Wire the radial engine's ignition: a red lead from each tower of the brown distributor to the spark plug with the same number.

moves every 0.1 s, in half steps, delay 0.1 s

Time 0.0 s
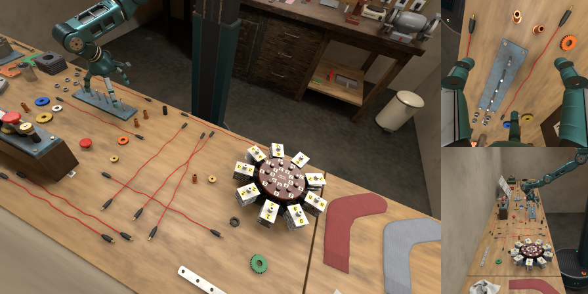C550 R409643428500600500449500414148t500416653i573542653m427542653e440561459

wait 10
R501500497
R505500491497494499500
R510500481494486500500
R518500469491476499500
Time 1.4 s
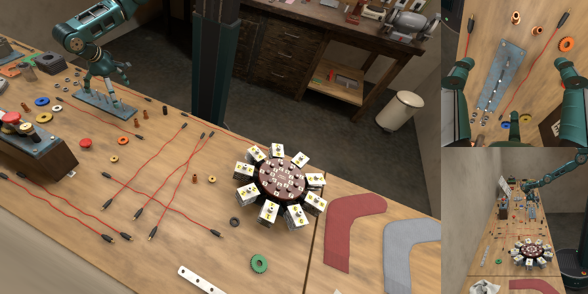C550 R410643427500600499452499412148t500416653i573542653m427542653e440561459

R527498455488466498500
R538498444485456500500
R550496435483446500500
R561494431482438498500
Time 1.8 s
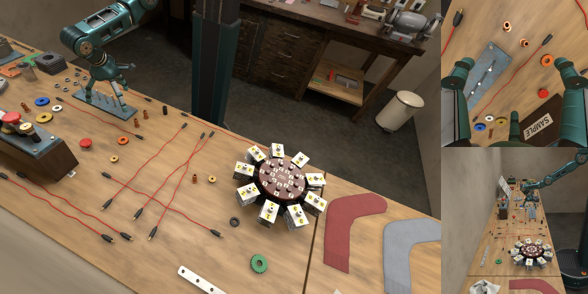C550 R417643416503599489478490403148t500416653i573542653m427542653e446563457

R571490429482430498500
R582486431484422498500
R593484437487416499500
R601480445487410501500
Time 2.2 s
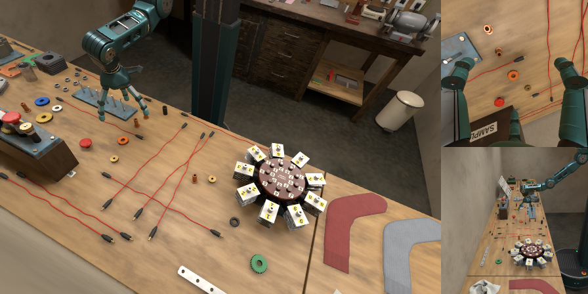C550 R433640401512597481530478407148t500416653i573542653m427542653e457568454

R607478455491406504500
R610476467494404507500
R606474480497402510500
R601472490501402513500
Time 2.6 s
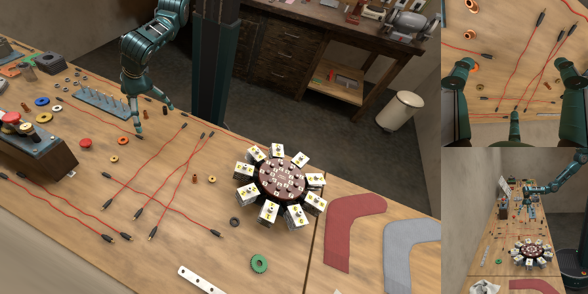C550 R456636392520597488584477450148t500416653i573542653m427542653e471573455

R594470499505406517500
R585468507506410521500
R574466514507414523500
R564464515506420526500
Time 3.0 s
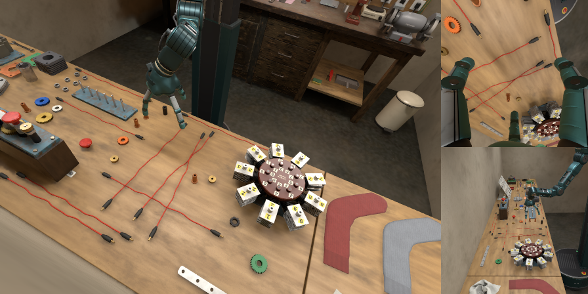C550 R475629393509600503598491516148t500416653i573542653m427542653e485578459

R554462517507428528500
R545462516507436528500
R538462515506444526500
R529464514506452526500
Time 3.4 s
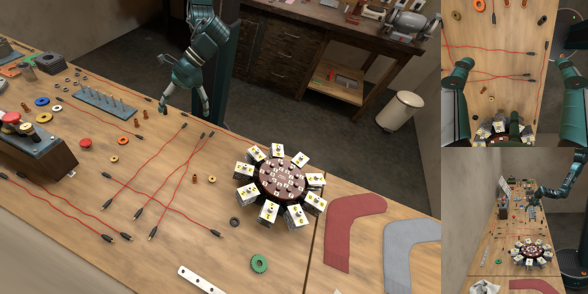C550 R486620396486599506577507563148t500416653i573542653m427542653e494583465

R522468513505460524500
R520472512503468518500
R514478509503476514500
R509486505502484510500
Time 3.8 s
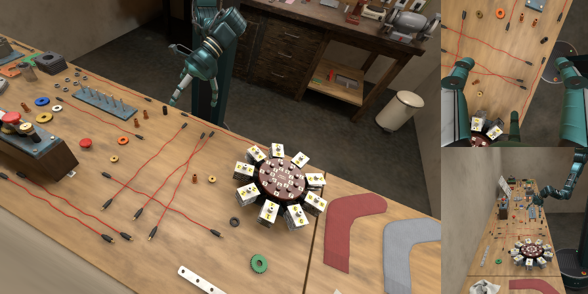C550 R490614399469595503555516582148t500416653i573542653m427542653e499585470

R503494501
R500498500
hold
R500500500500500500500
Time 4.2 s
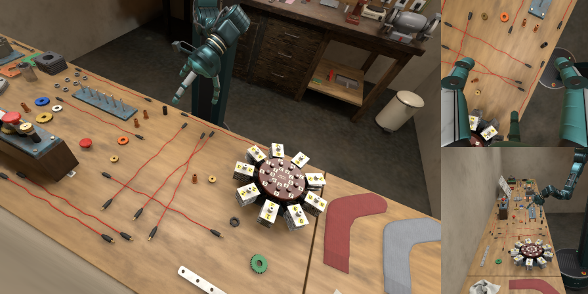C550 R491612399466594501550517585148t500416653i573542653m427542653e500586471

hold
B498500502
B492500511
B483500525
R504498505 B473499541
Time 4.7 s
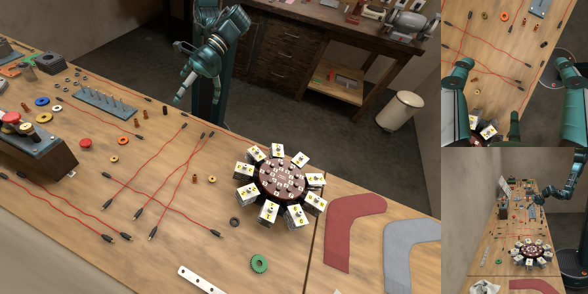C550 R493612400466594501549517585148t500416653i573542653m427542653e501586472

B464498554
R509496508 B457498563
B453497568
B450497573
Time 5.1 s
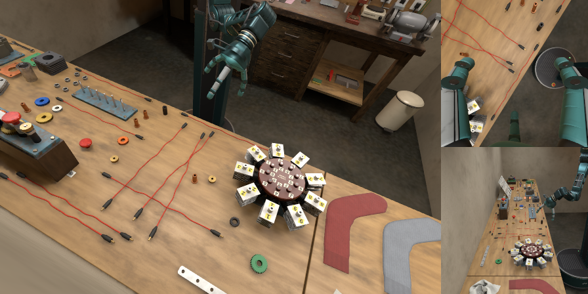C550 R519612414466594496536517592148t500416653i573542653m427542653e516586487

B450496574
B452497570
B456497563
B462498553
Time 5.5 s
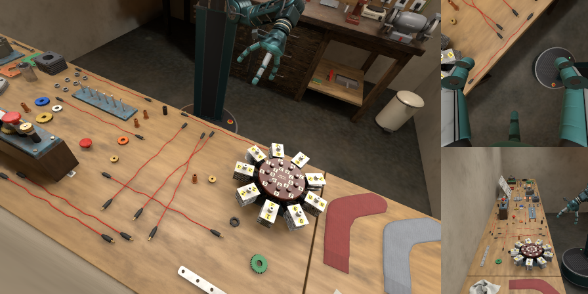C550 R553612441467594489515517597148t500416653i573542653m427542653e534586511

B471498543
B480499528
B491499513
R495504491 B500499507
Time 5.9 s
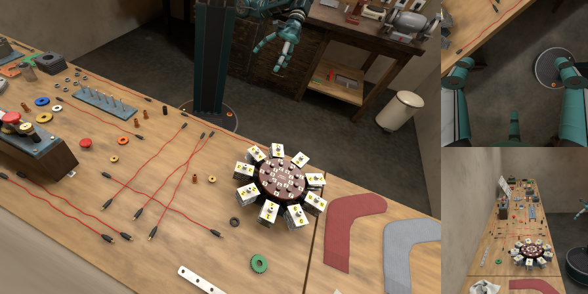C550 R570612462469594484502518598148t500416653i573542653m427542653e542586529

B507499514
R499502494 B513500527
R502500498 B519500541
R504500501 B524501553
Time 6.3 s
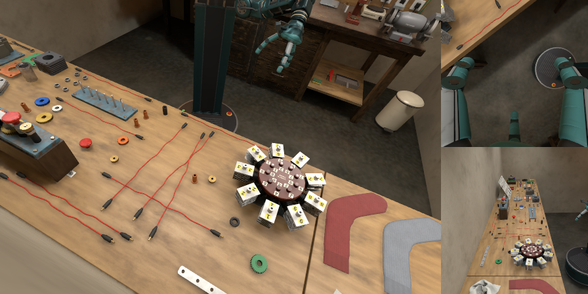C550 R574612462470594483498517599148t500416653i573542653m427542653e544586528

B529501563
R502502499 B533502570
B536502575
B537503580
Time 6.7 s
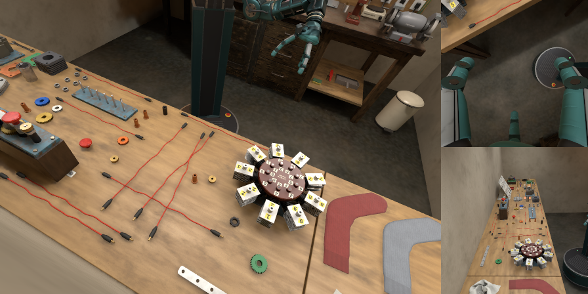C550 R594612463473594478482517597148t500416653i573542653m427542653e553586522

R502500501 B538503581
B538503581
B536503577
B534503572
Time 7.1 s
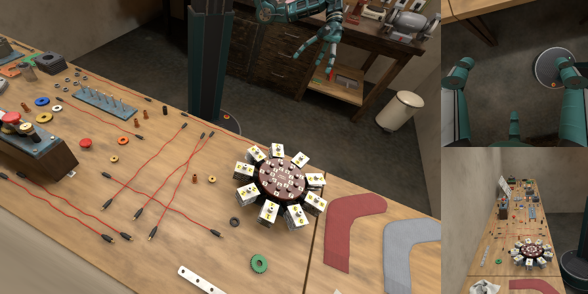C550 R620612469479594473460517590148t500416653i573542653m427542653e566586518

B531502564
B527502555
B522502546
R499498501 B516501534
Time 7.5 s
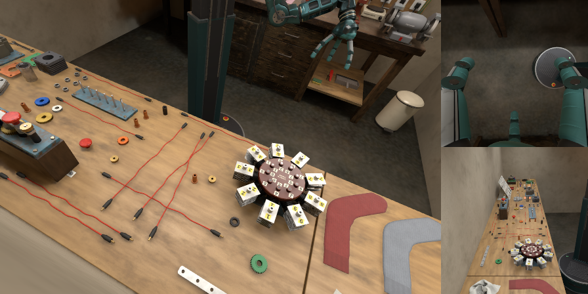C550 R640612479484594469443517581148t500416653i573542653m427542653e578586517

R497498500 B510501519
hold
R494498500 B504501495
B508501484
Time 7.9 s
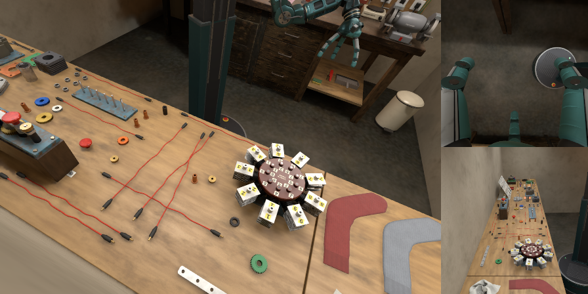C550 R647612484487594468438517576148t500416653i573542653m427542653e582586517

B514500473
R505504493 B520500462
B526500452
R501502493 B531499443
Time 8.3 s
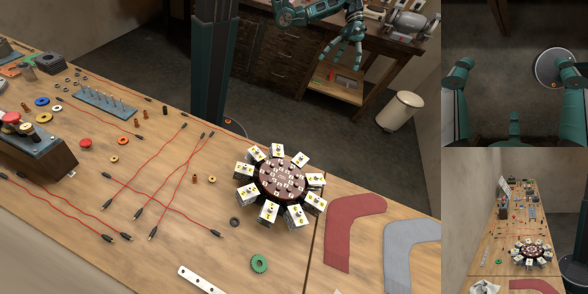C550 R646612472485594469443518580148t500416653i573542653m427542653e584586509

B535498434
B538498428
B541498423
B543497419
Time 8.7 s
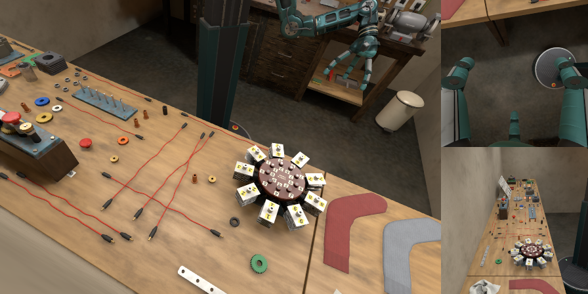C550 R641612438479594472458517589148t500416653i573542653m427542653e587586486

R499500497 B545497416
B545496416
B545496417
B543496420
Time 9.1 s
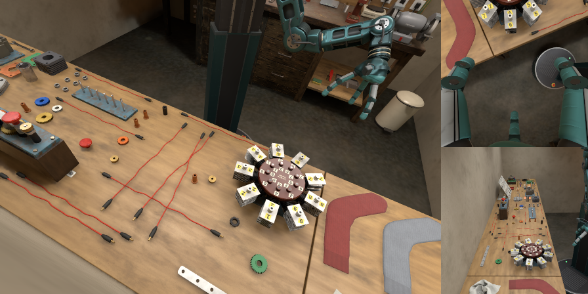C550 R626612397473594478481517597148t500416653i573542653m427542653e584586457

B541497425
B538497430
B535497437
B531498445
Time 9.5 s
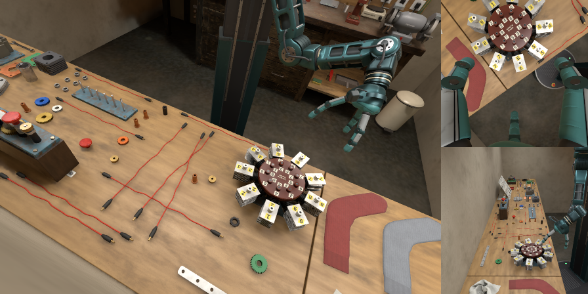C550 R602612363469594485503517599148t500416653i573542653m427542653e575586431

B526498456
B520498465
R502498504 B515499475
B509499486
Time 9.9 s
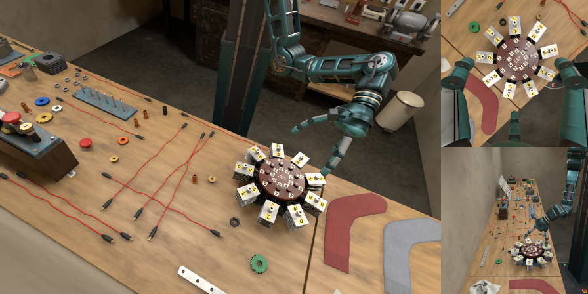C550 R583612344468594490517517597148t500416653i573542653m427542653e567586415

R504498506
hold
hold
hold
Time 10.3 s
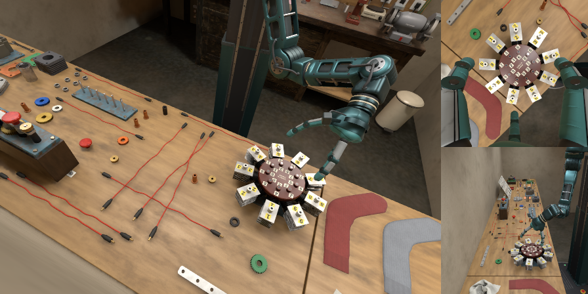C550 R580612341467594490520517597148t500416653i573542653m427542653e565586413

hold
hold
hold
hold
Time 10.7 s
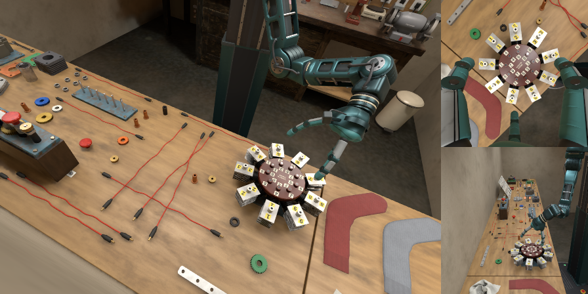C550 R580612342467594490520517597148t500416653i573542653m427542653e565586413

hold
B500500500
hold
hold
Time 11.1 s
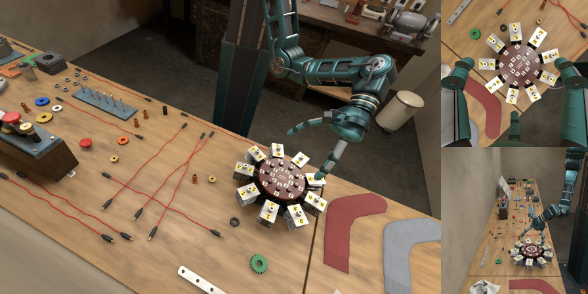C550 R580612342467594490520517597148t500416653i573542653m427542653e565586413

hold
hold
R492500506500502500500t500503500i497498500m503498500
R483502515500504500500t500509500i492496500m508496500
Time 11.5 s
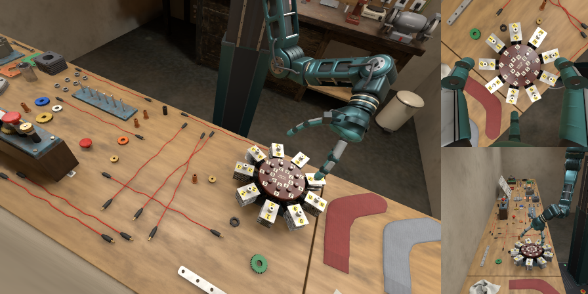C550 R580612342467594490520517597148t500416653i573542653m427542653e565586413

R473506521498508498500t500512500i490494500m510494500
R467506523498510498500t500510500i491495500m509495500
R459506530498514498500t500508500i491495500m509495500
R453506536498516498500t500505500i491495500m509495500
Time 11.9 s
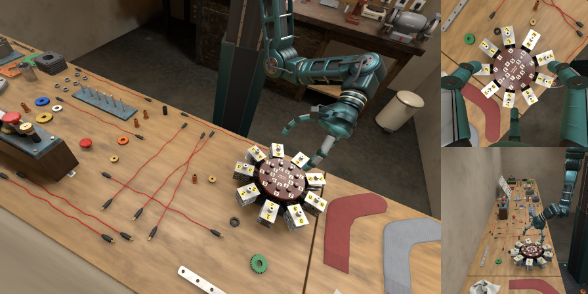C550 R574613346468594491526518595126t500428653i562536653m438536653e562588416

R450508538498520496500t500505500i491495500m509495500
R448510540498522496500t500506500i491495500m509495500
R448510540498524496500t500507500i491495500m509495500
R448508540498524496500t500508500i490494500m510494500
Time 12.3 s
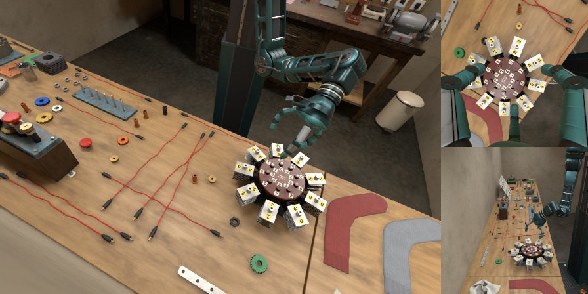C550 R563615355469595494540519590106t500436653i551530653m449530653e555592422

R448508540498526496500t500508500i490494500m510494500
R448510540498528496500t500508500i490494500m510494500
R446510540496528496500t500508500i490494500m510494500
R446508540496528496500t500508500i489494500m511494500
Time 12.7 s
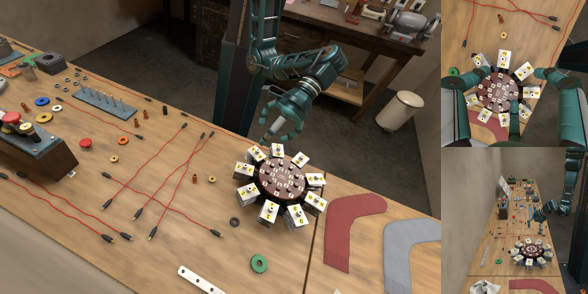C550 R552617364472596497558519579081t500445653i540523653m460523653e549595429

R446508540498530496500t500509500i489494500m511494500
R448508540498532496500t500512500i489494500m511494500
R448512538496532496500t500512500i489493500m511493500
R448514538496532496500t500513500i493496500m507496500
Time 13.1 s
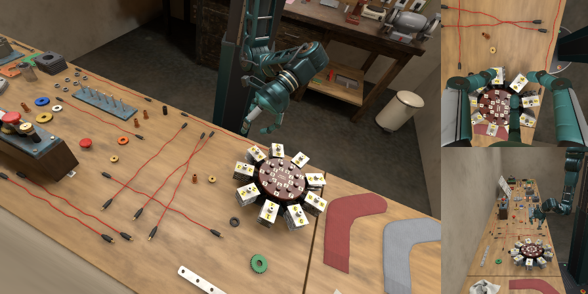C550 R541619372475597501575519564055t500457653i528516653m472516653e544597435

R448514540496532496500t500513499i495497499m505497499
R450516540496532494500t500513499i496498499m504498499
R450520538496534494500t500505498i492495497m508495497
R450522538498534494500t500518492i474485485m526485485
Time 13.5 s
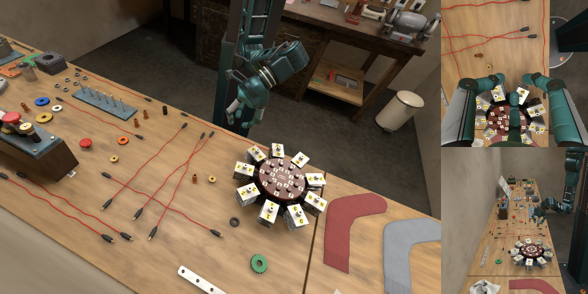C550 R530622381480598503589517543034t500473652i521512652m479512652e539598443

R450524538498532496500t500503501i500500501m500500501
R450526538496532496500t500500502
R452528538496532496500t500496503i506504504m494504504
R452528538496532494500t500498501i506504502m494504502
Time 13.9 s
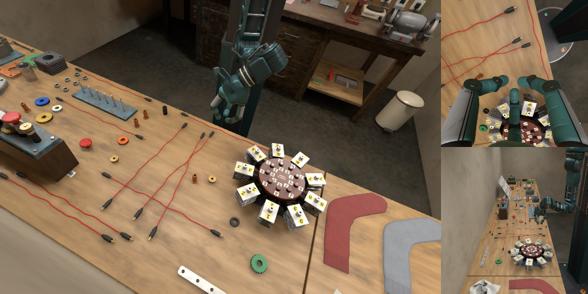C550 R519628389485599504597514520023t500478652i516509651m484509651e537598450

R451526536496532496500
R451526536496532496500
R452528538496530496500
R452528538496528496500
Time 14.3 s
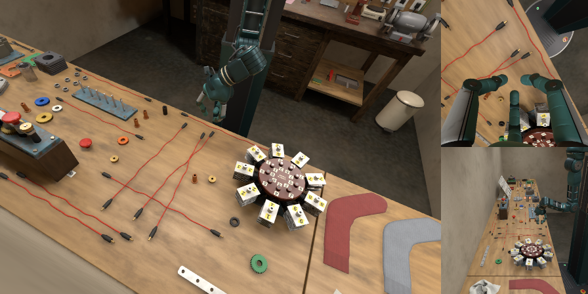C550 R508634397490599504599510496028t500477652i519511652m481511652e539598456

R452528538498528496500
R451528536498528496500
R451528536496526496500
R451528536496526496500
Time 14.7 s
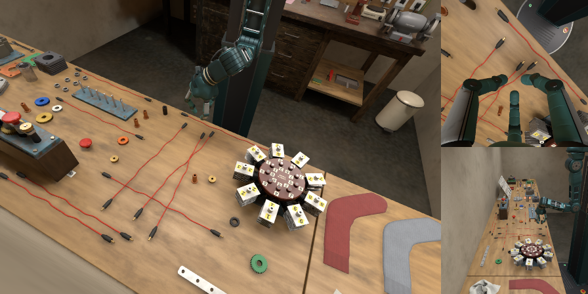C550 R498640405495600503597506475029t500477652i519511652m481511652e542597459

R452530538498524498500
R453530536498522498500
R457534532498520498500
R463538528498518498500
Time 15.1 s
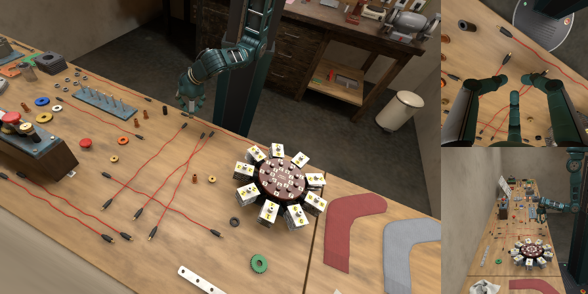C550 R488647413498600501591502458029t500477652i519511652m481511652e545597457

R473538519498514498500
R483536513500510500500
R492532506500508500500
R498526504500506500500
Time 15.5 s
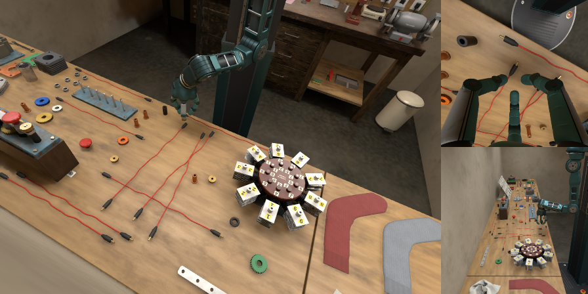C550 R483655417500600500586500450029t500477652i519511652m481511652e545597455

R500514500
R500504500
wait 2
R500500500
hold
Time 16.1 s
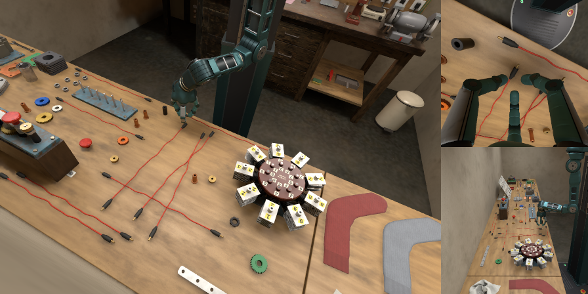C550 R483658417500600500585500448029t500477652i519511652m481511652e545597454

hold
R500514498
R502530498500498500500
R502540498500496500500
R502544498500496500500
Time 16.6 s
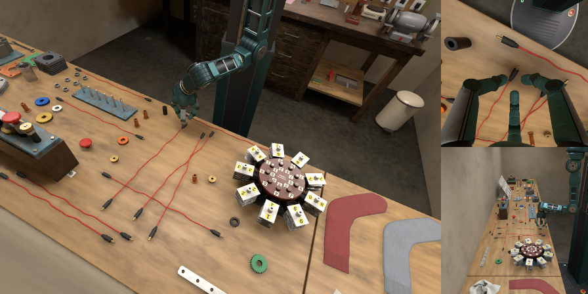C550 R483662417500600500586500449029t500477652i519511652m481511652e544598454

R502538498
R502528498500498500500
R500518498
R500512500
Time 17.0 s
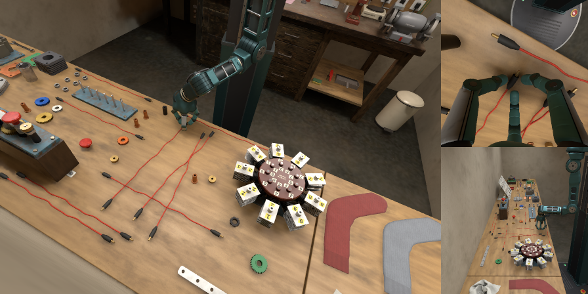C550 R483669416500600500587500451029t500477652i519511652m481511652e544598454

hold
hold
R500500500t500502500i498499500m502499500
Rt500504500i496498500m503498500
hold
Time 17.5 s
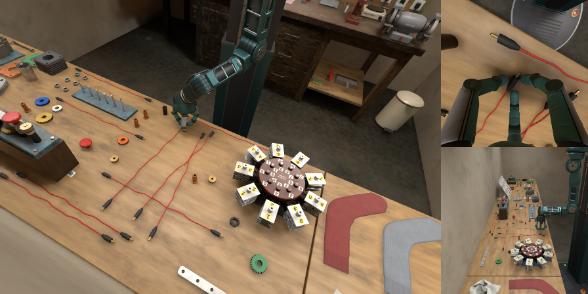C550 R483670416500600500587500451027t500478652i519511652m481511652e544598453

Rt500504500i496498500m504498500
Rt500504500i496498500m504498500
Rt500504500i496498500
Rt500499500i498499500m504498500
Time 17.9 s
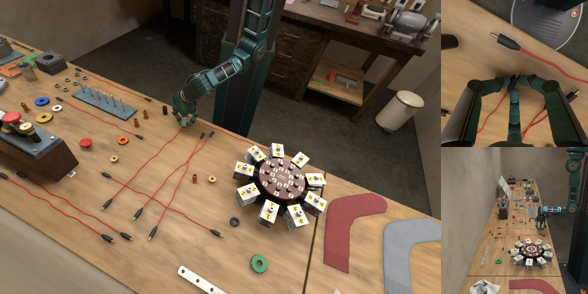C550 R483670416500600500587500451018t500482652i515509652m485509652e544598453

Rt500505498i493496497m507496497
Rt500516491i480488487m520489487
Rt500527484i470483476m529483476
Rt500529481i471483475m530482474
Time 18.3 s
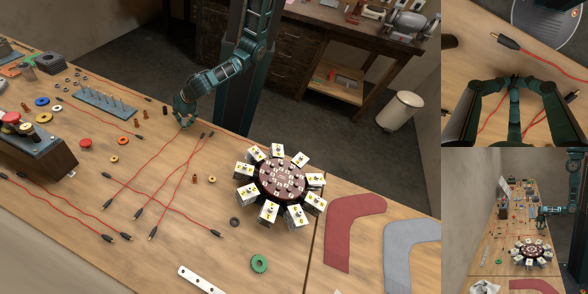C550 R483670416500600500587500451010t500483652i509505650m490506650e544598453

Rt500531481i475485480m526484479
Rt500529482i476485480m525484479
Ri477485480m525484479
Ri477485480m525484479
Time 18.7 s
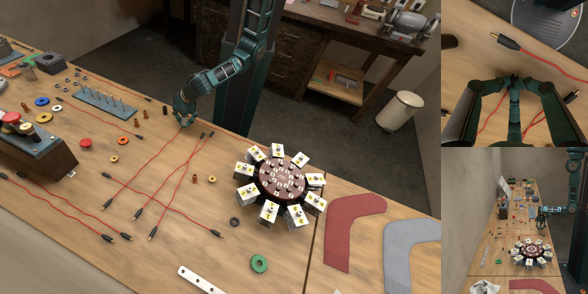C550 R483670416500600500587500451007t500483652i507504649m492505649e544598453

Ri477485480m524484479
Rt500530482i477484480m524483479
Ri477484480m524483479
Rt500530481i478484480m523483479
Ri478484480m523482479
Ri478483480m523482479
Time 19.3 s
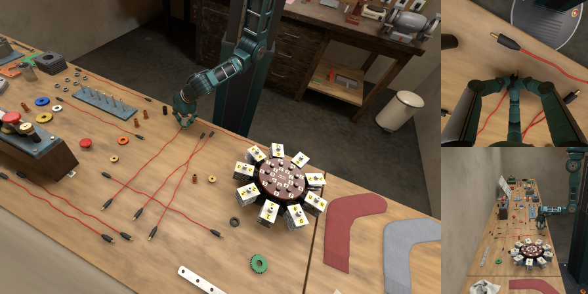C550 R483670416500600500587500451007t500483652i507504649m492505649e544598453

R500498500i479483481m523482480
R504482498496506500500i479483481m522481480
R508460494492512500500i479483481m522481480
R519454485484528497500i479482481m522481480
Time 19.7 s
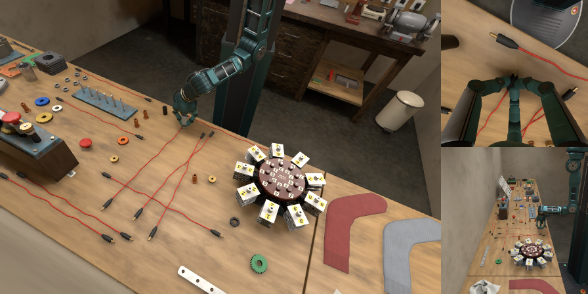C550 R484667416500600498585499448007t500483652i507504649m492505650e544598454

R533462477476544493500i480482481m522481480
R541476474472556491500i480482481m521481480
R539488472472560491500t500531480i480482481m521481480
R535496475474564491500i481482482m521480480
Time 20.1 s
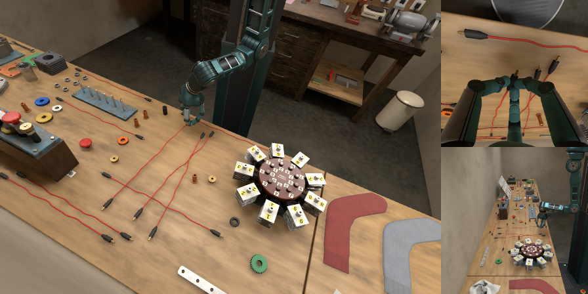C550 R491660411501598480563484424007t500483652i507504649m492505650e546597456

R531502479476566489500i481482482m521480480
R527504481480566489500i481482482m520480480
R523504483482566491500i481482482m520480480
R521506487484566491500i482482483m520480481
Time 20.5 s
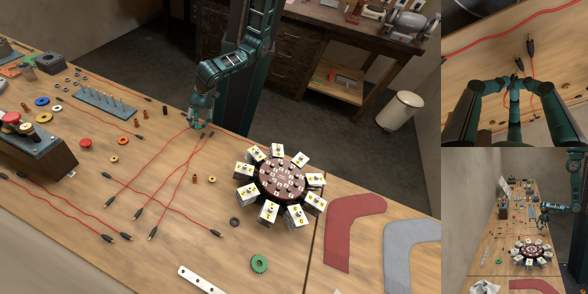C550 R497660405493594465519467408007t500483652i507504649m492505650e548597459

R517506487488568489500i482482483m520480481
R515506485489568486500i482482483m519480481
R511506484489568486500i483482483m519480481
R511506482489566484500t500531479i483482483m519479481
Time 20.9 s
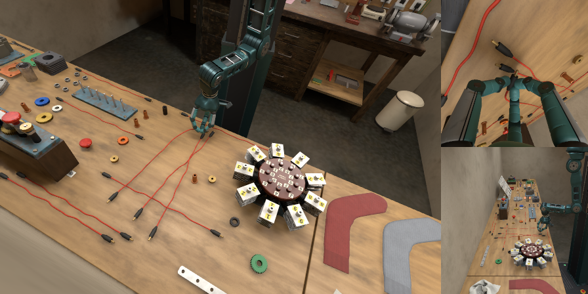C550 R501662402482591463470459414007t500483652i507504649m492505650e548597459

R511504478491566482500i483481483m519479481
R509500474493566480500i483481484m519479481
R509498470495568478500i484481484m518479481
R511498470497566476500i484481485m518479482
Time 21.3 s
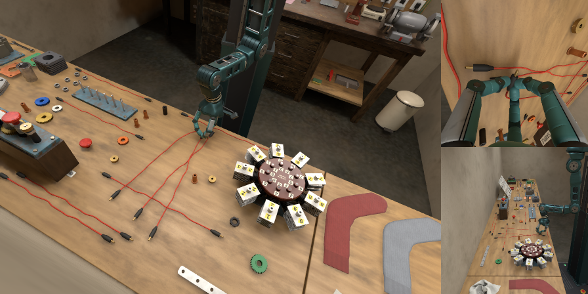C550 R503662397477592468428461442007t500483651i507504650m492505650e546597457

R511496470499564474500i484481485m518479482
R513492469503564470500i484481485m518479482
R517490471505562468500i485481485m518479482
R521486473511560466500i485481485m517478482
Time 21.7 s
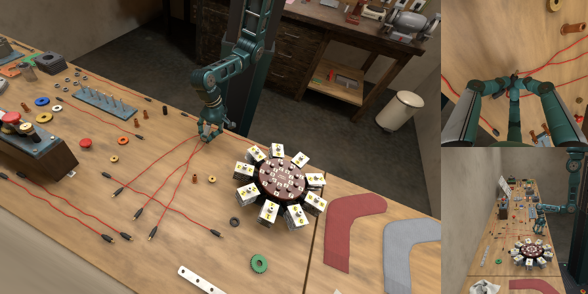C550 R506661391483596479404479483007t500483651i507504650m492505650e541598452

R525484477515558463500i485481485m517478482
R531480479516556461500i486481485m517478482
R535480481518554461500t500531479i486481485m517478482
R537478482520550459500i486481485m516478482
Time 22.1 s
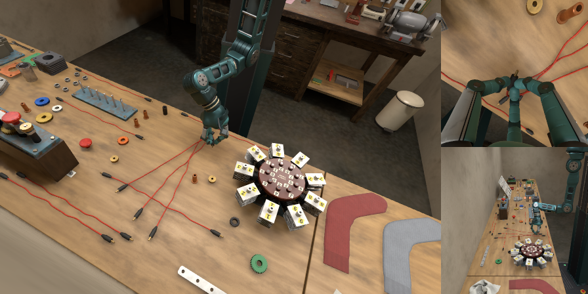C550 R513658386503600493403505524007t500483651i507504650m492505650e536598446

R539476484522550455500i486481485m516478482
R541474484522548453500i487480486m516478483
R543476484520548453500i487480486m516478483
R541476484520546453500i487480486m516477483
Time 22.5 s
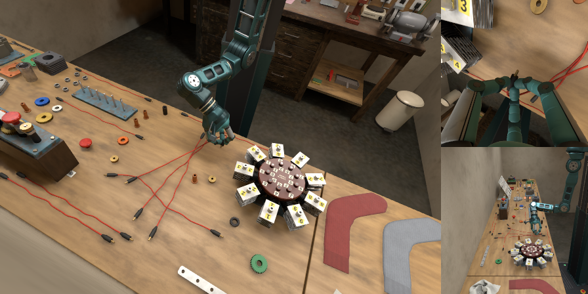C550 R522652383535594502424527559007t500483651i507504650m492505650e533598442

R539476482520546451500i487480486m515477483
R537474478520546451500i488480486m515477483
R533474479518546451500i488480486m515477483
R527476477518546449500i488480486m515477483
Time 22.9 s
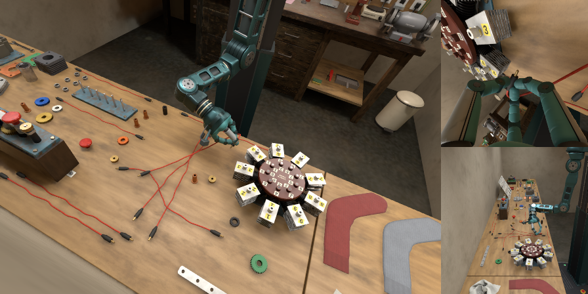C550 R531646378566575497461537584007t500483651i507504650m492505650e532598441

R521478475516544449500i488480486m515477483
R515476471516544449500i489480487m515477484
R511478470516544449500t500531479i489479487m515477484
R505480468514544449500i489479487m515477484
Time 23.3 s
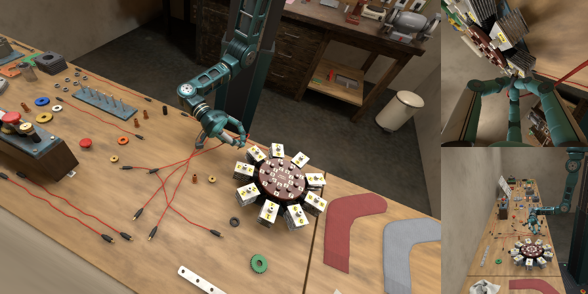C550 R536640372586547479505532595007t500483651i507504650m492505650e533598443

R501484466512544447500i489479487m515477484
R495488464514546447500i489479487m515477483
R492494462514544449500t500528484i473485476m527484476
R502504460514540453500
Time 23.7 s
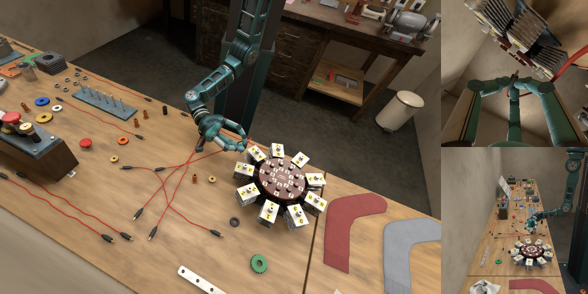C550 R535636363587516453545512588007t500484651i507504650m492505650e535598445

R512512457512536459500
R517514467511524474500
R517512481508512490500
R512506492502504498500
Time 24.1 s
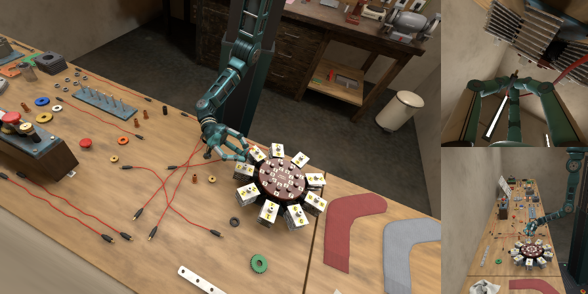C550 R537638355577500436563491577006t500483652i507504649m492504650e538598447

R506502496
hold
hold
hold
hold
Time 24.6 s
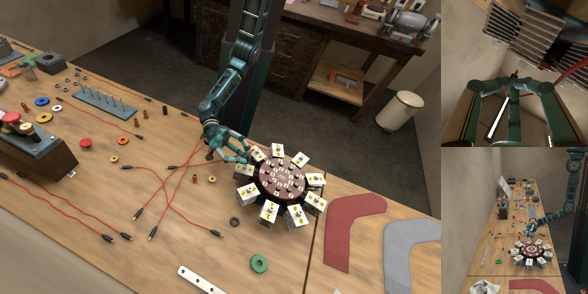C550 R539638354576500435564491576006t500483652i507504649m492504650e538598448

hold
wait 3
R502502502504500500500
R502504504506500498500
R502504504
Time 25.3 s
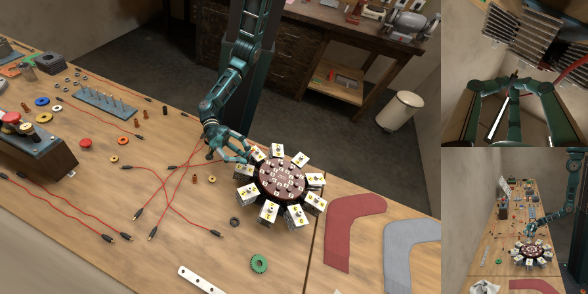C550 R539639355576501436564489576006t500482652i507504649m492504650e538598448

R500508500
R500512500
R500514500
R500514500
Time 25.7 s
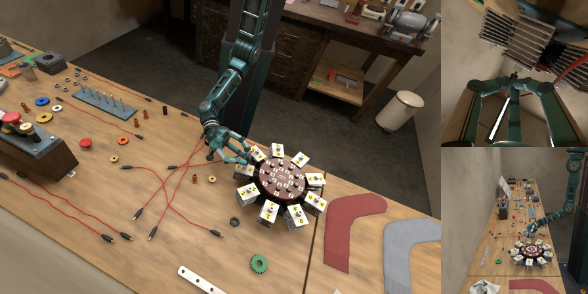C550 R539640355577500436564488576006t500482652i506504649m492504650e538598448

R500518500
R498520500
R498520500
hold
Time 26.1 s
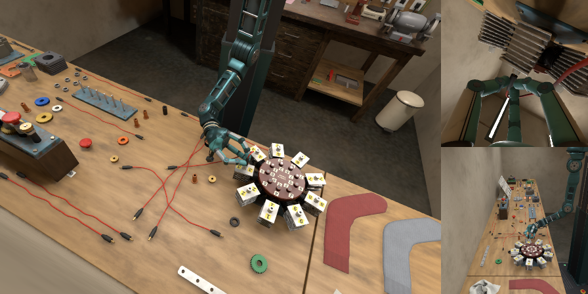C550 R539642355577499436564489576006t500482652i506504649m492504650e536598446

hold
R500508500t500523488i480488483m521488483
R500500500t500508496i493496495m508496495
R500498500t500499500i501500500m499500500
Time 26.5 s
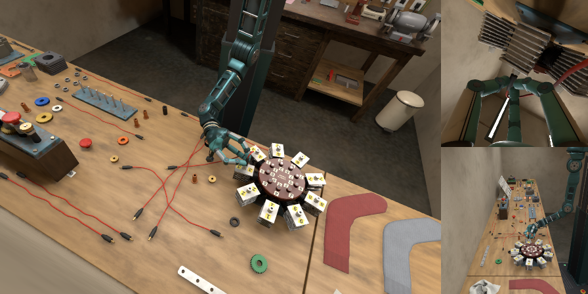C550 R539642355577500436564489576006t500482652i506504649m492504650e536598446

Rt500499500i501501500m499501500
Rt500499500i502501500m498501500
Rt500498500i503501500m498501500
Rt500496500i507504501m493504501
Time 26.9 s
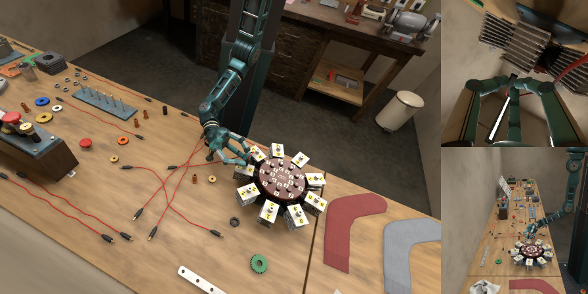C550 R539642355576501435564488576010t500479652i508504649m491505650e537598447

Rt500495500i509505502m492505502
Rt500498500i509505502m492504502
R498500502t500501500i507504502
R483496515m497502501
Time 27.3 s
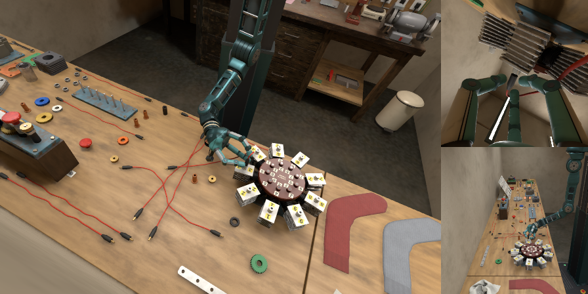C550 R539642355576501436564488576026t500475652i516509651m483510652e537598447

R463492528500498504500
R445490536503490518500
R434490539507482534500
R427492533512476548500
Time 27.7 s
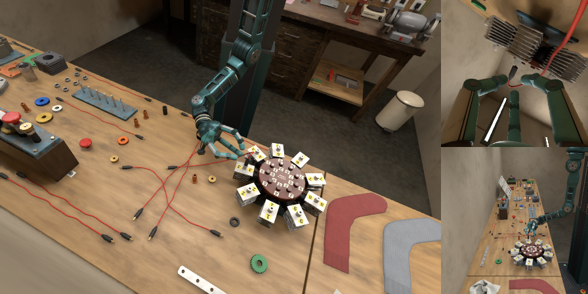C550 R530640362579509439561493579028t500477652i519511652m481511652e537598447

R429496529512472558500
R433496523513472562500
R437498521514472559500
R441498518514470559500
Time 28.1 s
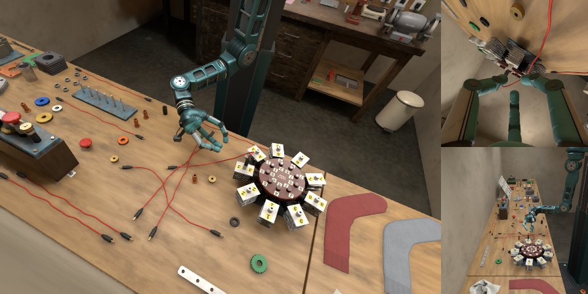C550 R515641368577547457545507589028t500477652i519511652m481511652e533598444

R445498516512470560500
R447498516512470560500
R445498516514470559500
R445500518514472559500
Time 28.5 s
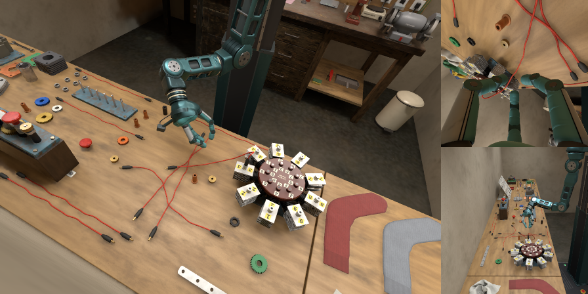C550 R503641373555580478520512597028t500477652i519511652m481511652e528597441

R443500518512472560500
R439502521512472558500
R437502523512474554500
R443502520510480542500
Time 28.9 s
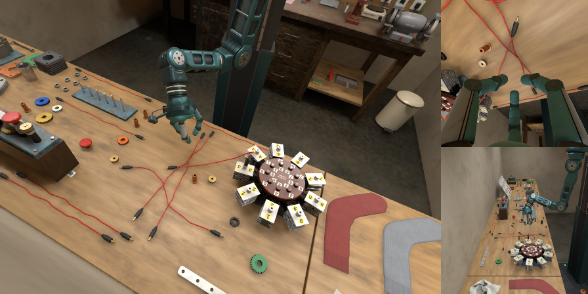C550 R489642377519598495495506600028t500477652i519511652m481511652e527597439

R453502516507486530500
R470502509503492516500
hold
hold
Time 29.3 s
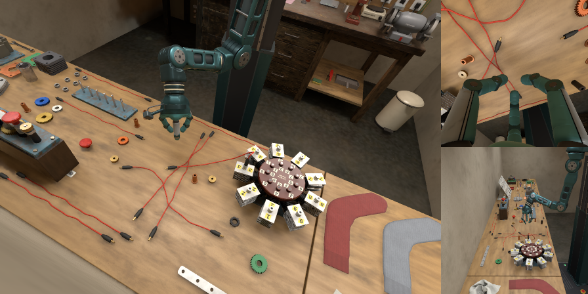C550 R479642380500600500485500599028t500477652i519511652m481511652e527597439

R502500500500500500500
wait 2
R495510476500498500500
R490522450500496500500
R487538428502494500500
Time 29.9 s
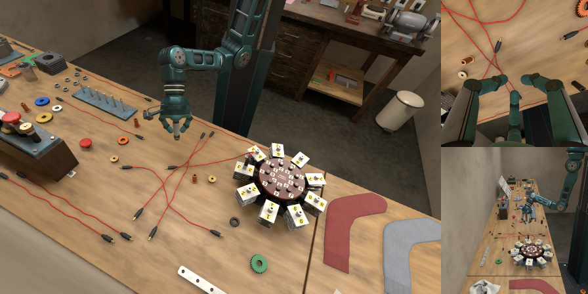C550 R479643379500600500485500599028t500477652i519511652m481511652e526597438

R485552421500492500500
R490558440500494500500
R495554472498496500500
R498534492
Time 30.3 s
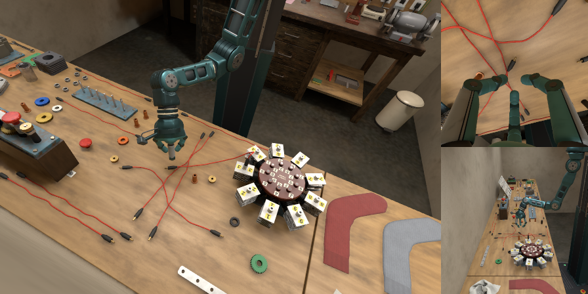C550 R477653364500600501480499598028t500477652i519511652m481511652e519594428

hold
hold
hold
hold
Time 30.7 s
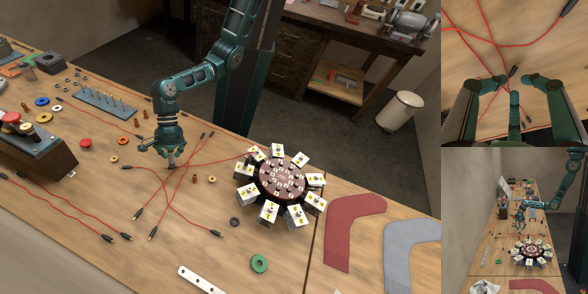C550 R476658363500600500479500598028t500477652i519511652m481511652e518593427

R500516500
R502530500
R502540502
R500542500
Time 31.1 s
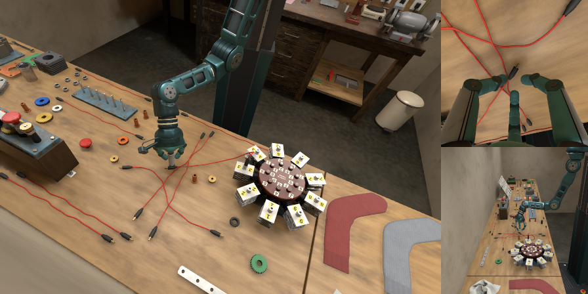C550 R476661363500600500479500598028t500477652i519511652m481511652e518593427

R500538500
R500528500
R500518500
R500510500
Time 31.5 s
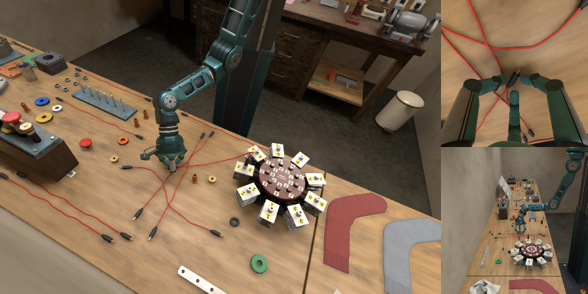C550 R477669363500600500479500598028t500477652i519511652m481511652e517593426

hold
R500506502
Rt500502500i498499500m502499500
Rt500504500i496498500m504498500
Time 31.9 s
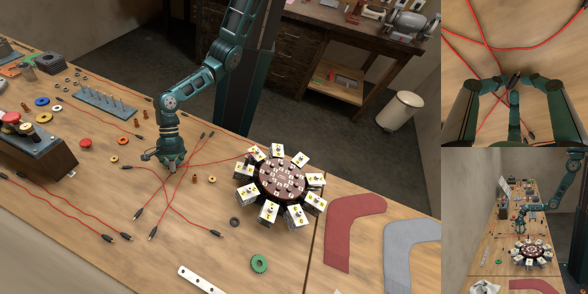C550 R477670363500600499479501598028t500478652i519511652m481511652e517592426

hold
Rt500499500i496498500m504498500
Rt500498500i496498500m504498500
Ri496498500m504498500
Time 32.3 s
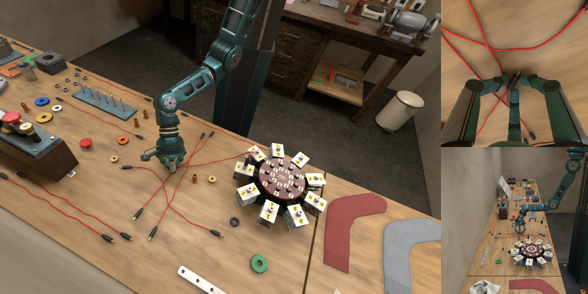C550 R477670363500600499479501598021t500480652i516509652m484509652e517592426

Ri496498500m504498500
Rt500499501i496498500m504498500
Rt500499501i496498500m504498500
Ri496498500m504498500
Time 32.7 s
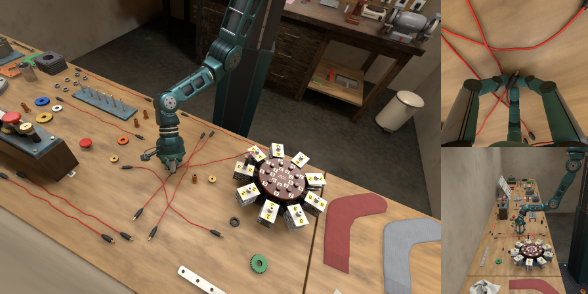C550 R477670363500600499479501598016t500478652i512507652m489507652e517592426

Ri496497500m504497500
Ri495497500m505497500
Ri495497500m501500500
Ri495497499
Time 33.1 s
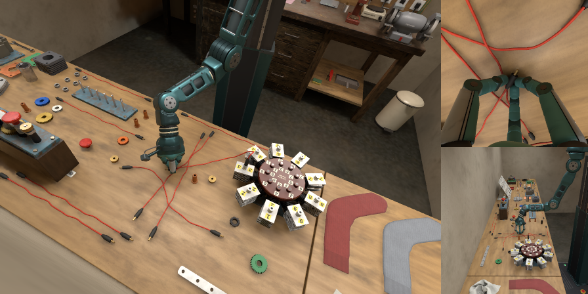C550 R477670363500600499479501598010t500478652i508505653m492505653e517592426

Ri494496499
Rt500505498i491495495m509495495
Rt500516493i479488484m522487485
Rt500526486i468481470m533481472
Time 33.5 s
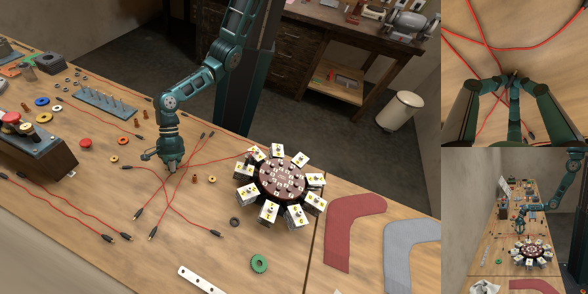C550 R476669363500600499479501598009t500478652i506503654m492505653e517592426

Rt500528484i465480465m535480467
Rm534481468
R500504502t500524486i467481468m532481470
Rt500520490i471483474m528484476
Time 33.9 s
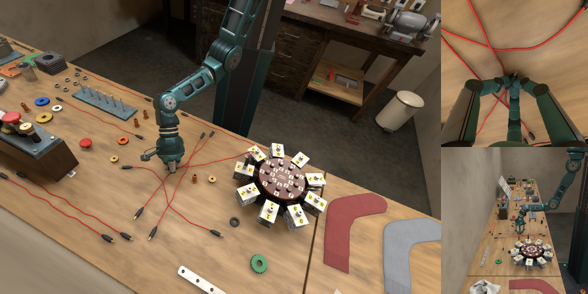C550 R476670363500600499479501598003t500482650i505503653m495503652e517592426

Rt500516492i475485479m524486481
R500500502t500512495i479488484m520489486
R500480502t500508497i484491489m515492490
R500452500502500498500t500504499i489494493m509495494
R500418500499504486500t500502499i492495495m507496496
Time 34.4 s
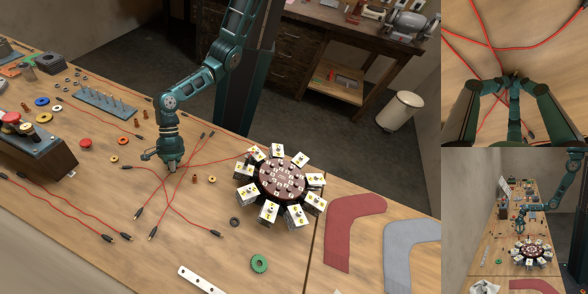C550 R476668363500600500479500598005t500481651i505503653m494503652e517593426

R504396504497510472500
R518390509496516456500t500503499
R541400516496518444500
R567428527493520438500
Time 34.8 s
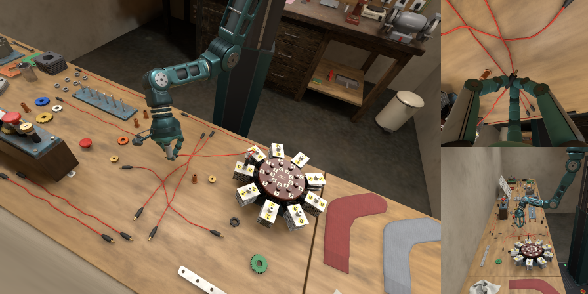C550 R479648364519598497486505599006t500480651i506503653m494504652e515592427

R587458534493522434500
R598482538495524432500
R600494538493522432500
R600500538493522432500
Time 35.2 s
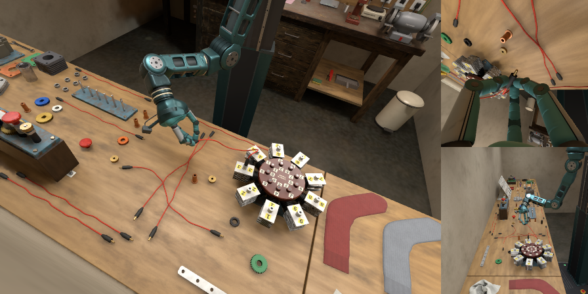C550 R497637370559579486507512599006t500480652i506503653m494504652e518594433

R600504536493522434500
R605506532493522434500
R613508523493522434500
R618510505494522440500
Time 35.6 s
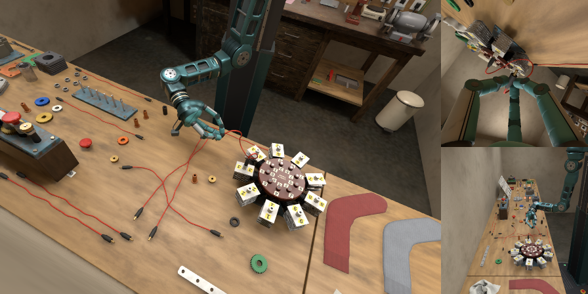C550 R519636377586541471528509596006t500480652i506503653m494504652e530598443

R618512489496518448500
R599514478496512462500
R577514473497508476500
R549510478
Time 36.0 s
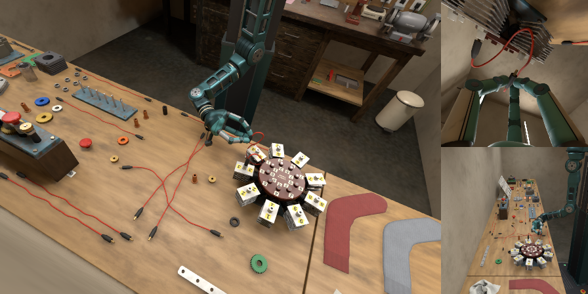C550 R544638376591505458542498591006t500480652i506503653m494504652e541598450

R527506487500502498500
R512502492
hold
hold
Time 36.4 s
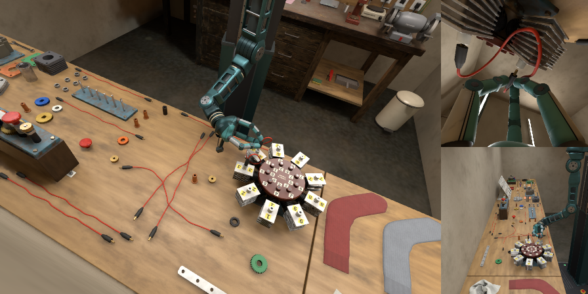C550 R551639373590501456544497590006t500480652i506503653m494504652e542598452

hold
hold
R500500500500500496500
R498500500498500490500
R496502502498500488500
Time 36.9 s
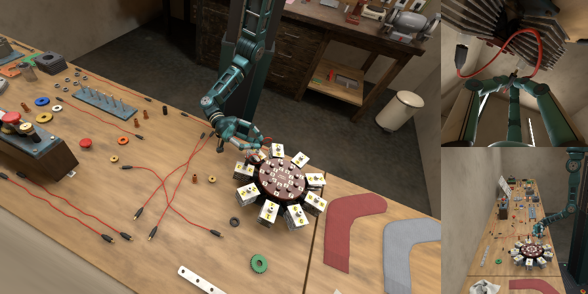C550 R551639372590499456544496590006t500480652i506503653m494504652e542598452

R496504502500502488500
R500506502
R500508500500500498500
R500512500
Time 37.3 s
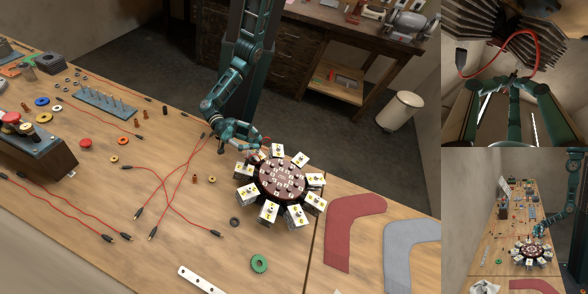C550 R551640373589493456544494590006t500480652i506503653m494504652e540598450

R500514500
R500514500
R500514500t500503499i490494494m509495495
R500514502t500503499i489494493m510494494
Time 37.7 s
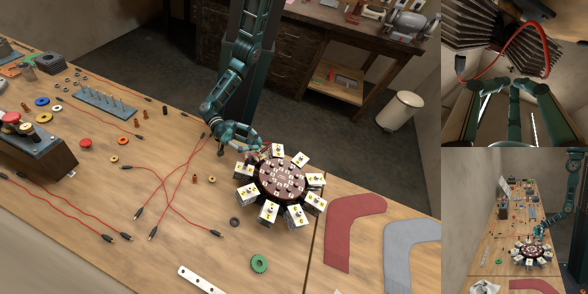C550 R550643373589492456544494590004t500483651i506503653m494504652e538598448

R500510502t500501502i495497499m504497500
Ri498499499m503499500
Rt500501502
R500500500t500504500i503501498m499501498
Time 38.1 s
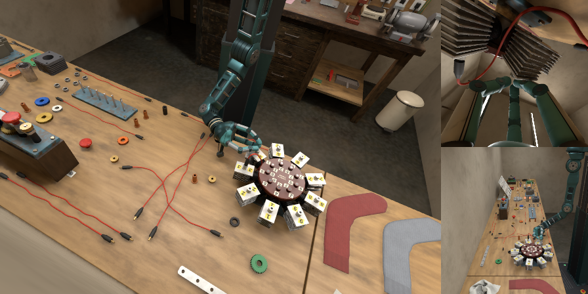C550 R550644373589492456544494590004t500484652i506503654m493504654e537598446

Rt500498500i511506498m492504498
R500500500t500492500i518510497m488507498
R502500500i520512499
Rt500494500i522513501
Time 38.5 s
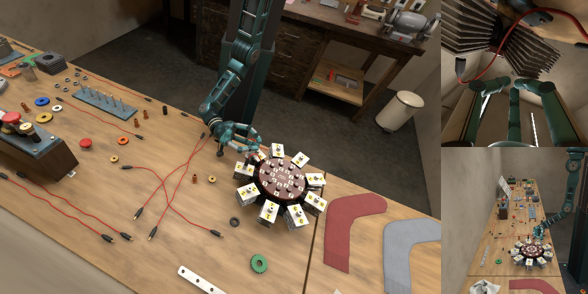C550 R550643373589492456544494590014t500481652i508505648m485508652e537598446

R504506500500498500500i522512504
Ri522513505
Ri522513507
Ri523513507
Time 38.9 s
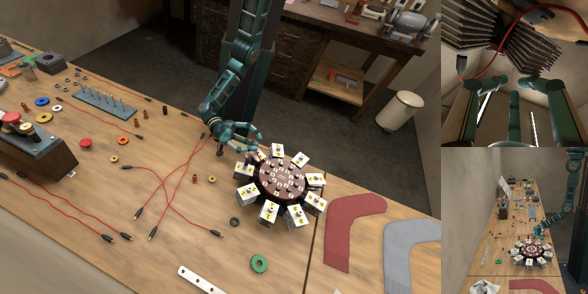C550 R550642373590492457543494590024t500477652i514508646m481511652e537598446

Ri524514508
R496512506498500506500i524514508
R483510513496498510500i525514507
R478502509487492525500i521512506
R484498503478482543500i515508504
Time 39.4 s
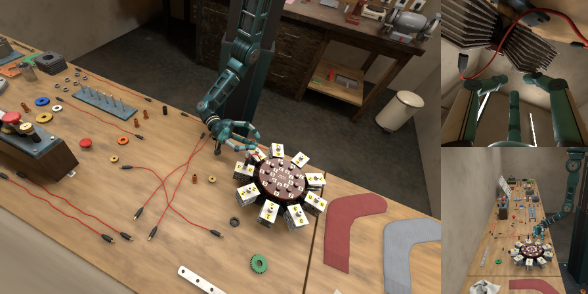C550 R547643375590494457543496590033t500477652i525515652m481511652e537598446

R490498500472476555500i510506503
R490498500470474559500i508505503
R492498500468474559500i505503502
R494494500468472557500i490494498
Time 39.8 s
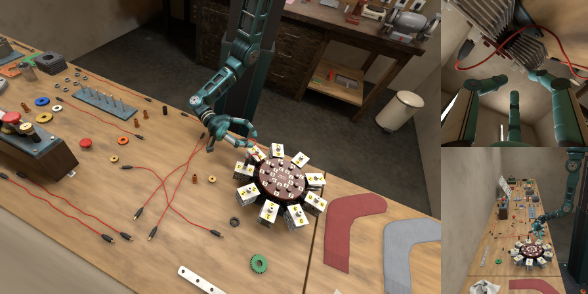C550 R545643376593521470524525594040t500477652i535520656m481511652e536598446

R496494502468470555500i485491496
R498494504468468555500i486492496
R498494504470468553500
R496494502470468551500
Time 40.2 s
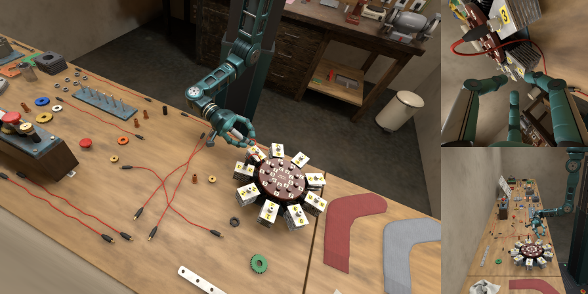C550 R543643377582554481488549586031t500477652i523513653m481511652e538598447

R498494502468466551500
R500494504468464551500
R500494504470462549500
R498496504470462549500
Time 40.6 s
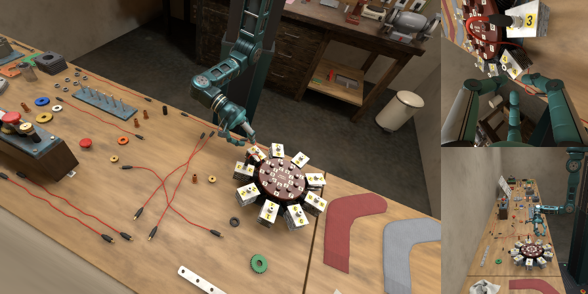C550 R542642378560578484448554566029t500477652i520512652m481511652e539598450

R498496504470462547500
R500496506470460547500
R500494506470458545500
R500494506472456545500
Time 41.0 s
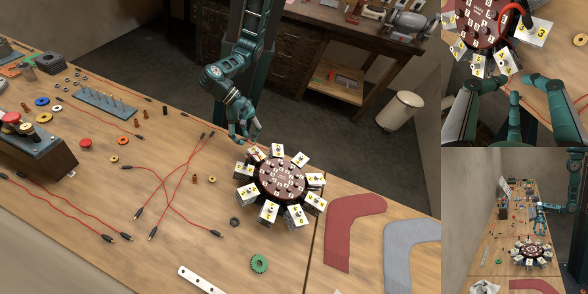C550 R541642379534591478415540534029t500477652i520512652m481511652e541598453

R500496506472454545500
R502496504472452543500
R502496506474452541500
R500496506476450541500
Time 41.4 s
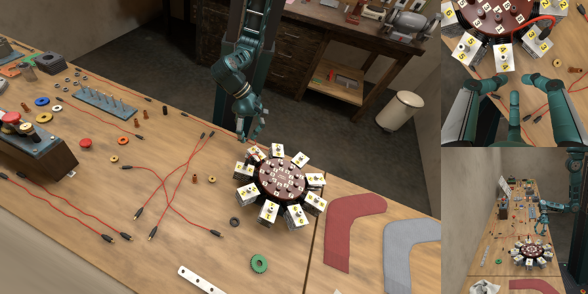C550 R541641379512593466401512496029t500477652i520512652m481511652e543597458

R500496506476448539500
R502496504478448537500
R502498504481454533500
R502498502485462527500
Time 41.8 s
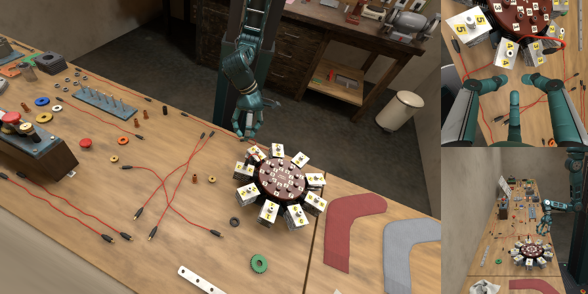C550 R541640380501587451411479460029t500477652i520512652m481511652e543596464

R502498500491476516500
hold
hold
R496494500496486506500t500498500i501501500m498501500
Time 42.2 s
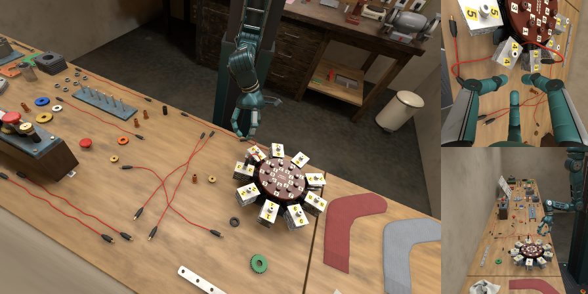C550 R541639380500583445423464446029t500477652i520512652m481511652e542596466

R492488502493470514500t500496500i502501500m497502500
R494490504489458522500t500494500i505503500m495503500
R498494504485448531500t500497500i503501500m497502500
R502496504485442533500t500494500i506503500m494503500
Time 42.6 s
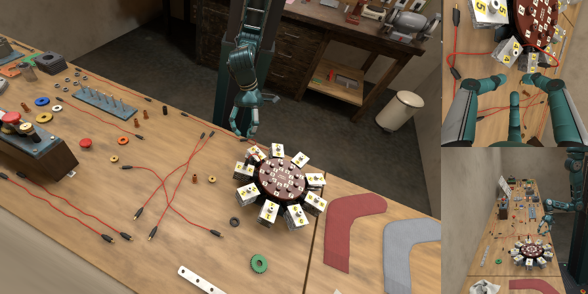C550 R540638380503581441439455435035t500474652i522513652m478513652e542596466

R502498504485440533500t500497500i503502500m497502500
R502498504489438530500t500493500i506503500m494504500
R504498504491438530500t500498500i503501500m497502500
R504498502491438530500t500496500i504502500m496502500
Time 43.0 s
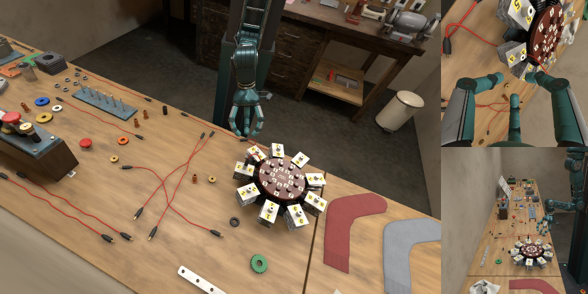C550 R541637381512576436484438423046t500468652i527516652m473515652e541595468

R502500504493436528500
R502498504497436528500
R504498504499436526500
R504500504501436526500
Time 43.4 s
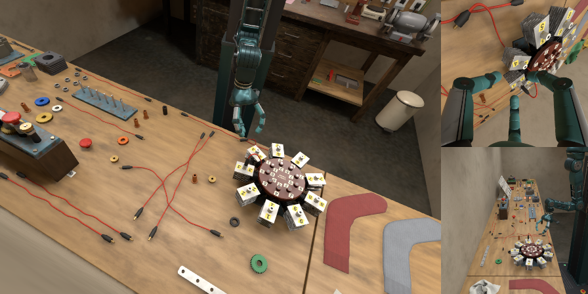C550 R541636382525577441533436431054t500465652i530518652m470518652e540596468

R504502504501436526500
R504504504501434526500
R506504506503434524500
R506504506503434524500
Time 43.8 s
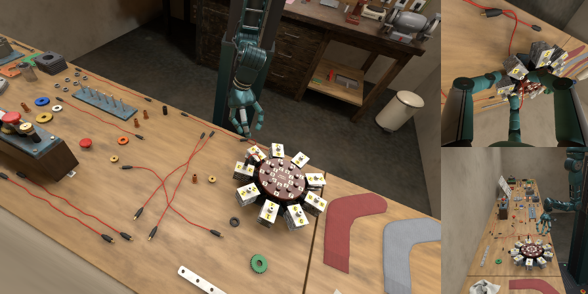C550 R543637383535583457573447456054t500465652i531518652m469518652e539596465

R506506506503434524500t500502500i498499500m502499500
R504508504501436524500t500510497i487492496m512493496
R504508504499436526500t500502500i498499500m501499500
R506508504497434526500t500502500i497498500m502499500
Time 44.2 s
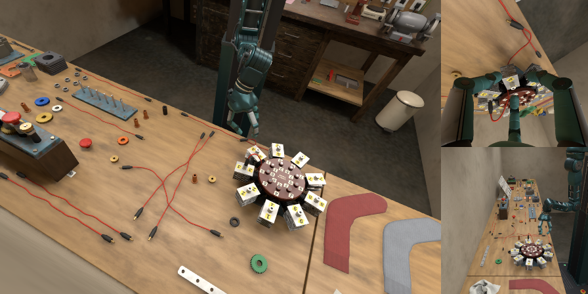C550 R544638385536590476592462497049t500467652i528516652m472516652e537597462

R508508506499436526500t500513496i485491493m515491494
R506508506499438528500t500500501i500500501m500500501
R506510504499436530500t500502502i499499502m501499502
R508510504499440530500t500500501i500500501m500500501
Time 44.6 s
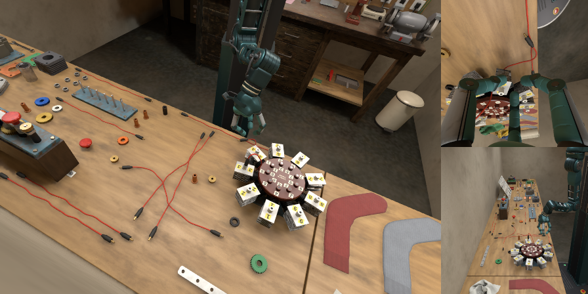C550 R545640386525596490589481542025t500477650i517510648m482510649e535597462

R508508506501444530500t500517493i480489490m520489490
R506506504505454526500t500503500i499499501m502499501
R504504502505466520500t500509497i490494496m510494496
R502502500502482512500t500519490i478488484m521488485
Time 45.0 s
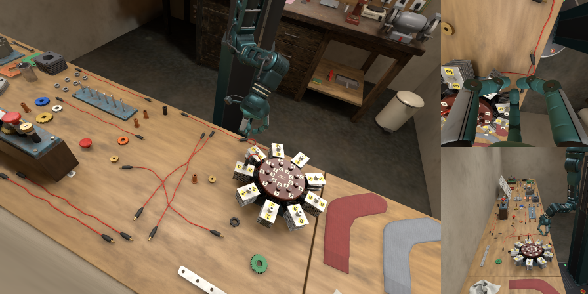C550 R546642388505600499567497574010t500484648i510506647m490506647e532597462

R502502502t500496502i507504503m494504503
hold
hold
hold
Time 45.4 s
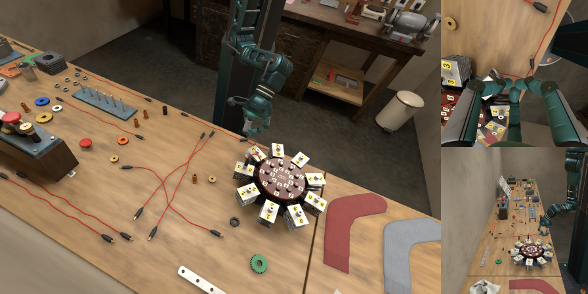C550 R546643388500600500560500580014t500483650i512507649m487507649e532597462

hold
hold
R497480484t500502500i498499500m501499500
R493460468500498500500t500509497i488493495m512493495
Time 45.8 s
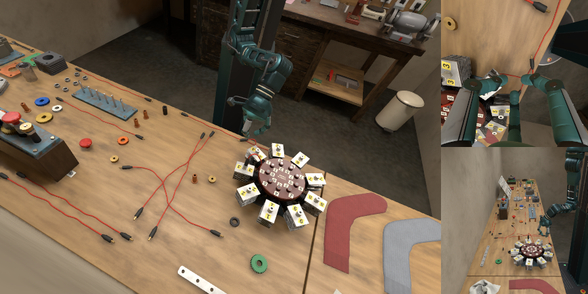C550 R546643388500600500561500580028t500477652i519511652m481511652e532597462

R490436448500496500500t500501500i498499500m501499500
R489424434502494500500t500510496i486492493m514492493
R487418420500494500500t500497502i505503503m495503503
R484428411500492500500i505503502
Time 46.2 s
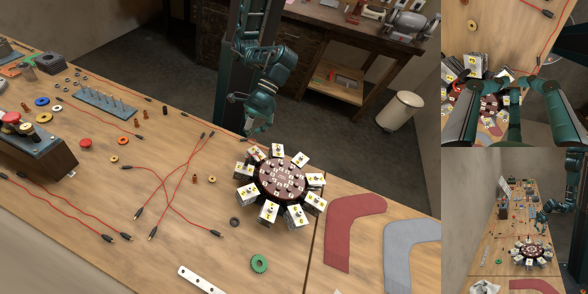C550 R544630378501600500559499581015t500482651i513507650m487508650e537598450

R482458399500492500500
R480498399500492500500m496502501
R487544428
R495578464
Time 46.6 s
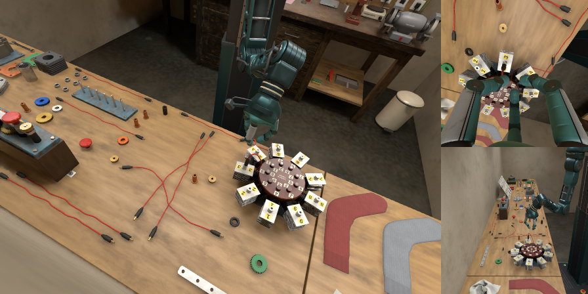C550 R540621357501600501554499584023t500480652i517510652m483510653e541596428

R498578488498498502500
R500558500
R500538504498500500500
R500526502
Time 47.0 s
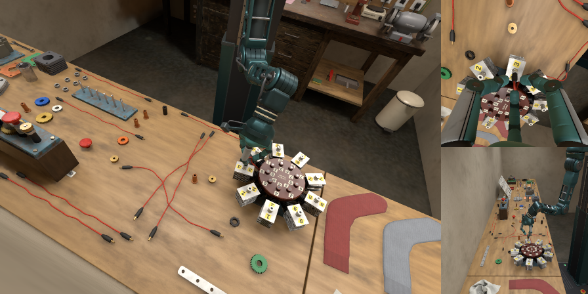C550 R540635352500600501552499585025t500480653i518510652m482510652e540596429

R500512500
hold
hold
hold
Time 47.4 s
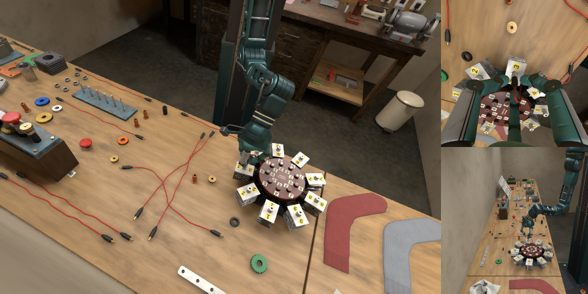C550 R539639352500600500553500585024t500480653i518510652m482510652e540596431

hold
Rt500503500i498499500m502499500
Rt500505500i496498500m504498500
Rt500505500
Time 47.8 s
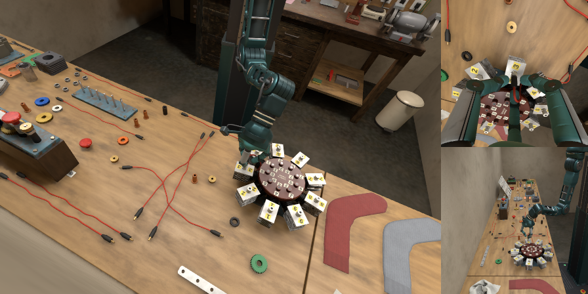C550 R540638352500600500553500585024t500480653i518510652m482510652e540596431

R500500500t500505500i496498500m504498500
Rt500505500i496498500m504498500
Rt500505500i496498500m504498500
Rt500501500i496498500m504498500
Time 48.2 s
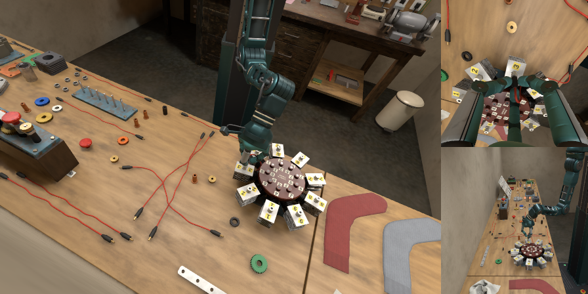C550 R540638352500600500553500585013t500486653i513508652m487508652e540596431

Rt500501500i499499500m501500500
Rt500514493i483490490m516491490
Rt500527483i469482475m530483476
Rt500534475i461477462m538478463
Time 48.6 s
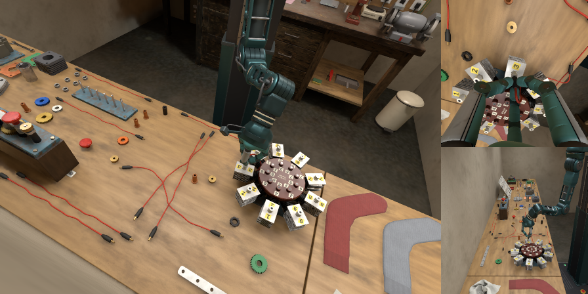C550 R540638352500600500553500585008t500489653i511506653m489506652e540596431

Ri462478463
hold
Ri463479464
hold
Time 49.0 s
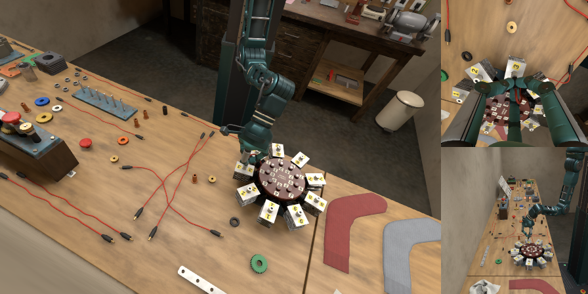C550 R540639352500600500553500585005t500491652i510506652m489506652e540596431

hold
R500492500
R500482500
R498464498
R496450500
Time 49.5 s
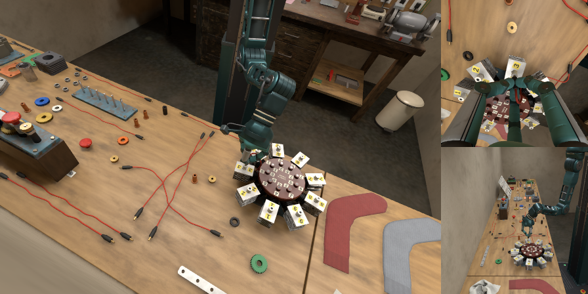C550 R540636352500600500553500585005t500491652i510506652m489506652e540596430

R484436501490504498500
R470428499482508499500
R456428500478514499500
R444432496474518499500
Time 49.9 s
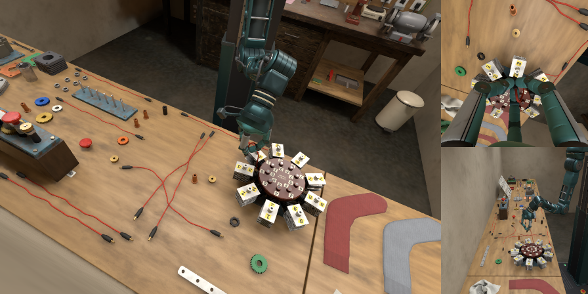C550 R535622352501600491556507582005t500491652i510506652m489506652e540596430

R436440497474520499500
R432446495478520501500
R430448495478520503500
R428452493478520505500
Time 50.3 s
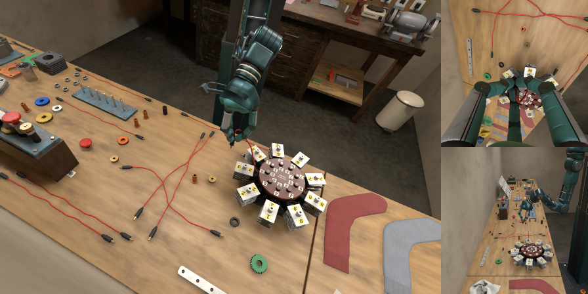C550 R521609350499596473568521571005t500491652i510506652m489506652e537596431

R426454495478518505500
R426452493478518507500
R428452495478518509500
R428454495480518509500
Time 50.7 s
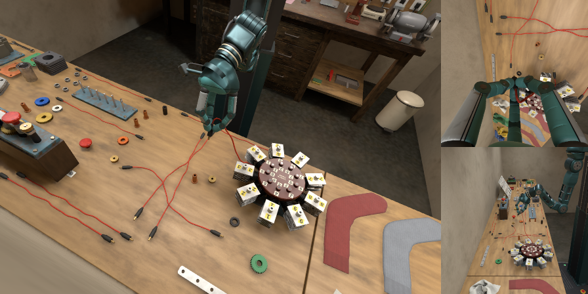C550 R505599349490590458575534556005t500491652i510506652m489506652e535596431

R428452493480518509500
R438452491482514507500
R482466493486504505500
R528482493492494502500
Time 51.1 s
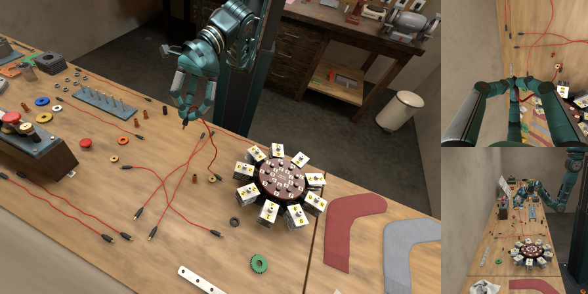C550 R491588347481583448579545542005t500491652i510506652m489506652e531596428

R564502495498486500500
R580518499504482498500
R586526500510482494500
R584528501512482492500
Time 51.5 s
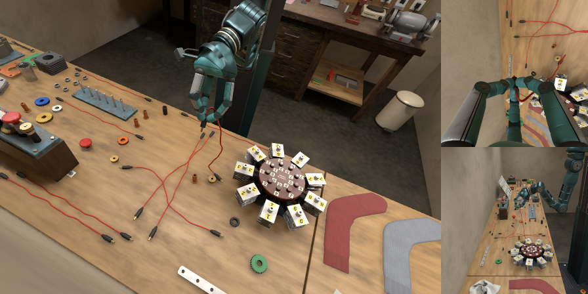C550 R505590346487583446574544550005t500491652i510506652m489506652e534596431

R582528499514482491500
R582528499516482491500
R584526499518482491500
R584524499518484491500
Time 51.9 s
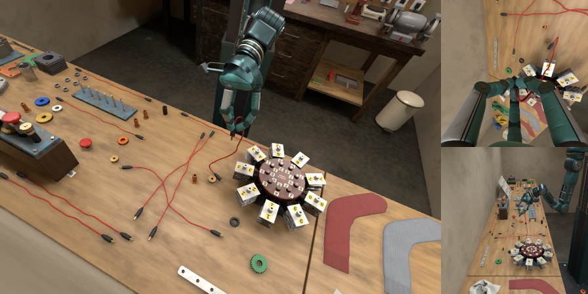C550 R523596346498589454569534564005t500491652i510506652m489506652e537596431

R584526499520484493500
R582530499520482495500
R580536499522482495500t500529478i465480465m538478463
R574544499526484497500
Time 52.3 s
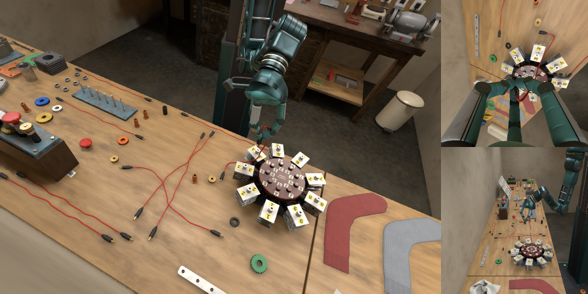C550 R541602346507595468561521576004t500492651i508505651m489506652e540596427

R566554497530486501500
R556566496532488505500
R542576496536492509500
R528580497536496509500
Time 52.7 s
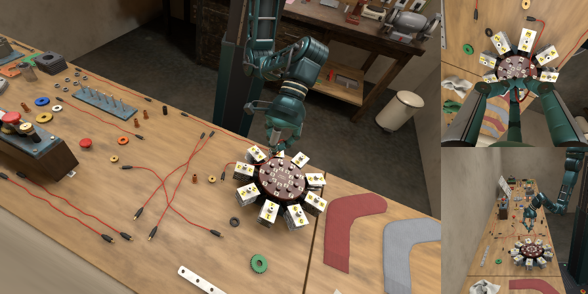C550 R555615346507599491554504584004t500492651i508505651m489506652e545594421

R514578497524498505500
R506570500
R500552502502500500500
R498532502t500527481i467482469m537479466
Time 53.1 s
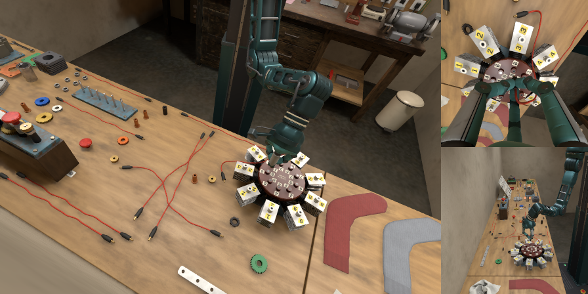C550 R558631347503600507552493585004t500492651i508505651m489506652e547592418

R500514500t500524484i469484474m534481471
Rt500520487i473486479m530483476
Ri473486479
R500500500i473486479
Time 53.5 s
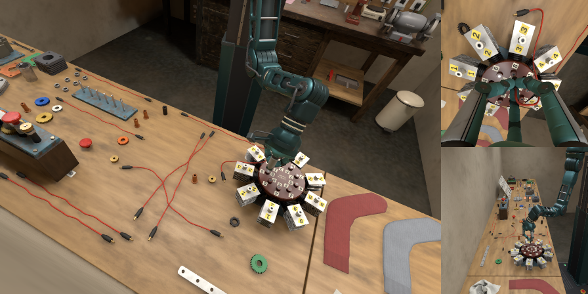C550 R558634347503600507553493585004t500492651i509505651m489507652e547592419

Ri473486479
Ri473486479
Ri473486479
Ri473486479
Ri473487479m531483475
R500504500498500502500i473487479
R498510500496500502500i473487479
R500514502i473487479
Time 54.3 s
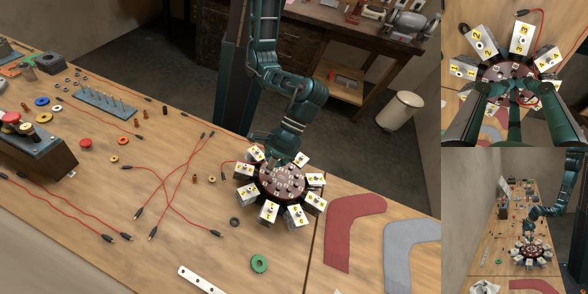C550 R558634346503600506553494585004t500492651i509505651m489507652e547593419

R500514502t499520488i473487479
R500516502t499520488i473487479
R500520502500500500500t499523485i469485475m534481471
R500522504t499526482i466483471m537479466
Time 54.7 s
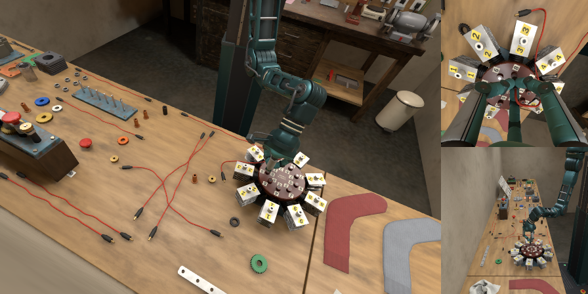C550 R558636347502600504553495585004t500492651i509505651m489507652e546593420

R500522506t499529479i464482466m539478461
Rt499529479i464482466
R498520504t500530478m538478464
Ri465480466
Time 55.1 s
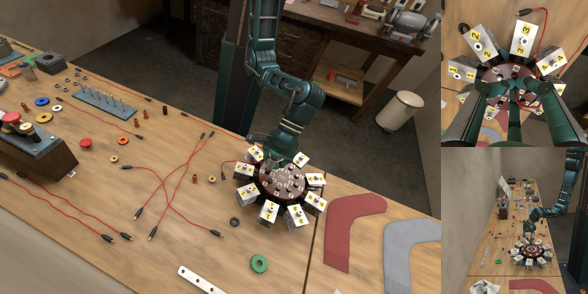C550 R558637347502600503553496585004t500492651i508505651m489507652e546593421

hold
hold
R498526506
R498530506
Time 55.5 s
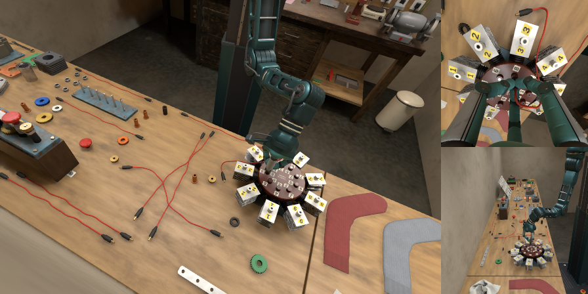C550 R557637347503600503553496585004t500493651i508505651m489507652e546593421

R498534508
R498538510
R500532508
hold
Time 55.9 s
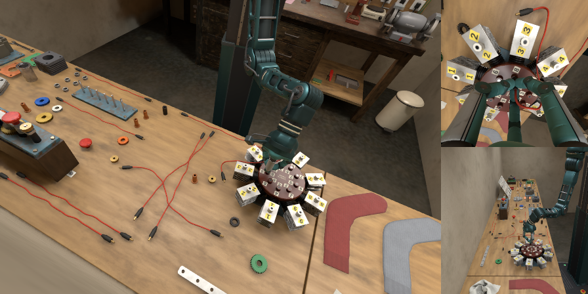C550 R557639347503600502552497585004t500493650i508505650m488507652e546593421

hold
R500516504t500516491i480488486m522487486
R500502500t500501500i499500500m501500500
R500500498t500499500i501500500m499500500
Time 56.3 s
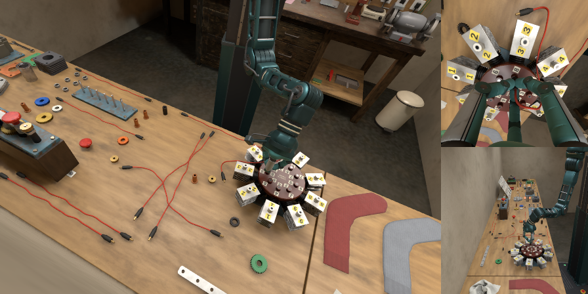C550 R557638347503600503553496585004t500492651i508505651m488507652e546594421

Rt500499500i501500500
Rt500498499i501500499m499500499
Rt500498499i501501499m499501499
Rt500493500i505503500m496502500
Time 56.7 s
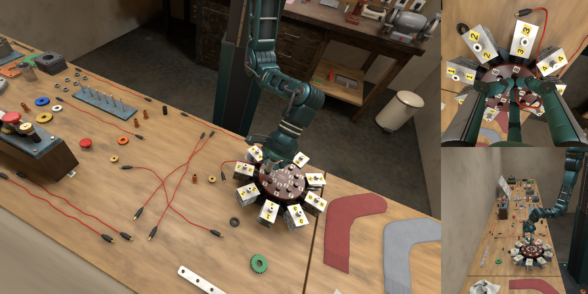C550 R557638347502600504553495585009t500490651i510506651m486508652e546593421

Rt500491501i505503501m496503500
R500496500t500494501
R500474502t500494501i506503501m496502500
R500448500t500496501
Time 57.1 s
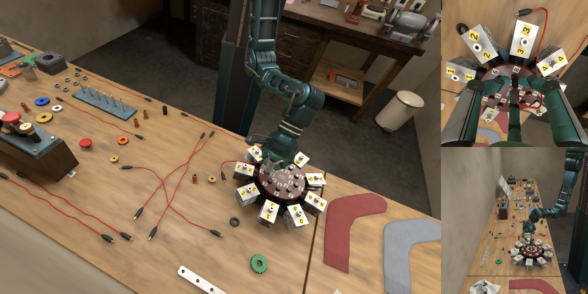C550 R557638347502600505553495585021t500482652i515509652m482510652e546593421

R500416498t500494501i506503501m497502501
R500394500t500497500i503502500
R498386502492500498500t500494500i505503500m496502500
R494390508484502495500t500498500i502501500m498501500
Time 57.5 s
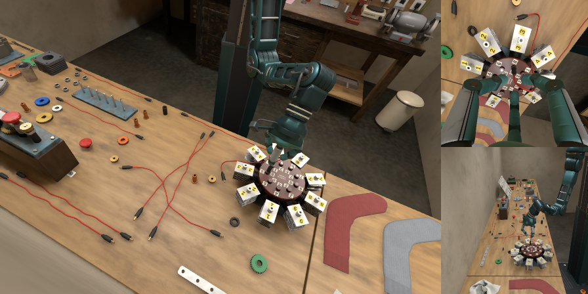C550 R557622347502600504553495585031t500476653i520512652m479512653e548591416

R475410529470508489500t500494500i506503500m494503500
R454442552461516488500t500498500i502501500m498501500
R437494571474524491500t500494500i506503500m495503500
R429542577490528496500t500498500i502501500m499501500
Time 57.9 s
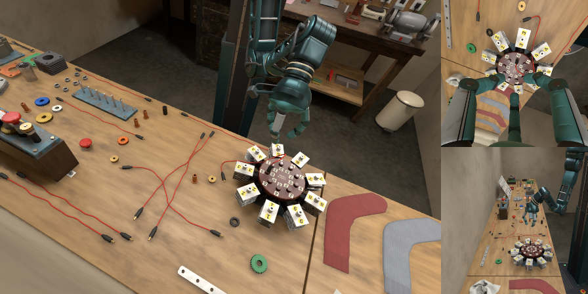C550 R553603352508598483558509581041t500471652i525514652m475514653e545594421

R429572573502530500500t500499500
R437584567510530502500t500503500i497498500m502499500
R444592558516528501500t500512496i486492494m515491494
R448596554518526503500t500502500i499499500m502499500
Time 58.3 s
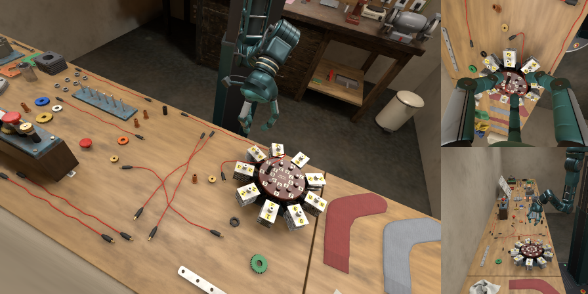C550 R538615367506598480574509567044t500470652i527515652m474515653e538598444

R450596552520526505500t500501500i499499500m502499500
R452592550520524505500t500511496i487493495m512493494
R462574540518520503500t500500501i501500501m500500501
R473554527514514501500t500502499i497498499m504498499
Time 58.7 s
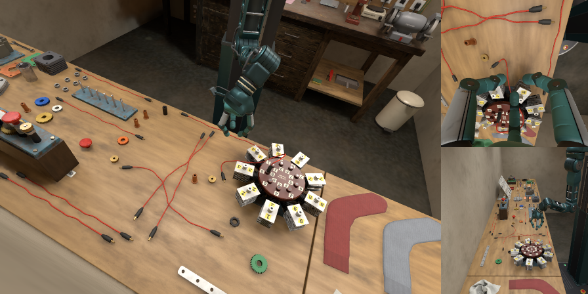C550 R527635379501600493585503553030t500476651i520512651m481511651e537598455

R487528513508506502500t500516493i481489489m519489489
R496510504t500499501i502501502m497502502
Rt500507498i491495496m509495496
R500500500t500489506i512507507m487508507
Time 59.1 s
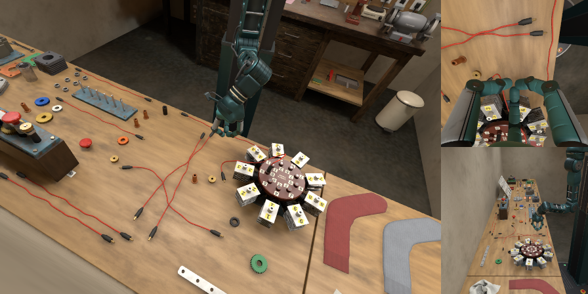C550 R523643383500600500588500547002t500488647i507504646m494504646e538598456

Rt500494503
hold
hold
R493504518500514500500
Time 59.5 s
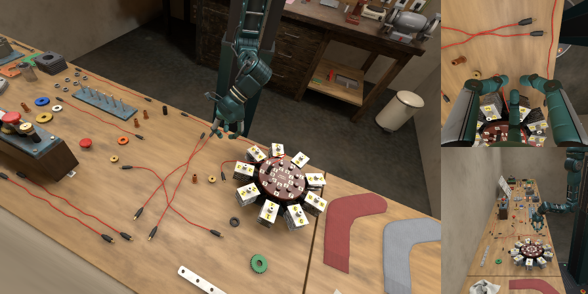C550 R523643383500600500588500547026t500478652i518510652m482510652e538598456

R484510541500530500500
R478514555500546500500
R474514559500560500500
R474516559500566500500
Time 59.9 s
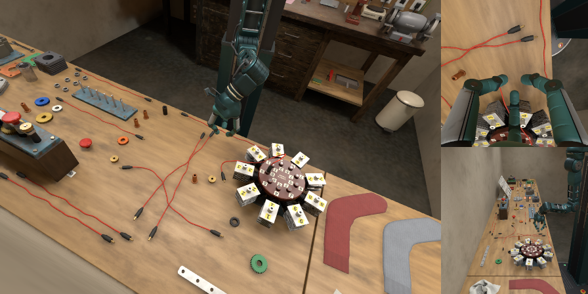C550 R520645390500600500596500529028t500478652i519511653m481511652e538597460

R476520557500568500500
R478530553500568500500
R480538547500564500500
R487544533502552500500
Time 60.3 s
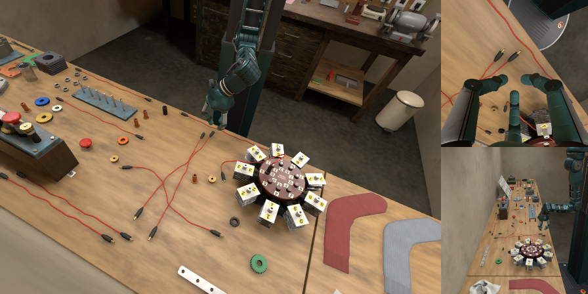C550 R515649402500600499598500479028t500478652i519511653m481511652e540596465

R493542516502536500500
R498528504500520502500
R500510500
R500500500500500500500
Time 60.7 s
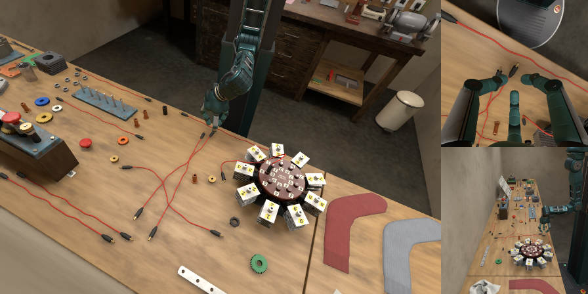C550 R513657407500600499588500452028t500478652i519511653m481511652e541596464

R500500500
hold
hold
hold
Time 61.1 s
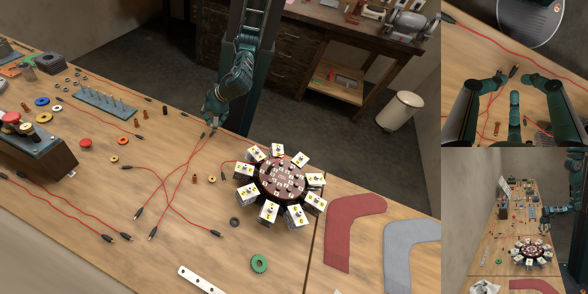C550 R513658407500600499588500452028t500478652i519511653m481511652e541596464

R500514498
R500528498
R500540500502498500500
R500542500
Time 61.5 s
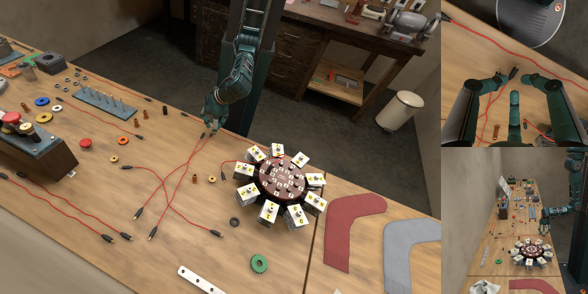C550 R513662407500600499588500452028t500478652i519511653m481511652e541597463

R500538500
R500528500
R500518500
R500510500
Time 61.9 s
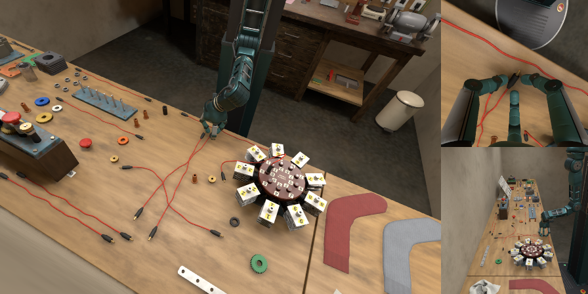C550 R513669407500600500588500453028t500478652i519511653m481511652e540597462

R500506498
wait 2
R500500500t500503500i497499500m502499500
Rt500505500i495497500m504498500
Rt500505500m504497500
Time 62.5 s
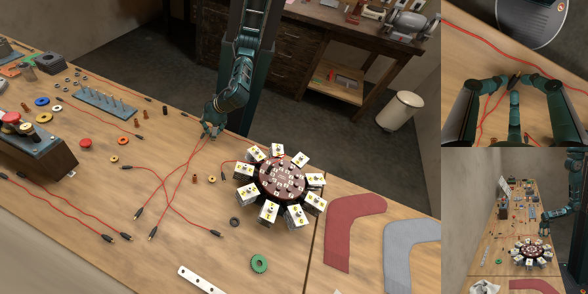C550 R513670407500600500588500453028t500478652i519511653m481511653e540597461

Rt500505500i495497500m504497500
Rt500505500i495497500m505497500
Rt500501500i499500500m505497500
Rt500506497i493496496m507496496
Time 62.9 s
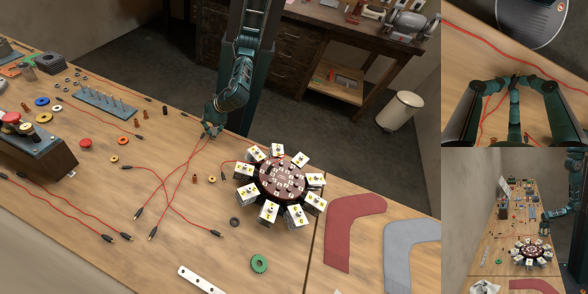C550 R513670407500600500588500453018t500483653i515509653m485509653e540597461

Rt500517491i479488486m520489487
Rt500527483i468482475m530483475
Rt500530481i469482474m532482473
Rt500531480i473484478m527484477
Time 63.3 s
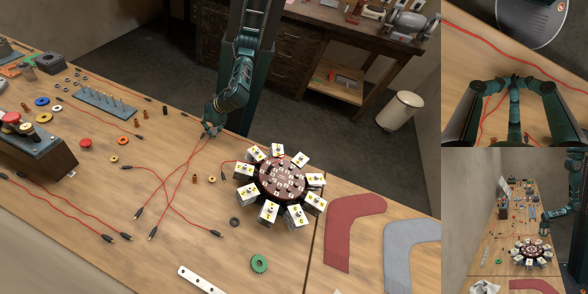C550 R513670406500600500588500453009t500483653i509505650m491505650e540597461

Rt500529481i474484478m526484478
Ri474484478m526484478
Ri474484478m526484478
Ri475483478m526483478
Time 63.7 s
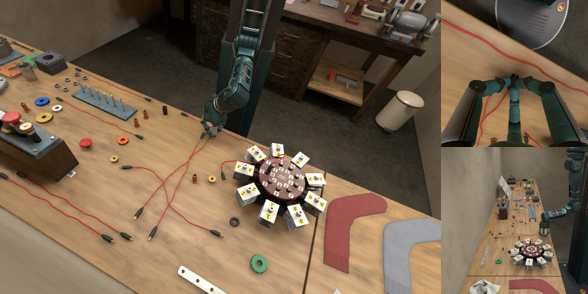C550 R513670407500600500588500453008t500484652i508505650m491505650e540597461

R500496500i475483478m525483478
R500476500t500529481i475483478m525483478
R500452500502494500500i475483479m525483478
R502428498510478504500i475483479m525482478
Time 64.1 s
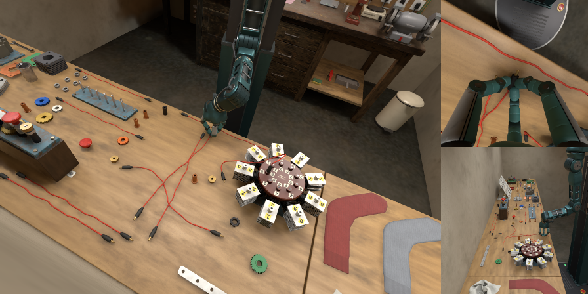C550 R513668407500600500588500453007t500484652i508505650m491505650e540597462

R502414498518460507500i476482479m525482478
R506416496522446511500t500530481i476482479m524482478
R512426496523440515500i476482479m524482478
R522438489521436517500i477482479m524481478
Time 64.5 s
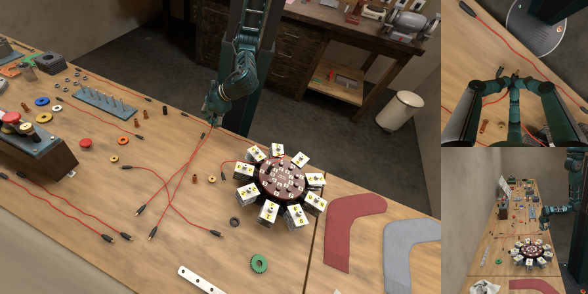C550 R514651406493599510597509477007t500484652i508505650m492505650e539597462

R531448483517436517500i477481479m523481479
R549454472509436516500i477481479m523481479
R567458465497436514500i477481479m523481479
R583466477482440507500i477481480m523481479
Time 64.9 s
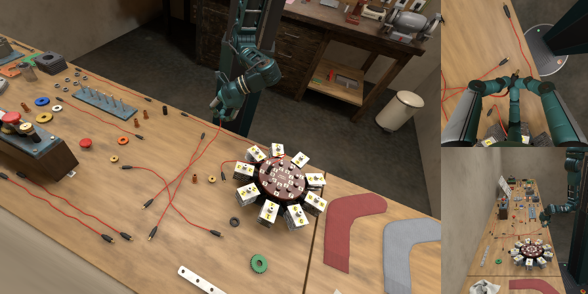C550 R520639403474596514594522525007t500484652i508505650m492505650e534597462

R590476492470448497500i478481480m523481479
R578488509459460486500i478481480m522481479
R565496517455472476500i478481479m522481479
R557500516457484468500t500530480i478481479m522480479
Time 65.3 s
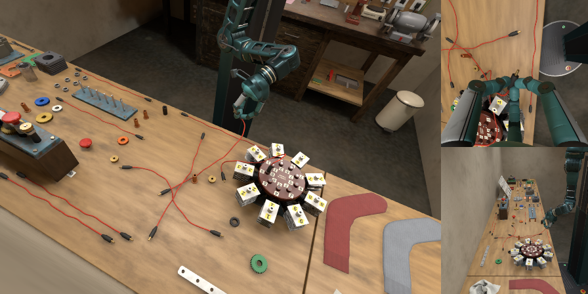C550 R538633399473595484578531554007t500484652i508505650m492505650e521595464

R552502506460492464500i479481480m522480479
R552504496464498461500i479481480m522480479
R554506492466500461500i479481480m521480479
R552510492468502461500i479480480m521480479
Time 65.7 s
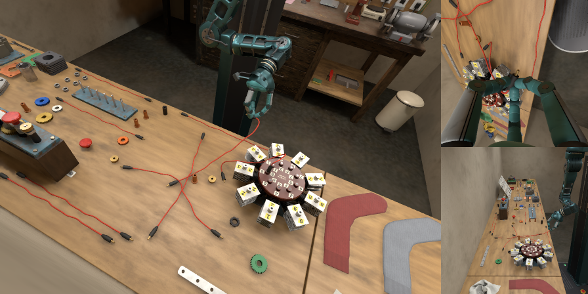C550 R550633400498589454581528551007t500484651i508505650m492505650e505590462

R548510490468504461500i479480481m521480480
R544510488466506463500i480480481m521480480
R537510486466508463500i480480481m521480480
R531510485464506463500t500530480i480480481m520480480
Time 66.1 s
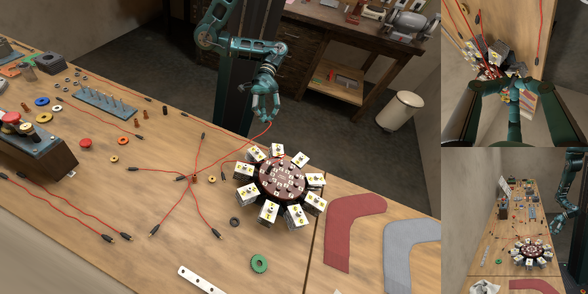C550 R561635397519572434589516543007t500484651i508505650m492505650e501589453

R527510481463506466500i480480481m520480480
R523508479461508466500i481480481m520480480
R519508477459508466500i481480481m520479480
R521508471454508464500i481480481m520479480
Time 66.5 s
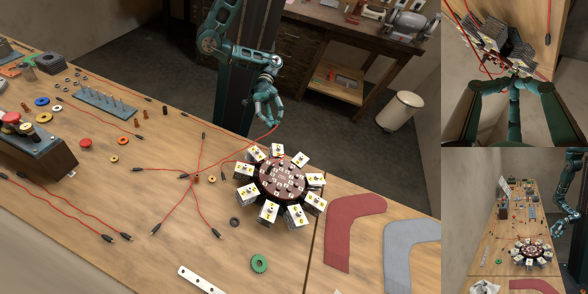C550 R567636393530545416593504536007t500484651i508505650m492505650e503591447

R522508463455510466500t500531480i481480482m519479481
R522510453461510472500i481480482m519479481
R520510447469510477500i482480482m519479481
R514508457483506487500i482479482m519479481
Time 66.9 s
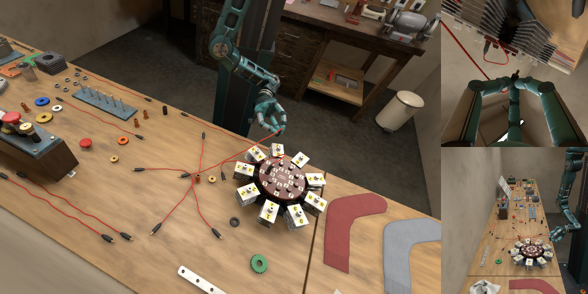C550 R572637384531508405595492530007t500484651i508505650m492505650e516595449

R507504472494504494500i482479482m519479481
R501502486i482479482m518479481
Ri482479483m518479482
Ri483479483m518479482
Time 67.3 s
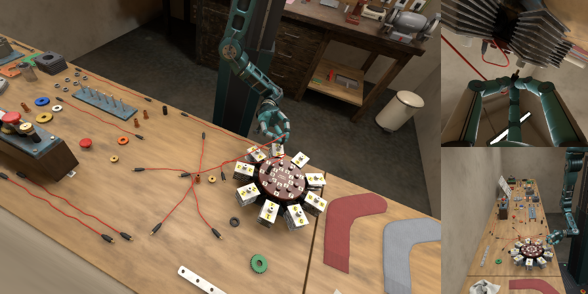C550 R574638378528498404595488528007t500484651i508505650m492505650e524597451

Ri483479483m518478482
Ri483479483m518478482
Ri483479483m517478482
Ri483479483m517478482
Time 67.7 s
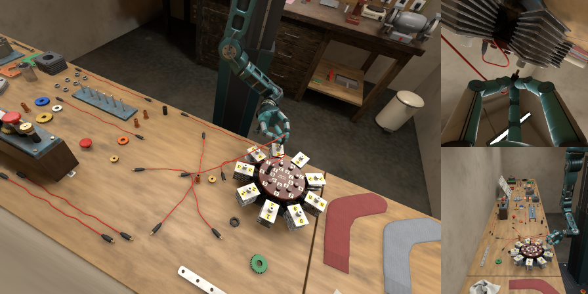C550 R574638378528498404595488528007t500484651i508505650m492505650e524597451

Ri484479483m517478482
Rt500531479i484479483m517478482
Ri484479483m517478482
Ri484478483m516478482
R500502500500500502500i485478483m516478482
R500506500500500504500i485478483m516478482
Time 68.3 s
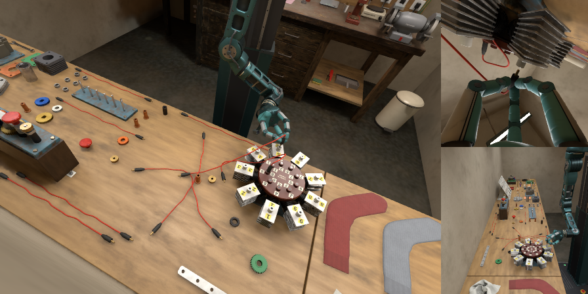C550 R574638378528498404595488528007t500484651i508505650m492505650e524597451

R500510500500500504500i485478484m516478483
R500512500i485478484m516477483
R500514500i485478484m515477483
R498516500i486478484m515477483
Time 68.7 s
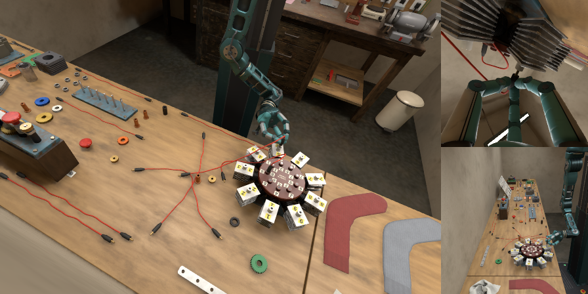C550 R574640378528499404595490528007t500484651i508505650m492505650e525597451

R498518502502500502500i486478484m515477483
R498518502i486478484m515477483
R498518502i486478484m515477483
Ri487478484m515477483
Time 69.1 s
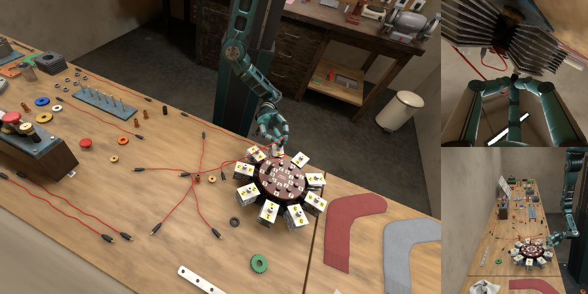C550 R574642378528497404595490528007t500484651i508504650m491505650e527597450

Rt500528483i472484474m528484475
hold
hold
R498506500t500518491i482490486m518489487
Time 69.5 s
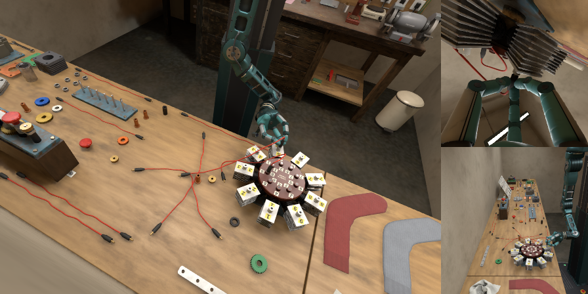C550 R574642378528497404595490528006t500484651i507504650m491505650e528597450

R500498500t500503499i497498498m503498498
R500496500t500499500i501500500m499500500
Ri502501500m498501500
Rt500499499i502501500m497502500
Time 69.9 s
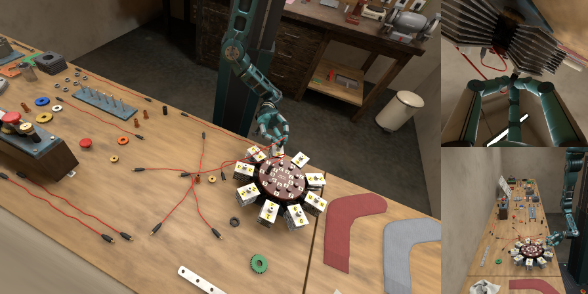C550 R574642378528499404596491528008t500482652i508504650m491505650e526597450

Rt500499499i503502500m497502500
Rt500496500i509505501m493504501
Rt500495501i510506502m493504502
Rm493504502
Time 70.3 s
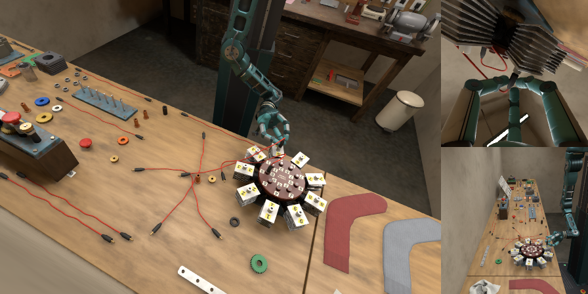C550 R574641378528499404596490528015t500480651i511507650m488507650e526597450

R500500502t500501501i503502502m497502502
R495494516502500496500t500507498i492495497m507496497
R489484530502500490500t500520491i476486486m524486486
R489478530507502470500t500531481i463479470m536479470
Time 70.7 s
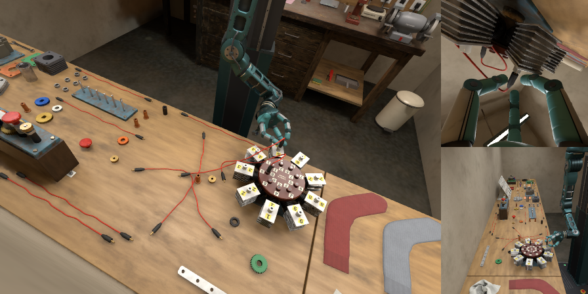C550 R574641379528500404595489528024t500478652i517510652m483510652e525597450

R495474520510506448500t500496503i507504504m493504504
R498474512513512437500i513507507m487507507
R500474506515516435500t500488506i513507506
R502476500515522435500t500494502
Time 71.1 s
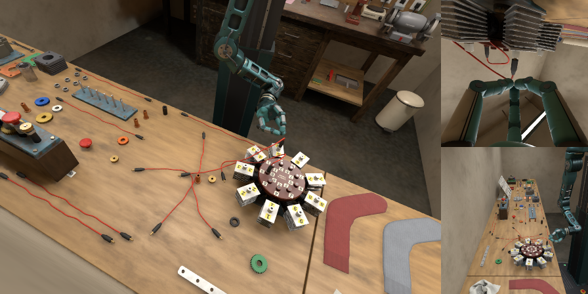C550 R572636384523498403588457522010t500485651i511506650m489506650e518596449

R502478498513526435500
R504478498513528437500
R504480498514530439500i499500500
R504480496514532439500
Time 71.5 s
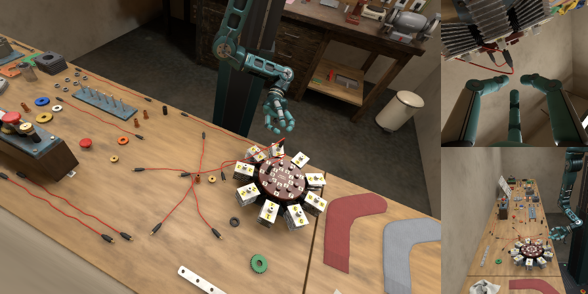C550 R572631384504502400560420501025t500480653i518511652m482510653e518596450

R504480494514534439500
R504482494514536441500
R504482494514536441500
R504482494514536441500
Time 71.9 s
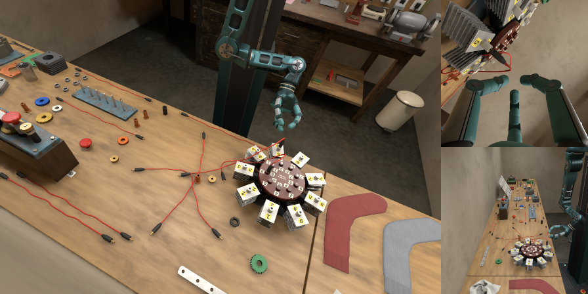C550 R572627383482515403516403482024t500479653i517510652m482510653e521596452

R502480494512538443500
R502480492512540443500
R502482492512540443500
R502482492514540445500
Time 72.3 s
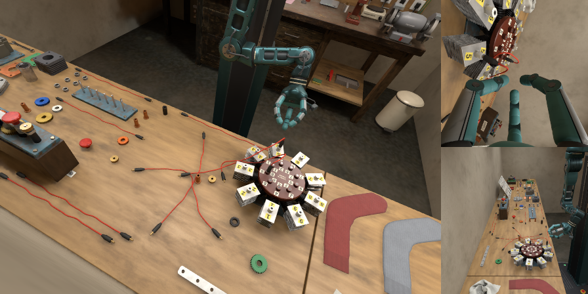C550 R572624382466536413468409475024t500479653i517510652m482510653e526597452

R502482490514540445500
R502480488512542445500
R500480488512542447500
R499482486514542447500
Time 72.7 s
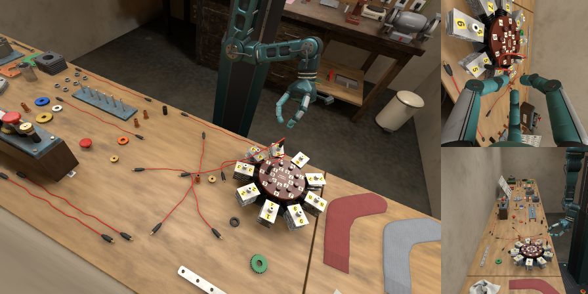C550 R572620380461559429428433484024t500479653i517510652m482510653e530598452

R501484484516544447500
R501494482518546451500
R501504480522546453500
R499512482528546455500
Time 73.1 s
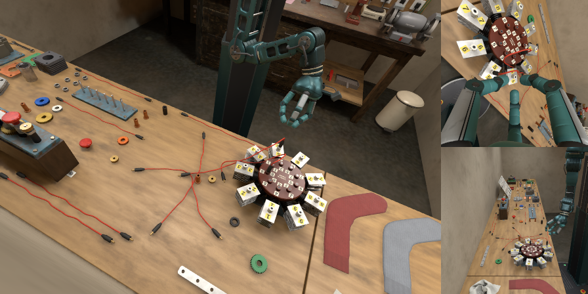C550 R573618378468580449406466506024t500479653i517510652m482510653e535598450

R497520486532546457500
R498526490534544461500
R498530492534542463500
R498540492533536469500
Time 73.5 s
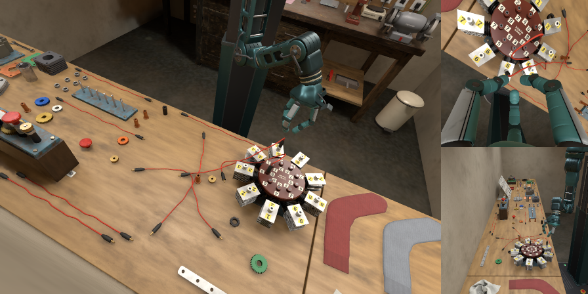C550 R573622375485597479406493534024t500479653i517510652m482510653e539598445

R498552494527528477500
R500556498515516487500
R500552500
R500538502
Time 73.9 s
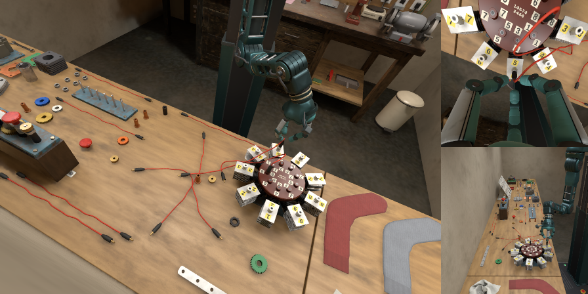C550 R573633375500600500415500552024t500479653i517510652m482510653e539598443

R500522502
R500510500
R500504498500500500500
hold
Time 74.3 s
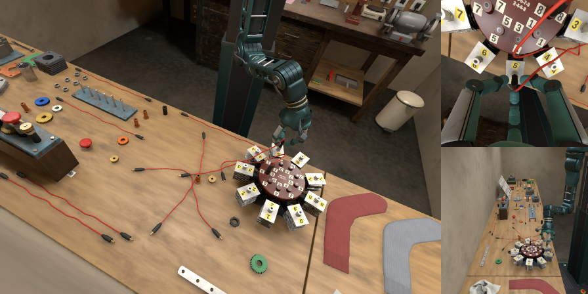C550 R573638375500600500415500553024t500479653i517510652m482510653e539598445

hold
R500498502t500503500i499499500m502499500
Rt500505500i496498500m505497500
R498498502t500505500
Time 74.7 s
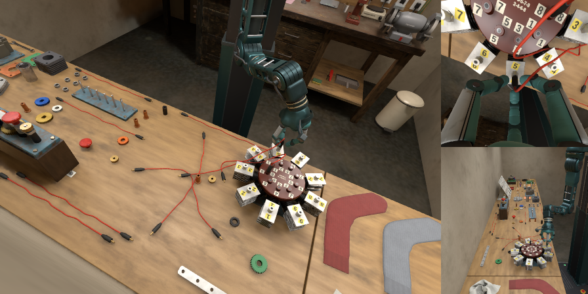C550 R573638375500600500415500553023t500481653i517510652m483510653e539598445

Rt500505500i496498500m505497500
Rt500505500i496498500m505497500
Rt500505500i496498500m505497500
Rt500500499i496498500m505497500
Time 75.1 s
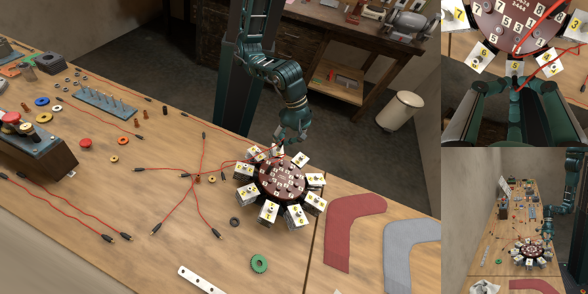C550 R573638375500600500415500553011t500486653i513508653m489507653e539598445

Rt500502499i498499499m502499499
R500500500t500515492i483490489m518490488
R500494500t500527484i469482475m531482474
R502484500t500534476i461477463m539478461
R502468498
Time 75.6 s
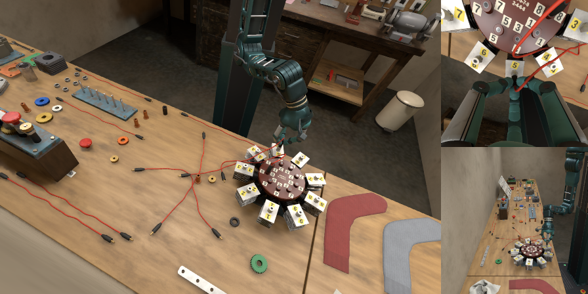C550 R573638375500600500415500553006t500489652i511506652m492505652e539598445

R500452500m536479463
R498432502500502496500t500528481i467481472m531482471
R500410502500504492500t500524485i472484478m527484477
R502394508501504486500t500526484i470483476m529483475
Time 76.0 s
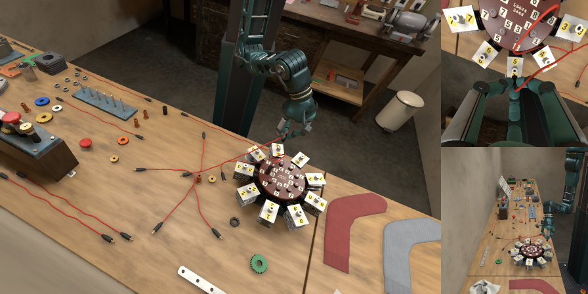C550 R573628375501600500415501553004t500489652i510506652m493504652e540598442

R504388512503502482500t500529481i467481471m532482470
R516390511503498478500t500532477i464479466m535480465
R528396501501494476500t500533476i463478464m536479463
R533410469495494480500
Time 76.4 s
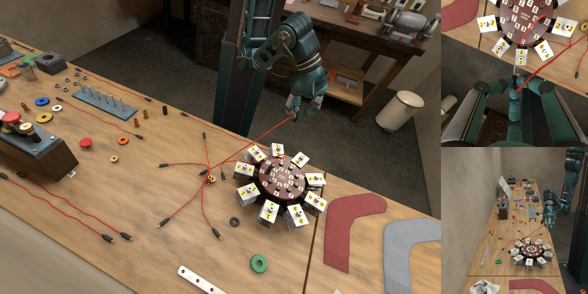C550 R575605377515599500417512554004t500489652i510506652m493504652e541596432

R533428433487498487500
R534456405488502493500
R534484393492506498500
R534512391494508506500
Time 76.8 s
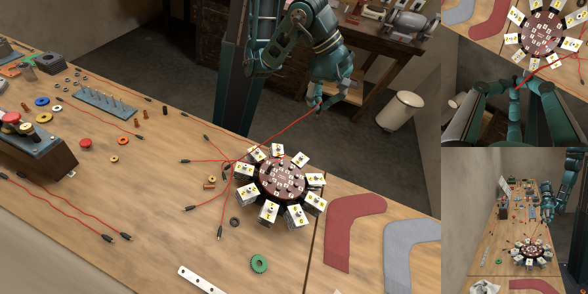C550 R583589365525597494418525551004t500489652i510506652m493504651e545591415

R534534395496508510500
R532556405499506516500
R529574417501502520500
R525592433503500522500
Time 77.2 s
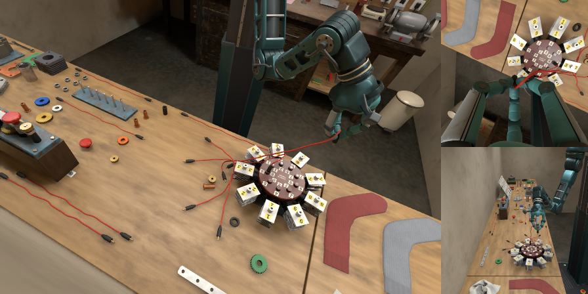C550 R589595342518598492419519555004t500489652i510506652m493504651e551585404

R522606449505498522500
R518612461505496520500
R515612469503494518500
R511596476500494512500
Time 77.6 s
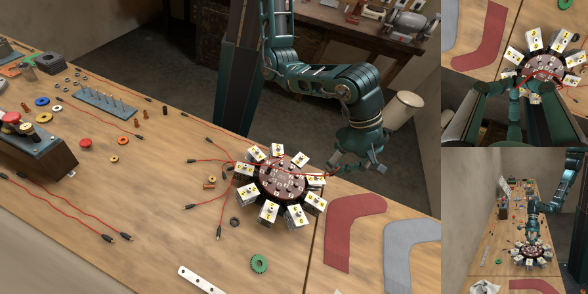C550 R594616330503600497416504554004t500489652i510506652m493504651e556581400

R507578482
R506554488498500502500
R502532494
R500514496
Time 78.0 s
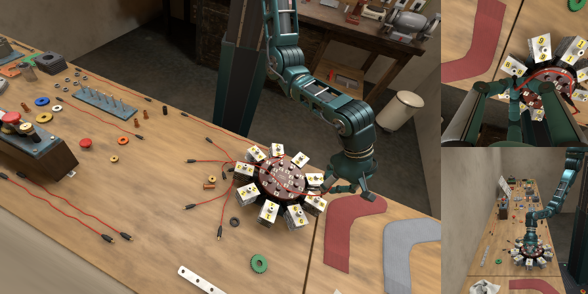C550 R596633326497600498415498553004t500489652i510506652m493504651e558579397

R500506500t500528481i467481472m531482471
Rt500524485i472484478m527484477
hold
hold
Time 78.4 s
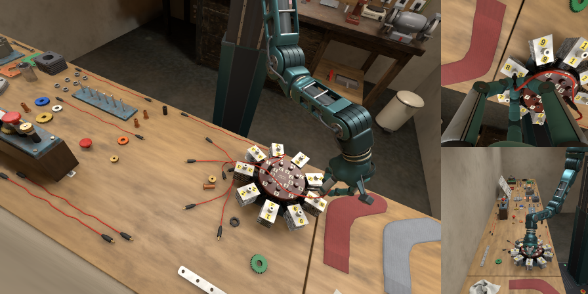C550 R596635326497600497415499553005t500489652i511506652m493504652e558579397

R498502502498500496500
R496504504496498492500
R496508504496500494500
R498510502498500498500
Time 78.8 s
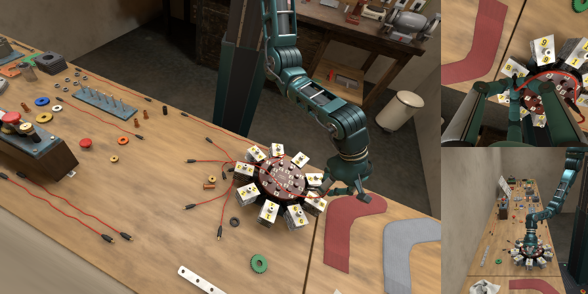C550 R596635326500600495415502552005t500489652i511506652m493504652e557580399

R500512500
R500514500
R498516502
R498518504t500528482i468482473m530482472
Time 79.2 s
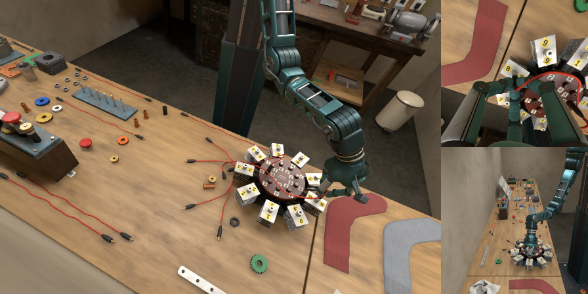C550 R596637326500600494415503552005t500489652i511506652m493504652e556581400

R498522504t500530479i465480469m533481468
R498522504t500533476i463478464m536479463
hold
Rm535480464
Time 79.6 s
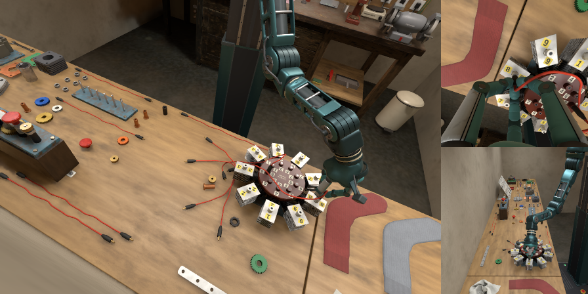C550 R596638326501600493415504552004t500489652i511506652m493504651e556581400

R498520504
hold
hold
R496524506
R496530506
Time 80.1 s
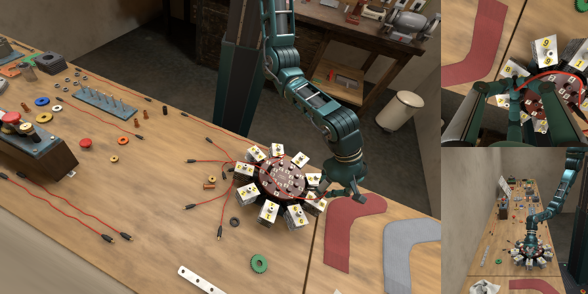C550 R596638326501600493415504552004t500489652i511506652m493504651e556581400

R496534508
R496538510
R496542510
R496538508
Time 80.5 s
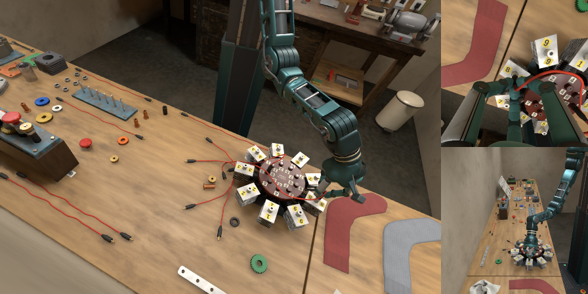C550 R596640326501600492415505552004t500489652i511506652m494504651e556581400

R494538510
hold
hold
R498518504t500518490i478487485m520488485
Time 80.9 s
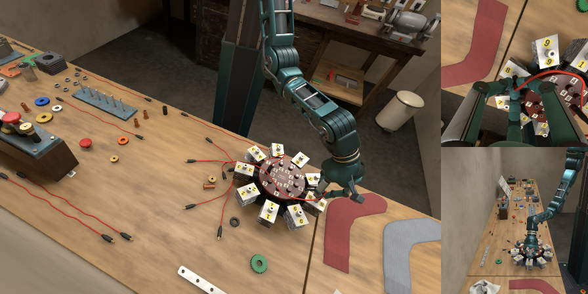C550 R596640326501600492415506552004t500489652i511506651m494504650e556582400

R500502500t500499500i499500500m501500500
R500500500i501500500m499500500
Rt500499500i501500500m499500500
Rt500499500i501501500m500500499
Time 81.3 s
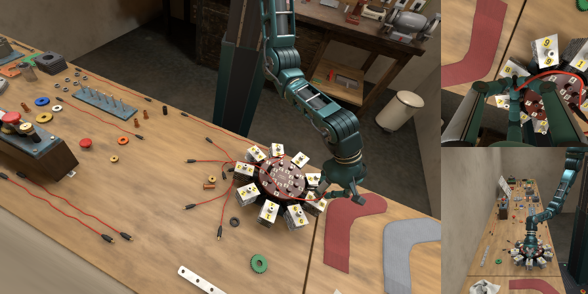C550 R596639326500600494415503552008t500487652i512507652m492505652e556581400

Rt500498500i502501500m499501499
R500502500t500495500i504502500m493504500
Rt500494500i505503500
Rt500496500i503502500
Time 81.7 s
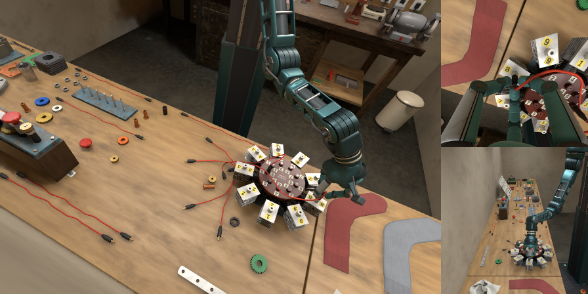C550 R596640326500600495415503552013t500484652i514508652m490506651e556581400

Rt500499500i501500500m497502501
R500502498502500500500m498501501
R500508494508500500500m498501501
R498508492510500500500
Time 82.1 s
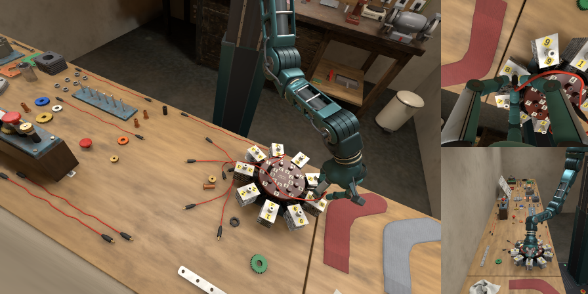C550 R596640326500600495415503552022t500481652i517510652m484509652e557581399

hold
R500502500
hold
hold
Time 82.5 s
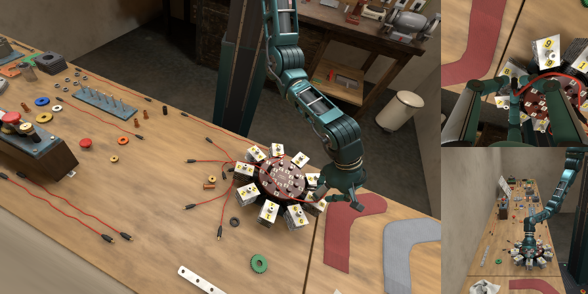C550 R595641325500600500415500552022t500481653i517510652m483510653e557578396

hold
hold
Rt500505500i496498500m504497500
hold
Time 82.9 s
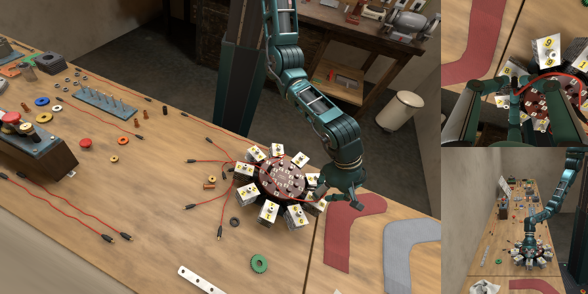C550 R595641325500600500415500552022t500481653i517510652m483510653e557578396

Rt500505500m505497500
Rt500505500i496498500m505497500
Rt500505500i496498500m505497500
Rt500500499i496498500m505497500
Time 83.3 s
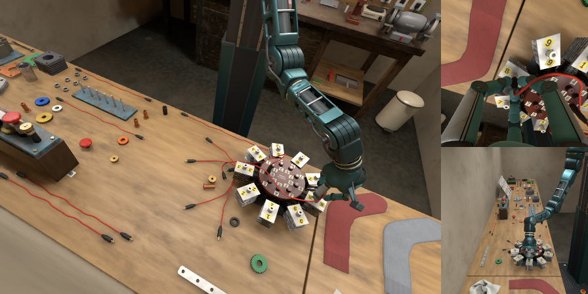C550 R596641325500600500415500552012t500486653i513508652m488507653e557578396

Rt500508496i491495495m510494494
Rt500522487i475486482m526485481
Rt500533479i464479467m537479465
Rt500535476i462478463m539478461
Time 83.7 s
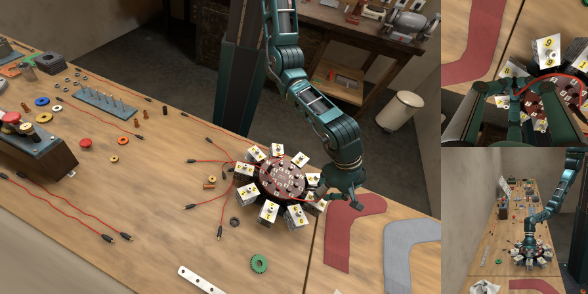C550 R595641325500600500415500552007t500488652i511506652m490506653e557578396

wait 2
R500490500t500533476
R500484500
R500484500
hold
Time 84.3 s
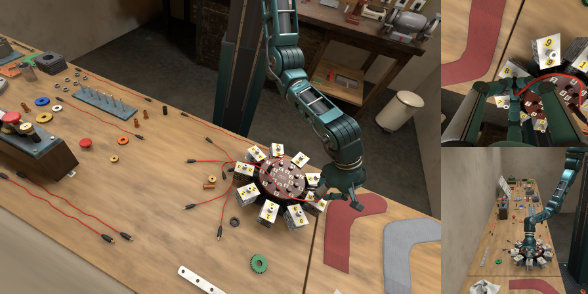C550 R595641325500600500415500552006t500488652i510506652m491505652e557578396

hold
R500480500
R500478500
hold
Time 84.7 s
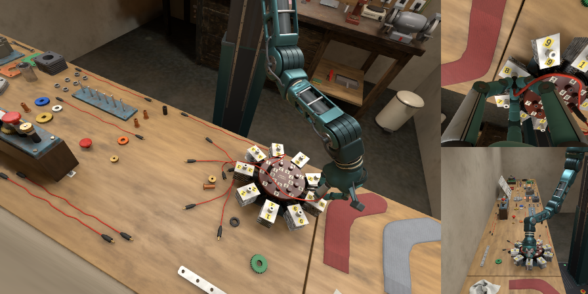C550 R596640325500600500415500552006t500488652i510506652m491505652e557578396

hold
R498506504502500502500
hold
hold
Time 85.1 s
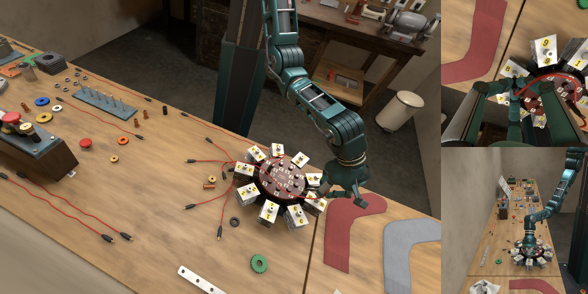C550 R596638325500600500415500552006t500488652i510506652m491505652e557578396

R498496502
R498492502
hold
R500496500
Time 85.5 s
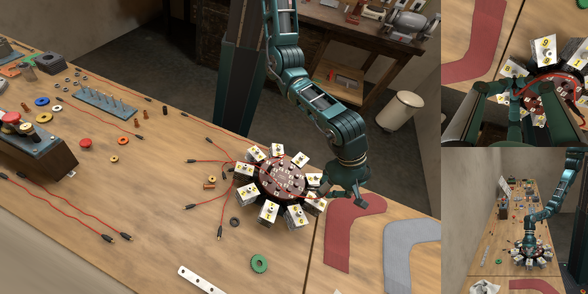C550 R595637325500600500415500552006t500488652i510506652m491505652e557578396

hold
hold
hold
R500492500
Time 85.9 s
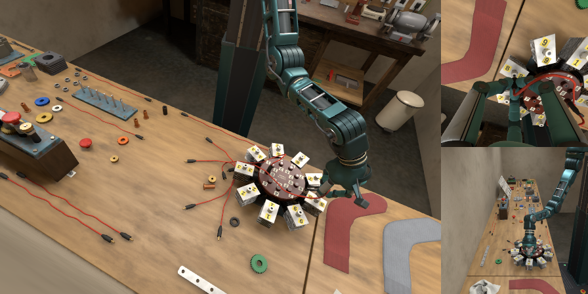C550 R595637325500600500415500552006t500488652i510506652m491505652e557578396

R500482500
R500468500
R498454502
R492440504494500494500
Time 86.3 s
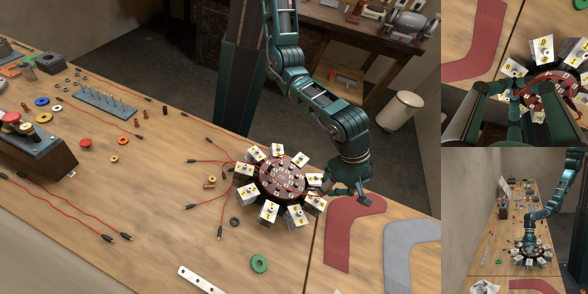C550 R595633325500600500415500552006t500488652i510506652m491505652e557578396

R486434507486502489500
R477436513481504483500
R469440517481504479500
R461446520485504479500
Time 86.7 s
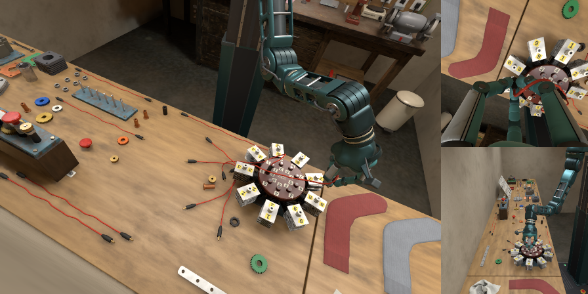C550 R593620326508599491416511553006t500488652i510506652m491505652e553583401

R453452522487506479500
R447460524491506480500
R445468526495506480500
R443472528499506480500
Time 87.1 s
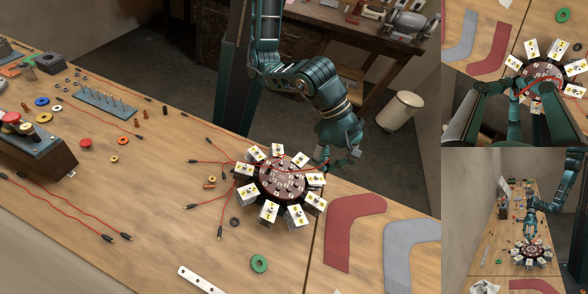C550 R584609331523595480421530554006t500488652i510506652m491505652e545589410

R441474528501506480500
R441474528501506482500
R441476528501506482500
R441478528503506480500
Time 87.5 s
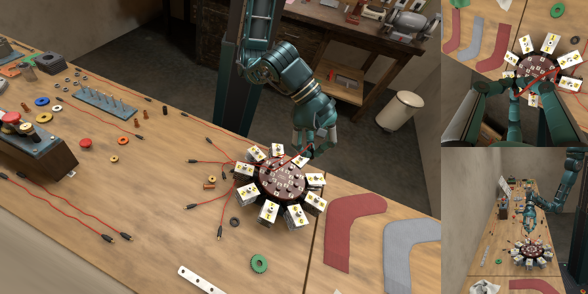C550 R571603337536591478429542557006t500488652i510506652m491505652e538592416

R439478529503506480500
R439480531503504480500
R439480531503504480500
R439482531503506480500
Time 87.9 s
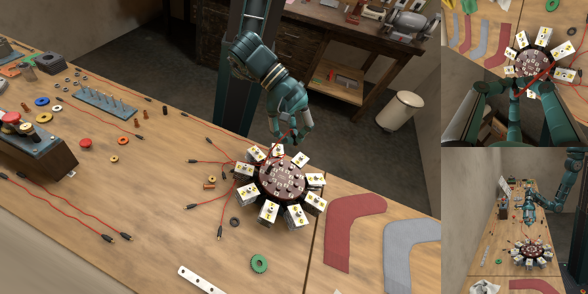C550 R559598343548585477439551561006t500488652i510506652m491505652e532594421

R439482531503506480500
R439482531503504480500
R439480529501504480500
R441476528499504482500
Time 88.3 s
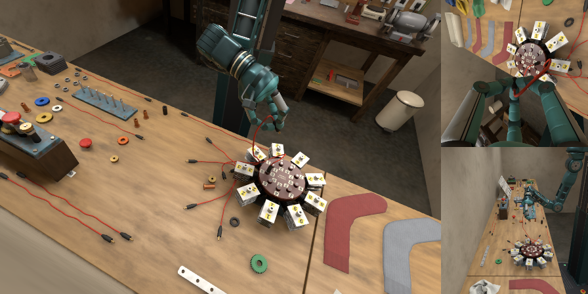C550 R546593350560577477450558564006t500488652i510506652m491505652e527594425

R445470528495502484500
R451462526491500486500
R455456524490498488500
R463448520486494495500
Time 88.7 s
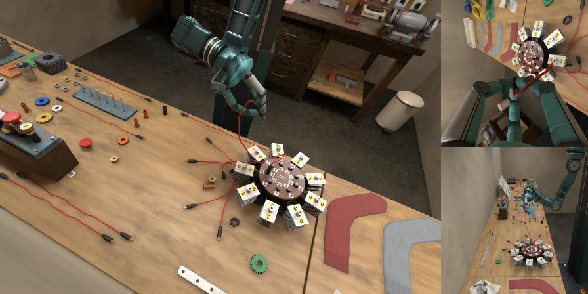C550 R534587356568568473459567562006t500488652i510506652m491505652e522594427

R469442515482490499500
R478436511480486503500
R484432507480484505500
R490430504478482509500
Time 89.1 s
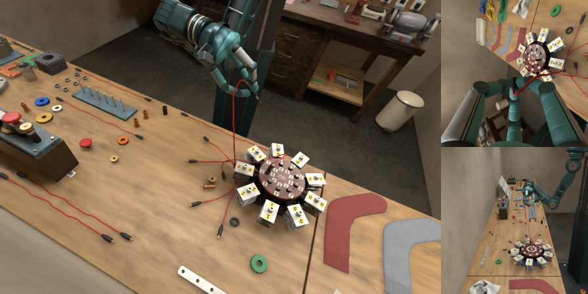C550 R528574360572562469457575551006t500488652i510506652m491505652e515592424

R494432504478482511500
R496438502478484511500
R498446502480488511500
R500460502486492511500
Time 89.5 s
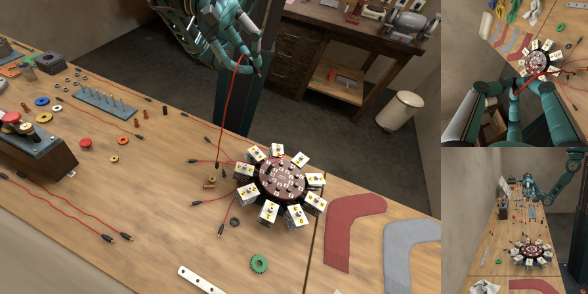C550 R526560360571563468446578532006t500488652i510506652m491505652e507586416

R500476502492494506500
R500488500
hold
R500500500500500500500
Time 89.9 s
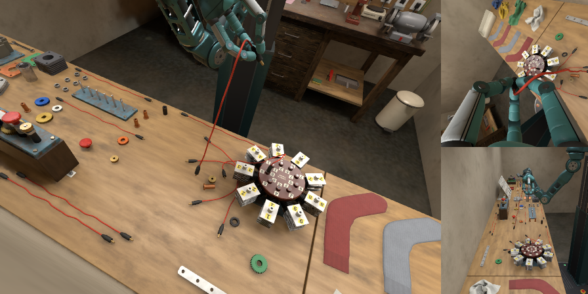C550 R526554361569564467441577524006t500488652i510506652m491505652e503583413

hold
hold
hold
hold
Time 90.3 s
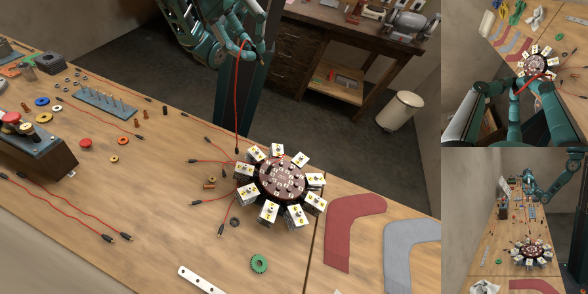C550 R526554361569564467441577524006t500488652i510506652m491505652e503583413

hold
hold
hold
hold
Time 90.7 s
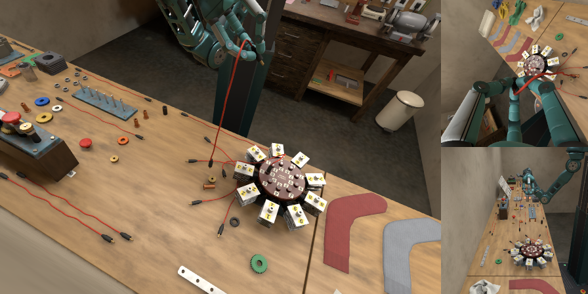C550 R526554361569564467441577524006t500488652i510506652m491505652e503583413

hold
hold
hold
hold
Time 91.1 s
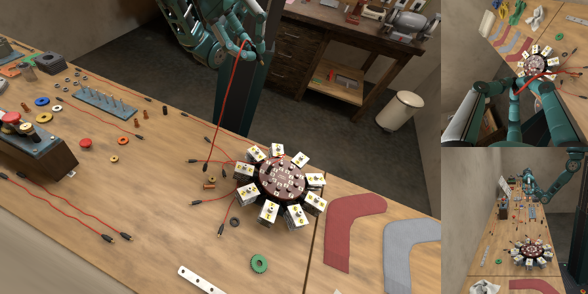C550 R526554361569564467441577524006t500488652i510506652m491505652e503583413

hold
hold
hold
hold
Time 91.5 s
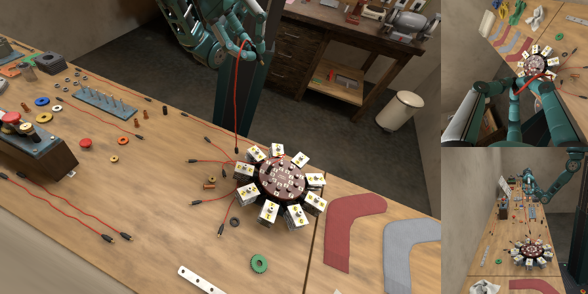C550 R526554361569564467441577524006t500488652i510506652m491505652e503583413

hold
hold
hold
hold
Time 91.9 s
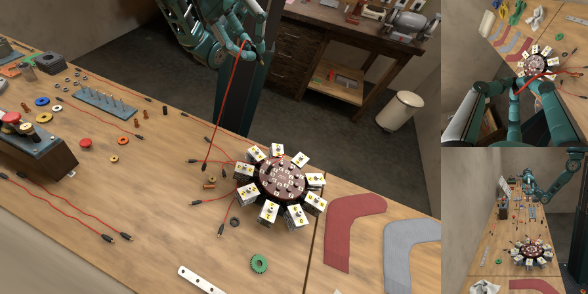C550 R526554361569564467441577524006t500488652i510506652m491505652e503583413

hold
hold
hold
hold
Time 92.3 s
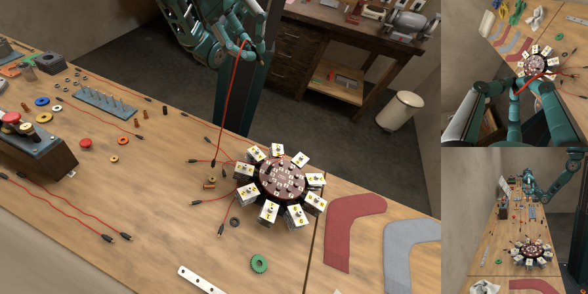C550 R526554361569564467441577524006t500488652i510506652m491505652e503583413

hold
hold
hold
hold
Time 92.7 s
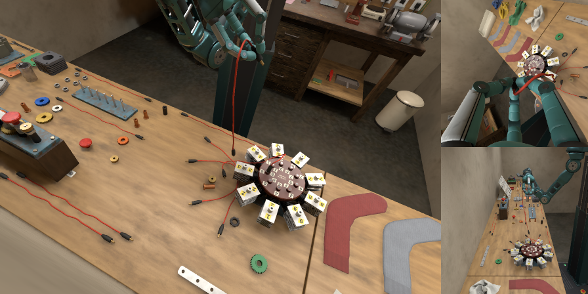C550 R526554361569564467441577524006t500488652i510506652m491505652e503583413

hold
hold
hold
hold
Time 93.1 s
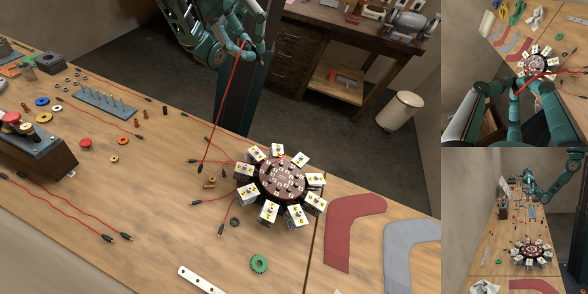C550 R526554361569564467441577524006t500488652i510506652m491505652e503583413

hold
hold
hold
hold
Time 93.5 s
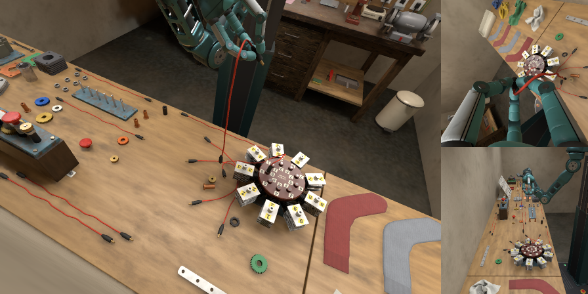C550 R526554361569564467441577524006t500488652i510506652m491505652e503583413

R494502504
R488504510
R477508521
R467512531
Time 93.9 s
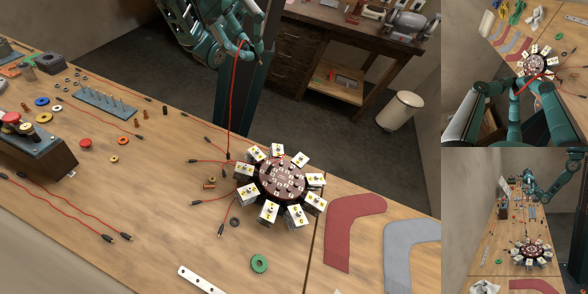C550 R524554362569564467441577524006t500488652i510506652m491505652e503583413

R456514542
R446518550
R442520554
R444522552500502502500
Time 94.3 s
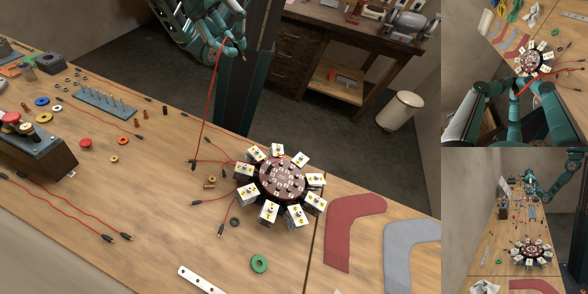C550 R515557370569564466441577524006t500488652i510506652m491505652e500584419

R446526552500520506500
R450534552502538508500
R454544548508544500500
R458552542513542487500
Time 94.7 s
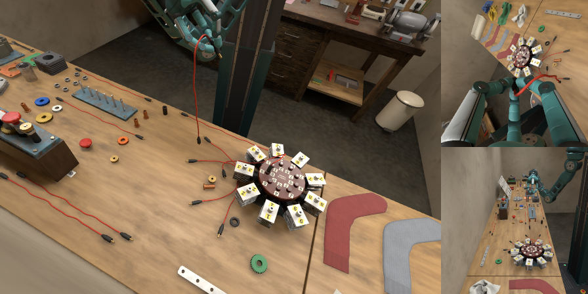C550 R503563381562566457443575533006t500488652i510506652m491505652e499587430

R463562532517536469500
R469572521516530455500
R480580511516522445500
R492582506516514441500
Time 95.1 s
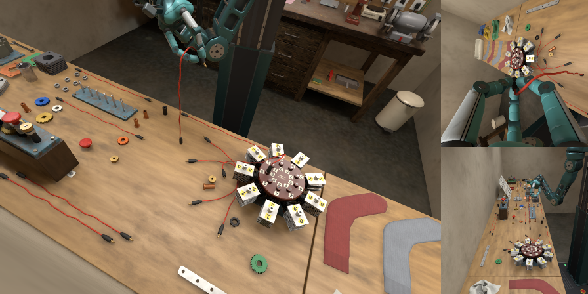C550 R495576388562558447471579554006t500488652i510506652m491505652e508592441

R512578500514508449500
R530572493514506461500
R549558486517502485500
R563542479518496511500
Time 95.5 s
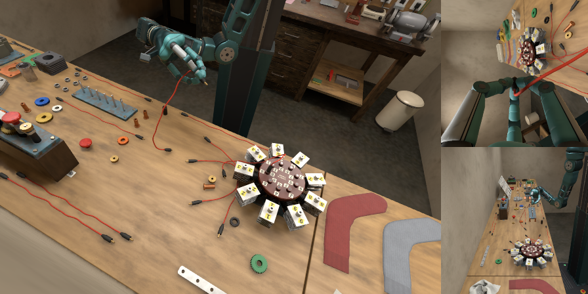C550 R497592388576537447506577563006t500488652i510506652m491505652e518596443

R571528477521494535500
R573520475522492551500
R573516475522490559500
R571516475521488561500
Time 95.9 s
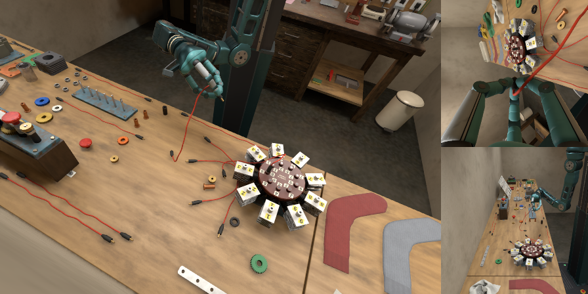C550 R512601384568560458488566574006t500488652i510506652m491505652e529598444

R573518475519484561500
R575520475516480559500
R575520475512476554500
R575522473510472548500
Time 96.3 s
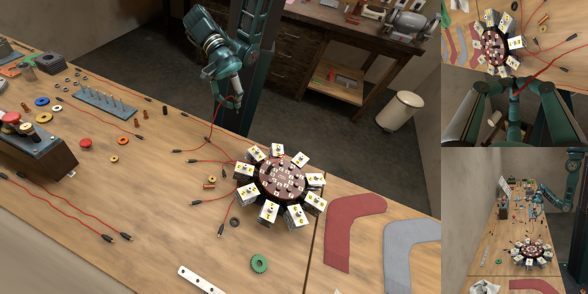C550 R527606379537590475454541579006t500488652i510506652m491505652e536598446

R573528473510470540500
R571534473509472534500
R567542473511474526500
R559548476515476519500
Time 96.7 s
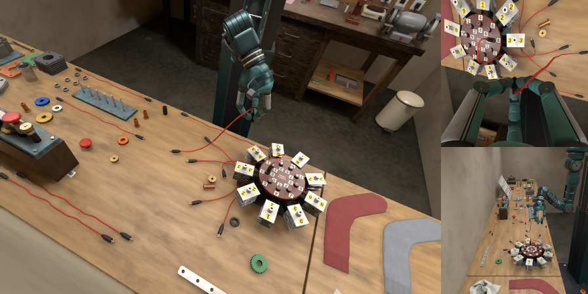C550 R541612374511599488429516569006t500488652i510506652m491505652e537598444

R545560480515484513500
R531570485512490507500
R516572491
R506566498
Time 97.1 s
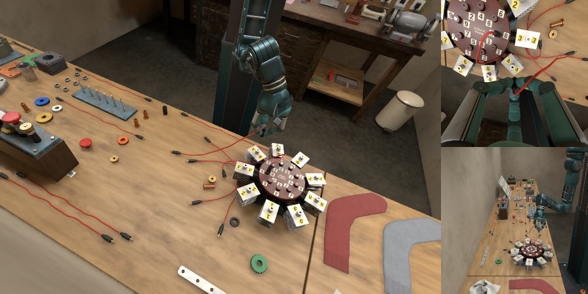C550 R551625370500600499420500560006t500488652i510506652m491505652e538598440

R502550502
R500530502
R500514500
hold
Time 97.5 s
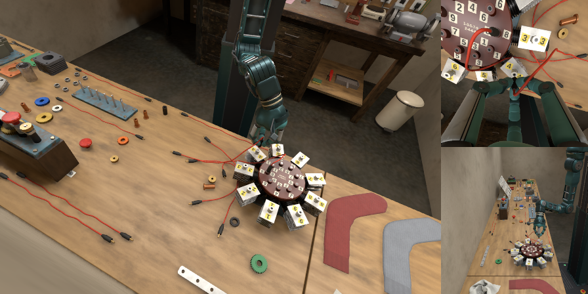C550 R552636370500600499420500560006t500488652i510506652m491505652e538598443

hold
R500500500
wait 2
R500504500500500498500
R500510502500500496500
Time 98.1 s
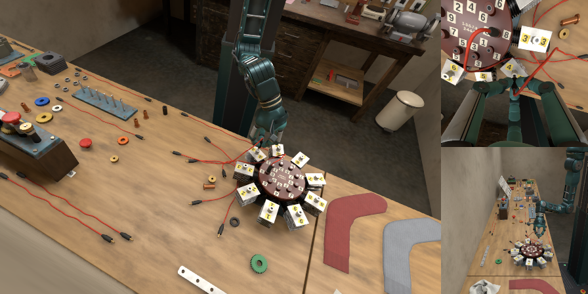C550 R552636370500600499420501560006t500488652i510506652m491505652e538598444

R500514502
R500514502500500498500
R500514502
R498516504
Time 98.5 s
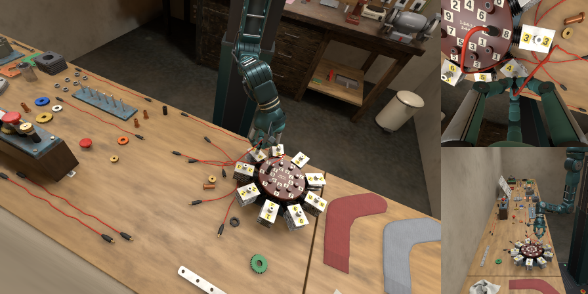C550 R552639370502600499420503560006t500488652i510506651m491505652e538598445

R498518504
R500518502
hold
R498516504
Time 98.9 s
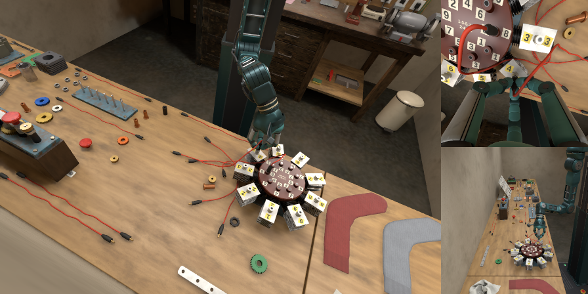C550 R552640370503600498420503560006t500488652i510506651m491505652e538598445

hold
Ri463479466m538478463
R498514502t500526483i470483476m531482474
R500506502t500510496i489493494m512493494
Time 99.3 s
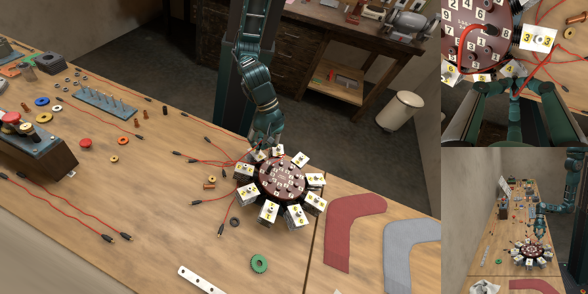C550 R552640370503600498420504560006t500488652i510506651m491505652e538598446

R500500500t500499500i500500501m500500501
R500500500t500499500i501500500m499500500
Rt500499499i501501499m499501499
Rt500499499i501501499m499501499
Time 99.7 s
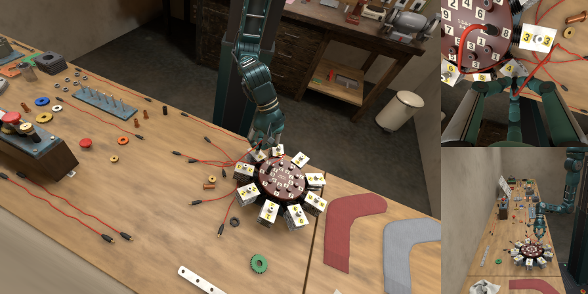C550 R552640370503600499420503560011t500486653i512507652m489506653e538598445

Rt500496499i504502499m495503499
R500500500t500495500i505503501m494503500
Rm496503500
R500494500t500497500i503502501m497502500
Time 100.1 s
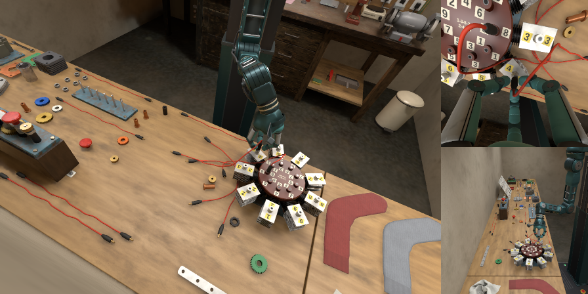C550 R552640370503600499420503560020t500481652i516509652m485509652e538598445

R500474500t500496500i503502500m496502500
R500448498t500497500m497502500
R500418498t500496500i504502500m496503500
R500398500500500500500
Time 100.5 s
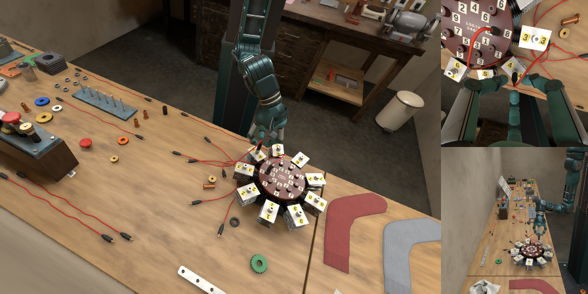C550 R552632370503600499420503560028t500478652i519511652m481511652e538598444

R498386502492502500500t500495500i505503500m495503500
R492386504486508499500t500497500i503502500m497502500
R462416510478522499500t500494500i506503500m494503500
R428456513476540497500t500497500i503502500m497501500
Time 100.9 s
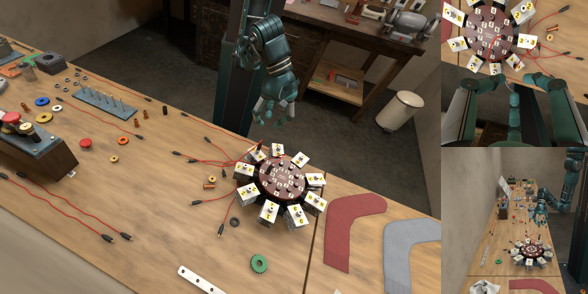C550 R551609370503599490422508563037t500473652i523513652m477513652e537597436

R407508516488552494500t500493500i506503500m494503500
R399550516504556494500t500497500i503501500m497501500
R398570514510558494500t500495500i505503500m495503500
R398574510508558494500t500499500i501500500m499500500
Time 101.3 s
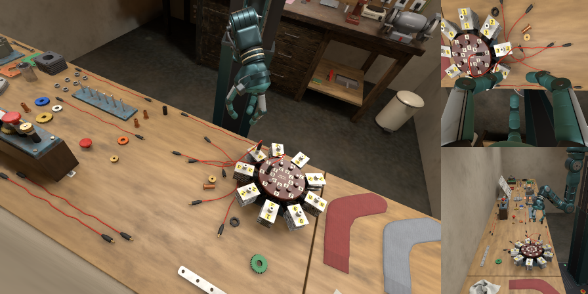C550 R531612373502599484451515586049t500467652i528516652m472516652e537598446

R398574512504556496500
R399574516504554500500t500502500i498499500m502499500
R399574516504552502500t500505499i494496498m507496498
R399574516502550502500t500518494i478487491m522487491
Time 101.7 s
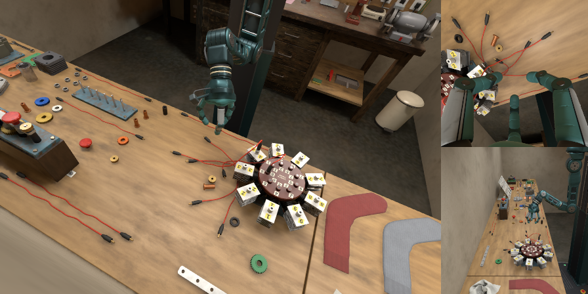C550 R510627376500599487490512599049t500467652i528516652m472516652e540598452

R398574514502546502500t500503500i497498500m503498500
R402576512504540502500t500505499i493496498m507496498
R408580512508534502500t500516494i481489490m519489490
R422580511512528498500t500501502i501501503m499501503
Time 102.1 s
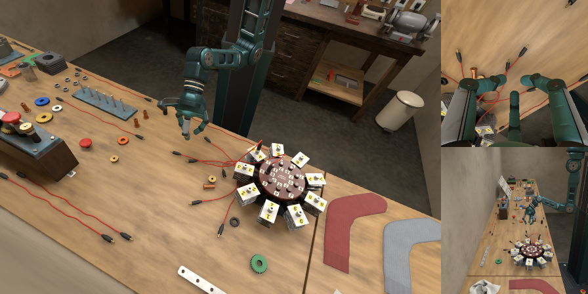C550 R489643379497599491522510597027t500476650i518510649m482510649e540598450

R448574506514518495500t500498503
R476562503512508494500
R492536500
R498514500
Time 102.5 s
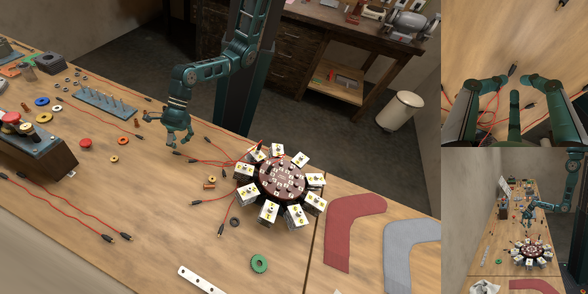C550 R479657381500600500533500594027t500478652i519511652m482511652e533598443

hold
hold
hold
hold
R500514498500498498500
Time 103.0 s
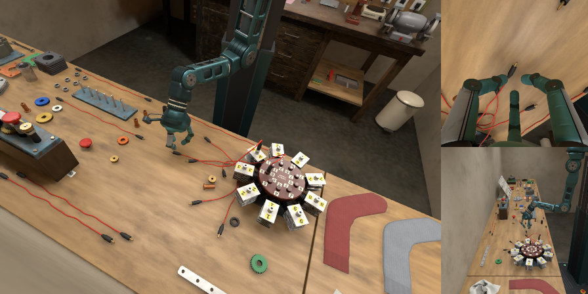C550 R479657381500600499533501594029t500477652i520511653m481511653e533598443

R500528496500498496500
R500540498500496494500
R500542498500494494500
R500538498500496496500
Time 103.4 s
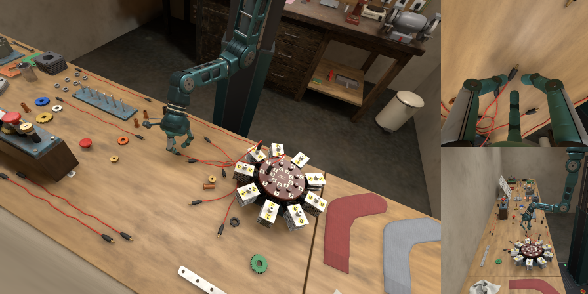C550 R479663380503600499531500595029t500477652i520511653m481511653e531598442

R500528500
R500518500
R500510500
R500504500
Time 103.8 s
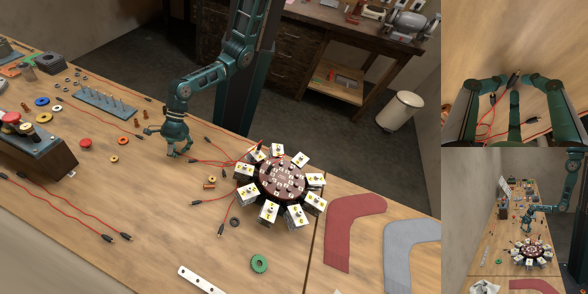C550 R479669380505600500530499596029t500477652i520511653m481511653e530597440

hold
hold
Rt500505500i495497500m505497500
hold
Rt500505500
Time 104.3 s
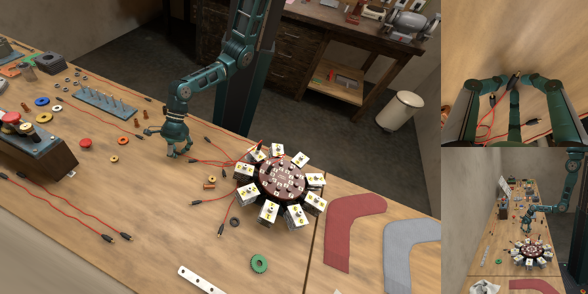C550 R479670380504600499530499596025t500479652i518510653m482510653e530597440

Rt500505500i495497500m505497500
Rt500505500i495497500m505497500
Rt500499500i499500500m505497500
Rt500506497i491495495m508495495
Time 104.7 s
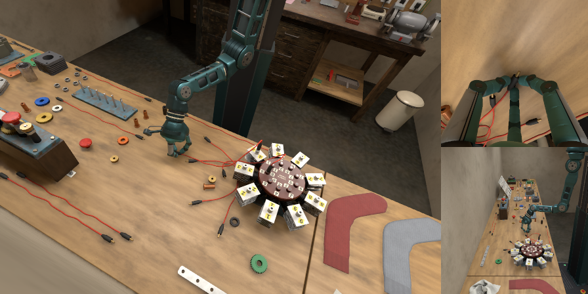C550 R479670380504600499530499596017t500483653i515508654m486508654e530597440

Rt500518490i478487485m521488485
Rt500528483i469482475m530482474
Rt500530481i472483477m529483475
Rt500531480i476485479m527484476
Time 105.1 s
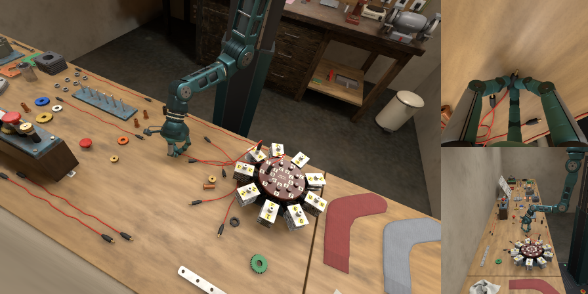C550 R479670380504600499530499596006t500483652i507504649m493504650e530597440

Rt500530481i477486480m525484477
Ri478486481m525484478
Ri478485481m524484478
Ri479485481m524483478
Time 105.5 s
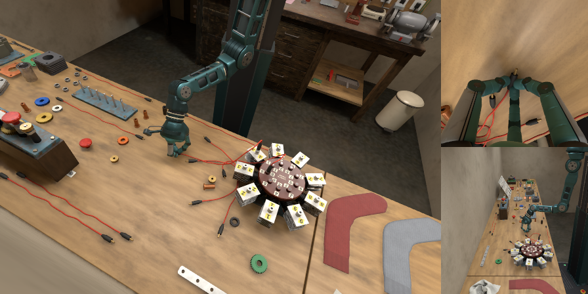C550 R479670380504600499530499596005t500482652i506504649m493504650e530597440

Ri479485481m524483478
Ri479484481m523482478
Ri480484482m523482478
Ri480484482m523482478
R502490500t500531481i480484482m523481478
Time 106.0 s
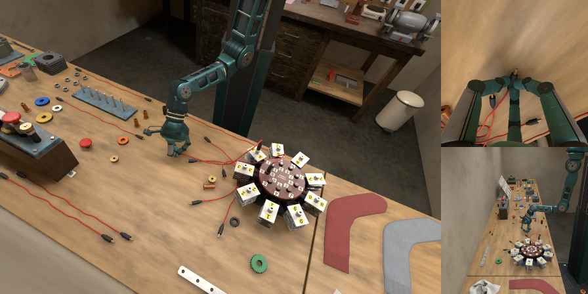C550 R479670380504600499530499596005t500483652i506503649m493504650e530597440

R502466500i481483482m522481478
R500434498504494506500i481483482m522481478
R502406498511482518500t500531480i481483482m522480478
R510398498519468527500i481483482m522480478
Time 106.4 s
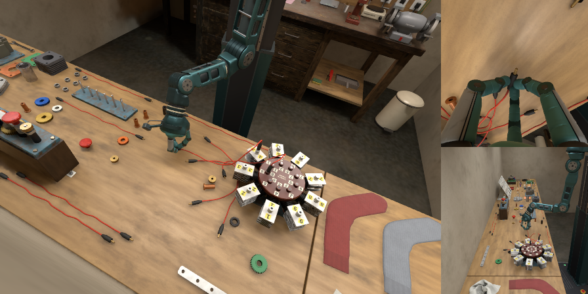C550 R479660380501600502526498596005t500483652i506504649m493504650e531598441

R524408499527458535500i482483483m522480478
R536426503532452537500i482483483m521480478
R546444506532450537500i482483483m521480478
R554458508533448533500i483483484m521479479
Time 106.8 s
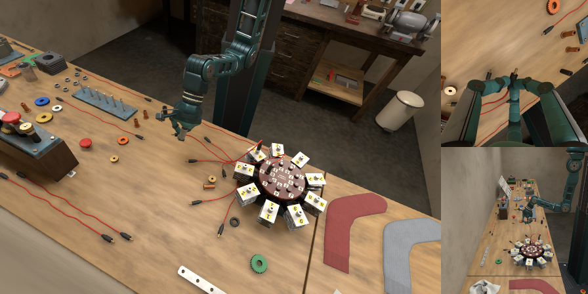C550 R484641381472595516497482598005t500483652i506504649m493504650e534598442

R561468512533448531500i483483484m521479479
R563476513533448529500i484483484m520479479
R563482513533446527500i484482485m520479479
R563488513533444527500t500531480i484482485m520479479
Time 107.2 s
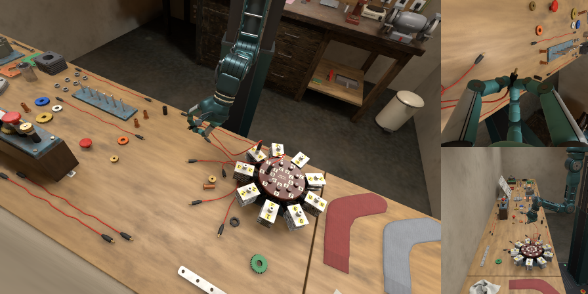C550 R496634383443580521468455583005t500483652i506504649m493504650e538598447

R561490516531444527500i485482485m520479479
R559492516529444527500t500532479i485482485m519478479
R559492516529442525500i485482485m519478479
R555494516527442525500i486482485m519478479
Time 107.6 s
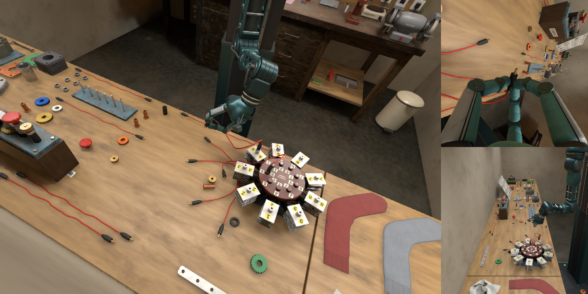C550 R509631386422562508451431552005t500483652i506504649m493504650e537598454

R551496514525442527500i486482486m519478480
R551498514525442527500i487482486m519478480
R549500516523442527500i487482486m518478480
R545500516523442529500i487482487m518478480
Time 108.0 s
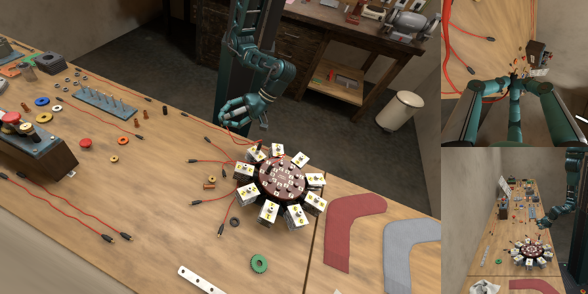C550 R520630389413545481452414515005t500483652i506504649m493504650e532597459

R541502514521442529500i488482487m518477480
R539502514519442529500i488482487m518477480
R537504514519440531500i488482487m517477480
R535504513517440531500i489482487m517477480
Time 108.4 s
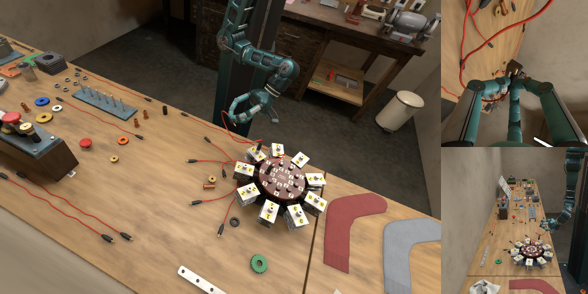C550 R529630391420531449473405484005t500483652i506504650m493504650e523596462

R534504509515442531500t500532478i489482487m517477480
R534506507513442533500i490482488m517477480
R536506505511442536500i490482488m516476480
R538508504509442536500i490481489m516476481
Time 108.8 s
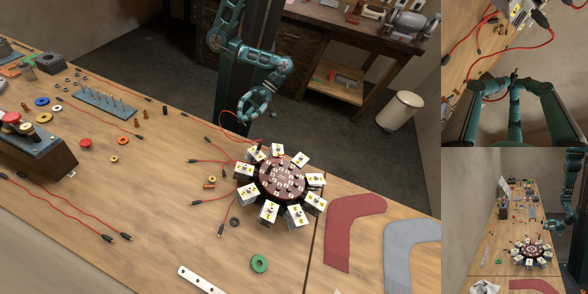C550 R537631392442521421508405469005t500483651i506504650m493504650e513594460

R540508502507442536500i491481489m516476481
R542508502506442538500i491481489m516476481
R546508502502442540500i491481489m516476481
R550510500500444540500i491481489m516476481
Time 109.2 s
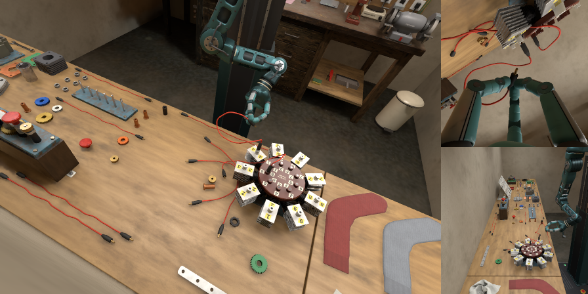C550 R547632392477514404546415477005t500483651i506504650m493504650e506592453

R556510500496446542500i492481489m516476481
R558510500492450546500i492481489m516476481
R558510500486454551500i492481489m516476481
R556510492482462555500i492481489m516477481
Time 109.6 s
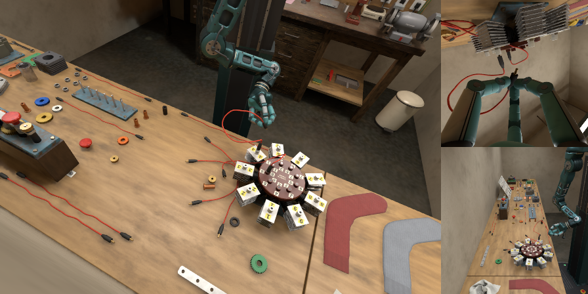C550 R560634392512507401576435504005t500483651i506504650m493504650e506592445

R553510480480474557500i492480489m516477481
R548512462480486555500t499532478i492480489m516477481
R538512444484498545500t499532478i492480489m516477481
R526510441489504528500t499532478i492480489m516477481
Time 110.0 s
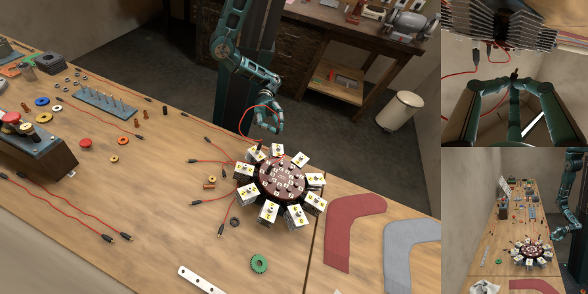C550 R571636386527502404593472525005t500483651i506504650m493504650e515595448

R514508453497504514500t499532478i492480489m516477481
R505504472t499532478i492480489m516477481
Rt499532478i492480489m516477481
R500500498t499532478i492480489m516477481
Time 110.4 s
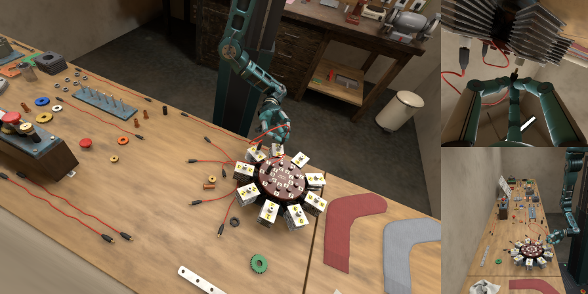C550 R574638377525502403595483524005t500483651i506504650m493504650e523597451

Rt499532478i492480489m516477481
Rt499532478i492480489m516477481
Rt499532478i492480489m516477481
Rt499532478i492480489m516477481
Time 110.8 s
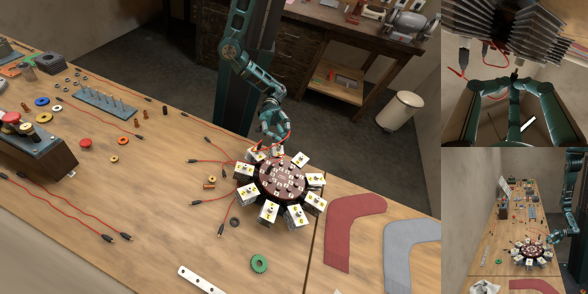C550 R574638377525502403595482524005t500484651i506504650m493504650e524597451

Rt499532478i492480489m516477481
Rt499532478i492480489m516477481
Rt499532478i492480489m516477481
Rt499532478i492480489m516477481
Rt499532478i492480489m516477481
Rt499532478i492480489m516477481
Rt499532478i493480489m516477481
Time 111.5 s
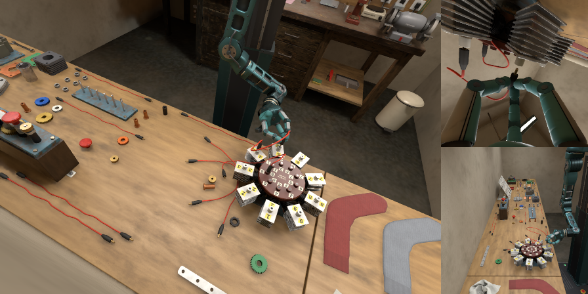C550 R574638377525502403595482524005t500484651i506504650m493504650e524597451

Rt499532478i493480489m516477481
Rt499532478i493480489m516477481
Rt499532478i493480489m516477481
Rt499532478i493480490m516477481
Rt499532478i493480490m517477481
Rt499532478i493480490m517477481
Rt499532478i493480490m517477481
Rt499532478i493480490m517477481
R498504500t499532478i493480490m517477481
R498508500500500502500t499532478i493480490m517477481
R498512500t499532478i493480490m517477481
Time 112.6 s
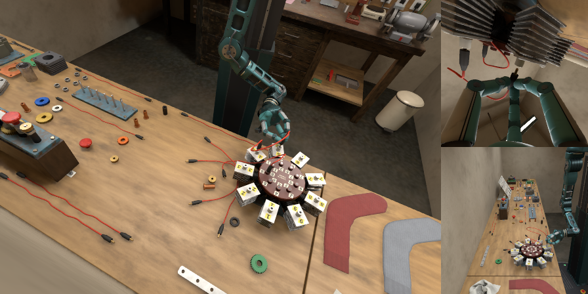C550 R574638377525502403595482524005t500484651i506504650m493504650e524597451

R498514500t499532478i493480490m517477481
R500516502t499532478i493480490m517477481
R498516502t499532478i493480490m517477481
R498518502t499532478i493480490m517477481
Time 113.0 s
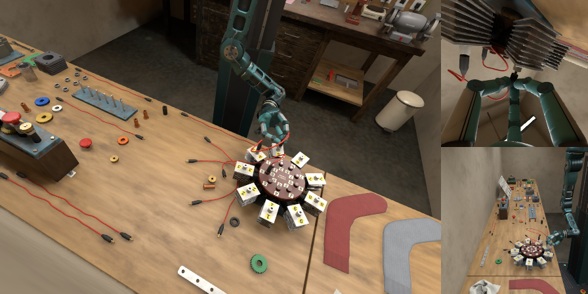C550 R574640378525501403595483524005t500484651i506504650m493504650e525597451

R498520500t499532478i493480490m517476481
R498516500t499532478i493480490m517476481
Rt499532478i493480490m517476480
R496514500t499532478i494481490m518476480
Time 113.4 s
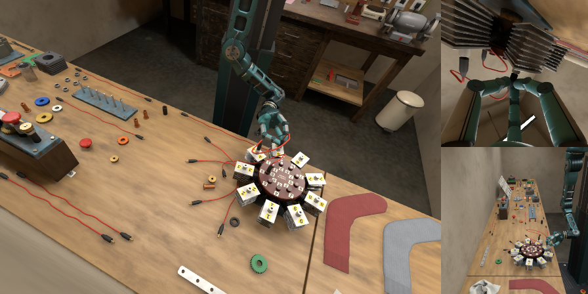C550 R574641378525500403595483524005t500484651i506504650m492504650e527597450

Rt499532478i494481490m518476480
Rt499528482i494483491m516479483
R498508500t500513494i497494497m507492494
R498500500t500499500i501500500m499500500
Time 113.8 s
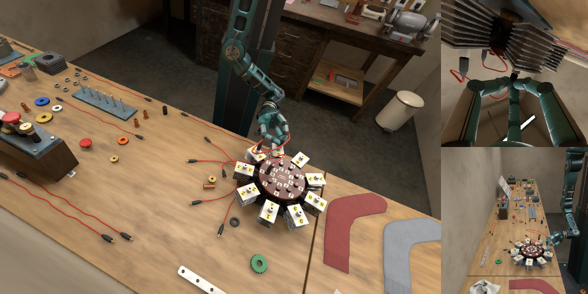C550 R574641378525500403595483524005t500484651i506504650m492504650e527597450

R498496500t500499500
Rt500499500i502501500m498501500
Rt500499499i502501500m498501500
Rt500496499i505503500m495503500
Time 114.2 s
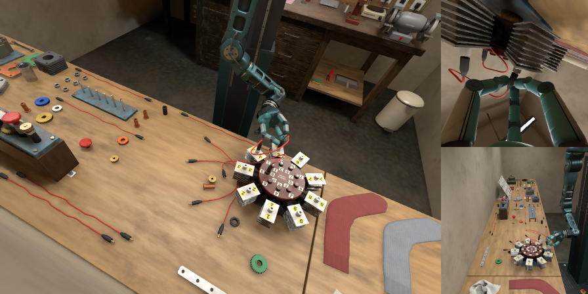C550 R574641378525502403596483524009t500481651i508504650m491505650e525597451

Rt500494500i511506501m491505501
Rt500495501i510506502
R500500500t500498502i506504503m495503502
R496494512500500496500t500502501
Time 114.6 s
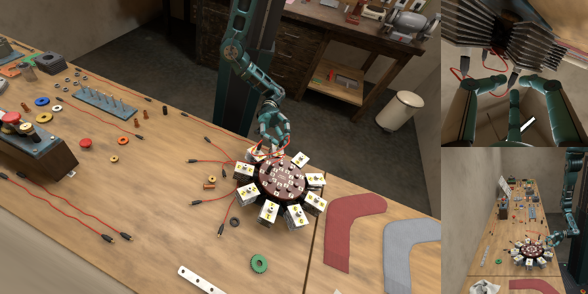C550 R574641378525502403596483524026t500475651i517510651m483510651e525597451

R493486530502500492500t500503501i500500501
R491478532505502474500t500502499i497498498m503498499
R495474522510506452500t500511495i485491492m515491492
R498474512512512439500t500502500i501500500m499500500
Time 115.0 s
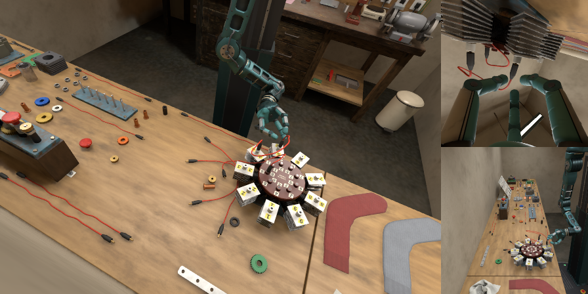C550 R572637383524501403593469522024t500478652i517510652m483510652e521596450

R500474506513518435500
R502476502513524435500m492505504
R502478498513528437500
R504478498514530439500
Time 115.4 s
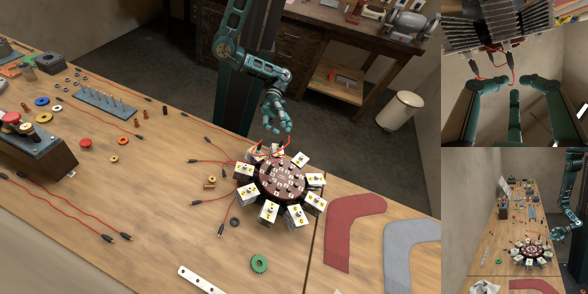C550 R572632384509503400569428505023t500480652i517510652m483510652e517595450

R502478496514530441500
R504480496512532441500
R504482494512534441500
R504482494512536441500
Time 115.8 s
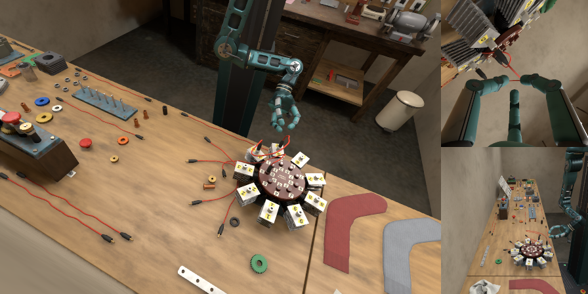C550 R572628383489513401530406485024t500480652i518510652m483510652e519596451

R502482494512536443500
R504480494512536443500
R504480492512538443500
R502482492512540445500
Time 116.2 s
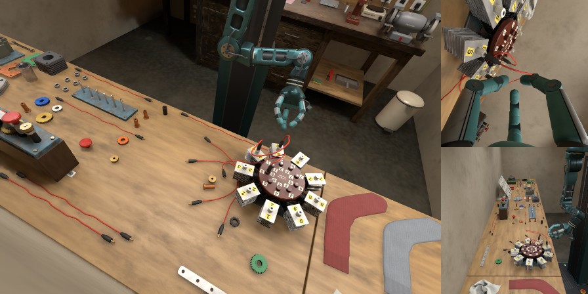C550 R572624382472530409483405474024t500480652i518510652m483510652e523597452

R502482492512540445500
R502482492512540445500
R502480490512540445500
R502480488512542447500
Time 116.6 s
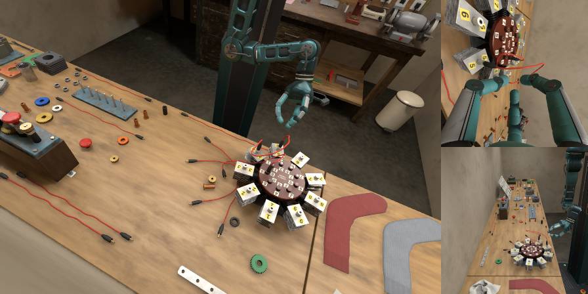C550 R572621381463552423439424478024t500480652i518510652m483510652e528597453

R500482488514542447500
R499484486514544449500
R499486482516544449500
R501494480518544451500
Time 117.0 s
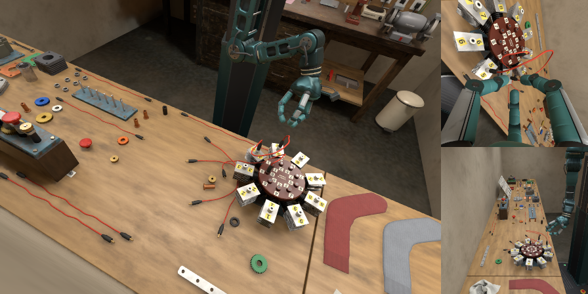C550 R573618379465573442411455497024t500480652i518510652m483510652e533598452

R501504480522546455500
R499514484526546459500
R498522488530544459500
R498526490534544461500
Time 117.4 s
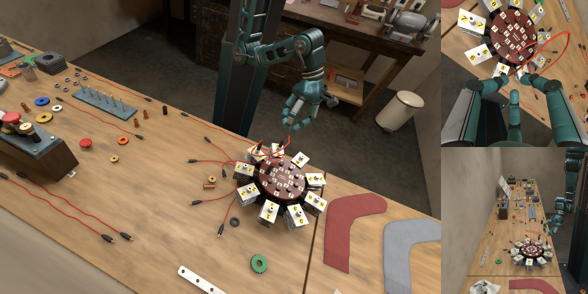C550 R573620376477592467404485523024t500480652i518510652m483510652e538598447

R498528490536544462500
R498540492533536469500
R498554496525528477500
R498556498515516487500
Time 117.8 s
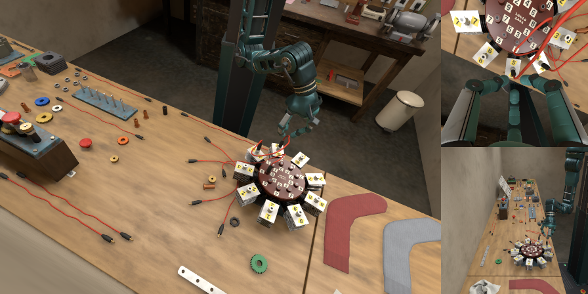C550 R573628375497600495413499549024t500480652i518510652m483510652e540598442

R500550500
R500536500
R500524502
hold
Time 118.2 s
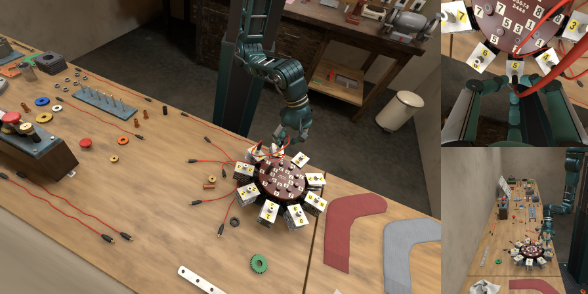C550 R573637375500600500415500553024t500480652i518510652m483510652e539598444

R500504500
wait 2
Rt500501500i499499500m501499500
Rt500505500i496498500m504498500
hold
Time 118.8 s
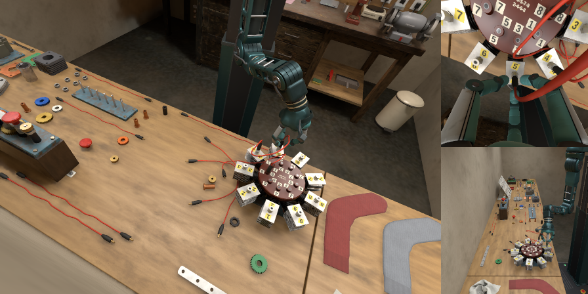C550 R573639375500600500415500553024t500480652i518510652m483510652e539598445

Rt500505500i496497500m504497500
Rt500505500i496497500m504497500
Rt500505500i496497500m504497500
Rt500505500i495497500m505497500
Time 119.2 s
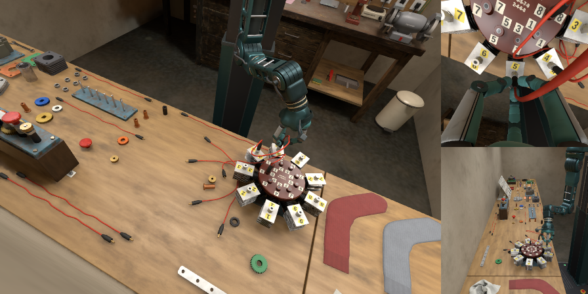C550 R573638375500600500415500553012t500486653i513508653m488507653e539598445

Rt500499500i500500499m502499500
Rt500510494i486492491m513492491
Rt500523486i471484478m528484478
Rt500530479i464479468m535480468
Rt500524485i470483477m528484477
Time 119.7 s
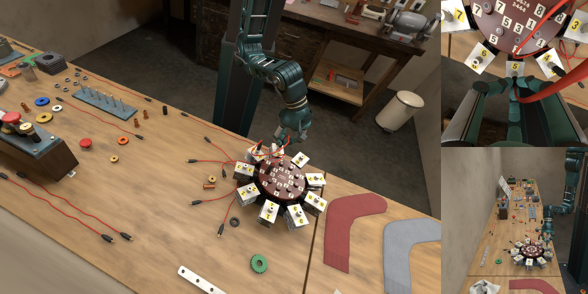C550 R573639375500600500415500553007t500489652i511507652m490506652e539598445

Rt500522486i472483478m527484478
hold
hold
R500492500
R500484500
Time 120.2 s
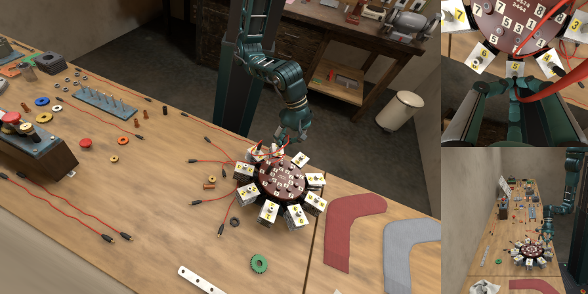C550 R573638375500600500415500553006t500490651i511506652m491505652e539598445

R500470498t500523485i470482475m529484476
R500454500t500522486i470483477m528484477
R500432500502504496500i471483477m527485478
R500410502504506490500
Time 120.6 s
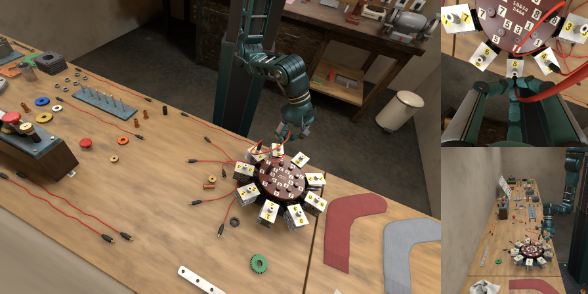C550 R573632375500600500415500553006t500490651i511506652m491505652e539598443

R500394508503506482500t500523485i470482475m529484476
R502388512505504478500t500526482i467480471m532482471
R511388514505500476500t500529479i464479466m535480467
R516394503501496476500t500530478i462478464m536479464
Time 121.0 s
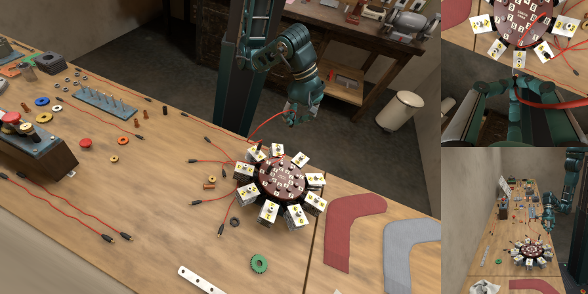C550 R574611376512599502418509556006t500490651i511506652m491505651e541597435

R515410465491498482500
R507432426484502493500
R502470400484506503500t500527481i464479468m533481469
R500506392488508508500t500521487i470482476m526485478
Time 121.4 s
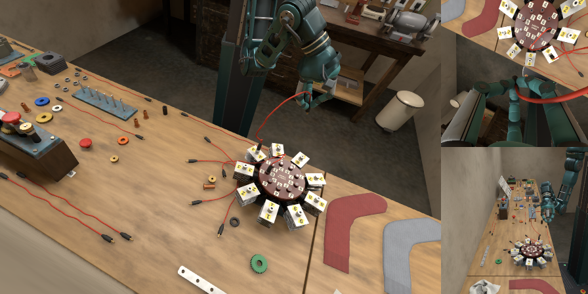C550 R577591370524597496419523554003t500492650i511506652m493504650e542593419

R504542400495506514500i469482475
R506570412501504520500t500524484i466480471m530483473
R511594433503500524500t500527481i463479466m533481469
R512608451505496526500t500528479i462478463m534480466
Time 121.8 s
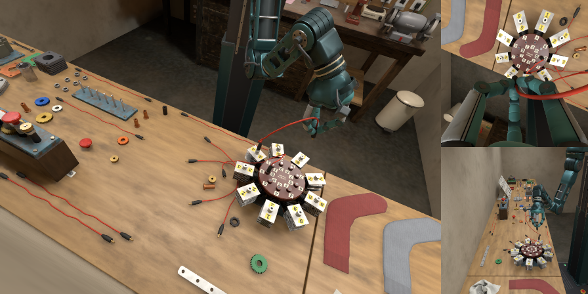C550 R577598348515599492420517557004t500492650i511507652m493504650e545589410

R513614465505492522500
R513612469503492518500
R509598478500494512500
R507578484
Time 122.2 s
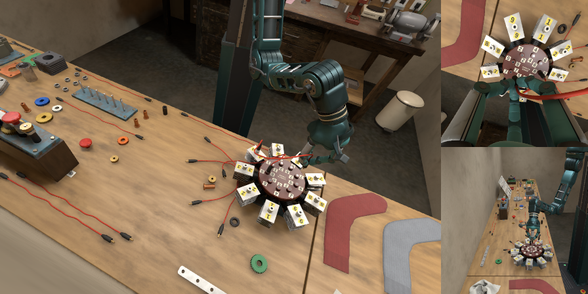C550 R579621339499600497416501554003t500492650i511507652m493504650e548588410

R504554490
R502532496
R500516498t500526482i464479467m532482470
Rt500521487i469482476m526485478
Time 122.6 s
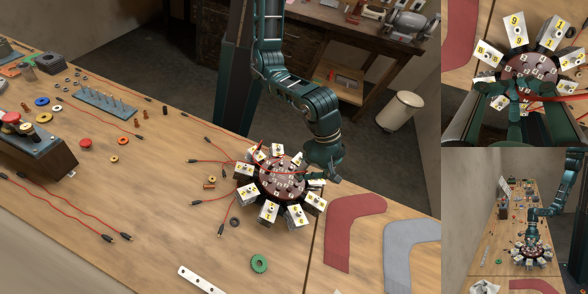C550 R580633336497600497415499553003t500492650i511507652m493504650e549589410

R500502500t500519488i471483478m525486480
Ri471483477
hold
hold
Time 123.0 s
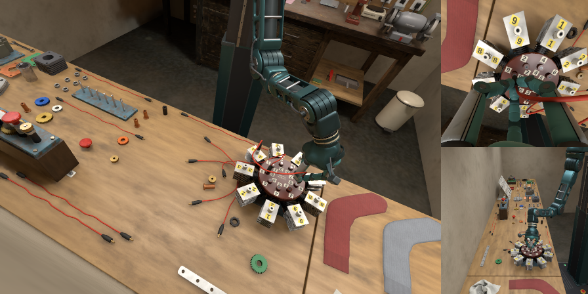C550 R580634336497600496415499553004t500492650i512507652m493504650e549589410

R502500504498500504500
R504500506496498508500
R504504504
R502508502498500502500
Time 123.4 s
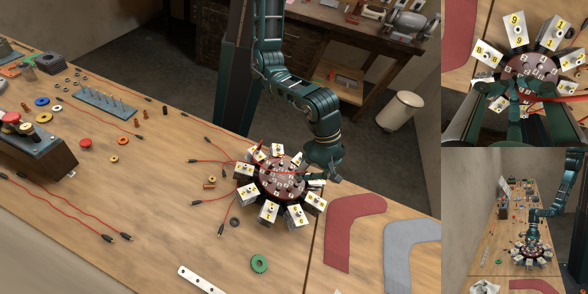C550 R581634337493600495415497552004t500492650i512507652m493504650e549589411

R500512500
R498514500
R498516502t500521486i469482475m527485477
R498520506t500524483i466480470m530483473
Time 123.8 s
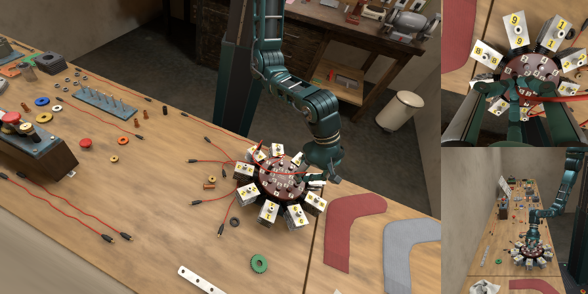C550 R581636337493600494415498552004t500492650i512507652m493504650e550589411

R498522506t500527481i463479466m533481469
R500522504t500528479i462478463m534480466
R498522504
hold
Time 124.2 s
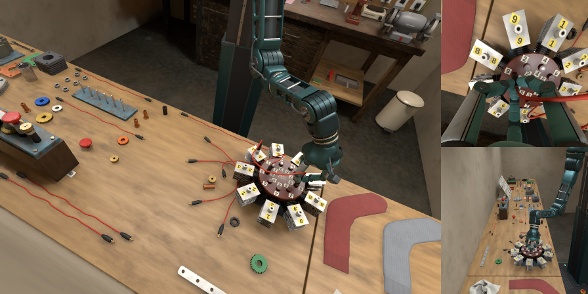C550 R581637337493600493415498553003t500492650i512507652m493504650e549589412

hold
hold
R498526506
R498534508
R496540508
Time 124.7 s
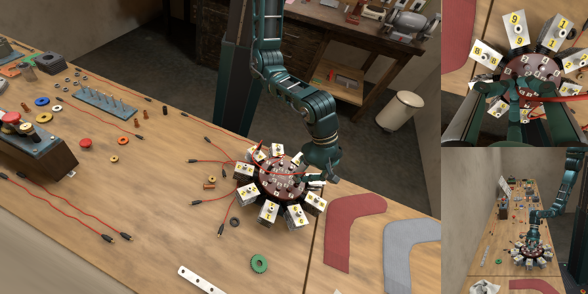C550 R581637337494599492415499553003t500492650i512507652m493504650e549590412

R496544508
R496544508
hold
hold
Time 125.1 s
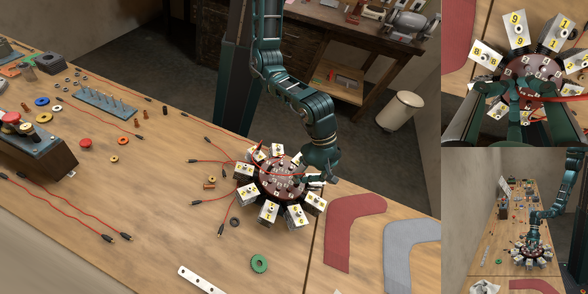C550 R581639337494599491415499553003t500492650i512507652m493504650e549590413

R498518506t500524483i464479469m531482472
R500502502t500511493i478487485m517490488
R500498500t500495501i497498498m498501500
Rt500489503i505503501m491505503
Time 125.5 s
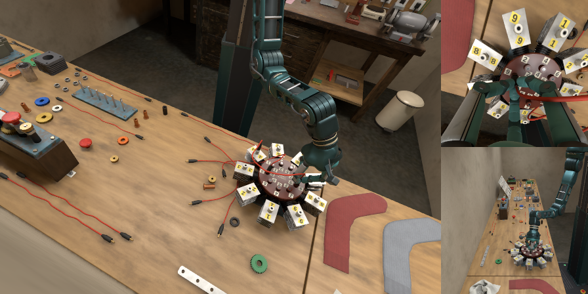C550 R581638337493600494415497552004t500491650i512507652m493504650e549590412

Rt500489503m490506503
Rt500491502i505503500m490506502
Rt500497501m496502501
Rt500501500i501500500
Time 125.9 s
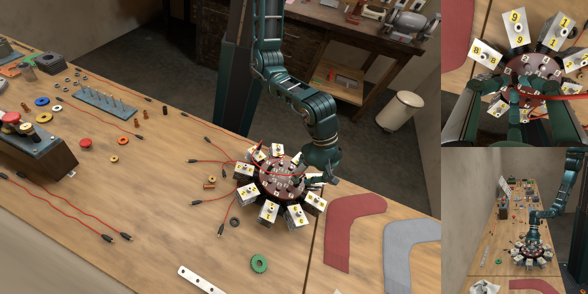C550 R581638337493600494415497552023t500480653i517510652m483510653e549590412

Rm501499500
hold
hold
R500478500t500499500
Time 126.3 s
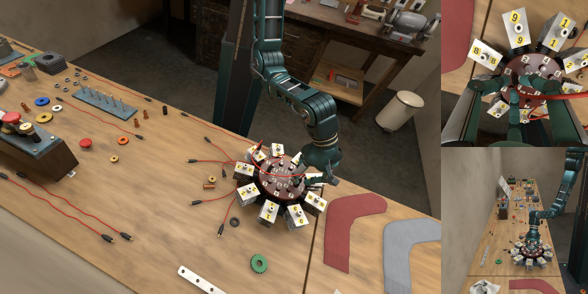C550 R581638337493600494415497552022t500481653i517510653m483510653e549589412

R500452500t500497500i501501500m498501500
R500422498t500494500i505503500m495503500
R500404498t500498500i502501500m498501500
R500392500498500500500t500494500i505503500m495503500
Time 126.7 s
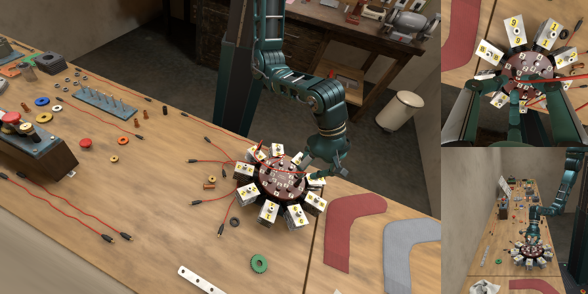C550 R581626337493600494415498552028t500477653i519511653m481511653e550589410

R498388504494500498500t500498500i502501500m498501500
R489392514478500491500t500493500i506504500m494504500
R475406529463502486500t500494500m494503500
R454442554465504487500i505503500
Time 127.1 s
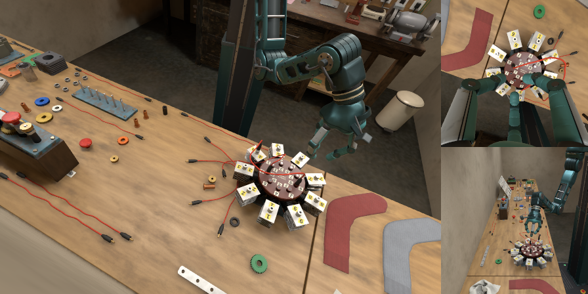C550 R579603339498598482415508552038t500472653i523514653m477513653e551587407

R437476575476508491500t500501500i500500499m500500499
R429512581490510496500i499499500m502499500
R431540577504510500500t500503500i497499500m503498500
R437564571516510499500t500506498i494497498m506496498
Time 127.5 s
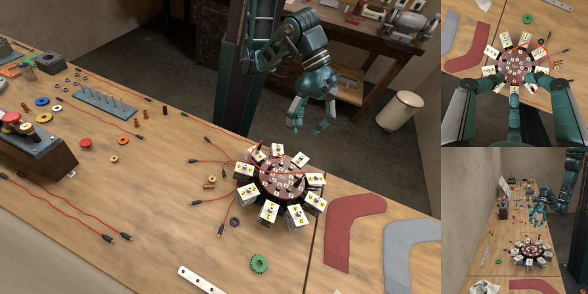C550 R566599353502595467419520555041t500472653i525515652m475514652e543595424

R443578562524512501500t500519492i478487489m522487489
R452590552532512501500t500504500i497498500m503498500
R462600540536510501500t500506498i492496497m508495497
R475600525532506501500t500515493i482489489m519489488
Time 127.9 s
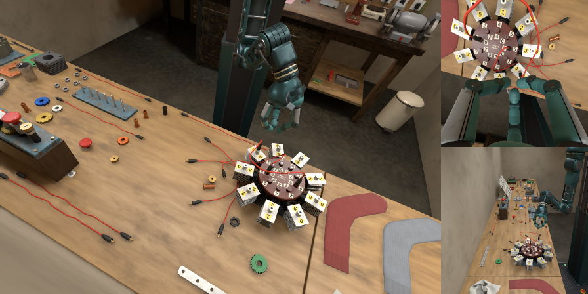C550 R555617367500599486424509564016t500482650i513508648m487508649e538598440

R487592513524504501500t500498501i503502502m497502502
R494574504512502500500t500511496i487492493m513492493
R498552502t500489506i511506507m488507507
R500534502i511506507
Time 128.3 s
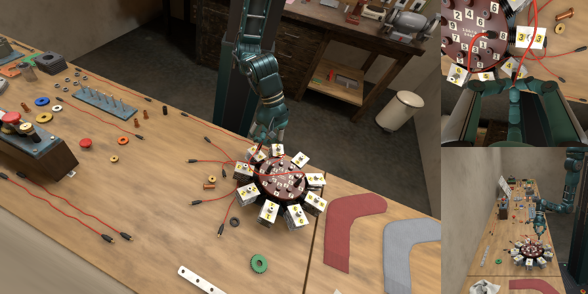C550 R552634369500600501425500567001t500489648i507504646m493504646e538598443

R500524504t500489505i515509508m486508507
R502510500t500496502i507504503m493504503
R502502498i501500500m498501501
Rt500501500
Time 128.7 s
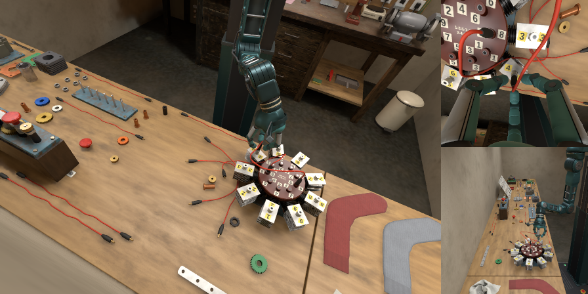C550 R552638370500600500425500567027t500478653i520511653m482511652e538598445

Ri498499499
hold
Rt500506500i495497500m504497500
hold
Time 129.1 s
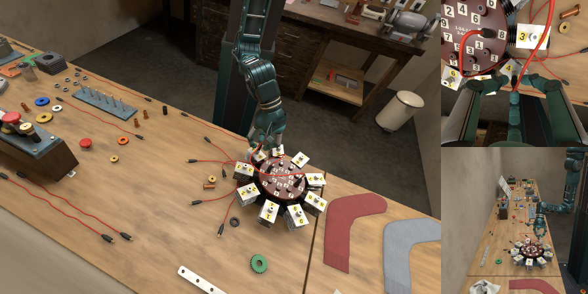C550 R552638370500600500425500567025t500479653i518510653m482510653e538598445

Rt500506500m505497500
Rt500506500i495497500m505497500
Rt500506500i495497500m505497500
Rt500504500i495497500m505497500
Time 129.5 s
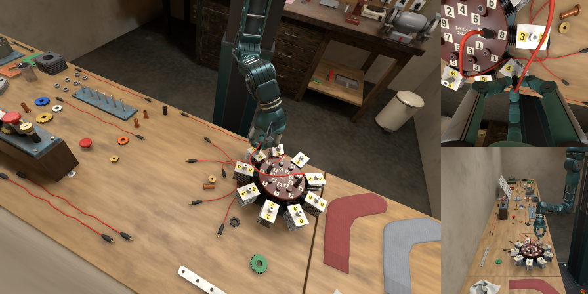C550 R552638370500600500425500567012t500487653i513507653m487507653e538598445

Rt500500499i499499499m503498500
Rt500514492i484491489m515491490
Rt500526483i469482475m529483476
Rt500529481i466480471m532481471
Rt500525484i470483476m528484477
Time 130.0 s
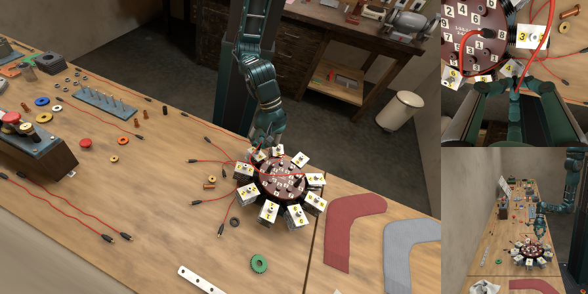C550 R552638370500600500425500567006t500489652i511506652m491505652e538598445

Ri471483477m527484478
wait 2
R500492500
R500484500
R500466498t500526483i470482475m529483476
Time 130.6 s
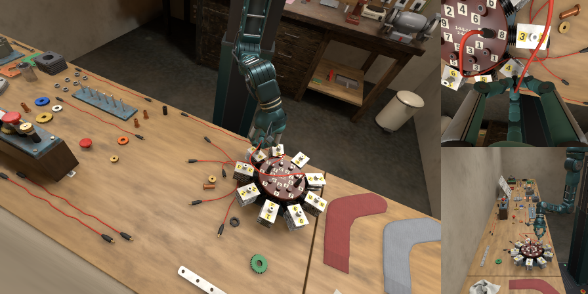C550 R552638370500600500425500567006t500489652i510506652m491505652e538598445

R500450500t500526484i470482476m528484477
R500424498t500525485i471483477m527484478
R504406490i471482477
R518416459t500526484i470481475m529483476
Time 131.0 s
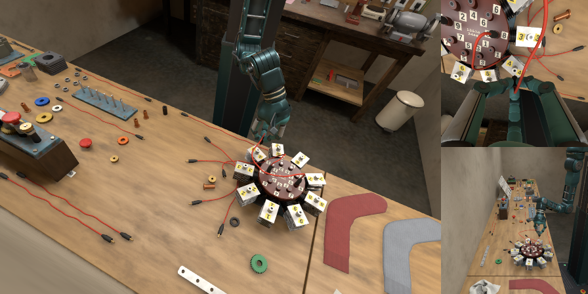C550 R552627370500600500425500567006t500489652i510506652m491505652e538598441

R537438424t500529480i467480470m532481471
R548466400500500502500t500528481i467480471m531482472
R553488390t500525485i472482477m527484478
R553498388t500526483i470481475m528483476
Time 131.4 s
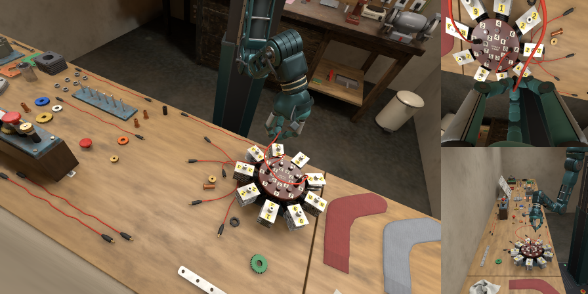C550 R559613356500600500425500567006t500489652i510506652m491505652e541594421

R553498388t500529480i467479470m532481471
R553504388t500532478i464478466m534480467
R552516392496500500500t500533476i463477463m536479464
R540548408i463477464
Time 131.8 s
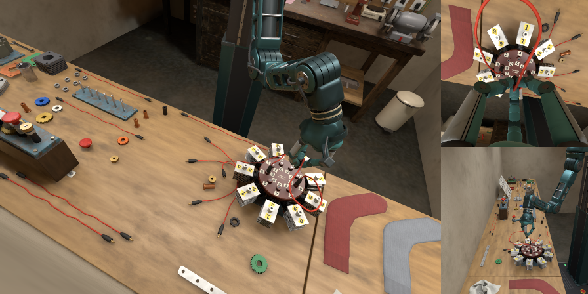C550 R571613332499600501425499567005t500489652i510506652m491505652e547584401

R529580429i463477464m535479465
R516590453i463477463m535479465
R507580472i463477463m535479465
R501558484i463477464m535479465
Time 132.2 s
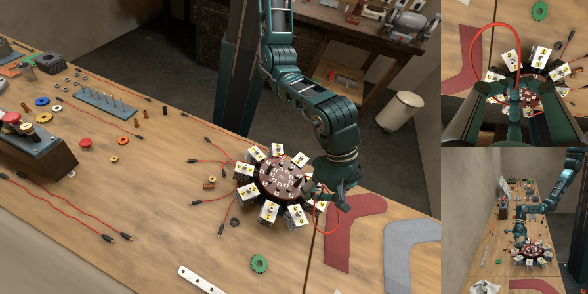C550 R578627316499600500425499567005t500490652i510506652m491505651e551576391

R500536492i463477464m535479465
R500516496i463477464m535479465
Rt500528481i468479471m531481472
Rt500524485i472482477m526484478
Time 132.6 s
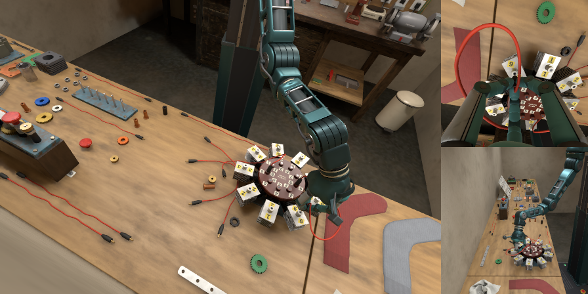C550 R578635313499600499425500567005t500490652i510506652m491505651e551574390

R498502500i472481477m526484478
Ri472481477m526484478
Ri472481477m527484478
Ri472481477
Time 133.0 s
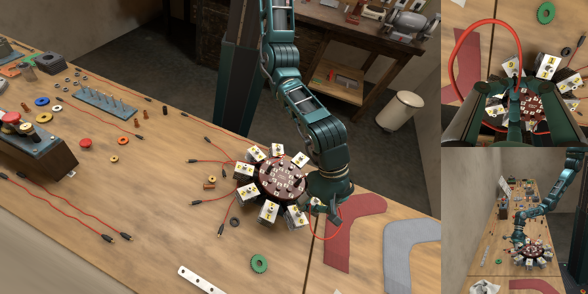C550 R578635313499600499425500567006t500489652i510506652m491505652e551574390

Ri472481477
Ri472481477
R500500502496498500500i472481477
R500500504492498500500i472481477m526484478
R500504504494500500500i472481477m526484478
R500508502i472481477m526484478
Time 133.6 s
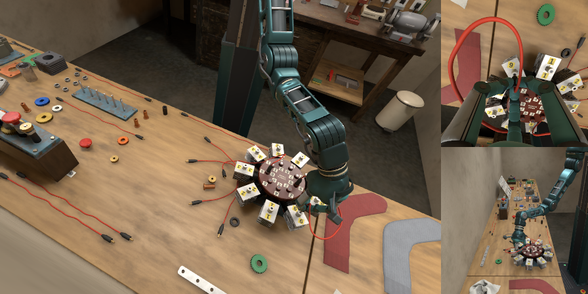C550 R578635313499600496425502566006t500489652i510506652m491505652e551576392

R500512500i472481477m526484478
R502514498i472481477m526484478
R500514500i472481477m526484478
R498518504t501526483i471480475m528483476
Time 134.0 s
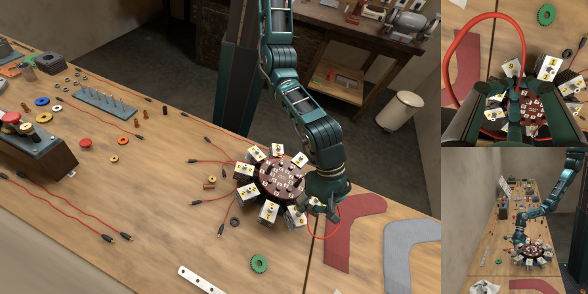C550 R578637313499600495425502566006t500489652i511506652m491505652e551576392

R498520506500500500500t501529480i467478470m531481472
R498522506t501531478i464476466m534479468
R498520504t501533476i463476463m535479465
Ri463476463m535479465
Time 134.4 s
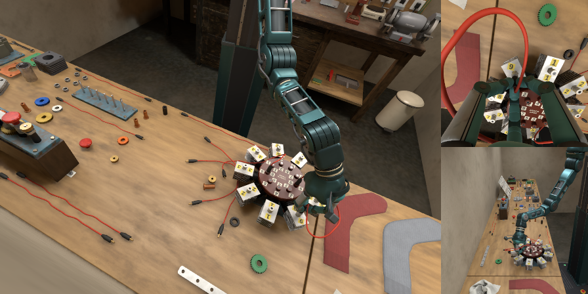C550 R578638314499600494425504566005t500490652i510506652m491505651e550577393

Rt501532476i463476463m535479465
Ri463476464m535479466
Rt501532477i463476464m535479466
R498522506t501532477i463476464m535479466
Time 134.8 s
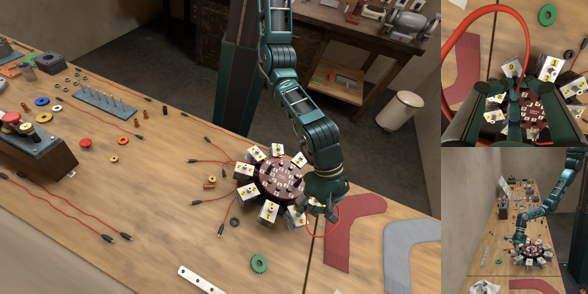C550 R578639314499600494425504566005t500490652i511506652m491505651e550577393

R498528506t501532477i463476464m535479466
R498532506t501532477i463475464m535479466
R498536508
R496540508
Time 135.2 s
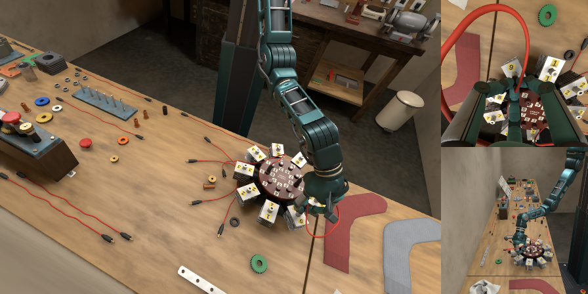C550 R578639314499600493425504566005t500490652i511506652m491505651e550577393

R496542508
hold
hold
R498518506i462478464
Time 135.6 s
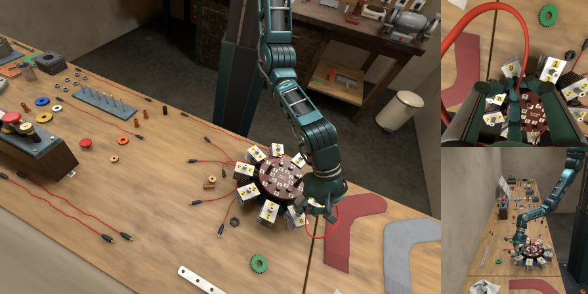C550 R578640313499600492425505566005t500490652i511506652m492505651e550577393

R500502502t500524484i470483475m527484477
R500500500t500506495i489494492m509495493
Rt500493500i504502500m494503501
Rt500491501i506503501m492505502
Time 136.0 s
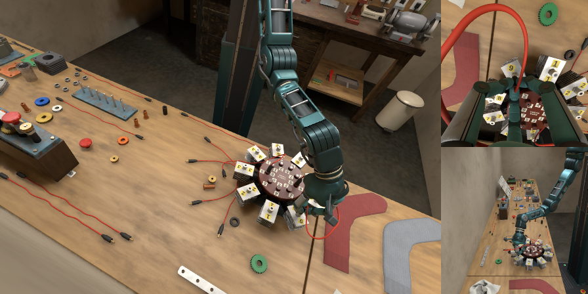C550 R578640313499600495425503566007t500489652i511506652m491505651e551577392

Rt500491501i506504501m491505502
Rt500495501m494503502
Rt500499500i502501500m498501500
Rt500501500m501500500
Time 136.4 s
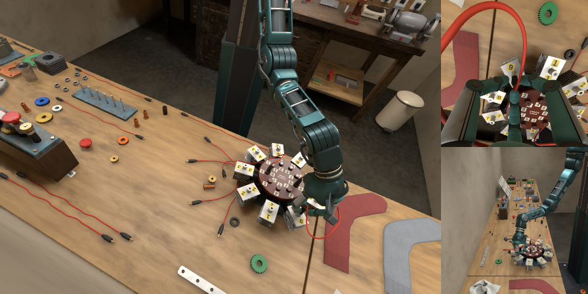C550 R578640314499600495425503566024t500480653i517510653m483510653e551577392

Ri499500500
R500496502t500498500i502501500m498501500
R500476502t500497500i503502500m497502500
R500452500t500498500i502501500m498501500
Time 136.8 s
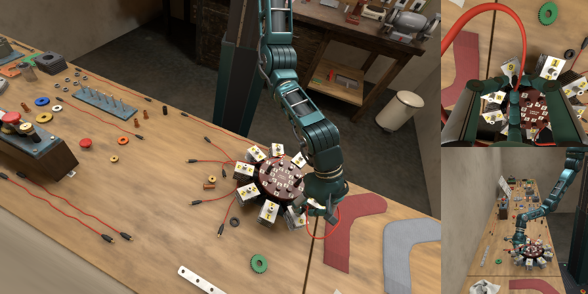C550 R578639314499600495425503566024t500480652i518510652m483510653e551577392

R500424498t500496500i504502500m496502500
R500402498t500498500i502501500m498501500
R500388500t500494500i505503500m495503500
R496384502502502500500t500498500i502501500m498501500
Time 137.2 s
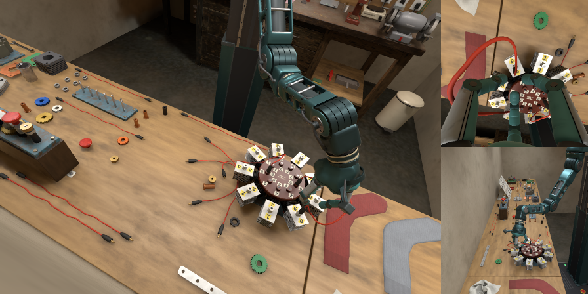C550 R578621313499600494425503566032t500476653i521512652m479512653e551576392

R479392515502506500500t500492500i506503500m494503500
R455402528500510500500t500496500i501501500m498501500
R432428541498514498500t500487500i506503500m494503500
R410474562502516498500t500498500i501501500m499501500
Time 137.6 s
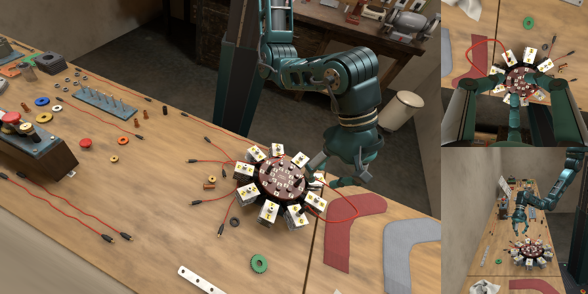C550 R572600318499600494428503570042t500470652i525514653m475514653e550575390

R401500570504518498500t500495500i506503500m495503500
R399508570504520500500
R401514570504522500500
R403520570504522500500m498501500
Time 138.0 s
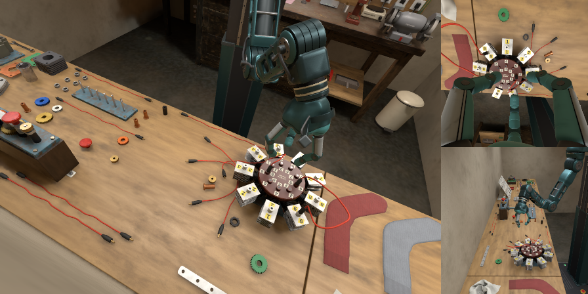C550 R551599333499600495439503579053t500465652i530517653m471517653e540583399

R407534568504522500500
R411548564502522500500
R416562560502522500500
R422572553502522500500t500502500i498499500m502499500
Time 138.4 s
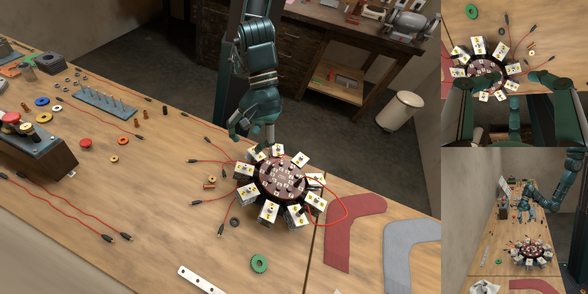C550 R531607347500600497452503588055t500464652i531518653m469518653e533590412

R428580551504522500500t500508498i489494497m511494497
R430584551504522500500t500501500i498499500m502499500
R430582551502522502500t500502500i498499500m503498500
R428582551500520502500t500513496i485491494m515491494
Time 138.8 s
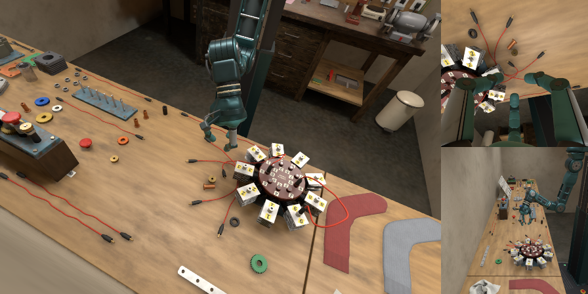C550 R516624358500600499468501595044t500468652i526515652m475515652e531596428

R428582549500518500500t500500501i500500501m501500500
R430582549502518500500t500503501i498499501m501499501
R438584545502516500500t500500501i500500501m500500501
R448586538500514502500t500516494i481489491m519489491
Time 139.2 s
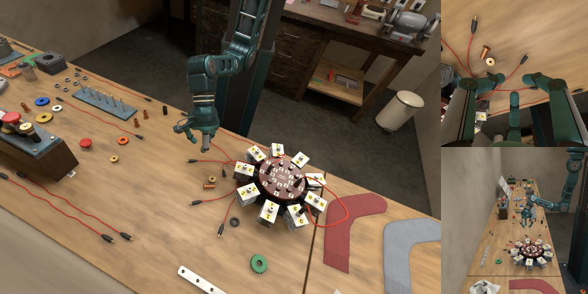C550 R500642369501600500481500598036t500472652i522513652m478513652e532597439

R465576525500510502500t500503501i498499501m502499501
R484560511500506502500t500505499i494497498m505497498
R496534502t500517492i481489488m518489488
R500514500t500498501i505503502m494503502
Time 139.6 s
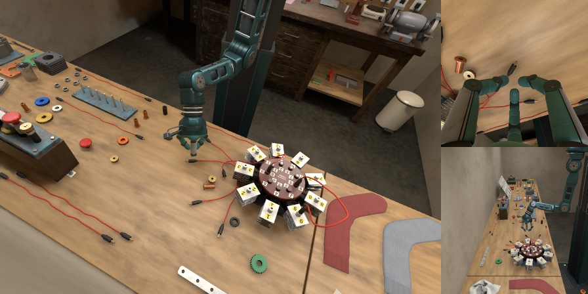C550 R494657373500600500488500599018t500480651i514508650m487508649e533598442

R500502500500500500500m490506505
hold
Ri507504503m493504503
hold
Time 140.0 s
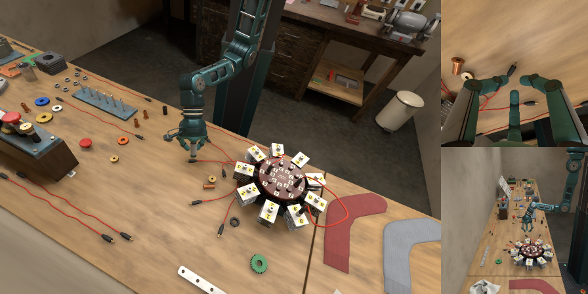C550 R494658373500600500488500599026t500478652i518510652m481511652e533598442

hold
R500514496
R500528494
R502540494
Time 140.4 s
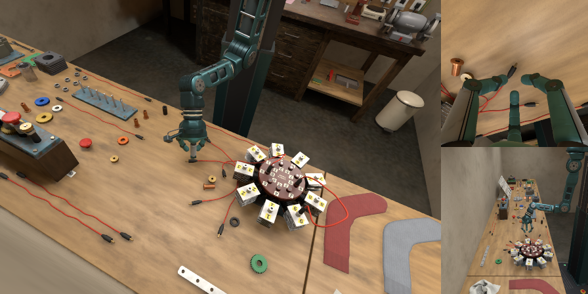C550 R494660373500600500488500599029t500477652i519511652m480511652e533598442

R502542496
R500538498
R500528498
R500518500
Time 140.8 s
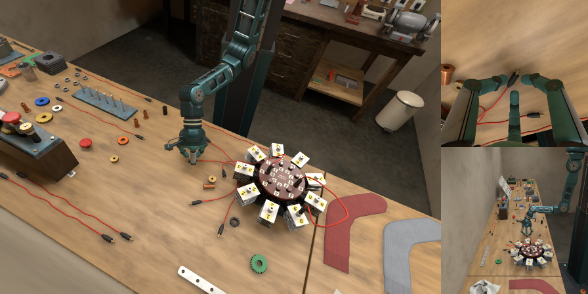C550 R494668372500600500488500599029t500477652i519511652m480511652e532598440

R500510500
R500504500
hold
Rt500502500i498499500m502499500
R500500500t500504500i496498500m504498500
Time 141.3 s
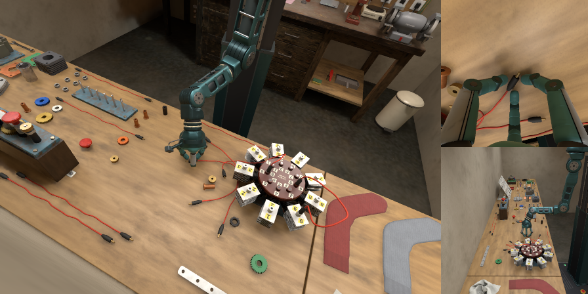C550 R494670372500600500488500599029t500477652i519511652m480511652e532597440

hold
Rt500504500i496498500m504498500
Rt500504500i496498500m504498500
Rt500504500i496497500m504498500
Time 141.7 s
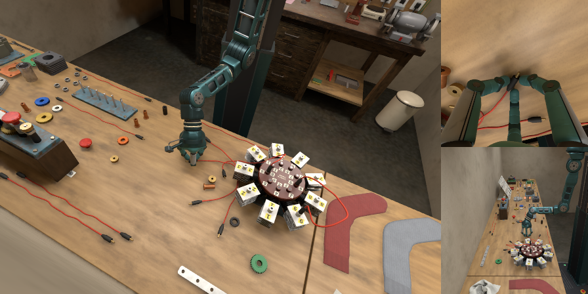C550 R494670372500600500488500599020t500482652i516509653m484509652e532597440

Rt500499500i499500500m504498500
Rt500506497i492495496m507496496
Rt500517491i479488486m520488486
Rt500526485i470483477m529483477
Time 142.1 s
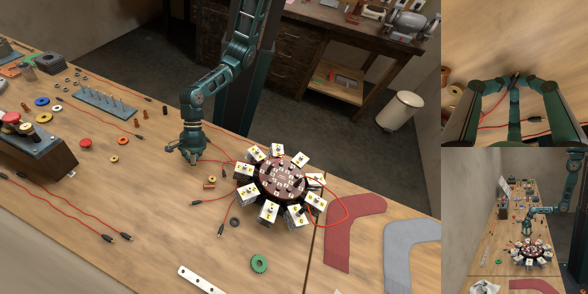C550 R494670372500600500488500599015t500483652i512507652m487507652e532597440

Rt500521488i481489486m521488485
Rt500522488i483490488m518489487
Rm518488487
Ri484489488m518488487
Ri484489488m518488487
R500498500t500522488i484489488m517488487
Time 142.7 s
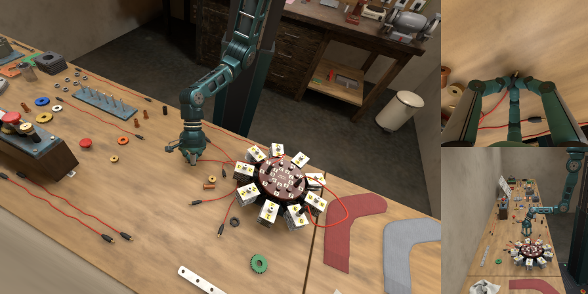C550 R494670372500600500488500599009t500483652i509505650m490506650e532597440

R502488500i484489488m517487487
R504478500i484488488m517487487
R518482499i485488488m517487487
R530494499i485488488m517486487
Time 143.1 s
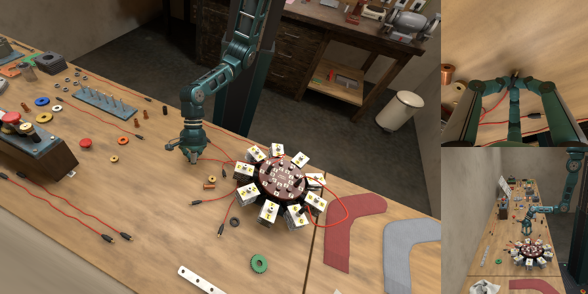C550 R495667372500600500488500599009t500483652i509505650m490506650e532598440

R526510499t500522487i485488488m516486487
R512520500i485488488m516486487
R502518502i486487488m516486487
R500506500i486487488m516485487
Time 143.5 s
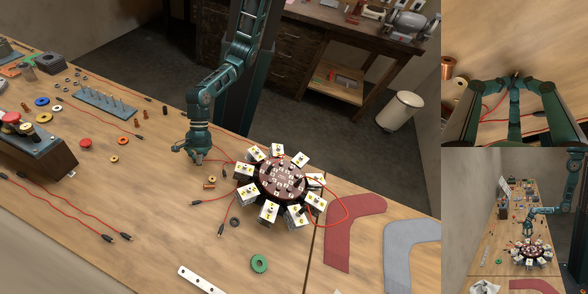C550 R499669372500600500488500599009t500483652i509505650m490506650e534598442

Ri486487489m516485488
Ri486487489m515485487
Rt500517491i489490492m512489491
R500500500t500506497i496496497m504496497
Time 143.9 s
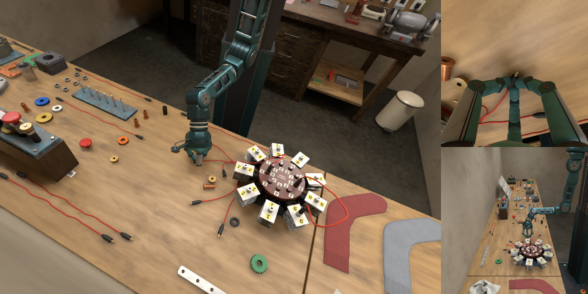C550 R499669372500600500488500599009t500484651i509505650m490506650e534598442

Rt500499500i501500500m499500500
Rt500499500i501501500m499501500
Rt500499500i503502500m498501500
Rt500498500m497502500
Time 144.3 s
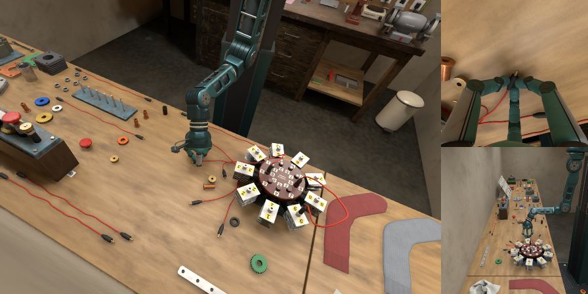C550 R499669372500600500488500599011t500481652i509505650m489506650e534598442

Rt500497500i504502501m496502500
Ri503502500
Ri505503501m496503501
Ri506503501m495503501
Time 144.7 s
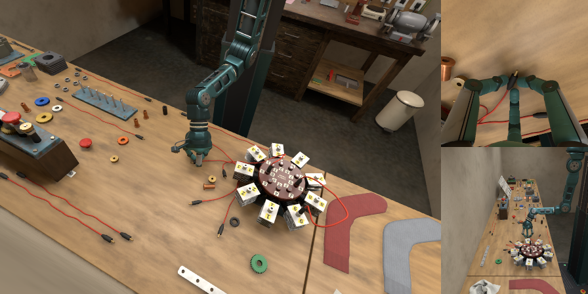C550 R499670372500600500488500599019t500478652i513507650m486508650e534598442

R500498500i505503502m496503501
R500486500i504502501m497502501
R500470500t500499500i503501501m498501501
R500456500
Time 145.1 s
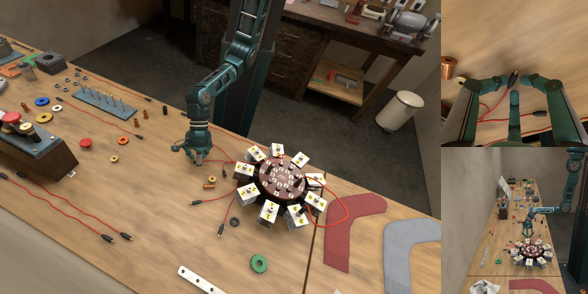C550 R499667372500600500488500599026t500478652i518511652m481511652e534598442

R500452500
R500468500
R500488500
R500498500
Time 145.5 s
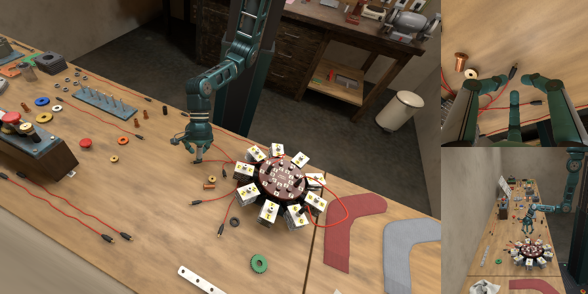C550 R499660372500600500488500599028t500477652i519511652m481511652e535598443

hold
hold
R500512498500494500500
R500524498500488500500
R500534498500484500500
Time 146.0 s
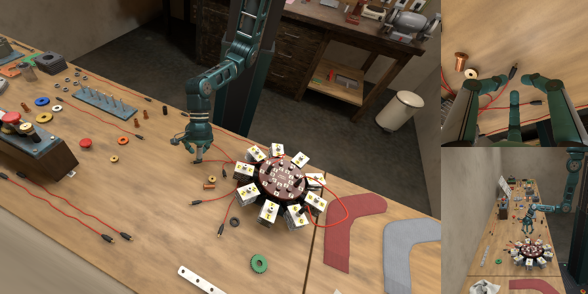C550 R499660372500600500486500599028t500477652i519511652m481511652e534598443

R498536498500484500500
R498530498
R500524500
R500516502
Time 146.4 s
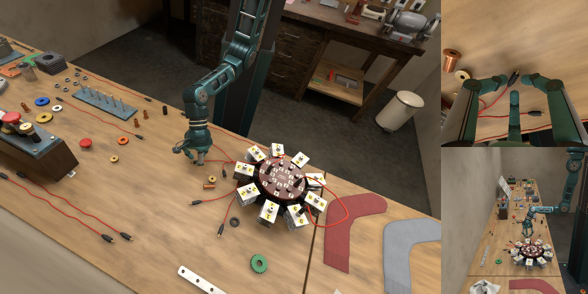C550 R499667371500600500476500597028t500477652i519511652m481511652e533598441

R500510500
hold
hold
hold
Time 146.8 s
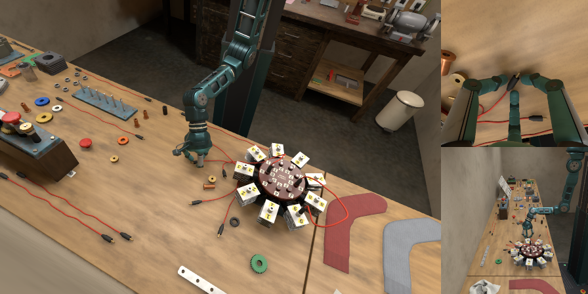C550 R499670371500600500476500597028t500477652i519511652m481511652e532598440

Rt500504500i497498500m504498500
hold
hold
Rt500504500i496498500m504498500
Rt500504500m504498500
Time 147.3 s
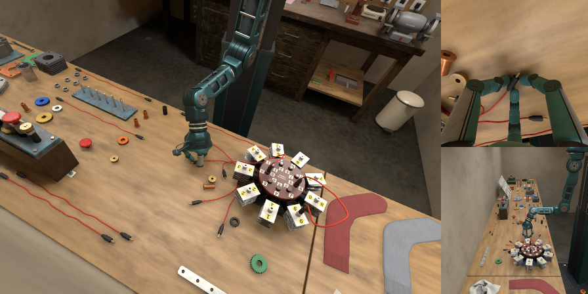C550 R499670371500600500476500597021t500481652i517510652m484509652e532598440

Ri496498500m504498500
Rt500501500i499500500m501500500
Rt500511495i486492492m514492492
Rt500521488i474485482m526485481
Rt500528482i467481473m533481472
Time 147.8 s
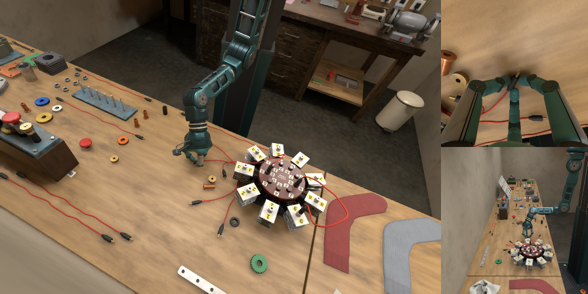C550 R499670371500600500476500597016t500483653i514508652m487508652e532598440

Rt500529481i475485480m530483475
Ri478487482m525485479
Rt500532481i480488484m523485481
Rt500532480i481487484m523485480
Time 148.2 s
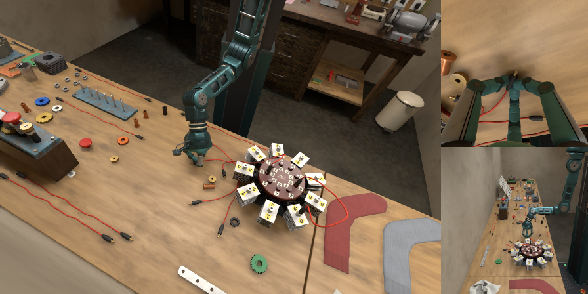C550 R499670371500600500476500597006t500481653i506503648m493504649e533598440

Ri481487484m523484480
Ri481486484m522484480
Ri482486484m522483481
Ri482486484m521483481
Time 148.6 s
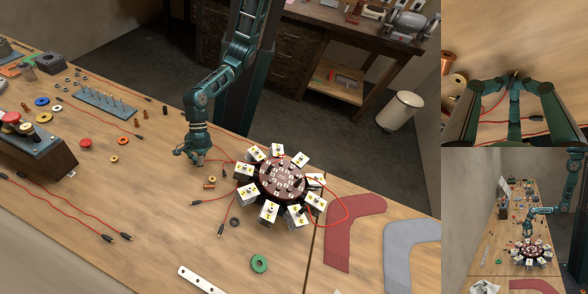C550 R499670371500600500476500597005t500481653i506503648m493504649e533598440

Ri482485484m521482480
Rt500533479i483485484m521482480
Ri483484484m520481480
Ri484484485m520481481
Ri484484485m520481481
Ri485484485m519480481
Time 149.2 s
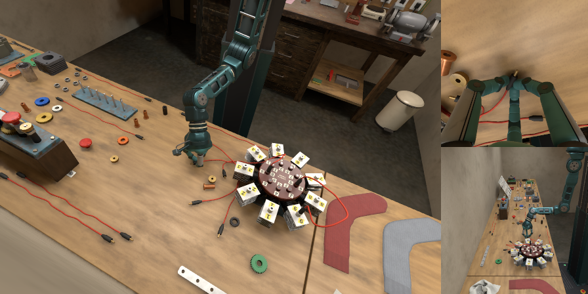C550 R499670371500600500476500597005t500481653i506503648m493504649e532598440

Ri485484485m519480481
Rt500533478i486484486m519480481
Ri486484486m518480481
Ri486484487m518480482
R498488498498500500500i487484487m518479482
R496464494496500502500t500534478i487484487m518479482
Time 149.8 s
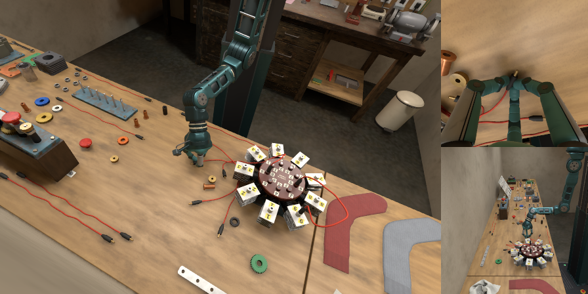C550 R499670371500600500476500597005t500481652i506503648m493504649e533598440

R490436488492504502500i488484488m517479482
R481414481486508503500i488483488m517479482
R471400473480514503500i489483488m517479482
R467394465474518501500t500534477i489483488m516478482
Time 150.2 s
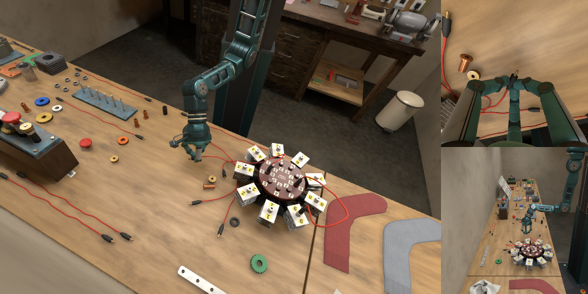C550 R497658368499600494479506598005t500482652i506503649m493504649e534598442

R462394462468522497500i490483489m516478483
R462396456464522491500i490483489m516478483
R460402450461522480500i490483489m515478483
R458410444459520468500i491483490m515478483
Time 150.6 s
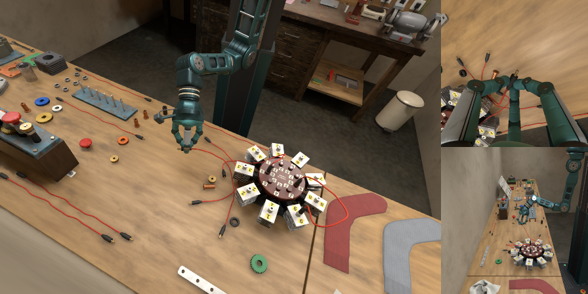C550 R489635360498596472494528596005t500482652i506503649m493504649e532598441

R458422442460516456500i491483490m515477483
R458436444464510447500i492483490m514477483
R454442452468506443500t500534476i492483490m514477483
R448444462469504439500i493483490m514477483
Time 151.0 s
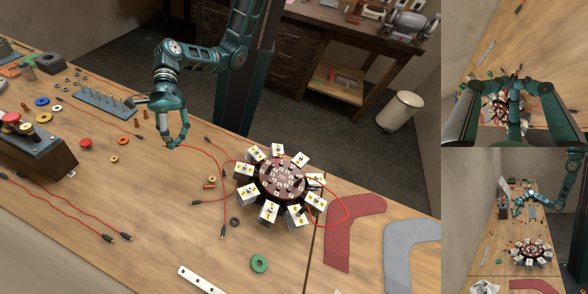C550 R481617347521581445518552583005t500482652i506503649m493504649e521595434

R441438472471502439500i493482491m514477484
R431432485472500441500i493482491m514477484
R422426501470498445500i494482491m514477484
R415426518470498451500t499534476i494482491m514477484
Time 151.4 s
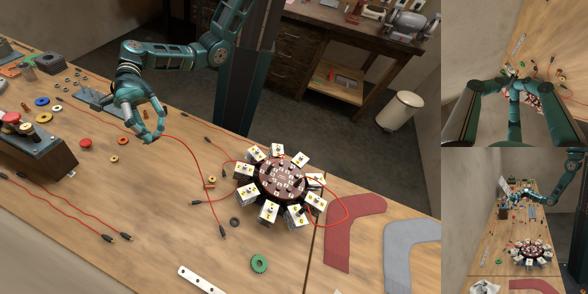C550 R469603340550551430544555571005t500482652i506503649m493504649e504588427

R419438537475492471500t499534476i494482491m514477484
R432460561480484497500t499534476i494482491m514477484
R461498574491476522500t499534476i494482491m514477484
R499540572504470542500t499534476i494482491m514477484
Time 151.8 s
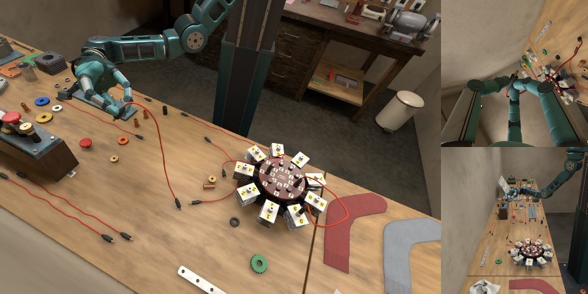C550 R452589348564525427551557564005t500482652i506504649m493504649e486577426

R531570563512466550500t499534476i494482491m514477484
R548586554516466543500t499534476i494482491m514477484
R560590548517470531500t499535476i494482491m514478484
R570588541519474519500t499535476i495482491m514478484
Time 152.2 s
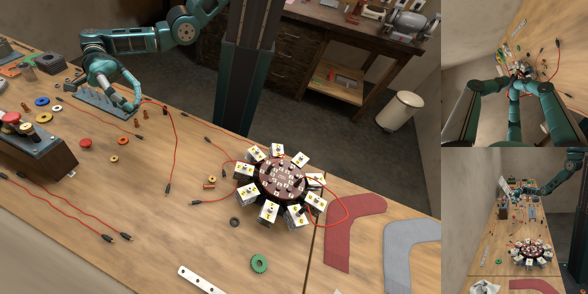C550 R456603362567549444516564576005t500482652i506504649m493504649e482575429

R577582533520478507500t499535476i495482491m514478484
R587574526522484497500t499535476i495482492m514478484
R595568520521490487500t499535476i495482492m514478484
R603558514521496477500t499535476i495482492m514478484
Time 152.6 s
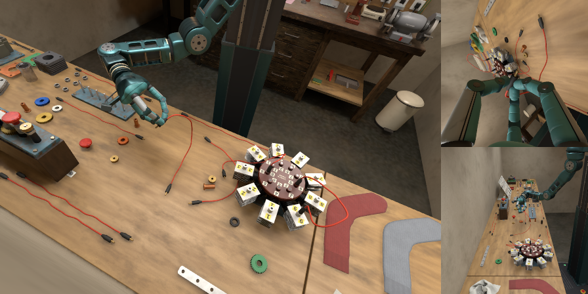C550 R473621370570561464499553585006t500482652i506504649m493504649e492583430

R608550508521500469500t499534476i495482492m514478484
R612542503521504465500t499534476i495482492m514478484
R614536503520506463500t499534476i495482492m514478484
R616530501520508459500t499535476i495482492m514478484
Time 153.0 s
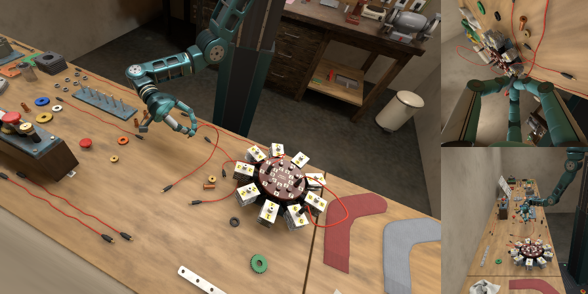C550 R496632373582550473507538592006t500482652i506504649m493504649e507591432

R618522499520510457500t499534476i495482492m514478484
R620516499522512455500t499534476i495482492m514478484
R620512501524514455500t499534476i495482492m514478484
R620510501524514455500t499534476i495482492m514478484
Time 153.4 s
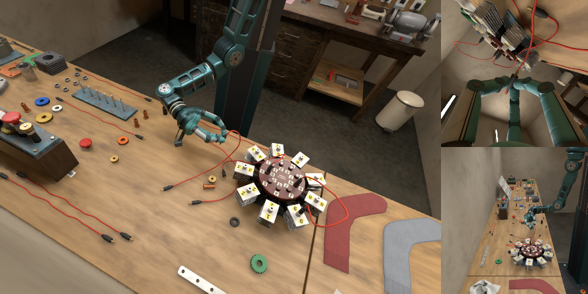C550 R522636373593526473523518596006t500482652i506504649m493504649e523596438

R608508500520512461500t499534476i495482492m514478484
R590508498517510469500t499534476i495482492m514478484
R564508497511508482500t499534476i495482492m514478484
R540506496506504492500t499534476i495482492m514478484
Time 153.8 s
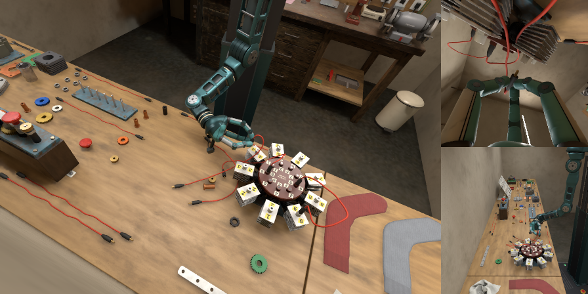C550 R545638373595504468533495594006t500482652i506504649m493504649e536598446

R520502497t499534476i495482492m514478484
Rt499534476i495482492m514478484
R502500498500500500500t499534476i495482492m514478484
Rt499534476i495482492m514478484
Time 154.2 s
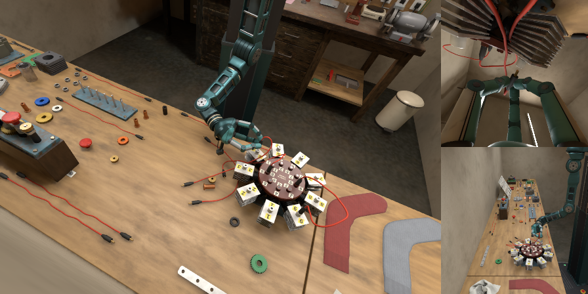C550 R551638372594501466534491594006t500482652i506504649m493504649e539598448

Rt499534476i495482492m514478484
Rt499534476i495482492m514478484
Rt499534476i495482492m514478484
Rt499534476i495482492m514478484
Rt499534476i495482492m514478484
Rt499534476i495481492m514478484
Rt499534476i495481492m514478484
Rt499534476i495481492m514478484
Rt499534476i495481492m514478484
R500502500t499534476i495481492m514478484
R498506502498500498500t499534476i495481491m514478484
R496510502496500498500t499534476i495481491m514478484
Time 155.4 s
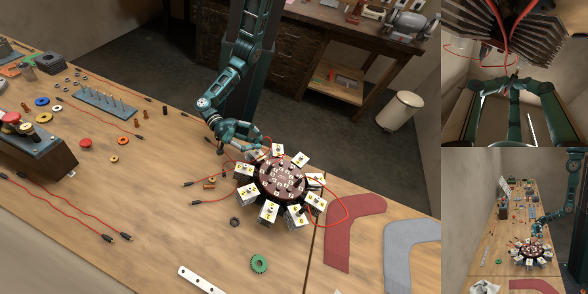C550 R551639372594501466534491594006t500482651i506504649m493504649e538598448

R498514500t499534476i495481491m514478484
R500516500t499534476i495481492m514478484
R500516502t499534476i495481492m514478484
R500516502t499534476i494481491m515478484
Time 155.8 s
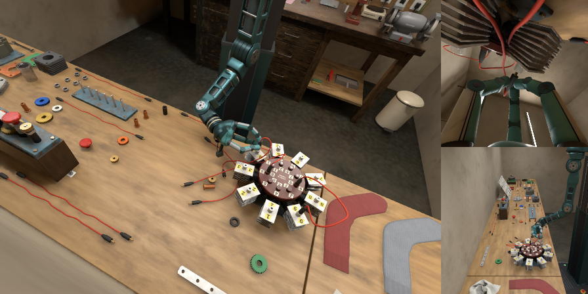C550 R551641372594499466534493594006t500482651i506504649m493504649e536598446

R500520500t499534476i495481491m515477484
R500520502t499534476i495481491m515477484
Rt499534476i495481491m515477483
Rt500530483i475486477m527484476
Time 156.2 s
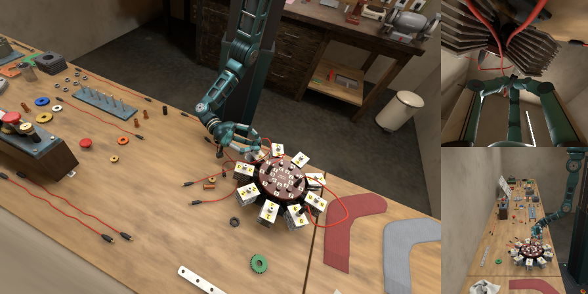C550 R551642372594498466534493594006t500482651i506504649m493504650e535598444

hold
hold
hold
R500502500t500517492i487492490m514492490
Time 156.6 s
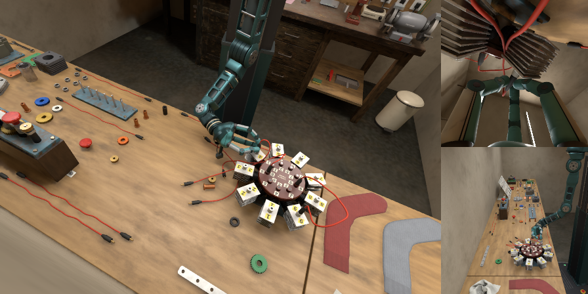C550 R551643372594499466534493594005t500481652i506503649m494503649e535598444

R500496500t500500499i500500501m500500501
R498494500t500499500i501500500m499501500
Rt500499500i502501500m498501500
Rt500499499i502501499m498501499
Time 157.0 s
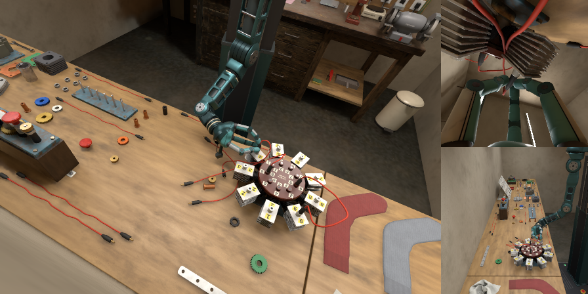C550 R551643372594500466534493594008t500479653i507504650m493504650e536598445

Rt500498500i502501500m498501500
Rt500495499i508505501m492505501
Rt500496500i509505502m491505502
Rt500499500i509505502m491505502
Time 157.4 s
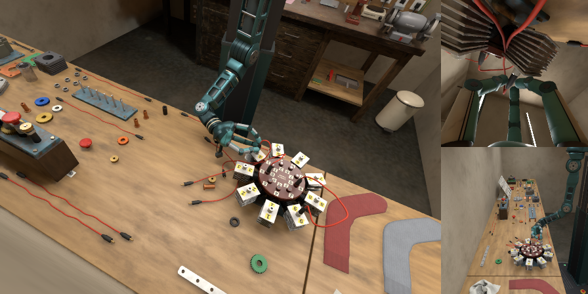C550 R550642372594500466534493594014t500477652i510506649m490506650e536598445

R492498504t500502500i506504502
R472496511i506504502m497502501
R446490508500498508500i506503502m498501501
R420482499499492526500i502501501
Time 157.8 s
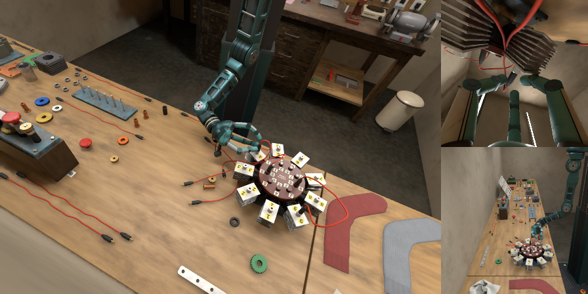C550 R548642373594500466534493594027t500477652i518510652m482511652e535598445

R407478486500486542500
R411476470500480554500
R422478459500478560500
R432482457501478562500
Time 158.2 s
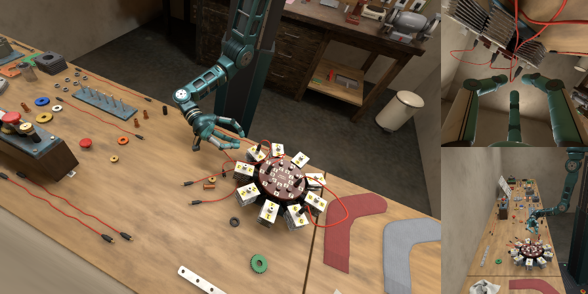C550 R530639371593526475526501597029t500477652i520512652m481511652e528597440

R438490459500480560500
R440498458498480560500
R442508460498478560500
R444516462501478562500
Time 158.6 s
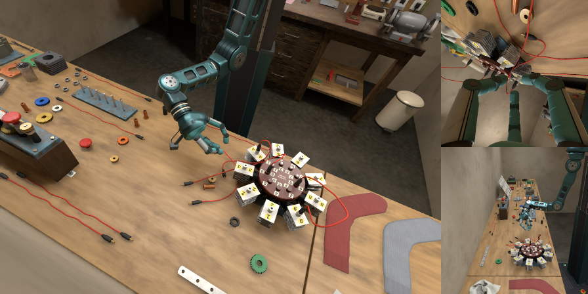C550 R515637362575565488508509599029t500477652i520512652m481511652e521595432

R444524462501480562500
R446532462499480562500
R446540462498480560500
R448552464500480558500
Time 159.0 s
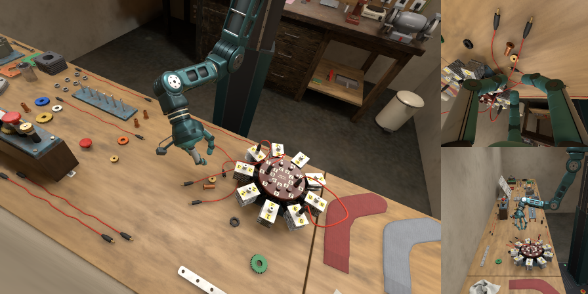C550 R502643354539592497488508599029t500477652i520512652m481511652e519593425

R459558472500484550500
R477556485499488536500
R492542496499494522500
R500522500498498510500
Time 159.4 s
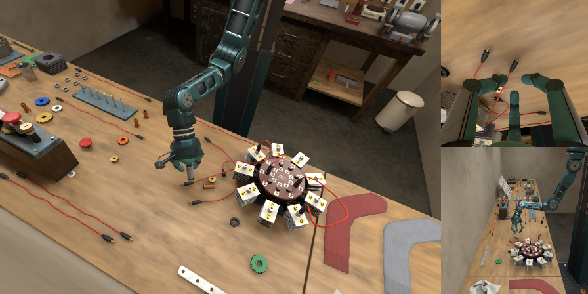C550 R493655348505600501474501597029t500477652i520512652m481511652e521592421

hold
R500500500
hold
hold
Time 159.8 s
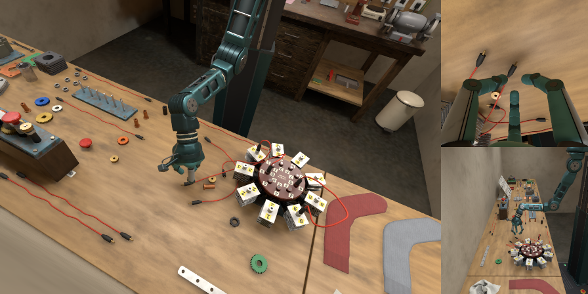C550 R492658348500600500473500596029t500477652i520512652m481511652e522592421

hold
R502514498500498500500
R502530496
R502540496
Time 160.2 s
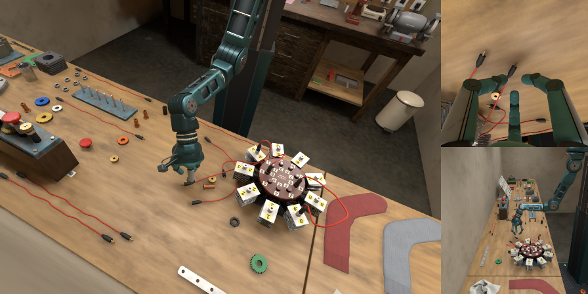C550 R492659348500600500473500596029t500477652i520512652m481511652e522592421

R500542496500498498500
R500536498
R500528498
R500518500
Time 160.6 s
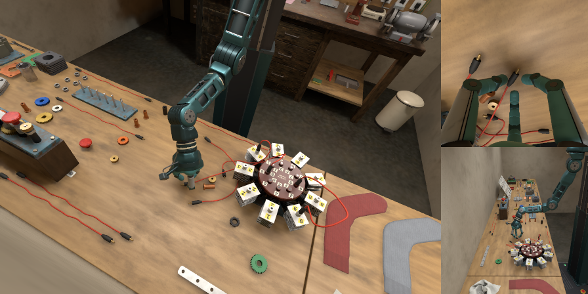C550 R492667347501600500471500596029t500477652i520512652m481511652e520591418

R500510500
R500504500
hold
Rt500502500i498499500m502499500
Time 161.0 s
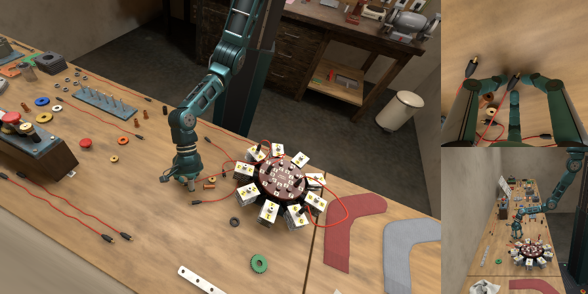C550 R492670347501600500471500596029t500477652i520512652m481511652e519590417

Rt500504500i496497500m504498500
hold
Rt500504500i496497500m504498500
Rt500504500i495497500m504498500
Rt500504500m504498500
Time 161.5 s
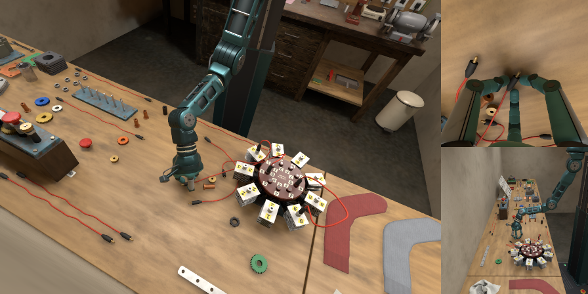C550 R492670347501600500471500596021t500481652i516509653m484509652e519590417

Rt500499500i499500500m504498500
Rt500501500i498499499m502499499
Rt500512494i484491491m514492491
Rt500523488i472484481m526485481
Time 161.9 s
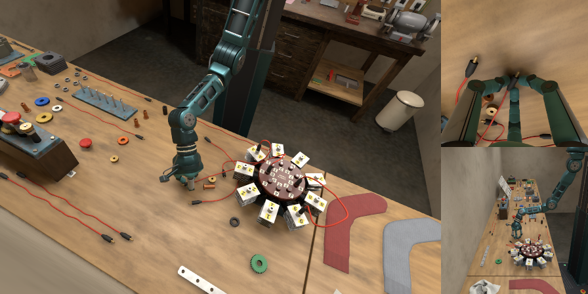C550 R492670347501600500471500596017t500482653i515509653m487508653e519590417

Rt500523487i474485481m525485481
Rt500523487i481489486m520488485
Rt500526485i483489487m520488485
Ri483489487m519487485
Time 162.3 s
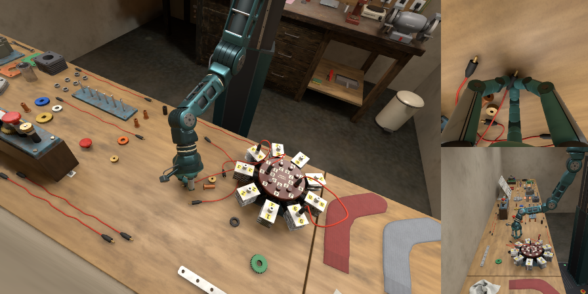C550 R492670347501600500471500596006t500482652i507504649m492504650e519590417

Ri483488487m519487485
R500498500t500525486i483488487m519487485
R500478500i484488487m518486485
R500452500500500498500t500526485i484488487m518486485
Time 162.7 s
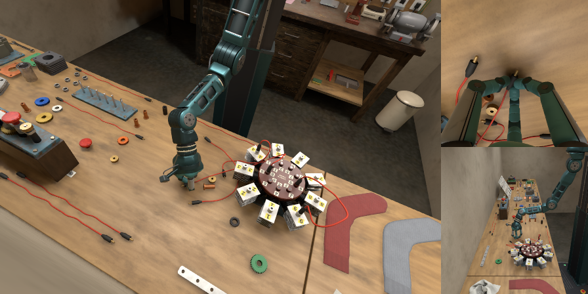C550 R492670347501600500471500596006t500483652i507504650m492504650e519590417

R498422500497508482500t500526484i484487487m518485485
R498402502495518464500t500527483i483486485m519484483
R502400510492526450500t500529482i480484482m522482480
R513416517492530442500t500530481i479483480m523481478
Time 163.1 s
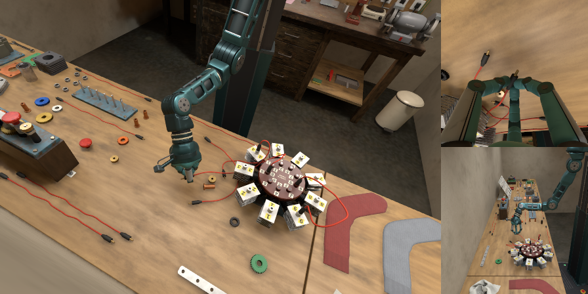C550 R493655347514599497478506597006t500483652i507504650m492504650e518591420

R527434527491532438500i479483480m523481478
R539452534491532436500i479483481m523481478
R548470542491532436500i480483481m522480478
R552484544489530438500i480483482m522480479
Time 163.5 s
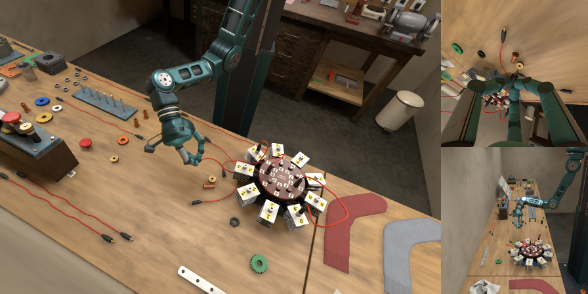C550 R499639352552584483506516599006t500483652i507504650m492504650e517593426

R554496544489530438500i480483482m522480479
R558502542491532438500i481483482m522480479
R565506533491532438500i481483482m522480479
R573506523490530440500t500530480i481482482m521480479
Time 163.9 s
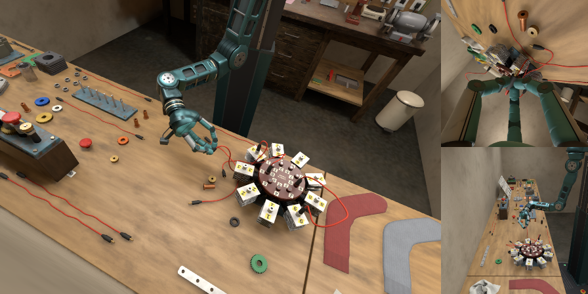C550 R511636361577551463536514592006t500483652i507504650m492504650e525596438

R582510503490530440500i482482482m521479479
R589512484490530442500i482482483m521479479
R581512471492524454500i482482483m521479479
R563512463495516470500i482482483m521479479
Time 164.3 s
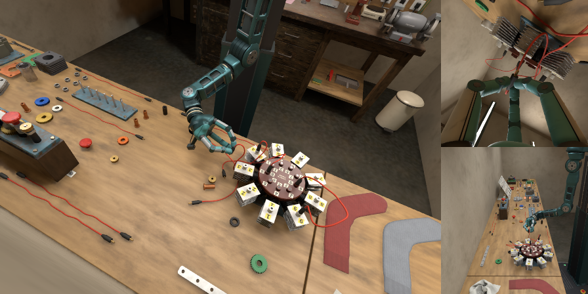C550 R529637361581512442559499581006t500483651i507504650m492504650e537598446

R541508470499508486500i483482483m520479479
R523504481500502496500i483482483m520479479
R510502492i483482484m520479479
R504500496500500500500i484482484m520478479
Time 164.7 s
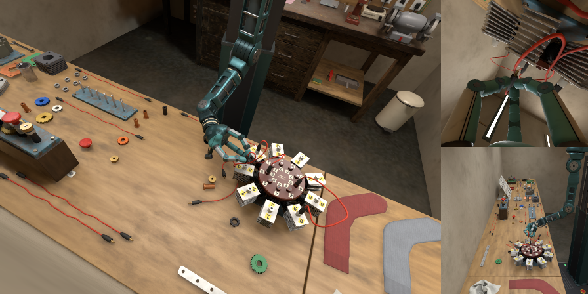C550 R539638355577500436564492577006t500483651i507504650m492504650e538598448

Ri484482484m520478479
Ri484482484m519478479
Rt500530480i485482485m519478480
Ri485482485m519478480
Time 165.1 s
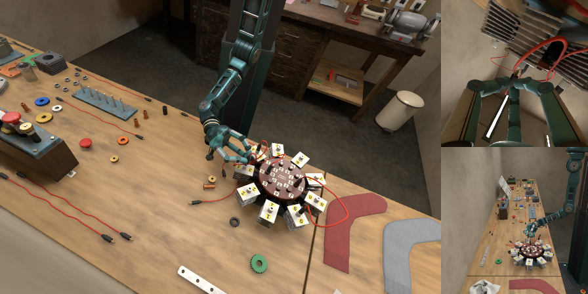C550 R539639355577500436564492577006t500483651i507504650m492504650e538598448

Ri485482485m519478480
Ri486482486m519478480
Ri486482486m518477480
R500504500i486482486m518477480
R498510500500500502500i487482486m518477480
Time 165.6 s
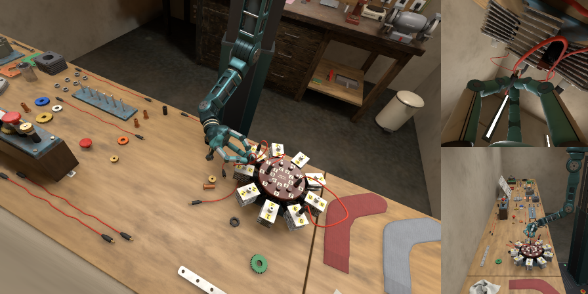C550 R539639355577500436564492577006t500483651i507504650m492504650e538598448

R498514500i487482486m518477480
R498516500i487482486m518477480
R500514500t500531480i488482487m517477481
R500516502i488482487m517477480
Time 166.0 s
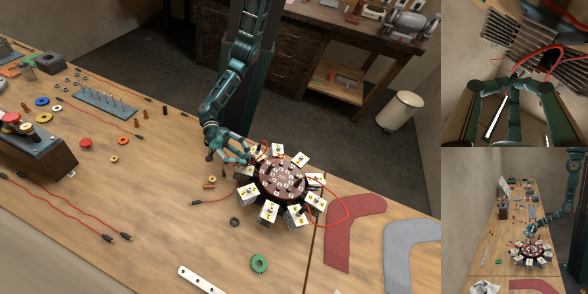C550 R539641355577499436564493577006t500483651i507504650m492504650e537598446

R498520502i489482487m517476480
R498522502t499531479i489482487m517476480
Ri489482488m517476481
Rt500528483i474485475m528484475
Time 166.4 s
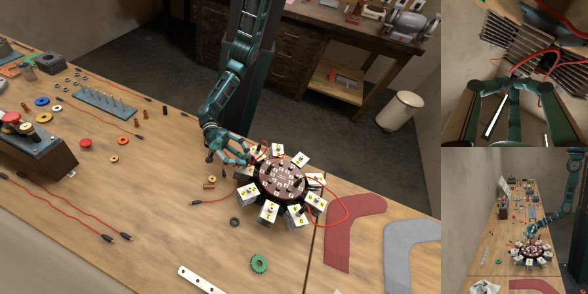C550 R539642355577498436563493577006t500483651i506504650m492504650e535598444

hold
R500516500
hold
Rt500522488i480488483m521488483
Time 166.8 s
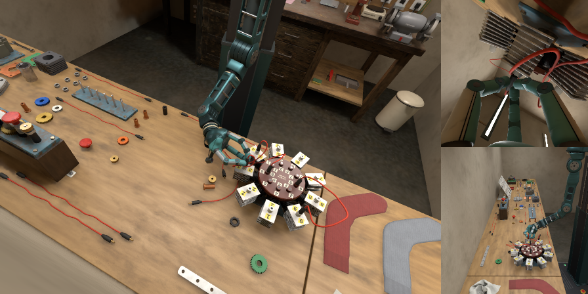C550 R539642355577498436564493577005t500483651i506503650m493504650e535598444

R500506500t500508497i493496495m508495495
R500498500t500499500i501500500m499500500
R500498500t500499500i501501500m499501500
Rt500499499i502501500m498501500
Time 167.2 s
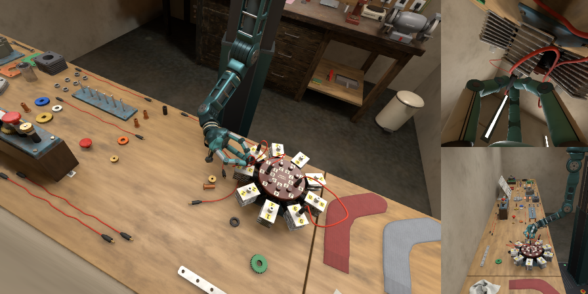C550 R539642355577500436564493577008t500481652i507504650m492505650e536598445

Rt500499499i502501500m498501500
Rt500496500i507504501m494504501
Rt500495501i511506502m491505502
Rm492505502
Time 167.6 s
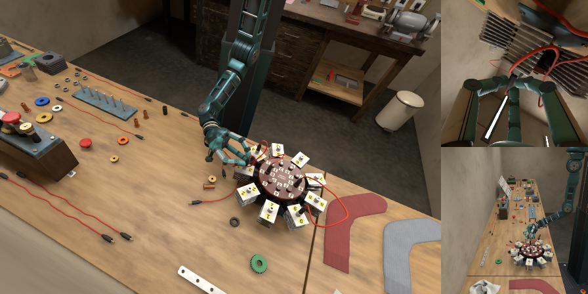C550 R539642355577500436564493577015t500478651i510506650m488507650e536598446

R498498500t500502501i505503502m496503502
R486490511498498502500t500504499i496498499m504498499
R475478521498494508500t500517492i479488488m521488488
R473460519497482522500t500503499i497498499m503498499
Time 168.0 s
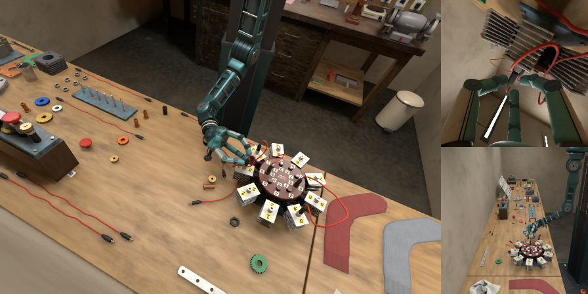C550 R537641357578501437563494577022t500479652i515509651m485509652e537598446

R479444513496472538500t500498502i506503503m494503503
R488440504494466548500
R496440496494462552500m493504503
R502442492494460554500
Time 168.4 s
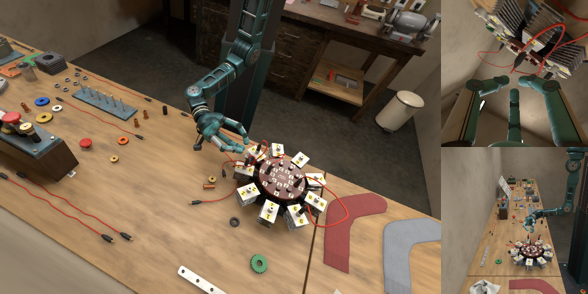C550 R534630360585523454545513589022t500480652i516509652m484509652e537598447

R506446492494460554500
R508450492494460552500
R508450490494460552500
R510450490492462552500
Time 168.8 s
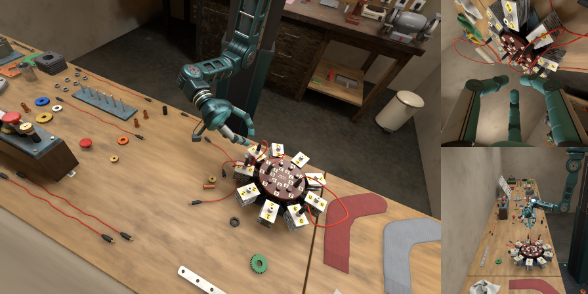C550 R535619358579556477508527596024t500479653i517510653m482510653e532598441

R511454488492462552500
R517464483494460554500
R521480477494460552500
R521508479494460552500
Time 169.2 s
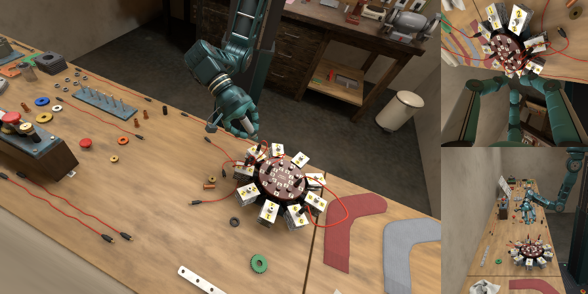C550 R537611356555583494469527591024t500479653i517510653m482510653e528596430

R517536483494462552500
R516552489494462552500
R512560494494462552500
R508570496494470542500
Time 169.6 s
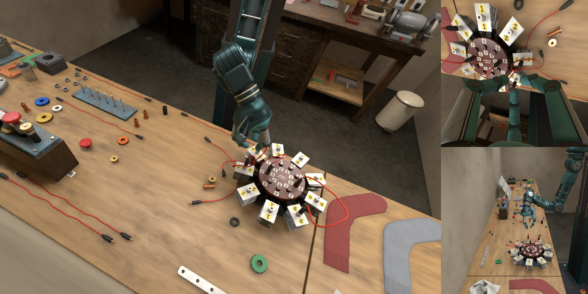C550 R539620353519598501436512576024t500479653i517510653m482510653e531594423

R506576498495478530500
R502568500499488516500
R500550500
R500534500
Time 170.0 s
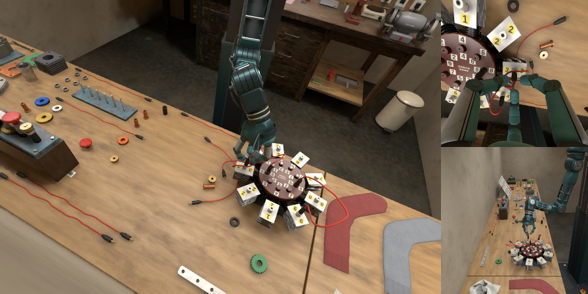C550 R540635352500600500425500566024t500479653i517510653m482510653e535595426

R500520500
R500508500
hold
hold
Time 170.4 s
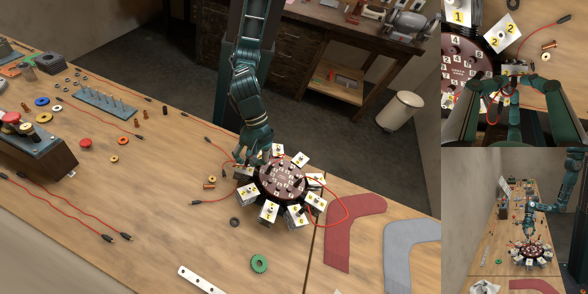C550 R540638352500600500425500566024t500479653i517510653m482510653e535596427

Rt500505500i495497500m505497500
hold
Rt500505500m505497500
Rt500505500i495497500m505497500
Rt500505500i495497500m505497500
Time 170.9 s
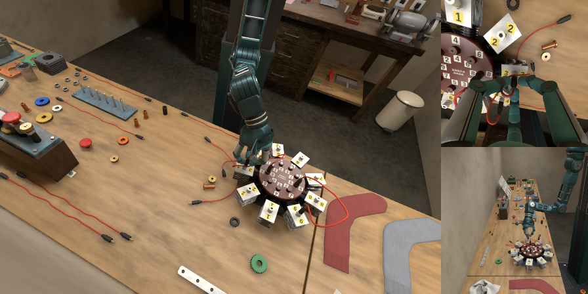C550 R540638352500600500425500566015t500484653i513508653m487508653e535596428

Rt500505500i495497500m501499500
Rt500502499i497499499m503498498
Rt500515492i481489488m520488488
Rt500526483i468482474m533481474
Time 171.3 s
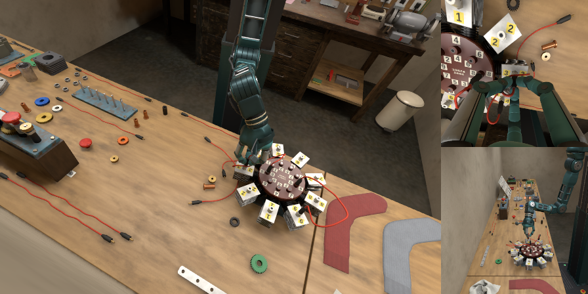C550 R540638352500600500425500566010t500487654i511506654m488507654e535596427

Rt500526484m533481474
hold
hold
R502494500
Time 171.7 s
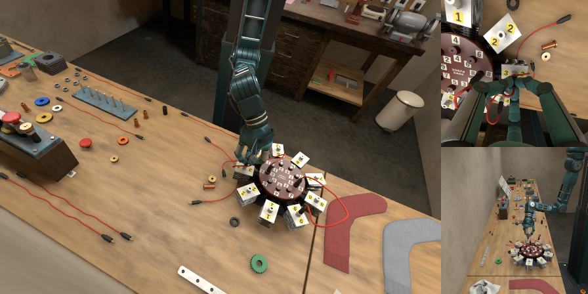C550 R540638352500600500425500566006t500489652i508505652m489506653e535596428

R502484500
R500466500t500525484i469482473m533481473
R500448500498500500500i470483474
R500422500494502502500t500524485i471483475m532482474
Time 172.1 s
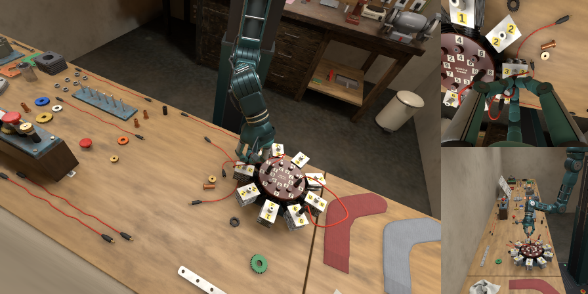C550 R540635352500600500425500566005t500489652i508505652m489506653e535595427

R498400502492504502500i471483476m532482475
R488388504488508504500t500525484i469482474m533481473
R476382505482514505500t500528481i466480469m536479468
R474380505476518505500t500531478i463479464m539477463
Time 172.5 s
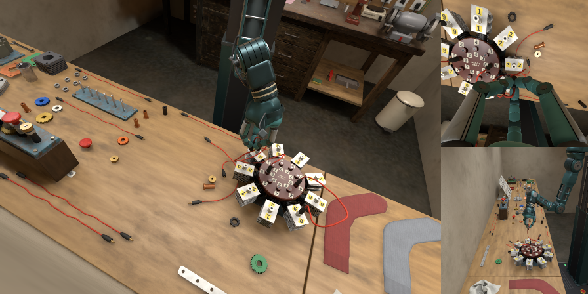C550 R539615352498600493427503569005t500489652i508505652m489506653e534594423

R484386499474518505500t500532477i462478462m540477461
R529412487480506499500
R577442473488492494500
R605480466498482490500
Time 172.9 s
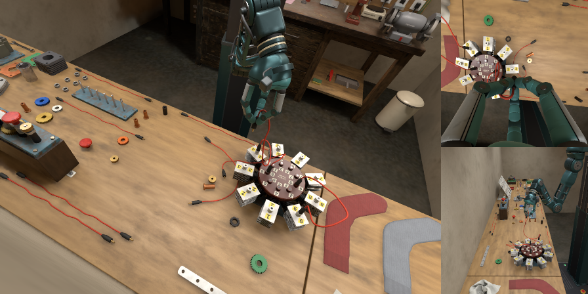C550 R538591351495597476435515574005t500490652i508505652m489506653e534592416

R613512463508480490500t500530479i464479465m539478464
R607542464516482491500t500525484i470482474m533481473
R595564462520486493500t500528481i467481469m536479468
R569590463524492497500t500530478i464479464m539477463
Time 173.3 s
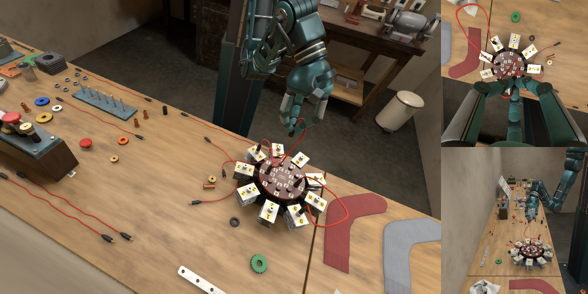C550 R561592344504598480426516566005t500490652i508505652m489506653e541589409

R542608462524498501500t500532477i462478462m540477461
R522618463520502503500
R513618465514504505500
R507606472508502504500
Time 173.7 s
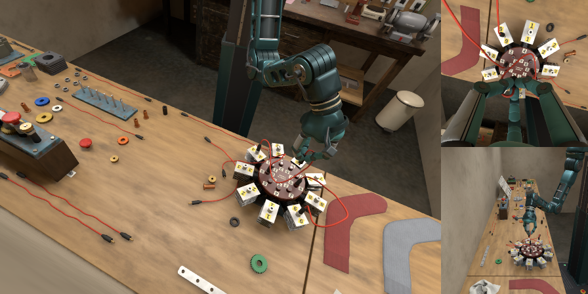C550 R572613337504600498425504566005t500490652i508505652m489506653e545587407

R503586478
R499558486
R498536492
R498518496t500530479i464479465m538478464
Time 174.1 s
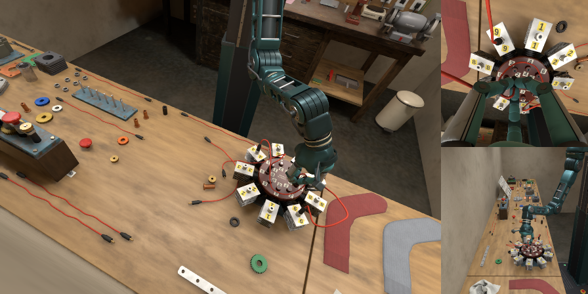C550 R573632332502600502425500566005t500490652i508505652m489506653e546587406

R500506500500500500500t500525484i470483474m533481473
R500500500t500523486i471483476m532482475
R500500500
hold
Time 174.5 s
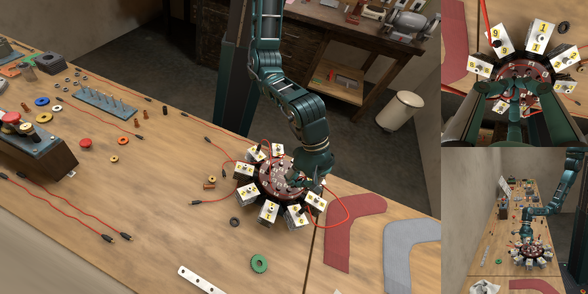C550 R573634331502600502425500566005t500489652i508505652m489506653e546587406

hold
R498504500
R498510500502502500500
R498514500
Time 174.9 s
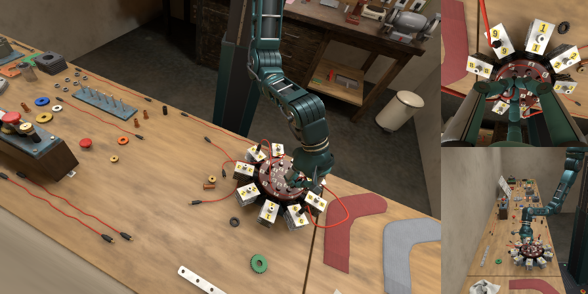C550 R573634331502600502425500566005t500489652i508505652m489506653e546587406

R498514500
R500514502
R498518504t500527482i468481471m535480470
R498520504t500529479i465480466m538478465
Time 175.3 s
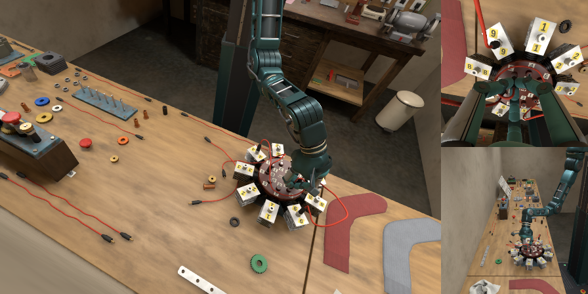C550 R573636331502600502426500567005t500489652i508505652m489506653e546587406

R498524504t500532477i462478462m541477461
Rm541477460
hold
hold
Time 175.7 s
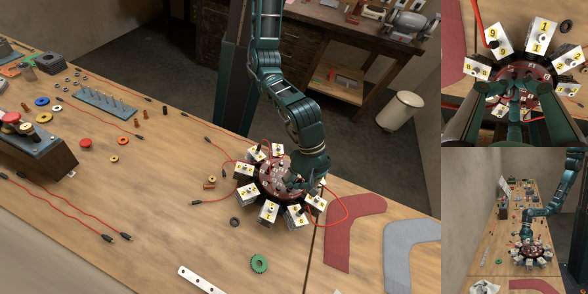C550 R573637331502600501426501567005t500490651i508505652m489506653e546587406

R498522504
R498528506
R498532508
R498536508
R498540508
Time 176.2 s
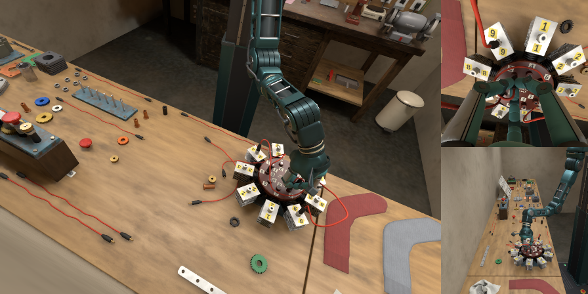C550 R573638332503600500426502567005t500490651i508505652m489506653e546587407

R496544510
hold
hold
R498518506t500525484i470482474m533481473
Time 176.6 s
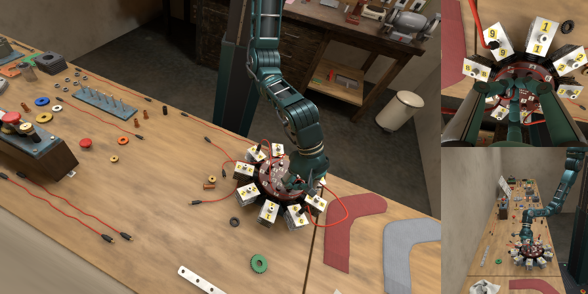C550 R573639331503600500426502567005t500490651i508505652m489506653e546587407

R500502500t500509495i488493493m513493493
R500500500t500499500i501500500m499500500
hold
Rt500498500i501501500m499501500
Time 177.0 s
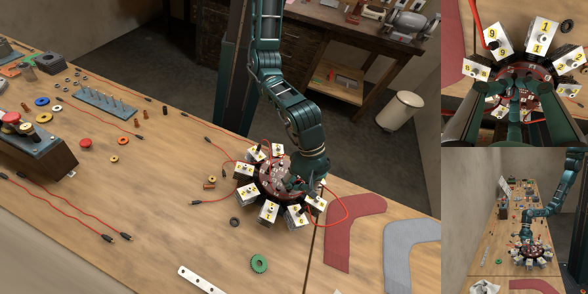C550 R573638331502600503426500567008t500488652i509505653m488507653e546587406

Rt500498499i501501499m499501499
Rt500495499i506503499m496503499
Rt500494500i507504499
Rt500494501
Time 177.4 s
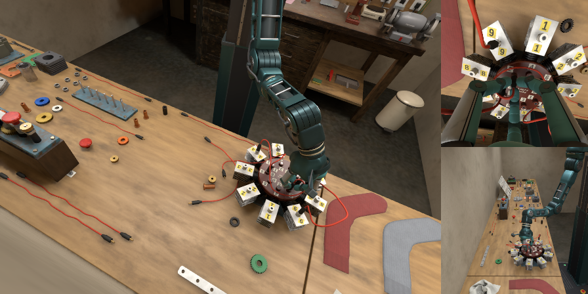C550 R573638332502600503426500567015t500484651i512507652m485508652e546587406

R500486500t500494501i505503501m496502500
R500460500t500497501
R500430500t500496500i505503501m495503500
R500402500
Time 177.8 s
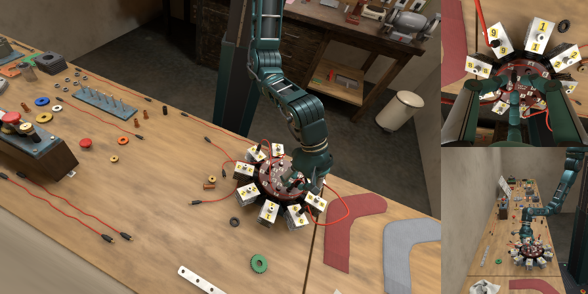C550 R573633332502600502426500567027t500478653i518511652m481511652e546587406

R500384500t500495500i505503500m495503500
R498376502t500496500i504502500
R489384518t500495500i504502500m496502500
R476400545500500500500t500496500i504502500m496502500
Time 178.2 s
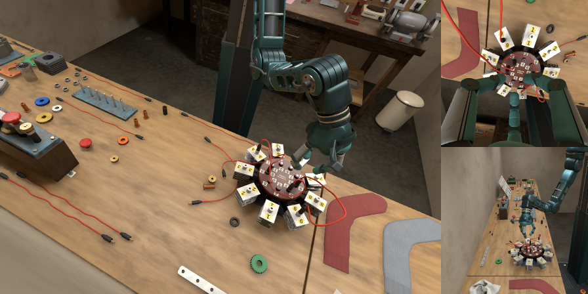C550 R572608332502600502426500567038t500473652i523513653m477514652e547583400

R461438574500500502500t500499500i501500500m499500500
R448486596t500501500
R444532604500498502500t500501500
R448562598t500512495i484491493m516491493
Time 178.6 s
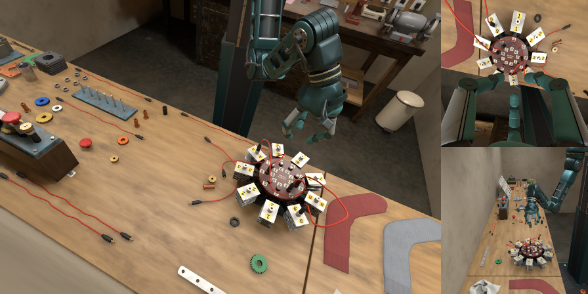C550 R563598348501600500426501567041t500471652i525514653m475514652e544586404

R456582586t500502500i498499500m502499500
R463596572500500502500t500503501i497499501m502499501
R472606555t500499502i501501503m498501503
R482610537t500503501m502499501
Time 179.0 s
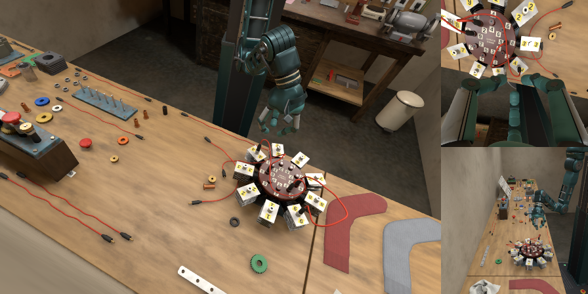C550 R554617366501600500425501566031t500476652i520512652m480512652e539596428

R489598520t500505498i493496497m507496497
R494576508t500520490i475486484m525486485
R498552500t500502499i496498499m503498499
R500532498t500513494i484491491m515491491
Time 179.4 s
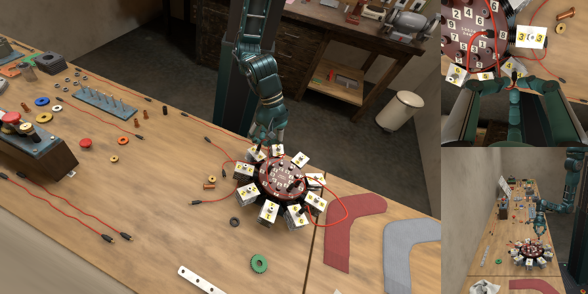C550 R552635370500600500425500566002t500488647i507504646m493504646e538598444

R500518502t500490506i513508508m488507507
Ri515508507m487508507
Rt500489505i518510509m484509508
Rt500496502i508504503m493504503
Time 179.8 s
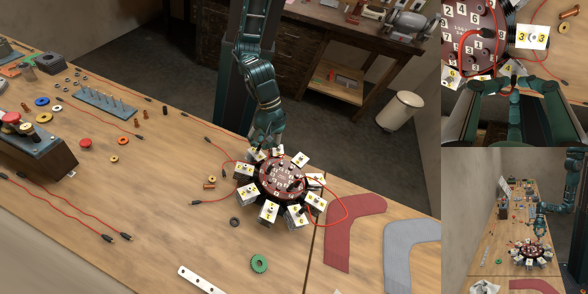C550 R552639370500600500425500566021t500481652i516509652m484509652e538598445

Ri499500500m500500499
Rt500501500m503498499
Ri497498499
R500498498
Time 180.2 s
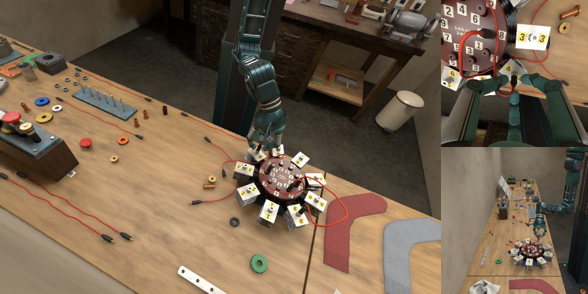C550 R552639370500600500425500566027t500479653i519511653m481511653e538598445

hold
hold
hold
R502500502t500506500i495497500m505497500
hold
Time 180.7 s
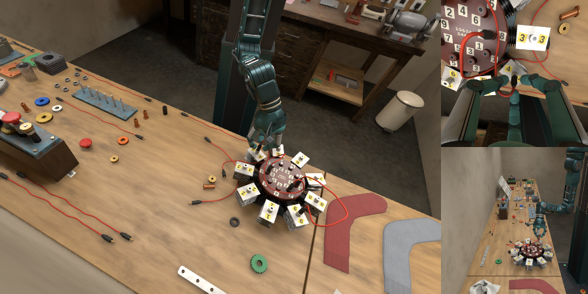C550 R552638369500600500425500566025t500479653i518510653m482510653e538598445

Rt500506500i495497500m505497500
Rt500506499i494497499m505497499
Rt500506500i495497500m505497500
Rt500506500i495497500m505497500
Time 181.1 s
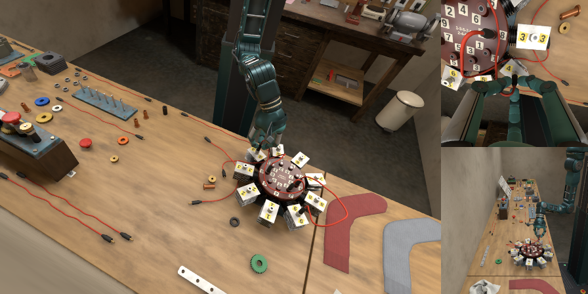C550 R552638370500600500425500566012t500486653i513507653m487507653e538598445

R500500502t500499500i499500500m505497500
R500500502t500507495i490494494m509495494
Rt500511494i486492491m513493491
Rt500505499i495497498m503498498
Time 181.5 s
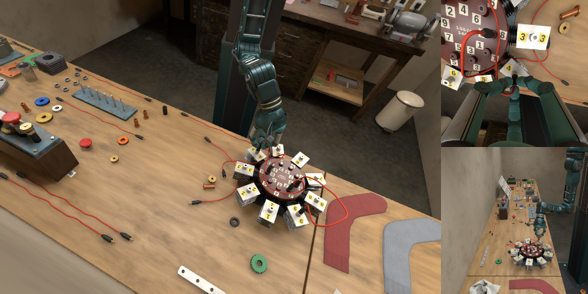C550 R553638370500600500425500566007t500488653i511506653m491505653e538598445

Rt500499501i501501501m498501501
Rt500498501i502501501m497502501
Rt500497500i503502500
Rt500497500i503502500m497502500
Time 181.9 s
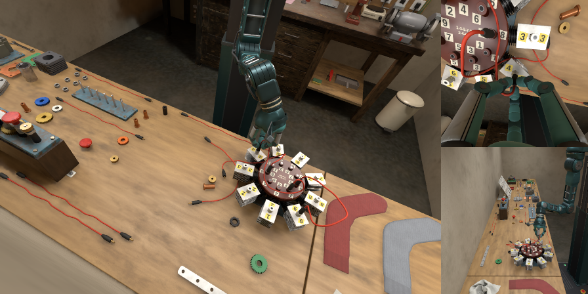C550 R553638370500600500425500566009t500487654i511506654m489506653e538598445

Rt500494500i505503500m495503500
Rt500493500i506503500m494504500
Rt500495499i504502499
Rt500498499i502501499m498501499
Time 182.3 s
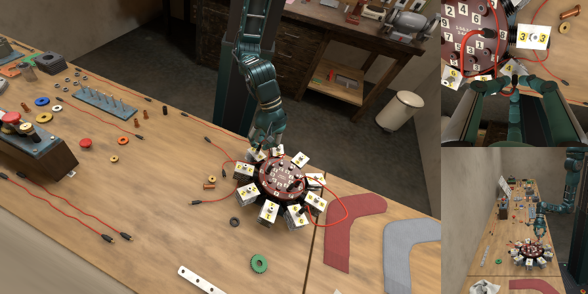C550 R553638370500600500425500566019t500482654i516509653m485509653e538598445

hold
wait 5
R500502500
hold
hold
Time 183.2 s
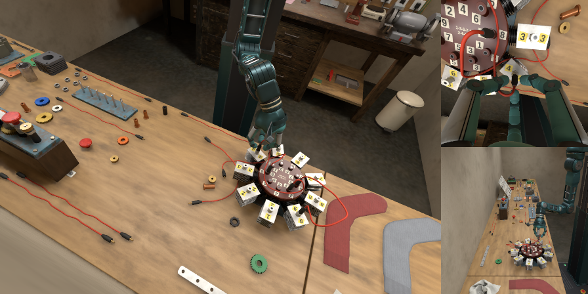C550 R553638370500600500425500566023t500480652i517510652m483510652e538598445

hold
R498508500
R498516500500500502500
hold
R500504502
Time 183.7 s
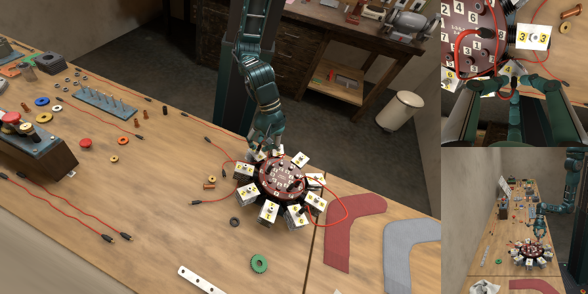C550 R552641370499600500425500566023t500480652i517510652m483510652e538598446

hold
R500500500
Rt500503500i498499500m502499500
R500498498500502498500t500505500i496497500m504498500
R500498496t500505500
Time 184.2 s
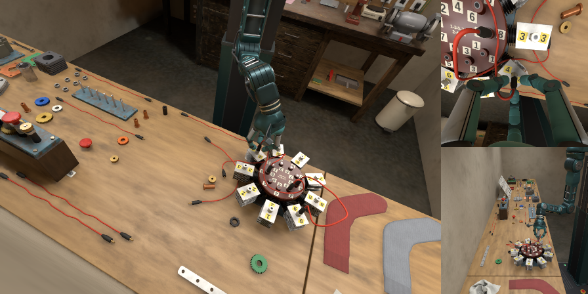C550 R552641370499600500425500566021t500481652i517510653m484509652e538598446

Rt500505500i495497500m504498500
Rt500505500i495497500m504498500
Rt500505500i495497500m504498500
Rt500500499i495497500m499500500
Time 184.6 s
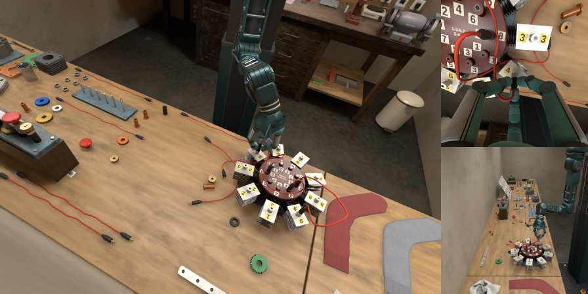C550 R552640369500600500426500567011t500487653i512507653m487507653e538598445

Rt500507496i491495495m509495495
Rt500520488i476486482m524486483
R502500500t500526484i471483475m530483476
R502492500t500524485i472484477m529483478
R502484500m528484478
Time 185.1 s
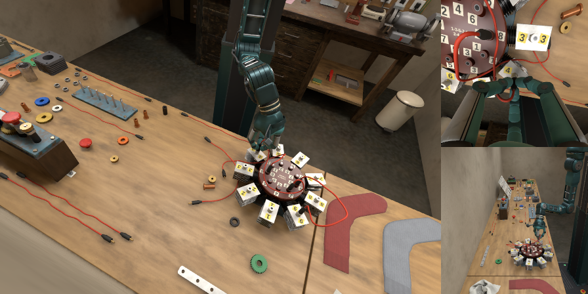C550 R552641369500600500426500567007t500488652i509505652m489506652e538598445

R502468500t500527482i470482473m531482474
R500448500t500530479i467481468m534480469
R500426502t500532477i464479464m537478465
R498416498m536479465
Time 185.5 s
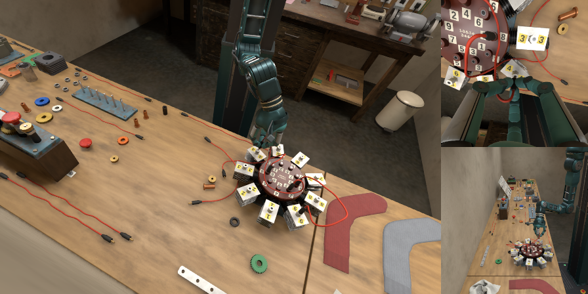C550 R552635369500600499426501567006t500488652i509505652m489506652e538598444

R491414470m537479465
R480424441
R470450413
R464480397500500498500
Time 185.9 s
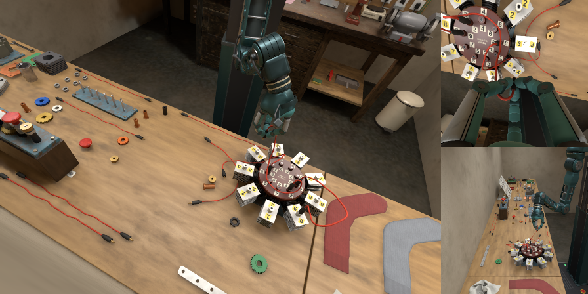C550 R550617363500600499426501567006t500488652i509505652m490506651e538596430

R463502391
R466518395498498500500
R476552415
R488582440498500500500
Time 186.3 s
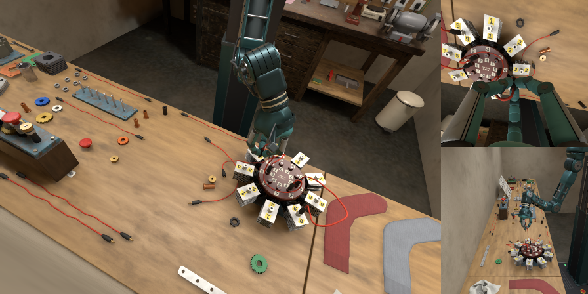C550 R543616341501600500425501566006t500488652i509505652m490506651e534590411

R497586464
R499572480
R502550490
R500530494
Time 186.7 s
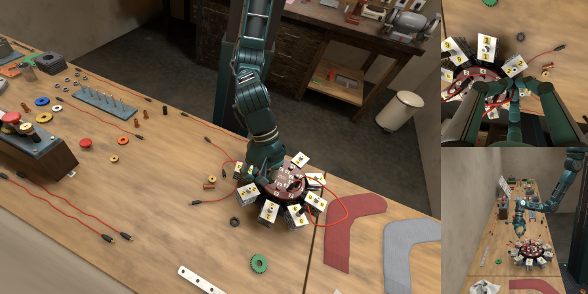C550 R541632331501600500425501566006t500488652i509505652m490506651e534588408

R500514498
hold
hold
hold
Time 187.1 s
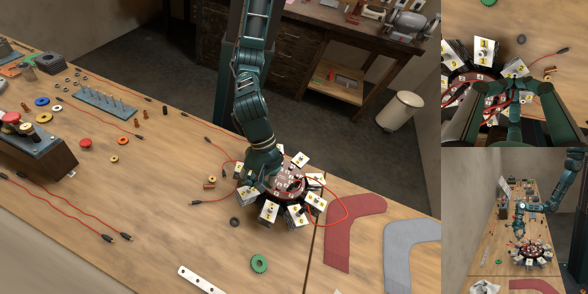C550 R541636331501600499425501566006t500488652i509505652m490506651e534588408

R500500500
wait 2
R498502500498500496500
R496504500496500494500
R496508502498500494500
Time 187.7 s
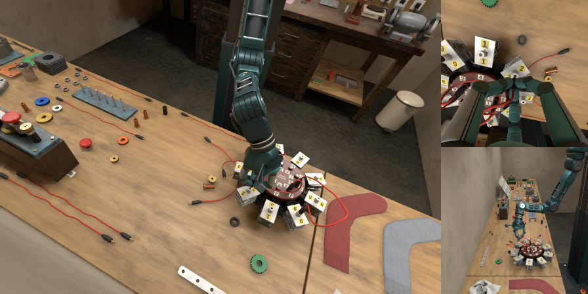C550 R541637330503600498425503566006t500488652i509505652m490506651e534588408

R500510502
R500512500500500500500
R500514500
R500516502
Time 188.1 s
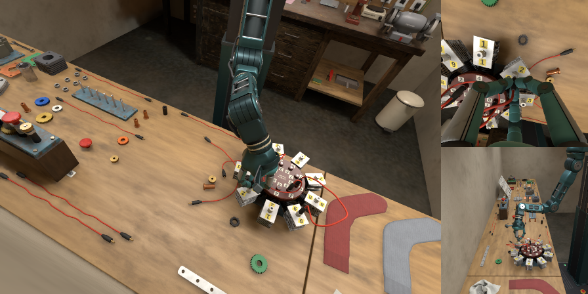C550 R541639331504600497425505566006t500488652i509505652m490506651e533589409

R500518504
R500520504
R500520504
hold
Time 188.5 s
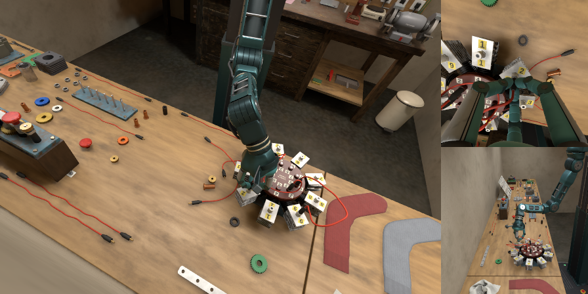C550 R541640331505600496425506566006t500488652i509505651m490506651e533589409

hold
R500522504
R500528506
R500530508
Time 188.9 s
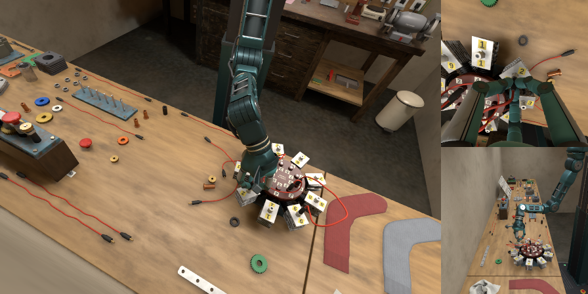C550 R541640331505600496425506566006t500488652i509505651m490506651e533589410

R500534508
R500538508
R500536508
hold
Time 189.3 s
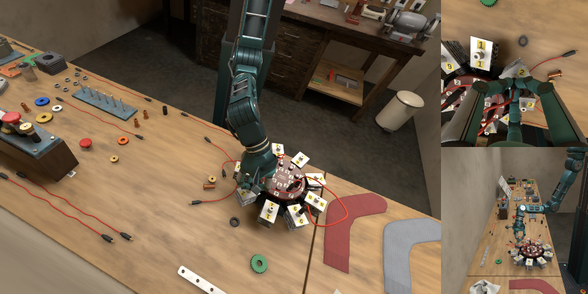C550 R541642331505600495425507566006t500488652i508505651m490506651e533589410

hold
R500516504t500518490i479488485m521488486
R500502500t500501500i499500500m501500500
R500500498t500499500i501500500m499500500
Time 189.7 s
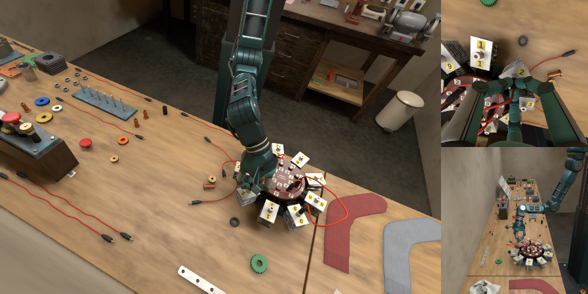C550 R541641331505600496425506566007t500488652i509505651m490506651e533589410

Rt500499500i501500500m499500500
Rt500498499i501500499m500500499
Rt500498499i501501499m499501499
Rt500497499i502501499m498501499
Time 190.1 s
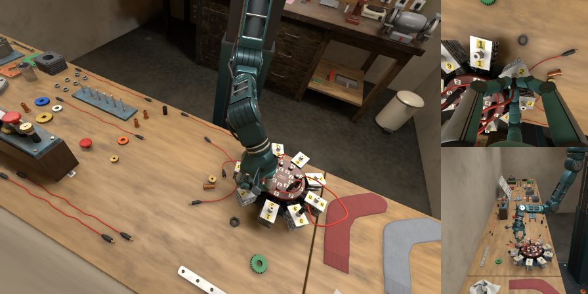C550 R541641331504600497425505566012t500485652i511506652m488507651e533589409

Ri502501500
R500496500t500497500i504502500m497502500
R500474502t500495501i507504501m495503501
R500448502t500496501
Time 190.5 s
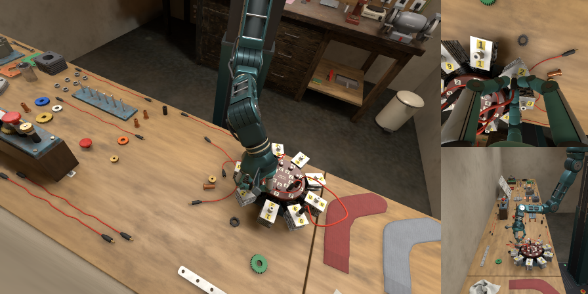C550 R541641331504600498425505566018t500482651i514508651m485509651e533589409

R500420500t500494501i507504501m494503502
R500398498
R500384498500502500500t500494500i506503500m494503501
R492388498502504500500t500498500i503501500m497502500
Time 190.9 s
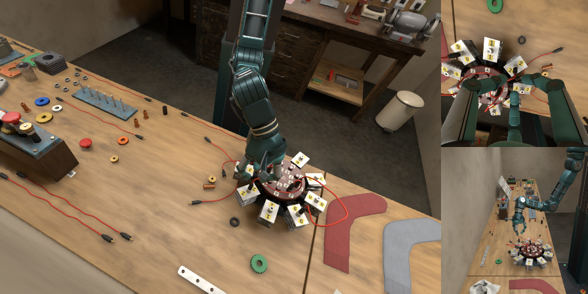C550 R541622331504600497425505566032t500475652i521512652m479512652e533588407

R464432501502512500500t500494500i505503500m494503500
R434484501502520502500t500497500i502501500m497502500
R422540499504526502500t500494500i505503500m495503500
R420578499504528502500t500499500i502501500m499501500
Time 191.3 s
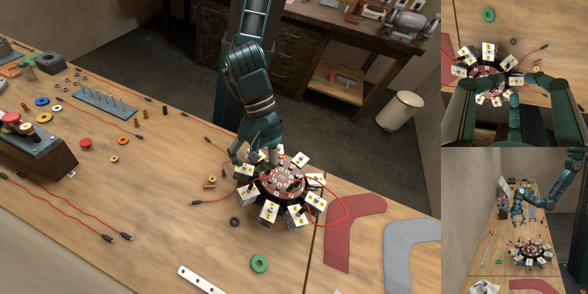C550 R531611330503600497433504574042t500470652i525514652m474515652e530585402

R422596499502530502500
R424596499500532502500t500503500i498499500m503498500
R424596501500532504500t500505499i494496499m507496498
R424598501502532504500t500518493i478487490m522487489
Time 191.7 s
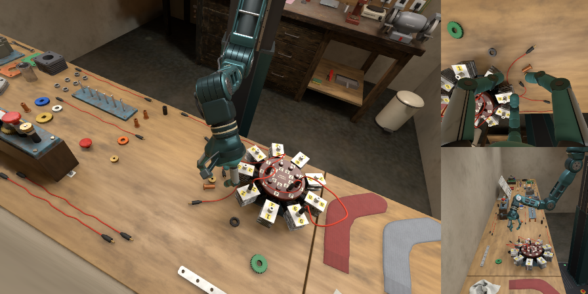C550 R515631330502600499452502588043t500470652i526515652m474515652e525587407

R430598501502528504500t500504500i498499500m503498500
R442594498500524502500t500505499i494496498m506496498
R464582499498518502500t500515493i482490490m517490490
R484562499498510502500t500499500i501500501m499500501
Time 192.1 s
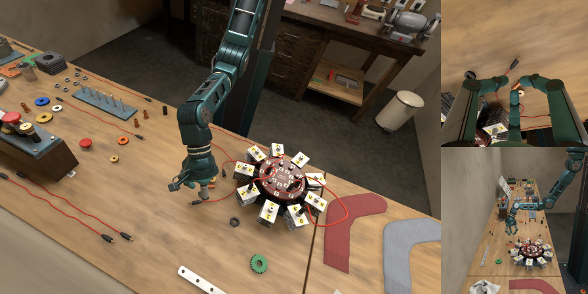C550 R501651331501600501470500595022t500479650i516509649m485509649e521586408

R496534498t500513494i484491491m516491491
R500512500t500489507i513507508m487508508
R502502500t500492505
hold
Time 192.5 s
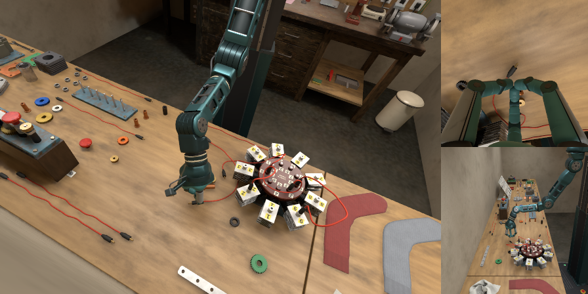C550 R500658331500600500472500596008t500485649i510506648m491505648e520586407

Ri506503502
hold
R500500500
hold
R500502500500502500500
R500514500500504500500
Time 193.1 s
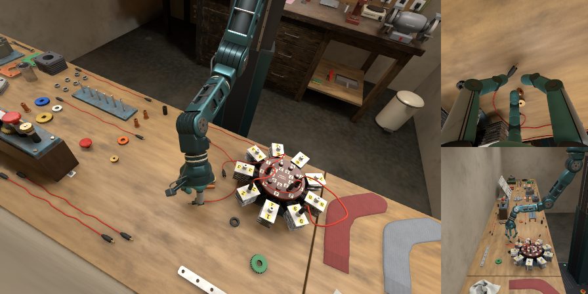C550 R500658330500600500472500596028t500477653i519511653m481511652e520586407

R502528498500508500500
R504538496500512500500
R502542496500512500500
R502538498
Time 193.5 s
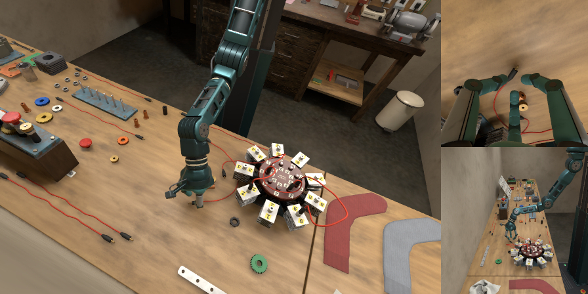C550 R500663330500600500478500598028t500477653i519511653m481511652e520585405

R500530500500502500500
R500518500
R500510500
hold
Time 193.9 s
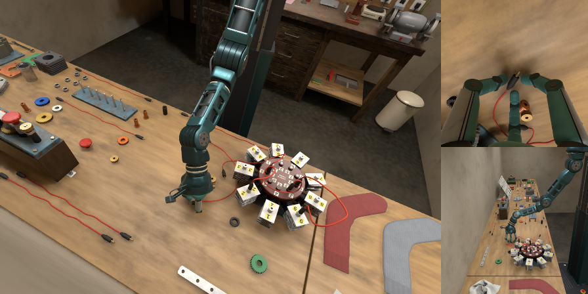C550 R500669330500600500481500598028t500477653i519511653m481511652e519582402

hold
Rt500503500i498499500m502499500
Rt500506500i496497500m504497500
hold
Rt500506500i495497500m505497500
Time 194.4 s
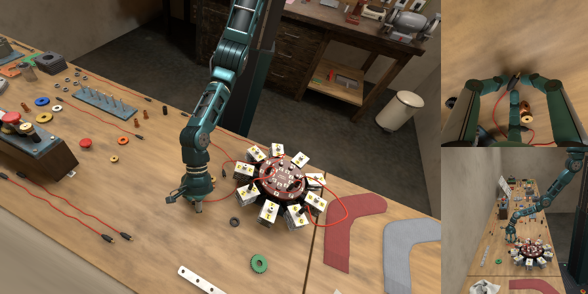C550 R500670330500600500481500598025t500480653i518510653m482510653e519582402

Rt500501500i495497500m505497500
Ri500500499m505497500
Rt500507497i492495496m507496496
R500502500t500520490i480488487m519489487
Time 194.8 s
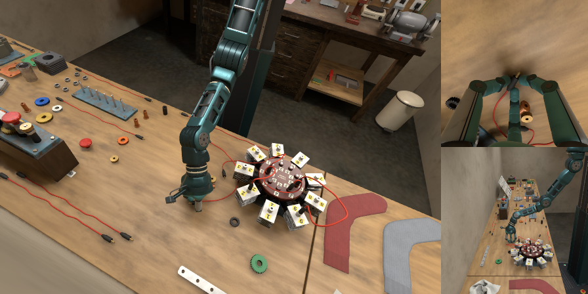C550 R500670330500600500481500598018t500482653i515509653m486508653e519582402

Rt500529483i469482477m529483476
Ri474485481m527484479
Rt500531480i475485480m526484478
Rt500530482i477485481m525484479
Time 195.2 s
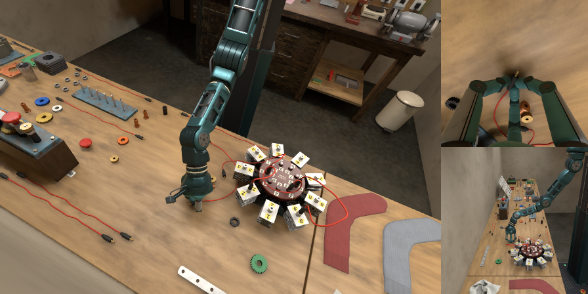C550 R500670330500600500481500598008t500483653i509505650m491505650e519582402

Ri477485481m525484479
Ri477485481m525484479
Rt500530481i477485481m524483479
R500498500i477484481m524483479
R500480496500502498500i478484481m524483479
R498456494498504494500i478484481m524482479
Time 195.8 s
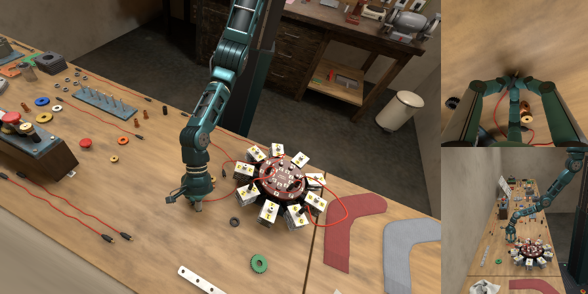C550 R500670330500600500481500598008t500483653i509505650m491505650e519582402

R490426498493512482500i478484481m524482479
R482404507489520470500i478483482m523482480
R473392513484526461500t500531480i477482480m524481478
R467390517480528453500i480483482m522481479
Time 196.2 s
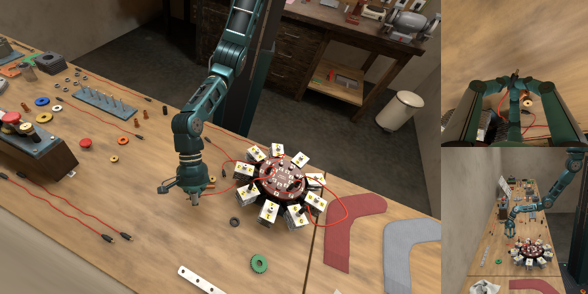C550 R499655329512599495490507599006t500483653i507504649m492504650e518586408

R461392522476524451500t500532479i481483482m522481479
R455394524474520453500i481483482m521481479
R447398526474518457500i481483482m521481479
R441402530472514461500i482483483m521481480
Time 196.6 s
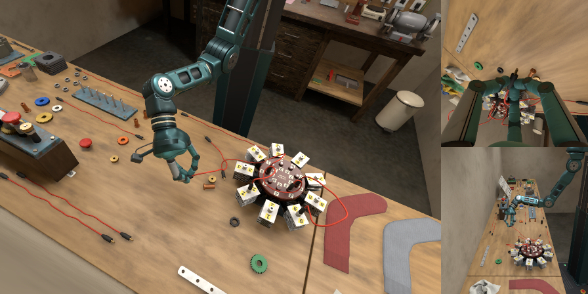C550 R492632333542587474513523596006t500483653i507504649m493504650e512588416

R431410535471512467500i482483483m520480480
R428426543473508469500t500533479i483483484m520480480
R436462561475502467500i483483484m520480480
R455498576475496467500i483483484m520480480
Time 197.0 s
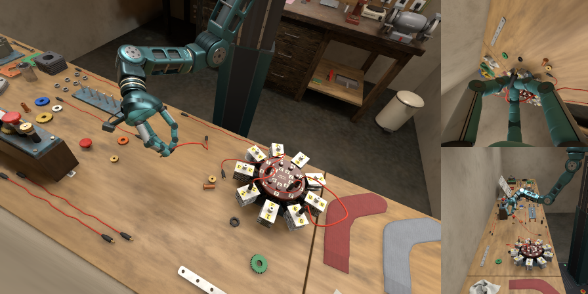C550 R478612340558567453529537588006t500483652i507504649m493504650e503586422

R501536574481488469500i484483484m520480480
R547558564487484471500i484483484m519479480
R578566555491482472500t500533478i485483485m519479480
R590562550491484472500i485482485m519479480
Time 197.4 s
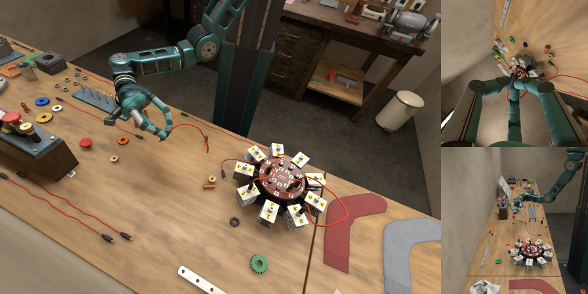C550 R478617356575543450532542585006t500483652i507504649m493504650e498586428

R596556544493488472500i485482485m518479480
R598552540495492472500i486482485m518479480
R603548534499496470500t500531480i489484488m515480483
R605542526505500468500t500530482i492485491m513480486
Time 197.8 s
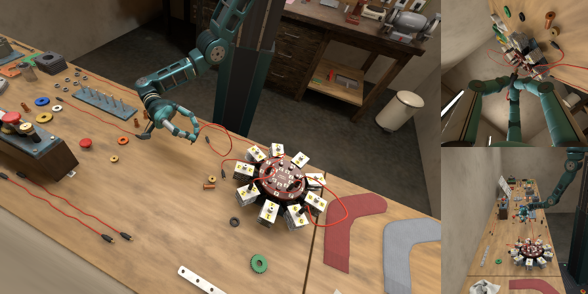C550 R498629366586524455534541585006t500483652i507504649m493504650e507591432

R608538510516510461500t500528483i495486493m510482488
R606534492528518459500t500526485i497486495m508483490
R595524470532526459500i497486494m508483490
R578510453531530465500t500527484i495485493m510482489
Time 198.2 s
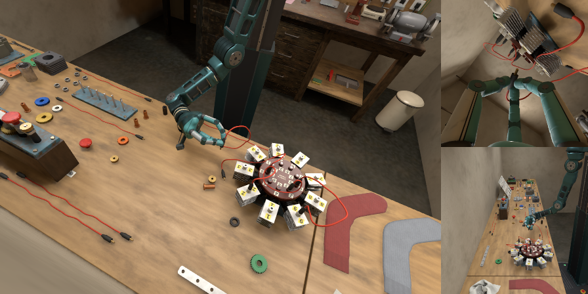C550 R521637368587505450548520586006t500483652i507504650m492505650e523596439

R566504447525524473500t500531480i492483490m514480485
R554502452515516483500t500533477i488482487m517479482
R537502464508510492500i487481487m518478481
R523504479i488481487m518478481
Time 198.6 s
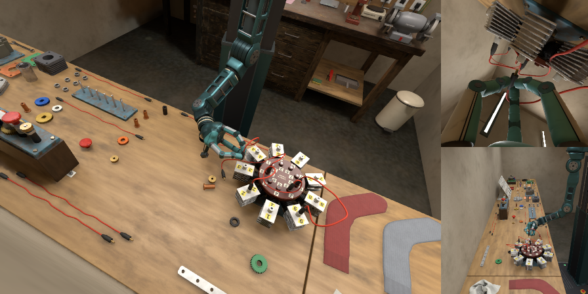C550 R536638357578498437563494578006t500484652i507504650m492505650e537598446

R512502492i488481487m517478481
R504500496i488481487m517478481
Ri489481487m517477481
Ri489481487m517477481
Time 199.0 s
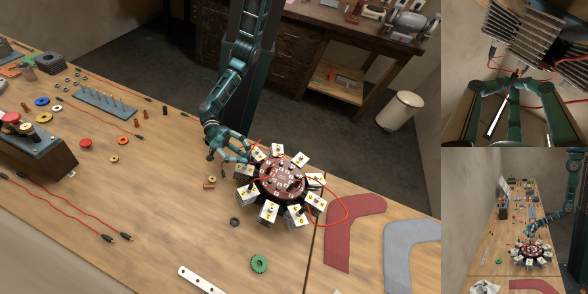C550 R539639355576498436564492576006t500484651i507504650m492505650e538598447

Ri489481488m516477482
R500500500i490481488m516477482
Ri490481488m516477482
Ri490480488m516477482
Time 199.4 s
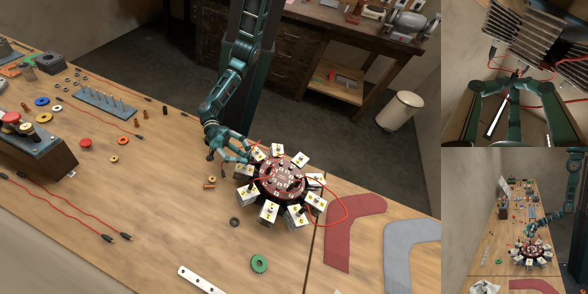C550 R539638354576498436564492576006t500484651i507504650m492505650e537598447

Ri491480489m516477482
Rt499533478i491480489m516477482
Rt499533478i491480489m516477482
Ri491480489m516477482
Ri491480488m516477481
R500500500502500500500t499533477i491480488m516477481
R500498500506500502500t499533477i491480488m516477481
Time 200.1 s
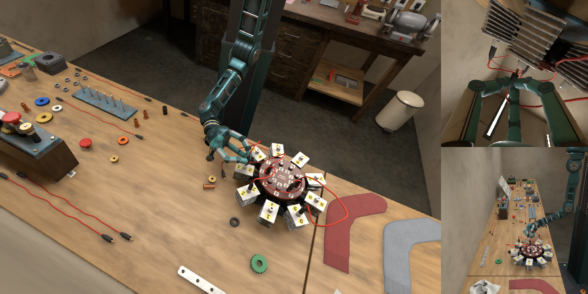C550 R539639354576498436564492576006t500484651i507504650m492505650e537598447

R498498502512498504500i491480489m516477482
R498496502514498503500i491480489m516477482
R498498502512500502500i491480489m516477482
R500504502i491480489m516477482
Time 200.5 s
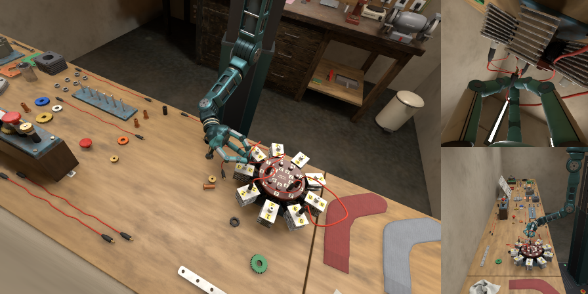C550 R539638355577504436564488576006t500484651i507504650m492505650e539598449

R500508500t499533477i491480488m516477481
R498512498t499533477i491480488m516477481
R500514500i491480489m516477482
R500516502t499533477i491480488m516477481
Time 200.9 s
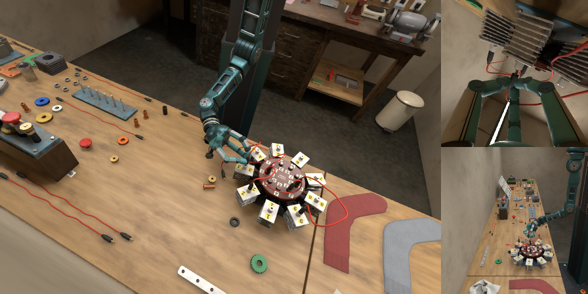C550 R539640355577505436564485576006t500484651i508504650m492505650e539598449

R500518502t499533477i491480488m516477481
R500520502t499533477i492480488m516477481
R500518502t499533477i492480488m516477481
R498518502t499533477i492480489m516477481
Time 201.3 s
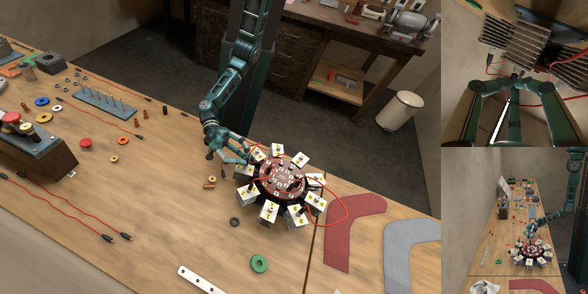C550 R539641355577504436564486576006t500484651i507504650m492505650e538598447

Rt499533477i492480489m517477481
R500516502504500504500t500529483i474485476m528484476
hold
hold
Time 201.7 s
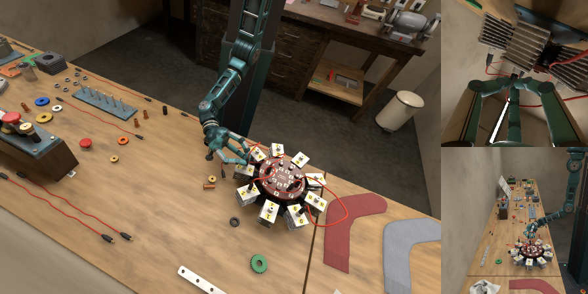C550 R539641355577503436563487576006t500484651i507504650m492505650e537598447

R500508500t500520490i482490486m519489486
R500500500t500505498i496497497m505497497
R500498500t500500499i501500500m499500500
Rt500499499i502501500m498501500
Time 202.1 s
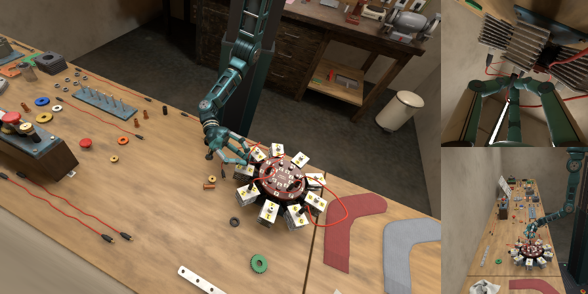C550 R539641355577505436564486576007t500483652i507504650m492505650e538598448

Rt500499499i502501500m498501500
Rt500499499i503502500m497502500
Rt500496500i508505501m492505501
Rt500495500i509505502m491505502
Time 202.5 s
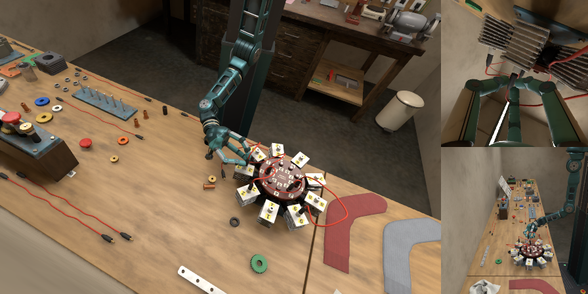C550 R539641355577506436564486576011t500480652i509505650m490506650e539598448

R500500500t500497501i508505502
R492498506500500502500t500500501i505503502
R477494519498498506500m498501501
R471490525493494520500t500501500i502501501
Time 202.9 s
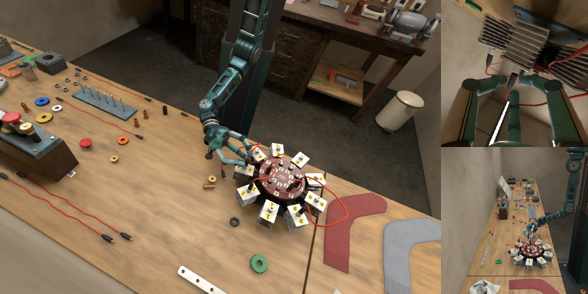C550 R538641356577506436564486576027t500476652i518510652m482511652e539598449

R475490523486488539500
R481490517482482553500
R485492513480478559500
R488492510478478561500
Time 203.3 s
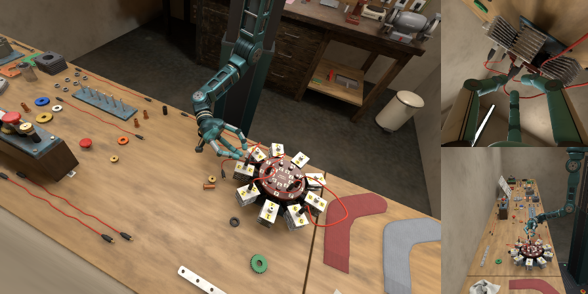C550 R533639360578521441558509581028t500477652i519511652m481511652e540598449

R490492510478476559500
R490492510478476559500
R490492508476476559500
R492494510476474557500
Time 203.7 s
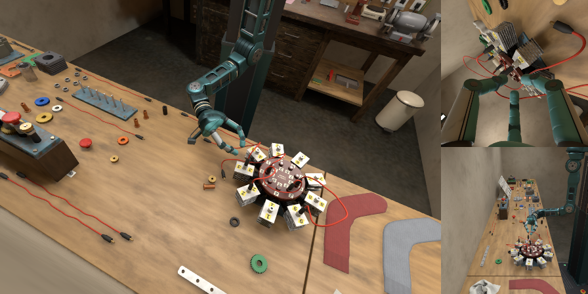C550 R530639363572547449532543585028t500477652i519511652m481511652e540598450

R494494510476472555500
R494494508476472557500
R494496508476472557500
R494496510478470555500
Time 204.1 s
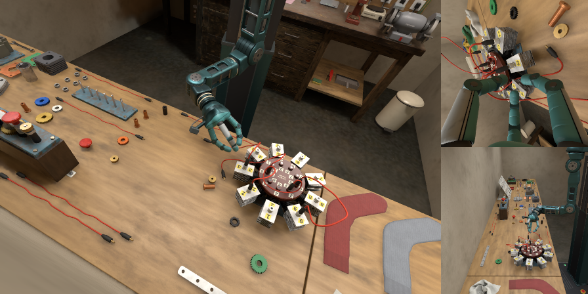C550 R528638365557566452492563577028t500477652i519511652m481511652e541598451

R494496510478470555500
R494496510476468555500
R496496510476466553500
R496496510478466553500
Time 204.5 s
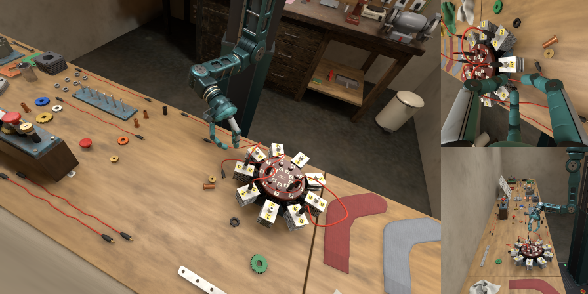C550 R527637367537578450449562559028t500477652i519511652m481511652e543598452

R494496510478466553500
R494496510478464553500
R494498510478464553500
R494498510480462551500
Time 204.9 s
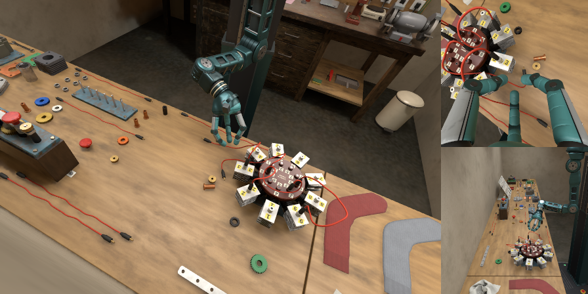C550 R525637369519581444416542533028t500477652i519511652m481511652e545597455

R494498510482460551500
R492498510482460551500
R492498510482460549500
R494500508486464543500
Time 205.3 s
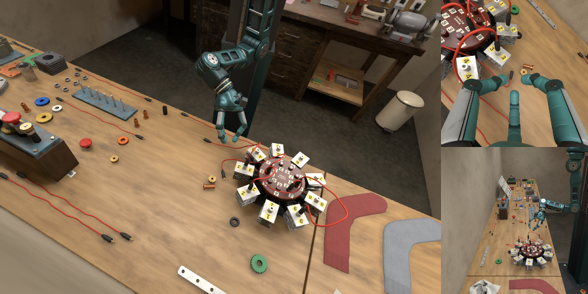C550 R523636371506577436400509502028t500477652i519511652m481511652e547597457

R494500506489470534500
R496498504493480522500
hold
R500500500500498502500
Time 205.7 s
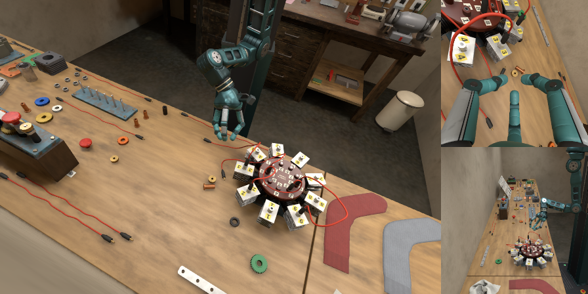C550 R522636373502572430404483480028t500477652i519511652m481511652e548597459

hold
hold
R498500500496490510500t500497500i503502500m497502500
R494500502493478522500
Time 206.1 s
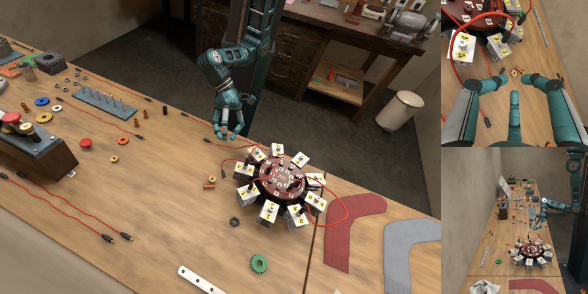C550 R522636373502571430404481478028t500477652i519511652m481511652e548597459

R492500506489468534500t500494500i505503500m495503500
R490502508490462540500t500498500i502501500m498501500
R490502508490456544500t500494500i505503500m494503500
R490500510492454544500t500498500i502501500m497502500
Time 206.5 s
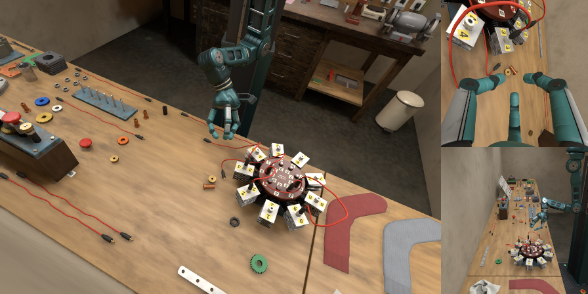C550 R520636374502566425421455458038t500472652i524514652m477513652e548597459

R491500512494452544500t500493500i506504500m493504500
R491502512496450544500t500498500i502501500m498501500
R491502514498450542500t500495500i505503500m496502500
R491500516500448542500
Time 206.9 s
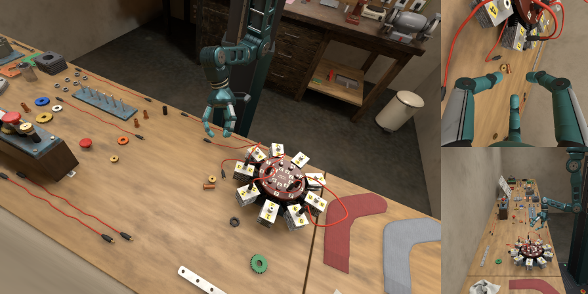C550 R518636377508564424459433438049t500467652i528516653m471516652e548597460

R491500516502448540500
R491502518504446540500
R491502518506446540500
R491502518506446538500
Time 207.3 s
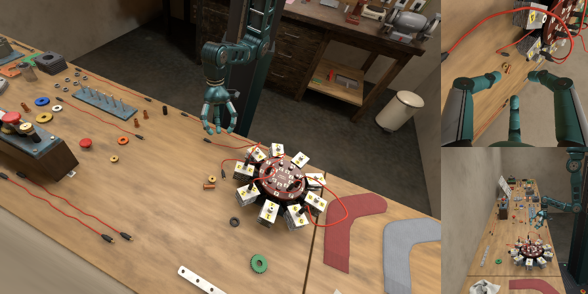C550 R516636381518569430507428430055t500464652i531518653m470518652e547597460

R491502516507446536500
R491502514509446536500
R491504512510446538500
R491506512509444536500t500503500i498499500m502499500
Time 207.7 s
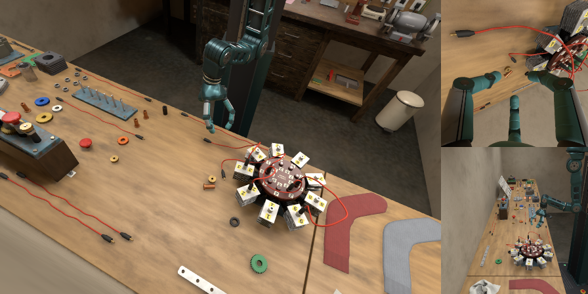C550 R514637385523579443552440439055t500464652i531518653m469518652e546597460

R491506512513444533500t500510497i488493496m512493496
R491506512513446535500t500502500i498499500m502499500
R491508512515446533500t500505499i493496498m507496498
R493508514517446533500t500517494i480488491m520488491
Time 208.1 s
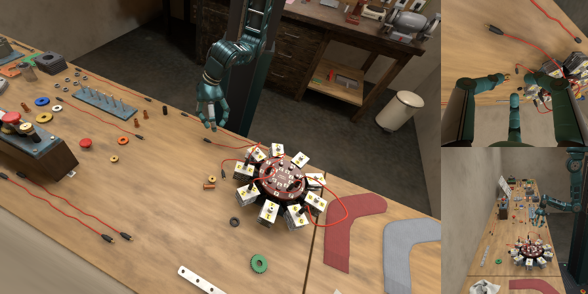C550 R512639388521589460585463463042t500470651i525515651m475514651e545597460

R491508512519446531500t500503501i499499501m501500501
R491510514521446531500t500509497i489494496m511494496
R491510514523448529500t500493504i508505505m491505505
R493508514525452525500t500505499i493496498m507496498
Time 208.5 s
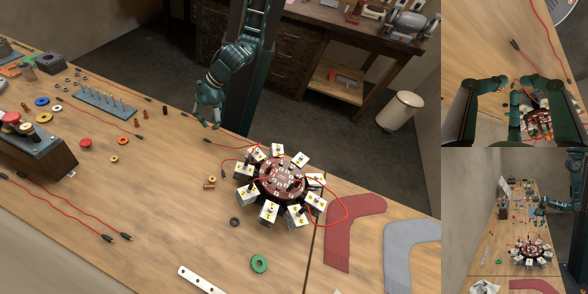C550 R510641391511598482599488498021t500479650i516509649m485509649e543597462

R492508510523462519500t500518492i478487487m522487487
R494506506519474515500t500499501i502501502m498501502
R498504504512486507500t500511495i487493493m513493493
Rt500488506i513508507m487508507
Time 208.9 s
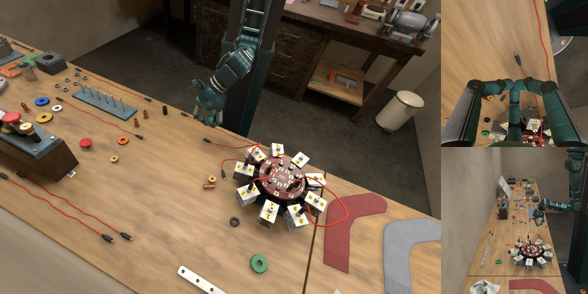C550 R508642394500600499598500522006t500486648i509505647m491505647e541597461

R500500502500500500500
hold
hold
hold
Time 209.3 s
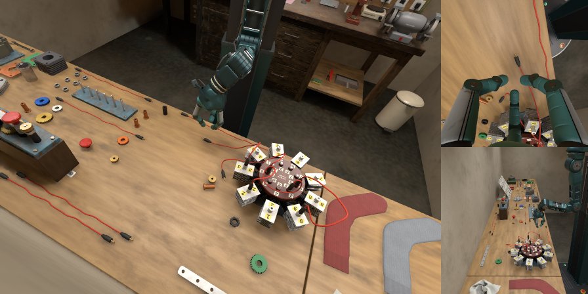C550 R508643394500600500597500523027t500477652i518511652m482510652e541597461

hold
R498518502500504500500
R498538506500508500500
R498560508500514500500
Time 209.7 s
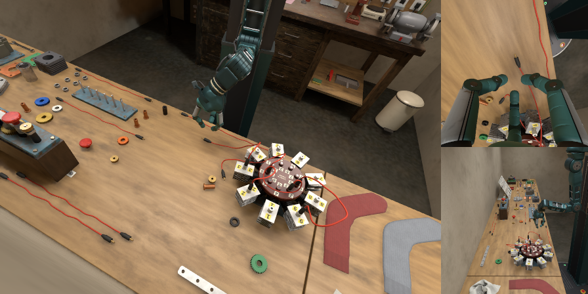C550 R508645395500600500598500521029t500477652i519511652m481511652e541597461

R500576510500518500500
R500582508500520500500
R500576506500518500500
R500560504498512500500
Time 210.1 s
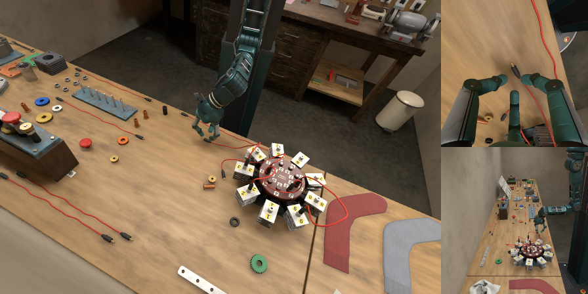C550 R508661396500600500600500508029t500477652i519511652m481511652e541597462

R500542502
R498526500
R500514500500500500500
R500506500
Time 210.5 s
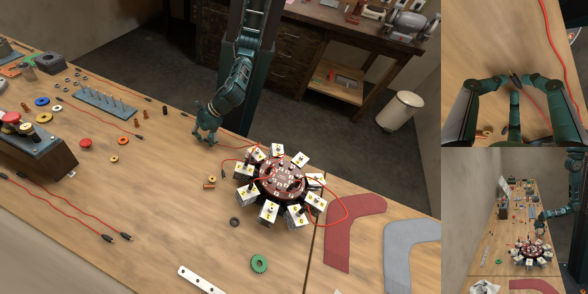C550 R508670397500600499600500505029t500477652i519511652m481511652e541597460

R500502500
Rt500503500i498499500m502499500
Rt500505500i496498500m504498500
hold
Rt500505500i496498500m504498500
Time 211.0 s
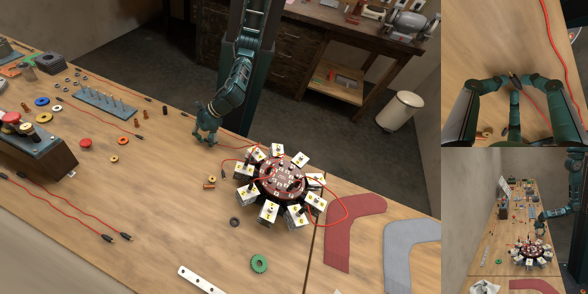C550 R508670397500600500600500504025t500479652i518511652m482510652e541597460

Rt500505500i496498500m504498500
Rt500505500i496497500m504498500
Rt500501500i499500500m504498500
Rt500505498i493496497m506496497
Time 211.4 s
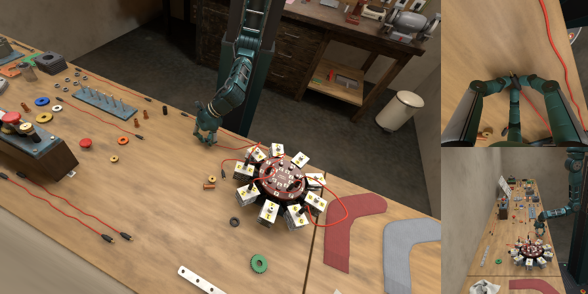C550 R508670397500600500600500504017t500484653i516509653m486508653e541597460

Rt500516491i479488487m519489487
Rt500526484i468482476m530483476
Rt500526483i464479470m532482473
Ri465480471
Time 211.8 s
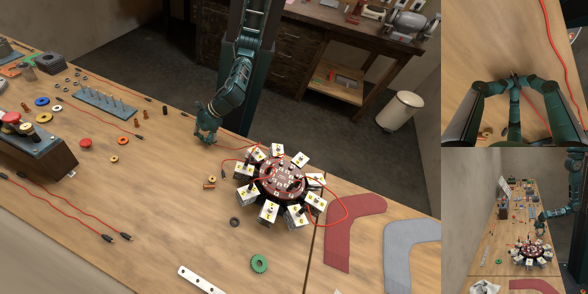C550 R508670397500600500600500504007t500493649i515509653m491505650e541597460

Rt500517488m527484476
hold
hold
hold
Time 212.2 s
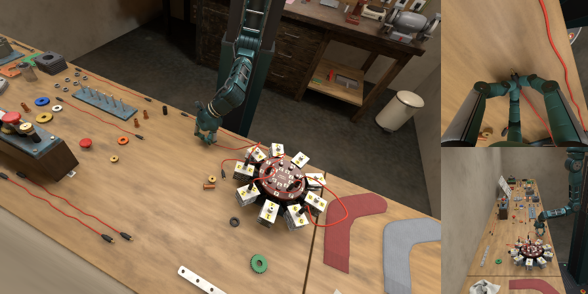C550 R508670397500600500600500504005t500495648i515509652m492504650e541597460

hold
hold
hold
hold
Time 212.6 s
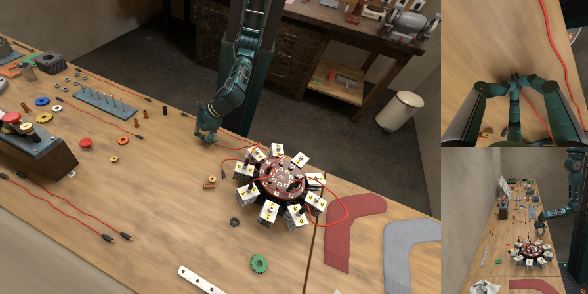C550 R508670397500600500600500504004t500495648i515509652m493504650e541597460

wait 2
Ri465480472m528485475
hold
R500486500
R500462500m528485475
R498436500496500490500m528485475
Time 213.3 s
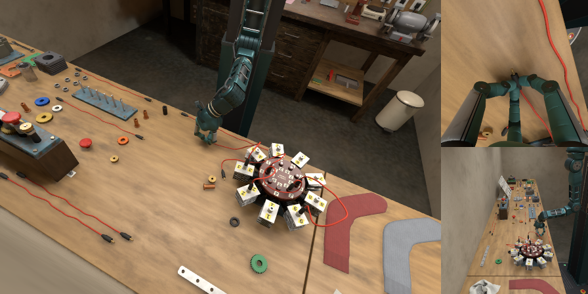C550 R508669397500600500600500504004t500495648i515509652m493504650e541597460

R498416502487498479500m528485475
R500412500481496467500m528485475
R504418496476496459500m528486475
R511428488472496453500m528486475
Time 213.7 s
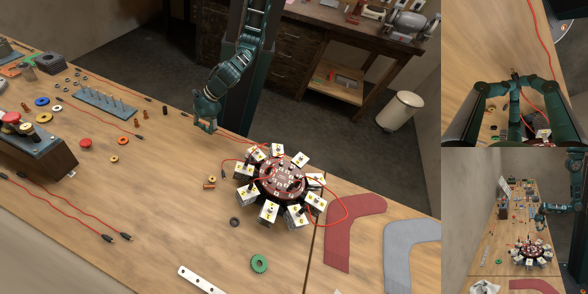C550 R508653397515599491599486506004t500495648i515509652m493504650e545596462

R521438479470494451500m528486475
R533454471468492449500m529486475
R542468462468494445500m529486475
R550484458468494443500m529486475
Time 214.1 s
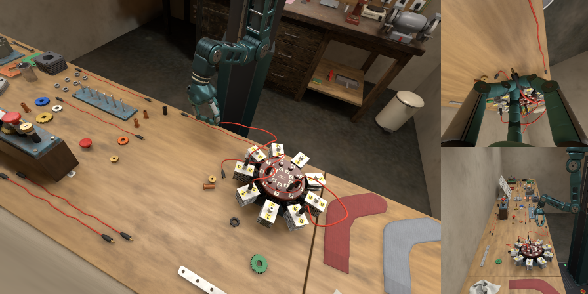C550 R513639392548583472588455517004t500495648i515509652m493504650e547597456

R554494456466494443500m529486475
R558500456466494443500m529486475
R564504455466494443500m529486475
R572508453466496445500t501516489i465481472m529486475
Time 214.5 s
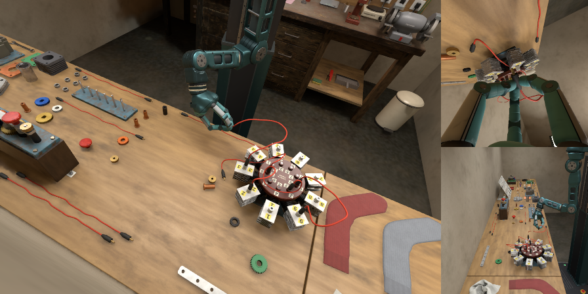C550 R526636383578548459562429535004t500495648i515509652m493504650e544598452

R582512451468496447500i465481472m529486475
R578512457474496457500i465481472m529486474
R569512465485498473500i465481472m529486474
R549510478493500486500t501516489i465481472m529487474
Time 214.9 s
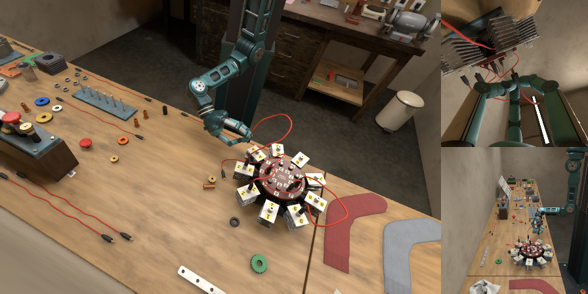C550 R542636373590506456532422554004t500495648i515509652m493504650e541598450

R531506487t501516489i465481472m529487474
R518504493t501516489i465481472m529487474
Rt501516489i465481472m529487474
R502502500t501516489i465481472m529487474
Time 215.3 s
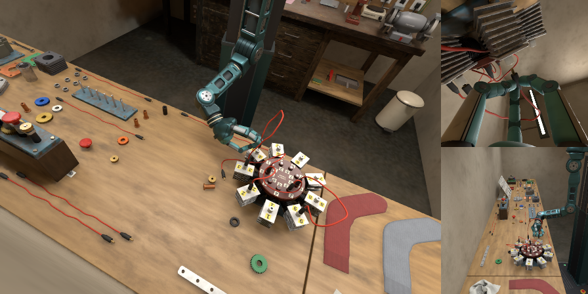C550 R549637369590499456527422557004t500495648i515509652m493504650e541598451

Rt501516489i465481472m529487474
Rt501516489i465481472m530487474
Rt501516489i465481472m530487474
Rt501516489i465481472m530487474
Rt501516489i465481472m530487474
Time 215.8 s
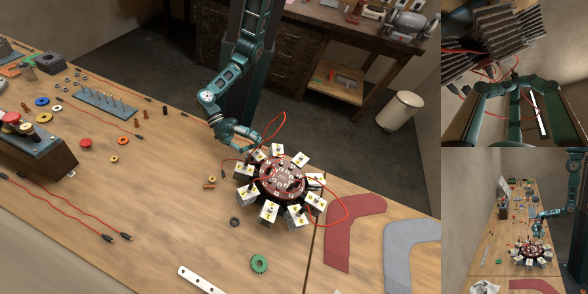C550 R549638369590499456527422556004t500495648i515509652m493504650e541598451

Rt501516489i465481472m530487474
Rt501516489i465481472m530487474
Rt501516489i465481472m530487474
Rt501516489i465481472m530487474
Rt501516489i465481472m530487474
R502500500502500504500t501516489i465481472m530487473
R502500502502500510500t501516489i465481472m530487473
R500502502502500510500t501516489i465481472m530487473
R500506502t501516489i465481472m530487473
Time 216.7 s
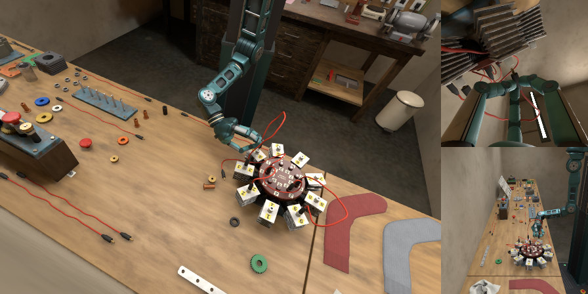C550 R550638369590503456530422556004t500495648i515509652m493504650e541598452

R500512500t501516489i465481472m530487473
R500516500t501516489i465481472m530488473
R500516500t501516489i465481472m530488473
R500516502t501515489i465481472m530488473
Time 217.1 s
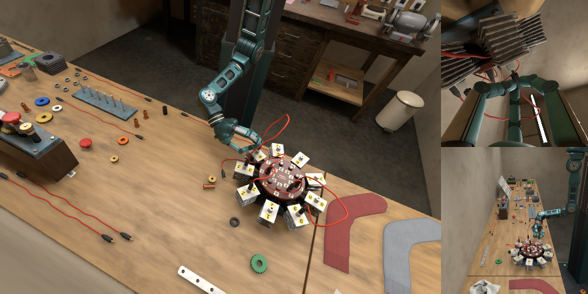C550 R550640369590505456531423555004t500495648i515509652m493504650e541598452

R500518502t501515490i465481472m531487473
R500518502t501515490i465481472m531488473
R500518504502500502500t501515490i465481472m531487473
Rt500517487m527484475
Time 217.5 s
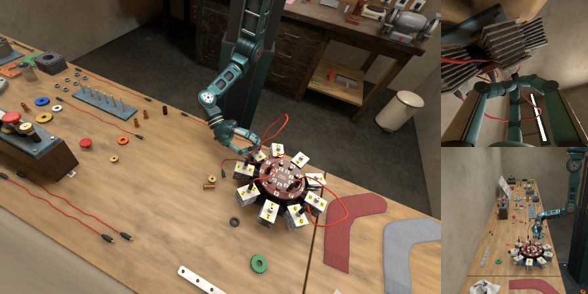C550 R549641369590503456530423556004t500495648i515509652m492504650e540598451

hold
hold
R504512502
R502508502t500511493i477487486m518490487
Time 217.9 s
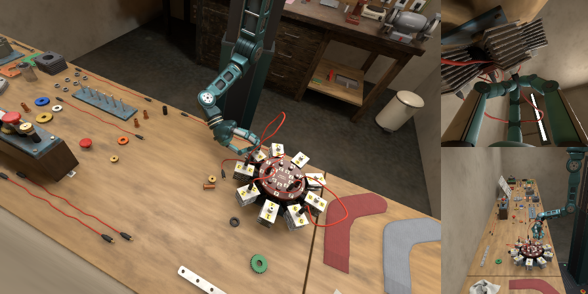C550 R549642369590504456531423556004t500495648i515509652m492504650e540598451

R500500500t500502499i496497498m503498498
R498494500t500499500i501500500m499500500
Rt500498500m498501500
R500496500t500498500i501500500m498501500
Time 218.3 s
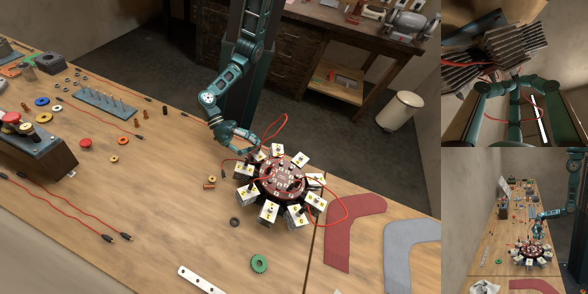C550 R549642369590505456531423555007t500494648i516510653m492505650e541598451

Rt500498500i501501500m498501500
Rt500491502i505503500m493504501
Rt500489503m492505502
Rt500489503i503502500m492504502
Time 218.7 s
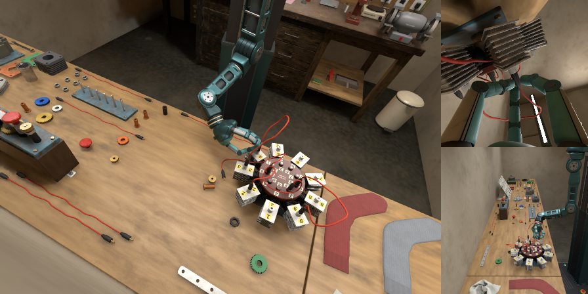C550 R549641369590505456531423555013t500490649i518511653m489506650e541598451

Rt500493502i499500500
R498498500t500497502i498499500m499501501
R484488509500498504500t500501500i496498498m503498499
R469476515500496510500t500512495i484491492m516491492
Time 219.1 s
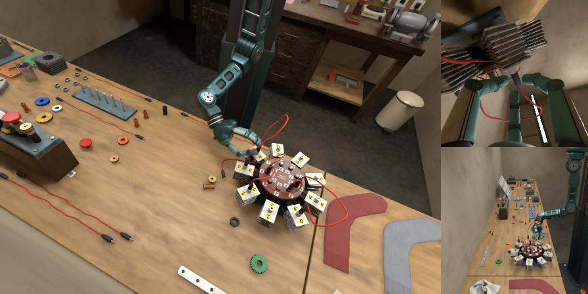C550 R549641369590505456531423555027t500479652i520512653m482510652e541598451

R469454515501490526500t500502499i497498499m502499499
R480434509500480542500t500497502i501501502m496502502
R494426502500474554500t500493503
R504426498500472560500
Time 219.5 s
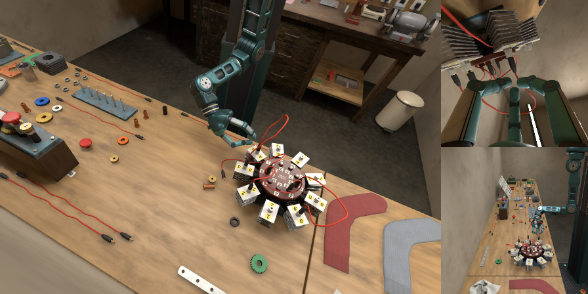C550 R543633372590522463541429558015t500483651i514508650m487507650e542598452

R510428494501472562500
R514432491501472564500
R518436491501470564500
R520442491503470562500
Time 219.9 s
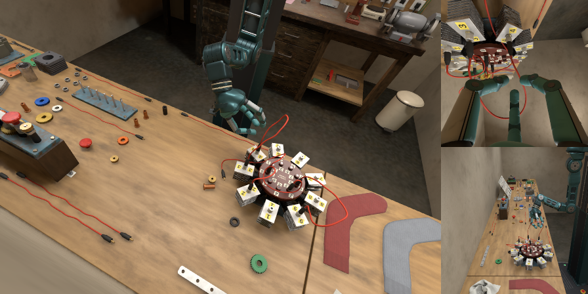C550 R545619372576562481556452567024t500480652i517510652m482510653e539598450

R528468491503472562500
R536500489501472562500
R534534491501470562500
R526560493501472562500
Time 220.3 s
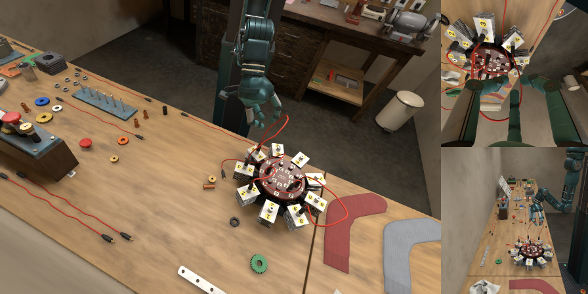C550 R549613371542591495557478579024t500480652i517510652m482510653e537598439

R516580497500476554500
R510590498500482542500
R504578500501490524500
R500560500500496508500
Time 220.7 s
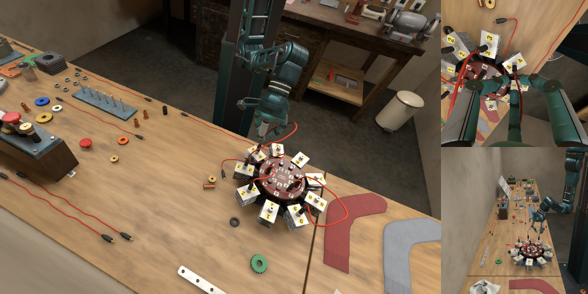C550 R552628370504600500547498588024t500480652i517510652m482510653e540598442

R498538500
R498524500
hold
R500502500
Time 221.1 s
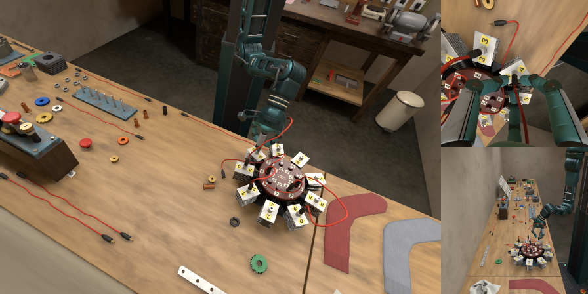C550 R552638370500600500545500589024t500480652i517510652m482510653e539598445

hold
hold
R500500500t500504500i496498500m505497500
hold
Rt500504500i496498500
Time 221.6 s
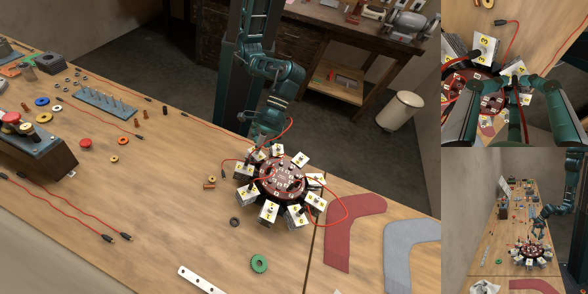C550 R552638370500600500545500589021t500481652i516509653m484509653e539598445

Rt500504500i496497500m505497500
Rt500504500i496497500m505497500
Rt500504500i496497500m505497500
Rt500504501i495497500
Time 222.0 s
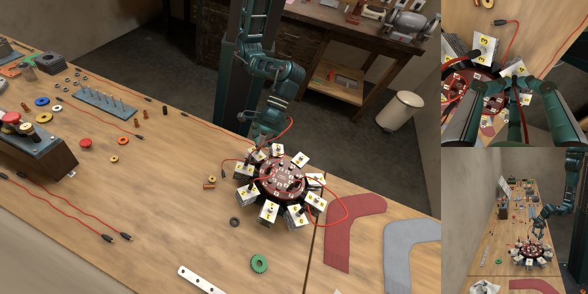C550 R552638370500600500545500589010t500486652i511507653m489506653e539598445

Rt500504500i499500499m501500499
Rt500504498i494496496m508496496
Rt500516490i478487484m524486483
Rt500527481i465480470m536479468
Rt500530477i462478463m539477461
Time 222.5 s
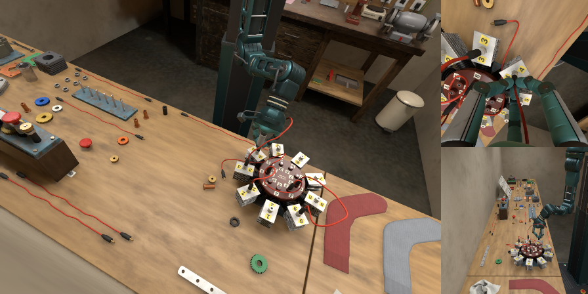C550 R552638370500600500545500589004t500490652i509505652m491505653e539598445

Ri462478463
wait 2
Rt500526481i465480467m535480466
Rt500514491i478487483m522488482
Rt500497499i498499497m501500496
Rt500489502i508504501m491505501
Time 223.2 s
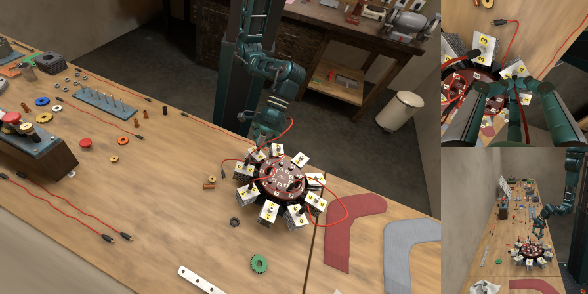C550 R552638370500600500545500589003t500491651i509505652m492504652e539598445

Rt500489502i509505501m490506501
Rt500490502i509505501m490506501
Rt500497501i504502501m495503501
Rm499500500
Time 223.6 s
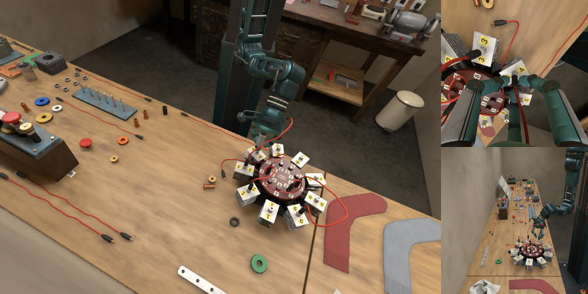C550 R552638370500600500545500589023t500480652i517510652m483510652e539598445

Rt500502500
Ri499499500
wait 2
R500508500
R500514500
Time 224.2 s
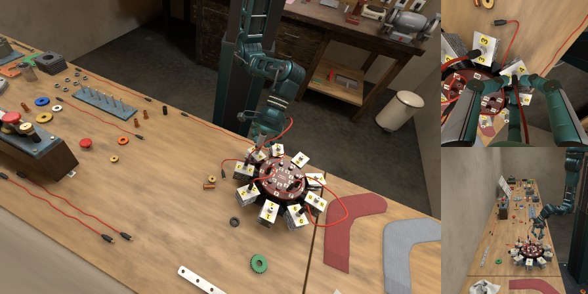C550 R552638370500600500545500589023t500480653i517510653m482510652e539598445

R500512500
hold
hold
hold
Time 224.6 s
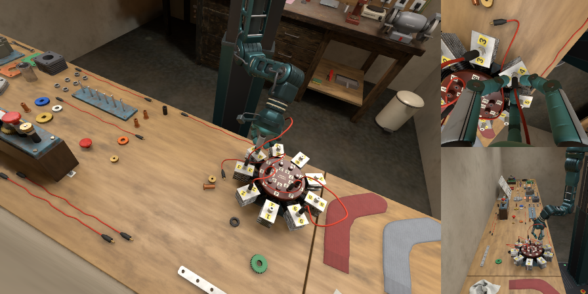C550 R552640369500600500545500589023t500480653i517510653m482510652e538598446

Rt500505500i495497500m504498500
hold
Rt500505500i495497500m504498500
Rt500505500i495497500m504497500
Rt500505500i495497500m504498500
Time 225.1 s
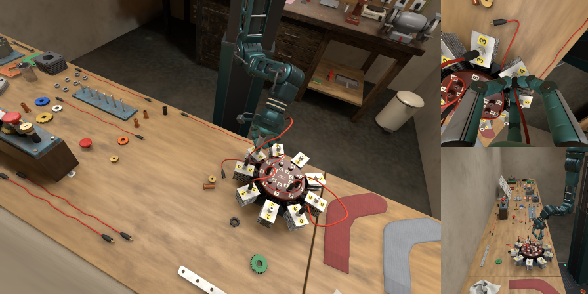C550 R552640370500600500545500589014t500486653i513507653m486508652e538598446

Rt500503500i499499499m504497500
Rt500500499m502499500
Rt500514492i482489488m516491490
Rt500525484i468482475m529484477
Rt500525484i468481475m529484476
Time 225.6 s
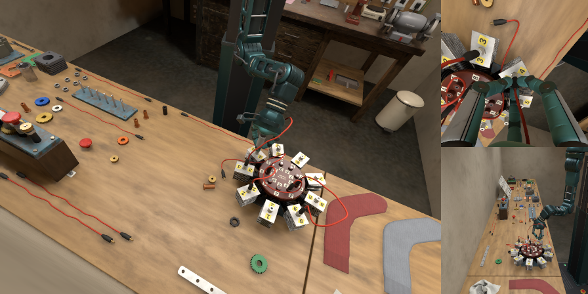C550 R552640370500600500545500589009t500488652i512507653m489506653e538598446

Rt500524485i469482476m527484478
Rt500523486
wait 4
R500496502
hold
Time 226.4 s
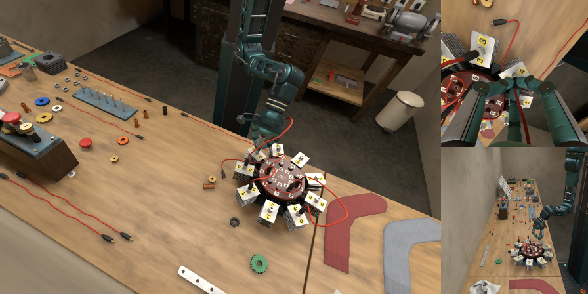C550 R552641369500600500545500589007t500489652i511506652m490506652e538598446

hold
R500490500
R500480500
R500462500498500500500t500525484i468481473m529484476
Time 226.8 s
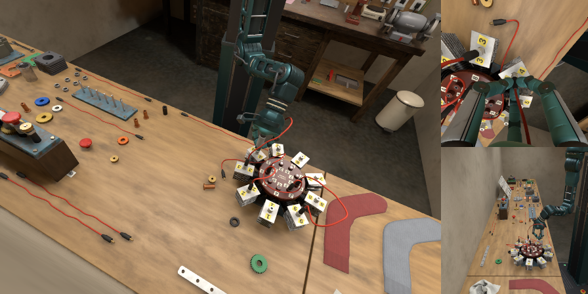C550 R552640370500600501545499589007t500489652i511506653m490506652e538598446

R500442500t500528481i464479468m532482471
R500426506496496506500t500530479i462477464m535481468
R500410506494494512500t500525483i466480471m530484475
R498394508491496520500t500524485i467480473m529484477
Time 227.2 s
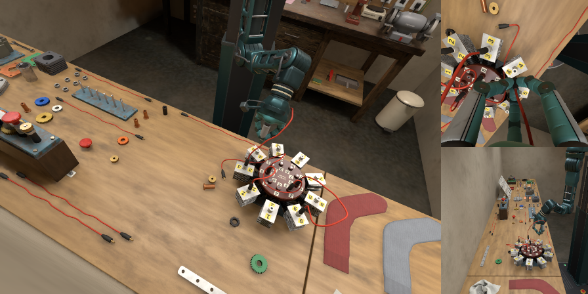C550 R552627370497600497543504590006t500490652i511506653m491505651e539598443

R492388510487500525500t500527482i464479468m532483473
R493386512483506525500t500530479i461477463m535481468
R502390510479512521500t501531478i460476461m536480466
R536402489476510507500i460476461m536480466
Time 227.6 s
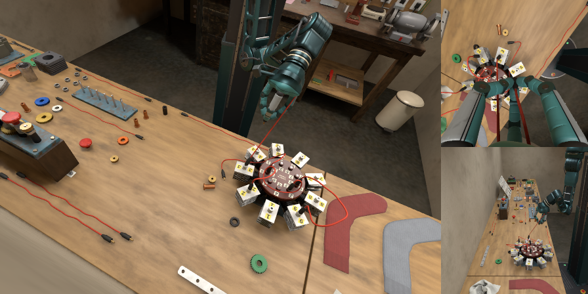C550 R550604371480597487544521588006t500490652i511506653m491505651e544597437

R569428465478506493500t500531477m536479465
R590468444485504483500
R595502436495506478500
R585536434507510478500
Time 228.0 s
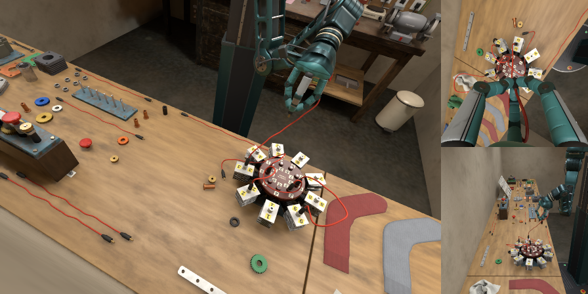C550 R565591363485596475550529582006t500490651i511506653m491505651e555593425

R572562439517514479500
R550588448523520483500
R530604457527524487500
R519614465526524491500
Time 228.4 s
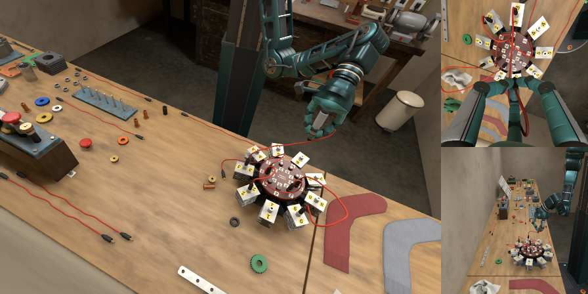C550 R579606351495599489562511577006t500490651i511506653m491505651e561589416

R511614470520522493500
R507600476512514494500
R505580482506508496500
R502554490
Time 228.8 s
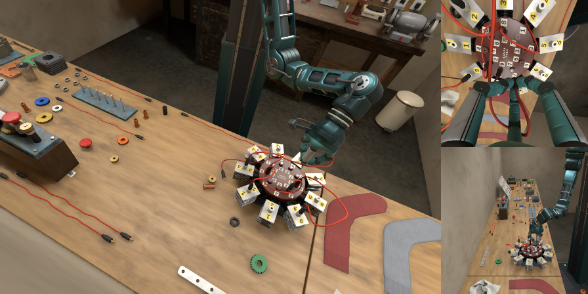C550 R582628345499600503572498569006t500490651i511506653m491505651e561586411

R502532496
R500514498t500529480i462478465m534481469
Rt500524485i467481474m528484477
Rt500523486i469482476m527485479
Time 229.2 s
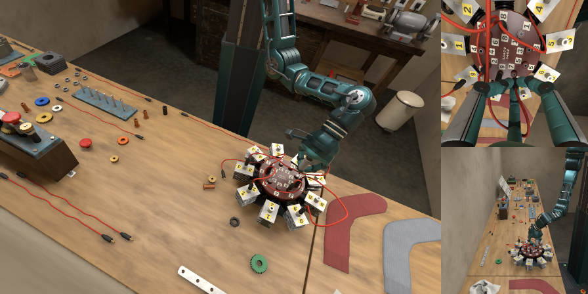C550 R582634344500600503573498568006t500490651i511506653m491505651e561586410

R500502500
Ri469482475
hold
hold
R500502500504500504500
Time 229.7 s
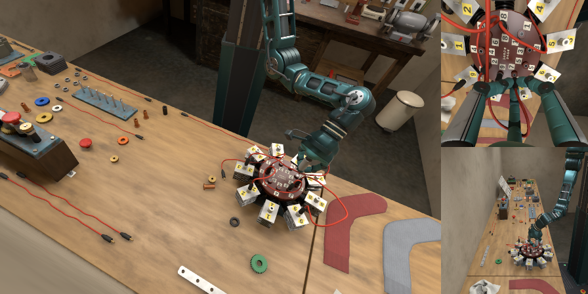C550 R582634344500600503573498568006t500490652i511506653m491505651e561586410

R502506498506498508500
R502508498
R502510500
R500514502
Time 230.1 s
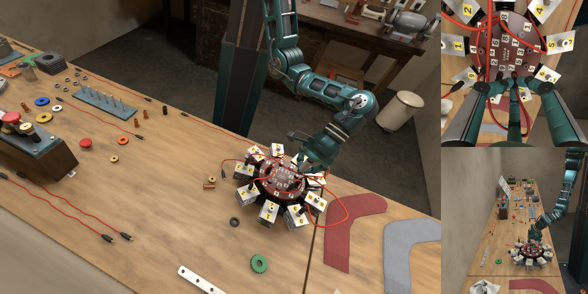C550 R583636344496600506572499569006t500490652i511506653m491505651e563584408

R498516502
R498514500
R498516502t500525484i467481473m529484476
R498520504t500527481i464479468m532482472
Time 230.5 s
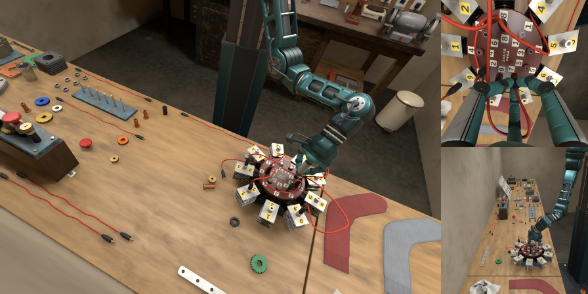C550 R583638344496600505572499569006t500490652i511506653m491505651e562585409

R498522504t500530479i461478464m534480468
Rt500531477i460477461m536479465
Rm535480466
hold
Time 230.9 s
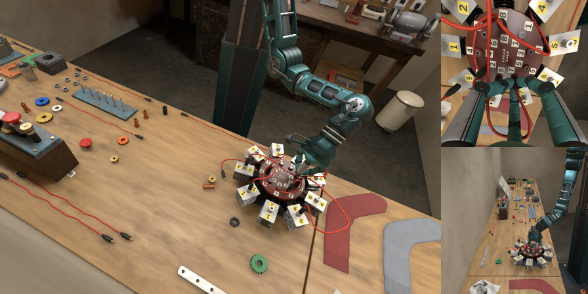C550 R582639344497600505572499569006t500490651i511506653m491505651e562585409

hold
R498522504
R498526504
R498530506
R498534506
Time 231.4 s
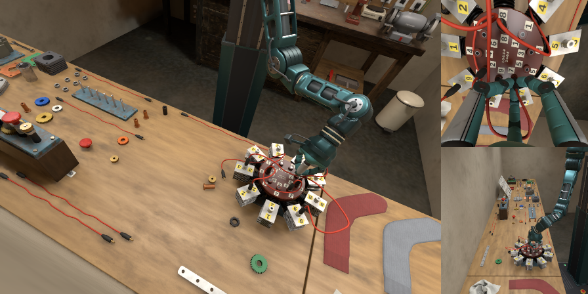C550 R582639344497600504572499569005t500490651i511506652m491505650e562585409

R498538506
R496540508
R496536508
hold
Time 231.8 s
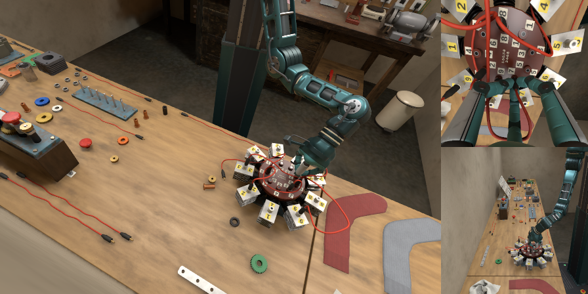C550 R582640344497600504572500569005t500490651i511506652m491505650e562585409

hold
R498516504t500530479i461477463m535480468
R500500500t500523485i467481473m528484477
R500498500t500507495i486492490m511494493
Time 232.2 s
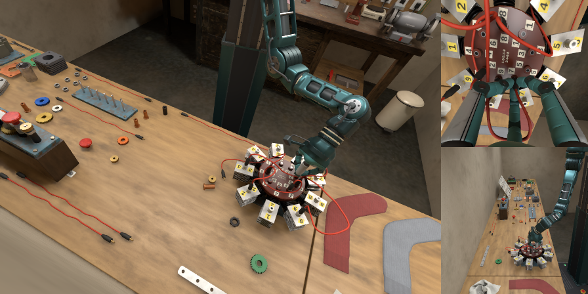C550 R582640344497600504572499569005t500490651i511506652m491505650e562585409

Rt500493501i503501499m495503501
Rt500491502i505503500m492504502
Rt500491502i506503500m492505502
Rt500493502m493504502
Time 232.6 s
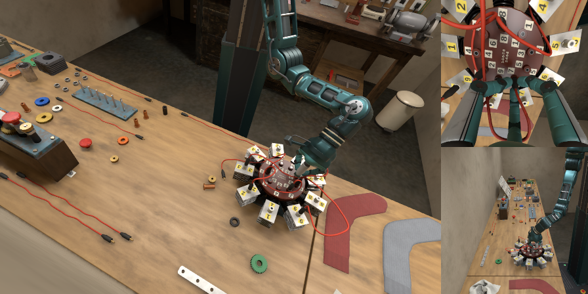C550 R582640344496600506572499569013t500485652i513508652m488507651e562585409

Rt500495500i502501500
hold
Rt500499500
Rt500508497i492495496m509495496
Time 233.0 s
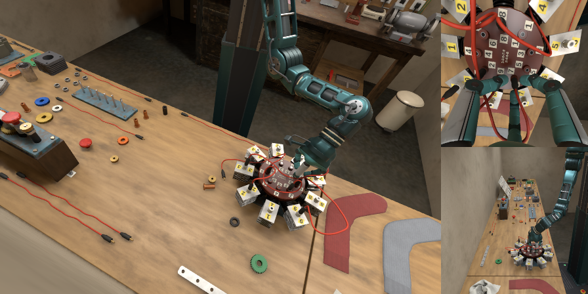C550 R582640344496600506572499569026t500478653i517510652m481511653e562585409

R500502500t500521490i478487486m524486485
Rt500531482i466480473m536479472
hold
Rt500517490i477487483m523487483
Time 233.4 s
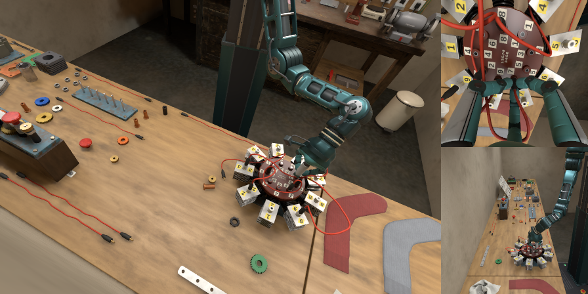C550 R582640344496600506572499569007t500488649i510506649m490506649e562585409

Rt500511495i483490490m516491490
Rt500505498i491495495m509495495
Rt500500501i497498500m502499500
R500484500t500499501i498499500m501499500
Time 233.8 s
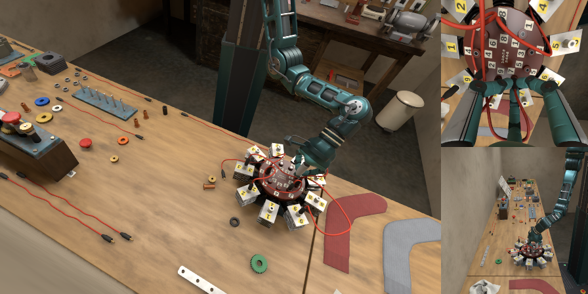C550 R582640344496600506572499569008t500488649i511506649m490506649e562585409

R500460500t500497501i501501501m499501501
R500428498t500491502i508505502m492505502
R500400500m492505502
R500388500496500498500t500492502i508505502m491505502
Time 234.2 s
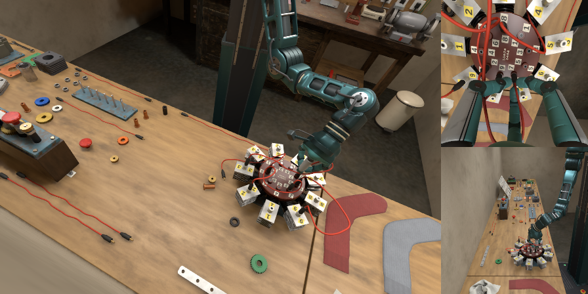C550 R582632344496600506572499569014t500484651i512507651m487508651e562584408

R506378498488498491500t500493501i505503501m495503499
R504368502473496481500t500494500i504502500m498501495
R494370510459492472500t500489500i507504500m490506496
R505498514500500502500t500499500i498499500m491505499 B500500500
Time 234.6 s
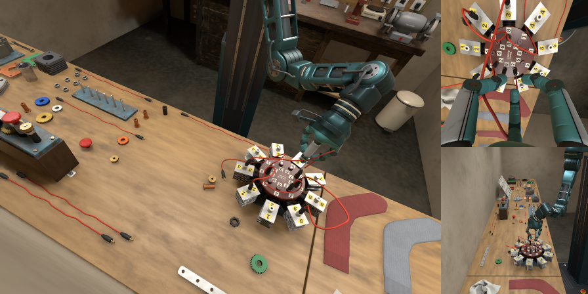C550 R579616344497600501572502569026t500476652i521512653m486508652e562585409

Rt500505500m501500500
R500552498516504509500t500509500m506497501
Rm505497501
hold
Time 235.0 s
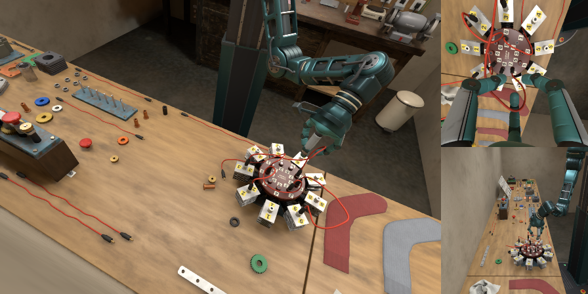C550 R580615347496600501572503569032t500476653i520511653m478513652e562585409

hold
R500496508
hold
hold
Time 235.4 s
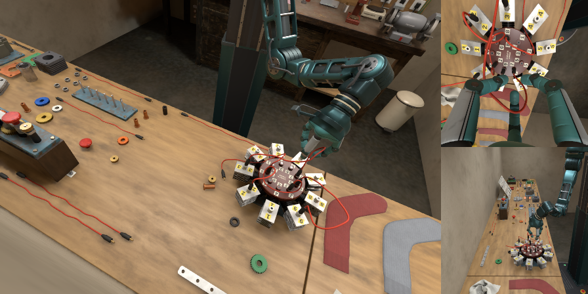C550 R579615346496600501572502569027t500478653i519511653m481511652e562585409

hold
hold
hold
hold
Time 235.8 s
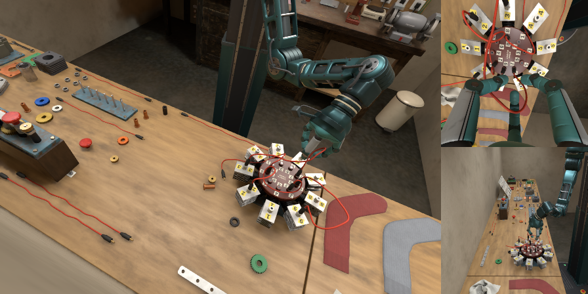C550 R579616346496600501572502569027t500478653i519511653m481511652e562585409

R500492502t500498500i502501500m498501501
R500488500t500497500
R500486498t500494500i505503500m495503500
R500486498t500498500i502501500m498501500
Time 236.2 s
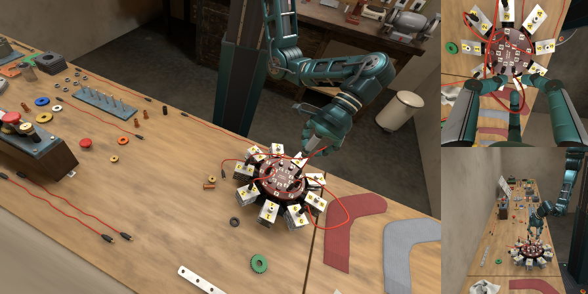C550 R579614346496600501572502569030t500477653i520512653m480512653e562584408

R498486500t500494500i506503500m495503500
R498484502t500498500i502501500m498501500
R500484502t500493500i506504500m494504500
R500486500t500499500i502501500m498501500
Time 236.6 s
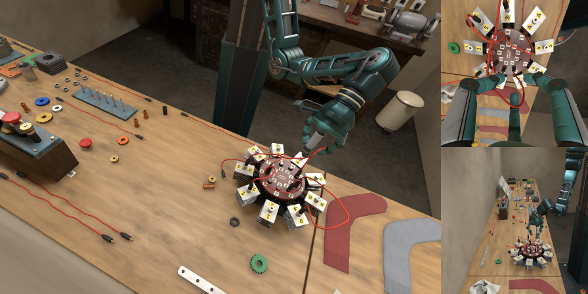C550 R579611346496600501572502569040t500471653i524514653m475514653e563584407

R500492498t500494500i506503500m494503500
Rt500493500i507504500m493504500
hold
hold
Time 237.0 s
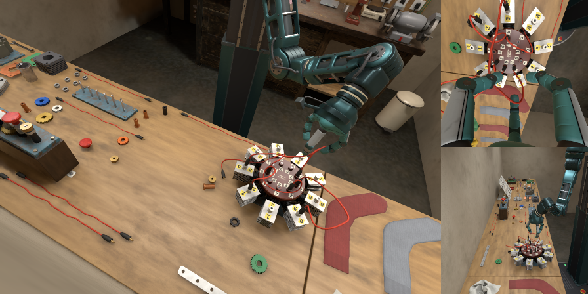C550 R579609346496600501572502569052t500466653i530517653m470517653e563583407

hold
Rt500498500i502501500m499501500
Rt500496500i503502500m497502500
hold
hold
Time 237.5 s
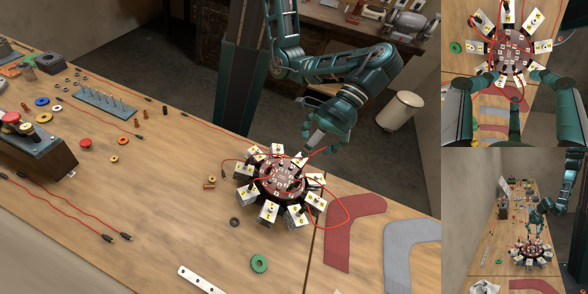C550 R579609346496600501572502569063t500460653i535520653m466520653e563583407

hold
hold
Rt500498500i502501500m498501500
Rt500496500i504502500m496502500
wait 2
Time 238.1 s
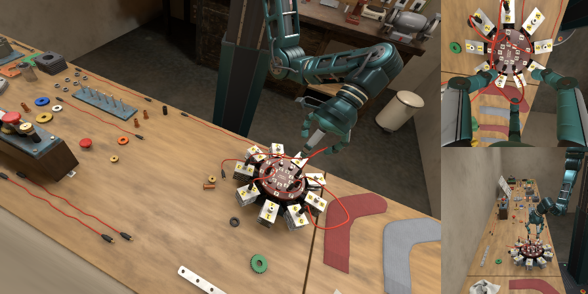C550 R579609346496600501572502569071t500456653i538522653m462522653e563583407

hold
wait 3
R500496500
R500492502498500498500
R500488502
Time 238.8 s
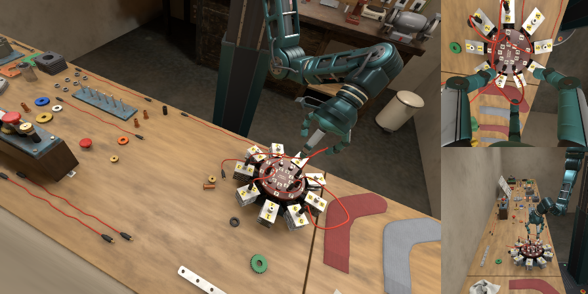C550 R579609346496600501572502569076t500454653i540523653m460523653e563583407

R500490502496500498500
R500488500496500496500
R498488500496500496500
R498488500494500496500
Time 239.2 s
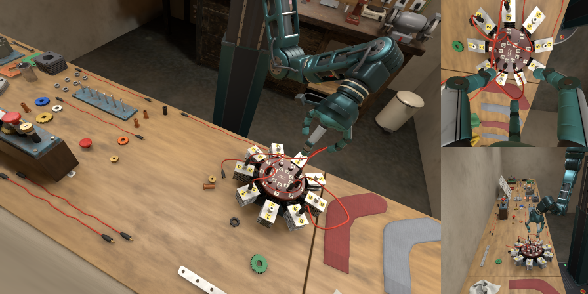C550 R579607346498600499572502569076t500454653i540523653m460523653e563584407

R500488500
R500488500496500498500
R500488500494500496500
R500490500494500496500
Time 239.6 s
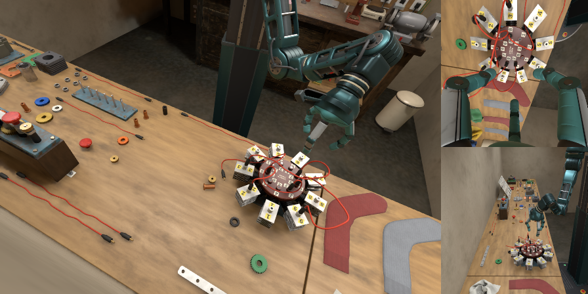C550 R579604346501600495572503569076t500454653i540523653m460523653e563584407

R498488500494500496500
R498488502494500496500
R498488502494500496500
R500490500494500496500
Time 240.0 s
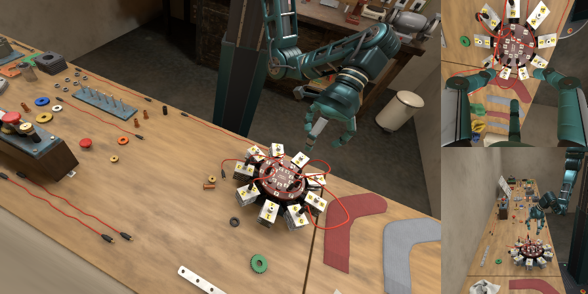C550 R579602346503599490573504569076t500454653i540523653m460523653e562585409

R500488500494500496500
R500488500494500496500
R500488500494500496500
R500488500494500496500
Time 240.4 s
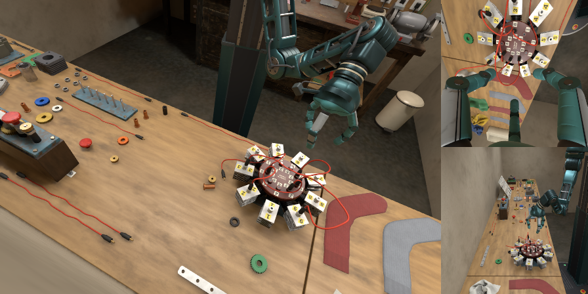C550 R579599346506599485573505569076t500454653i540523653m460523653e562585409

R498490502494500496500
R498490502494500496500
R500488500494500496500
R500488500494500496500
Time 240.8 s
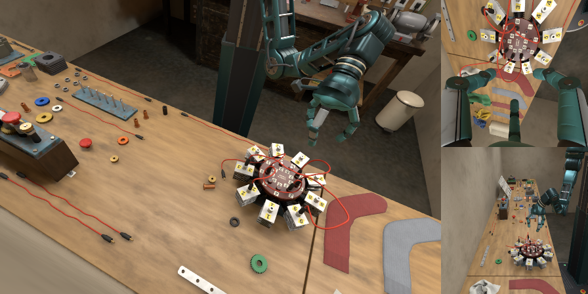C550 R579597346509598481573507568076t500454653i540523653m460523653e561586410

R500490500494500496500
R500490500496500496500
R500488500496500496500
R498488500496500496500
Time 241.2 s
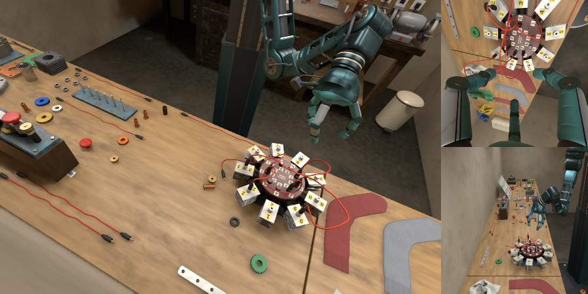C550 R579594346512596477573507568076t500454653i540523653m460523653e561586411

R498488502496500496500
R500488502496500498500
R500488500494500498500
R500488500
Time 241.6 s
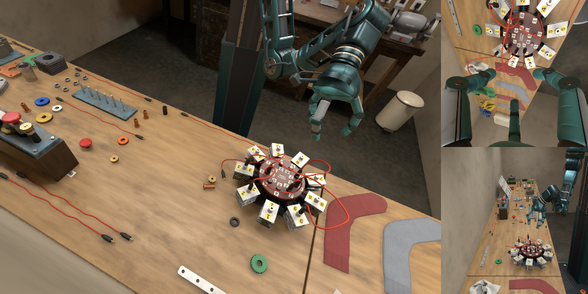C550 R579592346514595474573508568076t500454653i540523653m460523653e560587411

R500490500498500498500
R500492500498500498500
R500496500498500498500
hold
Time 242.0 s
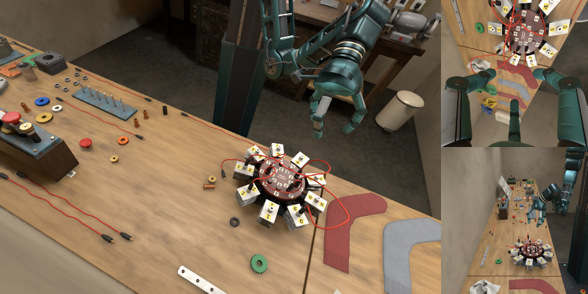C550 R579589346515594471573509567076t500454653i540523653m460523653e560587411

hold
R476504509498500500500t500503500i497499500m503499500
R449508518494502500500t500509500i493496500m507496500
R419514528490502500500t500512500i489494500m511494500
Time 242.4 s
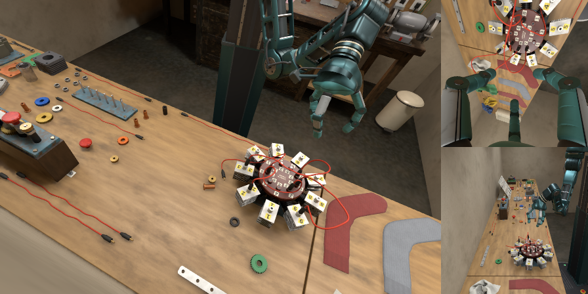C550 R578590347516594470573509567075t500455653i540523653m460523653e559587412

R397518534490500504500t500513500i489494500m511494500
R385524537492498508500t500513500i489494500m511494500
R387532533497498512500t500513500i489494500m511494500
R403556518509496516500t500506500i490494500m511494500
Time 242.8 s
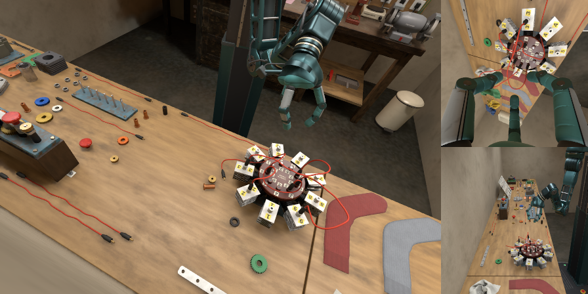C550 R557593353513592464573515567048t500469653i528516653m472516653e547594424

R426582501523494517500t500506500i495497500m505497500
R457606484533488517500t500502499i499499499m502499499
R483616475539482514500t500513496i487493494m512493494
R495616478536484510500t500501500i498499500m502499500
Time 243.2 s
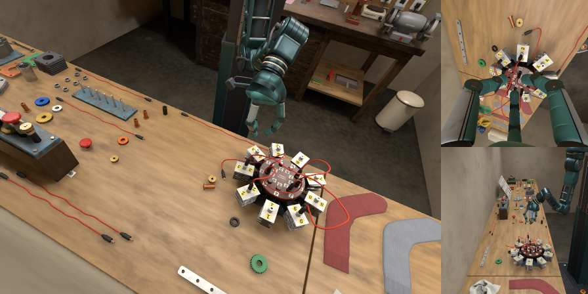C550 R541610355505597478567513573029t500478653i520512653m480511653e541596431

R499608488530488507500t500509496i488493494m512493494
R500586496516494503500t500495502i504502503m496502503
R500560500504498502500i504502502
R500536502
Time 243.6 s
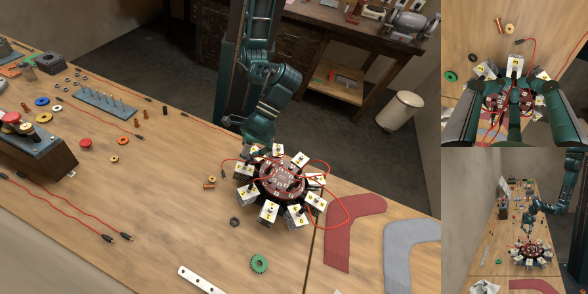C550 R540633352500600500560500580011t500485650i511507649m489507649e541596428

R502520500m497502501
R502510498
hold
hold
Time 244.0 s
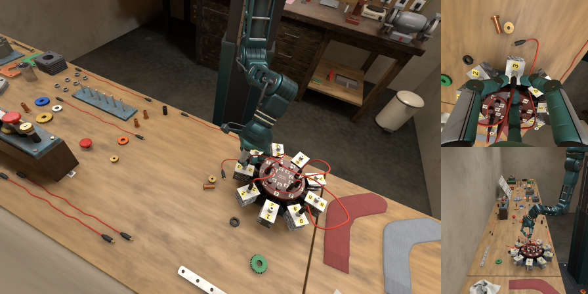C550 R540638352500600500560500580024t500480653i517510652m483510652e541596430

hold
hold
Rt500503500i498499500m502499500
Rt500506500i496498500m504498500
hold
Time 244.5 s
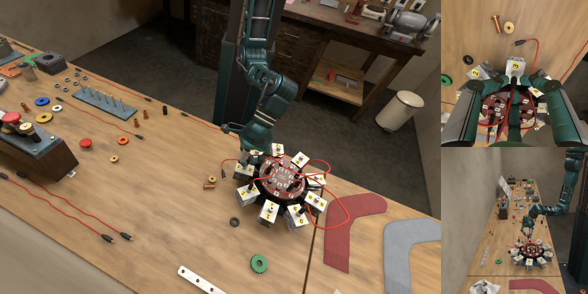C550 R540638352500600500560500580022t500481653i517510652m483510652e540596430

Rt500506500i496498500m504498500
Rt500506500i496498500m504497500
Rt500503500i496498500m504497500
Rt500500499i496497500m500500499
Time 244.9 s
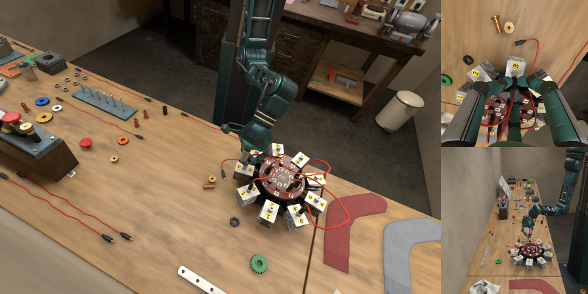C550 R540638352500600500560500580012t500487653i513507653m486508653e540596430

Ri496497500m500500499
Rt500502499i499500500m502499499
Rt500514494i486492491m518490491
Rt500523488i476486481m528484481
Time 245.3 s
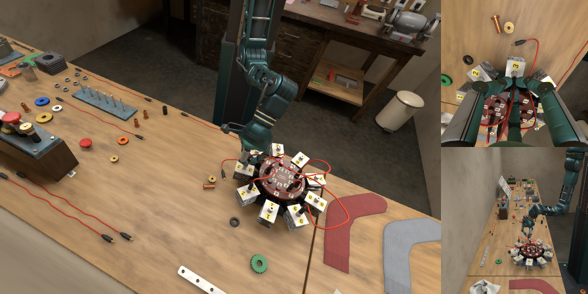C550 R540638352500600500560500580011t500487653i510506653m486508653e541596430

Rt500525485i471483476m531482476
Ri472484477
Rm531482476
Ri473485478
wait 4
R500498502
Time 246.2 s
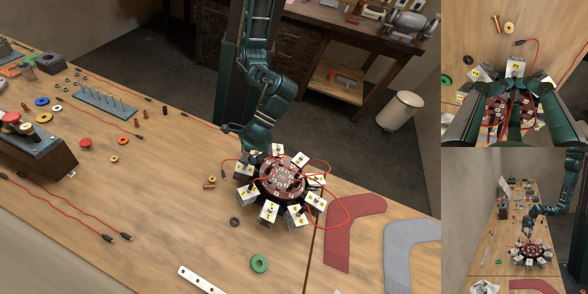C550 R540638352500600500560500580006t500490652i508505651m488507653e541596430

R500496502
hold
hold
R500490500
R500480500i473486479m532483475
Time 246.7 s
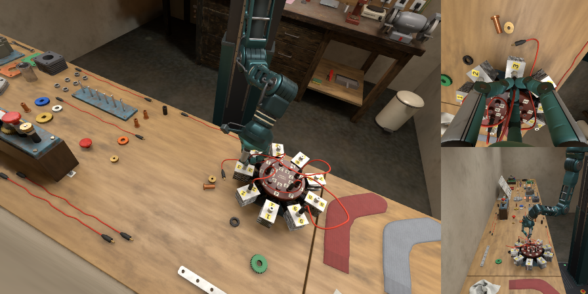C550 R540638352500600500560500580006t500490652i508505651m488507653e540596430

R500466502
R500450500
R502422500i473486479m532483475
R512404499i473486479m532483475
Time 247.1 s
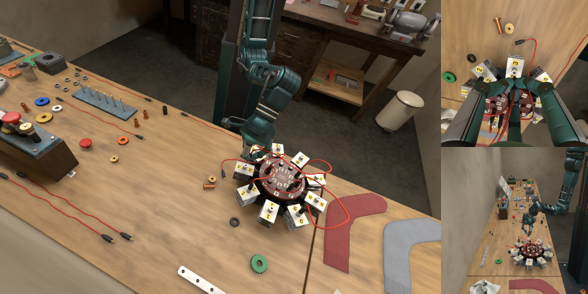C550 R540631352500600499560501580006t500490652i508505651m488507652e541596428

R550414498t500524484i472485477m534482473
R588440498502500500500t500527481i469483473m537480468
R616468497t500530478i466482468m539479463
R626490497t500525483i471485476m535482471
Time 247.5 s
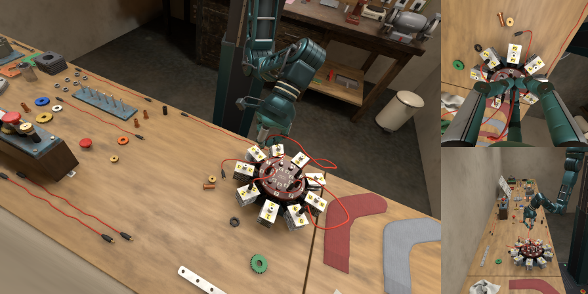C550 R549614352500600500560500580006t500490652i508505651m488507652e546593419

R628498498t500522486i474487480m532483475
R626498497i474487480m532484475
R624500497i474487480m533484475
R620510495i473485478m531482476
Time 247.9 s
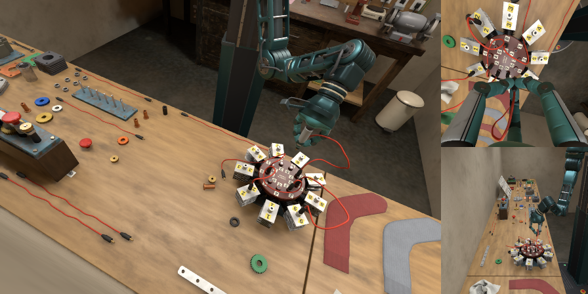C550 R577612351499600500560500580006t500490652i508505651m488507652e558589414

R600544488t500524484i472484476m532481474
R573578481t500527482i469482472m535480470
R541588480t500530478i466480467m538478465
R519580481t500531477i465480465m539477463
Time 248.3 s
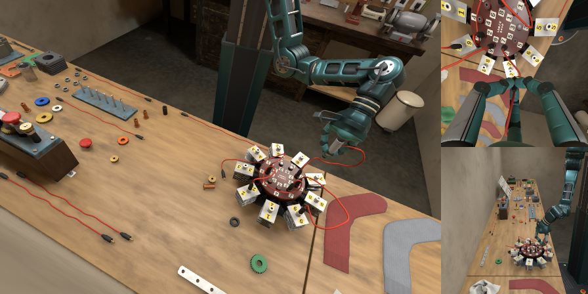C550 R598621349499600500560500580006t500490652i508505651m488507652e569583411

R505558486
R502534492
R500514496t500529480i467481469m537478467
Rt500524485i472484477m532482475
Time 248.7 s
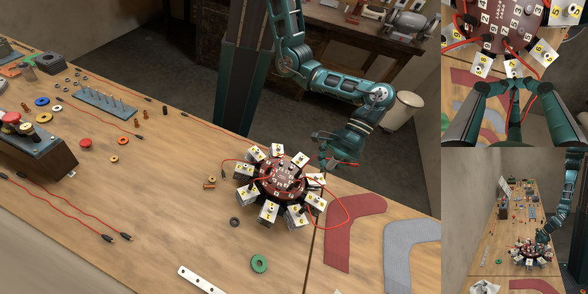C550 R601634346500600501560500580005t500491651i508505651m488507652e570583410

R500500500t500522486i474485479m530482477
hold
hold
R496502500498500494500
R492504500495500488500
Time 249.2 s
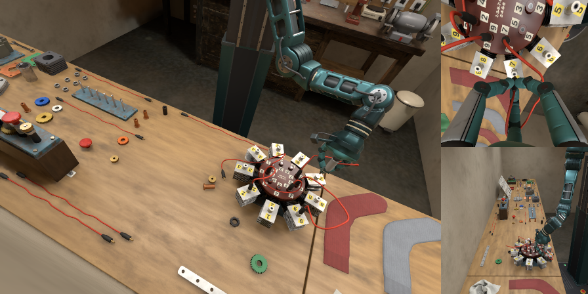C550 R601635346500600500560500580006t500490652i508505651m488507652e569583410

R490506502493500484500
R492504502493500486500
R494506502496500492500
R498508500
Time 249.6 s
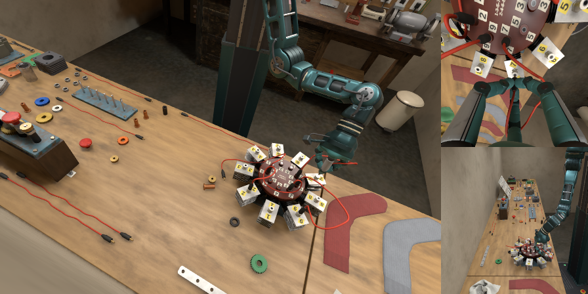C550 R600636346509599496560498580006t500490652i508505651m488507652e564586414

R500512500
R500516500
R500516502
R496514504
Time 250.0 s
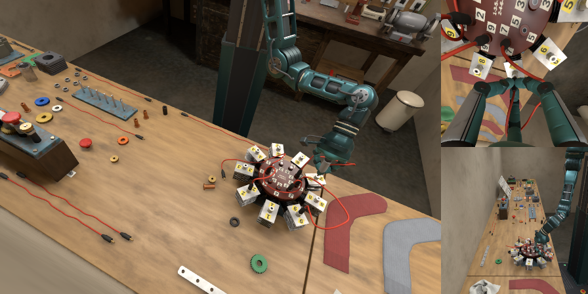C550 R600638346511599495560497580006t500490652i508505651m488507652e564587415

R496518504t500526483i470483474m534480472
R496520504t500528480i467481470m537479468
Rt500531477i465480465m539477463
hold
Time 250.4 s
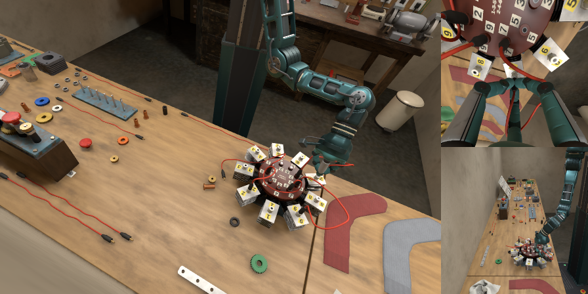C550 R600639346511599494560498580006t500491651i508505651m488507652e563587415

hold
R496520504
R496524504
R494528506
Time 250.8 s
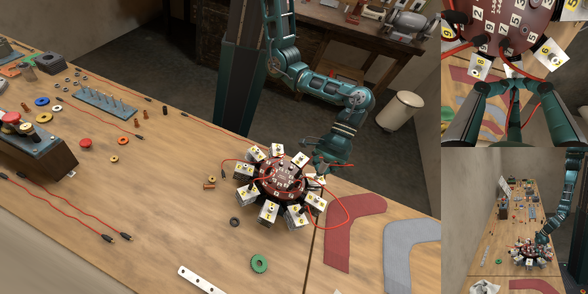C550 R600640346512599494560498580005t500491651i508504651m488507652e563587415

R494532506
R494536506
R494540508
R494540508
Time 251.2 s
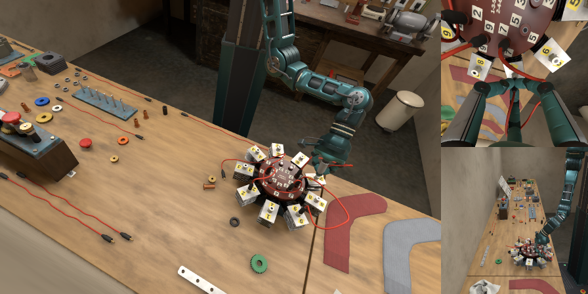C550 R600640346512599493560498580005t500491651i508504650m488507652e563588415

hold
hold
hold
R496516504t500529479i466481468m539477465
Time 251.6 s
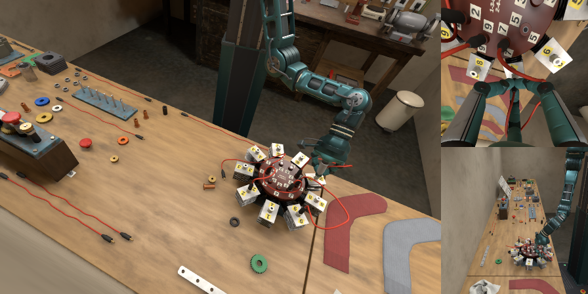C550 R600641346512599493560498580005t500491651i507504650m487507652e563588416

R498502500t500521486i474485479m531482476
R500500500t500504496i493496494m513492492
Rt500492501i507504502m498501500
Rt500490501i509505502m496502500
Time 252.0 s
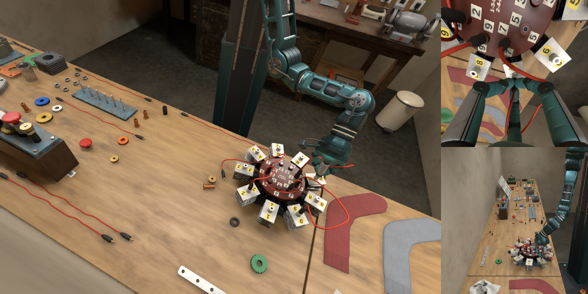C550 R600641346511599495560497580007t500489651i509505650m487507652e564587415

Rt500490502i510506503m496502501
Rt500495501i506504501m497502500
Rt500499500i502501500m498501500
R500500498t500501500m499500500
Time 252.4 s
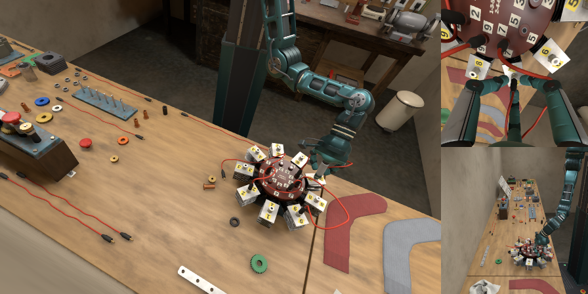C550 R600641346511599495560497580024t500480652i518510652m483510652e564587415

Rm501500500
Rt500501500
R500500498
hold
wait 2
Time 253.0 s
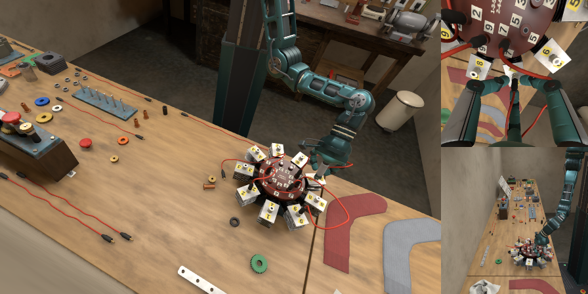C550 R600641346511599495560497580022t500481652i517510652m484510652e564587415

R500476500t500496500i502501500m497502500
R500446500
R500416500t500495500i504502500m495503500
R498398502500502498500t500498500m497502500
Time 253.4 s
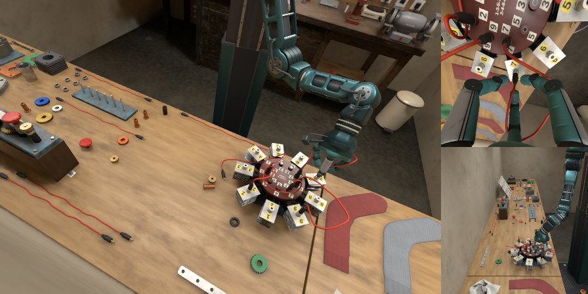C550 R600633346511599495560498580027t500477652i519511652m481511652e564587414

R498388500498502494500t500495500i505503500m495503500
R494392500493506488500t500497500i503502500m497502500
R484410505483516473500t500494500i506503500m494503500
R472432507474526457500t500498500i503501500m498501500
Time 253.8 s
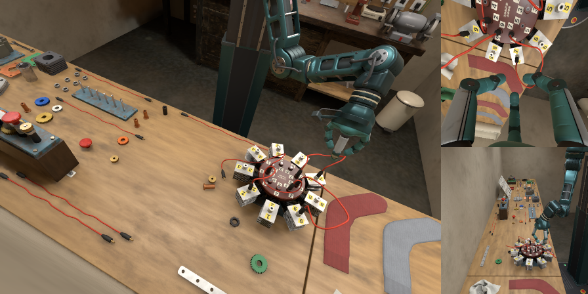C550 R600610346518598490562497578037t500473652i523513652m477513652e566585411

R454452512476534451500t500493500i506503500m494503500
R441466515480540449500t500497500i502501500m498501500
R433482515488546450500t500494500i505503500m495503500
R430496513496548452500
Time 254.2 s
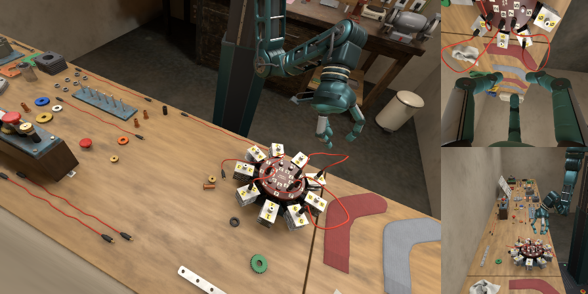C550 R590600348545582465578483561048t500467652i527516652m472516652e554592420

R432504511502550454500
R434508513504550454500
R436510513506552456500
R438512513508552458500
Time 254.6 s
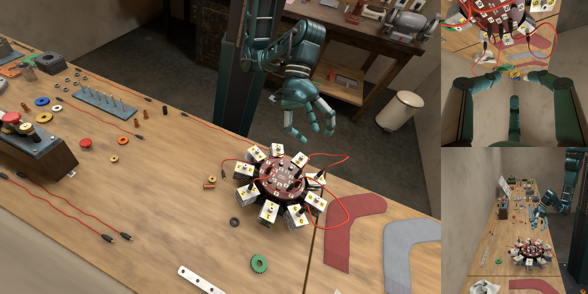C550 R576600350555565447584454529055t500464652i531518652m469518652e543596432

R442516512510552458500
R446520512512554457500
R450526510514554459500
R452530510516552459500
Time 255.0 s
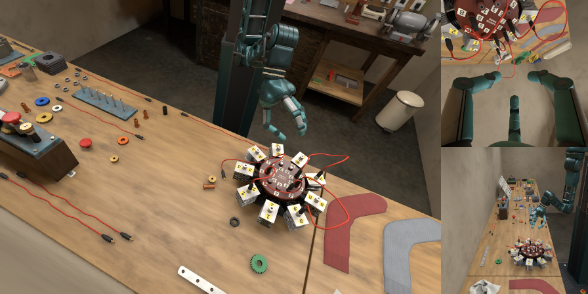C550 R563604352549553431569428494055t500464652i531518652m469518652e539598443

R456534508518552459500
R458536508518554461500
R462540508520554463500
R464542508520552463500
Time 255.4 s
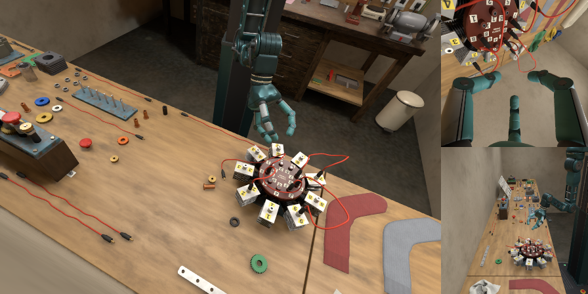C550 R554611354535550421536415462055t500464652i531518652m469518652e538598450

R466542505522554463500
R466544505522554463500
R466544505523554465500
R464544506525554467500
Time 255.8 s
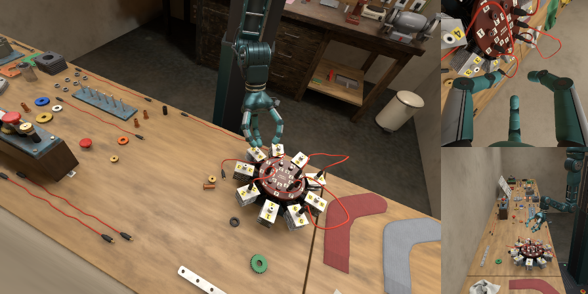C550 R546620355517556419493419442055t500464652i531518652m469518652e538598453

R464544506527554467500
R464546506527554467500t500503500i498499500m502499500
R462546506527554469500t500511497i487492496m513492496
R462544504529554471500t500502500i499499500m502499500
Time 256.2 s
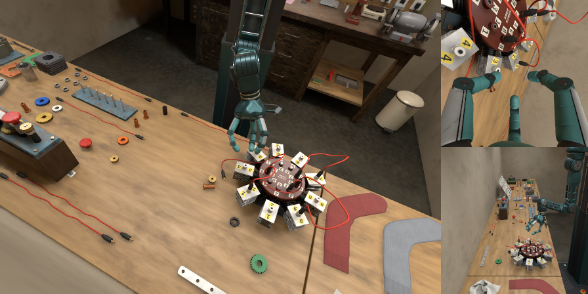C550 R538631357501569427450438440053t500466652i530517652m470517652e538598451

R462546504531554471500t500502500i497498500m503498500
R460550504533554471500t500512496i485492494m515491494
R460552504535552470500t500500501i500500501m500500501
R464554502537550472500t500502501i499499501m501499501
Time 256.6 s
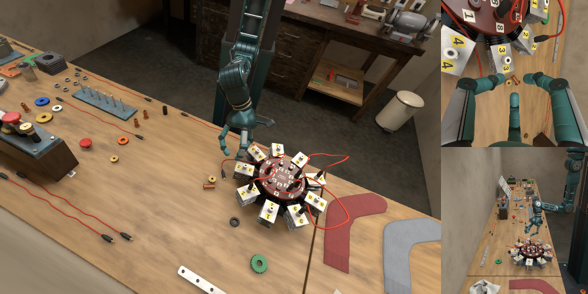C550 R529641358493584447418465455029t500476650i519511649m481511649e537598444

R468556501541546472500t500502500i497498500m503498500
R474558499543538474500t500518493i479488489m521488489
R484548499537526478500t500502501i499499501m501499501
R494536498529516485500t500506498i493496497m507496497
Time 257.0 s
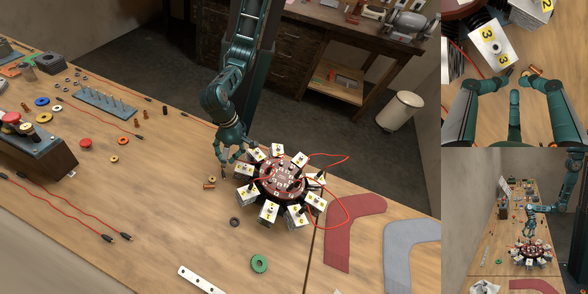C550 R523654359499597476403493478010t500484648i510506646m490506647e532596432

R498520500516508491500t500516492i481489488m518490488
R500506500506504498500t500496503i507504504m493504504
Rt500491505
hold
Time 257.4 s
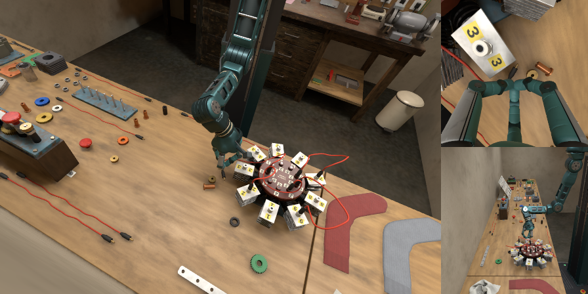C550 R523658359503599487401501483006t500487649i509505648m491505648e528594425

hold
hold
hold
R500514498
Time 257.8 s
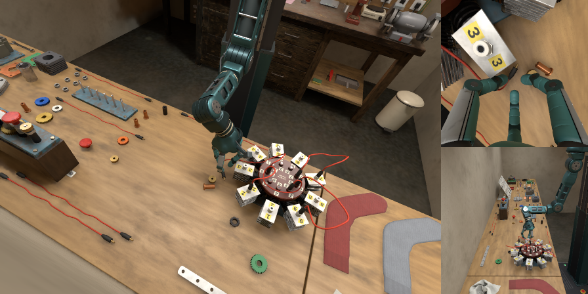C550 R523658359503599487401501483028t500477653i519511653m481511653e528594425

R500530498
R500540496500500502500
R500542496
R500536498
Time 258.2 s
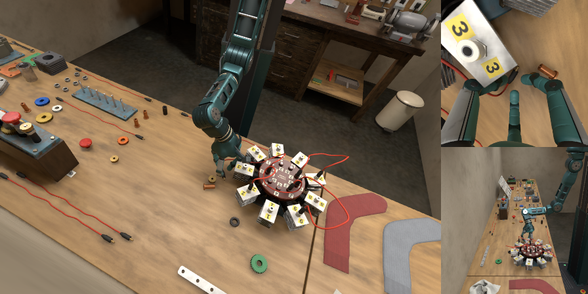C550 R523664359502599487401500483028t500477653i519511653m481511653e528594424

R500526500
R500518500
R500512500
hold
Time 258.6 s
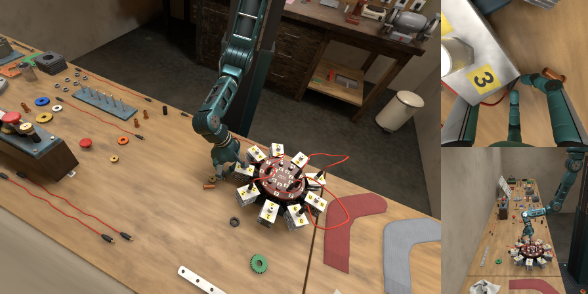C550 R523669359502599487401500483028t500477653i519511653m481511652e528593422

Rm499501500
Rt500503500i497498500m502499501
Rt500505500i495497500m503498501
Rt500505500m503498501
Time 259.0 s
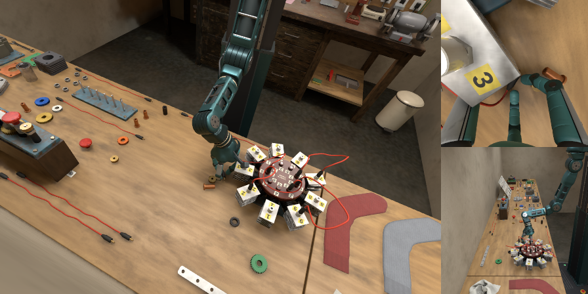C550 R523670359502599487401500483025t500479653i518511653m482510652e527593422

Rt500505500i495497500m504498501
Rt500505500i495497500m504498500
Rt500501500i495497500m504498500
Ri494497499m501500500
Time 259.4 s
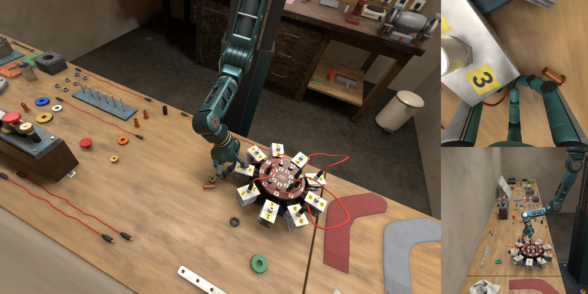C550 R523670359502599487401500483016t500483653i514508654m486508653e527593422

Rt500507497i492495496m506496497
Rt500519490i479488486m519489488
Rt500529483i469482474m530482476
Rt500531480i467481471m532481472
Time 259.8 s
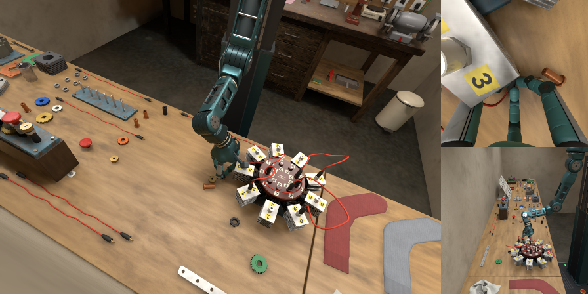C550 R523670358502599487401500483011t500484653i511506652m489506651e527593422

Rt500532480i470482474m529482475
Rt500531481i474484478m526484479
Rt500532480i473484476m526484477
Ri473483476m526483477
R500500500i474483476m526483477
R500490500500504500500i474483477m526482478
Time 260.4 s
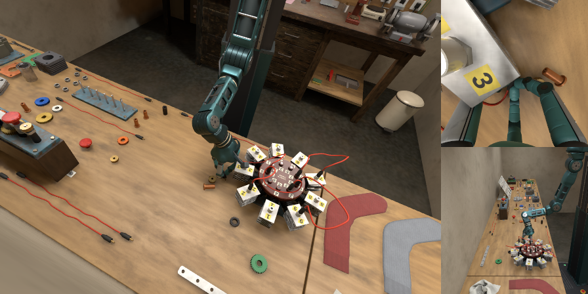C550 R523670358502599487401500483007t500483653i507504651m492505650e527593422

R498480504500510500500i474482477m525482478
R493474514500526500500i474482477m525482478
R485476527500542500500i474482476m525482477
R479490535500554500500t500532479i475482476m525481477
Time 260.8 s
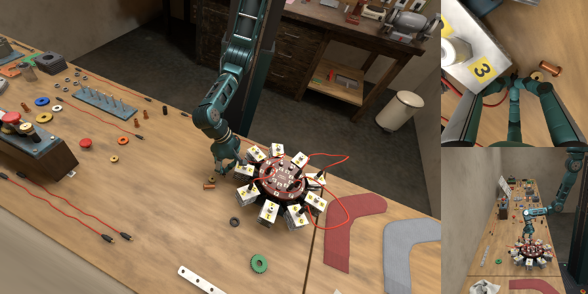C550 R522666360500599487400500497007t500483653i507504651m492505650e529595426

R478504537500556500500i475481476m524481477
R483518527500544500500i475481476m524481477
R491526514500530500500i475481477m524480478
R496522506500516500500i476481477m524480478
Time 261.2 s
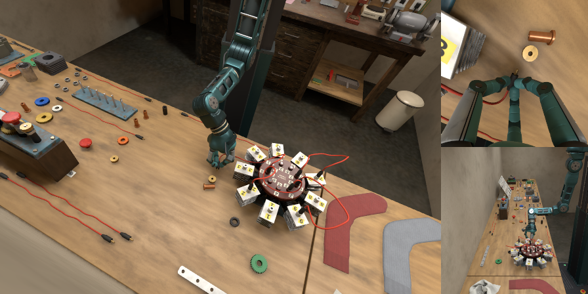C550 R517667367496599487405500532007t500483653i507504651m492505650e532597437

R498514502t500525486i481486484m519486485
Rt500509496i493494495m507494495
R500502500t500499500i501500500m499500500
Rt500499500i501501500m499501500
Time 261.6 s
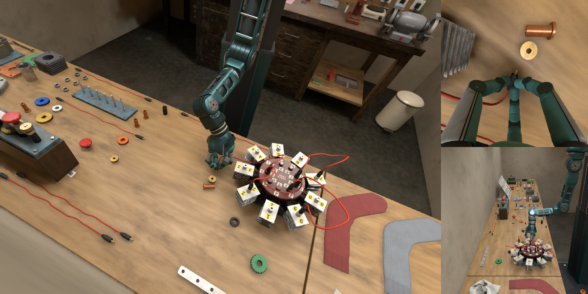C550 R517670367496599488407500536007t500482653i507504651m492505650e533597438

Rt500499499i502501500m498501500
R500502500500500500500t500499499i503502500m498501500
Rt500496499i508504500m494504500
Rt500495499i512507501m490506501
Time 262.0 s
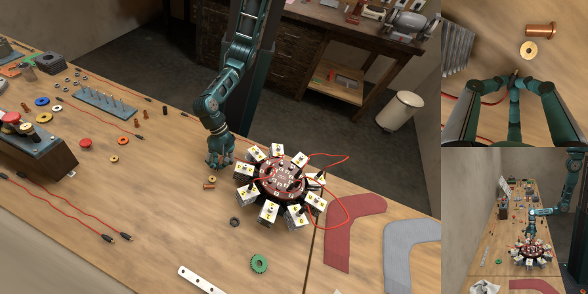C550 R517670367495599487407500536013t500479653i509505651m490506650e533597438

Ri509505502m490506502
Rt500498500m494503502
Rt500502500
Rm498501502
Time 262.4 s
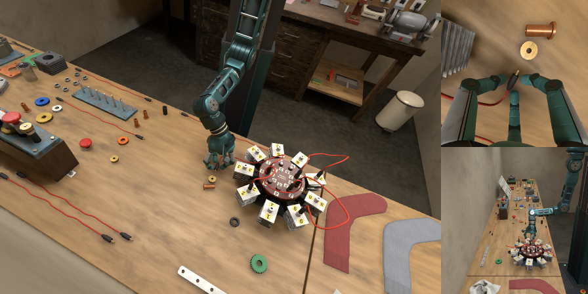C550 R517670367495599487407500536029t500475652i519511652m482511651e533597438

hold
Rm497502502
hold
R500498500
R500478500m496502502
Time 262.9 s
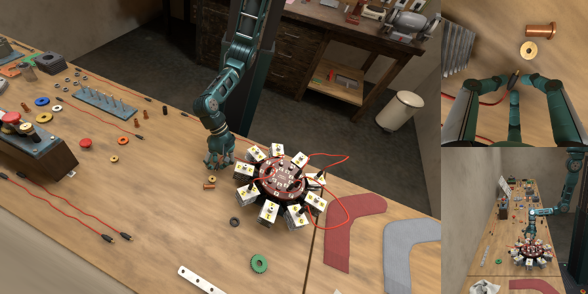C550 R517670367495599487407500536028t500477652i519511653m482511652e533597438

R500450500502500500500
R500422496510502498500m500500499
R500414496518502493500m501499499
R500460496518502493500m502499499
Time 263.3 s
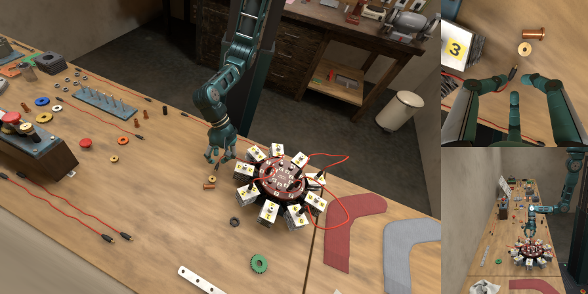C550 R517657367497600492407500537030t500477652i519511653m479512653e533597438

R500516496514500495500
R500530498508500498500
hold
R500502502
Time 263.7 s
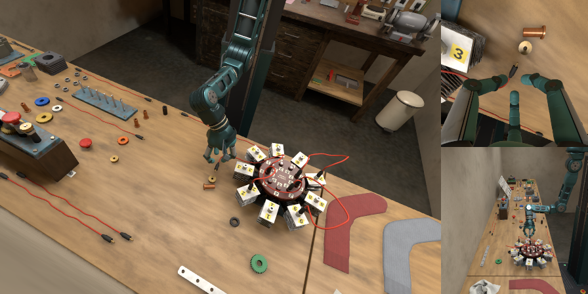C550 R517658367500600500407499537029t500477652i519511653m480511652e530596432

hold
hold
hold
R500514498502496500500
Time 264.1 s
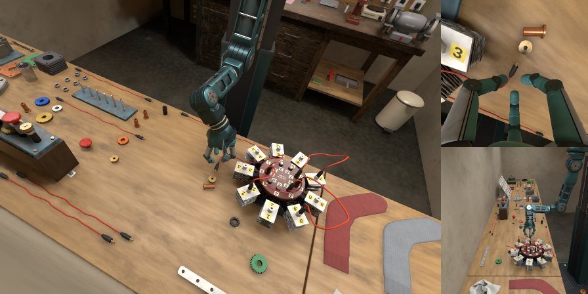C550 R517658367500600500407500537029t500477652i519511653m480511652e530596433

R500530500500494498500
R500540500500490498500
R500542500500490500500
R500536498
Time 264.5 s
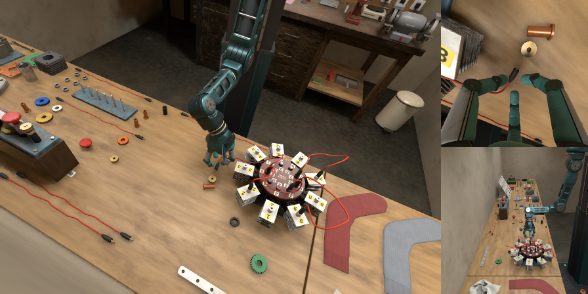C550 R517664367500600501405500532029t500477652i519511653m480511652e529596431

R502528500498498500500
R500518500
R500512500
R500504498500500500500
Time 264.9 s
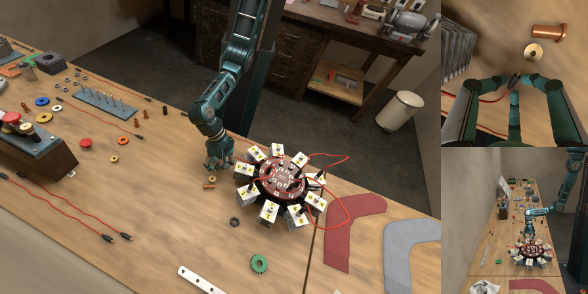C550 R517670367500600500405500530029t500477652i519511653m480511652e529596430

hold
R500502500
Rt500502500i498499500m502499500
Rt500504500i496498500m504498500
hold
Rt500504500i496498500m504498500
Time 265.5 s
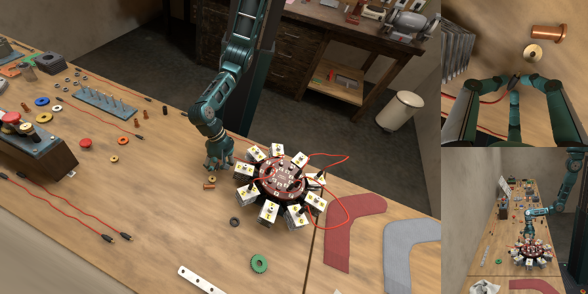C550 R517670367500600500405500530026t500479652i518510652m482511652e529596429

Rt500504500i496498500m504498500
Rt500504500i496498500m504498500
Rt500499500i500500499m504498500
Rt500501499i499499499m501499499
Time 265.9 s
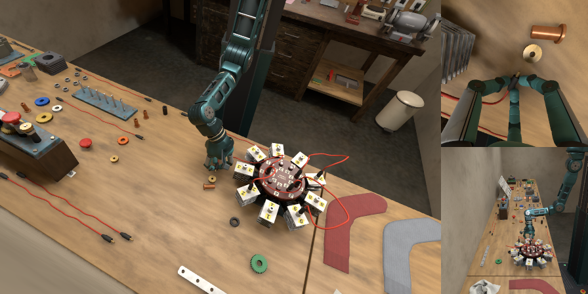C550 R517670367500600500405500530018t500483653i515509653m485508653e529596429

Rt500512494i485492492m514492492
Rt500523488i473484482m525486482
Rt500529482i467481473m532481473
Rt500530481i473484478m528483476
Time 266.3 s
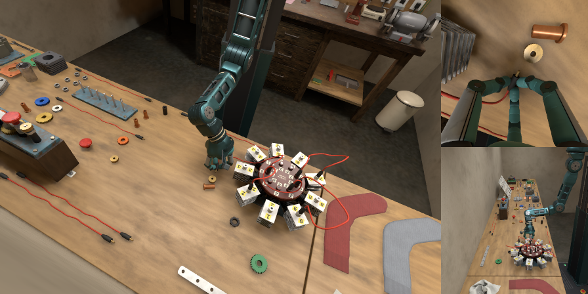C550 R517670367500600500405500530010t500483652i509505650m490506650e529596429

Rt500529482i477486481m524485480
Ri478486482m523485481
Ri478486482m523485481
Rt500530481i479486481m523484480
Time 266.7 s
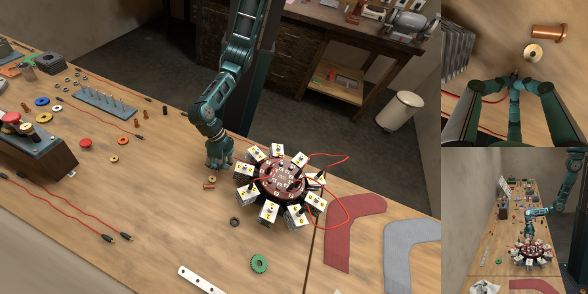C550 R517670367500600500405500530005t500482652i506504649m493504649e529596429

Ri479485481m522484480
Ri479485481m522484480
R500498500i480485482m521483481
R500478500i480484482m521483481
R500454500500502498500t500531481i480484482m521482481
R498438498505514486500i481483482m520482481
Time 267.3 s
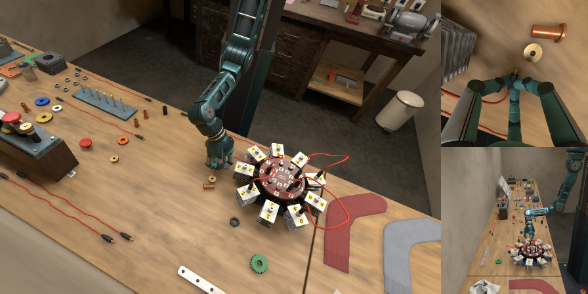C550 R517668367500600500405500531005t500482652i506503649m493504649e529596430

R496434500513530469500t500531480i481483482m520482481
R494438498516542457500i481483482m520481481
R494448498518546453500i482483482m520481481
R496456500518548451500i482483483m519481482
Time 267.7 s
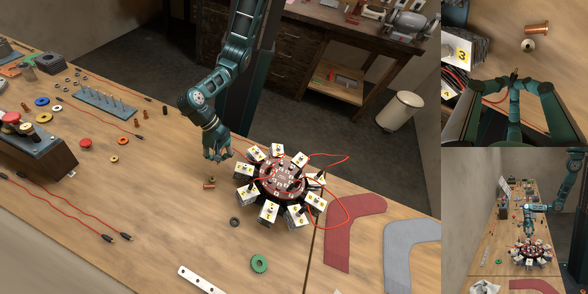C550 R517655367520598505414515549005t500482652i506503649m493504649e525595428

R498458502518548451500i482483483m519481482
R498462502518548451500i483483483m519481482
R500464504518548451500i483483483m518481482
R502466504518548451500t500532479i483482483m518480482
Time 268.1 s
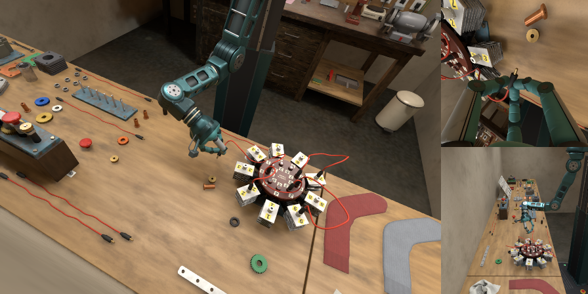C550 R518645367556583504446533578005t500482652i506503649m493504649e519594427

R504468506518548453500i484482484m518480483
R510472510518548453500i484482484m517480483
R519476511516548451500i484482484m517480483
R526486505516548451500i485482485m517480483
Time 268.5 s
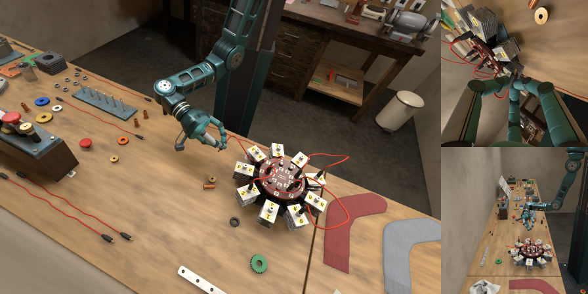C550 R519638368580559488490533594005t500482652i506504649m493504649e520595433

R532496495518546453500i485482485m517480483
R535504484518546451500i485482485m516480483
R537506480518548451500t500532478i486482485m516479483
R539508476518548451500i486482485m516479483
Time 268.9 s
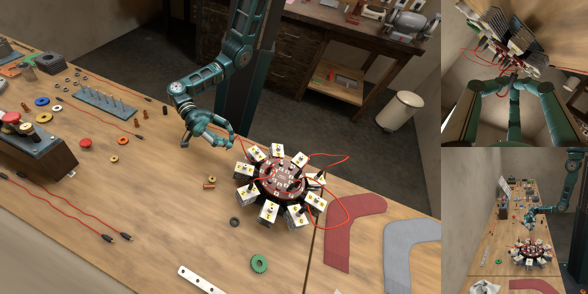C550 R526635366588530464533516593005t500482652i506504649m493504649e530597441

R541508470516548453500i486482486m515479484
R545512466514542459500i487482486m515479484
R545512466513534467500i487482486m515479484
R535510472507520482500i488481486m514479484
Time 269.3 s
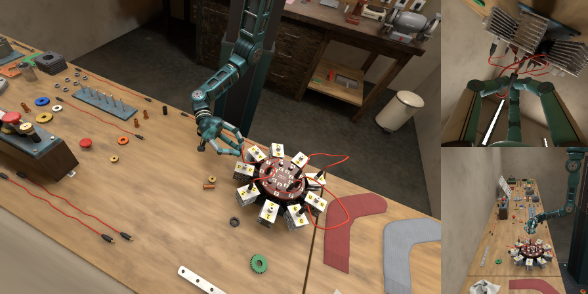C550 R534636359578507438563489577005t500482652i506504649m493504649e540598450

R521506481i488481487m514478485
R509504488t500533478i488481487m514478485
Ri489481487m513478485
Ri489481487m513478485
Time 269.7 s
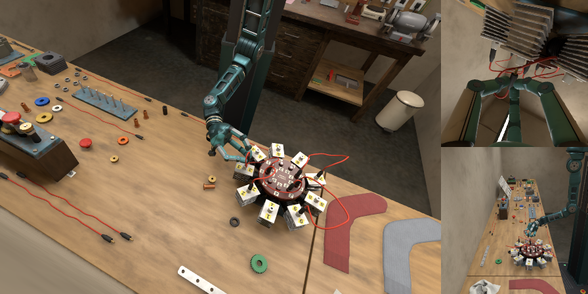C550 R539638355572503431568481571005t500483652i506504649m493504649e542598453

Ri489481487m513478485
Ri490481487m513478485
Ri490481487m513478485
Ri490480488m513478486
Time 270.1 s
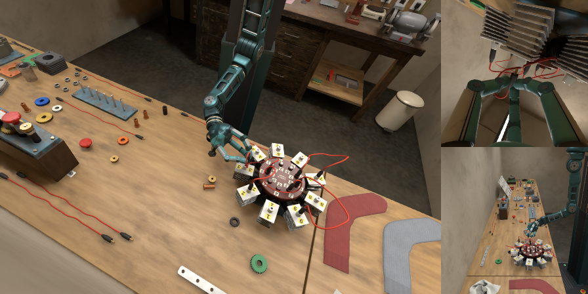C550 R539638354572503431568481571005t500483652i506504649m493504649e542598453

Rt500533477i490480488m513478486
Ri491480488m512479486
Ri491480488m512479486
R500504500i491480488m512479486
R500508502498500498500i491480488m512479486
R500512502i491480488m512479486
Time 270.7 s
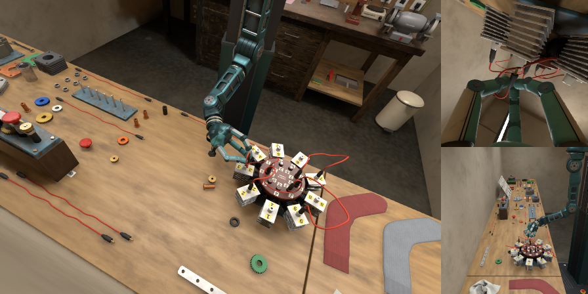C550 R539638355572503431568481571005t500483652i506504649m493504649e541598453

R500514500i491480488m512479486
R500514500i491480488m512479486
R500516502i491479488m512479486
R500520502i491480489m513479486
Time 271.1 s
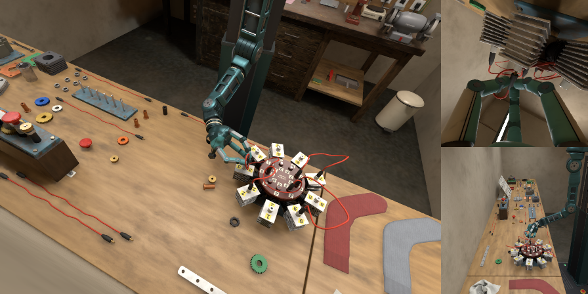C550 R539640355572501431568481571006t500483651i506504649m493504649e540598451

R500520502i491480489m513479486
R500518502t499533477i492480489m513479486
Rt499533477i492480489m513478486
Ri492480488m513478485
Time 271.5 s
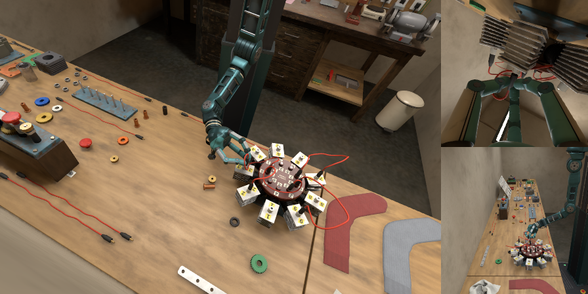C550 R539641355573500431568482571006t500483651i506504649m492504649e539598450

Ri492480488m513478485
Rt499533476i492480488m513478485
R502512502t500523486i493488493m511487491
R500504500t500506498i499497499m502496499
R500498500t500499500i501500500m499500500
R500498500t500499500i502501500m499501500
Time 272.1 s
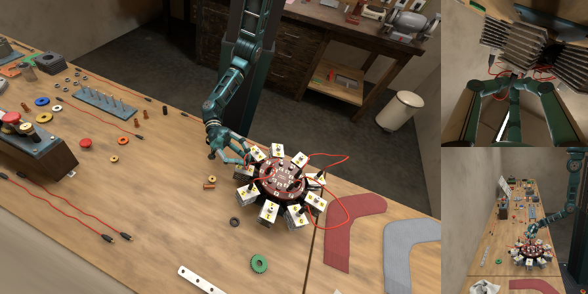C550 R539641355572501431568482571006t500482652i506504649m492504650e540598450

Rt500499499i502501500m498501500
Rt500499499i503502500m498501500
Rt500497499i504502500m496502500
hold
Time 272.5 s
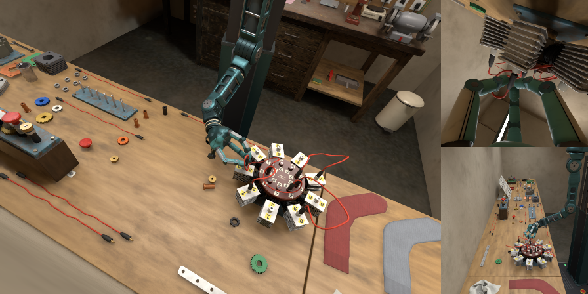C550 R539641355572502431568481571011t500479652i508505649m490506650e540598451

Rt500498500i505503501m495503500
R496496504500500502500t500502501i507504503m494504502
R485488515498498504500t500504499i499499500m502499499
R475474523496492510500t500499501i504502502m496502502
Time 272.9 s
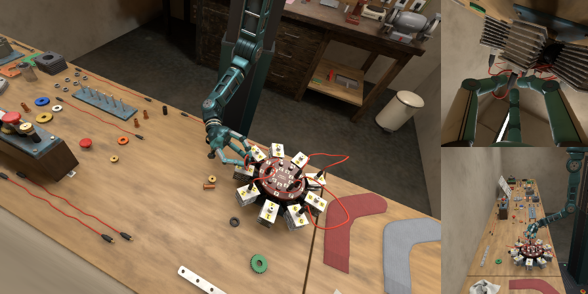C550 R539641355572503431568482571020t500477652i514508650m486508650e540598451

R477456519495478526500t500502500i499499500m501500500
R482442511496466542500t500515494i483490490m516491491
R490438502494460550500t500501500i503502501m498501501
R496442496494458552500t500497502m495503503
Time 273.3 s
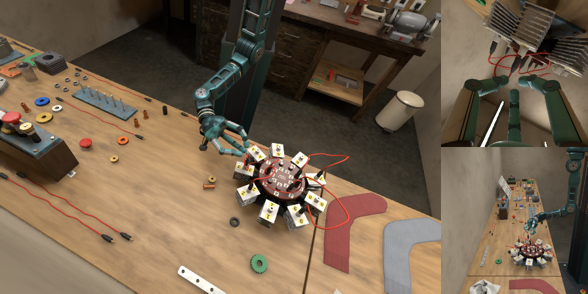C550 R535632359580515442559496581015t500482651i512507650m487507650e541598451

R502446492494456552500t500492504
R506448490492456552500
R508450490492456552500
R508450490492456552500
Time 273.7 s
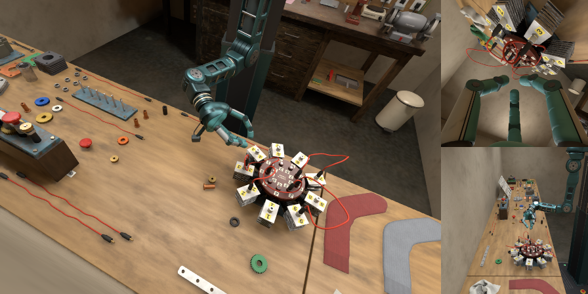C550 R535622359583546467528518594023t500480652i517510652m483510652e535598444

R510452490492458552500
R511456487492458552500
R517470481494456552500
R519490477494456552500
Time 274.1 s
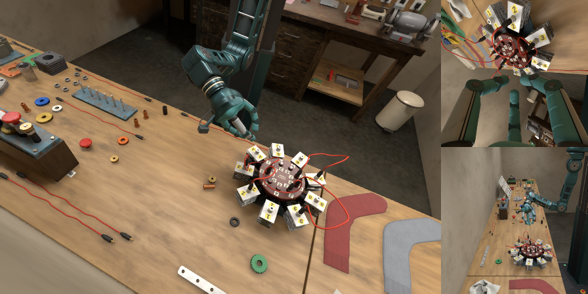C550 R536612357565575488488526596024t500480653i518510652m482510653e529596434

R519516479492458552500
R517538485492458552500
R514552491492458552500
R512560493492460550500
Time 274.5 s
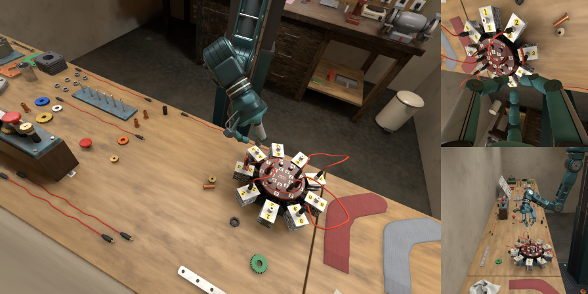C550 R539615353533594500449518584024t500480653i518510652m482510653e530594424

R508572496494466542500
R506576498497474530500
R502566500499488516500
R500550500
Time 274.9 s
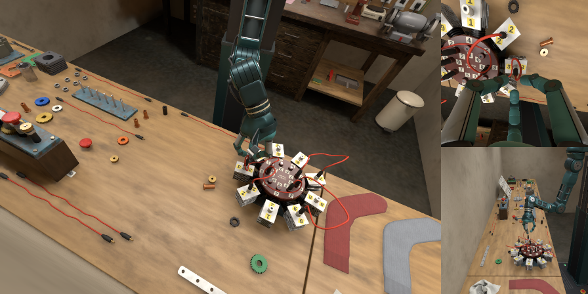C550 R540630352502600501426501568024t500480653i518510652m482510653e535595425

R498532500498500500500
R500518500
hold
R500502500
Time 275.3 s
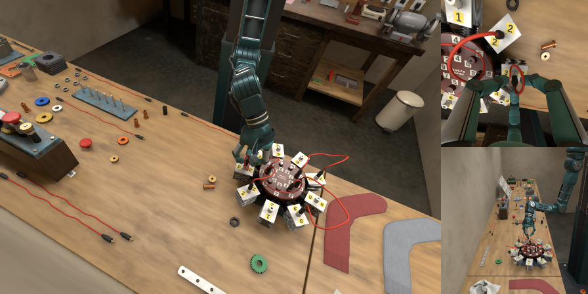C550 R540638352499600500425500567024t500480653i518510652m482510653e535596428

hold
hold
Rt500504500i497499501m504498500
Rt500505500i497498501m505497500
Rt500505500i496498500
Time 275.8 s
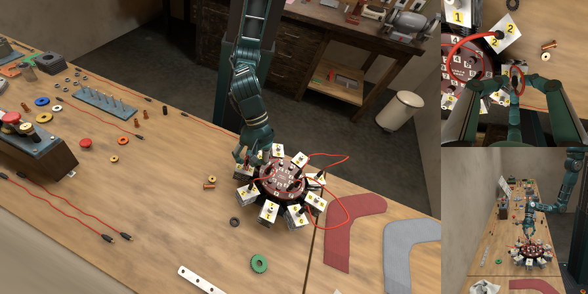C550 R540638352499600500426500567024t500480653i518510652m483510653e535596428

Rt500505500i495497500m505497500
Rt500505500i495497500m505497500
Rt500505500i495497500m505497500
Rt500501500i499499500m503498500
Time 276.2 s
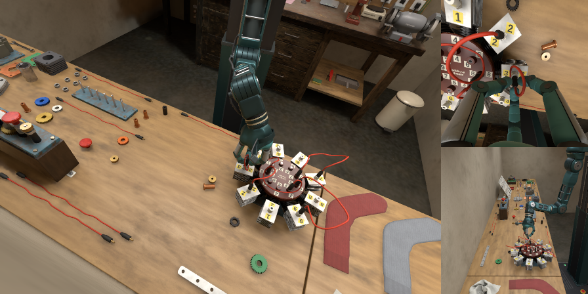C550 R540638352499600500426500567011t500487653i513508653m488507653e535596428

Rt500510495i487492492m513493492
Rt500522486i472484478m527484478
Rt500532476i461478463m538478462
Ri462478462
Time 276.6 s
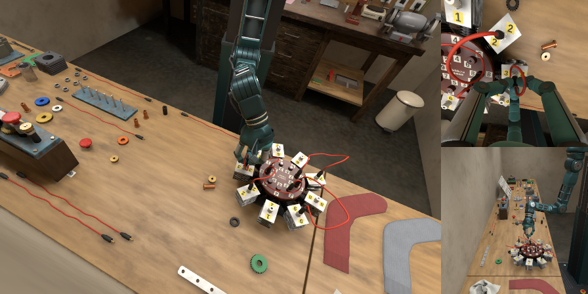C550 R540638352499600500426500567006t500489652i511506652m491505652e535596428

Ri462478463
Rt500529479
hold
hold
R500492500
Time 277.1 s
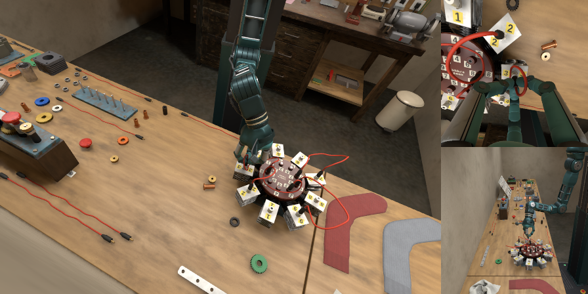C550 R540638352499600500426500567005t500491651i511506652m492505651e535596428

R500482500
R500466498
R500452500
R500428500498502500500
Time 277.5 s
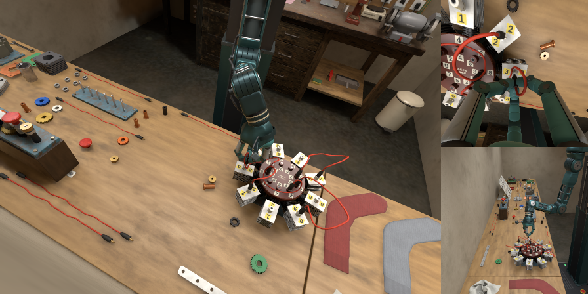C550 R540635352499600500426500567005t500491651i511506652m492505651e535595427

R498406500494504502500
R490394502488508505500
R482388505484512507500
R476384503480518509500
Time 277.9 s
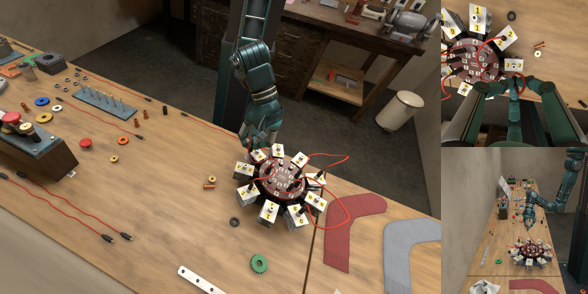C550 R539616352498600494428502569005t500491651i511506652m492505651e535594423

R484388499478522507500
R524408489480514501500
R567432477484502497500
R599460470492492492500i462478462m536480464
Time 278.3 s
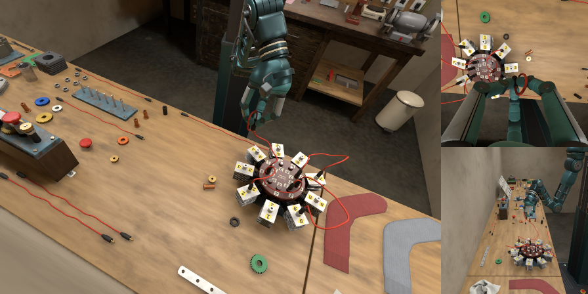C550 R537593351493598479437511577005t500491651i511506652m492505651e535592416

R613482469500486490500t500529478i462478463
R615502469506484492500
R613514469508484494500
R609526467508486496500
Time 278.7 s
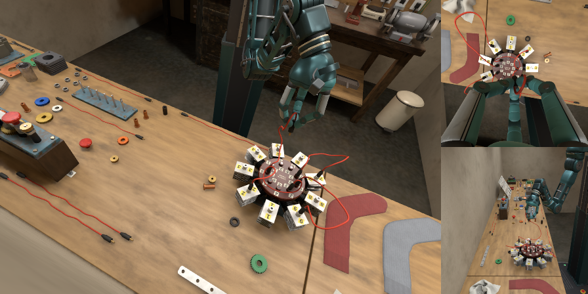C550 R560588345500597478431516571005t500491651i511506652m492505651e543588408

R607536465510488496500
R599552464512492499500
R588568462512494503500
R566586461512498505500
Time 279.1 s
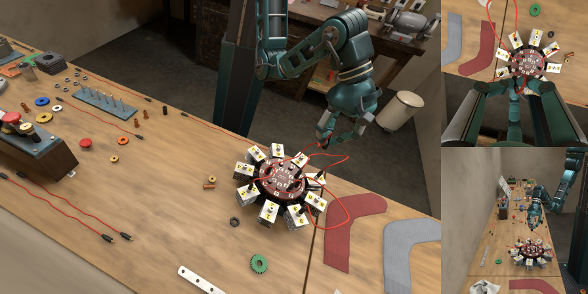C550 R583595338503599486426512566005t500491651i511506652m492505651e553585404

R542602464512500507500
R525612465512502509500
R515614467508502510500
R509598472504502506500
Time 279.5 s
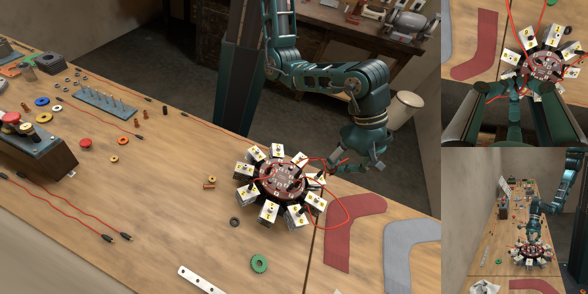C550 R594616330496600496425500566005t500491651i511506652m492505651e558581401

R507580480
R503554486
R500534492
R498514494
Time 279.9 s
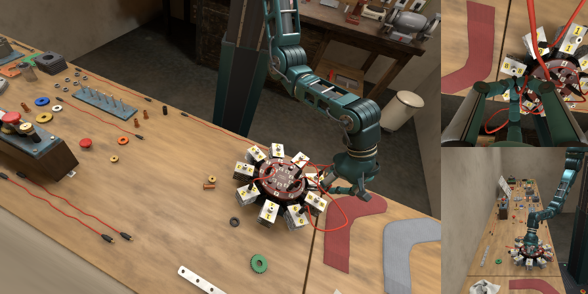C550 R596633326494600499426496567005t500491651i511506652m492505651e560579398

R500506498
hold
hold
hold
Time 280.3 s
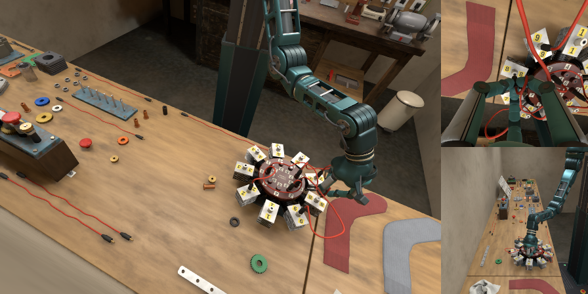C550 R596635325494600498426497567005t500491651i511506652m492505651e560579398

hold
hold
R498500500
R498500502
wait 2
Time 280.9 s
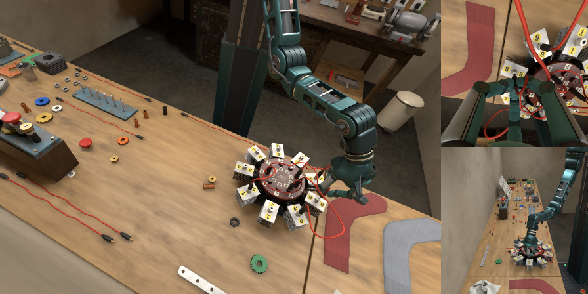C550 R596635325494600498426497567005t500491651i511506652m492505651e560579398

hold
R500504500502498502500
R500510498504498504500
R500514498
R500516500
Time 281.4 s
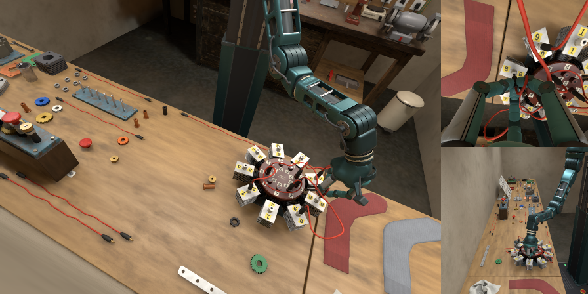C550 R596636325493600500425495566005t500491651i511506652m492505651e560578397

R498516502
R498516504
R496520506
R498524504
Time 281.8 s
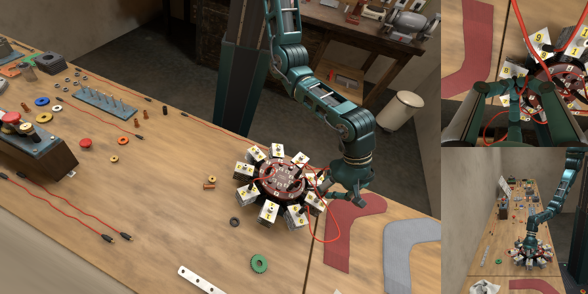C550 R596638325492600499425495566005t500491651i511506652m492505651e560578397

R498522504
hold
hold
hold
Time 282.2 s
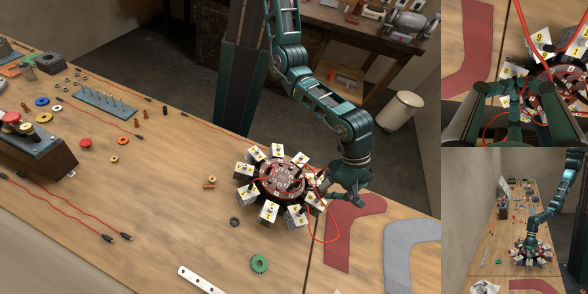C550 R596639325493600499425495566005t500491650i511506652m492505651e560578397

R496522504
R496528504
R496532506
R496536508504500502500
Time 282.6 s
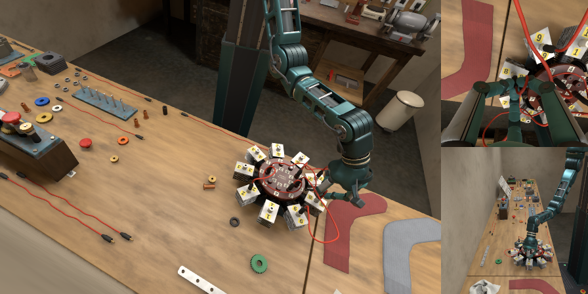C550 R596639325493600498425496566005t500491650i511507652m492505651e560578397

R494540508
R494544508
hold
hold
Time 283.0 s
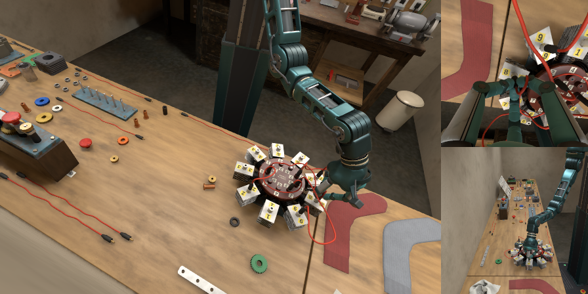C550 R596640325493600498425496566005t500491650i511507652m492505651e560578397

R494536508
R496526506t500526482i465480469m533481470
R498508502t500513492i478487485m519489486
R500500500t500497500i497498497m499500498
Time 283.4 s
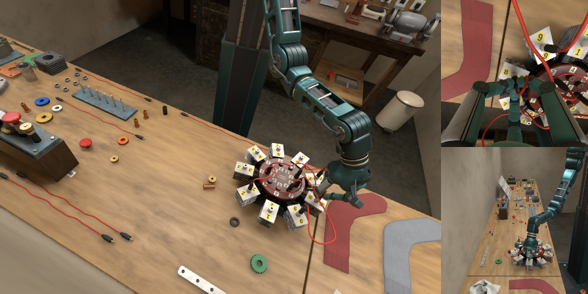C550 R596640325492600498425496566005t500491650i511507652m492505651e560578397

R500500500t500491502i505503500m492505501
Rt500490502i506503500m491505501
Rt500491502i505503501m492505502
Rt500497501i504502501m496502501
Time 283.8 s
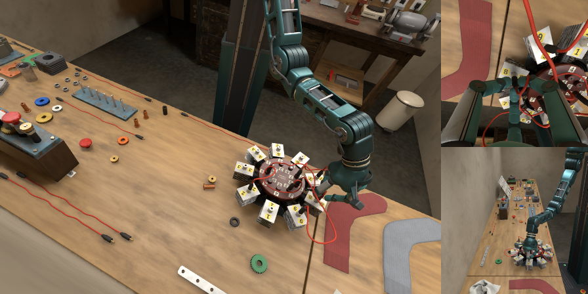C550 R596640325492600500425494566016t500483652i514508652m486508651e560578397

Ri503502501m500500501
Rt500502500i502501501
Rt500501500
R498500500
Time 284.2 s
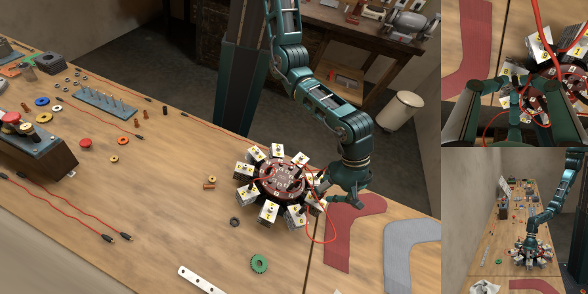C550 R596640325492600500425494566024t500480653i518510653m483510653e560578397

R498488500t500496500i503502500m497502500
R500464500i504502500
R500434500t500496500i505503500m496502500
R500408500t500497500i505503500m497502500
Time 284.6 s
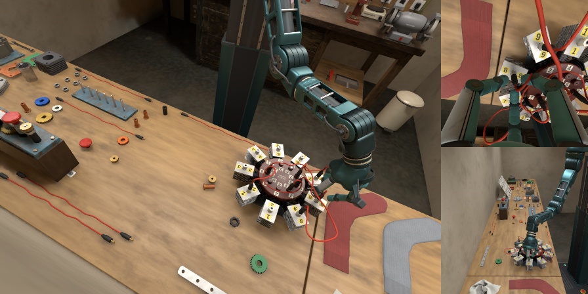C550 R596637325492600500425494566028t500478653i520512653m482511653e560578397

R498390500t500496500m496502500
R498380500502502500500t500496500m496502500
R482386507502506500500t500496500m496502500
R453406520500510500500t500495500i502501500m495503500
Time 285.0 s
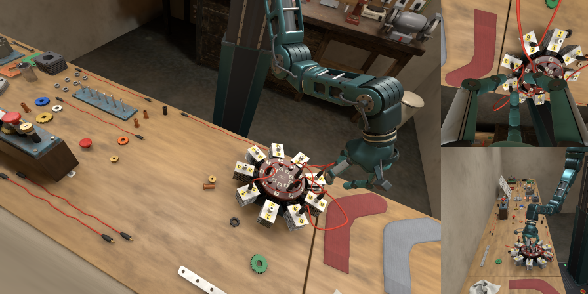C550 R596614325492600500425494566037t500474653i525514653m478513653e561576395

R423438535500514500500i502501500
R400480546500518500500t500494500i504503500m495503500
R388510551502520500500t500497500m497502500
R386522551502522500500t500496500i504502500m496502500
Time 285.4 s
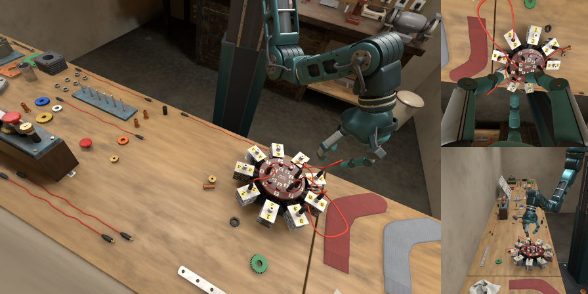C550 R582600332493600500432496573046t500468653i527515653m473516653e555579397

R388524551500524500500
R390526551500524500500
R390526551500526500500
R390524551500526500500
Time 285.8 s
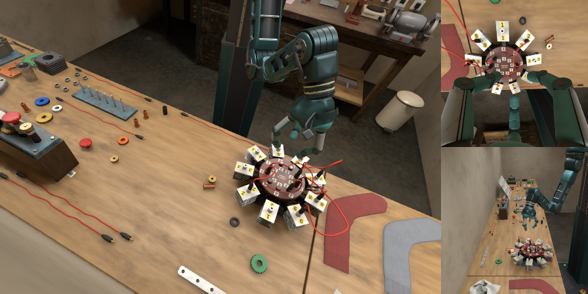C550 R558605343494600500446497584054t500465653i530517653m469518653e544588408

R390522551500528500500
R390522551500528500500
R390526551500528500500
R390528549500528500500
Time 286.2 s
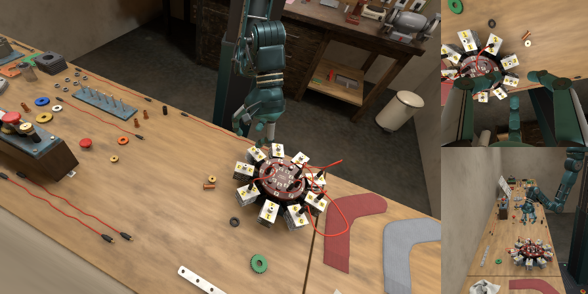C550 R534610354496600501464498593054t500465653i530518653m469518653e535594421

R392532549500528500500
R394536549500530500500
R396542549500530500500
R396546547500528500500
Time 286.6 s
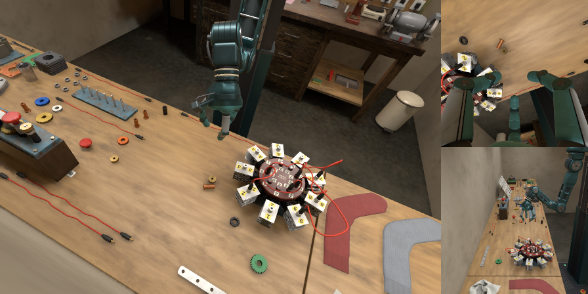C550 R511617365497600501485498599054t500465653i530518653m469518653e531596431

R398548546500528500500
R398546546498528500500
R398546546498528500500t500503499i496498499m504498499
R396548547500526502500t500511497i486492495m514492495
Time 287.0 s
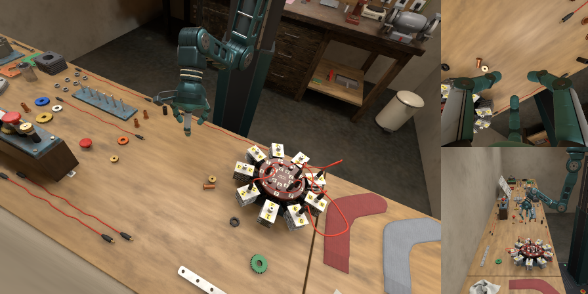C550 R488626375499600501506499600054t500465653i530518653m469518653e529597437

R396548547500524502500t500504500i496498500m504498500
R396546547500524500500t500513496i484491494m516491494
R396546547500524500500t500498501i503502502m497502502
R396548547500522502500t500503499i495497499m505497499
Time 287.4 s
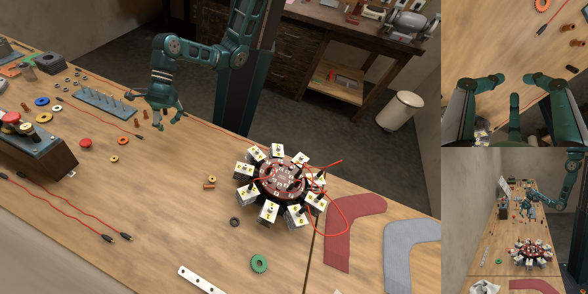C550 R466637385500600501525499597036t500472651i522513651m478513651e523596438

R400550544500518502500t500513495i484491492m516491492
R408556542500516502500t500501502i502501502m499501502
R427560531500514500500t500499503i503502503m497502503
R459560518500510500500t500495503i504502504m496502504
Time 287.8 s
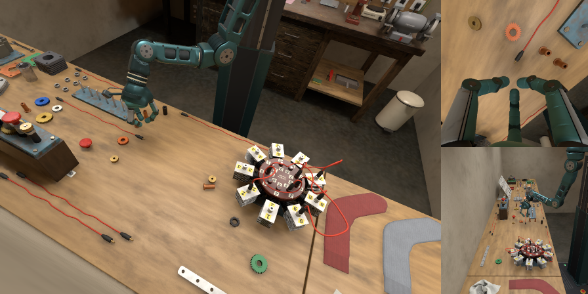C550 R445648395500600500539500592012t500482648i511506647m489506647e512593437

R482548507500506502500t500510495i486492493m514492493
R496524500t500501500i502501501m498501501
Rm495503502
R502500498
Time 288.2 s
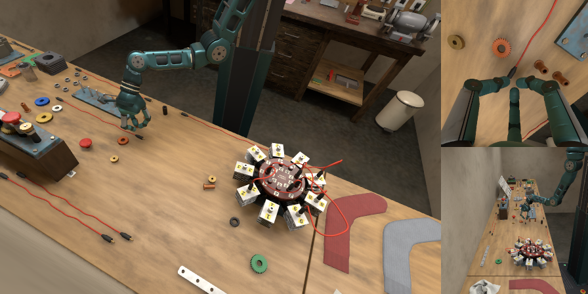C550 R439658398501600500544499590010t500483649i510506648m490506648e508592436

hold
hold
R500500500
hold
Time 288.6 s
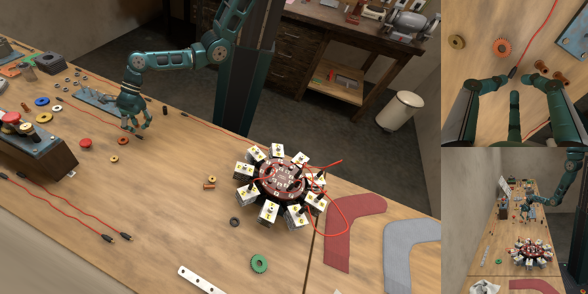C550 R439658398500600500544500590028t500478652i519511652m481511652e508592436

hold
hold
R502514500
R504530500
R504540498
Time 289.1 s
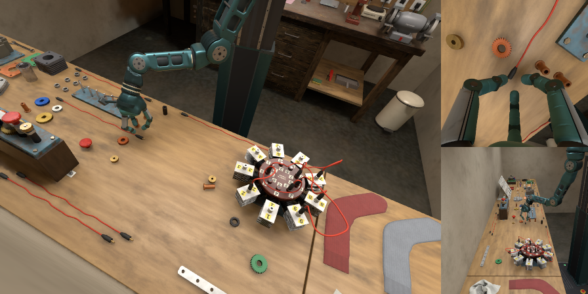C550 R439660398500600500544499590028t500478652i520511653m481511652e508592436

R502542498498500502500
R502538498
R502530500
R500518500
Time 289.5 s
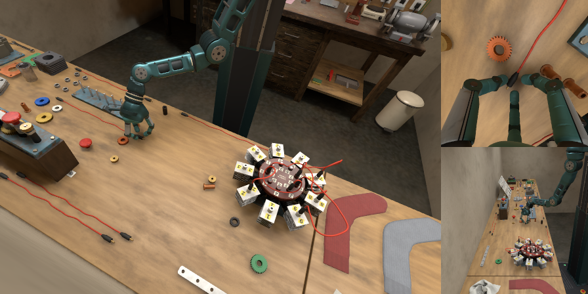C550 R440668397500600500544500590028t500478652i520511653m481511652e507592436

R500510500
R500504500
hold
Rt500502500i498499500m502499500
Rt500504500i496498500m504498500
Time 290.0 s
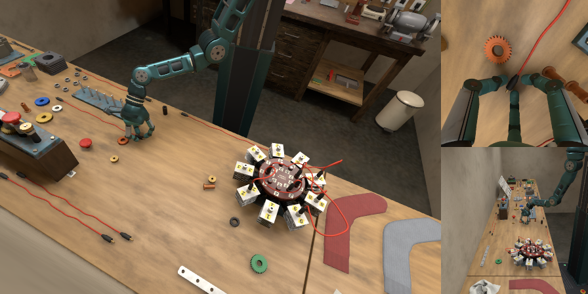C550 R440670397499600500544501590028t500478652i520511652m481511652e506591436

Rt500504500
Rt500504500i496497500m504498500
Rt500504500i496497500m504498500
Rt500502500i496498500m504498500
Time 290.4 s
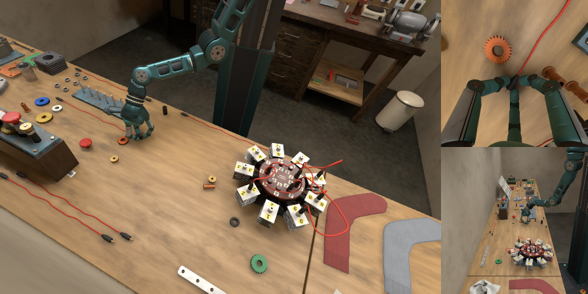C550 R440670397499600500544501590020t500482652i516509652m484509652e506591436

Rt500499500i495497500m499500500
Rt500506497i493496496m507496496
Rt500518491i480489487m521488487
Rt500528484i471483476m531482476
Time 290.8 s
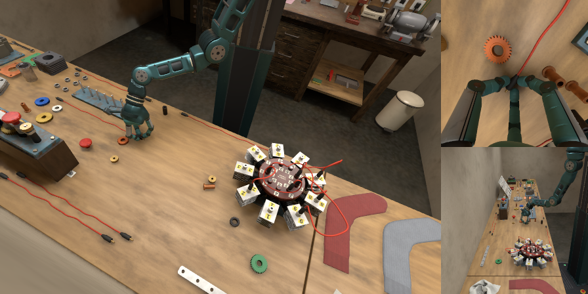C550 R440670397499600500544500590015t500482652i512507652m487508651e506591436

Rt500528484i472483477m526484480
Rt500527484i477486482m519488486
Ri479486483m518489486
Ri480486483m517489486
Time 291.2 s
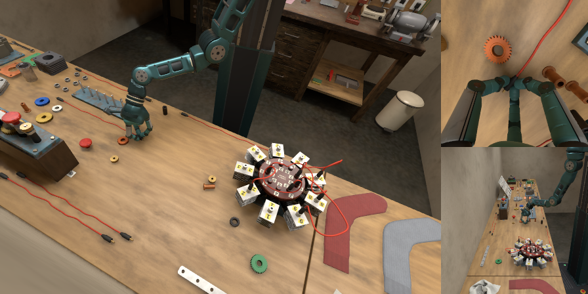C550 R440670397499600500544501590006t500481653i507504649m494503648e506591436

Rt500529483i480486483m517488486
Ri480485484m516488487
Ri481485484m516487487
Ri481484484m516487487
Rt500529482i481484483m515487487
Ri482483484m515486487
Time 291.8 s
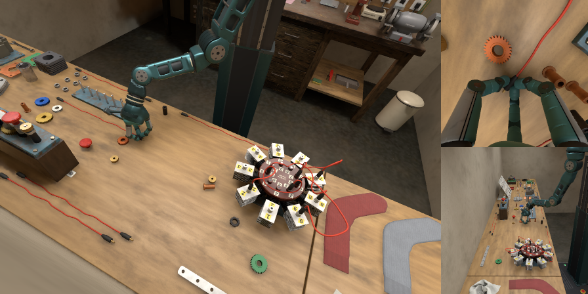C550 R440670397499600500544501590006t500481653i507504649m494503649e506591436

Ri482483484m514486487
Ri482482484m514486487
Rt500530482i483482484m513486488
Ri483482484m513486488
Rt500530481i483482484m513486488
Ri484481484m512486488
Ri484481484m512485489
Ri484481484m511485489
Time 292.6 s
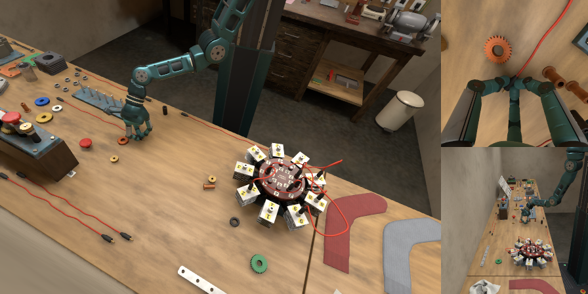C550 R440670397499600500544501590006t500482652i507504649m494503649e506591436

R500490498500498500500i485481484m511485489
R498468496498496502500i485481485m510485490
R500444490492492508500i485480485m510485490
R503422482485482517500t500531480i486480485m509485490
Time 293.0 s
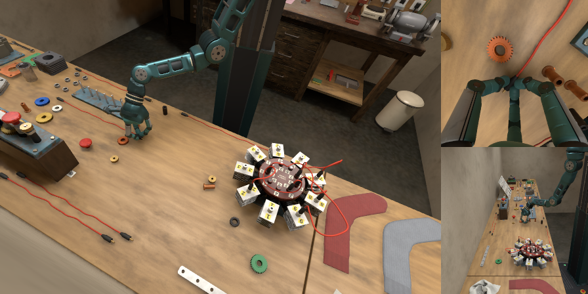C550 R440667397499600499542501591006t500482652i507504649m494503649e507592436

R511414476479470527500t500532479i484479484m511484489
R519422473476462537500t500533478i483479482m512483488
R529436477476460545500i483478482m511483488
R537444486480460551500i484478482m511483488
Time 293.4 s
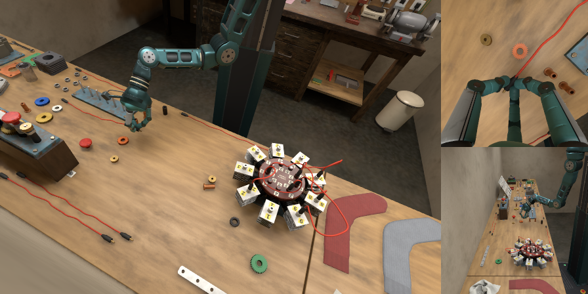C550 R441650392482597483522521595006t500482652i507504649m494503649e518595440

R550448498486462553500i484478482m510483488
R564452509490464554500i484478483m510483489
R577458519496464556500t500533477i485478483m509483489
R589464526502464554500i485477483m509483490
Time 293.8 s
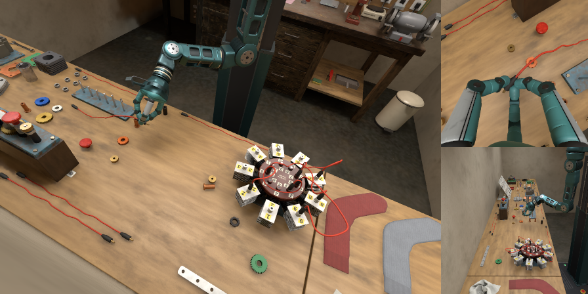C550 R451638390455582464484532593006t500482652i507504649m494503649e537598447

R595478526504464546500i485477483m508483490
R599498522504464538500i485477483m508483490
R599522514497464528500i486477483m508483490
R594546502489462515500i486477483m507483490
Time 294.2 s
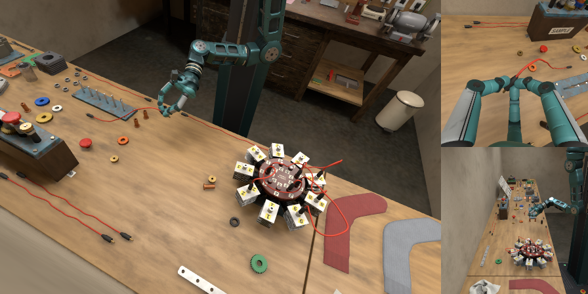C550 R471633395440564451451519585006t500482652i507504649m494503649e560595452

R590556488478460507500t501534477i486477484m507483491
R589552474468456507500i486477484m507482491
R589534466465454514500t501534477i486477484m506482491
R591512464467450519500t501534477i486477484m506482491
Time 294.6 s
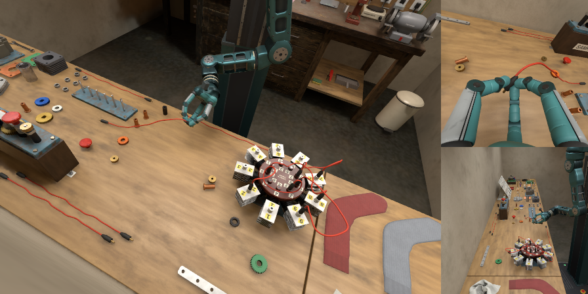C550 R491643392453549426427525563006t500482652i507504649m494504649e566593449

R595496464471446527500t501534477i486477484m506482491
R599488468473444531500t501534477i486477484m506482491
R603486474475444531500i486477484m506482491
R605484477477446531500t501534476i486477484m506482491
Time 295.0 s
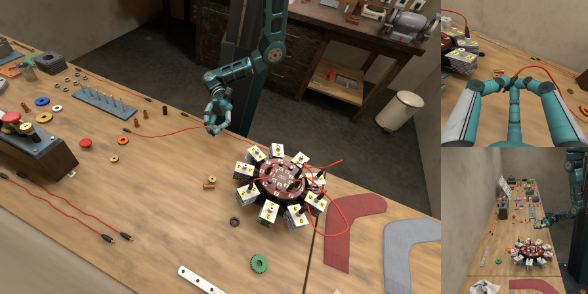C550 R513642384479523405405519525006t500482652i507504649m494504649e561595450

R607484479477446531500t501534476i486477484m506482491
R607488477477446529500t501534476i486477484m505482491
R597492472479454525500t501534476i486477484m505482491
R577496465485468517500t501534476i486477484m505482491
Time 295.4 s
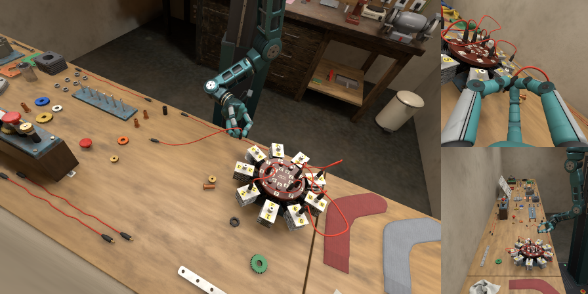C550 R537639379515505401401498485006t500482652i507504649m494504649e557595457

R552500464492480508500t501534476i486478484m505482491
R529502469t501534476i486478484m505482492
R513504479500498500500t501534476i486478484m505482492
R506502492t501534476i486478484m505482492
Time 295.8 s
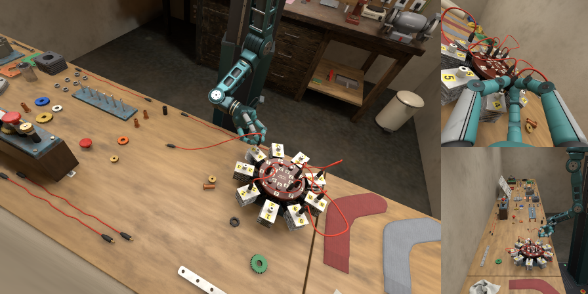C550 R550638373531499405406488469006t500482651i507504649m494504649e550596461

Rt501534476i486478484m505482492
Rt501534476i486478484m505482492
Rt501534476i486478484m505482492
Rt501534476i486478484m505482492
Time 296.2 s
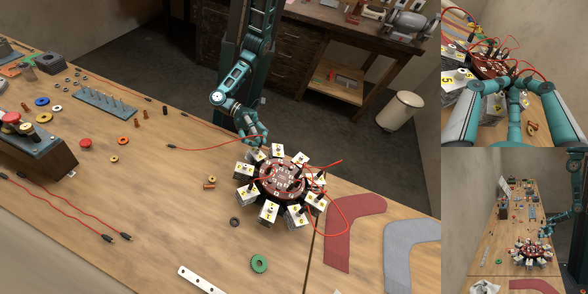C550 R550638372531499405406489469006t500482651i507504649m494504649e549596461

Rt501534476i486478484m505482492
Rt501534476i486478484m505482492
Rt501534476i486478484m505482492
Rt501534476i486478484m505482492
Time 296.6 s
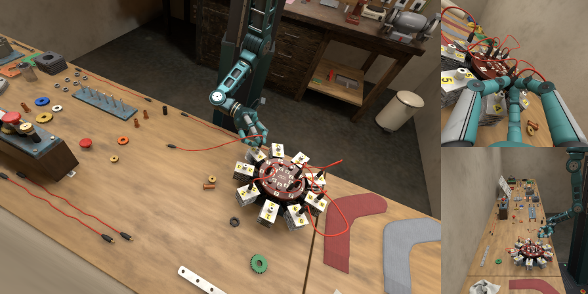C550 R550638372531499405406489469006t500482651i507504649m494504649e549596461

Rt501534476i486478484m505482492
Rt501534476i486478484m505482492
Rt501534476i486478484m505482492
Rt501534476i486478484m505482492
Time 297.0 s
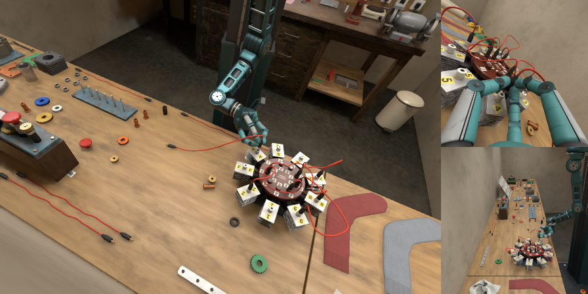C550 R550638372531499405406489469006t500482651i507504649m494504649e549596461

Rt501534476i486478484m505482492
Rt501534476i486478484m505482492
Rt501534476i486478484m505482492
Rt501534476i486478484m505482492
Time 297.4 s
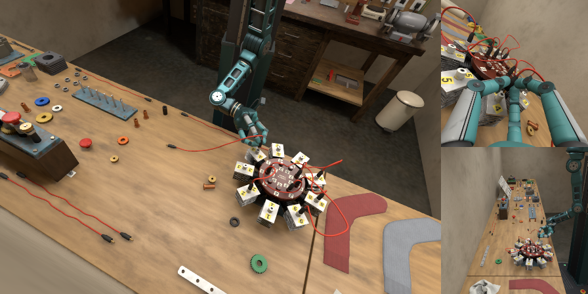C550 R550638372531499405406489469006t500482651i507504649m494504649e549596461

Rt501534476i486478484m505482492
R500502498t501534476i486478484m505482492
R500506498500500498500t501534476i486478484m505482492
R500510498t501534476i486478484m505482492
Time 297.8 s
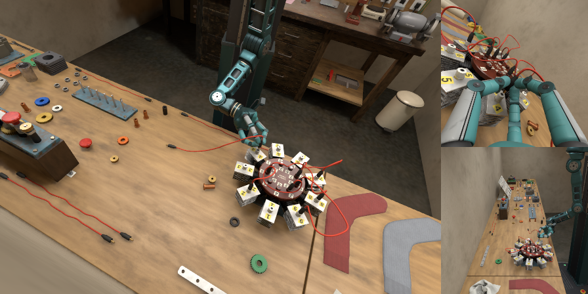C550 R550639371531499405405489469006t500482651i507504649m494504649e549596461

R500514498t501534476i486478484m505481492
R500514500t501534476i486478484m505481492
R500514502t501534476i486478483m505481491
R500516502t501534476i485478483m505481491
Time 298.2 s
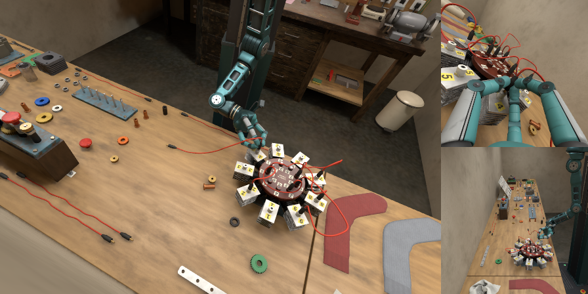C550 R550641371531498405405490469006t500483651i508504649m494504649e547597459

R500518502t501534476i485477483m505482491
R500516502t501534476i485477483m505482491
R500516502504500500500t501534476i485477483m505482491
Rt501534477i485477484m505482492
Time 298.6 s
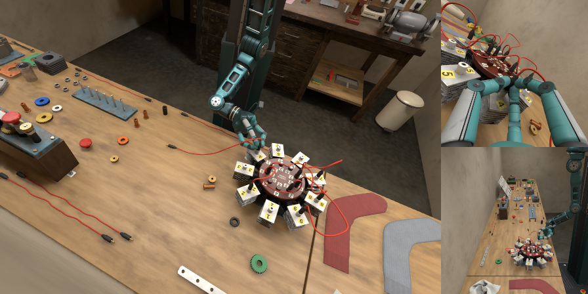C550 R550642371531497405405489469006t500482651i508504649m494504649e546597457

Rt500529483i473484476m525486477
hold
R502510502t500517492i484491489m515492489
R502502500t500502499i499499499m501500499
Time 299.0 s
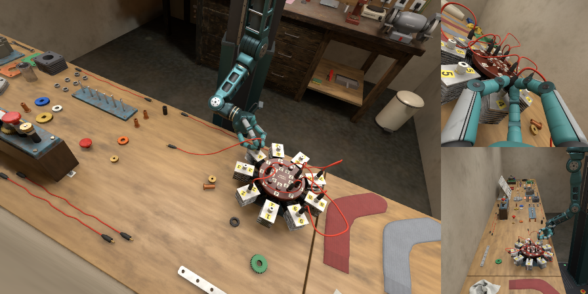C550 R550642371531497405405490469006t500481652i507504649m495503649e546597457

R500496500t500500499i501501500m499501500
Rt500500499i502501500m498501500
Rt500500499i502501500m497502500
Rt500499499i503502500m497502500
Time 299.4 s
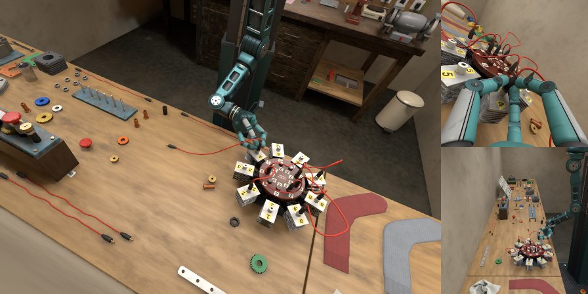C550 R550642371531499405405490469010t500479652i509505649m493504649e547597458

Rt500498499i504502500m496502500
Rt500498500
R500500498i505503501m495503501
R498498506t500500501i506503502m493504503
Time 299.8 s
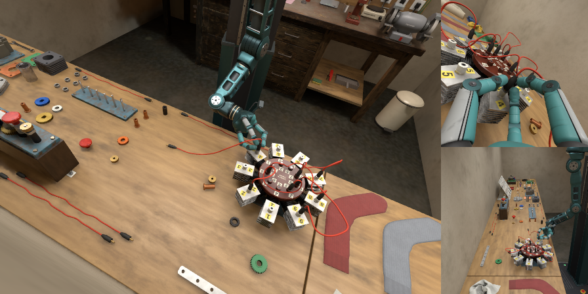C550 R550642371531499405405490469016t500477651i512507649m489506649e547597458

R491496526i506503503m493504503
R476492541496500508500m494503502
R458488546487502527500i503502501m496502501
R448488540482504543500m498501501
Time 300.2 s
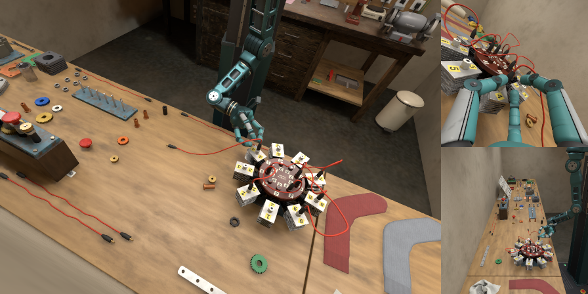C550 R546640377531498405406485470026t500477652i518510652m482510652e550596458

R445488526480504555500
R447490514483500563500
R448490506485494567500
R450490504489488567500
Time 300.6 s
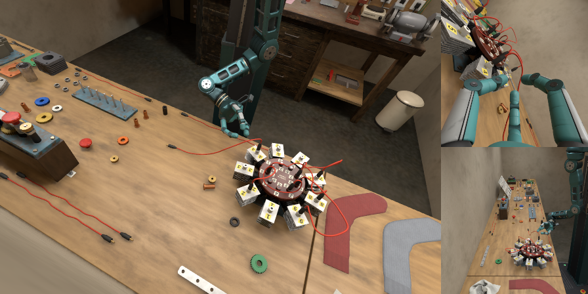C550 R535638382531498405421444475029t500477652i520511652m481511652e555596455

R454490502491482566500
R456490500493480564500
R458490498495476562500
R458492498495474562500
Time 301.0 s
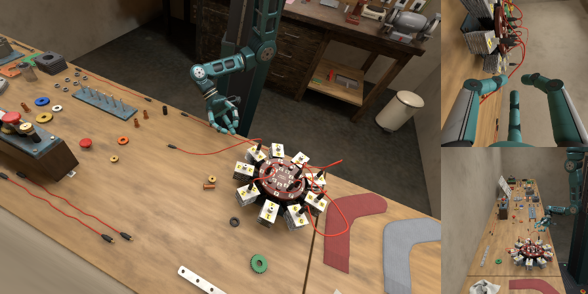C550 R525636383542510410460413472029t500477652i520511652m481511652e553596453

R458494498497472562500
R460494498499472562500
R460494498501470562500
R460496498503468560500
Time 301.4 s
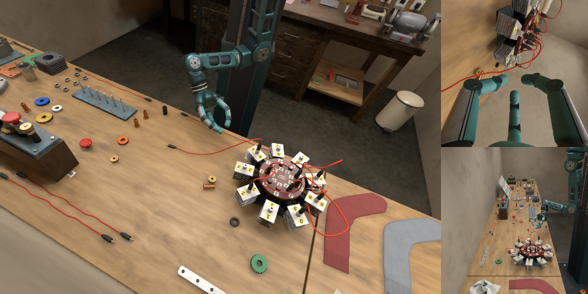C550 R517636383552531420510405470029t500477652i520511652m481511652e548597452

R460498496505468558500
R460500496504466558500
R460500498506464558500
R460502498510464556500
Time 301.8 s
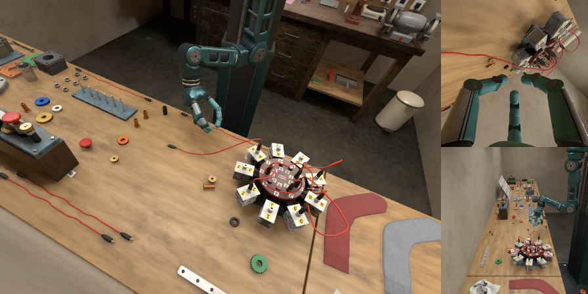C550 R508636383551556435556421476029t500477652i520511652m481511652e544598451

R458502496512464556500
R458504496516462553500
R456508498518462553500
R454510496522462551500
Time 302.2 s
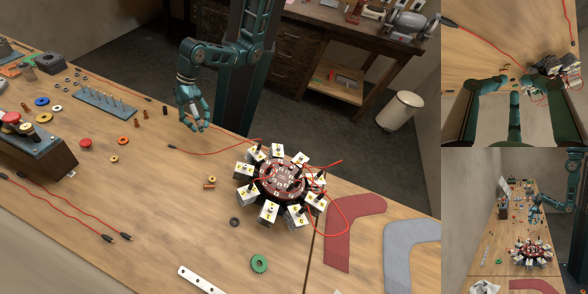C550 R498637383539581455587452490029t500477652i520511652m481511652e540598449

R454510496524462549500
R452512496528462547500
R450514496532464543500
R450512496532470537500
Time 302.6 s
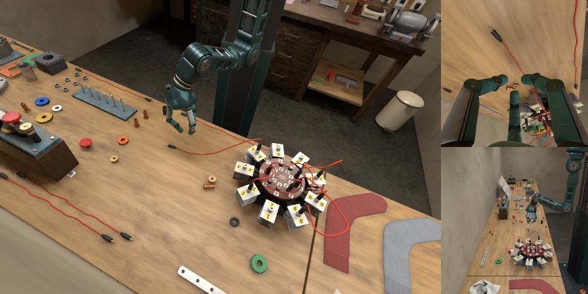C550 R487640383516597481598486512029t500477652i520511652m481511652e536598446

R456510498527478527500
R468508497519486517500
R484506499508494508500
R496502500
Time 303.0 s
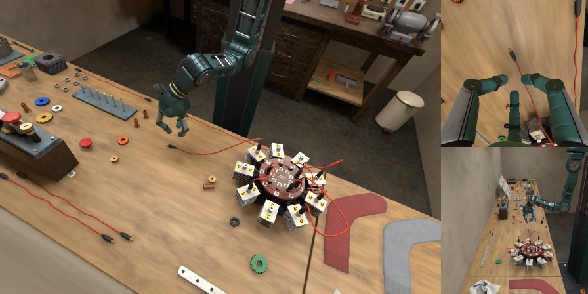C550 R478642383500600500597500525029t500477652i520511652m481511652e533598440

R500500502
hold
hold
hold
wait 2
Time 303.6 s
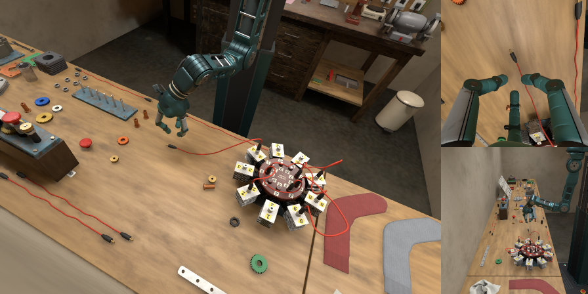C550 R478643383500600500597500525029t500477652i520511652m481511652e533598440

R502500500
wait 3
R494518502
R490538506
R486560511500504500500
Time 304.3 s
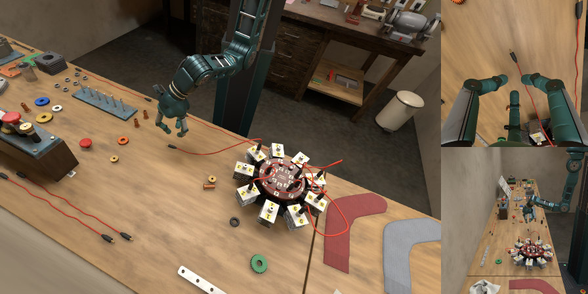C550 R478644383500600500597500525029t500477652i520511652m481511652e533598440

R482574511500506500500
R482580509500506500500
R486576507500504500500
R492562504
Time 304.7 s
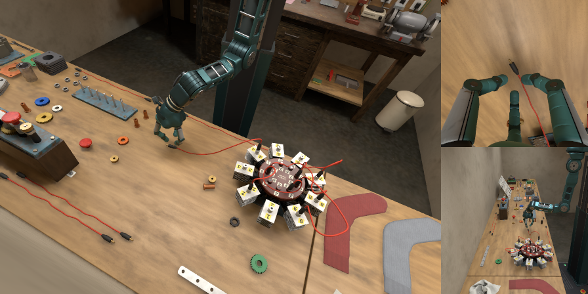C550 R474659385500600500598499522029t500477652i520511652m481511652e532598440

R496544502
R498526500
R500514500
R502506500
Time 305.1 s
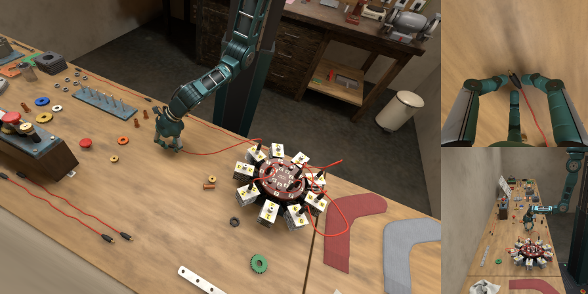C550 R473669386501600500598499522029t500477652i520511652m481511652e531597439

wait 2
Rt500502500i499499500m502499500
Rt500505500i497498500m504498500
hold
Rt500505500i497498500m504498500
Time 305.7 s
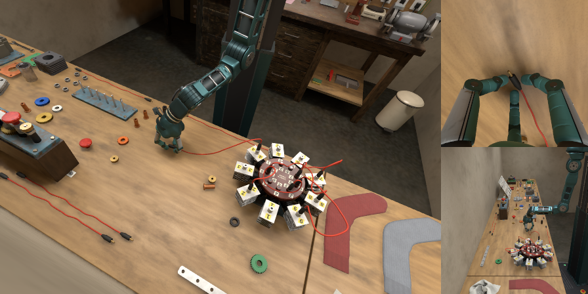C550 R474670386500600500598500522026t500479652i519511652m482510652e531597439

Rt500505500i497498500m504498500
Rt500505500i497498500m504498500
Rt500503500i499499500m504498500
R500502500t500499500i501500500m504497500
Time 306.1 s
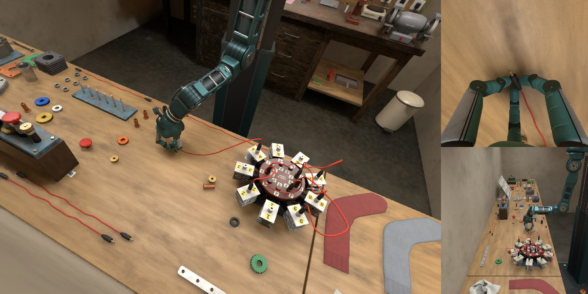C550 R473670386500600500598500522017t500484653i516509652m486508652e531597439

Rm502499500
Rt500512494i486492492m513493492
Rt500523487i473484482m525486481
Rt500529482i465480472m533481471
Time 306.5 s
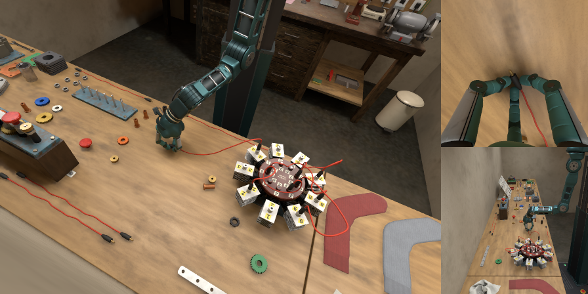C550 R474670386500600500598500522014t500486652i516509652m489506652e531597439

R498500500500502500500t500522486i464479471m530483474
Rt500518488i463479470m528485476
R500500500t500516490i465480472m526486478
Rm526486478
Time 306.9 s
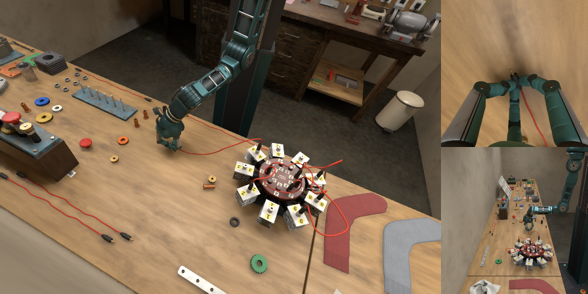C550 R473670386500600500598500521004t500494648i515509652m493504649e531597439

Rm527486478
R500496500i465481472m527487478
R500476500i464481471m527487478
R500450500i464481471m527487478
R502420500498504504500i464481471m527488478
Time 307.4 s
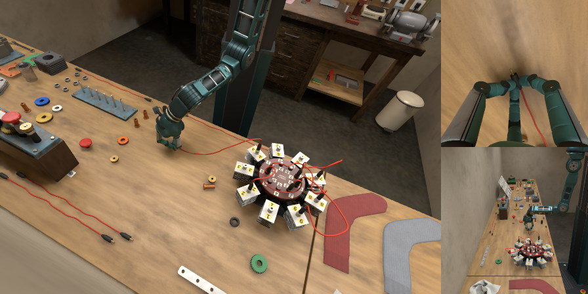C550 R473668386500600500598500521005t500494649i515509652m493504649e531597440

R506400500498510508500i464481471m527488478
R526392501496518510500i464481471m527488478
R548398500494526510500i464481470m528489478
R576420501490532508500t501516490i463481470m528489478
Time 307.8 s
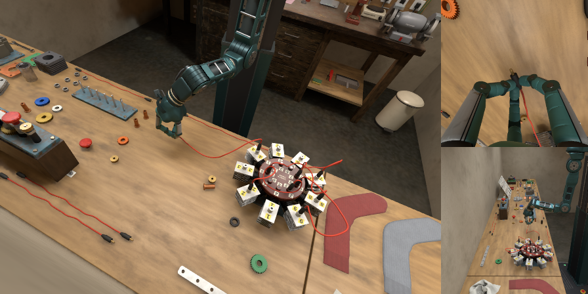C550 R475648386495600498599505514005t500494649i515509652m493504649e534598442

R600444502486534507500t501516490i463481470m528489478
R612468503482532507500i463481470m528490479
R614482503478528507500t501515491i463481470m528490479
R606492497474522509500t501515491i463481469m528490479
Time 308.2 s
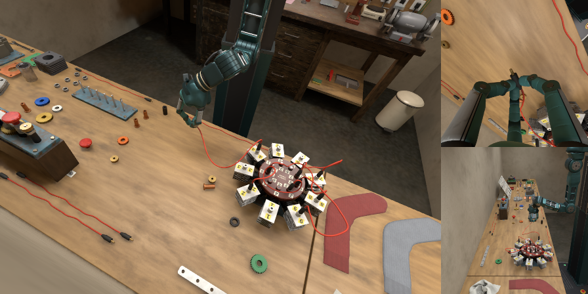C550 R495635386487599490599512489005t500494649i515509652m493504649e539598450

R596498490468518509500t501515491i462481469m528490479
R589500480462512508500t501515491i462481469m528490479
R587500474458504506500t501515491i462481468m528491479
R587500472456498502500t501515491i462481468m528491479
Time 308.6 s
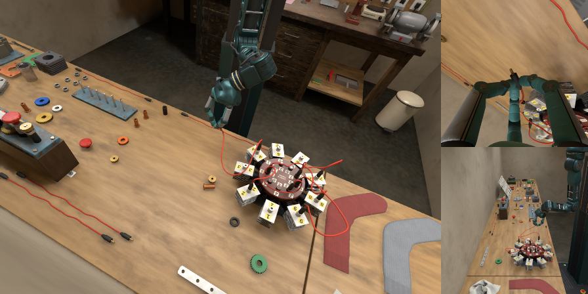C550 R515634383477593470595515473005t500494649i515509652m493504649e536597459

R587500476454494498500t501515491i462481467m529491479
R582502488454492496500t501514491i461481467m529491479
R576506501456490494500t501514492i461481467m529491479
R569508511458488490500t501514492i461481466m529491479
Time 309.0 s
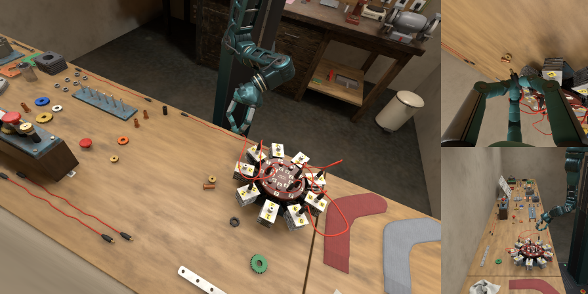C550 R534633378478578441596506472005t500494649i515509652m493504650e528596463

R563508515457486488500t501514492i461481466m529492479
R559508517459486484500t501514492i461481466m529492479
R559506515459488480500t501514492i461481465m529492479
R561504513461490474500t501513492i460481465m529492479
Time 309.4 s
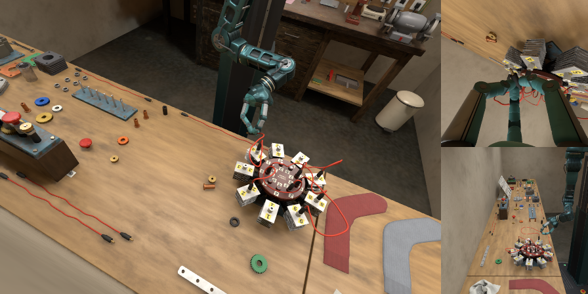C550 R548634380489557418598491481005t500493649i515509652m493504650e517594462

R565504513463490470500t501513492i460481464m529492479
R569504513465494468500t501513492i460481464m529493479
R573504515464498464500t501513492i461481465m529493479
R579504517466502459500t501513492i461481465m529493479
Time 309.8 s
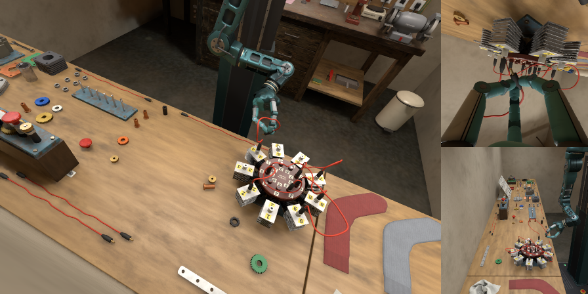C550 R562634383504532405594467493005t500493649i515509652m493504650e514595454

R583506516470506455500t501513493i460481465m529493479
R591506514474516453500t501512493i460481464m529493479
R596508506478524453500t501512493i460481464m529493479
R589508474482536457500t501512493i460481464m529493479
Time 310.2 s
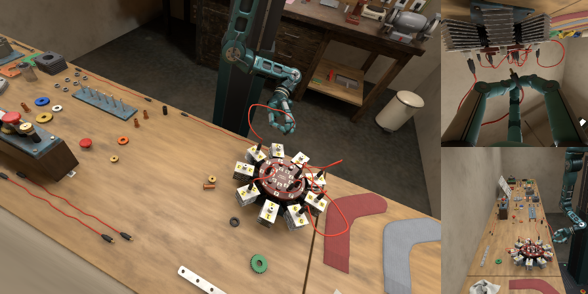C550 R579634386504507400579438499005t500493649i515509652m493504650e529598448

R572510441488542464500t501512493i460481464m529494479
R535510424495536476500t501512493i460481464m529494479
R501510426499524488500t501512493i460482464m529494479
R486508447t501511494i460482464m529494480
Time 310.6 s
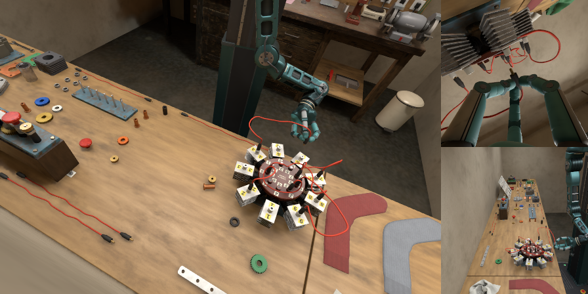C550 R594636376478498402558420488005t500493649i515509652m493504650e558595443

R487504471502502500500t501511494i460482464m529494480
R493502488t501511494i460482464m529494480
Rt501511494i460482464m529495480
Rt501511494i460482464m529495480
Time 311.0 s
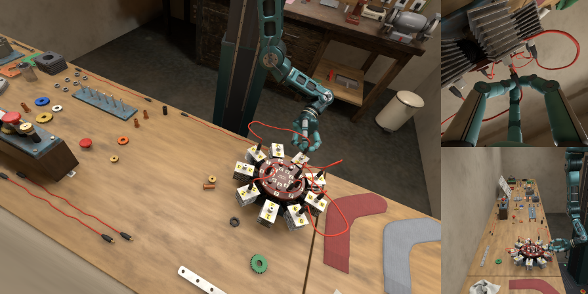C550 R591637368473499404556419485005t500493650i515508651m493504650e561594440

Rt501511494i460482464m529495480
Rt502511494i460482464m530495480
Rt502511494i460482464m530495480
Rt502510494i460482464m530495480
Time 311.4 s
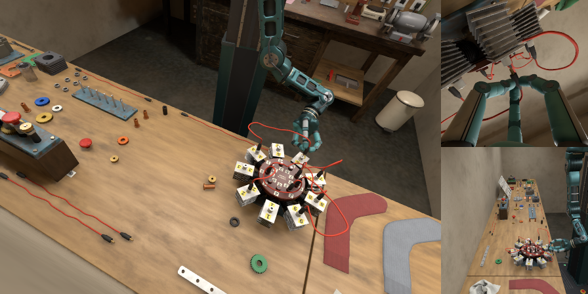C550 R592637368473499404557419485005t500493650i515508651m493504650e561595440

Rt502510494i460482463m530496480
Rt502510494i460482463m530496480
R500500498506502498500t502510495i460482464m530496480
R500502498510502496500t502510495i461483465m530496480
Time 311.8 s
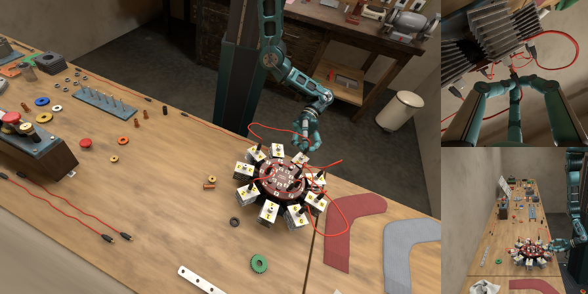C550 R592637368473499404557419485005t500493650i515508651m493504650e561595440

R500506498t502510495i461483465m530496480
R500508500t502510494i460483464m530496480
R500512500502500500500t502510494i460483463m529496480
R500514500t502510494i460483464m529496480
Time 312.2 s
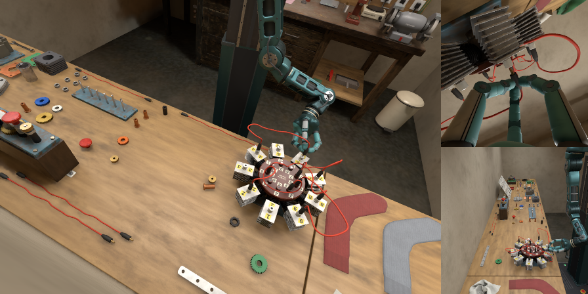C550 R591639368472504404555419481005t500493650i514508651m493504650e560595440

R500516500t502510495i461483465m529496480
R498516502t502510495i461484466m530496480
R498518502t502509495i460483465m530495480
R498518500t502509495i460483464m530495480
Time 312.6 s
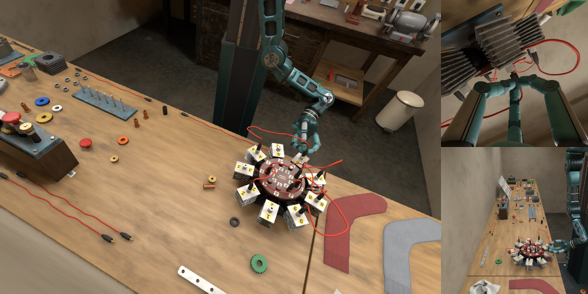C550 R592641368472504404555418481005t500493650i514508651m493504650e562594439

Rt502509495i460483465m530495480
R498516500t502509495i460484465m530495479
Rt500520486i469482476m527484476
hold
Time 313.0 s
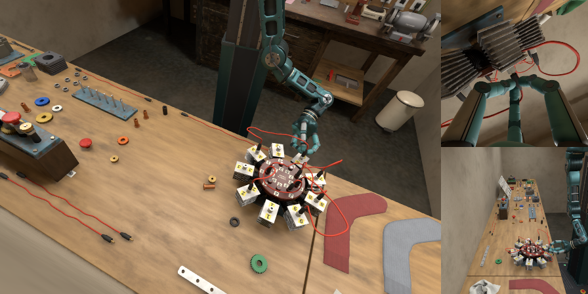C550 R592641368472503404554418482005t500493650i514508651m493504650e563594439

Ri468481475
R498518498t500519486i467481474m528484475
R498522500
R498524500
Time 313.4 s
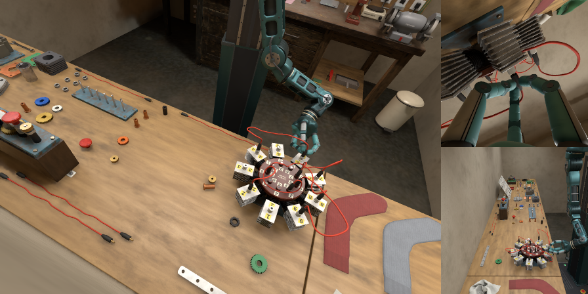C550 R592642368472503404554418482004t500494649i515509651m493504650e563594439

R498528500
hold
hold
hold
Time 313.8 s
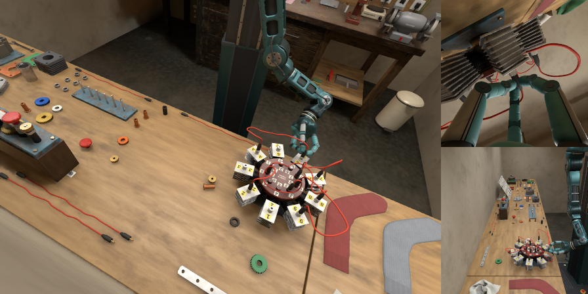C550 R592643368472502404554418482004t500495648i515509651m493504650e564593438

hold
R500508500t500515490i473484482m522487482
R500500500t500505497i490494495m508495495
R500498500t500499500i501500500m499500500
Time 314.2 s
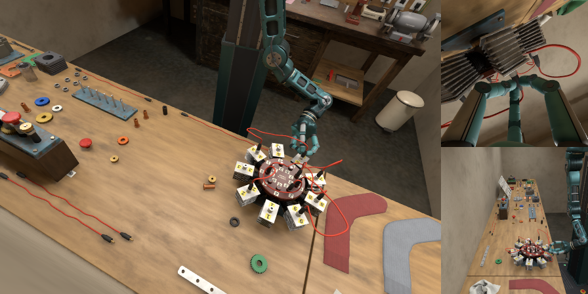C550 R592643368472503404554418481004t500495648i515509651m493504650e563594439

Rt500499500m499501500
Rt500499500i501501500m498501500
Rt500498500m498501500
R500500498t500492500i504502499m493504500
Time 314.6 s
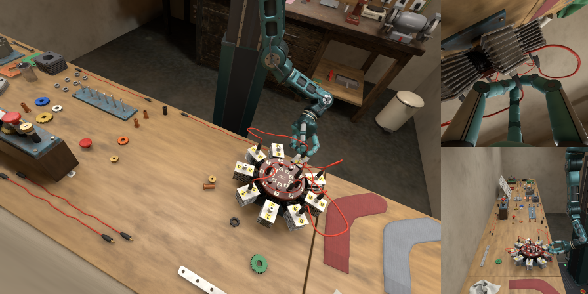C550 R592643368472505404555419480009t500493649i518510652m491505650e562594439

Rt500486502i506503499m491505501
Rt500488503i506504500m492505502
Ri503502501m494503502
R503496514t500499502i498499501m498501502
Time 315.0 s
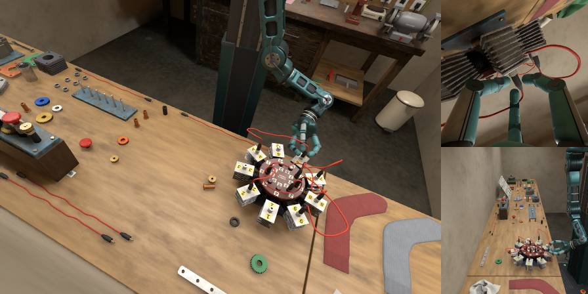C550 R592643368472505404555419480026t500481651i522513652m484509651e562594439

R508492536m500500501
R506486550499500488500i496498500
R500478552499500470500i499499499m502499499
R490472546498504452500i497498500m501500500
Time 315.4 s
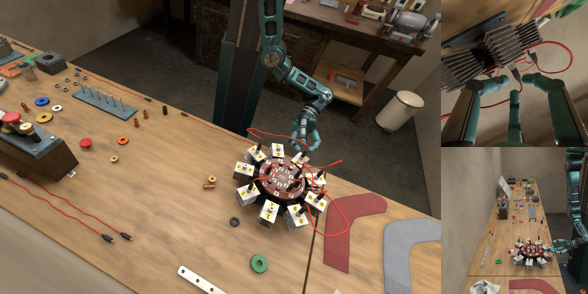C550 R593641374473506404552417480027t500480653i521512653m482510653e560595442

R480468541499508440500
R474466537503512436500
R473466531507518436500
R473466525511522437500
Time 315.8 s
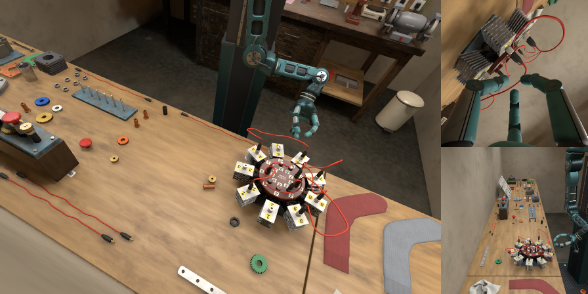C550 R589635384472518406514404477025t500480653i518510652m483510653e544598446

R471466521511526439500
R469466517513530441500
R467468513514534443500
R466470507514538445500
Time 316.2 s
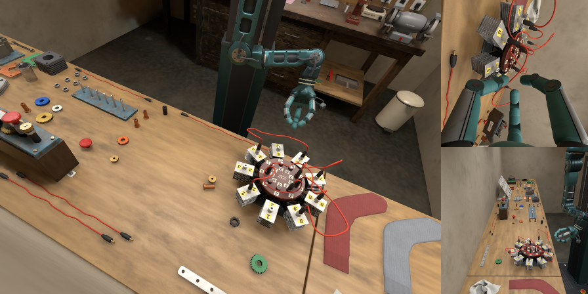C550 R583628389468541414465411471024t500480653i518510652m483510653e531598449

R466472501514542449500
R466476493514546453500
R467480487514548455500
R467482481512550457500
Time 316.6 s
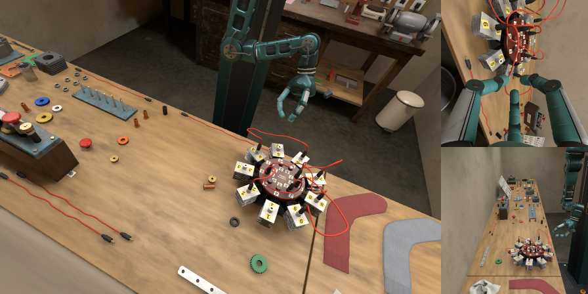C550 R575623390464563431427435479024t500480653i518510652m483510653e527597453

R467484477512552459500
R467488473512552459500
R469490471510554460500
R469492467510554462500
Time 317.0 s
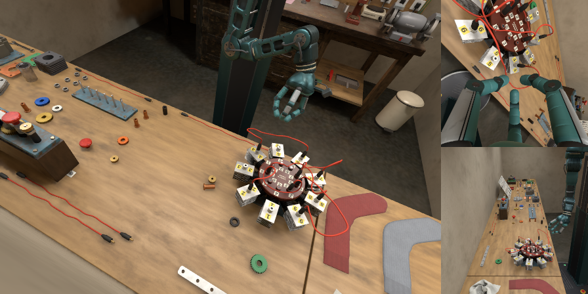C550 R568620386465580452407463507024t500480653i518510652m483510653e529597455

R466492465510554462500
R464496462510554462500
R464500460510554462500
R460510460514552463500
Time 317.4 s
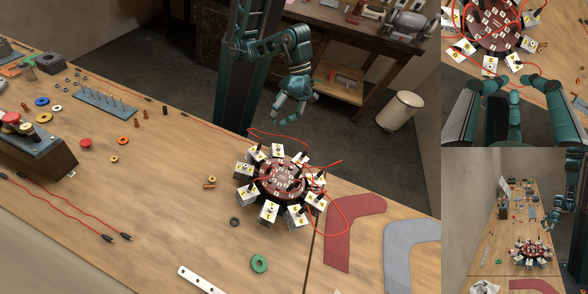C550 R562619380475593472410489543024t500480653i518510652m483510653e535598453

R460522458519552465500
R464540464523546469500
R475562473523534477500
R485568485515520485500
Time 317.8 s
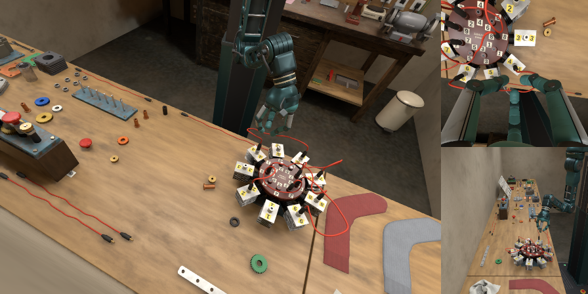C550 R554624372494599492431502573024t500480653i518510652m483510653e538598447

R494560494506508494500
R498544500
R502528502
R502516502
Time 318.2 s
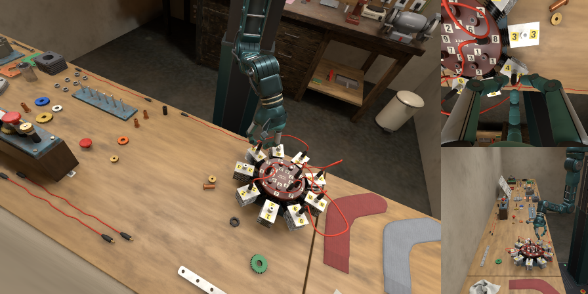C550 R552636370500600500439500579024t500480653i518510652m483510653e538598447

hold
hold
hold
hold
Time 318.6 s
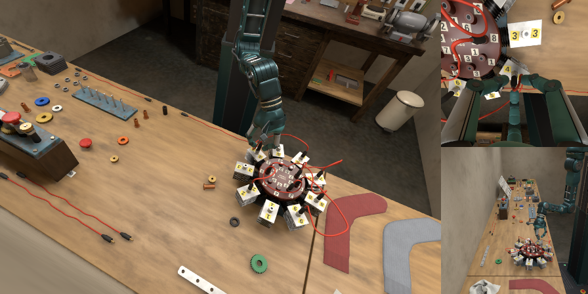C550 R552638370500600499438501579024t500480653i518510652m483510653e538598448

Rt500505500i496497500m505497500
hold
Rt500506500i495497500m505497500
Rt500506500i495497500m505497500
Rt500506500i495497500m505497500
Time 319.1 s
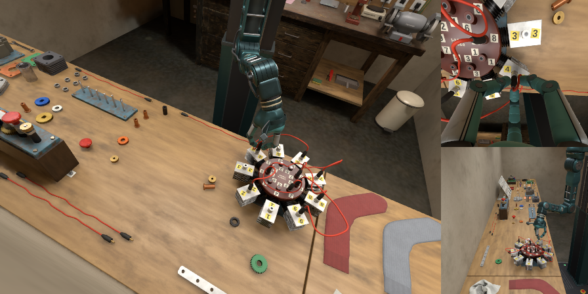C550 R552638370500600499438501579015t500484653i515509653m487508653e538598448

Rt500500499i495497499m505497499
Rt500499499i494497499m501499499
Rt500509496i490494495m511494494
Rt500523488i476486482m526485481
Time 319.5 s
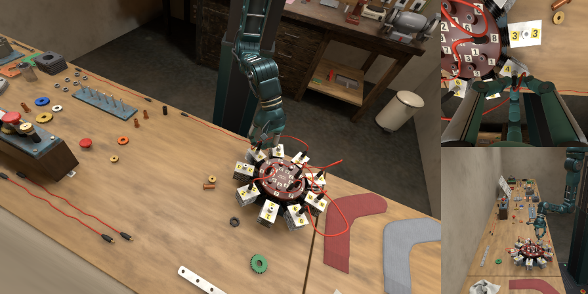C550 R552638370500600499438501579010t500485653i511506653m489506654e538598448

Rt500528484i470483475m531482475
hold
Ri472484477
hold
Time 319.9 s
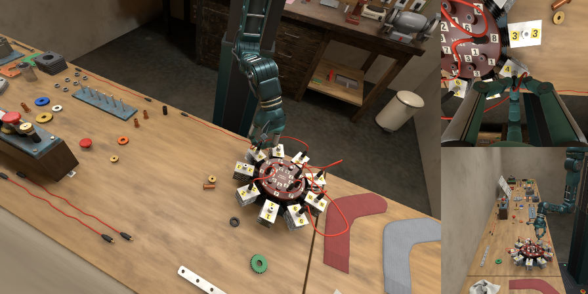C550 R552638370500600499438501579005t500488653i509505652m491505652e538598448

hold
R500494500
R500484500
R500468498t500528483i470483475m531482474
R500450500t500530480i467481470m534480469
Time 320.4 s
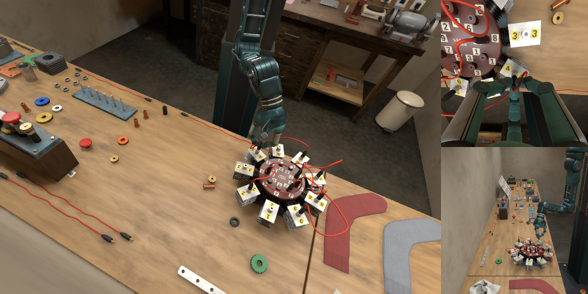C550 R552636370500600499438501579005t500488653i509505652m491505652e538598447

R498428500502502494500t500526484i472484477m529483476
R498406500501504486500
R492392504499504480500t500527483i471483475m531482474
R488386507499504478500t500530480i468481470m534480469
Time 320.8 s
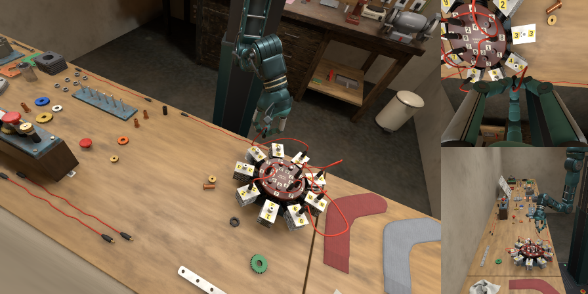C550 R552619370507600499440505580005t500488653i509505652m491505652e538598442

R490386494495498478500t500533477i465480466m537479464
R499394474489492478500t500534475i464479463m538478462
R518412445483490485500
R539434420482490493500
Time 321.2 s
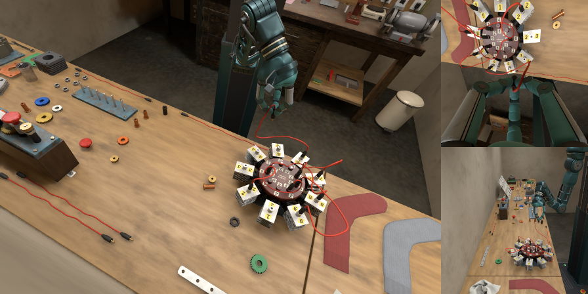C550 R552596367523597493440520577004t500488652i508505652m492505652e535595427

R556468405488496499500t500532478i466480468m536479466
R562500401496502500500t500527483i471483475m531482474
R556536407502508504500t500530480i468482471m534481469
R542566418506512510500t500533477i465480466m537479464
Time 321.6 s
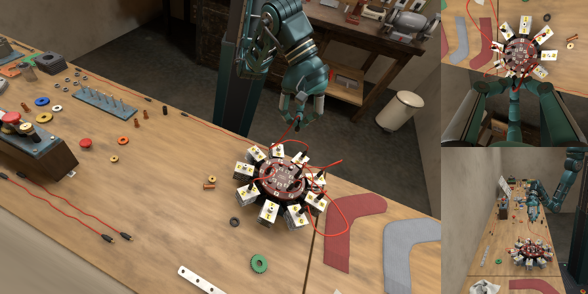C550 R563591347524596487439525575005t500488652i508505652m491505652e537590411

R522594445511514518500t500534476i464479464m538478462
R501610470513514521500
R488620491513510521500
R480618503511506518500
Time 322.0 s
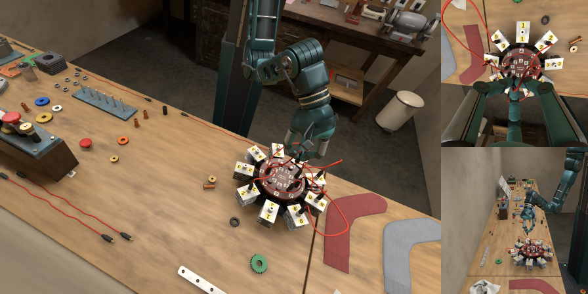C550 R567611336511599495444510582004t500488652i508505652m492505652e543589409

R478604507507504512500
R482582507
R488556507498500502500
R492532504498500502500t500532478i466480468m536479466
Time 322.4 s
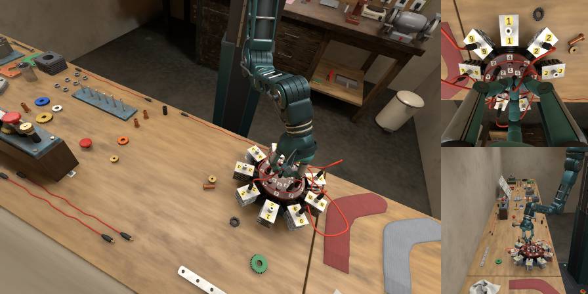C550 R563631337504600499445503583004t500488652i508505652m492505652e542591415

R496516502t500527483i471483476m530482474
Rt500526484i473484477m529483476
hold
hold
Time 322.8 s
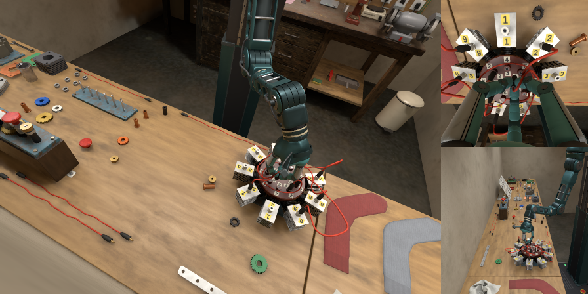C550 R562634338503600499445503583005t500488653i508505652m491505652e542592417

hold
R500502500
R498506500
R492506502500500498500
R486502505498500496500
R482498505498500496500
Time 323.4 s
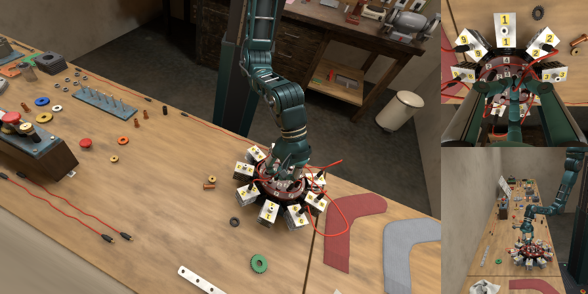C550 R561635338503600499445503583005t500488653i508505652m491505652e542592417

R484500507498500496500
R490500504
R496502500500500498500
R498508500
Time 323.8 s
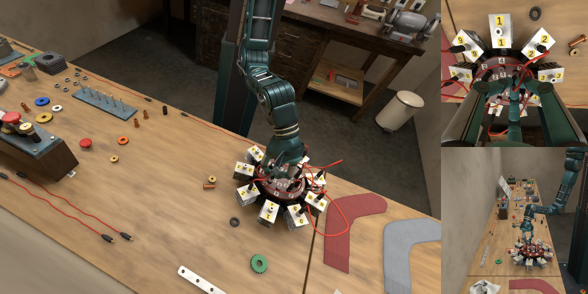C550 R558635339506600497445506583005t500488653i508505652m491505652e540593419

R500514500
R500516502
R498516504t500528483i471483475m531482474
R498520504t500530480i468481471m534480469
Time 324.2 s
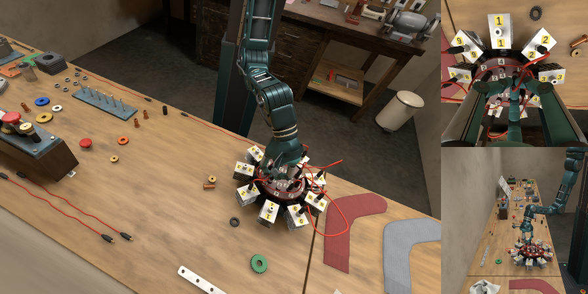C550 R558636339507600497445506583005t500488653i508505652m491505652e540593420

R500522504t500533477i465480466m537479464
R500520504t500535475i464479464m538478462
hold
hold
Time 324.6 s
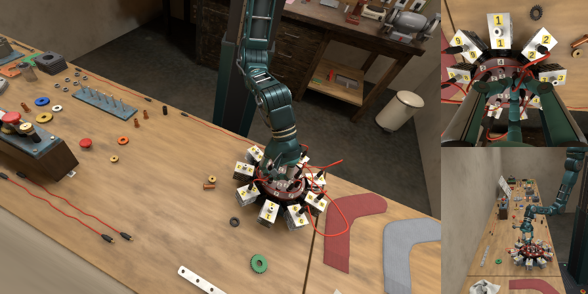C550 R558637339507600496445507583004t500488653i508505651m492505652e540593420

R498522504
R498526506
R498530508
R498534508504500502500
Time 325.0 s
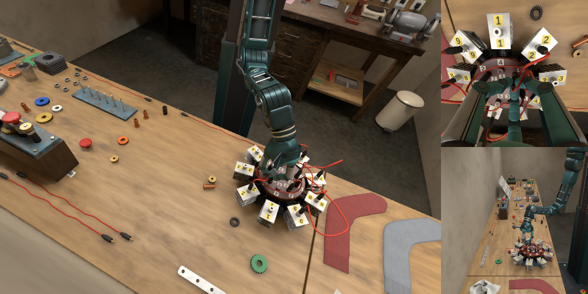C550 R558637339507600495445508583004t500488653i508505651m492505652e540594420

R498538508
R498538508
R498534510
hold
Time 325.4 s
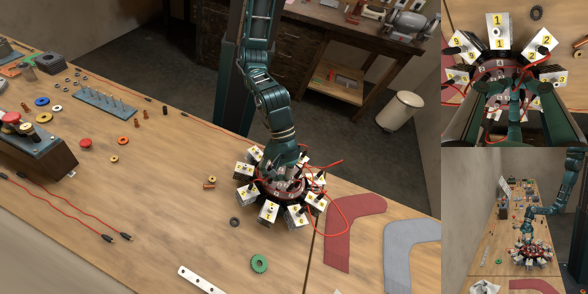C550 R558639339507600495445508583004t500488653i508505651m492505652e540594421

hold
R500516504t500531478i467481469m534480467
R500502500t500518489i481489485m520489484
R500498500t500500497i501500498m500500497
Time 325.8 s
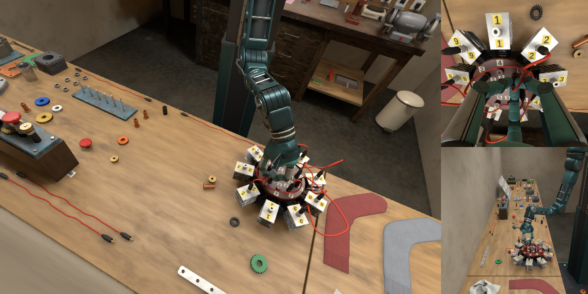C550 R558638339507600496445507584004t500488653i508505651m492505652e540594421

Rt500493500i508505501m492505501
Rt500493500i509505501m491505501
Rt500494501i509505502m491505502
Rt500498501i507504502m493504502
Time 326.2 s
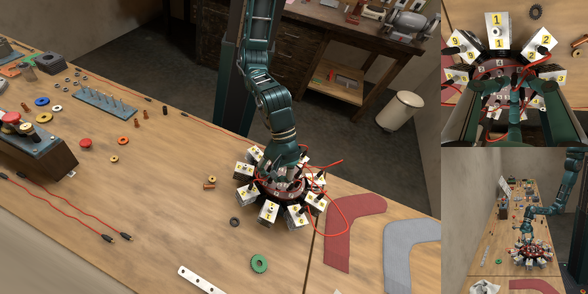C550 R558638339506600497445506584018t500481652i515508652m486508652e540594420

Rm494503501
Rt500501500
hold
hold
Ri500500501m499501501
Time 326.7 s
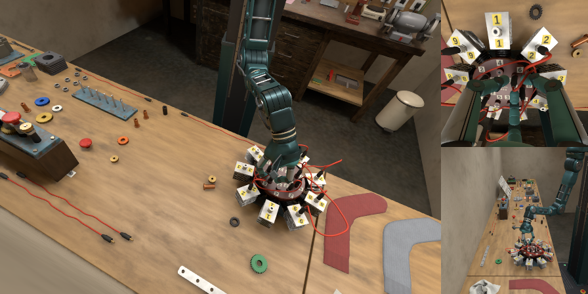C550 R558638339506600497445506584026t500481653i519511653m481511652e540593420

Ri499500500m500500501
R500500500t500497500i501501500m497501501
R500480500i502501499m497502500
R500454500t500498500i501500500m498501500
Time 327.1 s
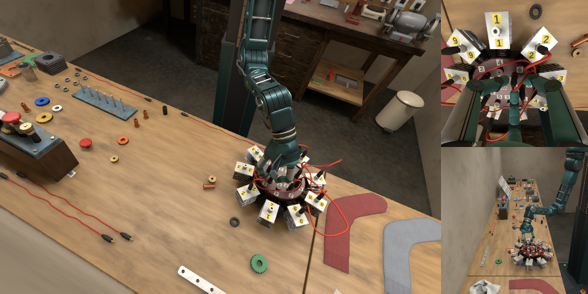C550 R558638339506600498445505584027t500479652i519511653m481511653e540593420

R500424500t500496500i502501500m495503500
R500400500t500498500i501500500m497502500
R500388500496498502500t500494500i504502500m496502500
R496386502490496504500t500499500i501501500m501500500
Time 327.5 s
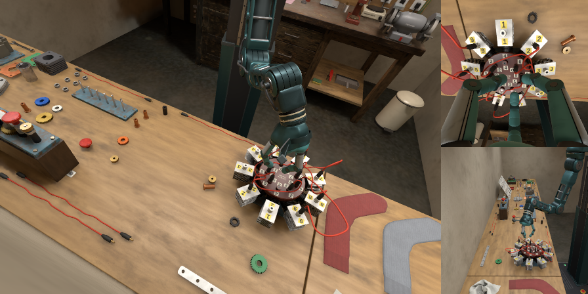C550 R558620339506600496445506583034t500476653i521512653m477513653e540592416

R481398515475492513500t500494500i506503500m497502500
R457416530459486522500t500499500i501501500m500500499
R432454547463484534500t500493500i506503500m495503500
R408492558476486543500t500499500i501500500m499500500
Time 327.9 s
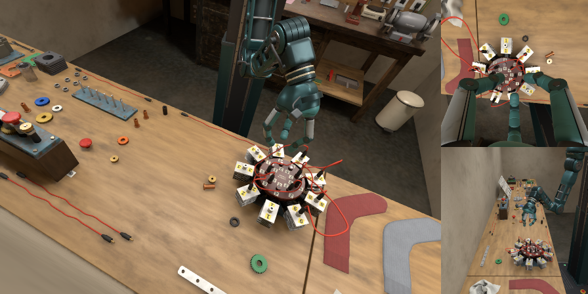C550 R552600342496597474438517576041t500471653i525514653m475514653e540592416

R401518560488484551500t500494500i505503500m495503500
R400528558496482554500t500496500i504503500m496503500
R400532556505478558500
R400532556511476560500t500498500
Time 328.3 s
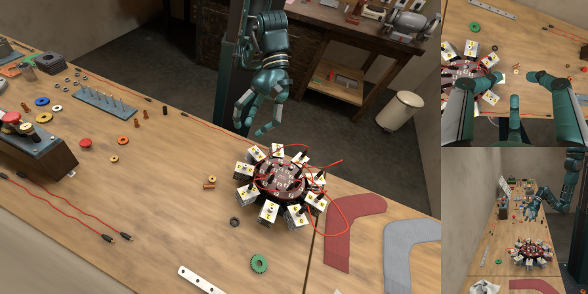C550 R530603355465587464425498567052t500466653i529517653m471517653e538597434

R402530556517474559500
R404528556521474559500
R406528554526472557500
R408528554532472553500
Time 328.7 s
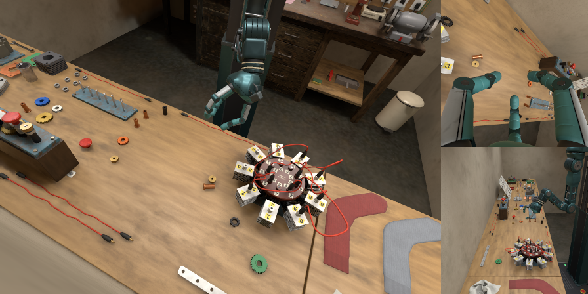C550 R508609367438570465424457549054t500465653i531518653m469518653e538598448

R410528554536472548500
R412528556538472542500
R419532564542472536500
R425534569545474532500
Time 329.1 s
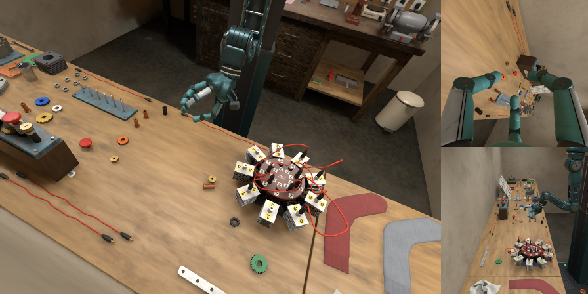C550 R488614379424555466437424517054t500464653i531518653m469518653e541597457

R431536575547474524500
R437538579549474518500
R442540583549476512500
R442540583546480506500
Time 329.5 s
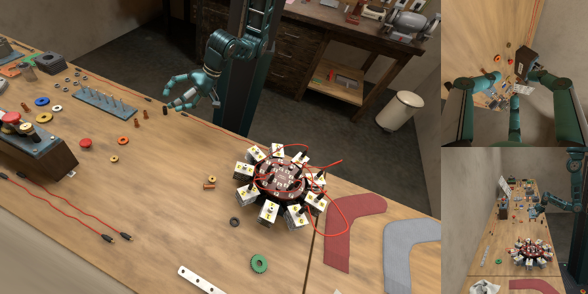C550 R474622396421554469451416477054t500464653i531518653m469518653e547597461

R440538585546482500500
R438540587546482494500
R436542589544484488500
R434542591541486482500t500502500i498499500m502499500
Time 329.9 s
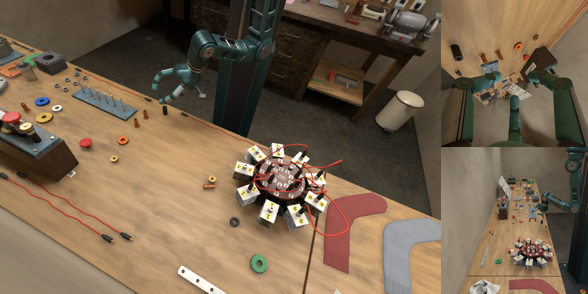C550 R462631415427564478456430444054t500464653i531518653m469518653e549597456

R432540591537488476500t500506499i492496498m507496498
R432540591533490473500t500502500i498499500m502499500
R430542591529490467500t500504499i494497498m505497498
R430542589524490463500t500517494i479488491m520488491
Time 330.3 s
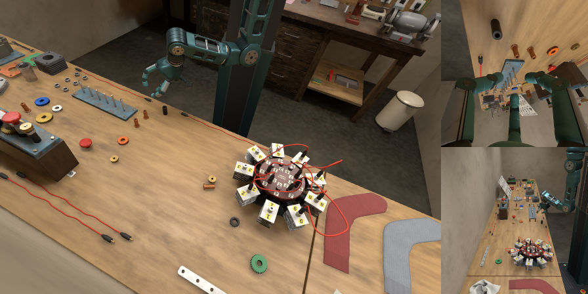C550 R448641435442581490452455425046t500468652i527515652m473516652e538598448

R437546579518492457500t500503500i498499500m502499500
R447550564514494453500t500510497i488493496m511493496
R464544542510494454500t500494504i507504505m493504505
R479534519506494458500t500502500i497498500m503498500
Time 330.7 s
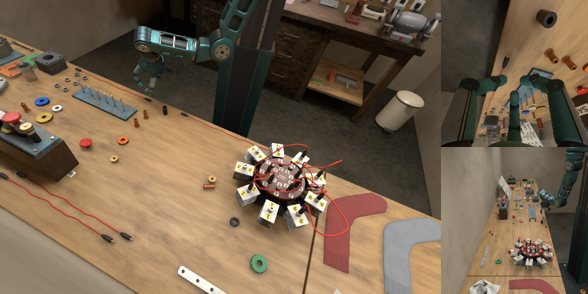C550 R437652451471596497447482417024t500478650i516509649m483510649e513594445

R490526506504494462500t500515494i482490490m518490491
R496520502505496466500t500502501i502501502m499501502
R500512500503498478500t500511496i487493494m512493494
R500504498t500491504i512507506m488507506
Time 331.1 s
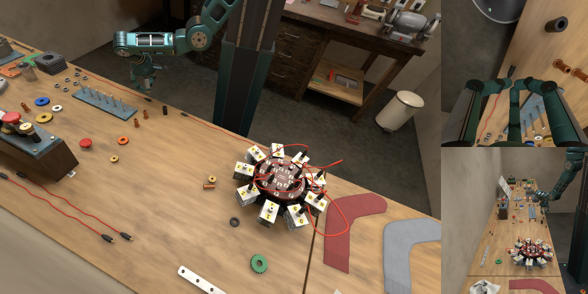C550 R436658453498600500447499415010t500484649i510506648m490506648e493585444

R502502500500500498500
R500500500t500492504
Rm495503502
hold
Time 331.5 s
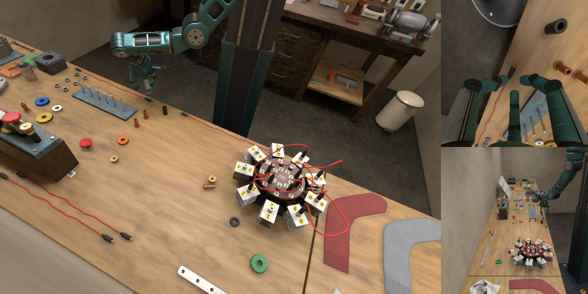C550 R436658453500600500447500415027t500478652i518510652m481511652e490584443

hold
R500514502500494500500
R500528504500490500500
R498538506500488500500
R498542506500486502500
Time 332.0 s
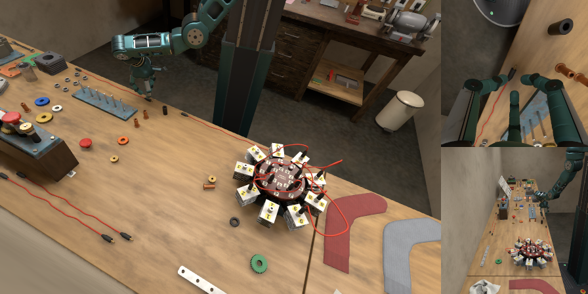C550 R436661453500600500451500413028t500477653i519511652m480511652e490583443

R498538502
R498528500
R498516500
R502510500
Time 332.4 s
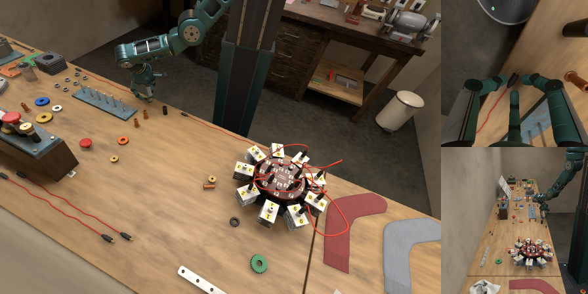C550 R435669454500600500456499410028t500477653i519511652m480511652e486581443

R500504500
hold
hold
Rt500503499i499499500m502499500
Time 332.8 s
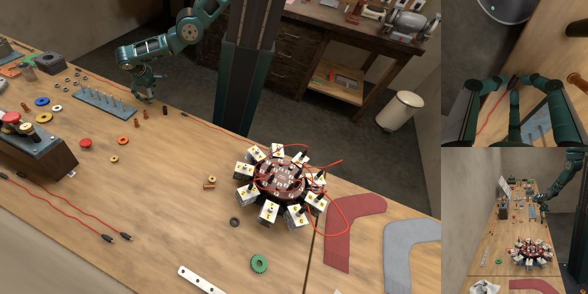C550 R435670454499600500456500410028t500478653i519511652m480511652e485580443

Rt500506499i497498500m504498500
Rt500505500
Rt500504500i497498500m504498500
Rt500499500i496498500m504498500
Ri501500500m504498500
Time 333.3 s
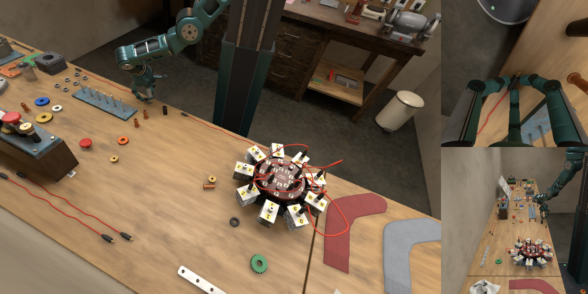C550 R435670454499600500456500410021t500482652i517510652m484509652e485580443

Rm504498500
Rm504497500
Rm505497500
Rt500505498i494497497m506496496
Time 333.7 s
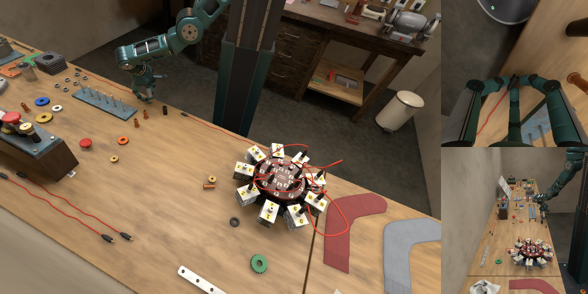C550 R435670454499600500456499410019t500481652i517510652m487507653e485580443

Rt500516493i480489489m519489487
Rt500525485i469482478m529483475
R500500500t500528483i472484478m530482473
Rt500529482i477487482m528484476
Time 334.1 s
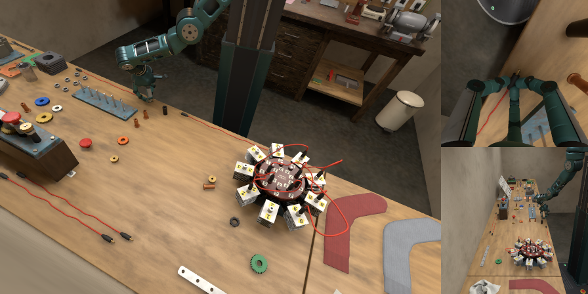C550 R436670454499600500456500410008t500482652i508505648m493504650e485580443

Ri480488484m525485479
Ri480487484m524484479
Ri480487484m524484479
R500498500i480487484m524484479
R494484500498504502500i480487484m523483479
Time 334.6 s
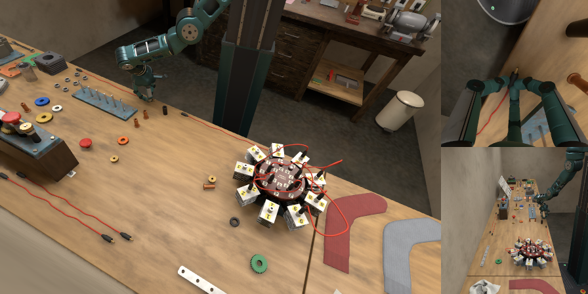C550 R436670454500600500456500410005t500481652i507504648m494503649e485580443

R486466501492510508500t500530481i481487484m523483479
R476450499477522519500i481486484m523483480
R472440495463534530500i481486484m522482480
R466430495456540536500i481486484m522482480
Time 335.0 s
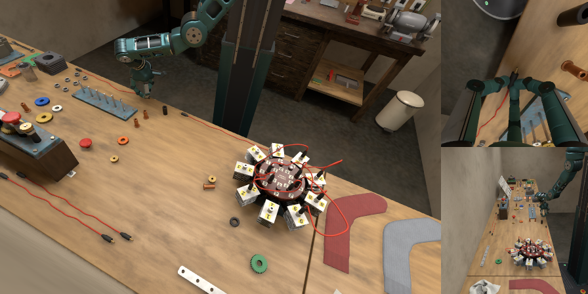C550 R432664454492599492449489415005t500482652i507504648m494503649e491584446

R462420498452542542500i481486484m522481480
R460408500450540544500t500531481i482485484m521481480
R464396502450538546500t500531480i482485484m521481480
R470382505452536546500i482485484m521481480
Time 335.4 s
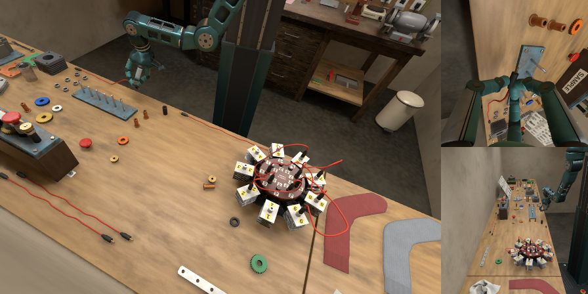C550 R424646452458585467436447444005t500482652i507504648m494503649e502590452

R476374507454532544500i482485484m521480480
R484370507456528542500i483485484m521480480
R490368506456526540500i483485485m520480480
R498366506458522538500i483485485m520480480
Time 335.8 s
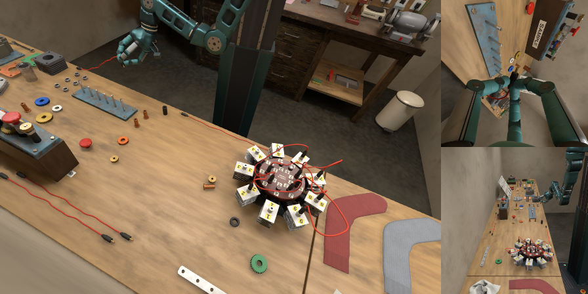C550 R418619453426553458450415482005t500482652i507504648m494503649e511593456

R506366504460518536500t499531480i483485485m520480480
R514366499461516534500t499531480i484485486m520480481
R520368497461512532500i484485486m519479481
R524368493459510530500t499531479i484485486m519479481
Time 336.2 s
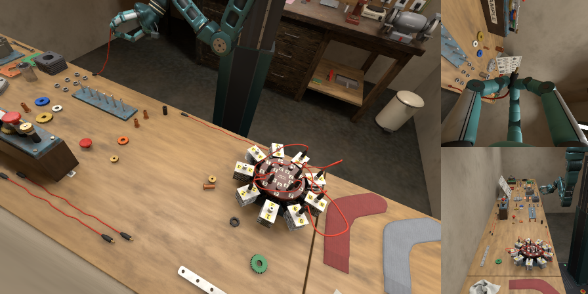C550 R419589454411519460473405515005t500482652i507504648m494503649e517595457

R525370487459506526500t499532479i485485486m519479481
R525370477457502522500t499531479i485485486m519479481
R525370469455498516500t499531480i485485487m518479481
R522376457448494508500t499531480i486485487m518479482
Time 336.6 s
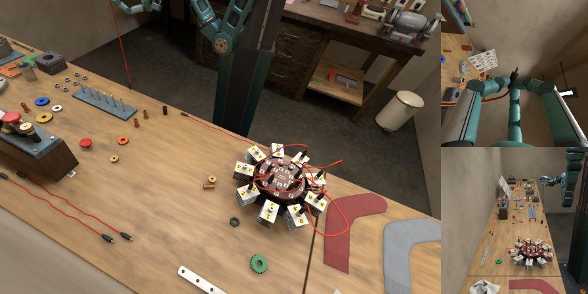C550 R424560451408490463492411544005t500482651i507504648m494503649e519595458

R518382445444490500500t499531480i486485487m518479482
R509396430441484489500t499531479i486485487m518478481
R500416416441480479500t499531479i486485487m518478481
R492444404441478467500t499531479i487485487m517478481
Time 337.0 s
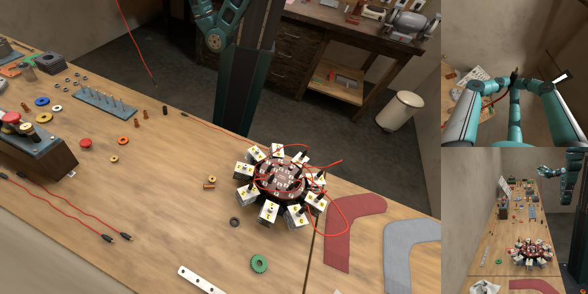C550 R428535440410476464487435575005t500482651i507504648m494503649e510593459

R488470398442478456500t499531479i487485488m517478482
R496500396448480448500t499531479i487485488m517478482
R506530398452484444500t499531480i487485488m517478482
R520560407455488440500t499531480i487485488m517478482
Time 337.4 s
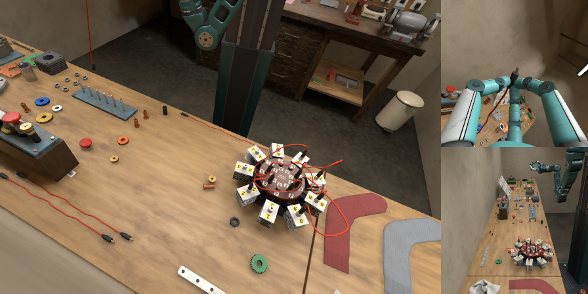C550 R426528418410488459462479590005t500483651i507504649m494503649e501590453

R532582415459488438500t499531479i488485488m516477482
R543596426467490437500t499531479i488485488m516477482
R545606436473492439500t499531479i488485488m516477482
R548610446479494441500t499531479i488484488m516477482
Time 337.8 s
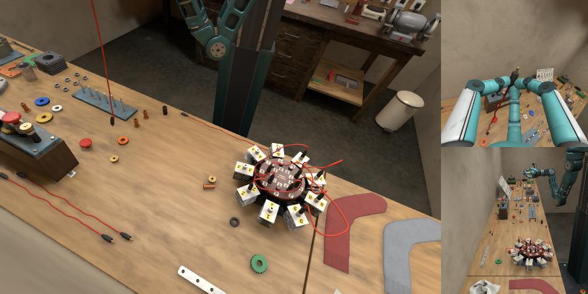C550 R433545399414516451456526586005t500483651i507504649m494503649e512594445

R552612452484494443500t499531479i488484488m516477482
R554612456488494444500t499531479i489484488m516477482
R556612458490492444500t499531479i489484488m516477482
R560610459494492442500t499531479i489484489m516477483
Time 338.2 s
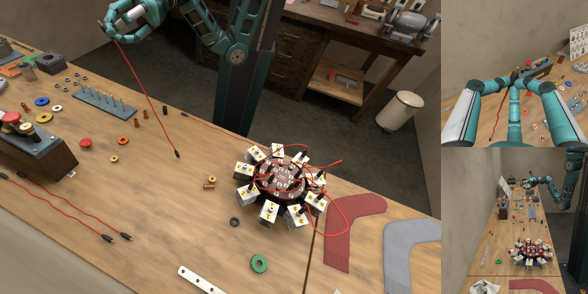C550 R444570388429543444470553579005t500483651i507504649m494503649e528597445

R562608459496490442500t499531479i489484489m516477483
R566608461496490442500t499531479i489484489m516478483
R570606463495490440500t499531479i490484489m516478483
R574602463497488438500t499531479i490483489m516478483
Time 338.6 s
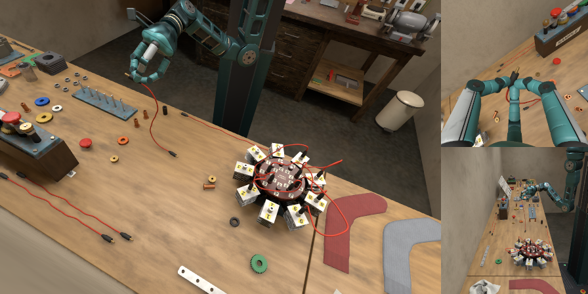C550 R458594379457565438491565575005t500483651i507504649m494503650e537598447

R578596463499486436500t499531479i490483489m516478483
R587592464501486432500t499531479i490483489m516478483
R591588468501488428500t499531479i490483489m516478483
R595580470503488426500t499531479i491483489m516478483
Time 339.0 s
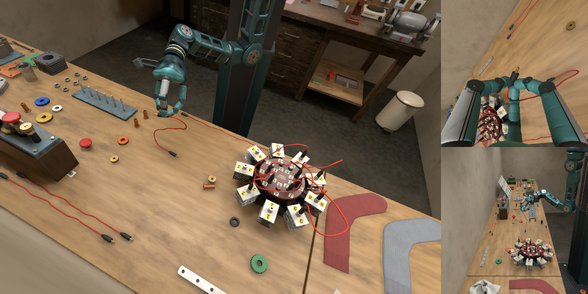C550 R477616371498576435516565575005t500483651i507504649m494503650e539598448

R597568472505486426500t499531478i491483489m516478482
R597556474505486426500t499531478i491483489m516478482
R597546478507488424500t499531479i491482490m516478483
R593536480509488424500t499531479i491482490m516478483
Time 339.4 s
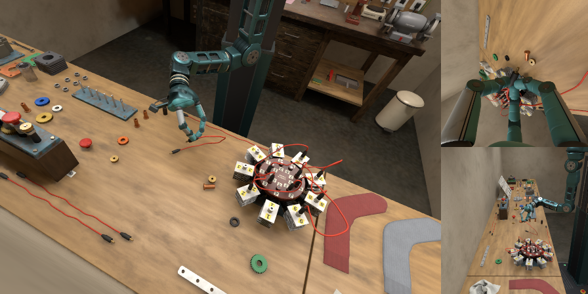C550 R499631365545566439540546579005t500483651i507504649m494503650e537598447

R589526480511490425500t499531479i491482490m516478483
R589518480513490427500t499531479i492482490m516478483
R589512478513490427500t498531479i492482490m516478483
R585508474513492435500t498531479i492482490m516478483
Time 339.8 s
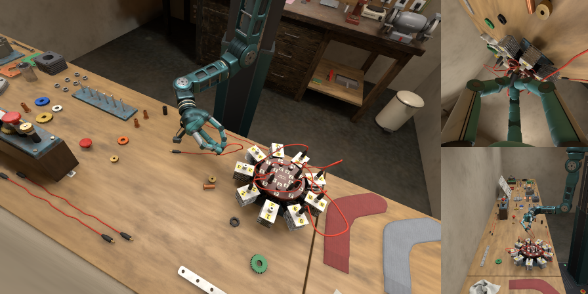C550 R520636360578534448551513585005t500483651i507504649m494503650e533598444

R579508475514494447500t498531478i492482489m516479483
R559506481511498468500t498531478i492481489m516479483
R536506488505500488500t498531478i493481489m516479483
R518504495t498531478i493481489m516479483
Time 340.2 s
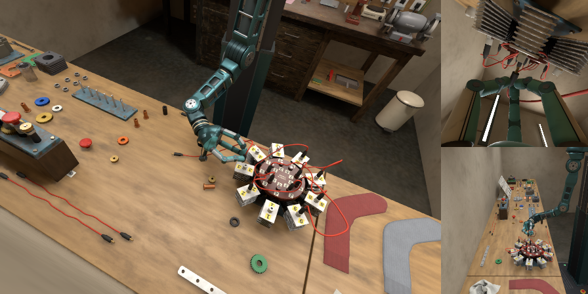C550 R537637355589505454546486587004t500483650i507504649m494503650e531597440

R506502498500500500500t498531479i493481490m516479483
Rt498531479i493481490m516479483
Rt498531479i493481490m516479483
R500500500t498531479i493481490m516479484
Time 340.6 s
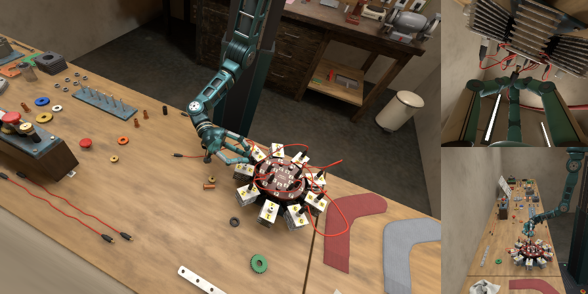C550 R539637355589504454546485587005t500483650i507504649m494503650e532597440

Rt498531479i493480490m516479484
Rt498531479i493480490m516479484
Rt498531479i493480490m516479484
Rt498531479i493480490m516479484
R498500500496500500500t498531479i494480490m516479484
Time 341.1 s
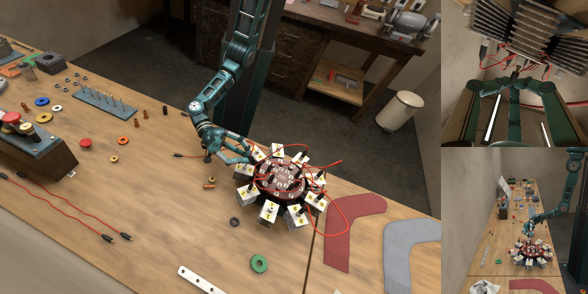C550 R539637355589505454546485587004t500483650i507504649m495503650e532598440

R496500500494500500500t498531479i494480490m516479484
R496502500t498531479i494480490m516479484
R498506500t498531479i494479490m516479484
R500512500t498531479i494479490m516479484
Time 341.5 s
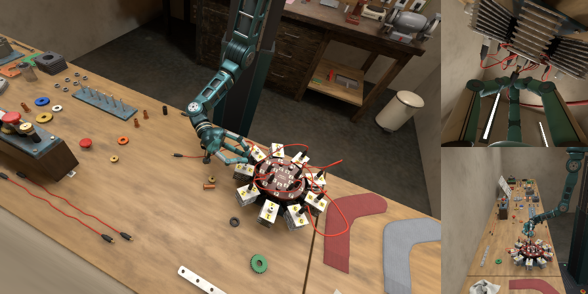C550 R538638355589503454546487588004t500483650i507504649m495503650e531597440

R500514500t498531479i494479490m516479484
R500514500t498531479i494479489m516479483
R500516502500500502500t498531479i494479489m516479483
R498520502t498531479i494479489m516479483
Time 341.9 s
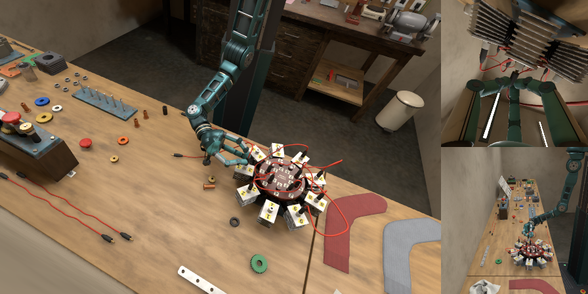C550 R539640355589503454546488588004t500483650i507504649m494503650e530597438

R500520502t498531479i494479489m516479483
Rt498531479i494479489m516479483
R500516500t498531479i494479490m516479483
Rt498531479i494480490m516479483
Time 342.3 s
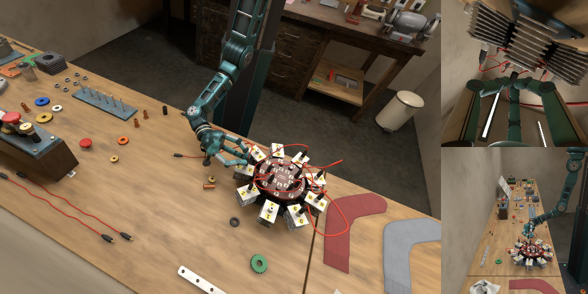C550 R539641355589502454546489588004t500483650i507504649m494503650e529597437

Rt500526485i476486479m527484475
R500514500t500520490i481489485m522488482
R500506500t500507497i493496496m508495495
R500498500t500500499i501500500m499500500
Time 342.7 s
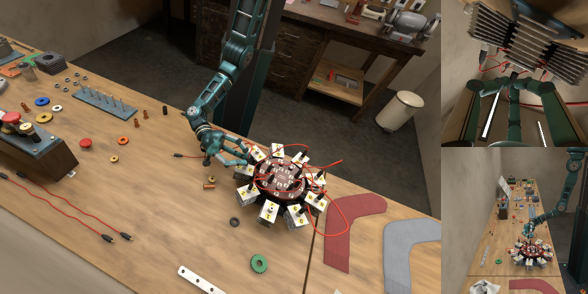C550 R538641355589502454546488588005t500483651i507504649m494503650e529597437

R500496500t500500499i502501500m499501500
Rt500499499i502501500m498501500
Rt500499500i503501500m498501500
Rt500497500i503502500m497502500
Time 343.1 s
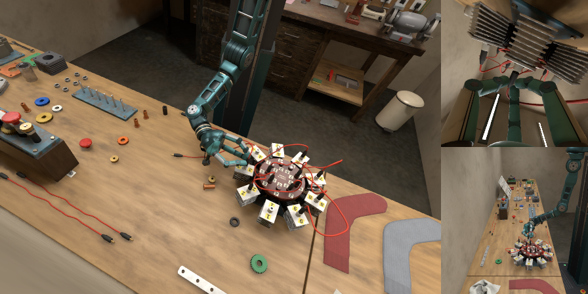C550 R538640355589504454546488588009t500480651i509505649m493504650e530597438

hold
Ri502501500
R498500500t500499501i505503502m492505502
R480496511i507504503m491505502
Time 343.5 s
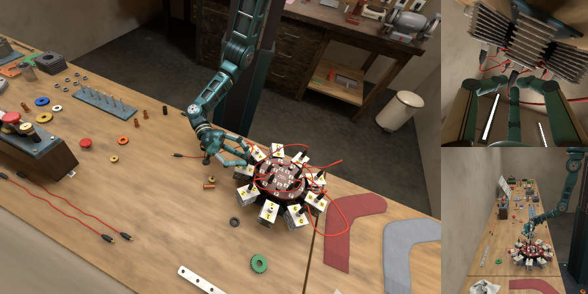C550 R538640355589504454546488588015t500478651i511507649m490506650e530597438

R455492522500500502500t500500501
R429490535507496520500i505503502m495503501
R412490542516494541500
R408492544520492555500
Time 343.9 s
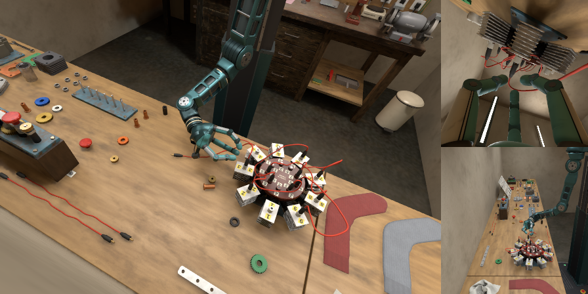C550 R527639361588514455546489588027t500478652i518511652m481511652e529597439

R412496540523490561500
R419500536525490563500
R425502533525490565500
R429502531525490565500
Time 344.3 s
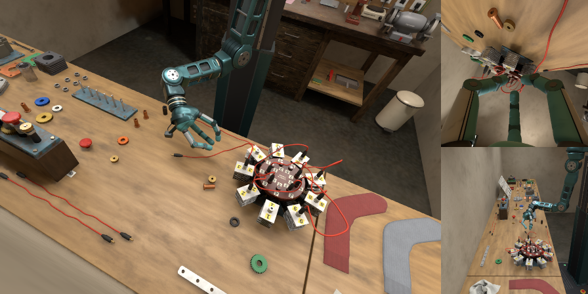C550 R508640369574558466545495589028t500478652i519511652m480511652e528597441

R429502531523490563500
R429504533523490563500
R427504533525490565500
R421506535525492563500
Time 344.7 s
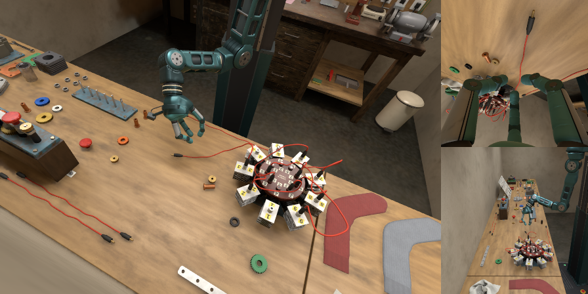C550 R492641377540590484539499592028t500478652i519511652m480511652e529597441

R419506536520492557500
R429506531516492543500
R447506524511496530500
R469504513
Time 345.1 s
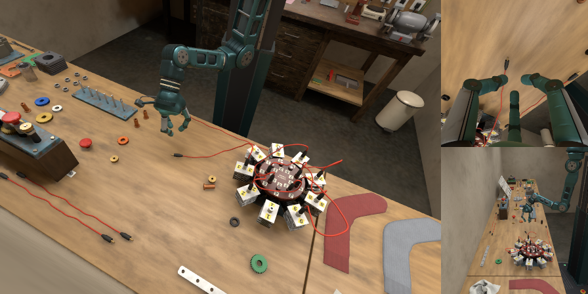C550 R475643384504600498534500594028t500478652i519511652m480511652e530597441

R490502504502500504500
hold
R502500500
hold
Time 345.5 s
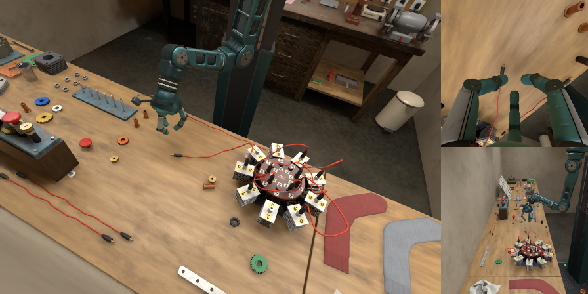C550 R472643386500600500534500594028t500478652i519511652m480511652e530597441

hold
hold
R506512494500496500500
R511526487500492500500
R519542481500486500500
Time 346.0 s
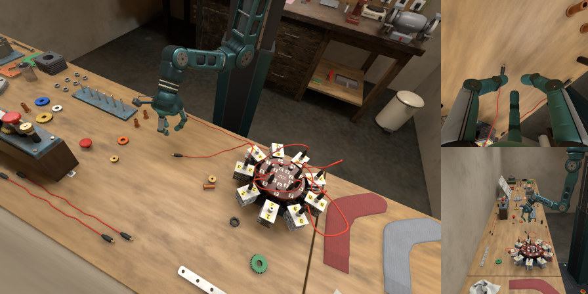C550 R473645385500600500532500595028t500478652i519511652m480511652e530597441

R525554477500480498500
R525564475498474498500
R523568475498472498500
R517564481498476498500
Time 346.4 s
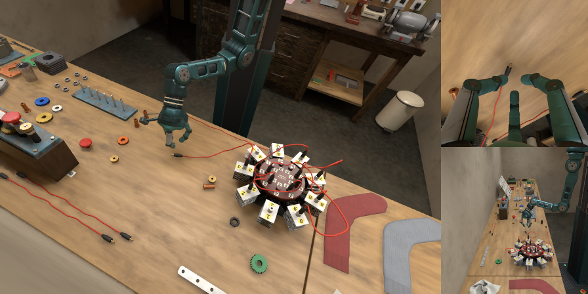C550 R478657380501600500517500599028t500478652i519511652m480511652e530597441

R511556487498482498500
R506542496
R502530498
R500518500500500500500
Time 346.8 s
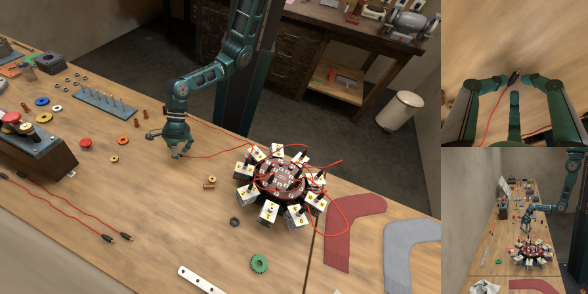C550 R480668378503600500506500600028t500478652i519511652m480511652e528597439

R500510500
hold
R500502500
Rt500502500i498499500m502499500
Rt500504500i496498500m504498500
hold
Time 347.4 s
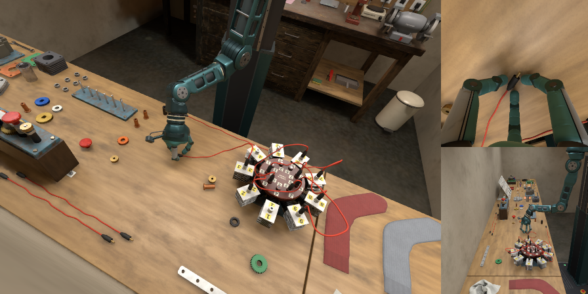C550 R480670378503600500506500600028t500478652i519511652m481511652e528597438

Rt500504500i496498500m504498500
Rt500504500i496498500m504498500
Ri496498500m504498500
Rt500499500i500500501m502499500
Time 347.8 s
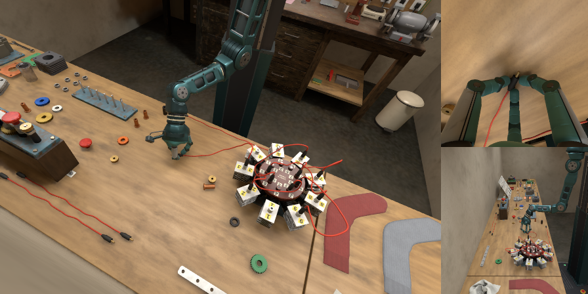C550 R480670378503600500506500600019t500482652i515509652m485509653e528597438

Rt500510495i487493492m513492492
Rt500521488i475485482m525485481
Rt500529482i467481472m533481472
Rt500529482i474485479m528484478
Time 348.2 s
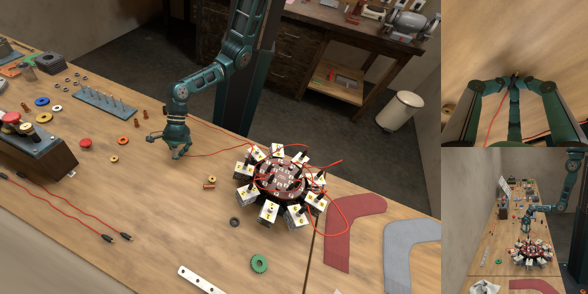C550 R480670378503600500506500600009t500483652i509505649m491505650e528597438

Rm526484478
Rt500529482i477486481m525485479
Ri477485481m524484479
Ri477485481m524484479
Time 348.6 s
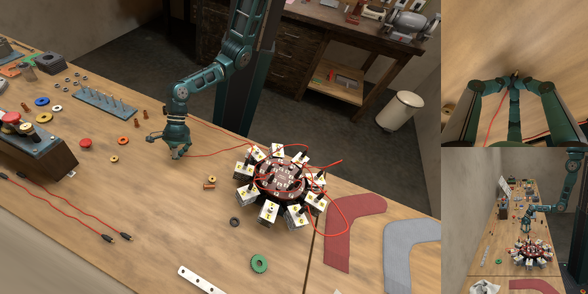C550 R480670378503600500506500600007t500483652i507504649m492505650e528597438

Ri478485480m524484479
Ri478485480m524483479
Ri478484480m523483479
Ri479484480m523483479
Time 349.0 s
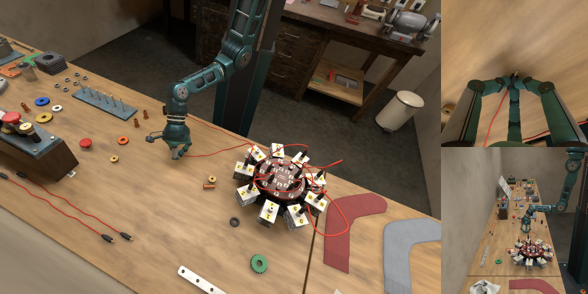C550 R480670378503600500506500600007t500483652i507504649m492505650e528597438

Ri479484480m523482479
Ri479483480m523482479
Rt500529481i479483480m522482479
Ri480483480m522481479
R502484500i480483481m522481479
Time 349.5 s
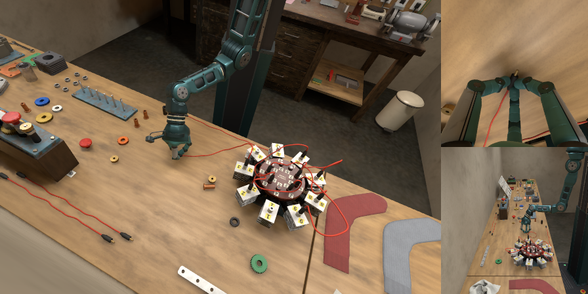C550 R480670378503600500506500600006t500483651i507504649m492505650e528597438

R502462500i480483482m521481480
R500432500498502492500i481482482m521481480
R498406500495504480500i481482482m521481480
R508394502494508464500t500530482i481482482m521481480
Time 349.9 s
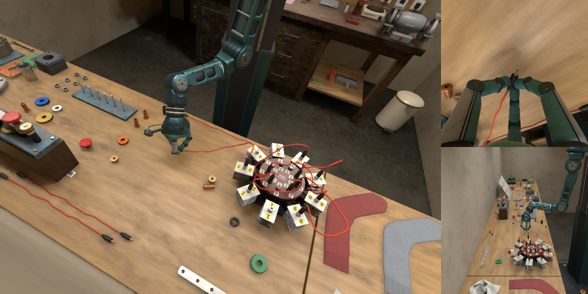C550 R481659378507600498507501600006t500483651i507504649m492504650e528597439

R528396505492512448500i481482482m520481480
R552416508489516438500i482482482m520480480
R574446509489516434500t500530481i482482482m520480480
R591474510489516434500i482482482m520480480
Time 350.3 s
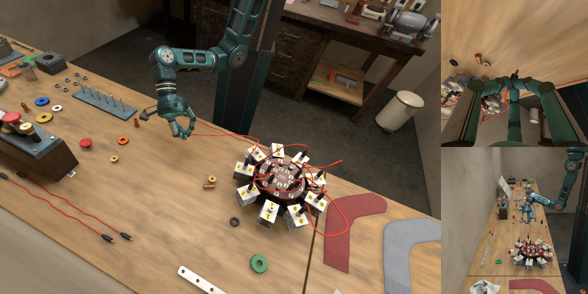C550 R489640378542590489518504598006t500483651i507504649m492505650e523596438

R597492510487516434500i482482483m519480481
R597500510487516434500i483482483m519480481
R595502510487516434500i483482483m519480481
R596504506487516434500i483482483m519480481
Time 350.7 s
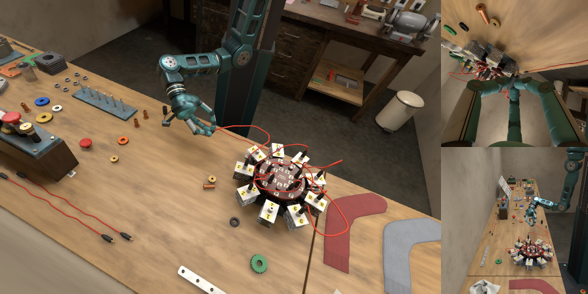C550 R511637380577559475530501595006t500483651i507504649m492505650e529597442

R602508500487516434500i484481483m519479481
R608510489489516436500i484481484m518479482
R613510477490516442500i484481484m518479482
R603510472490512454500i484481484m518479482
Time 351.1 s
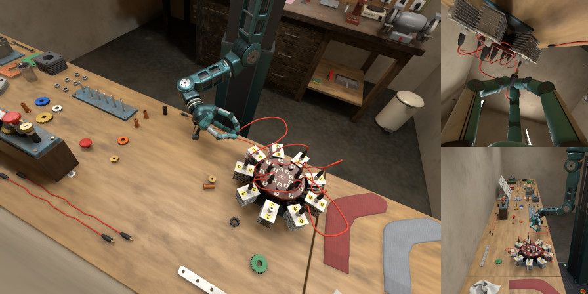C550 R534637379591515462540492591006t500483651i507504649m492505650e538598447

R583510470495508470500i485481484m518479482
R555508476497506484500i485481484m517479481
R533504485i485481485m517479482
R518502491i486481485m517479482
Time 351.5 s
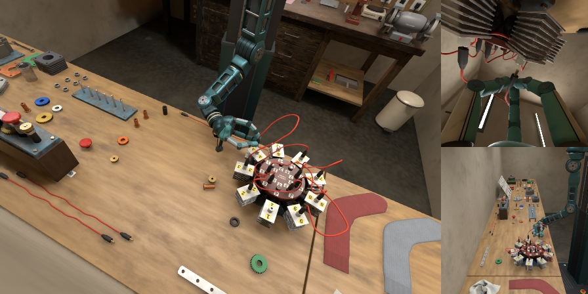C550 R550638373590495456543487590006t500483651i507504649m492505650e541598451

Rt500530480i486481485m517478482
R502500498i486481485m517478482
R500500498i486481485m516478482
Ri487480485m516478482
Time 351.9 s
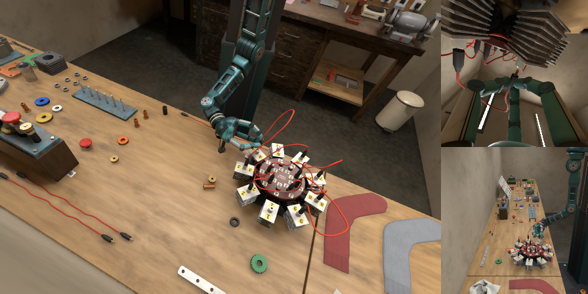C550 R551638372590495456543487589006t500484651i507504649m492505650e542598452

Ri487480485m516478482
Ri487480486m516478483
Ri487480486m516478483
Ri488480486m515477483
Ri488480486m515477483
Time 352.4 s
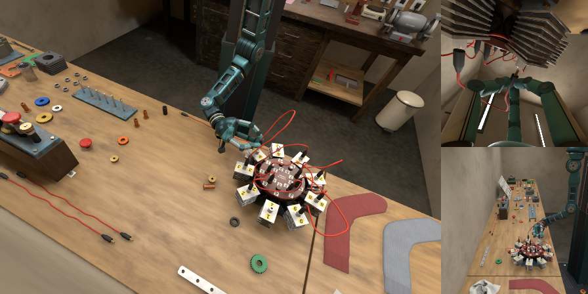C550 R551638372590496456543487589006t500484650i507504650m492505650e542598452

Ri488480486m515477483
Ri488480486m515477483
Ri489480486m515477483
Rt500530480i489480486m515477483
Ri489479486m514477483
Ri489479486m514477483
Ri489479486m514477483
Ri489479486m514477483
Ri489479486m514477483
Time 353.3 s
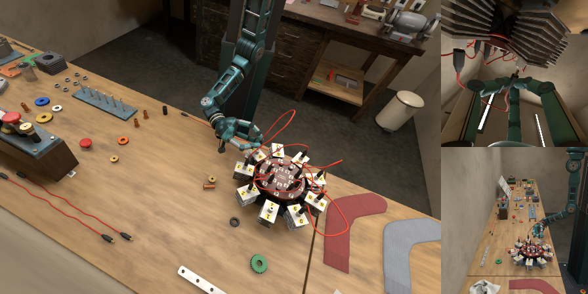C550 R551638372590496456543487589006t500484650i507504650m492505650e542598452

Ri489479486m515477483
R500504500i489479486m515477483
R498508498i489479486m515477483
R498512498i489479486m515477483
R500514500i489479486m515477483
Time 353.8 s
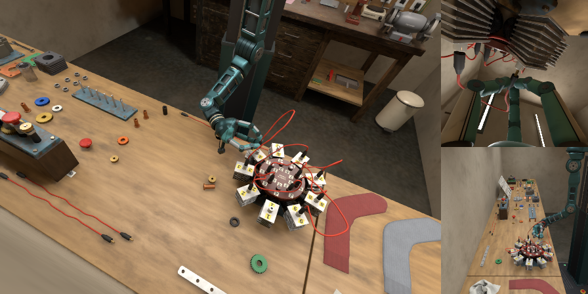C550 R551639372590496456543488589006t500484650i507504650m492505650e541598451

R500514500i489479486m515477483
R500516500i489479486m515477483
R500518500502500502500i490479486m515477483
R500518500i490479487m515477483
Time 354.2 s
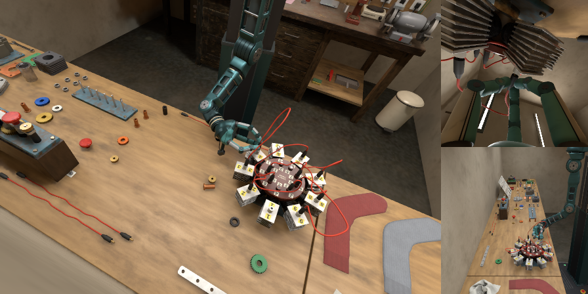C550 R551642372590495456543488589006t500484650i507504649m492505650e539598449

R500516500i490479487m515477483
Ri490479487m516477482
Ri490479487m516477482
Ri490479487m516477482
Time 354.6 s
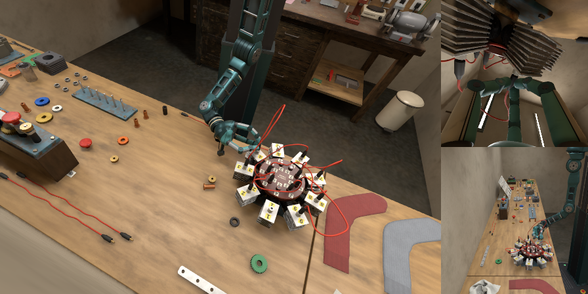C550 R551642372590494456543488590006t500484650i507504650m491505650e539598448

Ri490479487m516477482
R502510500t500518491i493489494m510487491
R500502500t500502499i499499499m501499499
R500498500t500499500i501500500m499500500
Rt500499500i502501500m498501500
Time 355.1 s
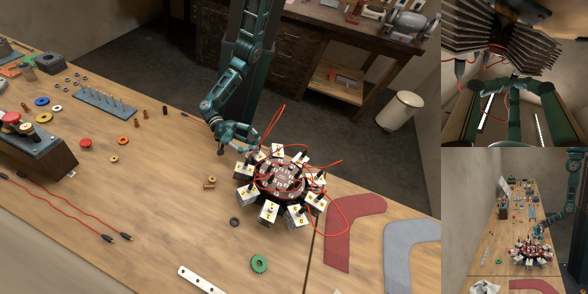C550 R550642372590495456543488589008t500483651i507504650m491505651e539598449

Rt500499500i502501500m498501500
Rt500498499i503502500m498501500
Rt500497499i504502500m497502500
Ri503501500m498501500
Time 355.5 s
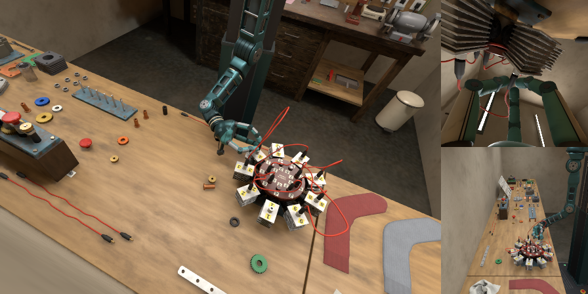C550 R550642372590496456543487589013t500481650i510506650m489506651e540598449

Rt500498501i506504501m494503501
Rt500499502i507504502m494503501
R496496502i505503503m496503502
R480490509500498502500i502501502m499501501
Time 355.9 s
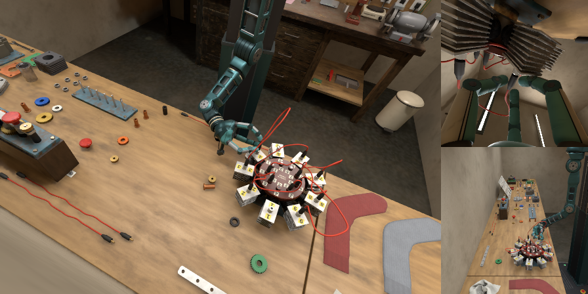C550 R551642372590496456543487589023t500478651i516509651m483510651e540598449

R469480515496492510500t500509496i486492493m515492493
R468466511493482526500t500502501i501500500m500500501
R480458505490472540500t500500501m497502501
R492454498486468551500
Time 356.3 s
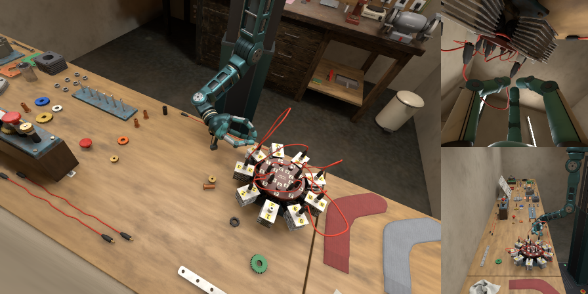C550 R545637375593507464536496593013t500482651i512507650m488507650e540598449

R502456494484466553500m496502501
R508458494486464553500
R508462492486464553500
R510464492484466553500
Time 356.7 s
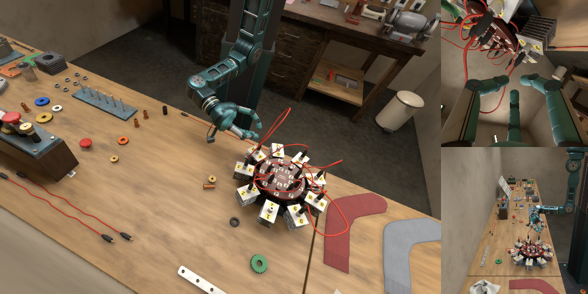C550 R545629374590542486509515599024t500480652i518510652m482510652e539598449

R510464492484466551500
R512464491486466551500
R516466491486464553500
R520468489486464553500
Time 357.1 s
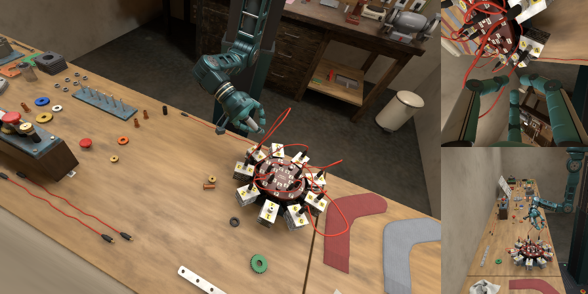C550 R547622373569573501476522594024t500480652i518510652m482510652e536598445

R522476489486466553500
R523490487486466551500
R523508487486466551500
R520528491484466553500
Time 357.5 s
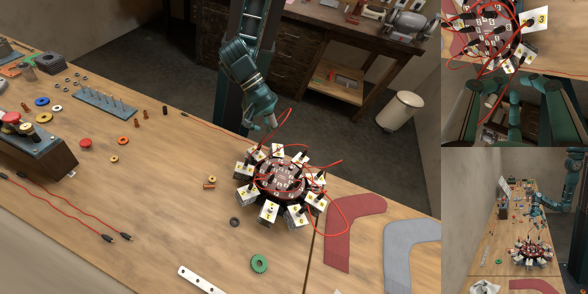C550 R551619371534594505445515582024t500480652i518510652m482510652e535598440

R514544495486468549500
R508560500489476534500
R504566500495486522500
R502558500496494510500
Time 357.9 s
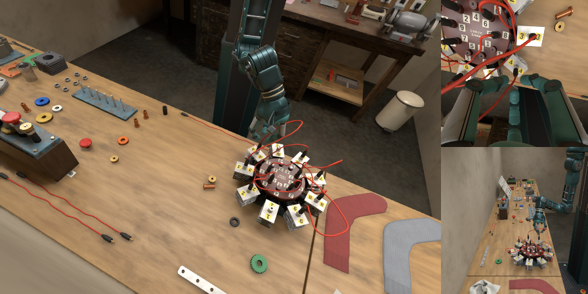C550 R552630370503600501426501568024t500480652i518510652m482510652e538598441

R500542500
R498528500
R500516500
hold
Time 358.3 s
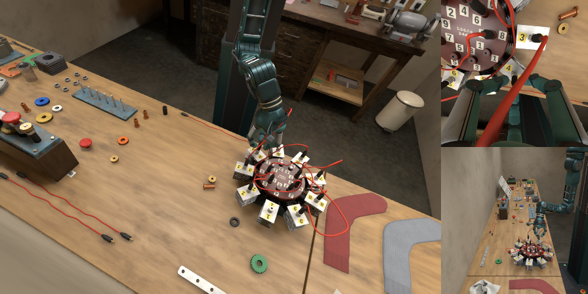C550 R552638369500600500425500566024t500480652i518510652m482510652e538598445

hold
Rt500501500i499500500m501500500
Rt500504500i496498500m504498500
hold
Rt500504500i496498500m504498500
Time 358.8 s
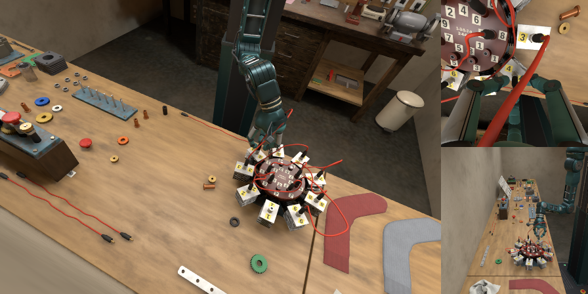C550 R552638369500600500425500566021t500482652i516509652m484509653e538598445

Rt500504500i496498500m504497500
Rt500504500i496498500m504497500
Rt500504500i496498500m504497500
Rt500504500i496497500m501500500
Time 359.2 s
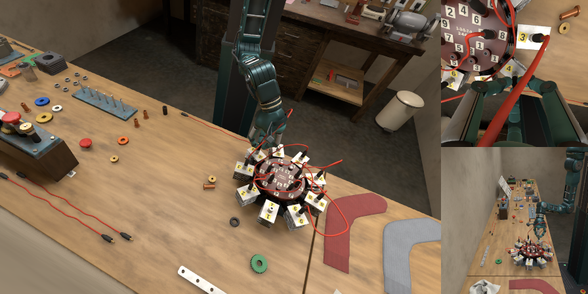C550 R553638370500600500425500566011t500487652i512507653m488507653e538598445

Rt500502500i498499499m503498499
Rt500514492i481489487m519489487
Rt500523484i470483475m532482474
Ri471483477m530483476
Rt500521486
R500500500i473485479
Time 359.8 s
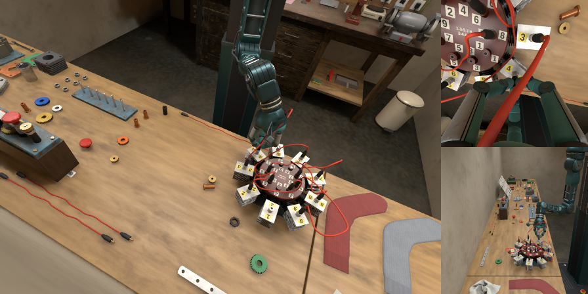C550 R552638370500600500425500566005t500490651i510506651m490506652e538598445

hold
hold
R500494500
R500484500
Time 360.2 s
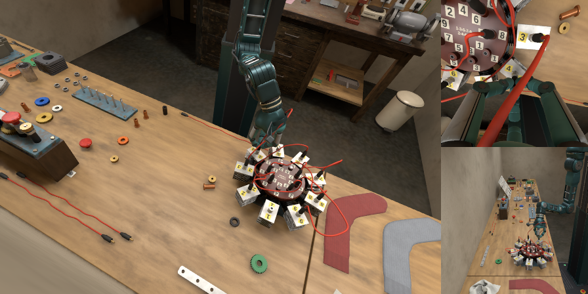C550 R552638370500600500425500566005t500490651i510506651m490506652e538598445

R500468498t500522486i471484477m530483475
R500450500500502498500t500525483i468482472m533481471
R498428502502506490500t500521487i473485479m528483477
R496406502501510480500
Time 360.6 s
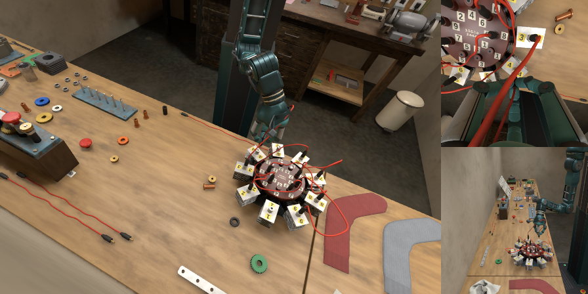C550 R553630370501600500426501567005t500490651i509505651m490506652e538598443

R490392506501514470500t500522486i471484477m530483475
R486386511501514466500t500525483i468482473m533481471
R489378515499510466500t500528480i465480468m536479466
R499394512497502470500t500529479i464480466m537478464
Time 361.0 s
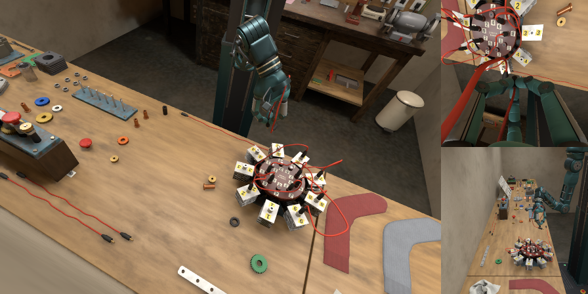C550 R551607371523597498435517574005t500490651i509505651m490506652e536597435

R528456493499494488500i464479465
R555524472502488508500
R554574458505488524500
R536598452503494532500
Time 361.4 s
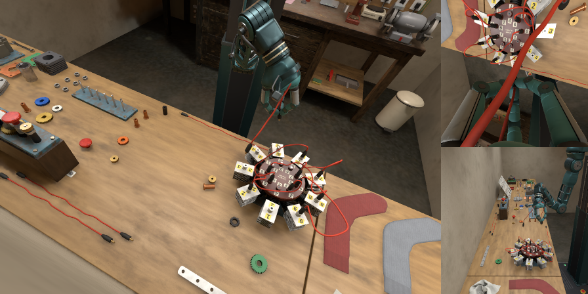C550 R558601368527596500432520571004t500490651i509505651m490506652e535596428

R522608453500494536500
R516608453497492534500
R510594460495494522500
R507576466495496512500
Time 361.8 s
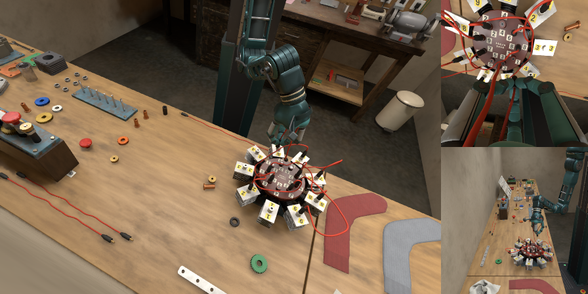C550 R562624358503600502426501567004t500490651i509505651m490506652e540596428

R503552478
R503530486
R502514494t500527481i466481469m535480467
Rt500522486i472484477m530483476
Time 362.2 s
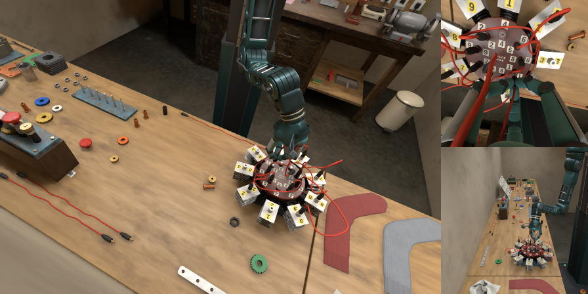C550 R563633354500600500425500566004t500490651i509505651m490506652e541596428

Rt500521487i473485479m528484478
Rm528484477
Ri473484478
hold
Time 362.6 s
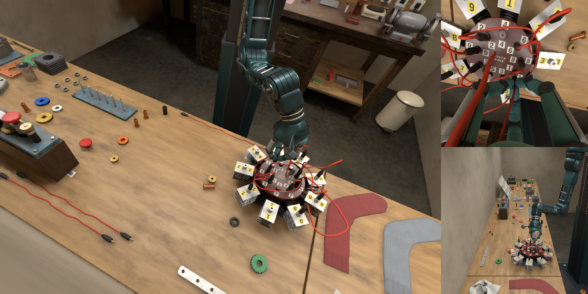C550 R563634354500600500425500566005t500490651i509505651m490506652e541596428

hold
R498494502
R498484506
R497468514
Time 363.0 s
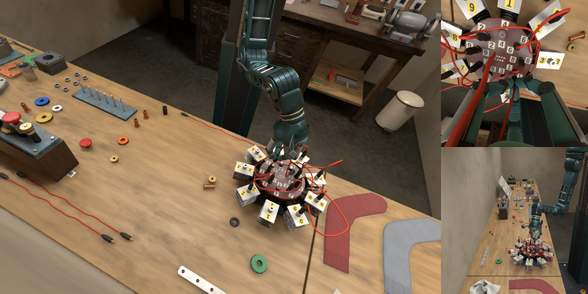C550 R563633354500600500425500566005t500490651i509505651m490506652e541596428

R495454518
R493430518500502498500
R493412516498502494500
R488404511493504488500t500523485i471483476m530483475
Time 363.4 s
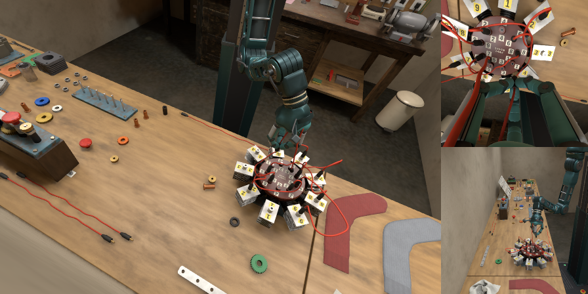C550 R562621358501600499426502567005t500490651i509505651m490506652e540596428

R476404509491508482500t500525483i468482472m533481471
R455420516493514480500t500528480i465480467m536479466
R431440525495518482500t500529479i464479465m537478464
R415468536499520486500
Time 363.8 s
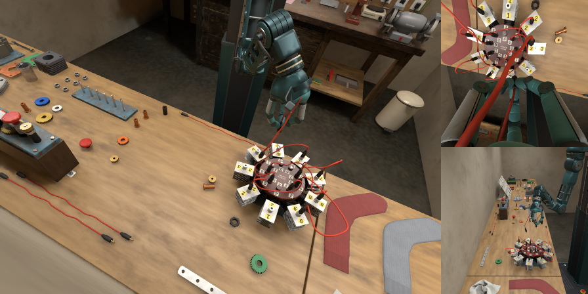C550 R555602361514599492432515572005t500490651i509505651m490506652e538595424

R410488542502522490500
R408502540502522496500
R405510534500520502500
R403514526495514512500
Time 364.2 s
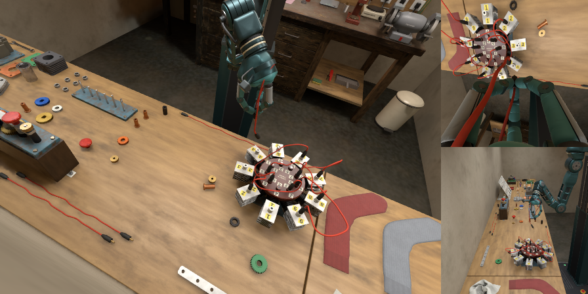C550 R536600369519598489445520581004t500490651i509505651m490506652e532596429

R405516516491508522500
R404518508490500538500
R406518504492490550500
R414514502495480558500
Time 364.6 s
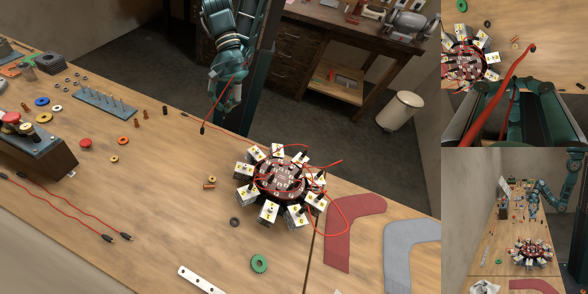C550 R514603372498598482445514582004t500490651i509505651m490506652e530597435

R424512499499474564500
R432508501503470564500
R438502503507466562500
R444500504511464562500t500527481i466480469m535480468
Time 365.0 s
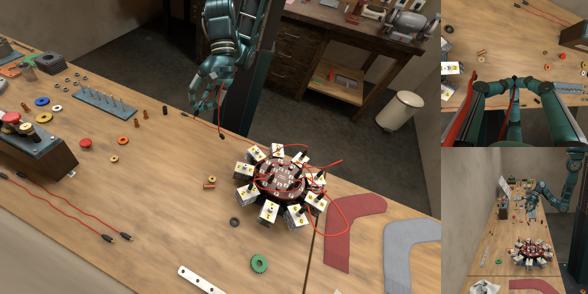C550 R497605372460589477429486569004t500490651i509505651m490506652e532597438

R448498506515464559500t500522486i472484477m530483476
R450496506520464557500t500521487i473484479m528484478
R452496504524462553500
R450500504530462551500i473484478m528483477
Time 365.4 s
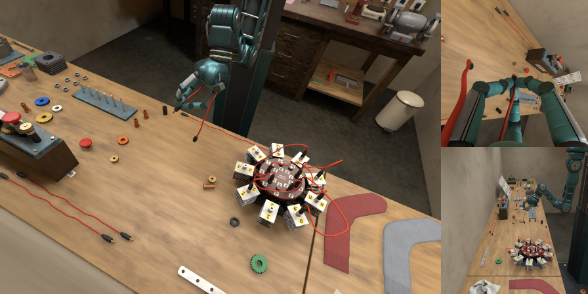C550 R485604373432568472428447545005t500490651i509505651m490506652e535598442

R448502504534462549500
R446502502540462544500t500522485i471483476m530483475
R440504503542462542500t500525483i468482472m533481471
R432506501538464540500t500528480i465480467m536479466
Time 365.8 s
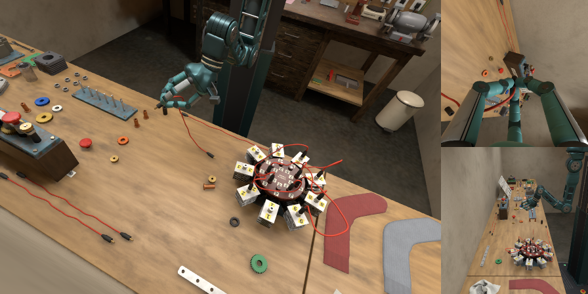C550 R473604374420550466444417508005t500490651i509505651m490506652e535598443

R428508501530468539500t500525483i468482472m533481471
R442506503513478533500t500528480i465480467m536479466
R462504504499486526500t500529479i464479465m537478464
R482500501495494514500
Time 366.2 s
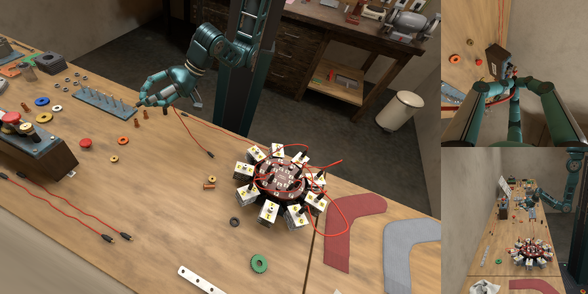C550 R459605374417535457469406484005t500490651i509505651m490506652e535598444

Rt500527480i466480468m535480467
R500500498t500522486i472484477m530483476
R500502498500500500500t500521487i473484478m528484477
hold
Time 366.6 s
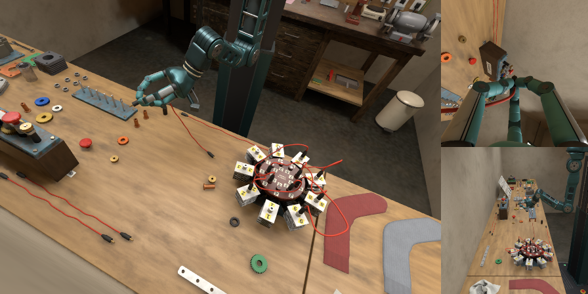C550 R458605374416531455473405485005t500490651i509505651m490506652e537598446

hold
hold
R520508509500502496500
R541520516498508490500
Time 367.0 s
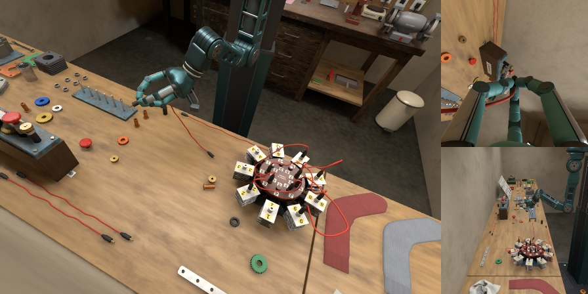C550 R458605374416531456473405486005t500490651i509505651m490506652e537598446

R563534519491518480500
R577542517485526471500
R584540508478532463500t500523485i471483476m530482475
R586528496472534459500t500525483i468482472m533481471
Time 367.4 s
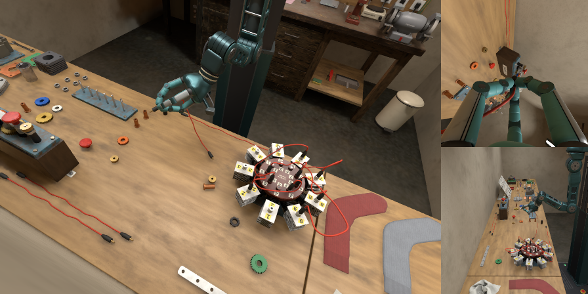C550 R472613378416542465456410498005t500490651i509505651m490506652e540598452

R591508482468532455500t500528480i465480467m536479466
R597492470464528452500t500529479i464479465m537478464
R599480464466522447500
R598474462468518445500
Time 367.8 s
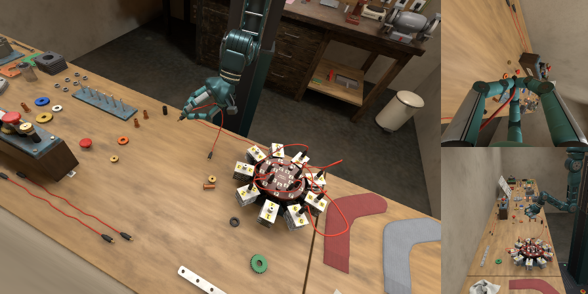C550 R493615374427561471432433530004t500490651i509505651m490505652e540598453

R599474466474518445500
R601480474482516443500
R603486482491516440500
R606490487499516440500
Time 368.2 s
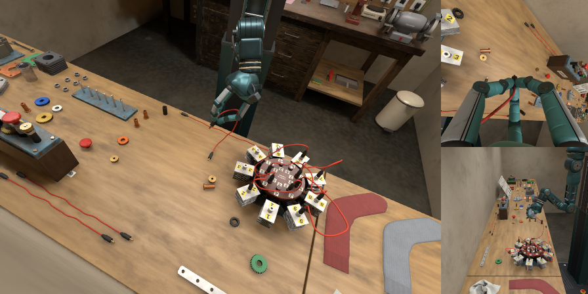C550 R515611368452581467417471548004t500490651i509505651m490505652e538598448

R608494493509516442500
R606494499520518443500
R600494498532520449500
R596496492540520458500
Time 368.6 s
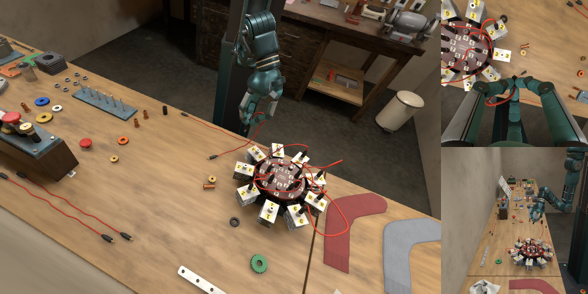C550 R539610368486597481419500558004t500490651i509505651m490505652e537598440

R595508480533516475500
R591526470520510489500
R564556461
R536580456
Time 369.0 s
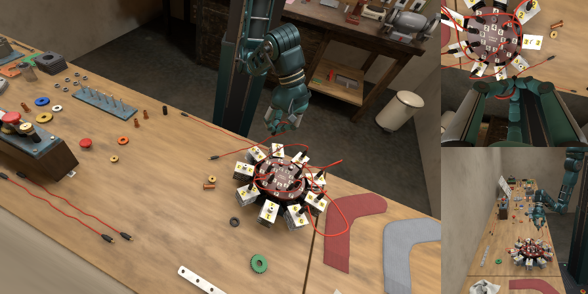C550 R559614364501600502425499566004t500490651i509505651m490505652e539596427

R516584459
R507574466
R503552474
R501532484
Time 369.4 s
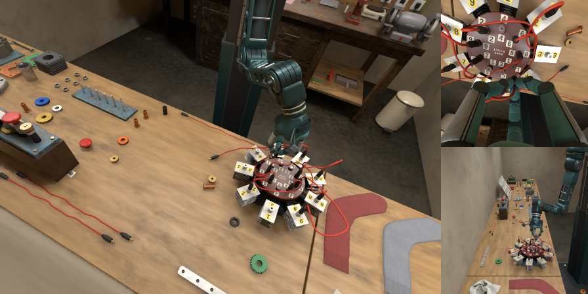C550 R563631356501600503425499566004t500490651i509505651m490505652e541596427

R502514492t500527481i466480468m535479467
Rt500522486i472484477m530483476
Rt500521487i473484478m528483477
hold
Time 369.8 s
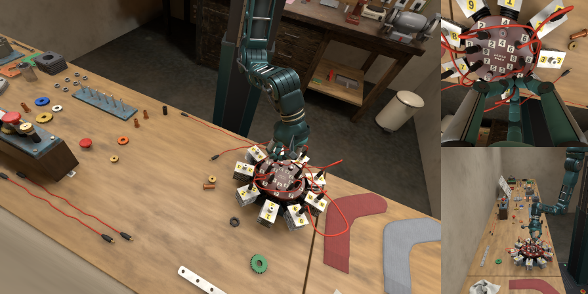C550 R563633354501600502425499566005t500490651i509505651m490506652e541596427

Rt500521487
hold
hold
R500502498
R498504498
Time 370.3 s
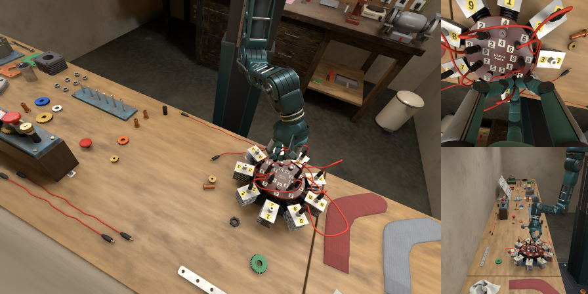C550 R563633354501600502425500566005t500490651i509505651m490506652e541596427

R498506498
R500510498500502502500
R500512500
R500514502500500500500
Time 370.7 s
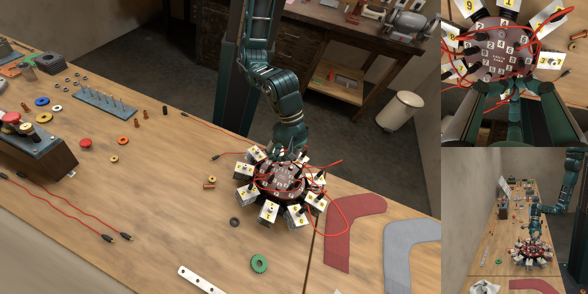C550 R563635354500600502425499567005t500490651i509505651m490506652e541596427

R500516502
R498518504t500522485i471483476m530482475
R498520504t500525483i468481472m533480471
R498520504t500528480i465480467m536479466
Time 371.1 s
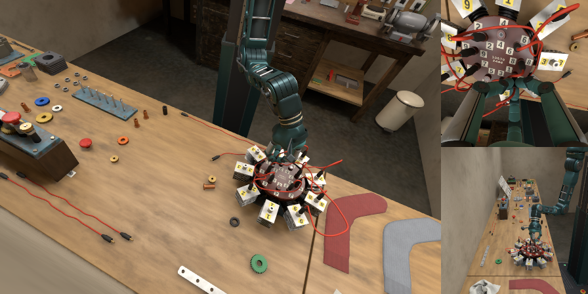C550 R563637354500600501425500567005t500490651i509505651m490506652e541596428

Rt500529479i464479465m537478464
hold
hold
R500524504
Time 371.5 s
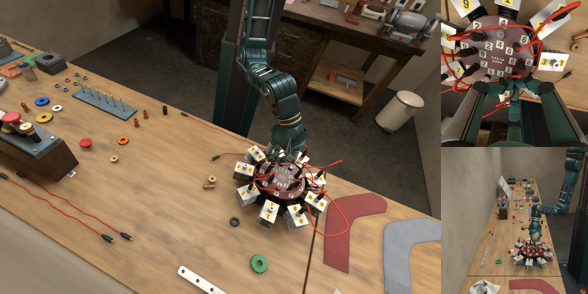C550 R563637354501600500425500567004t500490651i509505651m490506652e540596428

R500530506
R498534508
R498538508
R498534508
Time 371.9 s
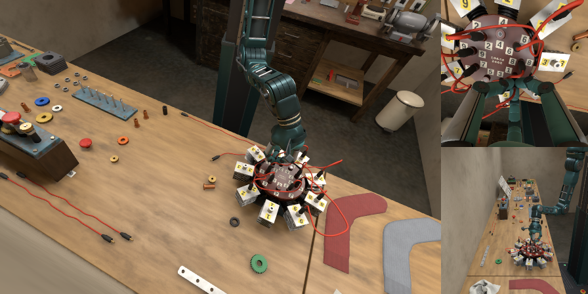C550 R563638354501600500426501567004t500490650i509505651m490506652e540596429

hold
hold
R498516504t500526482i467481470m534480469
R500502500t500513492i481489486m520488485
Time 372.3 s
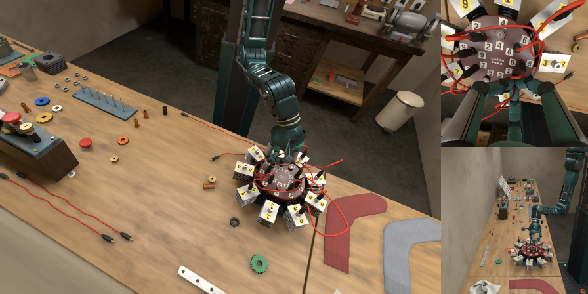C550 R563638354501600499426501567004t500490650i509505651m490506651e540596429

R500500500t500497500i500500499m501499498
Rt500491502i507504502m493504501
Rt500491502i508505502m493504501
Rt500491502i508505502m493504501
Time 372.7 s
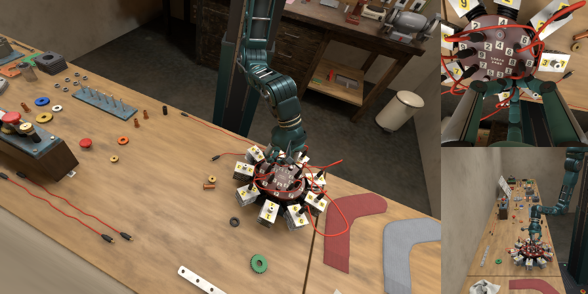C550 R563638354500600502425499567013t500485651i512507652m487507652e540596428

Ri504502501m497502501
Rt500496501i501500500
Rm501500500
Rt500499501
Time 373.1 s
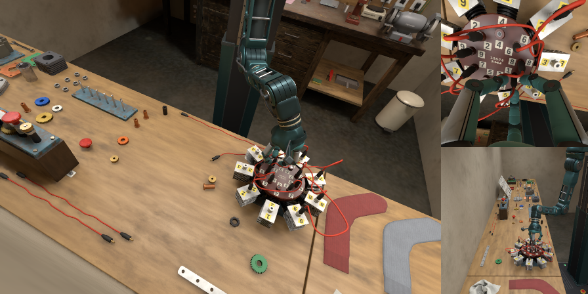C550 R563638354500600502425499567025t500479653i518510653m483510653e540596428

R500486500t500495500i502501499m498501499
R500462500i502501500
R500432498t500494500i504503500m495503500
R500406498
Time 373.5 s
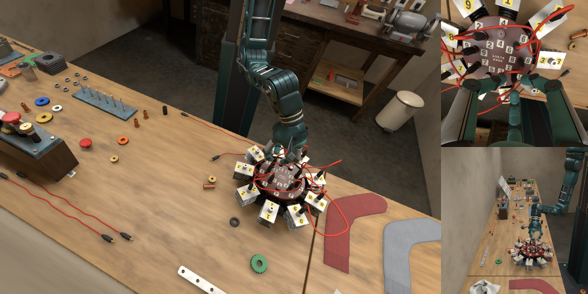C550 R563633354500600502425499567029t500474653i519511652m481511652e541596428

R500390500496500500500t500497500i505503500m495503501
R498384502490498498500t500499499
R481400513480500499500t500498499i505503500m495503500
R449430528468506499500t500498500
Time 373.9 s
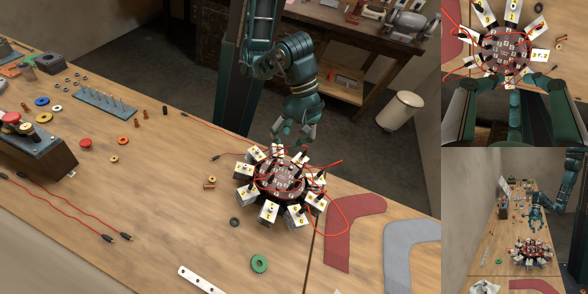C550 R562609354501600495425504566039t500471653i523513653m477514653e542594420

R424478541470510501500t500496500i504503500m496502500
R412528546484512505500t500496500i504502500m496502500
R410564542498512506500t500498500m498501500
R416582538504512506500i501501500
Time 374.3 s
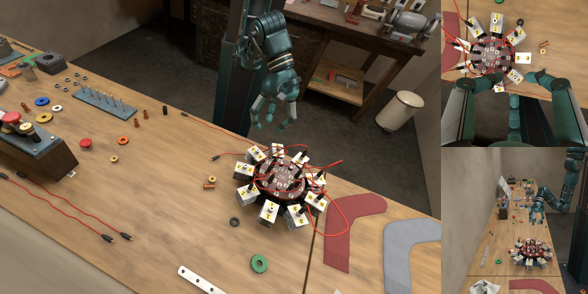C550 R546608362498598479430514570049t500467652i528516653m472516653e538597434

R423590533506510504500t500504499i495497498m505497498
R429596533508510504500t500516495i479488492m520488492
R433598533510512502500t500504500i496498500m504498500
R435598531510512500500t500512496i486492494m515492494
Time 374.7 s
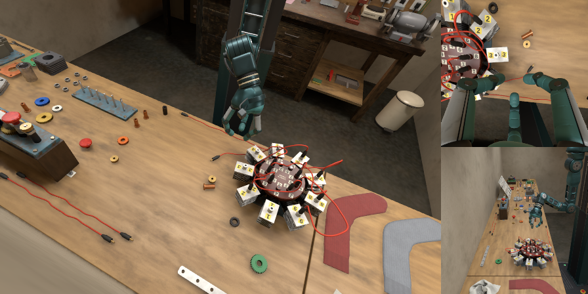C550 R530628370495599484435509576028t500476650i518511649m482511649e538598449

R439600527512512497500t500496503i506503504m495503504
R447602522514512495500t500504499i494496498m506497498
R461590516514510495500t500514494i482490491m517490491
R478572509514506493500t500500501i502501502m497502502
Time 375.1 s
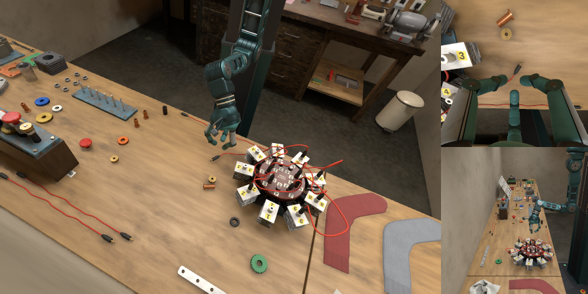C550 R518649376497600494442503582022t500478651i516509650m484509650e540598452

R492548502510502496500t500510496i488493494m512493494
R498520500t500491505i513507506m488507506
R500504500502498500500i509505504m491505504
hold
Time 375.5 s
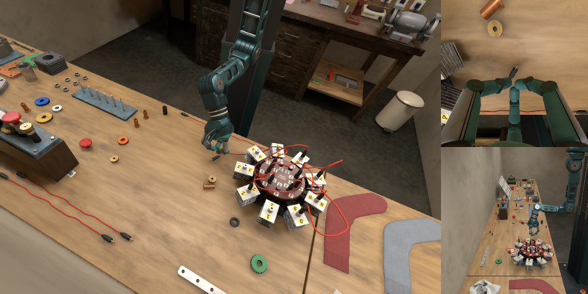C550 R516658376500600500444500583011t500483650i511506648m489506648e538598449

R500500500500500500500
hold
hold
hold
R502514502
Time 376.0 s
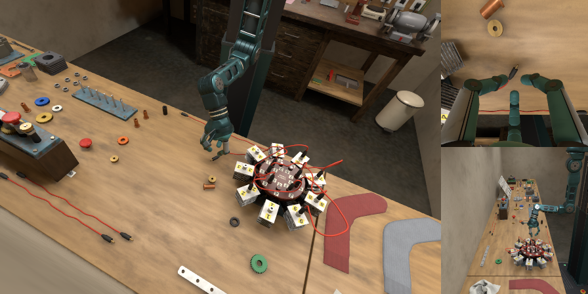C550 R516658376500600500443500582028t500478652i519511652m481511652e538598448

R504528504
R504540504500498500500
R504542504
R502538502498498500500
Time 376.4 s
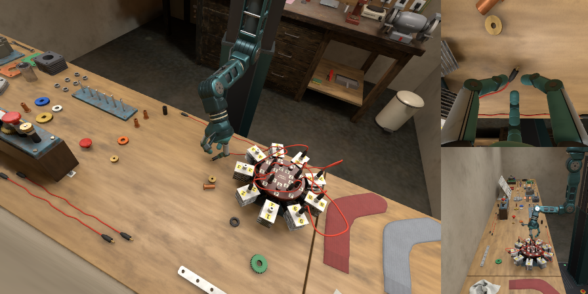C550 R516663377500600500443500582028t500477652i519511652m481511652e538598448

R500528502
R500518500
R500510500
R500506500
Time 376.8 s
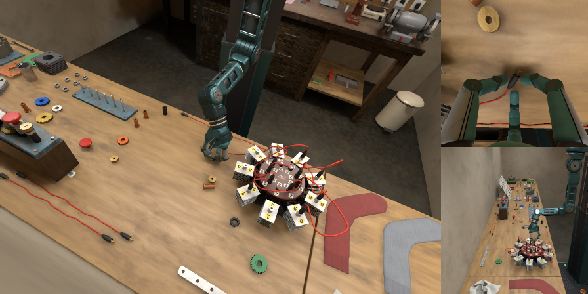C550 R517669377500600500442500582028t500477652i519511652m481511652e538598448

hold
hold
Rt500502500i498499500m502499500
Rt500505500i496498500m504498500
hold
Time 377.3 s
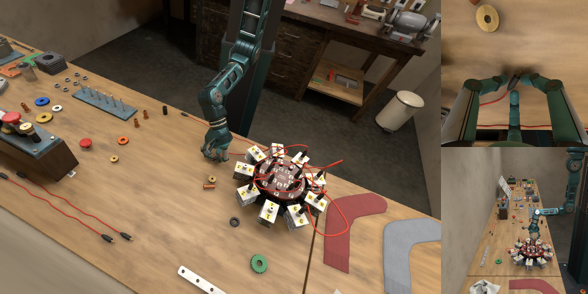C550 R517670377500600499442501582027t500478652i519511652m481511652e538598448

Rt500505500i496498500m504498500
Rt500505500i496498500m504498500
R500500500t500499500i500500501m504498500
Ri501500500m504498500
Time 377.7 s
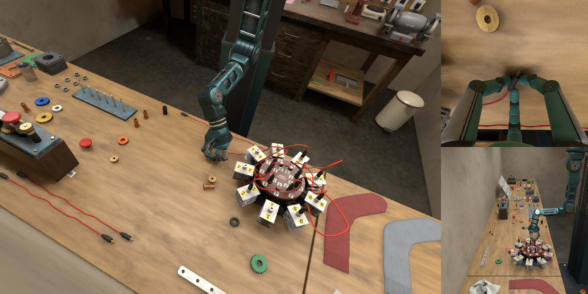C550 R517670377500600499442501582018t500483653i516509653m485508652e538598448

Rt500507497i492495496m506496497
Rt500519491i478488487m519489487
Rt500527485i469482477m528484477
Rt500522488i479488485m522487483
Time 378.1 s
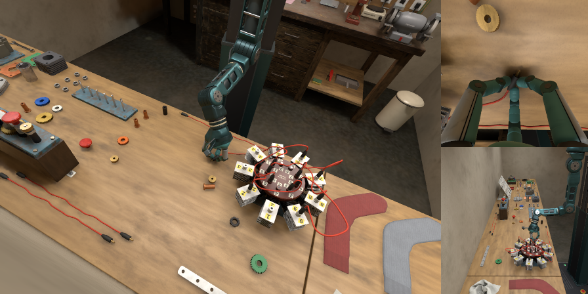C550 R517670377500600500442500582009t500484652i510506650m491505650e538598448

Rt500524486i482490487m519488485
Ri484491488m518489486
Rm518489486
Ri485490489m517488487
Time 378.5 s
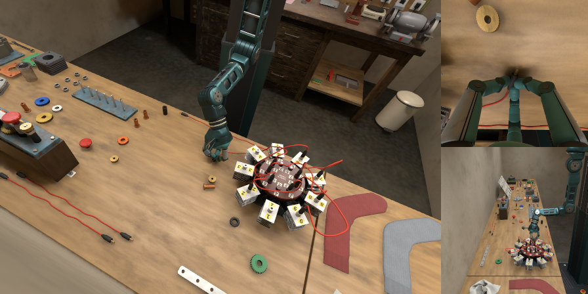C550 R517670377500600499442501582007t500483652i507504649m492504649e538598448

Ri485490489m517488487
Ri485490489m517487487
Rt500526485i485490489m517487487
Ri485490489m516487487
Ri486489489m516487486
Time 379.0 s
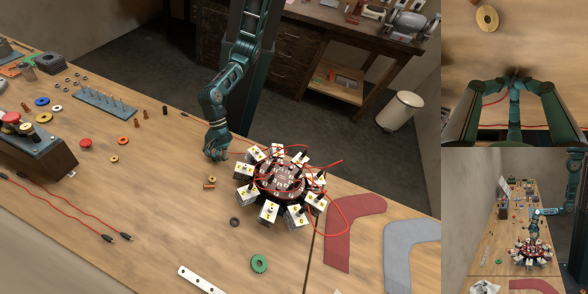C550 R517670377500600499442501582006t500483652i507504649m492504650e538598448

Ri486489489m516486486
Ri486489489m515486486
Ri486489489m515485486
R500498500i487489489m515485486
R500482500i487489489m515485486
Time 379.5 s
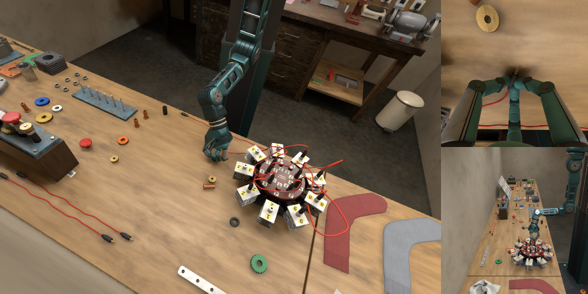C550 R517670377500600499442501582006t500483652i507504649m492504650e538598448

R500460500i487489490m514485487
R498436498505506486500t499527484i487489490m514484487
R496420498511516468500t499527484i488489490m514484487
R494420498516522455500t499529482i485487488m517483484
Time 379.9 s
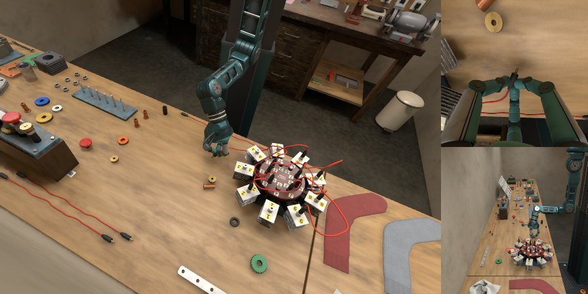C550 R517660377507600502445503583006t500483652i507504649m492504650e538598448

R496428498518524447500t499531479i482485484m520481480
R500438496520526443500t499532479i481485483m521480479
R504444496520526443500t499532479i481485483m521480479
R512450495520526443500t499532479i481485484m521480479
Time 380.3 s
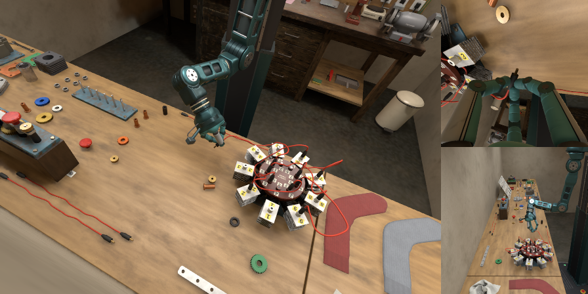C550 R518645377546589509464509593006t500483652i507504649m492504650e530597439

R520456495520526443500t499532479i481485484m521480479
R532470493520528443500t499532479i482485484m521480479
R544484490520528443500i482485484m521479479
R552498490518526443500t499532478i482485484m520479479
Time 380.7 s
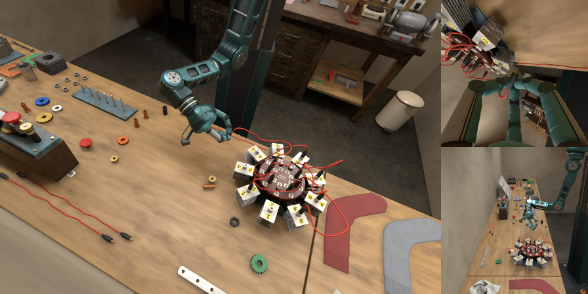C550 R524636376580560507487506599006t500483652i507504649m492504650e524596434

R556504492518526445500t499532478i483485484m520479479
R564510491520528445500t499532478i483485485m520479479
R570514493518528445500t499532478i483485485m520479479
R570514493514522455500t499532478i483485485m520479479
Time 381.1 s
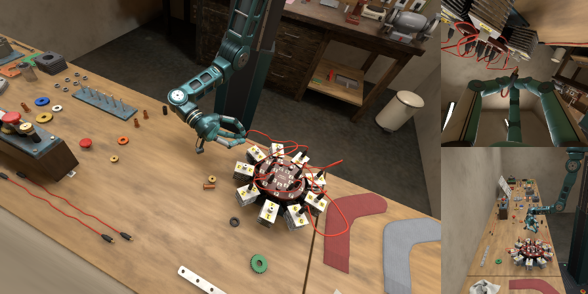C550 R537636373597522495507493600006t500484652i507504649m492504650e525596436

R566514493509514470500t499532479i484485486m520479480
R550510494505508486500t499532479i484485486m520479480
R530506497502504496500t499532478i484485486m520478479
R512502497t499532478i484485486m519478479
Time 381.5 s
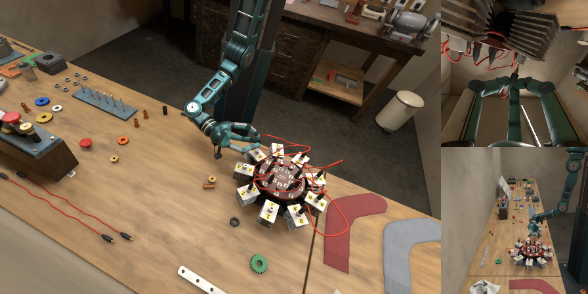C550 R549637371599503487514485598006t500484652i507504649m493504650e530597439

R504500500t499532478i485485486m519478479
Rt499532478i485485487m519478480
Rt499532478i485485487m519478480
Rt499533478i486485487m519478480
Rt499533478i486485487m519478480
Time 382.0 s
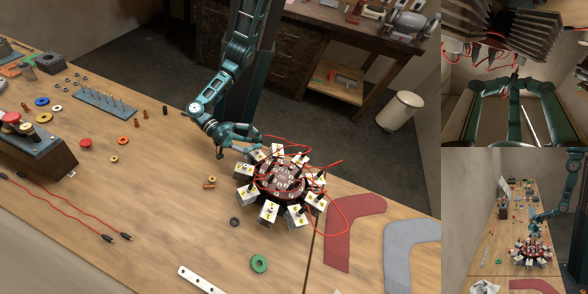C550 R550637371599503486514485598006t500484651i507504650m492504650e531597439

Rt499533478i486485488m519477480
Rt499533478i486485488m518477480
Rt499533478i487485488m518477480
Rt499533478i487485488m518477480
Rt499533477i487485488m518477480
Rt499533477i487485488m518477480
Rt499533477i488485489m518477480
Rt499533477i488485489m518477480
Rt499533477i488485489m518476480
Rt499533477i489485489m517476480
Rt499533477i489485489m517476480
Rt499533477i489485489m517476480
Rt499533477i489485490m517476480
Rt499533477i489485490m517476480
R500502500t499533477i490485490m517476480
R500506498502498502500t499533477i490485490m517476480
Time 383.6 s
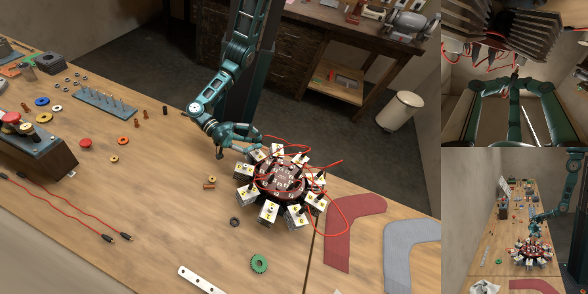C550 R550637371599503486514485598006t500484651i507504650m492504650e531597439

R500512498502498504500t499533477i490485490m517477480
R500514500t499533477i490485490m517477480
R500516500t499533476i490484490m517477480
R500516500t498533476i491484490m518477480
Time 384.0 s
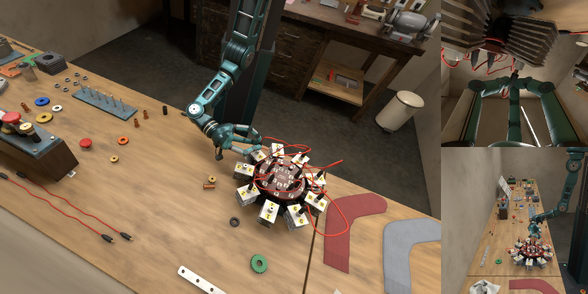C550 R550640371599505487513484598006t500484651i507504650m492504650e530597438

R500516502t498533476i491484490m518477480
R498518500t498533477i491484491m518477481
R498518500t498533477i491484491m518477480
Rt498533477i492484491m518477480
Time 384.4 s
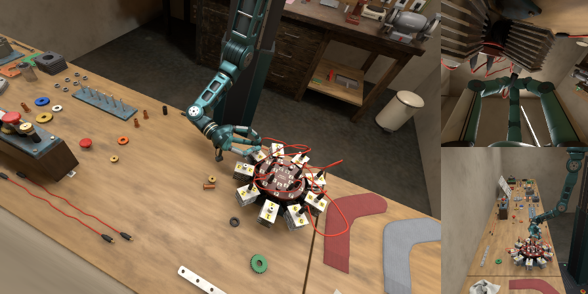C550 R550641371599504487513485598006t500484651i507504650m492505650e529597437

Rt500529484i474485476m527484476
hold
hold
R502506500t500517491i485491488m516491488
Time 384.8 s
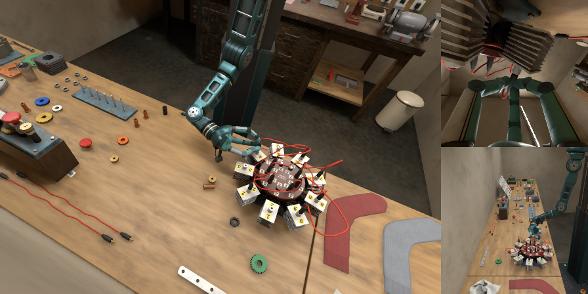C550 R550642371599504487513485598006t500483652i507504650m492505650e528597436

R500498500t500502499i499499499m502499499
Rt500500499i501501500m499500500
Rt500499499i502501500m498501500
R500500500t500499499i503501500m498501500
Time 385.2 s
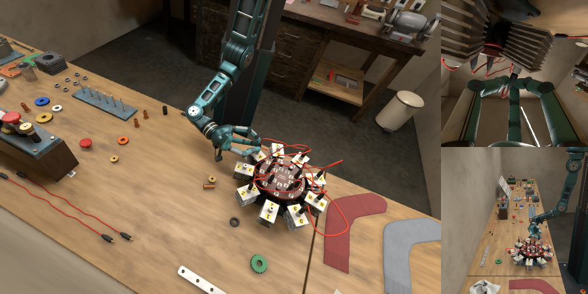C550 R550641371599505487513484598008t500481652i507504650m492505650e529597437

Rt500499499i503502500m498501500
Rt500496500i509505501m492505501
Rt500495501i509505502m491505502
R498498500t500498501i506504502m494503502
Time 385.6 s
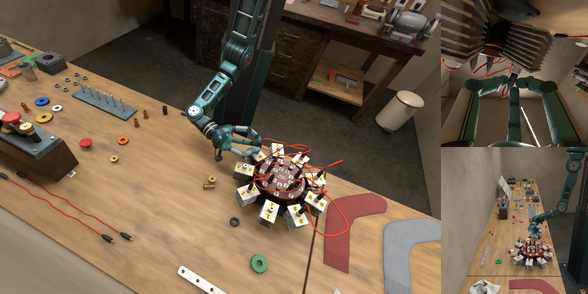C550 R550641371599505487513484598014t500479651i511506650m489507650e529597437

R482488501500498504500t500502501
R466476503496496508500t500504500i501501501
R466456501489486522500
R478440501483478535500t500501500
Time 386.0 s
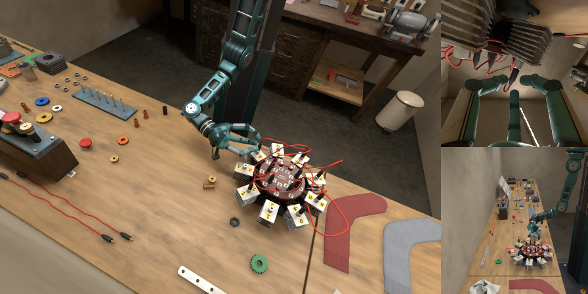C550 R546639372599508488513486598024t500478653i517510652m483510652e529597438

R492434498480472545500
R502434496478468549500
R510436496476466551500
R512438495476466551500
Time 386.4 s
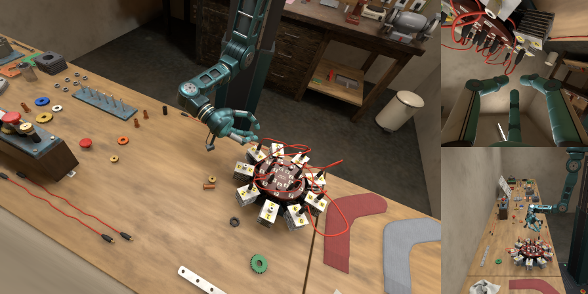C550 R544627372592538504495501600024t500479652i517510652m483510652e530597438

R512442495476468549500
R514444493476468549500
R522448493476466551500
R530460493476466551500
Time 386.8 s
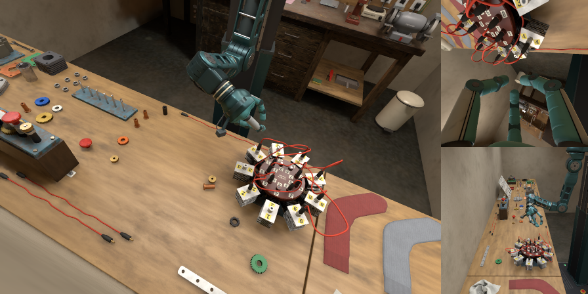C550 R545615371568572514469512594024t500479652i517510652m483510652e531597435

R532496493476468549500
R528532495476468549500
R522556499476466551500
R518566501476468549500
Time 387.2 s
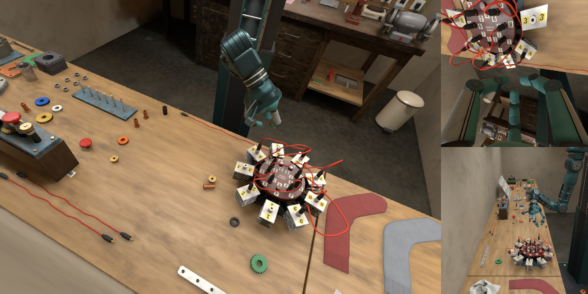C550 R551614370533594512442510581024t500479653i517510652m483510652e534597432

R512576499480476539500
R506582500487482529500
R502570500493490514500
R500550500
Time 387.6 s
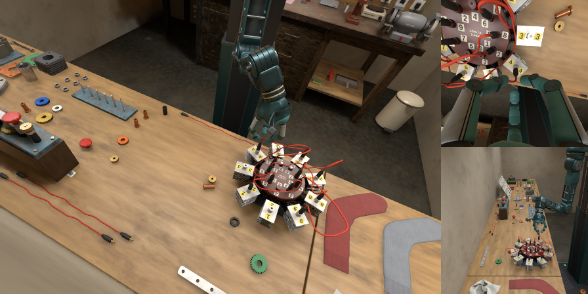C550 R553630369502600502426500567024t500479653i517510652m483510652e538598441

R498532502
R498520502
R500510500
hold
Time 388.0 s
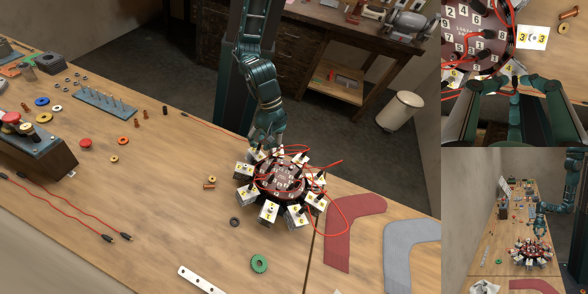C550 R552638370500600501425500566024t500479653i517510652m483510652e538598445

hold
hold
Rt500505500i496498500m504498500
hold
Rt500505500
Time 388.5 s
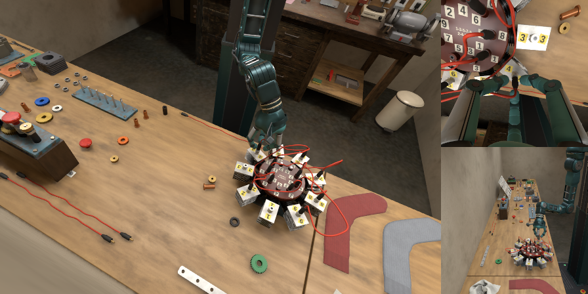C550 R552638369500600500425500566023t500480653i517510652m483510652e538598445

Rt500505500i496498500m504498500
Rt500505500i496498500m504498500
Rt500505500i496498500m504498500
Rt500505500i496498500m499500500
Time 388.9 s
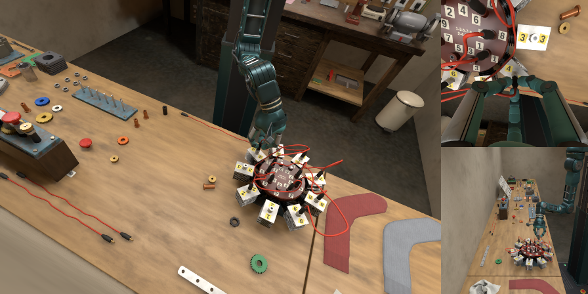C550 R552638369500600500425500566011t500487653i513507652m487507652e538598445

Rt500508496i491495495m509495495
Rt500521487i475486482m525485482
Rt500525483i469482475m532482476
hold
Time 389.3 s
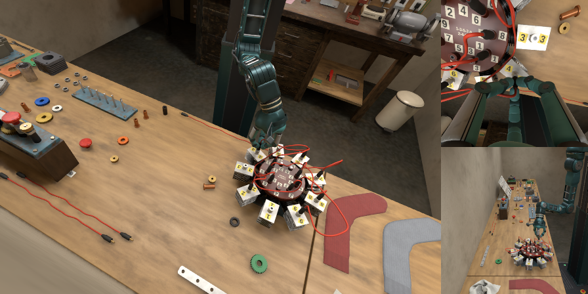C550 R552638369500600500425500566007t500490652i511506652m489506652e538598445

Rt500523485i471483477
hold
hold
R500492500
R500482500
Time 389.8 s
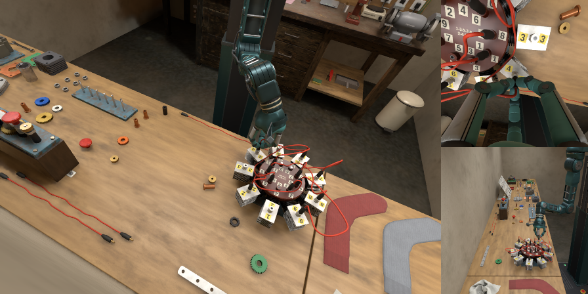C550 R552638369500600500425500566005t500491652i510506652m490506652e538598445

R500464500t500525484i469482475m531482475
R498444500500502498500t500524485i470483476m530483476
R498418500500506494500t500523485i471483477m529483477
R498396502497510486500
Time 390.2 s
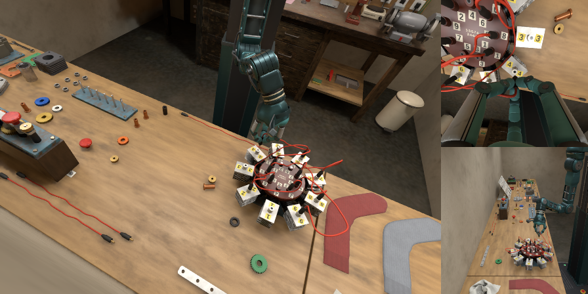C550 R552629370501600500426501567005t500491652i510506652m490506652e538598443

R490384508497514478500t500524484i469482475m531482475
R482380509497516474500t500527481i466480470m534480470
R481384487491514476500t500530478i463479466m537479466
R484396457487510481500t500531476i462478463m538478463
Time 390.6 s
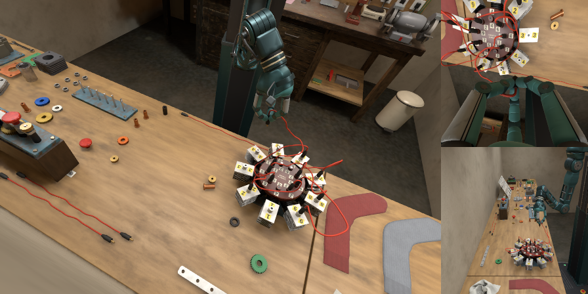C550 R550604370517598495434515574005t500491652i510506652m490506652e536597434

R495420420485504489500t500531477
R507450394486498497500
R517484381492496502500
R523514381498496508500
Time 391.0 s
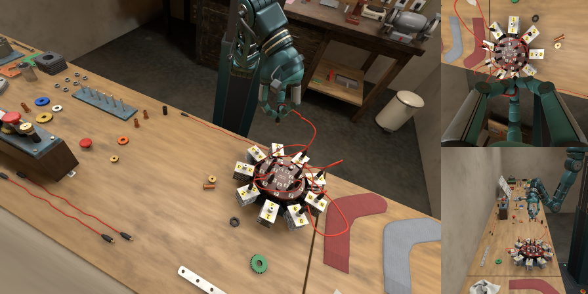C550 R550589352523596485437527573004t500492651i510506652m490506652e532592415

R523542387503496514500
R521566395505496518500
R516588413509494522500
R513606431511492524500
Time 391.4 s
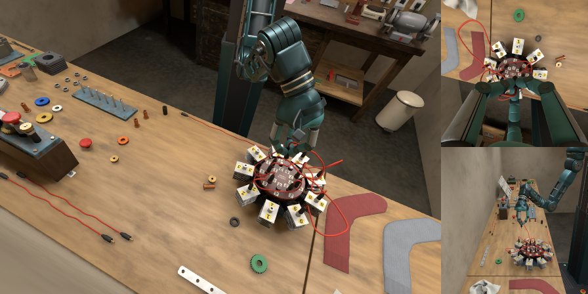C550 R555599329514599490432517572004t500492651i510506652m490506652e536585402

R510618448513490521500
R506620460511490520500
R505608470507492514500
R503590478502496508500
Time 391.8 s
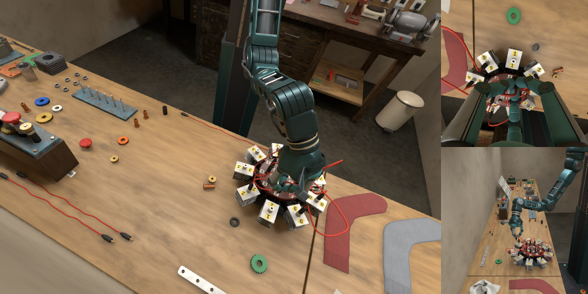C550 R556623318499600500426499568004t500492651i510506652m490506652e540580395

R501564486
R500538492
R500518496t500529479i464479467m536479467
Rt500524484i470483475m530482475
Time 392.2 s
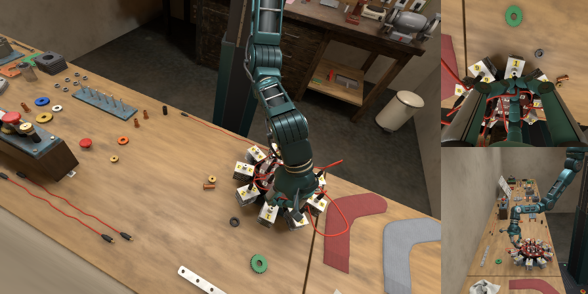C550 R557635315497600501426497567004t500492651i510506652m490506652e541578392

R500502500t500522485i471483477m529483477
hold
hold
R500506502500498500500
R500512502502498500500
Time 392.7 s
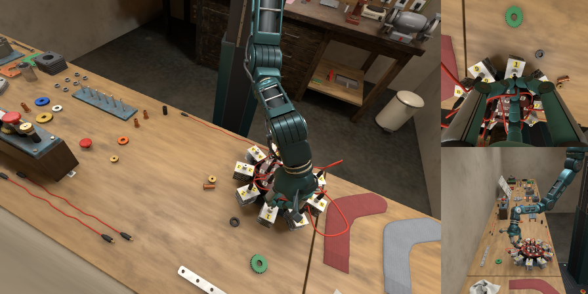C550 R557635315497600501426498567005t500491651i510506652m490506652e541578392

R500516500
R500514498
R500516502
R500520504t500526483i468481473m532481473
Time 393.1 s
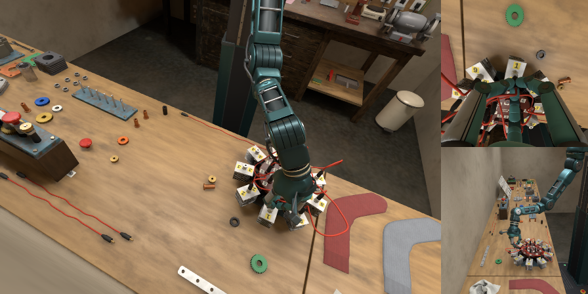C550 R557637315497600501425497566005t500491651i510506652m490506652e541577392

R500522506t500528480i465480468m535480468
R500522504t500531477i462478463m538478463
R498522506
Rm538478464
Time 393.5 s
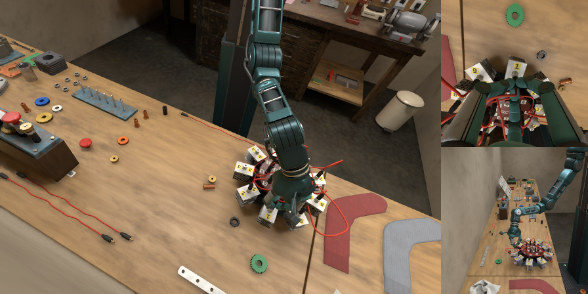C550 R557638315497600500425498566004t500492651i510506652m490506651e541577392

hold
hold
R498528506
R498534506
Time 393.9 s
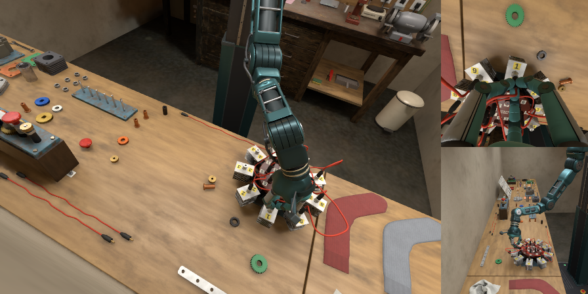C550 R557639315498600500425498566004t500492651i510506652m490506651e541578392

R498538508
R498544510
hold
hold
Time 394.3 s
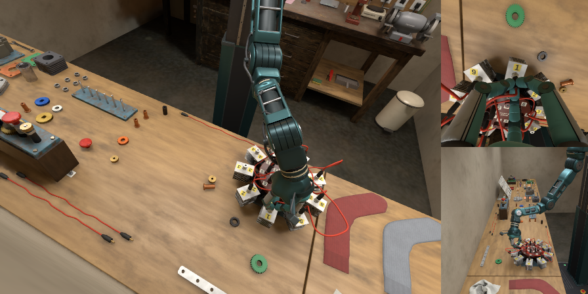C550 R557640315498600499425499566004t500492651i510506652m490506651e541577392

R498518506t500524484i469482475m530482475
R500504502t500509496i488493494m512493494
R500502500t500499500i500500501m499500500
Rt500499500i501500500
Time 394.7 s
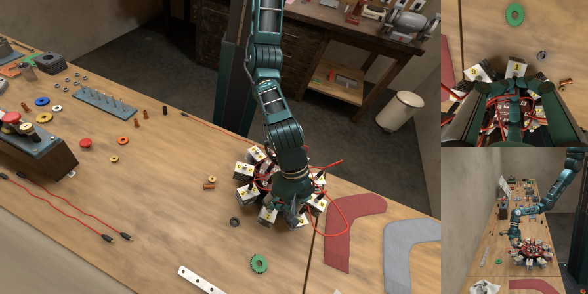C550 R557640315497600501425497566006t500491652i511506652m490506652e541577392

Rt500498499i501501499m499500499
Rt500499499i502501499m499501499
Rt500494500i504502500m496502500
R500502500t500493501i505503500m494503501
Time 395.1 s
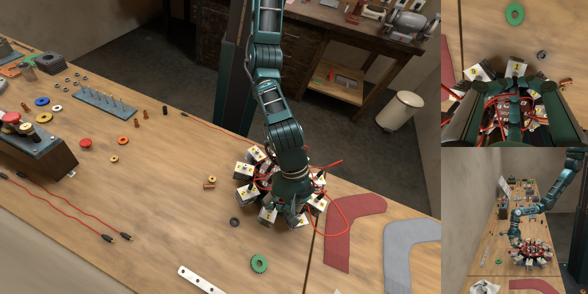C550 R557640315497600501425497566011t500488651i513507652m488507651e541577391

Rt500493501
R500484500t500494500i504503500m495503500
R500460500t500495500m497502500
R500432500t500495500i504502500m496502500
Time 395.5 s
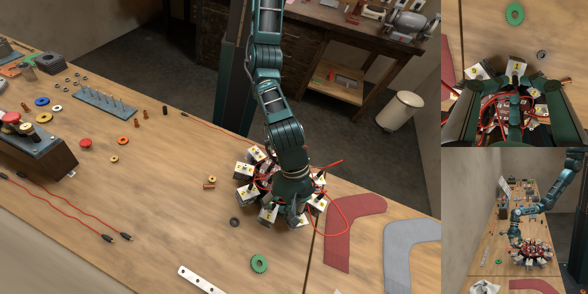C550 R557638315497600502425497566025t500480652i518510652m482510652e541577392

R500406500i503502500
R500388500t500495500i505503500m495503500
R498380502500502500500t500496500
R489390520500506502500t500495500i505503500m495503500
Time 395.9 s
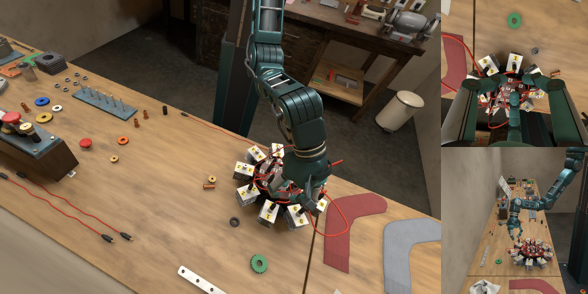C550 R557617315497600501425498566035t500474652i522513652m478513652e541576390

R472410547502514500500t500495500i504502500m496502500
R453446572502518500500t500495500i505503500m496503500
R440486591500522500500t500495500m496502500
R436516601502524500500t500495500i504503500m496503500
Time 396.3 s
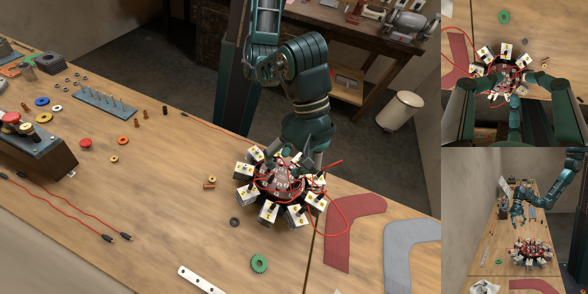C550 R550601326497600500432498574046t500468652i527516652m473516652e539578392

R434528605502526500500
R434530603502528500500
R436530603502530500500
R436530601502532500500
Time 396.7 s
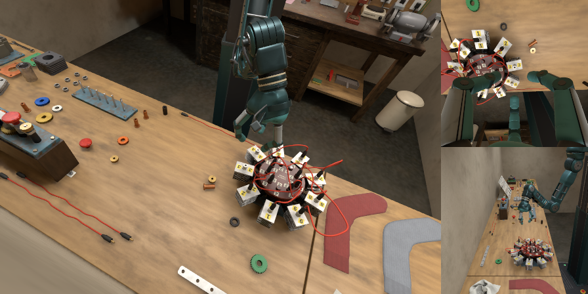C550 R536606348498600501448499586054t500464652i530518652m470518652e534589410

R436530601500532500500
R436532603500532500500
R436534601500534502500
R436540599502534502500
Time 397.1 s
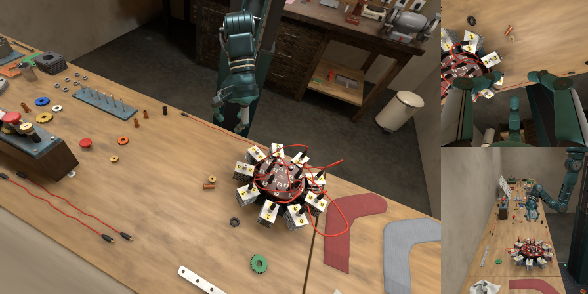C550 R522612370499600500470499596055t500464652i531518652m469518652e533596431

R440546595502534500500
R440550593500534500500
R440554593500532502500
R440556593500532502500t500501500i499499500m501499500
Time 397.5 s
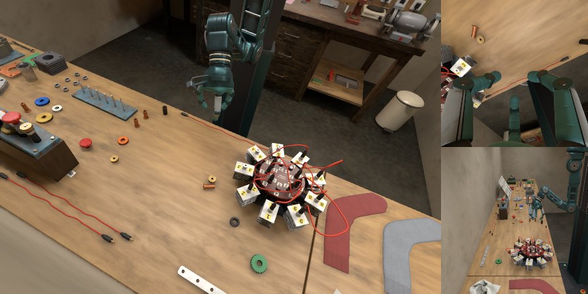C550 R509622390500600500496500600055t500464652i531518652m469518652e540598451

R442556593500532502500t500512497i484491495m515491495
R442556593500530502500t500502500i498499500m501499500
R440558593500528500500t500502500i497499500m503499500
R438558591500528500500t500513496i485492494m515491494
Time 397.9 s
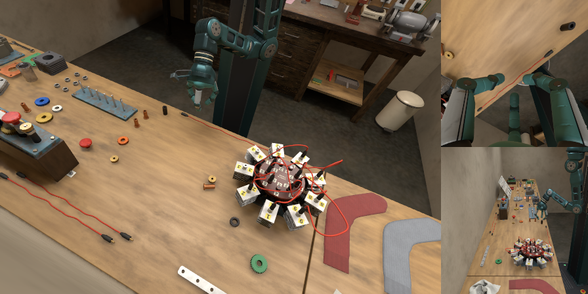C550 R497633410500600500519500598040t500470651i523513651m476514651e555596458

R438558591502526502500t500500501i500500501m500500501
R442560589502522502500t500502502i499500502m501499502
R448568582502520502500t500500501i499500501m500500501
R459570562502516500500t500517493i481489490m519489490
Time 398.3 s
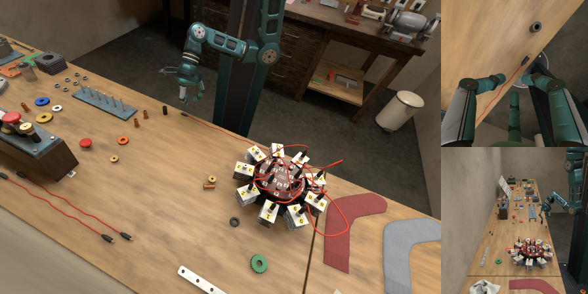C550 R484646429500600499536501593035t500472652i521512652m479512652e557596449

R475564535502510500500t500503500i499499501m501499501
R489546515500506502500t500510497i488493495m512493495
R496522504t500520489i477487483m523487483
R500506500t500496502i507504503m493504503
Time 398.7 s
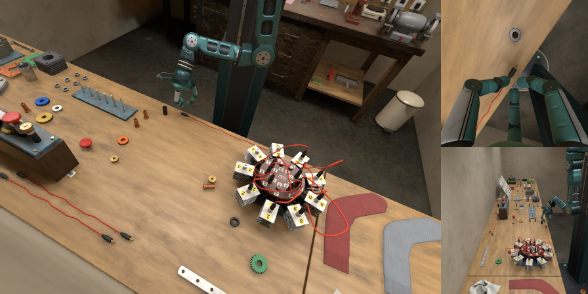C550 R480657436500600499543501590010t500484649i510506648m490506648e553597446

hold
Ri514508507m486508507
hold
hold
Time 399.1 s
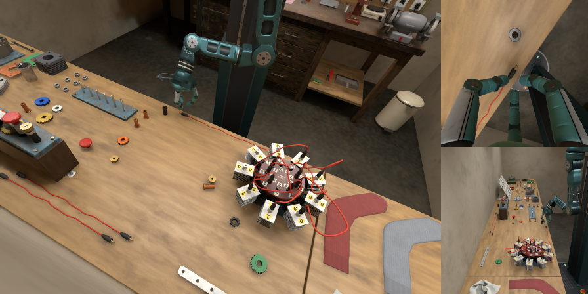C550 R480657436499600500543501590026t500478652i518510652m482511652e553597446

R504514498
R506530498
R508540498502500498500
R506544498
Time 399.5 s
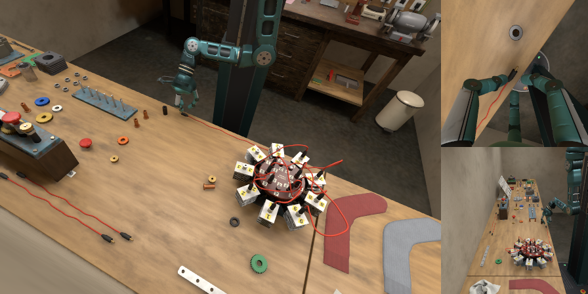C550 R481662436500600500543500590029t500477652i520511653m480511652e554597446

R502538498
R500530498
R500518500
R502512500
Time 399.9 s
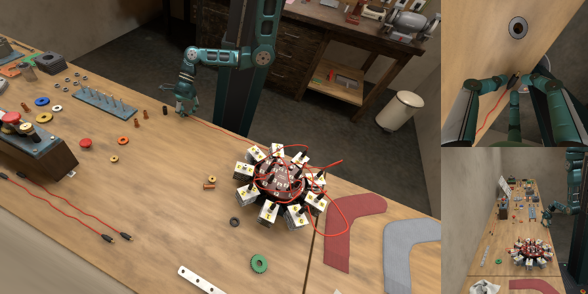C550 R481669435501600500543499590029t500477652i520511653m480511652e553597446

hold
hold
Rt500502500i498499500m502499500
Rt500504500i496498500m504498500
hold
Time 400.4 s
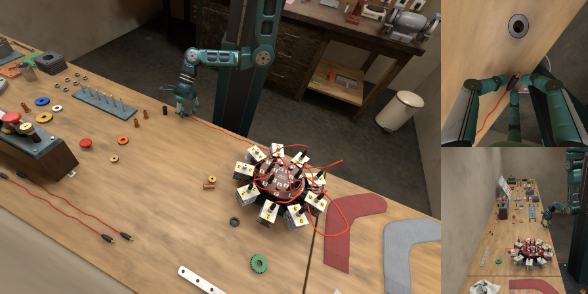C550 R481670436500600500543499590028t500478652i519511652m481511652e553597446

Rt500504500i496497500m504497500
Rt500504500i496497500m504497500
Rt500504500i496497500m504498500
Rt500499500i500500499m504497500
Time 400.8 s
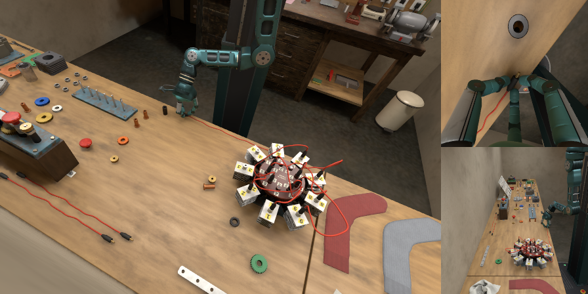C550 R481670436500600501543499590019t500482653i516509653m485509653e553597446

Rt500505498i493496497m507496497
Rt500517491i479488487m520489487
Rt500527484i469482477m529483476
Rt500530481i470483476m531482473
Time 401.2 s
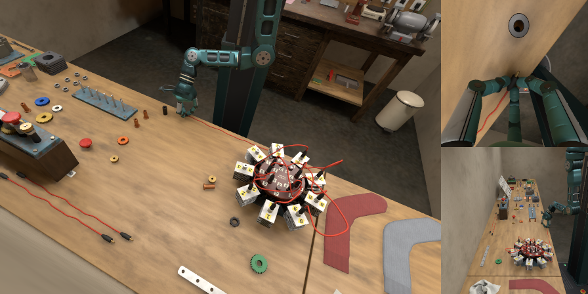C550 R481670435500600500543499590010t500483652i509505650m490506651e553597446

Ri475485479m527484477
Rt500529482i476485480m526484478
Ri476485480m525484479
Ri476485480m525483479
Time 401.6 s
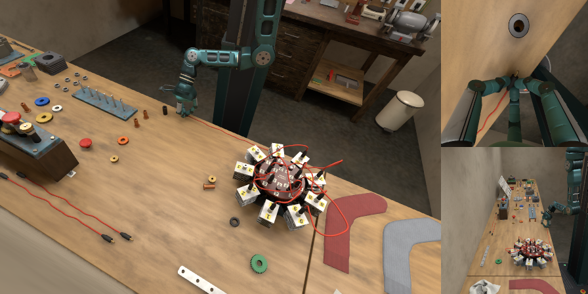C550 R481670435500600500543500590007t500483652i508504649m492505650e553597446

R498496500500502500500t500529481i477484480m525483478
R494476498498504500500i477484480m525483478
R490450492494506498500t500530481i477484480m524482478
R479424481486514499500i477484480m524482478
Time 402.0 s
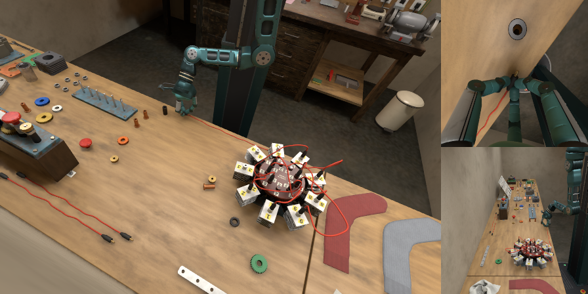C550 R481667435500600499545501589007t500483652i508504650m492505650e553597446

R469406469476524499500i478483480m524482478
R458400460466530497500i478483480m524482478
R450402452458534496500i478483480m523481478
R446404448452534494500i478483480m523481478
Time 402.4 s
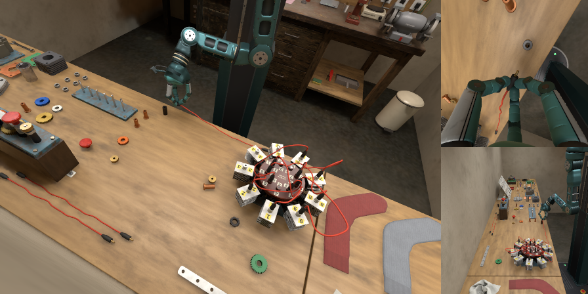C550 R473647427500598479560517578007t500483652i508504650m492505650e551597446

R442406448450532492500i479482481m523481479
R440406453448528490500t500530481i479482481m523481479
R438406459445522488500i479482481m523480479
R436406465445518486500i479482481m522480479
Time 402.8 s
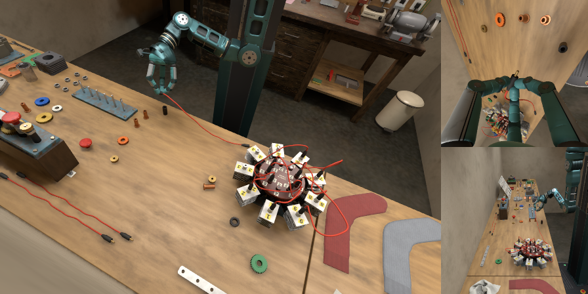C550 R461626416497584445577537552007t500483652i508504650m492505650e541598447

R435404471445514486500i480482482m522480479
R433404479445510486500i480482482m522480479
R435412481445508484500t500530480i480482482m522480479
R457458472453502484500i481482482m522480479
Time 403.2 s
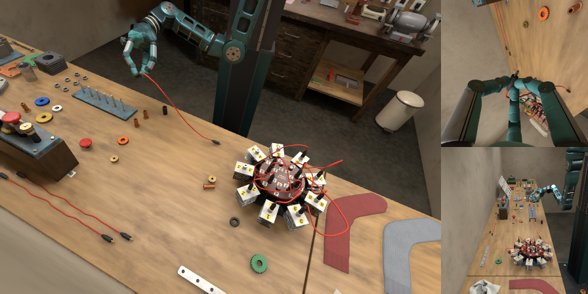C550 R447605409499555417585544528007t500483652i508504650m492505650e527597450

R486512459465496487500i481482482m521480479
R524558449484492493500i481482482m521479479
R556580446500490496500i481482483m521479480
R574586447508488496500i482482483m521479480
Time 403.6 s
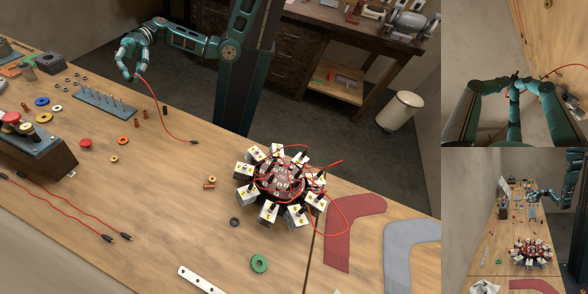C550 R446608400506537407588542522007t500483651i508504650m492505650e523597450

R580580448508484496500i482482483m520479480
R584572448506482494500t500531480i482482483m520479480
R590568448504480492500i483482484m520479480
R594560448501478488500i483481484m520479480
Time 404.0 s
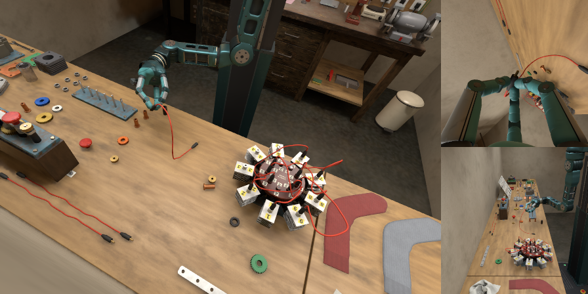C550 R464625388518541411586537535007t500483651i508504650m492505650e533598447

R598550450499476484500i483481484m520479480
R604540449497474480500i483481484m519478480
R608532449495474476500i484481485m519478481
R608524449493472470500i484481485m519478481
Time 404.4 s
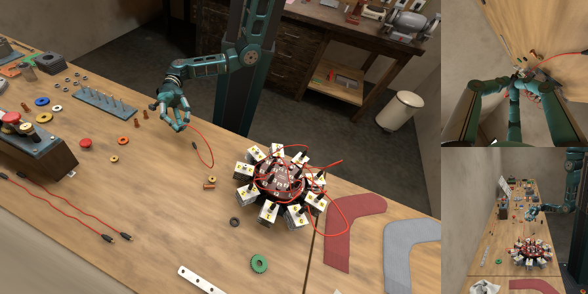C550 R487635377539536416583527550007t500483651i508504650m492505650e539598448

R608516449493472466500i484481485m519478481
R608508451492472464500t500531479i485481485m519478481
R612504453492474462500i485481485m518478481
R612500453494476460500i485481485m518478481
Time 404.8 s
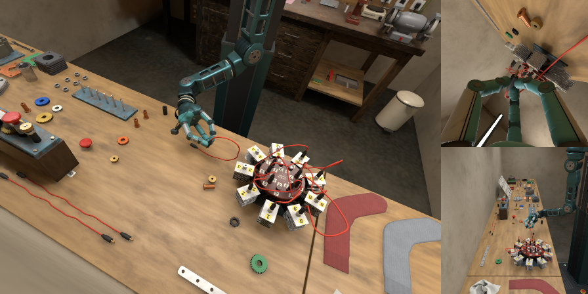C550 R511638367563519425575510565007t500483651i508504650m492505650e540598449

R610498451496478462500i485481485m518478481
R594500456499482472500i486481486m518477481
R574504463501488482500i486481486m518477481
R547504474502496490500i486481486m517477481
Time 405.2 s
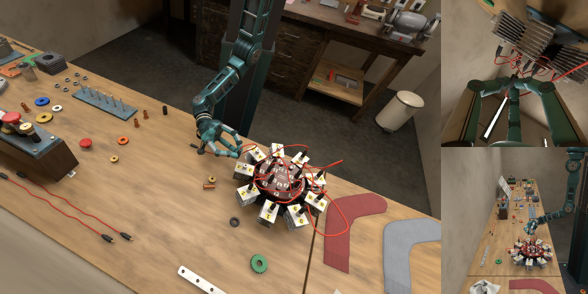C550 R533638358576501435565494576007t500483651i508505650m492505650e538598448

R527504483502500496500i487481487m517477482
R512502491i487481487m517477482
Ri487481487m517477482
Ri488481487m516477482
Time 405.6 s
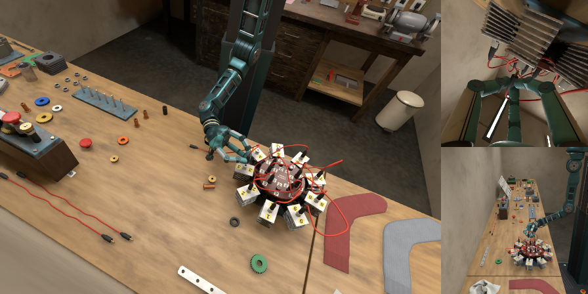C550 R539639355577500436564492576007t500483651i508505650m492505650e538598448

Ri488480487m516477482
Ri488480487m516476482
Rt500532478i488480487m516476482
Ri489480487m516476482
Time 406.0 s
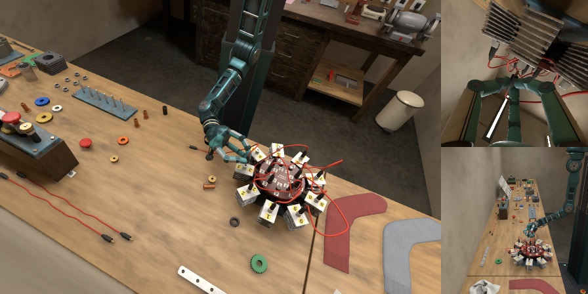C550 R539639355577500436564492576007t500483651i508505650m492505650e538598448

Ri489480487m516477482
Ri489480487m516477482
R500504500i489480488m516477483
R500510500502498502500i490479488m516477483
R500512500i490479488m516477483
R500514500i490479488m516477483
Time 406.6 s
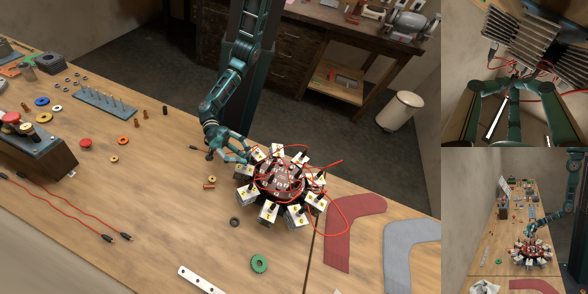C550 R539640355577501436564492577007t500484651i508505650m492505650e537598447

R500516500i490479488m516477483
R500516500i490479487m516477482
R500520502i490480488m516477482
R500522502i490480488m516477482
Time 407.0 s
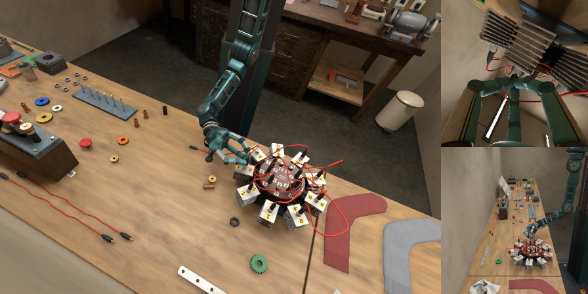C550 R539642355577500436563492577007t500484651i508504650m491505650e536598445

Ri490480488m516477482
Ri490480488m516477482
R500516500t500528484i473485476m528484475
hold
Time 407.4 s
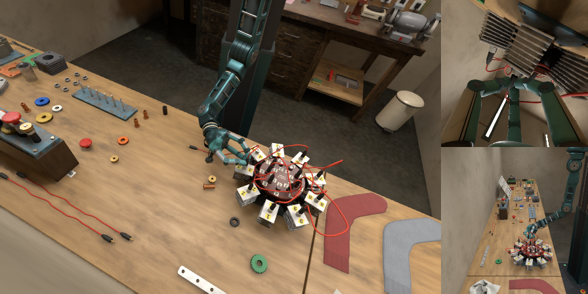C550 R539642355577499436563492577007t500484651i507504650m491505650e535598444

R500514500t500521489i479488483m522487483
R500506500t500508496i493496495m508495495
R500498500t500500499i501501500m499500500
R500498500t500500499i502501500m498501500
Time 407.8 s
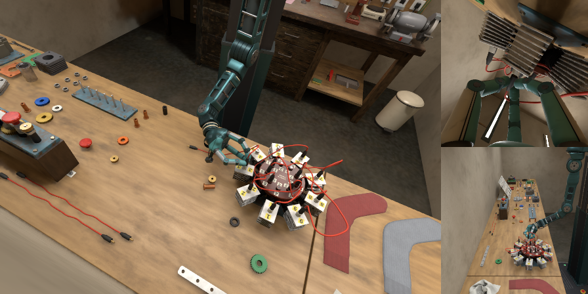C550 R539642355577500436563492577007t500482652i507504650m491505650e536598445

R500498500t500499499i503502500
Rt500499499i503502500m497501500
Rt500497499i504503500m496502500
Rt500498500
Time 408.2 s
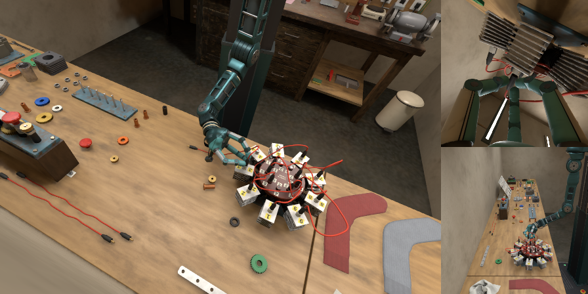C550 R539642355577501436564491577013t500480651i510506650m489506650e537598446

Ri504502501m496502501
R498500502t500500501i506503502m495503502
R483496513498500504500t500500501i506504502m495503502
R467492525495498512500i505503502
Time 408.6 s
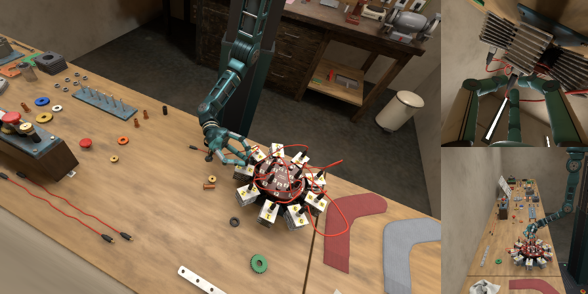C550 R538642356577501436563492577022t500478651i515509651m484509651e537598446

R465490530489492530500m497502501
R471490525482488549500t500499501i502501501
R477490517479486561500
R481492513477484563500
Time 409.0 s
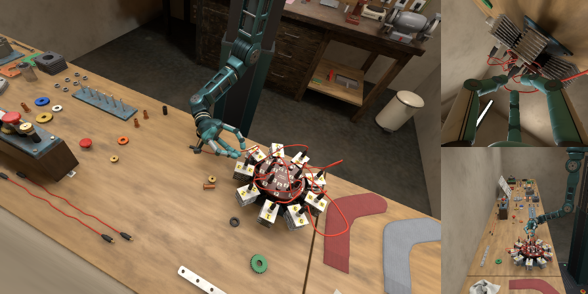C550 R531640361578516440558516580028t500477652i519511652m481511652e537598447

R485492513475482563500
R487492513475480563500
R486492511475480563500
R486492511475480563500
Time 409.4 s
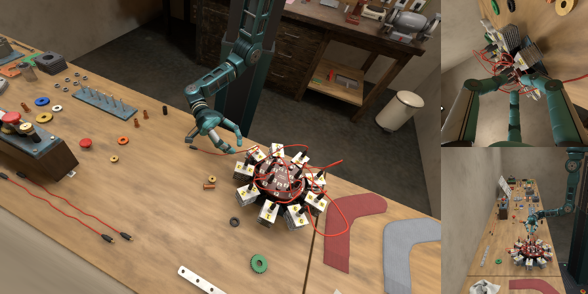C550 R528639364572542445530553580028t500477653i519511652m481511652e539598448

R488494511475478561500
R490496510477478561500
R490496508475476561500
R490494508475476561500
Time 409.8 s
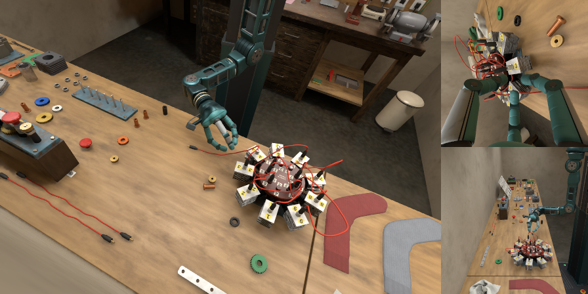C550 R525639366556563445488571569028t500477653i519511652m481511652e540598449

R490494510477476561500
R490496510477474559500
R488496511477472559500
R488496511477472559500
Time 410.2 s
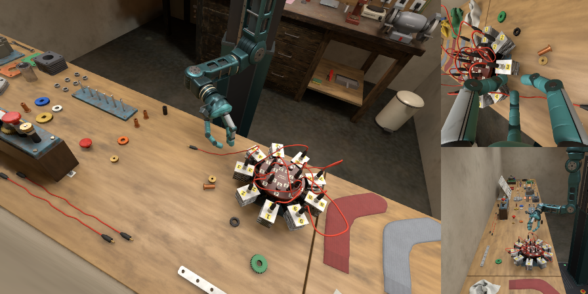C550 R522638368535573441444567550028t500477653i519511652m481511652e543598452

R488496511477470561500
R488496511479470559500
R488496511479468559500
R488498511481468559500
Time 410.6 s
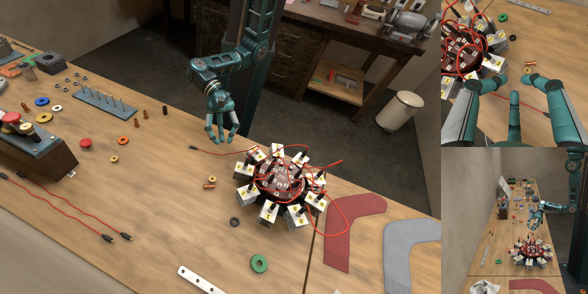C550 R519637371515574434412540524028t500477653i519511652m481511652e546597454

R488498511481466559500
R486498511483464559500
R486498511484462557500
R486498511486464553500
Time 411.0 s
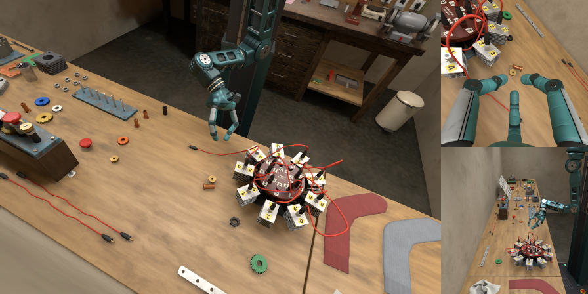C550 R516636373502568426400499496028t500477653i519511652m481511652e548597456

R488500509490470544500
R490500506493476534500
R496500504497486518500
R498500502498496506500
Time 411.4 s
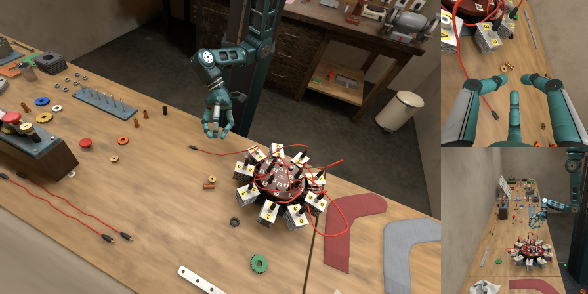C550 R513636374499562422408469477028t500477653i519511652m481511652e549597457

hold
R500500498500500500500
R500500500500498502500
R496498502499490512500
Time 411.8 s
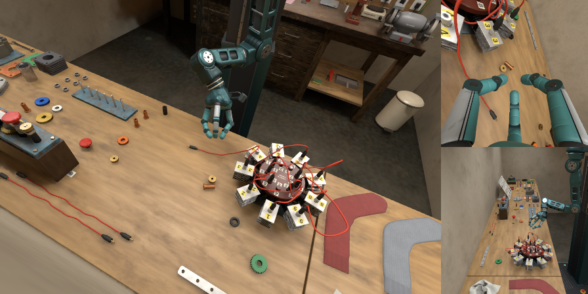C550 R513636374499562421408468476028t500477653i519511652m481511652e550597457

R492498504497482524500
R488500507496472536500
R486500511494464544500
R486500511494458546500
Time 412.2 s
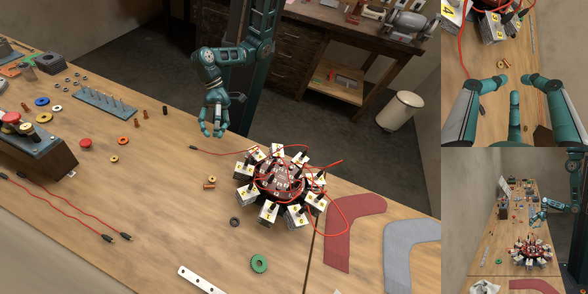C550 R512636376499559420422449464028t500477653i519511652m481511652e549597457

R484502511496456548500
R484502511498456550500
R486502511498456548500
R486502511500454548500
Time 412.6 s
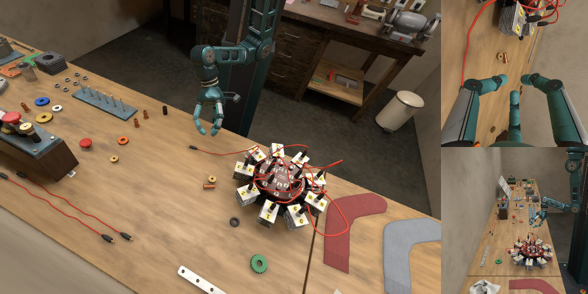C550 R508636378505558418460426446028t500477653i519511652m481511652e549597457

R486504511502452546500
R484502511504450546500
R484502509504452544500
R486502509506450544500
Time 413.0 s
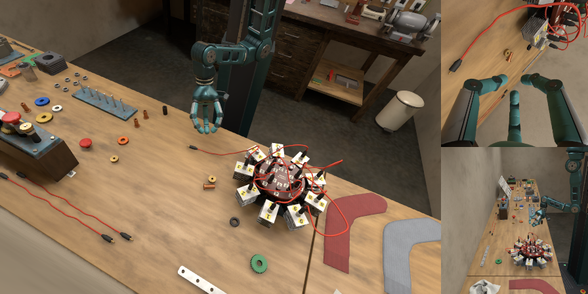C550 R505637381514562423508421439028t500477653i519511652m481511652e549597457

R486504509508450544500
R486504509510450542500
R488504509512448540500
R486504509514448539500
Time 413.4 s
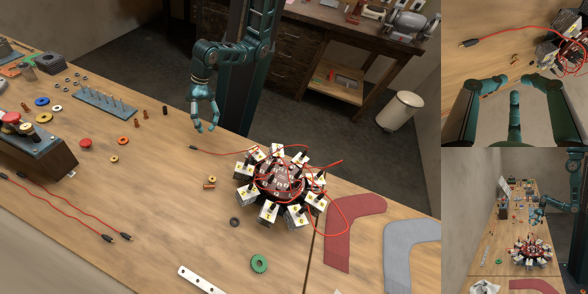C550 R503638383520572433553435446028t500477653i519511652m481511652e547597457

R486504507514448537500
R488504507516448537500
R488504507518448535500
R488504509520448535500
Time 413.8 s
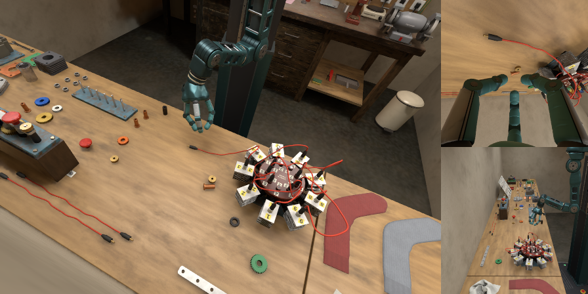C550 R500639385521584451586460468028t500477653i519511652m481511652e546597456

R486506509523448533500
R486506509525448533500
R486506507525448531500
R486508509527450529500
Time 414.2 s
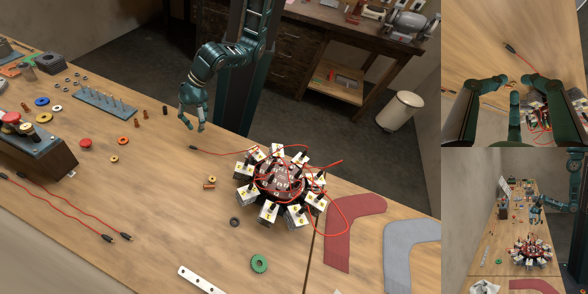C550 R497641387514596474599486500028t500477653i519511652m481511652e543597455

R486508509529454525500
R486506509527464521500
R490504506523474515500
R494504504512486507500
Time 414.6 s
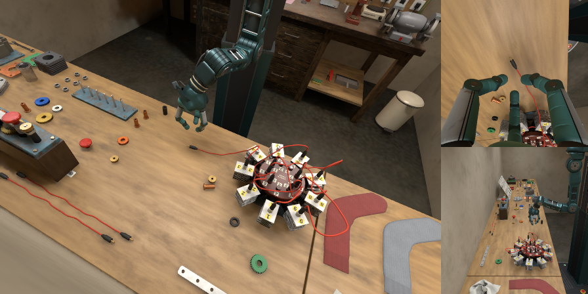C550 R493642390502600496596500529028t500477653i519511652m481511652e541598453

R498502502504496502500
hold
hold
hold
R502518496500502500500
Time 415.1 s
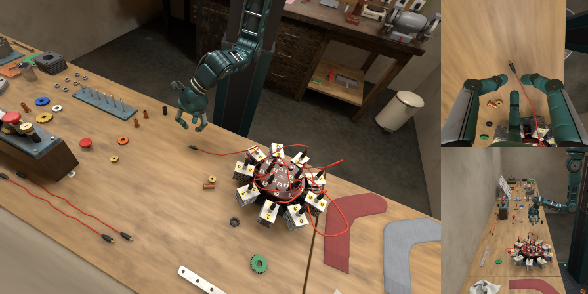C550 R493643390500600500594500533028t500477653i519511652m481511652e541598453

R502538492500504500500
R503560488500508500500
R505574486498512500500
R503582488498512500500
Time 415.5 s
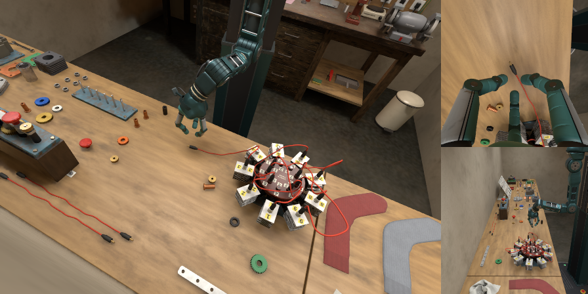C550 R493650389500600500595500530028t500477653i519511652m481511652e540598452

R504578490500512500500
R502562494500508500500
R502544496
R500526500
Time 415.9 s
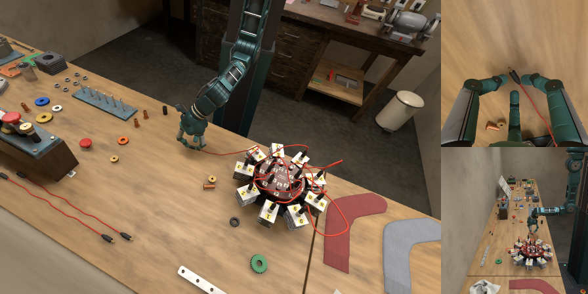C550 R494666386500600500597500522028t500477653i519511652m481511652e539598449

R500514500
R500506502
hold
hold
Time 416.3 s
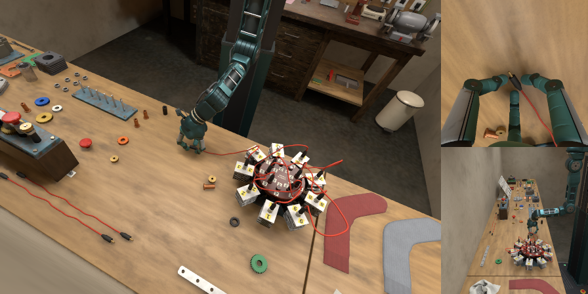C550 R494670386500600500597500522028t500477653i519511652m481511652e538598449

Rt500503500i498499500m502499500
Rt500506500i496498500m504498500
hold
Rt500506500i496498500m504497500
Rt500506500i496498500m504497500
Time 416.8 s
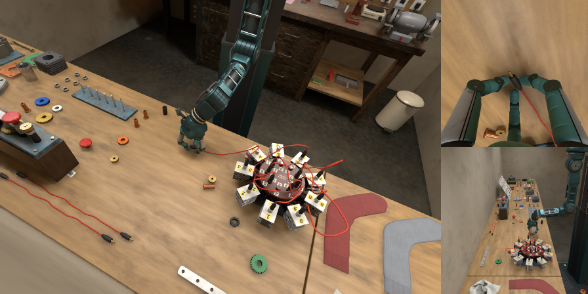C550 R494670386500600500597500522021t500482653i517510652m483510653e538598449

Rt500501500i499500500m504497500
Rm505497500
Rt500499499i500500499m505497500
Rt500513494i485491492m512493492
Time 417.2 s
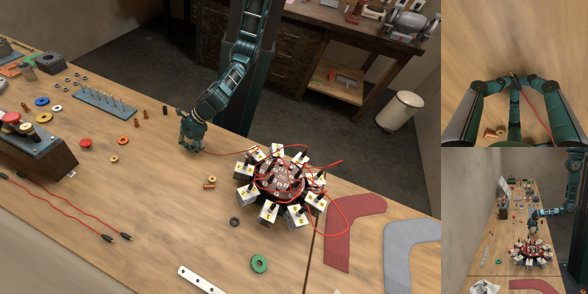C550 R494670386500600500597500522017t500484653i516509653m487507653e538598449

Rt500524487i472484482m525486481
Rt500526485i468481476m529484475
Rt500514492i472484480m521488485
Rt500511494i471483479m520489485
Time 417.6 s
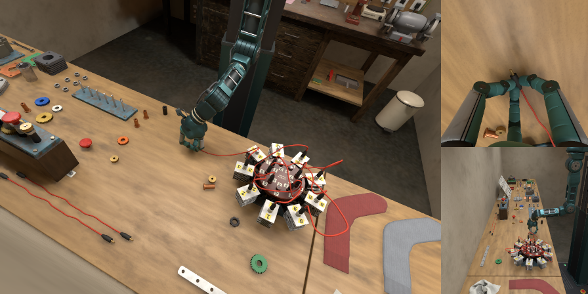C550 R494670386500600500597500522005t500494649i515509652m493504650e538598449

Rm520490485
Ri470484479m520490485
Ri470484479m520490486
R502488498i470484479m521491486
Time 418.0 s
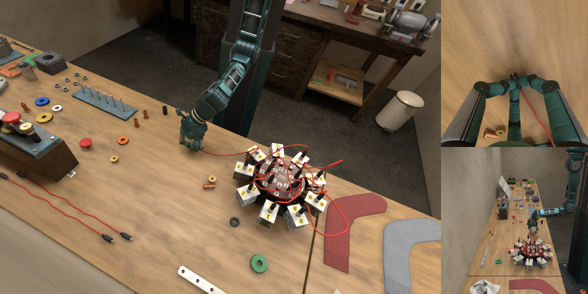C550 R494670386500600500597500522005t500493649i515509652m493504650e538598449

R506478498i470484479m521491486
R518482499i469484479m521492486
R530494501i469485478m521492486
R524510499i469485478m521492486
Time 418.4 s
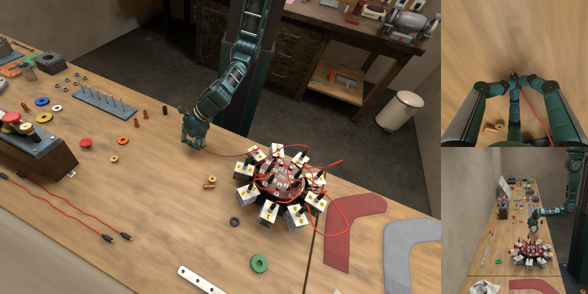C550 R497667386500600500597500522005t500493649i515509652m493504650e539598450

R512520499i469485478m521493486
R504516498500500498500i469485478m521493486
Rt501511494i468485477m522493486
Ri468485477m522494486
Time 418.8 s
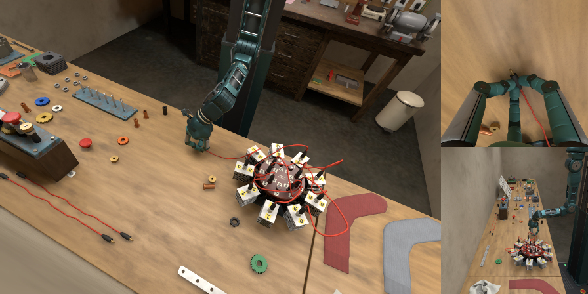C550 R499670386500600500597500522005t500493649i515509652m493504650e539598451

Ri468485477m522494486
Rt500508496i475488484m516494490
Rt500503499i491496496m506498497
Rt500499500i501500500m499500500
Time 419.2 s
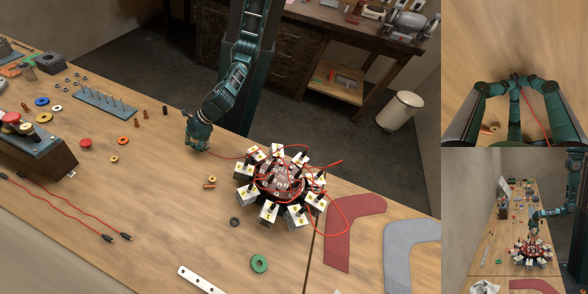C550 R499670386501600500597499522006t500493650i515509653m492504650e539598450

Rt500499500m499501500
Rt500498500i501500500m498501500
Rt500497500i501500499m498501500
Rt500492500i504502499m493504500
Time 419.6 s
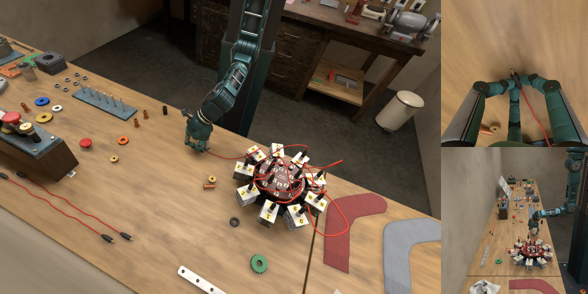C550 R499670386501600500597499522010t500491650i518510653m491505650e539598450

Rt500487502i505503499m491505501
Ri504502500m492505502
Rt500493502i501500500
R500498500i498499500m497502501
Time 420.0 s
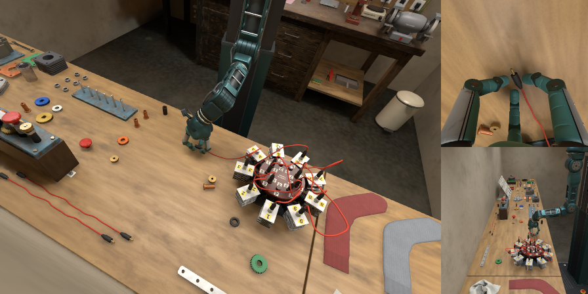C550 R499670386501600500597499522028t500479651i522513652m483510652e539598450

R500486500
R500470500
R500456500
R500452502
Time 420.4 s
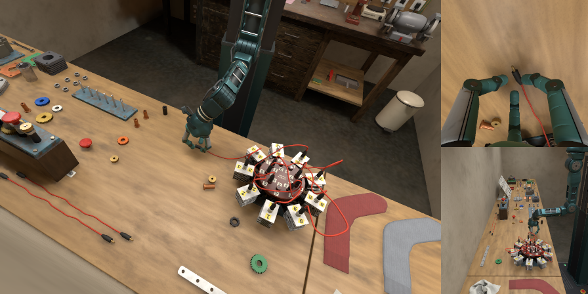C550 R499665386501600500598499522029t500478652i520511652m481511652e539598451

R500468502
R500488500
hold
hold
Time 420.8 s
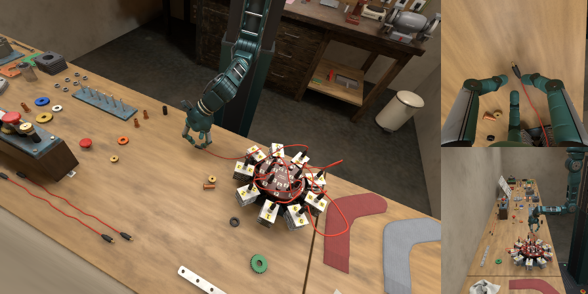C550 R499660386501600500597499522029t500478652i520511652m480511652e539598452

R500500500
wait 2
R500512502500506502500
R498524506500510502500
R498532506500512502500
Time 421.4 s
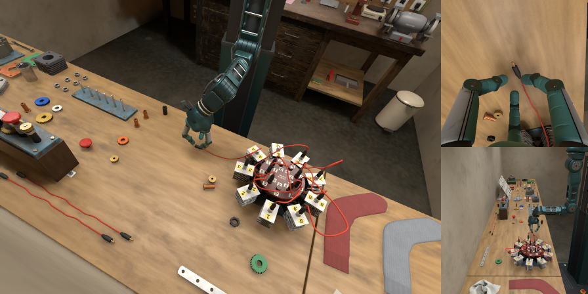C550 R499661386500600500598500521029t500478652i520511652m480511652e539598452

R498534504500514502500
R500532502
R500524500
R500516500
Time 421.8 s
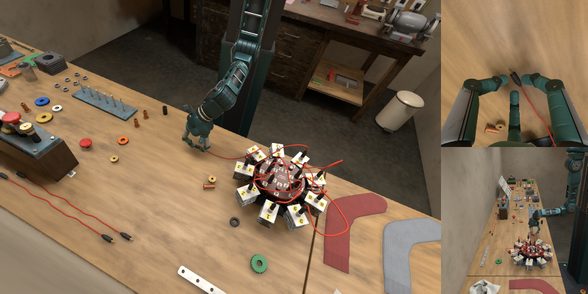C550 R499668387499600500599501513029t500478652i520511652m480511652e539598451

R500510500
hold
hold
Rt500502500i498499500m502499500
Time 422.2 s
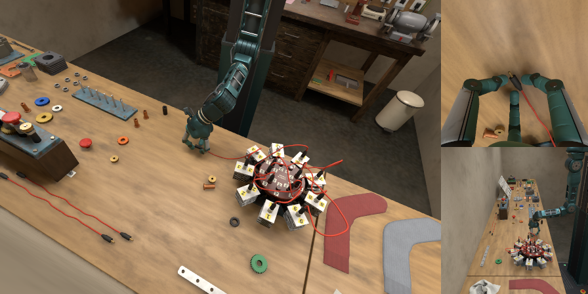C550 R499670387499600500599501513029t500478652i520511652m481511652e539598450

Rt500504500i496498500m504498500
hold
Rt500504500i496498500m504498500
Rt500504500i496498500m504498500
Rt500504500i496498500m504498500
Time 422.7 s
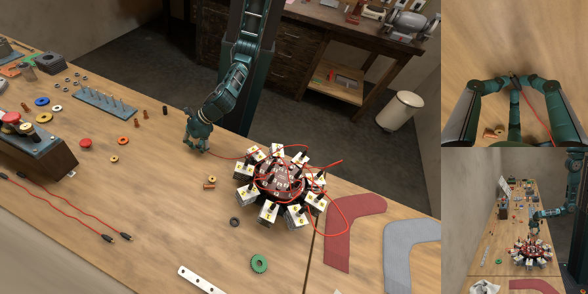C550 R499670387499600500599501513020t500482652i516509652m484509652e539598450

Rt500499500i500500499m504498500
Rt500504498i493496497m506497497
Rt500515492i480488487m519489488
Rt500521489i473485482m525486482
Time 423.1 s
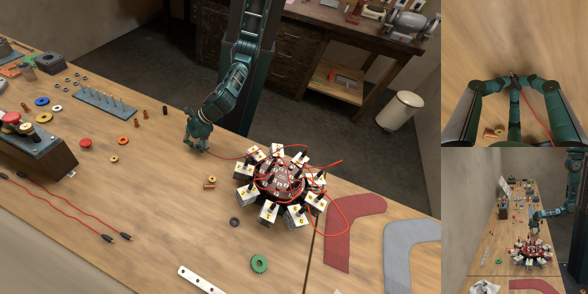C550 R499670387499600500599501513015t500484652i515509652m487507652e539598450

hold
Ri473484481m522488484
Rt500513492i472484480m522487483
Ri471483479
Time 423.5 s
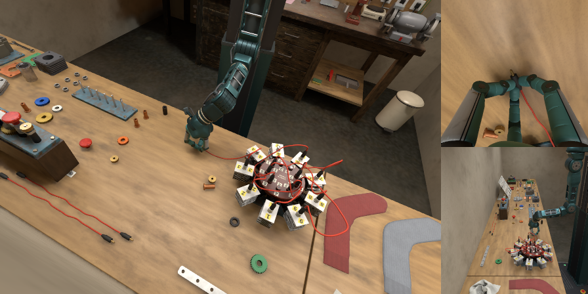C550 R499670387499600500599501513006t500493648i515508652m492505650e539598450

Ri470483478m523487482
Rt500513492
Ri469482477m524487481
Rt500514491i468482476m524487480
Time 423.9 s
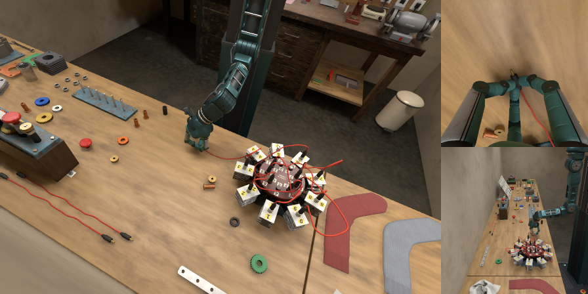C550 R499670387499600500599501513005t500493648i515508652m492505650e539598450

Ri468482475m525487479
Rt500514490i467481474m526486478
R500480500t500515490i466481474m526486478
R500454500i466481474m527486477
R502422500500504508500t500516489i466481473m527486476
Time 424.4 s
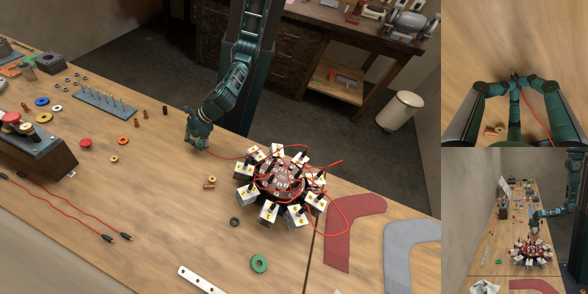C550 R499667387499600500599501513005t500494648i515508652m492505650e539598451

R506400500501508516500i465481472m528485475
R524390503497512522500m528485475
R546392508491518526500i465481472m528486475
R574414505479520527500i465481472m528486475
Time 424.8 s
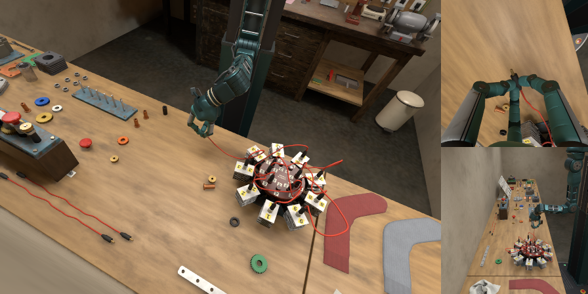C550 R502646388486599499599514506005t500494648i515508652m492505650e539598453

R594444498467516521500i465481472m528486475
R603468486456506512500i465481472m528486475
R605482473448498502500i465481472m529486475
R599494478446492492500i465481472m529486475
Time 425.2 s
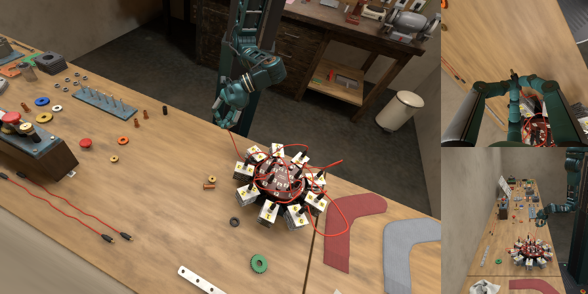C550 R522634386472593475596527492005t500494648i515508652m492505650e534597460

R590502494449490484500i465481472m529486475
R573508515455490478500i465481472m529486475
R553510532461492476500i465481472m529487475
R542508534465494471500i465481472m529487475
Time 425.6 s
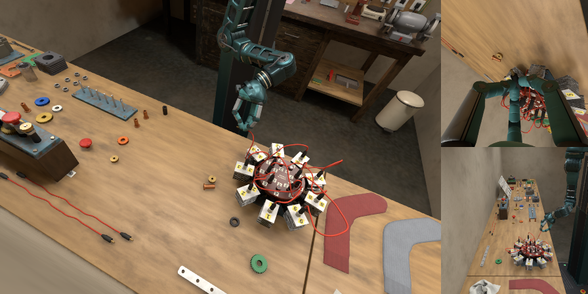C550 R539634385484580442599513490005t500494648i515508652m492505650e523595465

R539504530467496467500i465481472m529487475
R543502524468498463500i465481472m529487475
R547500518472500461500i465481472m529487475
R551498514474502459500i465481472m529487475
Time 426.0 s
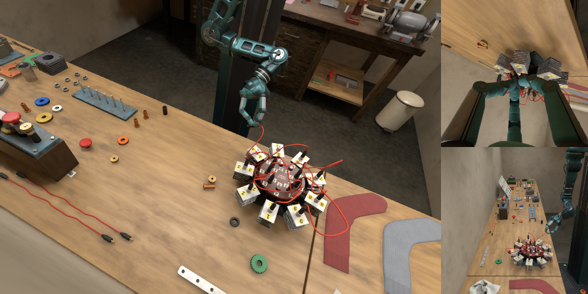C550 R549635391503565424599487492005t500494648i515508652m492505650e508591465

R551500514476504459500i465481472m529487475
R547504514476506459500t501516489i465481472m529487475
R543506512476510461500i465481472m529487475
R542508506474514459500i465481472m529487475
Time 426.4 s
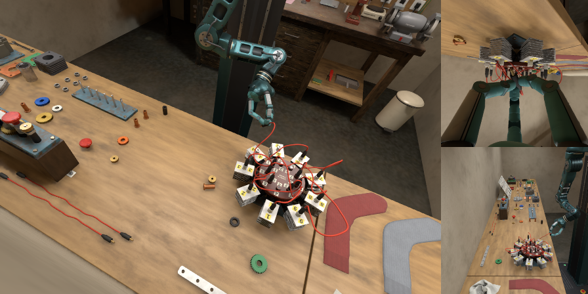C550 R559634393516546413590457494005t500494648i514508652m492505650e502590455

R546510498470518459500i465481472m530488475
R547512482464522458500t501515490i465481472m530488475
R542512464462528458500t501515490i464481472m530488475
R530512445464528465500t501515490i464481472m530488475
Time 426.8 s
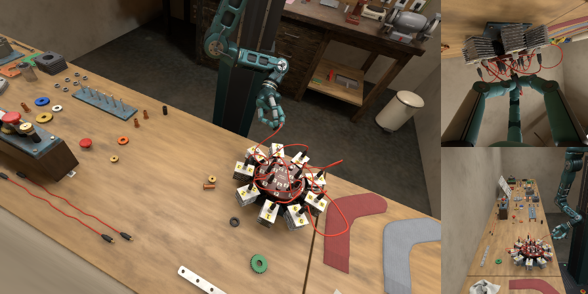C550 R569636391513519403572431496005t500494648i514508652m492505650e509593448

R515512433473522475500t501515490i464482472m530488475
R504510444483514487500t501515490i464482472m530488475
R498506464t501515490i464482472m530488475
R497502482t501515490i464482472m530488475
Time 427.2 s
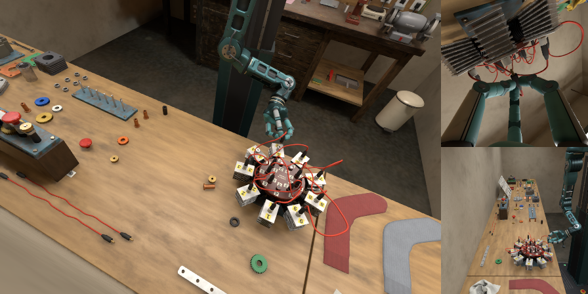C550 R572638379500500400560420500005t500494648i514508652m492505650e523597451

R500500492500500500500t501515490i464482472m530488475
Rt501515490i464482472m530488475
R500500500t501515490i464482472m530488475
Rt501515490i464482471m530488474
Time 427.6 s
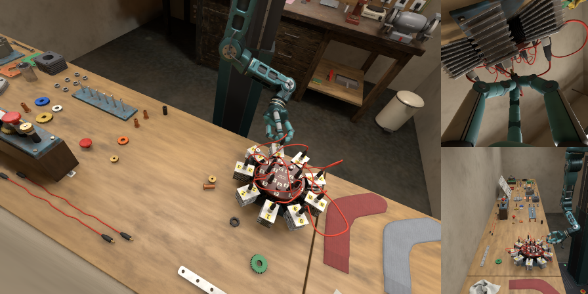C550 R572638377500500400560420500005t500494648i514508652m492505650e525597451

Rt501515490i464482471m530488474
Rt501515490i464482471m530488474
Rt501515491i464482472m530488475
Rt501514491i464482472m530489475
R500502500502500500500t501514491i464482472m530489475
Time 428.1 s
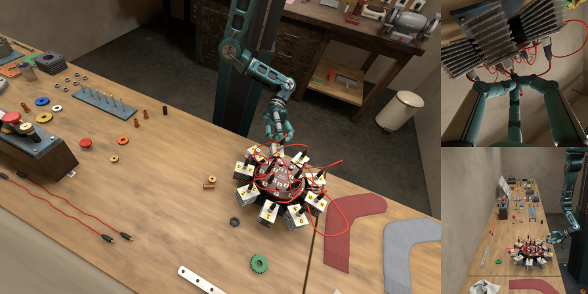C550 R572638377500500400560420500005t500494648i514508652m492505650e524597451

R500506502506500500500t501514490i464482471m530489474
R500512502t501514490i464482471m530489474
R500516500t501514490i464482471m530489474
R500516500t501514491i464482472m530489475
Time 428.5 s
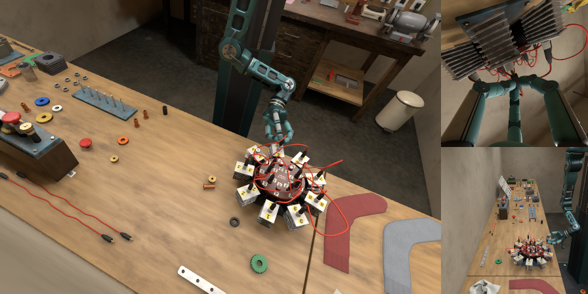C550 R572640377500503400560420498005t500494648i515508652m492504650e524597451

R500516502t501514491i464482471m530489475
R500518502t501514491i464482471m530489475
R500518500t501513491i464482471m530489475
Rt501513491i464482471m530489475
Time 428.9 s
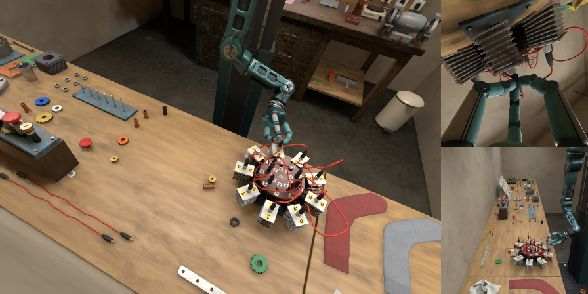C550 R571642378500501400559420499005t500494648i515508652m492505650e526597451

Rt500516488i466480473m527484476
R500514500
hold
hold
R500516500
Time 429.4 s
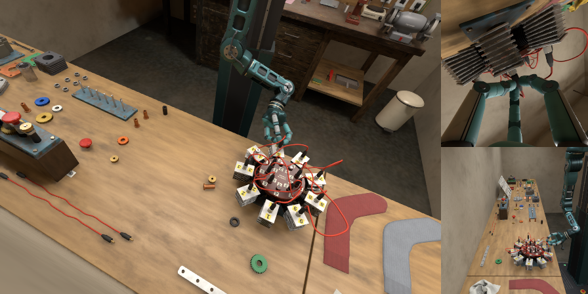C550 R571642378500501400559420499005t500494648i515509652m492505650e526597451

R500520500
R498522502
R498524502
hold
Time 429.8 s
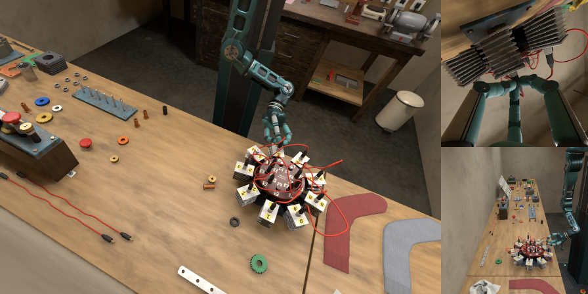C550 R571643377500500400559419500005t500494647i515509652m492505650e527597451

hold
R500510502t500512492i472484481m522487483
R500500500t500504497i490494495m508495495
R500498500t500499500i500500501m499500500
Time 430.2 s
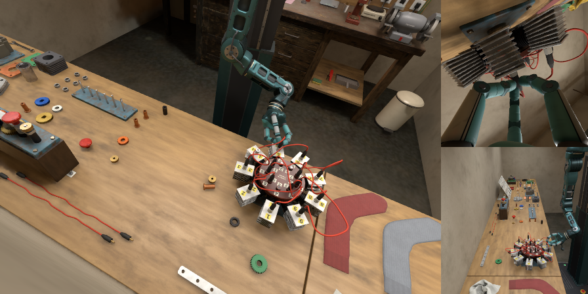C550 R571643377500501400559419499005t500494647i515509652m492505650e526597451

Rt500499500i501500500m498501500
Rt500498500i501501500m498501500
R498500500t500498500i501501499m498501500
Rt500493501i504502499m493504500
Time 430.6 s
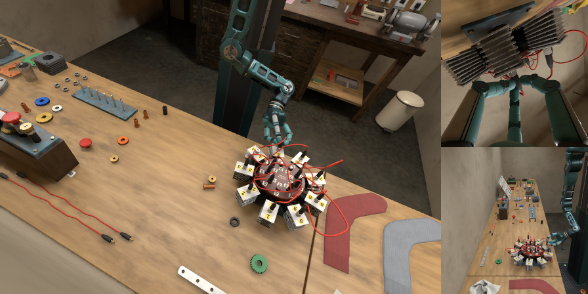C550 R572643378500503400560420498009t500493648i517510653m491505650e525597451

Rt500490503i504502500m492505502
Rt500489504i504502500m492504502
R500500502i500500501m496502502
R499496520t500498501i497498499m501499500
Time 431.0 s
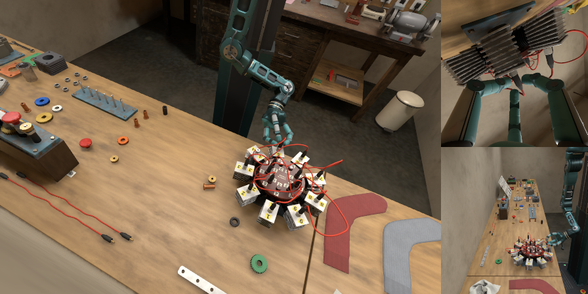C550 R571643377500503400560420498024t500483650i521512652m483510651e525597451

R496490540t500510496i485491493m514492493
R484478551505502484500t500499501i497498500m500500501
R470464547512504461500t500507497i489494495m510494495
R459460534518514449500t500494503i505503504m493504504
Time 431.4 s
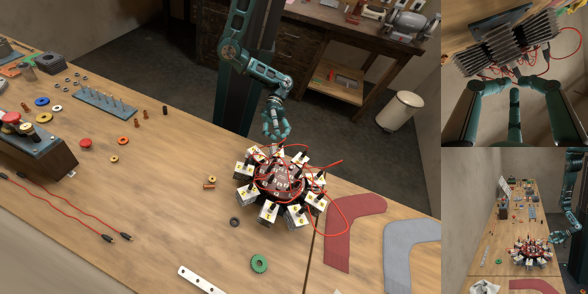C550 R570640385500504400556417496010t500486650i512507649m490506649e520596450

R457460518518528447500
R462464506516538447500
R468470499516544449500m496502501
R472474495514546453500
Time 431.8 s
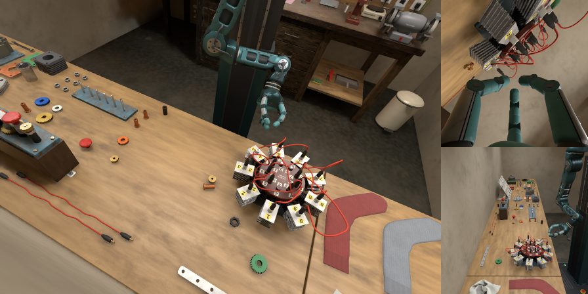C550 R561632390486520403519404478021t500480652i516509652m484509652e508593452

R474474493510548456500
R474476491508548456500
R474476489508550454500
R475478485506550456500
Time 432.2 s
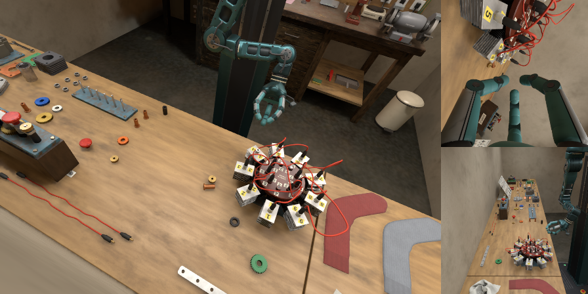C550 R554627389464537415476408470023t500480653i517510653m483510652e511593459

R477478481504550458500
R479480477502552458500
R481482473500552458500
R481484469500550456500
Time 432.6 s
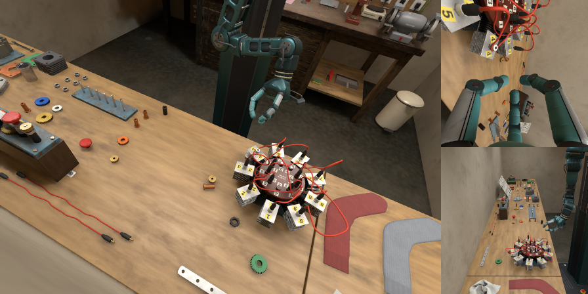C550 R549623385449555433438423484023t500480653i517510653m483510652e520594464

R480484465498550456500
R482486461498550456500
R484488455500550454500
R486490451500548454500
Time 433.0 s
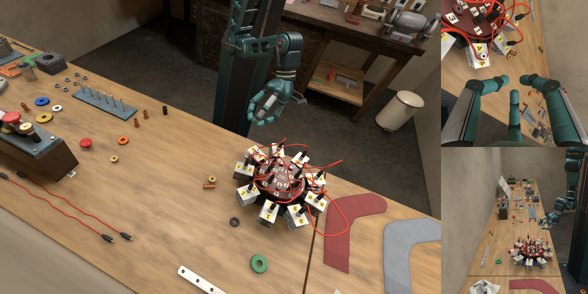C550 R545620379449572453416448512023t500480653i517510653m483510652e530597461

R488492444502546452500
R485494439504544450500
R483496433506542450500
R483510431514540451500
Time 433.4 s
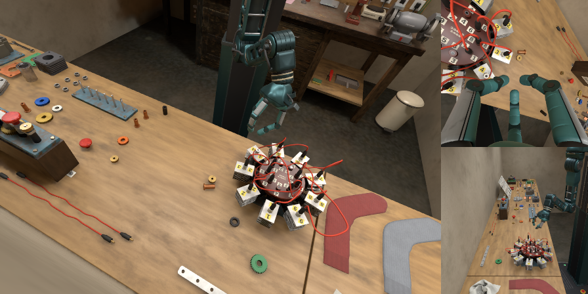C550 R542619367465589470412480543023t500480653i517510653m483510652e538598448

R483528431524536451500
R486550445528526459500
R490566464529518471500
R497566484519510483500
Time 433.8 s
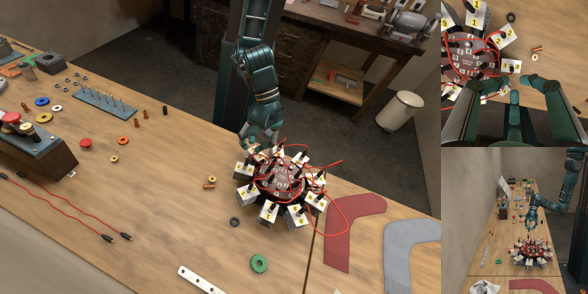C550 R540625354493599491423500563024t500480653i517510653m483510652e536596429

R500556498
R500540504
R500528506
hold
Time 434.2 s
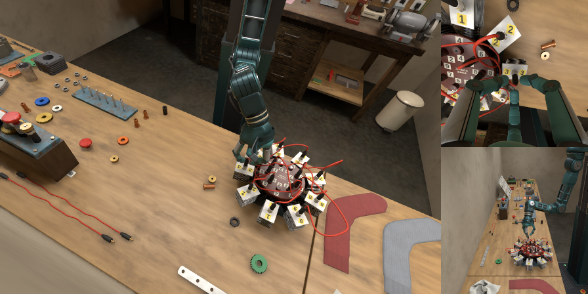C550 R540636352501600500426500567024t500480653i517510653m483510652e535595427

R498508502
hold
hold
hold
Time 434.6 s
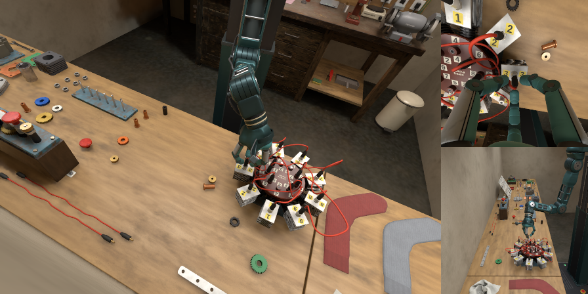C550 R539638352500600500426500567024t500480652i517510653m483510652e535596427

R502500502t500505500i495497500m503498500
R502502502500498502500m504498500
R502502502t500505500
Rt500505500i494497499m504498500
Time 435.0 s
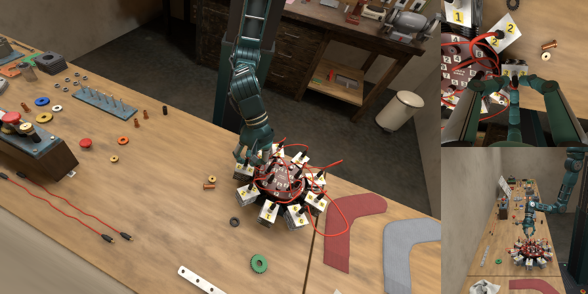C550 R540638352500600500425500566018t500483653i514508653m484509652e535596428

Rt500505500i499499499m504498500
Rt500505500m504498500
Rt500506499m501500500
Rt500507499
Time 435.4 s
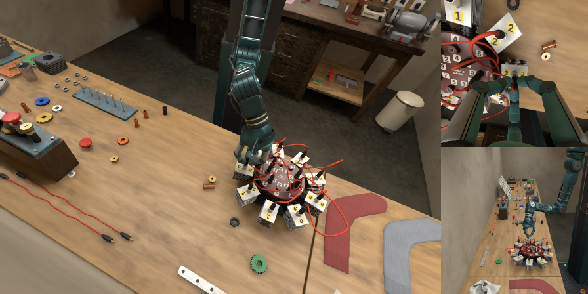C550 R540638352499600500425500566012t500486653i513507653m487507653e535596428

Rt500507499
Rt500509495i489494494m512493494
Rt500521486i474485482m528484481
R498496502t500531476i462478466m539478465
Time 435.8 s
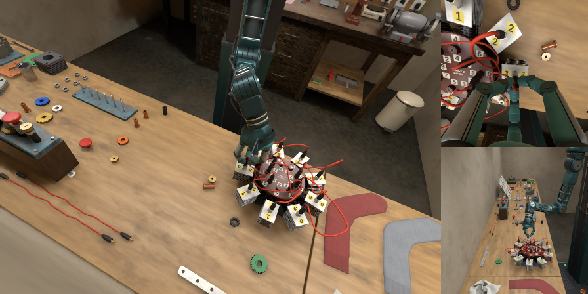C550 R540638352499600500425500566010t500490653i513507652m487507653e535596428

R498486500t500529479i465480470m536479468
R500468500t500524484i469482476m532482474
R500444500t500526482i466481472m535480470
R500420502496502500500t500526481i466480471m535480469
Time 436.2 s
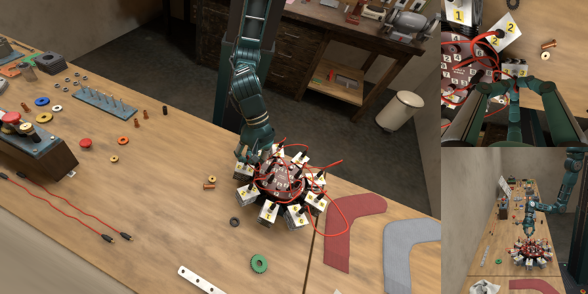C550 R540636352499600500425499566005t500493651i511506651m489506652e535596427

R498402500492506498500t500522486i471483478m530483477
R488388503488510499500t500523485i469482476m532482475
R478382505484516499500t500526482i466480472m535480470
R476380509480520499500t500529479i463479467m538478465
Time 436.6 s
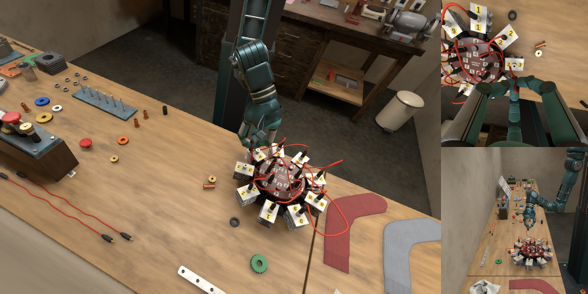C550 R539616353500600494428504569005t500493651i511506652m489506652e534594423

R484382511476520497500t500530477i462478464m539478463
R529410513482506495500
R581444513490488490500
R613480515498476490500
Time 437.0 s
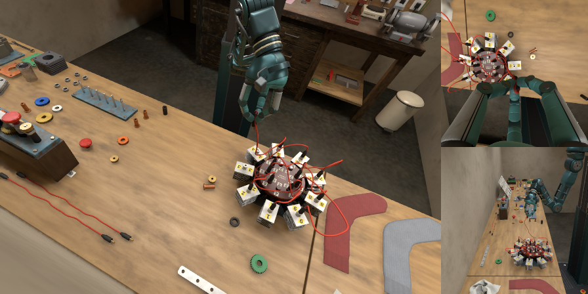C550 R538592354501598478436517575004t500494651i511507652m490506652e533593418

R621504517506470492500
R619530517512468495500
R609552511516470499500
R584578502518478505500
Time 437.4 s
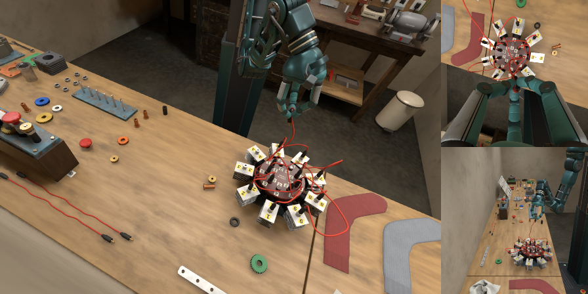C550 R563592358510598482423519561004t500494651i511507652m490506652e540592417

R560602491520486511500
R537618482517492513500
R521622475511496514500
R509610476506498510500
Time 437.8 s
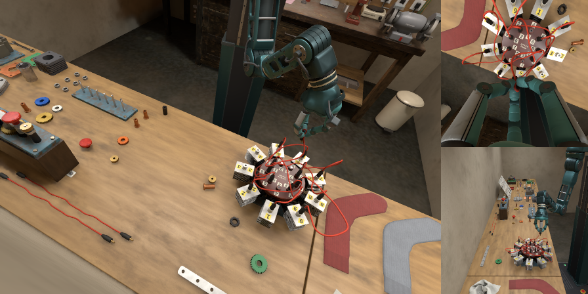C550 R577612357504600497416505553004t500494651i511507652m490506652e545593420

R505594480502500506500
R503566486
R500542492
R498520494t500528479i463479466m537479465
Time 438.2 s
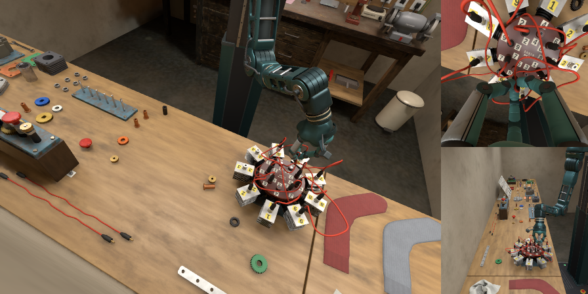C550 R579631353499600500415499553004t500494651i511507652m490506652e546594422

Rt500523484i468482474m532482473
R500502498t500520486i471483478m529483477
hold
hold
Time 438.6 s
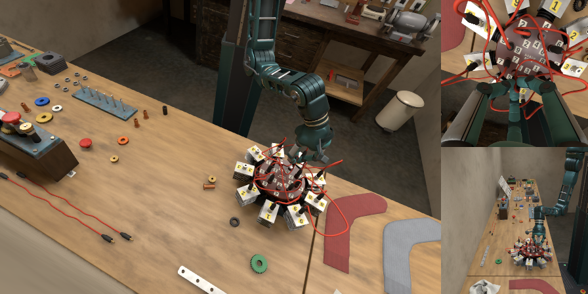C550 R579634352499600500415499553004t500494651i511507652m490506652e546594422

hold
R500506500
R500510500502500500500
R502508500506500506500
R504502498509500512500
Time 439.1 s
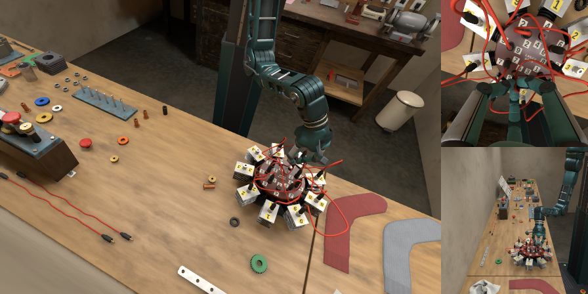C550 R579635352499600500415499553004t500494651i512507652m490506652e546594422

R506500496511500516500
R506500496513500515500
R506500498513498515500
R506500498511498516500
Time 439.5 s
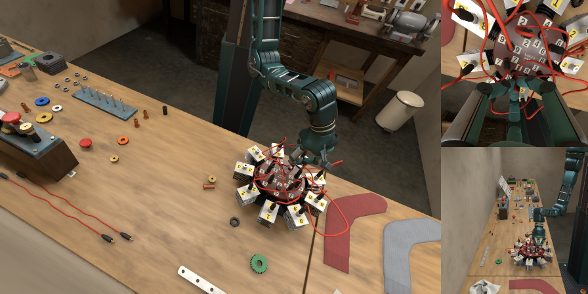C550 R580635352489599508416487552004t500494651i512507652m490506652e549591417

R504500498506500510500
R500502500
R500508502
R500512502
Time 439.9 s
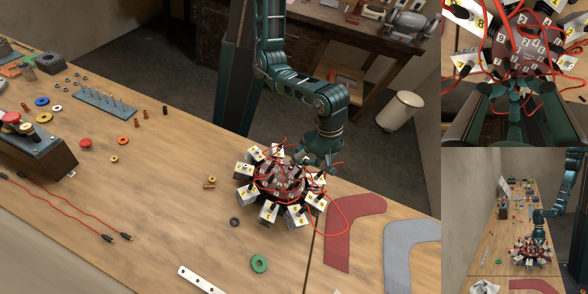C550 R580635352482597513417478551004t500494651i512507652m490506652e552589413

R498516502
R498518502t500522485i469482476m531482475
R498520504t500525482i466480471m534480470
R498522504t500528479i463479466m537479465
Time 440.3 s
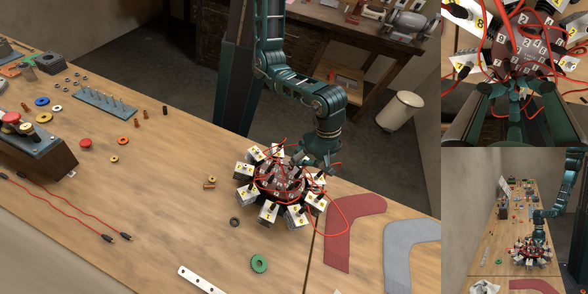C550 R580637352482598512417478551004t500494651i512507652m490506652e552590413

Rt500529478i462478464m538478463
R496518504
hold
hold
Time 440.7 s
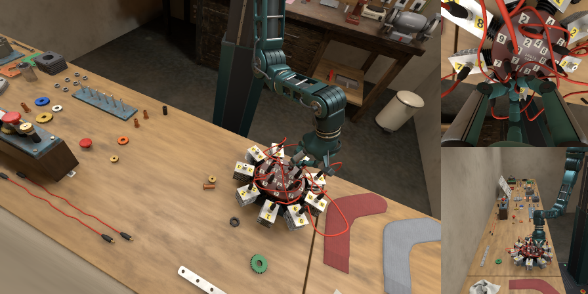C550 R580638352482598512417479551004t500495651i512507652m490506652e552590414

R498508502t500528478i462478465m538478464
R500500500t500519486i470483476m530483476
R500500500t500502496i488493492m511494492
Rt500488501i503502500m496503500
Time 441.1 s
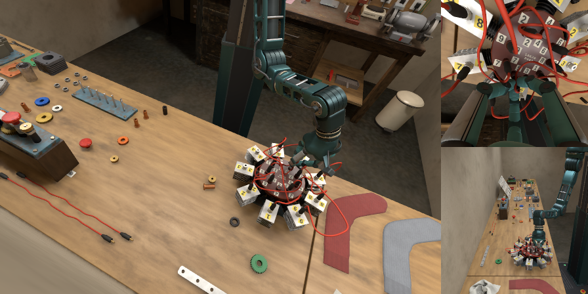C550 R580637352482598513417478551004t500494651i512507652m490506652e552590413

Rt500486502i505503501m493504501
R500500502t500486503i505503501m493504501
Rt500490503i504503501
Ri502501500m499501500
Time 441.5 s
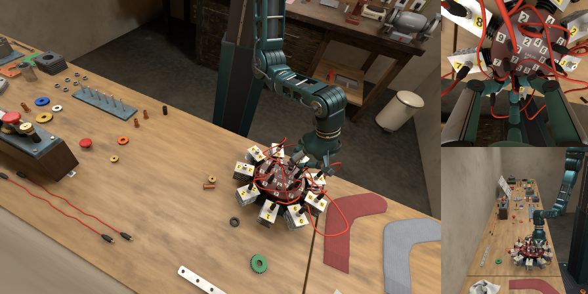C550 R580637352482598513417478551022t500480652i516509652m483510653e552590414

Rt500496501i499500500
Rt500498500
R498500500500494498500t500499500i499500500
R498498500498482494500t500501500
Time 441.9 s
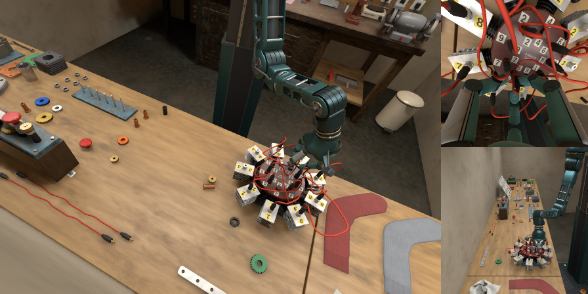C550 R580637352482598513417478551025t500477653i517510652m483510653e552590414

R496500500496474490500
R496500500495472488500t500501500
R496498500495472488500t500501500
R496498500495474488500t500501500
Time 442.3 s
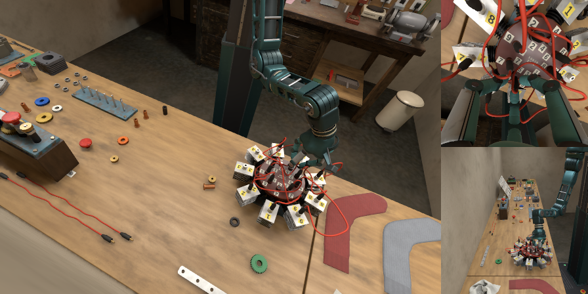C550 R580637352488599507407486535024t500478653i516510652m483510653e550591415

R496500502497474488500t500502500
R496500502497472488500
R496500500495472488500
R496500500495472488500
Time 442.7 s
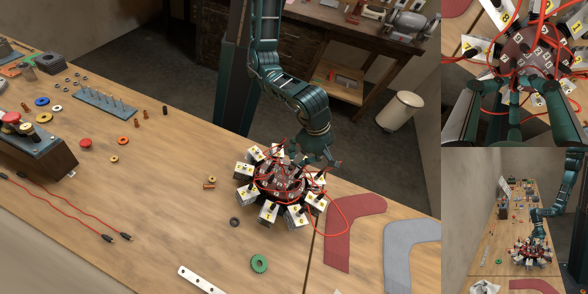C550 R579637352495600502401495515023t500480653i516510652m483510653e547591416

R498498500498478492500
hold
R500500500
R500502500500500500500
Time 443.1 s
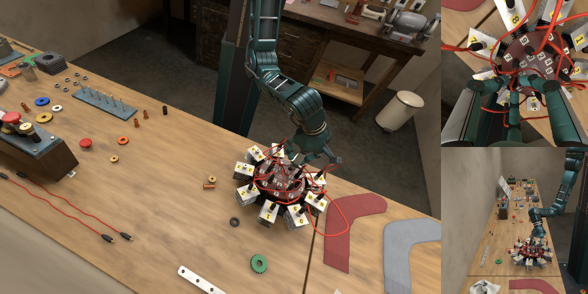C550 R579637352500600500400500503023t500480653i516510652m483510653e546591415

hold
hold
Rt500506500i496498500m504497500
hold
Rt500506500i496497500m505497500
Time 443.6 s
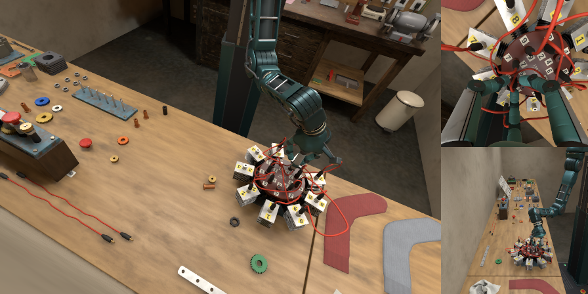C550 R579637352500600500400500503019t500483653i515509653m484509653e546591415

Rt500506500i495497500m505497500
Rt500504500m501500500
Rt500501499i495497500
Rt500508496i492496496m509495495
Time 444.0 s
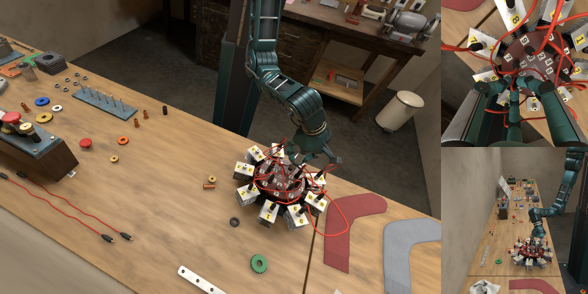C550 R579637352500600500400500503011t500487654i511506653m487508653e546591415

Rt500520489i478488485m525486484
Rt500527483i471483475m532481475
Rm531482476
hold
Rt500525484i472484477
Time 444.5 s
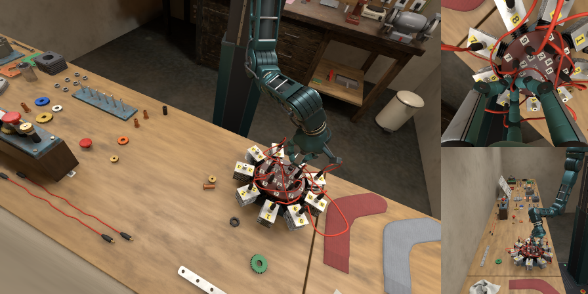C550 R579637352500600500400500503006t500489652i509505652m489507652e546591415

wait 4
R498504500
R498508502
R498514504t500527483i471483475m532482474
R498516504t500530480i468481470m535480470
R498516502t500532477i465480466m538478465
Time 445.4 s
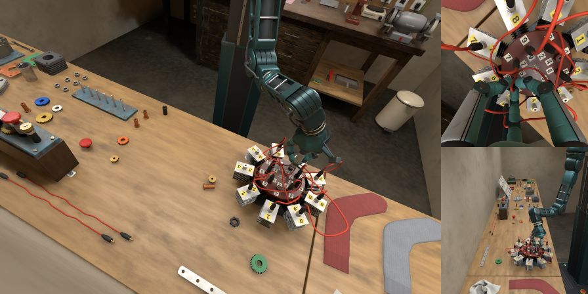C550 R579637352500600500400500503006t500489652i509505652m489507652e546591416

R498516502t500534476i464479464m539478463
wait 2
R496522504
R496528504
R496534506
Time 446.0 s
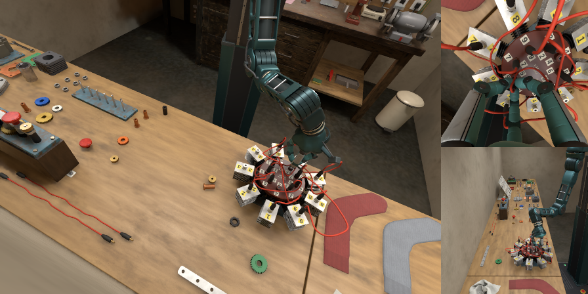C550 R579638353501600499400501503006t500489652i508505651m489507652e546592416

R496538506
R494538506
R494538506
hold
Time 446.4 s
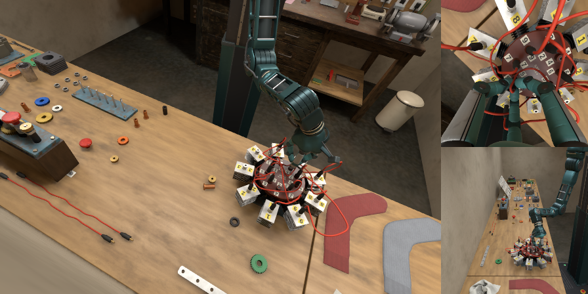C550 R579638353501600498400501503006t500489652i508505651m489506652e545592416

hold
R494542508
R494546508
R494546510
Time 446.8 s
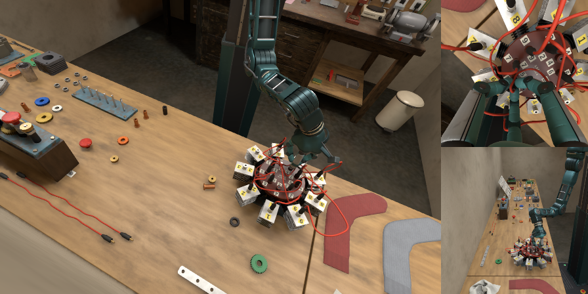C550 R579639352501600498400501503006t500489652i509505651m489506651e545592416

hold
Rm537478466
hold
R496536510t500533476i464479466
R496518504t500525483i472484477m529483477
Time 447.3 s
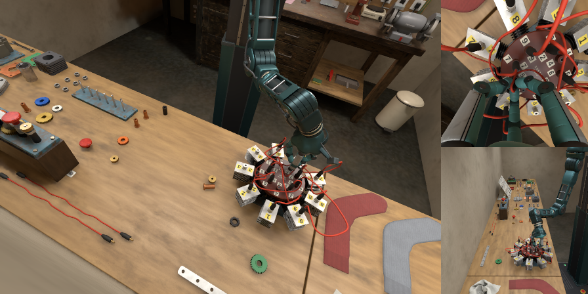C550 R579639352501600498400501503006t500489652i509505651m490506651e545592417

R498502500t500507495i490494494m511494494
R500500500t500494500i505503501m496502501
Rt500492500i508504501m494504501
Rt500492500i508505501m494504501
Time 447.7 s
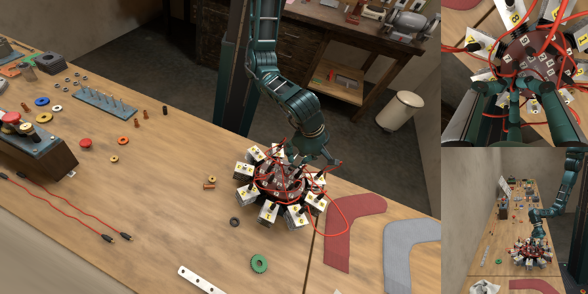C550 R579639352500600500400500503011t500486652i511506651m488507652e546592416

Rt500496500i506503501
R500500500i502501501m499501501
Rt500501500
Ri499499500
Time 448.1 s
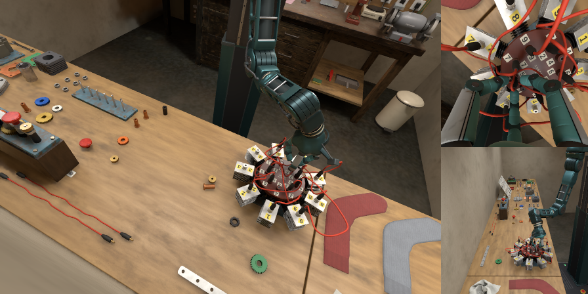C550 R579639352500600500400500503024t500480652i518510652m483510653e546592416

hold
R500486500t500497501i502501500m497502500
R500464500
R500434500t500495500i505503500m495503499
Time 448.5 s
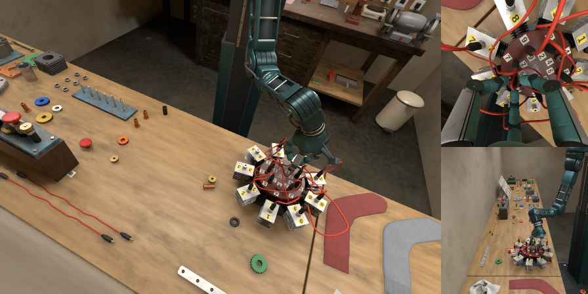C550 R579637352500600500400500503024t500479652i518510652m482510653e546592416

R500406500
R500396500496498500500t500496500i504502500m497502500
R500400500490494500500t500496500i504502500m497502500
R498422502476484503500t500495500i504502500m496502500
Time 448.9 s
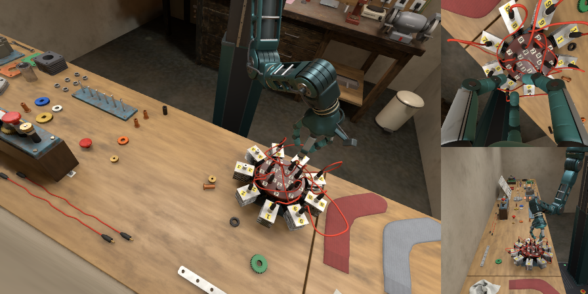C550 R579617352500600497400500502034t500475652i522513653m478513652e547590412

R498452504458470506500t500495500i504503500m495503500
R498474506448462508500t500496500i504502500
R498482504446458510500t500495500i505503500m495503500
R496482502449456514500t500496500
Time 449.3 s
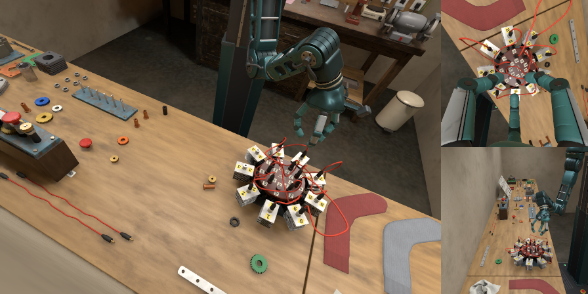C550 R579607352500594467402493480045t500469652i527515653m473515652e547592416

R494484500451456518500t500496500i504502500m496502500
R494484496453454522500
R494486494455454524500
R492486496457454528500
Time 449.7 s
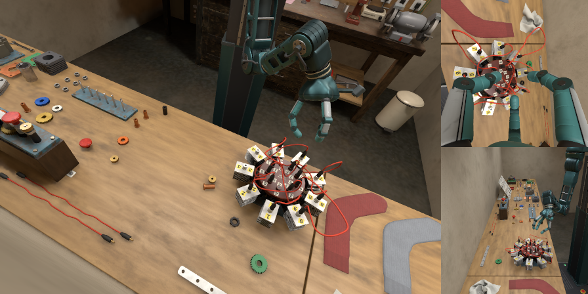C550 R577603351505576436416468456054t500465652i531518653m469518652e544595427

R490486496457454530500
R490488492459452532500
R488490491461454534500
R488490491464454536500
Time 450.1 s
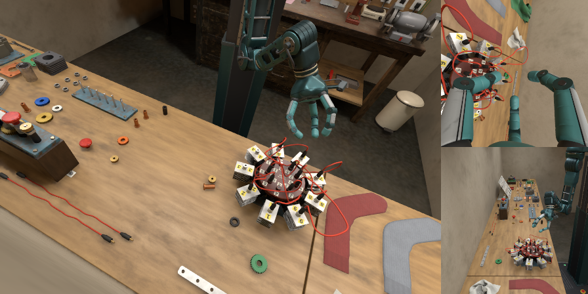C550 R576600349516556418444437446055t500465652i531518653m469518652e542597435

R488490491466454538500
R487492489468454539500
R487494489470454539500
R485494489472454541500
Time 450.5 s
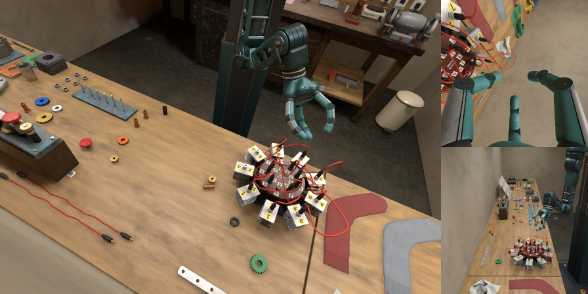C550 R573597347531541414483414453055t500465652i531518653m469518652e540598439

R485494487474456543500
R487494487474454545500
R487496487476454545500
R487496487480454545500
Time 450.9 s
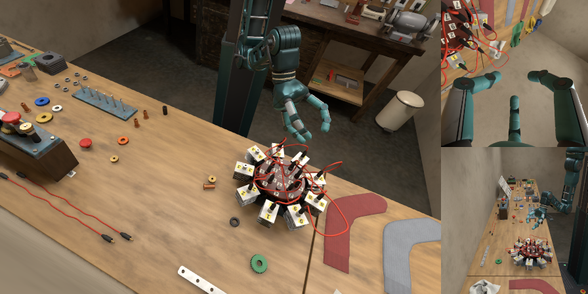C550 R571596344548537420526407472055t500465652i531518653m469518652e539597438

R485496487480452547500
R487496487482452549500
R487496487484454549500
R487496487486454549500t500504499i495497499m504497499
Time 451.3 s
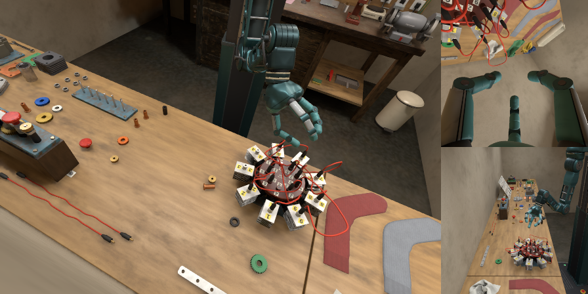C550 R568595342559546434561421500055t500465652i531518653m469518652e539597432

R487496487488452551500t500517495i479488492m520488492
R489496484492452550500t500504500i496498500m504498500
R489496484494452550500t500508498i490494497m510494497
R489496486496452550500t500516494i481489491m519489491
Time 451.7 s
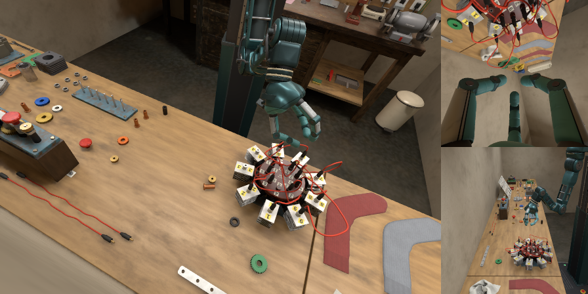C550 R565595339560563451580449531032t500474651i520512650m480512650e540594422

R489496486496452550500t500502500i497499500m502499500
R489496486500452550500t500511497i487492494m513493495
R489496484502452550500t500494504i508505505m492504505
R489496484506452550500t500506498i493496497m507496497
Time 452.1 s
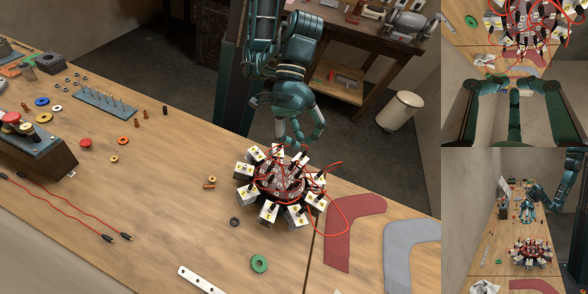C550 R562595336546583470577479560010t500483648i509505646m490506646e542590412

R489496482508452552500t500493504i511506506m490506506
R487496483512454550500
R487496483514456547500i510506505
R487498485516462541500
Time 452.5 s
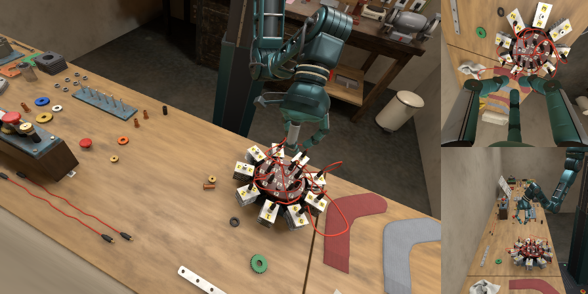C550 R559594333520597489556498583024t500479652i517510651m483510651e547584402

R489498486515470533500
R494498490511480522500
hold
R498500500500498502500
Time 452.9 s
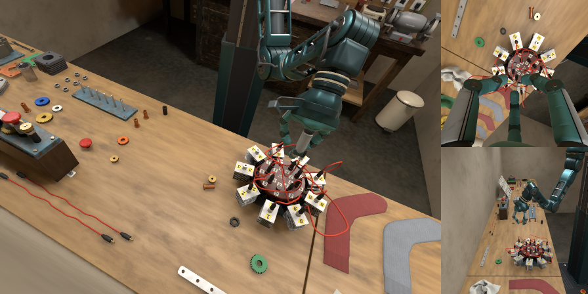C550 R557594331500600500538500592028t500477652i519511652m481511652e551579396

hold
hold
B497500497
B489500489
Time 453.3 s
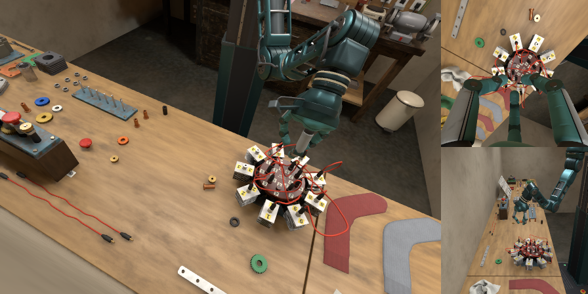C550 R556594331500600500538500592028t500477652i519511652m481511652e551579396

B478500477
B466501465
R499494510 B455502454
B446503447
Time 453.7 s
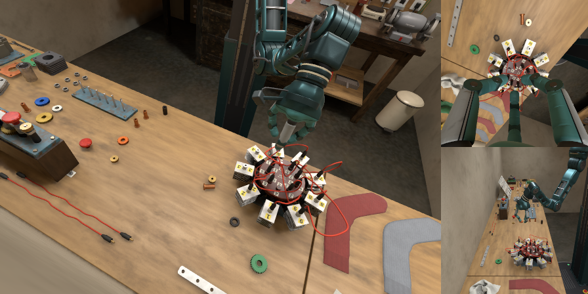C550 R548595340500600500545500589028t500477652i519511652m481511652e549579403

B440503441
B436504437
R502500500 B434504435
B435504436
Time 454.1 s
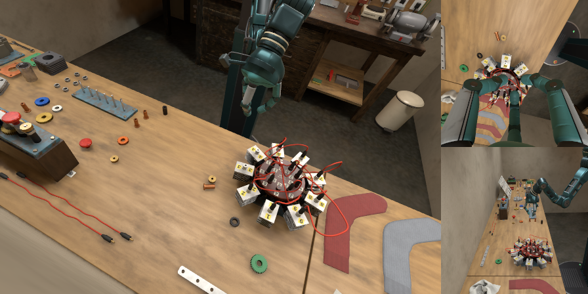C550 R532594367500600500561500579028t500477652i519511652m481511652e544579427

B438504439
B442503443
B449503451
B458502459
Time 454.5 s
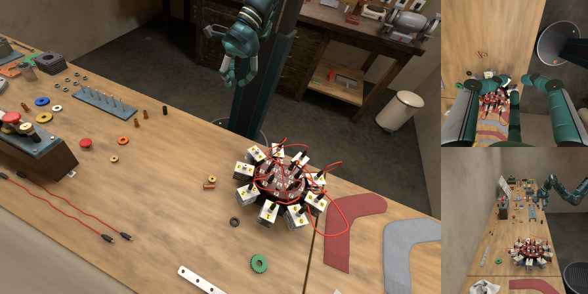C550 R522594396500600500574500567028t500477652i519511652m481511652e545579453

B469501469
R499504494 B480501482
R499504494 B492501491
R498504494 B504501491
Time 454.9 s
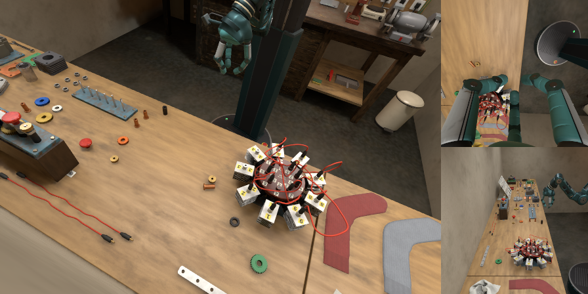C550 R520593409500600500579501561028t500477652i519511652m481511652e547579467

B515500480
R494504494 B524500462
B532499447
R492502499 B538498436
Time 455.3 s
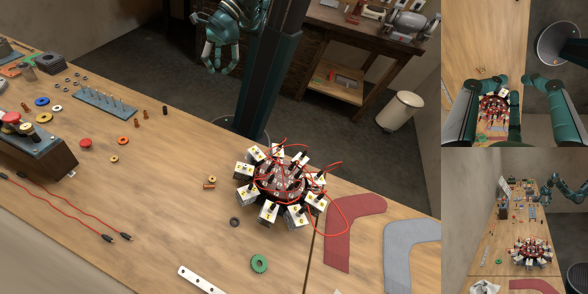C550 R507594407499600500583501556029t500477652i519511652m481511652e540579465

R493500500 B543497429
B547497425
B549497423
R499500501 B548496424
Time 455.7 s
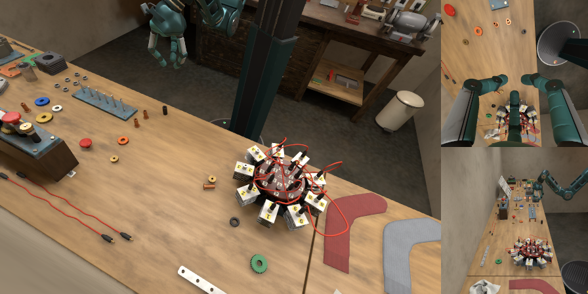C550 R468594411500600500593500537029t500477652i519511652m481511652e514579461

B544497428
B539497439
B532498449
B524498462
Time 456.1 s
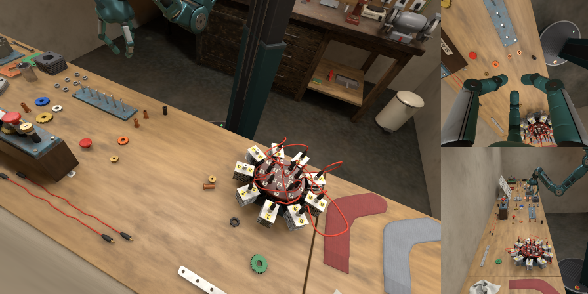C550 R432594422500600500598500518029t500477652i519511652m481511652e487579462

R507498499 B515499477
B507499493
R508498497 B505499507
B510499518
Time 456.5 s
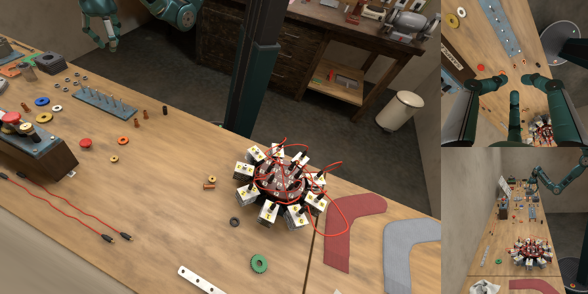C550 R422594427500600500599500512029t500477652i519511652m481511652e476579464

B519500529
R493502496 B526500539
B533501549
R494504494 B539501558
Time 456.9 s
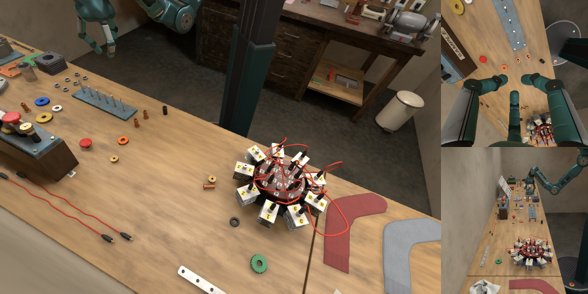C550 R422593414500600500598500521029t500477652i519511652m481511652e473579457

B544502566
B547503572
B551503578
B553504580
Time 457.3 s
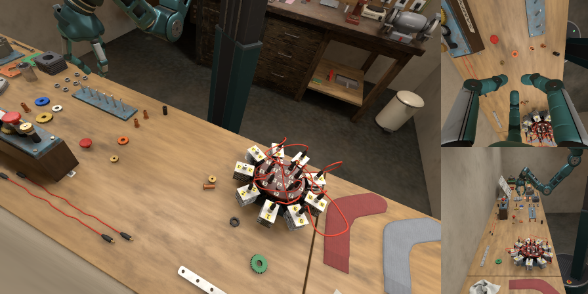C550 R425594387500600500592500540029t500477652i519511652m481511652e466579439

B555504583
R500502497 B556504583
R503500498500498500500 B556504581
B553504580
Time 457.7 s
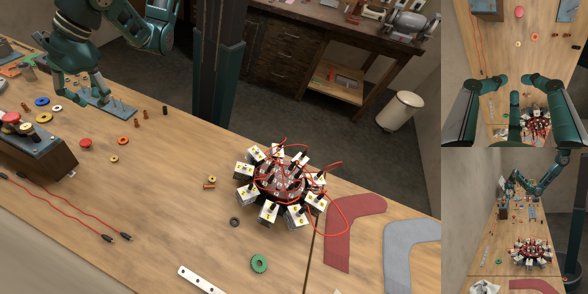C550 R434594354500600500580500560029t500477652i519511652m481511652e463579416

R503500501500500500500 B550504575
B547504569
R502498504 B543503562
B537503552
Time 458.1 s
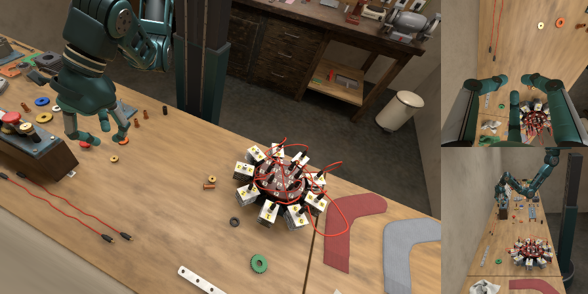C550 R451594327500600500564500577029t500477652i519511652m481511652e465579393

B530502543
R501498502 B523502533
R499498504 B517502523
B510501512
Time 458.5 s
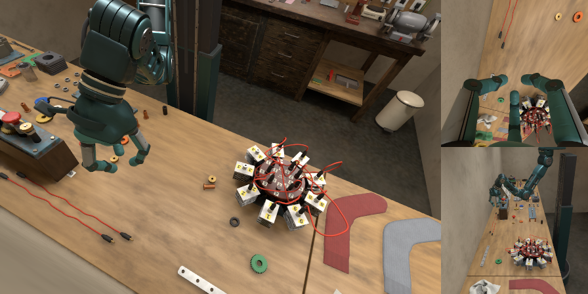C550 R463594314500600500554500584029t500477652i519511652m481511652e469579380

R497498505
hold
hold
hold
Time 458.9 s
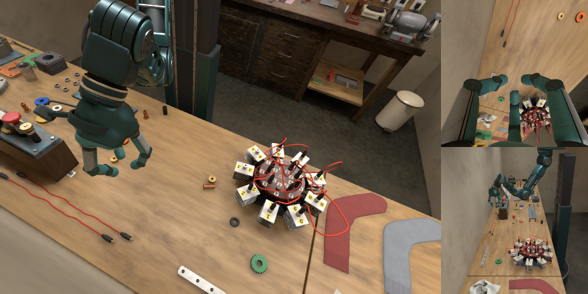C550 R463594313500600500553500585029t500477652i519511652m481511652e469579377

hold
hold
hold
hold
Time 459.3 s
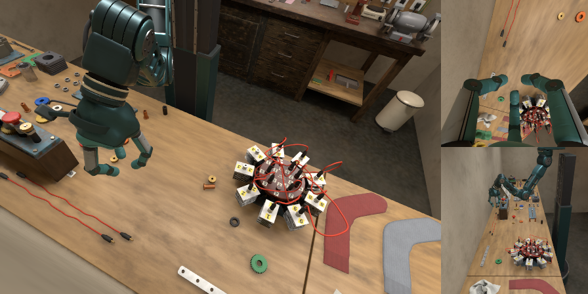C550 R463594313500600500553500585029t500477652i519511652m481511652e469579377

hold
B500500500 E507498
E529492
E562483
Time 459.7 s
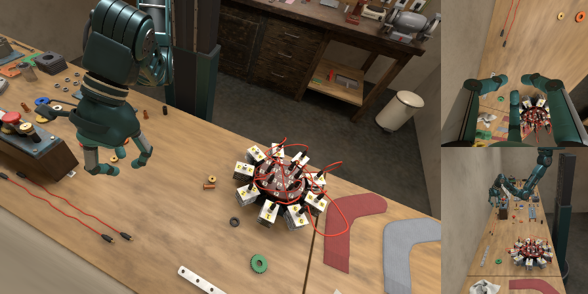C550 R463594313500600500553500585029t500477652i519511652m481511652e469579377

E594474
E613468
E612468
E592474
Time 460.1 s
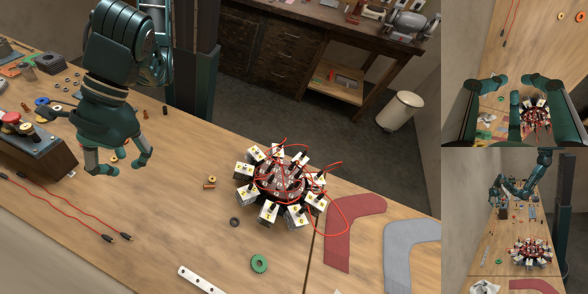C550 R463594313500600500553500585029t500477652i519511652m481511652e469579377

E558484
hold
hold
hold
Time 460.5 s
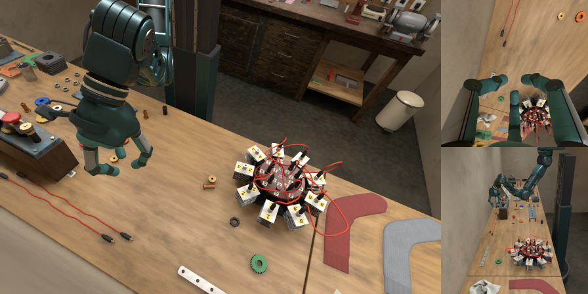C550 R463594313500600500553500585029t500477652i519511652m481511652e469579377

hold
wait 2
R495520496
R491542491500498500500
R485564486500496500500
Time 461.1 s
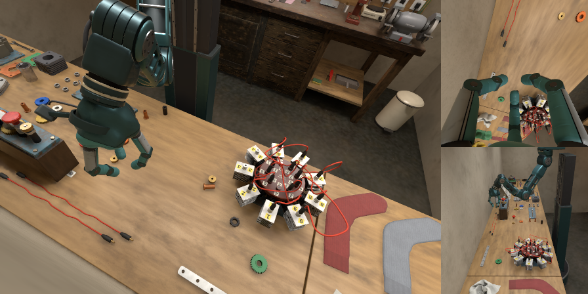C550 R463595312500600500553500585029t500477652i519511652m481511652e469580378

R481580480500496500500
R480594477500494500500
R478600476498492499500
R478602476498492499500
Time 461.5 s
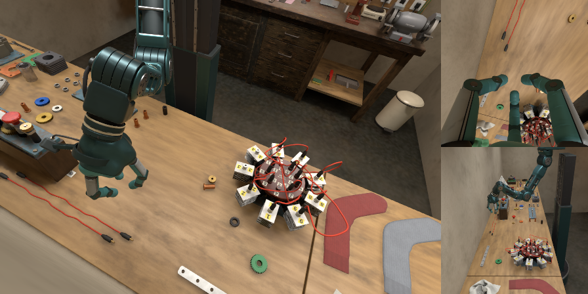C550 R459612308500600501550499586029t500477652i519511652m481511652e466583382

R475602477497494501500
R477598478497494501500
R481590480497494501500
R484570482
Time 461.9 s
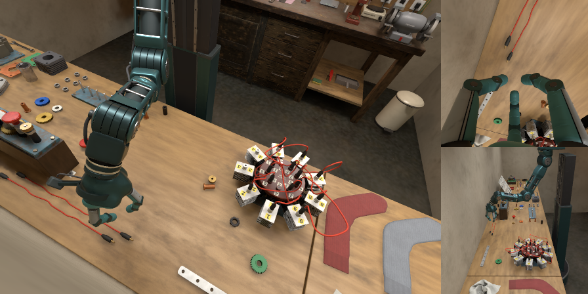C550 R454634304500600501546499589029t500477652i519511652m481511652e464584384

R488550488500498500500
R494524493
hold
R500500500497500501500
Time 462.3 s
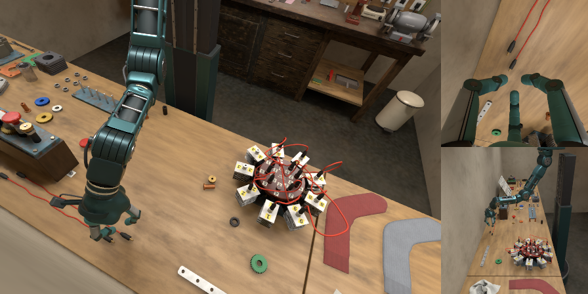C550 R452645301500600501544499590029t500477652i519511652m481511652e463583382

hold
hold
R500500500
R500510500e500510500
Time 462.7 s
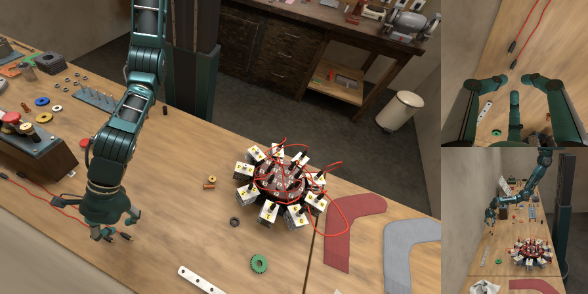C550 R452645301500600500544500590029t500477652i519511652m481511652e463583382

R500526500e500526500
R500540500e500538500
R500546500e500542500
R500544500e500542500
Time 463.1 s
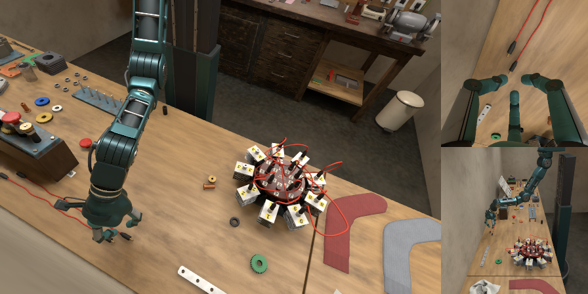C550 R452650301500600500544500590029t500477652i519511652m481511652e463588383

R500534500e500542500
R500518500e500526500
hold
hold
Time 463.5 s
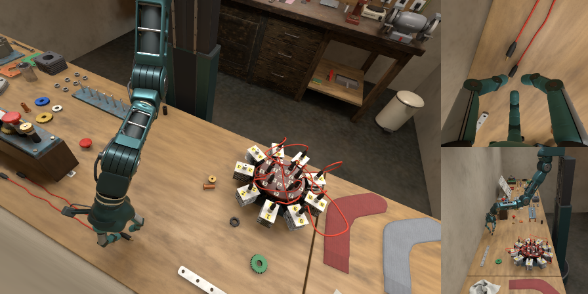C550 R452658301500600500544500590029t500477652i519511652m481511652e463596383

hold
hold
R498514499
R497530501
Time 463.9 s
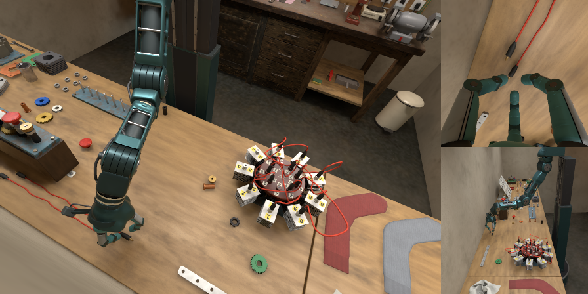C550 R452658301500600500544500590029t500477652i519511652m481511652e463596383

R499542502500498500500
R499544502
R500538500
R500528500500500500500
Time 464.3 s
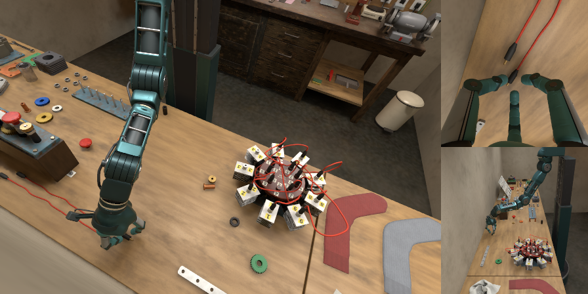C550 R452665301500600500543500590029t500477652i519511652m481511652e463595382

R500518500
R500510500
R500506500
R500502500
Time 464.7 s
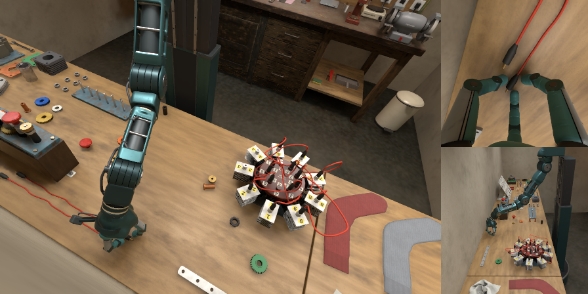C550 R452670301500600500543500590029t500477652i519511652m481511652e462594380

hold
Rt500502500i498499500m502499500
Rt500504500i496498500m504498500
Rt500504500
Rt500504500i496498500m504498500
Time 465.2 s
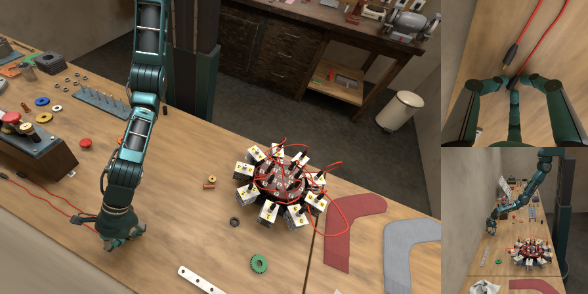C550 R452670301500600500543500590024t500480652i517510652m483510652e463594380

Rt500504500i496498500m504498500
Rt500505500i496498500m504498500
Rt500499500i496498500m499500500
Rt500506497i493496496m508496496
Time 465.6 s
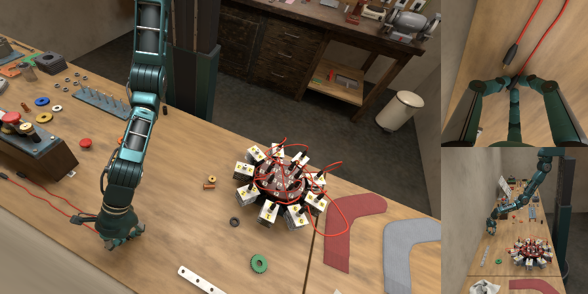C550 R452670301500600500543500590018t500483653i514508653m485509653e463594380

Rt500517491i480488487m521488487
Rt500527484i470483476m532482476
Rt500530481i469482474m529483476
Ri474484478m525485480
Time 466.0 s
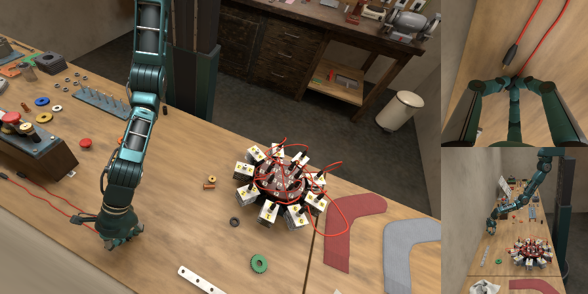C550 R452670301500600500543500590008t500483652i509505650m492505649e462594380

Rt500529481i474484478m524486480
Ri475484478m523485480
Ri475484478m523485480
Rt500529482i475483478m523485480
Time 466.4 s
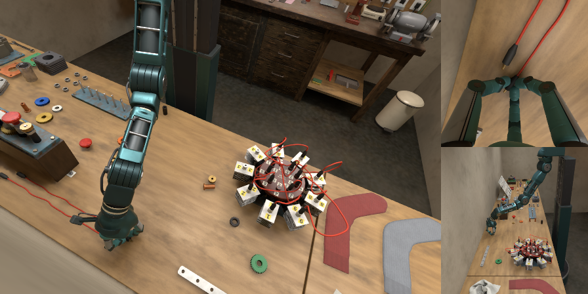C550 R452670301500600500543500590007t500483652i508505650m492504649e463594380

R500490500i475483478m523485480e501490498
R500474500i476483479m522484481e501474498
R500458500i476482479m522484481e500460500
R500452500i476482479m522484481e500456500
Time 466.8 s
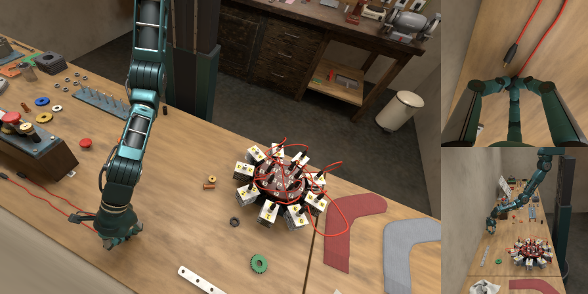C550 R452666301500600500543500590007t500483652i508505650m492504649e463591380

R499456502i476482479m522484481e500456500
R500466500i477481479m521483481e501460498
R500482500t500530481i477481478m521483481e501476498
Ri477481478m521483481
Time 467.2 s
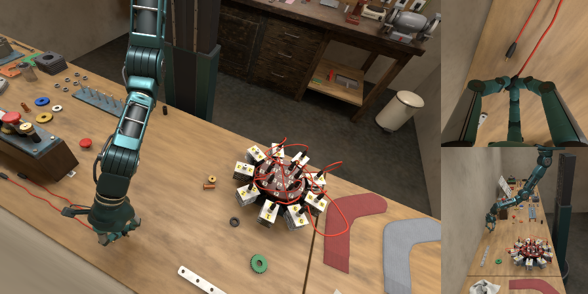C550 R452658301500600500543500590007t500483652i508505650m492504649e462582380

Ri477481478m521483481
Ri477480479m520483482
Ri478480479m520483482
R500498500i478480479m520483482
R503480499501502498500i478480479m520482482
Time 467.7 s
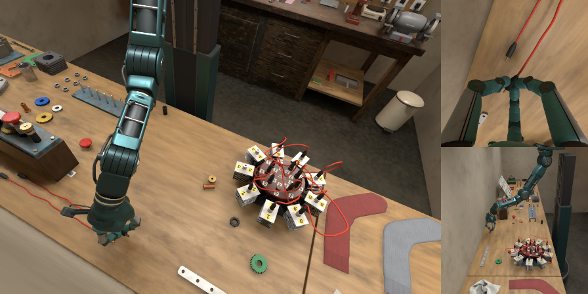C550 R452658301500600500543500590007t500483652i508505650m492504649e462581380

R510458498502504496500i478480479m519482482
R536454504509512482500i478480479m519482482
R566466514516524466500t500530480i479480479m519482483
R579486524522534457500i479479479m518482483
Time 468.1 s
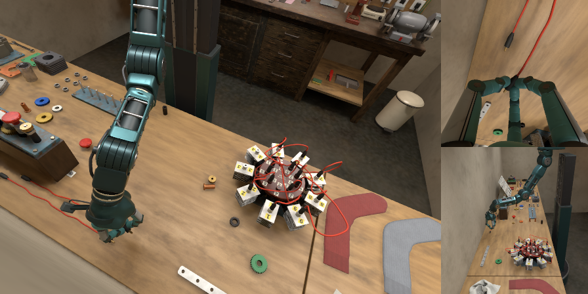C550 R457650302509599504549492587007t500483652i508505650m492504649e463582380

R576508536530540456500i479479479m518482483
R562518547533544458500i479479479m518482483
R546518557535548464500i479479480m518482484
R534512563538548467500i480479480m517482484
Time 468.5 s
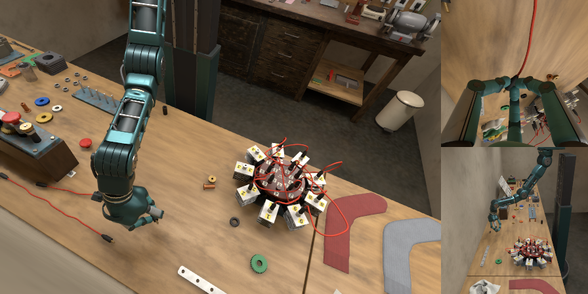C550 R473651311542589516565458564007t500483651i508505650m492504649e463579377

R528508567541546469500t500531480i480479480m517482484
R528502567542546471500i480479480m517482484
R532496564542548471500i480479480m517482484
R537490557542548471500i480478480m516482485
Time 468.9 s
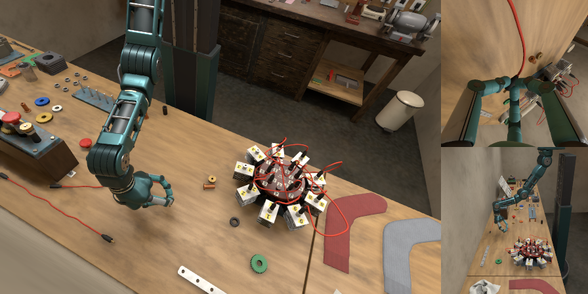C550 R481652325567571521568430522007t500483651i508505650m492504649e460581379

R546488553542546471500i480478480m516482485
R562484543541546471500i481478480m516482485
R579482533541548471500i481478480m515482485
R594482525541548471500i481478481m515482486
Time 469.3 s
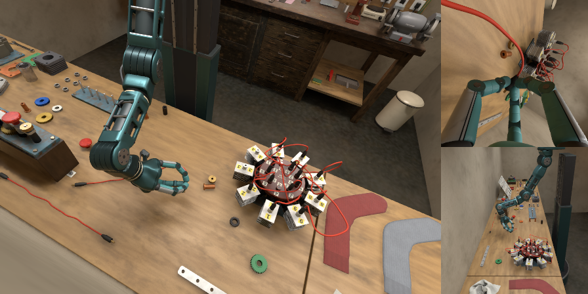C550 R493649335586549511550417476007t500483651i508505650m492504649e459585386

R603482520541548471500i481478481m515482486
R602484524541546469500i482478481m514482486
R593486529540544466500i482478481m514481486
R576486536543544465500t500531479i482477481m514481486
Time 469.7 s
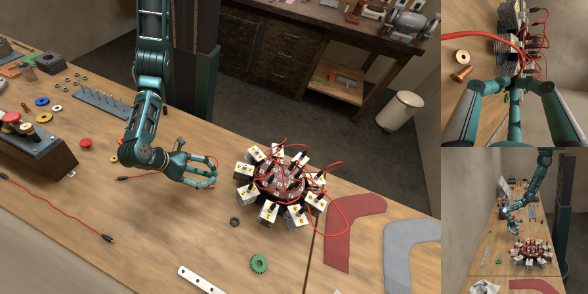C550 R514644339595528491517423439007t500483651i508505650m492505649e464590394

R559486544543542465500i482477481m514481486
R545486550544540463500i482477481m513481487
R531486550545538462500i483477481m513481487
R523484549545536462500i483477481m513481487
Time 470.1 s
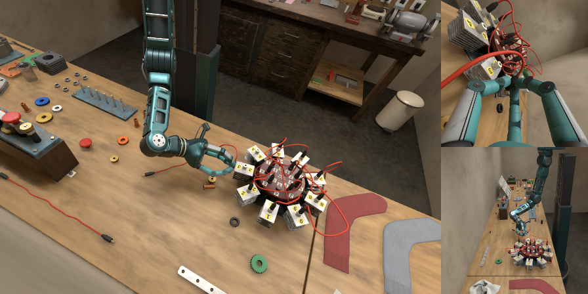C550 R526641348594510468478447418007t500483651i508505650m492505650e466595409

R519484544545534462500t500528483i472484476m527485476
R528490524539528465500
R539498503532524471500
R538502489521514483500
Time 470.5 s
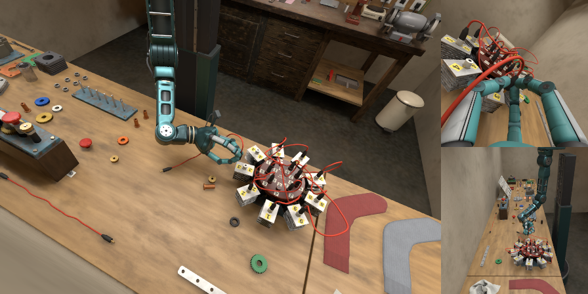C550 R532638355585500448449483416007t500483651i508505650m493504649e466598424

R528504489510506494500
R515502492
hold
R500500500
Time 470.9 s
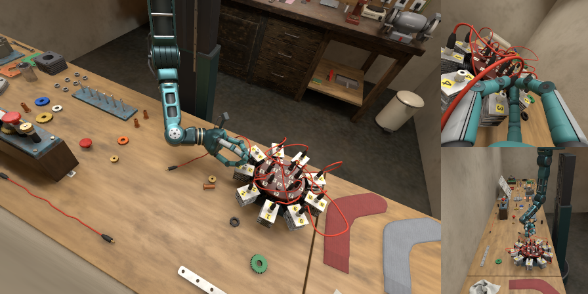C550 R537639353583500444444492418007t500483651i508505650m493504649e467598422

hold
hold
R501498498
R500498496497500501500
R499502497
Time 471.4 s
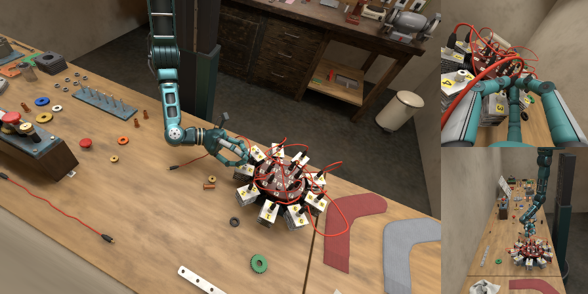C550 R537639353583499444444492418007t500483651i508505650m493504649e467597422

R498508499
R500512500
R500514500
R500514500
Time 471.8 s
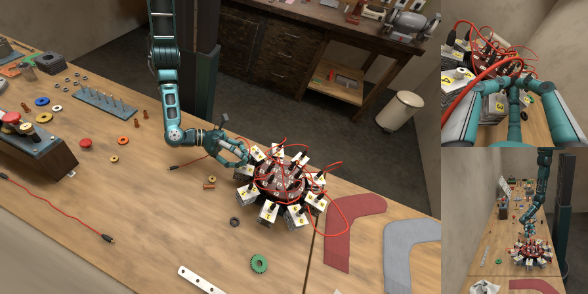C550 R537640352583499444444491418007t500483651i508505650m493504649e468597420

R499516502502500501500
R501518503
R500518504
R500516504
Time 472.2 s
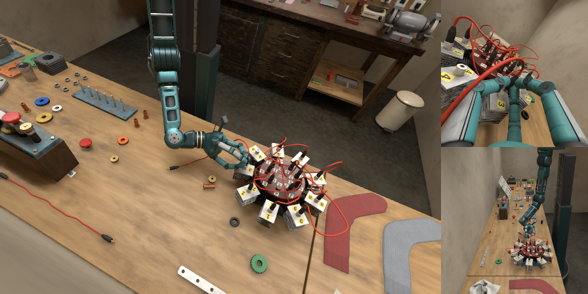C550 R537642352583498444444491418006t500483651i508505650m493504649e468597417

hold
hold
R501506503t500529483i473485476m525486477
R500498500t500522488i481489484m517490485
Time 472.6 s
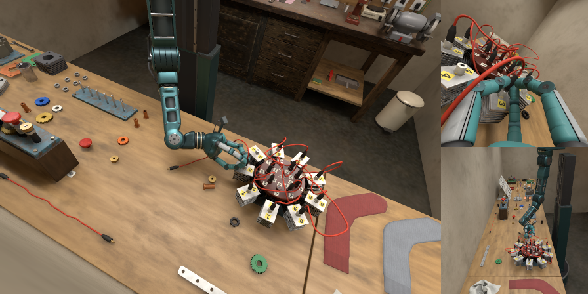C550 R537642352583498444444491418006t500482651i508505650m493504649e468597417

R500496500t500507497i497499497m501499498
Rt500496501i510506503m489507503
R500498500t500495501i513507503m486508504
Rt500495501i514508503m485509504
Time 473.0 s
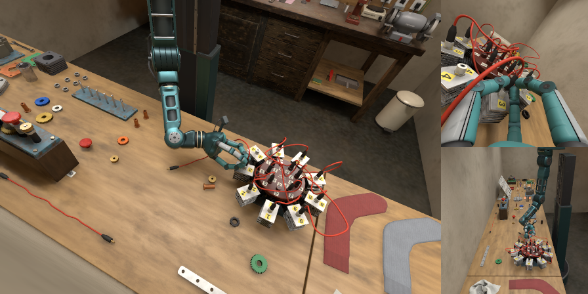C550 R537642352583500444444491418009t500481652i509505650m492505649e468597419

Ri508504502m493504502
Rt500499500i502501500m495503501
R497504501i499499500m495503501
R481502513
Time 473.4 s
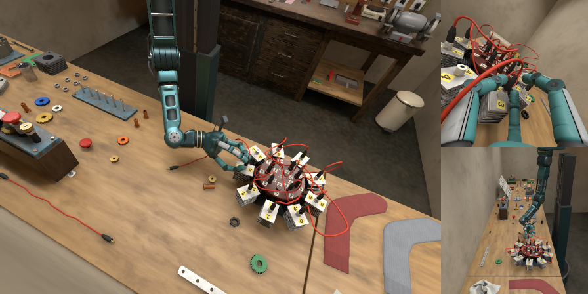C550 R537641352583499444444491418029t500477653i521512653m482510652e468597419

R459500529
R433496548
R413494556497502501500m501499500
R408494549487504509500m502499500
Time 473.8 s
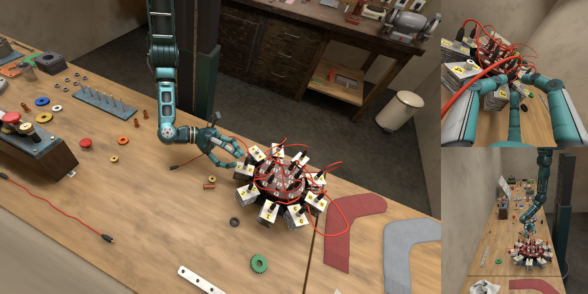C550 R528641357583500444444491418032t500477652i520512652m478513653e466598426

R416496533474506521500
R431498516461504535500m502499500
R443500504454502545500
R453500496452496550500
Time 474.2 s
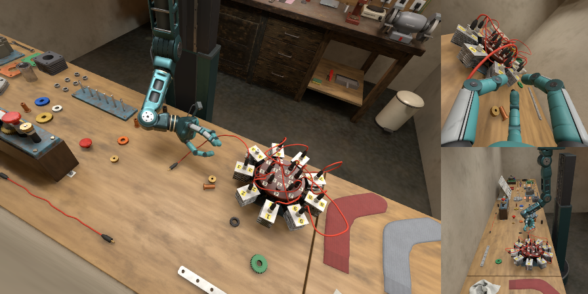C550 R510640365581502441445469423030t500477652i520512652m479512653e467598439

R458500491454488551500
R462500486458482551500
R465500486460480552500
R467498485462476553500
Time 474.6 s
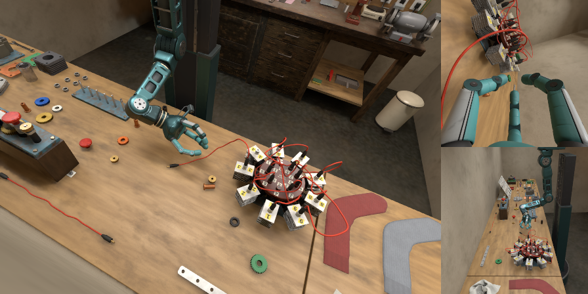C550 R501641364583513445470428437029t500477652i520512652m480511653e469597442

R470498484464472552500
R472498484467468551500
R472498484469468552500
R472500484472466551500
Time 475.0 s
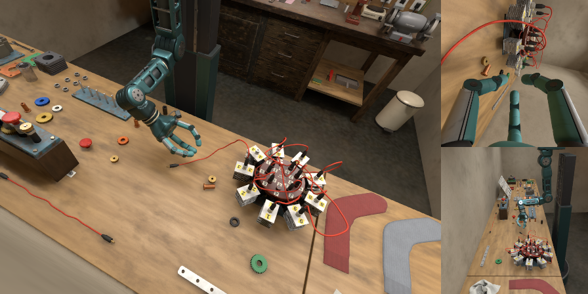C550 R494641361584532457513410458029t500477652i520512652m480511653e468597440

R472500484472464551500
R472498484473462552500
R474498485478460551500
R472498484481460553500
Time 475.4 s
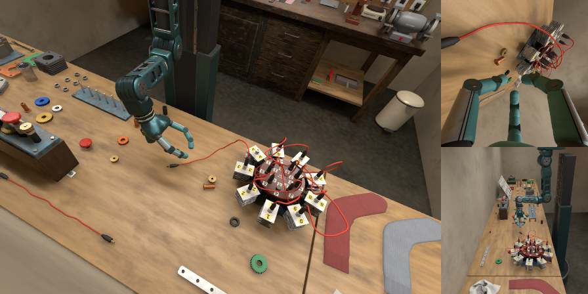C550 R488641358577556470554417486029t500477652i520512652m480511653e467598438

R471498482483460554500
R470500484486460553500
R468500483490460553500
R467500482494460555500
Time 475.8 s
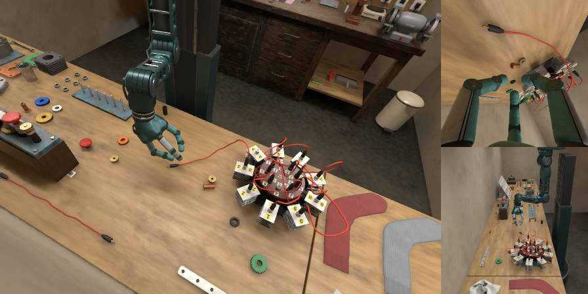C550 R481642355558580483582445517029t500477652i520512652m480511653e465598433

R466500479496460556500
R462502478502464556500
R459502478506470554500
R463502480508476544500
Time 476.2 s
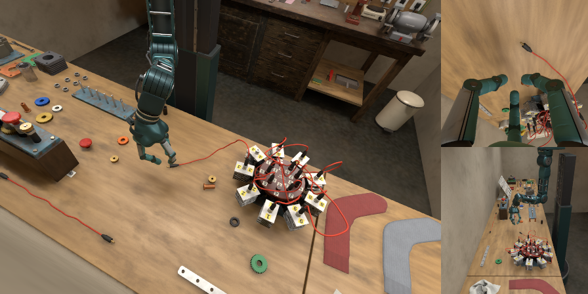C550 R473643351524597493588481543029t500477652i520512652m480511653e466598426

R470502484509484533500
R482500491505492518500
R492500498
hold
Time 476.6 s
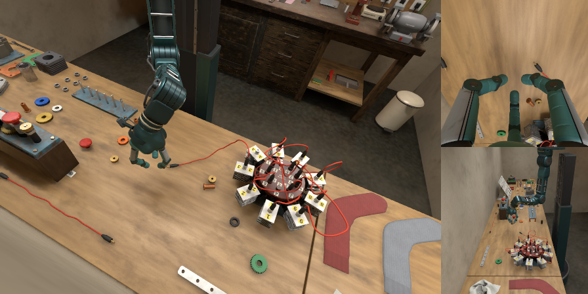C550 R466643348500600500584500554029t500477652i520512652m480511653e467597421

R500500500500502500500
hold
hold
R511506514500496500500
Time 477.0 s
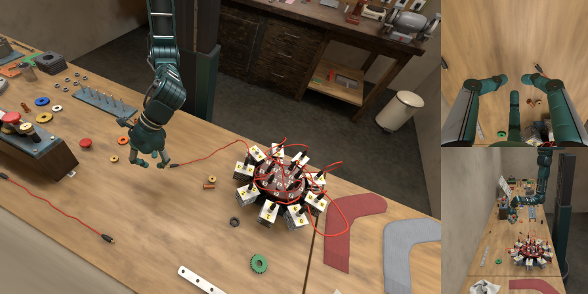C550 R465643348500600500584500553029t500477652i520512652m480511653e467597421

R524512529500492500500
R536520546500488500500
R545526555500482500500
R547540555500478500500
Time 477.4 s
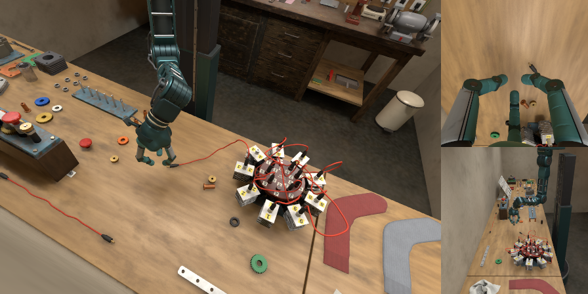C550 R470645353500600500582500558029t500477652i520512652m480511653e466598426

R539548548500480500500
R523548531500486500500
R509542513501490498500
R504526502
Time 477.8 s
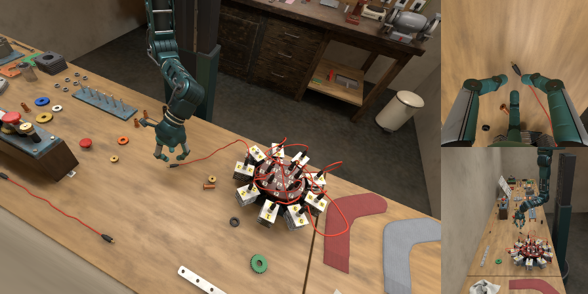C550 R478654363499600500573501569029t500477652i520512652m480511653e463598435

hold
R500500500
hold
hold
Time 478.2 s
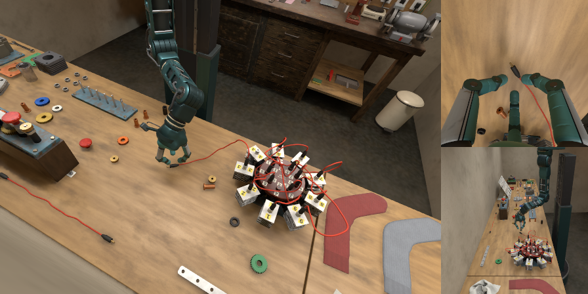C550 R478658363500600500571500570029t500477652i520512652m480511653e463598435

hold
R500514500
R500530500
R498540499498498499500
R498542499
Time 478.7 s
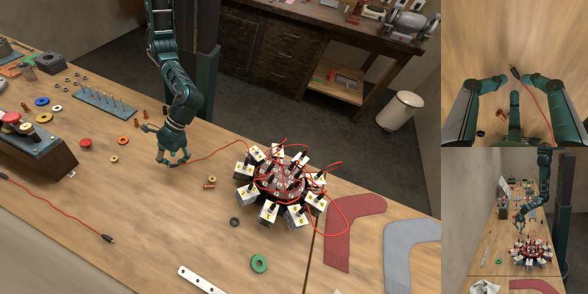C550 R478661364500600500571500570029t500477652i520512652m480511653e463598435

R499536502
R500528500
R500518500
R500510500
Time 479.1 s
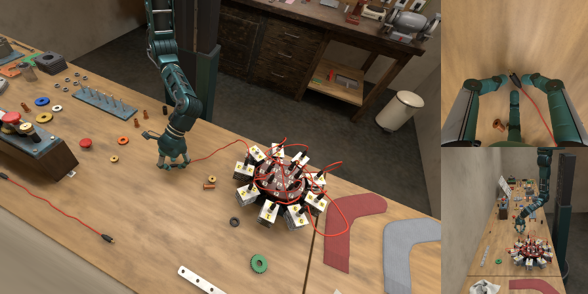C550 R478669364500600500571500571029t500477652i520512652m480511653e463598435

R500504500
hold
Rt500503500i498499500m503498500
Rt500505500i496498500m505497500
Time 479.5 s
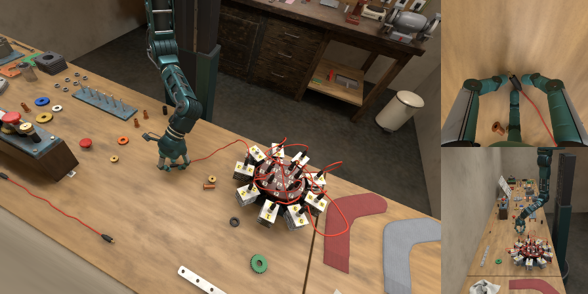C550 R478670363500600499571500571029t500477652i520512652m480511653e463598435

Rt500505500
Rt500505500i496497500m505497500
Rt500505500i496497500m505497500
Rt500505500i496497500m505497500
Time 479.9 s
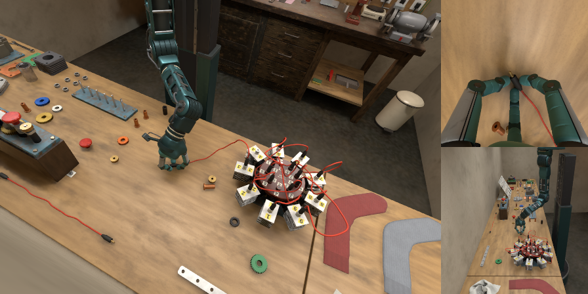C550 R478670363500600499571500571019t500483653i516509653m486508653e463598435

R500502500t500500499i500500499m505497500
Rt500510495i486492492m513492492
Rt500520488i473484481m525485481
Rt500528482i464479471m533481469
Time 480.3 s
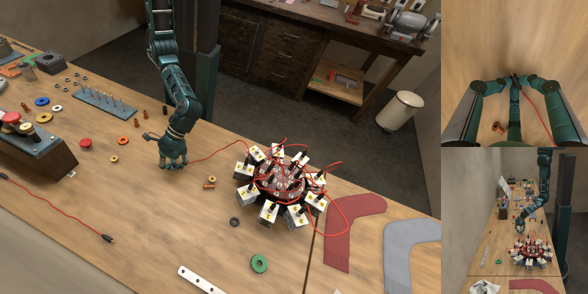C550 R478670363500600499571500571012t500487651i515509652m490506652e463598435

Rt500519488i466481474m528484476
Rt500513492m524486480
Rt500511494i468482477m522488483
Ri468482476m523488483
Ri468482476m523489483
R500496500i468483476m523489483
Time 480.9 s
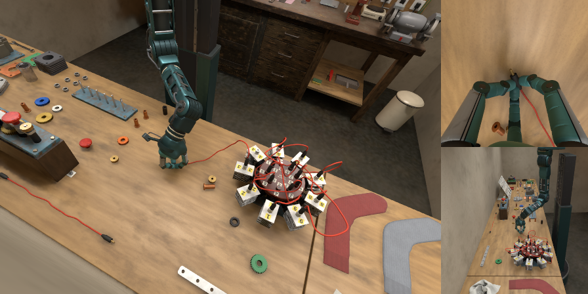C550 R478670363500600499571500571005t500494648i515509652m493504650e463598435

R500476500i468483476m523489483
R500452500498502499500i468483476m523490483
R499430502485510490500i467483476m524490483
R500416504467520480500t500511494i467483475m524491483
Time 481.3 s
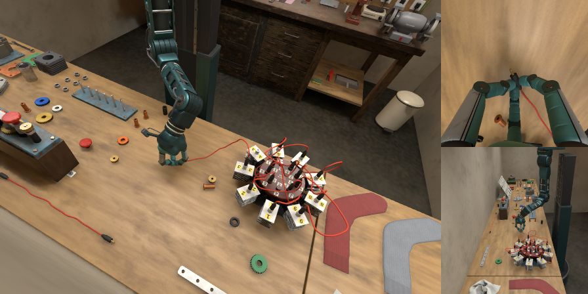C550 R478663363501600498572501570005t500494648i515509652m493504650e463598436

R506410507456526472500t501512493i466482473m525490481
R515412505454528467500t501514491i463481469m528489478
R533422500454526461500t501516490i462480467m530488476
R551434495456522457500t501515490i462480467m530488476
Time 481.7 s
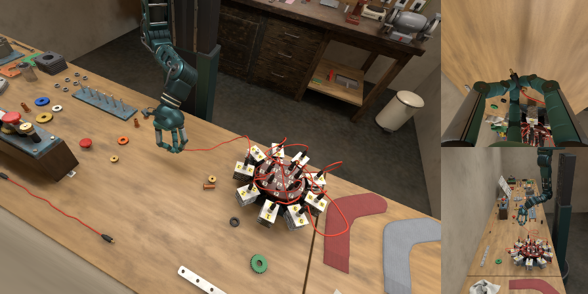C550 R481644364518592465584504554005t500494648i515509652m493504650e455595450

R566450496463516456500t501515490i462480467m530489476
R573466495470512457500t501515490i461480466m530489476
R573478495474512457500t501515490i461480466m530489476
R575484496477510456500t501514491i461480466m530489477
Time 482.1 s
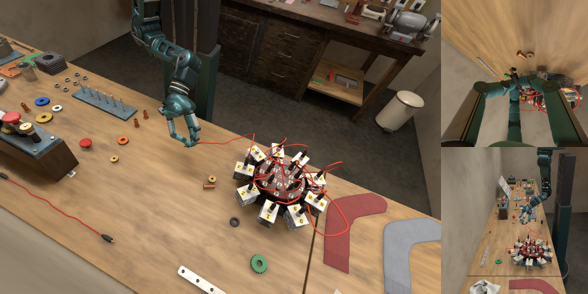C550 R496634362539570440589489544005t500494648i515509652m493504650e446593454

R575490500480508453500t501514491i461480466m530489477
R574492507485506453500t501514491i461480465m530490476
R572494516488504455500t501514491i461480465m530490476
R569498528490502455500t501514491i461480465m530490476
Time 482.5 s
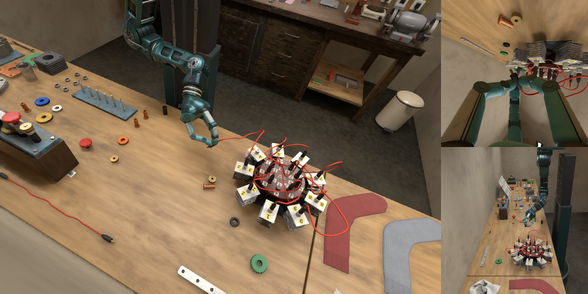C550 R512631362554546430584466542004t500494648i515508652m493504650e441593448

R564506543493498455500t501514491i461481465m530490476
R558510554497494454500t501513492i461481465m530490477
R554516563501490456500t501513492i461481465m530490477
R557520562505490458500t501513492i461481465m530491477
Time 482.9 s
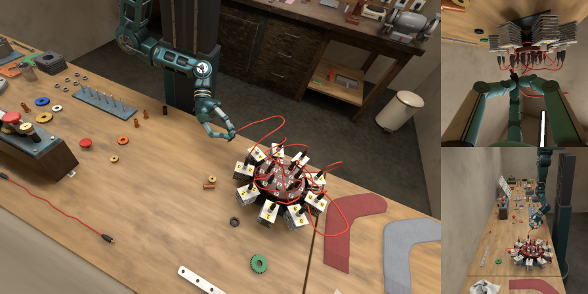C550 R526632372567523429568442546004t500494648i515508652m493504650e438593440

R574524535505500456500t501513492i461481464m530491476
R590526503505512456500t501513492i460481464m530491476
R583522475506518465500t501512493i461481465m530491477
R562514458506516478500t501512493i461481466m531491477
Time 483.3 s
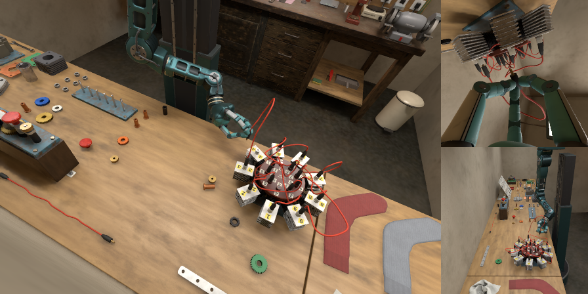C550 R542636378569502428547423543004t500494648i515508652m493504650e447596432

R536508462504510491500t501512493i461481465m531492477
R516504475t501512493i460481464m531492477
R503500488t501512493i460481464m531492477
R500500496500500500500t501511493i460481464m531492477
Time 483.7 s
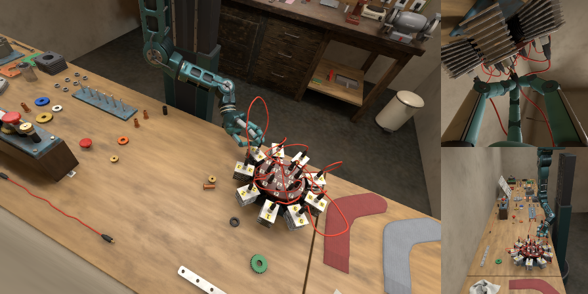C550 R549638371565499424545419538004t500493649i515508652m493504650e460598432

R500500500t501511493i460481464m531492477
Rt501511494i460481464m531492477
Rt501511494i460481464m531493477
Rt501511494i460481463m531493477
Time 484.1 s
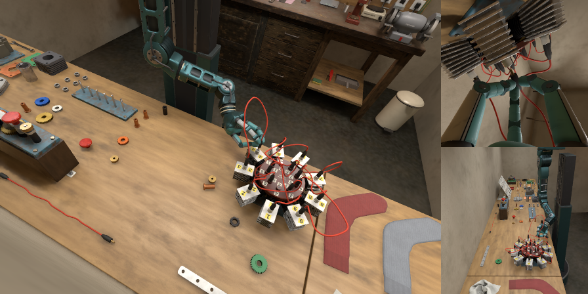C550 R550638370565499424544419538005t500493649i515508652m493504650e460598432

Rt501511494i460481463m531493478
Rt501510494i460481462m531493477
Rt501510494i460481462m531493477
R502500501505500503500t501510494i460481463m531493477
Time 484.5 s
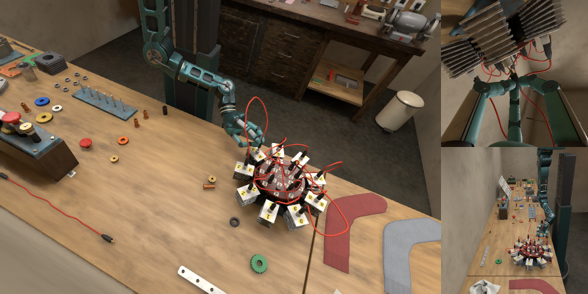C550 R549638370565499424544419538005t500493649i514508651m493504650e460598432

R502500501509500504500t501510494i461482464m531494477
R500504500t501510494i461482464m531494477
R498508499t502510495i460482464m531494478
R500512500t502509495i460482464m531494478
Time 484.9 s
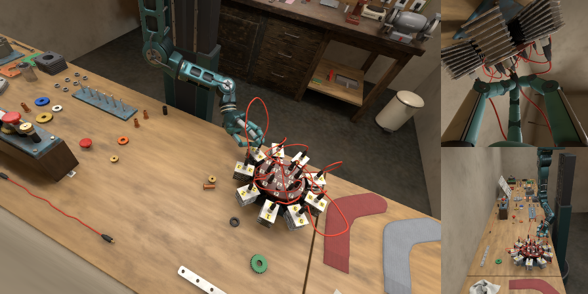C550 R550639371565504424546418535005t500493649i514508651m493504650e460598432

R500514500t502509495i460482463m531494478
R500514500t502509495i460482463m531494478
R499516502502500501500t502509495i461482464m531495478
R497520501t502509495i461482464m531495478
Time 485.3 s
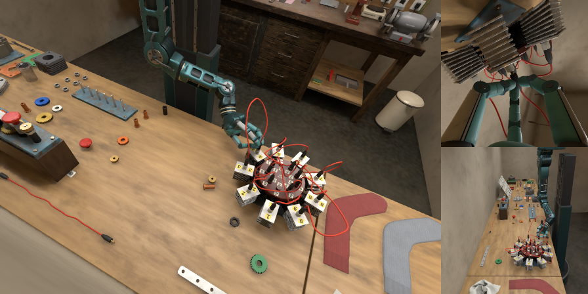C550 R550640371564503424545418535004t500493649i514508651m493504650e461598432

R500520500t502509495i461482464m531495478
Rt502508495i461482464m532495478
Rt500519487i467481474m528484475
hold
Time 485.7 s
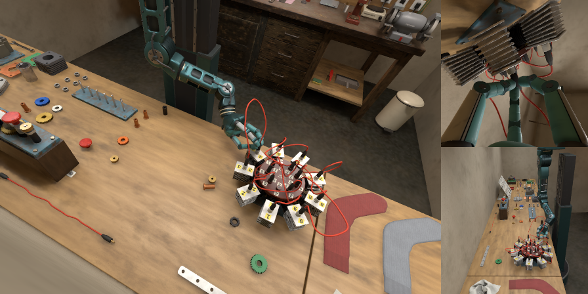C550 R549641371564502423545418535005t500493649i514508651m493504650e462598431

hold
R497520501
R496526500
R496532500
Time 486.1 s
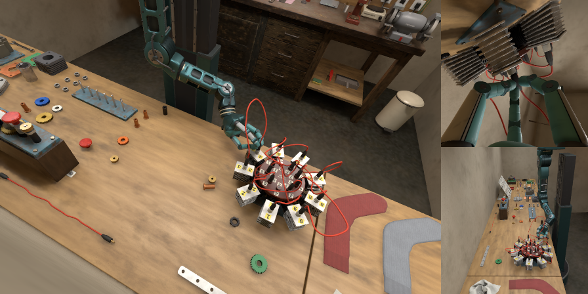C550 R549642370564502423545418536004t500494648i515508652m493504650e462598431

R495536502
hold
R495528502
hold
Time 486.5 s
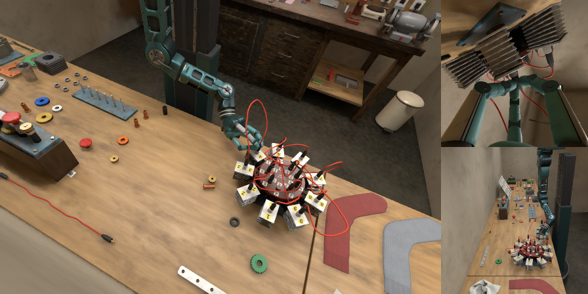C550 R549643370564501423544418536004t500495648i515509652m493504650e463598431

hold
R497512501t500513491i472484481m522487482
R500500500t500505497i490494495m508495495
R500498500t500499500i500500501m499500500
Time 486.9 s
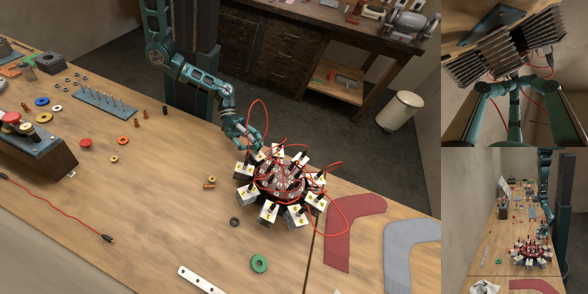C550 R549643370564503424545418535004t500494648i515509652m493504650e463598431

Rt500499500i501500500m499501500
Rt500498500i501501500m498501500
Rt500498500i501501499m498501500
Rt500492501i504502499m493504500
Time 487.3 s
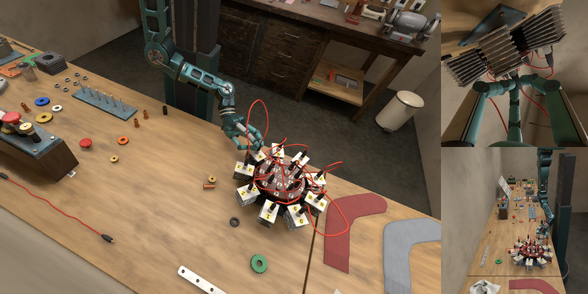C550 R549643371565504424546418535009t500492649i518510653m491505650e461598431

Rt500487502i506503499m491505501
Rt500487503i505503500m492505502
R497500501t500494503i499500501m496502502
R484494515i496498501
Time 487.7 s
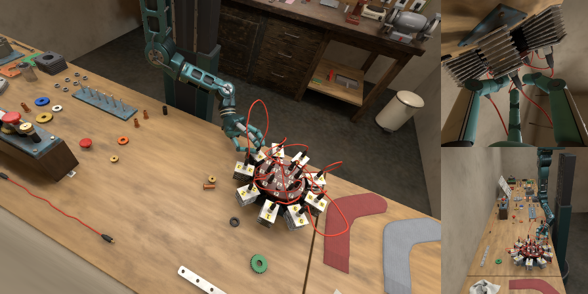C550 R550643370564504424546418535028t500480651i522513652m483510651e462598431

R472486531499500502500
R465472532498492510500
R467456522494482522500
R475448506493480530500
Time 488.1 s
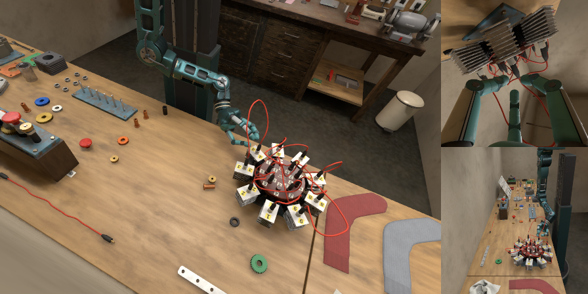C550 R544638376567507426549421537025t500480653i518511653m482510652e454597432

R486448493494482532500
R493452488494482532500
R496456485493482534500
R499458484493482534500
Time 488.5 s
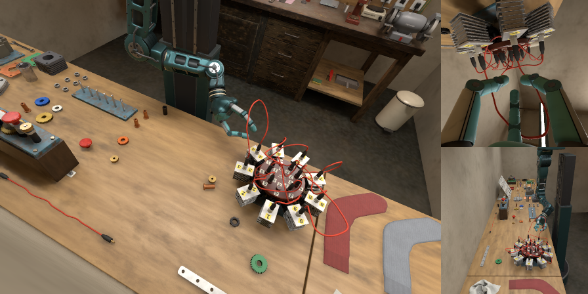C550 R541628375574521436560436548025t500480653i518510653m483510652e446596435

R499462484493480534500
R500462482493478534500
R500462482493478534500
R501464483492478536500
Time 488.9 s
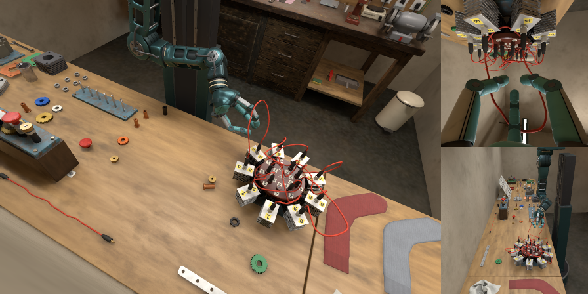C550 R541620371575537446566455561025t500480653i518510653m483510652e447596438

R501466483492476536500
R500468480492476536500
R499472475491474538500
R499478471491472538500
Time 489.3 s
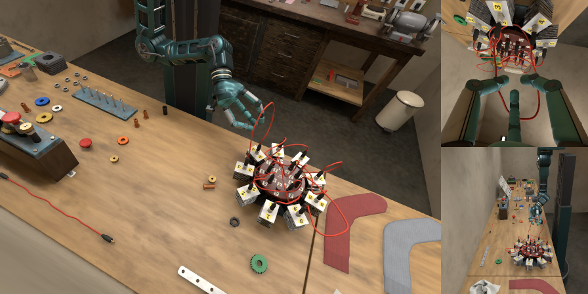C550 R541613368572554456563477574024t500480653i518510653m483510652e454597437

R498484466492472540500
R500496462492470545500
R502508463495468548500
R500520467499466553500
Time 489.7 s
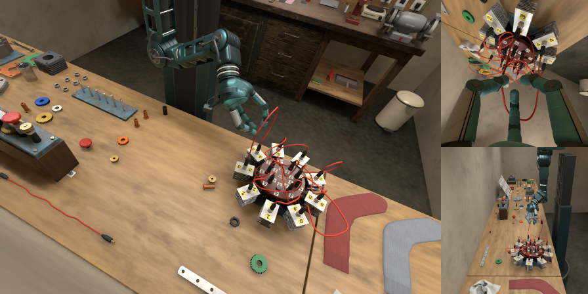C550 R540611361561572467549499587024t500480653i518510653m483510652e465598431

R501528470501462554500
R501532474505460555500
R501534479507460554500
R503538484511458552500
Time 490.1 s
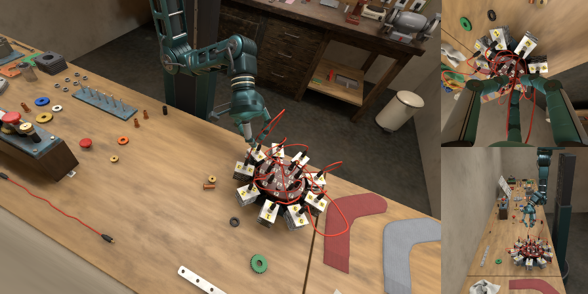C550 R540617355534592483520511597024t500480653i518510653m483510652e477597421

R502544486514458549500
R502552490513466542500
R502560492510474531500
R500558496506486516500
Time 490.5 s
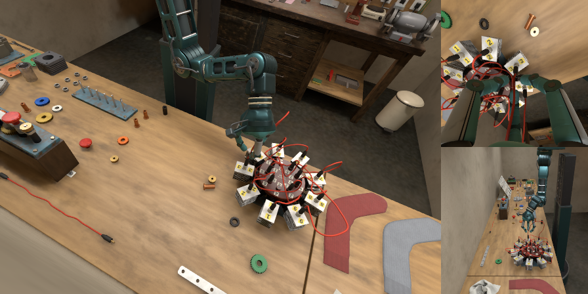C550 R540628352504600498490503599024t500480653i518510653m483510652e487593412

R498550499
R499534502500500500500
R499522502
hold
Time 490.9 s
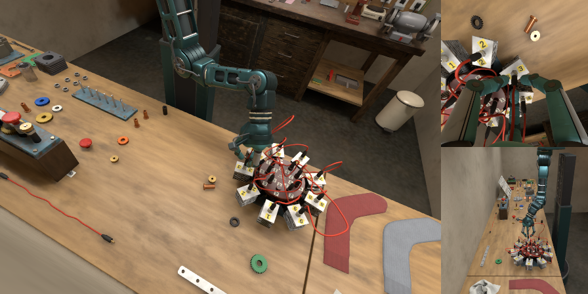C550 R540637352500600500486500599024t500480653i518510653m483510652e488593411

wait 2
R500500500
Rt500502500i498499500m502499500
Rt500505500i495497500m504498500
Rt500505500
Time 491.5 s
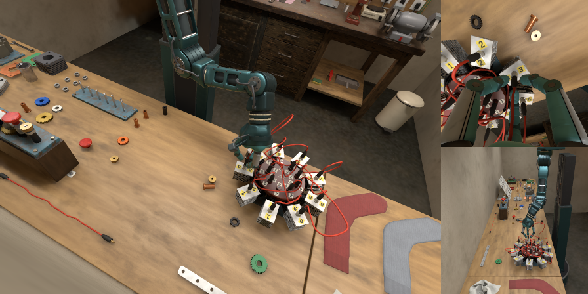C550 R540638352500600500486500599024t500480653i518510653m483510652e488593412

Rt500505500i495497500m504498500
Rt500505500i495497500m504498500
Rt500505500i495497500m504498500
Rt500500499i495497500m504498500
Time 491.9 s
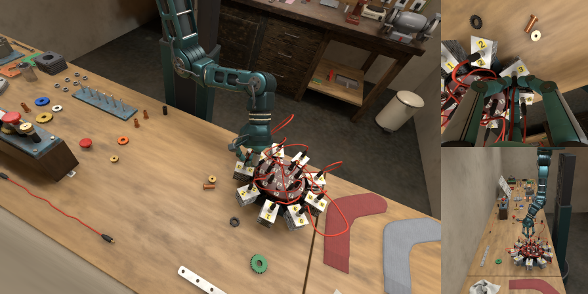C550 R540638352500600500486500599013t500486653i513507653m487507652e488593412

Rt500505497i493496496m505497497
Rt500518490i477487484m521488486
Rt500530481i465480469m533481471
Rt500533477i462478462m537478464
Ri462478462
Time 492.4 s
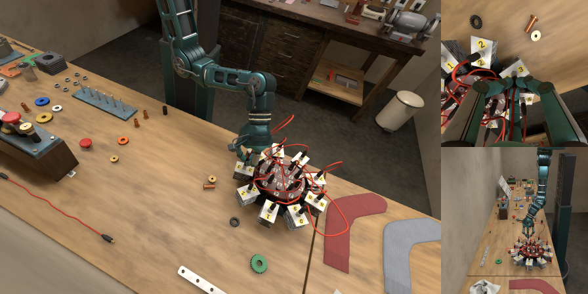C550 R540638352500600500486500599007t500488652i510506653m490506652e488593412

Rt500530479i463478464m534480468
Rt500524485i468481473m528484477
Rt500522486i470483475m526485479
hold
R500494500
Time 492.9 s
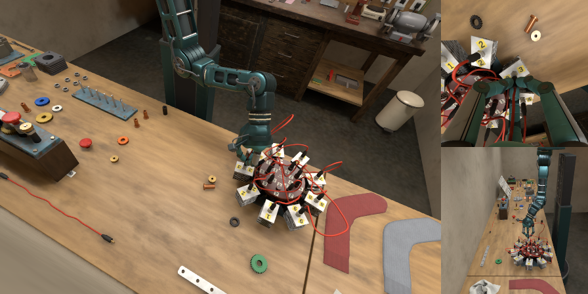C550 R540638352500600500486500599006t500489652i510506653m491505651e488593412

R500486500
R500470500t500524485i469481473m528484477
R499452502
R499428502498500499500t500522486i470482475m526485479
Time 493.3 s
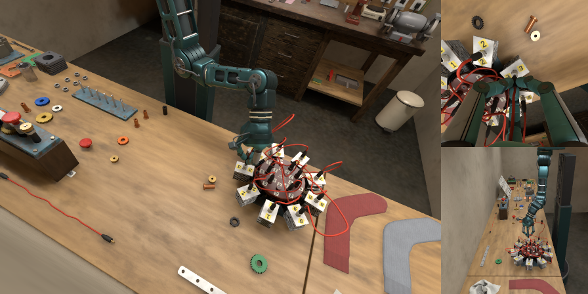C550 R540635352500600500486500599006t500489652i510506653m491505651e488593411

R498406499496498498500i470482475
R490392502495498497500t500524485i468481473m528484477
R482386505493500497500t500527482i465479468m531482473
R472384507491502496500t500530479i463479464m535480467
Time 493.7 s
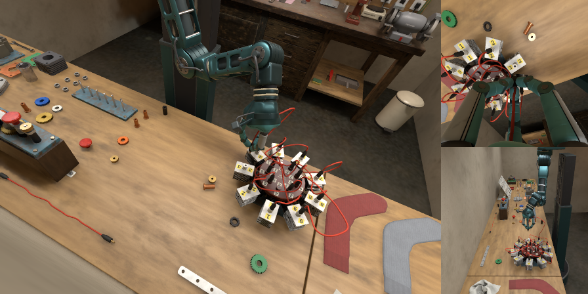C550 R539617352501600497485503599006t500489652i510506653m491505651e491591409

R471388504489502495500t500531477i462478462m536479465
R512418499491492496500
R558462490495482497500
R578522480502480505500
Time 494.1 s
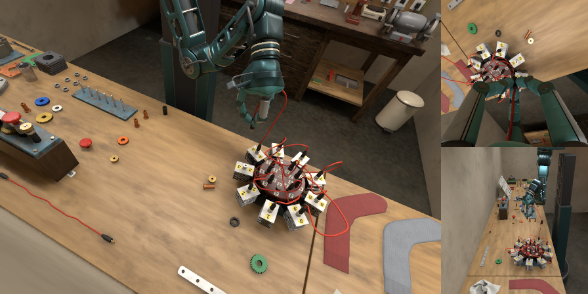C550 R536594353506599489484512598005t500490651i510506653m491505651e496588405

R575572472508482511500
R562598463510488511500
R552602456509492509500
R545604453506496507500
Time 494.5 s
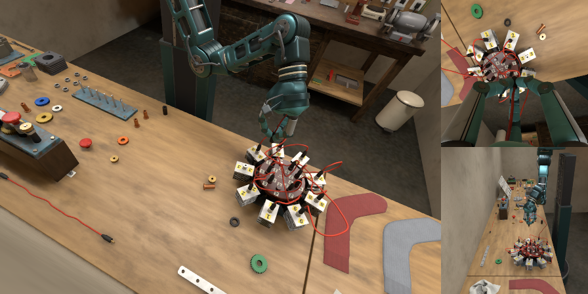C550 R551606347500600494471506596005t500490651i510506653m491505651e502584402

R543602452505498504500
R538590458
R531574468501500498500
R519552478
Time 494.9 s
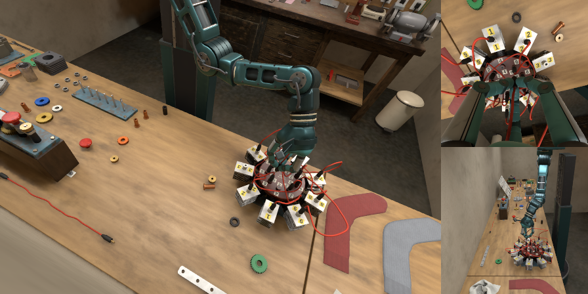C550 R560626338496600499469500595005t500490651i510506653m491505651e507579397

R510530487
R503514493
Rt500527482i466480469m532482472
Rt500522486i470483476m527485479
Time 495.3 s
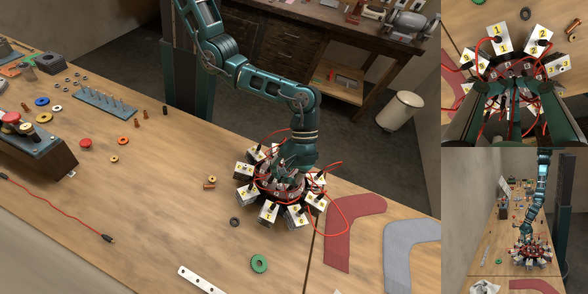C550 R564634335496600499469500595005t500490651i510506653m491505651e509576394

hold
hold
R500504500
R503508499
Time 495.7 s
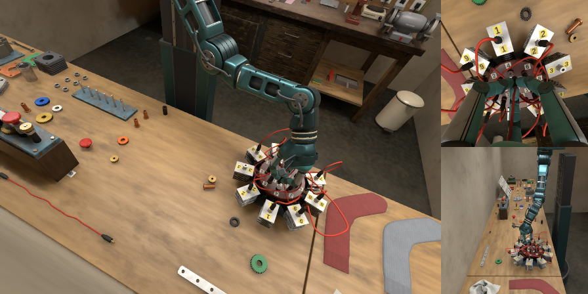C550 R563634334497600498469500595006t500489651i510506653m491505651e509576394

R506508492501500503500
R510504487501500507500
R510502489
hold
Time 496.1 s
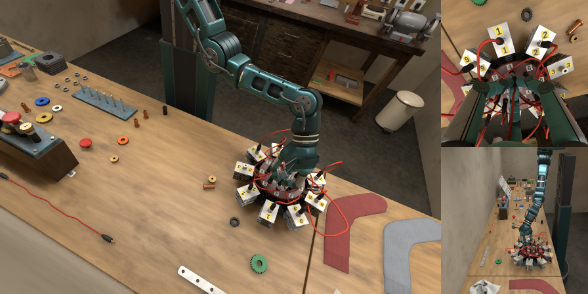C550 R564635333494600499469499595006t500489651i510506653m491505651e512573392

R498506499
R497512501
R497514501
R496516503t500524484i468482473m529483476
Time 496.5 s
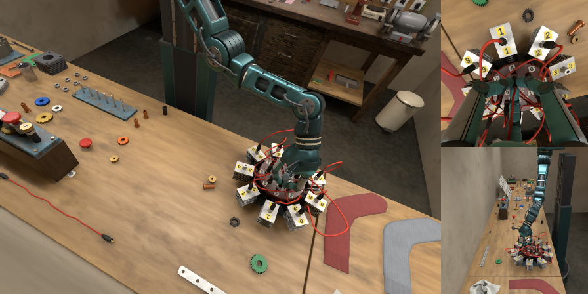C550 R565636332494600499469499595006t500489651i510506653m491505651e513572392

R496520503t500527482i465480469m532482472
R496524503t500530479i463478464m535480467
Rt500531478i461478462m536479465
hold
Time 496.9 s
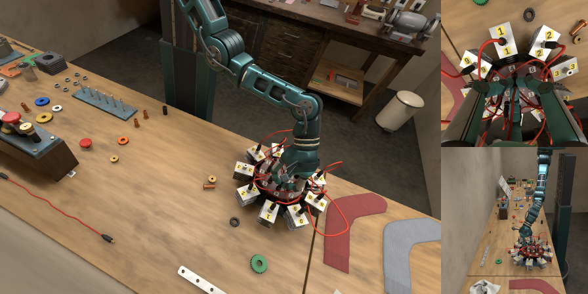C550 R565638332494600498469500595006t500490651i510506653m491505651e513572392

hold
hold
R496522505
R494528504
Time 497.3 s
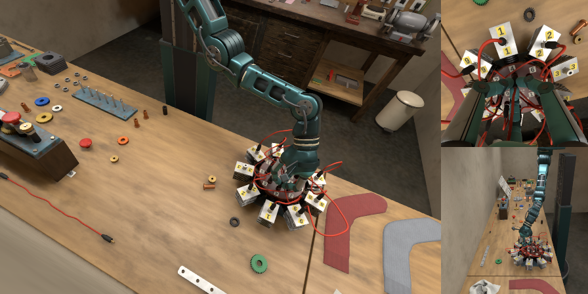C550 R565638332494600498469500595005t500490651i510506653m491505651e513572392

R493532506504500502500
R492536507
R492540507
R492542507
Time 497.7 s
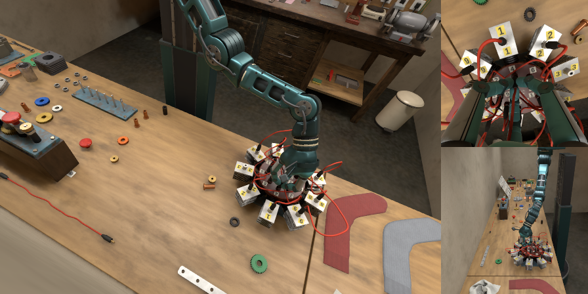C550 R565638332495600498469501595006t500490651i511506652m491505651e513572391

hold
R492534507
hold
hold
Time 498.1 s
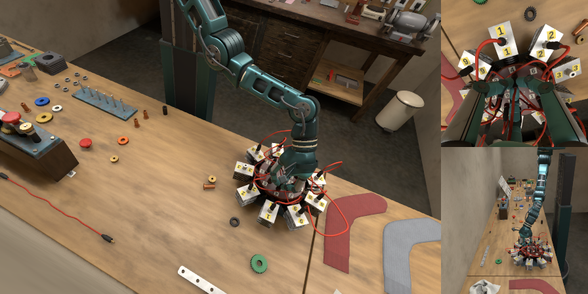C550 R565639332495600497469501595006t500490651i511506652m491505650e513572391

R496516503t500528481i464479467m532481471
R500502500t500515491i478487484m519489487
R503502499t500498499i498499497m500500499
R502502501t500492502i506503500m493504502
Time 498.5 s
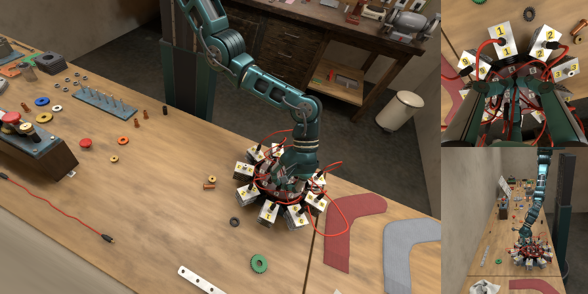C550 R565639332494600499469499595006t500489651i511506653m491505651e513571391

Rt500491502i506503500m492505502
Rt500491502i505503500m492505502
Rt500497500m493504501
Ri501500500
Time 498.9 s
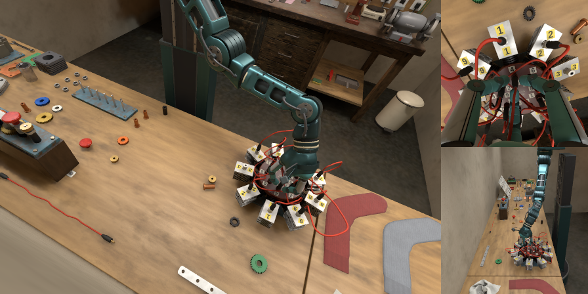C550 R565639332494600499469499595023t500480653i517510652m483510652e513571391

hold
Rt500501500
R498496499t500497500i502501500m496502500
R500476500
R500450500
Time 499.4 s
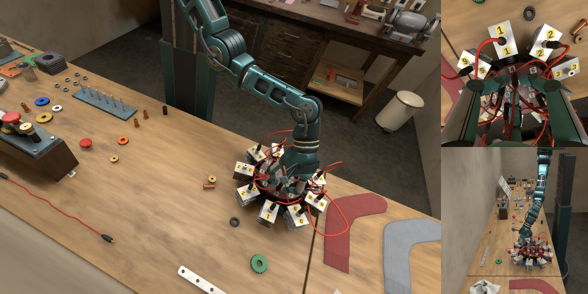C550 R565639332494600499469499595026t500480652i517510652m480512652e513571391

R500418500t500497500i503502500
R499396502t500497500i503502500
R497382501t500495500i505503500m498501500
R490380498502502501500t500498500i503502500m499500500
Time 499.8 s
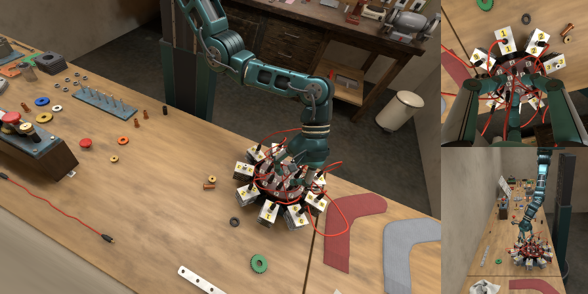C550 R565623332494600499469499595033t500476653i520512652m477513653e513572392

R459404487500508500500t500495500i505503500m496502500
R424438479500512500500t500498500i502501500m499501500
R397486473502516501500t500493500i506503500m495503500
R387522468502518501500t500498500i502501500m499501500
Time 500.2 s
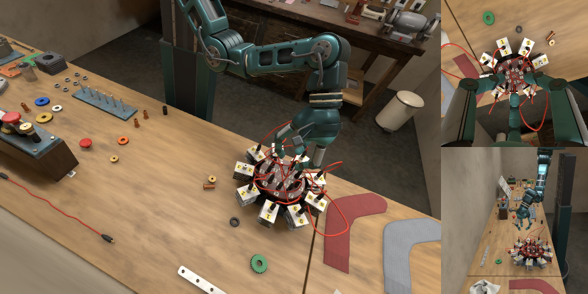C550 R557602330495600499474500596042t500471653i525514652m475515653e511571389

R382542468500518500500t500494500i505503500m495503500
R384544469498520499500
R386544470500522500500t500497500
R388544469501522498500t500502500i499500500m501500500
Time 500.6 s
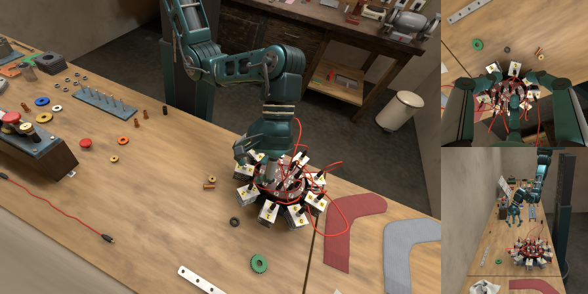C550 R532609324495600500487500599052t500465653i529517652m471517653e497580389

R388544469499522497500
R386544470498522499500
R384542469498524499500t500504499i495497499m505497499
R386542470498524499500t500517494i480488491m521488491
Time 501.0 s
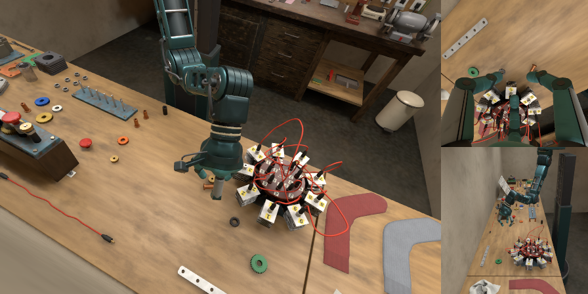C550 R508618317497600500504500600050t500467653i529517652m471517653e484585390

R388544471500524500500t500504500i497498500m504498500
R386544470500522500500t500507498i492495497m509495497
R387544468498522499500t500517493i481489490m520489489
R386542470498520499500t500500502i501501503m499501503
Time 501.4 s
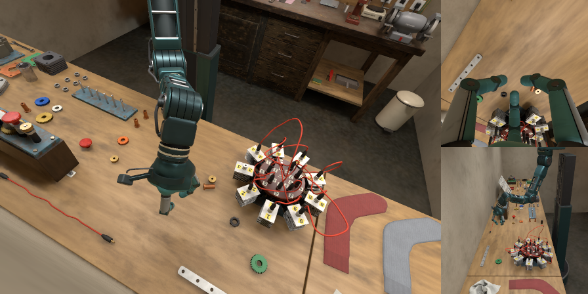C550 R483628311498600501521500598029t500476651i520511650m481511650e474587389

R386542470498520499500t500496503i505503504m494503504
R387542468498518499500t500490506i512507508
R390542470498516499500t500497502i505503503
R394540472498514499500m498501501
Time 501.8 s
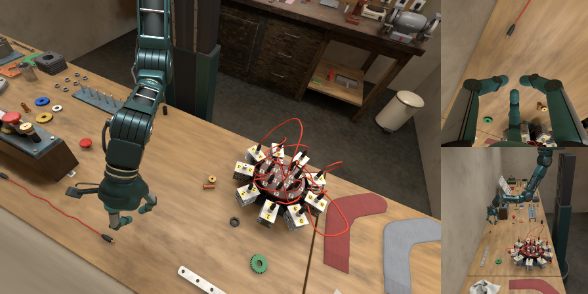C550 R459637304500600501536500593026t500477652i518510651m482510651e465585386

R414532477499510502500
R433522482499506502500
R462512491
hold
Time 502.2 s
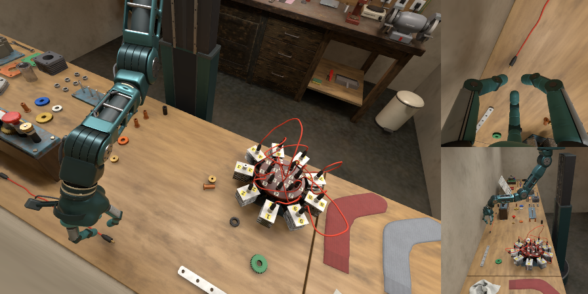C550 R440644299500600501543499590029t500477653i520511653m480511652e457581379

hold
hold
R502500501500502500500
R500510500e500510500
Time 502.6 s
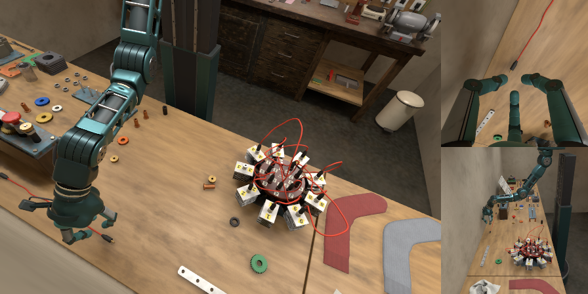C550 R438645299500600500543500590029t500477653i520511653m480511652e457580379

R500526500500500500500e500526500
R500540500e500538500
R501546498e500542500
R501544498e500544500
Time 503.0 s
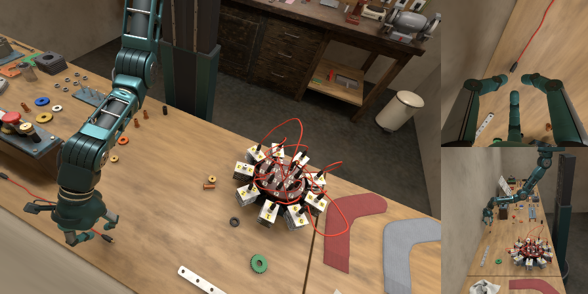C550 R438650299500600500543500590029t500477653i520511653m480511652e457585379

R500534500e499542502
R500518500e501526503
hold
hold
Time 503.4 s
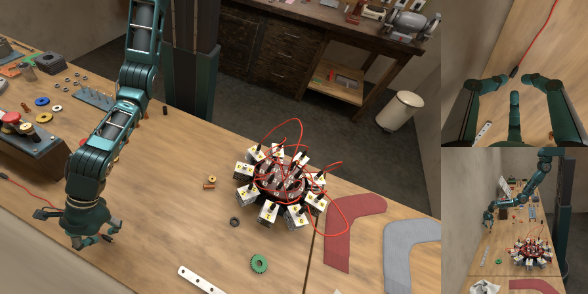C550 R438657298500600500543500590029t500477653i520511653m480511652e457593379

hold
hold
R501516503
R503532504
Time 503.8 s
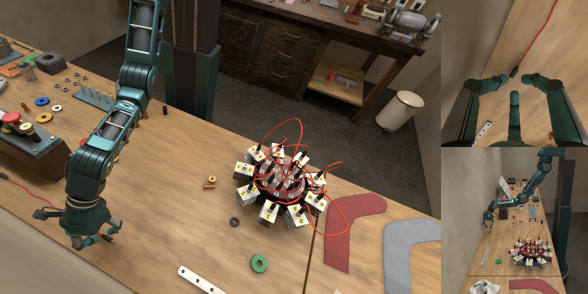C550 R438657298500600500543500590029t500477653i520511653m480511652e457593379

R503542504
R502544501
R502540501
R500530500
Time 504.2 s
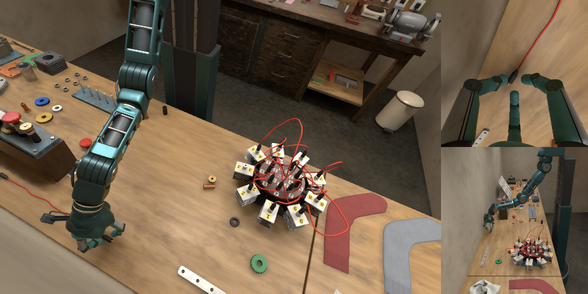C550 R439665299500600500543500590029t500477653i520511653m480511652e457592378

R500520500
R499512502
hold
hold
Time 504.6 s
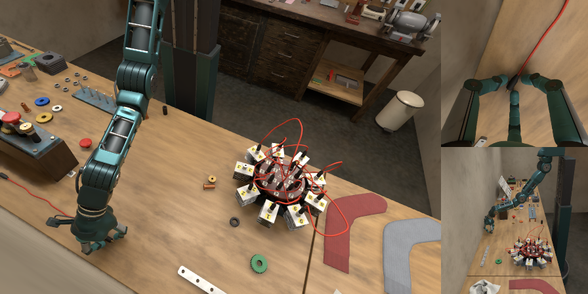C550 R439670299500600500543500590029t500477653i520511653m480511652e456591376

Rt500503500i497498500m502499500
R500502500t500506500i495497500m504498500
hold
Rt500506500i495497500m504498500
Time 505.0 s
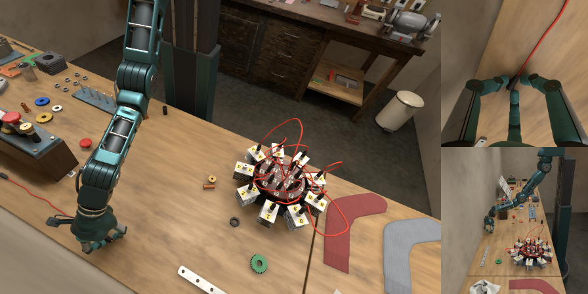C550 R439670299500600500543500590023t500481653i517510653m482510652e456591377

Rt500506500i495497500m504498500
Rt500501500i495497500m501500500
Rt500511494i486492492m513492492
Rt500521487i474485481m526485482
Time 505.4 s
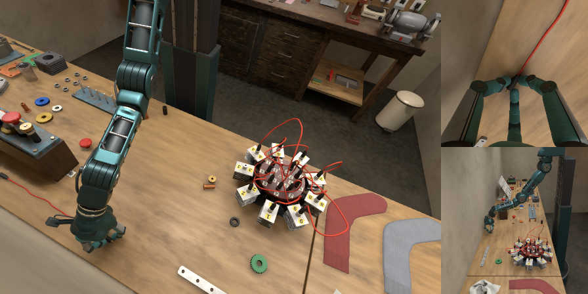C550 R439670299500600500543500590018t500483654i514508654m484509653e456591377

Rt500530480i467481470m533481472
Ri469482473m527484479
Ri471483475m525485481
Ri473484477m524486481
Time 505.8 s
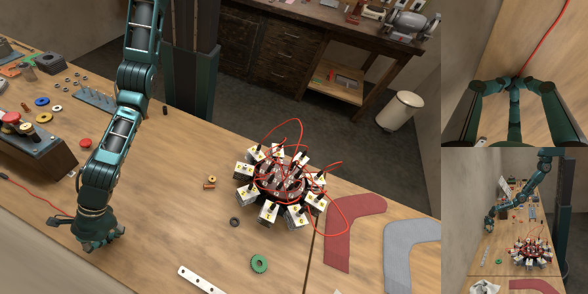C550 R439670299500600500543500590008t500483652i509505650m491505649e456591377

Ri474483477
Ri474483477m523485480
R500492500i474483477m523485480e500490500
R500474500i474482478m523485481e500474500
R501458498i474482478m522485481e501462503
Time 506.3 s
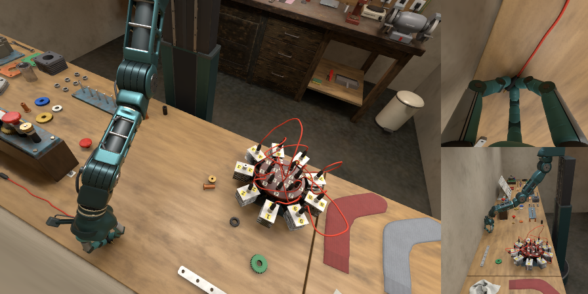C550 R439670299500600500544500590008t500483652i509505650m491505649e456590377

R500452500i475482478m522484481e500462504
R500454500i475481477m522484481e500462504
R500464500i475481477m522484481e500460500
R500482500i475481477m522484481e500466496
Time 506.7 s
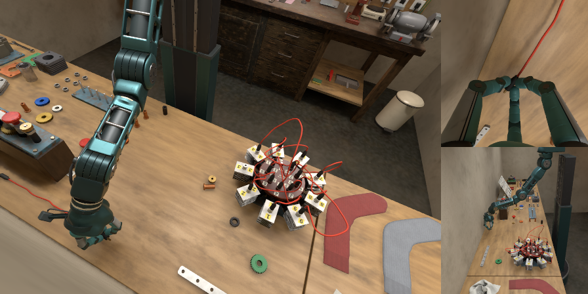C550 R439660299500600500543500590008t500483652i509505650m491505649e457582377

Rt500530480i476480477m521483481
Ri476480477m521483481
Ri476480477m521483481
Ri476480478m521483482
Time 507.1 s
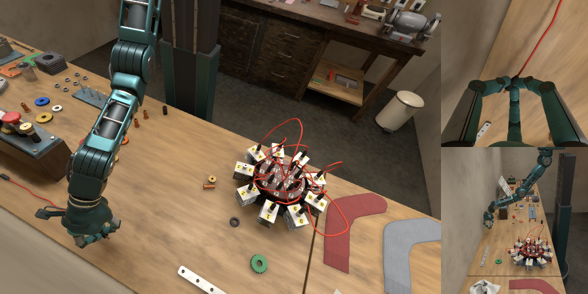C550 R439658299500600500543500590008t500483652i509505650m491505649e456578376

Ri476480478m520483482
R506486505502504496500i476480477m520483482
R516472512503510488500t500531480i477479477m520483482
R543478531509520476500i477479478m520483483
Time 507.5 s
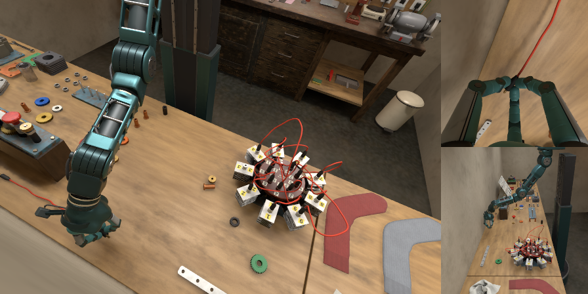C550 R440656300502600501545498589008t500484652i509505650m491505649e457579377

R568494557516530461500i477479478m519483483
R586508570520536452500i477479478m519483483
R591516574523540451500i477479478m519483483
R593518575528542451500i477479478m519483483
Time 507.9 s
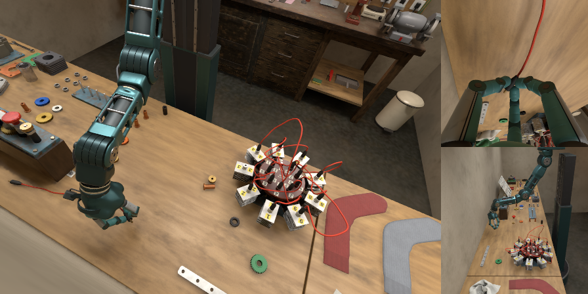C550 R456655312531595508560474575008t500484652i509505650m491505649e458584384

R591516574531542453500i478479478m518483483
R589512573533542454500i478478479m518483484
R586508572534544456500i478478478m518483484
R579504571538544458500t500531479i478478478m517483484
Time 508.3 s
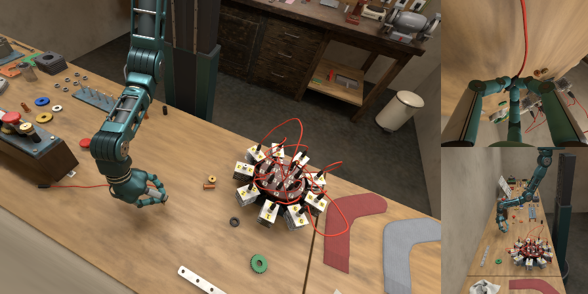C550 R476658328564576512564438545008t500484652i509505650m491505650e459588392

R575500571541542460500i478478478m517483484
R570494571544540463500i479478479m517482485
R568490572546540464500i479478479m517482485
R565486573546540464500i479478479m516482485
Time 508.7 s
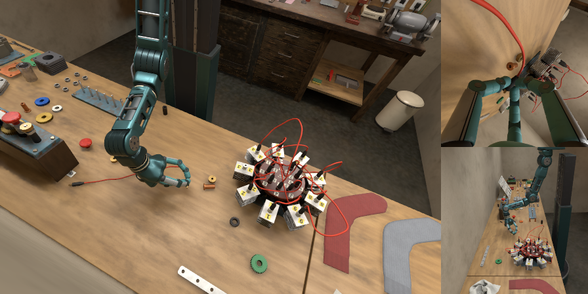C550 R493656343586551508551414503008t500484652i509505650m491505650e461593401

R564482575548538465500i479478479m516482485
R562474578548536465500i479477479m516482485
R563466581548534463500i479477479m516482486
R573456575547534462500i480477479m515482486
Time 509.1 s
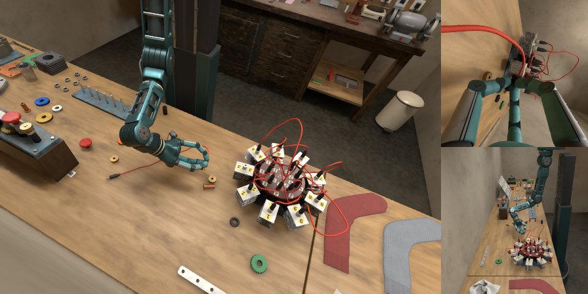C550 R507651359596527495523411461008t500484652i509505650m491505650e463597415

R583448564547534462500i480477479m515482486
R586454534548536465500i480477479m515482486
R582466499549538468500i480477479m514482486
R558480476552536469500t501532479i480477480m514482487
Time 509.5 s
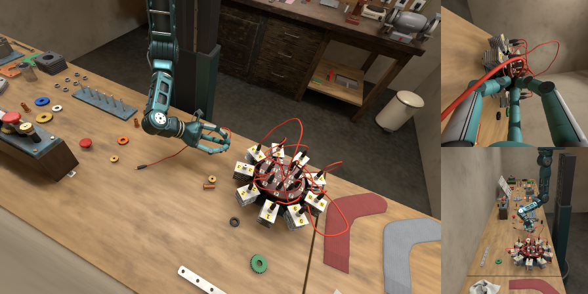C550 R525641369596507475487429431008t500484652i509505650m491505650e465598431

R527488471554532470500t500529482i471483475m527485476
R506492465553530468500
R498494462552528465500
R513498455541522469500
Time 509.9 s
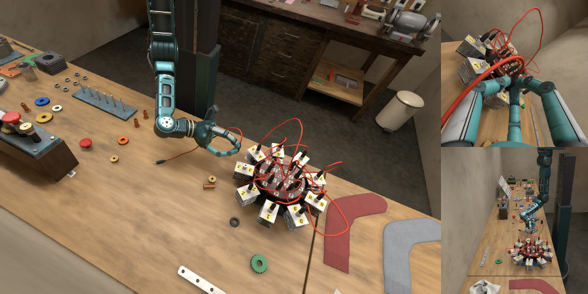C550 R530638363588500453456468416008t500483652i508505650m492505649e465598432

R533502449529514476500
R537504460517508488500
R529504476506504496500
R515504492
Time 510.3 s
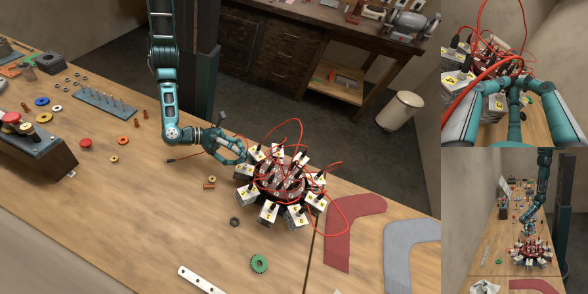C550 R536638353583497445445491417008t500483652i508505650m492505649e467598422

R505500498
hold
hold
hold
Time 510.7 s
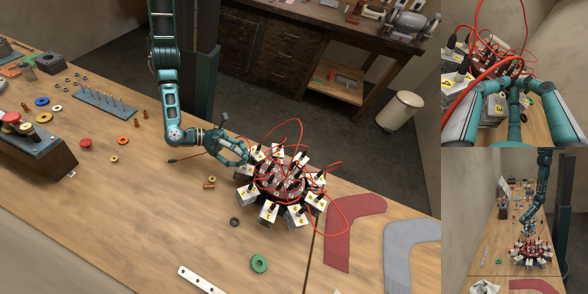C550 R537638353583497444444491417008t500483652i508505650m492505649e468597421

hold
hold
hold
hold
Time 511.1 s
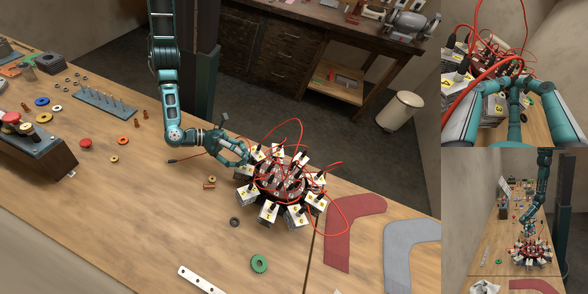C550 R537638353583497444444491417008t500483652i508505650m492505649e467597421

hold
R499504497503500499500
R500510496
R502514496502500501500
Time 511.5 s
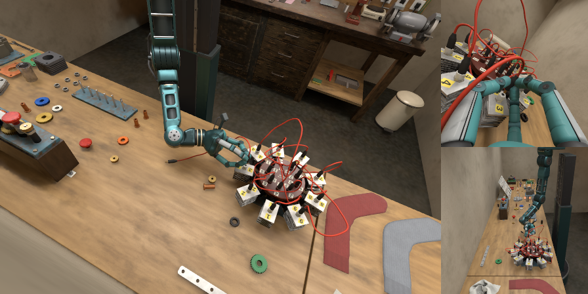C550 R537639352583497444444492417008t500483652i508505650m492505649e468597420

R500516500
R499514502
R499516502
R499518502
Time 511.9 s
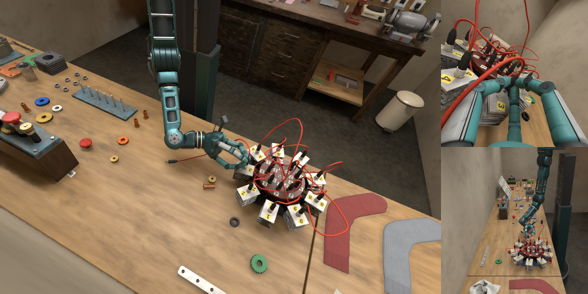C550 R537641352583497444444492417008t500483652i509505650m492505649e468597417

R498520504
hold
R498516504
hold
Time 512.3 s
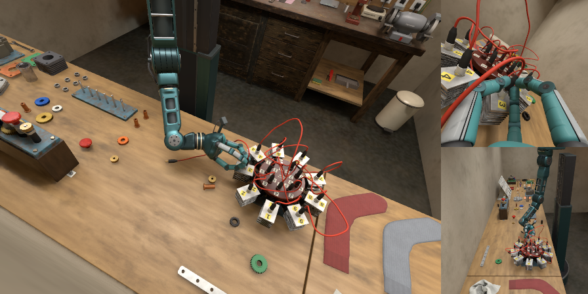C550 R537642352583496444444492417007t500483652i509505650m492505649e469596415

hold
hold
R499506502t500527484i474485478m523487480
R500500500t500515492i487493490m511494491
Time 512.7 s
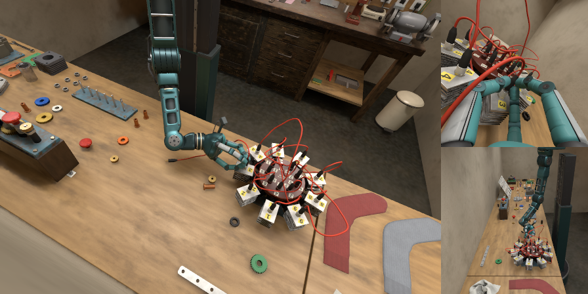C550 R537642352583496444444492417007t500483652i509505650m492505649e469596415

R500498500t500500499i505503500m495503501
Rt500494500i511506502m488507503
Ri513507503m486508504
Rt500495501i512507504m488507504
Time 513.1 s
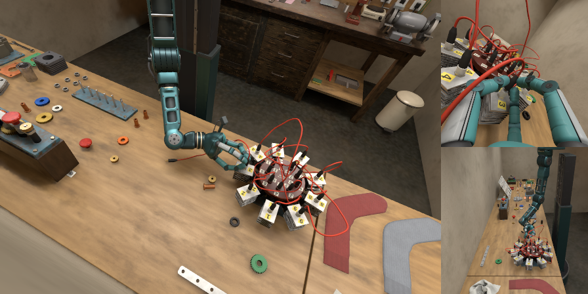C550 R537642352583498444444492417018t500480652i514508650m487508650e468597417

R500502500t500498501i504503502m491505503
Rm492505502
Rt500501500i498499499m492505502
Rm491505502
hold
Rm491505503
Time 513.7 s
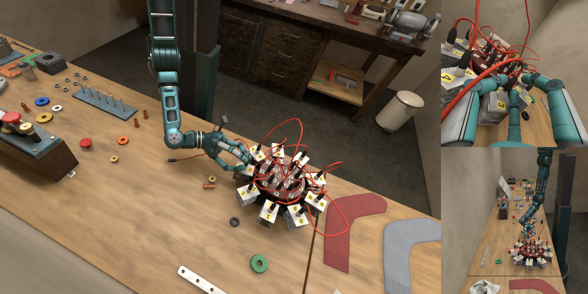C550 R537641352583498444444491417028t500477653i520511652m482510652e468597417

Rm490505503
R498506499t500502500i499499500m495503502
R484506510t500504499i496498499m502499499
R464504525t500514494i484491492m515491492
R437498543t500523488i473484483m528484482
R419492554498500499500t500497502i502501502m498501502
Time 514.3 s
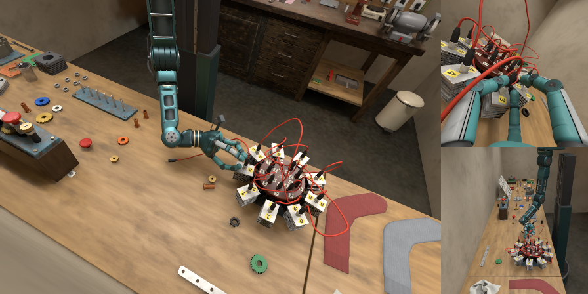C550 R533642354583499444444492417019t500482651i515509651m484509651e467598421

R423480554487500505500t500489505
R443466541474498512500
R470462521459492521500
R495466502448486526500
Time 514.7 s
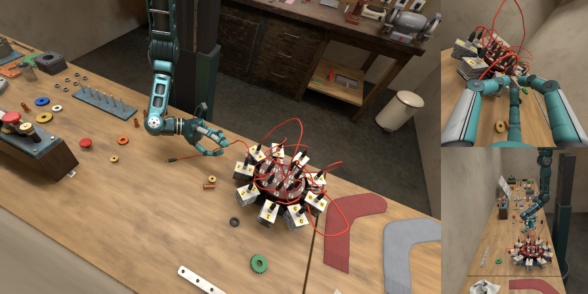C550 R518638365584497445446482418020t500481652i515509652m485509652e466598435

R506470492442482528500i501501500
R510474489442480528500
R511476490442478528500
R511478490444476529500
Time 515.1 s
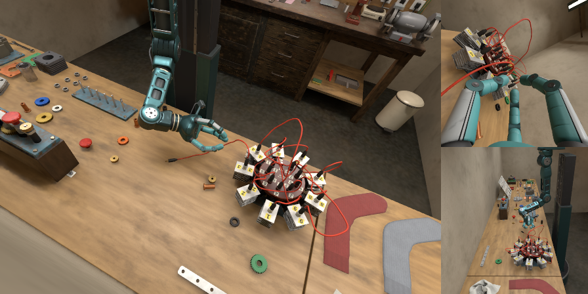C550 R518631365591495458463441428024t500479652i517510652m483510653e466598437

R511480490444474529500
R513482491446474530500
R514482489447472528500
R512482488447472528500
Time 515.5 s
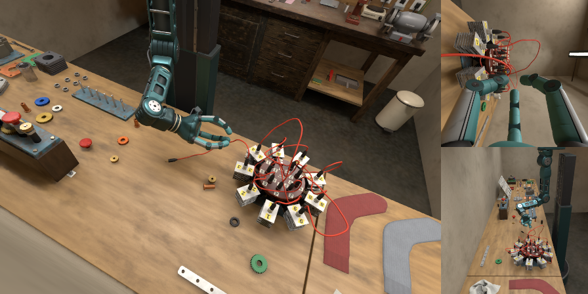C550 R521627363597502477491411456024t500479652i517510652m483510653e465598434

R512482488447470528500
R513482491447470528500
R513484491447468528500
R516484490448468526500
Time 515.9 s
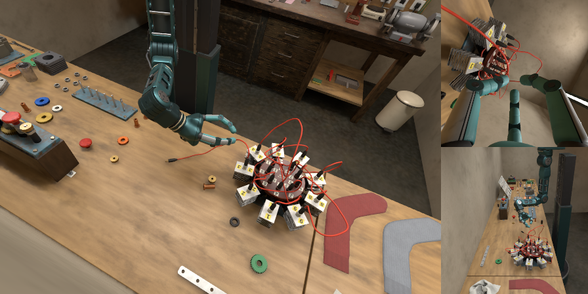C550 R524624361598517496517402495024t500479652i517510652m483510653e465598429

R517484488450468527500
R516486490449466529500
R519486489451466530500
R519486489451464528500
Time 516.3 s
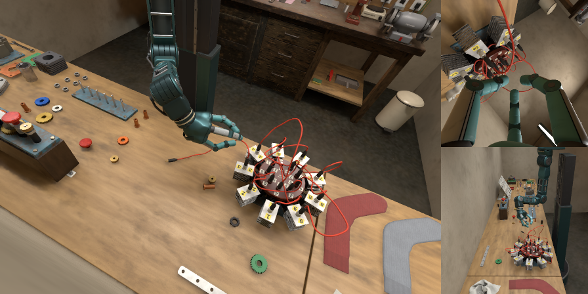C550 R527621360592538509532413538024t500479652i517510652m483510653e466598424

R520486490453464529500
R521490488454464531500
R524492487456464532500
R526494488457462535500
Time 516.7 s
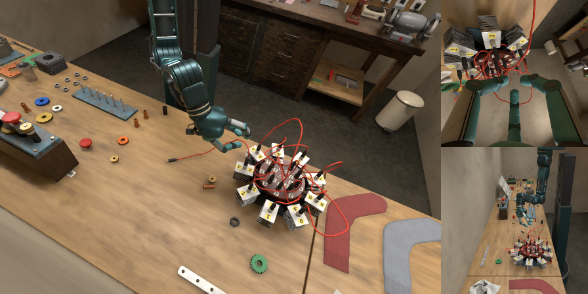C550 R531619357577562515533441573024t500479652i518510652m483510653e470597419

R526498488459462536500
R527502486461462539500
R526510488467460542500
R524518491470462545500
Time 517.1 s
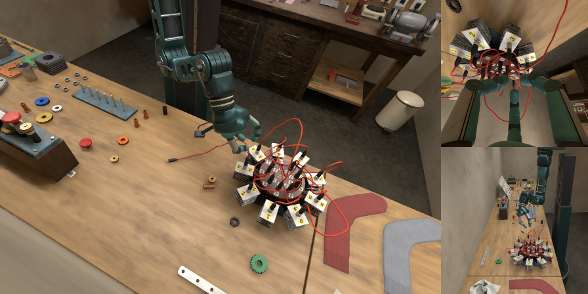C550 R535619354553584511520475595024t500479652i518510652m483510653e476596414

R521528492475462548500
R518534495480464550500
R512544497486470544500
R510552498490476535500
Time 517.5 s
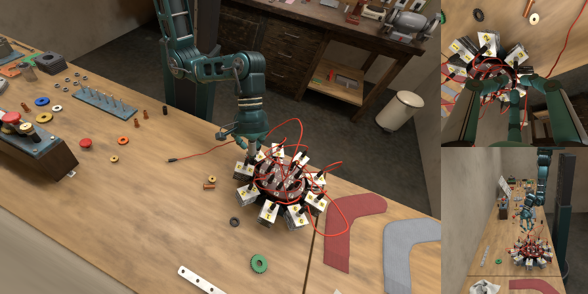C550 R539625352518598504497496600024t500479652i518510652m483510653e485593411

R504554500495486520500
R502548501
R498536499500500500500
R498520499
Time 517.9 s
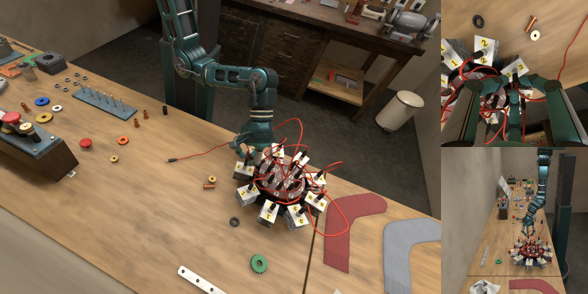C550 R540636352500600501485499599024t500479652i518510652m483510653e488593411

R499510502
hold
hold
hold
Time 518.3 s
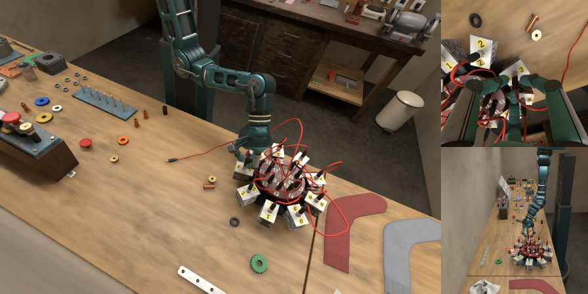C550 R540639352500600501485499599024t500479652i518510652m483510653e488593411

R498496499500502500500t500505500i496498500m505497500
R498494499497502501500
Rt500505500i496498500m505497499
R500498500500500500500t500505500i496497500m506497499
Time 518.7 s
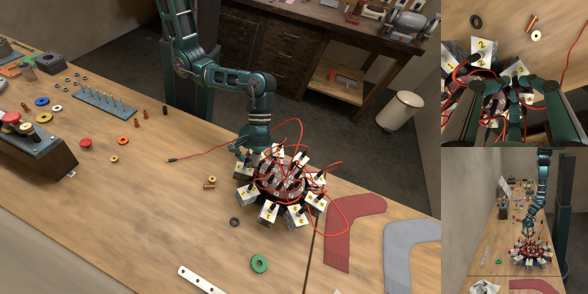C550 R540638352500600500486500599016t500484652i515509652m486508653e488593412

Rt500505500i496498500m505497500
Rt500505500i496497500m502499500
Rt500505500i500500499m500500499
Rt500506497i490494495m510494494
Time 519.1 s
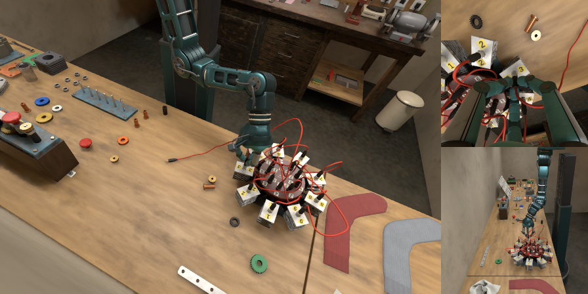C550 R540638352500600500486500599010t500488653i513507654m489507654e488593412

R500500500t500518489i476486483m526485482
R499494502t500523484i469482475m532482475
R499486502t500522485i470483476m530483476
R500470500t500522485i468482474m530483475
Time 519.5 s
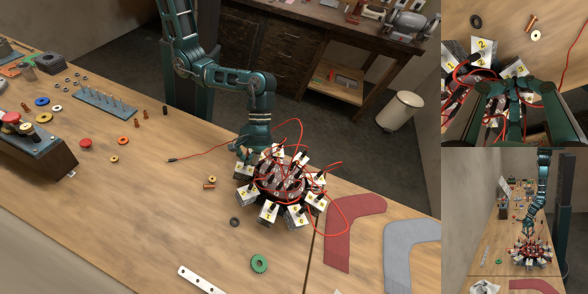C550 R540638352500600500486500599005t500491651i511507652m491505652e488593412

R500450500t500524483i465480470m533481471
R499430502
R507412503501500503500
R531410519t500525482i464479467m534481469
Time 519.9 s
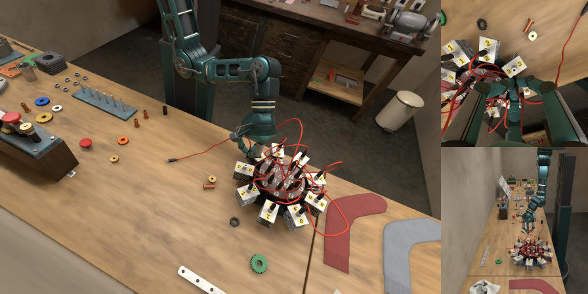C550 R540626352500600500486500599005t500491651i511507652m491505652e489592410

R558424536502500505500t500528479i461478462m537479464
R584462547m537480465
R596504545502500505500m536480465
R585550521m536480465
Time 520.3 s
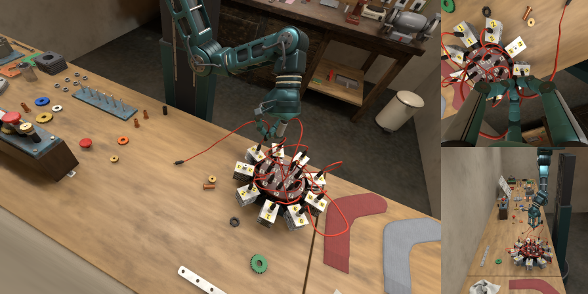C550 R553614360497600501486499599004t500492650i512507652m492505651e501587408

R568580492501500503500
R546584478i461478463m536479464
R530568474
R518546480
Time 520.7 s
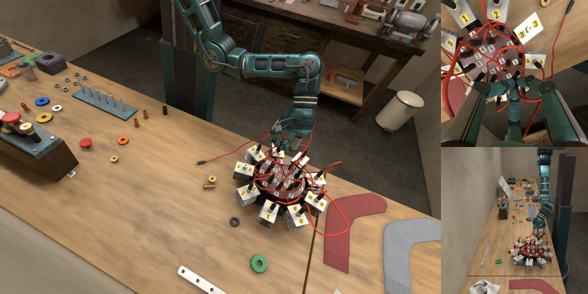C550 R567629359494600501486498599004t500492650i512507652m492505651e510582407

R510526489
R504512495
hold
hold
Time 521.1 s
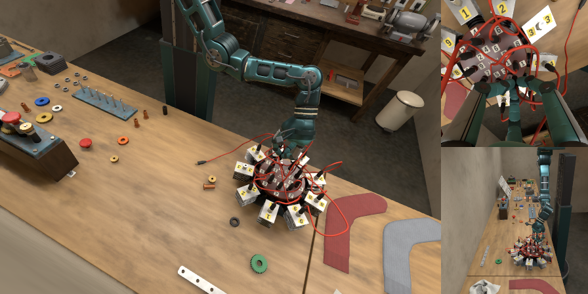C550 R569634357495600501486498599004t500492650i512507652m492505651e511580405

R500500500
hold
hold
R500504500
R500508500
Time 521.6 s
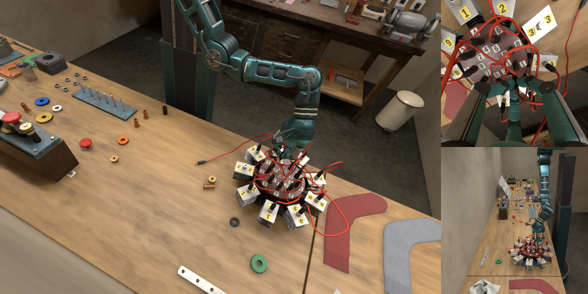C550 R569634357495600501486498599004t500492650i512507652m492505651e511580405

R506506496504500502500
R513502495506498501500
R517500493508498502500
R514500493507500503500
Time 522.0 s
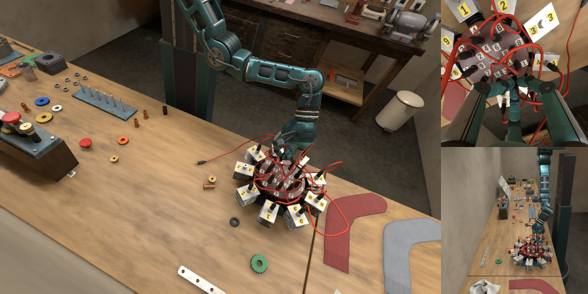C550 R570635356495600504486496599004t500492650i512507652m492505651e513578404

R509498495
R503500499
R500506500
R497512501
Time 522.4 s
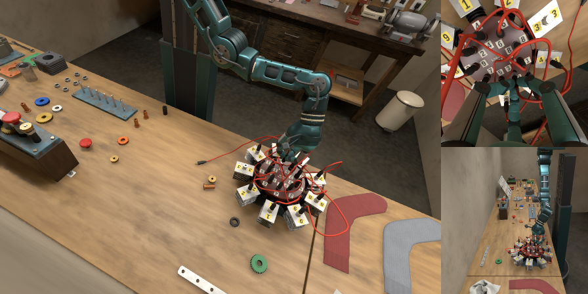C550 R572635356493600507486492599004t500492650i512507652m492505651e516575402

R497514501
R496518503
R496522503
R496524503
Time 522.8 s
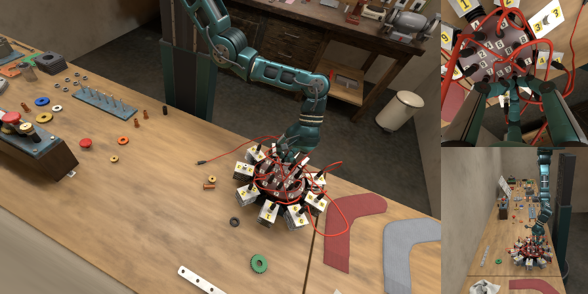C550 R572637356494600506486493599004t500492650i512507652m492505651e516575402

hold
hold
R496524503
R494528504
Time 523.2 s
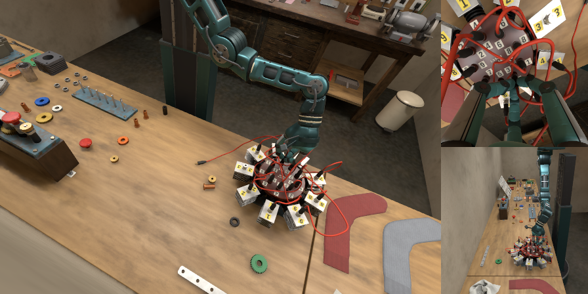C550 R572637356494600506486493599004t500492650i512507652m492505651e516575402

R493532506502500501500
R493536506
R493540506
R494540504
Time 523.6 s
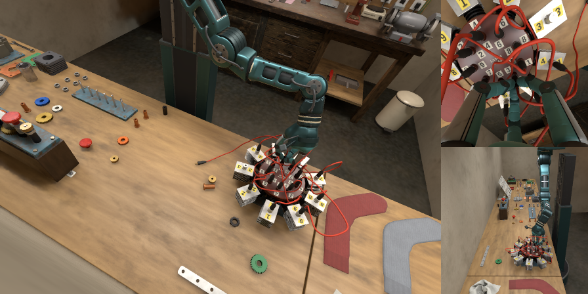C550 R572638356495600506486494599004t500492650i512507652m492505651e516575402

hold
R492536507
hold
hold
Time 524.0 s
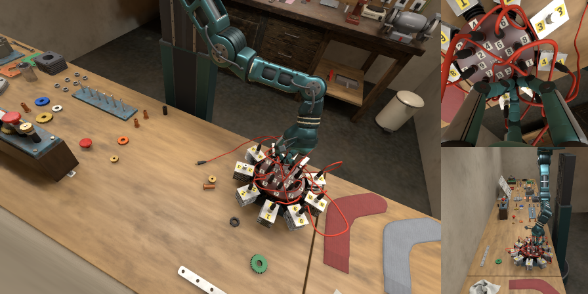C550 R572639356495600505486494599004t500492650i512507652m492504651e516575402

R496518505t500524482i464479468m533481469
R499502502t500511493i478487485m519489486
R500500500t500495500i497498497m499500498
R500500500t500489502i505503500m491505501
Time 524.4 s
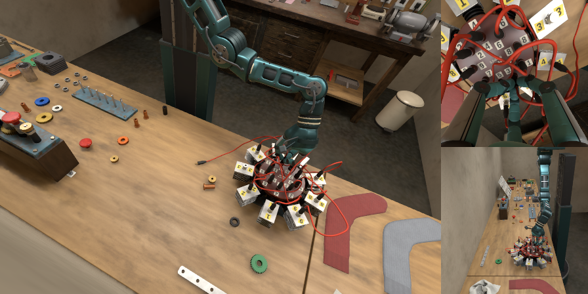C550 R572638356494600507486493599004t500492650i512507652m492505651e516575402

Rt500488503i505503500m491505502
Ri505503501m491505503
Rt500497501i502501500m496502501
Rt500501500m499500500
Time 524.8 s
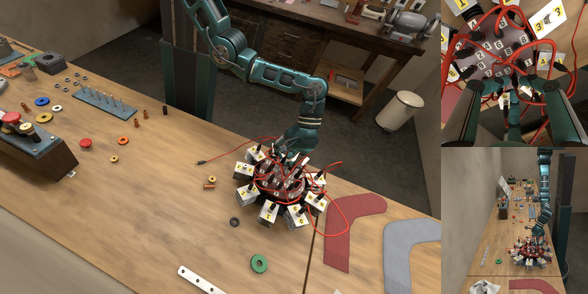C550 R572638356493600507486492599022t500480652i517510652m484509652e516575402

R500496500t500498500i502501500m498501500
R498476499m498501500
R494452499
R484426497
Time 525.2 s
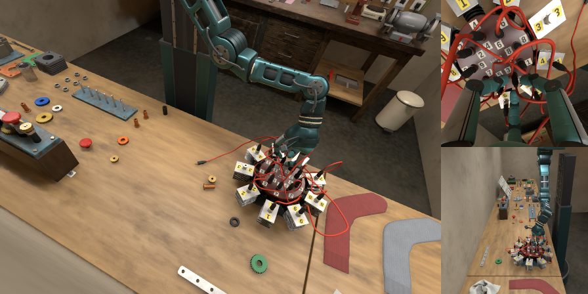C550 R572636356493600507486492599026t500479653i518511652m481511653e516575402

R474408494
R464398492
R455396492
R440404496500508500500m499501500
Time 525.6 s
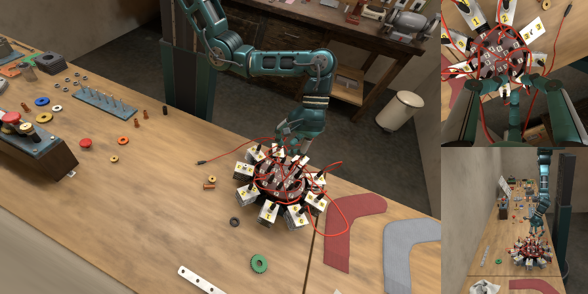C550 R567618354494600506486493599028t500478653i519511652m481511653e513577401

R426422502500518500500
R414462514499526497500m495503501
R398514524498532499500m498501500
R397548531497534501500
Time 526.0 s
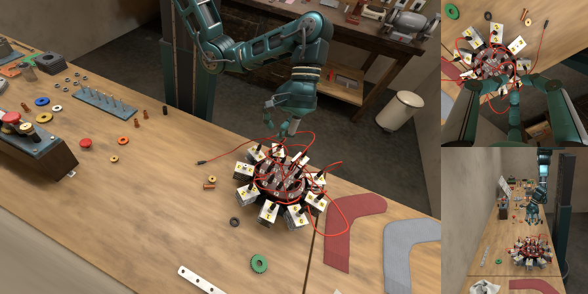C550 R551603355495600506497494600028t500478653i519511652m481511653e508581401

R402562529497536501500
R410574526497538501500
R415582524497540501500
R423586523496540500500
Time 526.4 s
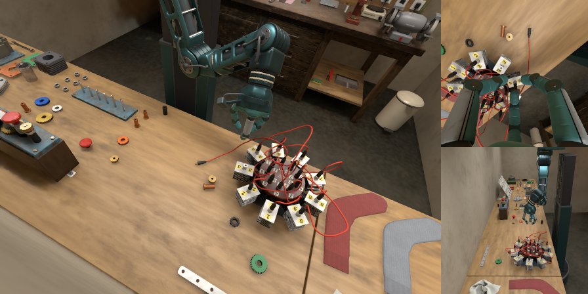C550 R530616361498600504523496597029t500478653i519511652m480512652e491591410

R427590523496538498500
R430592522496536498500
R432594523496534500500
R440592520497530501500
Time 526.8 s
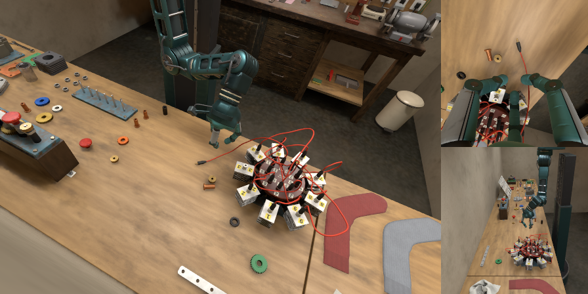C550 R514635366500600502550498587029t500478653i519511652m480512652e476597421

R450590516498526499500
R472576509498518499500
R487558505497510501500
R497532501497506501500
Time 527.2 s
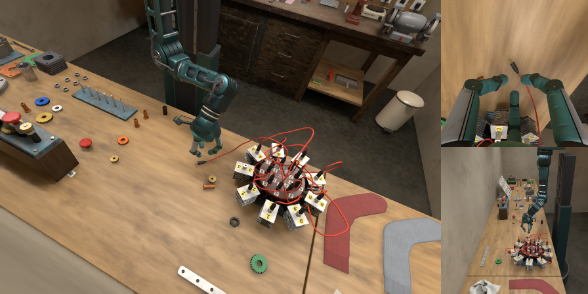C550 R504654369500600501565499576029t500478653i519511652m480512652e468598428

R500512500500502500500
hold
hold
hold
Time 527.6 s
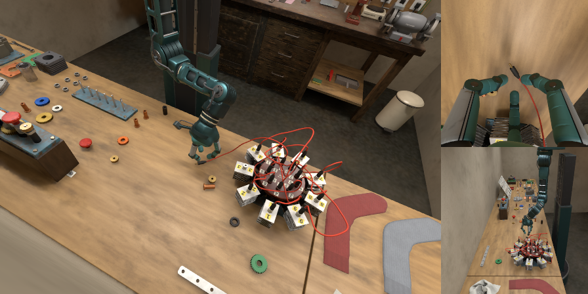C550 R504658369500600500567500574029t500478653i519511652m480512652e468598428

R500514500
R501528498500498500500
R501538498
R503542499500498500500
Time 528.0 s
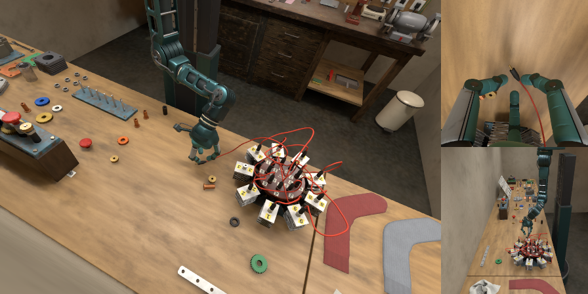C550 R504662369500600500566500575029t500478653i519511652m480512652e468598428

R503538499
R501528498
R500518500
R500510500
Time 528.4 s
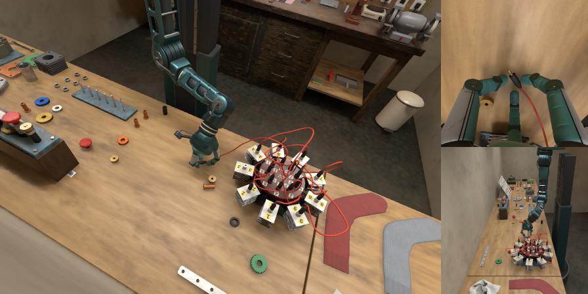C550 R504669369500600500566500575029t500478653i519511652m480512652e469598427

R500504500
hold
Rt500503500i498499500m502499500
Rt500505500i496498500m504498500
Rt500506500
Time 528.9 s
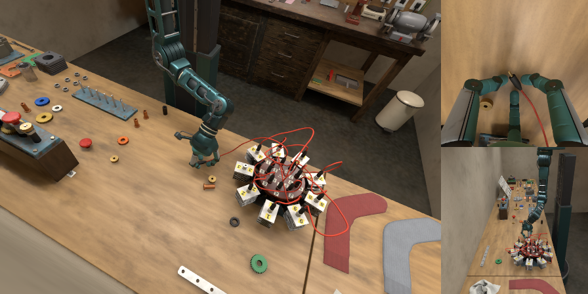C550 R504670369500600500566500575028t500478653i519511652m480511652e469598427

Rt500506500i496497500m504498500
Rt500506500i495497500m504498500
Rt500501500i499500500m504498500
Rm504498500
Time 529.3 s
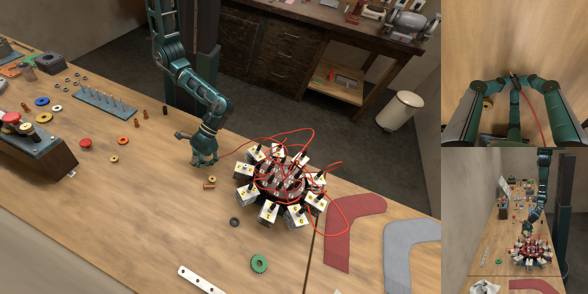C550 R504670369500600500566500575018t500484653i515509653m485509652e469598427

Rm505497500
Rt500513494i485491492m512493493
Rt500522489i474485484m522487485
Rt500522488i472484481m524486481
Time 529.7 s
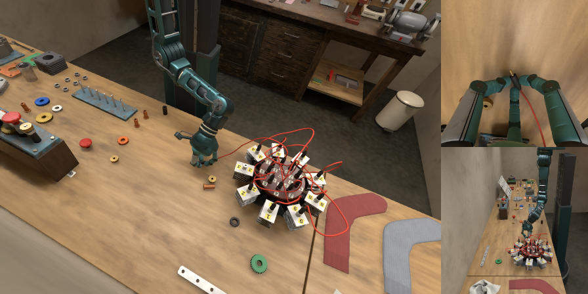C550 R504670369500600500566500575014t500486652i515509653m488507653e469598427

Rt500517490i471484480m522488484
Rt500517489i469482478m523487482
Ri469482477m523487481
Rt500519487i466480474m526485478
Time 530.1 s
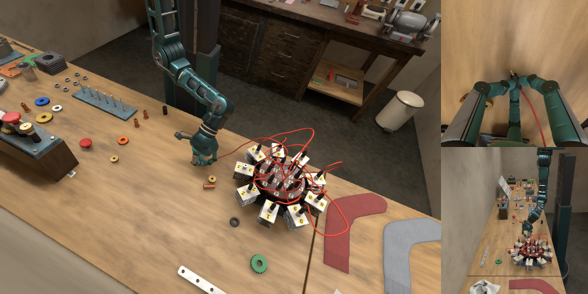C550 R504670369500600500566500575006t500493649i515509653m492505650e469598427

R500498500t500521485i464479470m528484475
R499478502
R500456500499500497500t500520486
R498434499499504484500i464479471
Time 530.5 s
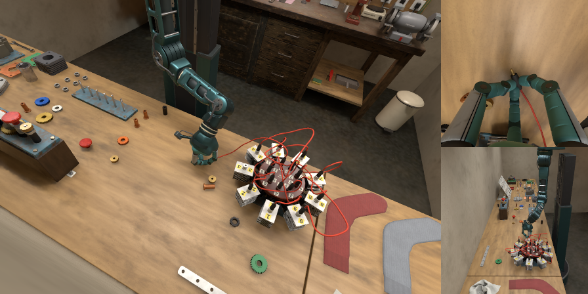C550 R504668369500600500566500575005t500494649i515509652m492504650e469598427

R496420498500508467500
R494420499499512451500
R496426498499514442500
R501434494499516437500
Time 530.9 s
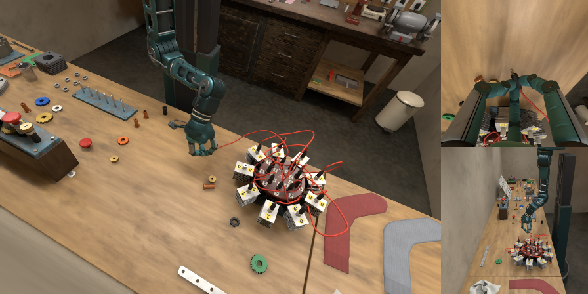C550 R504653369522598499568485572005t500494649i515509652m492504650e463598434

R509440486499516437500
R517452479499516437500
R526466473499514437500
R535482468499514437500
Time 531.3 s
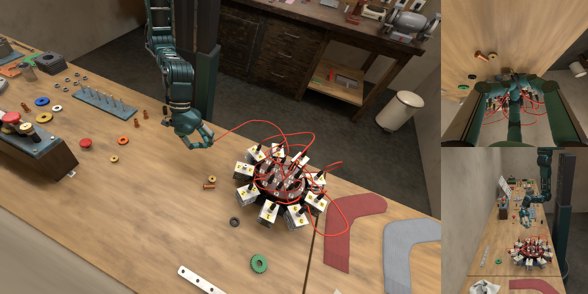C550 R507639366563577493562455564005t500494649i515509652m492504650e461597443

R543494465499516437500
R550502469497516437500
R558506472499516437500
R565510475500516440500
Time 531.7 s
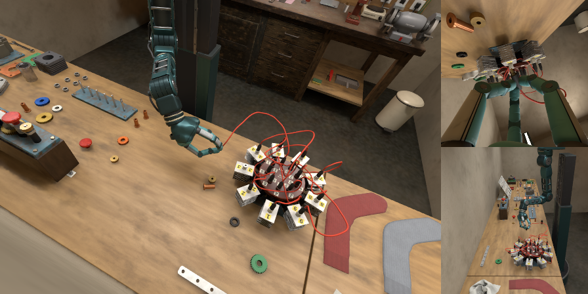C550 R516636359590541484542431559005t500494649i515509652m492504650e463597444

R568512477499514446500
R565512480499510460500
R558512485500506476500
R544508492501502489500
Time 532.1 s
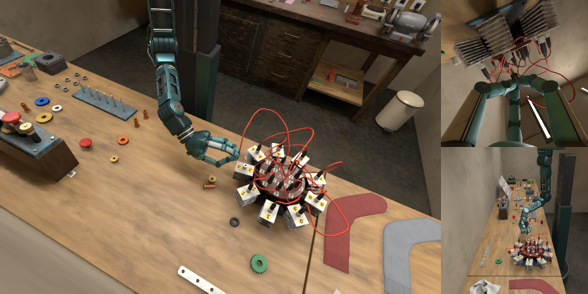C550 R530637353596504474519420557005t500494649i515509652m492504650e463598438

R529504496
R514502498500500500500t500519487m528485475
Rm528485475
Rm528485475
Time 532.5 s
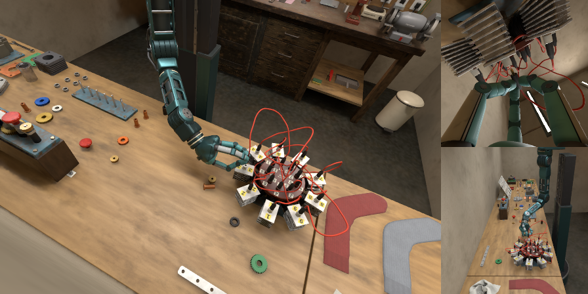C550 R537638352596499473515419556005t500494649i515509652m492504650e464598434

Rm528485475
Rm528485475
Rm528485475
Rm528486475
Rm528486475
Ri463480471m528486475
R500500500500500504500i463480471m528486475
R500502500498502510500i463480471m529486475
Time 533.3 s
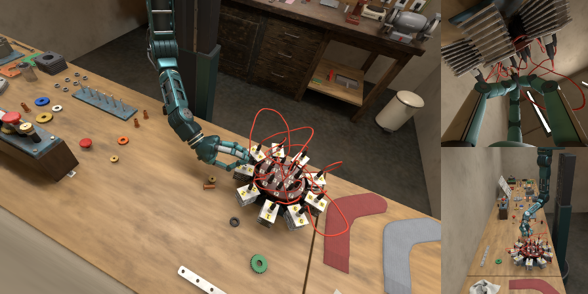C550 R537638352596500473516419556005t500494649i515509652m492504650e464598434

R500504500i463480471m529486475
R500508500i463480471m529486475
R500512500i463480471m529486475
R500516500i463480471m529486475
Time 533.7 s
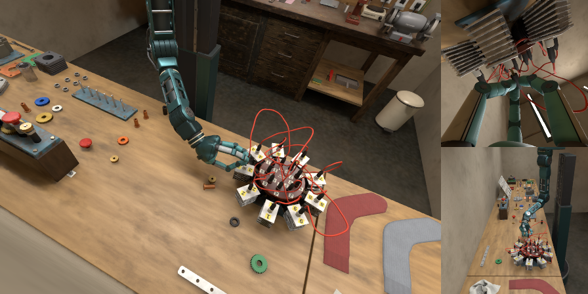C550 R537639352596503472519420557005t500494649i515509652m492504650e464598435

R500516500i463480471m529486475
R499516502i463480470m529486474
R499518502i463480470m529486474
R501518503i463480471m529486475
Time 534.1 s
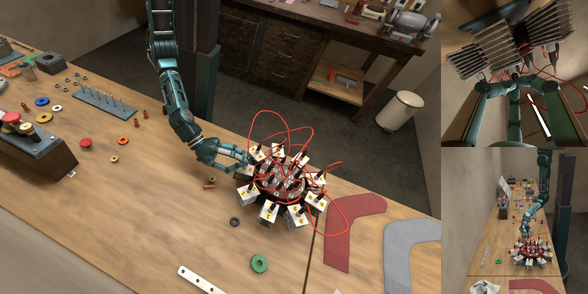C550 R536641351596502472519420557004t500495649i515509652m492504650e464598434

Ri463480471m529486475
Ri463480471m529486474
Ri463480471m529486474
Ri463480471m529486474
Ri463480471m529486474
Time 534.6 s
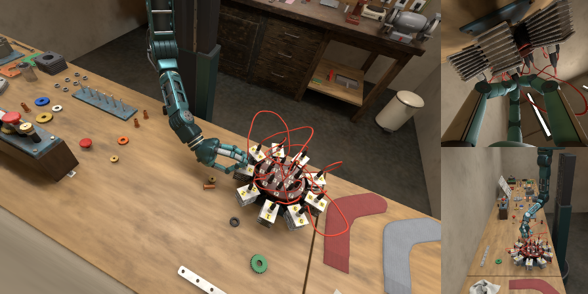C550 R537642351596502472519420557004t500495649i515509652m492504650e464598433

R500516504i463480471m529486474
R500520504t500518488i463480471m529486474
R500524504i463480471m530487474
R500526504i463480471m530487474
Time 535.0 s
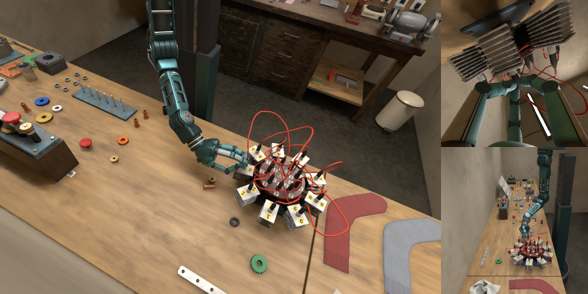C550 R537642351596502472519420557004t500495649i515509652m492504650e464598433

R499530506t500519486m527484475
R499536506
R499538506
hold
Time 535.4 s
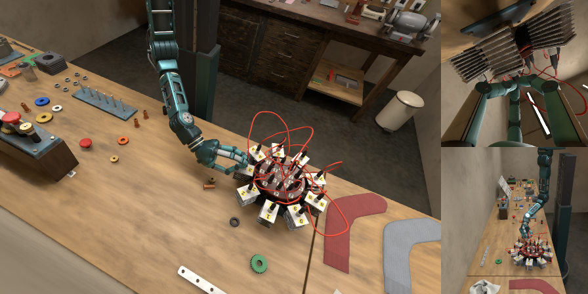C550 R537643351596500471517420558004t500496648i515509652m492505650e465598432

hold
R498516504t500514490i471483480m522487482
R499502502t500505497i489494495m508495495
R500500500t500499500i500500501m499500500
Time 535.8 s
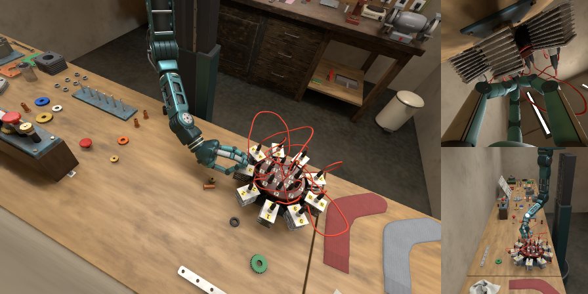C550 R537643351596501472518420558004t500495648i515509652m492505650e465598432

R500500500t500499500i501500500m498501500
R500500500t500498500i501501500m498501500
Rt500498500i501501499m498501500
Rt500492501i504502499m494503501
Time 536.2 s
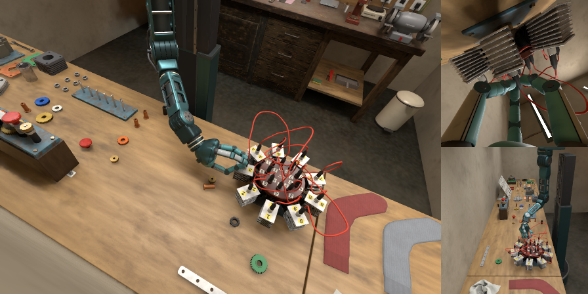C550 R536643351596503472519420557009t500493649i517510653m490506650e464598433

Rt500487502i506503499m492505501
Rt500488503i504502500m492504502
Rt500492502i501501500
R492498503t500494502i501500500m495503501
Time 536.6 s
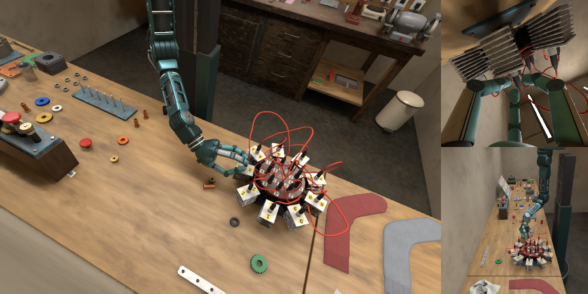C550 R537643351596503472519420557025t500482651i522513652m484509651e464598433

R472496507t500495501i499500500
R460494510506502496500
R463494509522512486500
R472498507540520477500
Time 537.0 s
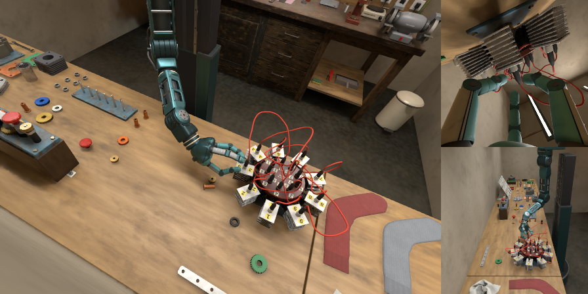C550 R532642352596503471519419555033t500476652i522513652m479512652e464598436

R479502503549524472500
R481502502551526471500
R484502501554528470500
R485502499553528472500
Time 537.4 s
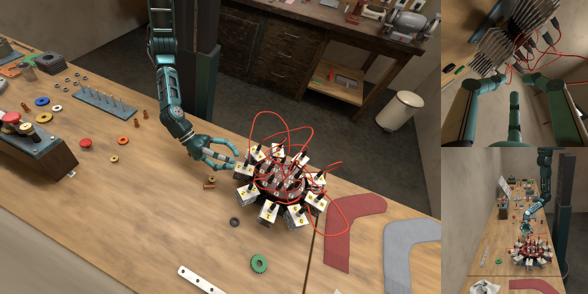C550 R526642353590497456509403523033t500475652i521512652m479512652e463598440

R487502498555528473500
R487502498554528475500
R488504497553530477500
R489504495552530478500
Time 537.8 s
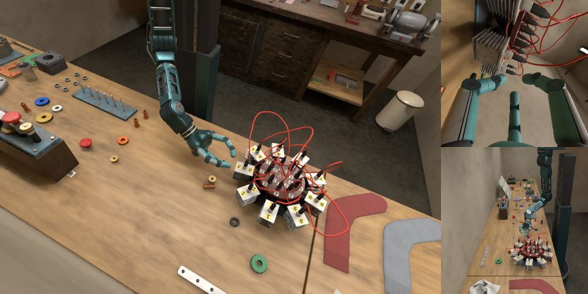C550 R523642352578502437489402483033t500475652i521512652m479512652e462597444

R490502493551530480500
R490502493551530482500
R490504493550530484500
R490504493549530486500
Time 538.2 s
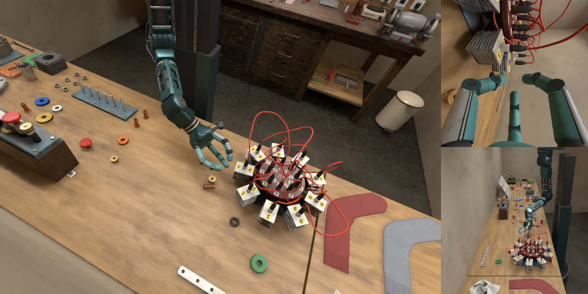C550 R520643351564518425469418453033t500475652i521512652m479512652e461597445

R493502492548532487500
R493504492547534489500
R493504492546534491500
R492504489547534494500
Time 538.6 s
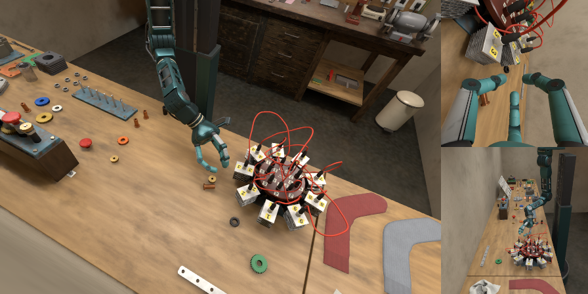C550 R518645349548541422449441437033t500475652i521512652m479512652e461597444

R494506490546534495500
R494506490546536495500
R494506490547540498500
R494508490548542501500
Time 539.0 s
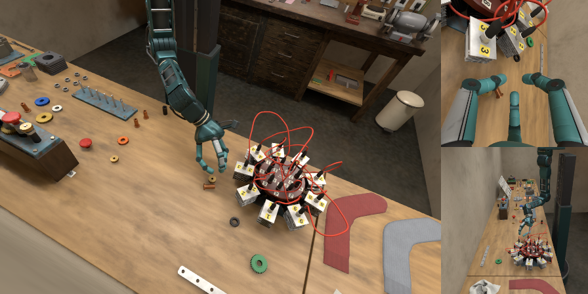C550 R516646347531565431430466437033t500475652i521512652m479512652e462598438

R494510488548542501500
R494510488549544503500
R494512488550544506500
R495514491551544509500
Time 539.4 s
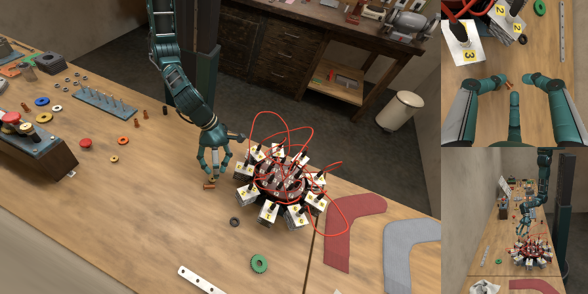C550 R514649346511587451413485453033t500475652i521512652m479512652e467598426

R495514491549544512500
R497518492547540513500
R497526492538530514500
R498528495528520511500
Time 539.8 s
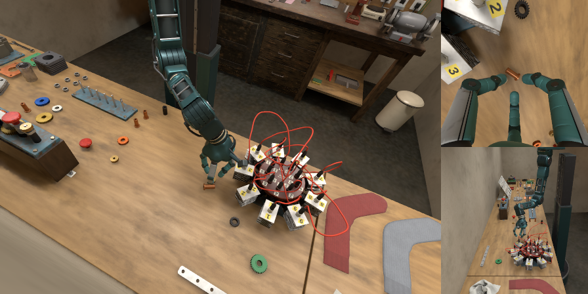C550 R513653345493599485403490478033t500475652i521512652m479512652e474595410

R498524499
R497518501
R499510502
R500504500
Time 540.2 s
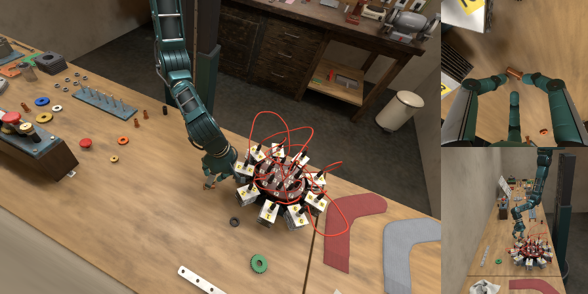C550 R512658344487599498402487485033t500475652i521512652m479512652e477593403

R500502500500500500500
hold
hold
hold
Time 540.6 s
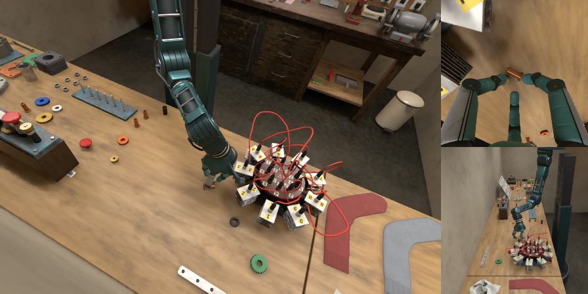C550 R512659344487599498402487486033t500475652i521512652m479512652e477593403

R500508500
R500518500501500498500
R501530498
R502538496
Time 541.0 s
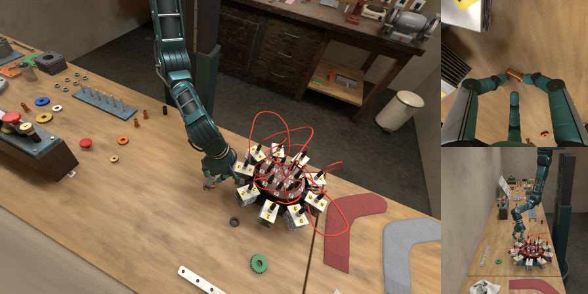C550 R512661344488599498402488485033t500475652i521512652m479512652e477593403

R503538499
R502530501
R500520500
R500512500
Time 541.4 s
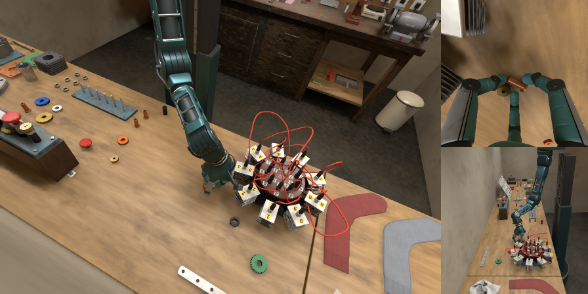C550 R513668344488599499402488485033t500475652i521512652m479512652e478592401

hold
hold
R498502499500502500500t500502500i498499500m502499500
Rt500504500i496498500m504498500
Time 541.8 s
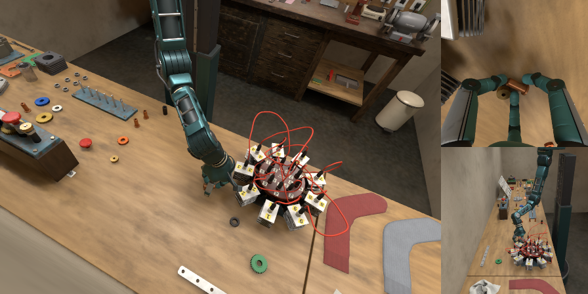C550 R513669344488599498402488486033t500476652i521512652m479512652e478592401

R498502499500500500500
Rt500504500i496498500m504498500
Rt500504500i496498500m504498500
Ri496498500m504498500
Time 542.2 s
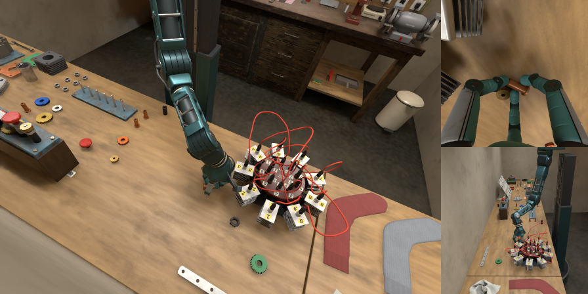C550 R513670344489599498402489486024t500480652i517510652m482510652e478592401

Rt500504501i496498500m504497500
Rt500504501i496497500m505497500
Rt500502501i499500500m501500500
Rt500503497i493496496m507496496
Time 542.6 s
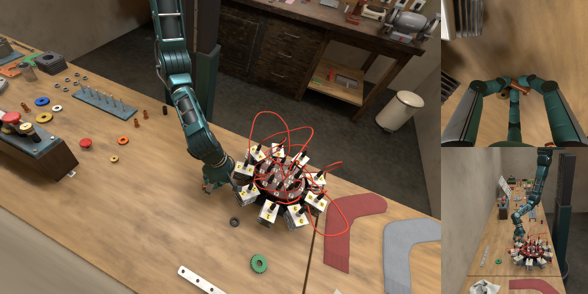C550 R513669344489599498402489486017t500484653i515508653m485508653e478592401

Rt500508495i487493492m513493492
Rt500512493i483490489m517490489
Rt500510495i484491491
Rm516491491
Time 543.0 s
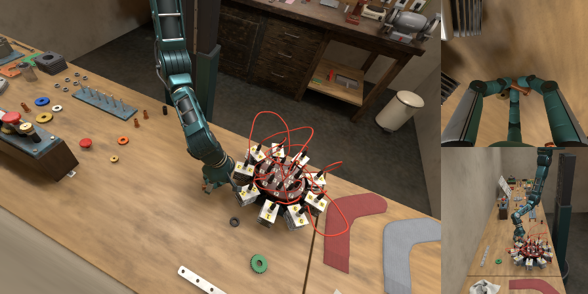C550 R513670344488599499402488486013t500487651i513508652m487508652e478592401

hold
hold
Rm516492491
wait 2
R500486500
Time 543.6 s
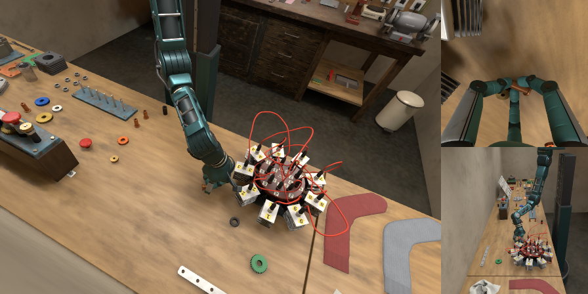C550 R513670344488599498402488486013t500487651i513508652m487508652e478592401

R500472500497500496500
R497460501492502480500
R494452504486502460500t500505497i484492490m516492491
R485450508480504444500i484492490m516493491
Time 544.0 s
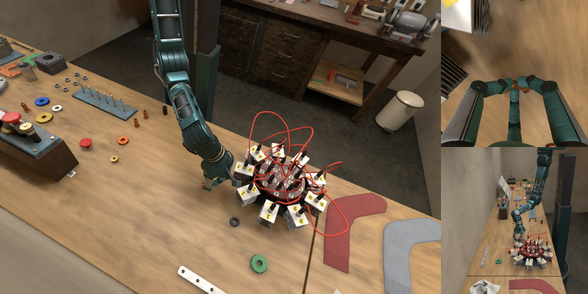C550 R513663344498600494401497487010t500489650i513507652m488507651e475593404

R478456509480510435500i483492490m516493491
R472466511483518432500t500505498i484492491m516493491
R468476511484524435500i483492491m516493491
R467486513485530438500i483493491m516493491
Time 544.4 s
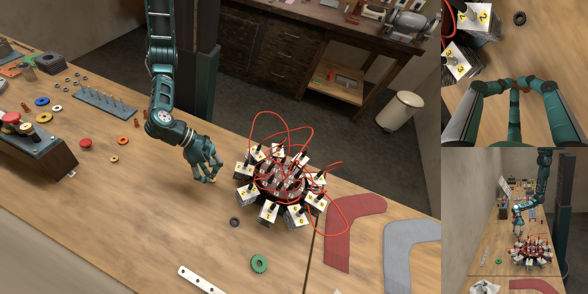C550 R509654346541589479409541493010t500489650i513507651m488507651e466597419

R466492515487538439500i483493490m516493491
R465496517490544442500i483493490m516494491
R465502517492546447500i483493490m516494491
R471516515495550451500i483493490m517494491
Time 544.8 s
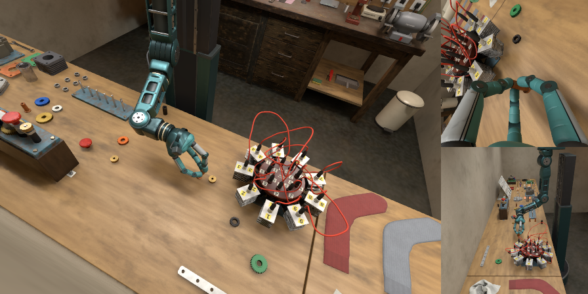C550 R503652348566561457436576511010t500489650i513507652m488507651e465598431

R477532511500550453500i483493490m517494491
R486544507504542464500i483493490m517494491
R493544501507530477500i483493490m517494491
R497534501506516487500i482493490m517494491
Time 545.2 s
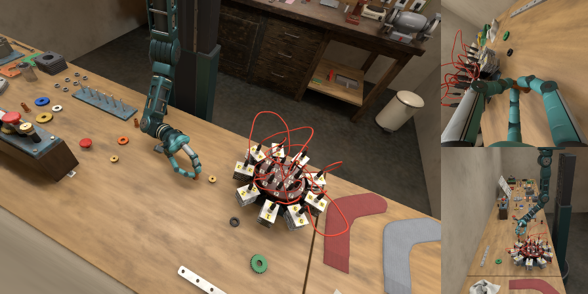C550 R498658350564542435468591527010t500489650i513507652m488507651e466598433

R500520500i482494490m517495491
R500510500i482494490m517495491
Rt500504498i482494490m517495491
Ri482494490m517495491
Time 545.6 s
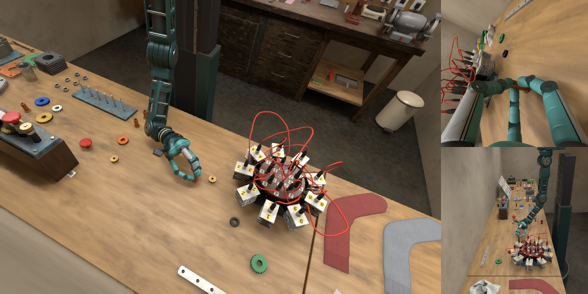C550 R498662350562541433473591530010t500489650i513507652m488507651e464598427

Ri482494490m517495491
Ri482494490m517495491
Ri482494490m517495491
Ri481494490m518495491
Ri481494490m518495491
Ri481494490m518495491
R496504505i482494490m518495491
R494510508i482494489m518495490
R492510507t500503498i481494489m518495490
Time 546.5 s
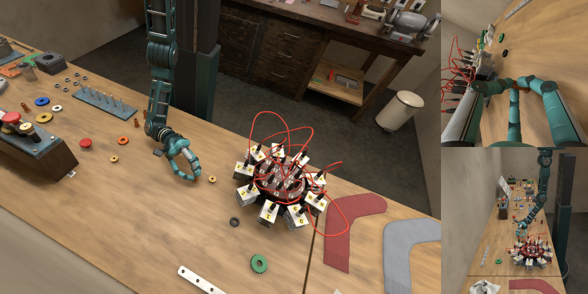C550 R498662350562541433472591530010t500489650i513507652m488507651e464598427

R494508504i481494489m518495490
R496508503i482495490m517496491
R499506502i482495490m517496491
Ri482495490m517496491
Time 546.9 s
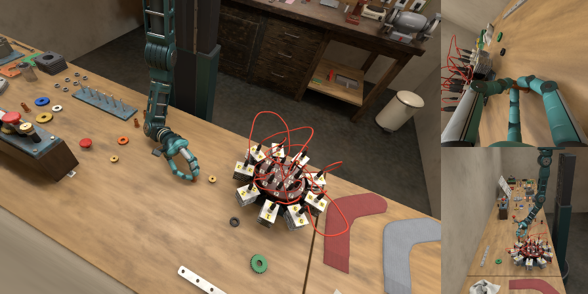C550 R496664352562541433473591530010t500488650i512507651m488507651e463598424

Ri482495490m517496491
Rt500503499i482495490m517496491
Ri482495490m517496491
Ri482495490m518496491
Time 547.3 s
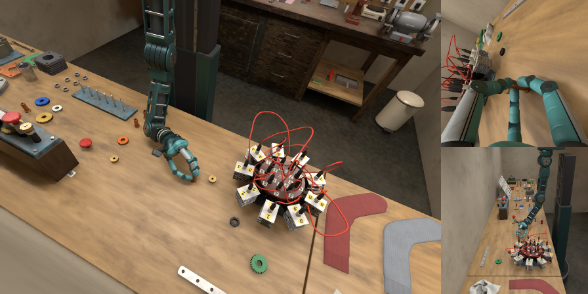C550 R496665352562541433472591530010t500488650i512507651m488507651e463598423

Ri482495490m518496491
Rt500502499i486496493m513496494
Rt500501500i495499498m505499498
Rt500499500i501500500m499500500
Rt500498500m499501500
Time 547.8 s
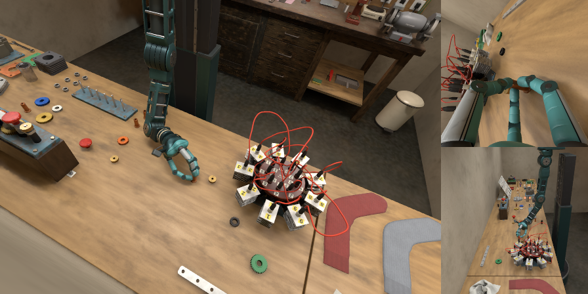C550 R496665352562541433472591530012t500488651i513508652m487507652e463598423

Rt500498500i501501500m499501500
Rt500497500i501501499m498501499
Rt500497500i502501499m498501499
hold
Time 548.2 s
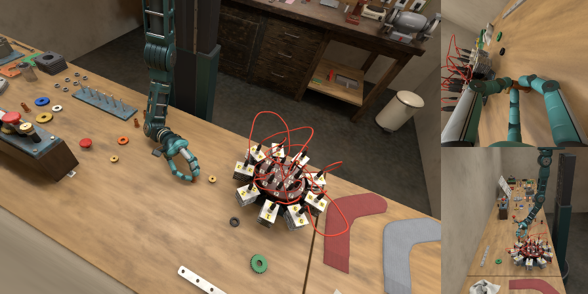C550 R496665352562541433472591530017t500485650i515509652m485509651e463598423

Rt500497500i502501500m498501500
Rt500491501i507504501m493504501
Rt500491501i507504501
Rt500492501m494503501
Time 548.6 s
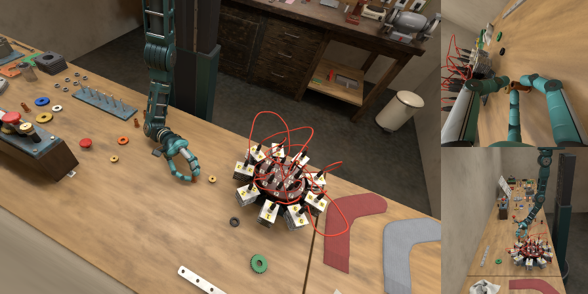C550 R496665352562541433472591530027t500479651i519511652m481511651e463598423

Rt500496501
hold
Rt500498501i502501501m498501501
R500498500i502501500m498501500
R500496500t500498500i502501500m497501500
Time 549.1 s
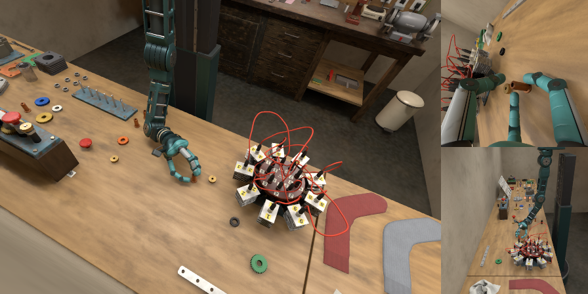C550 R496664352562541433472591530038t500472652i524514652m477514652e463598423

R499494502i502501500
R496492505
R490484511
R486474515t500497500i503502500m497501500
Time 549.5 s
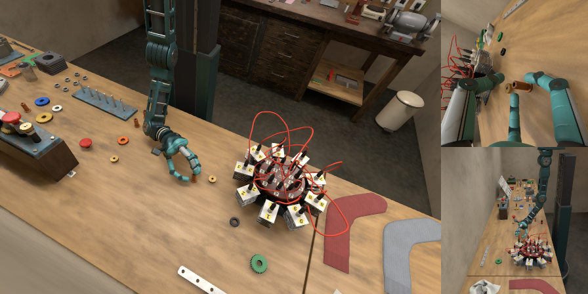C550 R496663352562541433472591530042t500471652i525515652m474515652e464598426

R481462522
R472446522500498500500t500497500
R464426505500490500500t500496500i503502500m497502500
R459410483500482500500t500497500
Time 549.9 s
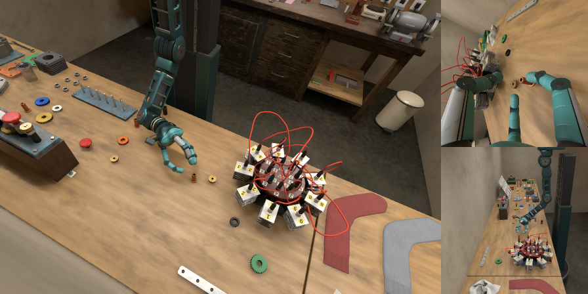C550 R491653356563541434472591530048t500468652i528516652m472516652e469598439

R459404461500472500500t500495500i504502500m496503500
R460404445498468499500t500498500m498501500
R463410443498468499500t500495500i505503500m495503500
R468416447500472500500t500498500i502501500m498501500
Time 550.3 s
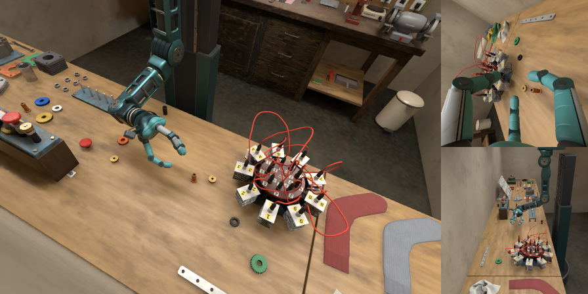C550 R482633348575541448466591523057t500463652i532518653m469518652e467598434

R475432459500480500500t500494500i505503500m495503500
R483450470501488498500t500498500i502501500m498501500
R492472485t500493500i506504500m494504500
R498490495
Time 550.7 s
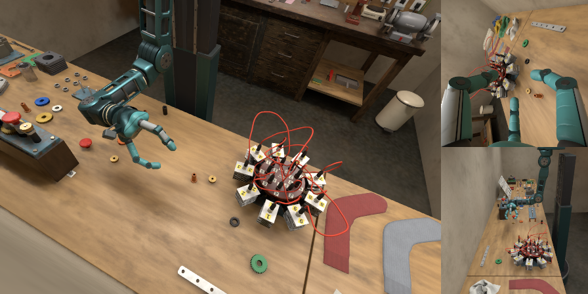C550 R478620340581541459463591519066t500459652i536521653m465520652e459597422

hold
hold
hold
hold
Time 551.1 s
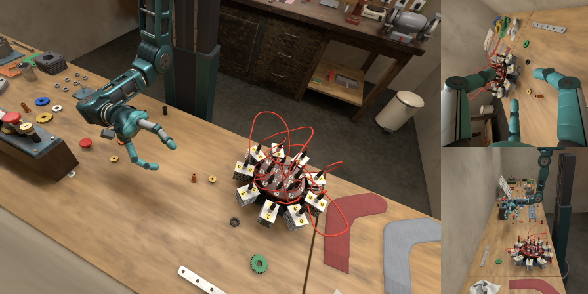C550 R478620340581541459464591519075t500454652i540523653m460523652e459597421

hold
hold
hold
hold
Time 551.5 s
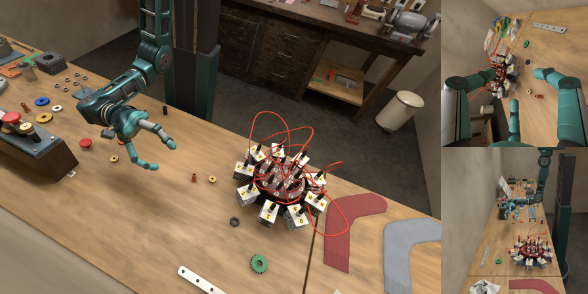C550 R478620340581541459464591519076t500454652i540523653m460523652e459597421

hold
hold
hold
hold
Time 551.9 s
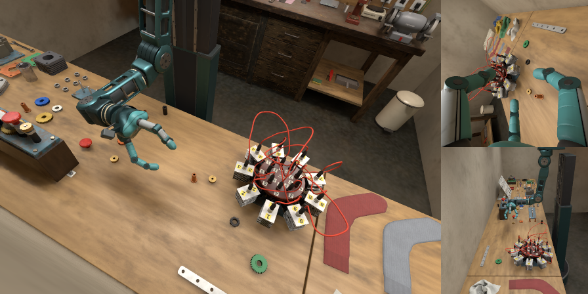C550 R478620340581541459464591519076t500454652i540523653m460523652e459597421

done
